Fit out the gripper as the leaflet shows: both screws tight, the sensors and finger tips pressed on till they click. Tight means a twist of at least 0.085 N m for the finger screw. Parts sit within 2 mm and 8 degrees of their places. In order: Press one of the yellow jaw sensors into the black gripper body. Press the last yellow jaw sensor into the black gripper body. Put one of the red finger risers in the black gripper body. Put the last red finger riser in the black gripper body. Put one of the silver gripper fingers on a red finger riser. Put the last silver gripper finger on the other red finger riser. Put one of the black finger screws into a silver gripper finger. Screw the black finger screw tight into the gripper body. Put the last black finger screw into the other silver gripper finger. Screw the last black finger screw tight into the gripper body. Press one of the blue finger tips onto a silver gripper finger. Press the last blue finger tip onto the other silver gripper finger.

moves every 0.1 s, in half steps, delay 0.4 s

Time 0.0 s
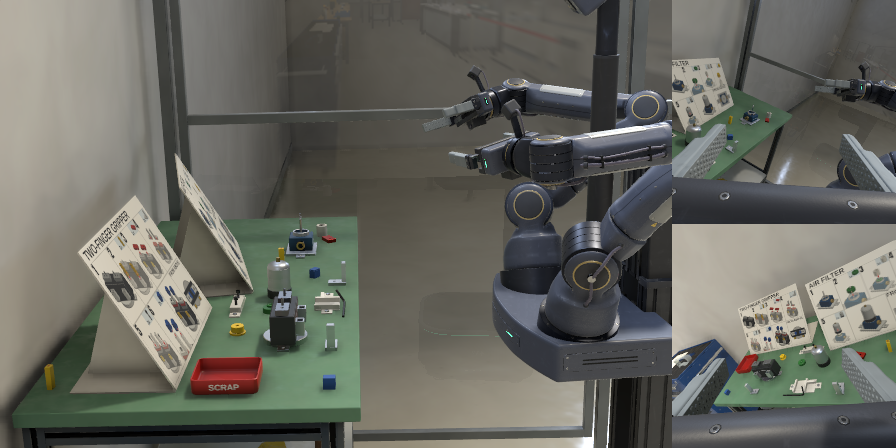C515 R554582792411518458468541586110e675579781 L565577684463507592590479538110e663568645

hold
B500502497
B498508491
R498500499 L498500499 B497516481
B496523472
B495530463
B494537455
B493544447
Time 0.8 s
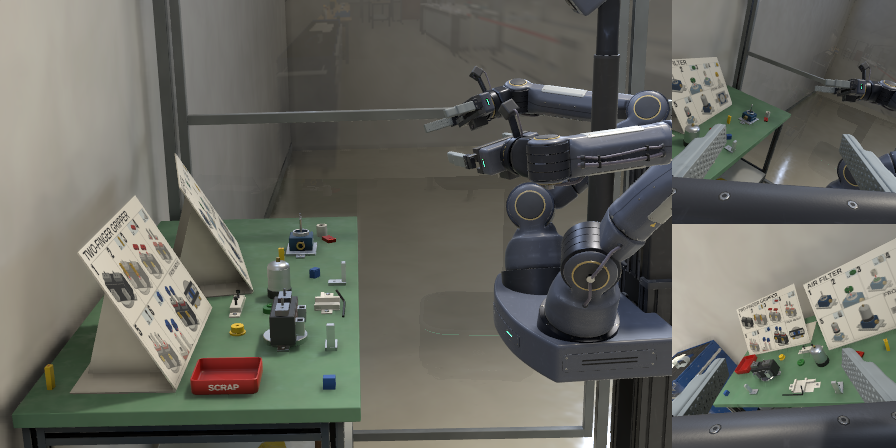C515 R557582792410518461471541586110e678579776 L565577683465507594591479535110e662568641

B492550439
B492554433
B492558429
R497500501 B492562425
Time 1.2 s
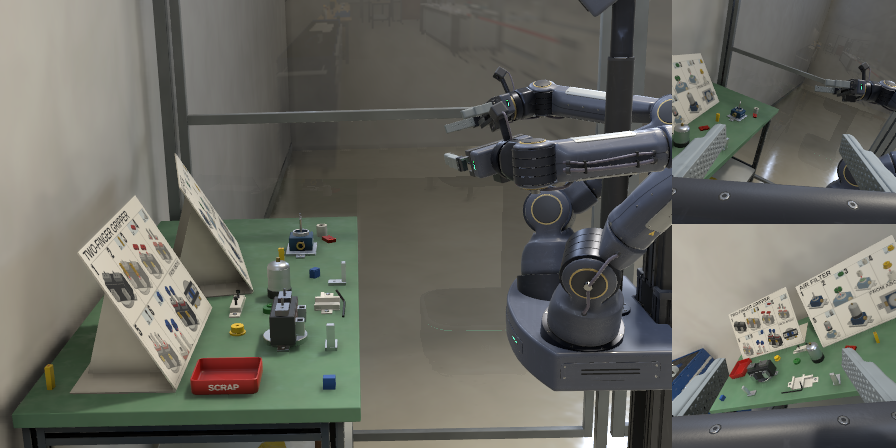C515 R568582787406518471480541589110e685579762 L563577677476507597595479525110e656568628

B491563424
B491565421
B491567418
B491565421
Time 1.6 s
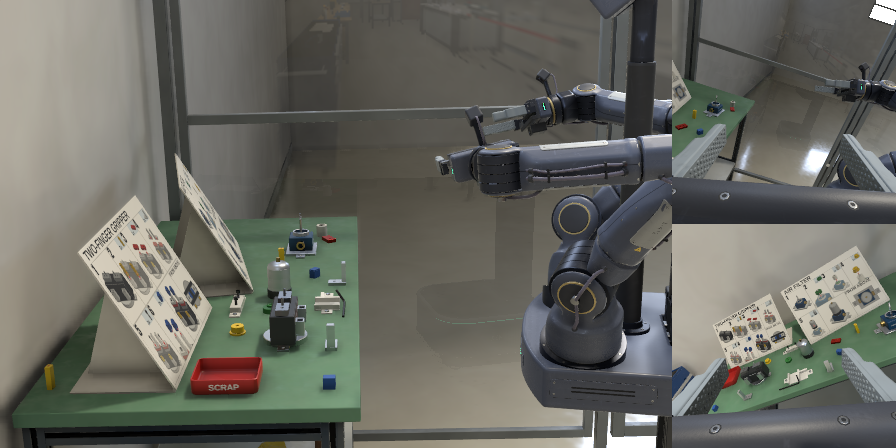C515 R586582773402518492500541591110e695579726 L559577668497507600598480504110e640568601

L498500503 B491565421
B492561425
B492559428
B492554435
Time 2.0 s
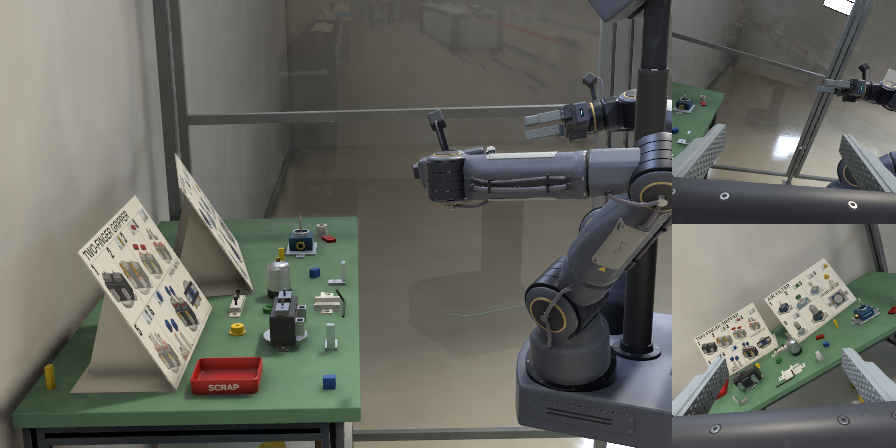C515 R603582753403518516522541589110e697579682 L551577657521507598596480481110e614568574

B493550439
B494544447
B494537455
B494530463
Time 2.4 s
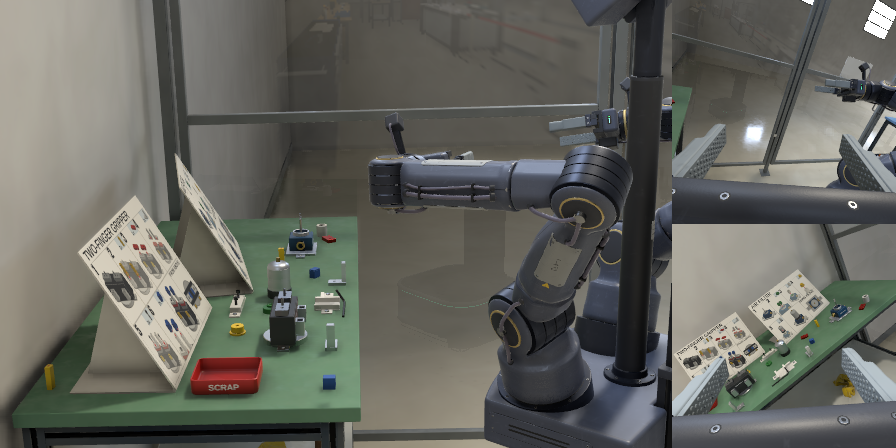C515 R614582732409518537541541582110e690579641 L541577650542507590589479460110e584568555

B496524471
B497516480
B498507490
hold
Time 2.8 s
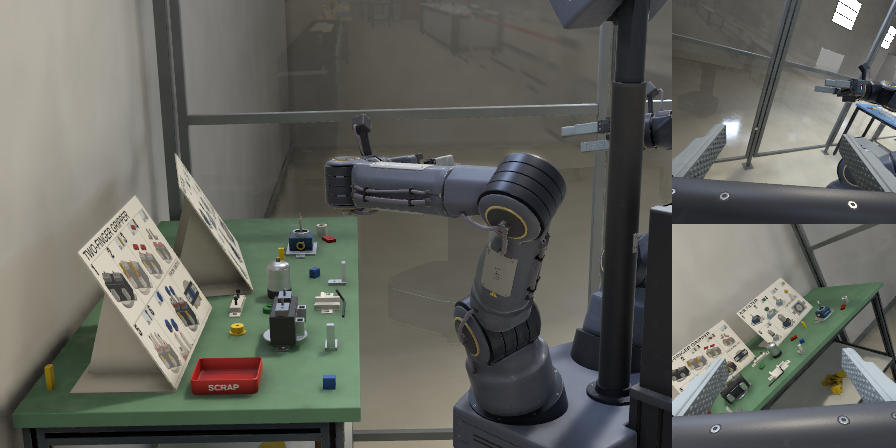C515 R618582717416518551553540574110e678579613 L534577647556507583582479446110e559568545

hold
hold
hold
hold
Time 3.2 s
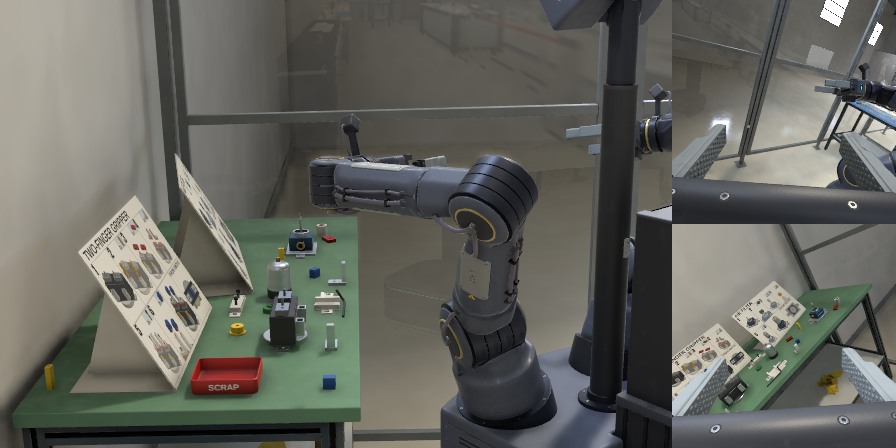C515 R620582712418518555557541571110e673579602 L532577646560507580579479442110e550568543

hold
L482504490499496502460
L460512480498490503460
L436520466497484505460
L417526455495478507500
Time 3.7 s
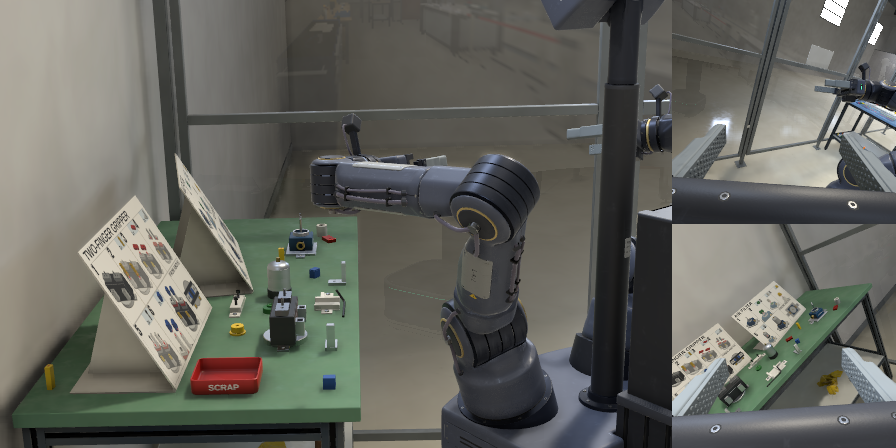C515 R620582712418518555557541572110e673579602 L532577646560507580579479442110e550568543

L406530452494474508500
L406534452493474507460
L404536453493474507466e492490512
L404538453493474507500e484490513
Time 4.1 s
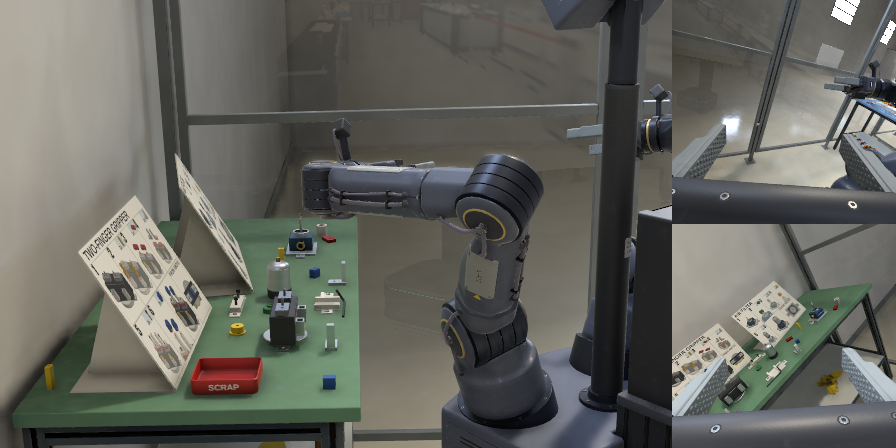C515 R620582712418518555557541572110e673579602 L524580642554509584583480448110e552567543

L401540453491474506500e479486520
L401542453491474506500e474486523
L403544457491474506500e467486523
L405546459491474506500e462488523
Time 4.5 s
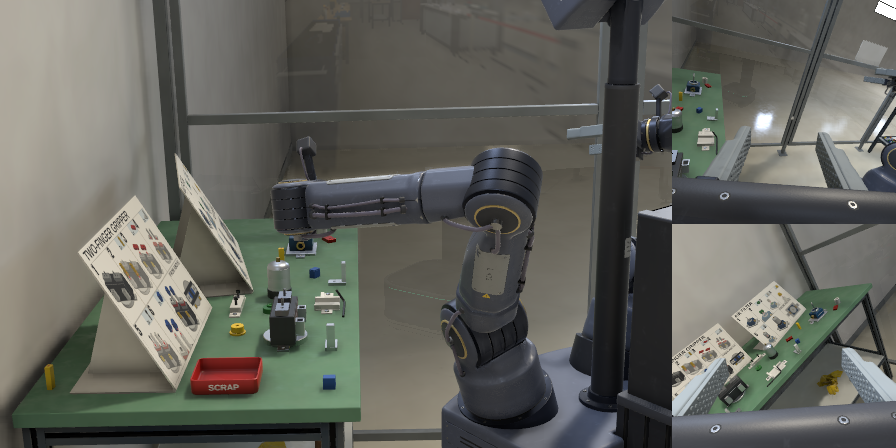C515 R620582712418518555557541572110e673579602 L503587631536515592593483466055e552566545

L402548459489472505500e456494521
L401550461489472505500e454504510
L402552462489474505500e453516494
L403552465489474505500
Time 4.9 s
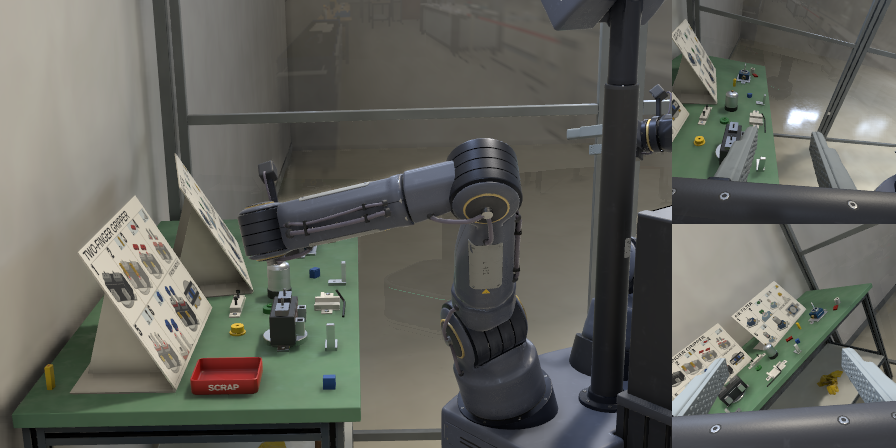C515 R620582712418518555557541572110e673579602 L479598619515523596598486488050e544562550

L403554467491474503500
L404556470491472503500
L402560473491472503500
L404560477489472502500
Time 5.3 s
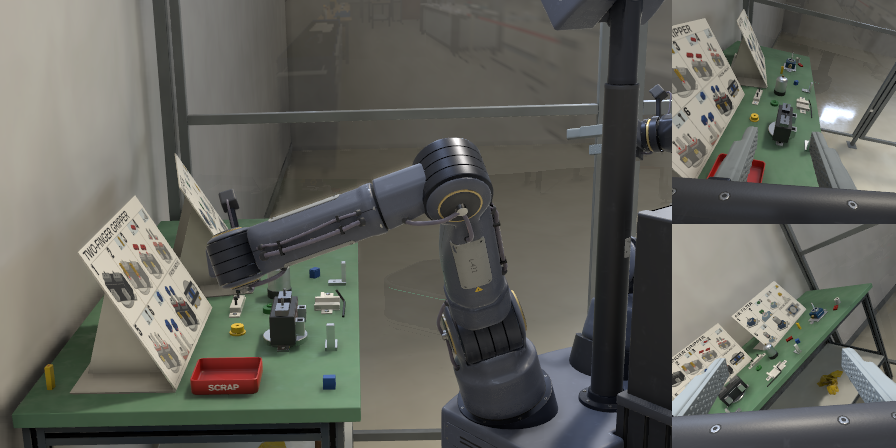C515 R620582712418518555557541572110e673579602 L458609609495530595599489509050e533566549

L405562483489474502500
L404564487490474500500
L405564493490472500500
L405566500488472499500
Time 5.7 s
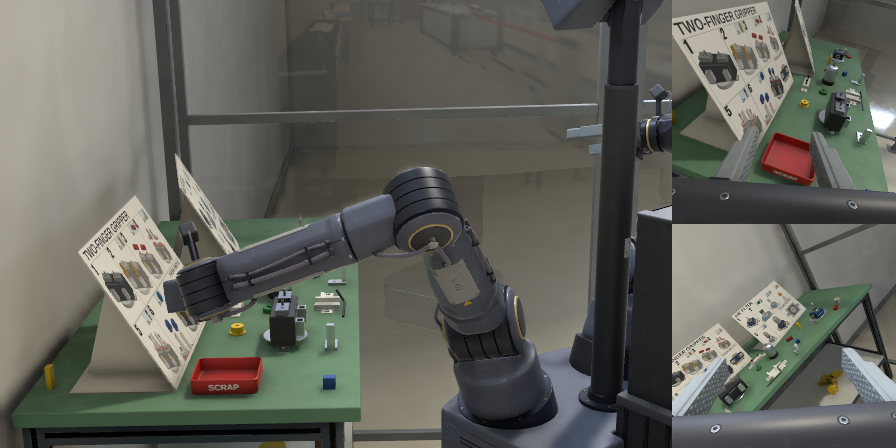C515 R620582712418518555557541572110e673579602 L439620603478535591596492526050e525573545

L408566507488474499500
L407566516490472500500
L411562526491472499500
L416560537491474499500
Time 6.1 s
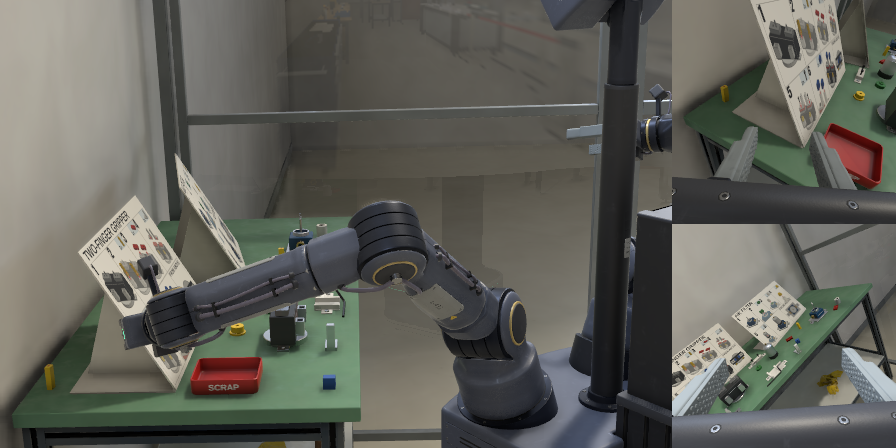C515 R619582712418518555557541572110e673579602 L418635599462542582590495544050e514583543

L417558550491478499500
L423552559494484498500e435554548
L428544572e437566549
L434536581e441570554
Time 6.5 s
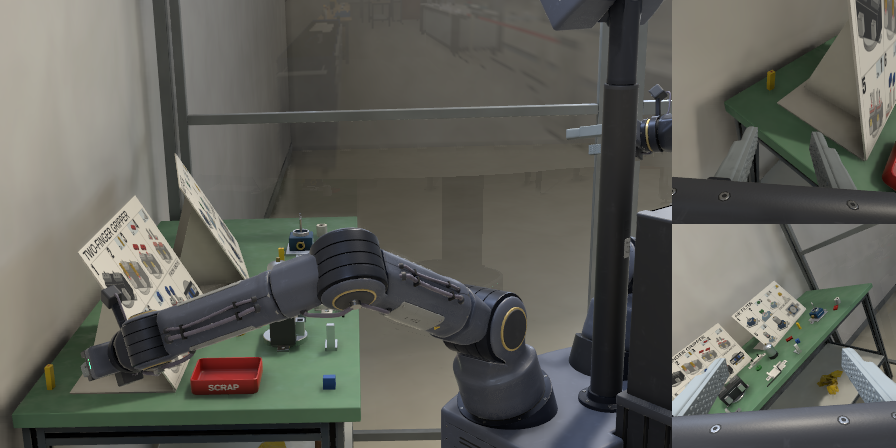C515 R619582712418518555557541572110e673579602 L398649602448548570579498561050e501592547

L448524579e454560553
L460518572e463552550
L473508554e476536539
L484502537e485524526
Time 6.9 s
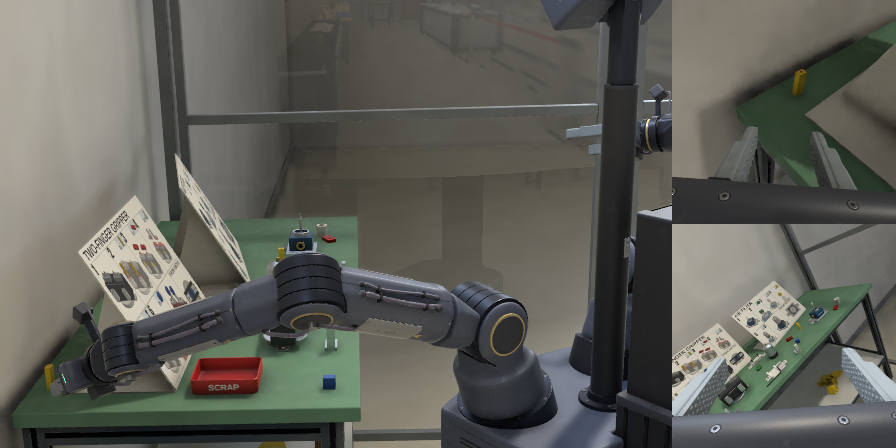C515 R619582712418518555557541572110e673579602 L379663616441552562572500569050e483607560

L493500517500498500500e496514509
Le498504503
hold
hold
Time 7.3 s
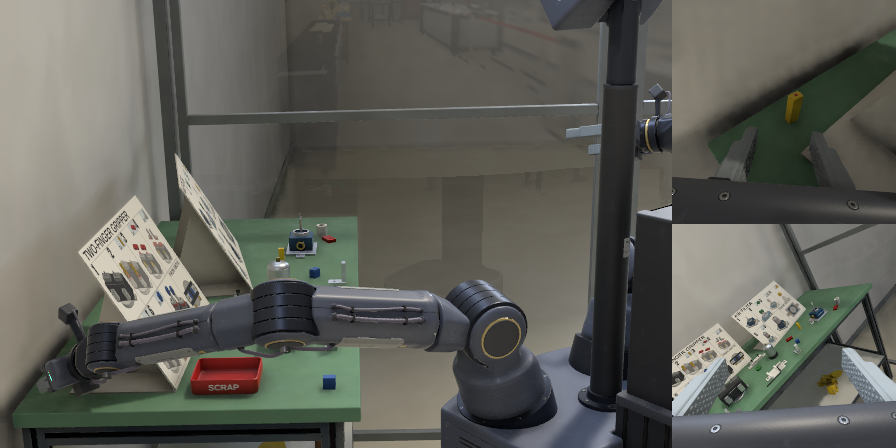C515 R619582712418518555557541572110e673579602 L371666628441552562572500569050e478615568

hold
hold
L503496502
hold
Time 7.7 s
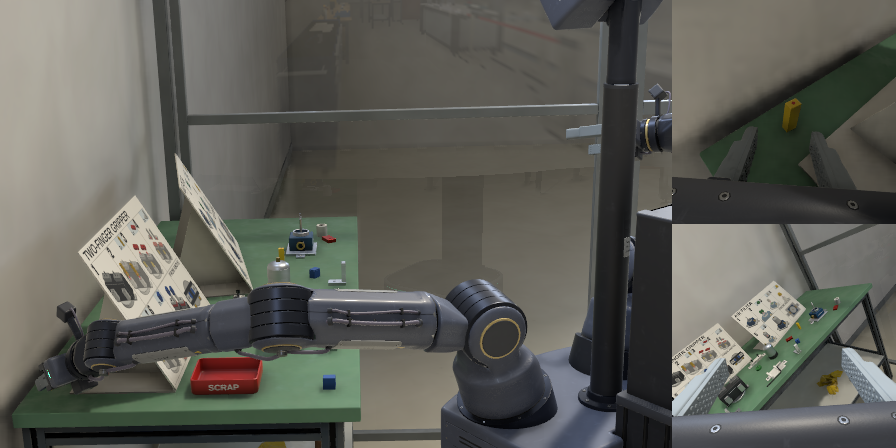C515 R619582712418518555557541572110e673579602 L370667630440552561572500570050e477617569

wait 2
L496498512500500500484
L487500525e491522520
L479504537499500502500
L475508536
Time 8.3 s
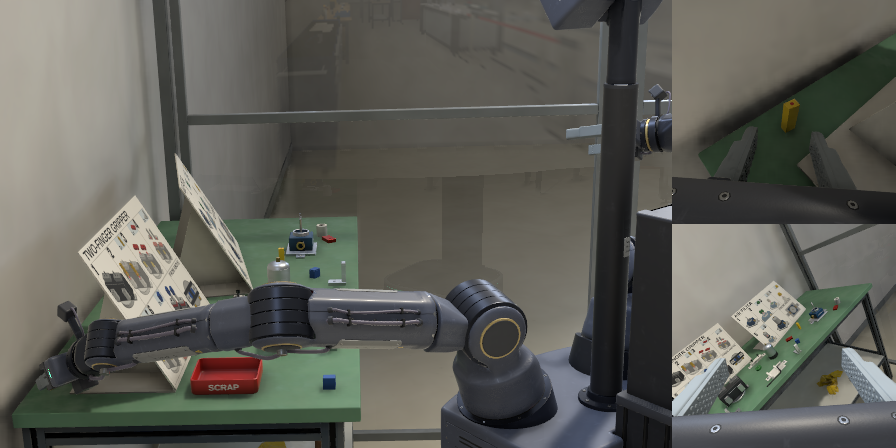C515 R619582712418518555557541572110e673579602 L371667630440552561572500570050e477616569

L478504531
L484502520502500501500
hold
hold
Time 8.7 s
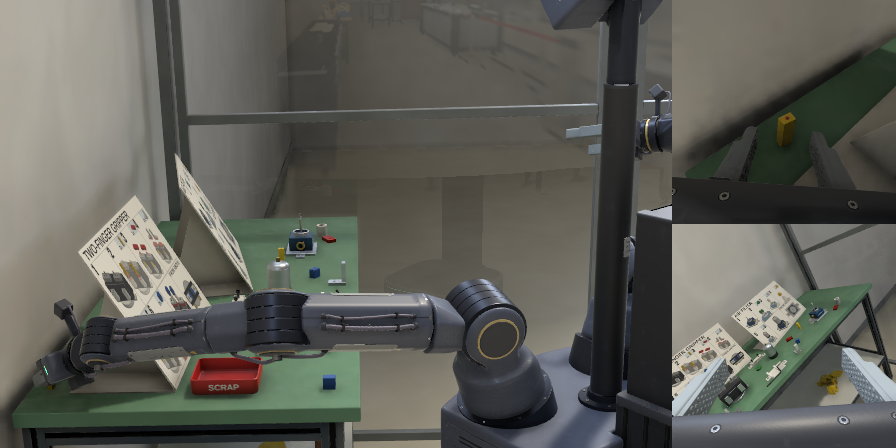C515 R619582712418518555557541572110e673579602 L367667636440552561572500570043e475620574

hold
hold
L502496501500500500466
hold
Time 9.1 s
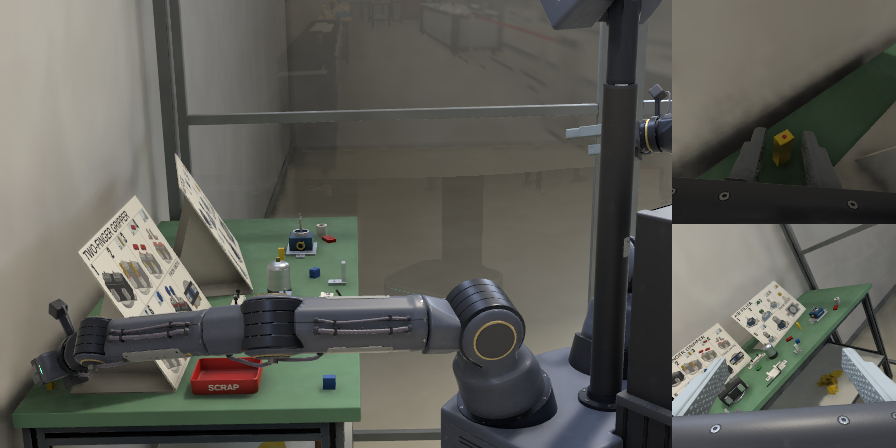C515 R619582712418518555557541572110e673579602 L364669640440551562572500570034e473625581

hold
L503498499
hold
hold
hold
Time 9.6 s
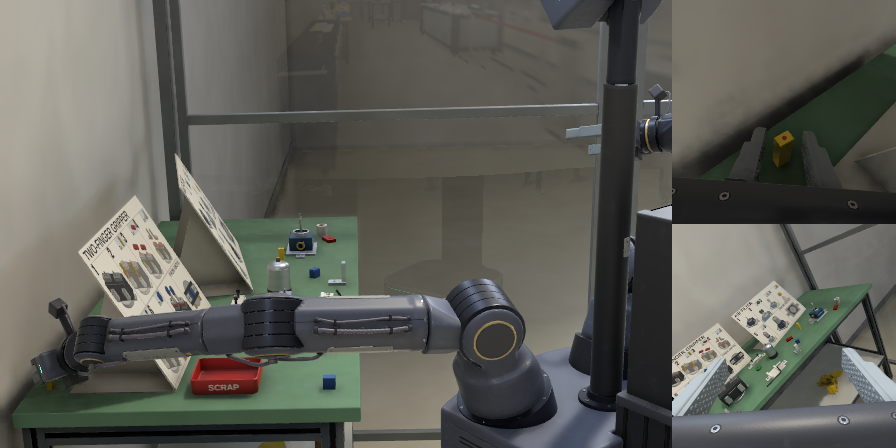C515 R619582712418518555557541572110e673579602 L364668640440551562572500570034e473624581

hold
L507488490
L515478474
L531474448
L548480434
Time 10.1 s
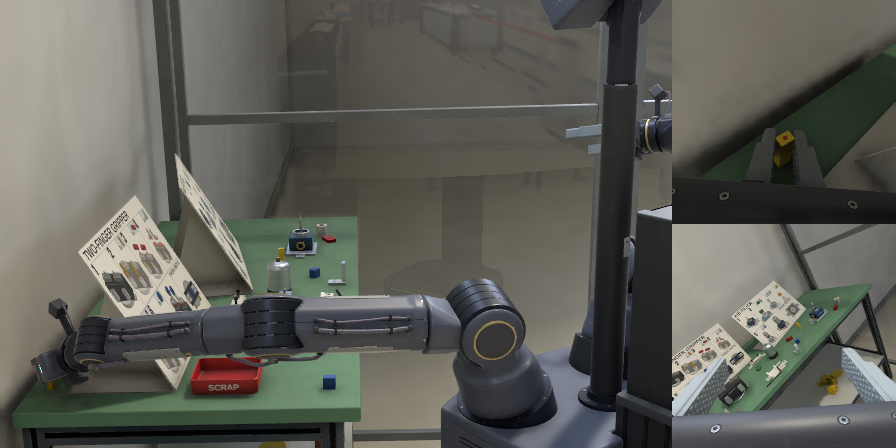C515 R619582712418518555557541572110e673579602 L364668640440551562572500570016e473624581

L566482429
L579482435
L590480443
L596480457500502500500
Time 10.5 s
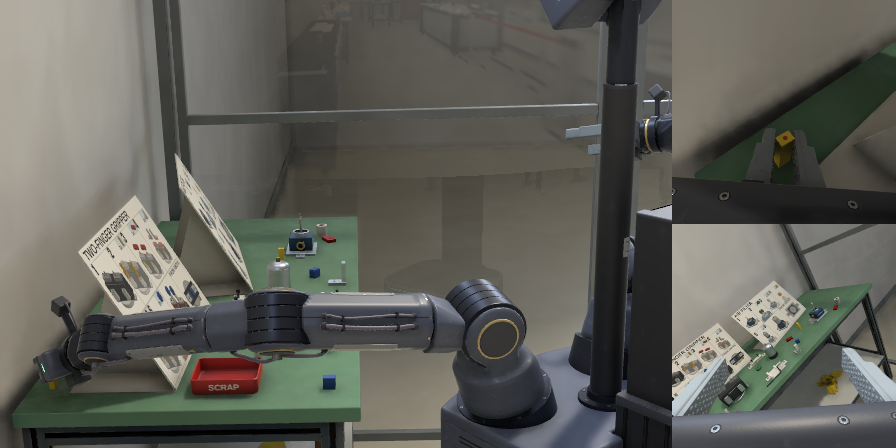C515 R619582712418518555557541572110e673579602 L370664629440551561571500570016e477617568

L601478470498504499500
L605478482
L608478495498504499500
L606478505498506499500
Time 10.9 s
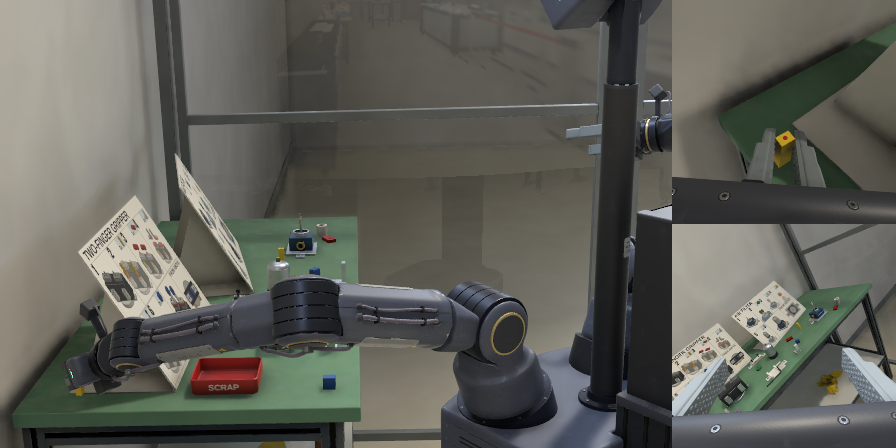C515 R619582712418518555557541572110e673579602 L386661618440551561571500570016e487609553

L602476517
L604476526501506498500
L604476533501506498500
L598476538498506499500
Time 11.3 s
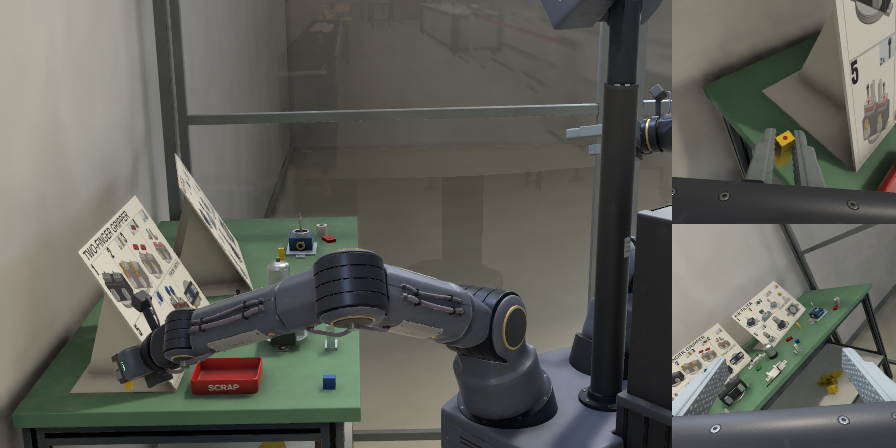C515 R619582712418518555557541572110e673579602 L411656615442553562573501568016e506594540

L595476546
L595478553498504499500
L591480555499506497500
L589480561
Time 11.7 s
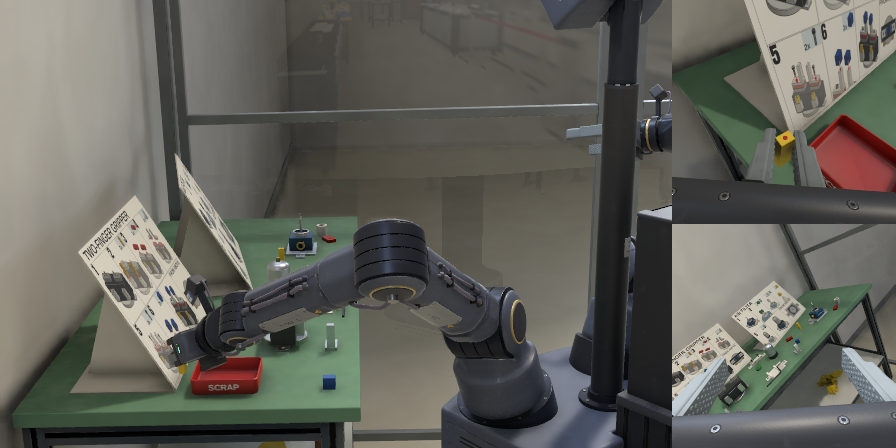C515 R619582712418518555557541572110e673579602 L431652620444553564575500566016e516586538

L584480565500504500500
L583482570500506500500
L580484570498506499500e520452555
L577486572498504499500e518450569
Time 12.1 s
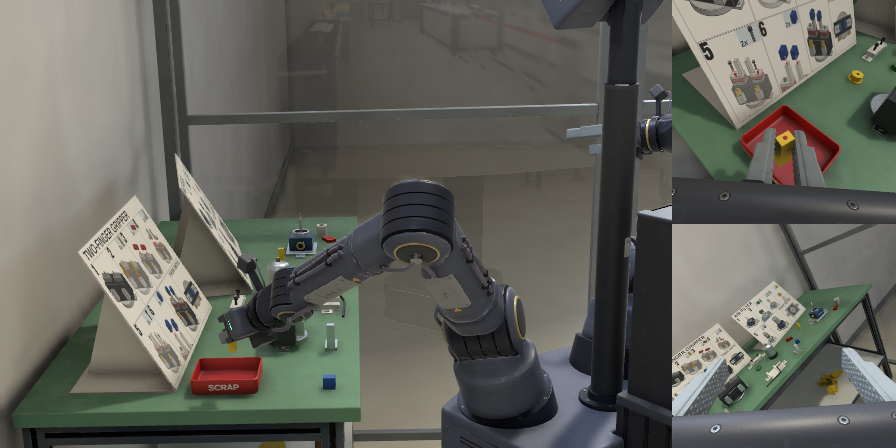C515 R619582712418518555557541571110e673579602 L451647631447555565577500564016e525575543

L575488578500504500500e512454574
L571488580500504500500e508462573
L569490584498506499500e504468576
L567494585
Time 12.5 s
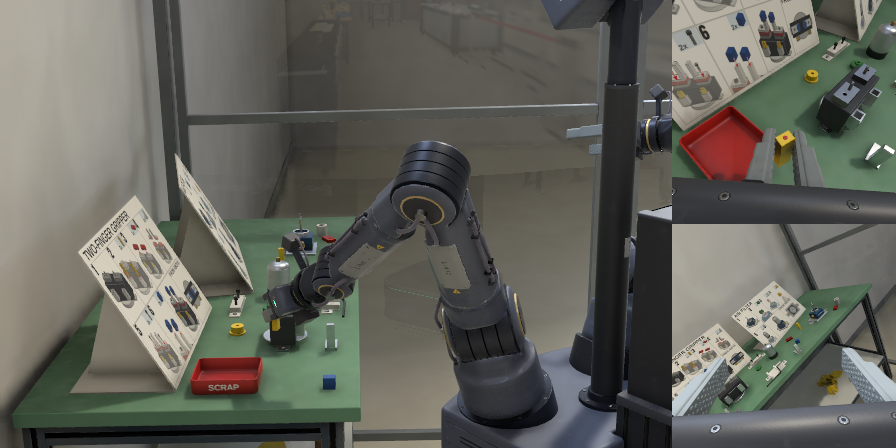C515 R619582712418518555557541571110e673579602 L469644646449556566579500561016e530564553

L561498584500504500500
L556500580500506500500
L546500568
L528498544501502498500
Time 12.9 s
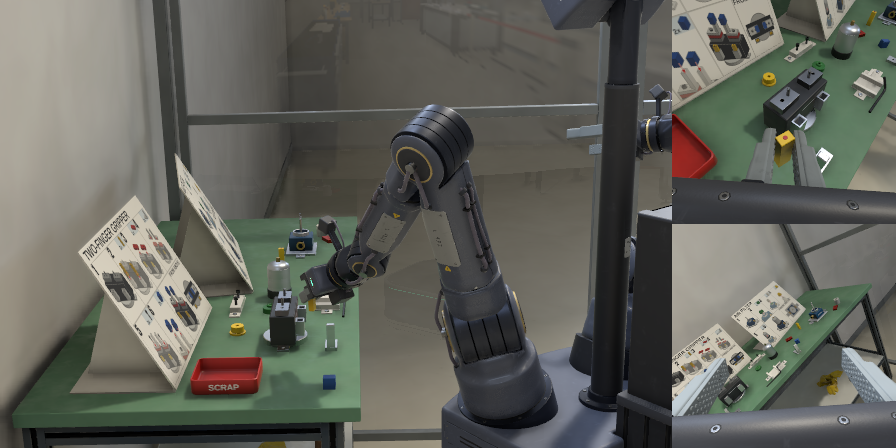C515 R620582712418518555557541571110e673579602 L486642666451557566581501559016e532554575

L514498522
hold
hold
hold
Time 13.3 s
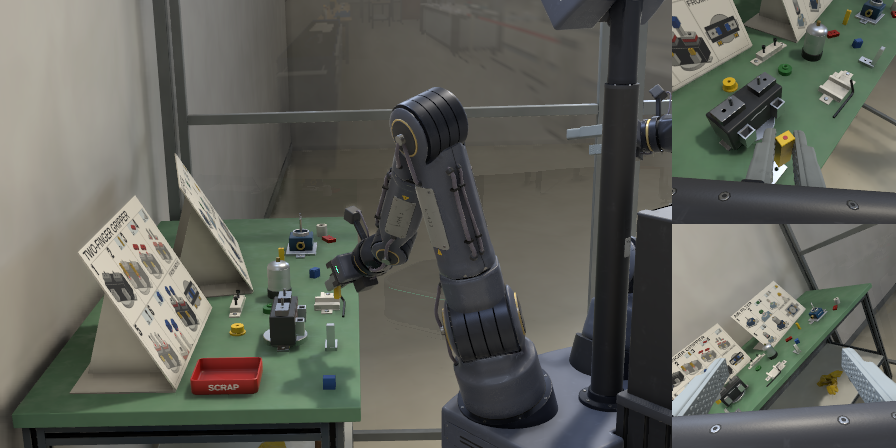C515 R620582712418518555557541571110e673579602 L496642681453557568582500557016e533550590

L500500500
hold
B501498505
B504494514
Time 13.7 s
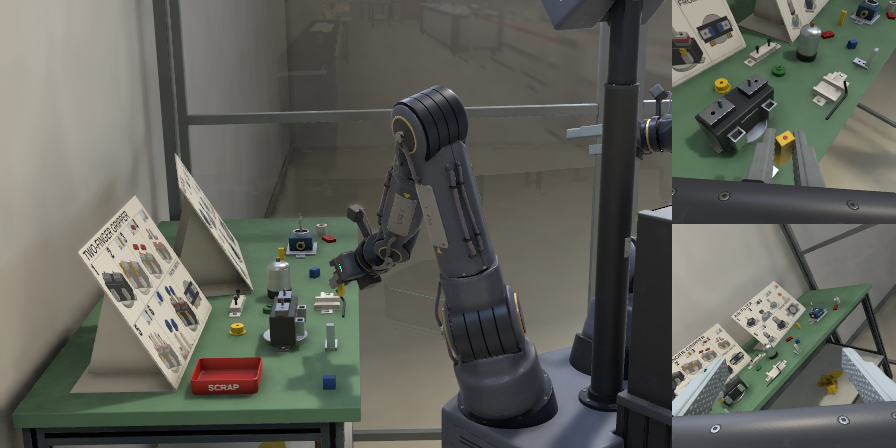C515 R620582712418518555557541572110e673579602 L496642681454557568583500556016e533550591

B507490525
B509486535
B512482544
B514478552
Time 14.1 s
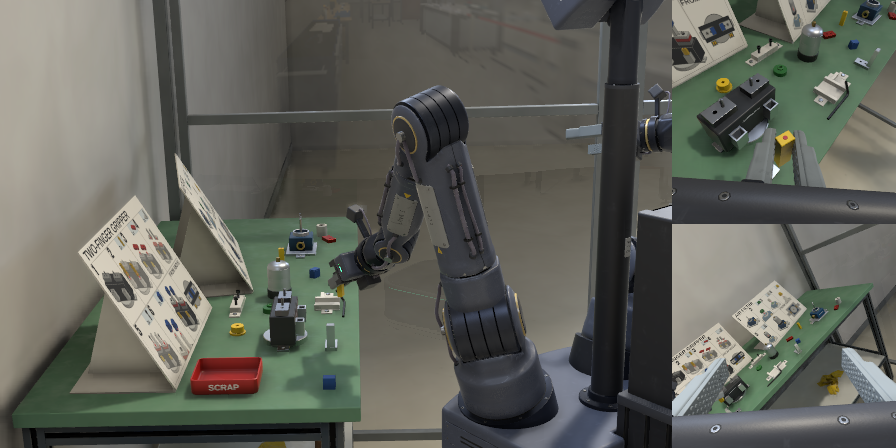C515 R619582712418518554556541572110e673579603 L496642680453557567582500557016e534550591

B516476558
B519474566
B521471572
B521470575
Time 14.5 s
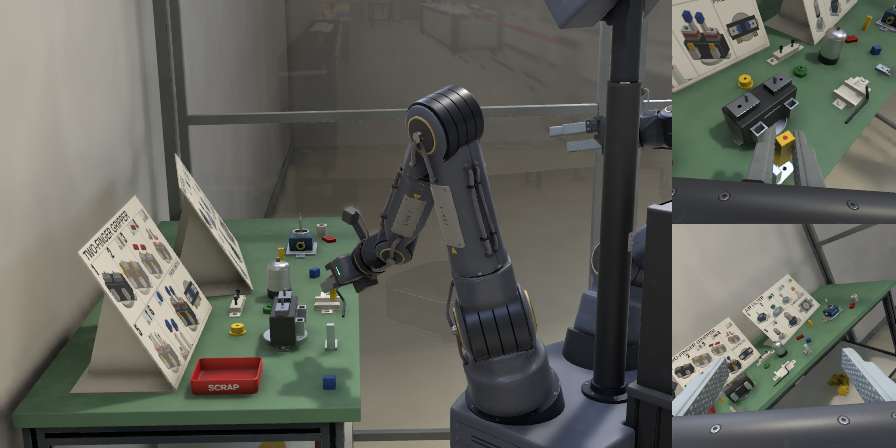C515 R608582723411518542546541579110e677579623 L491642674444557560573500568016e541550590

B521469578
B522469578
B522469577
B522470576
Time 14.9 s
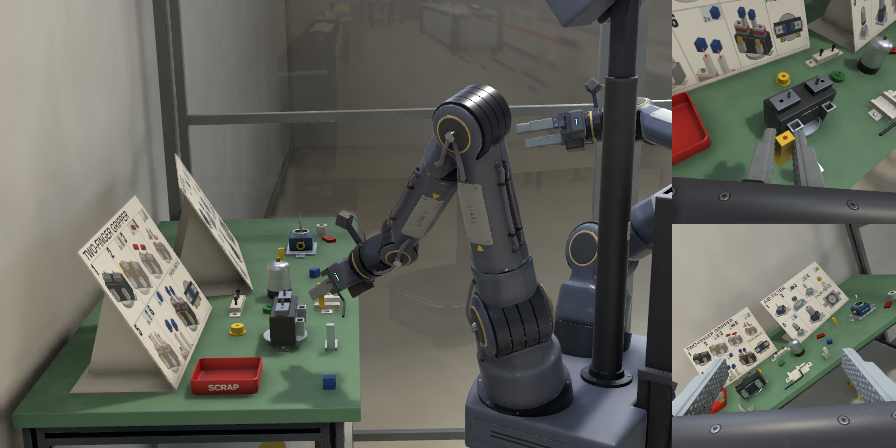C515 R589582736404518522528541587110e678579653 L485642663432557547557500582016e552550592

B521470575
B520472571
B518474564
B516476559
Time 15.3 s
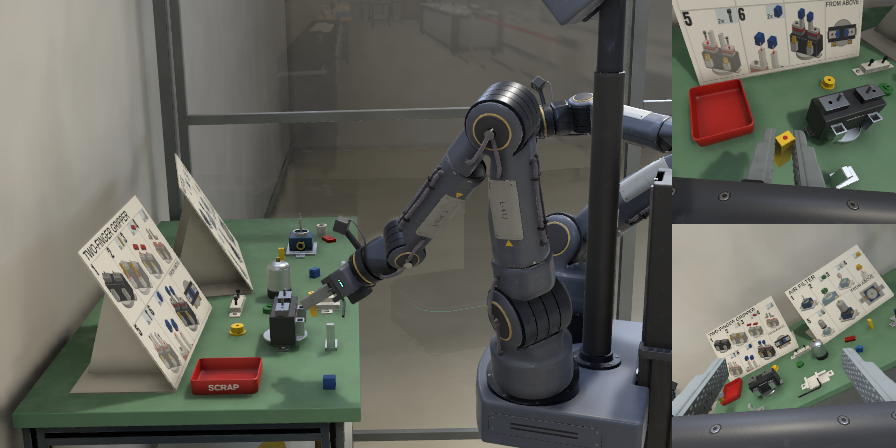C515 R569582744402518502509541591110e674579677 L482642652424557532539500592016e561550595

B513480550
B511483541
B509487531
B506491522
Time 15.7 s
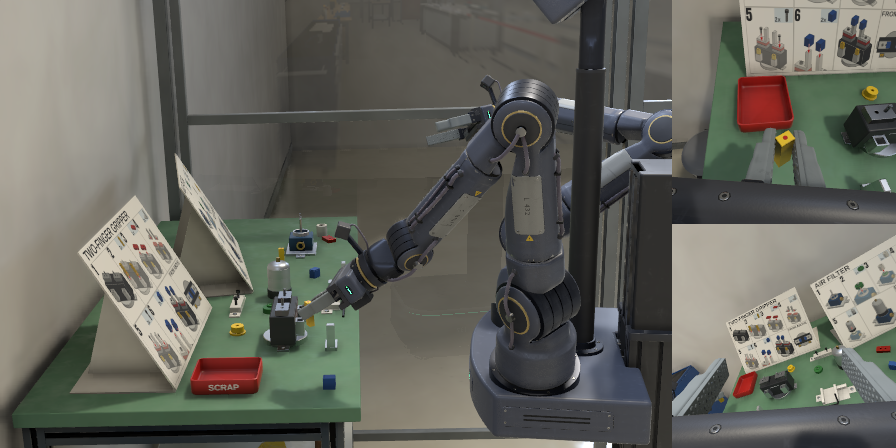C515 R547582748403518481490541591110e663579705 L481642639419557515519500598016e570550601

B503496511
hold
hold
hold
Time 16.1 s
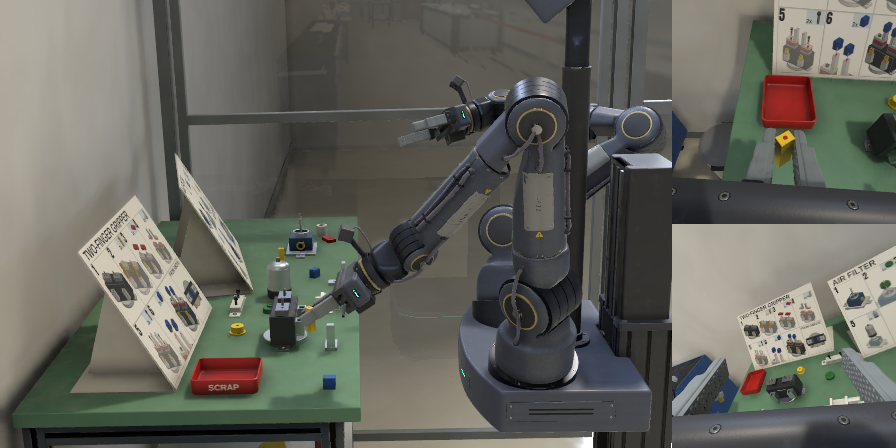C515 R533582749407518469479541589110e653579722 L482642633418557505506500600016e576550605

hold
L499504512500504500500
L496510527499510502500
L492518543501520503500
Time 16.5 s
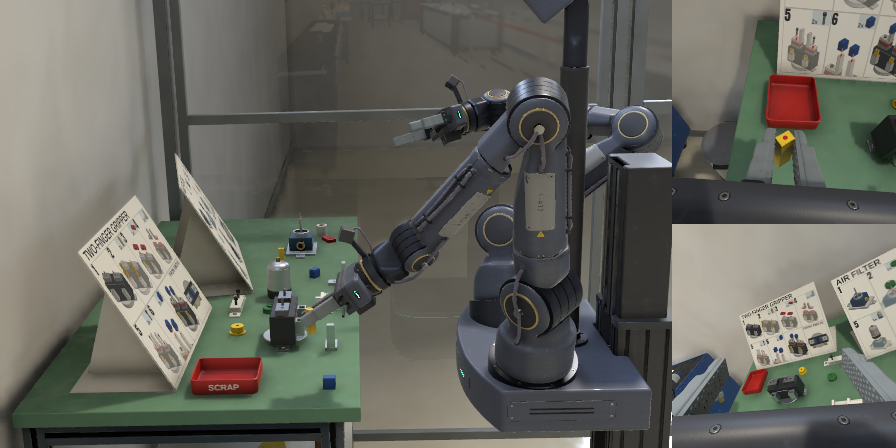C515 R533582748407518469478541589110e652579723 L482642632418557505506500600016e576550606

L491526559502528504500
L492538565502532504500
L493546563501534503500e421520506
L495554560502536504500e409532491
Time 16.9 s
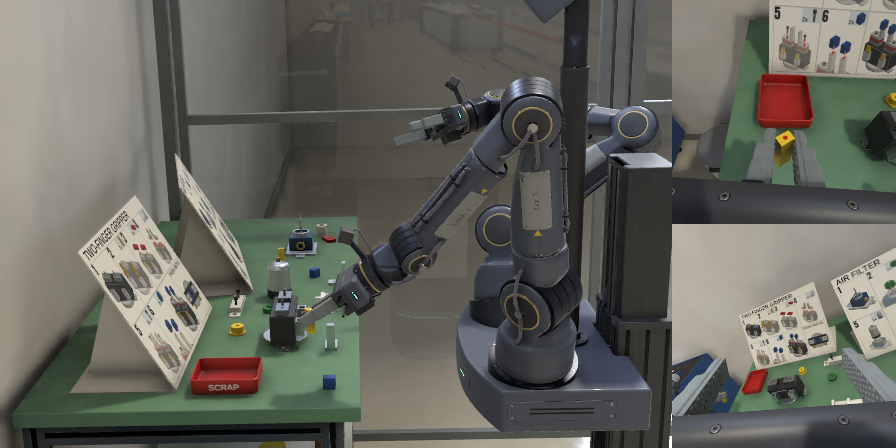C515 R533582748407518469478541589110e652579723 L481644636418556509511501599016e574550607

L498558549502534504500e407544477
L500560532502526504500e414550470
L500556517502518504500e423552467
L500540507e448540474
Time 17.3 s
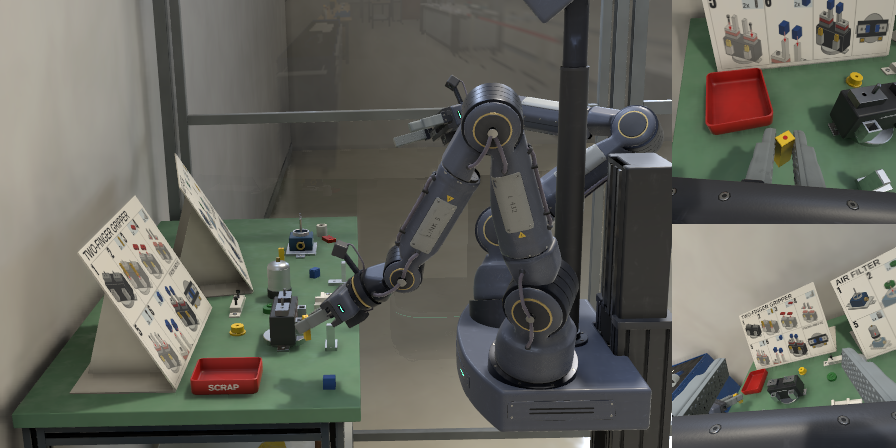C515 R533582748407518469478541589110e652579723 L479653650421554529535500594016e560552610

L502526501e470526484
L503516499e484516489
L503510499e490510490
hold
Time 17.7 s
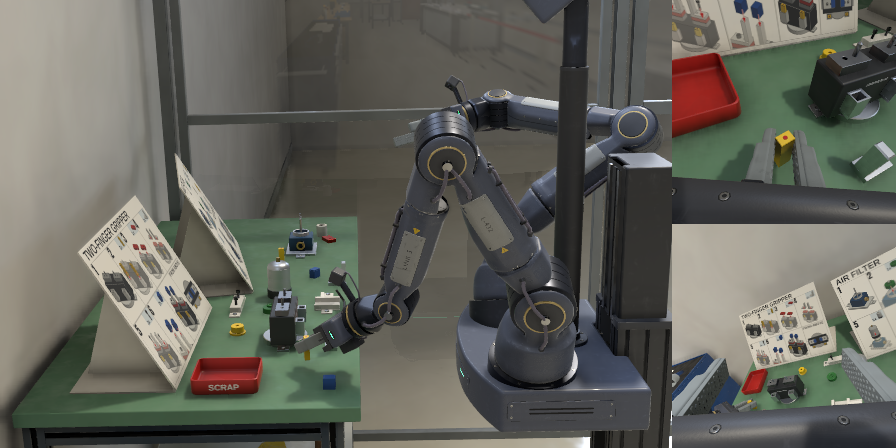C515 R533582748407518469478541589110e652579723 L479665656426552543550500586016e541562605

L500504500
hold
hold
L500502500499502497516
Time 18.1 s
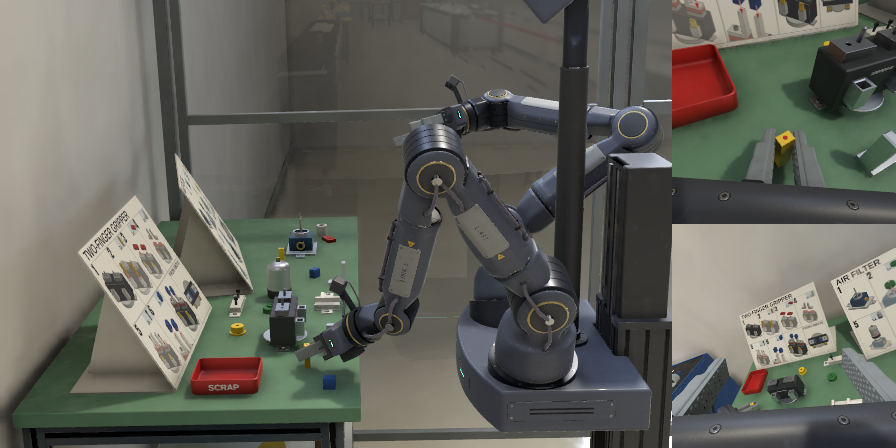C515 R533582748407518469478541589110e652579723 L479668656426551543551500586016e536567602

Le501502491
L501500498500500500500
hold
hold
hold
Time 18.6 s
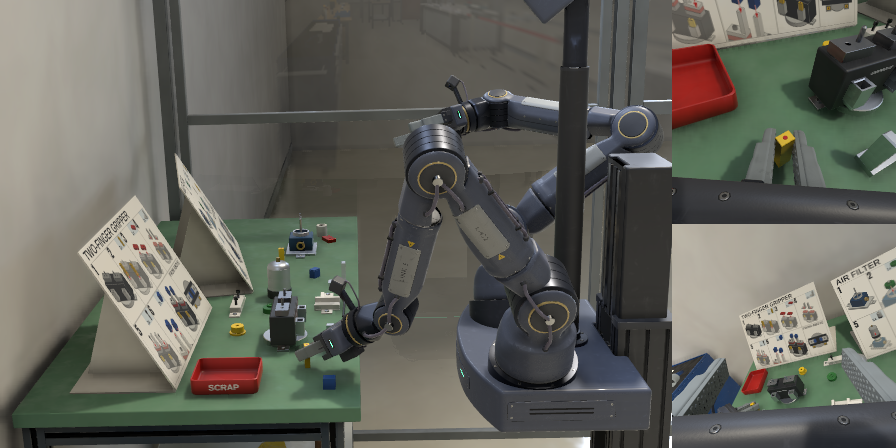C515 R533582748407518469478541589110e652579723 L479668656427552544551500586016e536567601

hold
hold
hold
hold
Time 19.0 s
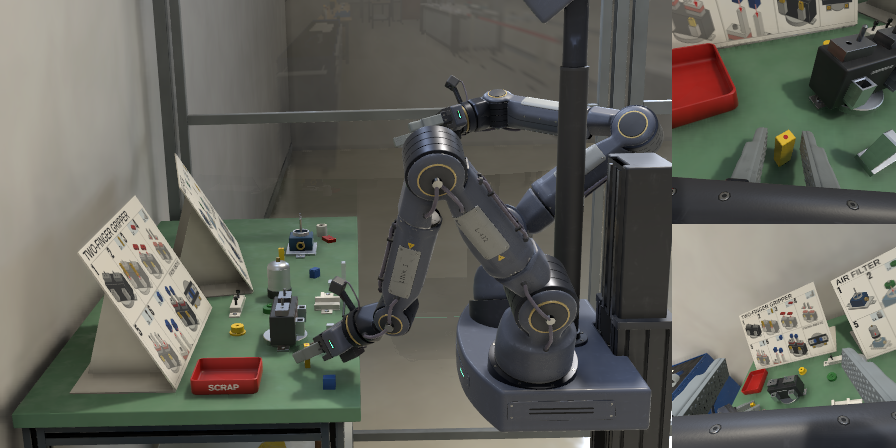C515 R533582748407518469478541589110e652579723 L479668656426552544551500586032e536567601

L501500498
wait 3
L500498500498494499500
L500496500498486496500
L501494498497476493500
L502494497496470492500
L505492496495466489500
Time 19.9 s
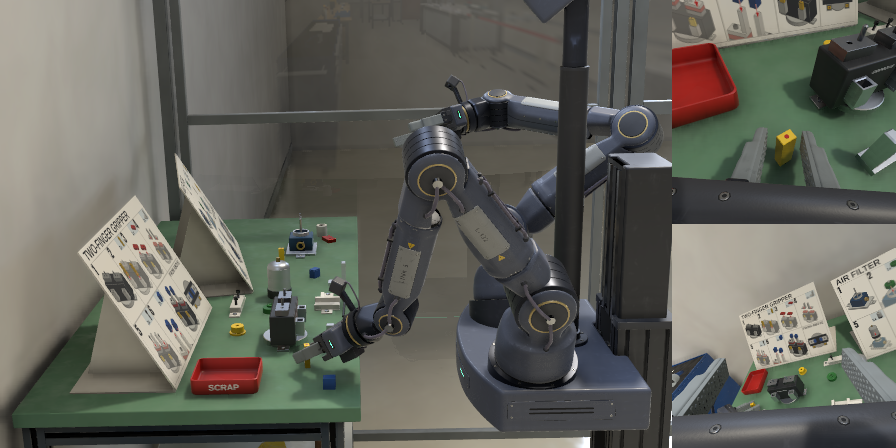C515 R533582748407518469478541589110e652579723 L479669655426552543551500586032e536567601

L505492496496462488500
L504492498498462489500
L505492496498462489500
L507492497498464489500
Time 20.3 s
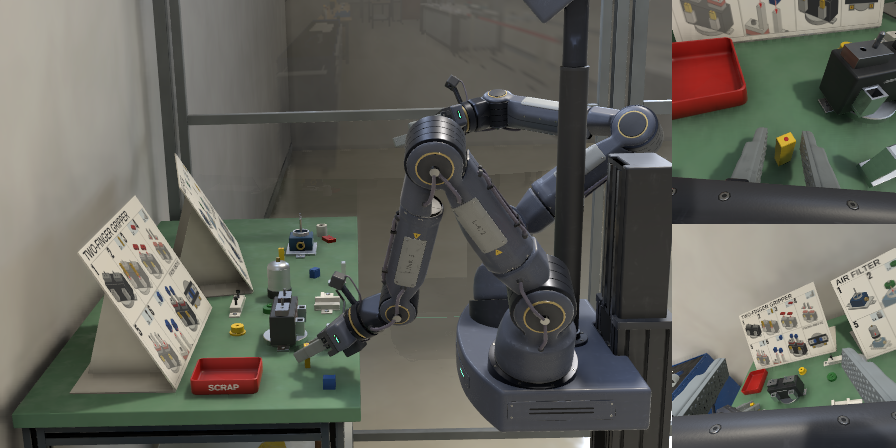C515 R533582748407518469478541589110e652579723 L479668655423556531537500593032e537564608

L507492497498466489500
L505496496500472490500
L504498498502480494500
hold
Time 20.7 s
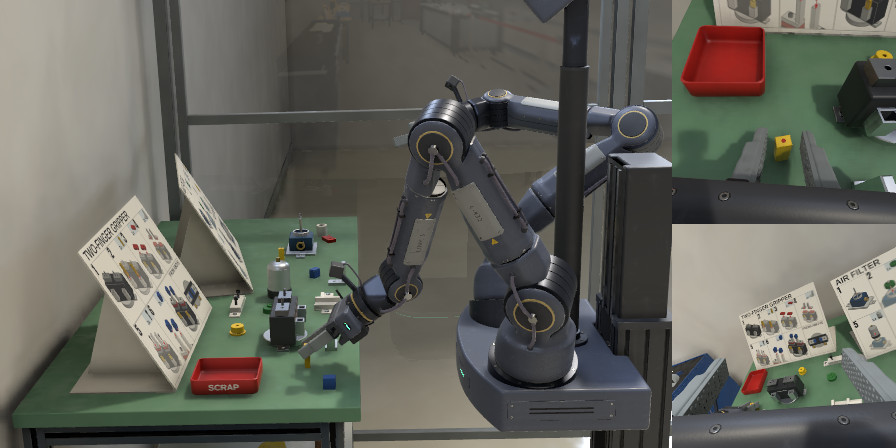C515 R533582748407518469478541589110e652579723 L480666655423563508510500600032e542559620

hold
L501498498
hold
L501500498500500500468
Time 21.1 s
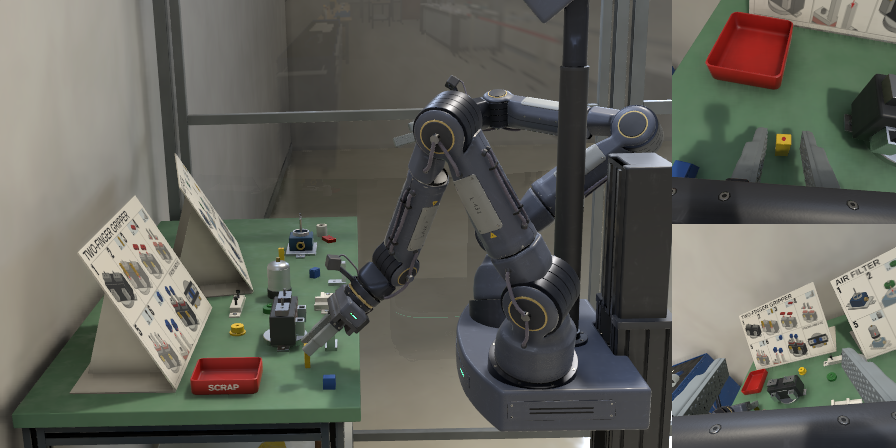C515 R533582748407518469478541589110e652579723 L481665654427568492489500599032e544557627

hold
hold
hold
hold
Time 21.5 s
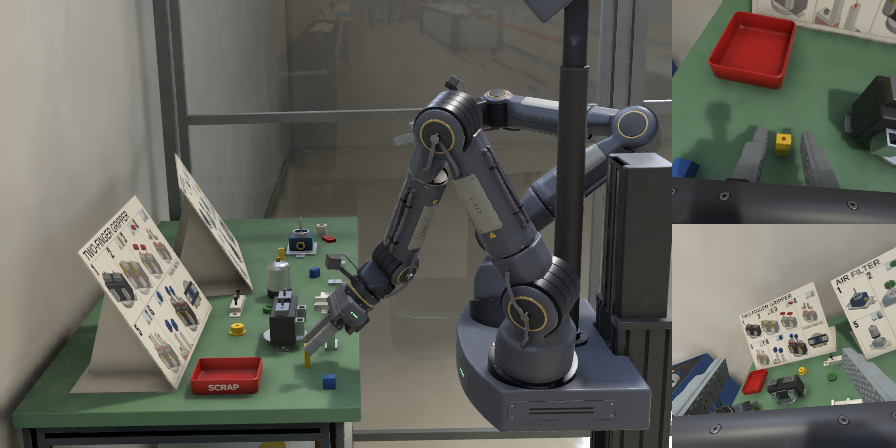C515 R533582748407518469478541589110e652579723 L481665654427568492488500599032e544557627

hold
hold
hold
L502486501
L500470507
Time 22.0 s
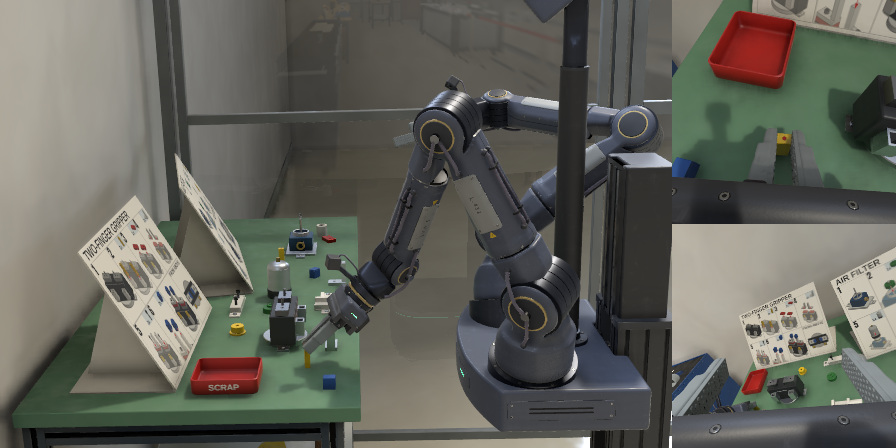C515 R533582748407518469478541589110e652579723 L481665654427568492488500599013e544557627

L496454527500506500500
L494444547500510500500
L489442565500510500500
L487448576500510500500
L487458579500510500500
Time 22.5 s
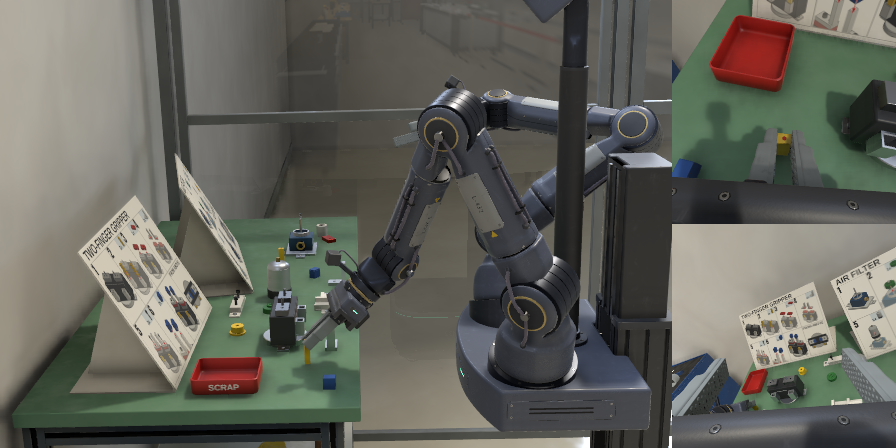C515 R533582748407518469478541589110e652579723 L481661656427568492489500599013e549555625

L490472571500510500500
L493492549500508500500
L496508527
L499510509
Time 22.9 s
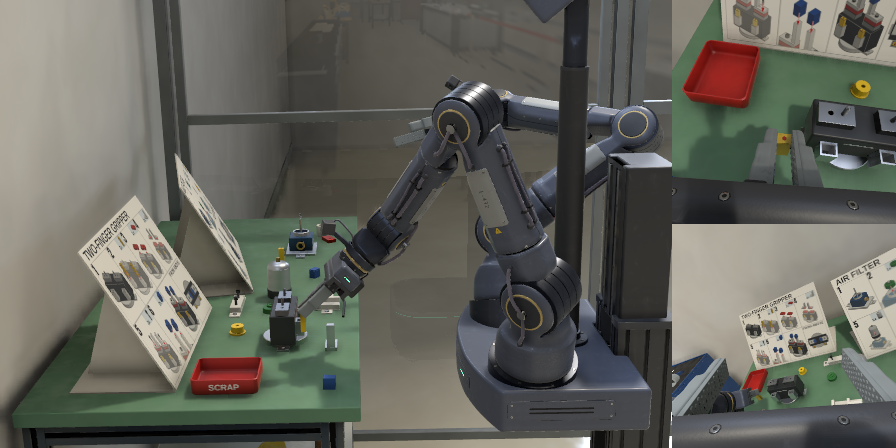C515 R533582748407518469478541589110e652579723 L478649671427568498497500600013e552553627

hold
L501500498
hold
hold
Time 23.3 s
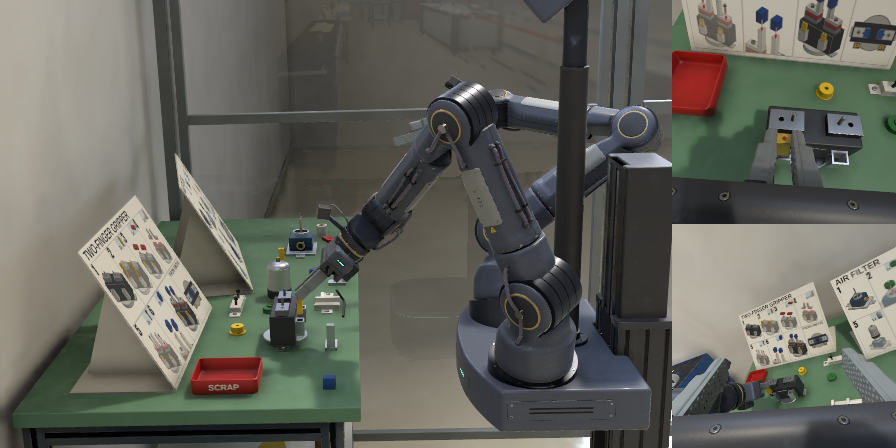C515 R533582748407518469478541589110e652579723 L477648680427568501501500600013e550554631

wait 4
L499504497
L498508496502502501500
L499510497
L501510498
L501510498
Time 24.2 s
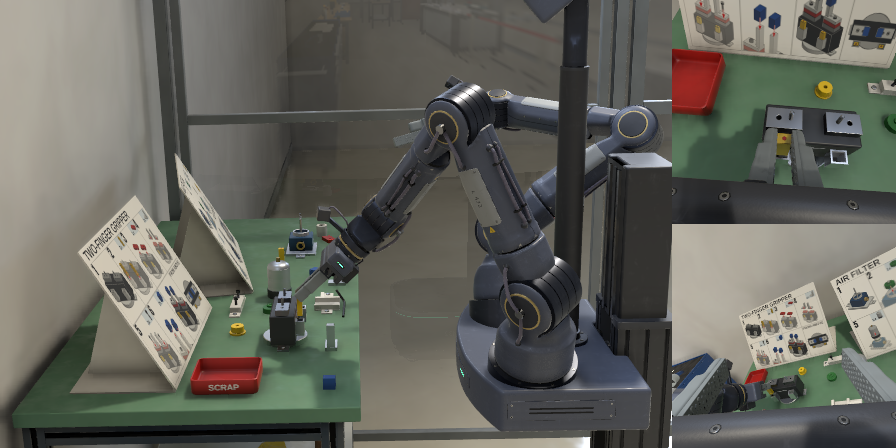C515 R533582748407518469478541589110e652579723 L477648680427568501501500600013e550554631

L501510498
hold
hold
hold
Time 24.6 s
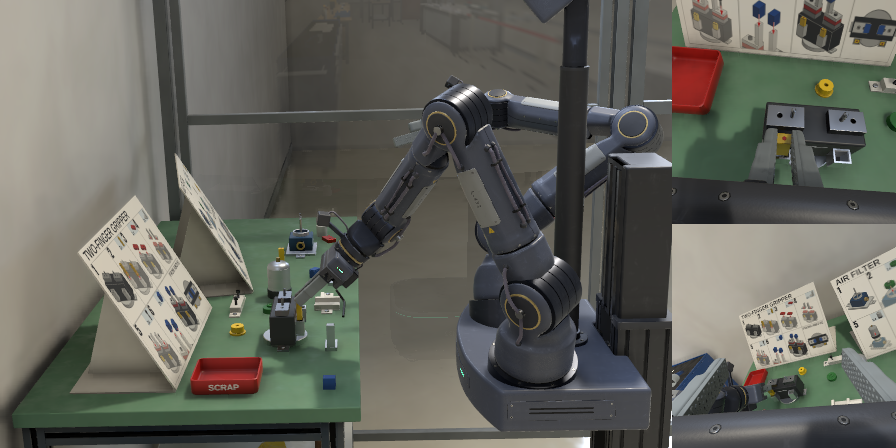C515 R533582748407518469478541589110e652579723 L477651680427568502502500600013e549555632

hold
L501506498
L501514498
L501518498e494504515
L500516500
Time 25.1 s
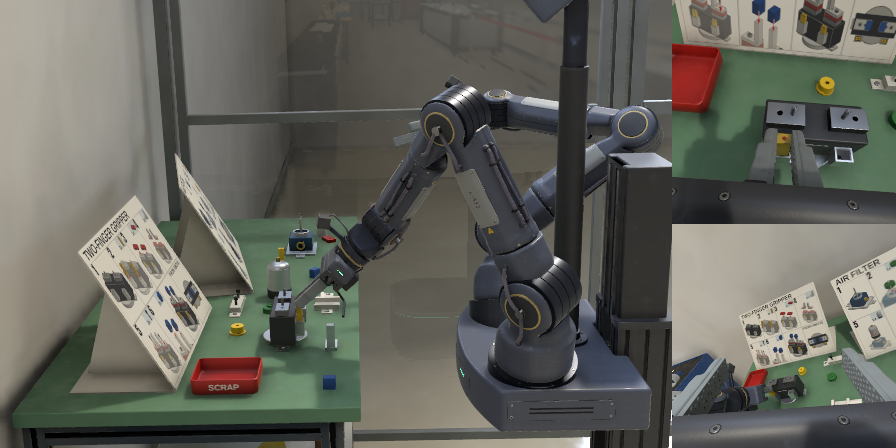C515 R533582748407518469478541589110e652579723 L477652680427568502502499600013e548555633

L501516498
L499516497
L501516498
L501516498
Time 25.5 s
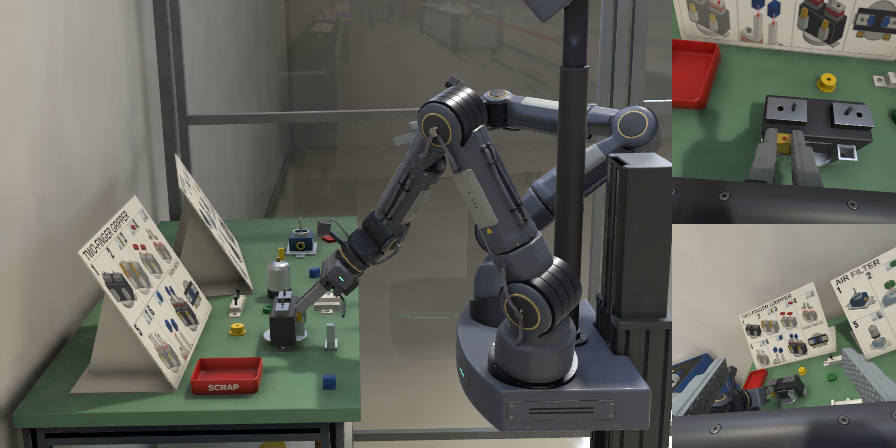C515 R533582748407518469478541589110e652579723 L477655680427568502502499600013e547556634

L501520498
hold
L499520497
hold
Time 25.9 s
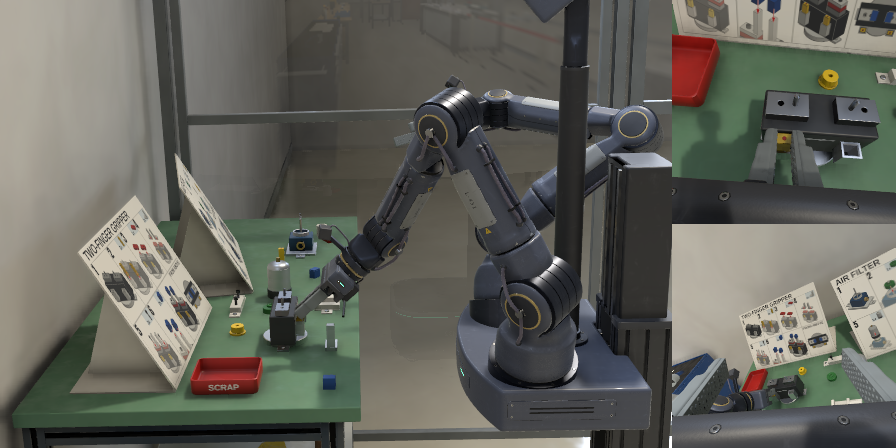C515 R533582748407518469478541589110e652579723 L477657680426567502502499600013e545557636

hold
L499512497
L499506497
L499502497
L499498497
hold
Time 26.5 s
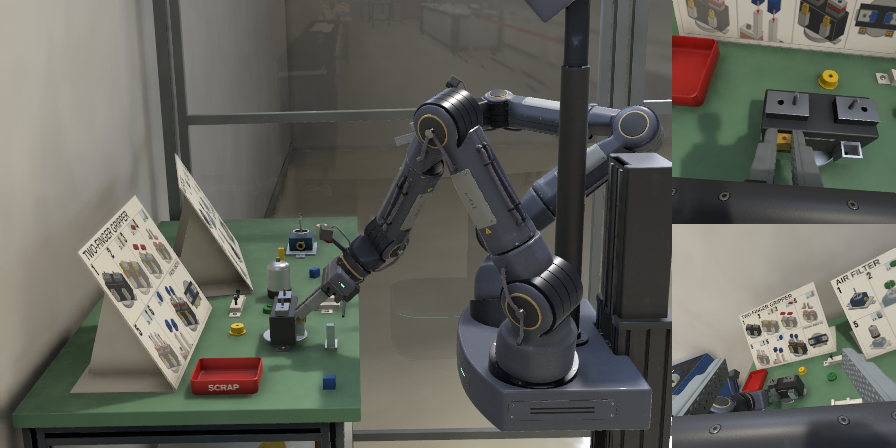C515 R533582748407518469478541589110e652579723 L477657680425566502502499600013e545557637

hold
hold
L501498498500500500510
L501498498500500500508
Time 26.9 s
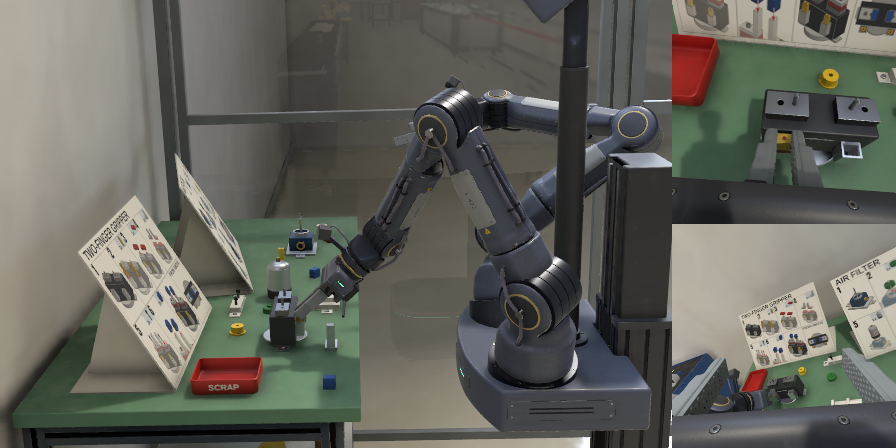C515 R533582748407518469478541589110e652579723 L477657680426568502502499600013e545557636

hold
hold
L501500498
hold
hold
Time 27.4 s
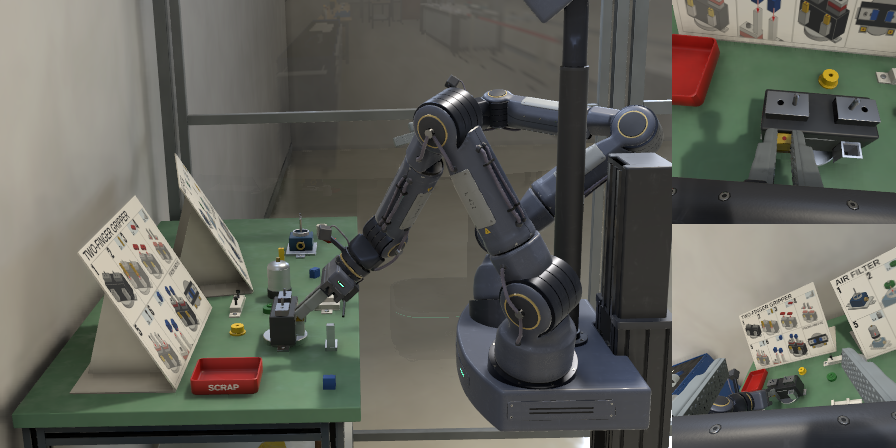C515 R533582748407518469478541589110e652579723 L477657680426567502502499600017e545557636

hold
R490508508501506498460 L500482500
R478520519504512498460 L499462497500502500500
R462532530506522495460 L494442481500508500500
R453540540509530494500 L487430462501516503500
R447546541510534492460 L483426444501524506500
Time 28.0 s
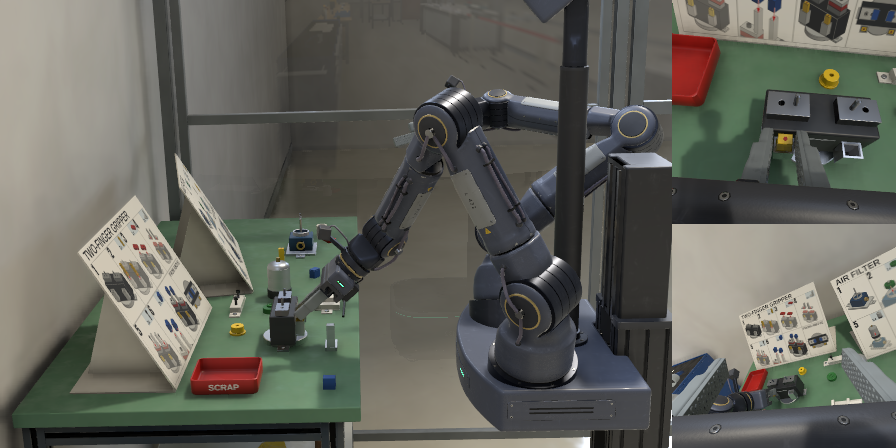C515 R533582748407518469478541589110e652579723 L477657680426568502502499600021e545557636

R445548545508536491460 L481424433500528507500
R447548549507536490460 L480428430500526507500
R450548548507534490472 L479436435501524506500
R449550550507534490500 L482448449502520504500
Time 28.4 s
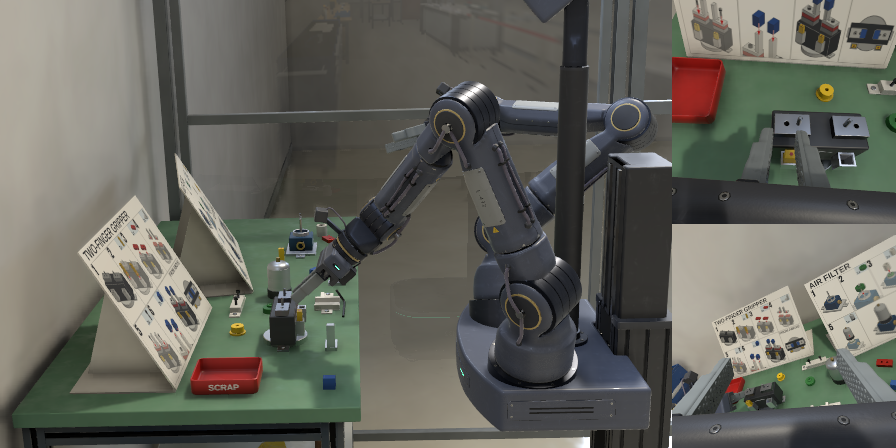C515 R523590756403523487496536593086e646572723 L475644674426567509511499599021e556552621

R447550549505536489500 L488464468501514503500
R447552549506536487500 L494480484
R450550548505536489500e408460563 L499494494499502502500
R450550548504536488500e391462556
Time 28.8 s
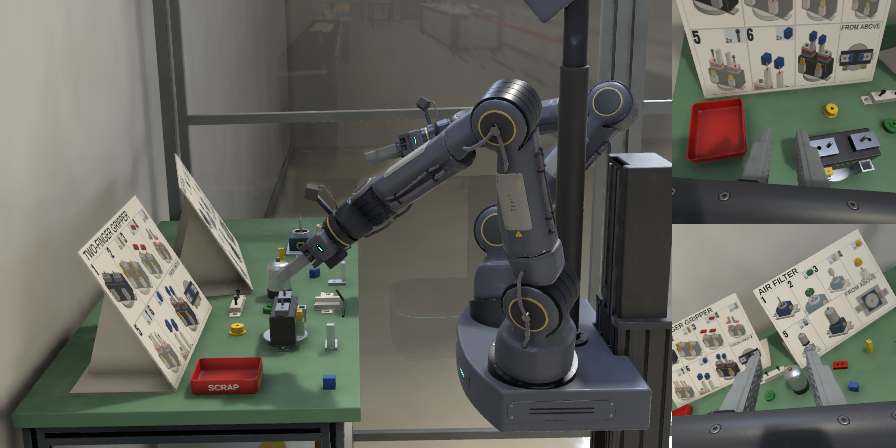C515 R513599765405529511520531593036e638565728 L471630661426563522528500596021e566551608

R448550547504536488500e379468552
R448550547501536488500
R450552548501536488500
R451554546501534488500
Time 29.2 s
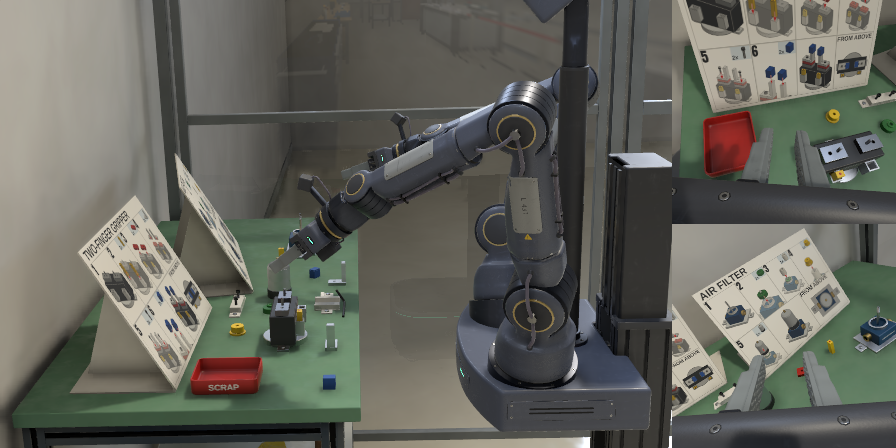C515 R500612777416537539550524583036e615554745 L469625657426562527534500594021e570551604

R452552545499534487500
R450550544499534487500
R450552544497536486500
R453554543496536488500
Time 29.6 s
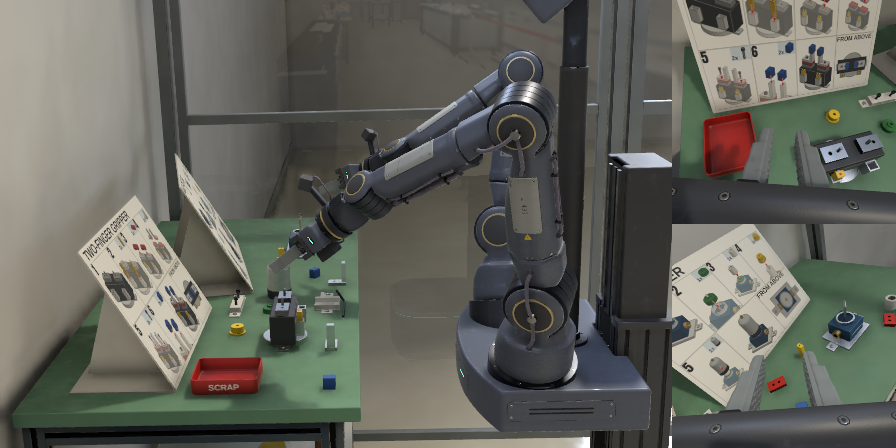C515 R490622787431543558569518570036e594552754 L469625657426562527534500594021e570552604

R454554541495534489500
R454554541495534489500
R456552540494534491500
R454556539494532491500
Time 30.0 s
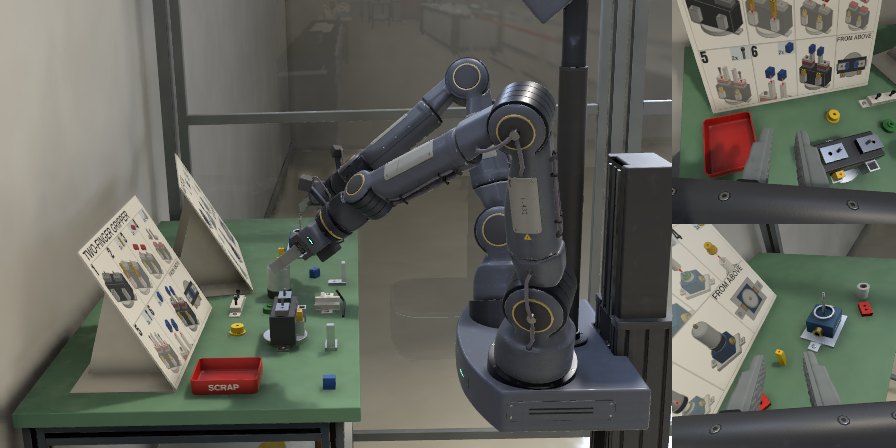C515 R478634797453550573587511548036e567557762 L469625657426562527534500594021e570552604

R458556536494532491500
R470546526495524494500
R483534515495516497500
R493516507
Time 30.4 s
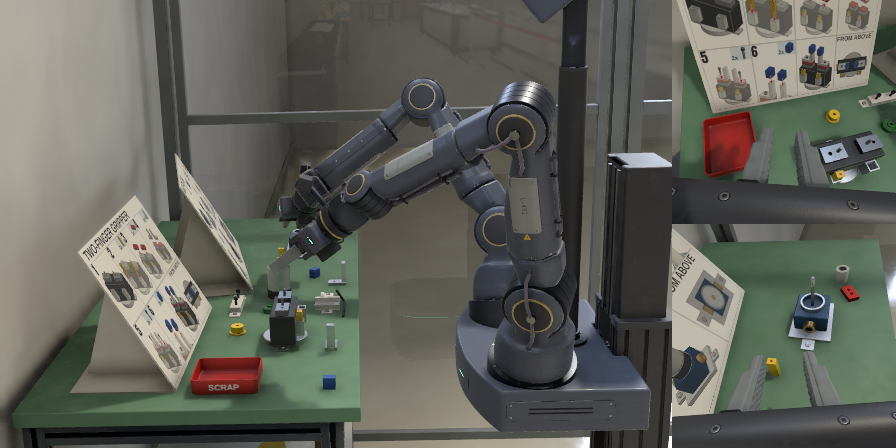C515 R468646806478557579597505524036e545568766 L469625657426562527534500594021e570552604

hold
hold
hold
hold
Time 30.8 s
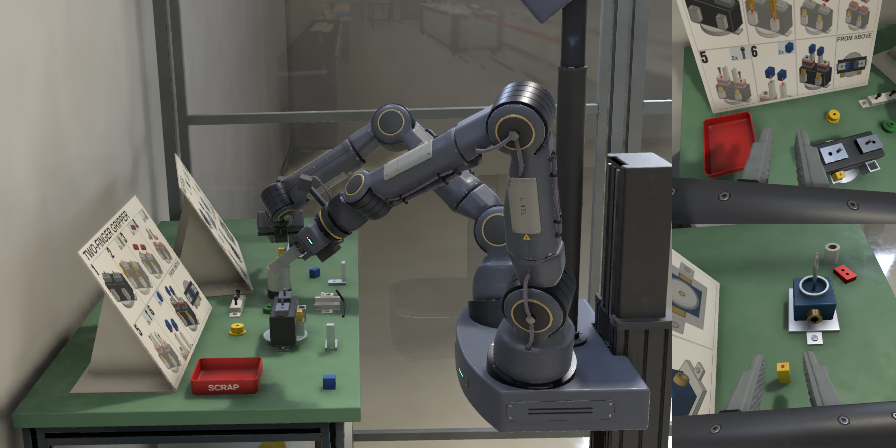C515 R460658812497561579600500504036e529582767 L469625657426562527534500594021e571552604

hold
hold
R502496497
hold
hold
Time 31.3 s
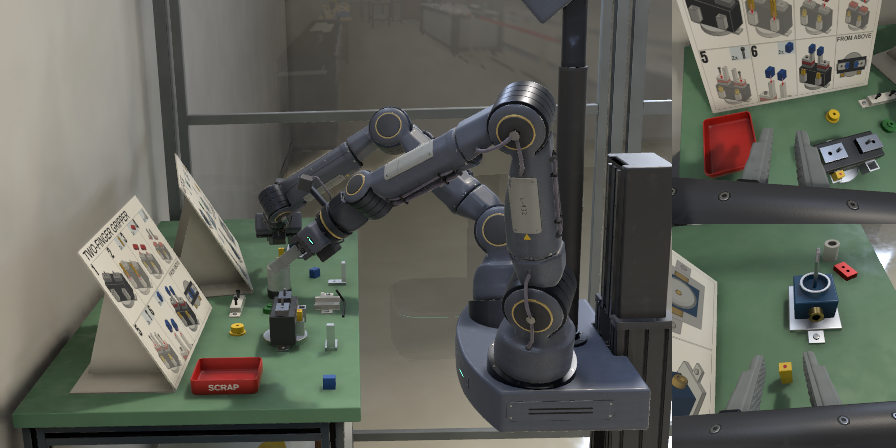C515 R460658812497561579600500504036e530582767 L469625657426562527534500594021e570552604

hold
R503504502500502500490
R504514505
R503522507
R502526508
R503520507
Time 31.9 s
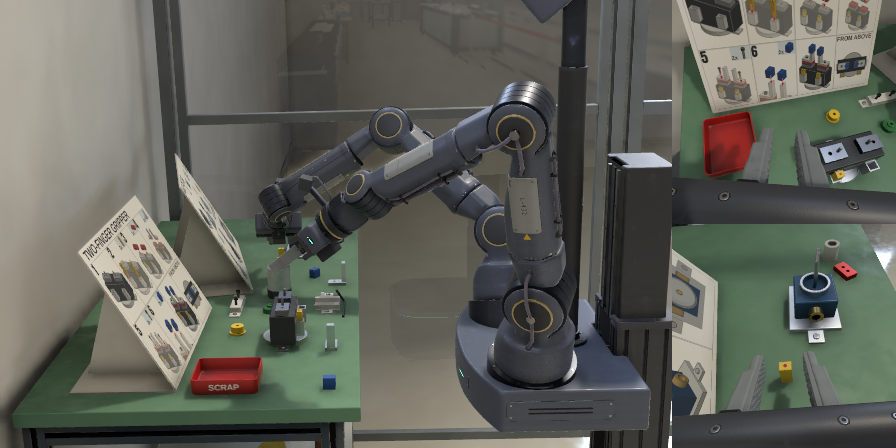C515 R460658812497561579600500504036e530582767 L469625657426562527534500594021e570552604

R502512504
hold
hold
R503498499
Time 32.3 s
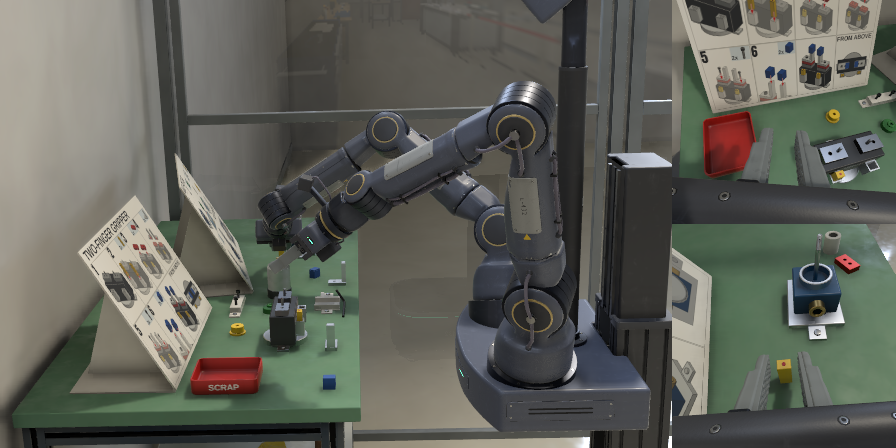C515 R460663814498561579600500503026e528584767 L469625657426562527534500594021e570552604

hold
hold
hold
R501498498500500500474
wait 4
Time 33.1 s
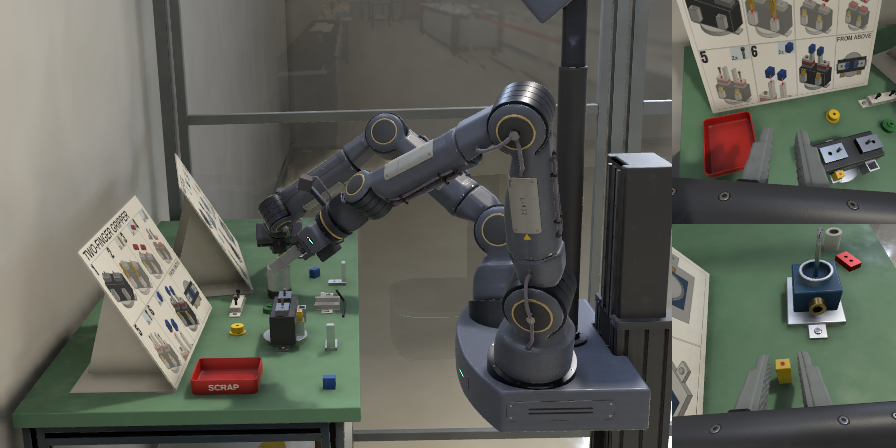C515 R460664814498561579600500503026e527585768 L469625657426562527534500594021e570552604

hold
hold
hold
R501480498500498500500
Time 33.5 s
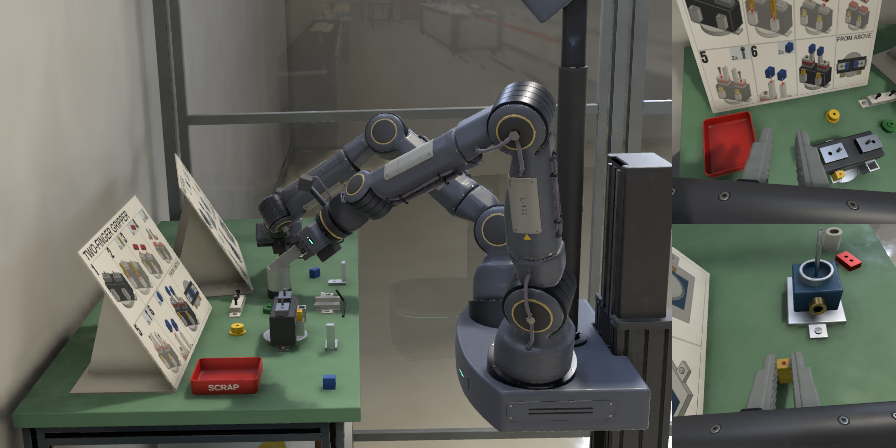C515 R460664814498561579600500503013e527585768 L469625657426562527534500594021e570552604

R502460494500492500500
R503440478500482500500
R504426459501474503500
R507426437499468502500
R511436420500466500500
R513448411501466498500
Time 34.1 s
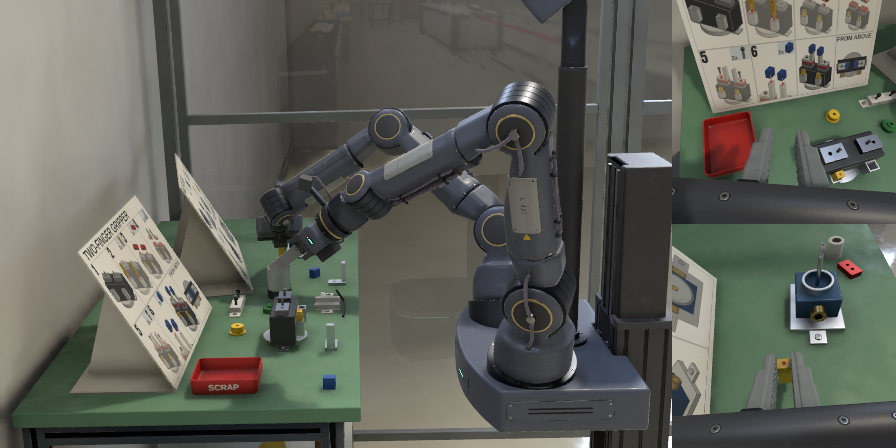C515 R460657813492561579599500510013e532580767 L469625657426562527534500594021e570552604

R512456401500464500500
R515466401500466500500
R516470399500466500500
R516476397498464499500
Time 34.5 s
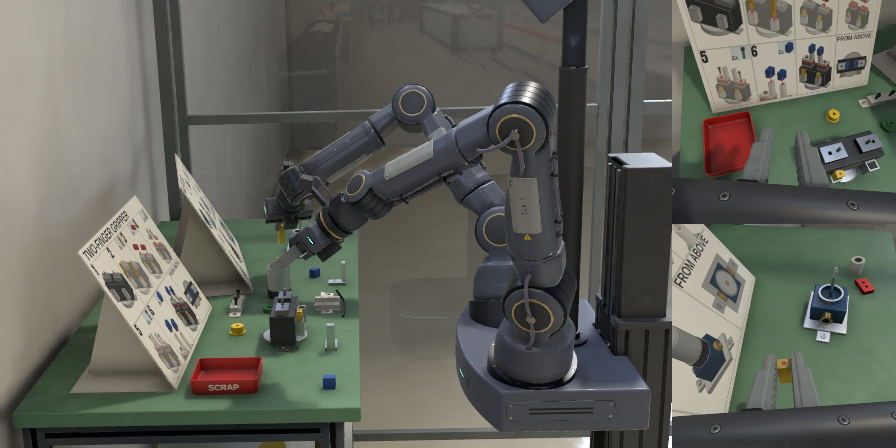C515 R462644799474561575595500532013e542570765 L469625657426562527534500594021e570552604

R516480397498464499500
R517484395500466500500
R517486395500466500500
R517490395500466500500
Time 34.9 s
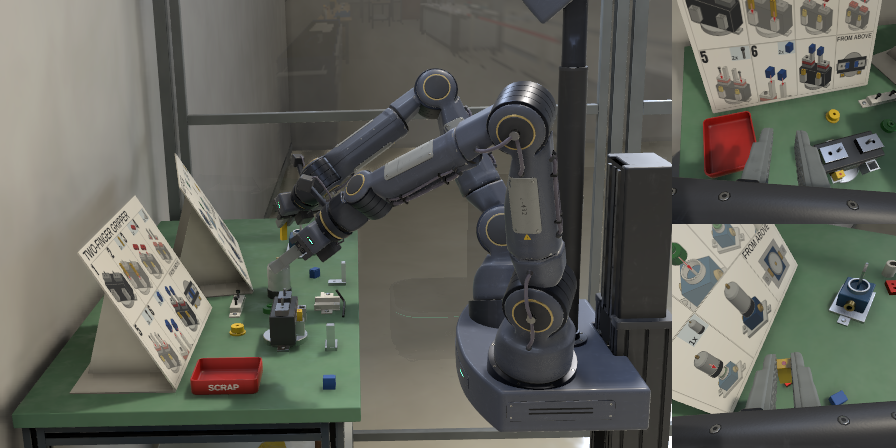C515 R464637777456561566583500556013e552561761 L469625657426562527534500594021e570552604

R518494393500464500500
R517498395497464501500
R518502393497464501500
R519506392500466500500
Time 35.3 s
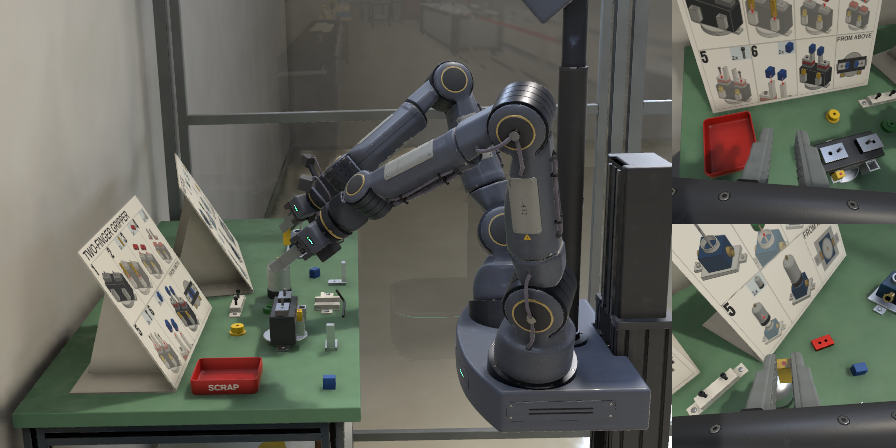C515 R468634754440561552565500576013e559557758 L469625657426562527534500594021e570552604

R519510392500466500500e480504494
R519518394500464500500
R519526402500464500500
R518536408498466499500
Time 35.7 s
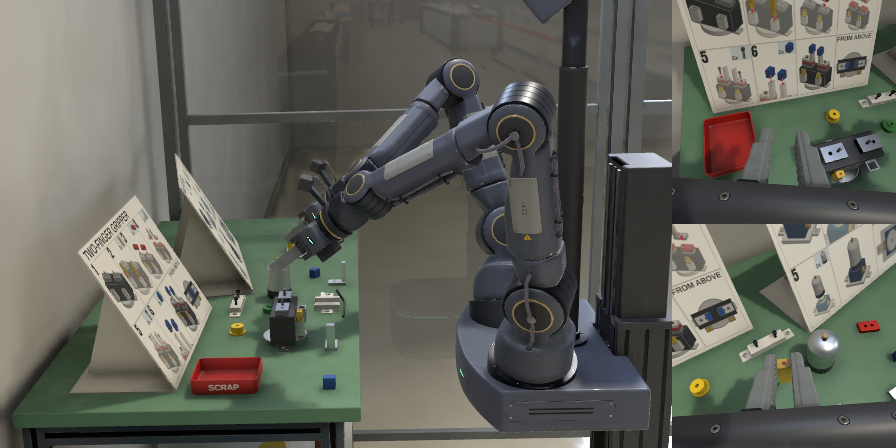C515 R471634730428561533543501590013e562556756 L469625657426562527534500594021e570552604

R516544421498470499500
R511544449500478500500
R506538477500486500500
R505522493
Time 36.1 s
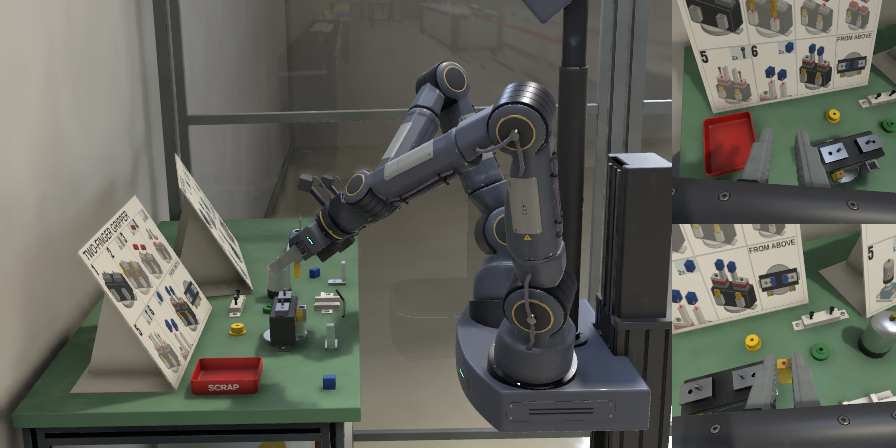C515 R475640705422561511514500599013e554557752 L469625657426562527534500594021e570552604

R503506499499498502500
hold
R502498501
hold
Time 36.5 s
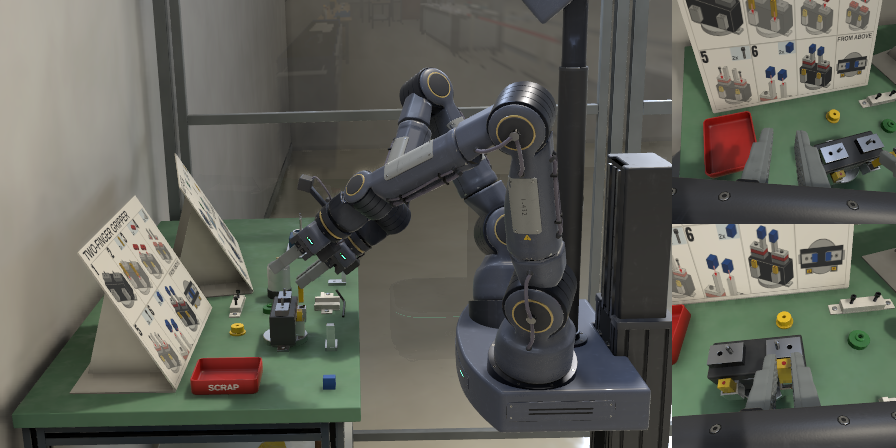C515 R477648698421561502502500600013e547560750 L469625656426562527534500594021e570552604

hold
R502498501
hold
hold
R502500501
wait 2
R503502502503498499500
R503506502504498498500
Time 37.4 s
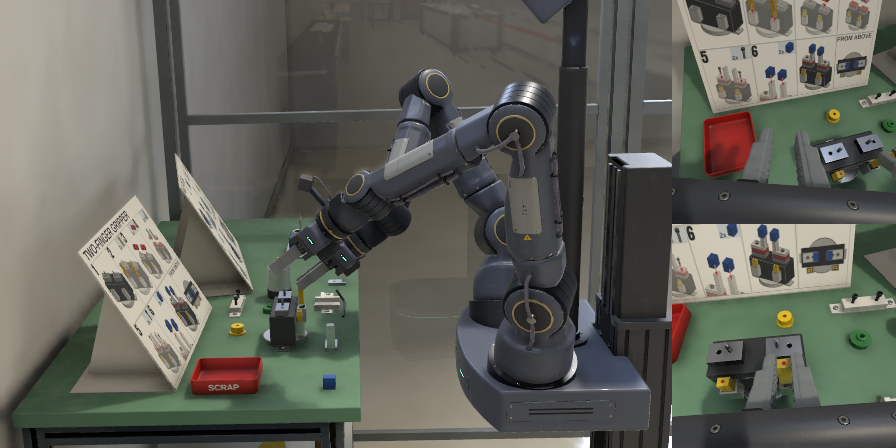C515 R477648698421561501502501600013e547560751 L469625656426562527534500594021e570552604

R503508499
R503508499
R502508501
R502508501
hold
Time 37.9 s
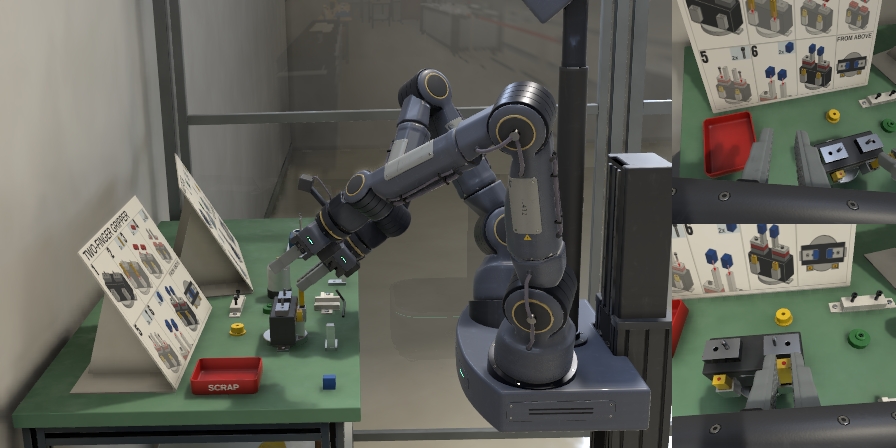C515 R477650698421562502501499600013e546561750 L469625657426562527534500594021e570552604

hold
hold
R503506499
R503514499
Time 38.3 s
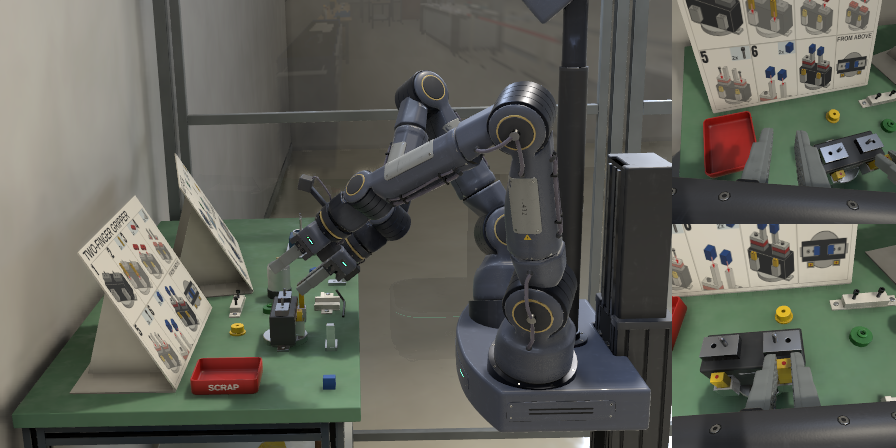C515 R477651698421562502501499600013e544561750 L469625656426562527534500594021e570552604

R503516499
R503516502
R502516501
R502516501
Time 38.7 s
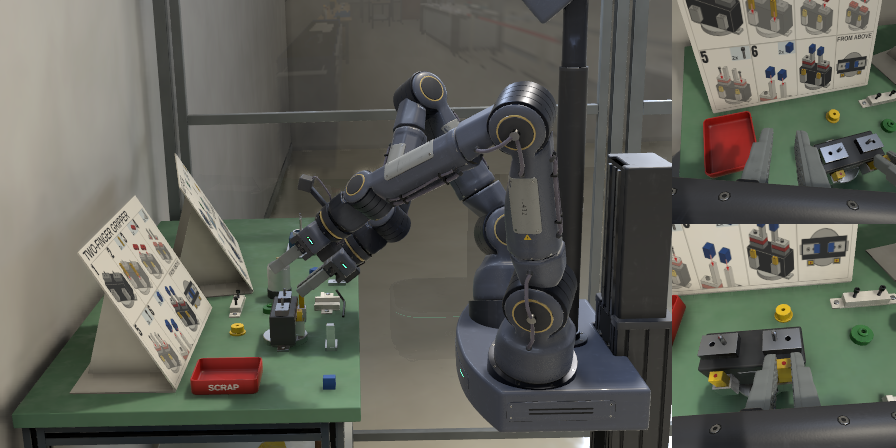C515 R477653698421562502501499600013e543562750 L469625657426562527534500594021e570552604

R502514501
R504516501501500498500
R503518502 L502500501
R502520501
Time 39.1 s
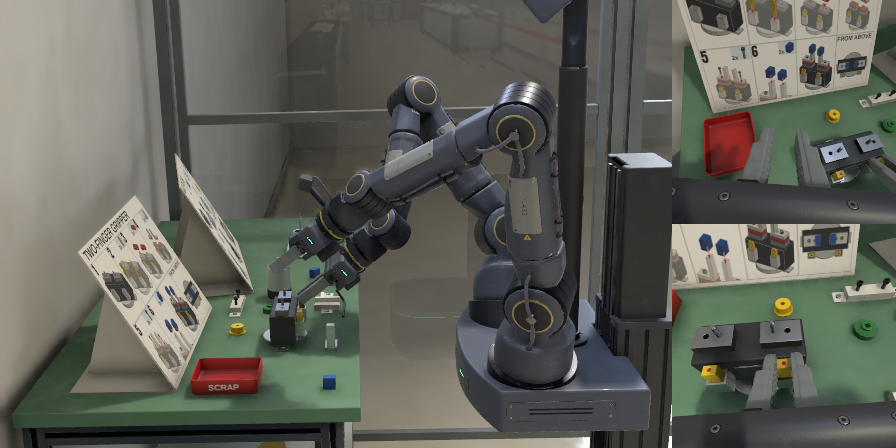C515 R477656698421562501501499600013e540564749 L469625656426562527534500594021e570552604

hold
hold
R502512501
R502506501
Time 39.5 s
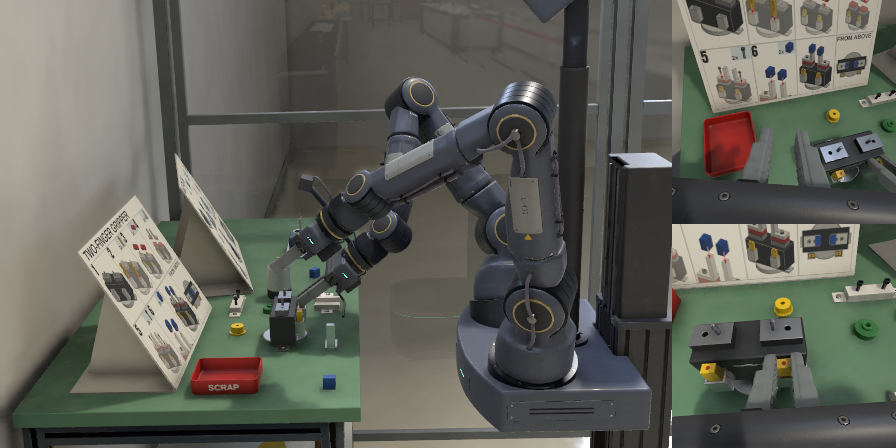C515 R477657698420560502501499600013e538565749 L469625657426562527534500594021e570551604

R502500501
R503498502
hold
R503496502
hold
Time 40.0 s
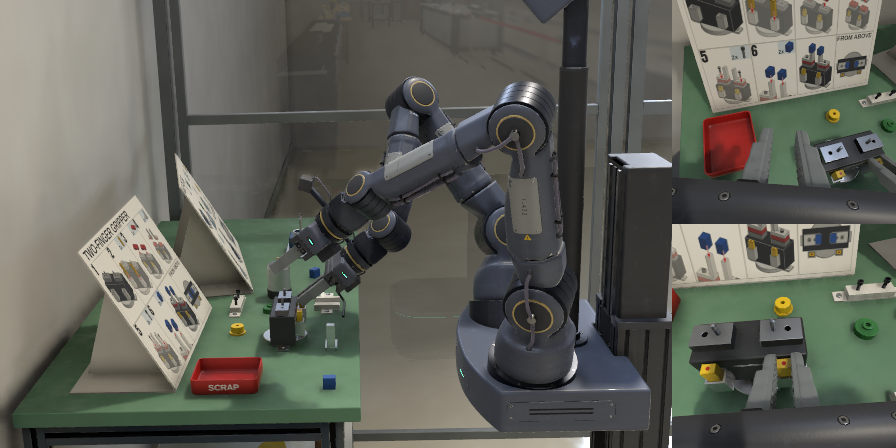C515 R477657698421562502501499600013e539564749 L469626657426562527534500594021e570552604

hold
R503498502500500500510
R503498502500500500508
hold
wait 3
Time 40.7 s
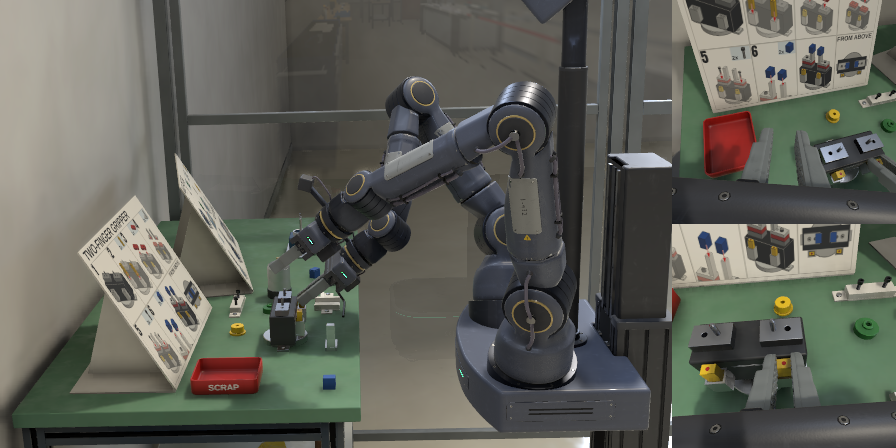C515 R477657698421561501501499600013e539564749 L469625656426562527534500594021e570552604

hold
hold
R501480498500500500525
R502462504500502500500
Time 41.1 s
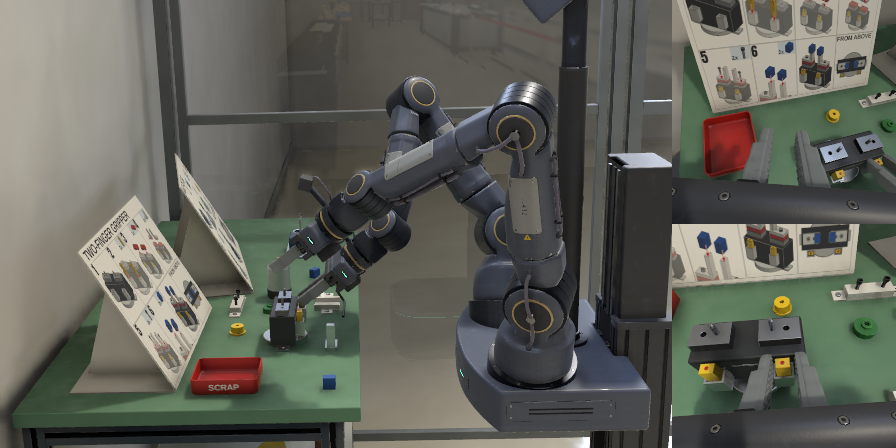C515 R477657698421562502501499600021e539564749 L469625657426562527534500594021e570552604

R504454532500506500500
R506454562500512500500
R507460585500516500500
R508466601500518500500
R509474606500518500500
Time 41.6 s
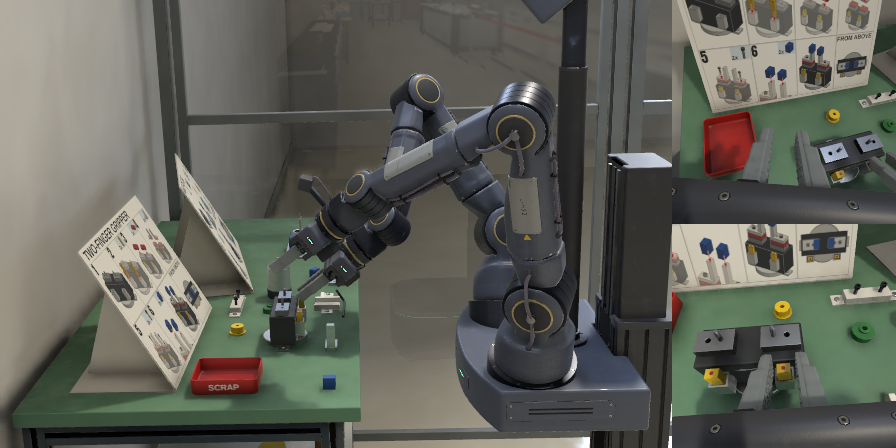C515 R477653699421562502502499600028e543562750 L469625657426562527534500594021e570552604

R507478609500520500500
R508480608500520500500
R509480611500520500500
R509484611500520500500
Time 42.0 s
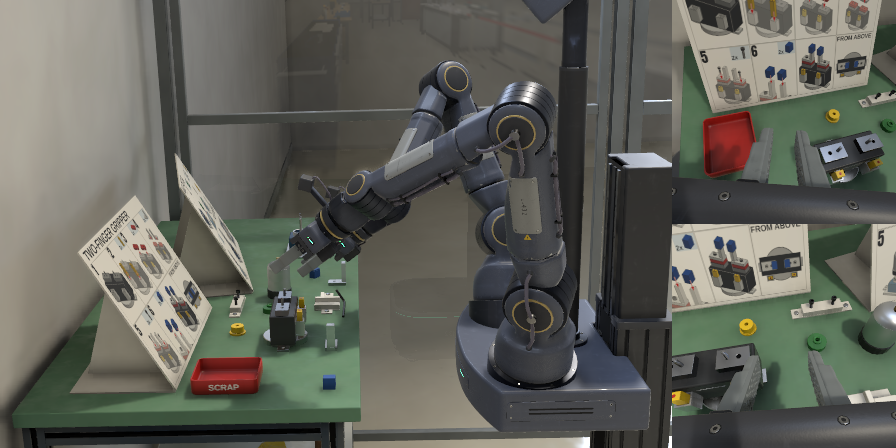C515 R478643719422562512514499599046e565555757 L469625657426562527534500594021e570552604

R509486606500520500500
R509488606500520500500
R510490609502520501500
R510492609502518501500
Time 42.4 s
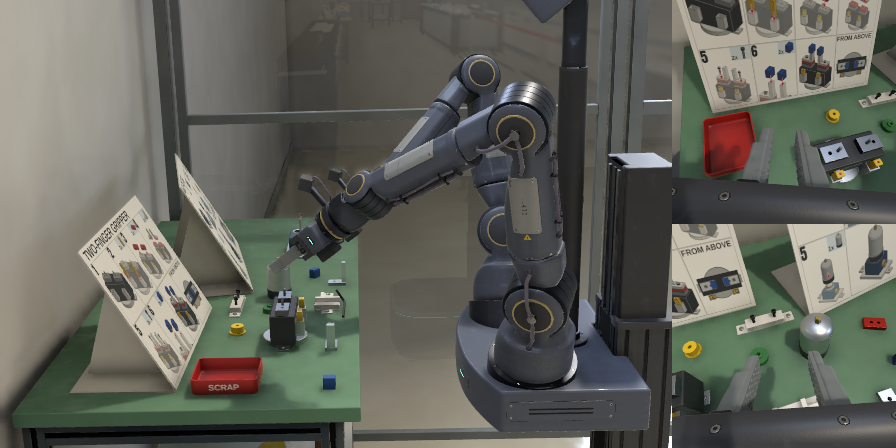C515 R480639743425562523529499596046e578553758 L469625657426562527534500594021e570552604

R510492609500518500500
R510492609500520500500
R511496607500520500500
R511498607500520500500
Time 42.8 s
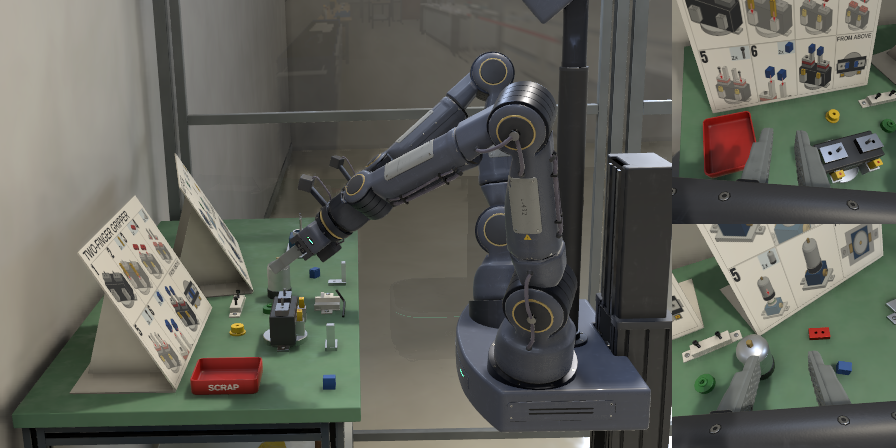C515 R481637767429562534543499590046e584553758 L469625657426562527534500594021e570552604

R511500607500520500500
R512502610502520501500
R512504610502520501500
R511508607500518500500
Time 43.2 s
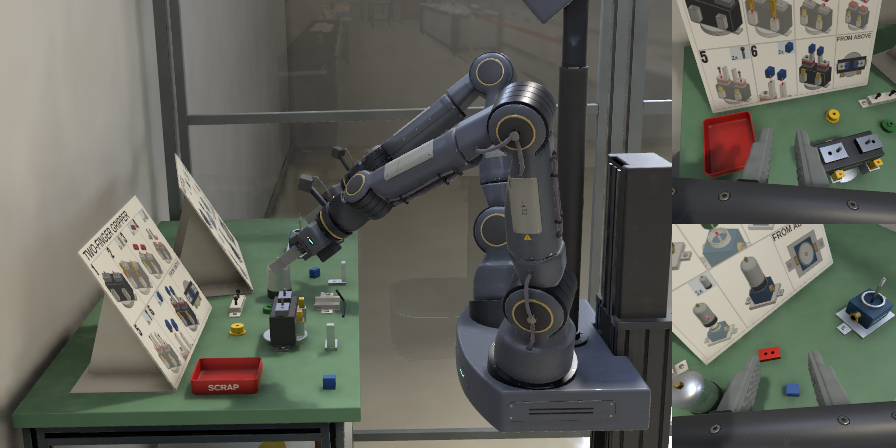C515 R483637791435562543555499583046e583553758 L469625657426562527534500594021e570552604

R512510606500518500500
R511514607500520500500
R511518604502520501500e462526537
R511524604502520501500
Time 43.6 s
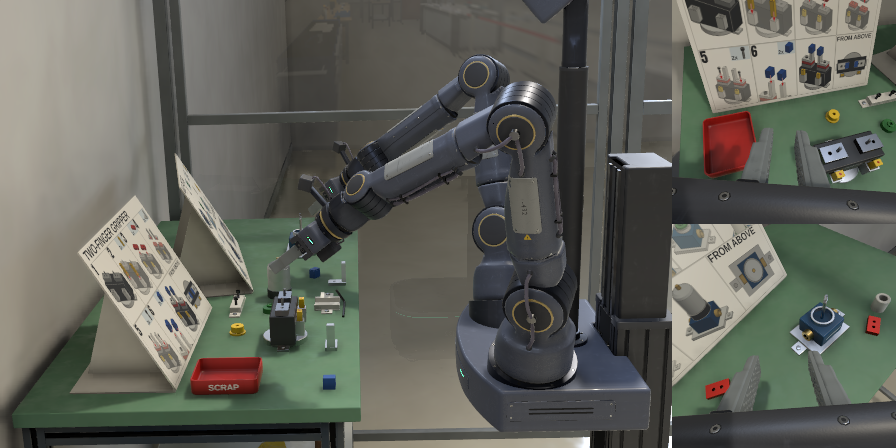C515 R485638812441562552566499575046e578554761 L469625657426562527534500594021e570552604

R513530601500520500500
R510538594500520500500
R509550589502520501500
R508564573502518501500
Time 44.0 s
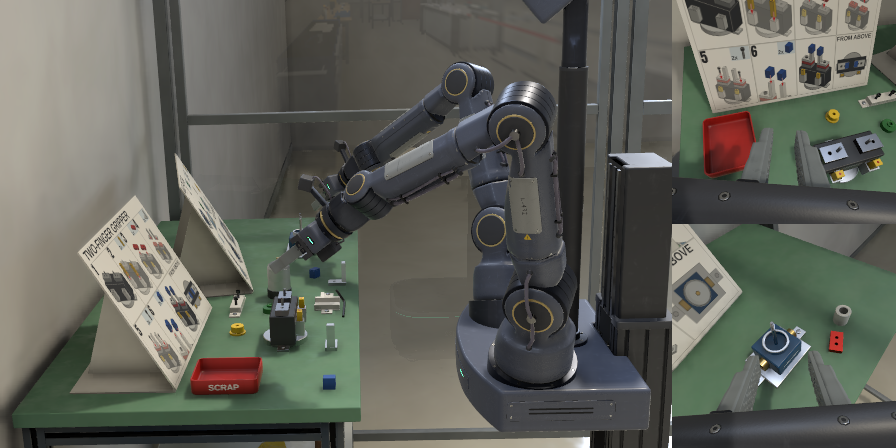C515 R487642839450562560577500564046e568560770 L469625657426562527534500594021e570552604

R507570556500516500500
R506560531500512500500
R505544511502508501500
R502522501502504501500
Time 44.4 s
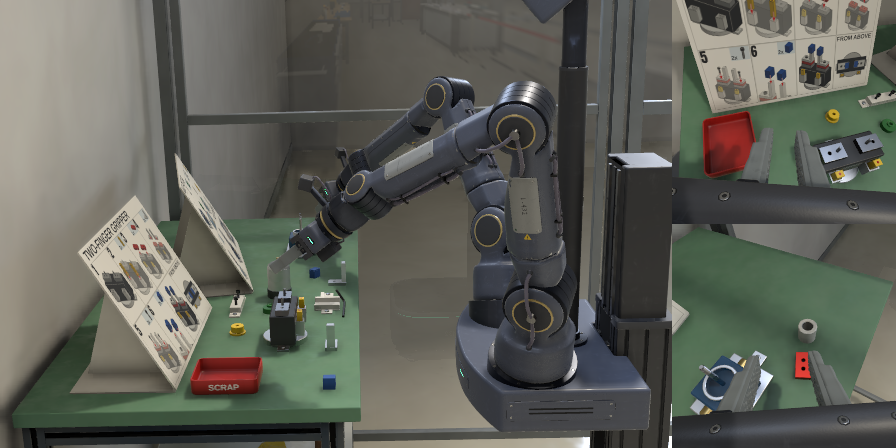C515 R489651857459562566585500553046e561567777 L469625657426562527534500594021e570552604

hold
hold
hold
hold
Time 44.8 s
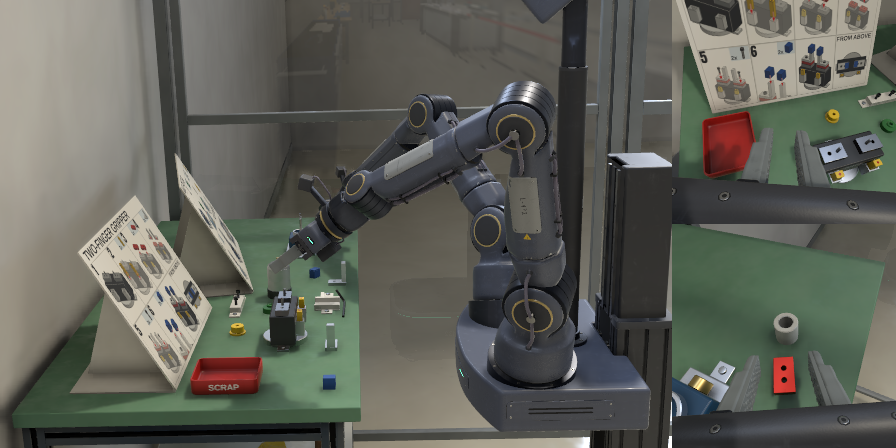C515 R490665866465562570589500545046e553577783 L469625657426562527534500594021e570552604

R502498497
R502498494
hold
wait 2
R499510502500502500490
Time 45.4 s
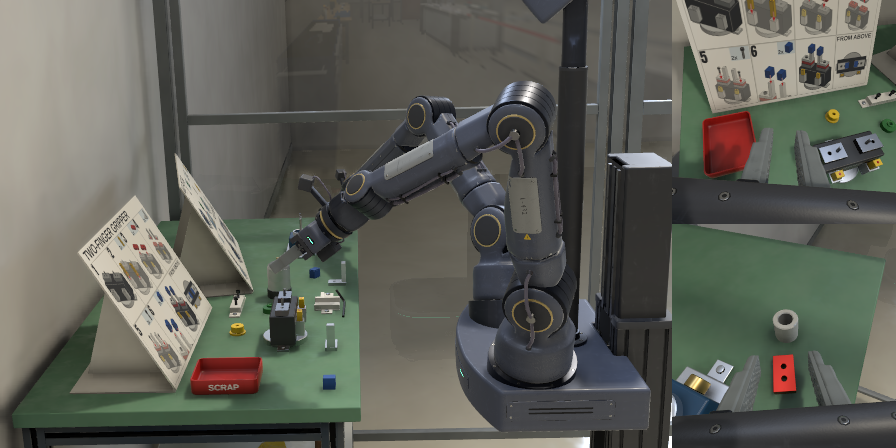C515 R490666866465562570589500545046e553577783 L469625657426562527534500594021e570552604

R497524505
R497528508
R499522504
R500510500
hold
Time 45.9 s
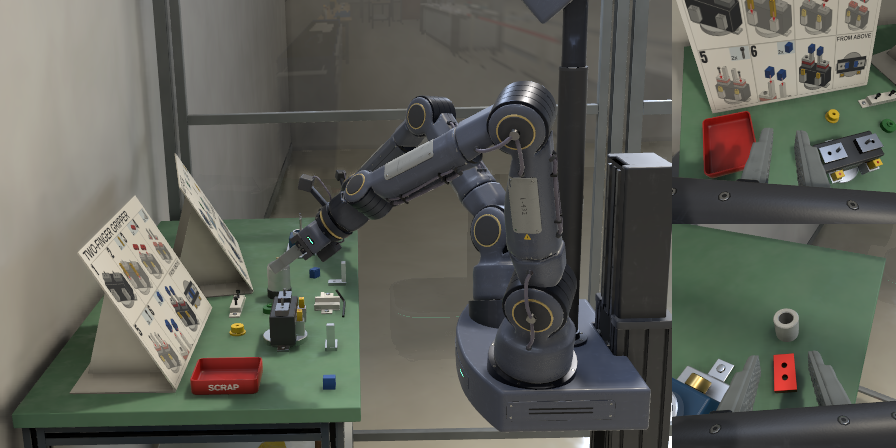C515 R489667866466562570590500544046e551579784 L469625657426562527534500594021e570552604

hold
R501498498
hold
hold
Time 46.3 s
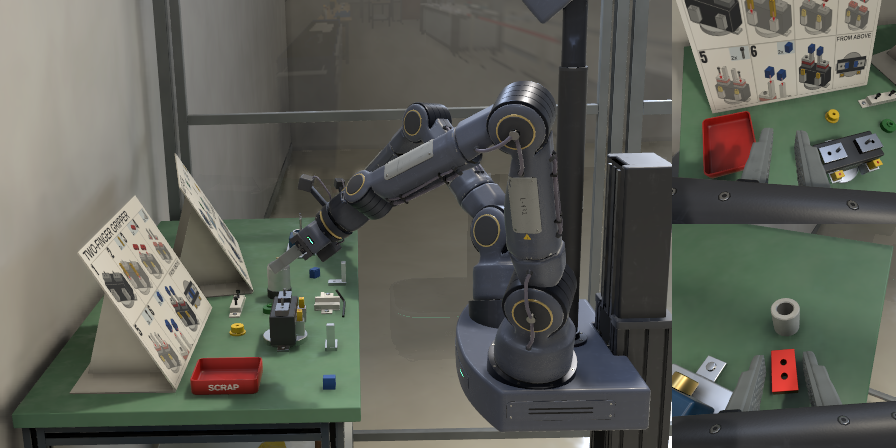C515 R489672867466562570590500544036e550582786 L469625657426562527534500594021e570552604

hold
R502496497500500500464
hold
hold
R503498499
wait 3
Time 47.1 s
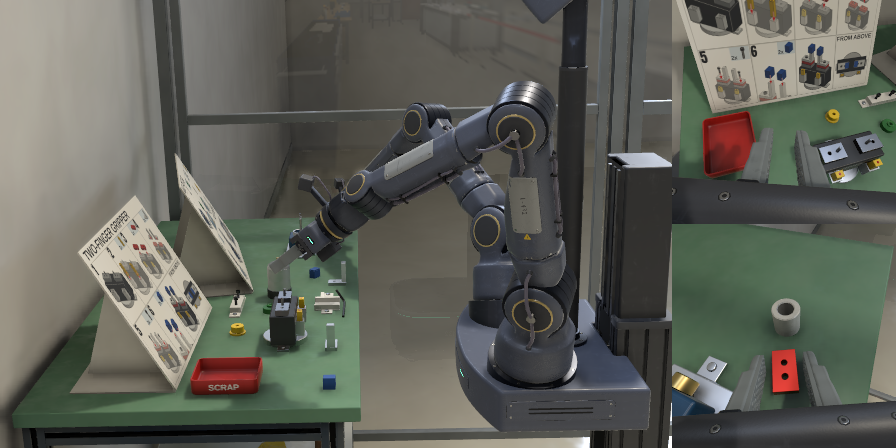C515 R489671867466562570590500544035e550582786 L469625657426562527534500594021e570552604

hold
R501478496500496500500
R498454492500490500500
R494434477501478503500
R492424458501468503500
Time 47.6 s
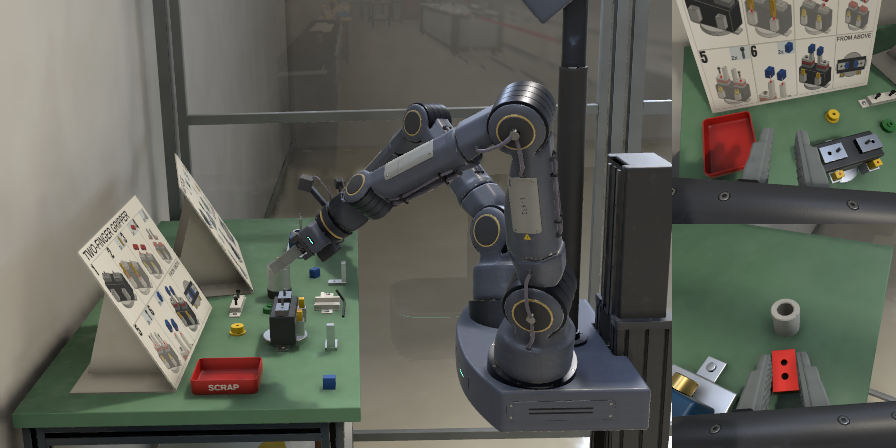C515 R489671867466562570590500544023e550582786 L469625657426562527534500594021e570552604

R490424440500464500500
R488436426500464500500e514446441
R486444415500462500500e522452447
R486450410500462500500e534460458
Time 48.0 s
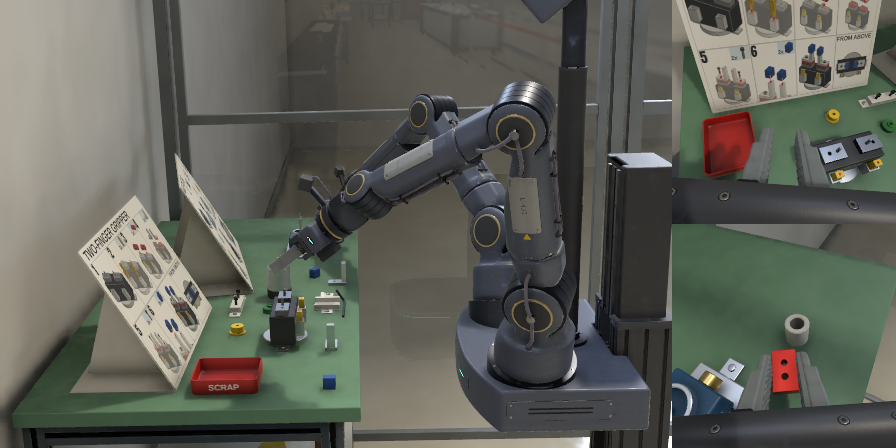C515 R487661864457562566584500555023e554576783 L469625657426562527534500594021e570552604

R490460406498462499500
R488466404498462499500
R484468399500460500500
R486472398500462500500
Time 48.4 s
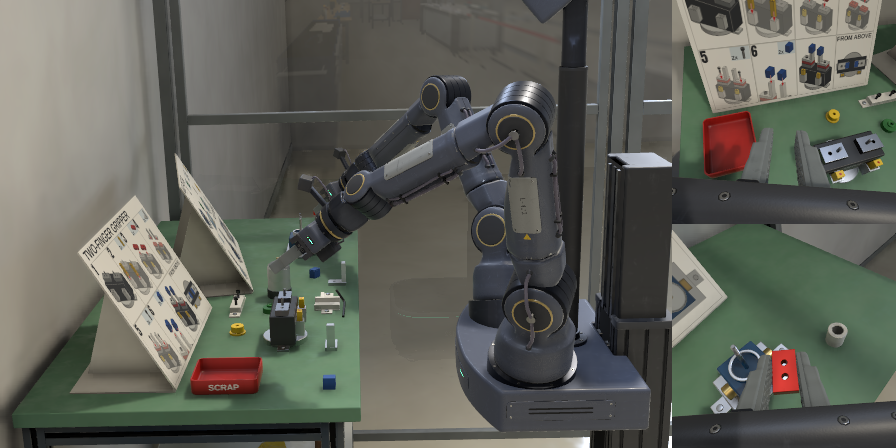C515 R484647847441562552565500576023e560564772 L469625657426562527534500594021e570551604

R487474399500462500500
R487476399500462500500
R488478397500462500500
R488480397497462501500
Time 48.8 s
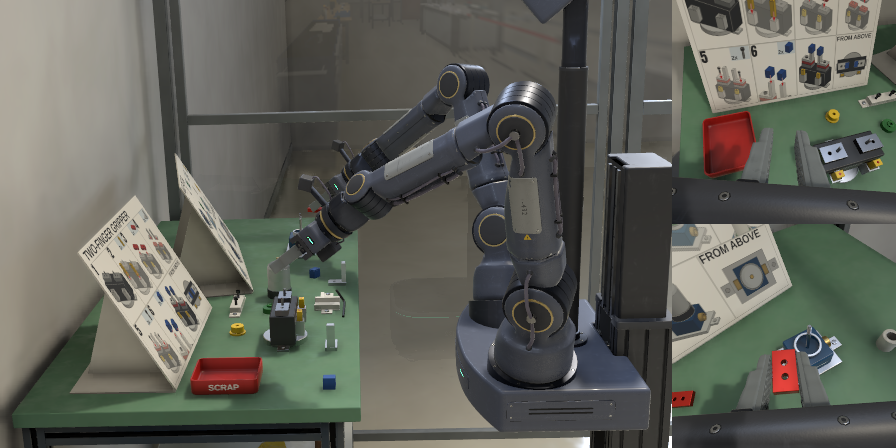C515 R481640826429562532541500591023e569558765 L469625657426562527534500594021e570552604

R489482396497460501500
R489484396500460500500
R490486398500462500500
R489486396500462500500
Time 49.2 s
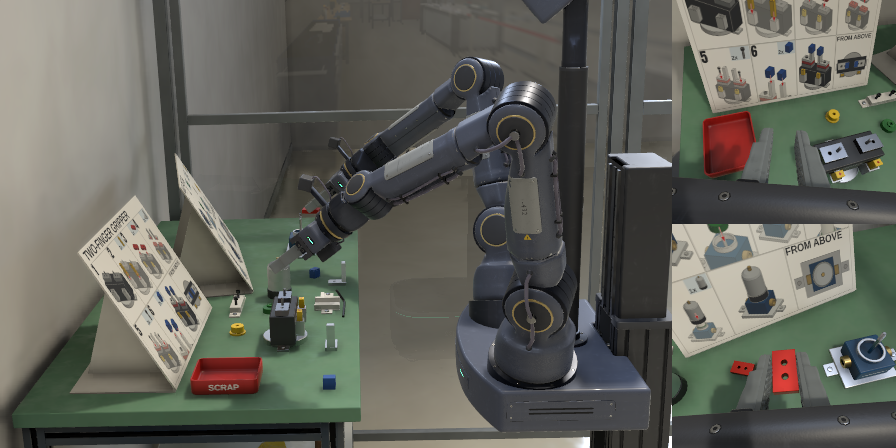C515 R478635805422562511514499599023e576555761 L469625657426562527534500594021e570552604

R492488395500462500500
R492490395500462500500
R493492398500462500500
R494494396500462500500
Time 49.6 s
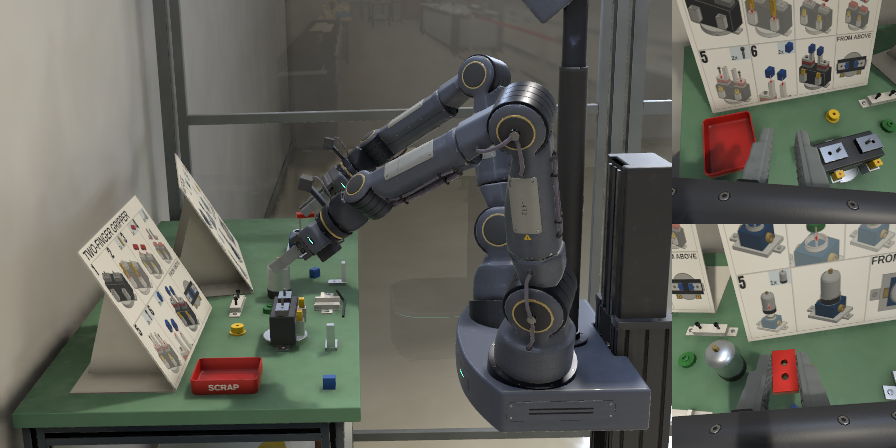C515 R475632782423562488485500599023e579553759 L469625657426562527534500594021e570552604

R494494396499462502500
R494496399497462501500
R494498399498462499500
R496498400500462500500
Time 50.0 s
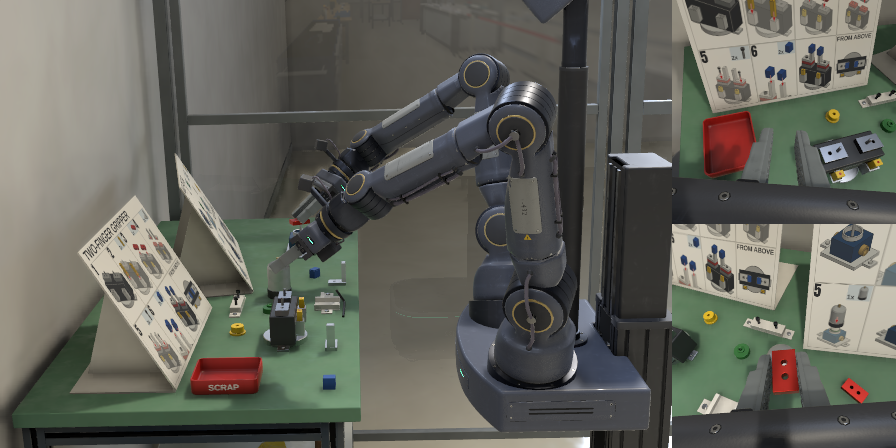C515 R473631756431562464454500589023e578553759 L469625657426562527534500594021e570552604

R496498397500462500500
R496502400500464500500
R497504398499462502500
R497506403499462502500
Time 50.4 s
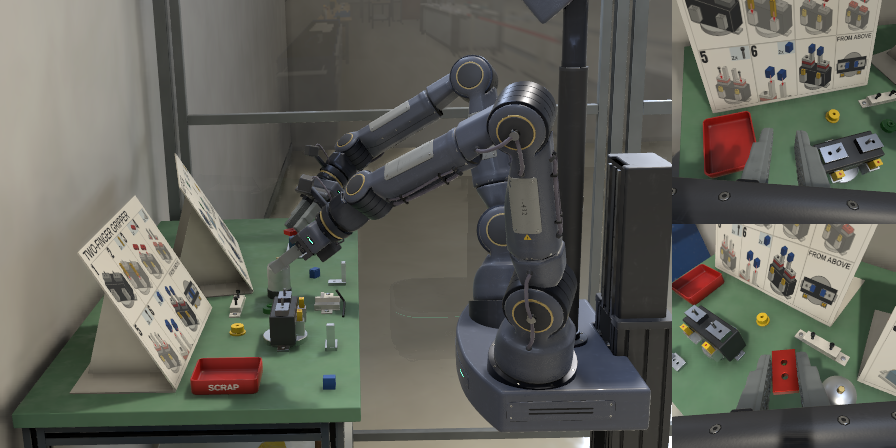C515 R472630734444562445430500572023e572554759 L469625657426562527534500594021e570552604

R497508403500462500500
R498510401500462500500
R498514404500464500500e433524488
R499520410500464500500
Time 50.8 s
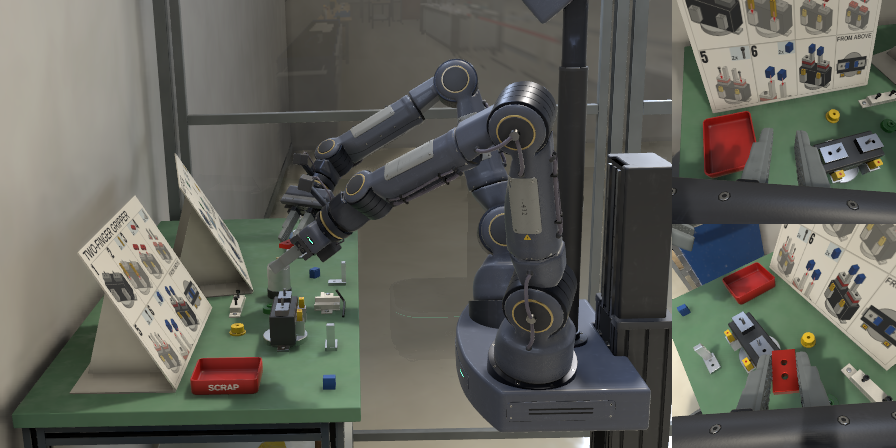C515 R470632712462562432413500549023e561557758 L469625657426562527534500594021e570552604

R499528414499464502500
R498536421499466502500
R500540447500474500500
R502536472500484500500
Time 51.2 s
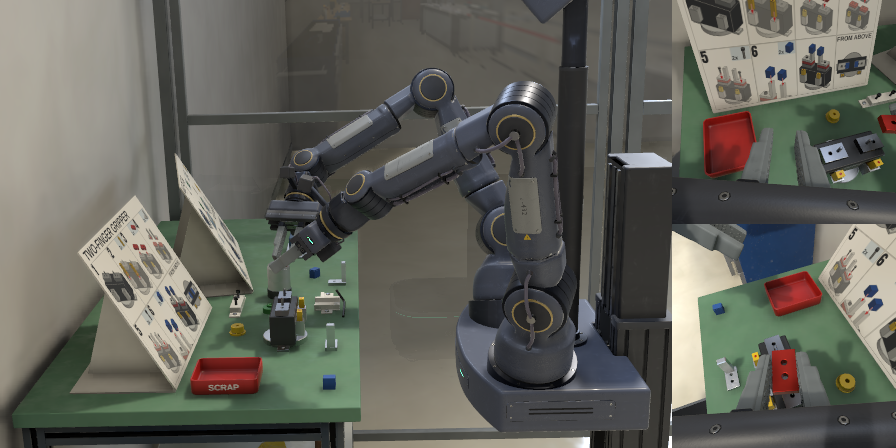C515 R469635691483563424402501522023e546562754 L469625657426562527534500594021e570551604

R504520491
R504506498500498500500
hold
hold
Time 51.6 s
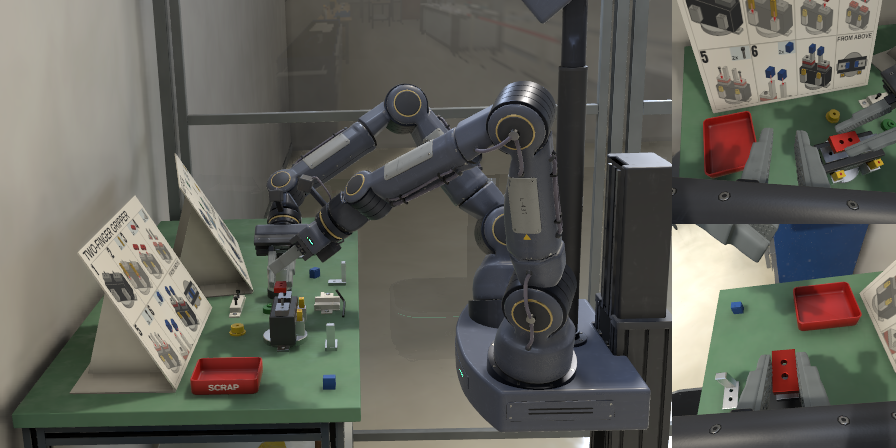C515 R469643679498562422400501503023e535568750 L469625657426562527534500594021e570551604

hold
hold
R502498504
R502500504
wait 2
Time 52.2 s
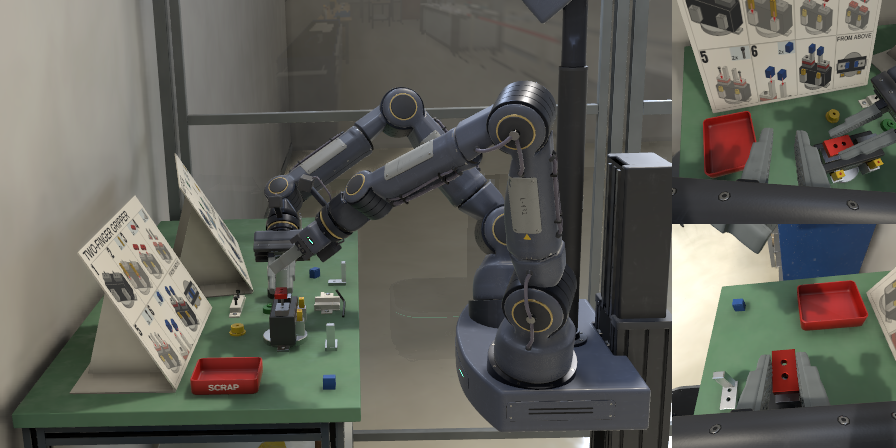C515 R469645678500562422400501501023e533569749 L469625657426562527534500594021e570551604

hold
hold
R503502502499502502500
R503506502
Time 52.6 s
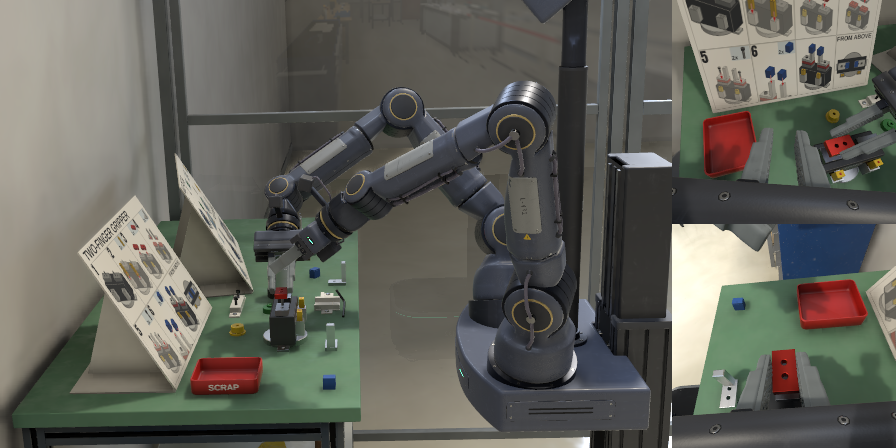C515 R469645679500562422400501501023e533569749 L469625657426562527534500594021e570551604

R503506499
R501508498
R503508499
R502508501
R502508501
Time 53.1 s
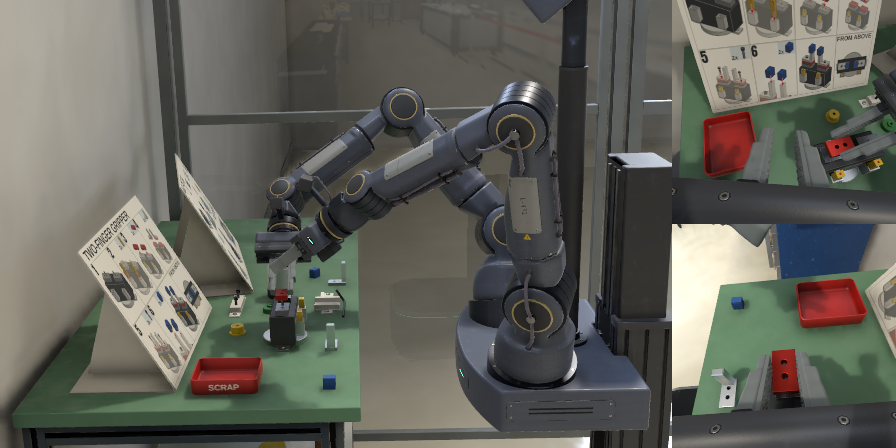C515 R469646679499562422400500502023e533569750 L469625657426562527534500594021e570551604

R503508499
R503508499
R502508501
R502508501
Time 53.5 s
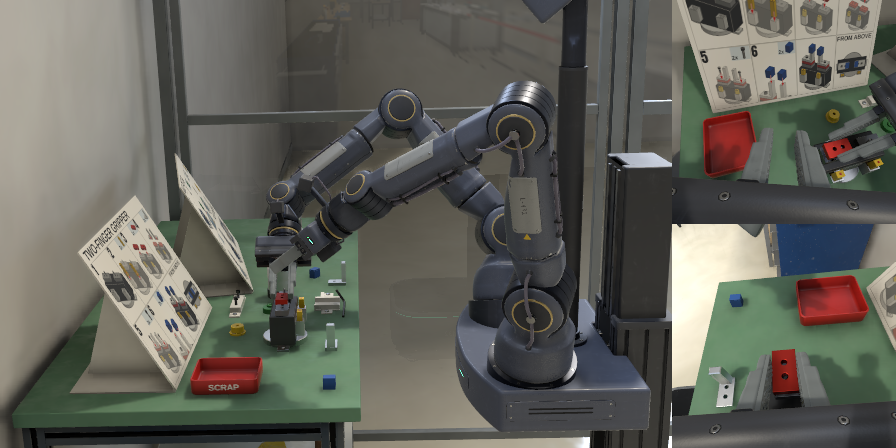C515 R469648679499562422400500502023e532570750 L469625657426562527534500594021e570551604

R503506499
hold
hold
R502500501500500500510
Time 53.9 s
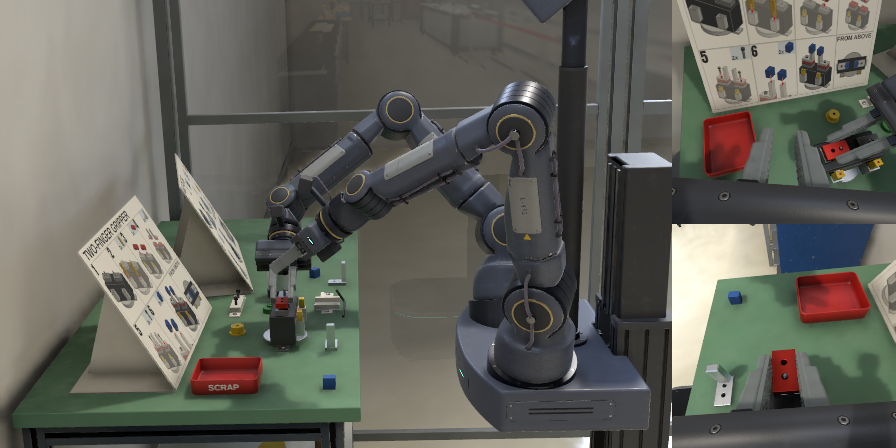C515 R469650679499562421400500502023e531571750 L469625657426562527534500594021e570551604

R502500501500500500508
hold
hold
hold
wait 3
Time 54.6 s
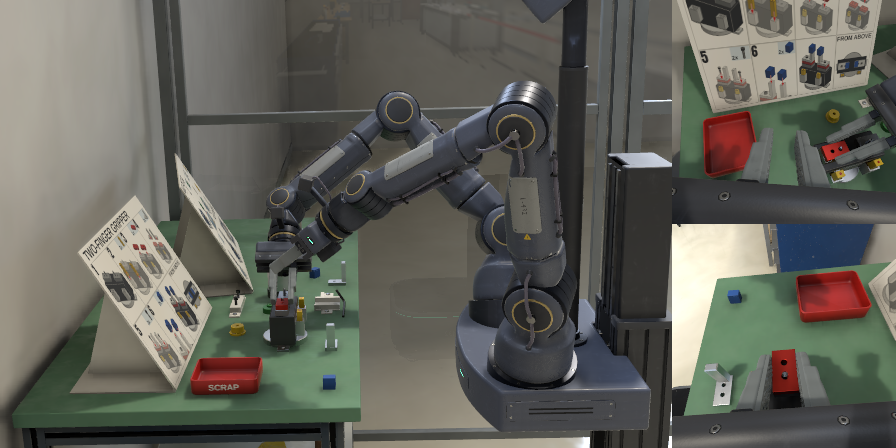C515 R469651679499562422400500502029e531571750 L469625657426562527534500594021e570551604

R503480499500500500533
R501462503500502500500
R498452520500514500500
R495452543500526500500
R494458561500534500500
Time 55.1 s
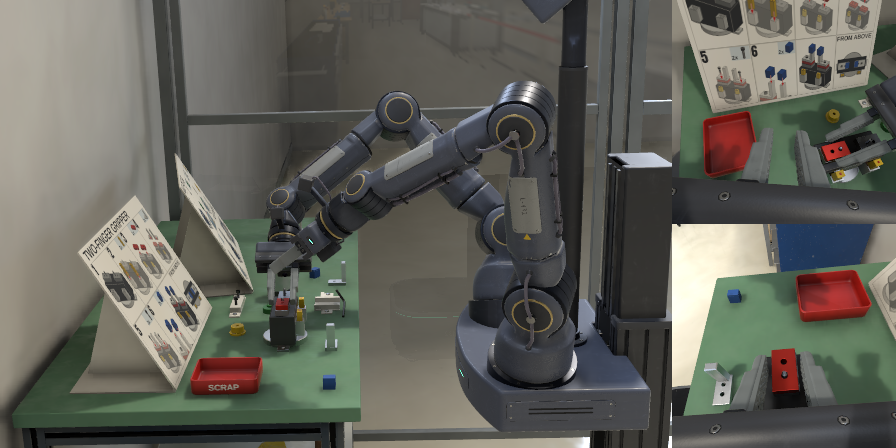C515 R469650679499562422400500502031e531571750 L469625657426562527534500594021e570551604

R493468570500536500500
R493478573500536500500
R492480575500536500500
R494484576500536500500
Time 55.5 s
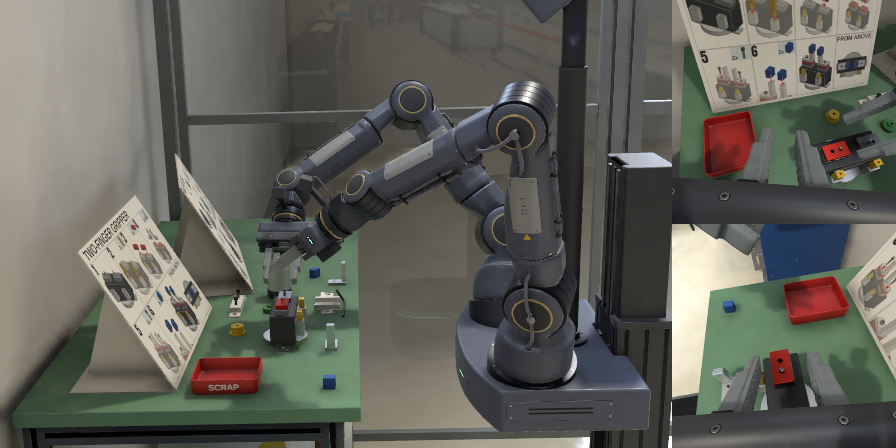C515 R468640685488562423401500516051e538566752 L469625657426562527534500594021e570551604

R493486578500536500500
R493490578500536500500
R493492578500536500500
R495494581502536501500
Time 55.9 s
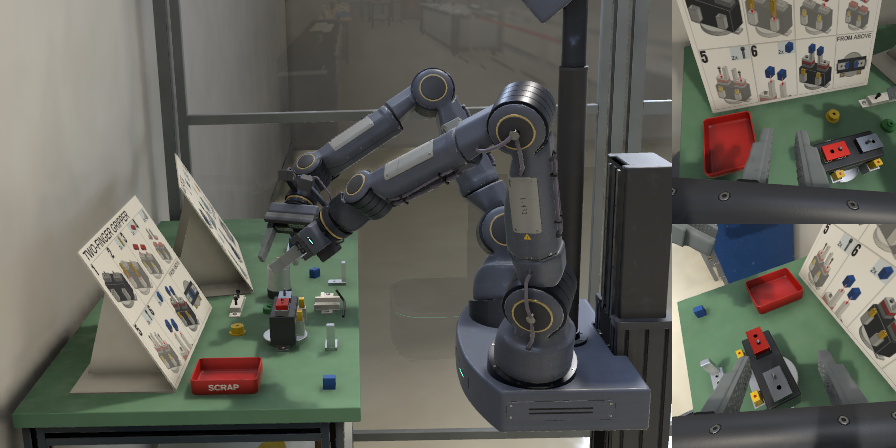C515 R466635704464562430411500546064e553559757 L469625657426562527534500594021e570551604

R495494581502536501500
R495498581500536500500
R495500581500538500500
R494502579500536500500
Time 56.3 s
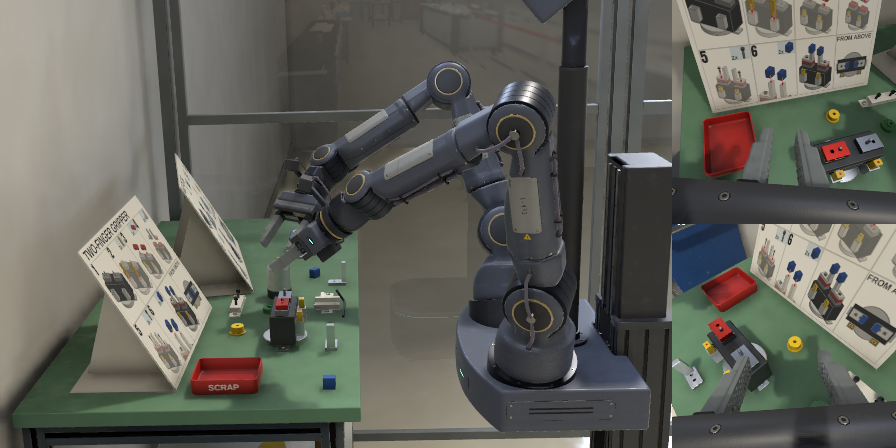C515 R464634719449562441425500566064e560557758 L469625657426562527534500594021e570551604

R496506583500538500500
R496510583501538498500
R496510580501536498500
R496514580502536501500
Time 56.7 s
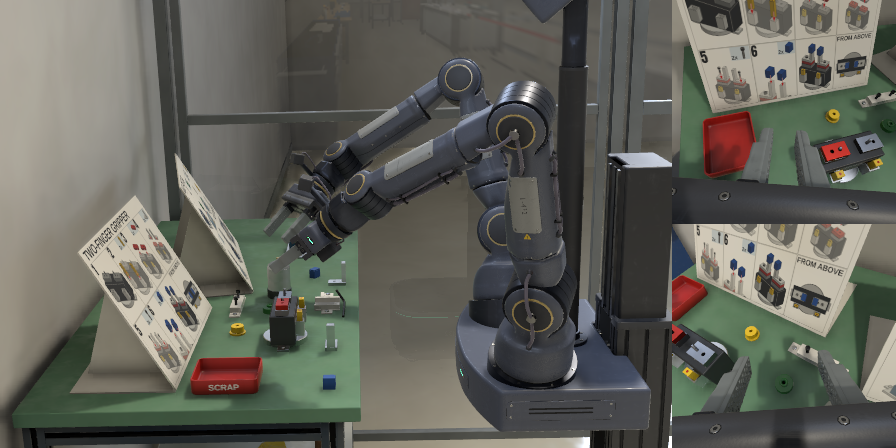C515 R463634737434562457446500584064e567555759 L469625657426562527534500594021e570551604

R498520581502536501500
R498526577500536500500
R498528574500536500500
R501522552500526500500
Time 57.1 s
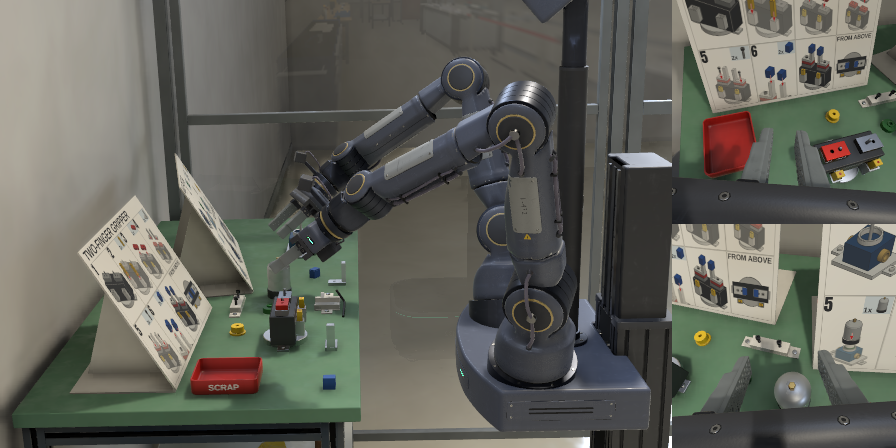C515 R461636756425562477471500596064e569555760 L469625657426562527534500594021e570551604

R502518533502518501500
R501512523502514501500
R504516522501514498500e500516529
R504520519499512497500e504526547
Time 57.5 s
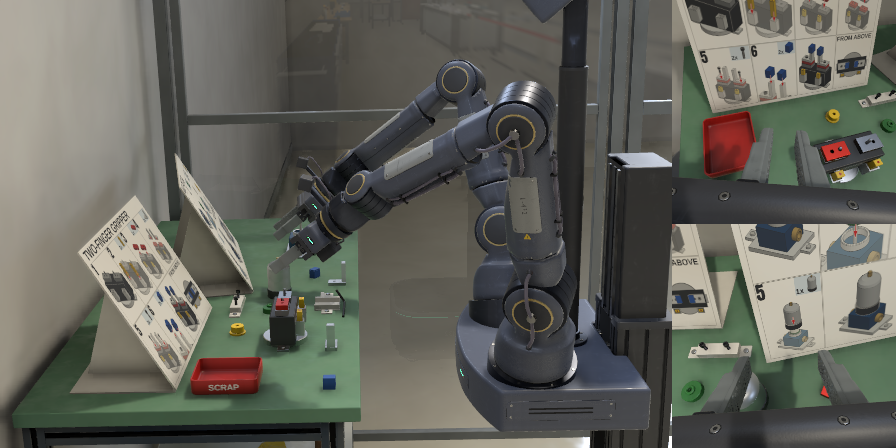C515 R460642772422562497497500600064e567556762 L469625657426562527534500594021e570551604

R502524528500516500500
R500534542501526503500e500548570
R500548546501534503500e482552561
R499558533499534502500
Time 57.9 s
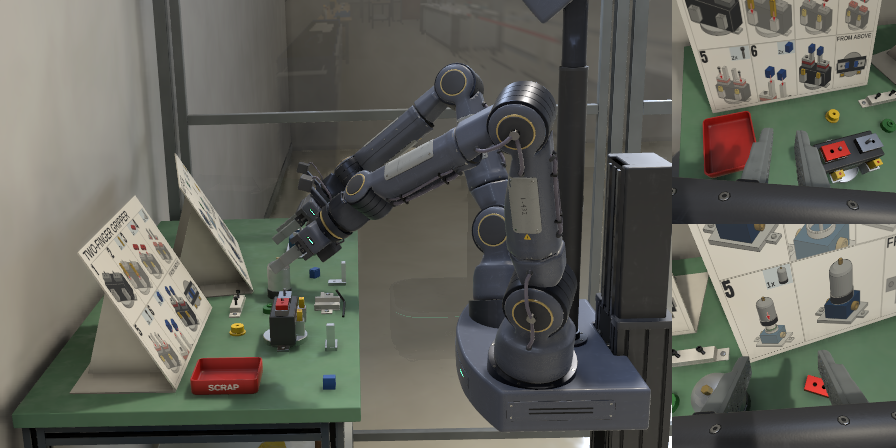C515 R461646778423563506508500600064e567559767 L469625657426562527534500594021e570551604

R503558524500532500500
R504546512502524501500
R504532505502514501500
R503514499500506500500
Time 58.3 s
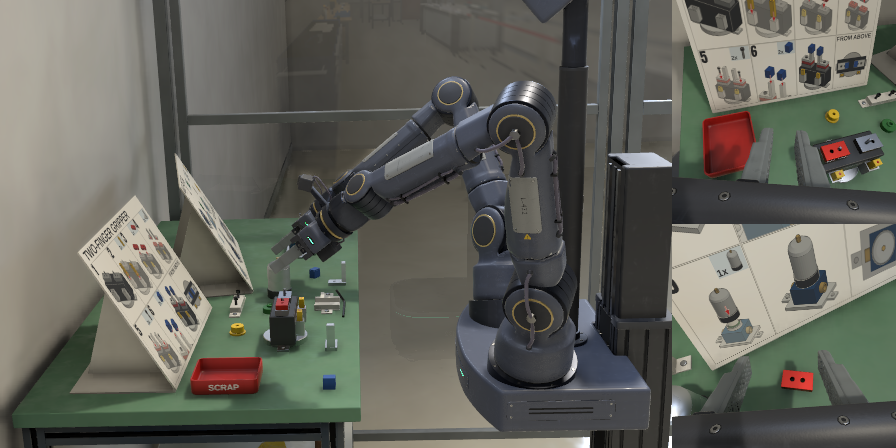C515 R461658787426563524531500595064e564572784 L469625657426562527534500594021e570551604

hold
hold
hold
hold
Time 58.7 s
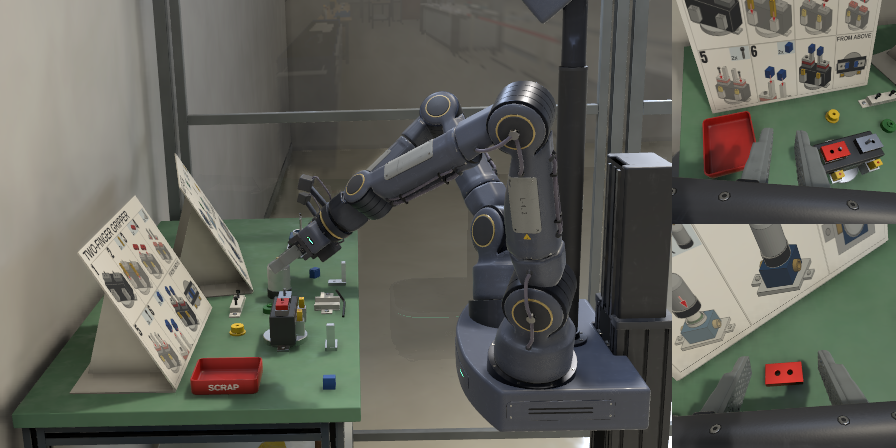C515 R461665789429562533543500590064e560578788 L469625657426562527534500594021e570551604

hold
hold
R502498497
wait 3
R500506500500500500490
R497514501
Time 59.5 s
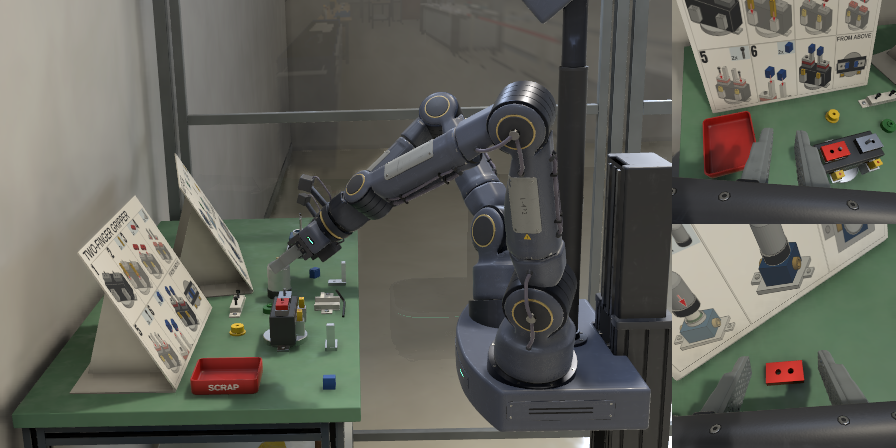C515 R461665789429562534543500590064e559578788 L469625657426562527534500594021e570551604

R493522503
R493524503
R494520501
R497514501
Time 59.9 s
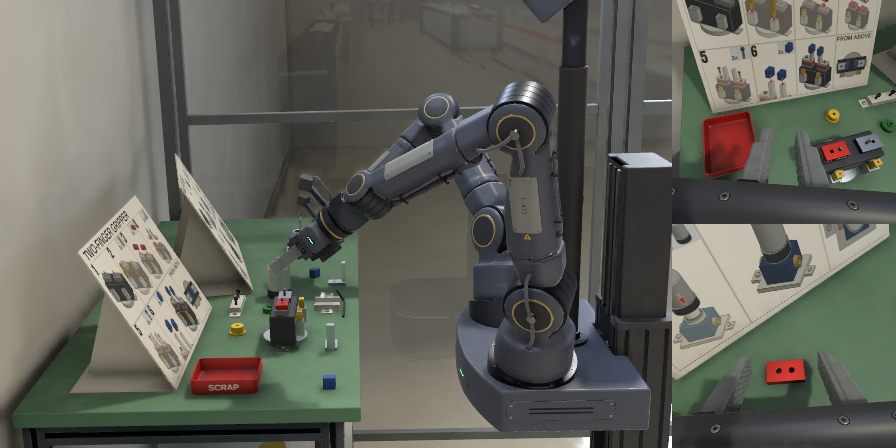C515 R461666789429563533543500590064e559579788 L469625657426562527534500594021e570551604

hold
hold
hold
R503498499500498500460
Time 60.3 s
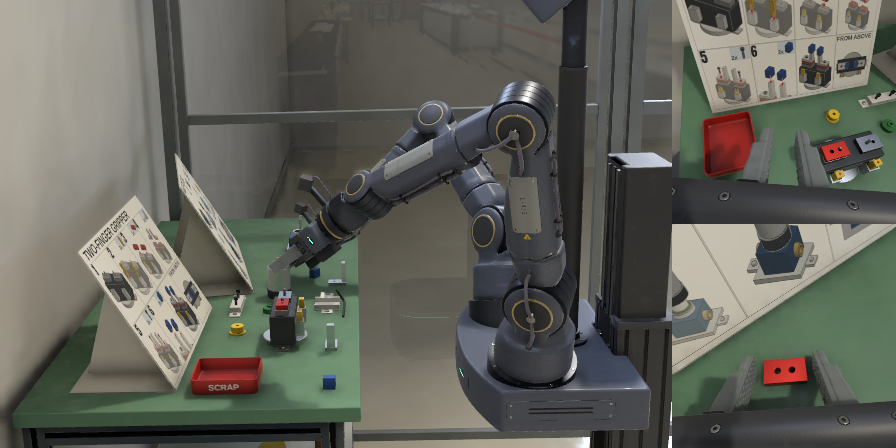C515 R459671790429563533543500590054e556583791 L469625657426562527534500594021e570551604

R503498499500498500460
R501498498500500500460
R501498498500500500460
R501498498500500500490
R503498499502500501490
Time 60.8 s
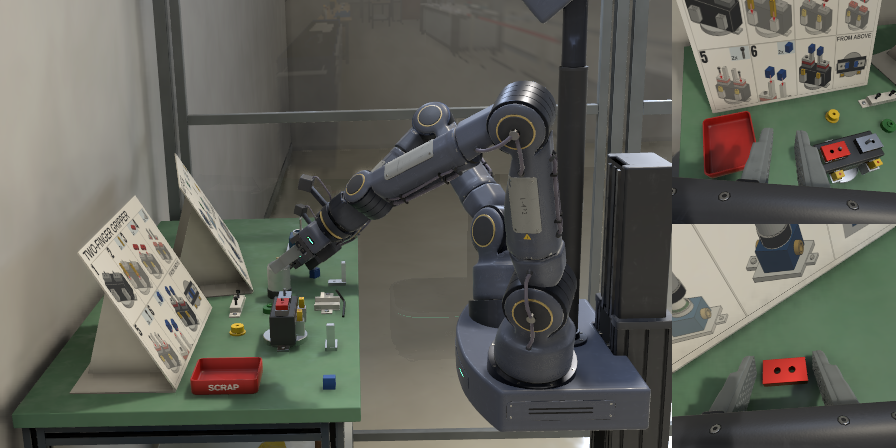C515 R459672790429563533542500591054e556584791 L469625657426562527534500594021e570551604

R501498498502500501490
hold
hold
hold
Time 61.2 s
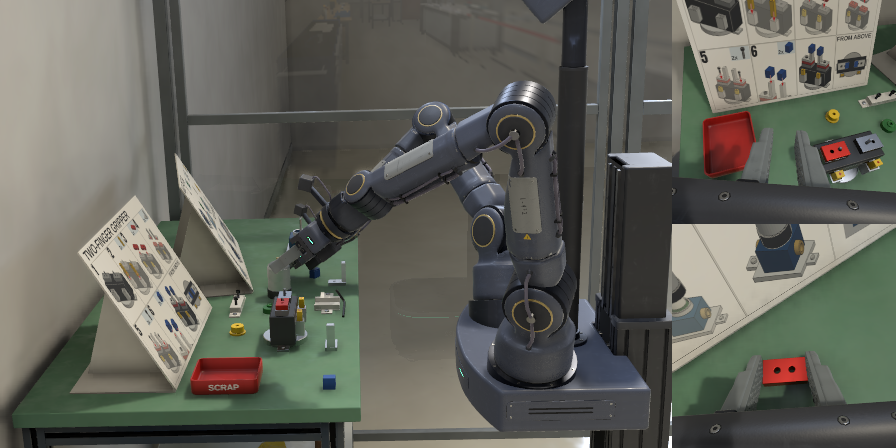C515 R459672790429563533542500591041e556584791 L469625657426562527534500594021e570551604

hold
R504480498
R503458495500498500500
R501430484500494500500
R502412472500490500500
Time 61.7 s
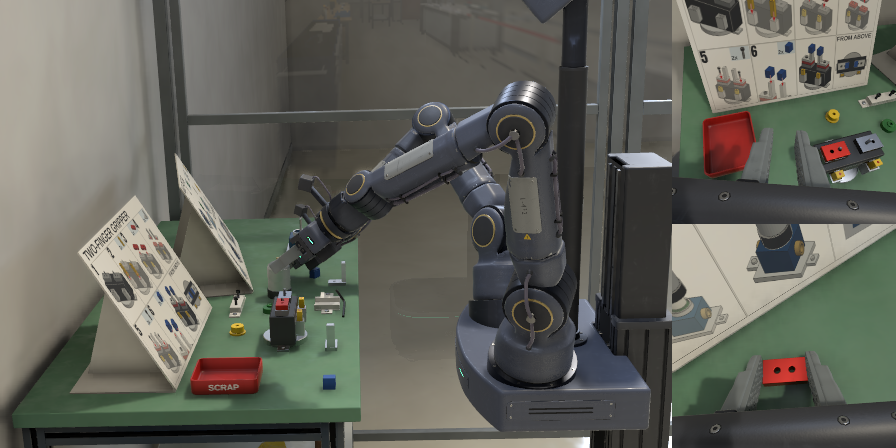C515 R459672790429562533542500591041e556584791 L469625657426562527534500594021e570551604

R506408453500488500500
R508416435500488500500
R508426418500488500500
R508438411500488500500
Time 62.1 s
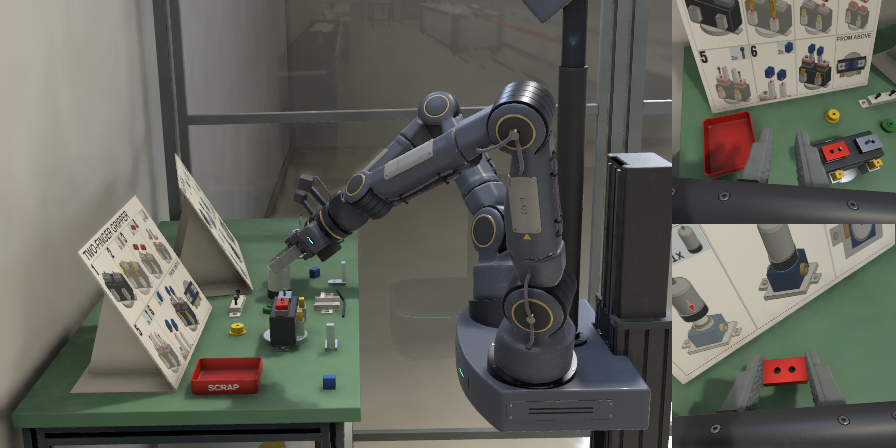C515 R459658787428562530538500592041e561573784 L469625657426562527534500594021e570551604

R510452405500488500500e515478474
R512460399499488502500e509486480
R513470397498488499500e500490483
R512476391498488499500e489496488
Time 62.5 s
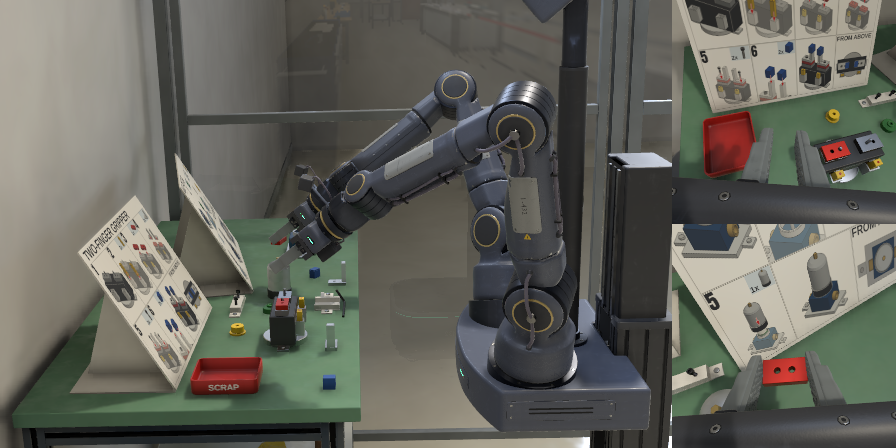C515 R460644773426562525531500595041e566564775 L469625657426562527534500594021e570551604

R512484391500488500500
R512490391500488500500
R511496389500488500500
R512502391500488500500
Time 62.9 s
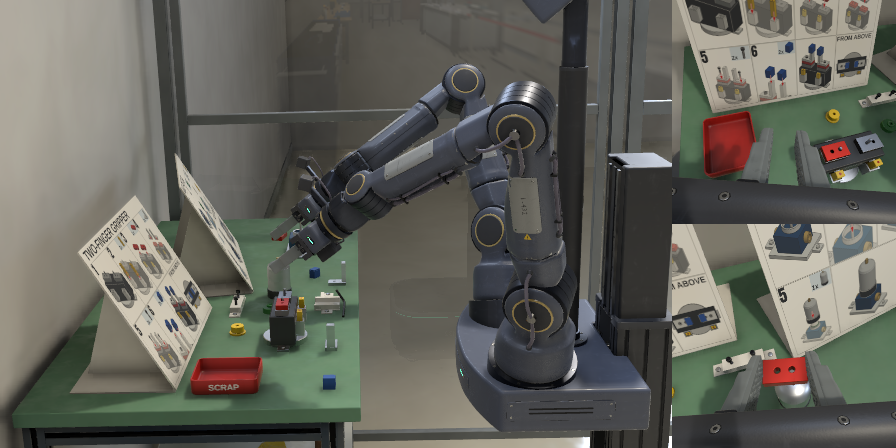C515 R463635747424563516521500598041e568560769 L469625657426562527534500594021e570551604

R513508390499488502500
R512514394499488502500
R512524401500488500500e424528479
R510532415500488500500e425532478
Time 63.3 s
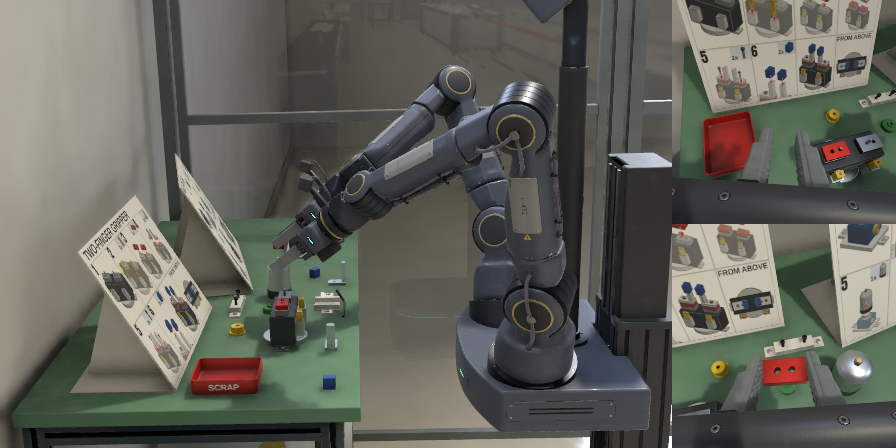C515 R464635726423563511513500599041e562561768 L469625657426562527534500594021e570552604

R508536440
R507534468500494500500
R505520489
hold
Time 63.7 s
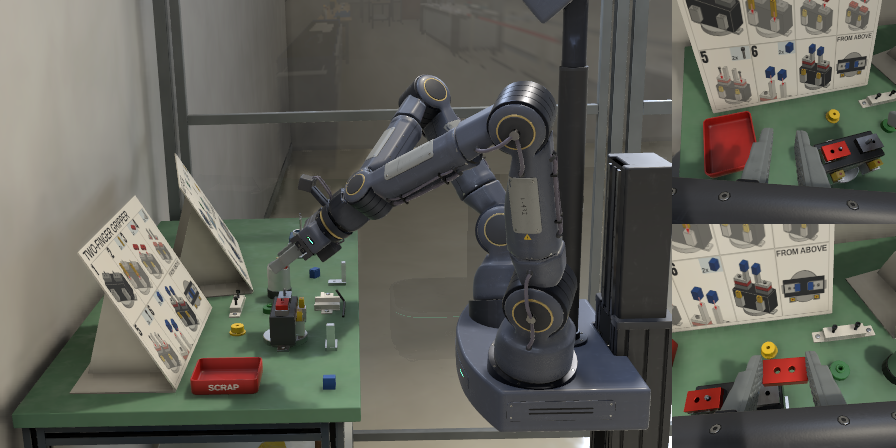C515 R467640702422562503504500600041e543567762 L469625657426562527534500594021e570551604

hold
hold
hold
hold
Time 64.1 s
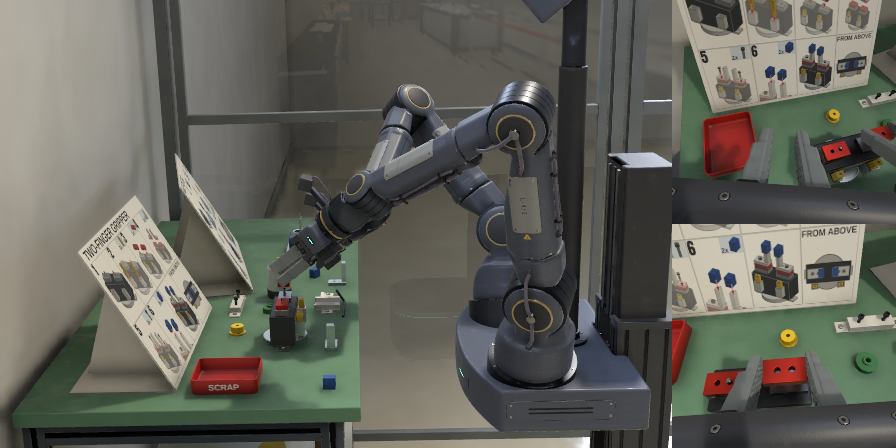C515 R467645697422562501501500600041e538570761 L469625657426562527534500594021e570551604

R501498503
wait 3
R503500499
R504504501
R504508501
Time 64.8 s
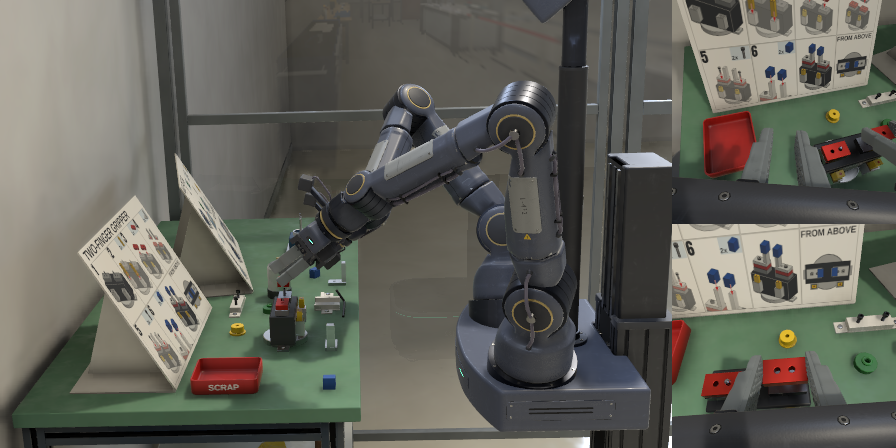C515 R467645698422562501501500600041e538570761 L469625657426562527534500594021e570551604

R503508499499502502500
R503508499
R503508499502500501500
R503508499
R503508499
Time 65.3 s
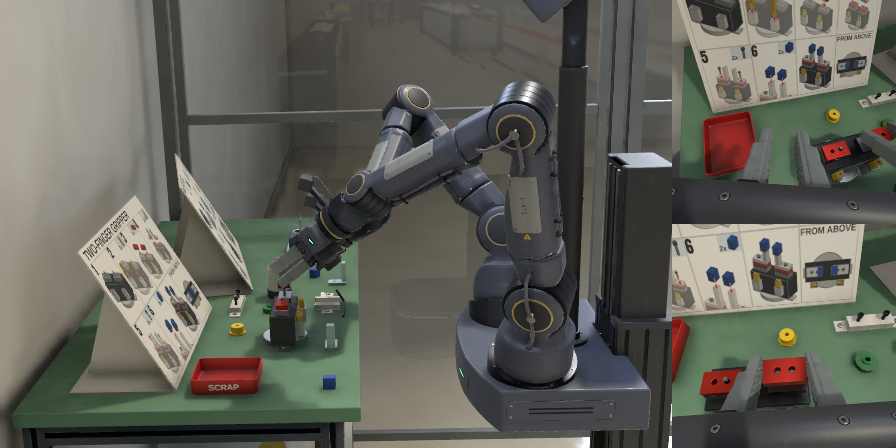C515 R468646698422562501501500600041e538570761 L469625657426562527534500594021e570551604

R502508501
R502508501
R502508501
R503508499
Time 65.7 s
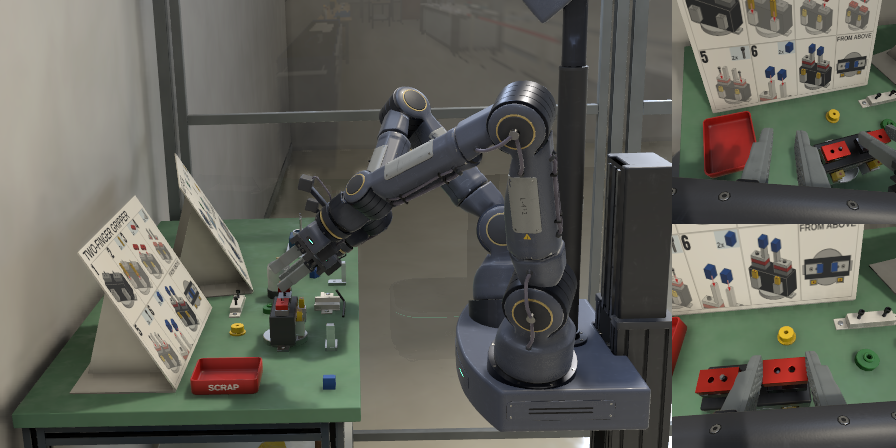C515 R468648698421562501502500600041e536572760 L469625657426562527534500594021e570551604

R503506499
hold
hold
R503498499
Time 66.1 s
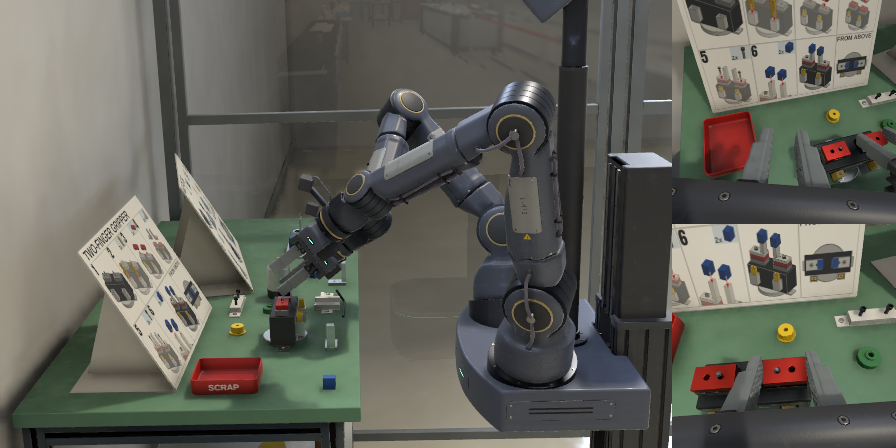C515 R467650698421562501502500600041e535572760 L469625657426562527534500594021e570551604

hold
hold
hold
R502498501500500500510
R502498501500500500508
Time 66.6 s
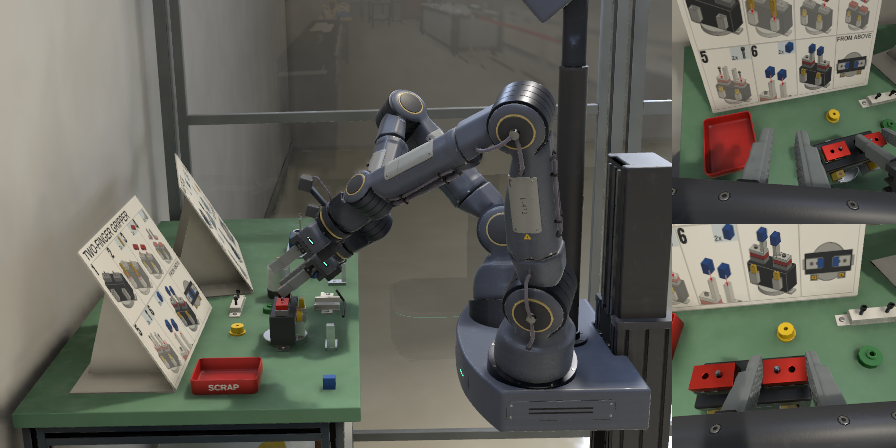C515 R468651698421562501502500600041e534573760 L469625657426562527534500594021e570551604

hold
hold
hold
hold
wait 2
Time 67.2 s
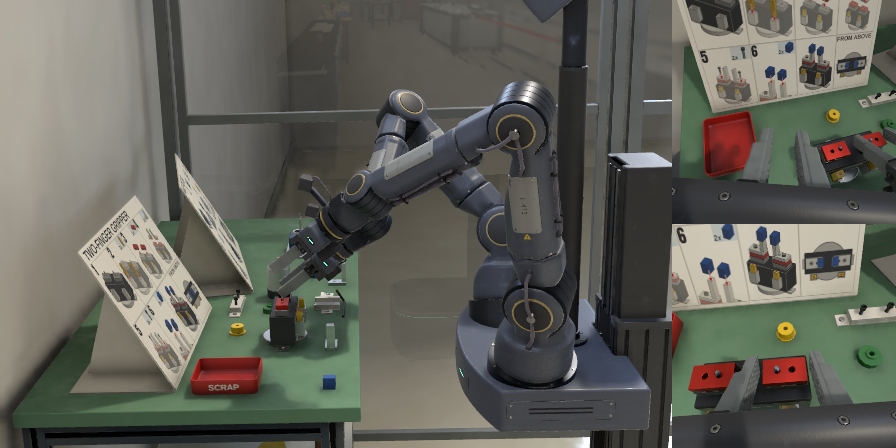C515 R467651698421562501502500600051e534573760 L469625657426562527534500594021e570551604

R503486499 L503498485500498500500
R505474496 L501498467500494500500
R519470484499500497500 L501498442500488500500
R533474469 L500498422500484500500
R553488451499500494500 L499498414501482503500
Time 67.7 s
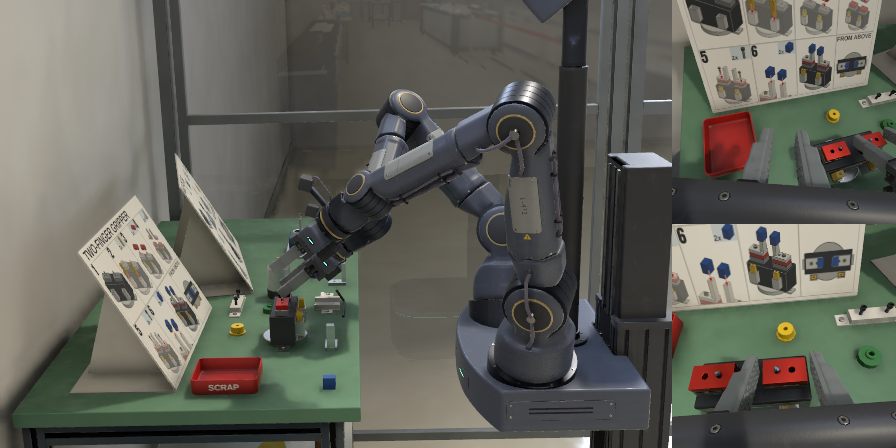C515 R467650698421562501502500600049e534573760 L469625656426562527534500594021e570551604

R565506441500500493500 L498498418499484502500
R569518436501500491500 L500498437500488500500
R568524437500500490500 L500498461500492500500
R563530444498498492500 L501498481
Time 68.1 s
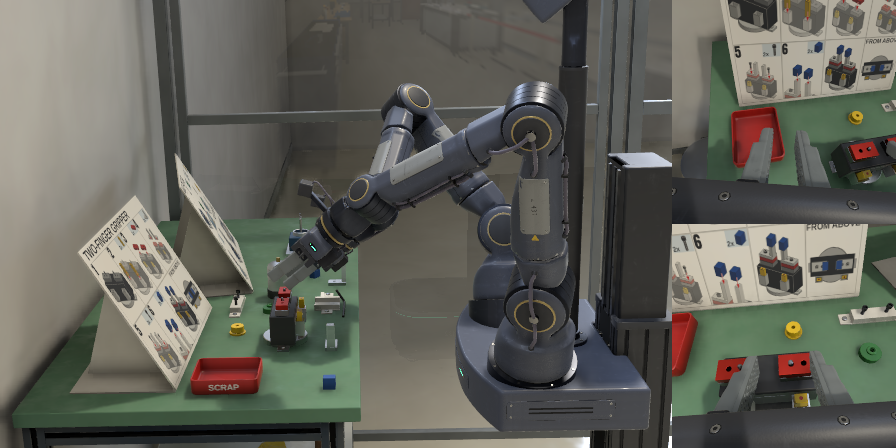C515 R472645693422563501502500600049e537569758 L468625642424562519525500597021e575552601

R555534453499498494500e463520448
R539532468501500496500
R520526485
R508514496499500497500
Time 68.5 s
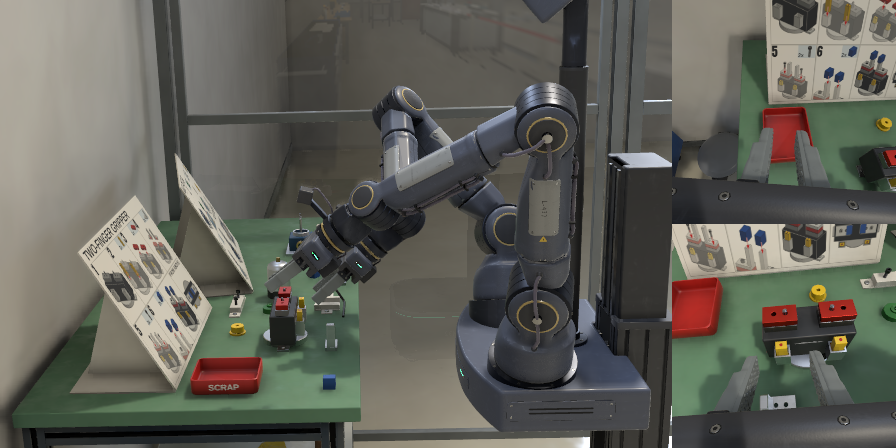C515 R487649679427568501501500600049e532569748 L468625630422562513517500599021e578552600

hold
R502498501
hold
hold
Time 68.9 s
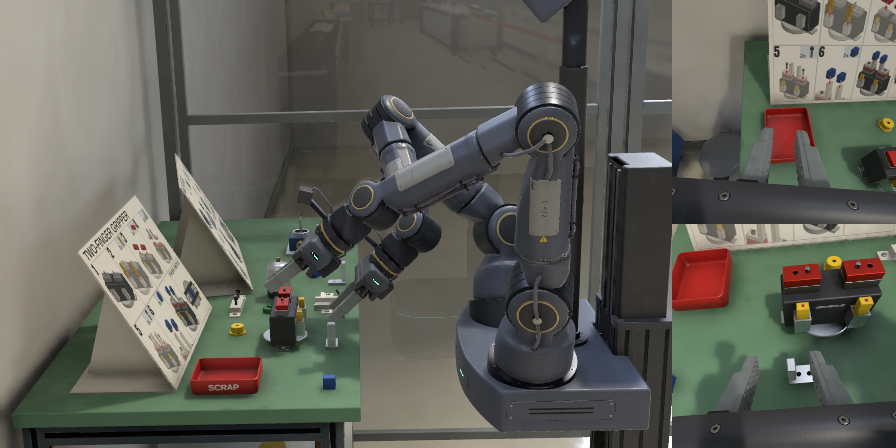C515 R494656673429570501501500600049e526573738 L468625630422562513517500599021e579552599

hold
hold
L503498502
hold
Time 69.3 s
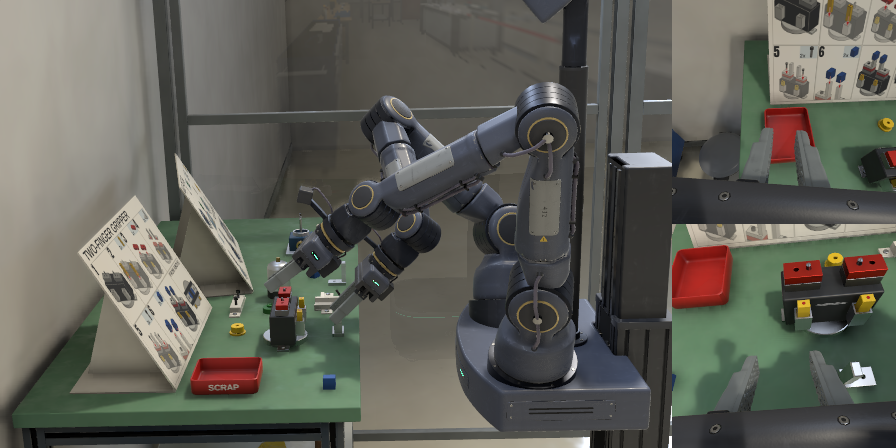C515 R494656673429571501501500600049e525573738 L468625630422562513517500599021e579552599

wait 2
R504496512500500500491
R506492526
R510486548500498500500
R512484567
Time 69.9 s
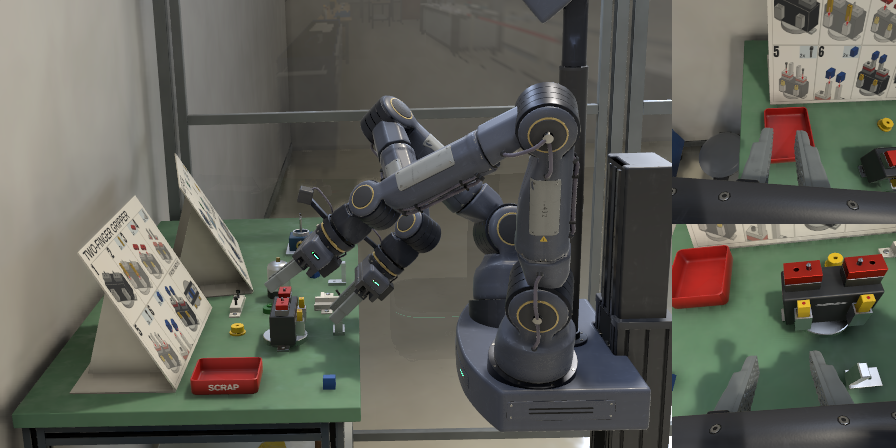C515 R494656673429571501501500600049e525573738 L468625630422562513517500599021e579552599

R514490575
R514498568500498500500e551482560
R510508546e525496537
R506516523
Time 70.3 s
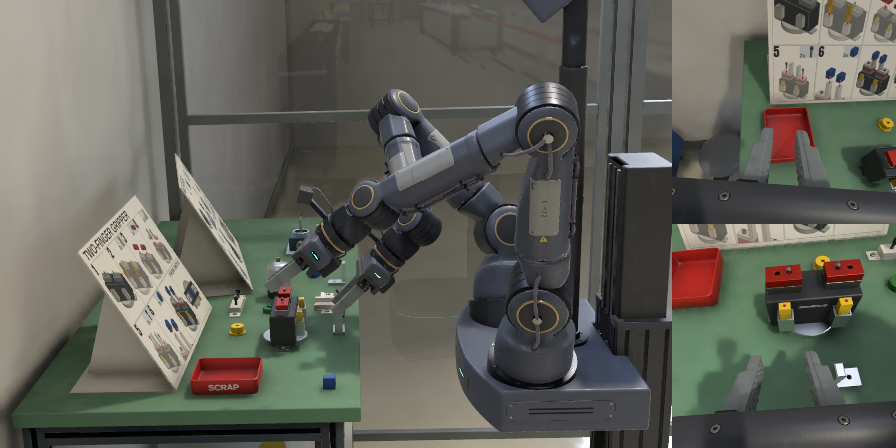C515 R495654683429571500500500600040e533569748 L468625630422562513517500599021e579552599

R504512508
hold
hold
hold
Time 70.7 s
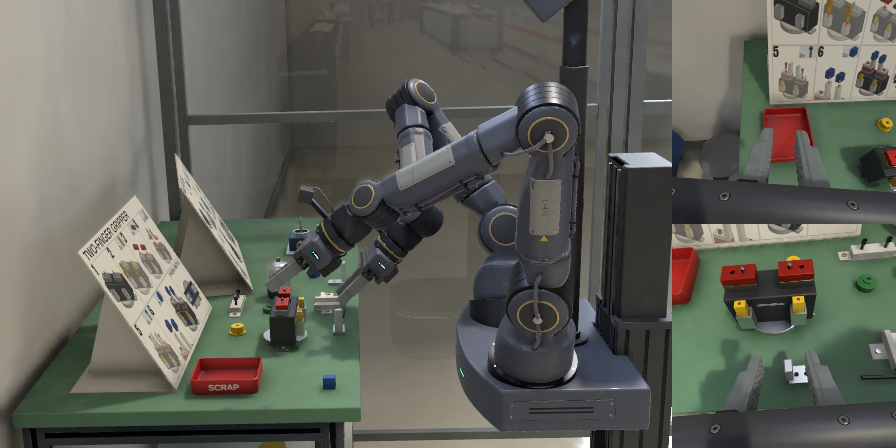C515 R497655693429571499499500600040e540566756 L468625631422562513517500599021e579552599

R497510501502500501482
R493524500
R490538500
R490542500
R493534500
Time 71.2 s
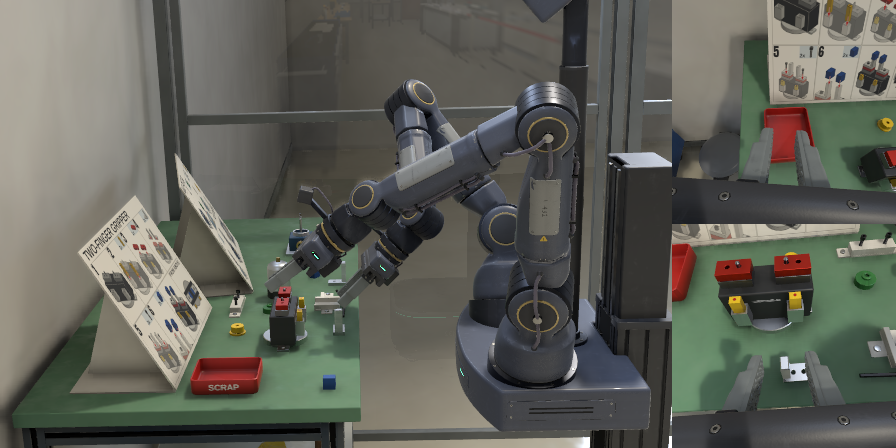C515 R498656694429571499499500600040e539567756 L468625630422562513517500599021e579552599

R496520499
R500508500
hold
hold
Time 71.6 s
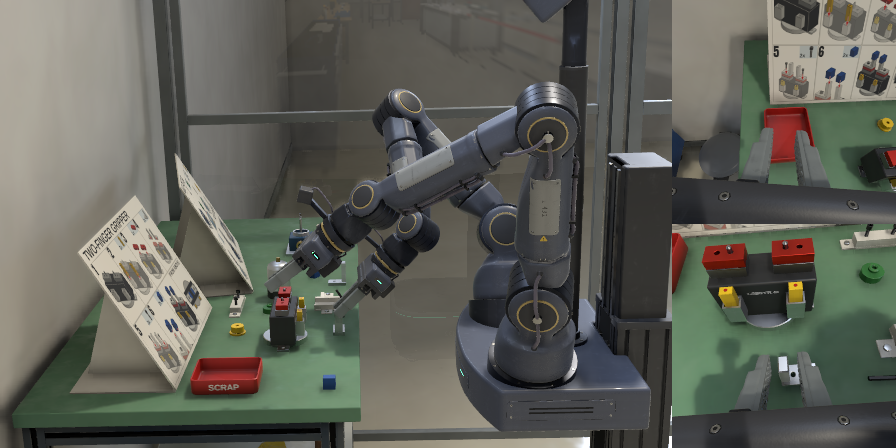C515 R495663694429571500499499600022e531573754 L468625630422562513517500599021e579552599

hold
R502500501500500500478
hold
hold
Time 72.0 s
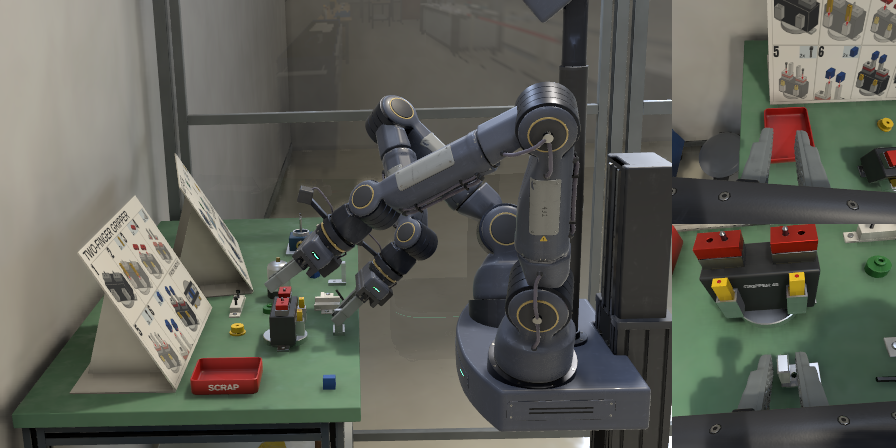C515 R494666694429571500499499600022e528575753 L468625630422562513517500599021e579552599

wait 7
R502484501
R500466500
R493444500
R483428500499502502500e559462524
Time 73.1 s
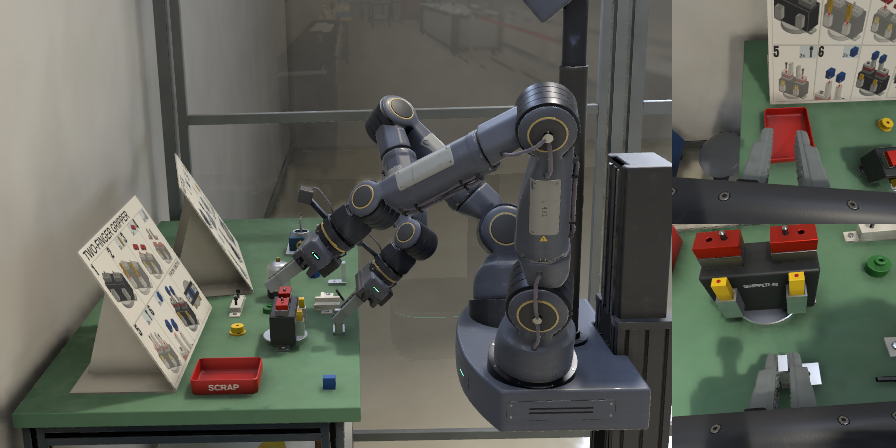C515 R494666694429571500499499600009e528575753 L468625630422562513517500599021e579552599

R468420500e559468524
R453420501e550474520
R438430501e530488513
R430440500499502502500e507500507 L502500501
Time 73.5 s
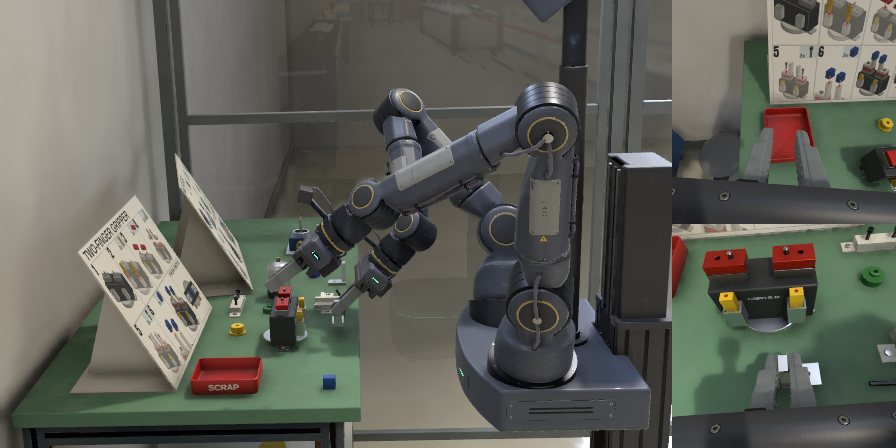C515 R493658694429570500499499600009e538568757 L468625630422562513517500599021e579552599

R424456501e486512503
R428476502 L502498501
R450498502
R476512500
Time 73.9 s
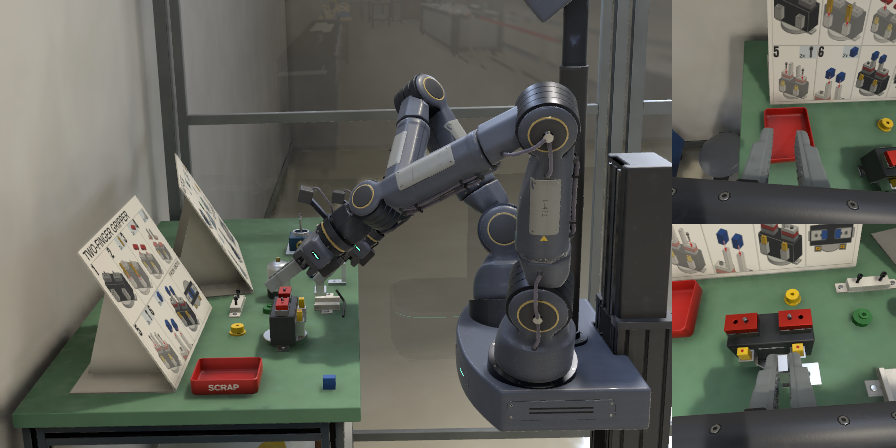C515 R484643694429570500500500600009e545565759 L468625630422562513517500599021e579552599

R493512500
R500504500500500500500
R503498499
hold
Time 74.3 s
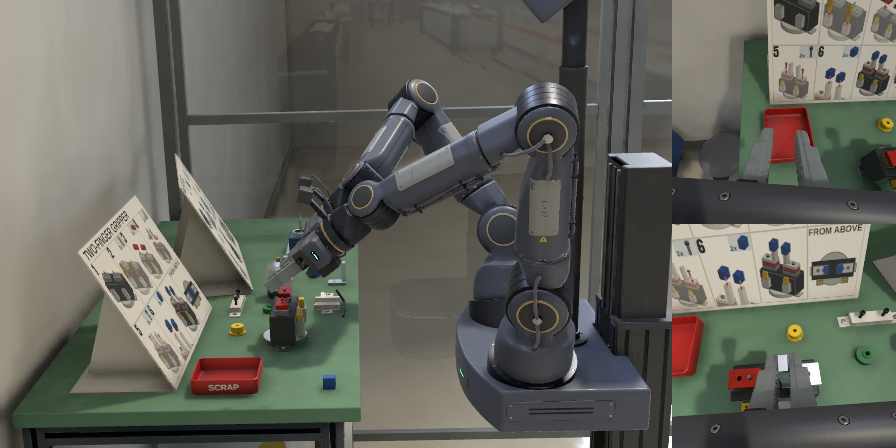C515 R468638694429570501501500600009e541568760 L468625631422562513517500599021e579552599

hold
hold
R502500501
R503504502500502500500
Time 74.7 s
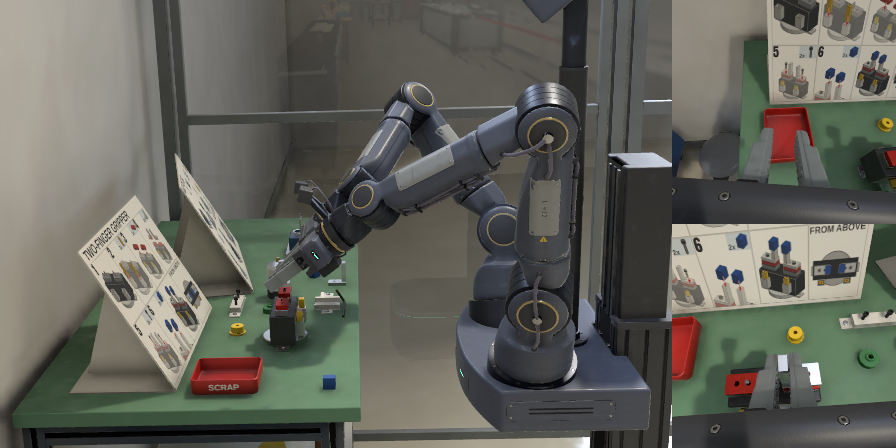C515 R467640694429570501501500600009e539569759 L468625631422562513517500599021e579552599

R503508502
R502508501
R502508501
R503508499
R503506499
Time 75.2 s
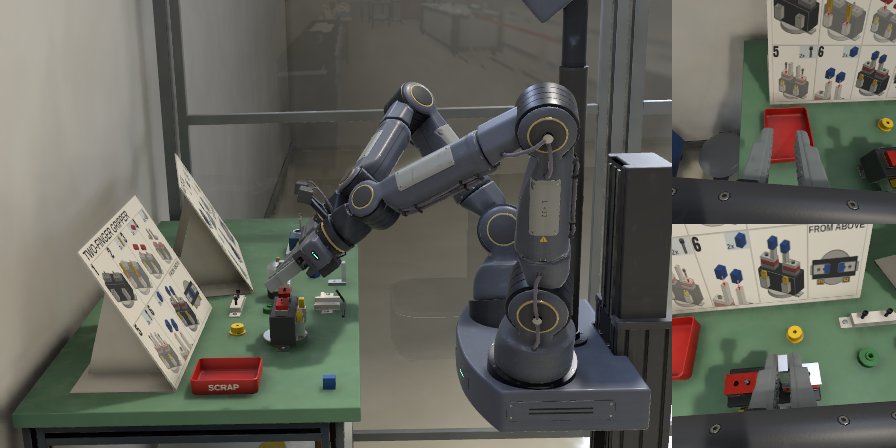C515 R467640694429570501502500600009e539569759 L468625631422562513517500599021e579552599

R502506501
R502504501
hold
hold
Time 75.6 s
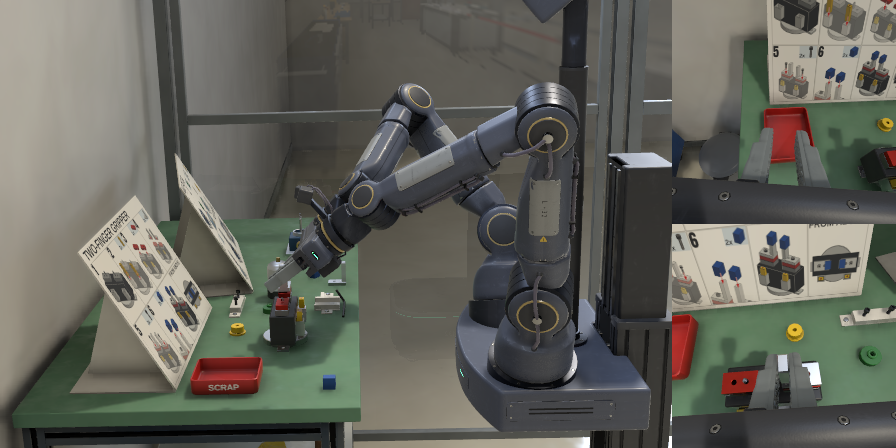C515 R467642694429570501502500600009e538569759 L468625631422562513517500599021e579552599

R503502502500500500510
R503502502500500500508
hold
hold
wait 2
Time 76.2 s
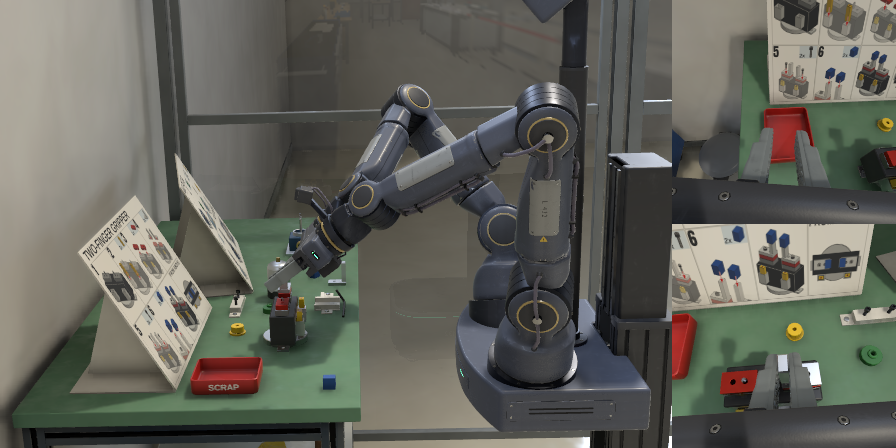C515 R467643694429570501502500600009e537570759 L468625631422562513517500599021e579552599

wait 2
R501480498500500500529
R503460499
R507446507
R510444521
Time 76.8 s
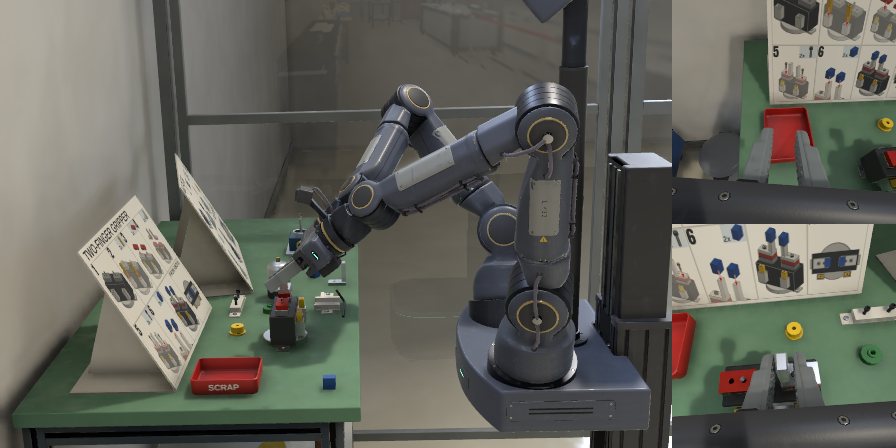C515 R467643694429570501502500600017e537570759 L468625631422562513517500599021e579552599

R522460552
R535482583499500502500
R542502597e609468529
R544512601501500503500e616468512
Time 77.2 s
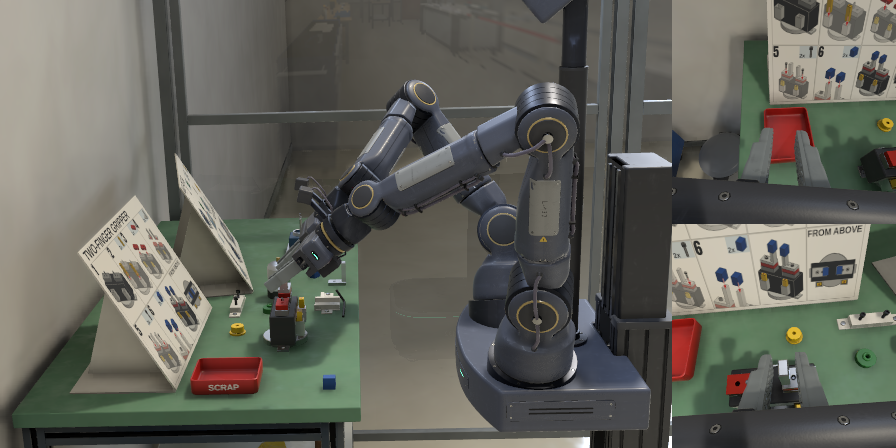C515 R468636695429570501502500600029e542567760 L468625631422562513517500599021e579552599

R544520598
R544524598
R542526597
R542528597501500503500
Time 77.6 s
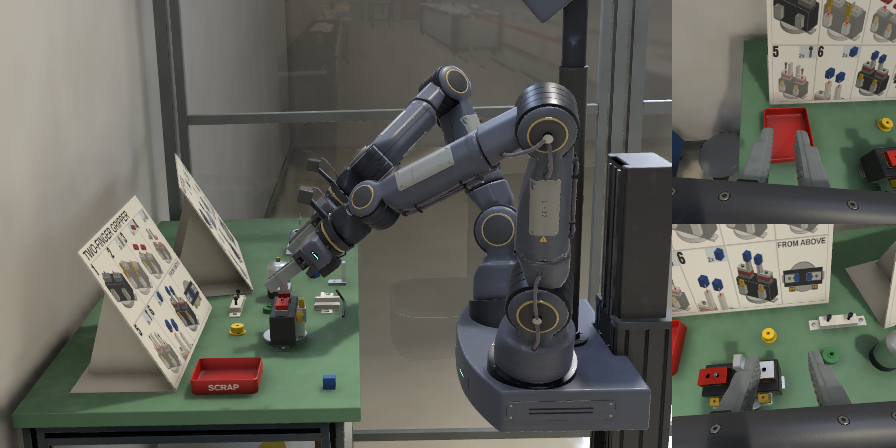C515 R475632713428570501502500600046e568558766 L468625631422562513517500599021e579552599

R542530597
R542532597
R542536597
R542538594499500502500
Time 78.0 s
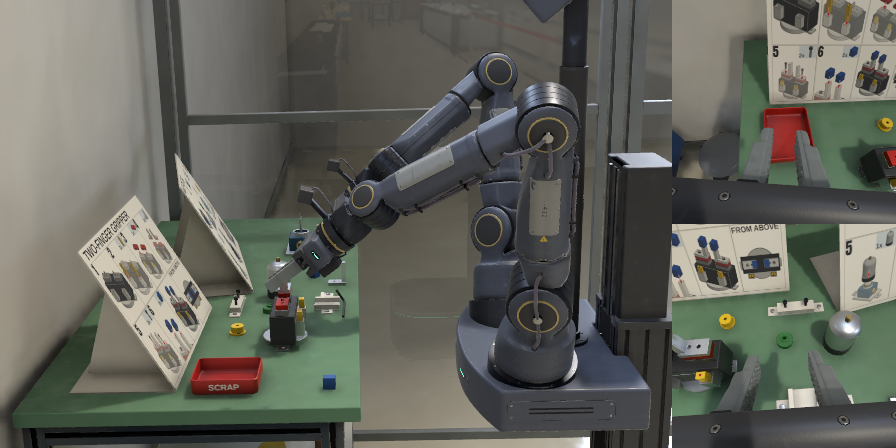C515 R485638735427569501502500600046e589551754 L468625631422562513517500599021e578552600

R540540591
R536540581502502501500
R528536561
R517530536
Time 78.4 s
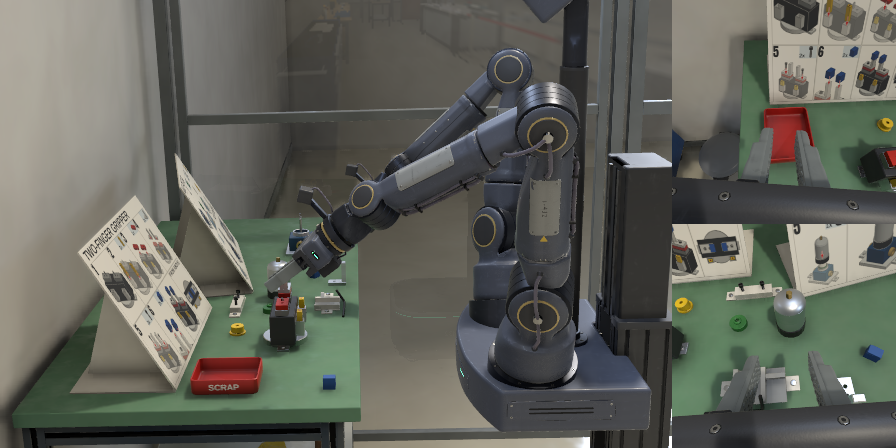C515 R493644754427568501502500600046e592550749 L468625631422562513517500599021e578552600

R507516515
hold
hold
hold
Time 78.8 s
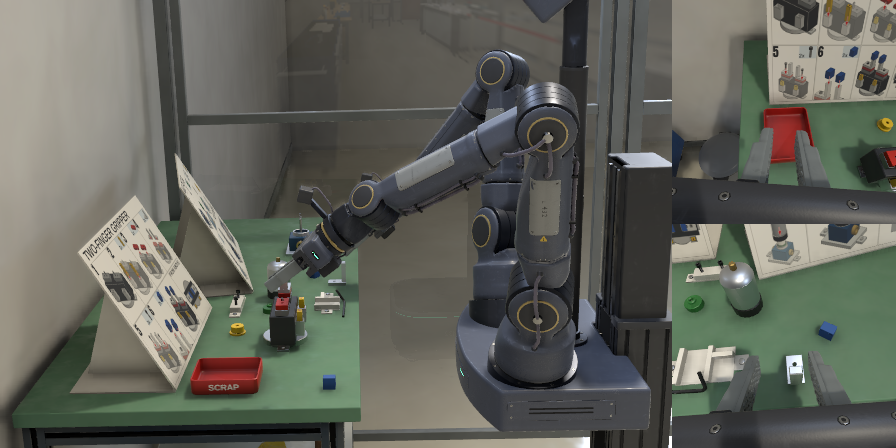C515 R500654772426567501502500600046e587552756 L468625631422562513517500599021e579552599

hold
hold
hold
hold
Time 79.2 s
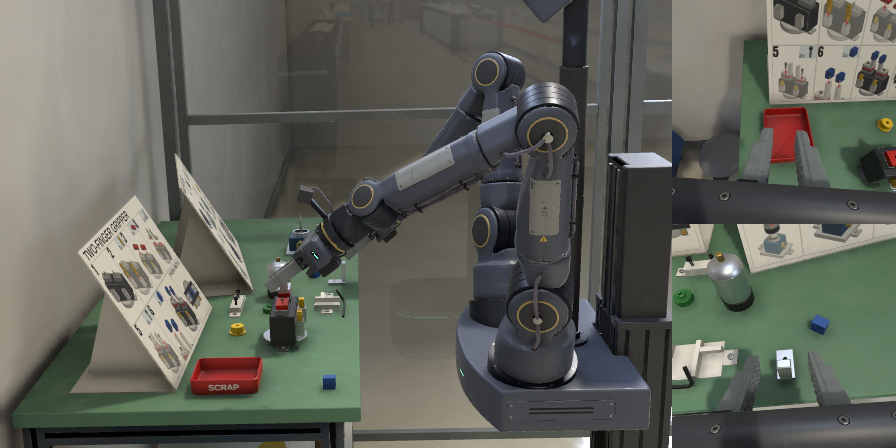C515 R501655773426568502502500600046e586552757 L468625631422562513517500599021e579552600

R498512499499498502482
R494524498
R490536500e480524554
R488542499
R491536499
R494520498
R498510499502500501500
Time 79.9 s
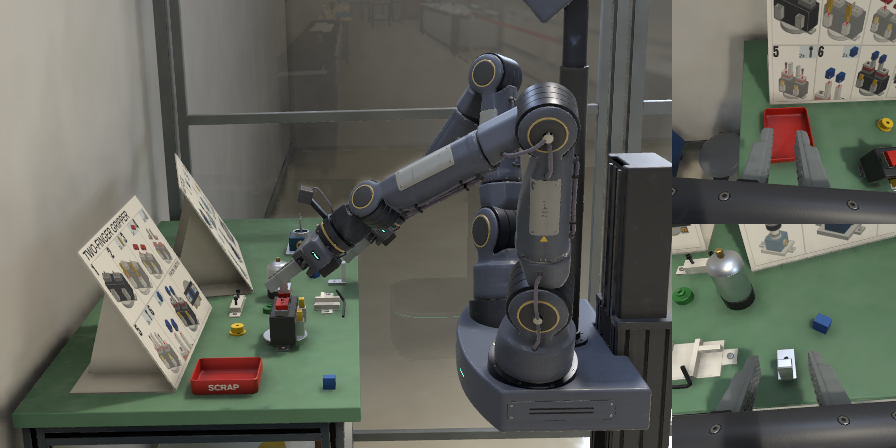C515 R500659773426567501501500600046e583555764 L468625631422562513517500599021e579552600

hold
hold
hold
R503498499500500500472
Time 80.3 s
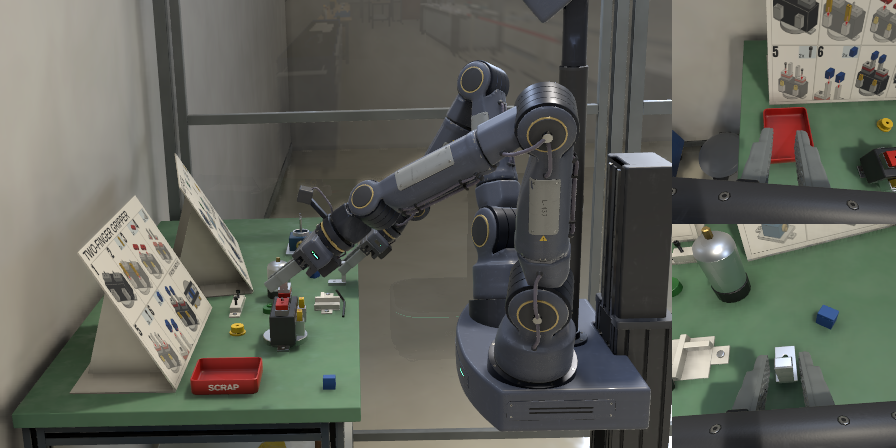C515 R498666773426567501501501600028e580558770 L468625631422562513517500599021e578552600

hold
hold
hold
hold
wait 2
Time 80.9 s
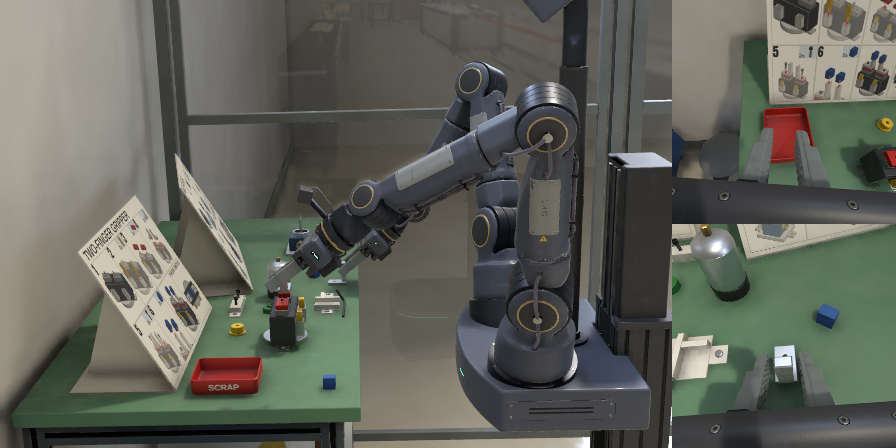C515 R498666773426567501501500600028e579559771 L468625631422562513517500599021e578552600

hold
R501480496500496500500
R498462489500492500500
R494452477500484500500
R489450463499478502500
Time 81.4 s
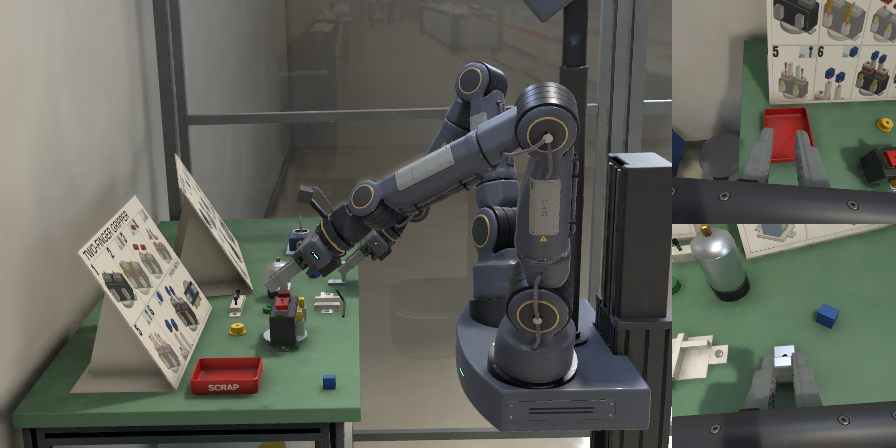C515 R497666773426567501501500600015e579559771 L468625631422562513517500599021e578552600

R485446451499472502500
R482442439500468500500
R481444429500466500500
R479444422500464500500
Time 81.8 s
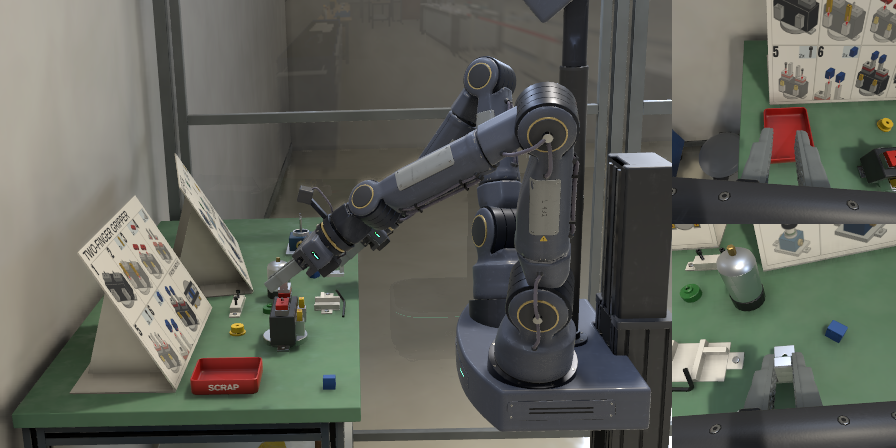C515 R496657768426567493490500600015e584555763 L468625631422562513517500599021e578552600

R477446424500462500500
R477448421500462500500
R477450421498464499500
R476452418498464499500
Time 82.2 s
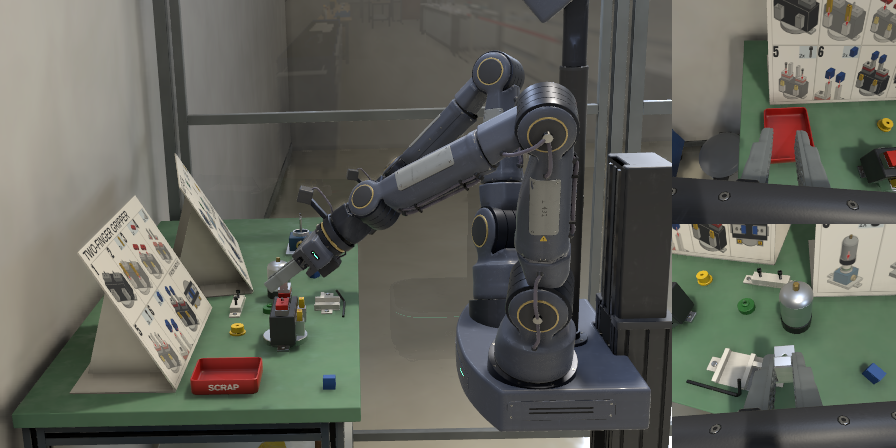C515 R491645754430567475466500594015e587551756 L468625631422562513517500599021e578552600

R475456420499464502500
R476458418499464502500
R477462416500464500500e460524550
R476466415500464500500
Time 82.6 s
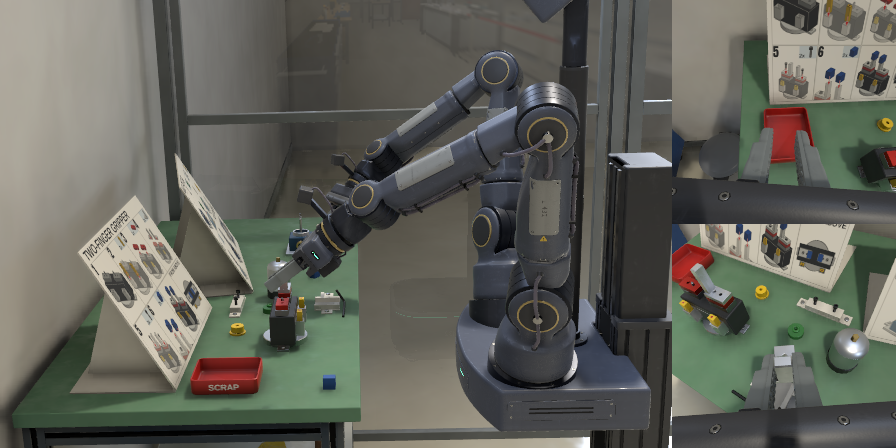C515 R486635738439567458444500583015e587552756 L468625631422562513517500599021e578552600

R474468414499464502500
R476472415499464502500
R476480415499464502500
R475490413500464500500
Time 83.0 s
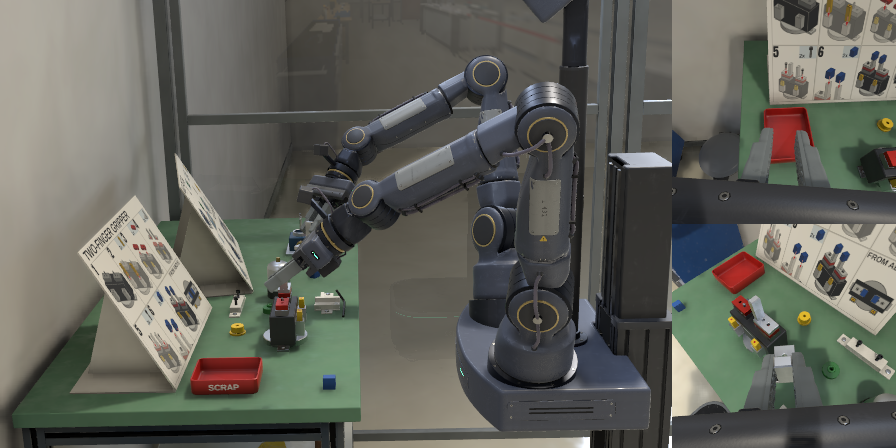C515 R479626718455567442421500561015e577557768 L468625631422562513517500599021e578552600

R475504413500464500500
R478522419499464502500
R483542433499466502500
R490562452500466500500e413564496
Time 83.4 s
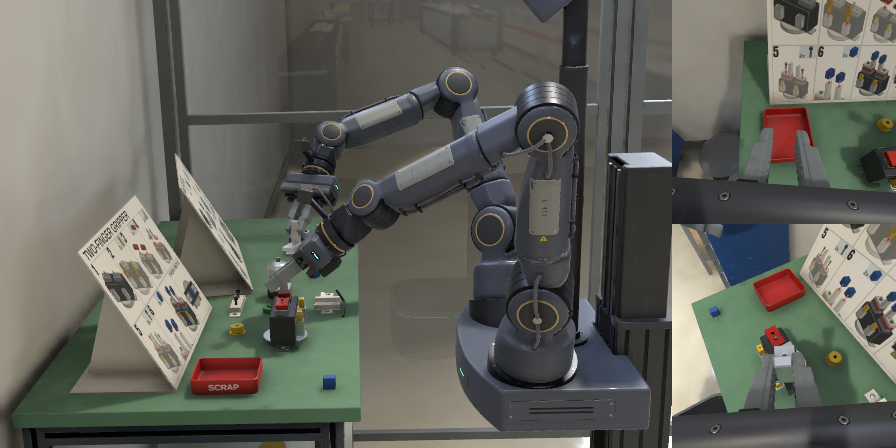C515 R474622701470567432409500540015e564563772 L468625631422562513517500599021e579552600

R498564472500472500500
R501552488499482502500
R504534498499488502500
hold
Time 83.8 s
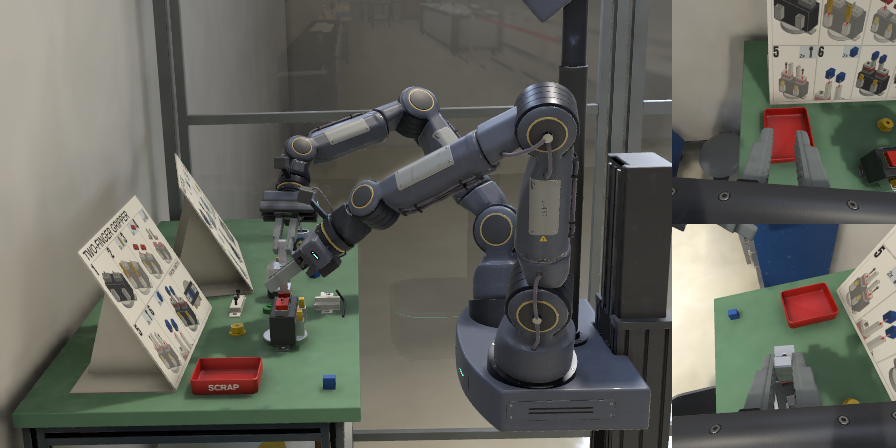C515 R469631684492567426401500511015e537577770 L468625631422562513517500599021e579552599

hold
R503498499
hold
R502500501
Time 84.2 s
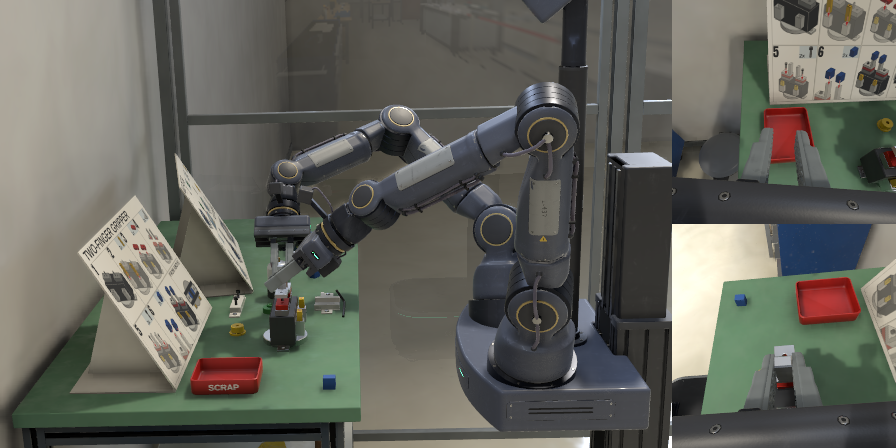C515 R469640683499567425400500501015e532582771 L468625631422562513517500599021e579552599

R502504501
R502506501
R502508501
R502506501
R503506499
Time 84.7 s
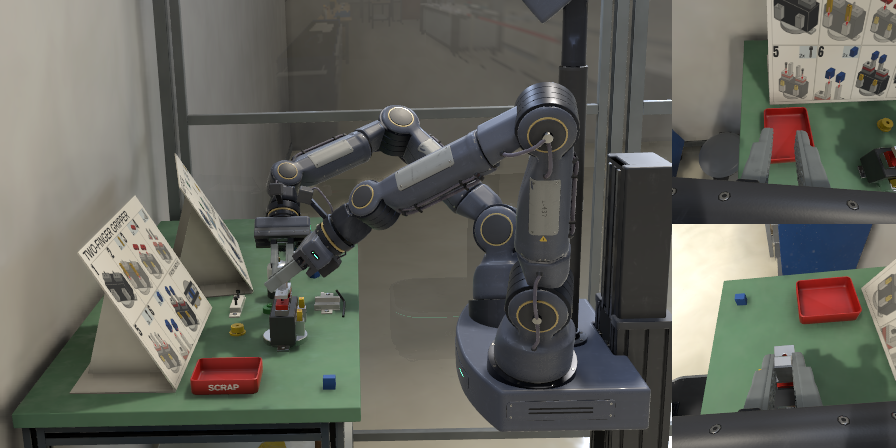C515 R469640683499567425400500501015e532583771 L468625631422562513517500599021e579552599

R503506499
R503508499
R502506501
hold
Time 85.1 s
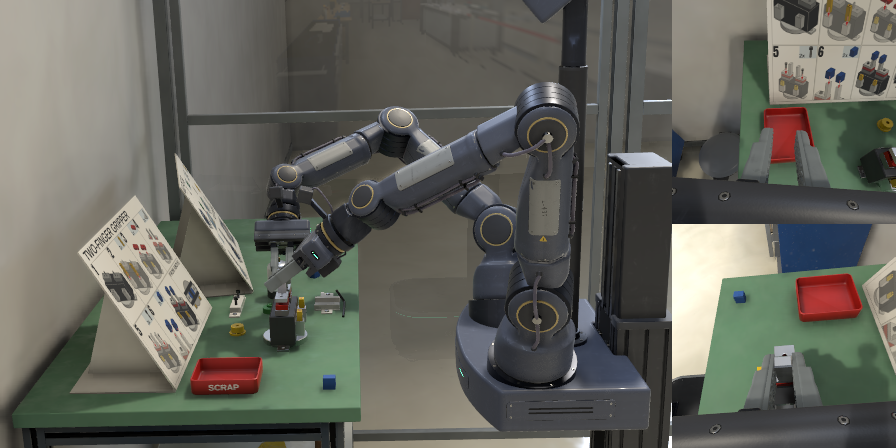C515 R469642683499567425400500501015e531584771 L468625631422562513517500599021e579552599

R502502501501500498500
hold
hold
R502498501500500500500
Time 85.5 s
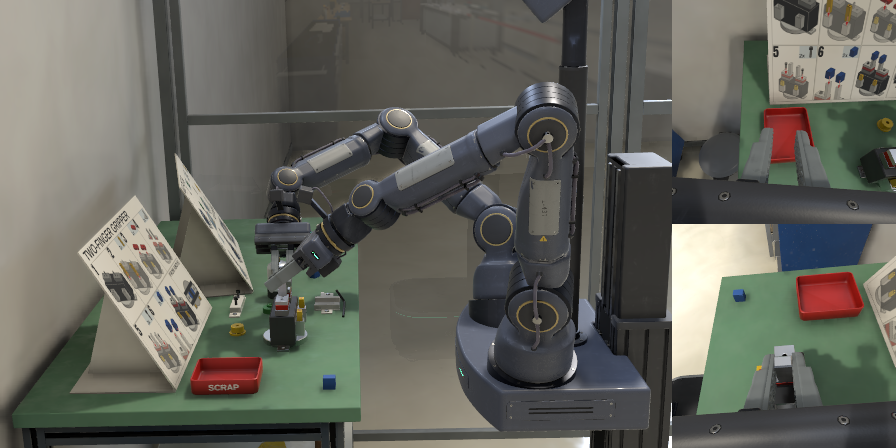C515 R469643683499566425400500501015e531584771 L468625631422562513517500599021e579552599

hold
hold
hold
R503498499500500500510
R503498499500500500508
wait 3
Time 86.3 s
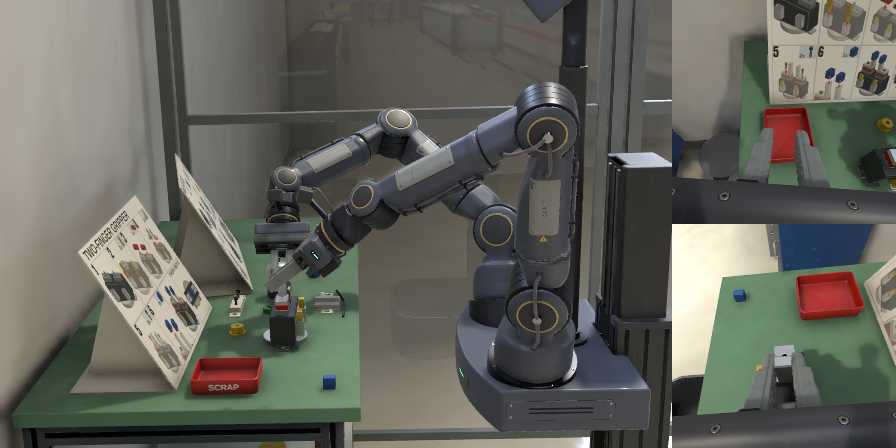C515 R469643683500567425400501501015e531584771 L468625631422562513517500599021e579552599

hold
hold
hold
R503486499500500500509
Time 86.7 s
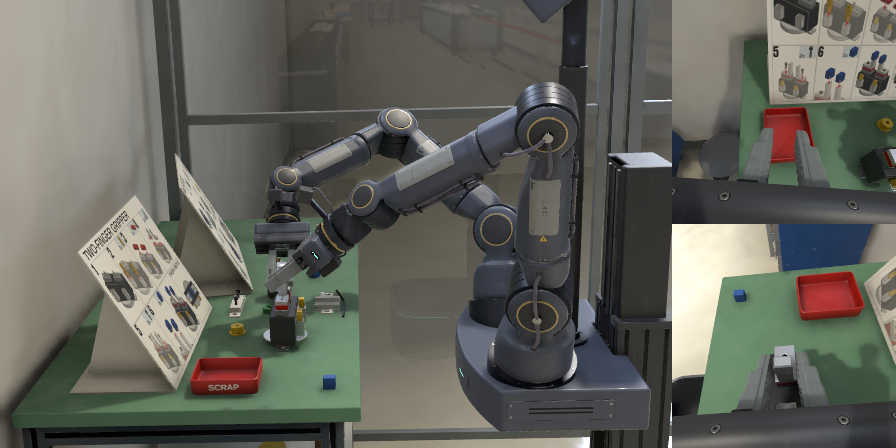C515 R469643683500567425400501501023e531584771 L468625631422562513517500599021e579552599

R502468501
R501452503502500501500
R497448508504498501500
R486462534514492500500
R473486564523486501500
R465508578529482503500
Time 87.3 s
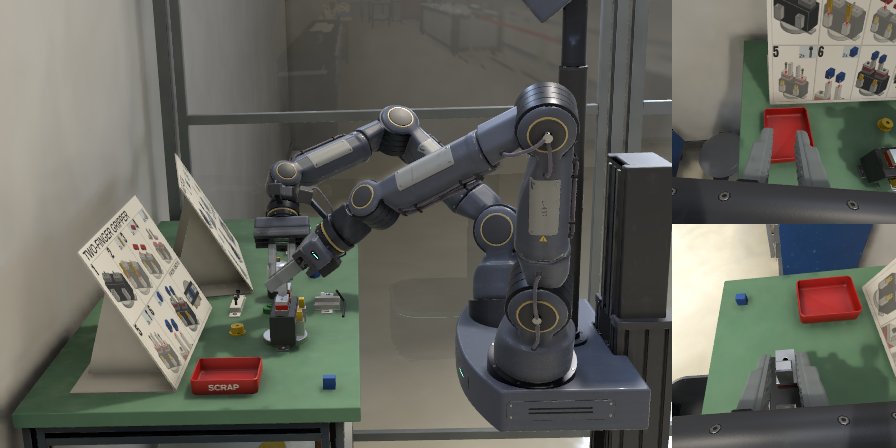C515 R469637683500567426400500501024e532581770 L468625631422562513517500599021e579552599

R463522582531480504500e468520480
R465530578529480503500e466526482
R463536582531482504500e466526479
R464536580532482507500
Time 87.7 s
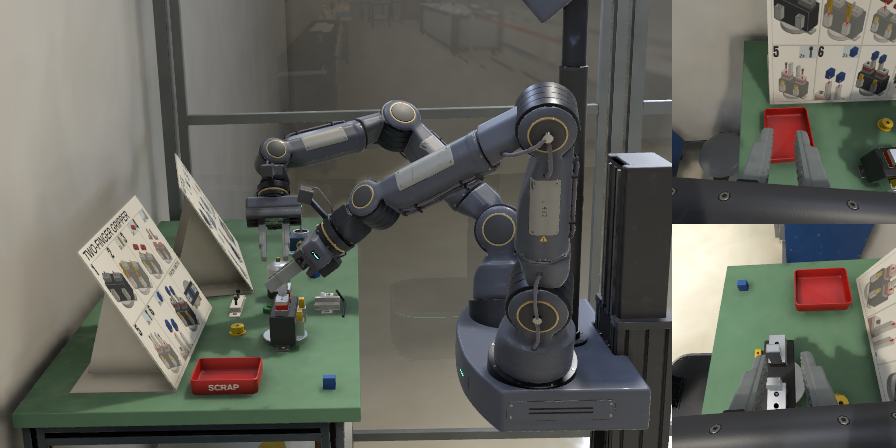C515 R463633695505578437400500492032e531580766 L468625631422562513517500599021e579552599

R464538580530480509500
R464540577530480509500
R464542577530482509500
R462544576529482510500
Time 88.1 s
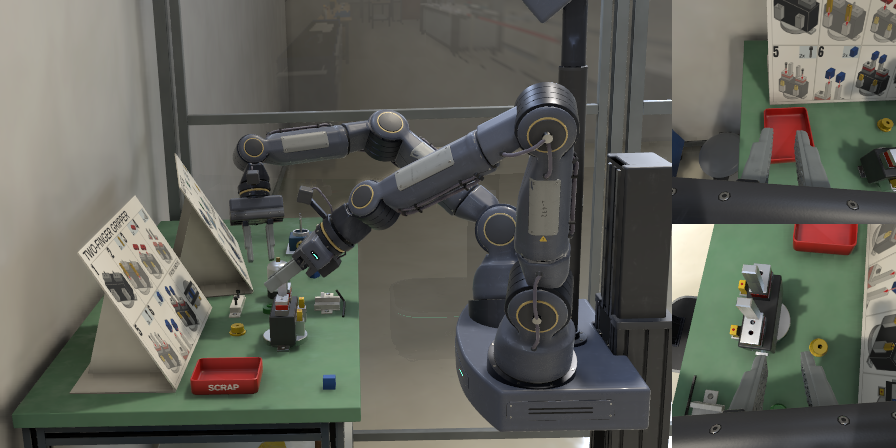C515 R456639710510588454402500479032e525584763 L468625631422562513517500599021e579552599

R462546576530480513500
R466544571527480514500
R468544563525482513500
R477538545519488511500
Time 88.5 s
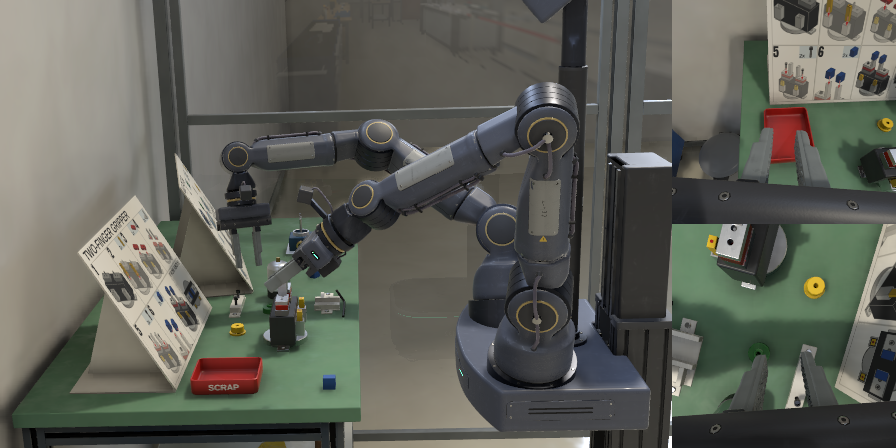C515 R448648728509597476406500465032e520588759 L468625631422562513517500599021e579552599

R489530524512492508500e495512507
R496516512507496505500
hold
hold
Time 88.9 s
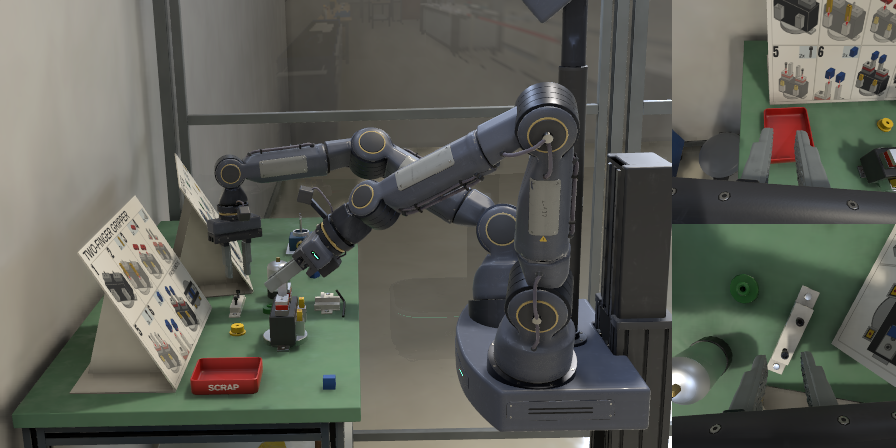C515 R440658742502600496412500453032e517593757 L468625631422562513517500599021e579552599

hold
R504512498500502500490
R502524497
R502528497
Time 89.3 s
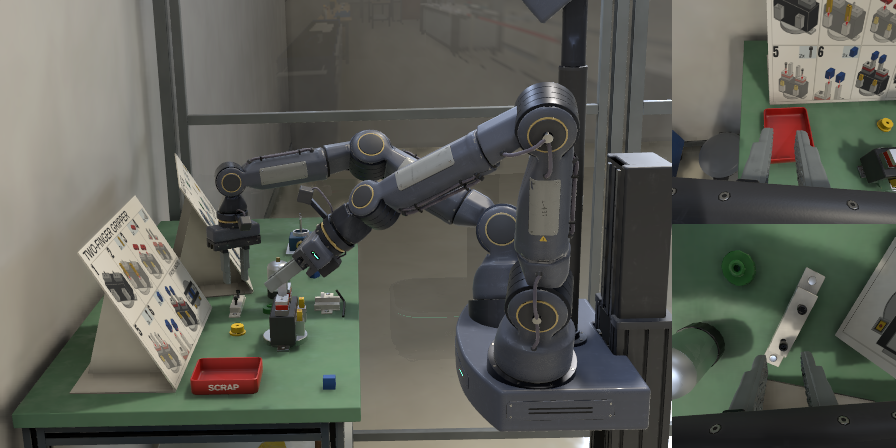C515 R439661744500600500413500451032e516594758 L468625631422562513517500599021e579552599

R504522498
R503512499
hold
hold
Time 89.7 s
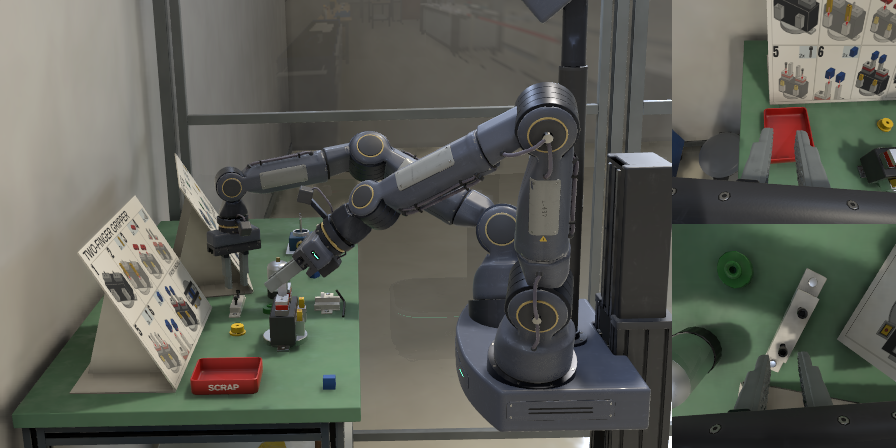C515 R439665744500600500413500451022e516595758 L468625631422562513517500599021e579552599

hold
hold
hold
R503498499500500500478
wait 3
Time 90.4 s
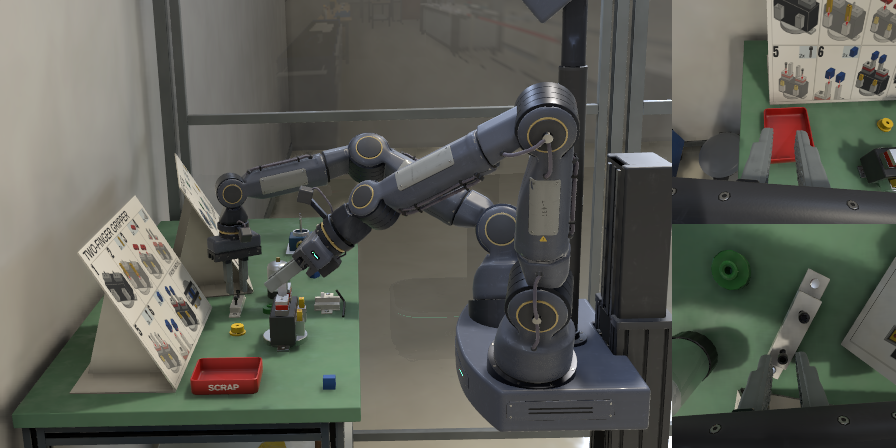C515 R439667744500600500413500451022e515596758 L468625631422562513517500599021e579552599

hold
hold
hold
hold
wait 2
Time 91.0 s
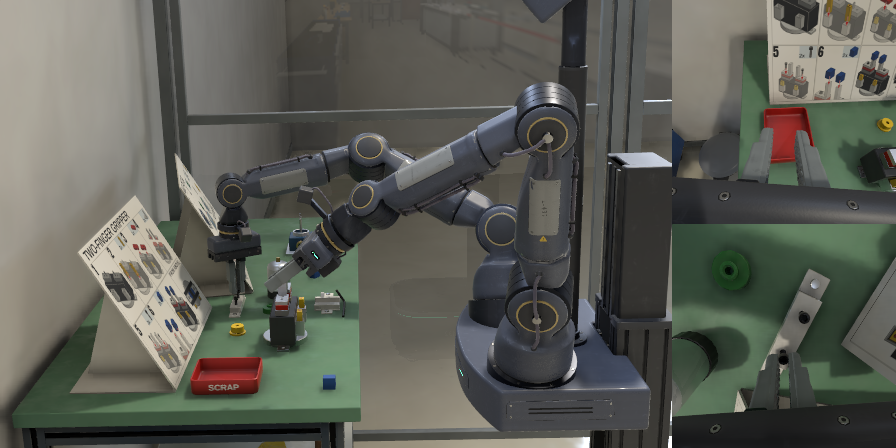C515 R439667744500600500413500451009e515596758 L468625631422562513517500599021e579552599

R503486499
R503474499
R502468497
R506468492500498500500
R517462475500494500500
R530456457500488500500
R543452442500484500500
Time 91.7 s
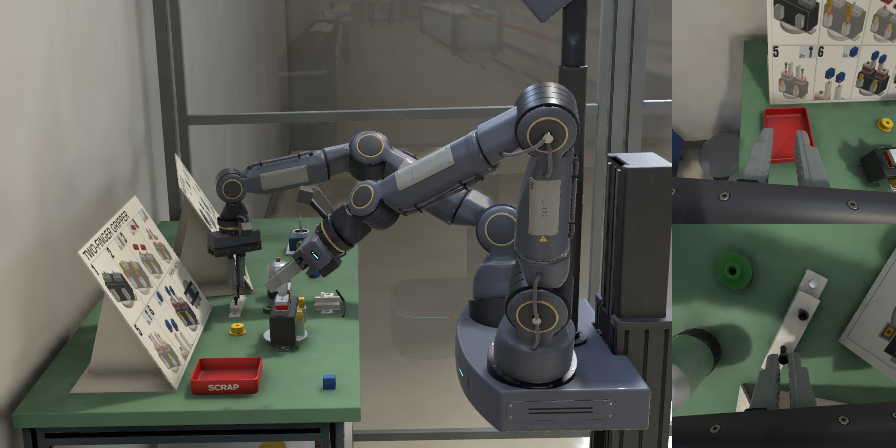C515 R439664744500600500413500451009e516595758 L468625631422562513517500599021e579552599

R552450429500482500500e525458495
R553452423500480500500
R555456421499480497500
R557458418499480497500
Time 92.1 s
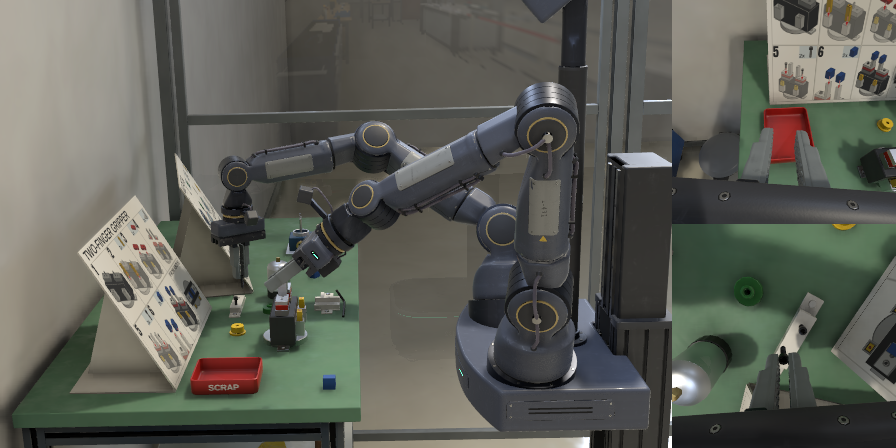C515 R444655737500600500416500446009e519589757 L468625631422562513517500599021e579552599

R557460418498482499500
R555466421498482499500
R552476429500482500500
R540494445500486500500e504494488
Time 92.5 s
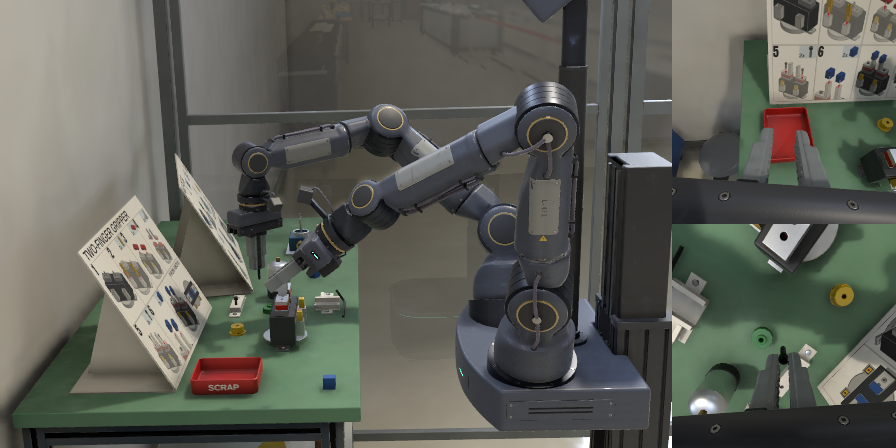C515 R455645720500600500425500434009e525580755 L468625631422562513517500599021e579552599

R523506470500492500500e495504497
R511508488e496504499
hold
hold
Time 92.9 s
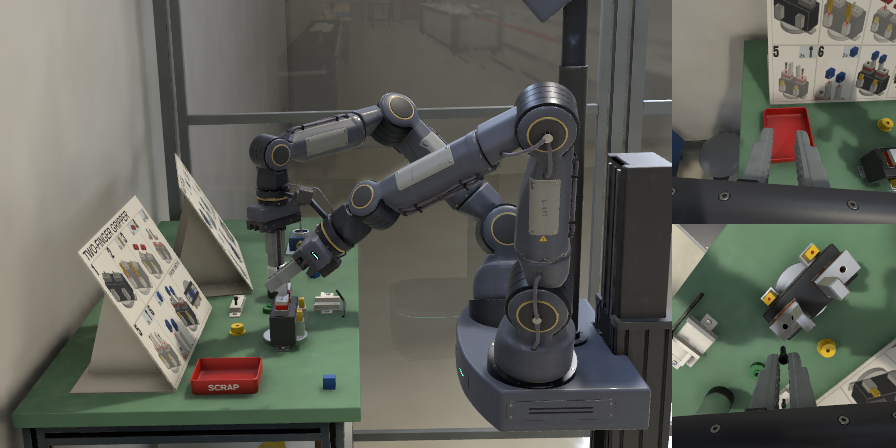C515 R466639703500600500435500424009e529573750 L468625631422562513517500599021e579552599

hold
hold
hold
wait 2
R502500501
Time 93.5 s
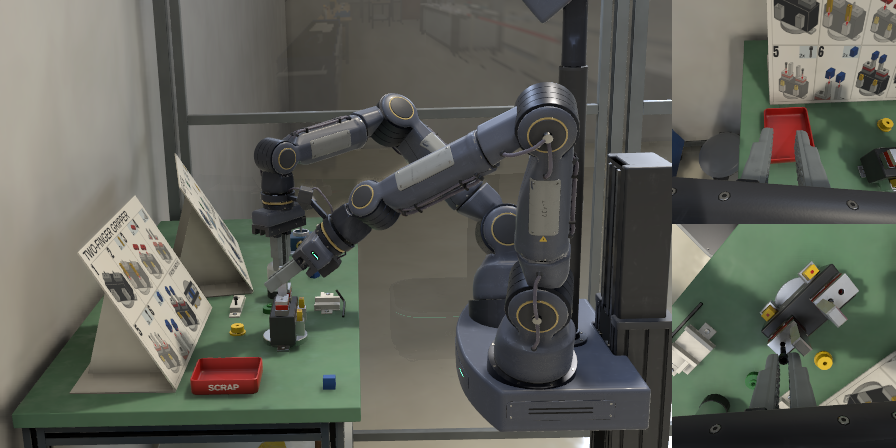C515 R468641701500600500436500423009e528573750 L468625631422562513517500599021e579552599

R504502501497500501500
R504504501494500501500
R504502501494500501500
R504504501
R502506501
R500510500
R502510501
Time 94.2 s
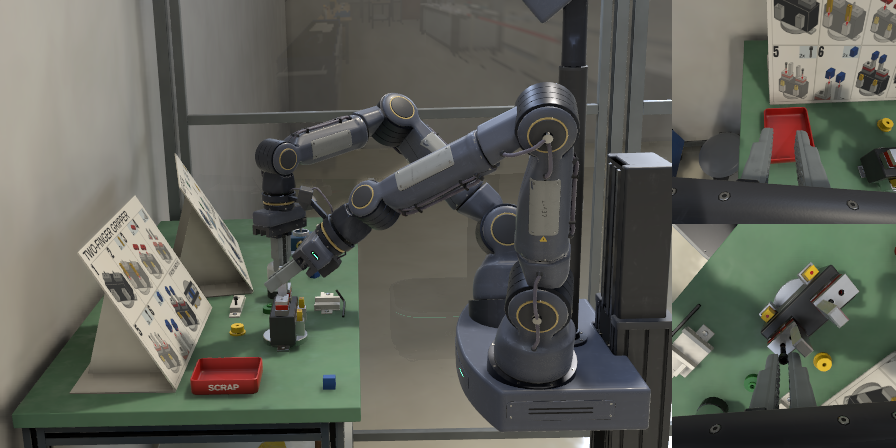C515 R468642701500600498436498423009e529573751 L468625631422562513517500599021e579552599

R503508499
R503508499
R502508501
R502508501
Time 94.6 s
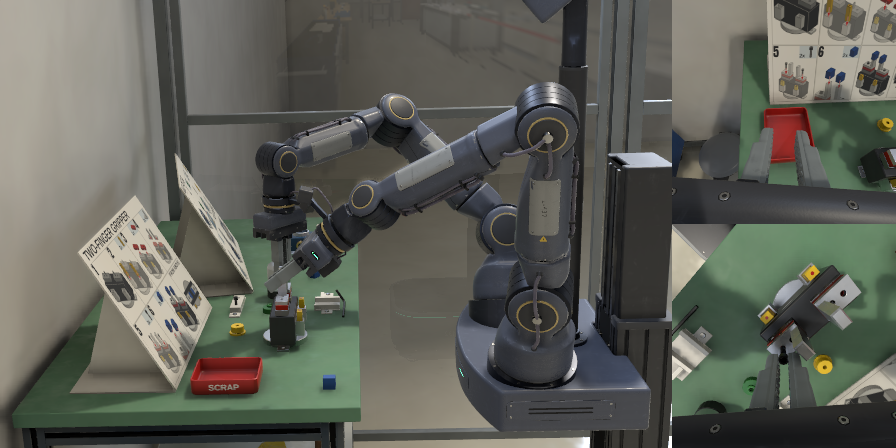C515 R468643701500600497436497423009e529574751 L468625631422562513517500599021e579552599

R502508501
R503508499
R503508499
R502510501
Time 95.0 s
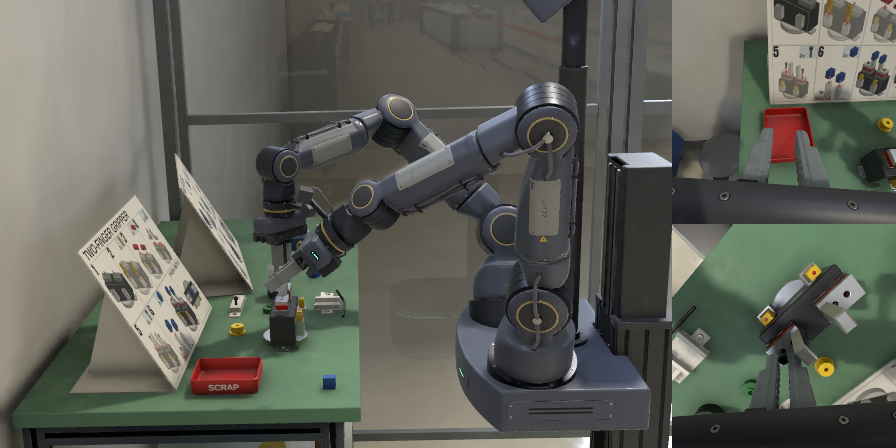C515 R468645701500600497436498423009e528574752 L468625631422562513517500599021e579552599

hold
R502498501
hold
hold
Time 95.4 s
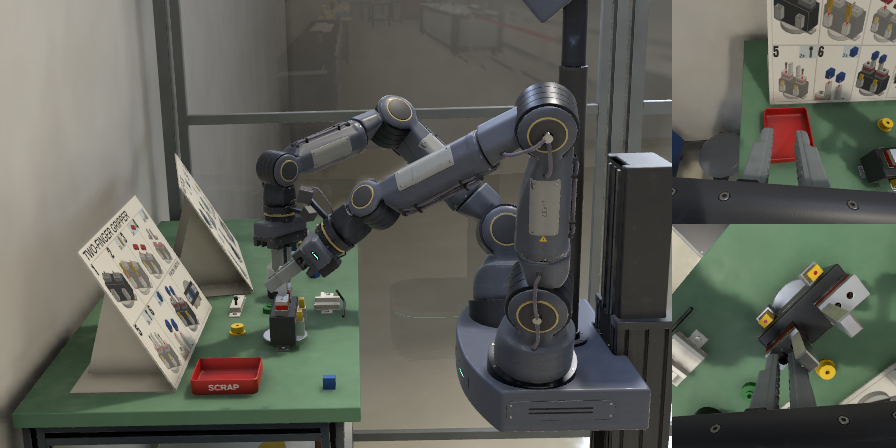C515 R468648701500600497436497423009e528575752 L468625631422562513517500599021e579552599

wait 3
R503498502503550499500
R505498503506600499500
R507498505504614501500
R508498503503618499500e512482482
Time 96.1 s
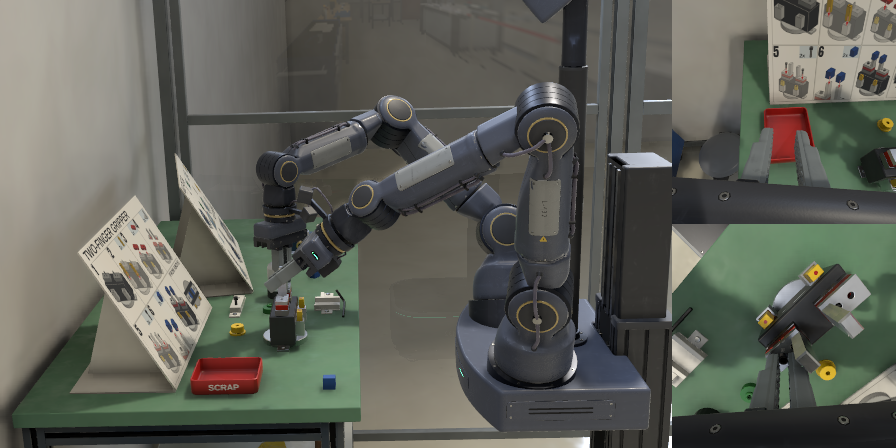C515 R468648701500600497436498423008e528575752 L468625631422562513517500599021e579552599

R508498503500618500500e510486485
R509498501500612500500e512486482
R507498500500590500500e510488482
R507498500500570500500
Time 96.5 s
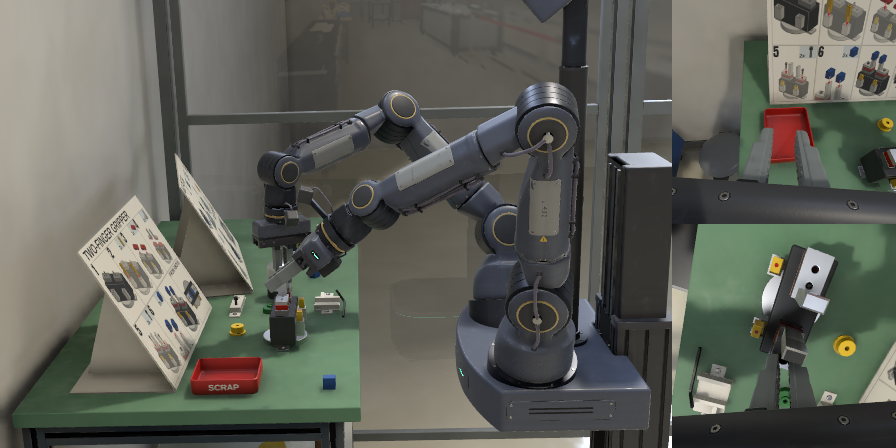C515 R469648701499600500404499471008e530571747 L468625630422562513517500599021e579552599

R507498500501560498500
R507498500501554498500e513484467
R507498500500534500500
R506498502500512500500
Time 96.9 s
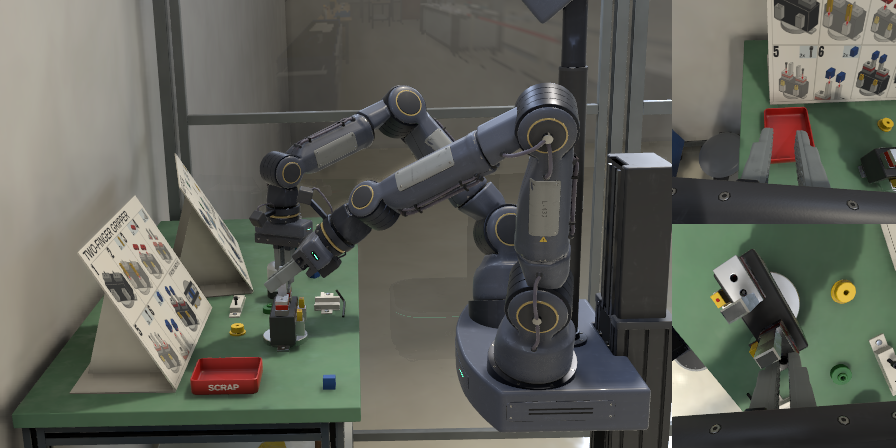C515 R470648701499600500416499554008e533567743 L468625630422562513517500599021e579552599

hold
hold
R502498501500500500500
hold
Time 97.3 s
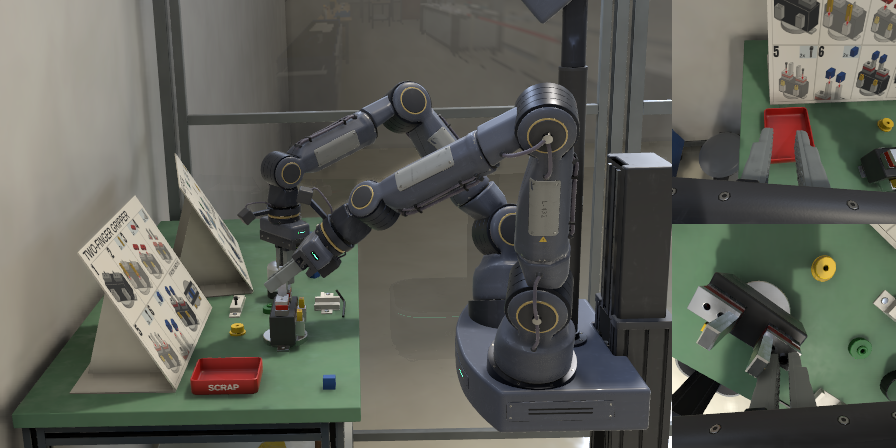C515 R470648701499600500438499578008e535565739 L468625630422562513517500599021e579552599

hold
hold
R502498501500500500500
hold
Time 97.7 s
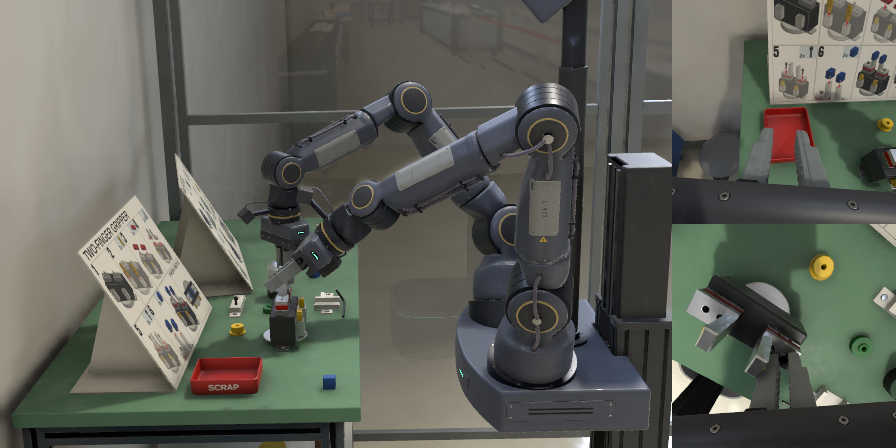C515 R470648701499600500439499579008e535565739 L468625630422562513517500599021e579552599

hold
hold
R502498501500500500510
R502498501500500500507
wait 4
R503500499500490500500
R503498502501448498500
R501498506501406498500
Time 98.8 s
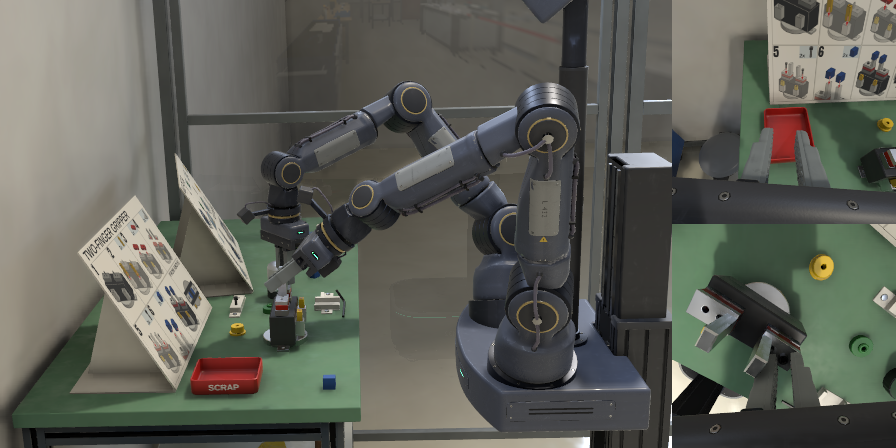C515 R470648701499600500439499579015e535565739 L468625631422562513517500599021e579552599

R497498505500386500500
R496498502499384502500
R497498501499384502500e485520526
R496500499500382500500
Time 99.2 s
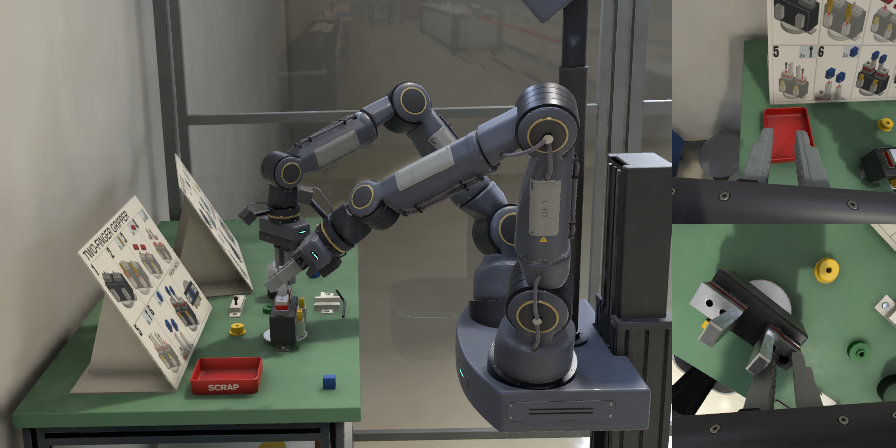C515 R470648701500600501420500560015e534566741 L468625630422562513517500599021e579552599

R496500499500386500500
R498498496500392500500
R499498497500434500500
R500500500500478500500
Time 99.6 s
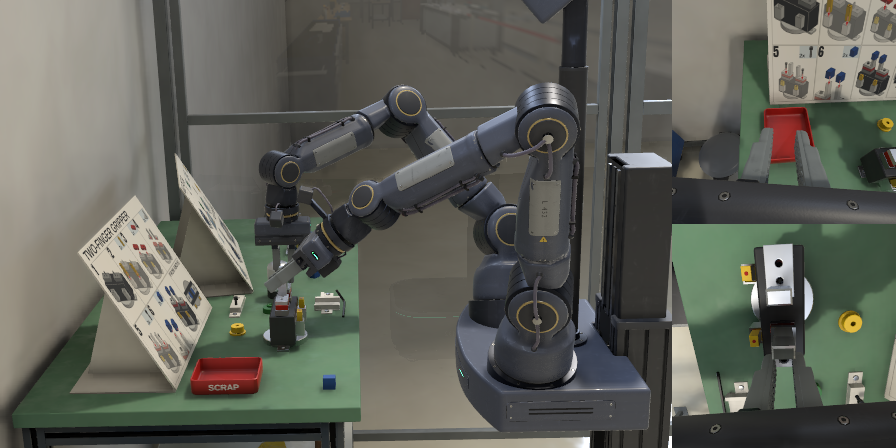C515 R469648701499600500403499475015e531570746 L468625631422562513517500599021e579552599

hold
hold
R503498499500500500485
hold
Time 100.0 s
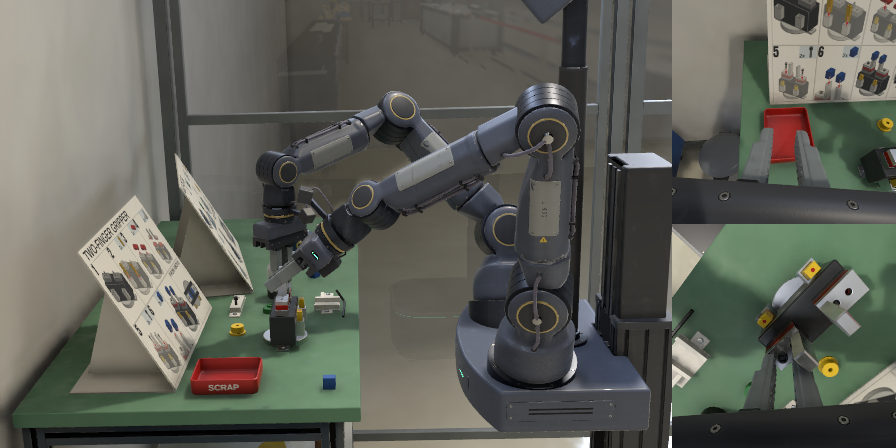C515 R468648701500600500436499423015e529572747 L468625631422562513517500599021e579552599

hold
hold
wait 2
R502498501500510500500
R503498502500550500500e504494498
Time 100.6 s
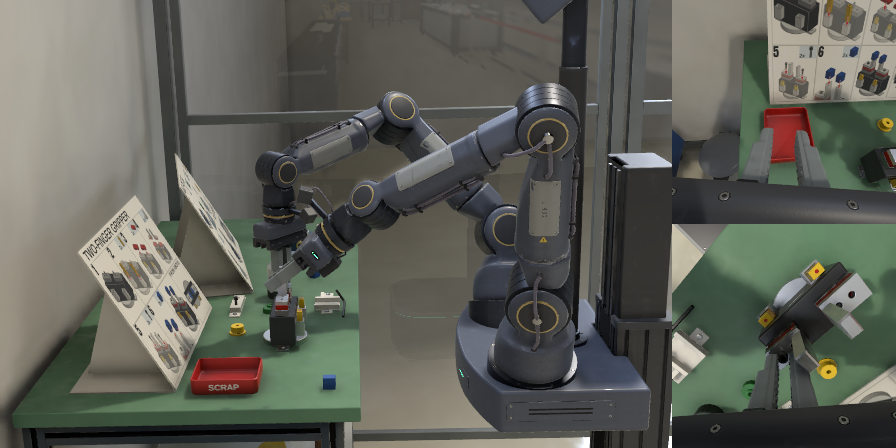C515 R468648701500600500437500423009e529572747 L468625631422562513517500599021e579552599

R506498502500592500500
R508498503500614500500
R509498501500618500500e514484483
R509500501502620501500e512486482
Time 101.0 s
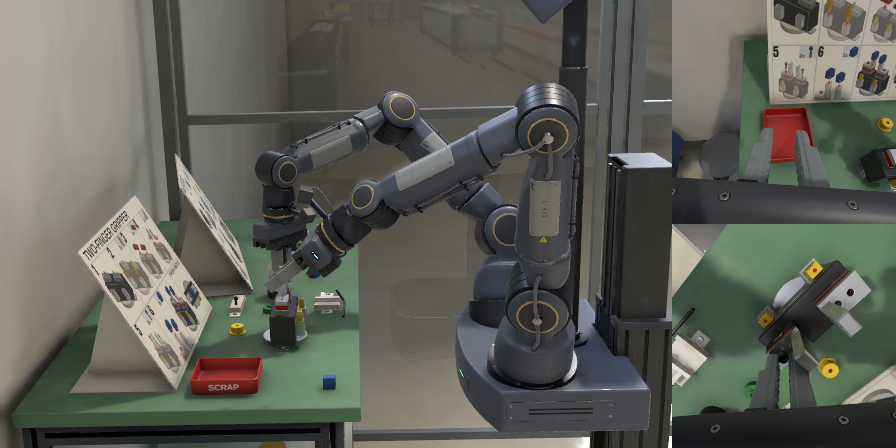C515 R468648701500600500431500428009e529572747 L468625631422562513517500599021e579552599

R510500500502618501500
R509500497500614500500
R508498496500608500500
R507498497500568500500
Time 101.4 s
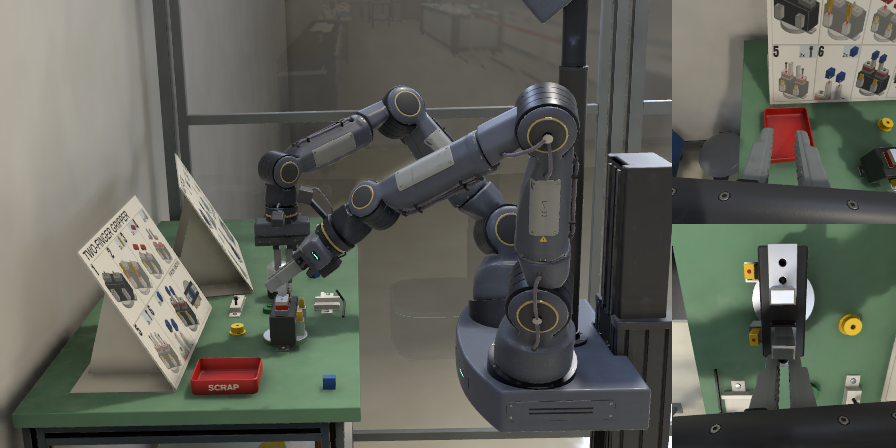C515 R469648701500600500400500505009e532569744 L468625631422562513517500599021e579552599

R506498499500524500500
hold
hold
R504498501500498500510
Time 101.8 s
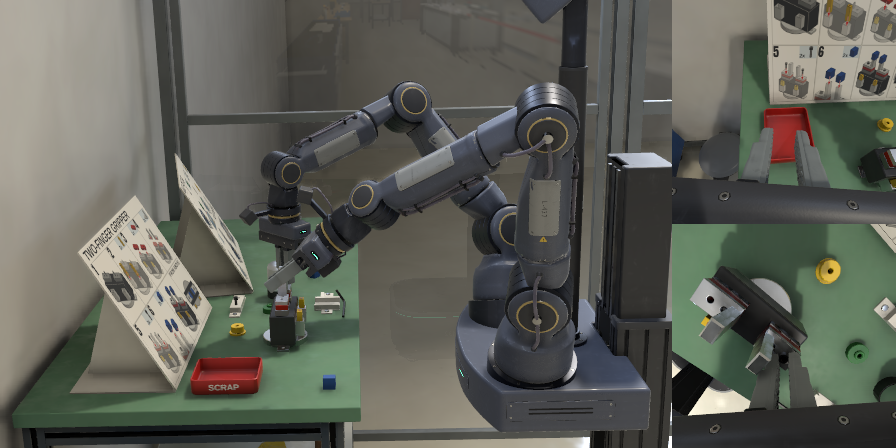C515 R470648701499600501437499577009e535565738 L468625631422562513517500599021e579552599

R504498501500498500507
hold
hold
R502500501500490500500
R499500502500450500500
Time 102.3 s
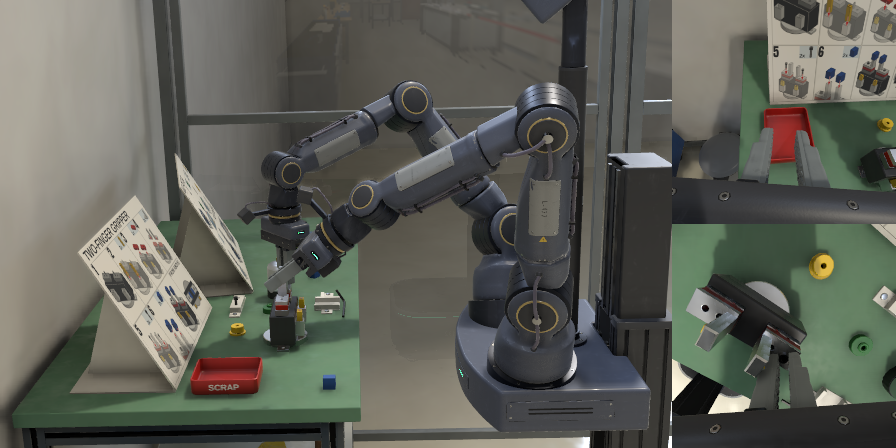C515 R471648701499600501439499579009e535565738 L468625631422562513517500599021e579552599

R497500505500406500500
R497500505500388500500
R496498502500382500500
R494498501500382500500e481520524
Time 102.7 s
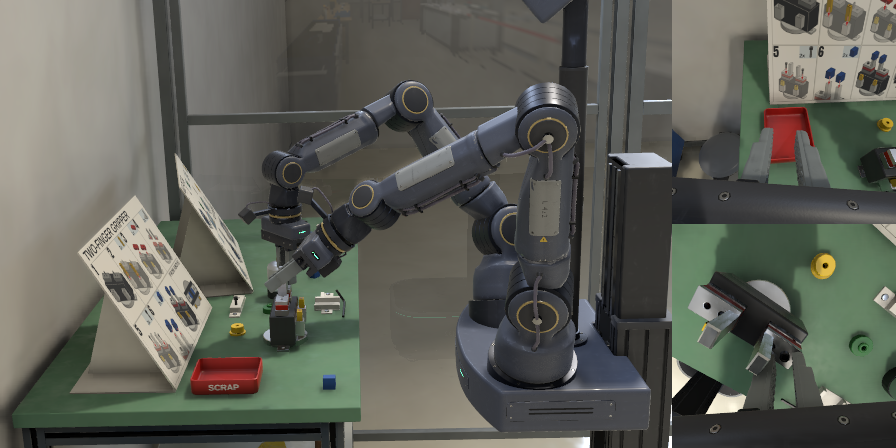C515 R471648701499600501436499577016e535565738 L468625631422562513517500599021e579552599

R496498499500380500500
R497500498500384500500
R498498496500390500500
R498498499500432500500e488516514
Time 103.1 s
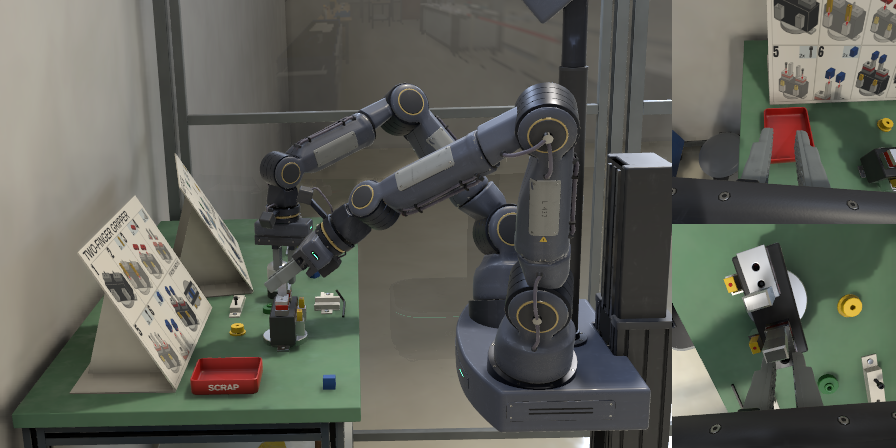C515 R470648701499600500401499510016e533567742 L468625631422562513517500599021e579552599

R500498500500476500500
hold
hold
R503500499500500500484
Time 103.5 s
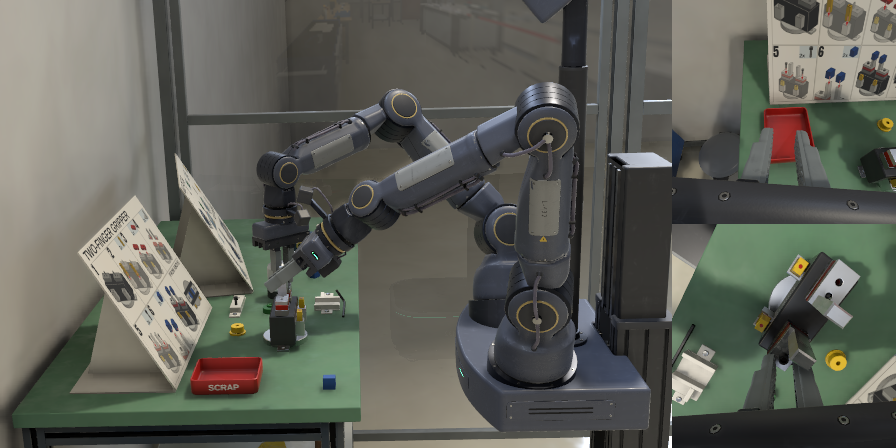C515 R468648700500600500433499426016e529572747 L468625631422562513517500599021e579552599

hold
hold
R502498501
hold
hold
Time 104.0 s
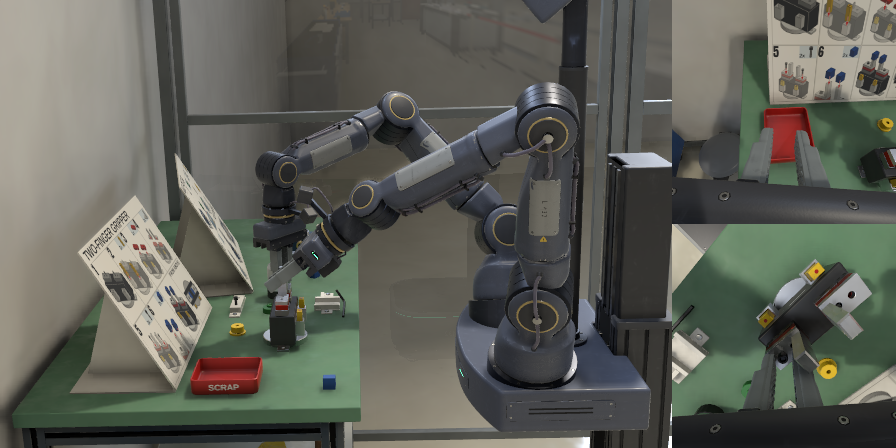C515 R468648701500600500436500423016e529572747 L468625631422562513517500599021e579552599

R502498501499510502500
R503498502499550502500
R505498503500594500500
R508498503500614500500
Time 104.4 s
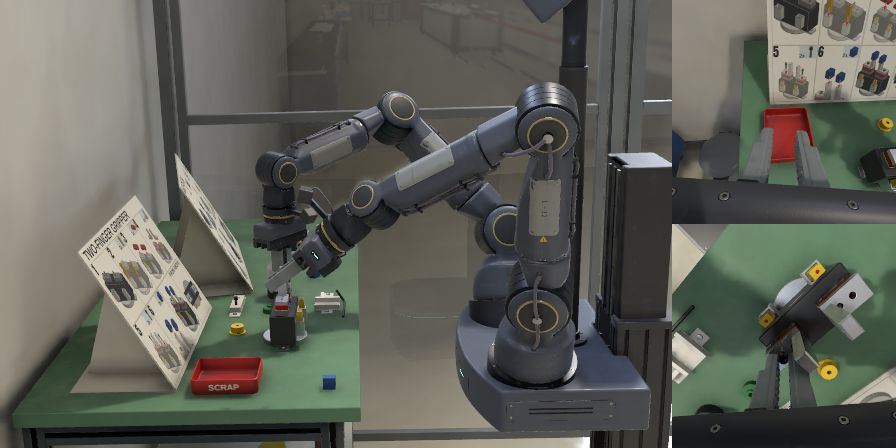C515 R468648701500600500437500423009e529572747 L468625631422562513517500599021e579552599

R508498503500614500500e512484482
R509498501500618500500e511486484
R510498500500618500500e512486479
R508498498500620500500e511486476
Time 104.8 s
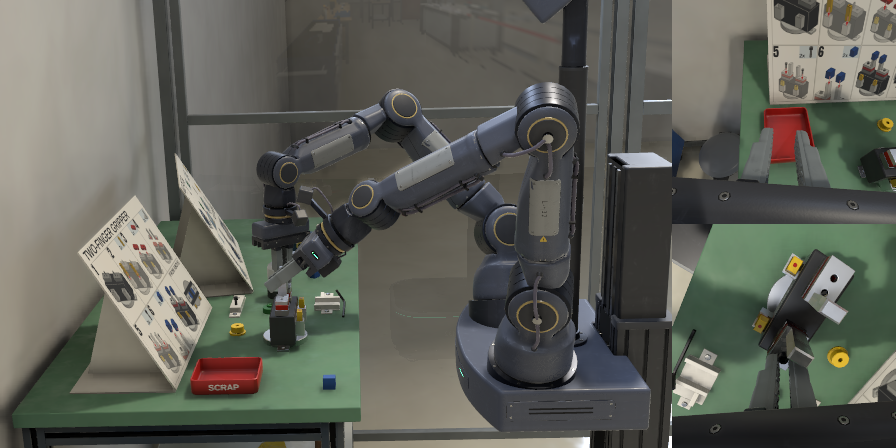C515 R469648701500600500412500452009e531570746 L468625631422562513517500599021e579552599

R509498497500608500500
R507498497500566500500
R506498499501524498500
hold
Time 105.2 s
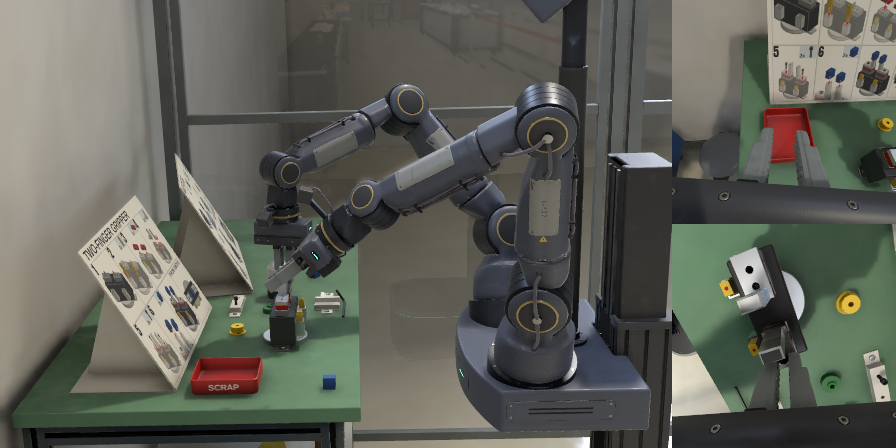C515 R470648701499600500412499547009e534566740 L468625631422562513517500599021e579552599

hold
R504498501500498500510
R504498501500498500507
hold
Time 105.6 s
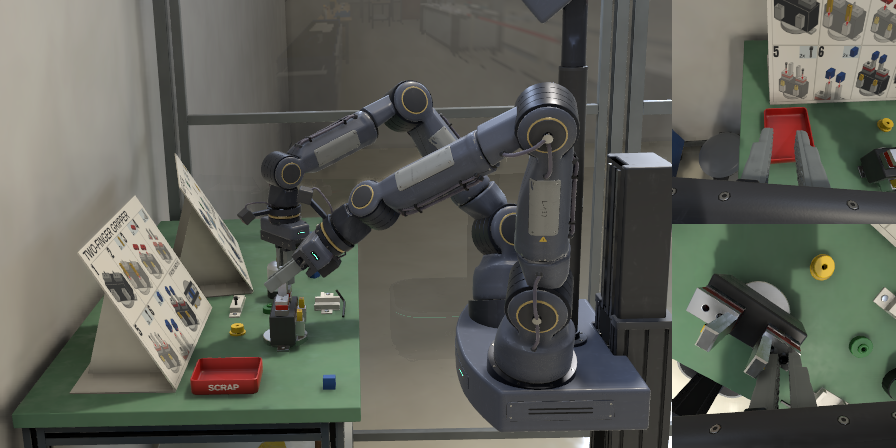C515 R470648701499600500438499579009e535565738 L468625631422562513517500599021e579552599

hold
R503500499500492500500
R499500502500450500500
R498500503500406500500
R497498505500386500500
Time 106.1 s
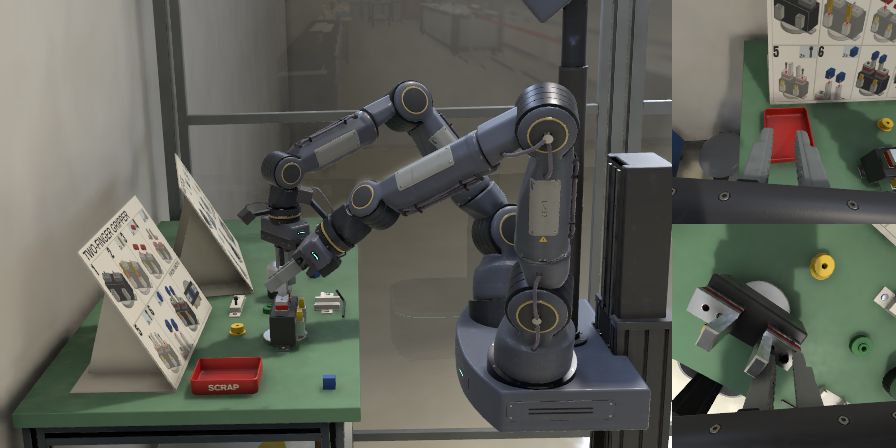C515 R471648701499600500438499579017e535564738 L468625631422562513517500599021e579552599

R495498504500384500500e485520526
R494498501500384500500
R496498499500384500500
R497498498500384500500
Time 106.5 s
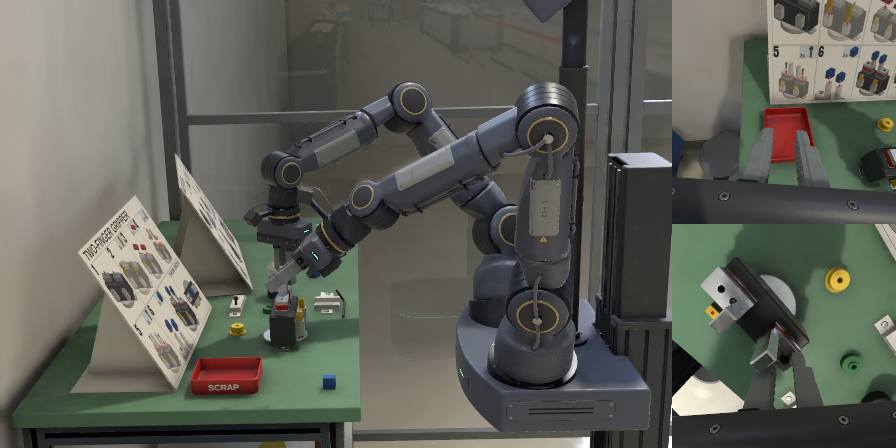C515 R470648701499600500414499550016e534566740 L468625630422562513517500599021e579552599

R497500498500390500500e484520520
R498500499500434500500
R502500501500478500500
R503498499
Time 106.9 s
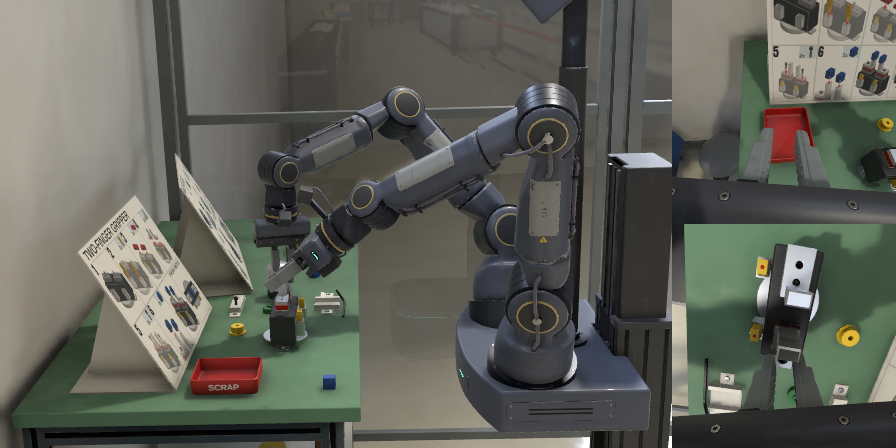C515 R469648701499600500406499466016e531569745 L468625631422562513517500599021e579552599

hold
R503498499500502500484
hold
hold
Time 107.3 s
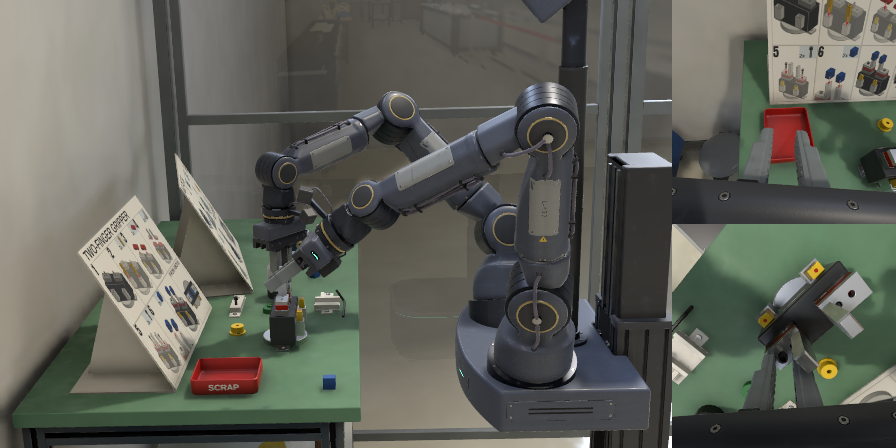C515 R468648701500600500437500423016e529572747 L468625631422562513517500599021e579552599

hold
hold
hold
R502498501499508502500
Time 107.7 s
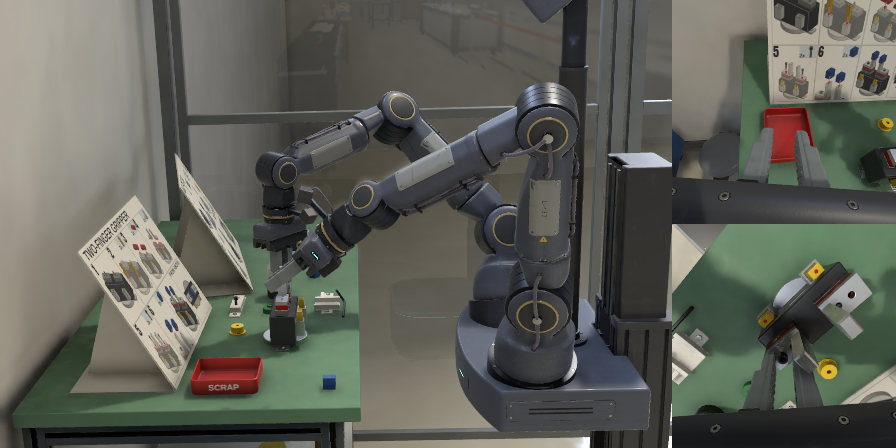C515 R468648700500600500436500423015e529572747 L468625631422562513517500599021e579552599

R503498502499548502500
R506498502500592500500
R508498503500614500500e511486484
R509498501500616500500
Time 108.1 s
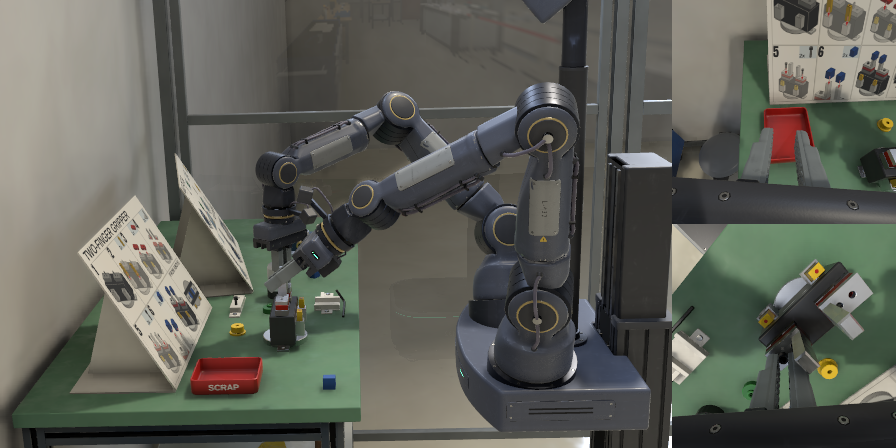C515 R468648701500600500435500424008e529572747 L468625631422562513517500599021e579552599

R509498501500618500500
R510498500500616500500
R509498497500616500500
R509498497500606500500
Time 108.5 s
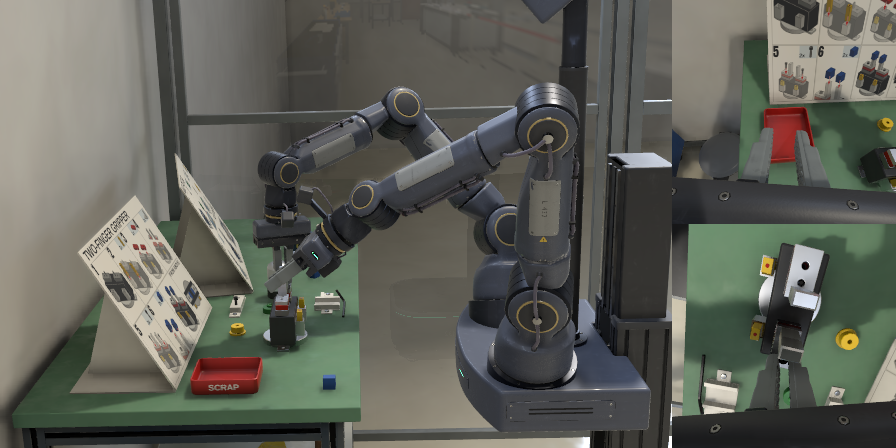C515 R469648701499600500402499483008e531569745 L468625631422562513517500599021e579552599

R507498497500566500500
hold
R506498499500504500500
hold
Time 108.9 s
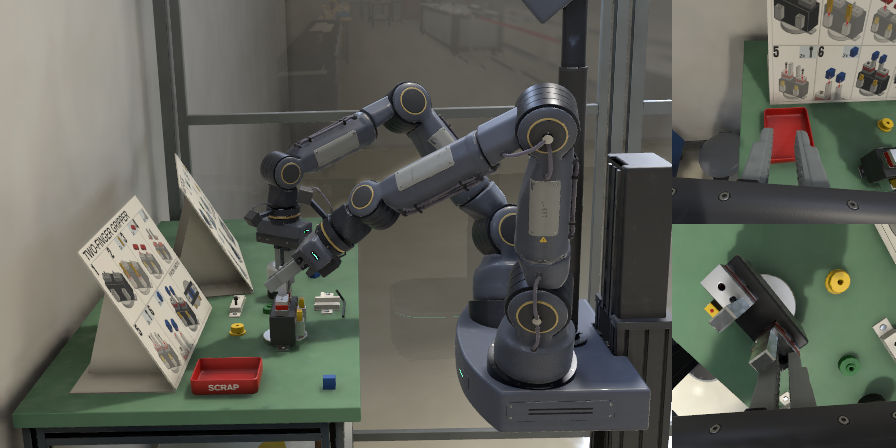C515 R470648701499600500430499572008e535565738 L468625631422562513517500599021e579552599

hold
R503498499500500500500
hold
hold
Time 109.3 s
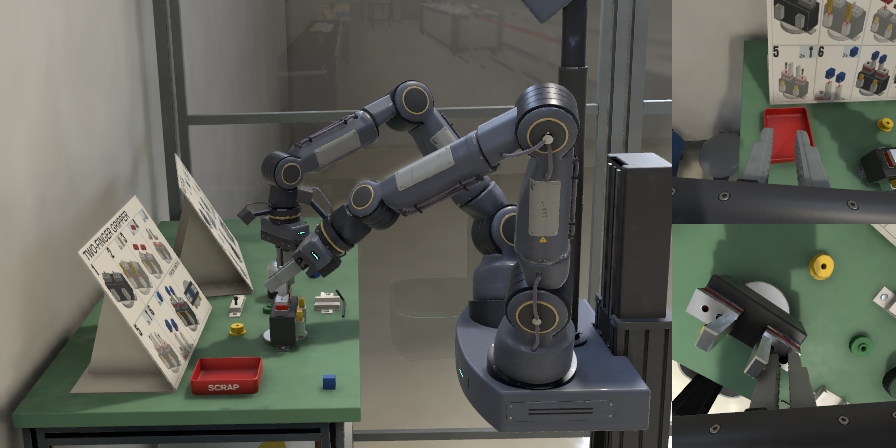C515 R470648701499600501439499579008e536564737 L468625631422562513517500599021e579552599

hold
R502498501500500500500
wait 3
R503498499500500500510
R503498499500500500507
hold
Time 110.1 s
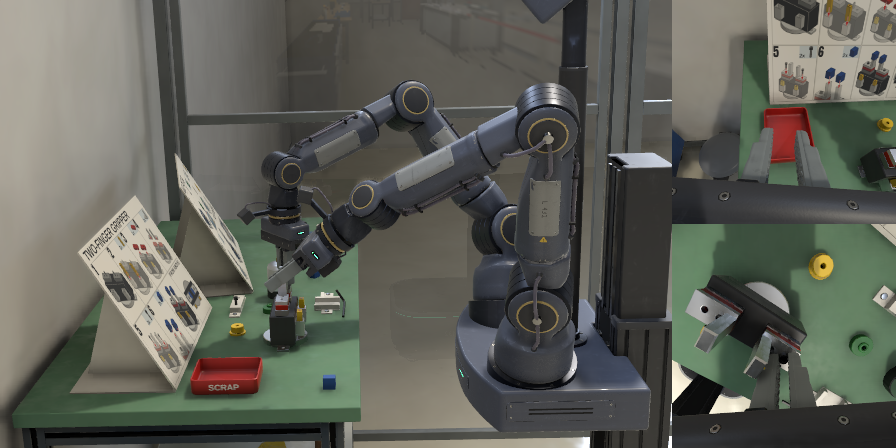C515 R470648701499600501439499579008e536564737 L468625631422562513517500599021e579552599

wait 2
R501500503500468500500
R499500504500422500500
R499500504500392500500
R498498503500386500500
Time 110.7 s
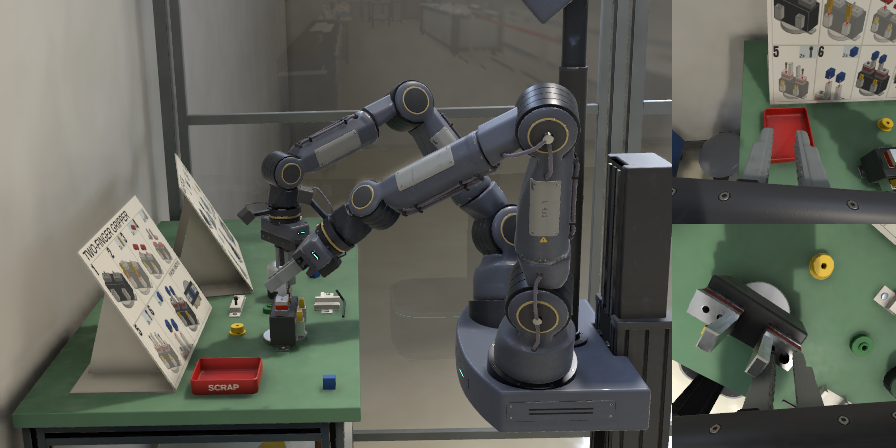C515 R471648700499600501439499579015e536564737 L468625630422562513517500599021e579552599

R496498502500384500500e483520525
R496498499500382500500
R496498499500384500500
R495498497500384500500
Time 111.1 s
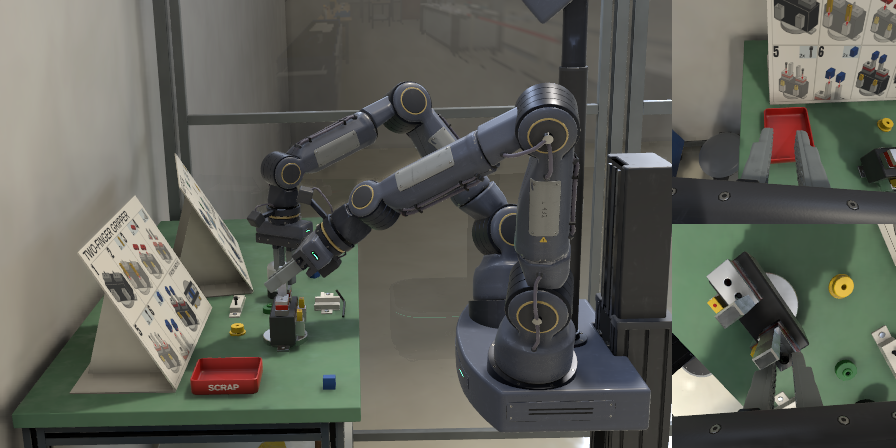C515 R470648701499600500405499531015e534566741 L468625631422562513517500599021e579552599

R498500496500412500500
R501500498500458500500
hold
hold
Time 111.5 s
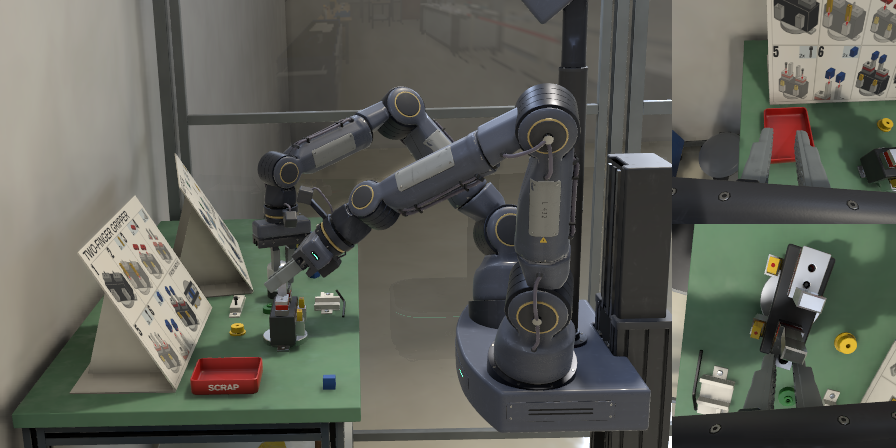C515 R469648701499600500417499445015e530570745 L468625631422562513517500599021e579552599

R502498501500502500485
hold
hold
hold
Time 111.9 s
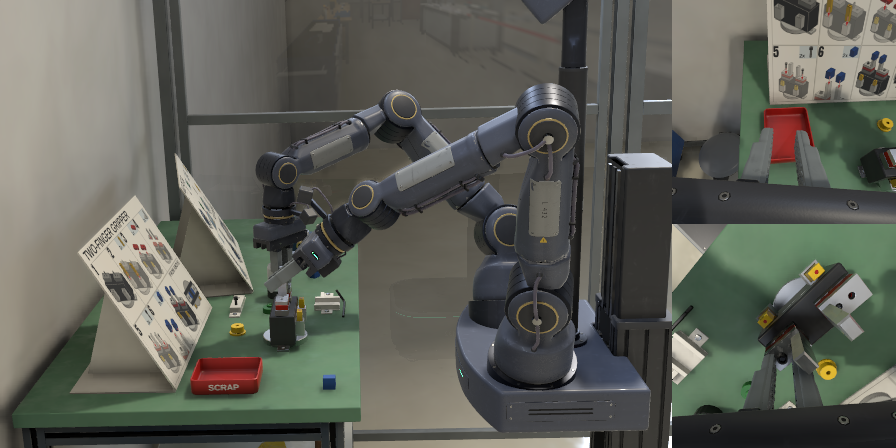C515 R468648700500600500437500423015e530571746 L468625631422562513517500599021e579552599

hold
hold
R503498499499508502500
R504498501499548502500e503496499
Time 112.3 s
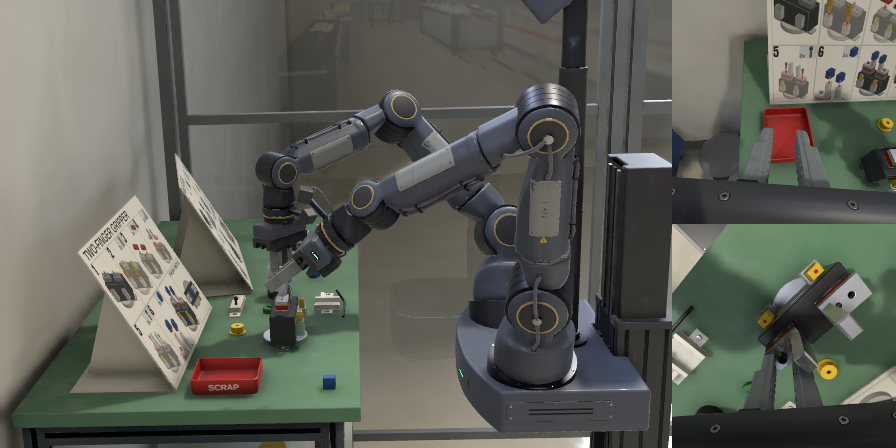C515 R468648700500600500436500423015e530571746 L468625631422562513517500599021e579552599

R506498502500592500500
R508498503500614500500
R509498501500618500500
R509498501500616500500
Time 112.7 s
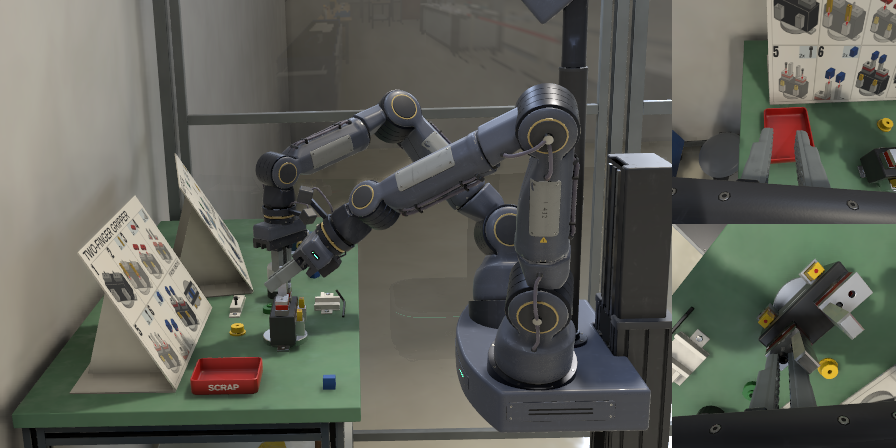C515 R468648701500600500431499428009e530570746 L468625631422562513517500599021e579552599

R510500500500618500500e511488481
R509500497500618500500e508490481
R509500497500608500500e509488472
R507498497500568500500e507490476
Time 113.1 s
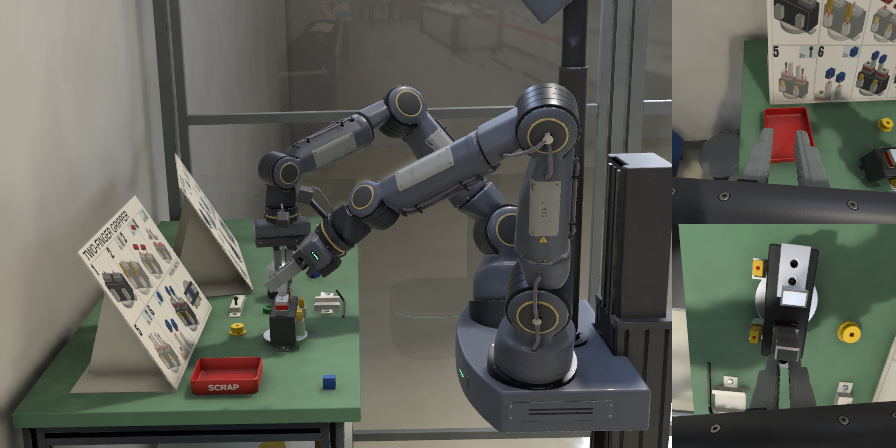C515 R469648701499600500400499492008e533567742 L468625631422562513517500599021e579552599

hold
hold
hold
R504498501500500500510
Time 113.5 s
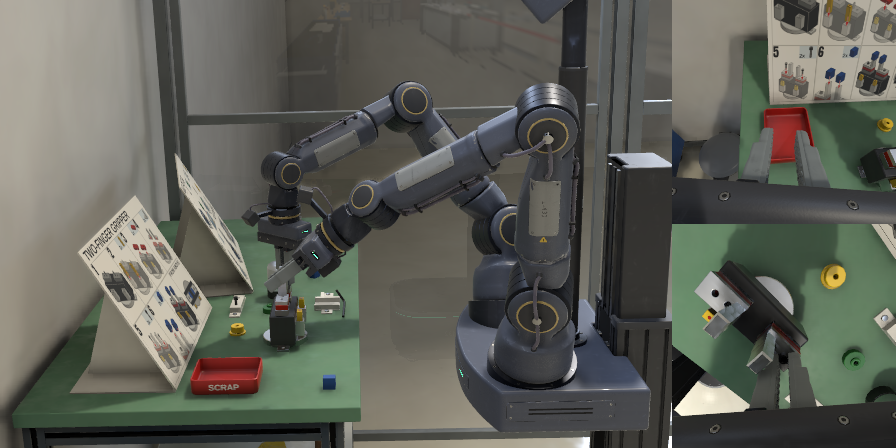C515 R470648701499600500435499576008e536564736 L468625631422562513517500599021e579552599

R504498501500500500507
hold
hold
R502500501500472500500
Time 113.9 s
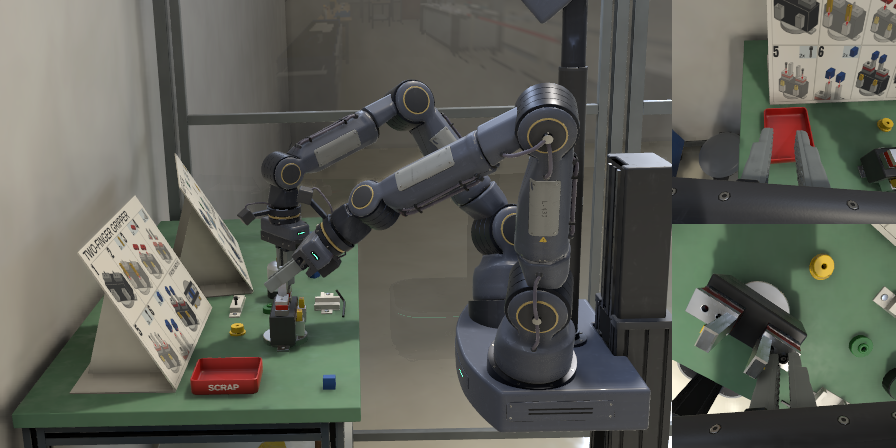C515 R470648701499600500439499579008e536564736 L468625631422562513517500599021e579552599

R498500503500424500500
R495500504500392500500
R495500504500386500500
R496498502500384500500e483518525
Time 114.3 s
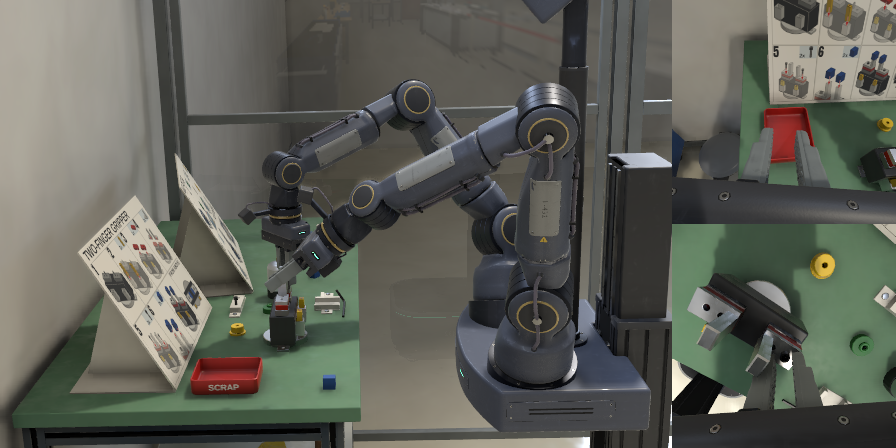C515 R471648701499600500437499577015e536564736 L468625630422562513517500599021e579552599

R497498501500384500500
R496498499500382500500
R497498498500382500500
R498500496500408500500
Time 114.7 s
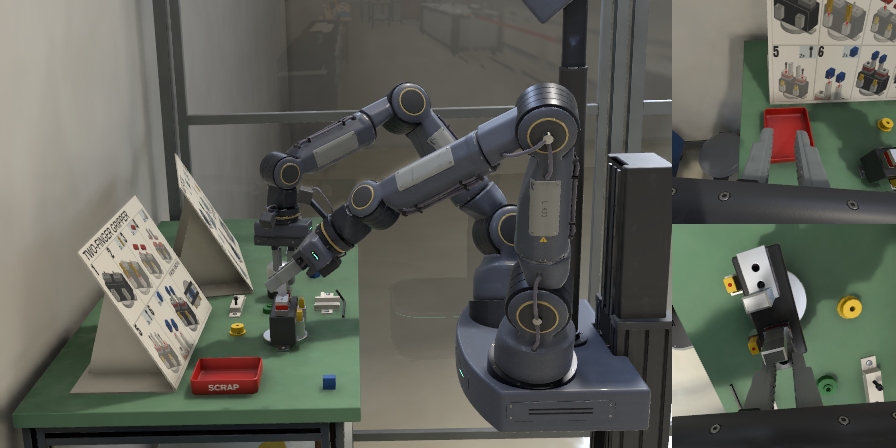C515 R470648701499600500400499510015e534566740 L468625631422562513517500599021e579552599

R501500498500458500500
hold
R502498501
R502498501500500500500e497506505
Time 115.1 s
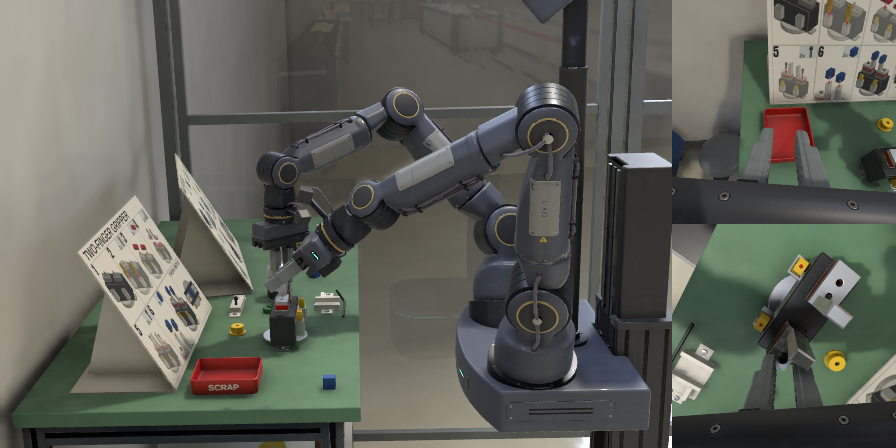C515 R468648701500600499429499430015e531569744 L468625631422562513517500599021e579552599

hold
hold
hold
R503498499500500500485
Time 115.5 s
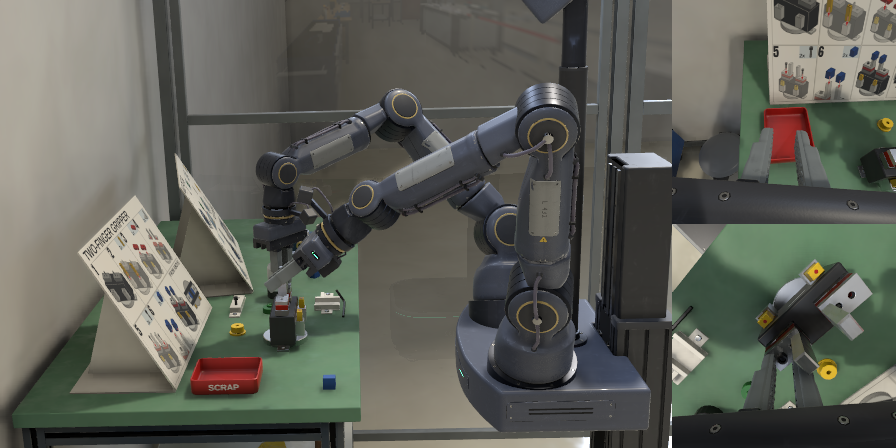C515 R468648700500600500436499423015e530571745 L468625631422562513517500599021e579552599

hold
hold
hold
hold
hold
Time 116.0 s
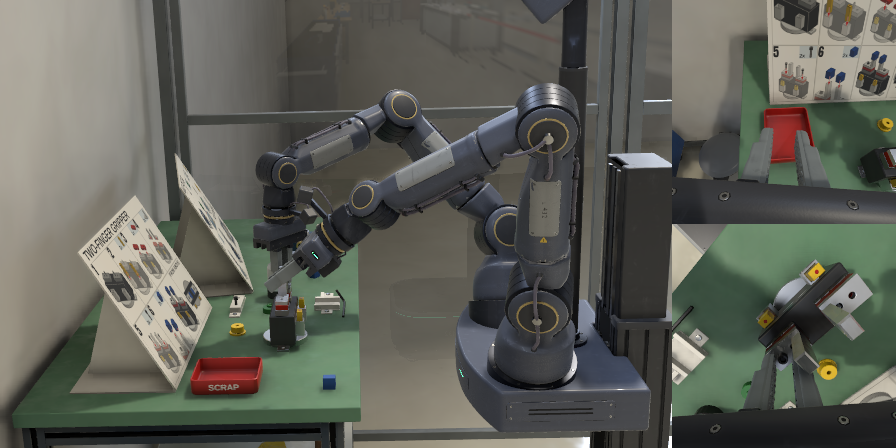C515 R468648700500600500436500423015e530571746 L468625631422562513517500599021e579552599

R502500501500526500500
R503500502500574500500
R506500502499606502500
R508500503502614501500
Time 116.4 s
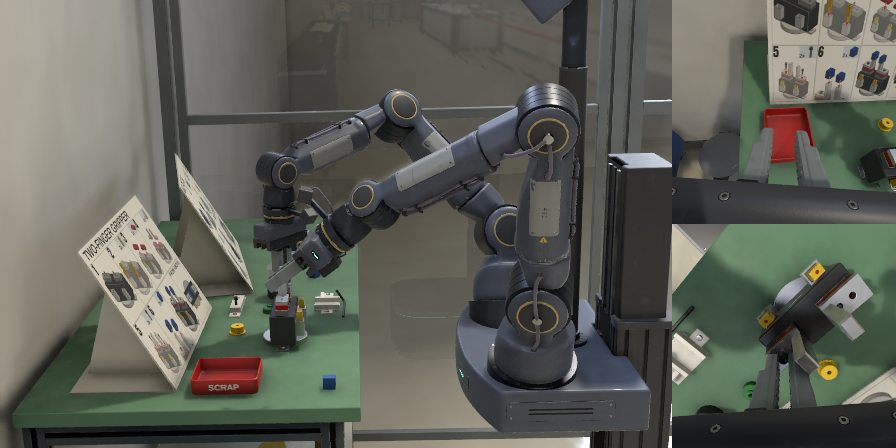C515 R468648701500600500436500423009e530571746 L468625631422562513517500599021e579552599

R509500501500616500500e510486482
R510500500500618500500e510488482
R508500498500618500500e510488478
R509500497500616500500
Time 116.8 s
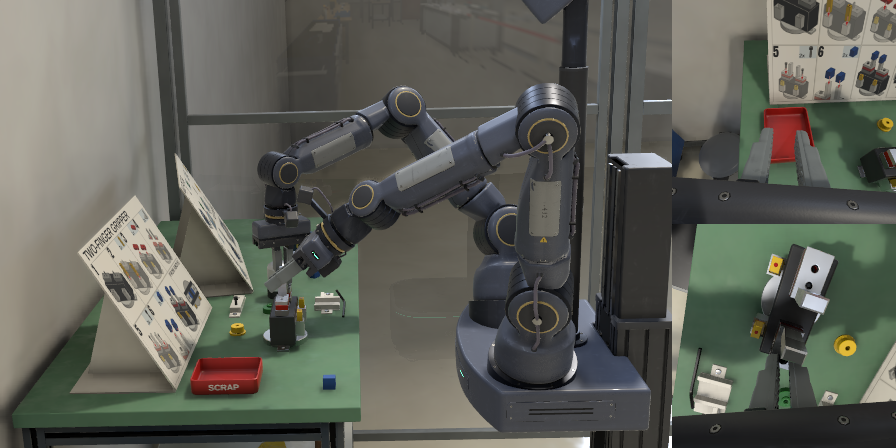C515 R469648701500600500402500482009e533567742 L468625631422562513517500599021e579552599

R508500496500590500500
R507500497500544500500
hold
hold
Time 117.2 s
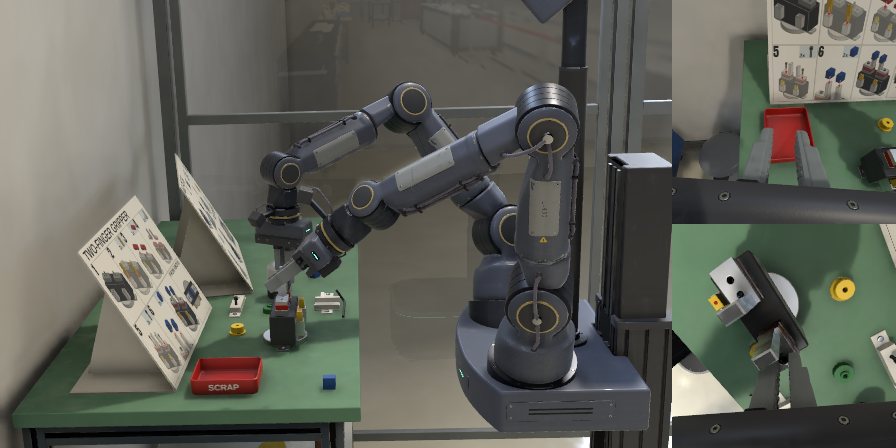C515 R470648701499600500417499556009e535565739 L468625631422562513517500599021e579552599

R503498499500500500500
hold
hold
hold
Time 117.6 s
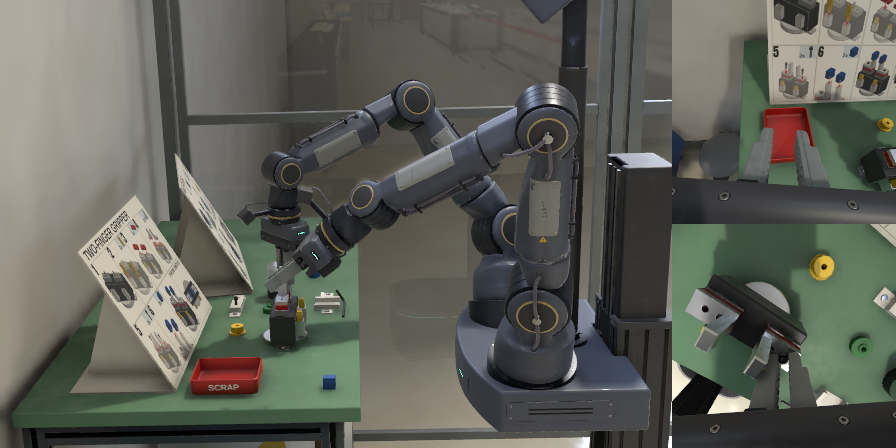C515 R470648701499600500438499579009e536564736 L468625631422562513517500599021e579552599

R502498501500500500500
hold
hold
hold
R503498499500500500510
R503498499500500500507
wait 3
R501500503500468500500
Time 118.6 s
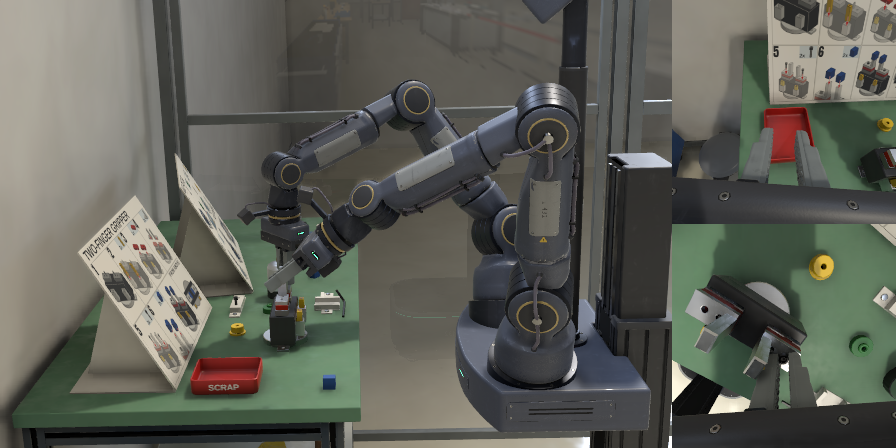C515 R470648701499600500439499579009e536564736 L468625631422562513517500599021e579552599

R499500504500418500500
R499500504500390500500
R498500503500386500500
R496498502500382500500e483518525
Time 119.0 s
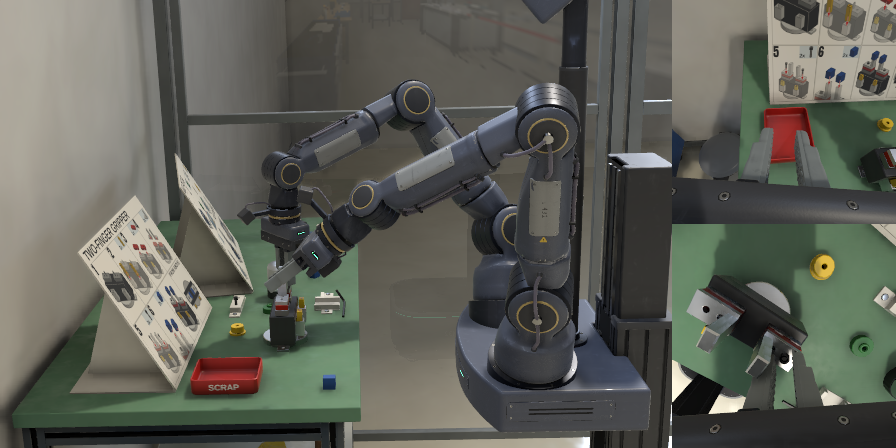C515 R470648700499600500439499579016e536564736 L468625630422562513517500599021e579552599

R496498499500382500500
R494498498500384500500
R497498498500384500500
R499500497500414500500e486516517
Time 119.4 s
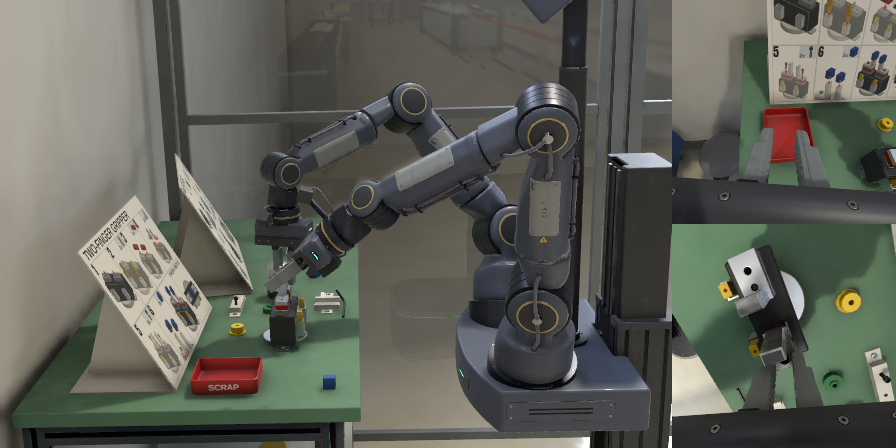C515 R470648701499600500400499507016e533567741 L468625631422562513517500599021e579552599

R501500498500460500500
hold
hold
hold
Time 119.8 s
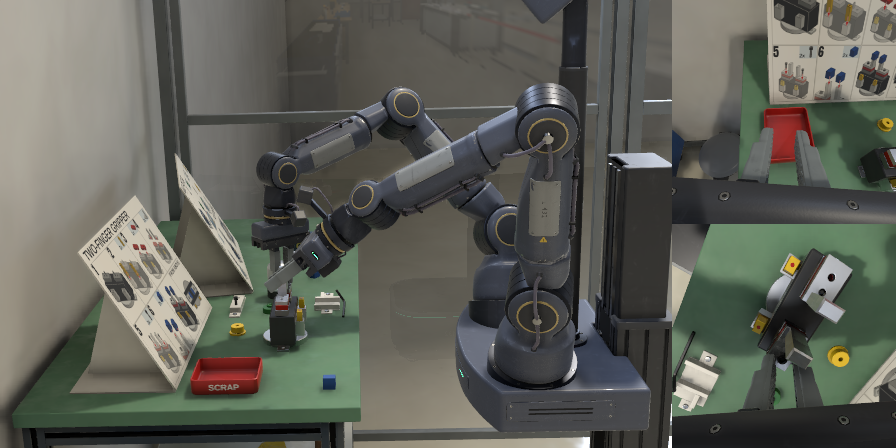C515 R468648701500600499430499429016e530570745 L468625630422562513517500599021e579552599

R502498501500500500484
hold
hold
hold
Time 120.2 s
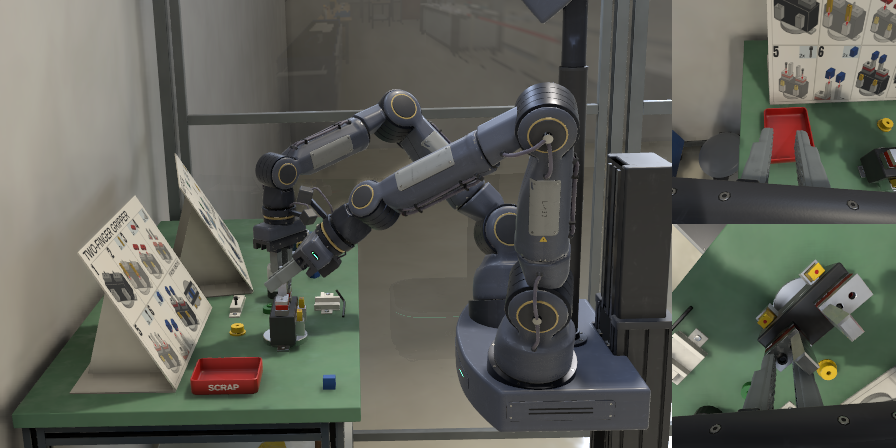C515 R468648700500600500436500423016e530571745 L468625631422562513517500599021e579552599

hold
R501498498
hold
R503498499499532502500
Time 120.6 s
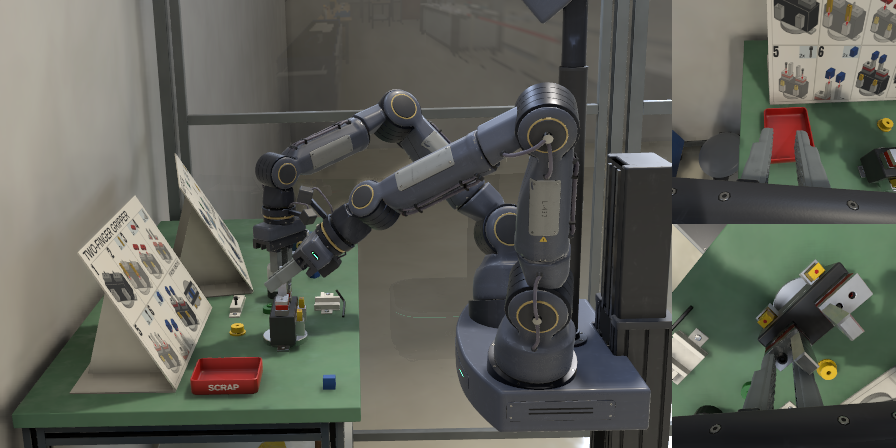C515 R468648700500600500436500423016e530571745 L468625631422562513517500599021e579552599

R504498501499580502500
R506498502500606500500
R509498501500614500500
R509498501500620500500e512486482
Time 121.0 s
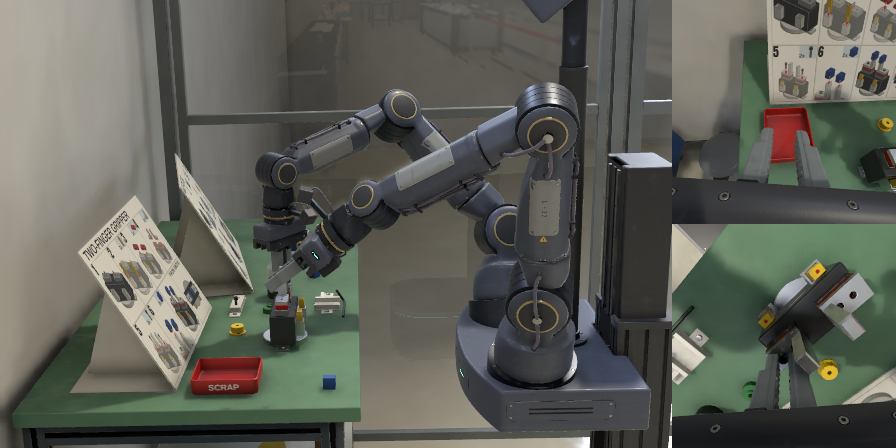C515 R468648701500600500434500425009e530571745 L468625631422562513517500599021e579552599

R508498498500618500500e511488481
R508498498500616500500
R509498497500614500500
R508498496500586500500
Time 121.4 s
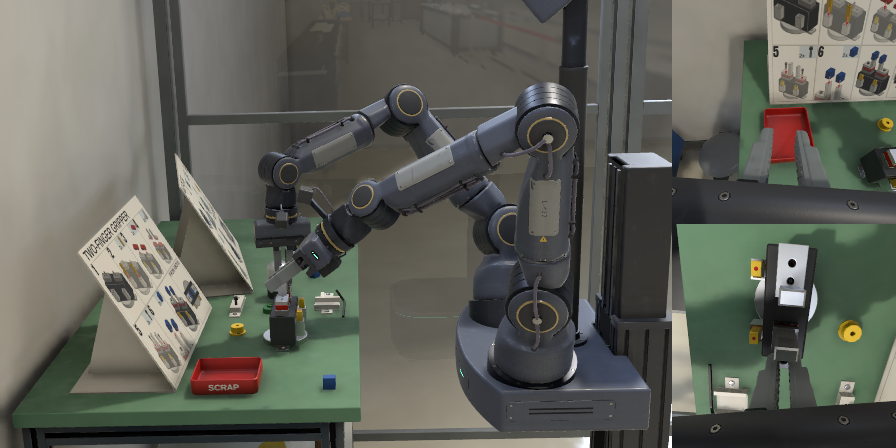C515 R469648701500600500400500495009e533567741 L468625631422562513517500599021e579552599

R506498499500538500500
hold
hold
R504498501500498500510
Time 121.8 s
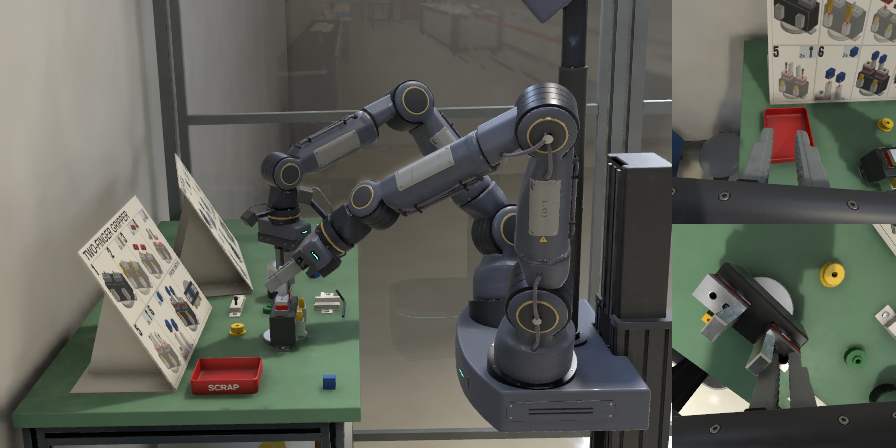C515 R470648701499600500431499573009e536564736 L468625631422562513517500599021e579552599

R504498501500498500507
hold
hold
R502498501500488500500
R499500502500446500500
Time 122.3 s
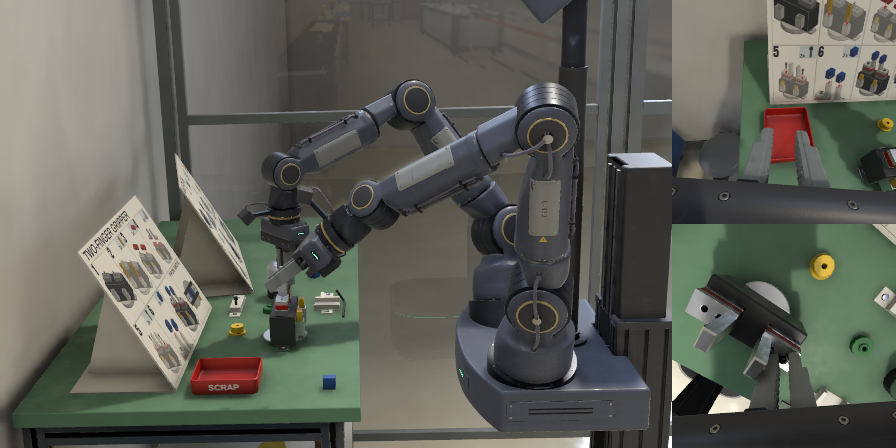C515 R470648701499600500438499579009e536563735 L468625631422562513517500599021e579552599

R498500503500404500500
R497500505500384500500
R495498504500382500500
R494498501500382500500
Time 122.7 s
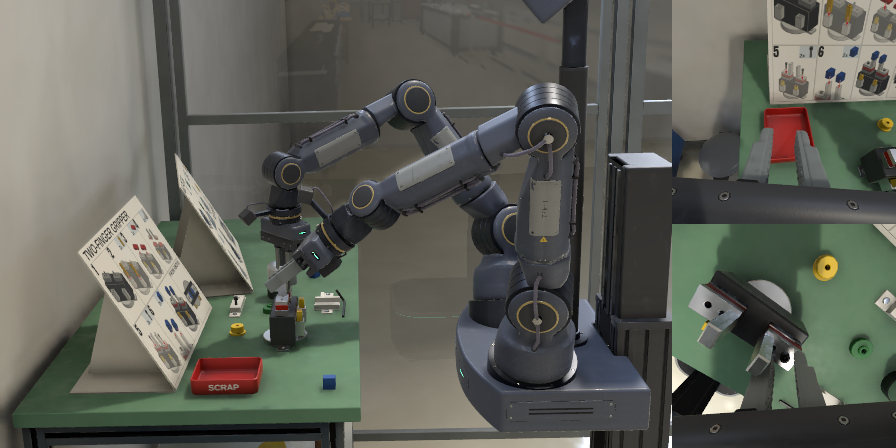C515 R471648701499600500432499573019e536563735 L468625630422562513517500599021e579552599

R496498499500382500500
R497500498500384500500e483520525
R498500496500396500500
R498500499500436500500
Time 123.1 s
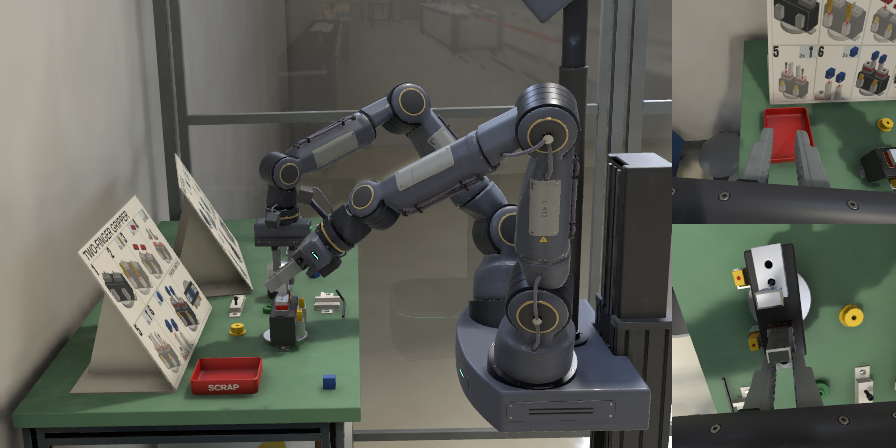C515 R469648701500600500400500496016e534566740 L468625631422562513517500599021e579552599

R500498500500478500500
hold
hold
R503498499499502502484
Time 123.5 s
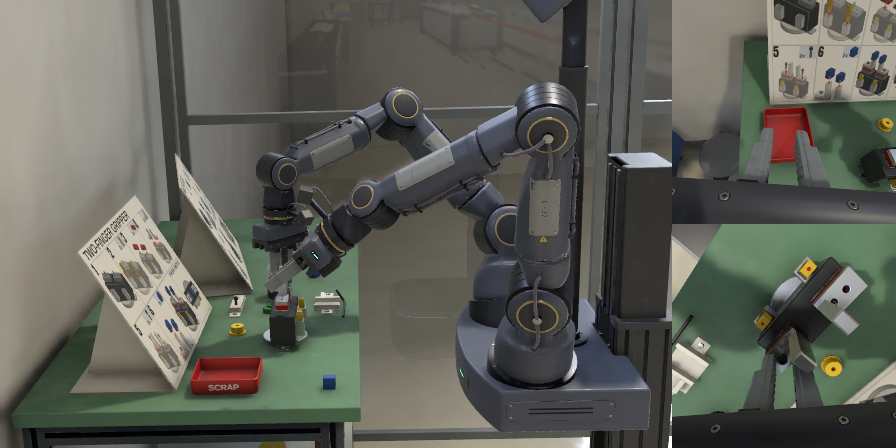C515 R468648700500600500434500425016e531570744 L468625631422562513517500599021e579552599

hold
R503498502500500500500
hold
hold
hold
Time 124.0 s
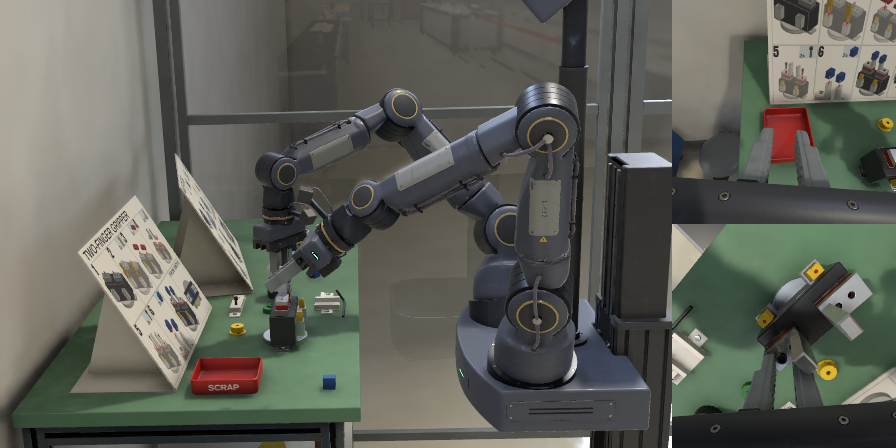C515 R468648700500600499436499423016e530570744 L468625631422562513517500599021e579552599

R500498500500512500500
R503498502500554500500
R505498503500596500500
R508498503502616501500
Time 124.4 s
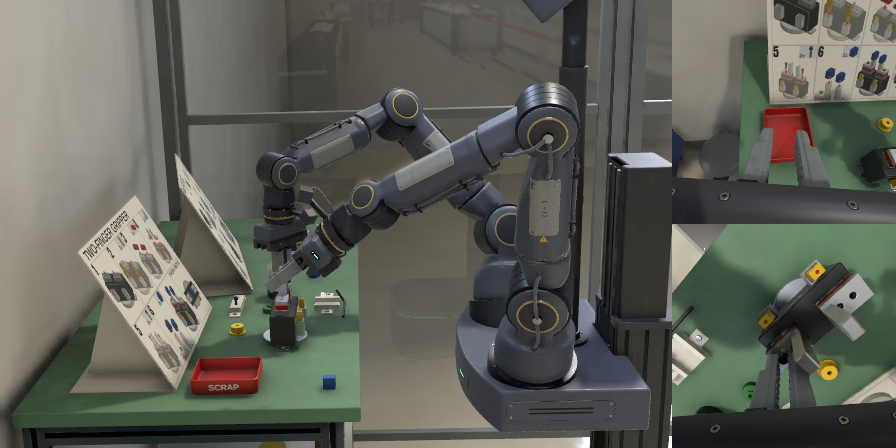C515 R468648701500600499436499423009e530570745 L468625631422562513517500599021e579552599

R509498501502618501500e514486480
R509498501500618500500e512488482
R510498500500616500500e512488479
R509498497500618500500
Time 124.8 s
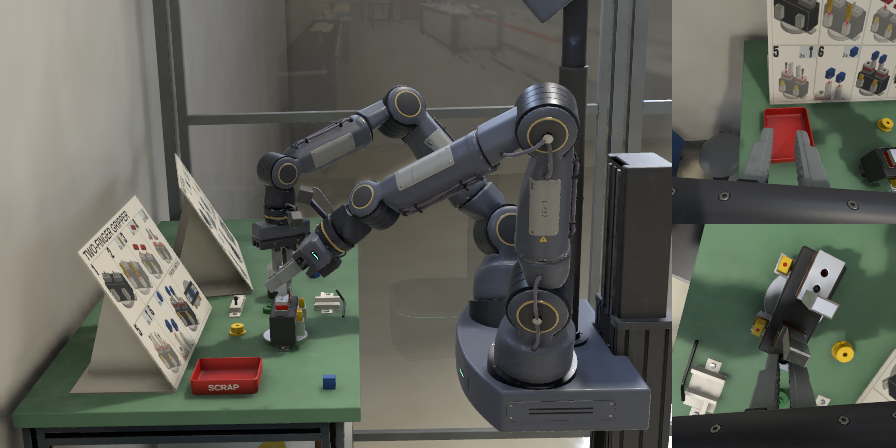C515 R469648701500600500404500473009e533567741 L468625631422562513517500599021e579552599

R509498497500606500500
R507498497500562500500
R506498499
R506498499500502500500
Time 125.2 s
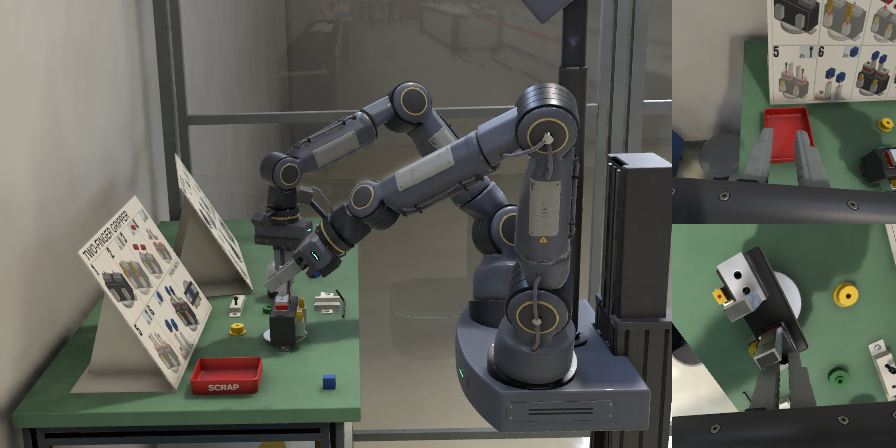C515 R470648701499600500413499549009e535565738 L468625630422562513517500599021e579552599

hold
hold
R503498499500500500500
hold
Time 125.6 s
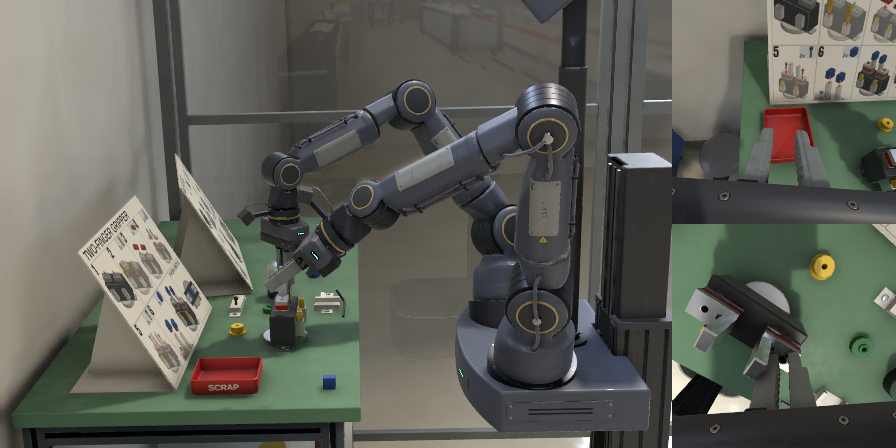C515 R470648701499600500439499579009e537563734 L468625631422562513517500599021e579552599

hold
hold
R502498501500500500500
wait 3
R502498501500500500510
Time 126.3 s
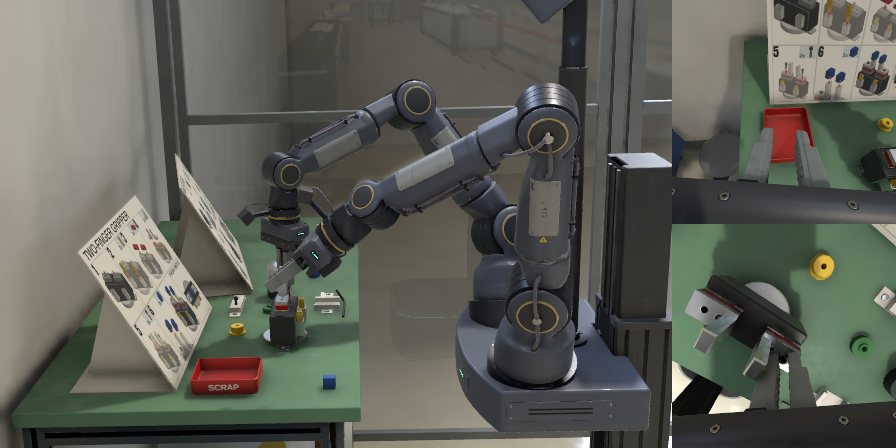C515 R470648701499600500439499579009e537563734 L468625631422562513517500599021e579552599

R503498499500500500507
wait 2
R502500501500498500500
R501500503500462500500
R499498504500414500500
R499498504500390500500
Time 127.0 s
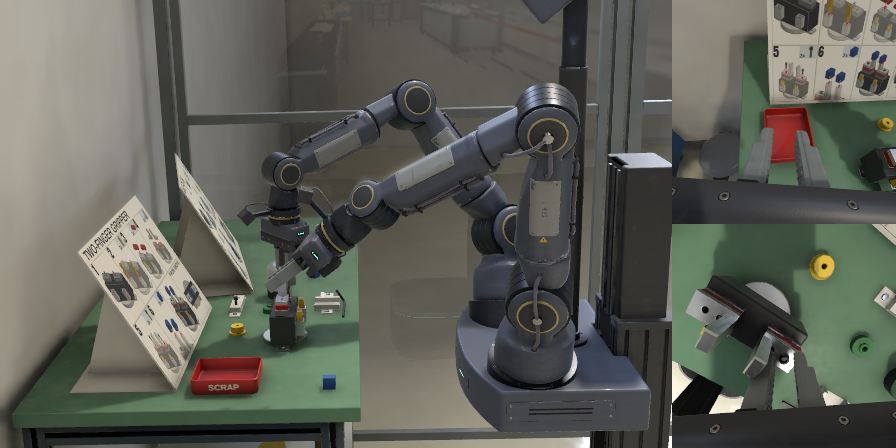C515 R470648700499600500439499579019e537563734 L468625630422562513517500599021e579552599

R498498503500386500500
R497498501500384500500
R496500499500384500500e480520525
R494500498500382500500
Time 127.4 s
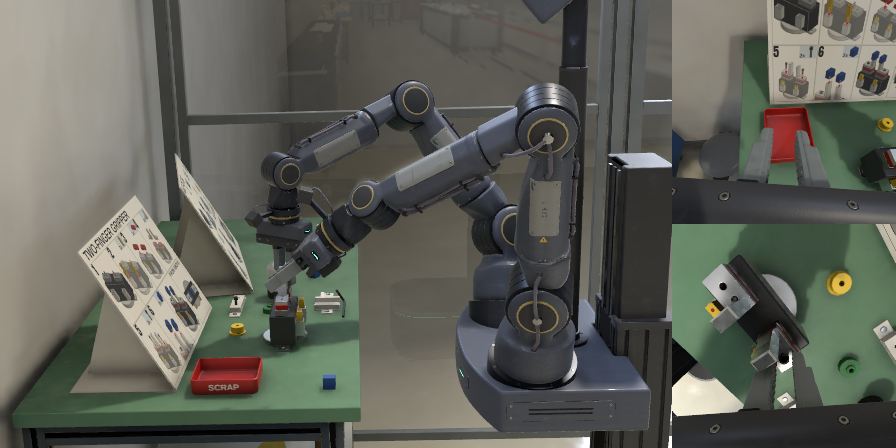C515 R470648701499600500407499537016e535565737 L468625631422562513517500599021e579552599

R497498498500384500500
R499498497500418500500
R500498500500468500500
hold
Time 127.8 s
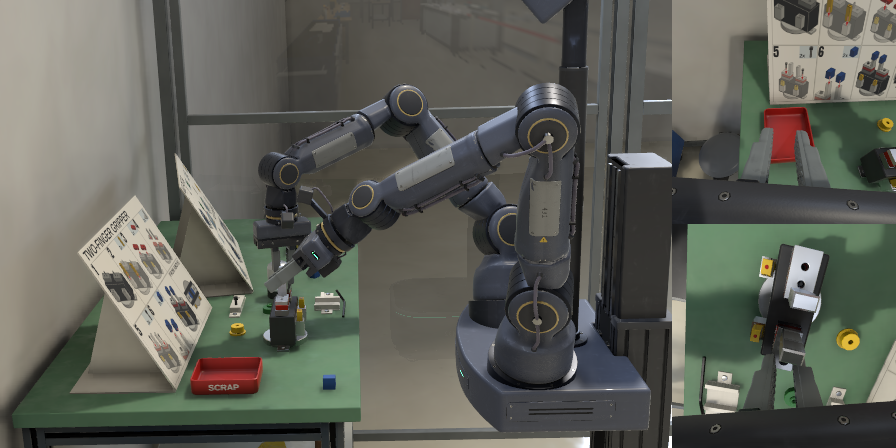C515 R468648701499600500413499451016e532568742 L468625631422562513517500599021e579552599

R503498499500500500500
R503498499500500500485
hold
hold
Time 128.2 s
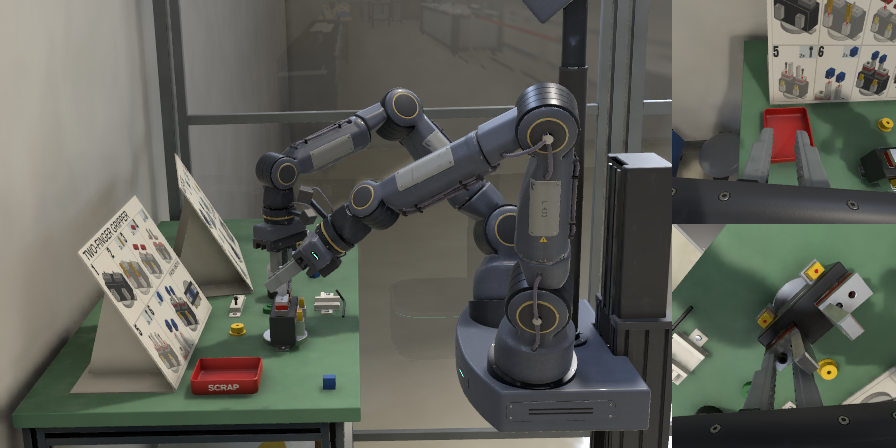C515 R468648701500600500436500423016e531570744 L468625631422562513517500599021e579552599

hold
R501500498499502502500
R503500499499536502500
R506500502500582500500
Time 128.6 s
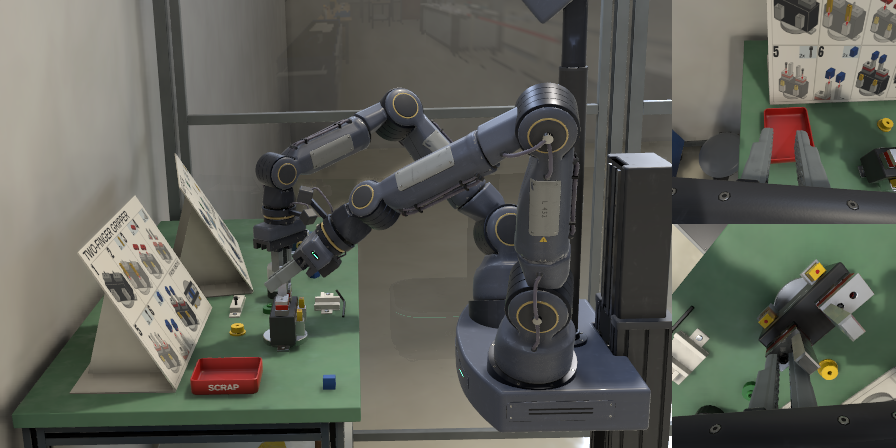C515 R468648701500600500436500423009e531570744 L468625631422562513517500599021e579552599

R506500502500610500500e510488485
R509498501500618500500
R509498501500620500500
R510498500500616500500
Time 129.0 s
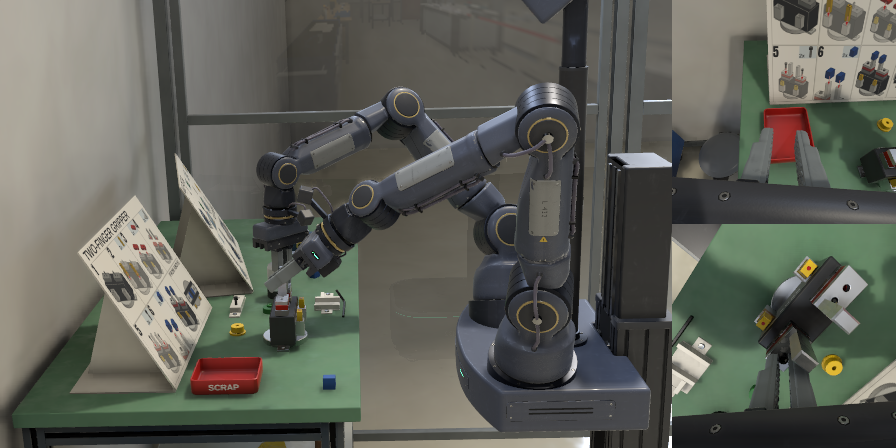C515 R469648701500600500423500437009e531569743 L468625631422562513517500599021e579552599

R509498497500616500500
R509498497500614500500e509492477
R508498496500582500500e505496486
R507498497500534500500
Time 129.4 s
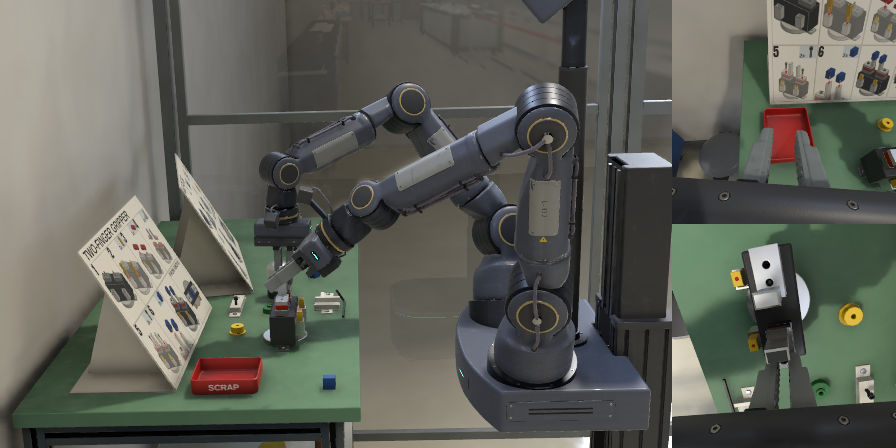C515 R470648701499600500402499520009e534566739 L468625631422562513517500599021e579552599

R506498499
hold
R503498499500500500500
hold
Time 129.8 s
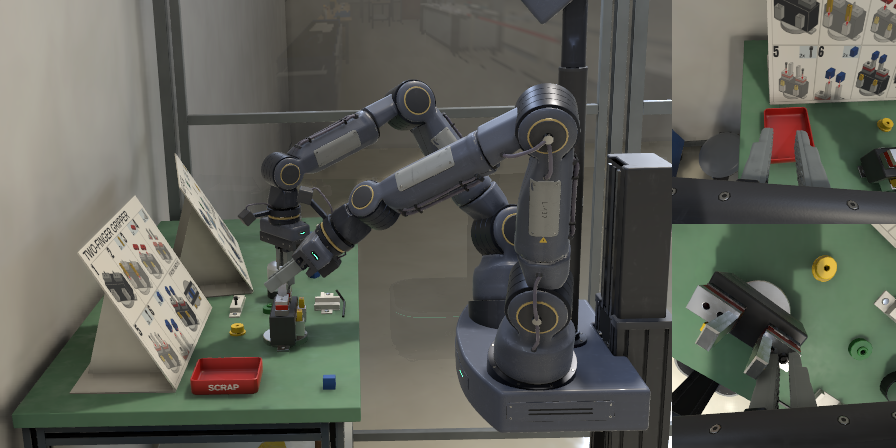C515 R470648701499600500437499578009e537563735 L468625631422562513517500599021e579552599

hold
hold
hold
R502498501500500500500
hold
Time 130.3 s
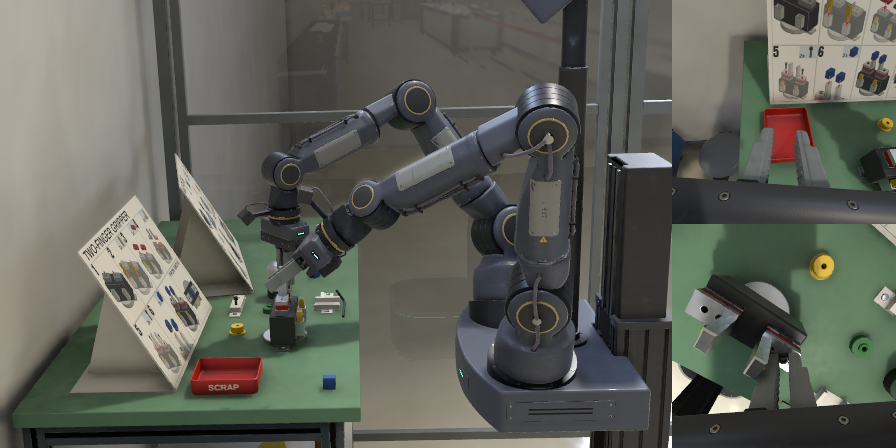C515 R470648701499600500439499579009e537563734 L468625631422562513517500599021e579552599

hold
hold
R503498499500500500510
R503498499500500500507
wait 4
R501500503500480500500
R501500503500434500500
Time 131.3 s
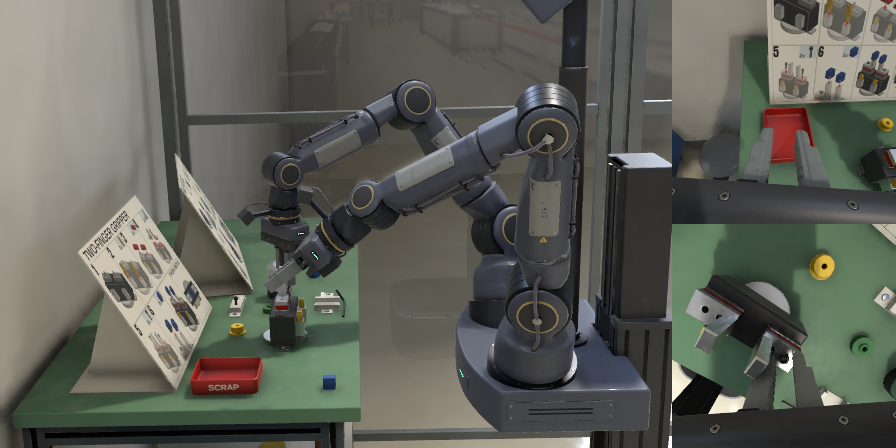C515 R471648700499600500439499579016e537563734 L468625631422562513517500599021e579552599

R499498504500398500500
R498498503500386500500
R496500502500384500500
R496500499500382500500e482520526
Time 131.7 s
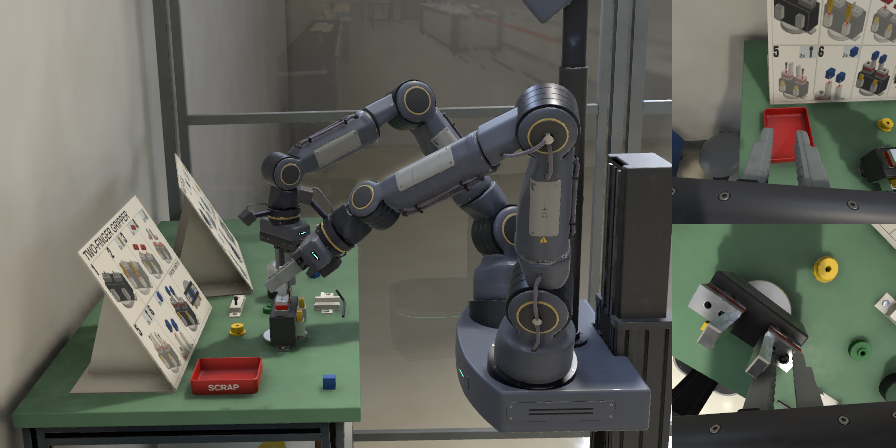C515 R470648701499600500429499570016e536563735 L468625630422562513517500599021e579552599

R496498499500384500500
R496498499500384500500
R498498496500402500500
R499498497500446500500
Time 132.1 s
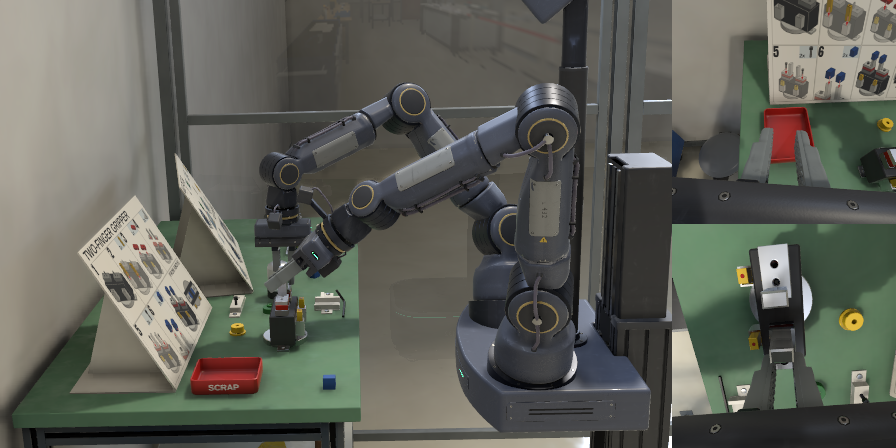C515 R469648701499600500402499480016e533567741 L468625630422562513517500599021e579552599

hold
hold
R502500501500500500484
hold
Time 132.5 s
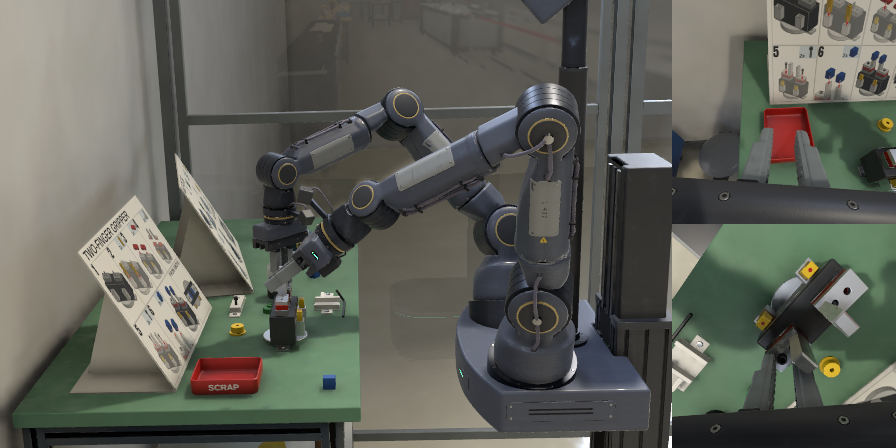C515 R468648700500600500434500425016e531569744 L468625631422562513517500599021e579552599

hold
hold
hold
R501498498
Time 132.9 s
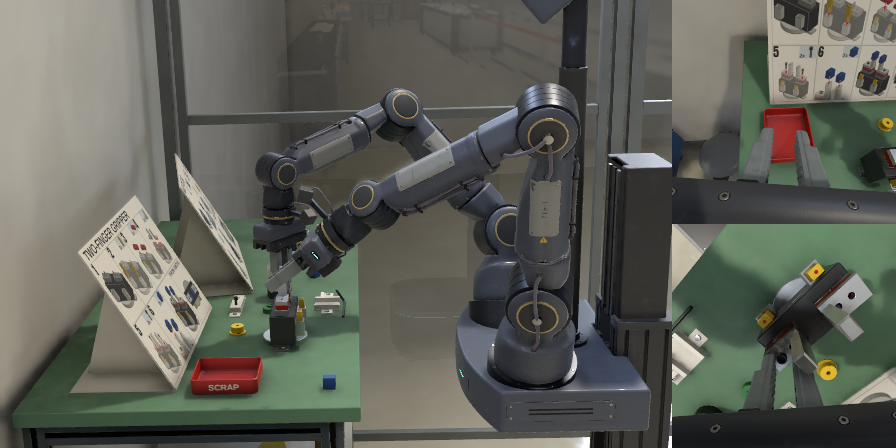C515 R468648700500600500437500423016e531570744 L468625631422562513517500599021e579552599

R501498498499504502500
R503498499499540502500
R506498502500586500500
R508498503500610500500e510486485
R509498501500618500500e511486484
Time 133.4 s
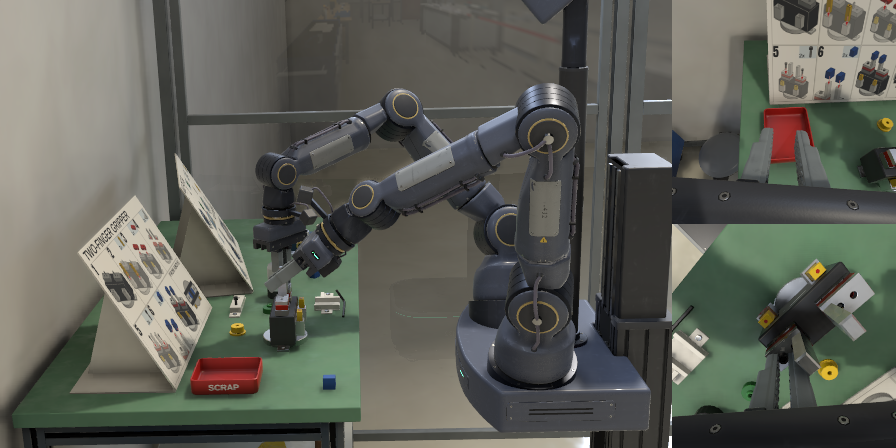C515 R468648701500600500436500423009e531570744 L468625631422562513517500599021e579552599

R510498500500620500500e512486479
R508498498500620500500e514486476
R509498497500618500500
R508496496500612500500
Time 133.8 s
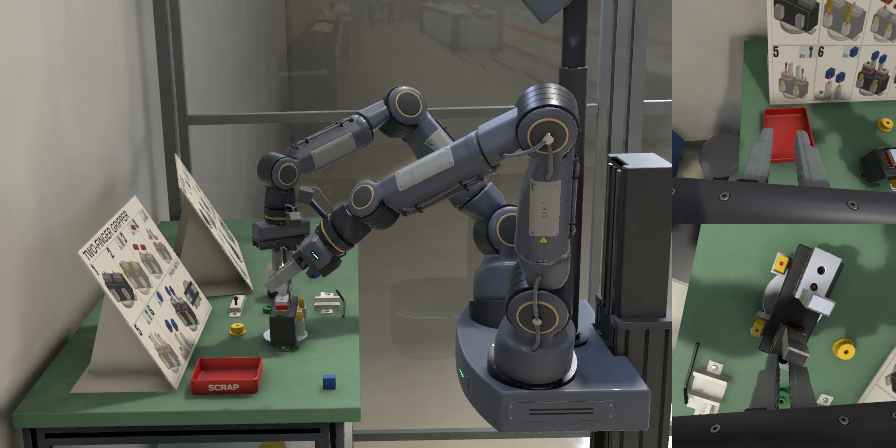C515 R469648701500600500403500477009e533567741 L468625631422562513517500599021e579552599

R508496496500578500500
R506496499500532500500
hold
hold
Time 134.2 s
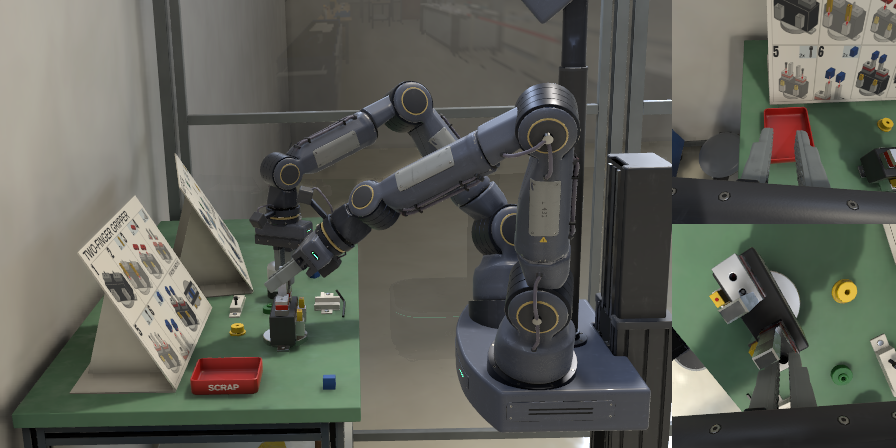C515 R470649701499600500421499561009e536564735 L468625631422562513517500599021e579552599

R504496498500498500510
R504496498500498500507
hold
hold
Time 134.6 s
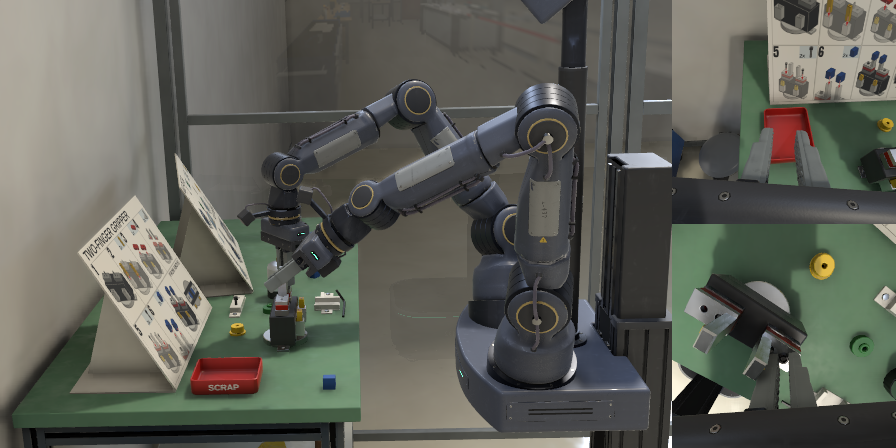C515 R470649701499600500439499579009e537563734 L468625631422562513517500599021e579552599

R501500503500480500500
R499500504500436500500
R498500506500398500500e485514529
R497500505500384500500
R495500504500382500500
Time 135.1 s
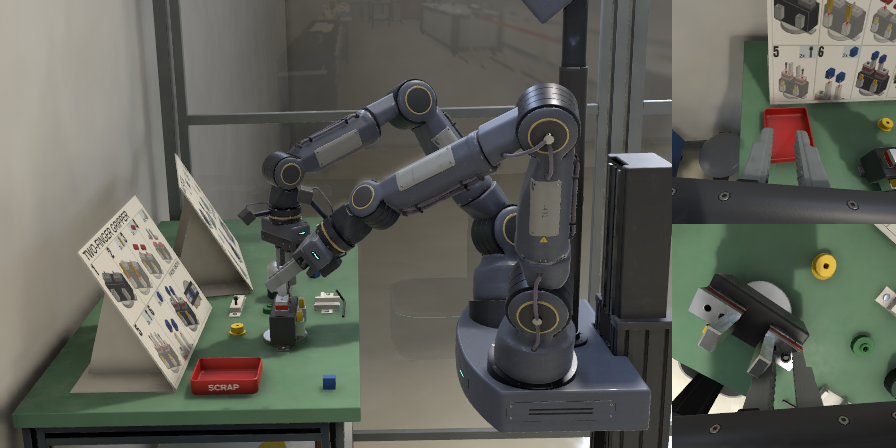C515 R471648700499600500438499579016e537563734 L468625630422562513517500599021e579552599

R496498499500384500500
R494498498500386500500
R495498497500382500500e481520524
R499498497500402500500
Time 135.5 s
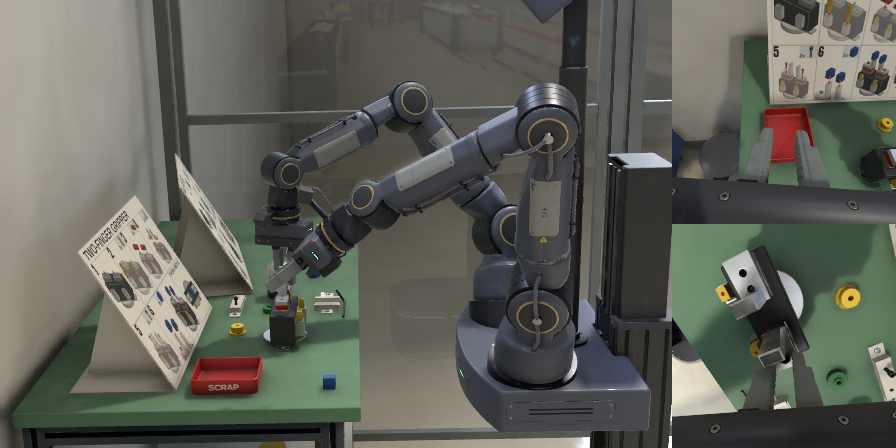C515 R470648701500600500401500513016e534566740 L468625631422562513517500599021e579552599

R500498500500446500500
hold
hold
R502500501499500502484
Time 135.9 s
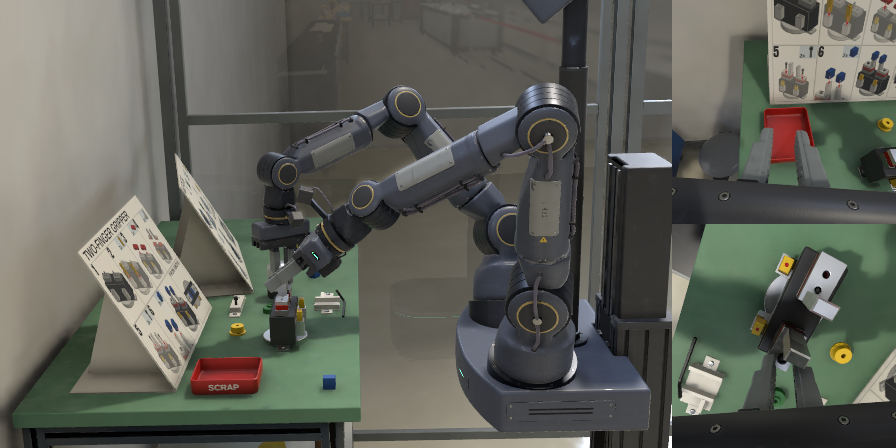C515 R468648700500600500420500440016e531569743 L468625630422562513517500599021e579552599

hold
R503498499
hold
hold
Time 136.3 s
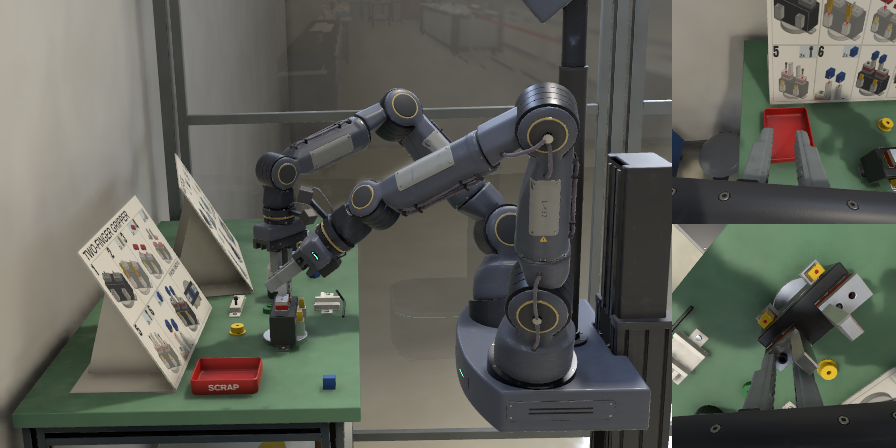C515 R468648700500600500436500423016e531570744 L468625631422562513517500599021e579552599

hold
R500498500500504500500
R502498501500540500500
R505498503500586500500
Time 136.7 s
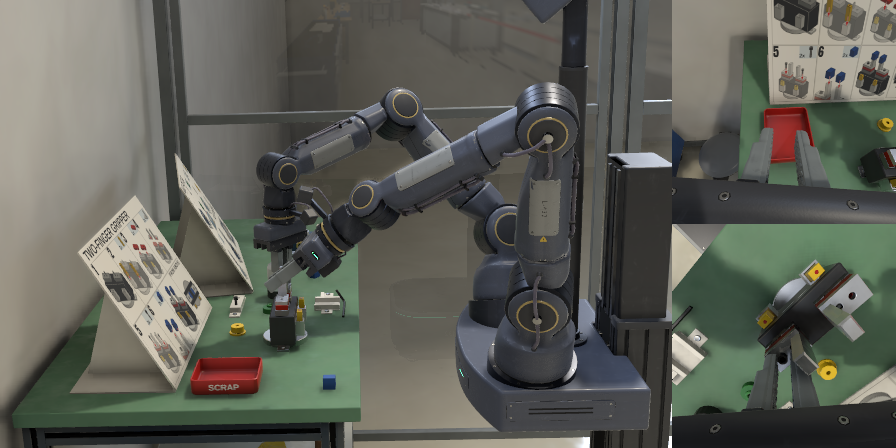C515 R468648701499600499436499423009e531570744 L468625631422562513517500599021e579552599

R506498502500612500500
R508498503500618500500
R509498501500618500500e511488481
R510498500500618500500e511490481
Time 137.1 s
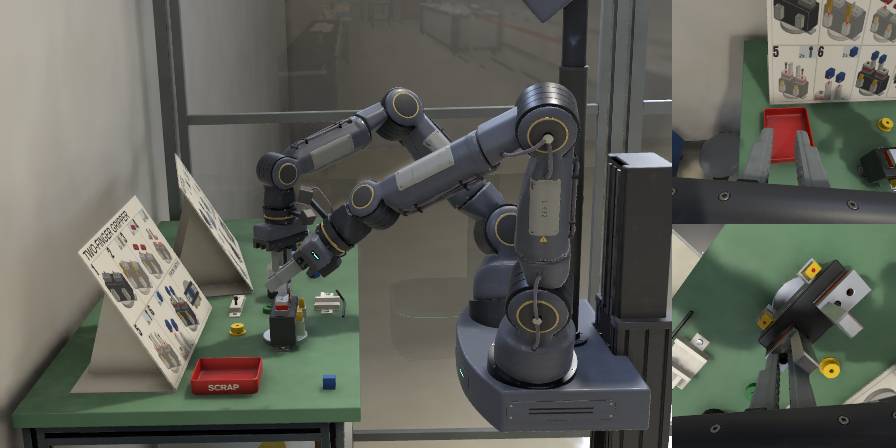C515 R468648701500600500427499431008e531569744 L468625631422562513517500599021e579552599

R508498498500618500500e511490476
R509498497500616500500
R507498497500576500500
R506498499501532498500
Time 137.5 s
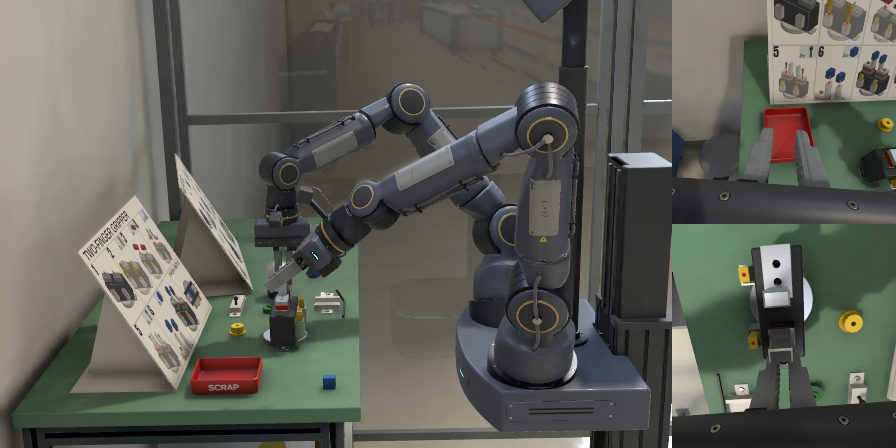C515 R469648701499600500401499510008e534566739 L468625630422562513517500599021e579552599

hold
hold
R506498499500498500510
R506498499500498500507
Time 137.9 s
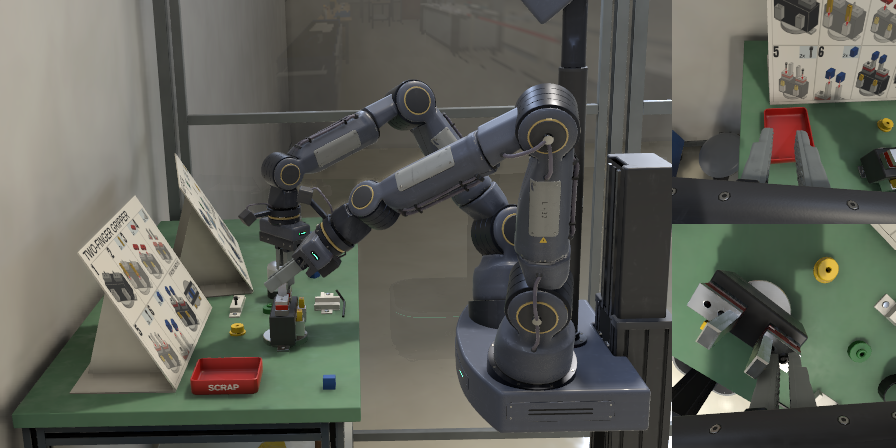C515 R470648701499600500438499578008e537563734 L468625631422562513517500599021e579552599

hold
hold
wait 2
R501500503500480500500
R499500504500436500500
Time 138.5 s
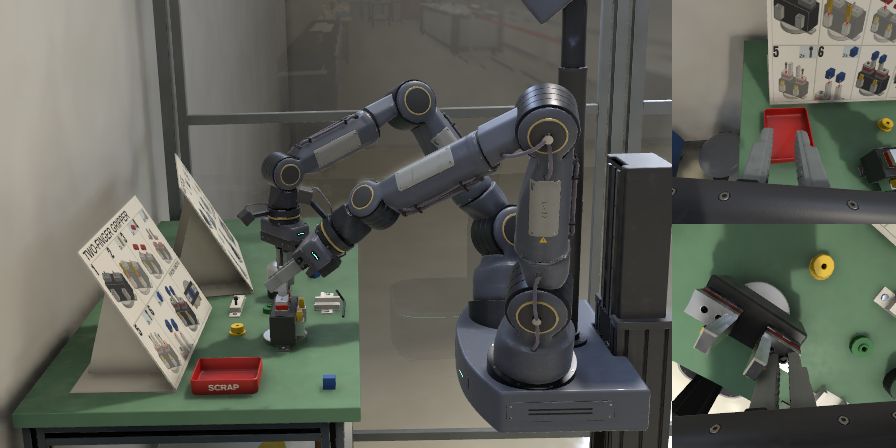C515 R471648701499600501439499579014e537563734 L468625631422562513517500599021e579552599

R497498505500400500500
R495498504500386500500e483516527
R496498502500382500500
R494500501500382500500
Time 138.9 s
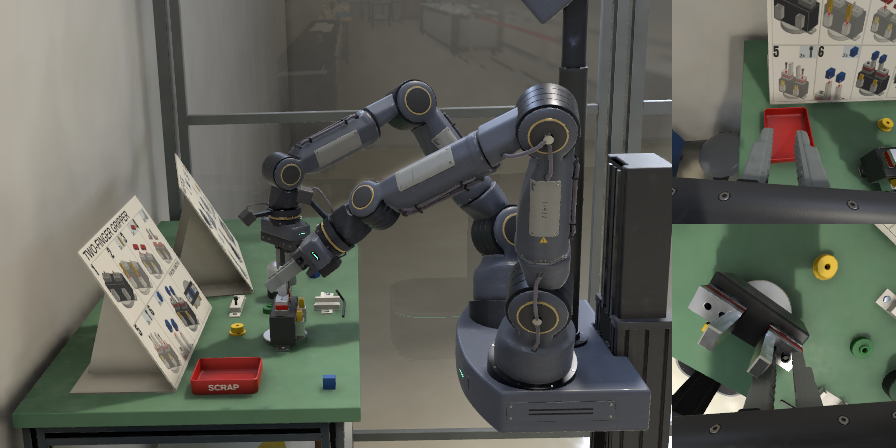C515 R471648700500600501433499575015e537563734 L468625630422562513517500599021e579552599

R496498499500384500500
R497498498500384500500
R498498496500402500500e484518520
R499500497498446499500
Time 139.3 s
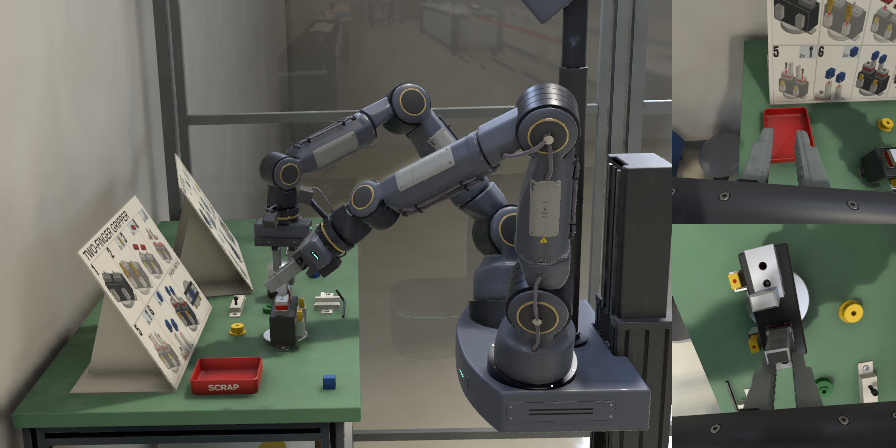C515 R470648701499600500400499502015e534566740 L468625631422562513517500599021e579552599

R502500501498484499500
hold
hold
R502498501502502501485
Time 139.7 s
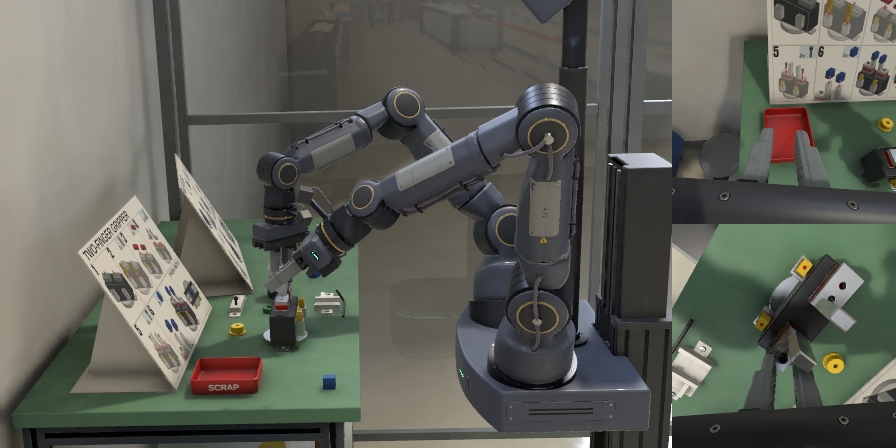C515 R468648700500600500435499424015e530570744 L468625630422562513517500599021e579552599

hold
R503498499500500500500
hold
hold
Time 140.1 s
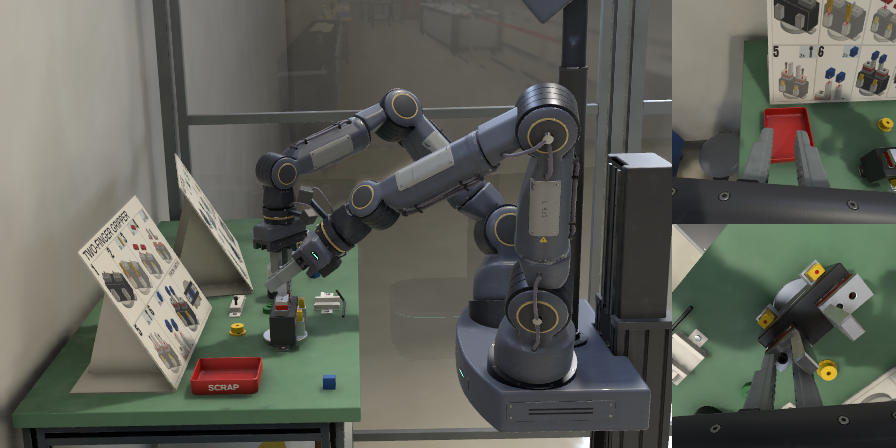C515 R468648700500600499436499423015e530570745 L468625631422562513517500599021e579552599

hold
R503498499499518502500
R504498501499564502500
R506498502500600500500
R509498501500614500500
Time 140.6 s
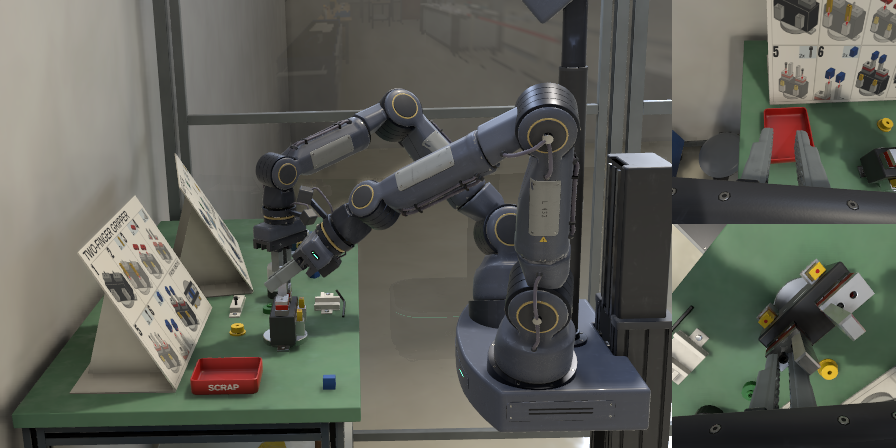C515 R468648701500600500436500423009e530570744 L468625631422562513517500599021e579552599

R509498501500618500500
R508498498500618500500e511488481
R509498497500616500500
R509498497500618500500
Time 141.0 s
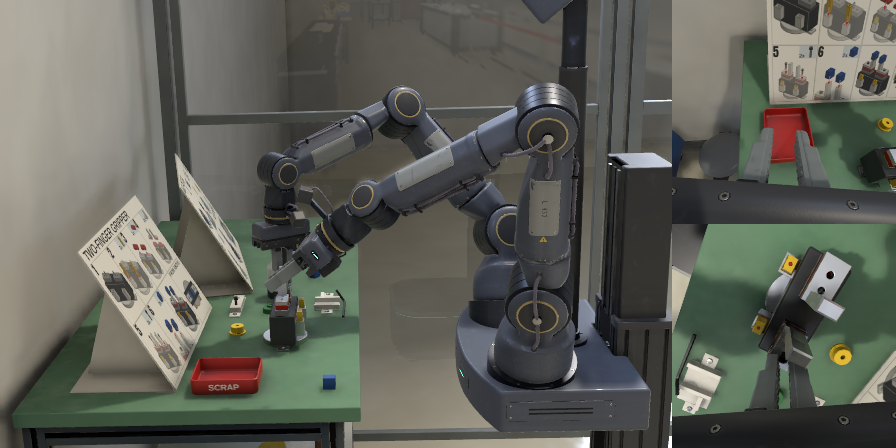C515 R469648701500600500410500456009e532568742 L468625631422562513517500599021e579552599

R508498496500600500500
R507498497500554500500
hold
hold
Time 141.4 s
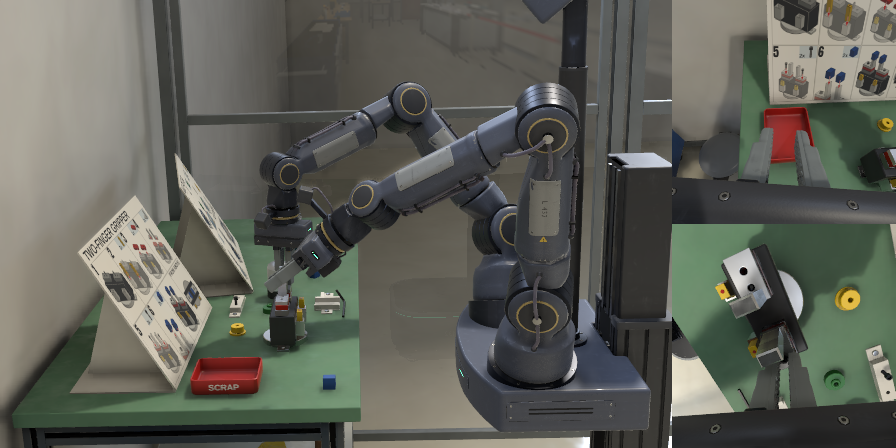C515 R470648701500600501409499542009e535565737 L468625631422562513517500599021e579552599

R504498498500498500510
R504498498500498500507
hold
hold
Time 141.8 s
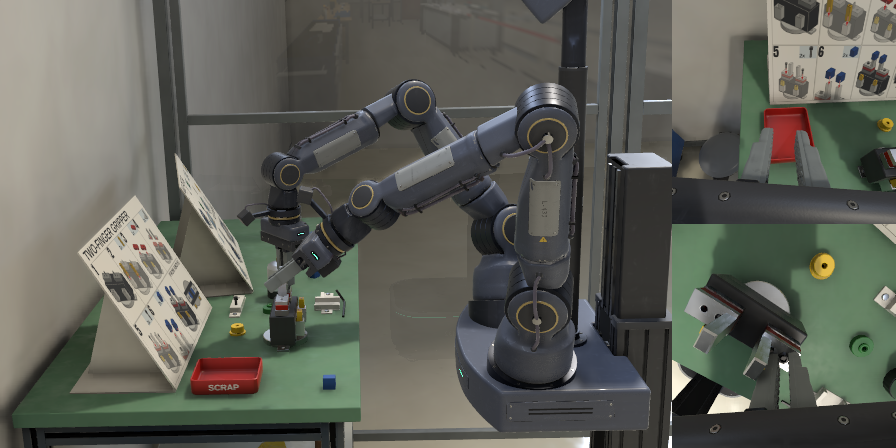C515 R470648701500600501439499579009e537563734 L468625631422562513517500599021e579552599

hold
hold
R502500504500496500500
R499500504500460500500
R498498503500414500500
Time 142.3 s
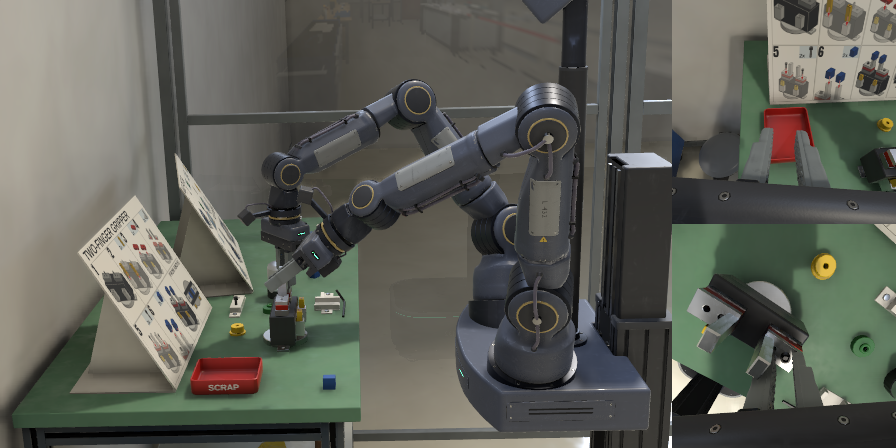C515 R471648700500600501438499579016e537563734 L468625630422562513517500599021e579552599

R497498505500388500500e485516529
R495498504500384500500
R496498502500382500500
R496498499500382500500
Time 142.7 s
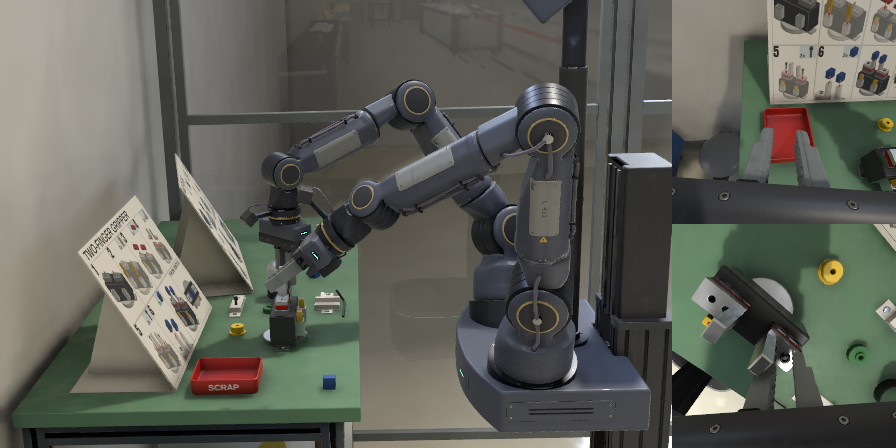C515 R470648701500600501416499554016e536564736 L468625630422562513517500599021e579552599

R497500498500382500500
R498500496498386499500e481520524
R499498497498422499500
R500498500500472500500
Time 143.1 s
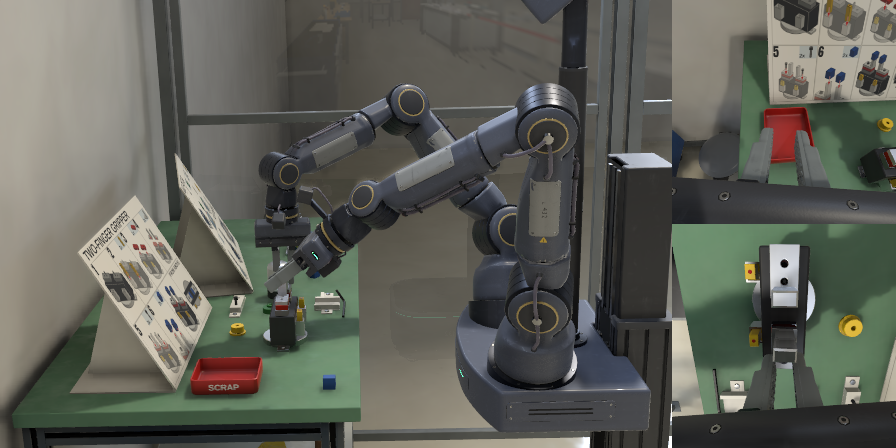C515 R469648701499600500402499480016e534566740 L468625631422562513517500599021e579552599

hold
hold
R502500501500500500485
hold
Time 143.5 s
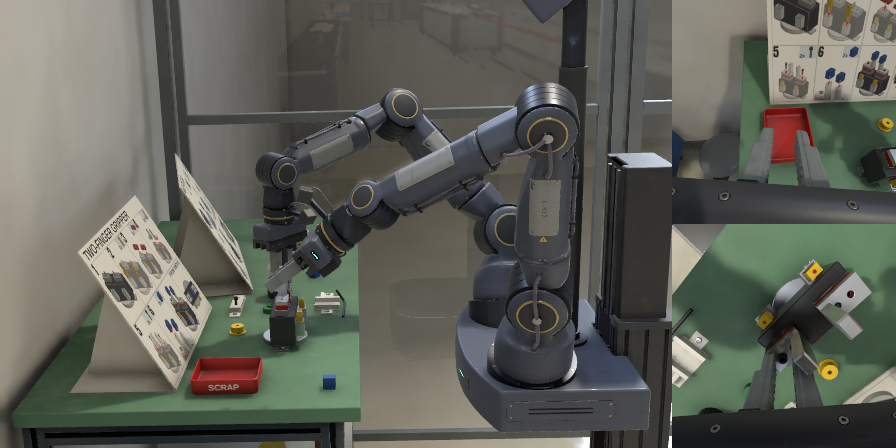C515 R468648700500600499436500423016e530570744 L468625631422562513517500599021e579552599

hold
hold
hold
hold
R501498498499504502500
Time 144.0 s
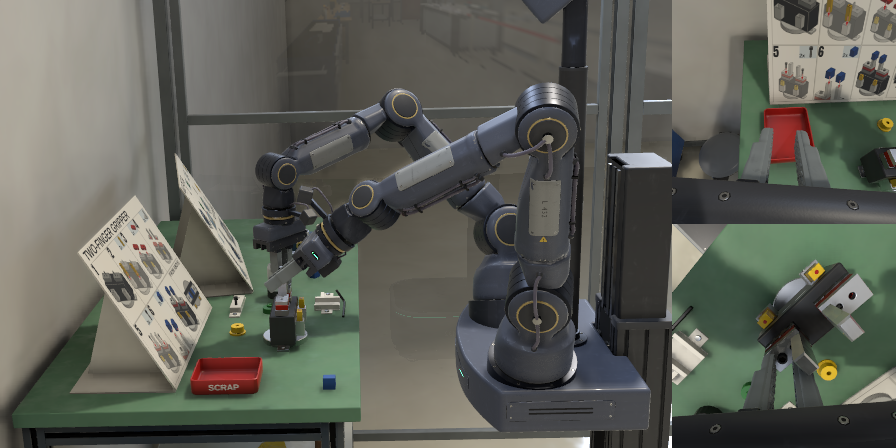C515 R468648700500600500436500423016e530570744 L468625631422562513517500599021e579552599

R503498499499540502500
R505498503499586502500
R506498502500612500500
R509498501500618500500e512486482
R509498501500616500500e512488482
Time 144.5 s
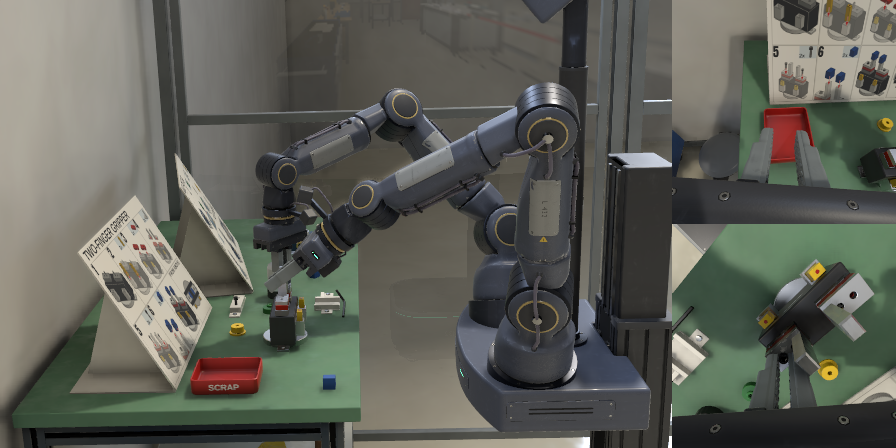C515 R468648701500600500435500424009e530570744 L468625631422562513517500599021e579552599

R508498498500618500500e513488477
R509498497500616500500
R509498497500614500500
R507496497500578500500
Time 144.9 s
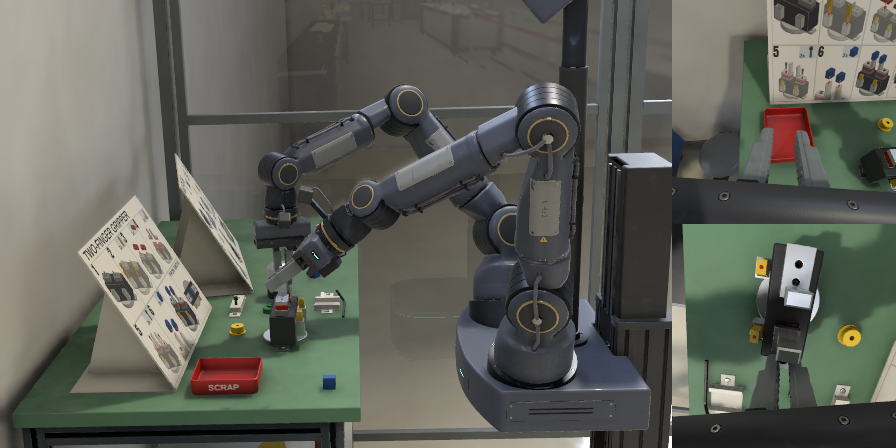C515 R469648701500600500401500488009e533567741 L468625631422562513517500599021e579552599

R506496499500532500500
hold
hold
R506496499500498500510
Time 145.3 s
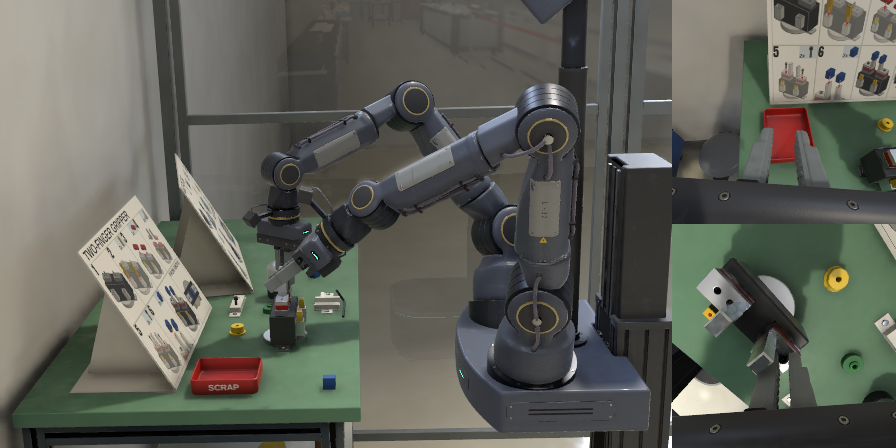C515 R470648701499600500428499569009e536564735 L468625631422562513517500599021e579552599

R506496499500498500507
hold
hold
R502500501501496498500
R498500503501460498500
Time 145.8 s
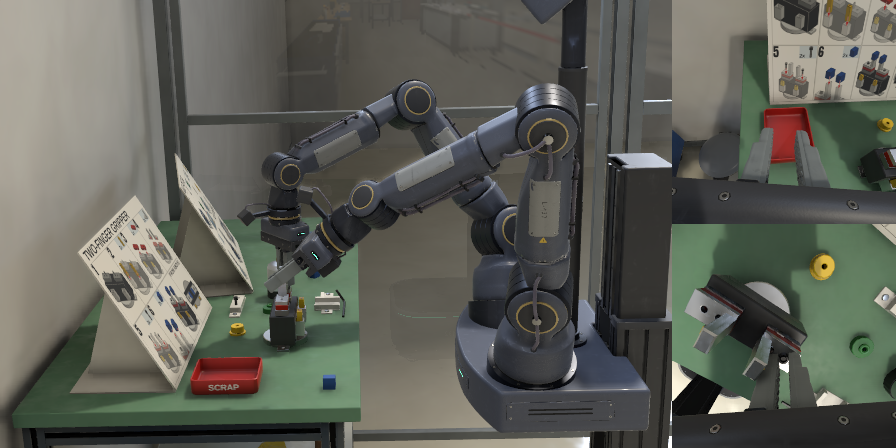C515 R470649701499600500438499579009e537563734 L468625631422562513517500599021e579552599

R497500505500412500500
R497500505499390502500e487514530
R496498502500382500500
R496498502500382500500
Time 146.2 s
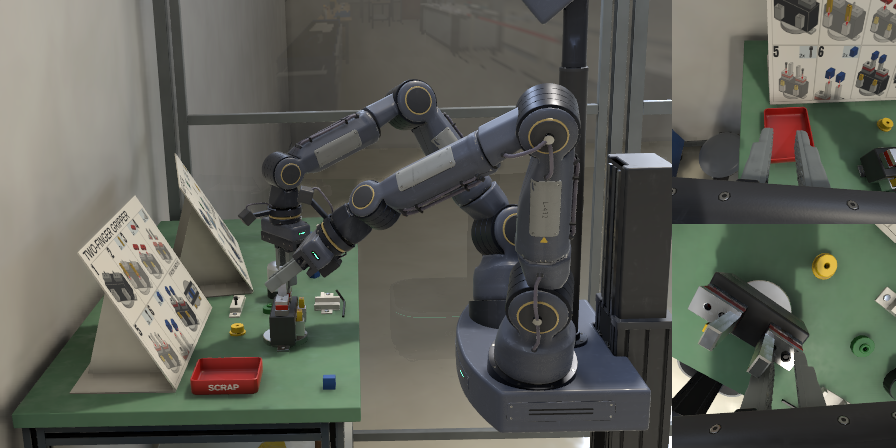C515 R471648700500600501429500570016e536564735 L468625630422562513517500599021e579552599

R496498499500382500500
R497500498500382500500
R497500498500386500500e481520524
R498498499500424500500
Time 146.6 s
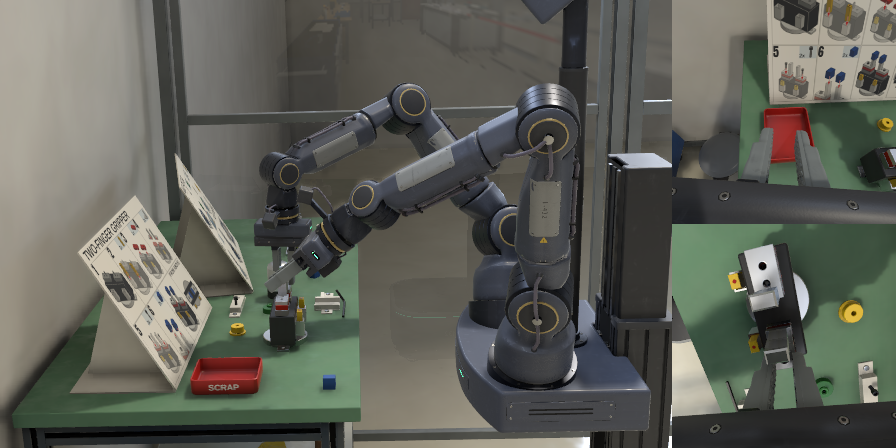C515 R469648701500600500400500503016e534566739 L468625631422562513517500599021e579552599

R500498500500470500500
hold
hold
R503498499500500500484
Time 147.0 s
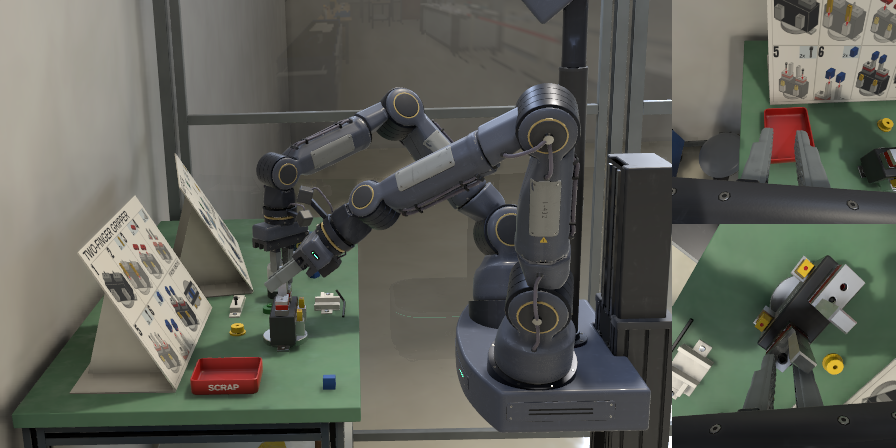C515 R468648701500600500434500425016e530570744 L468625631422562513517500599021e579552599

hold
hold
hold
hold
hold
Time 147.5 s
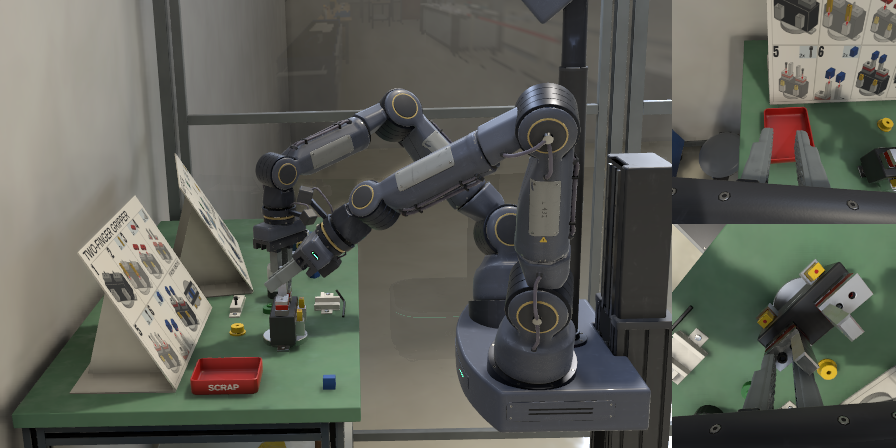C515 R468648700500600500437500423016e530570744 L468625631422562513517500599021e579552599

R503498499499520502500
R503498502499564502500
R506498502499600502500
R506498502500616500500
R509498501500618500500
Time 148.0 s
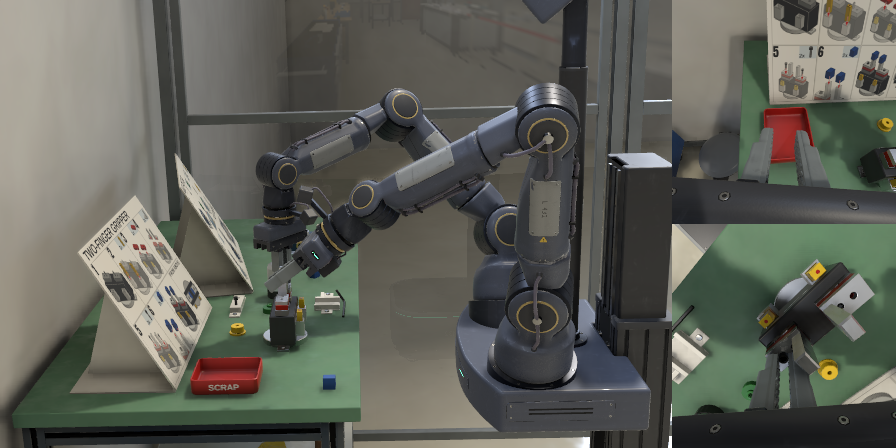C515 R468648701500600500436500423009e530570744 L468625631422562513517500599021e579552599

R508498498500618500500e511488484
R508498498500616500500
R509498497500614500500
R508498496500596500500
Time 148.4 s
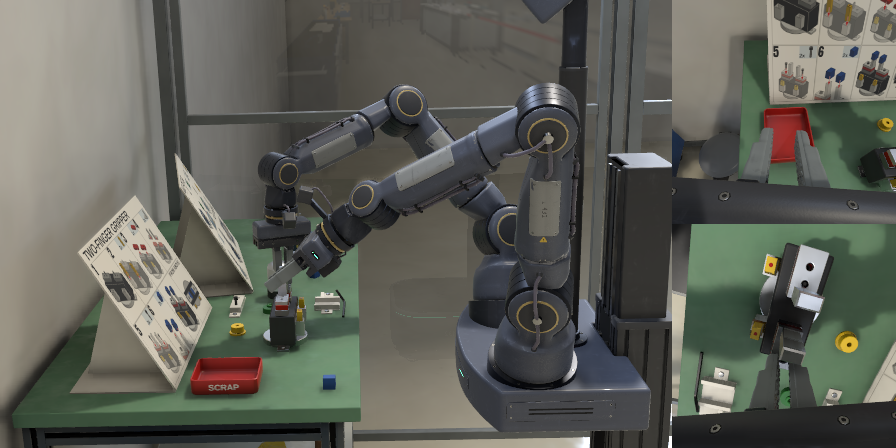C515 R469648701500600500403500478009e533567741 L468625631422562513517500599021e579552599

R507498497500554500500
R506498499500514500500
hold
hold
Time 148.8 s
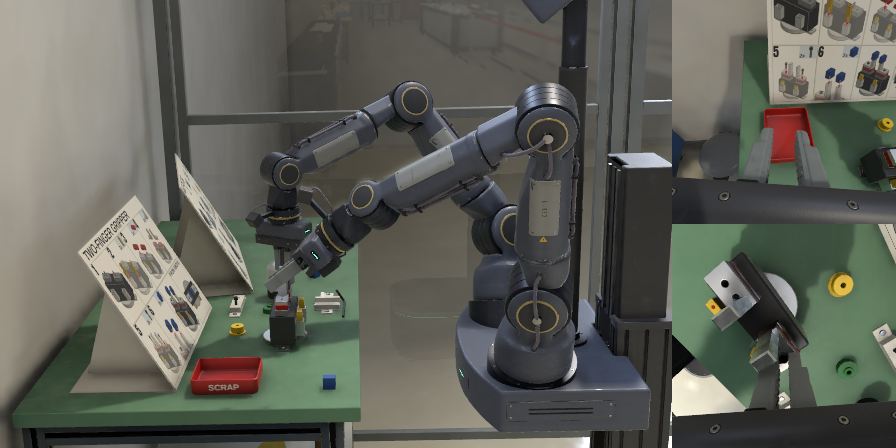C515 R470648701500600501427499569009e536564735 L468625631422562513517500599021e579552599

R506498499500500500510
R506498499500500500507
hold
hold
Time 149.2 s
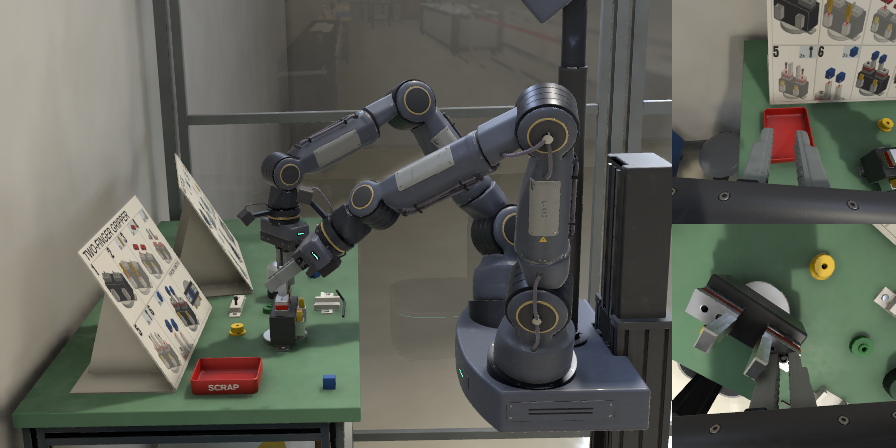C515 R470648701499600501438499579009e537563734 L468625631422562513517500599021e579552599

hold
hold
R499500502500480500500
R496498499500436500500
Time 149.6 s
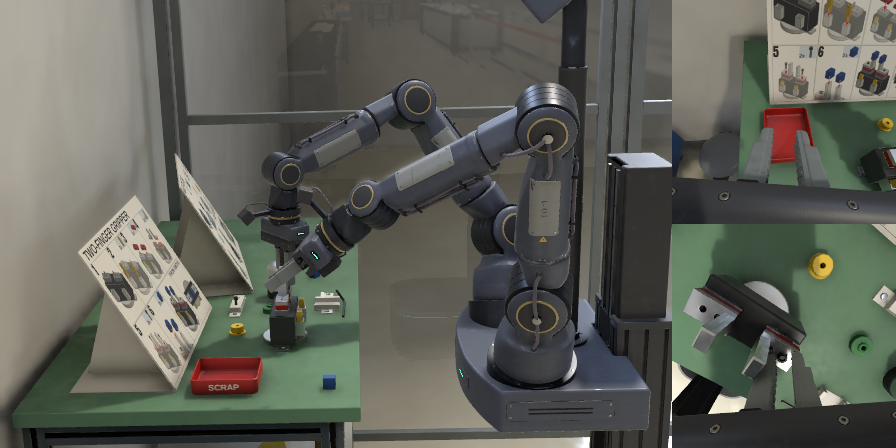C515 R471648700499600500439499579016e537563734 L468625631422562513517500599021e579552599

R496498499500402500500
R497498501500390500500e485516526
R499498502500404500500
R499498502500448500500
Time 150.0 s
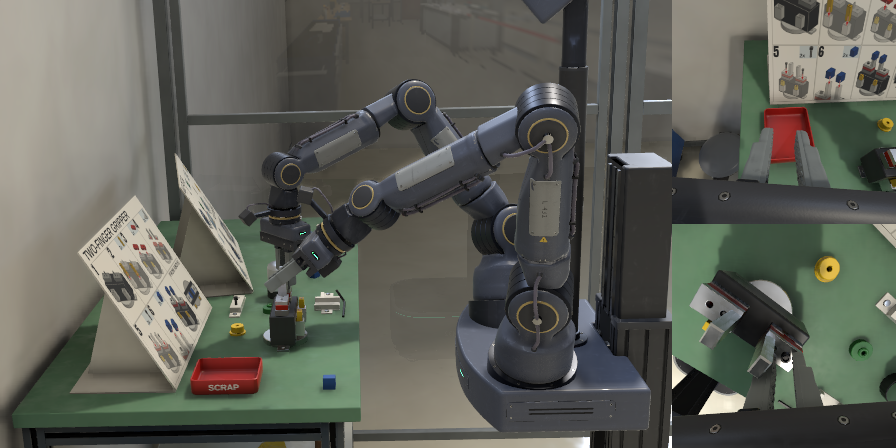C515 R470648700499600500429499571016e537563734 L468625630422562513517500599021e579552599

hold
hold
R503500499500502500485
hold
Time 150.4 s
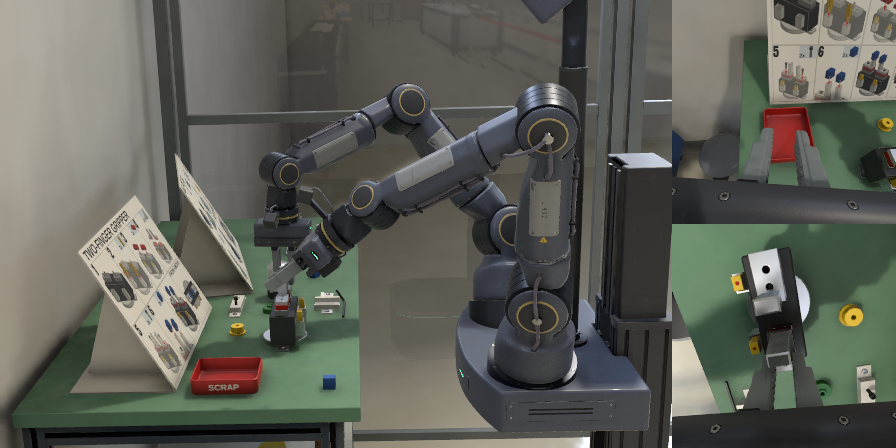C515 R469648700500600500400500506016e534566739 L468625631422562513517500599021e579552599

hold
hold
R503498502500502500500
R503498502500530500500
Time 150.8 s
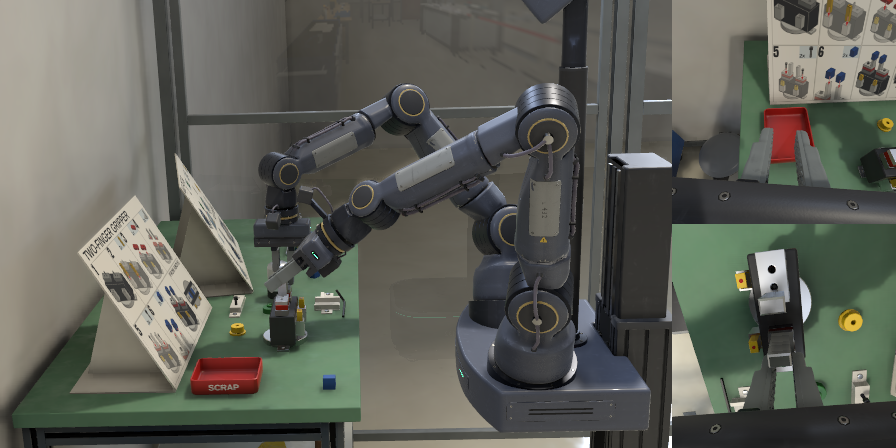C515 R469648700500600500400500504014e534566739 L468625631422562513517500599021e579552599

R504498501500566500500
R504498501500572500500
R504498501500560500500
R504498501500536500500
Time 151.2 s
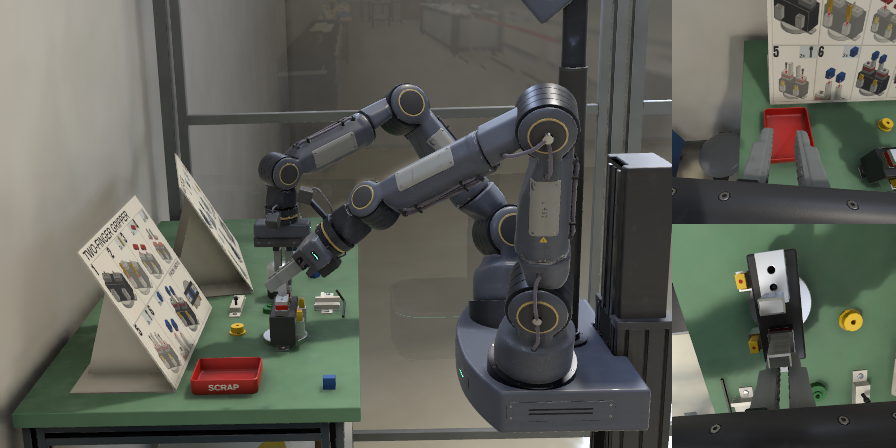C515 R469648700500600500400500508008e534566739 L468625630422562513517500599021e579552599

R504498501500514500500
hold
hold
R504498501500500500510
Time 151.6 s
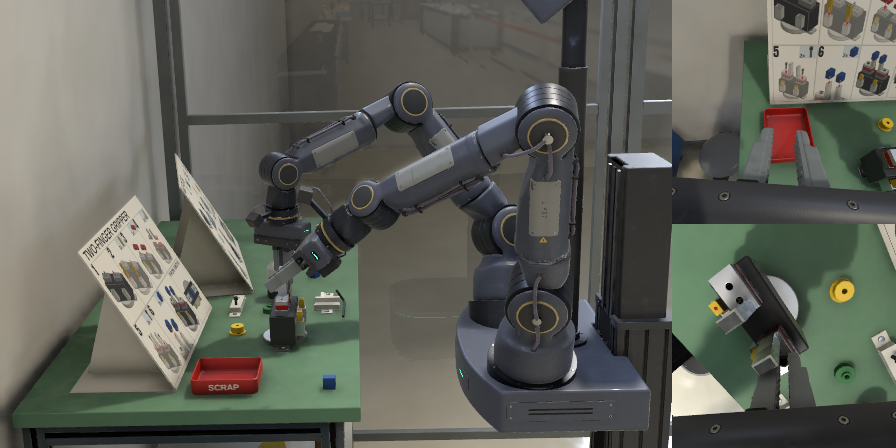C515 R469648700500600500414500552008e535565736 L468625630422562513517500599021e579552599

R504498501500500500509
hold
hold
hold
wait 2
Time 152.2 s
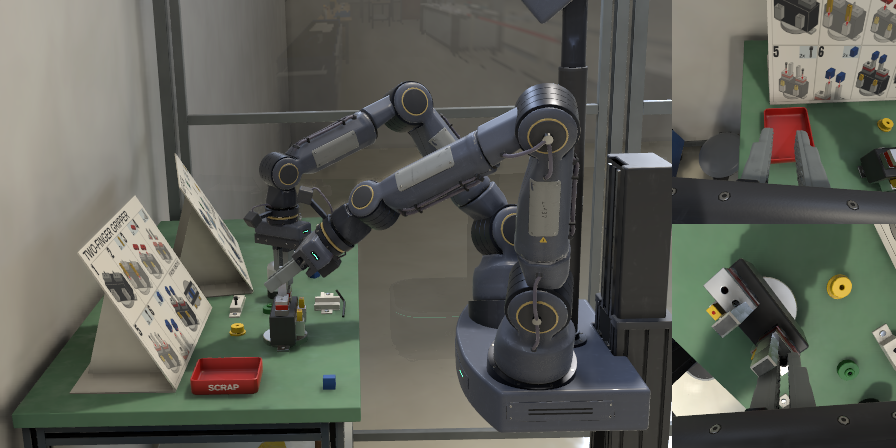C515 R469648700499600500416499554008e535564736 L468625631422562513517500599021e579552599

hold
R502482501500500500515 L502498489500498500500
R502464501 L503498475500494500500
R503450499 L501498457500490500500
R501448503500498500500 L501498445500490500500
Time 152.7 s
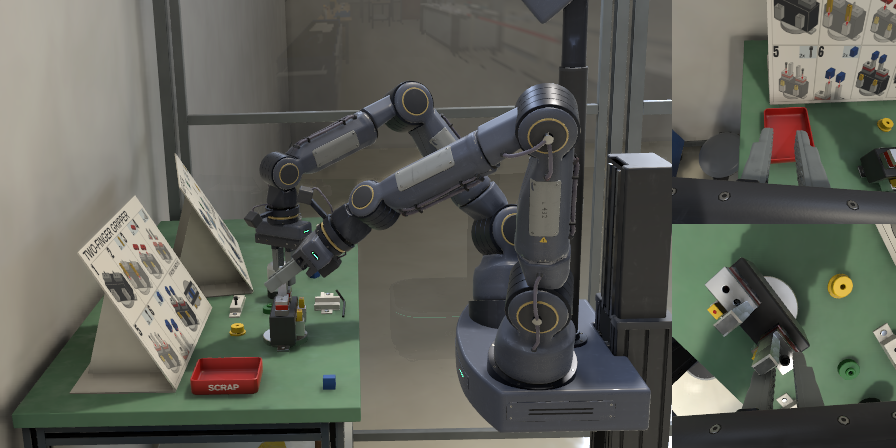C515 R470648700500600500416500554017e535564736 L468625631422562513517500599021e579552599

R491458513500490500500 L501498452500492500500
R477478526500482500500e488512514 L500498468500494500500
R469500534500474500500 L499498484500496500500
R466514539500468500500 L501498496
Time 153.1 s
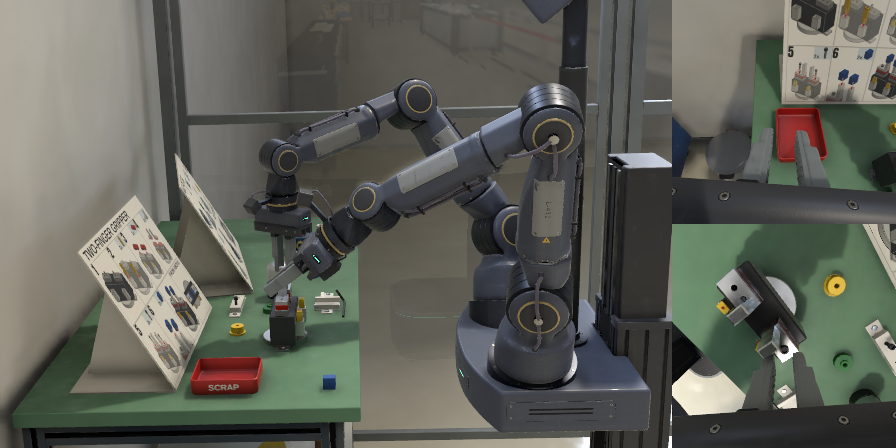C515 R470639700500600500416499554030e538563736 L468625622422562508511500599021e581552599

R467520538500464500500
R468524539500464500500
R469526537500464500500
R468524536500464500500
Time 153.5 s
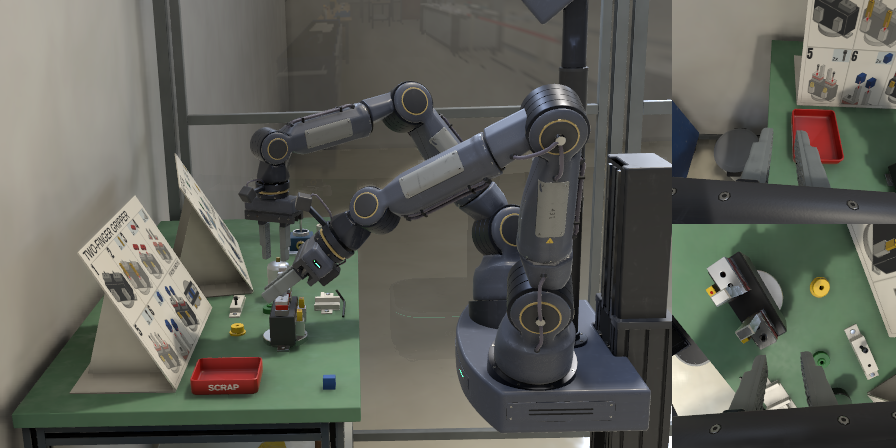C515 R464637706500600500408500540032e535565738 L467625617422562506508500600021e581552599

R469526534500464500500
R469528534499466502500
R468530536499464502500
R469530534500464500500
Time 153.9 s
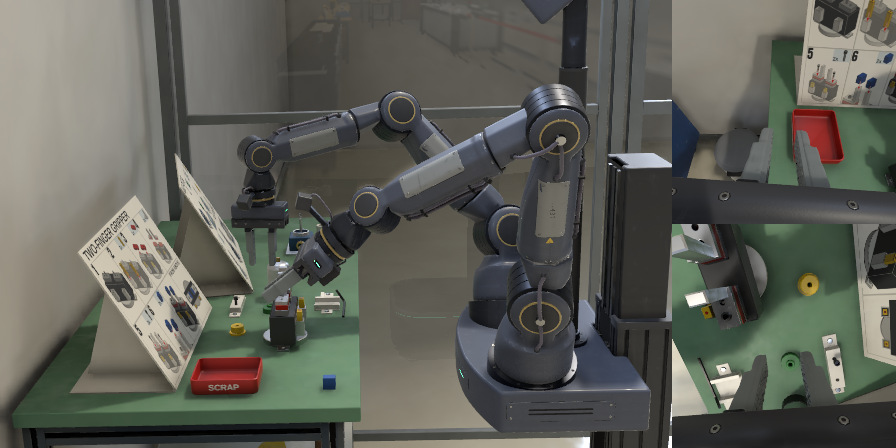C515 R455643715500600500400500509032e528572741 L468625617422562506508500600021e582552599

R470530533502464501500
R473532532502464501500
R475532529500466500500
R476532527500468500500
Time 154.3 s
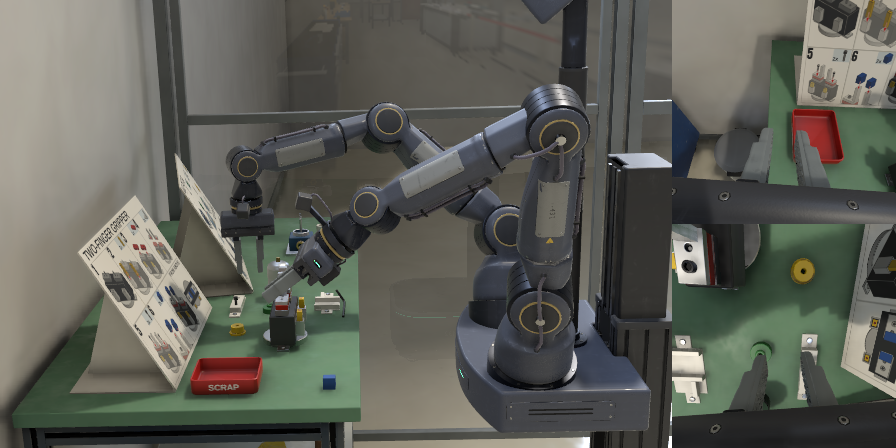C515 R449649722500600500401500486032e524576744 L468625617422562506508500600021e582552599

R485530519499476502500
R493522510499486502500
R498510503500492500500
R500502500
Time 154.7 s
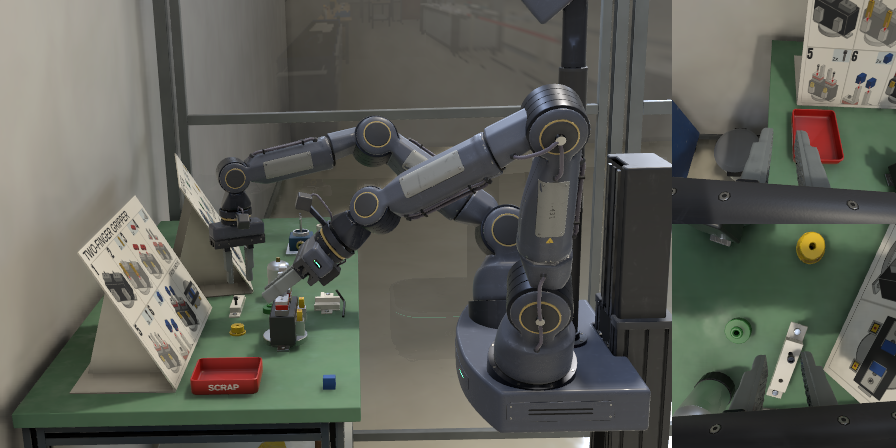C515 R442657729501600500410501457032e517586746 L468625617422562506508500600021e582552599

hold
hold
R503512499501502503490
R503526499
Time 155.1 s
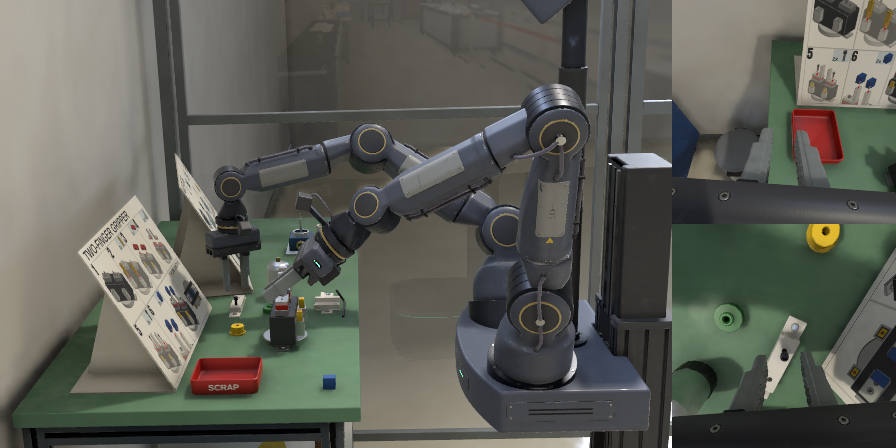C515 R440661730500600500413500450032e516588746 L468625617422562506508500600021e582552599

R503528499
R503524499e492512504
R503514499e495510507
hold
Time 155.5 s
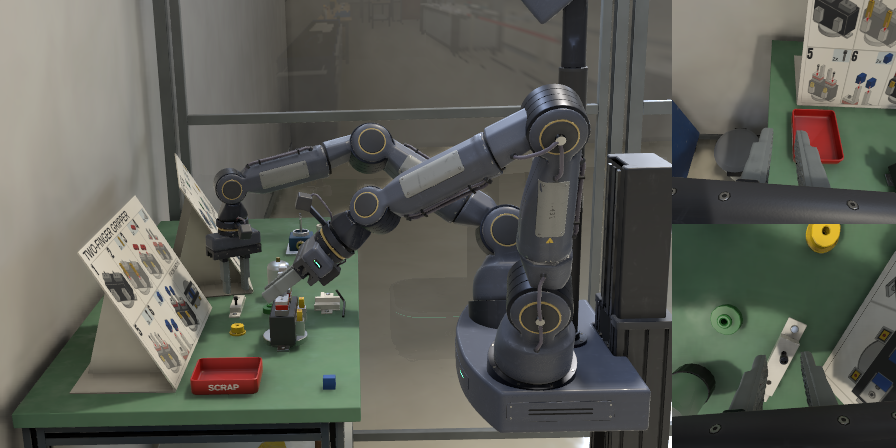C515 R441664730499600500413499451026e516588747 L468625617422562506508500600021e582552599

hold
hold
hold
R503498499
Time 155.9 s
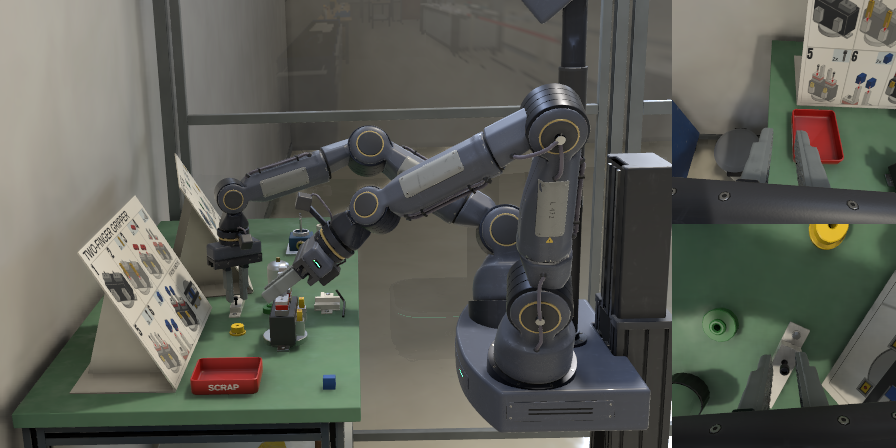C515 R441667730499600500413499451022e515590748 L468625617422562506508500600021e582552599

hold
hold
R502498501500500500478
hold
hold
R503498499
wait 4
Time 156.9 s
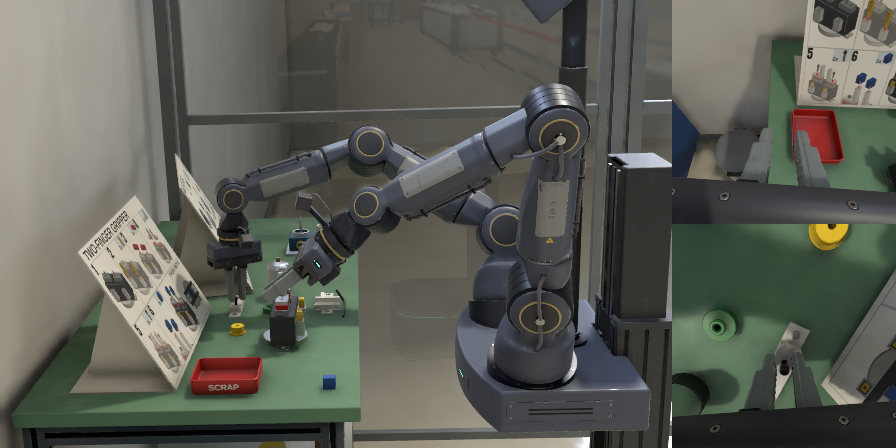C515 R441667730499600500413500451009e515590748 L468625617422562506508500600021e582552599

R502488501
R502476501
R503468499
R504462498
R507450490500496500500
R512434482500492500500
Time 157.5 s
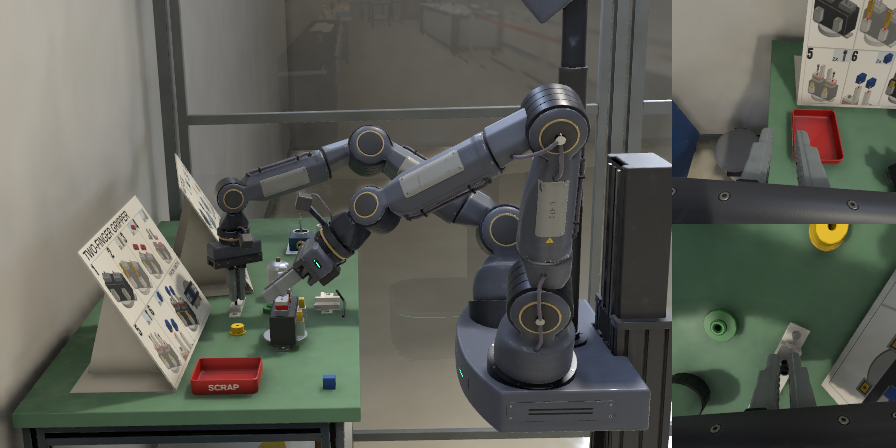C515 R441666730499600500413500451008e515589748 L468625617422562506508500600021e582552599

R520422468500490500500
R528418456500490500500
R534418443501488498500
R539422437501488498500
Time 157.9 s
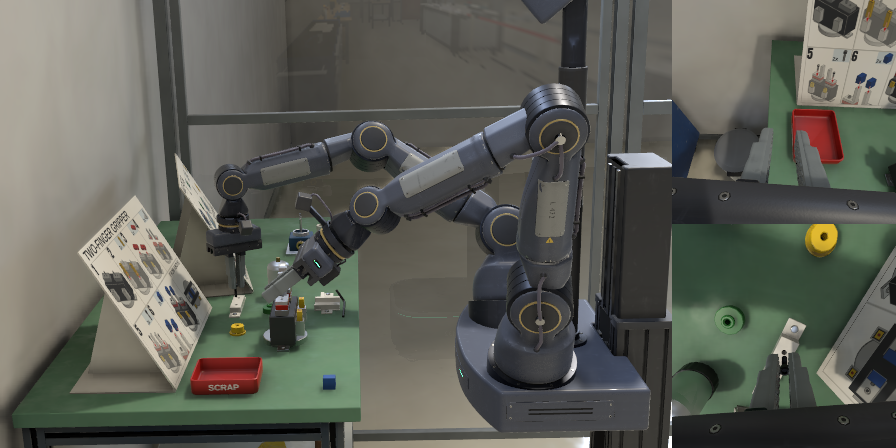C515 R441656728499600500414499449008e518585746 L468625617422562506508500600021e582552599

R541428431500488500500
R543434427500488500500
R544442426500488500500e514480476
R547448421500488500500
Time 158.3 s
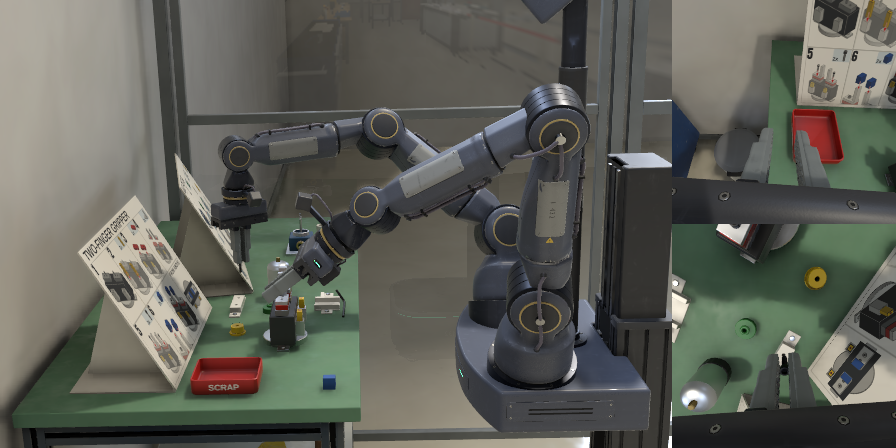C515 R446641720500600500418500443008e522579742 L468625617422562506508500600021e582552599

R551464419498488499500
R552480414498488499500
R550510418500488500500
R543540427500488500500
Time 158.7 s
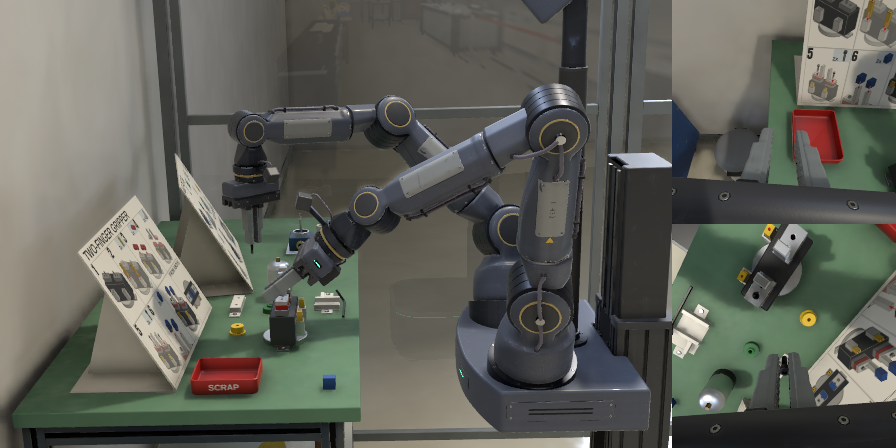C515 R456625702499600500424500435008e528571735 L468625617422562506508500600021e582552599

R531566448500488500500
R519578472500490500500
R511566488498492499500
R504544498
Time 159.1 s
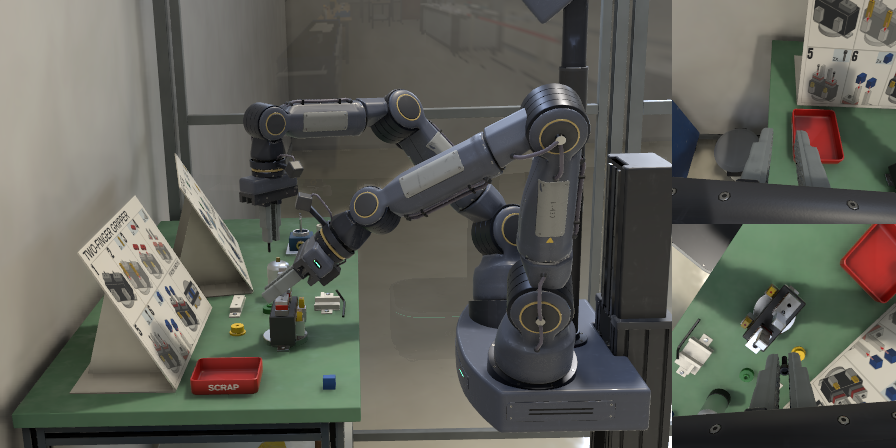C515 R467624683499600501431500428008e530568729 L468625617422562506508500600021e581552599

R502522501
R503506502
hold
hold
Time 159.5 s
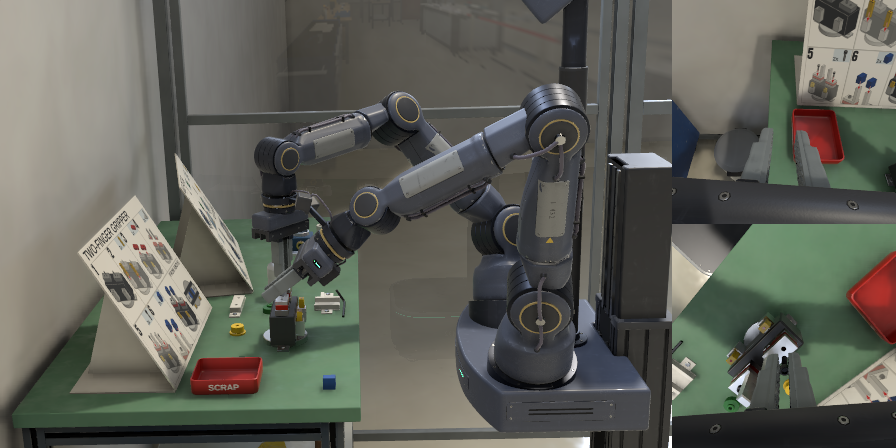C515 R470638677500600501436500424008e529570729 L468625617422562506508500600021e581552599

hold
R501500503499498502500
R502504504496498502500
R502506504
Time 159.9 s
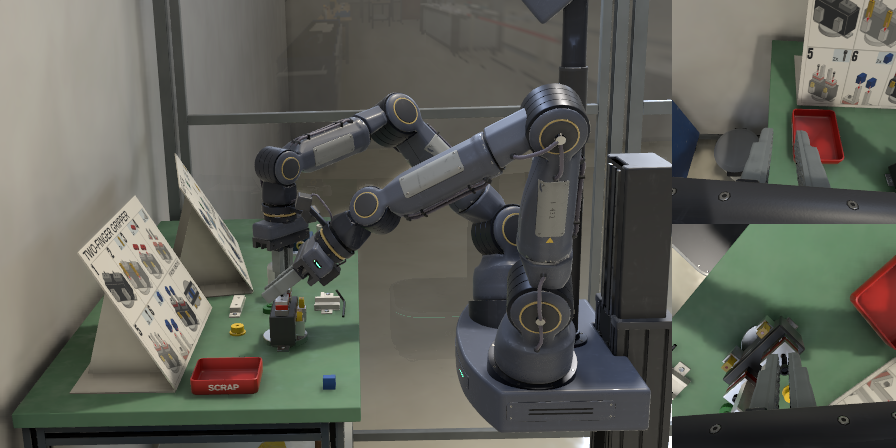C515 R471641677500600500436500423008e528570729 L468625617422562506508500600021e582552599

R503508502e494506505
R502510501e492508504
R502508501
R503508502
R503508502
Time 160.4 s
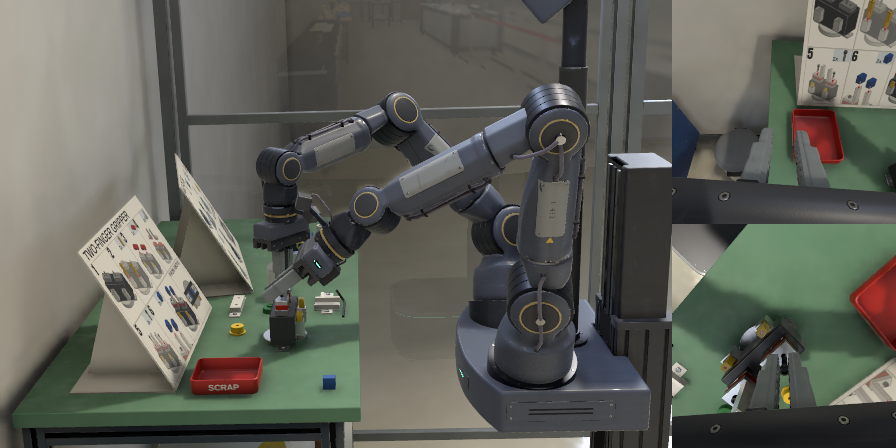C515 R470642678499600498436498423008e528570730 L468625617422562506508500600021e582552599

R502508501
R502508501
R502508501
R502508501
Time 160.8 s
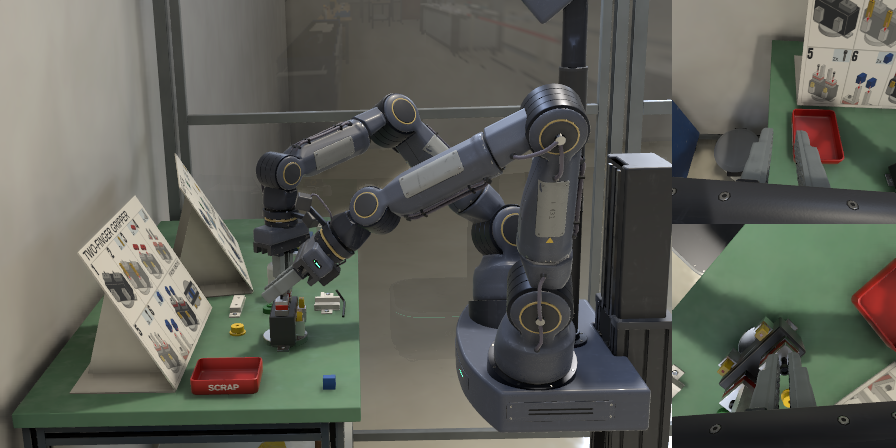C515 R471644678499600498436498423008e527571731 L468625617422562506508500600021e582552599

R502510501
R502508501
R502504501
hold
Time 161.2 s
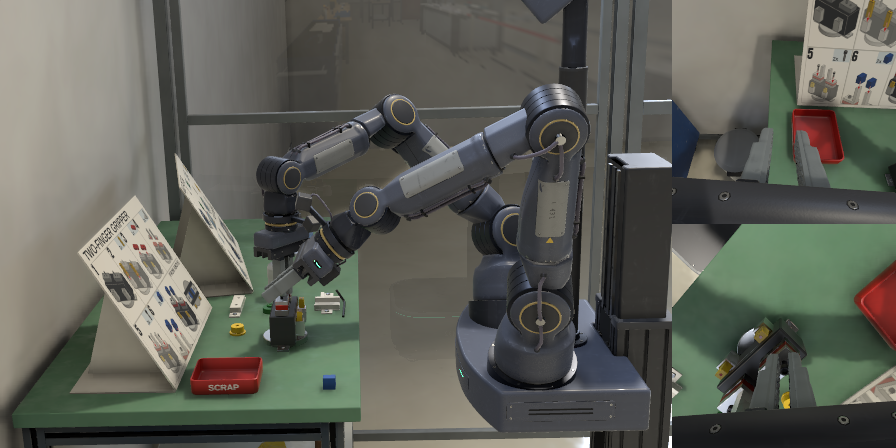C515 R470646678499600498436498423008e527571731 L468625617422562506508500600021e582552599

hold
R498500499503550499500
R497500498504598498500
R495498497503618499500
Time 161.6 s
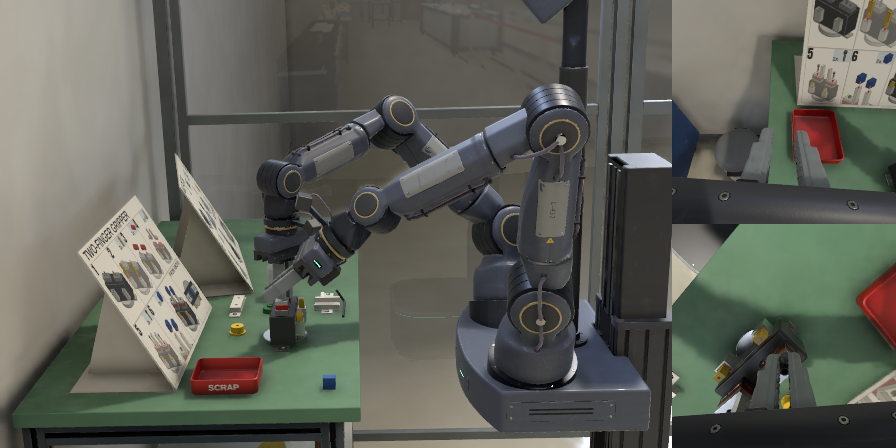C515 R470648678499600499436498423008e527572731 L468625617422562506508500600021e582552599

R496498499500616500500e506494477
R494498501499614502500
R496498502499614502500
R498498503502594501500
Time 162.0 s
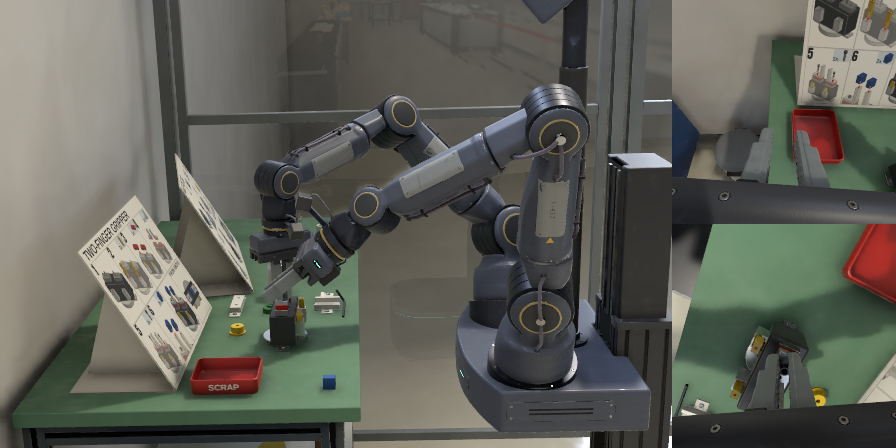C515 R470648677500600501404501472008e528570725 L468625617422562506508500600021e581552599

R499498502502574501500
R501498503500566500500
R501498503500554500500e513494470
R502498501500526500500
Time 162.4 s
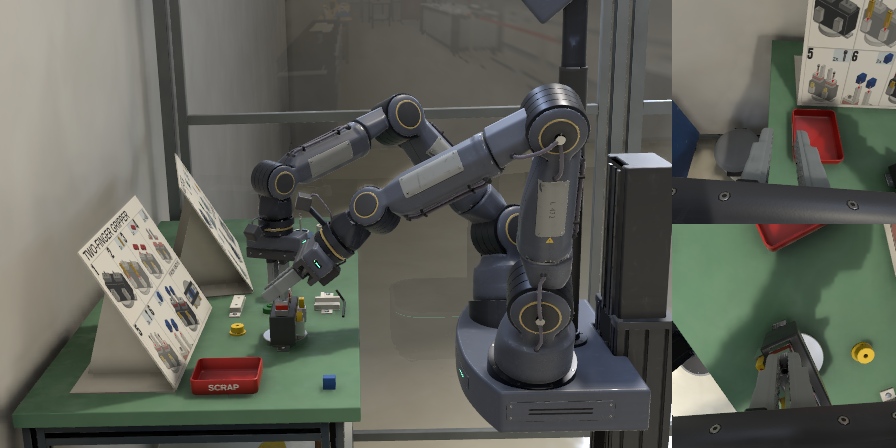C515 R468648677500600500410500544008e529569722 L468625617422562506508500600021e581552599

hold
hold
R503498499500500500510
R503498499500500500507
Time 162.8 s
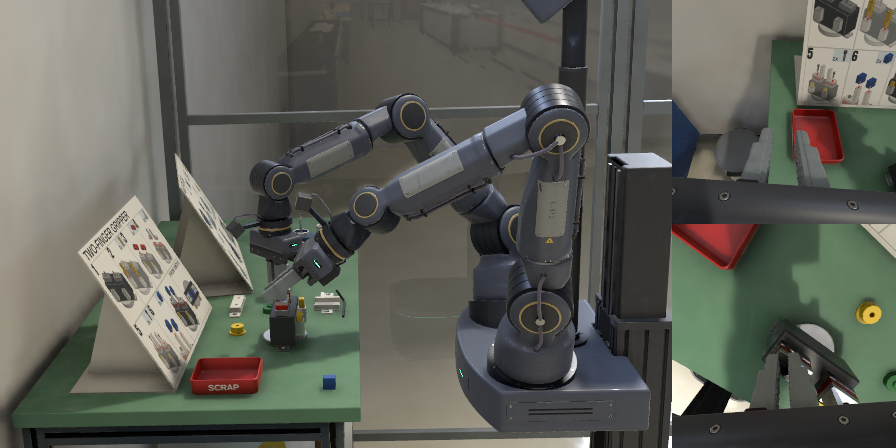C515 R468648678501600500437500578008e532568717 L468625617422562506508500600021e582552599

hold
hold
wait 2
R502500504500494500500
R504500501500454500500
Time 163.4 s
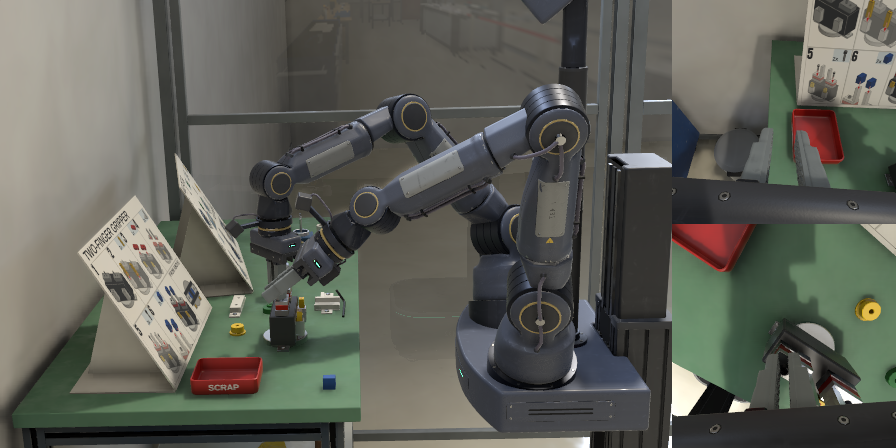C515 R468648677501600500438500578015e532568716 L468625617422562506508500600021e582552599

R506498499499410502500
R507498500499388502500
R507498500500386500500
R509498501500382500500
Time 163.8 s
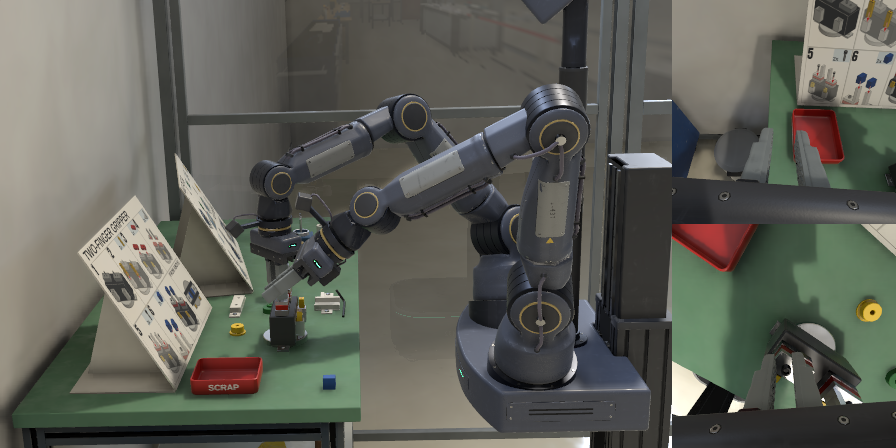C515 R468648677501600501433500575015e532568717 L468625617422562506508500600021e582552599

R509500501500380500500
R509500504500386500500
R508498506500388500500e485512529
R505498503500426500500
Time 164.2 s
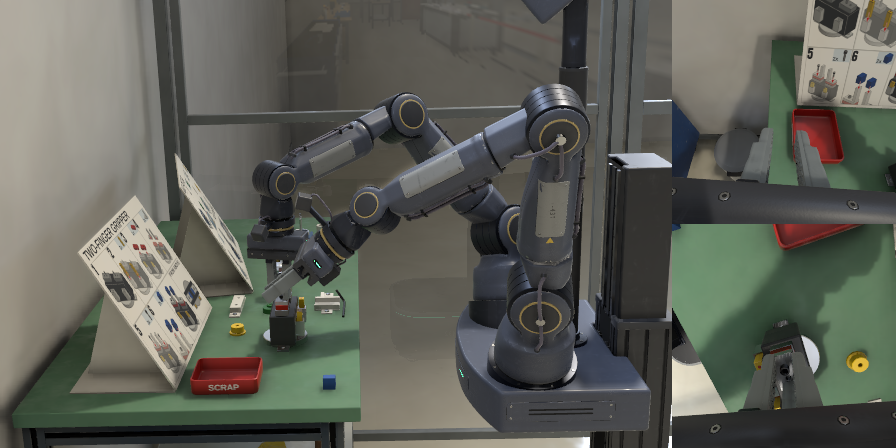C515 R469648677500600500401500512015e531568721 L468625617422562506508500600021e582552599

hold
hold
hold
R503498502500500500485
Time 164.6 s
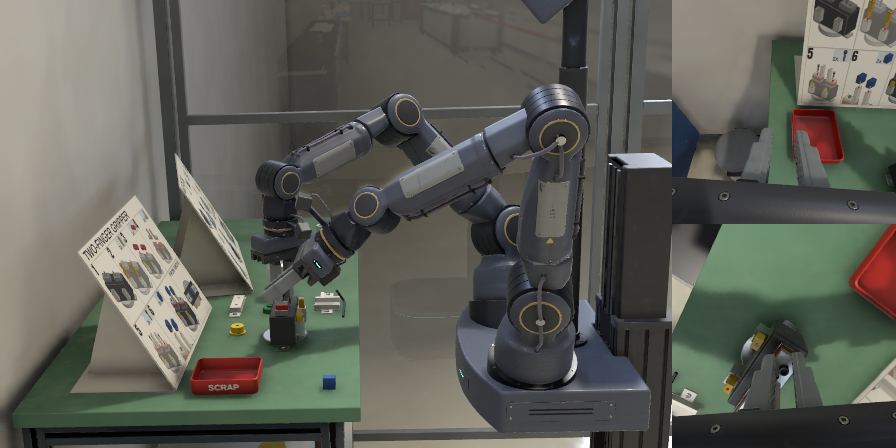C515 R470648677499600500427500431015e529570726 L468625617422562506508500600021e582552599

hold
hold
hold
hold
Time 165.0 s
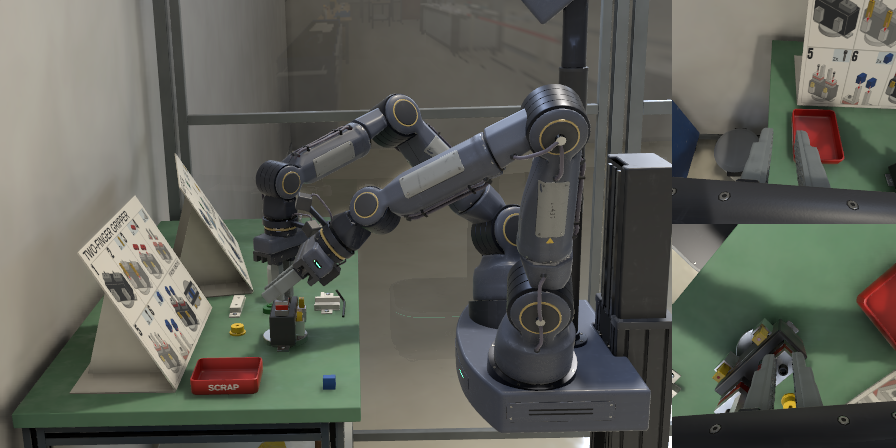C515 R470648677499600500436500423015e528570727 L468625617422562506508500600021e582552599

hold
R500498500500522500500
R497498498500568500500
R497498498500604500500
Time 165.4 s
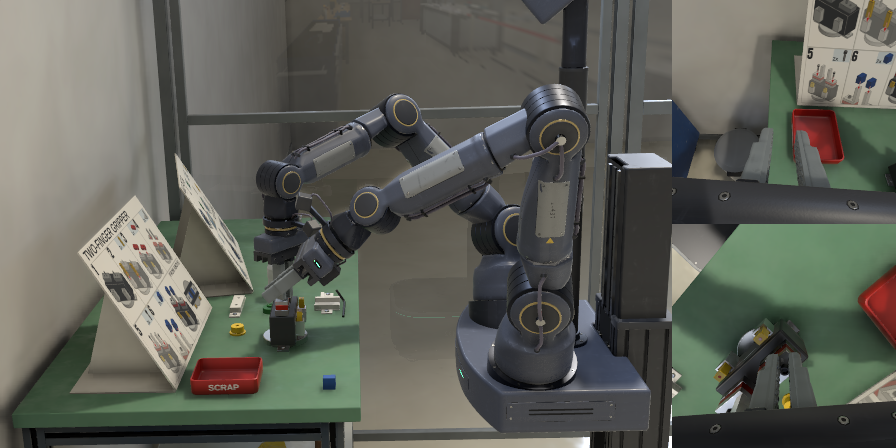C515 R470648678500600500437500423009e528570727 L468625617422562506508500600021e582552599

R494498498499618502500
R496498499500618500500
R494500501500616500500e506496477
R496500502502616501500
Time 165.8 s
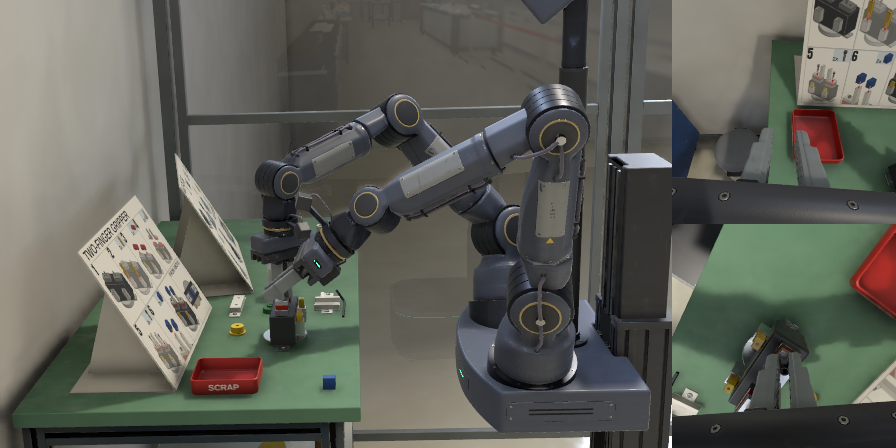C515 R470648677500600500409500458009e529569724 L468625617422562506508500600021e582552599

R498500503502616501500
R499498504500596500500
R501498503500550500500
hold
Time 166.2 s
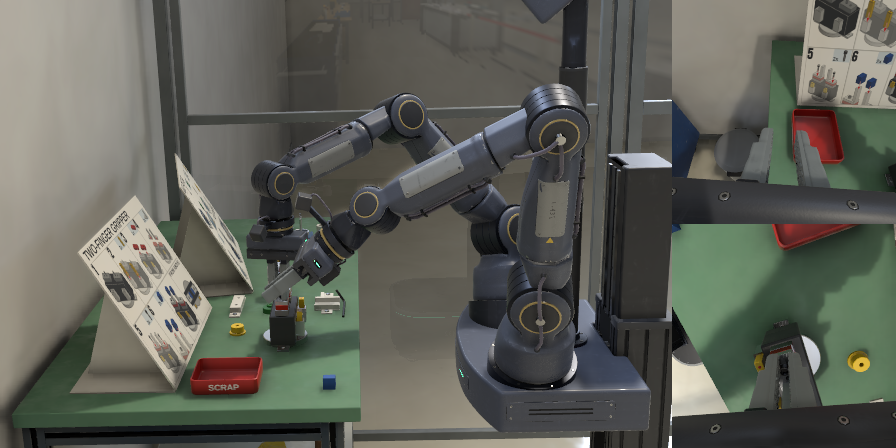C515 R468648677501600500410500544009e531568718 L468625617422562506508500600021e581552599

hold
R504498501500500500510
R504498501500500500507
hold
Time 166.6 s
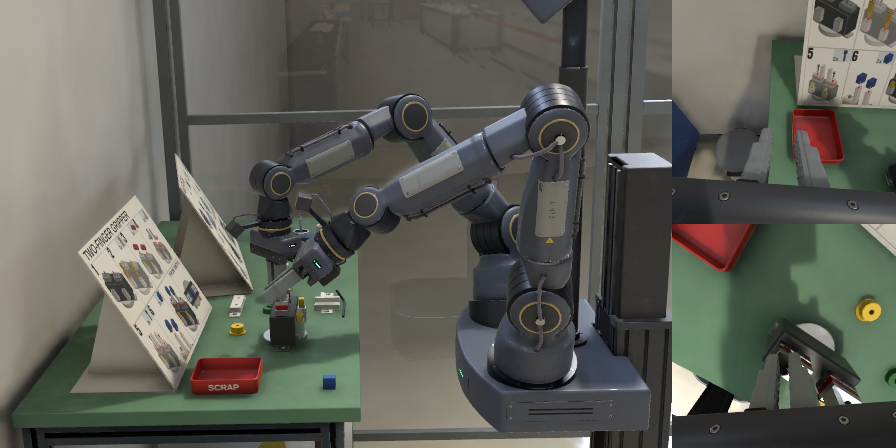C515 R468648678501600500438500578009e532567715 L468625617422562506508500600021e581552599

hold
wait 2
R501500503499494502500
R503500499499454502500
R506498499500410500500
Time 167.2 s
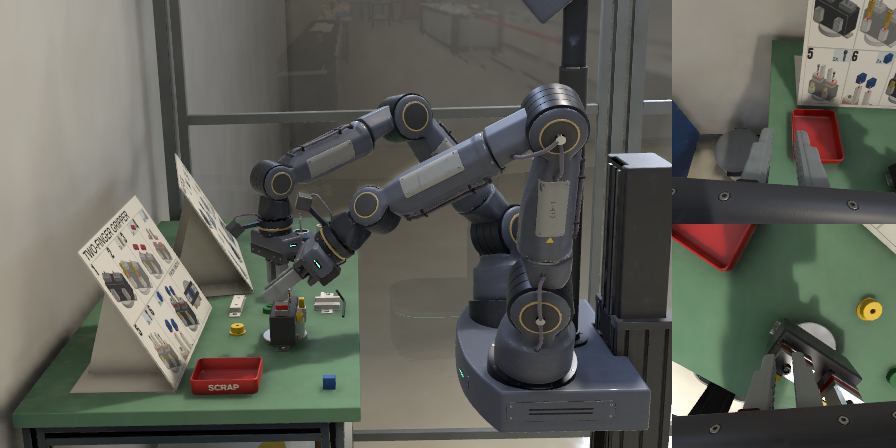C515 R468648677501600500438500578016e533567715 L468625617422562506508500600021e582552599

R508498498500390500500
R508498498500384500500
R509498501500382500500
R508500503500382500500
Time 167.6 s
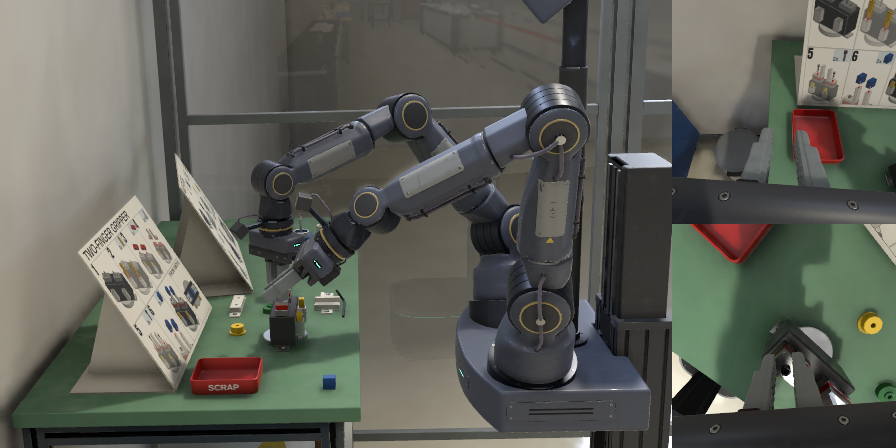C515 R468648677500600500421500561016e532567716 L468625617422562506508500600021e581552599

R508500503500384500500
R508498506500390500500
R507498505500428500500
R503498502500472500500
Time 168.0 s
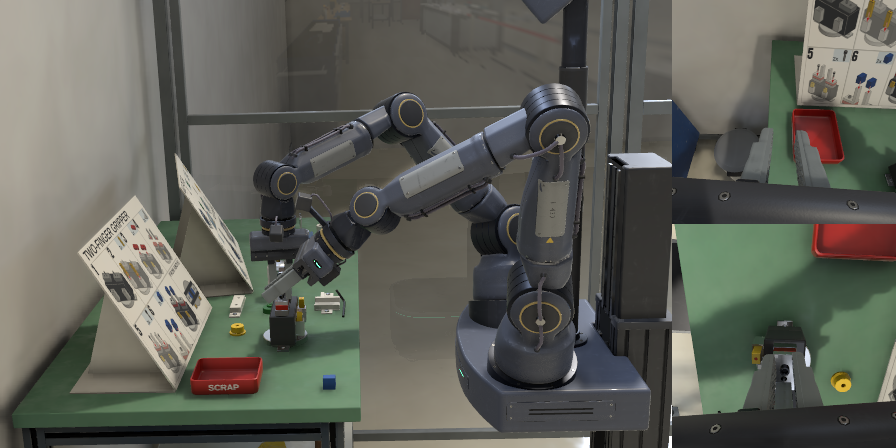C515 R470648677500600500406500467016e530568723 L468625617422562506508500600021e581552599

hold
hold
R502500501500502500484
hold
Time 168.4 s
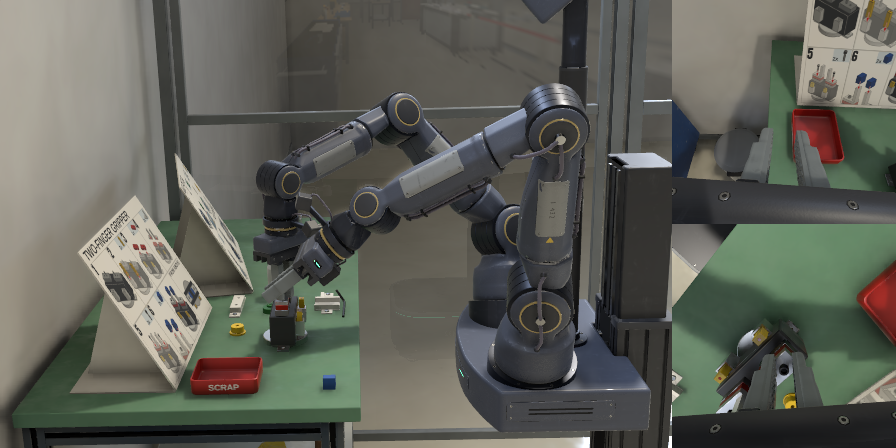C515 R470648677499600500436500423016e529569726 L468625617422562506508500600021e581552599

hold
hold
R501498498500504500500
R499498497500544500500e499502497
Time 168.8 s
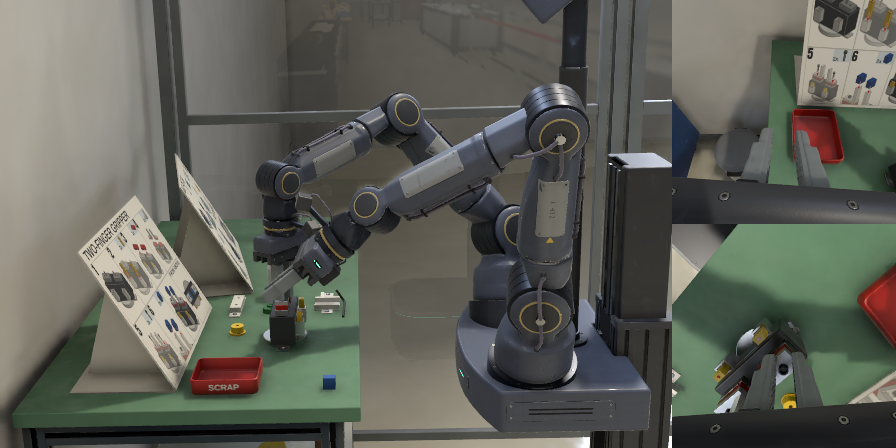C515 R470648677500600501436500423013e529569726 L468625617422562506508500600021e581552599

R498498496499590502500
R497498498499612502500
R497498498499616502500
R496498499500616500500
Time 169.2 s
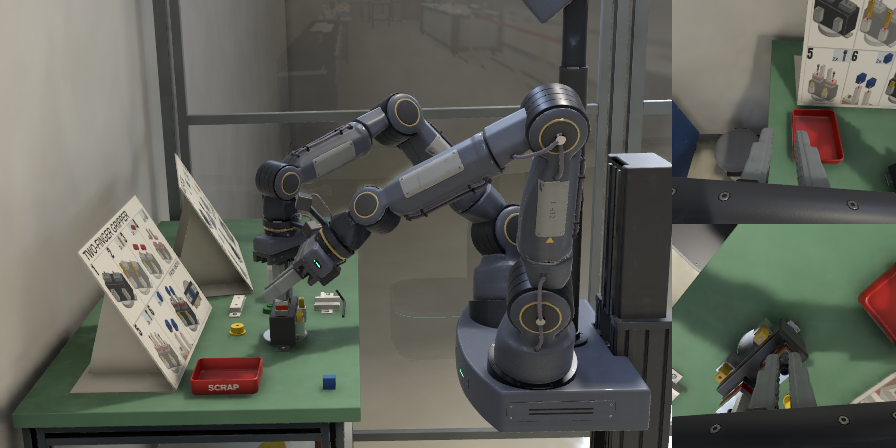C515 R470648678500600501433501426009e529569726 L468625617422562506508500600021e581552599

R497498501500616500500
R496498502499616502500
R498498503500612500500
R501498503500572500500
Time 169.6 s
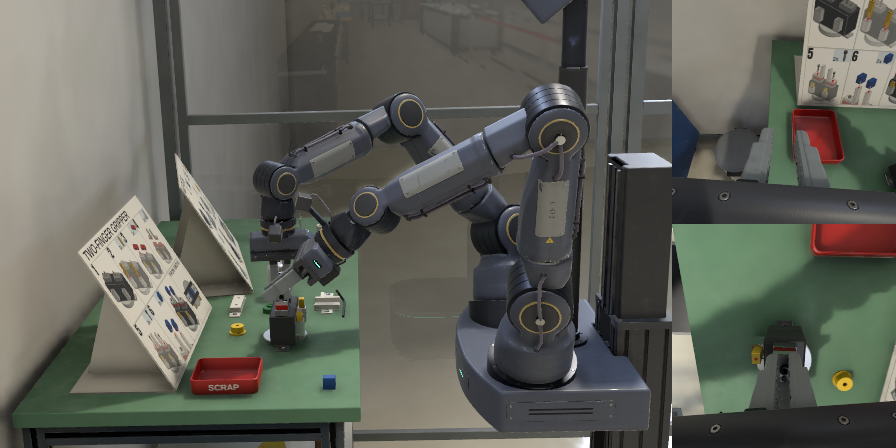C515 R469648677500600501400500502009e530568721 L468625617422562506508500600021e581552599

R502498501502528501500
R503498499
hold
R503498499499498502510
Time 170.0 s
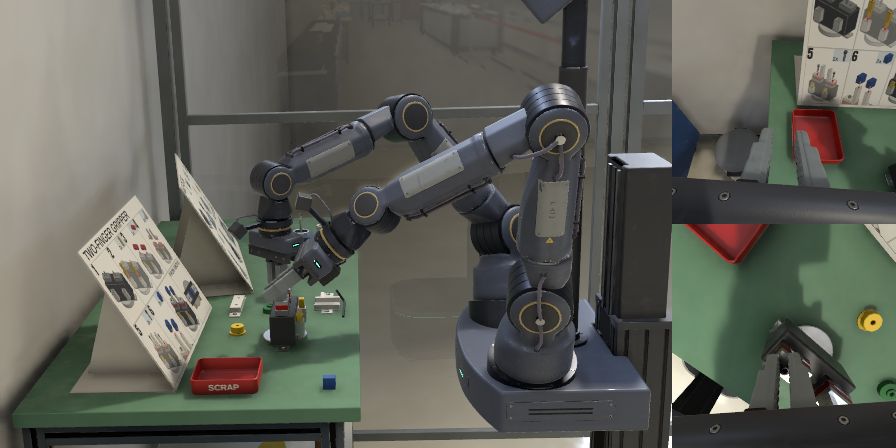C515 R468648678501600500433500574009e533567715 L468625617422562506508500600021e582552599

R503498499497498501507
hold
R503498499500498500500
R502498501500494500500
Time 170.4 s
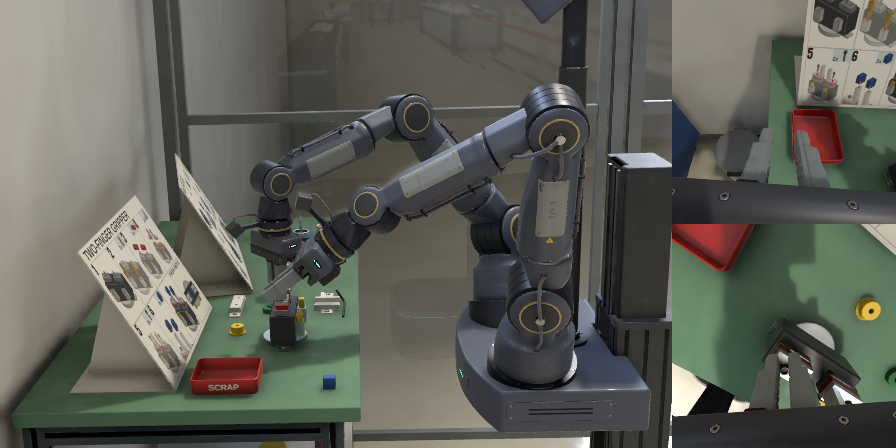C515 R468648678500600501438499579009e533567714 L468625617422562506508500600021e582552599

R504498501500456500500
R507500500500410500500
R507500500500388500500
R507498500500384500500
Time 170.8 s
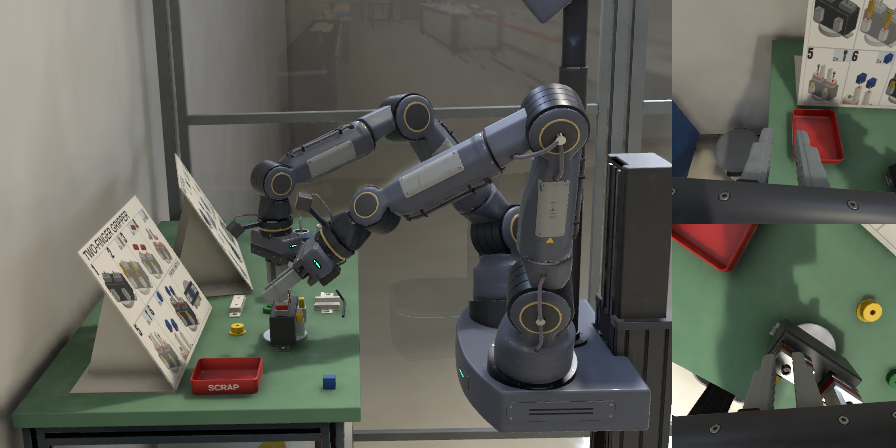C515 R468648677500600500437500578016e533567714 L468625617422562506508500600021e582552599

R509498501500382500500
R509498504500384500500
R509500504500382500500
R507498505500390500500e487510530
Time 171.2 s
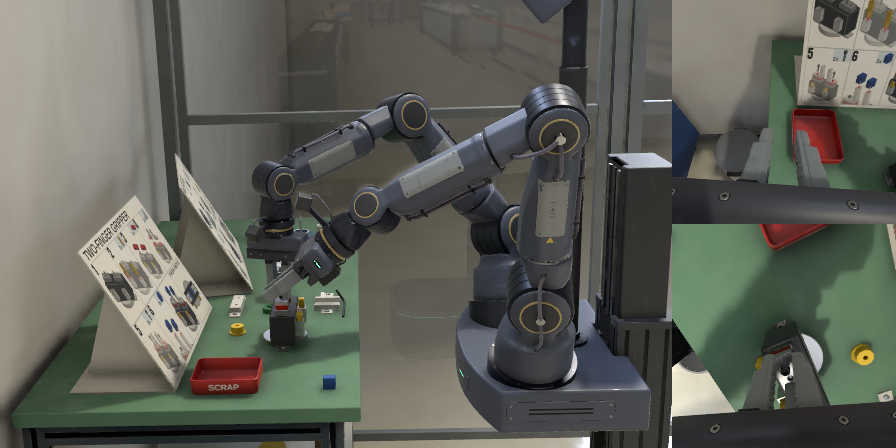C515 R469648677500600501402500522016e532567717 L468625617422562506508500600021e581552599

R505498503500426500500
R503498502498474499500
hold
R502500501
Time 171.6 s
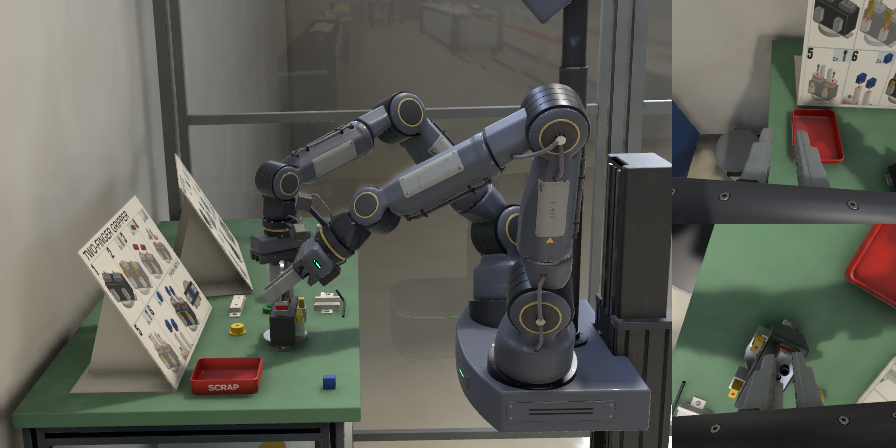C515 R470648677500600501421500438016e530568723 L468625617422562506508500600021e581552599

hold
hold
R502498501500500500484
hold
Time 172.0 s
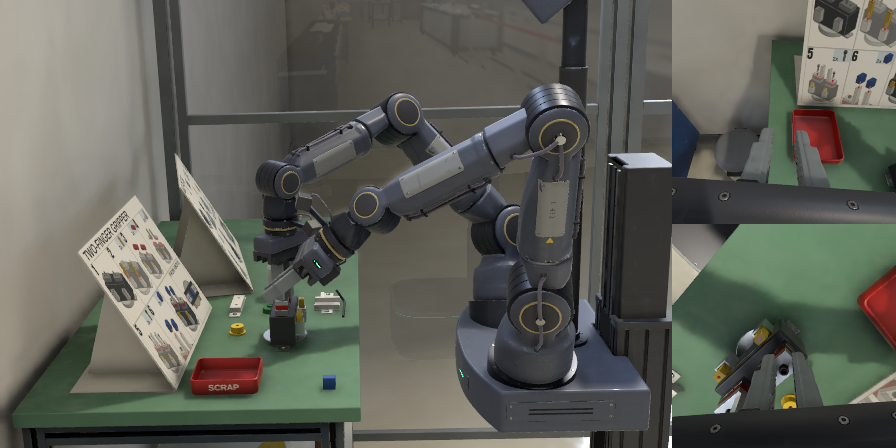C515 R470648677500600500437500423016e529569726 L468625617422562506508500600021e582552599

hold
hold
hold
hold
R501498498499522502500
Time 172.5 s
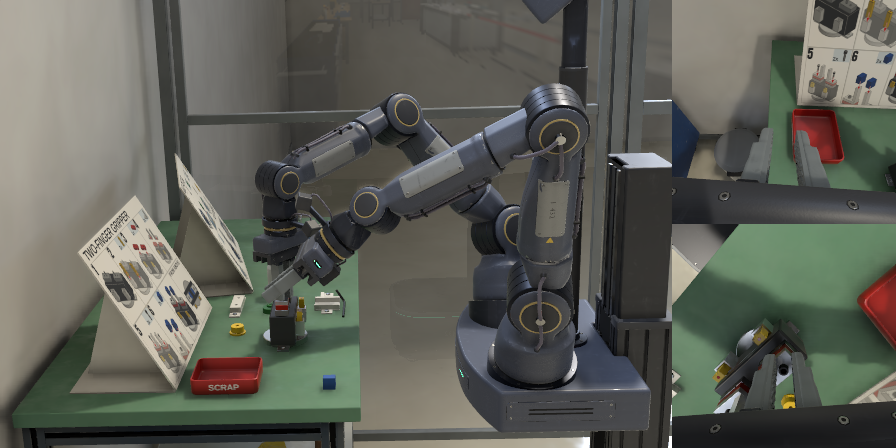C515 R470648678500600500437500423009e529569726 L468625617422562506508500600021e581552599

R499498497499568502500
R497498498500604500500
R497498498500614500500
R496498499502618501500
R496498499502616501500
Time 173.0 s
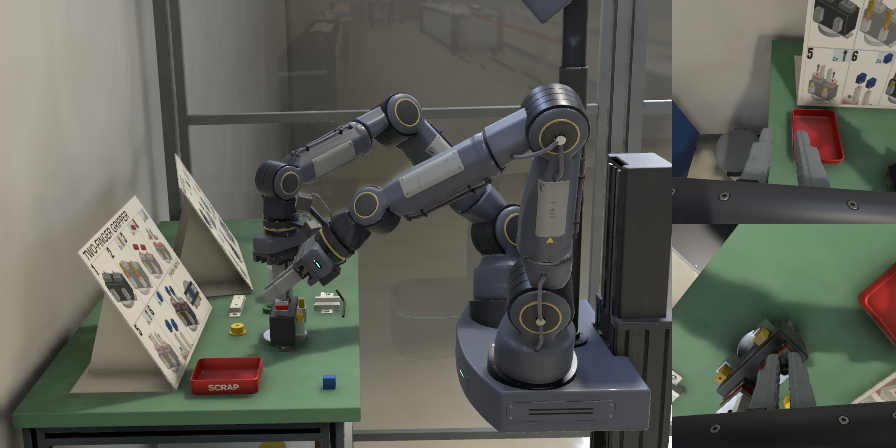C515 R470648677500600500426500432008e530569724 L468625617422562506508500600021e581552599

R496498502500618500500e506498477
R498498503500618500500
R498498503500596500500
R502498501500548500500
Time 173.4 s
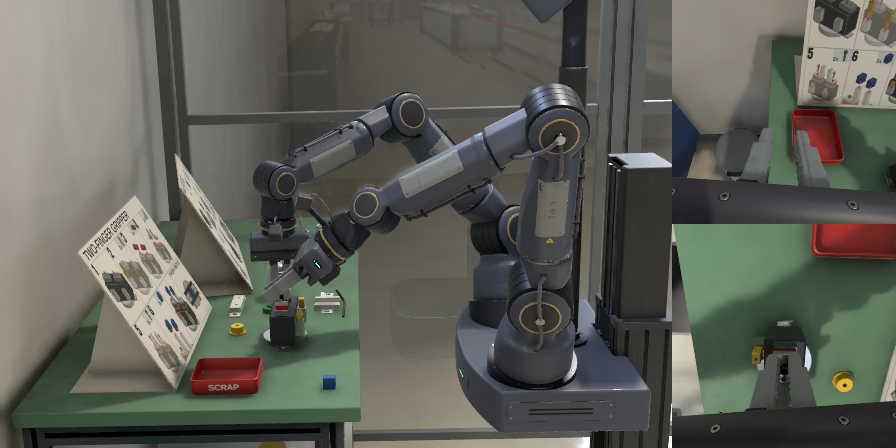C515 R469648677500600501401500512008e532567717 L468625617422562506508500600021e582552599

hold
hold
R503498499500498500510
R503498499500498500507
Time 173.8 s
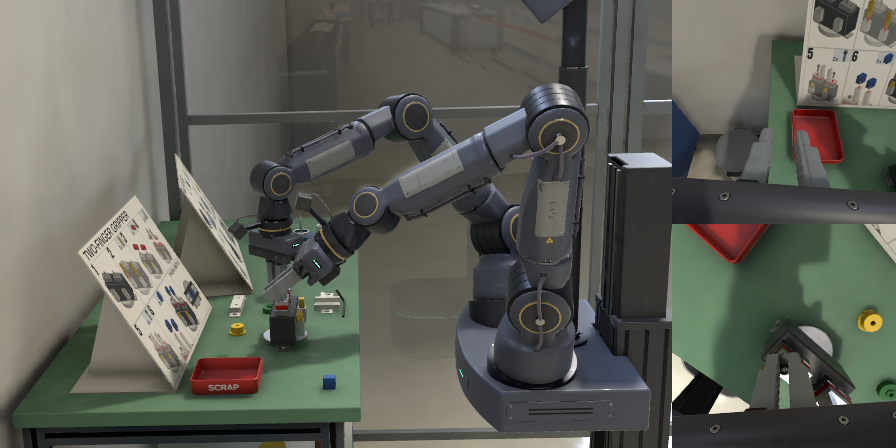C515 R468648678501600500436500577008e533567714 L468625617422562506508500600021e582552599

hold
hold
R503500502500494500500
R503500502500456500500
R504498501499410502500
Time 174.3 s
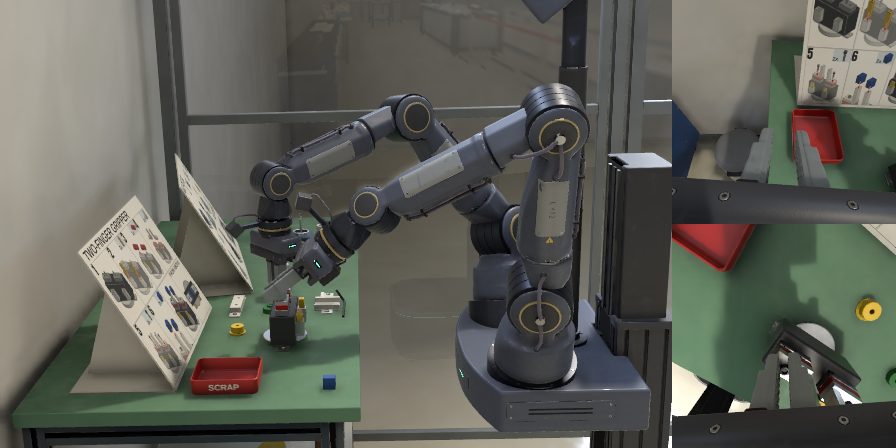C515 R468648678501600500438500578008e533567714 L468625617422562506508500600021e582552599

R508498498499388502500
R510498500500384500500
R509498501500384500500
R508500503500384500500
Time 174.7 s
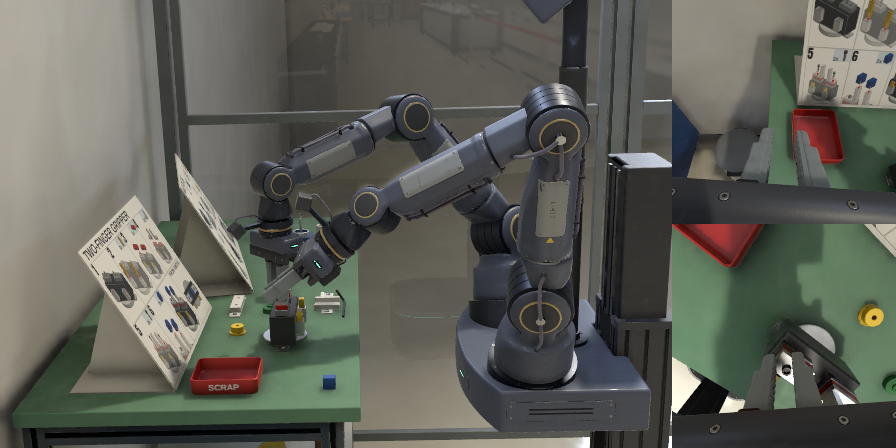C515 R468648677501600500421500561015e533567716 L468625617422562506508500600021e581552599

R508500503500384500500
R507498505500390500500
R507498505500428500500
R505498503500472500500
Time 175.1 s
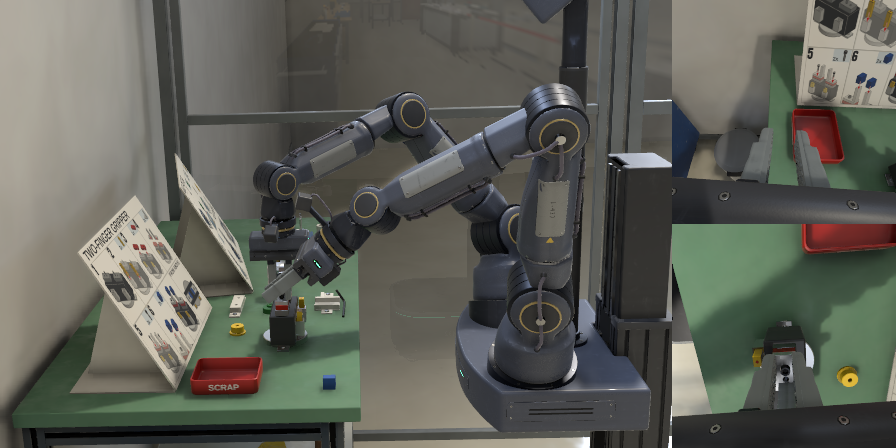C515 R469648677500600500401500488015e531567720 L468625617422562506508500600021e581552599

R502498501
hold
R502500501500500500485
hold
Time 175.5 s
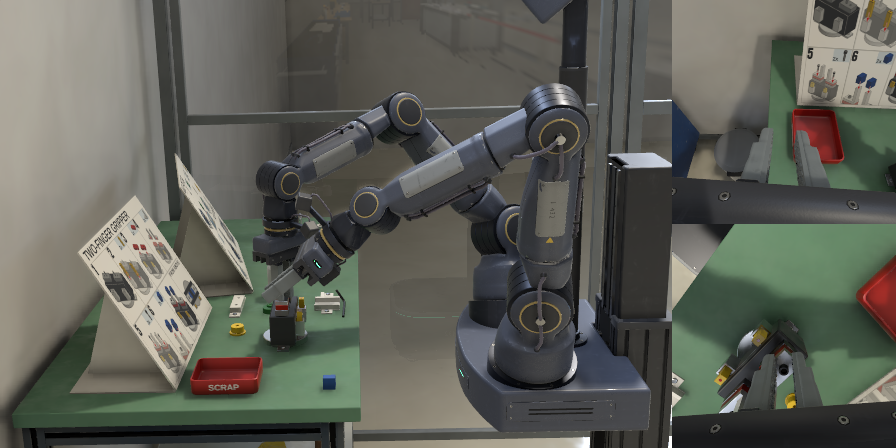C515 R471648677500600500436500423015e530568725 L468625617422562506508500600021e581552599

hold
hold
hold
hold
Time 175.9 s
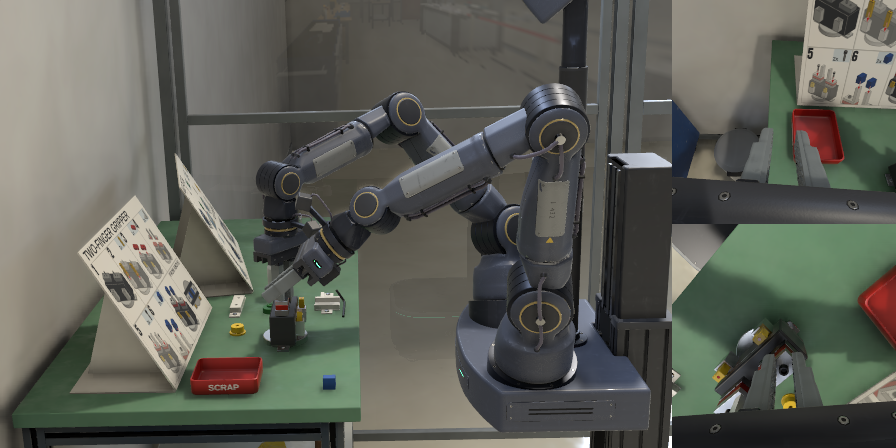C515 R470648677500600500437500422014e530569724 L468625617422562506508500600021e581552599

R502498501500506500500
R498498499500544500500
R497498498500590500500
R497498498499614502500
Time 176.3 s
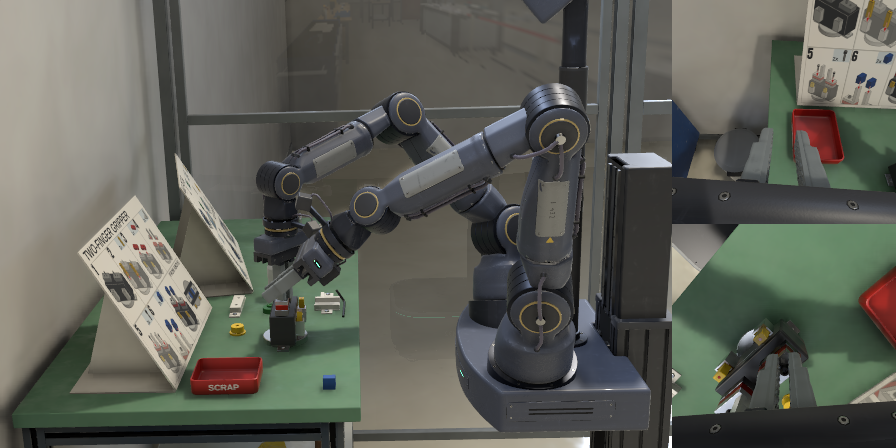C515 R470648678500600501437500422009e530569724 L468625617422562506508500600021e581552599

R496498499499618502500e508496478
R496498499500618500500
R496498502500616500500
R498498503500616500500
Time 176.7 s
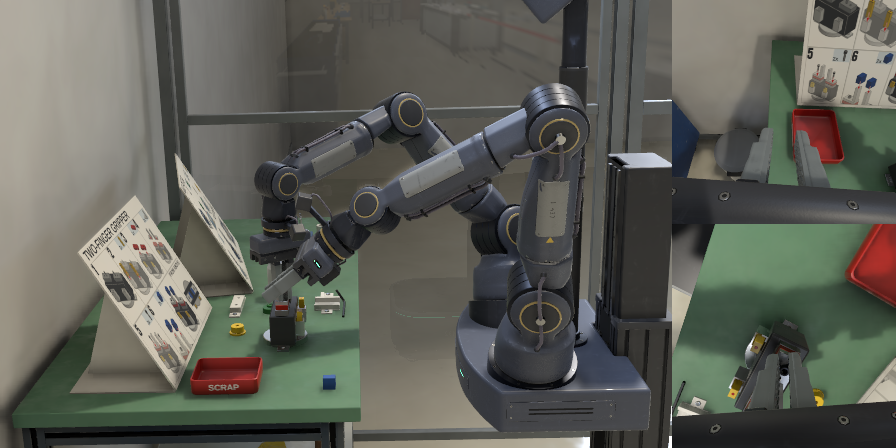C515 R470648677500600501409501458009e530568722 L468625617422562506508500600021e581552599

R498498503500614500500
R501498503502572501500
R502498501500524500500
R504498501500504500500
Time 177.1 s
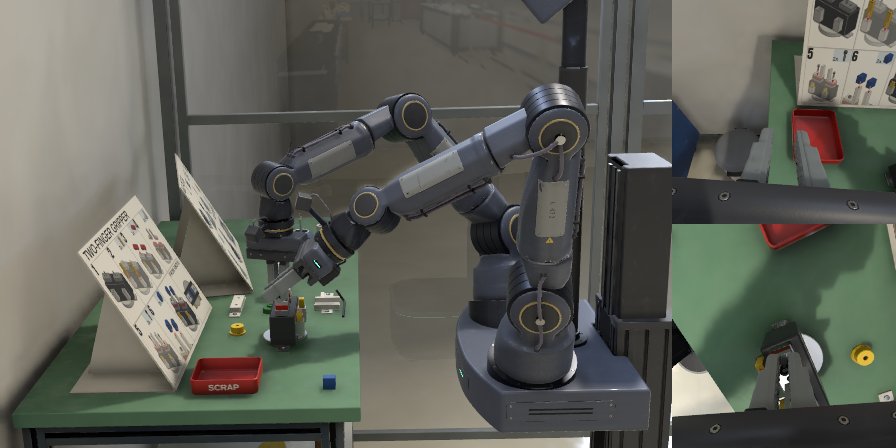C515 R468648677500600500410500544009e532567716 L468625617422562506508500600021e582552599

hold
hold
R504498501500498500510
R504498501500498500507
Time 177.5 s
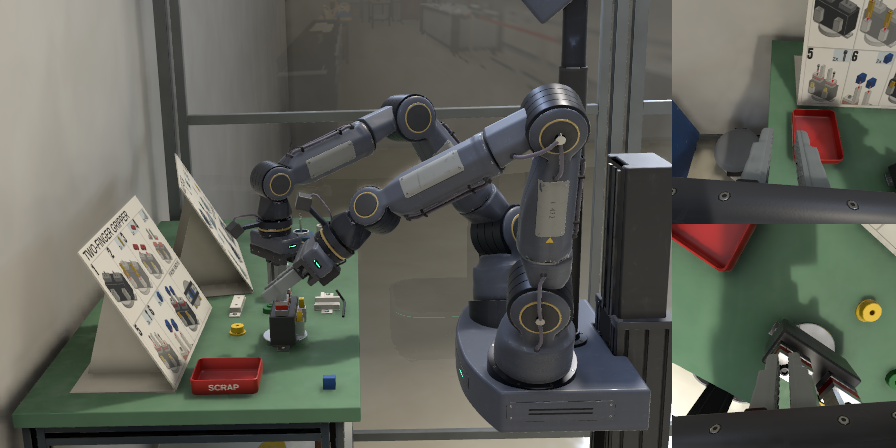C515 R468648678500600500438500578009e534567713 L468625617422562506508500600021e582552599

hold
hold
R502498501500494500500
R503500499500456500500
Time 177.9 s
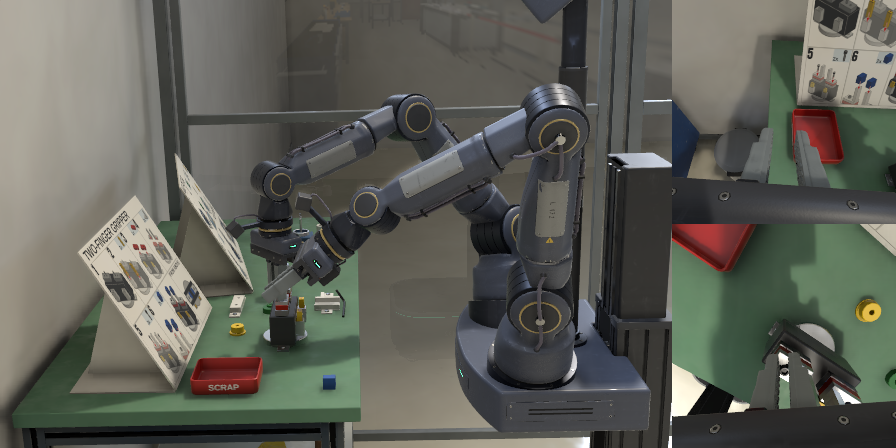C515 R468648678500600500437500578011e534567713 L468625617422562506508500600021e582552599

R506500499500410500500
R507498500500388500500
R509498501500382500500
R509498501500386500500
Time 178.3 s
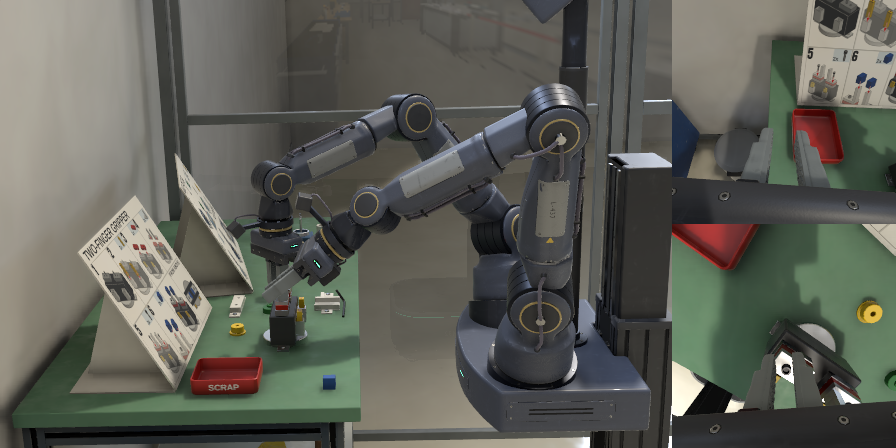C515 R468648677500600500433500574016e534567713 L468625617422562506508500600021e582552599

R508498503500382500500
R509500504498382499500
R508500506498390499500
R505498503500430500500
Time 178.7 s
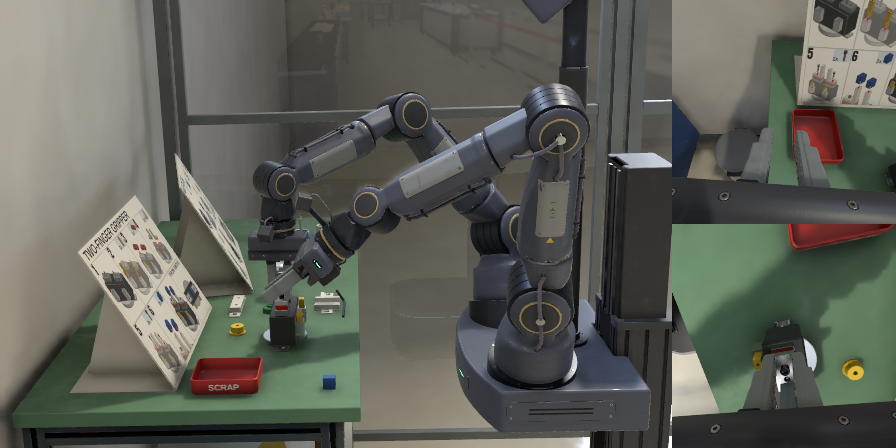C515 R469648677500600501400500500016e532567717 L468625617422562506508500600021e581552599

R502498501500474500500
R502498501
hold
hold
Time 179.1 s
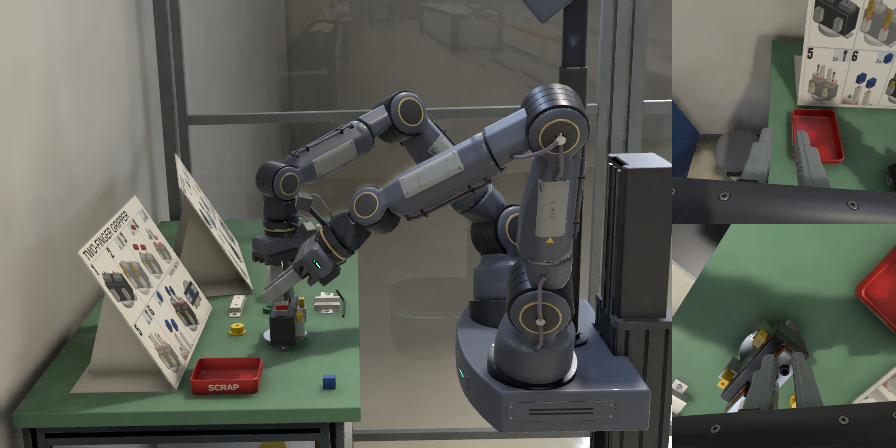C515 R470648678500600500433500426016e531568723 L468625617422562506508500600021e581552599

hold
R502498501500500500485
hold
hold
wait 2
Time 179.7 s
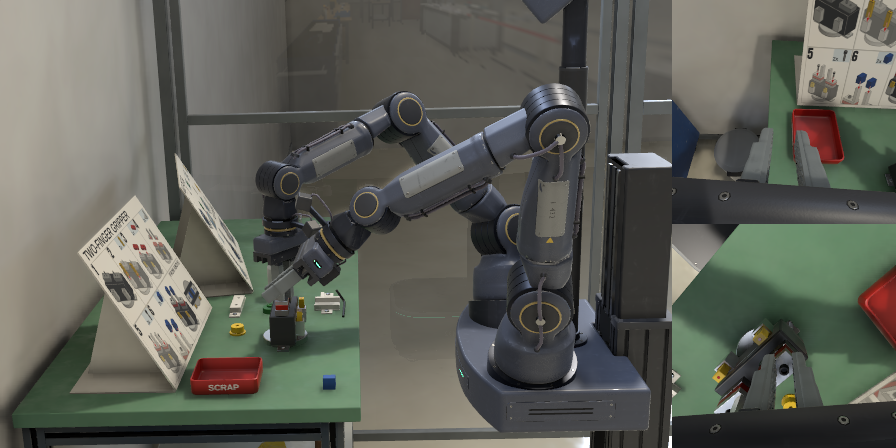C515 R470648678500600500437500422016e530568724 L468625617422562506508500600021e581552599

hold
R501500498499524502500
R499500497499568502500
R497500498500602500500
R497500498500616500500e505498475
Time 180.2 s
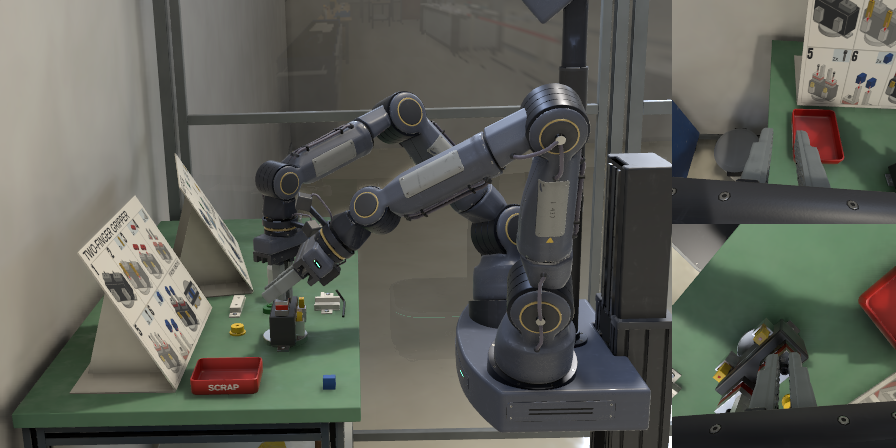C515 R470648678500600500437500422009e530568724 L468625617422562506508500600021e581552599

R496500499500618500500
R496500499500616500500
R496500502502618501500
R498500503502614501500
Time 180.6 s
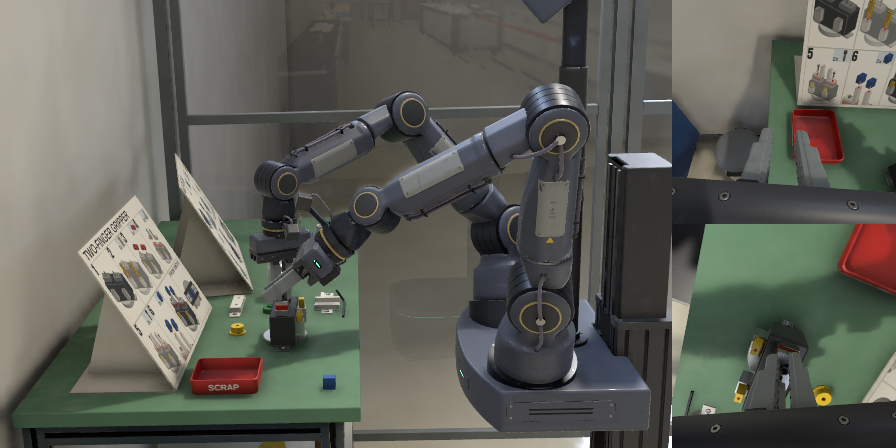C515 R470648677500600500405500469009e531567720 L468625617422562506508500600021e581552599

R498500503500592500500
R502500501500550500500
hold
hold
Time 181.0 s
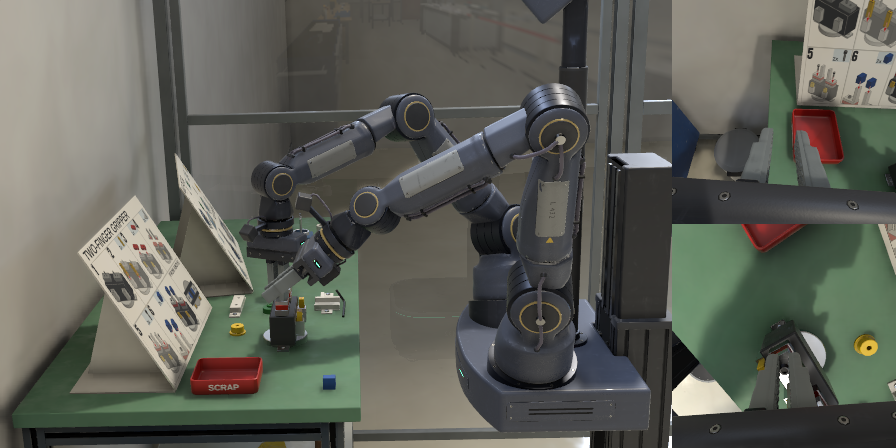C515 R468648677500600501416500554009e533567714 L468625617422562506508500600021e581552599

R503500499500498500510
R503500499500498500507
hold
hold
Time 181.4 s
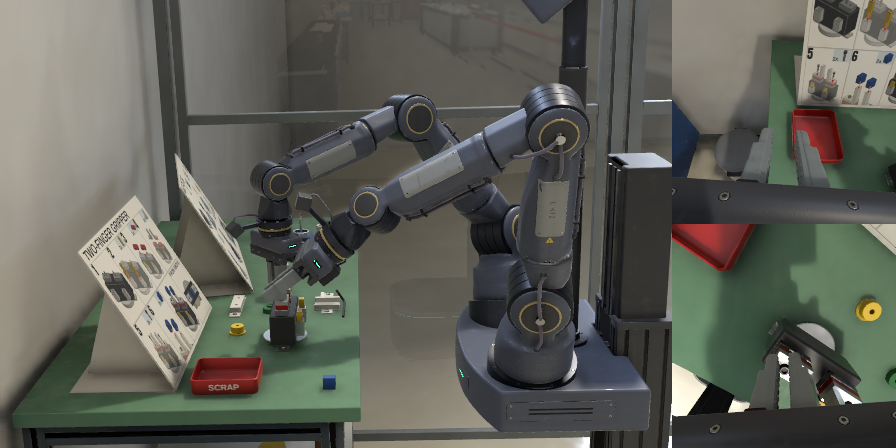C515 R468648678501600500438500578009e535567711 L468625617422562506508500600021e581552599

R503498502500494500500
R504498501500456500500
R506498499499410502500
R507498500499390502500e487504533
R509498501500386500500
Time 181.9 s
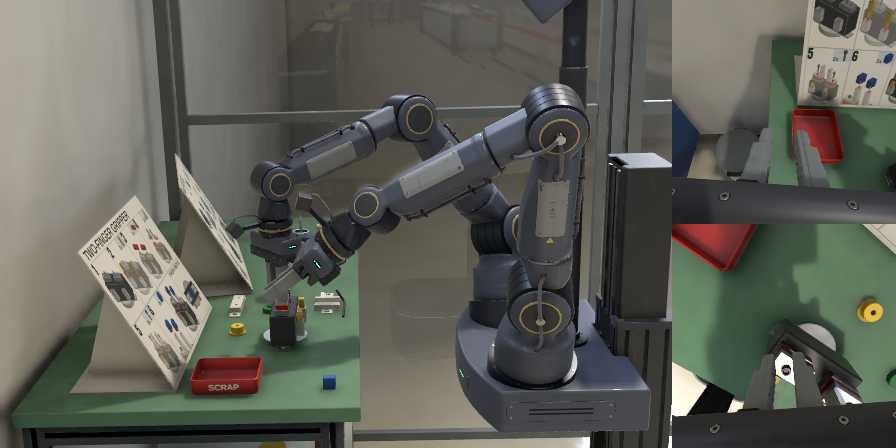C515 R468648677501600500437500578016e534567711 L468625617422562506508500600021e582552599

R508498503500384500500
R509498501500384500500
R508500503500384500500
R507500505500388500500
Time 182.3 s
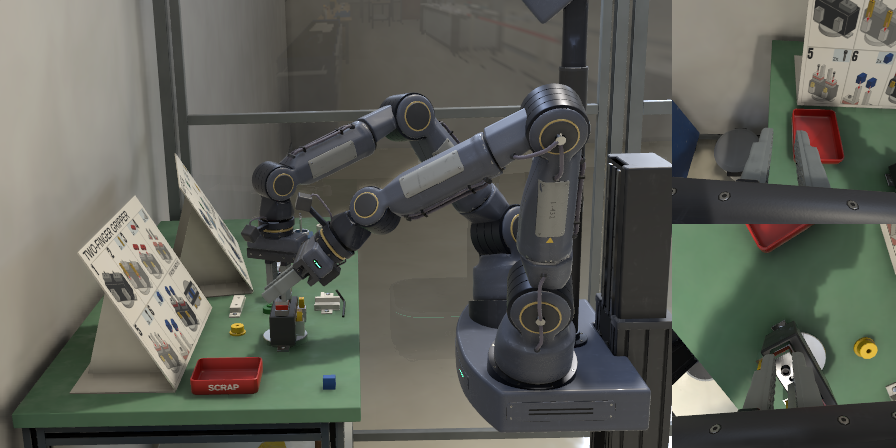C515 R469648677500600500405500532016e533567715 L468625617422562506508500600021e582552599

R507498505500428500500
R503498502500474500500
R502498501
hold
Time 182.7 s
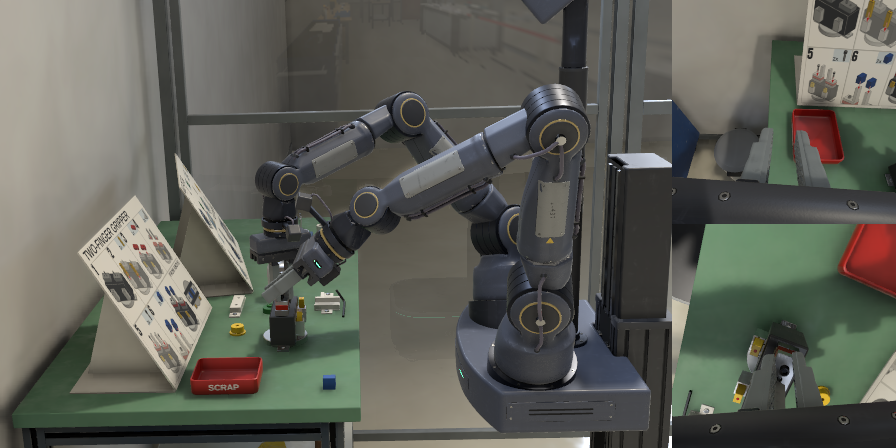C515 R470648677500600501415500447016e531568721 L468625617422562506508500600021e582552599

R502498501498502499484
hold
hold
hold
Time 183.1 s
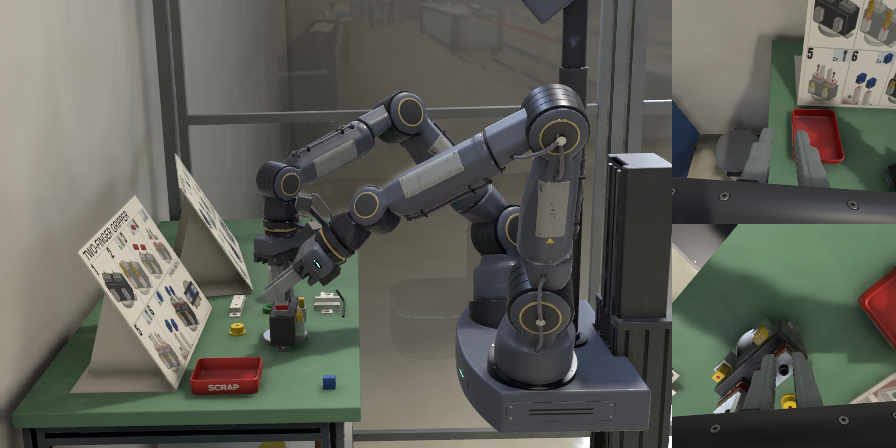C515 R470648677499600501437500422016e530568723 L468625617422562506508500600021e582552599

hold
hold
R502500501500504500500
R500500500500544500500
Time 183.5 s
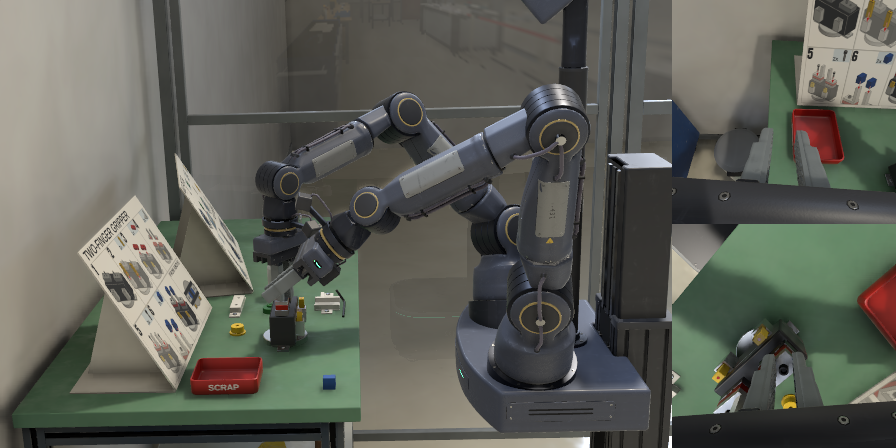C515 R470648677500600500437500423016e530568724 L468625617422562506508500600021e582552599

R497500498502588501500
R497500498502612501500e506496477
R496500499500614500500
R496500499499616502500
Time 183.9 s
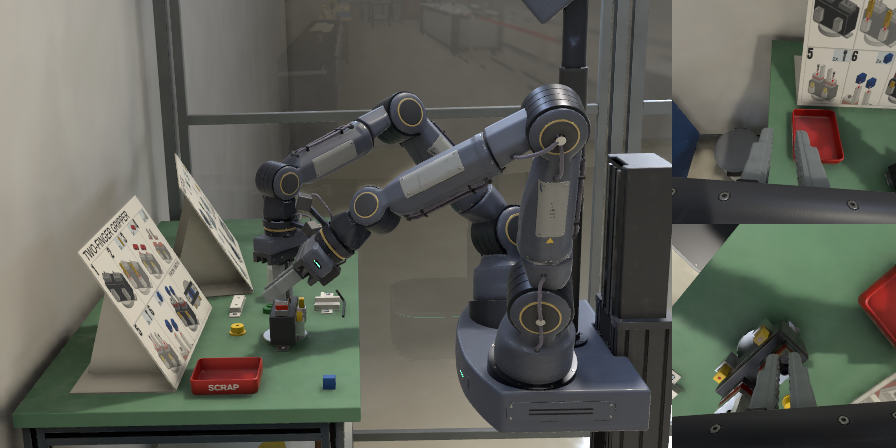C515 R470648678500600500436500424009e530568723 L468625617422562506508500600021e582552599

R496500502502616501500
R498500503500618500500
R498500503500612500500
R501500503500574500500
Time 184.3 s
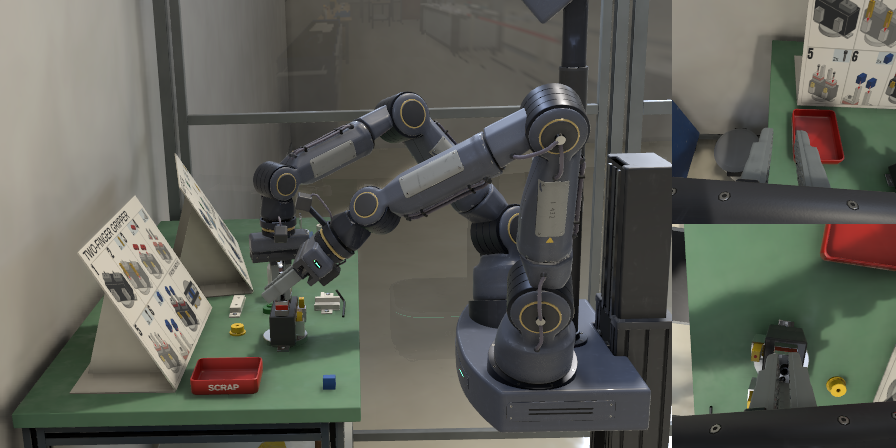C515 R469648677501600500400501490009e532567719 L468625617422562506508500600021e581552599

R502500501500526500500
hold
hold
R504500501500500500510
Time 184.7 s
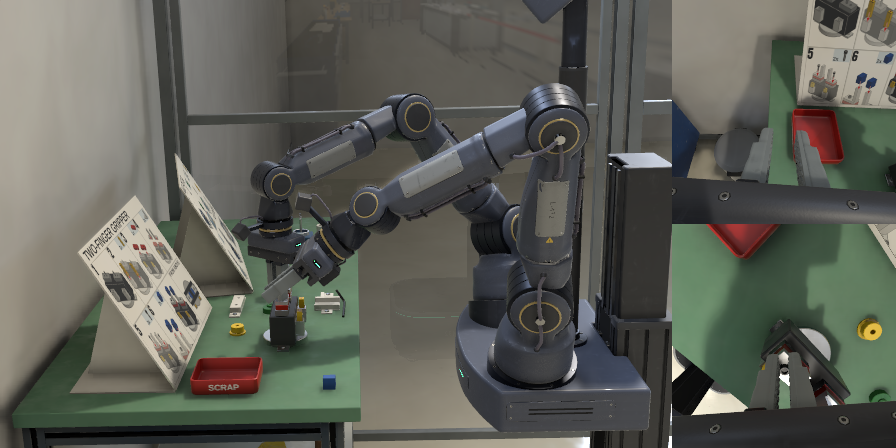C515 R468648678501600500428500570009e534567712 L468625617422562506508500600021e581552599

R504500501500500500507
hold
hold
R502498501499478502500
R503498499499430502500
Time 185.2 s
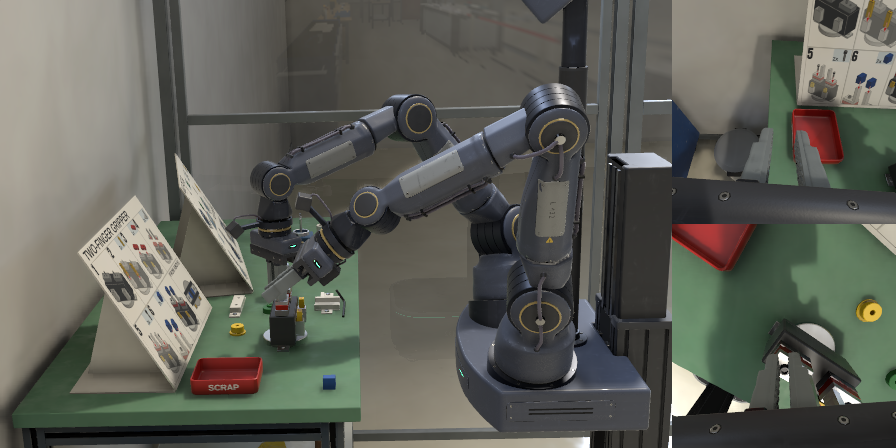C515 R468648678501600500437500578009e534567712 L468625617422562506508500600021e581552599

R506498499500396500500
R508498498500384500500
R509498501500382500500e487506533
R509498504500386500500e487506533
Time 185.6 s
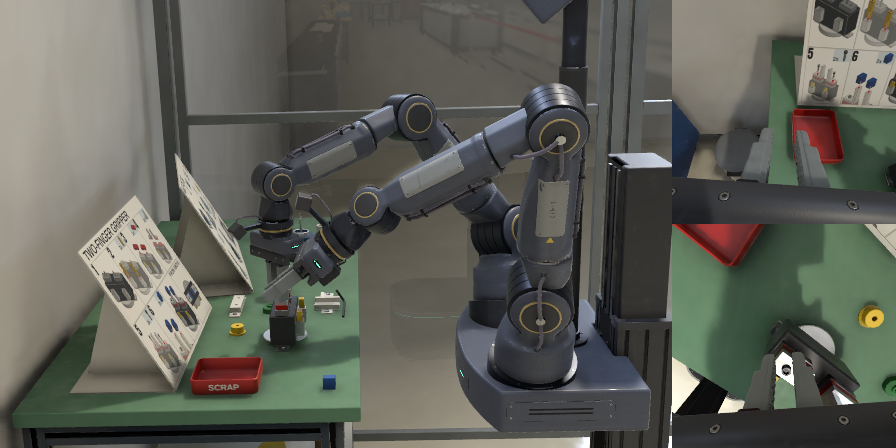C515 R468648677500600500421500561016e534567713 L468625617422562506508500600021e581552599

R509498504500386500500e490506529
R508498503500382500500
R505498503500404500500
R505498503500450500500
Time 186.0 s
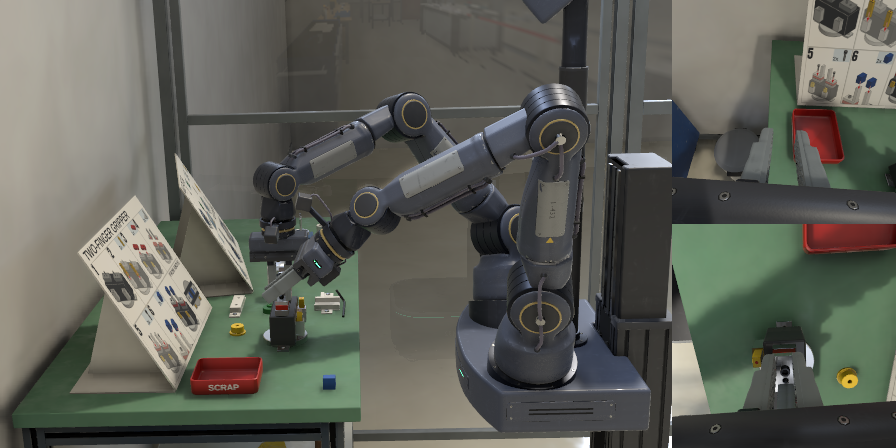C515 R469648677500600500401500488016e532567718 L468625617422562506508500600021e581552599

R503500502
hold
hold
R502498501500502500485
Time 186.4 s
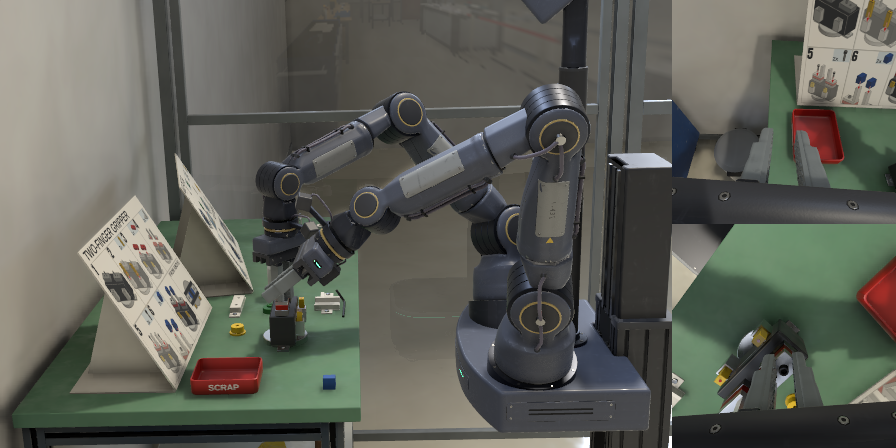C515 R470648677500600501435500424016e530568723 L468625617422562506508500600021e582552599

hold
hold
hold
hold
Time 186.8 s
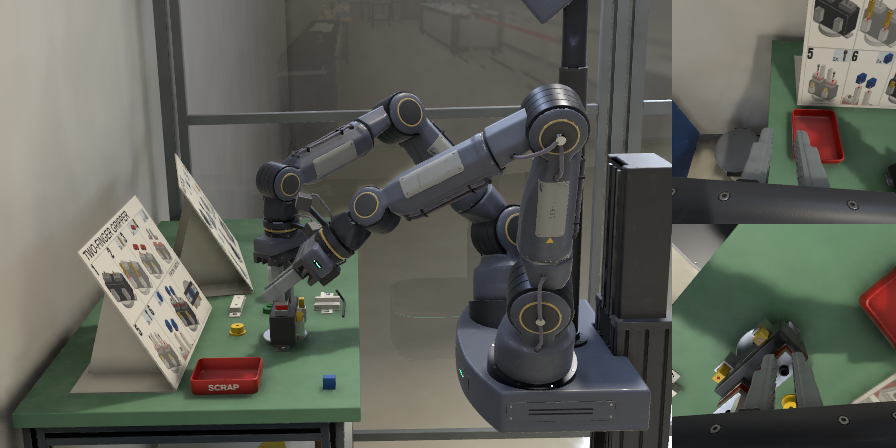C515 R470648678500600501437500423016e530568724 L468625617422562506508500600021e582552599

hold
R500498500499522502500
R498498499499566502500
R497498498500602500500
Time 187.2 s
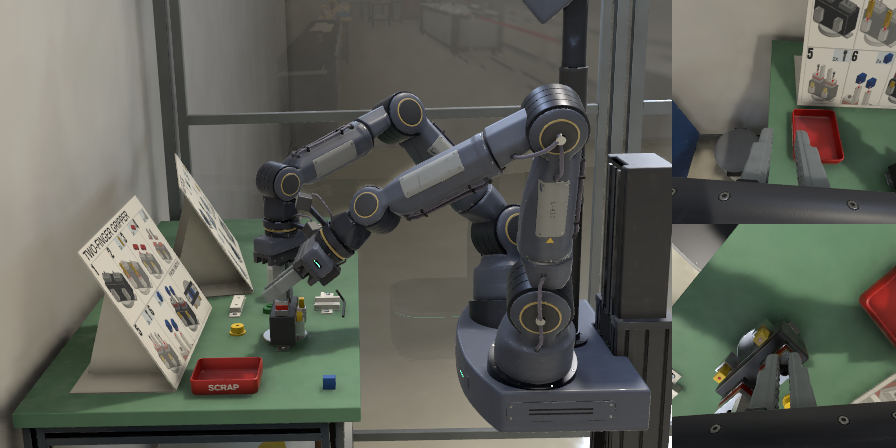C515 R470648678500600501436501423009e530568724 L468625617422562506508500600021e582552599

R496498499500616500500
R496498499500614500500
R496498502500616500500e506498477
R496498502502618501500
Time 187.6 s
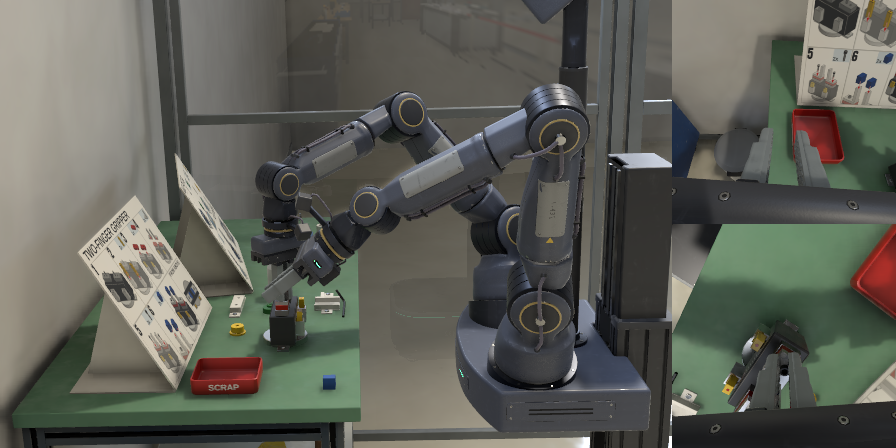C515 R470648677500600500414500448008e531568722 L468625617422562506508500600021e582552599

R497498505502618501500
R499498504500596500500
R501498503500550500500
R503498502500514500500
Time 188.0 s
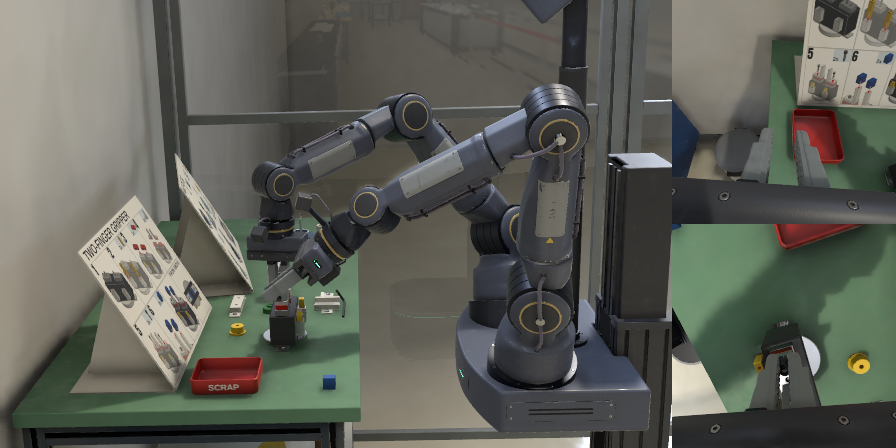C515 R468648677501600500410500543008e533567715 L468625617422562506508500600021e582552599

R504498501
hold
R504498501500500500510
R504498501500500500507
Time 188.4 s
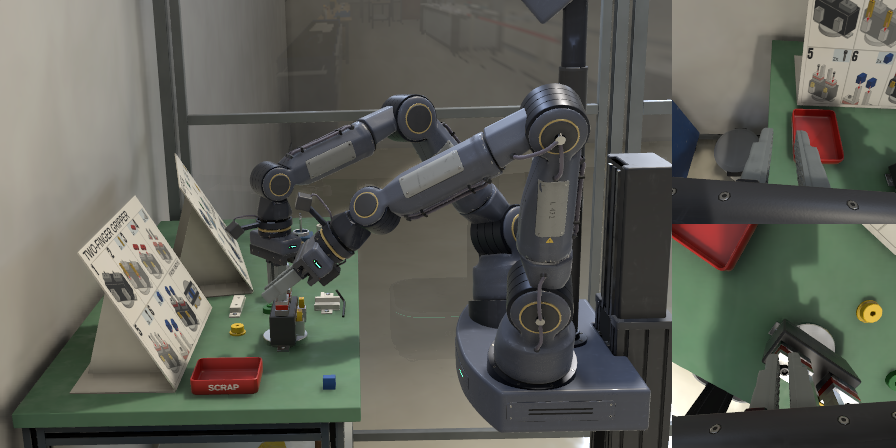C515 R468648678501600500437500578008e534567712 L468625617422562506508500600021e582552599

hold
R504498501500498500500
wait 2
R502498501500478500500
R504498501500432500500
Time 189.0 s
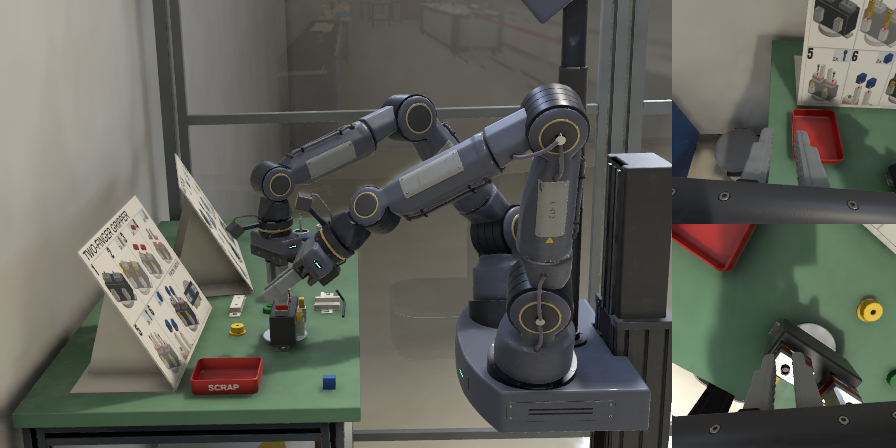C515 R468648677500600500438500578016e534567712 L468625617422562506508500600021e582552599

R507498500500396500500
R508500498500382500500
R507500500500382500500e487506533
R509498501500384500500
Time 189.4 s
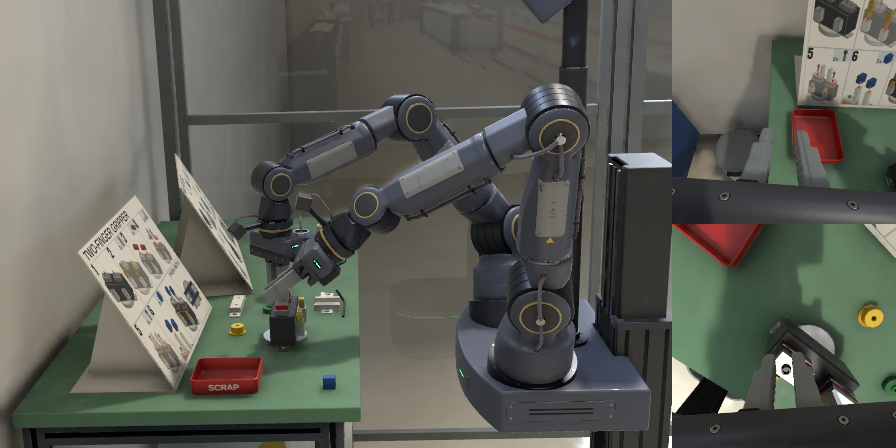C515 R468648677500600500421500562015e534567713 L468625617422562506508500600021e581552599

R509498504500384500500
R509498504498386499500
R507498505498408499500
R502500504500452500500
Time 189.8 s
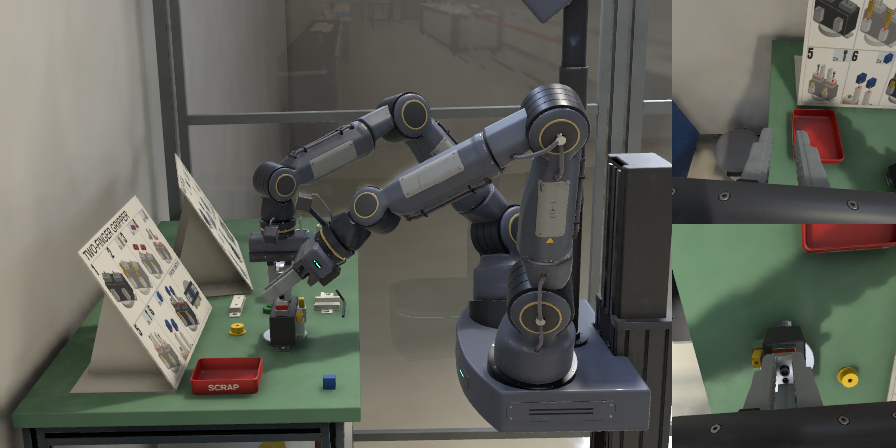C515 R469648677500600501403500477015e532567719 L468625617422562506508500600021e581552599

hold
hold
hold
R502498501500502500485
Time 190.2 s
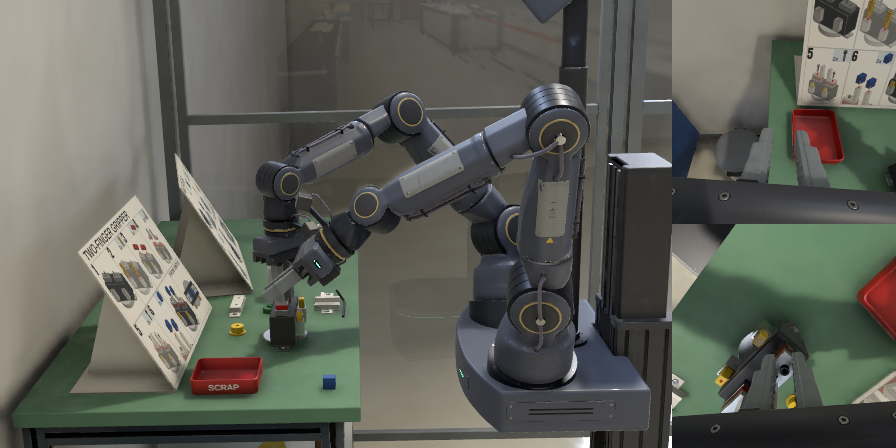C515 R470648678500600500435500424015e530568723 L468625617422562506508500600021e582552599

hold
hold
hold
hold
hold
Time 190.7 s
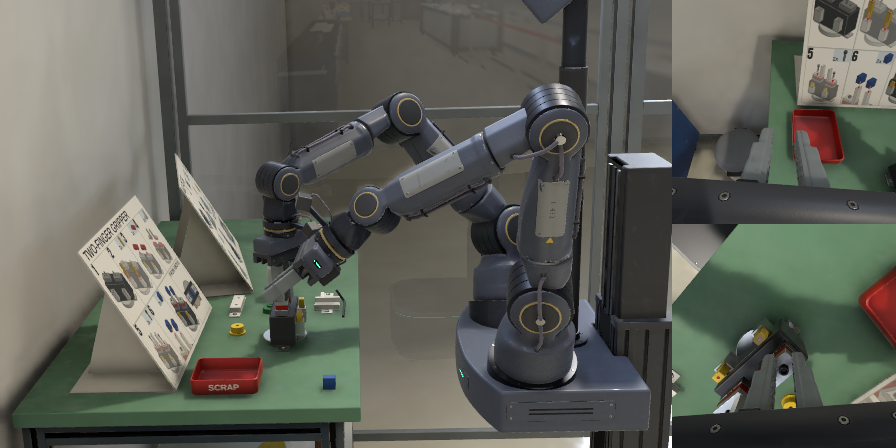C515 R470648678500600501437500423015e530568723 L468625617422562506508500600021e582552599

R501498498499522502500
R499498497499566502500
R498498496500602500500
R497498498500616500500e507498476
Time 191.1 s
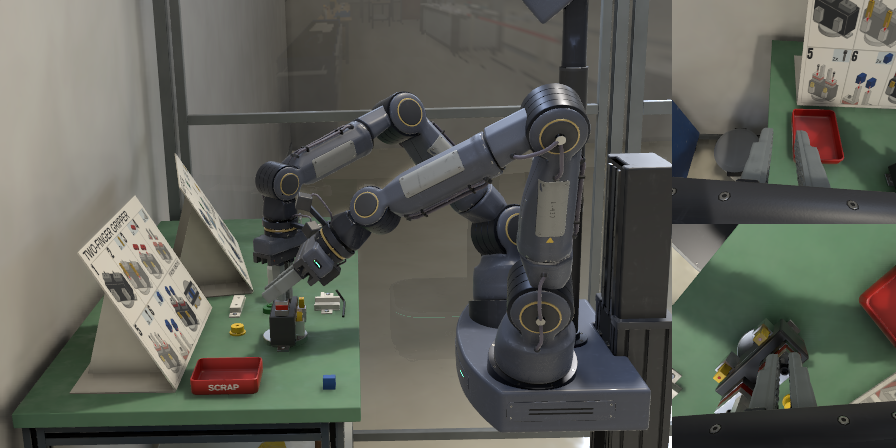C515 R470648678500600501436501423009e530568723 L468625617422562506508500600021e581552599

R496498499499616502500
R497498501499618502500
R496498502500616500500
R498498503500616500500
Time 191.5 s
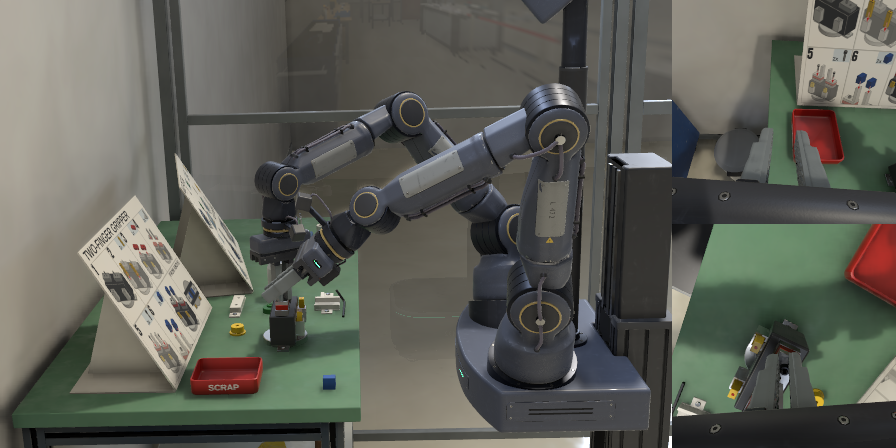C515 R470648677500600501405501468009e532567719 L468625617422562506508500600021e582552599

R498498503502596501500
R502498501502546501500
R503498499500514500500
hold
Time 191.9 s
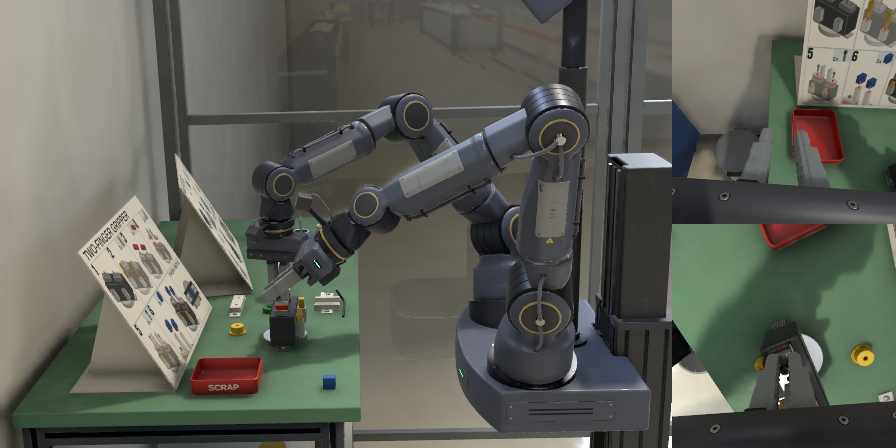C515 R468648677501600500416500554009e534567713 L468625617422562506508500600021e582552599

hold
R503498499500498500510
R503498499500498500507
hold
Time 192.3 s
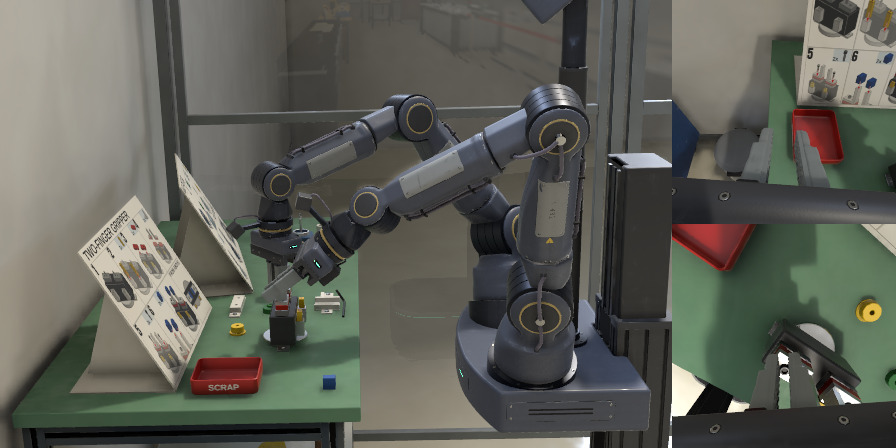C515 R468648678500600500438500578009e535567711 L468625617422562506508500600021e582552599

hold
R504498501500476500500
R506500499500430500500
R507500500500398500500e487504530
R506498502500388500500
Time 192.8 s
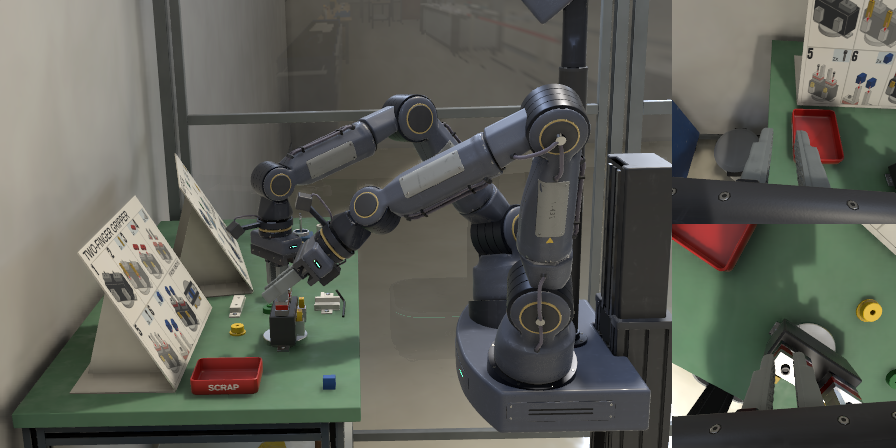C515 R468648677500600500437500578016e535567711 L468625617422562506508500600021e582552599

R508498503498384499500
R511498502500382500500
R509498504500384500500
R508498503500384500500
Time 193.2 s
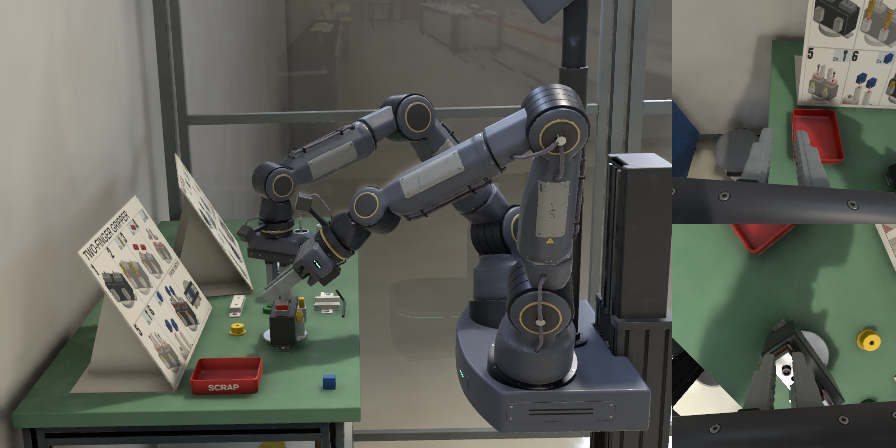C515 R469648677500600501405500532016e533567716 L468625617422562506508500600021e582552599

R505500503500408500500
R503498502500452500500
R503498502
hold
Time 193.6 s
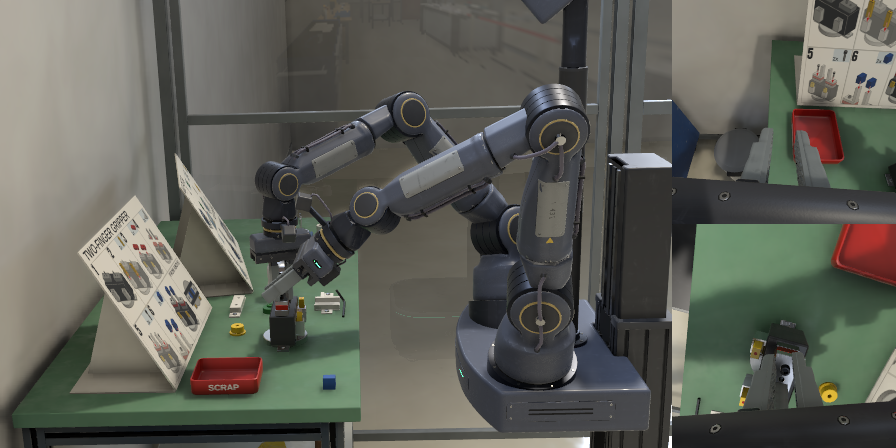C515 R470648677500600501416500446016e531568722 L468625617422562506508500600021e582552599

hold
R502498501500502500484
hold
hold
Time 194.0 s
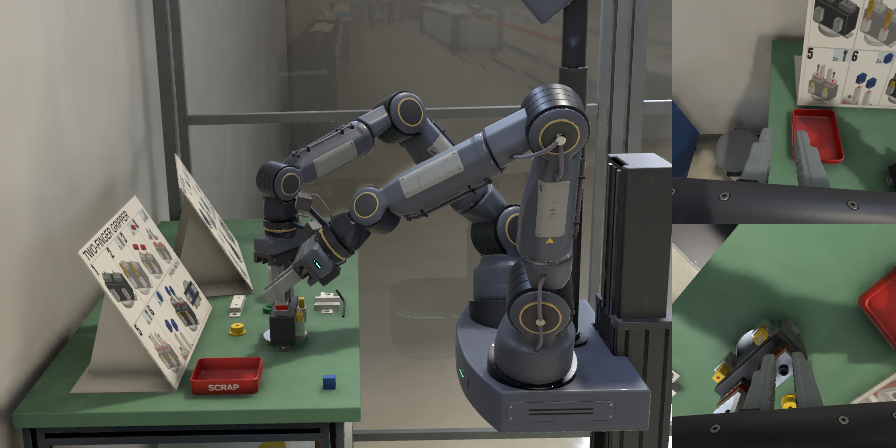C515 R471648677500600501437500422016e530568723 L468625617422562506508500600021e582552599

hold
hold
hold
R500500500499522502500
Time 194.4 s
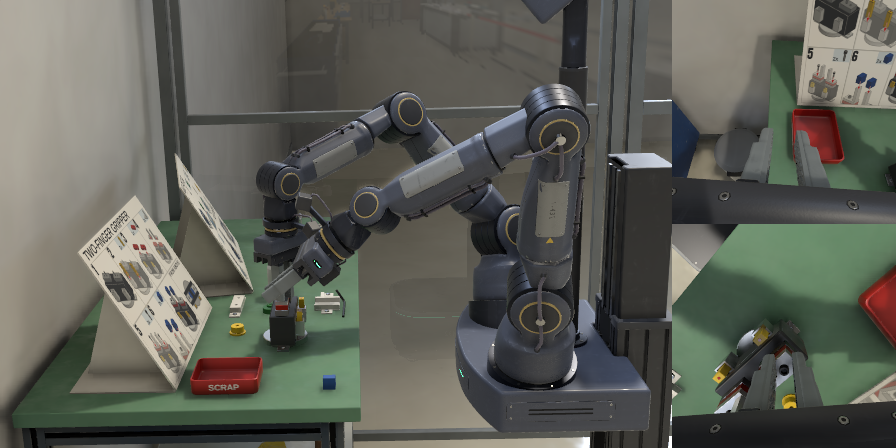C515 R470648677500600501436500423015e530568723 L468625617422562506508500600021e582552599

R498500499500566500500
R497500498500602500500e504498481
R496500499500616500500
R494500501499618502500
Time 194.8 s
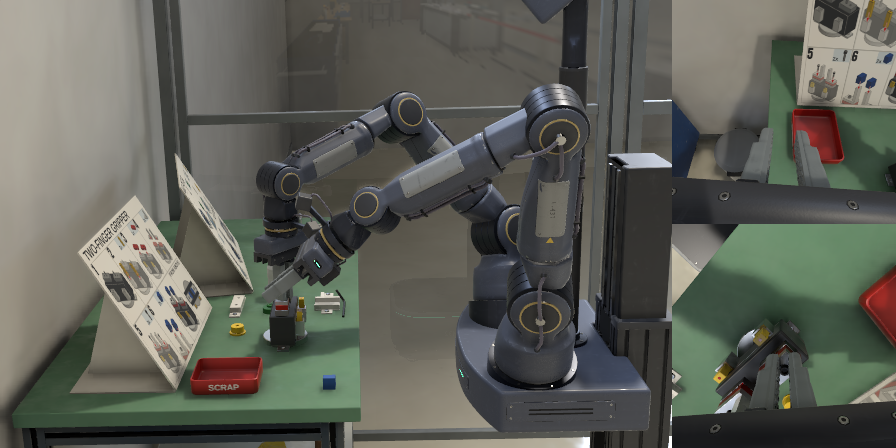C515 R471648677500600501435500424009e530568723 L468625617422562506508500600021e582552599

R496500502500618500500
R498500503500618500500
R497498505502618501500
R499498504502596501500
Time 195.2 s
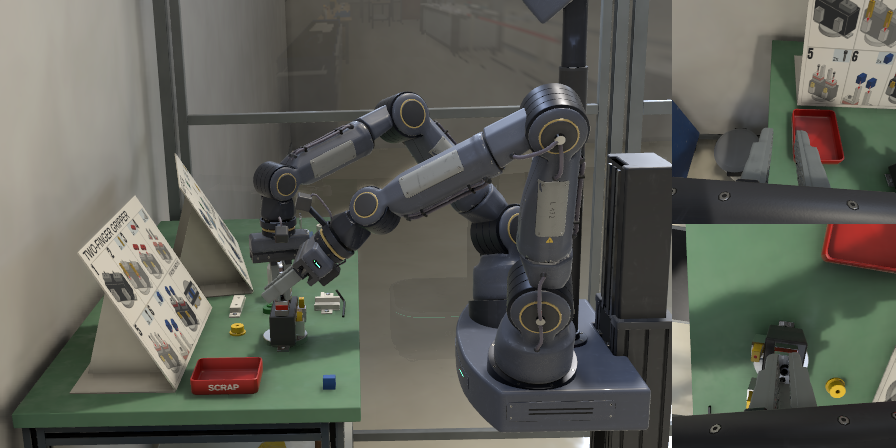C515 R469648677500600500400500501009e532567718 L468625617422562506508500600021e581552599

R502498504500550500500
hold
hold
R504498501500498500510
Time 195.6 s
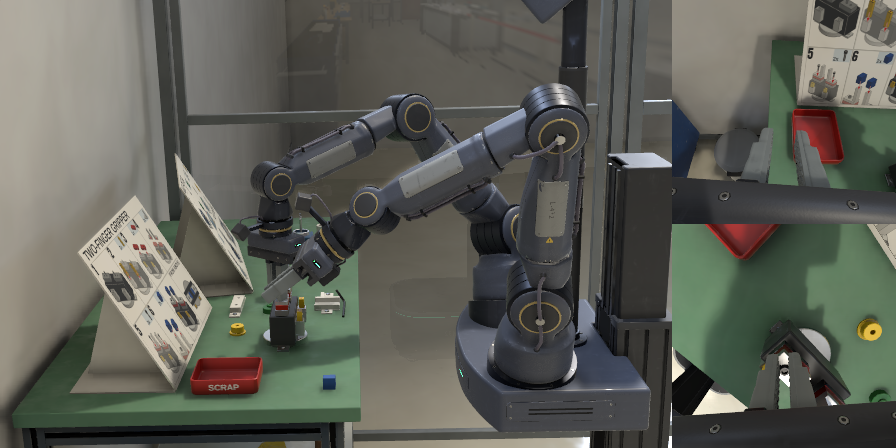C515 R468648677500600500428500569009e534567713 L468625617422562506508500600021e581552599

R504498501500498500507
hold
hold
R502498501500494500500
R504500501500454500500
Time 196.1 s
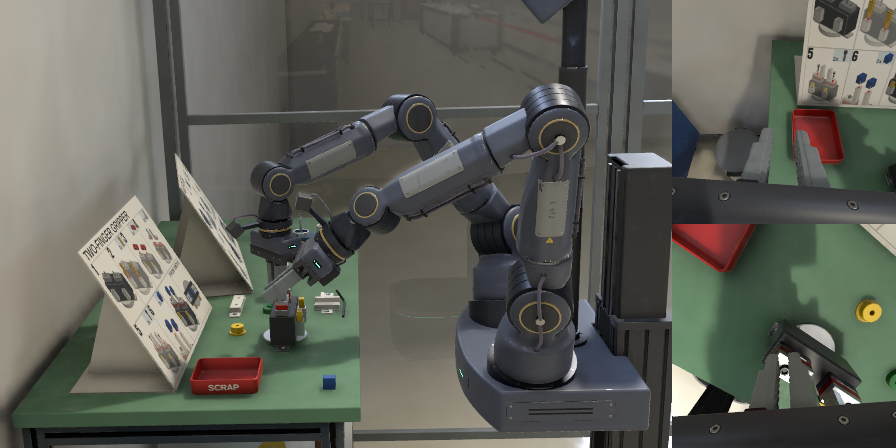C515 R468648678500600500438500578009e535566711 L468625617422562506508500600021e582552599

R506500499500410500500
R507498500500390500500e487506530
R508498498500382500500
R509498501500384500500
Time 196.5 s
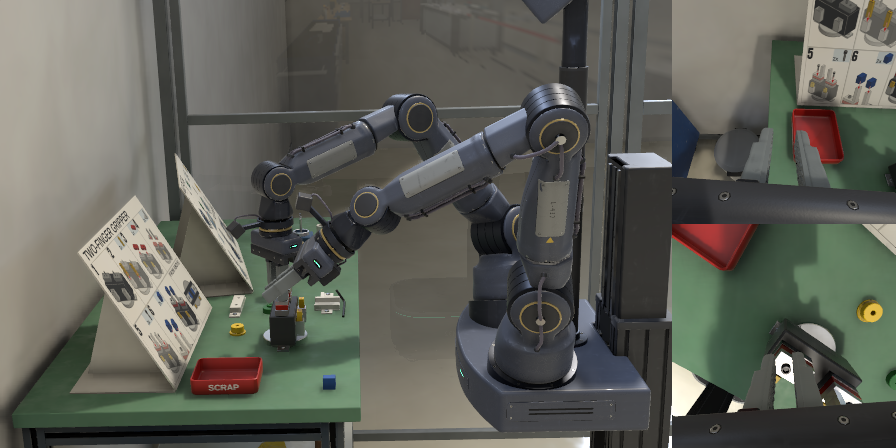C515 R468648677500600500436500577016e535566712 L468625617422562506508500600021e581552599

R511498502500384500500
R509498504500382500500
R507498505500388500500
R504500505498430499500
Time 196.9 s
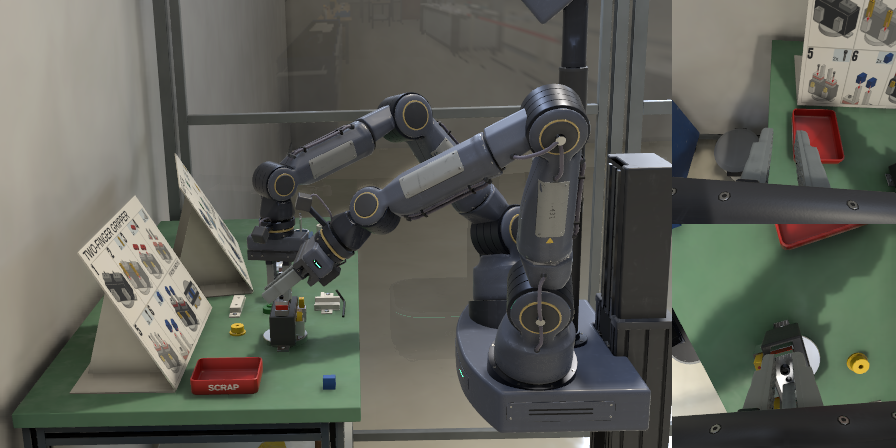C515 R469648677500600501400500500016e532567718 L468625617422562506508500600021e582552599

R503500502498474499500
hold
hold
R502498501500500500484
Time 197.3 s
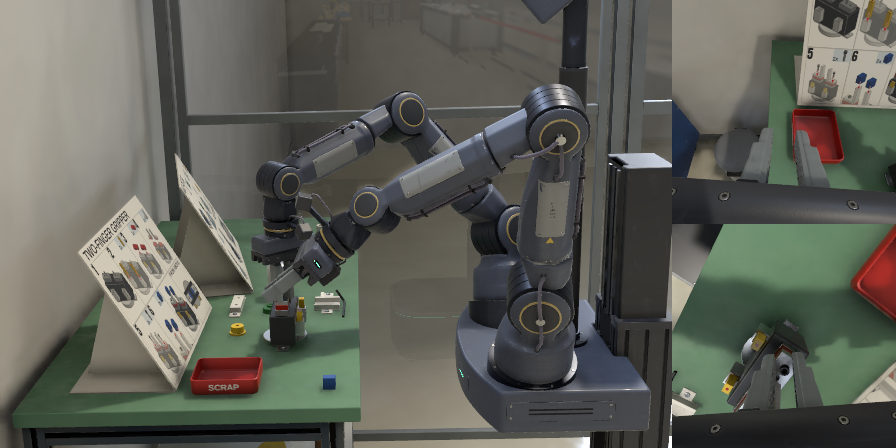C515 R470648677499600501428500430016e531568723 L468625617422562506508500600021e582552599

hold
hold
hold
hold
hold
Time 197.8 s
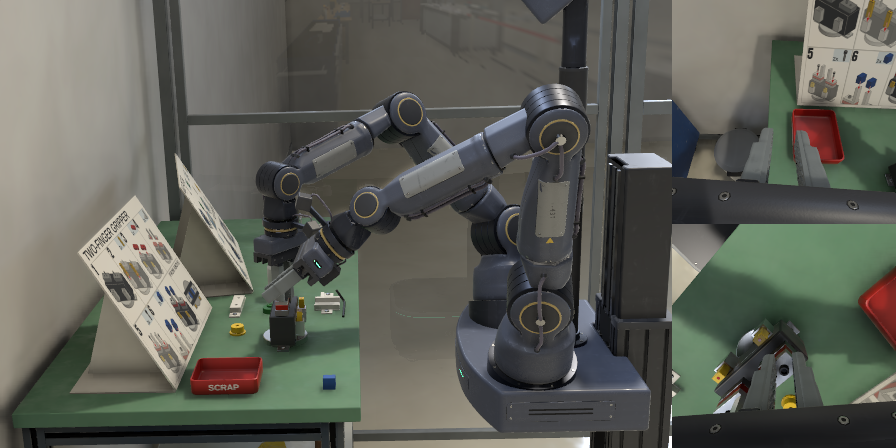C515 R470648677500600500437500422016e530568724 L468625617422562506508500600021e582552599

R502498501499506502500
R498498499500544500500
R497498498500590500500e503498482
R497498498502612501500
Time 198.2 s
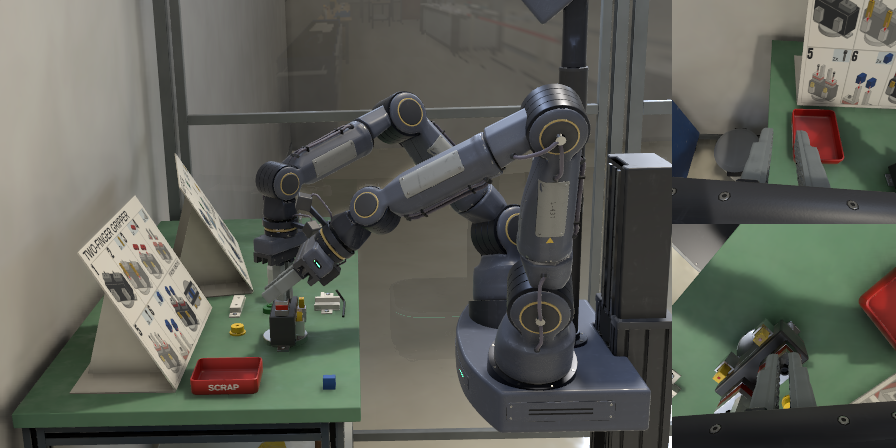C515 R471648678500600500437500422008e530568724 L468625617422562506508500600021e582552599

R496498499502616501500
R494498501500616500500
R496498502500618500500
R498498503502616501500
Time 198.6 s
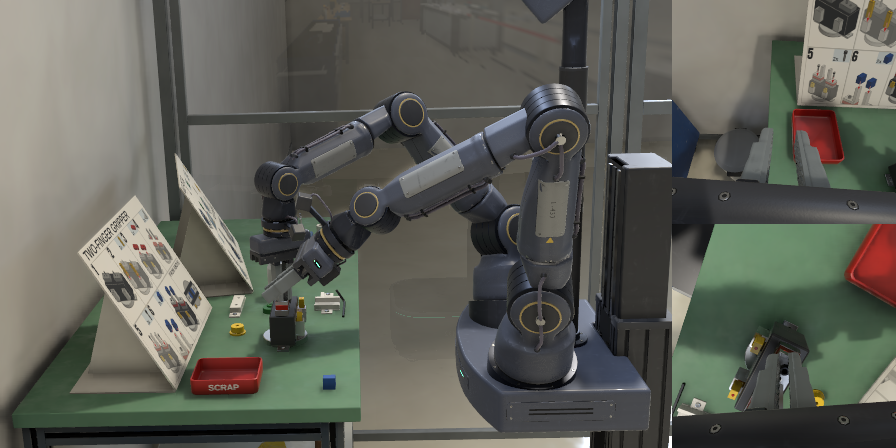C515 R470648677500600500405500468008e531568720 L468625617422562506508500600021e581552599

R499498504502610501500
R501498503500574500500
R503498502500528500500
hold
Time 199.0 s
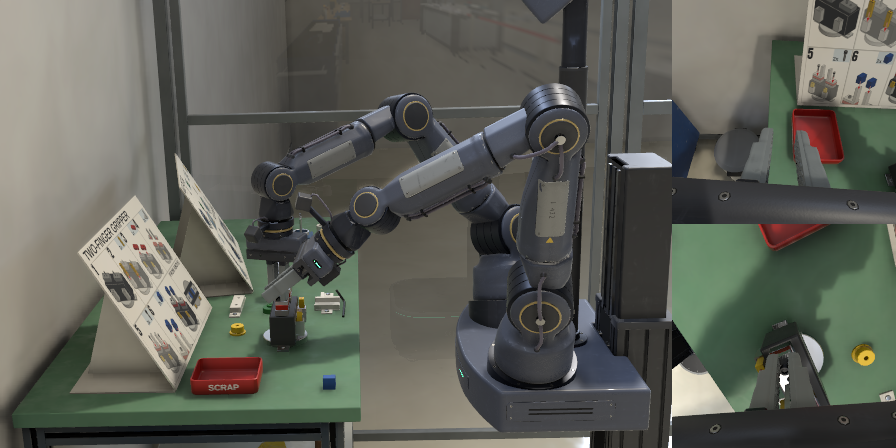C515 R468648677501600500410501544008e533567715 L468625617422562506508500600021e581552599

hold
R504498501500500500510
R504498501500500500507
R504498501500498500500
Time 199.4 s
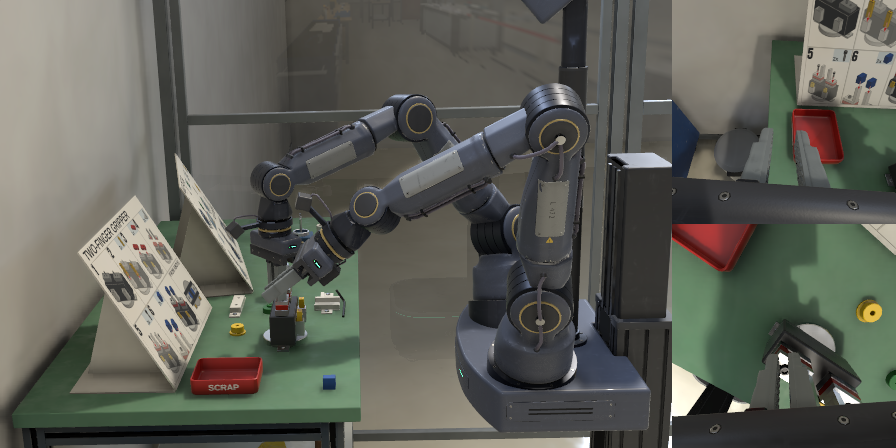C515 R468648678500600500437500578008e535566711 L468625617422562506508500600021e582552599

hold
hold
hold
R502498501500478500500
R506498499500430500500e488504521
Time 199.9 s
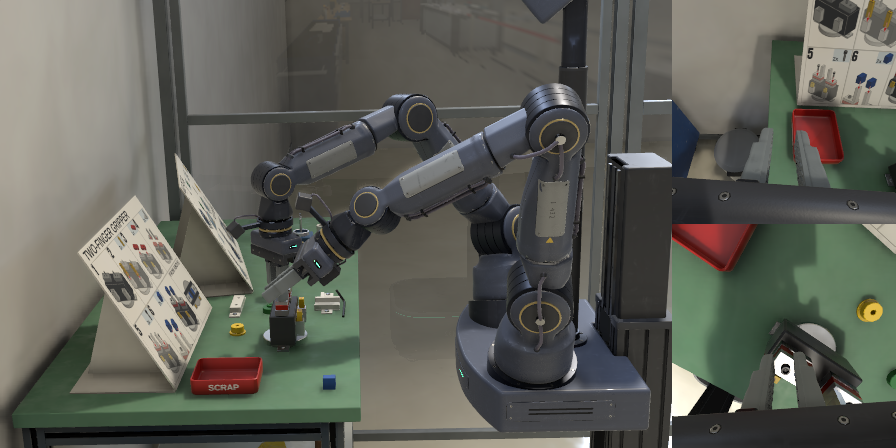C515 R468648677500600500438500578018e535566711 L468625617422562506508500600021e582552599

R508498498500396500500
R507500500500384500500
R509500501500382500500
R509498501500382500500
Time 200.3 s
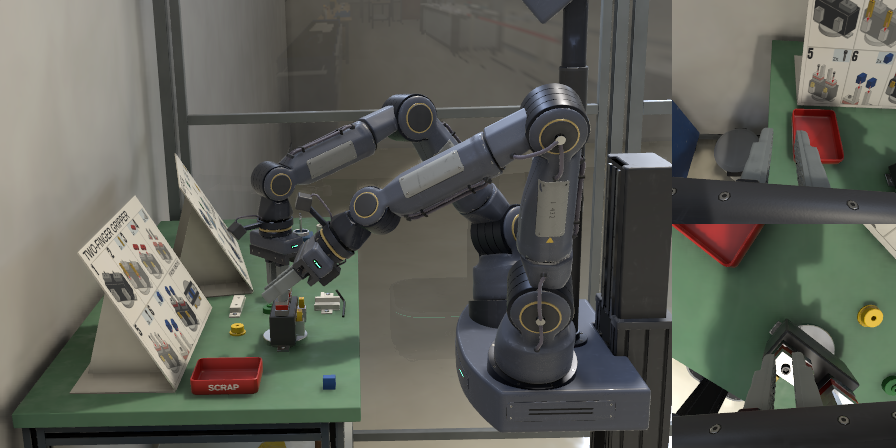C515 R468648677500600500428500569015e534566712 L468625617422562506508500600021e581552599

R508498503500382500500
R508498506500382500500
R507498505500406500500
R505498503500450500500
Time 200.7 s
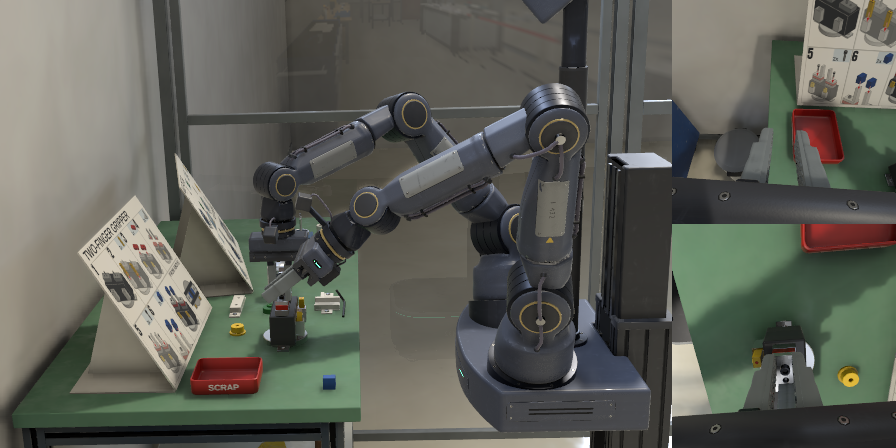C515 R470648677500600501402500478015e532567719 L468625617422562506508500600021e581552599

hold
hold
R502500501498502499485
hold
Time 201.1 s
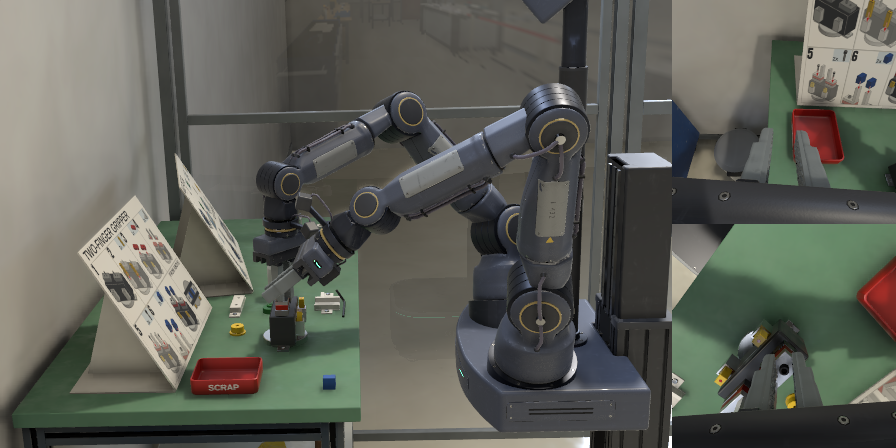C515 R470648677500600501436500423015e531568723 L468625617422562506508500600021e581552599

R502498501500500500500
hold
hold
hold
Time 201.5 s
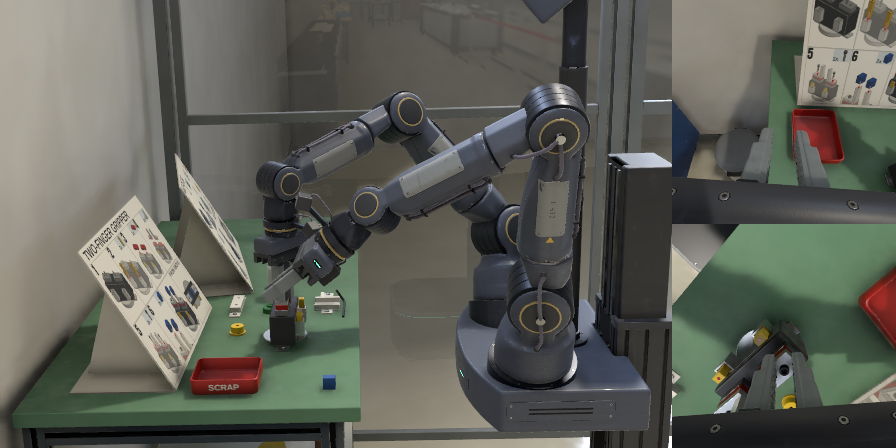C515 R470648678500600500437500423015e530568723 L468625617422562506508500600021e581552599

R502498501499506502500
R498498499499544502500e501502496
R497498498500588500500
R497498498500610500500
R496498499502618501500
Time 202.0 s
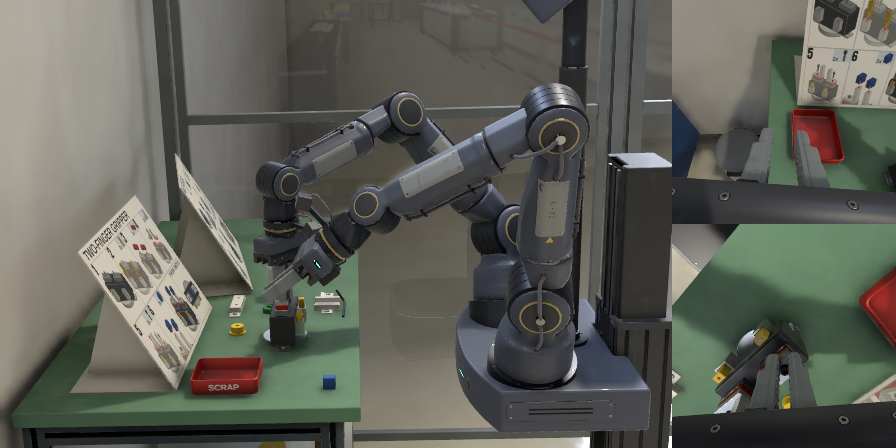C515 R470648678500600500436500423009e530568723 L468625617422562506508500600021e581552599

R494498501502616501500
R496498502500618500500
R498498503500618500500
R498498503500612500500e508498478
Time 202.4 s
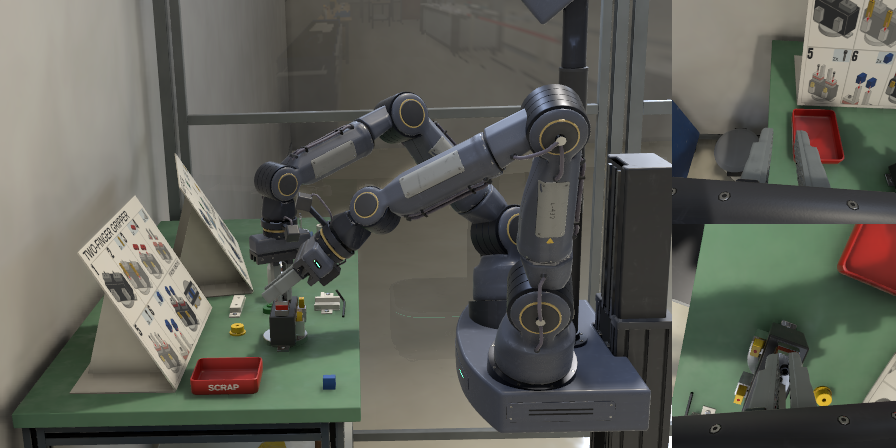C515 R470648677500600500405500468009e531568720 L468625617422562506508500600021e582552599

R501498503500574500500
hold
R504496501500504500500
hold
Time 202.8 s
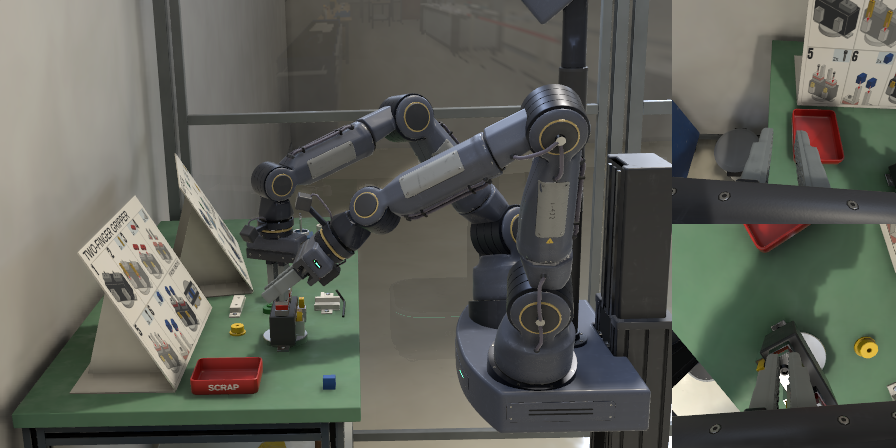C515 R468648677500600500415500553009e534567714 L468625617422562506508500600021e582552599

R504496501500498500510
R504496501500498500507
hold
hold
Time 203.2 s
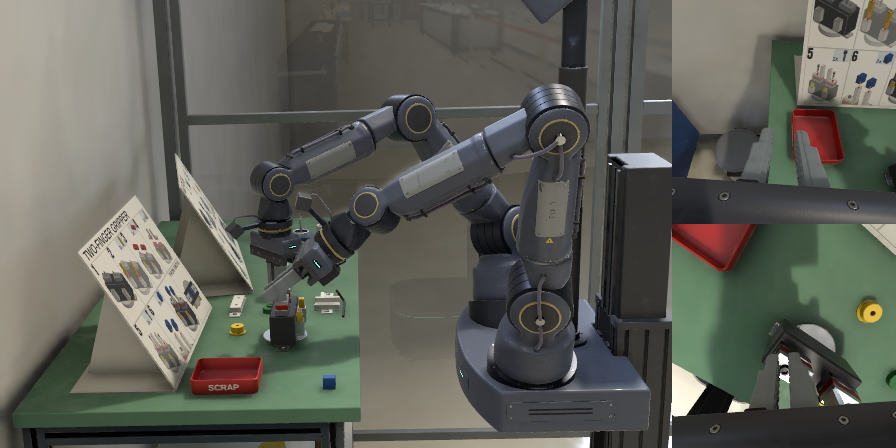C515 R468648678500600500437500578009e534567712 L468625617422562506508500600021e582552599

hold
hold
R501500503500494500500
R504500501500456500500
R506500499500410500500
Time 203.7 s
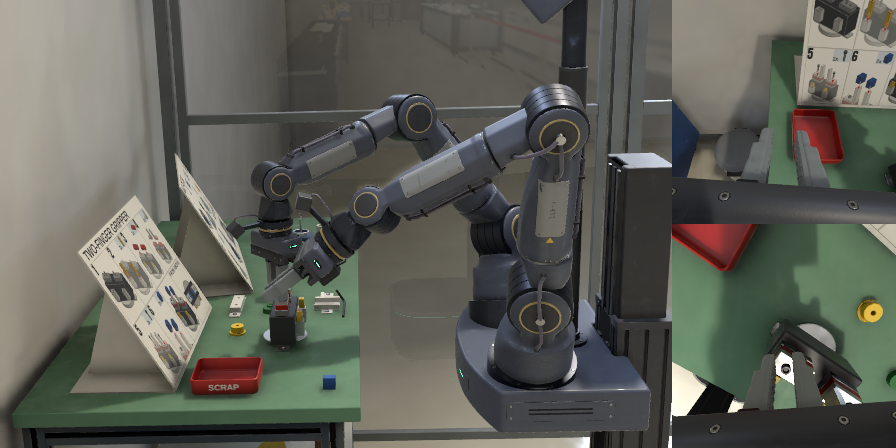C515 R468648677500600500437500578016e535566712 L468625617422562506508500600021e582552599

R508498498500386500500
R509498501500384500500
R509498501500382500500
R508500503500384500500e487506533
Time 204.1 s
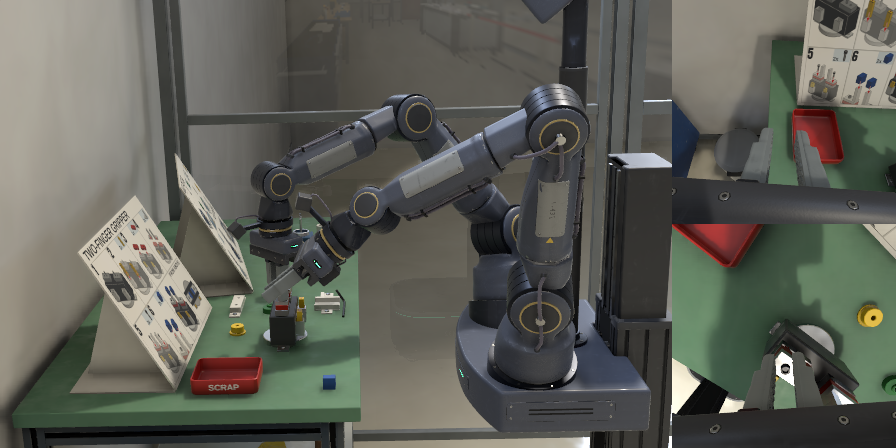C515 R468648677500600500427500569016e534567713 L468625617422562506508500600021e582552599

R508500503500384500500e486508534
R507498505500390500500
R505498503500430500500
R503498502498474499500
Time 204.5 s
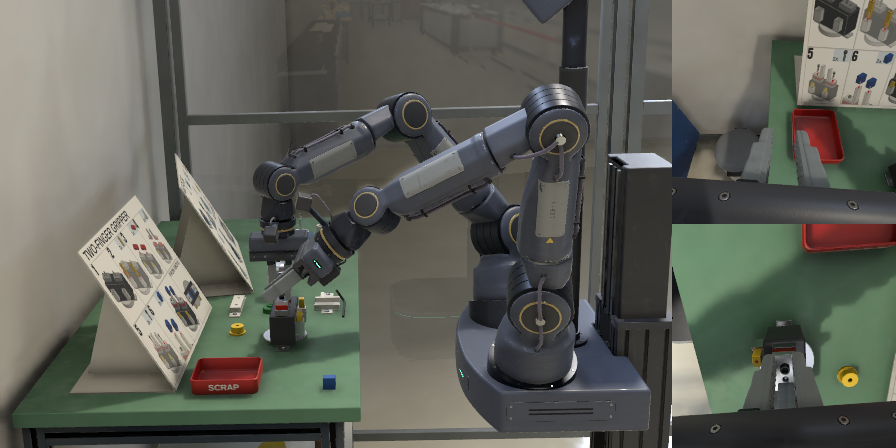C515 R469648677500600501401500488016e532567718 L468625617422562506508500600021e582552599

hold
hold
R503498499500500500484
hold
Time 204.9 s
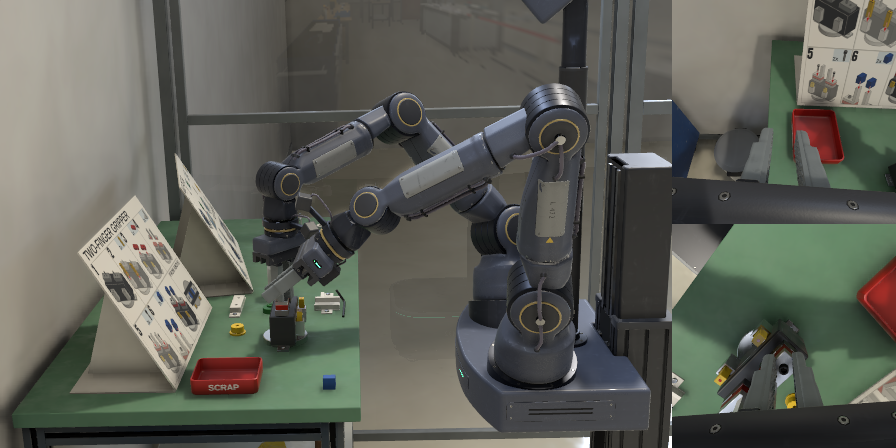C515 R470648677500600501435500424016e530568724 L468625617422562506508500600021e581552599

hold
R503500502
hold
hold
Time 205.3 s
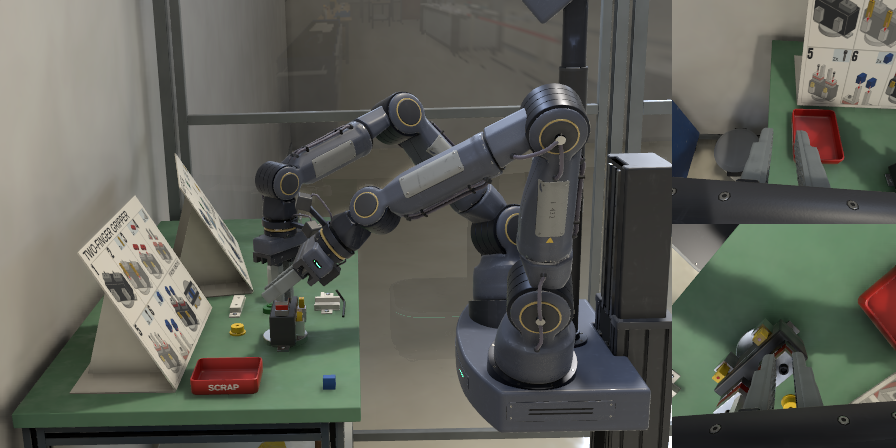C515 R470648677500600500437500422016e530569724 L468625617422562506508500600021e581552599

R500500500500506500500
R498500499500544500500
R497500498499590502500
R497500498502612501500
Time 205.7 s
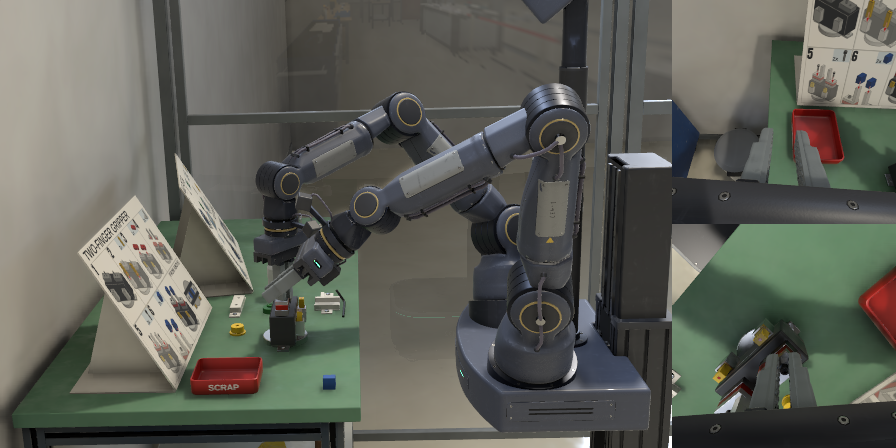C515 R470648678500600500437500422009e530568724 L468625617422562506508500600021e581552599

R496500499502616501500
R497500501500616500500
R496500502500616500500
R498500503500616500500e506500477
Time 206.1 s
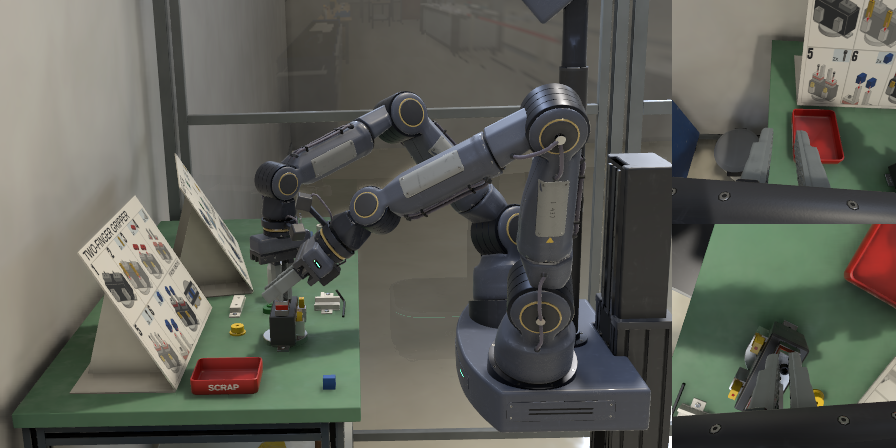C515 R470648677500600500409500458009e531568722 L468625617422562506508500600021e581552599

R499500504502612501500
R501498503500570500500
R503498502500524500500
R504498501
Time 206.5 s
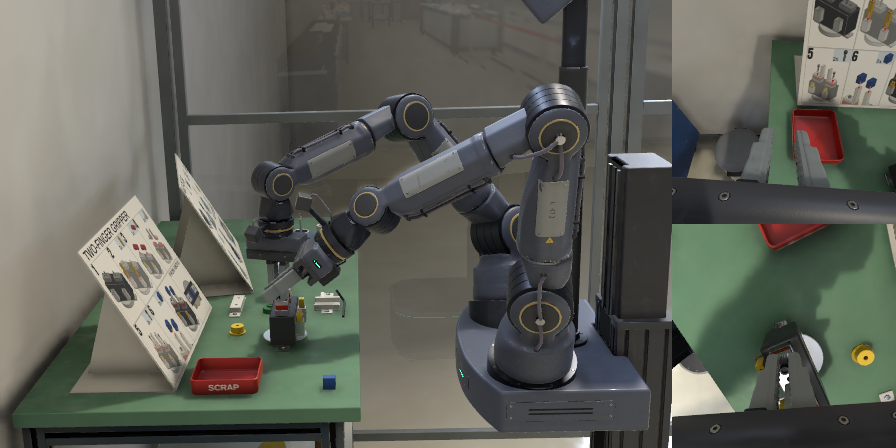C515 R468648677501600500410500544009e533567715 L468625617422562506508500600021e581552599

R504498501500500500500
R504498501500500500510
R504498501500500500507
hold
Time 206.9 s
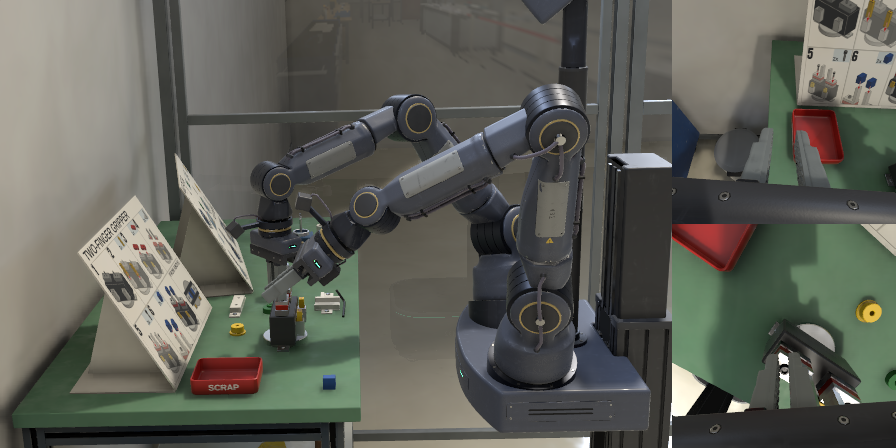C515 R468648678500600500437500578009e534567712 L468625617422562506508500600021e582552599

hold
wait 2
R502500501500492500500
R503500499500454500500
R506498499500410500500
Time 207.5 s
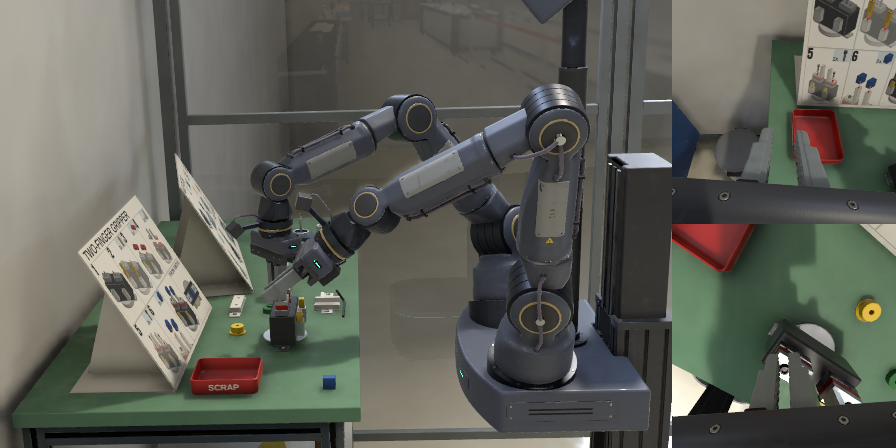C515 R468648678500600500438500578009e534567712 L468625617422562506508500600021e582552599

R508498498500386500500
R509498501500384500500
R509498501500382500500
R508498503500382500500e486506534
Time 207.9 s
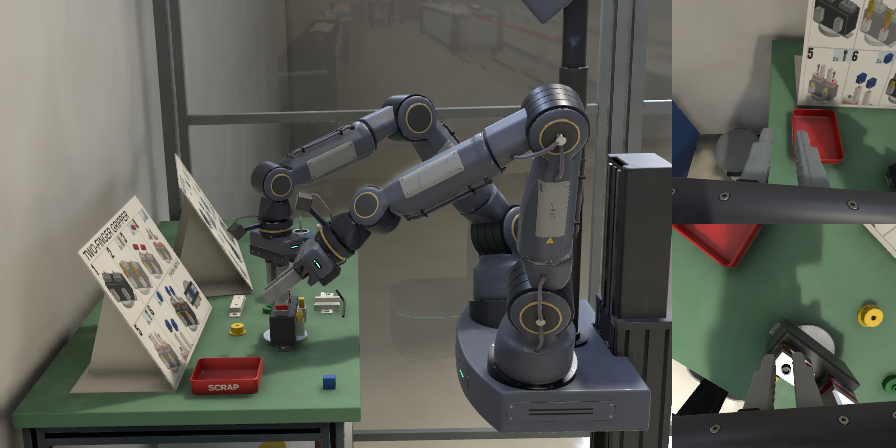C515 R468648677500600501427500569016e534567713 L468625617422562506508500600021e582552599

R509500504498382499500
R508500506498390499500
R505498503500428500500
hold
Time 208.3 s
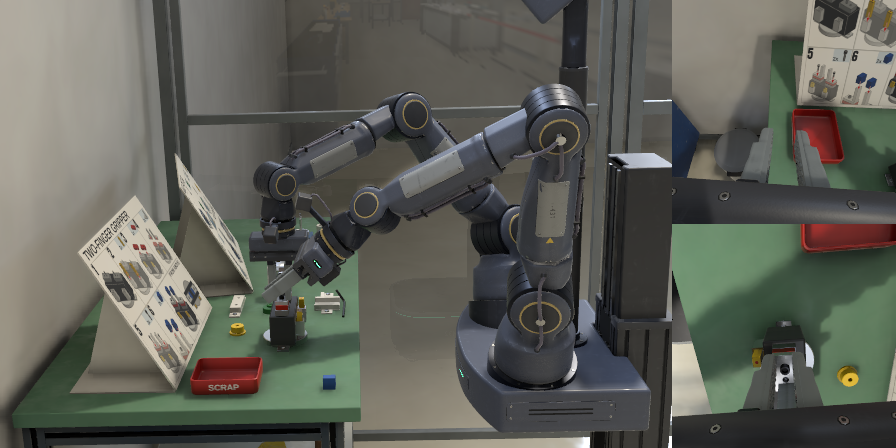C515 R469648677500600501401500489016e532567718 L468625617422562506508500600021e582552599

R502498501500496500500
hold
R502500501500500500484
hold
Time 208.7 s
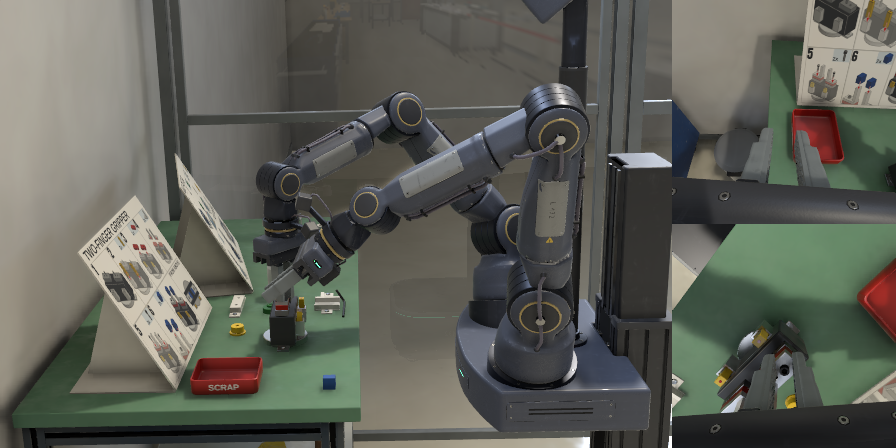C515 R470648677500600500437500423016e530568724 L468625617422562506508500600021e581552599

hold
hold
R502498501499506502500
R498498499499544502500
R497498498500590500500
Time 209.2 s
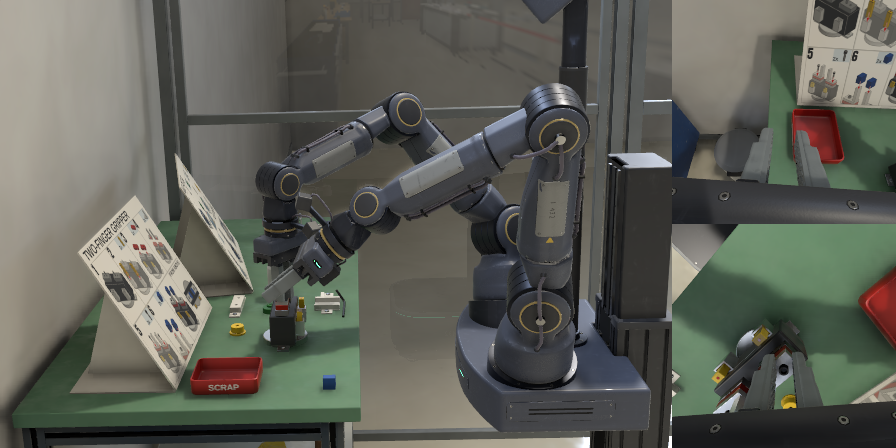C515 R470648677500600500437500422013e530568724 L468625617422562506508500600021e581552599

R497498498500612500500
R496498499500618500500
R496498499500618500500
R496498502502616501500e507498476
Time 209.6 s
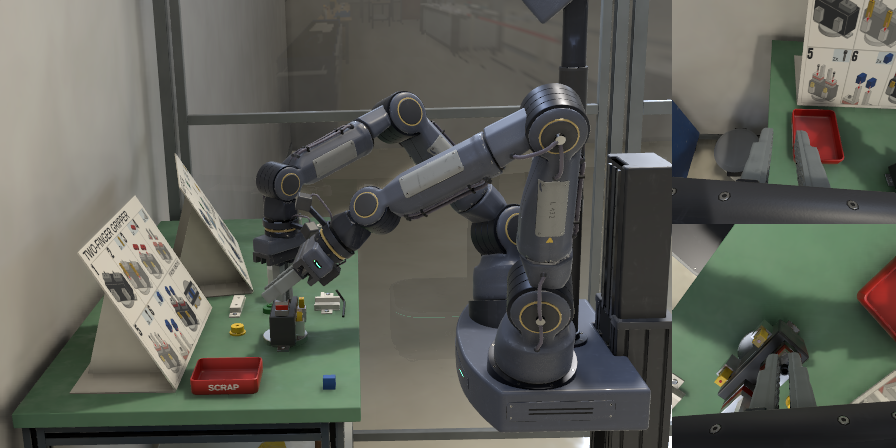C515 R470648677500600500421500439008e531568721 L468625617422562506508500600021e581552599

R498498503502618501500
R499498504500612500500
R501496503500572500500
R503496502500526500500
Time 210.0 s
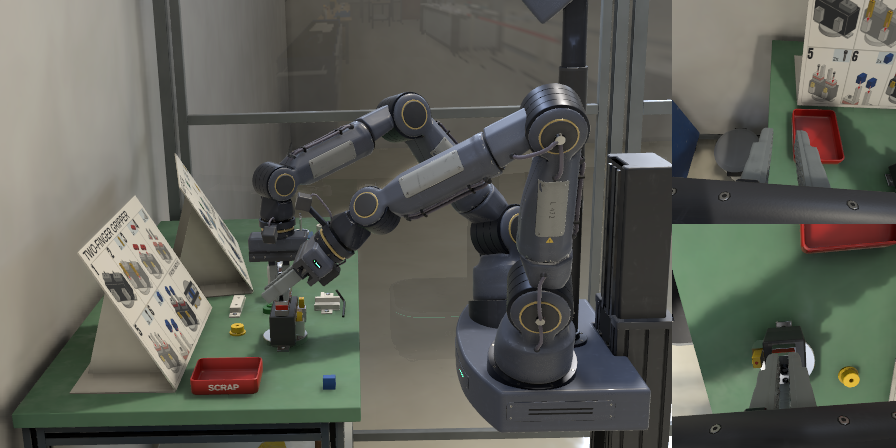C515 R469648677501600500401501511008e532567717 L468625617422562506508500600021e581552599

hold
hold
R504496501500500500510
R504496501500498500507
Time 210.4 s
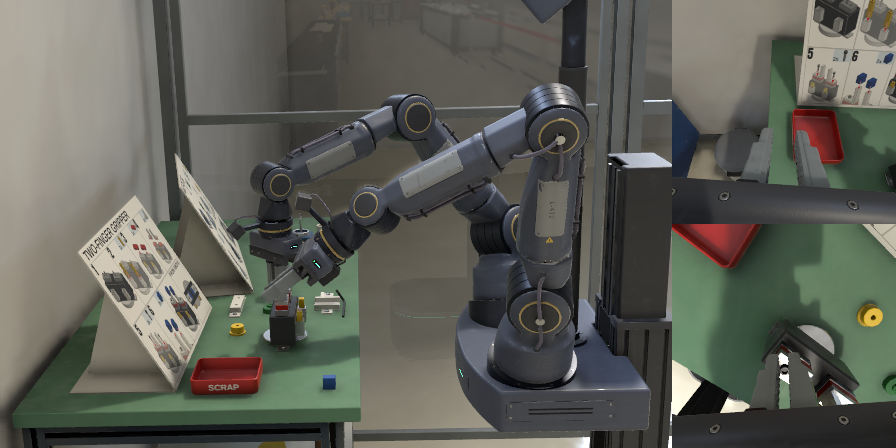C515 R468648678500600500436500577008e534567712 L468625617422562506508500600021e581552599

R504496501500498500500
hold
hold
hold
R503500502500484500500
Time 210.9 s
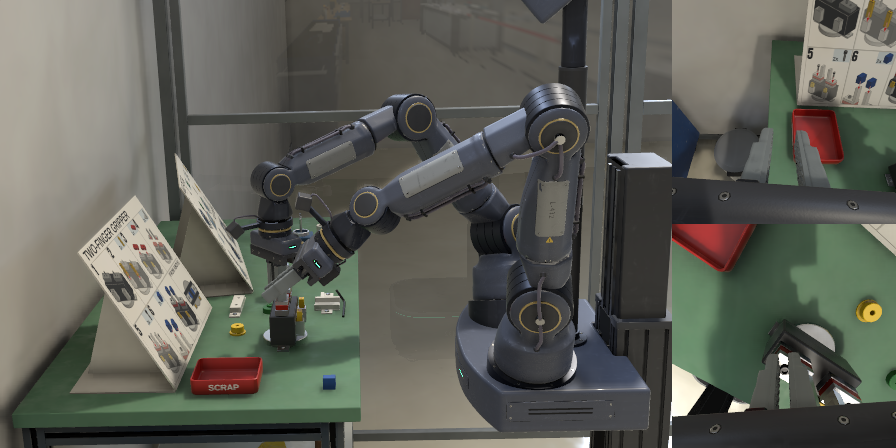C515 R468648678500600500437500578008e534566712 L468625617422562506508500600021e582552599

R507500505500450500500
R508498506500426500500
R508498503500416500500
R504498501500414500500
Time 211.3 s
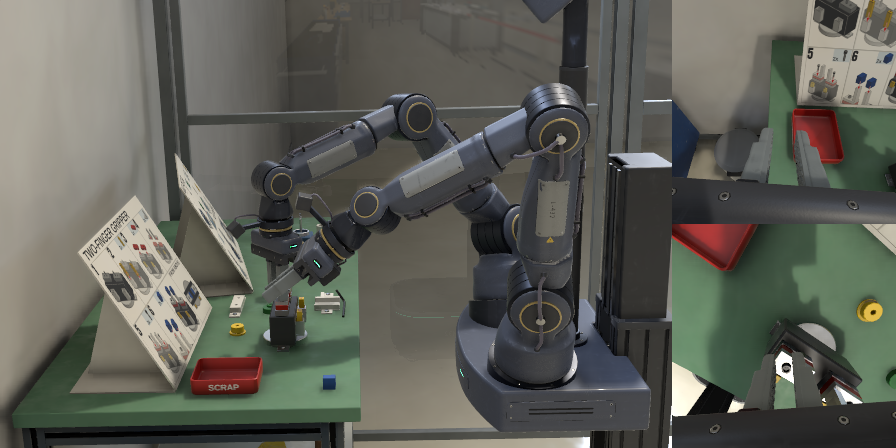C515 R468648677500600500436500577015e535566712 L468625617422562506508500600021e581552599

R503498499500416500500
R503498502500434500500
R503498502500466500500
hold
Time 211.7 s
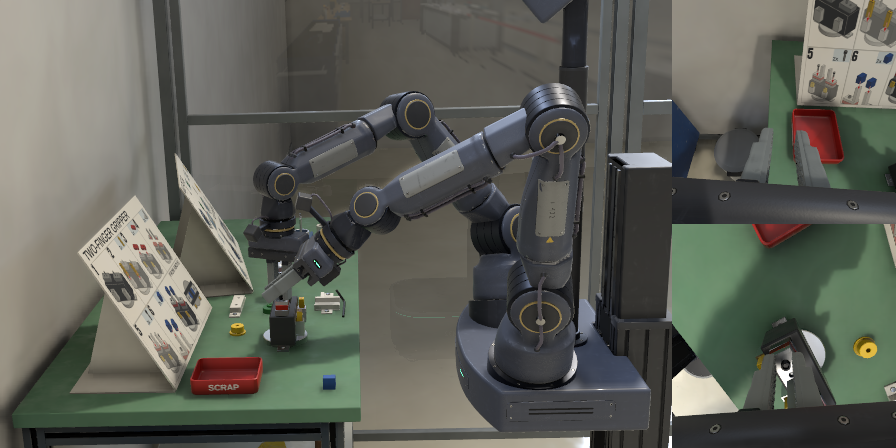C515 R469648678500600501403500524015e533566716 L468625617422562506508500600021e581552599

hold
R502500501500500500485
hold
hold
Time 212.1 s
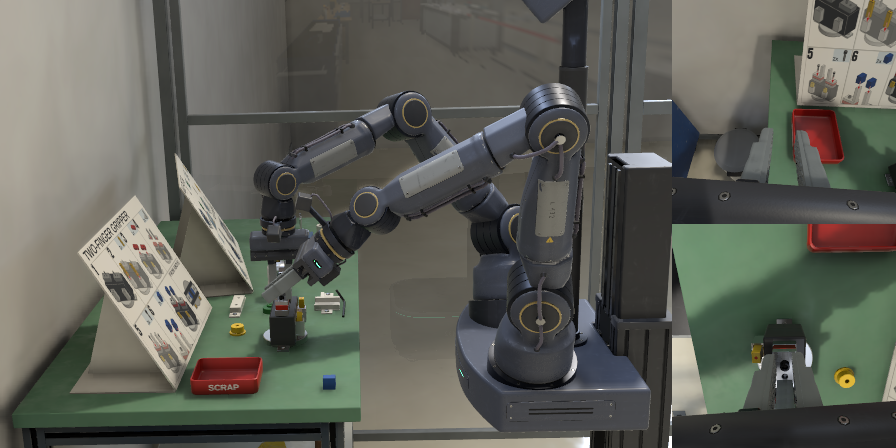C515 R469648678500600501400500494015e532567718 L468625617422562506508500600021e581552599

hold
hold
hold
R503498502500504500500
R502498501500524500500
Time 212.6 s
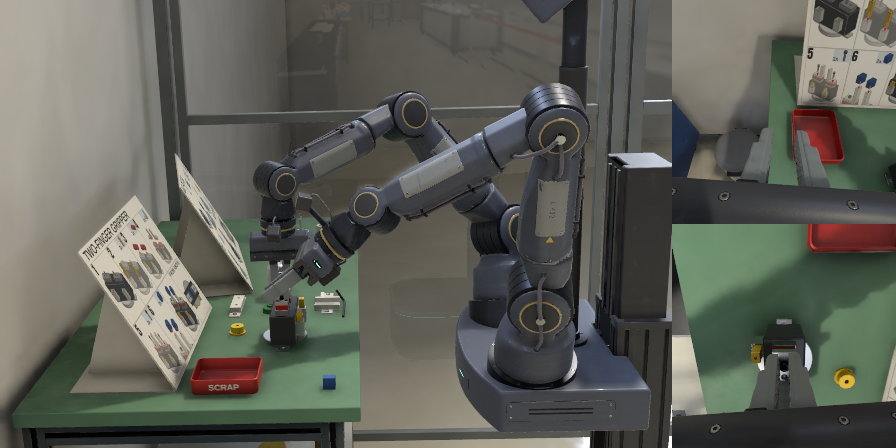C515 R469648678500600501400500494008e532567718 L468625617422562506508500600021e581552599

R502498501500548500500e501502496
R502498501500560500500
R502498501500562500500
R502498501500558500500
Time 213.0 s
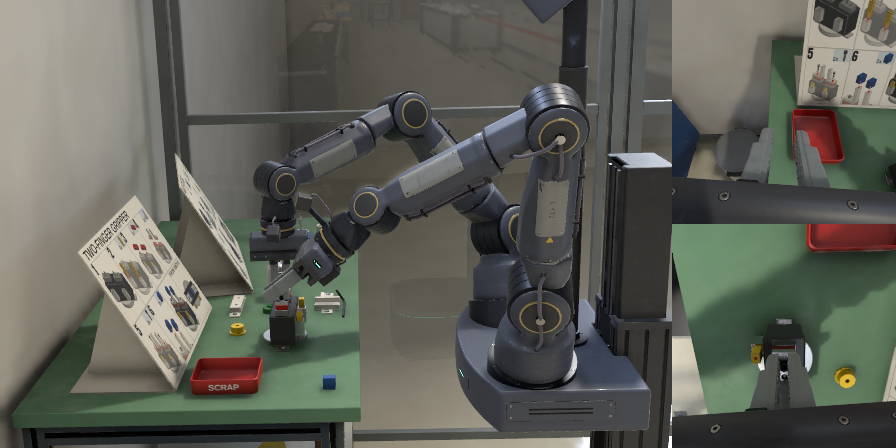C515 R469648678500600501400500497008e532567718 L468625617422562506508500600021e581552599

R503498502500552500500
R503498502500532500500
hold
hold
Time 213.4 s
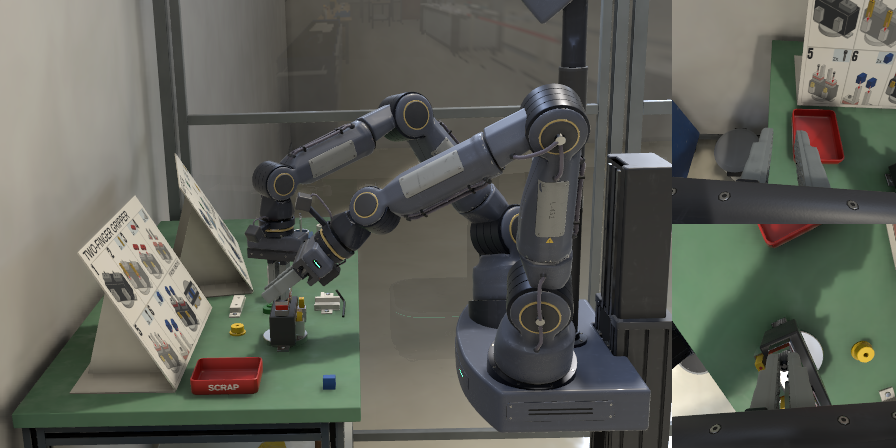C515 R469648678500600501408500540008e533567716 L468625617422562506508500600021e582552599

R504498501500502500510
R504498501500502500509
hold
hold
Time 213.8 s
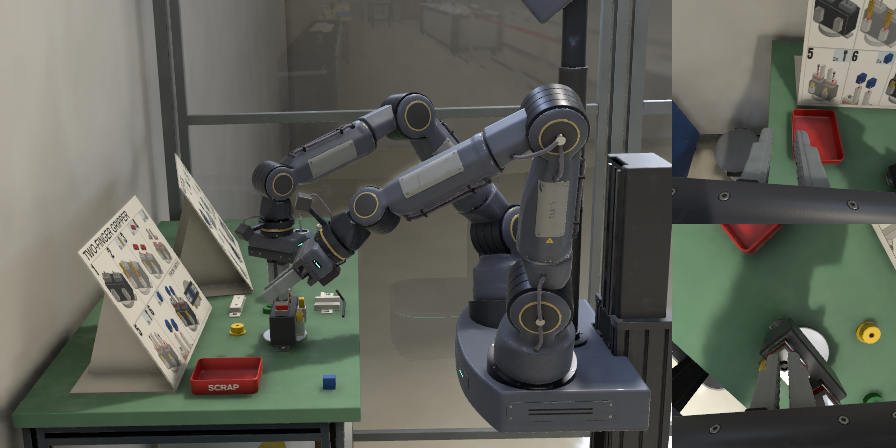C515 R468648678500600501418500557008e534566714 L468625617422562506508500600021e582552599

hold
hold
hold
hold
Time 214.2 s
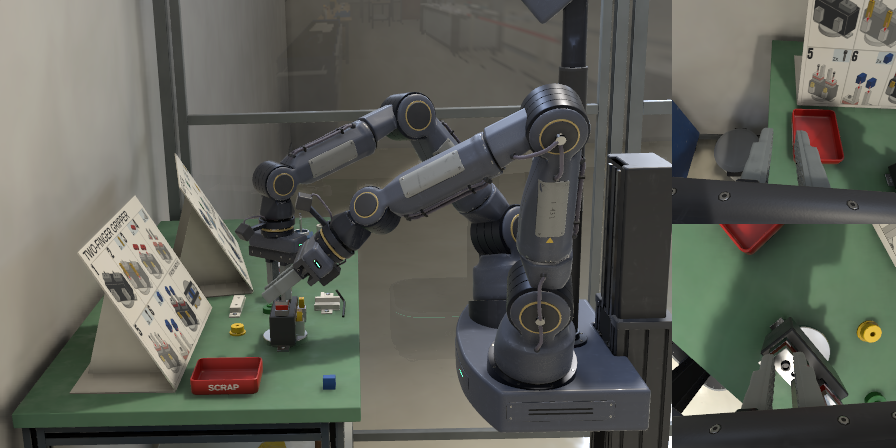C515 R469648678500600501418500558018e534566714 L468625617422562506508500600021e582552599

hold
Re510498478
Re518496459
R503498499e519498455
Re519500455
Re517504454
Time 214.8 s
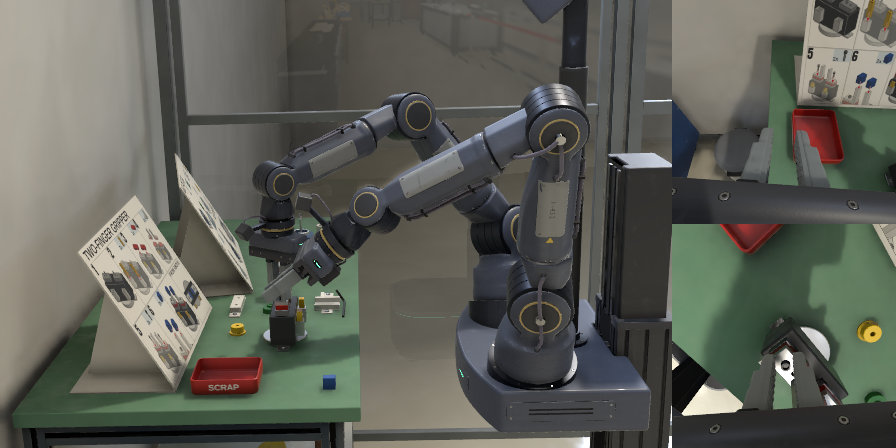C515 R469648678500600501418500558017e535566712 L468625617422562506508500600021e582552599

Re517506454
Re515510454
Re516512453
Re514516451
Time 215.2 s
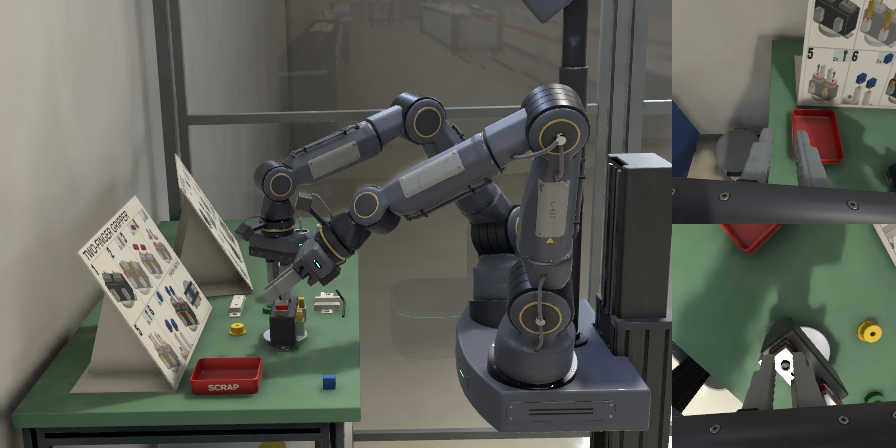C515 R469648678500600501418500558017e538566705 L468625617422562506508500600021e582552599

Re512518450
Re511522452
R502490501500498500521e509518465 L502498494499498502500
R502472501e506504487 L501498481499496502500
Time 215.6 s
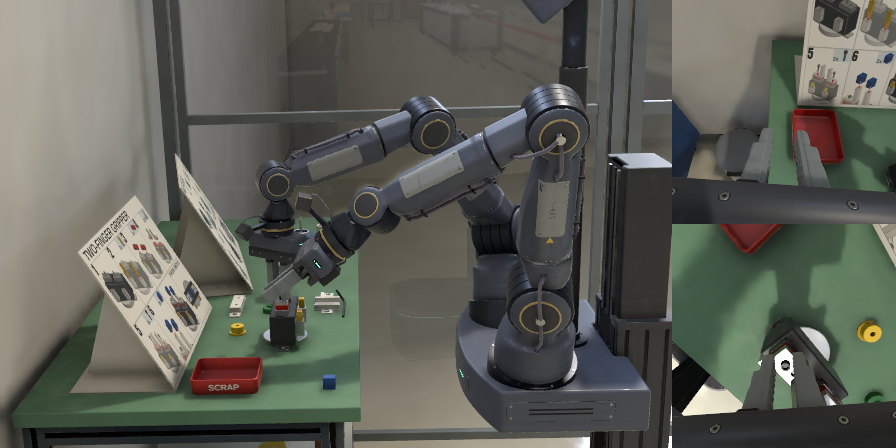C515 R469648678500600501418500558017e542567695 L468625617422562506508500600021e581552599

R503456502e505492506 L503498461500492500500
R502444504e505490511 L501498435500486500500
R506450495495504504500 L501498421500484500500
R510468478486508510500 L502498416500484500500
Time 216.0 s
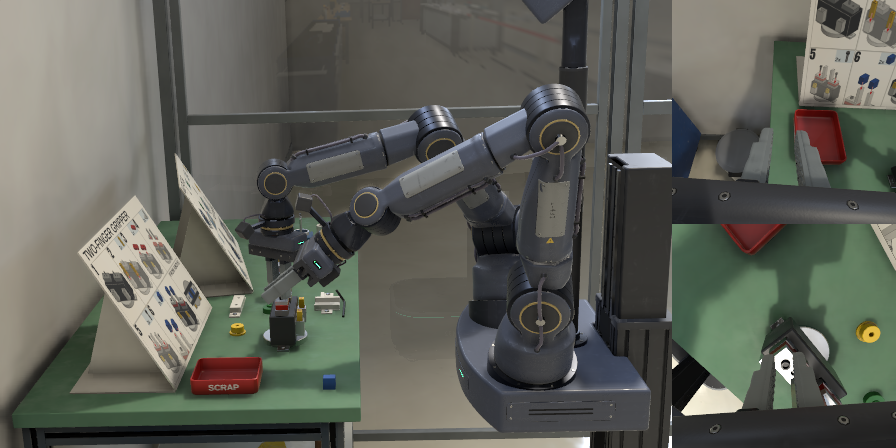C515 R469645678500600501418500557017e545571685 L467625615421561505506500600021e582552599

R516488470480510515500 L501498428499486502500
R514500469476512520500 L501496450499490502500
R512506469472514522500 L502498472498494499500
R512508472472516522500 L501498491
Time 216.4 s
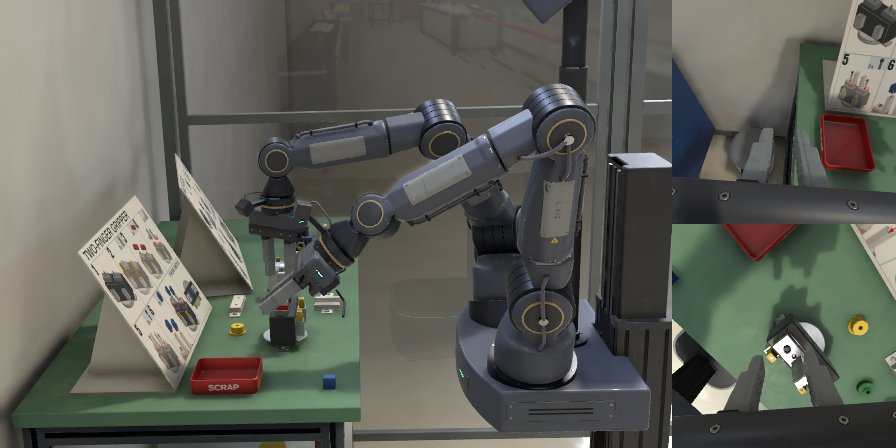C515 R470636675497600496420500559038e549567687 L467625599421562496495500600021e583552598

R512508472474516523500 L501498498
R512508469476516525500
R513508467477516526500
R513510470477516526500
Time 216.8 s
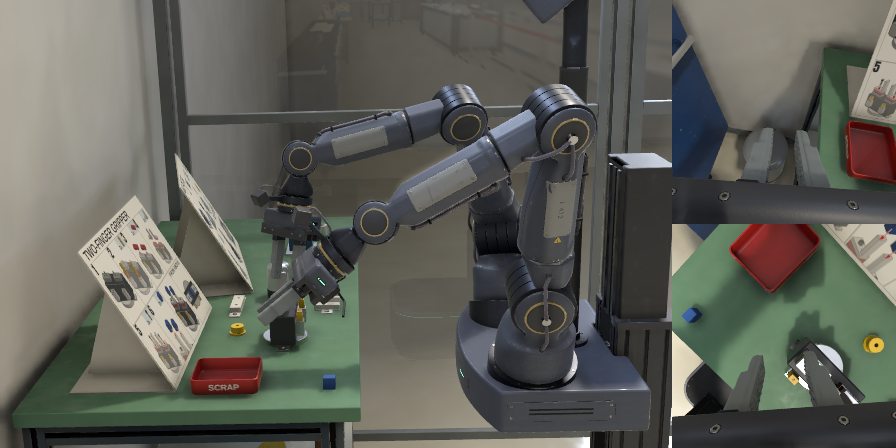C515 R472637669482596480425500566038e557562690 L467625591422562492490500600021e583552598

R513510470477518526500
R513510470480518525500
R514512469483520525500
R514514469484520523500
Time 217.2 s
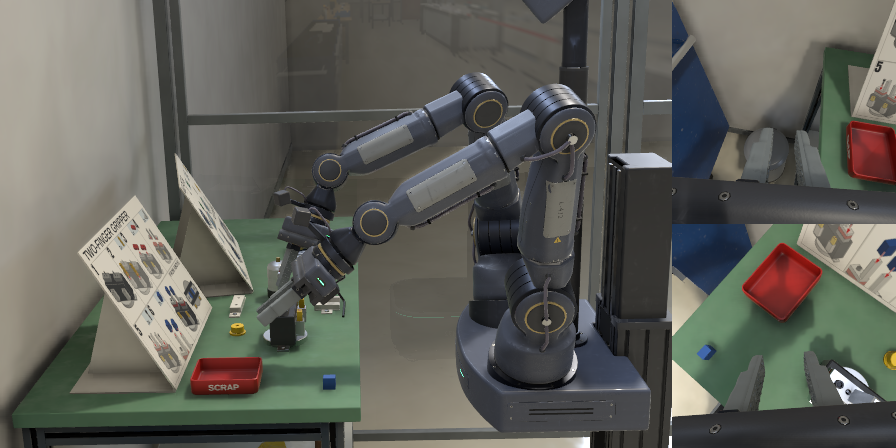C515 R474639662462586467434499575038e566557693 L467625591422562492490501600021e582552598

R517518468486522524500
R521522466490526522500
R524522461491530520500
R531528451494534515500
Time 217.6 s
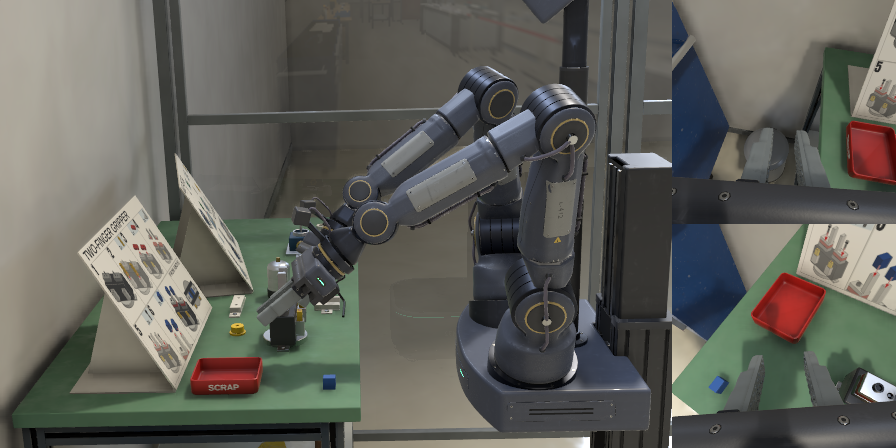C515 R477642654442572462445500584038e571554696 L467625591422562492490501600021e582552598

R534534451497536508500
R535538453501534498500
R535544456501534491500
R533546462501532484500
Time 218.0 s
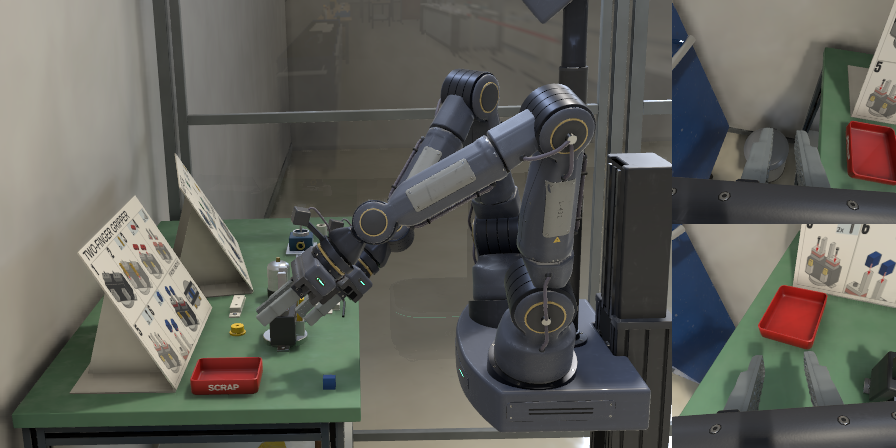C515 R481648646424559471464500593038e564555701 L467625591422562492490501600021e582552598

R529544469500528483500
R521536480500520486500
R513526492501512491500
R506510499
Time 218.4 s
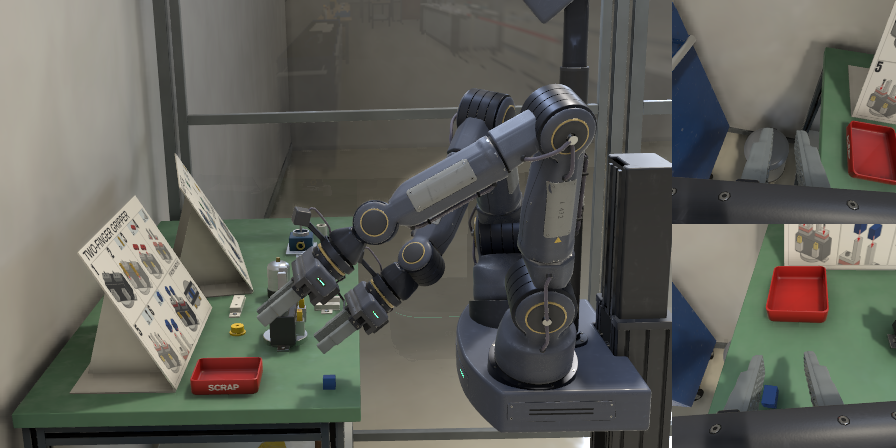C515 R489657635421561492490499599038e568562683 L467625591422562492490501600021e582552598

hold
hold
R502498501
R502498501498500499490
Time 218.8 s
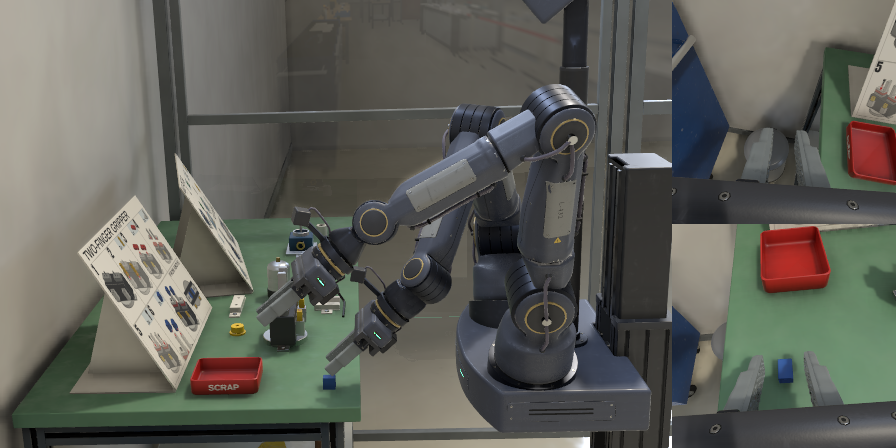C515 R492664631427568503503499600038e564568676 L467625591422562492490501600021e582552598

R499504502498502499500
R498512503
R495522504497502501500
R493526503
R493522503
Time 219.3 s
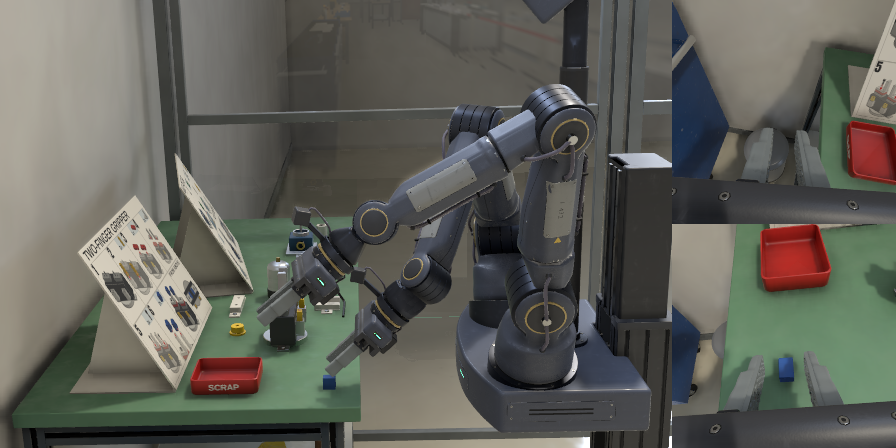C515 R492664631427568503503500600038e564568677 L467625591422562492490501600021e582552598

R496514502
R499508502
hold
hold
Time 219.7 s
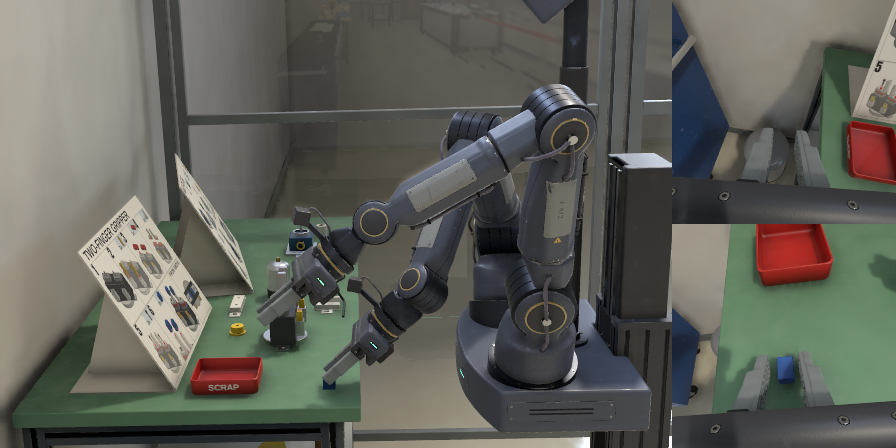C515 R491669631427568503504501600028e563571674 L467625591422562492490501600021e582552598

hold
R503498502500500500472
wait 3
R501498503
hold
hold
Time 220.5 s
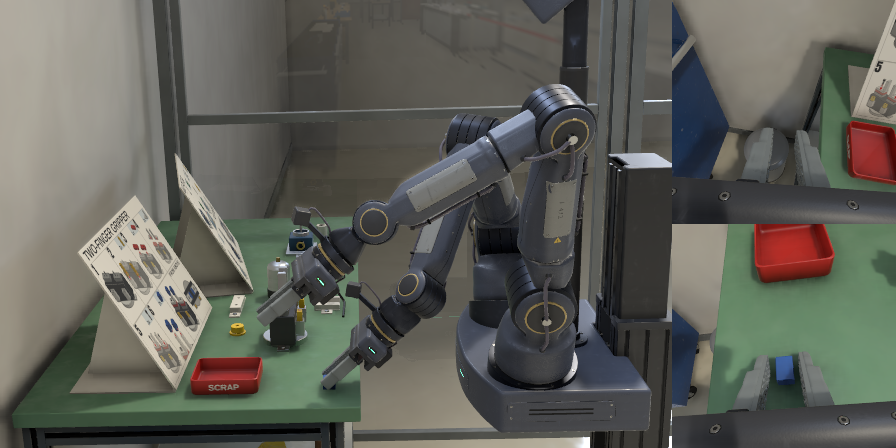C515 R490671631427568503505501600028e562572673 L467625591422562492490501600021e582552598

hold
hold
hold
R501482506
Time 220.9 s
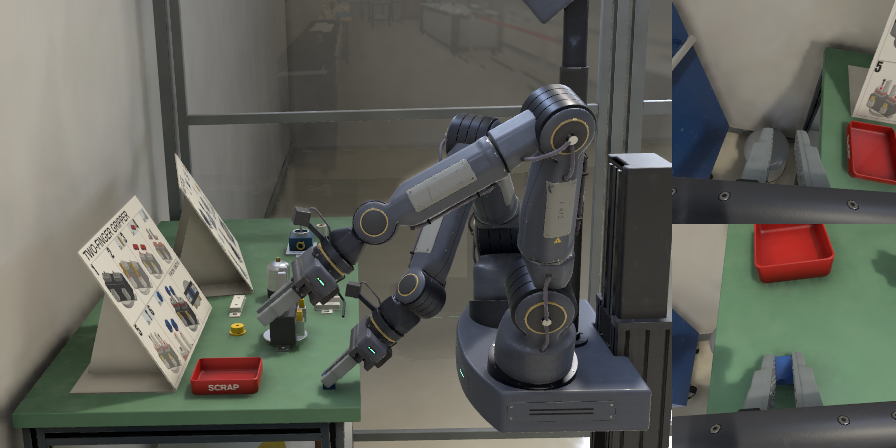C515 R490671631427568503505501600015e562572673 L467625591422562492490501600021e582552598

R496464512
R489446534
R480436554
R473428567500498500500
R470430572
R469430576
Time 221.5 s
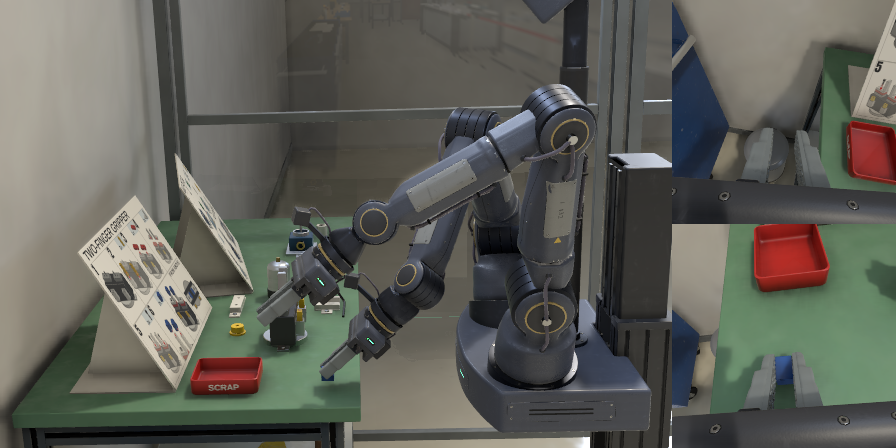C515 R489664635427568503504501600015e562568678 L467625591422562492490501600021e582552598

R468434578
R468436578
R468438582502498501500
R466440584
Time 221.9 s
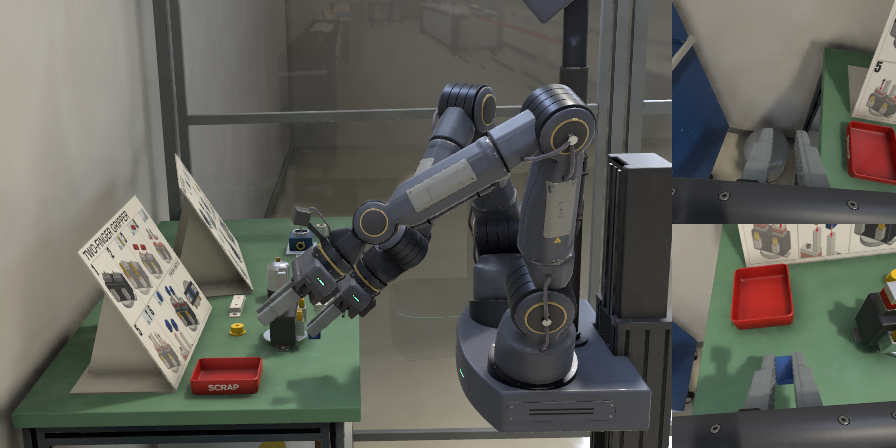C515 R483651648427569502503501600015e561560691 L467625591422562492490501600021e582552598

R465444585e512484574
R468456582500500500500e510490563
R469468580e507494556
R477494557
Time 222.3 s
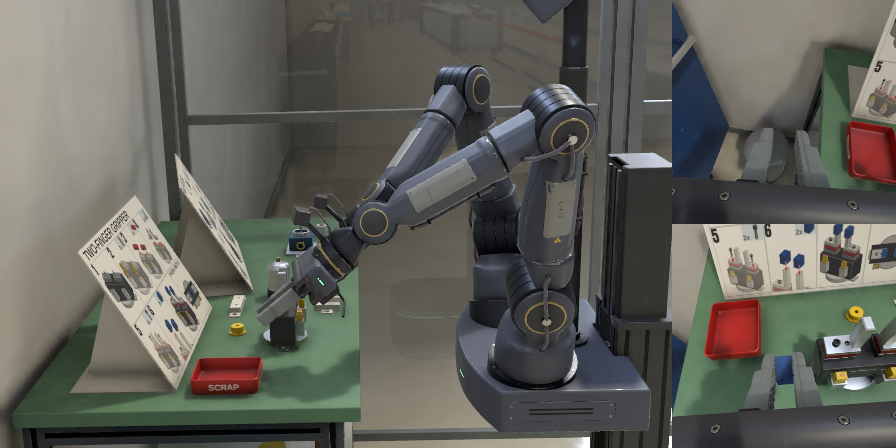C515 R476637665427568501502500600015e561553710 L467625591422562492490501600021e582552598

R490516529500498500500
R498514511
hold
hold
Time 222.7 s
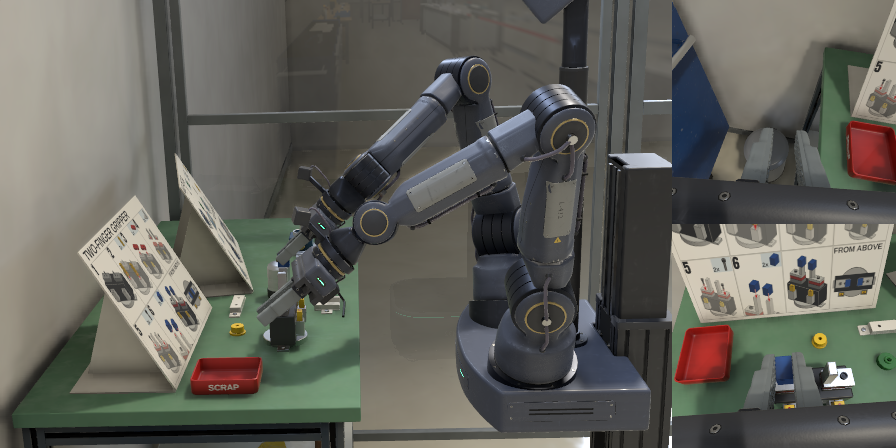C515 R468629682427568501502500600015e563550725 L467625591422562492490501600021e582552598

hold
R503504502500502500500
R502508504
R502508504
R503508502
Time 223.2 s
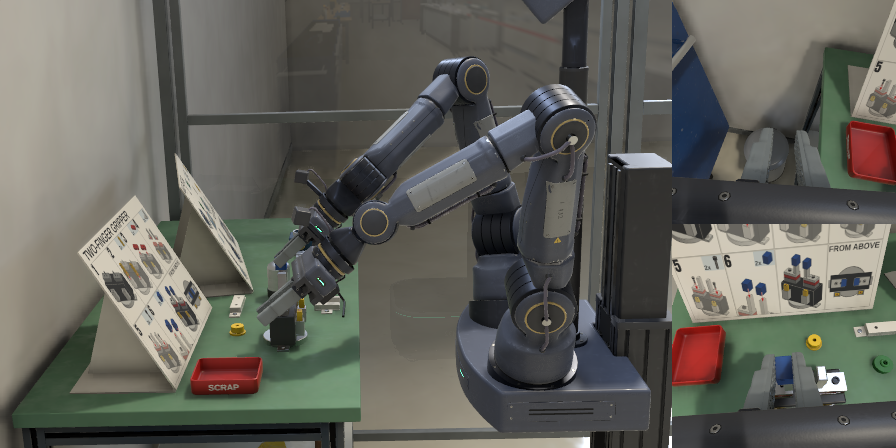C515 R467632684427569501501500600015e562551726 L467625591422562492490501600021e583552598

R503510502
R502510501
hold
hold
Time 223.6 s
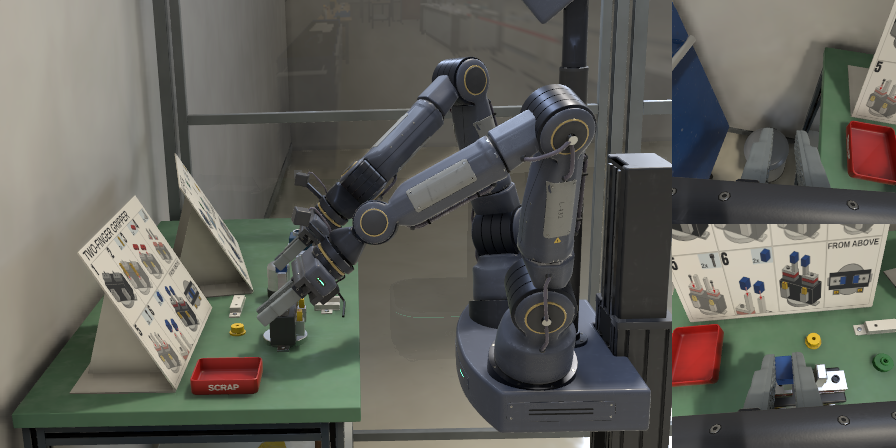C515 R467634685427569501502500600015e562551724 L467625591422562492490501600021e583552598

hold
R503506502
R503514502
R503520502
R502522501
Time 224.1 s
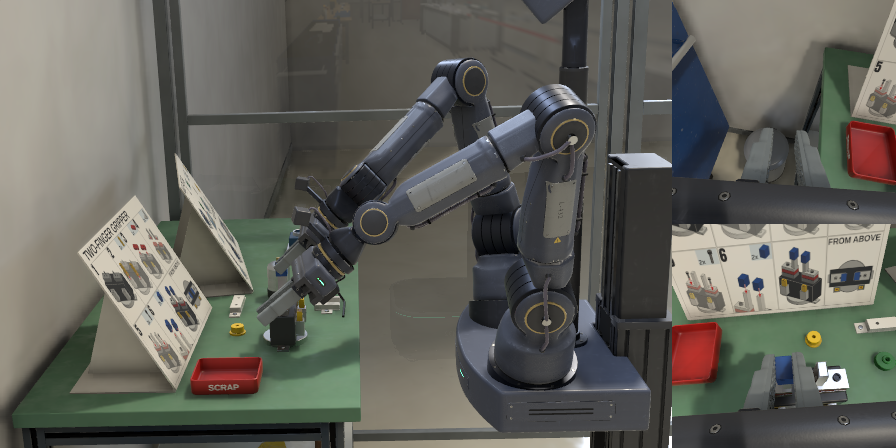C515 R467635685427569502502500600015e561551723 L467625591422562492490501600021e582552598

R502518501
R502516501
hold
hold
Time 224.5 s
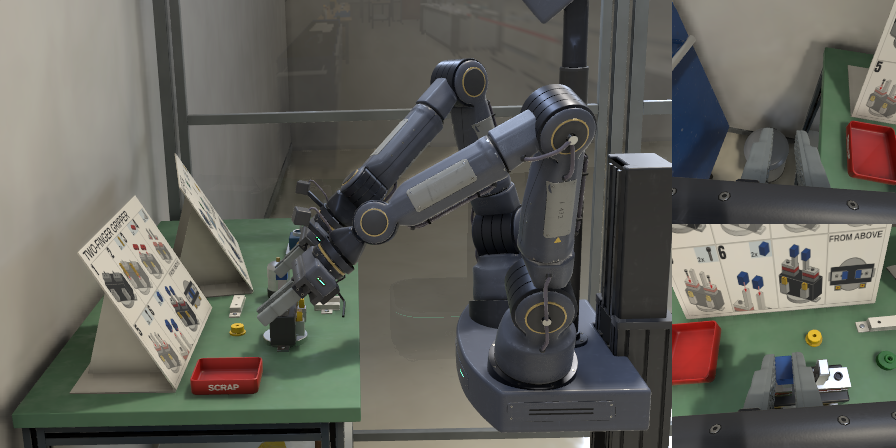C515 R467637685427568501502500600015e561551722 L467625591422562492490501600021e582552598

R503506502
R503502502
R503500502
R502498501
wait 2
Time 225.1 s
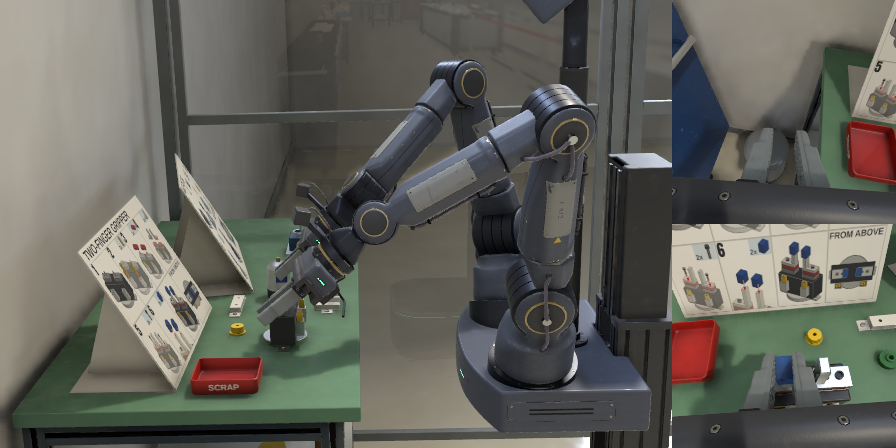C515 R467638685427568501502500600015e561551722 L467625591422562492490501600021e582552598

hold
R502496501
hold
hold
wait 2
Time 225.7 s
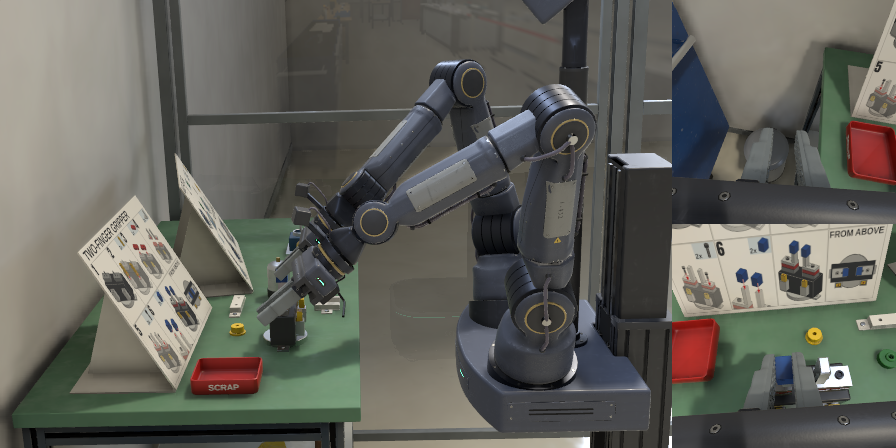C515 R467638685427569501502500600015e560551722 L467625591422562492490501600021e583552598

R502498501
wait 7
R502498501500500500510
R502498501500500500508
R502498501499500502500
hold
R503498502
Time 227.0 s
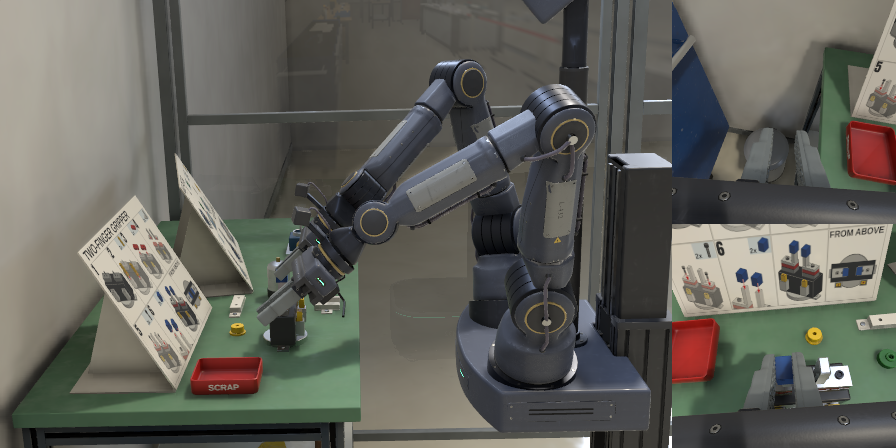C515 R467638685427569501502500600015e560551722 L467625591422562492490501600021e583552598

hold
hold
hold
R503482502500500500515
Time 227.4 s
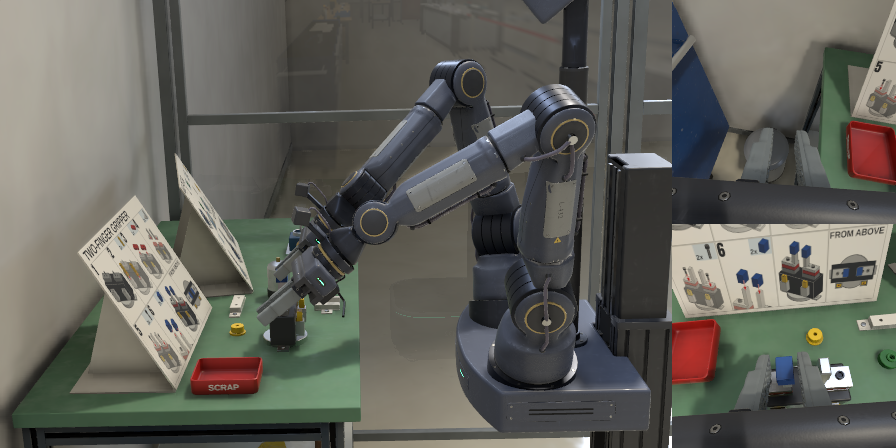C515 R467638684427568501502500600024e560551722 L467625591422562492490501600021e583552598

R503464507
R505460528500494500500
R508464552500486500500
R512480578499480497500
R515496595499476497500
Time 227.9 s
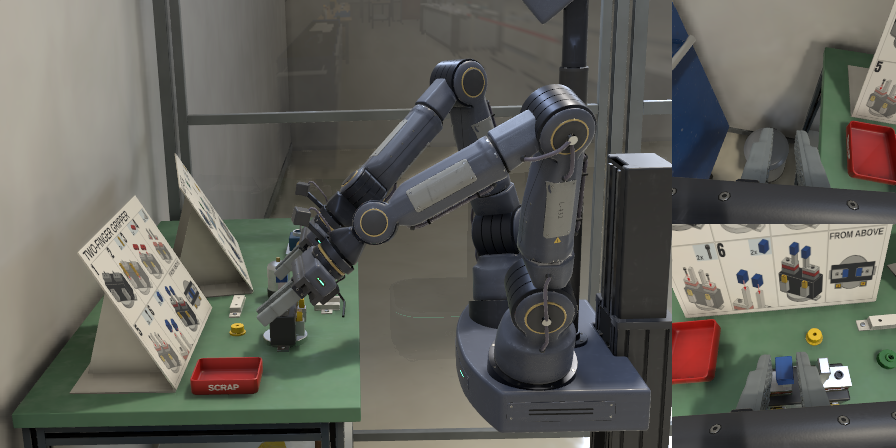C515 R467637685427568501502500600023e561551723 L467625591422562492490501600021e583552598

R514508600501476498500
R514514590501478498500
R512514578499480497500
R511512566501482498500
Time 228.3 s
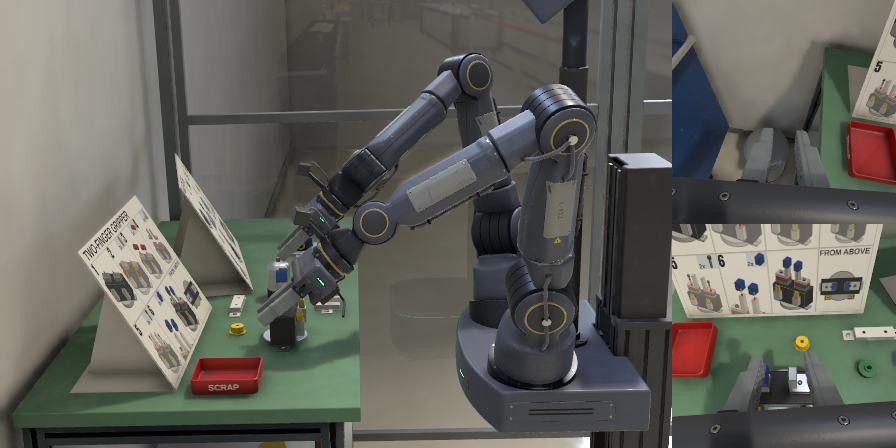C515 R469630698428569493490500600038e569550742 L467625591422562492490501600021e583552598

R510512560503484499500
R508512552501486498500
R505510538501490498500
R506506526500494500500
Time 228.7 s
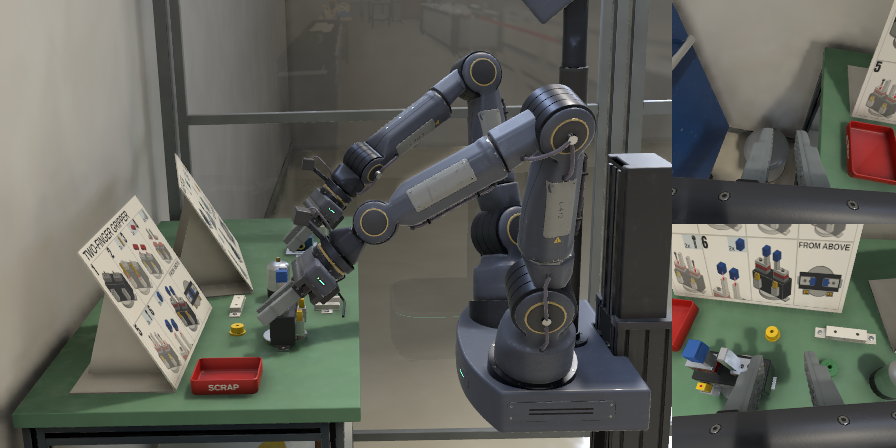C515 R471633714431570483476501597038e574551751 L467625591422562492490501600021e582552598

R505504521500496500500
R505504521500496500500
R505504521500494500500
R505504521500494500500
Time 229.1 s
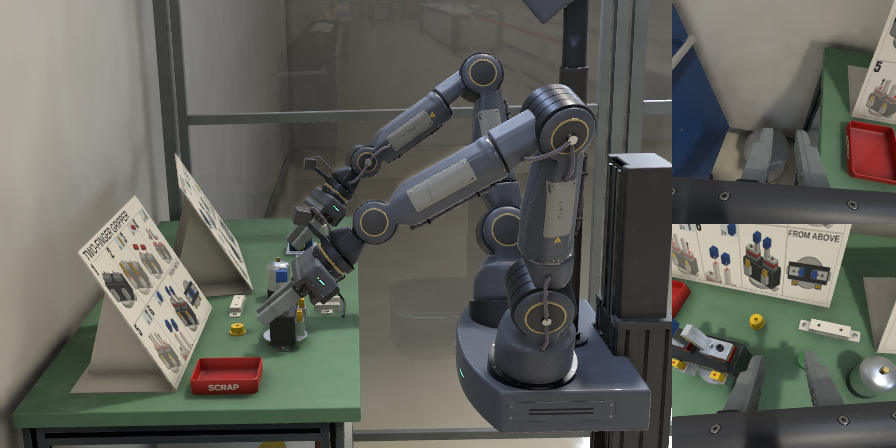C515 R472635725434571477467500594038e576553757 L467625591422562492490501600021e582552598

R504504519500496500500
R504504519500496500500
R505504521501494498500 L503498499
R505506525501494498500
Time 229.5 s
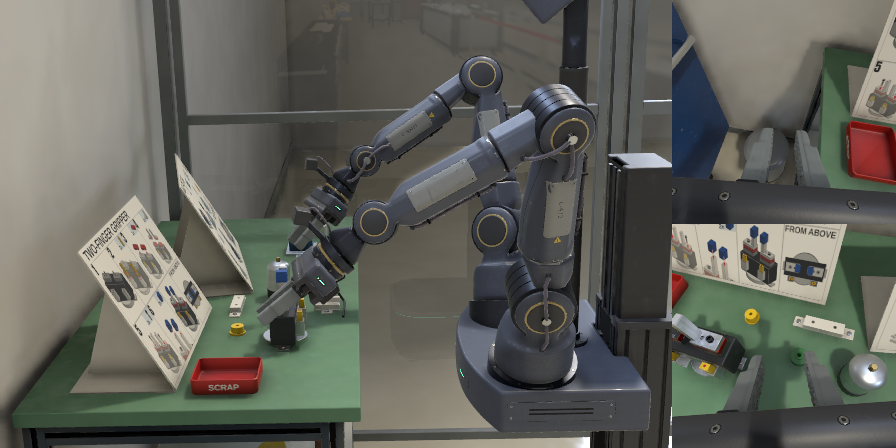C515 R473636729435571474463500593038e577556763 L467625591422562492490501600021e582552598

R507512543500490500500
R512520564500484500500e515554581
R513524580501480498500e521576600
R515528591501478498500e525600607
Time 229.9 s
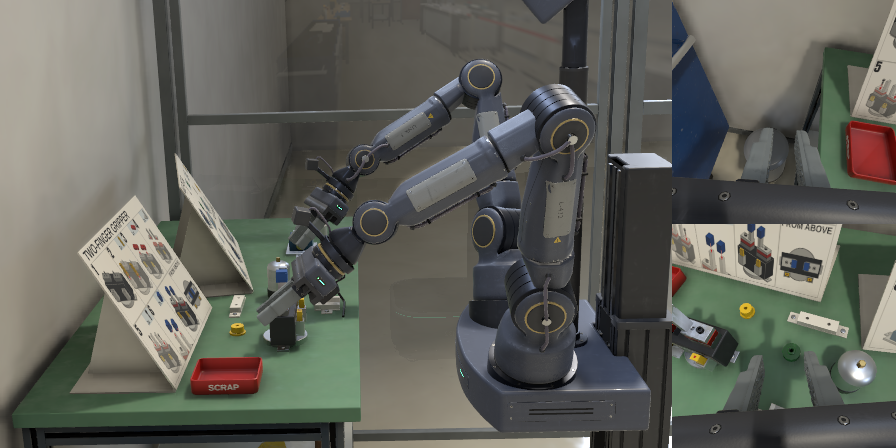C515 R474638734436572472460500591038e578558769 L467625591422562492490501600021e583552598

R517532595501476498500e526618603
R516536596501476498500e521630592
R515540595501476498500e513626572
R516542593502476497500e503602548
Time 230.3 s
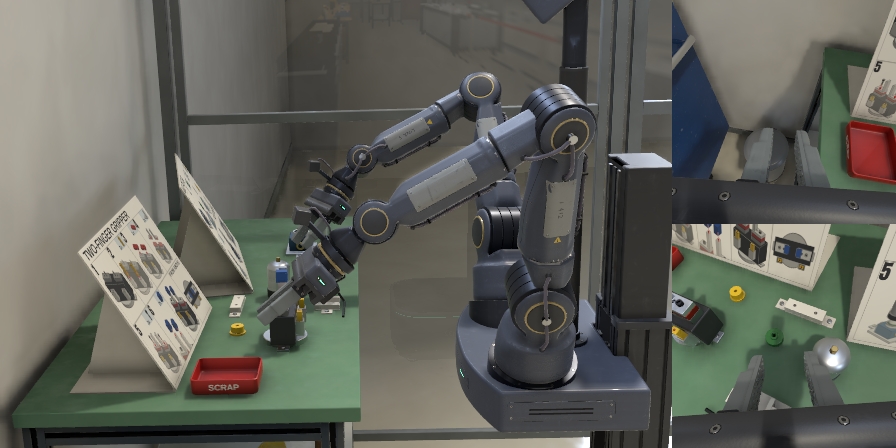C515 R476642747440572465449500586038e581569785 L467625591422562492490501600021e583552598

R516546589502476497500e496580531
R515550583503476499500e490568522
R512550564503480499500
R508542537501486498500
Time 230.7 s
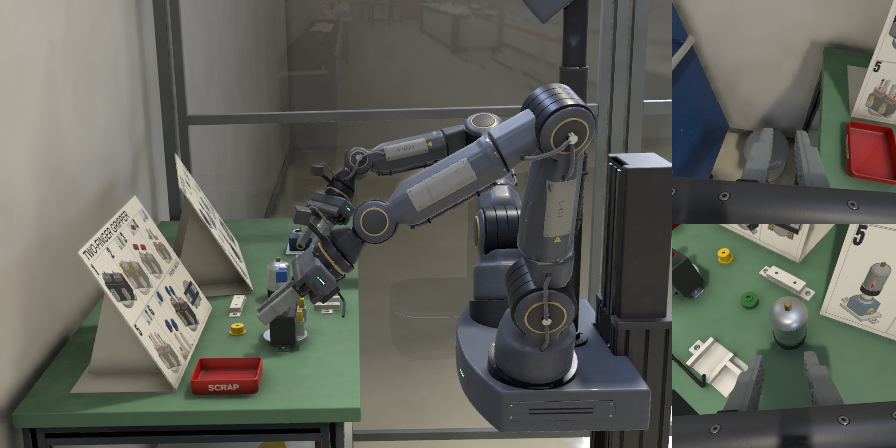C515 R479651771449573454433500574038e586601807 L467625592422562492490501600021e582552598

R505530518501492498500
hold
hold
hold
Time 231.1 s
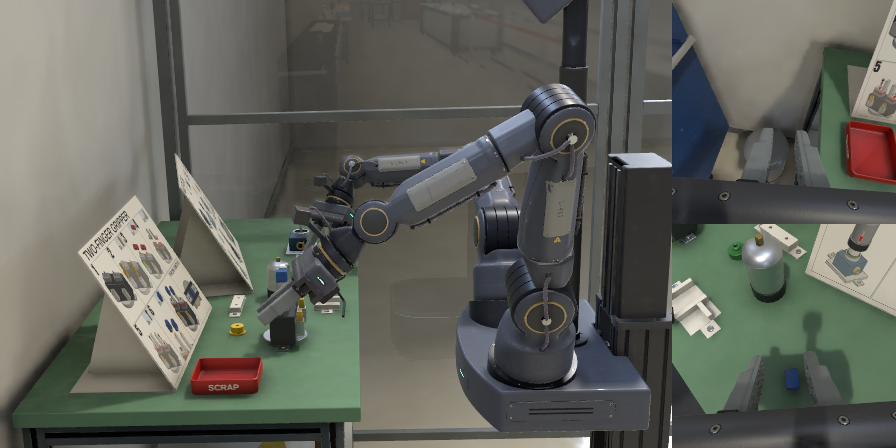C515 R482660786457574448422500563038e585612810 L467625592422562492490501600021e582552598

hold
hold
hold
R501498496
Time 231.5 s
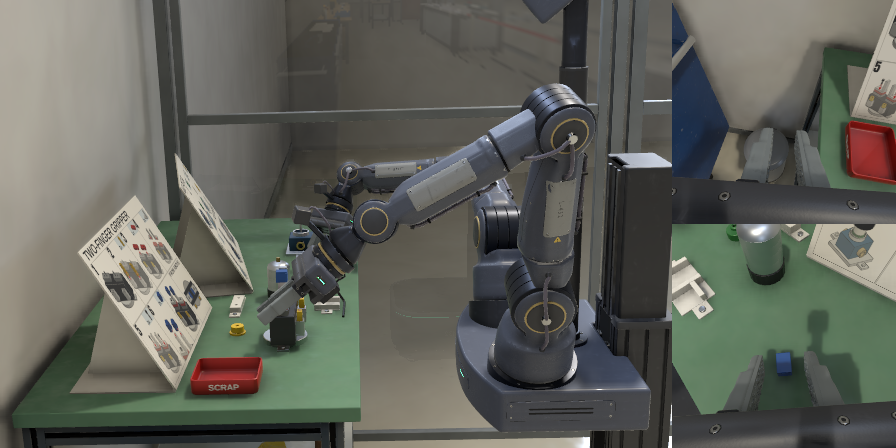C515 R482664789460575447420500560038e583615811 L467625592422562492490501600021e583552598

hold
hold
hold
R501504496500498500490
R499512494500496500500
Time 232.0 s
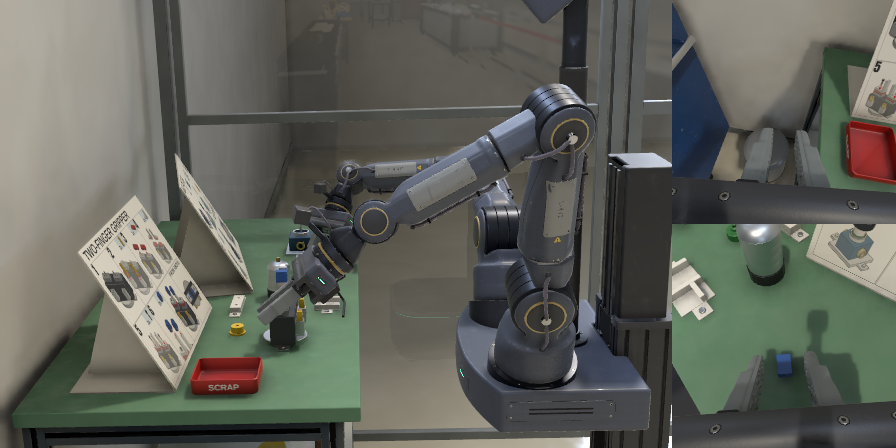C515 R482664788460575447420500560038e583615811 L467625592422562492490501600021e583552598

R498522492
R497526491502498501500
R498520492
R499514494
hold
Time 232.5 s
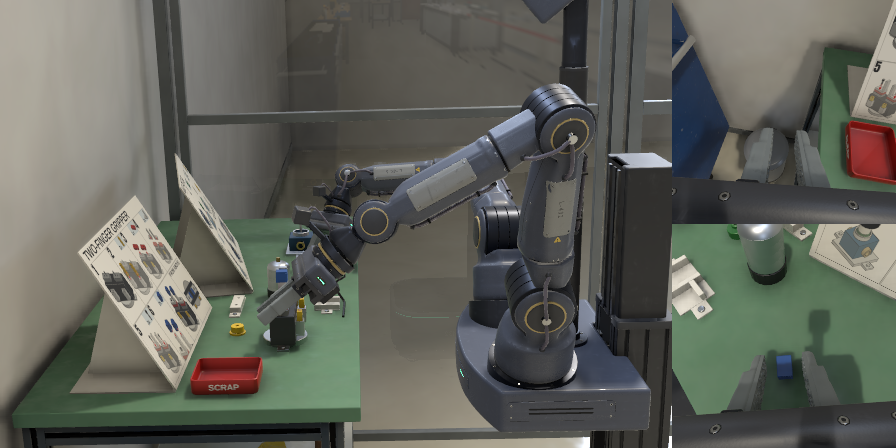C515 R481667787461575446419500559028e582617811 L467625592422562492490501600021e583552598

R501500498500500500500
hold
hold
R501498498500500500472
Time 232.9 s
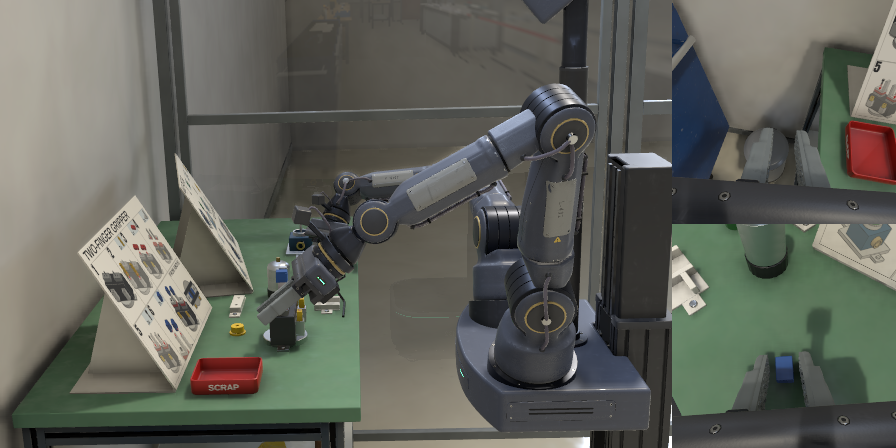C515 R481671786461575446419500558028e581619811 L467625592422562492490501600021e583552598

hold
hold
hold
hold
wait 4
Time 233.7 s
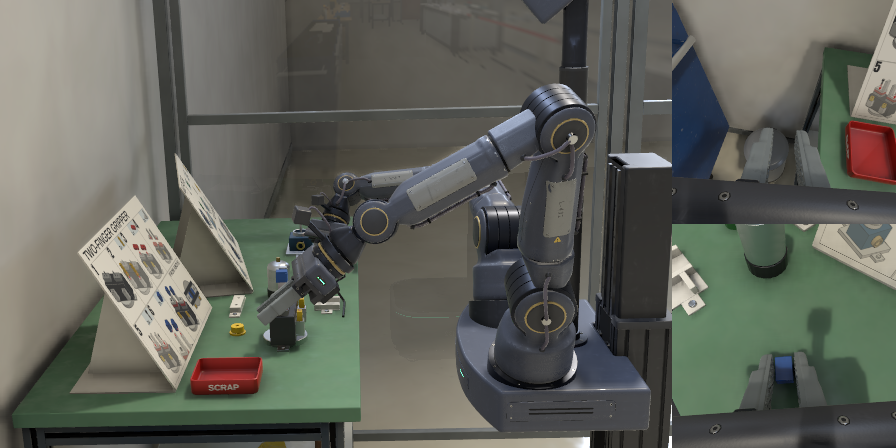C515 R481671786461575446419500558016e581619811 L467625592422562492490501600021e583552598

hold
R502480497500502500500
R501458491500506500500
R498438472500514500500
R492426451500522500500
R491426433500524500500
R490434420500526500500
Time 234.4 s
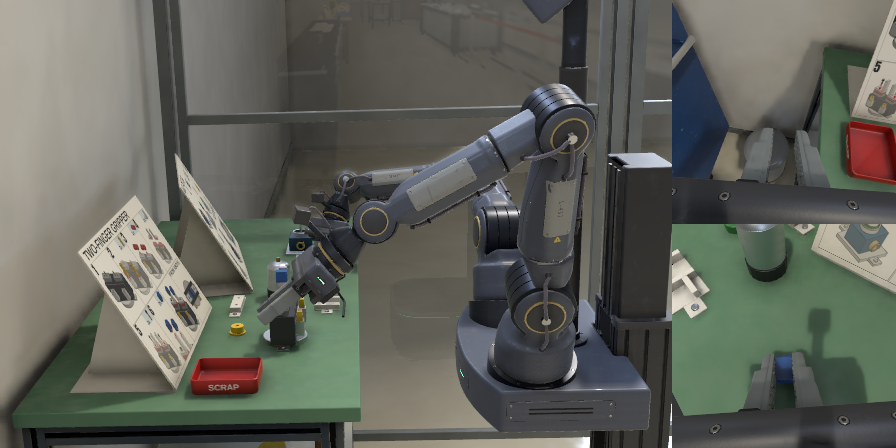C515 R481668786461575447420500559015e581618811 L467625592422562492490501600021e583552598

R490442413499526502500e500410461
R490446408499526502500e494404452
R489450407500526500500
R488452404500526500500
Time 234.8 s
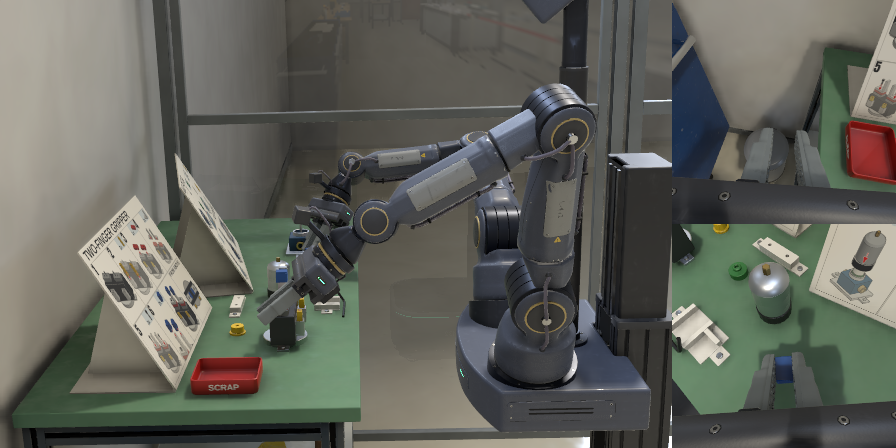C515 R479653774453575454430500572015e584605808 L467625591422562492490501600021e583552598

R489456403499526502500
R489460403500526500500
R488464402500528500500
R489466403500528500500e469442418
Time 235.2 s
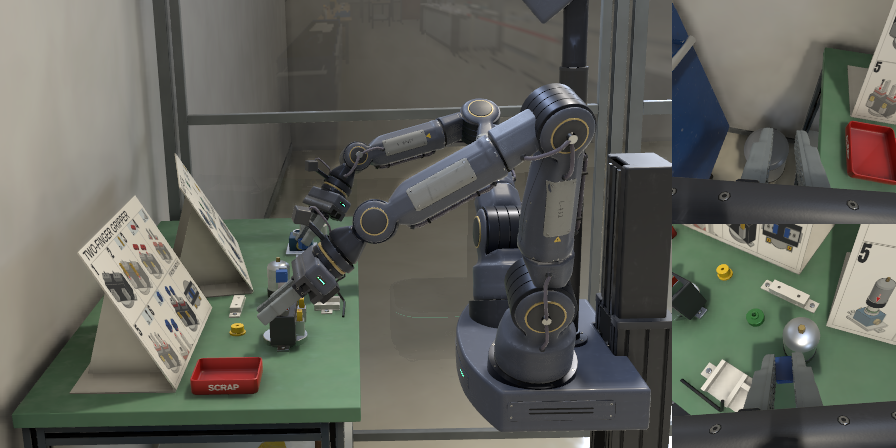C515 R476642754444575465446500584015e582584798 L467625591422562492490501600021e582552598

R493468405499526502500e463476455
R491470404497526501500e446494473
R488476402498526499500e428502474
R489480400500526500500e415508468
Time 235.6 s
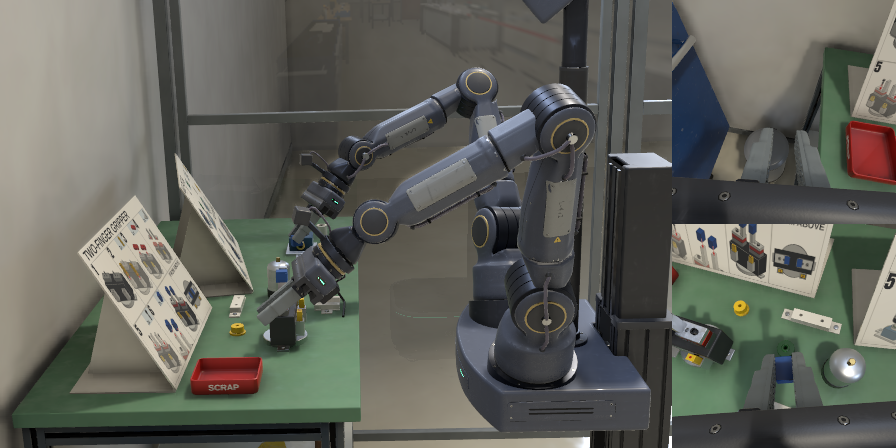C515 R472634730438575478467499594015e575562774 L467625591422562492490501600021e582552598

R490488398499528502500e406514460
R492498407499526502500
R495512433500518500500
R500522461500512500500
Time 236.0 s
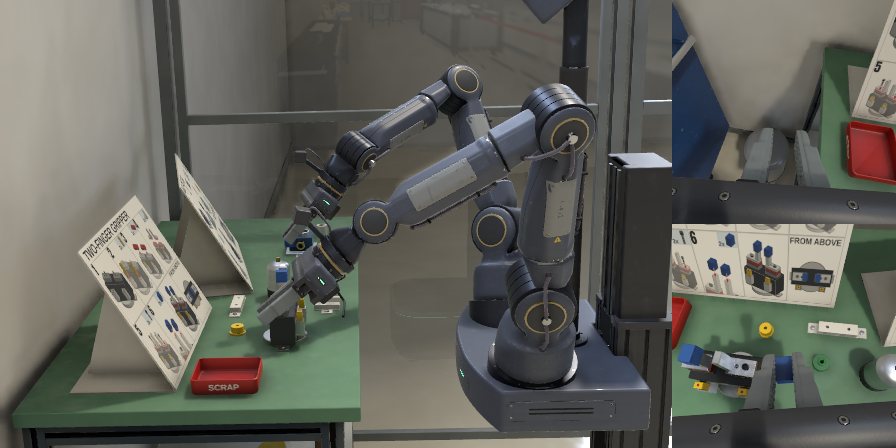C515 R470629712435575489483500599015e565561770 L467625591422562492490501600021e582552598

R503518485
hold
hold
hold
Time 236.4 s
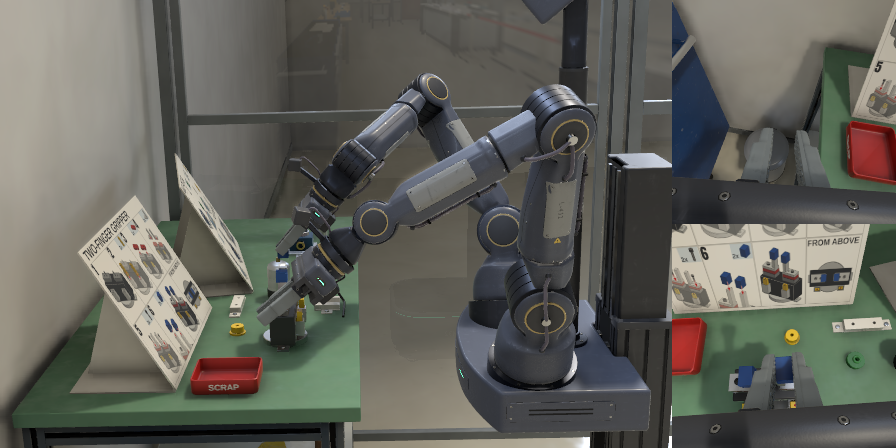C515 R468630695434575500500499600015e547564760 L467625591422562492490501600021e583552598

hold
hold
R502500501
R502500504
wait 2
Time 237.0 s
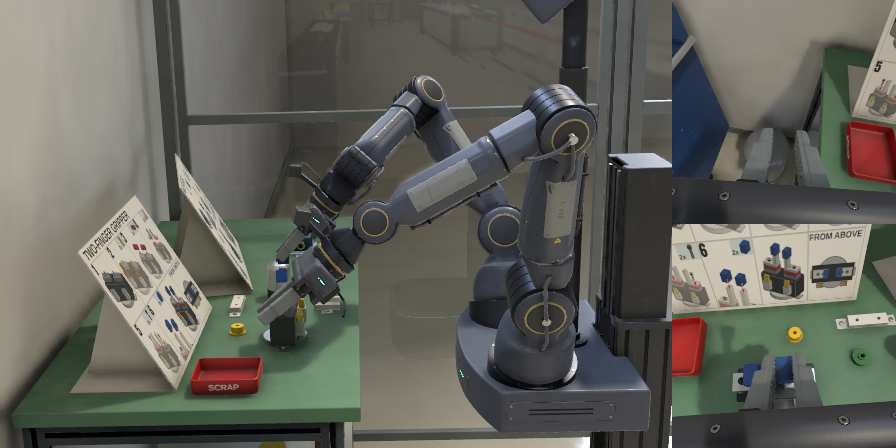C515 R468632694434575501501500600015e544565758 L467625591422562492490501600021e583552598

hold
R501502498499500502500
R499506497
R501508498
R502508501
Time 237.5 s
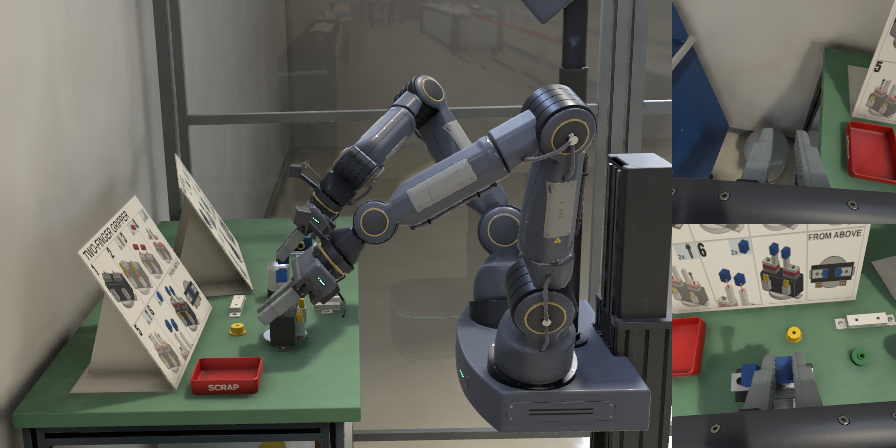C515 R468632694434575501501500600015e544565759 L467625591422562492490501600021e583552598

R502508501
R502508501
R504506501
hold
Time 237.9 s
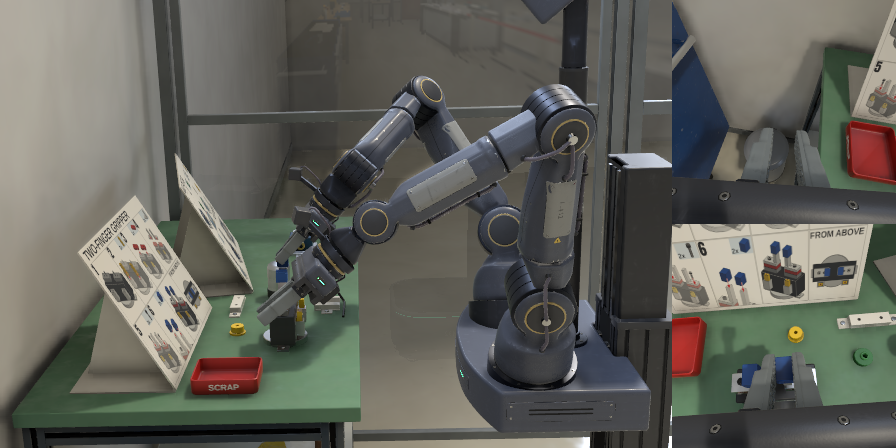C515 R467633694433575500501500600015e543565758 L467625591422562492490501600021e583552598

hold
hold
R503506499
R503514499
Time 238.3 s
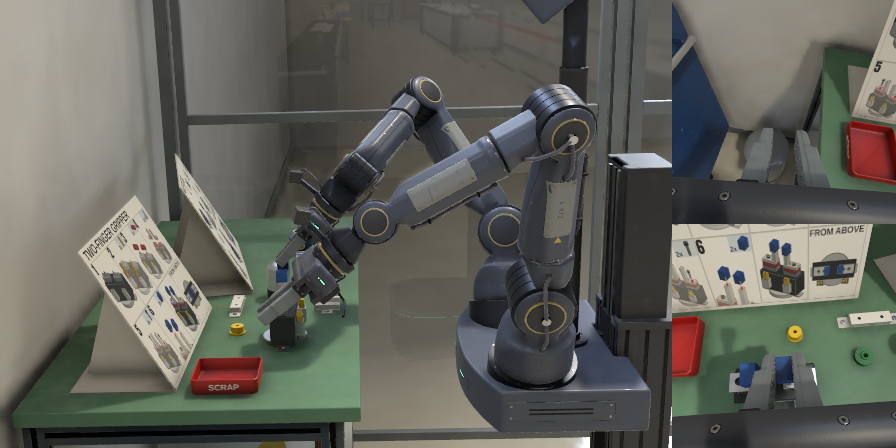C515 R467635694433574501501500600015e543566758 L467625591422562492490501600021e583552598

R503520499
R503520499
R503518499
R502518501
hold
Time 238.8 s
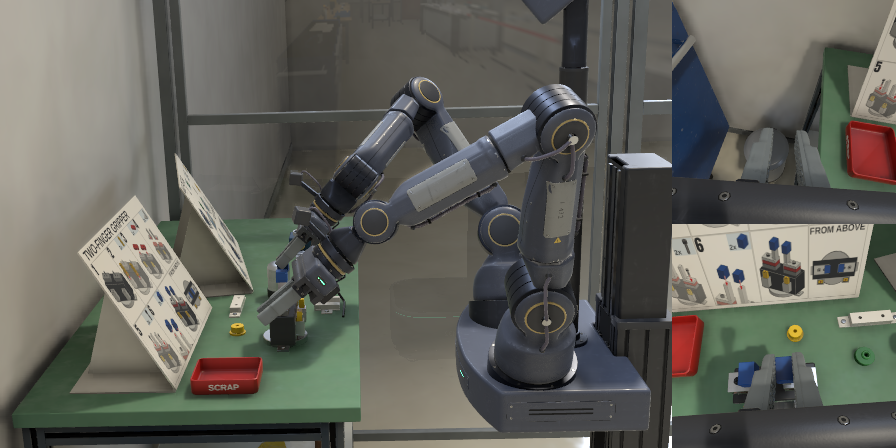C515 R467636694433574501501500600015e542566758 L467625591422562492490501600021e583552598

hold
R503506499
R503502499
R503500499
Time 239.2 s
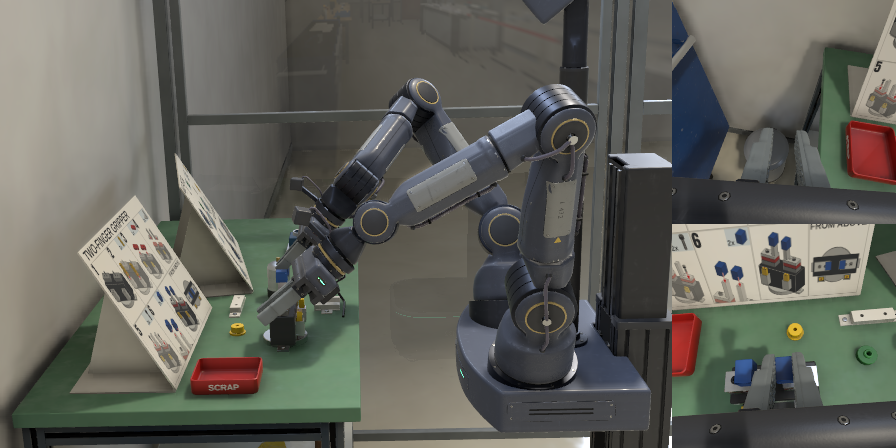C515 R467638694433574501501500600015e541566758 L467625591422562492490501600021e582552598

R503498499
R503496499
hold
hold
R503498499499502502510
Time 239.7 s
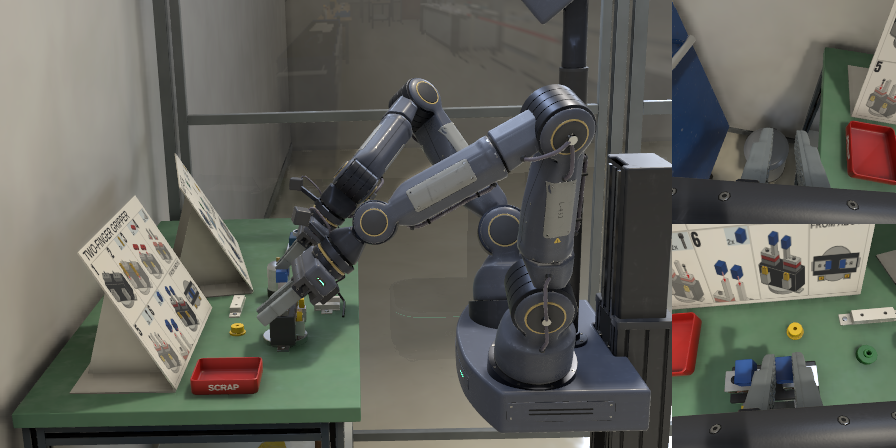C515 R467638694433574501501500600015e541566758 L467625591422562492490501600021e583552598

R503498499499502502508
R503498499500500500500
hold
hold
hold
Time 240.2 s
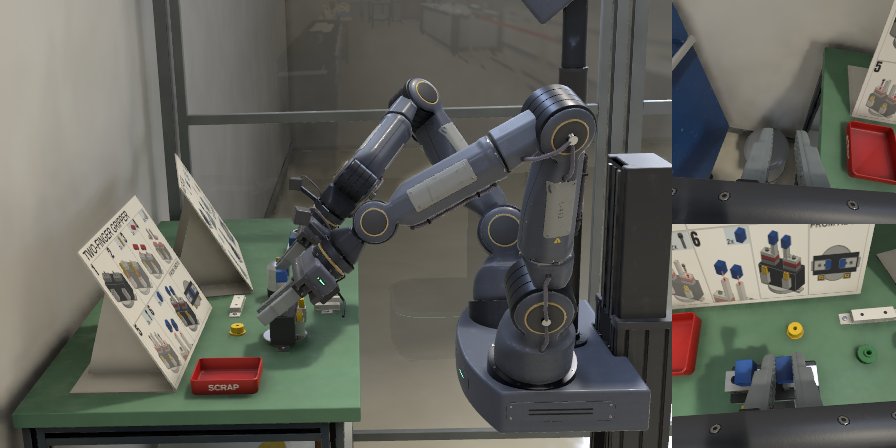C515 R467638694433574501501500600015e541566758 L467625591422562492490501600021e583552598

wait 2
R502486501
R503472502
R516460501
R533456501
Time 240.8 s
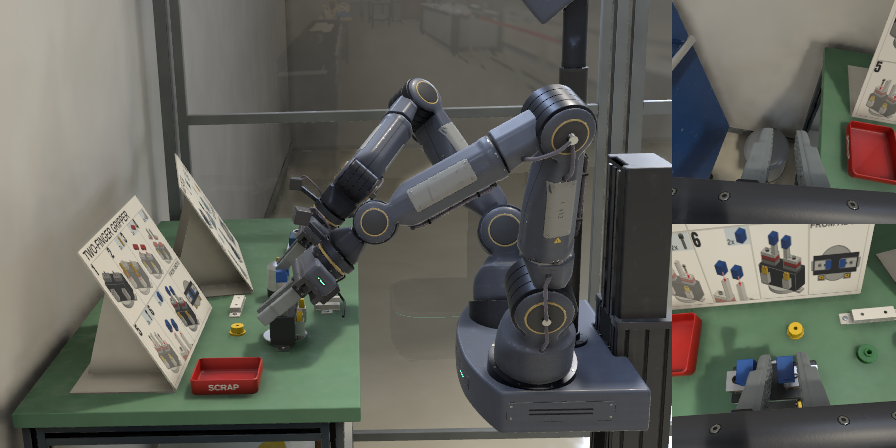C515 R468638694433574501501500600023e541566758 L467625591422562492490501600021e583552598

R559460499
R578470500e559474509
R582480501
R575486501
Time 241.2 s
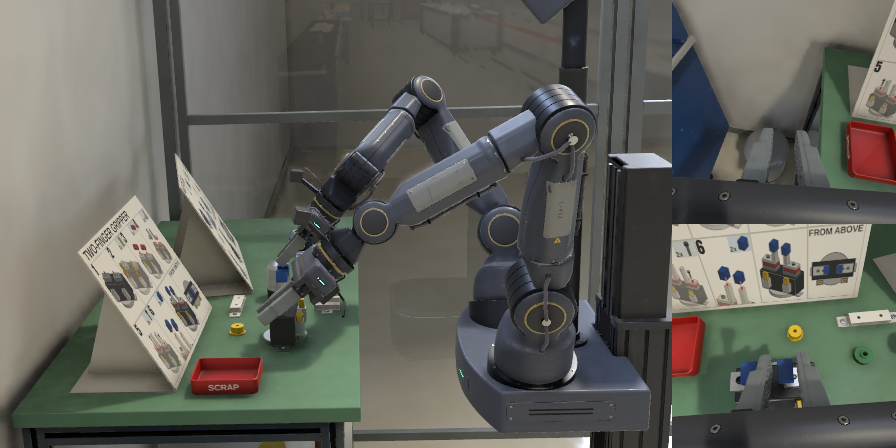C515 R469633694433574501501500600023e545564758 L467625591422562492490501600021e583552598

R559490499
R539496500
R519498501
hold
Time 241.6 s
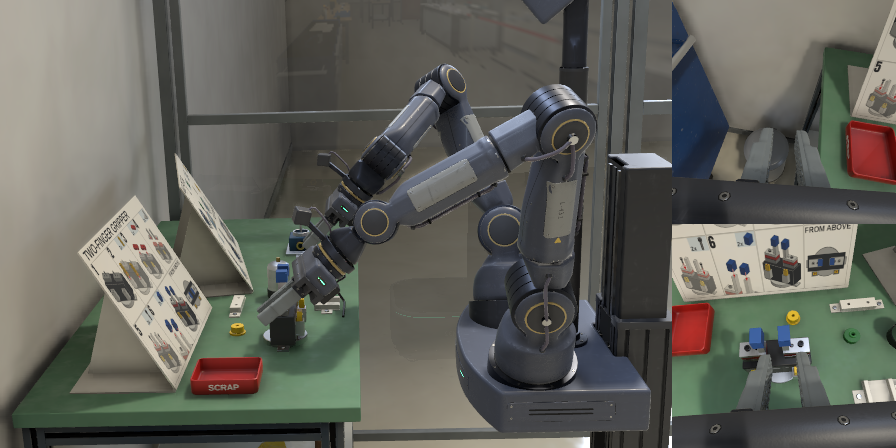C515 R484626694433574501501500600023e557559759 L467625591422562492490501600021e583552598

hold
hold
hold
hold
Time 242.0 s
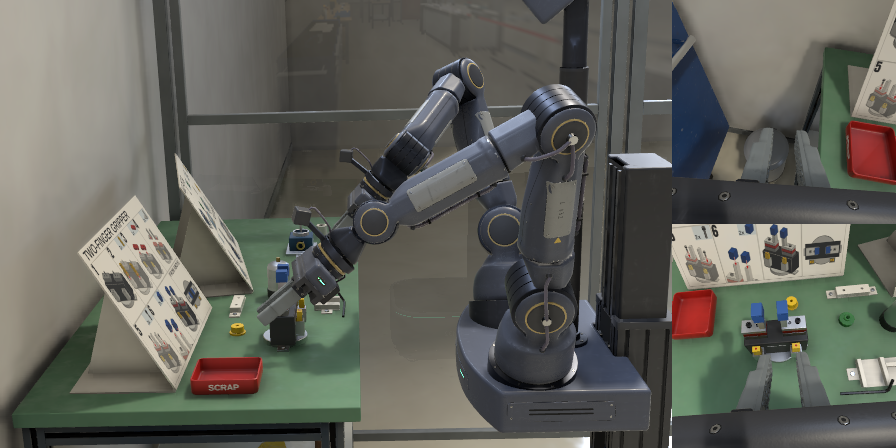C515 R492625693433574501501500600023e565556759 L467625591422562492490501600021e583552598

hold
hold
hold
hold
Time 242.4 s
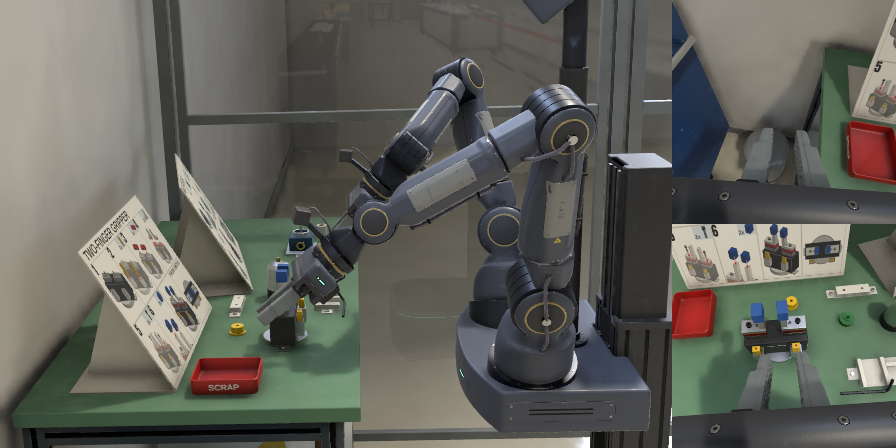C515 R492625693433574501501500600023e565556759 L467625591422562492490501600021e583552598

hold
hold
hold
hold
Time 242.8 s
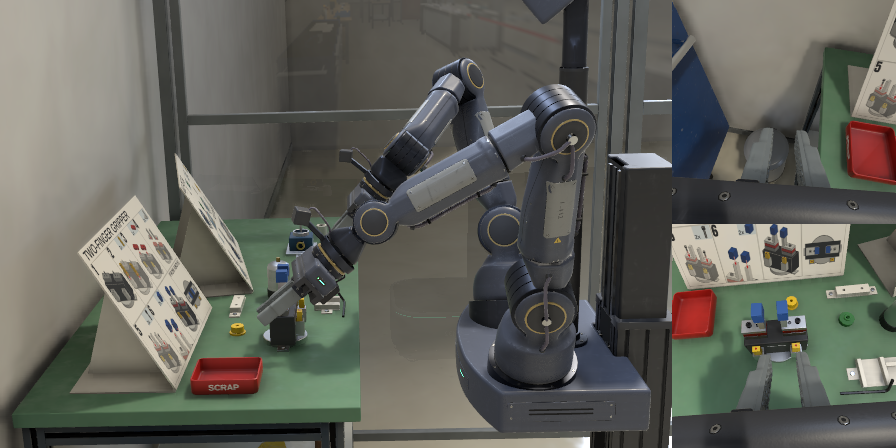C515 R492625693433574501501500600023e565556759 L467625591422562492490501600021e583552598

done
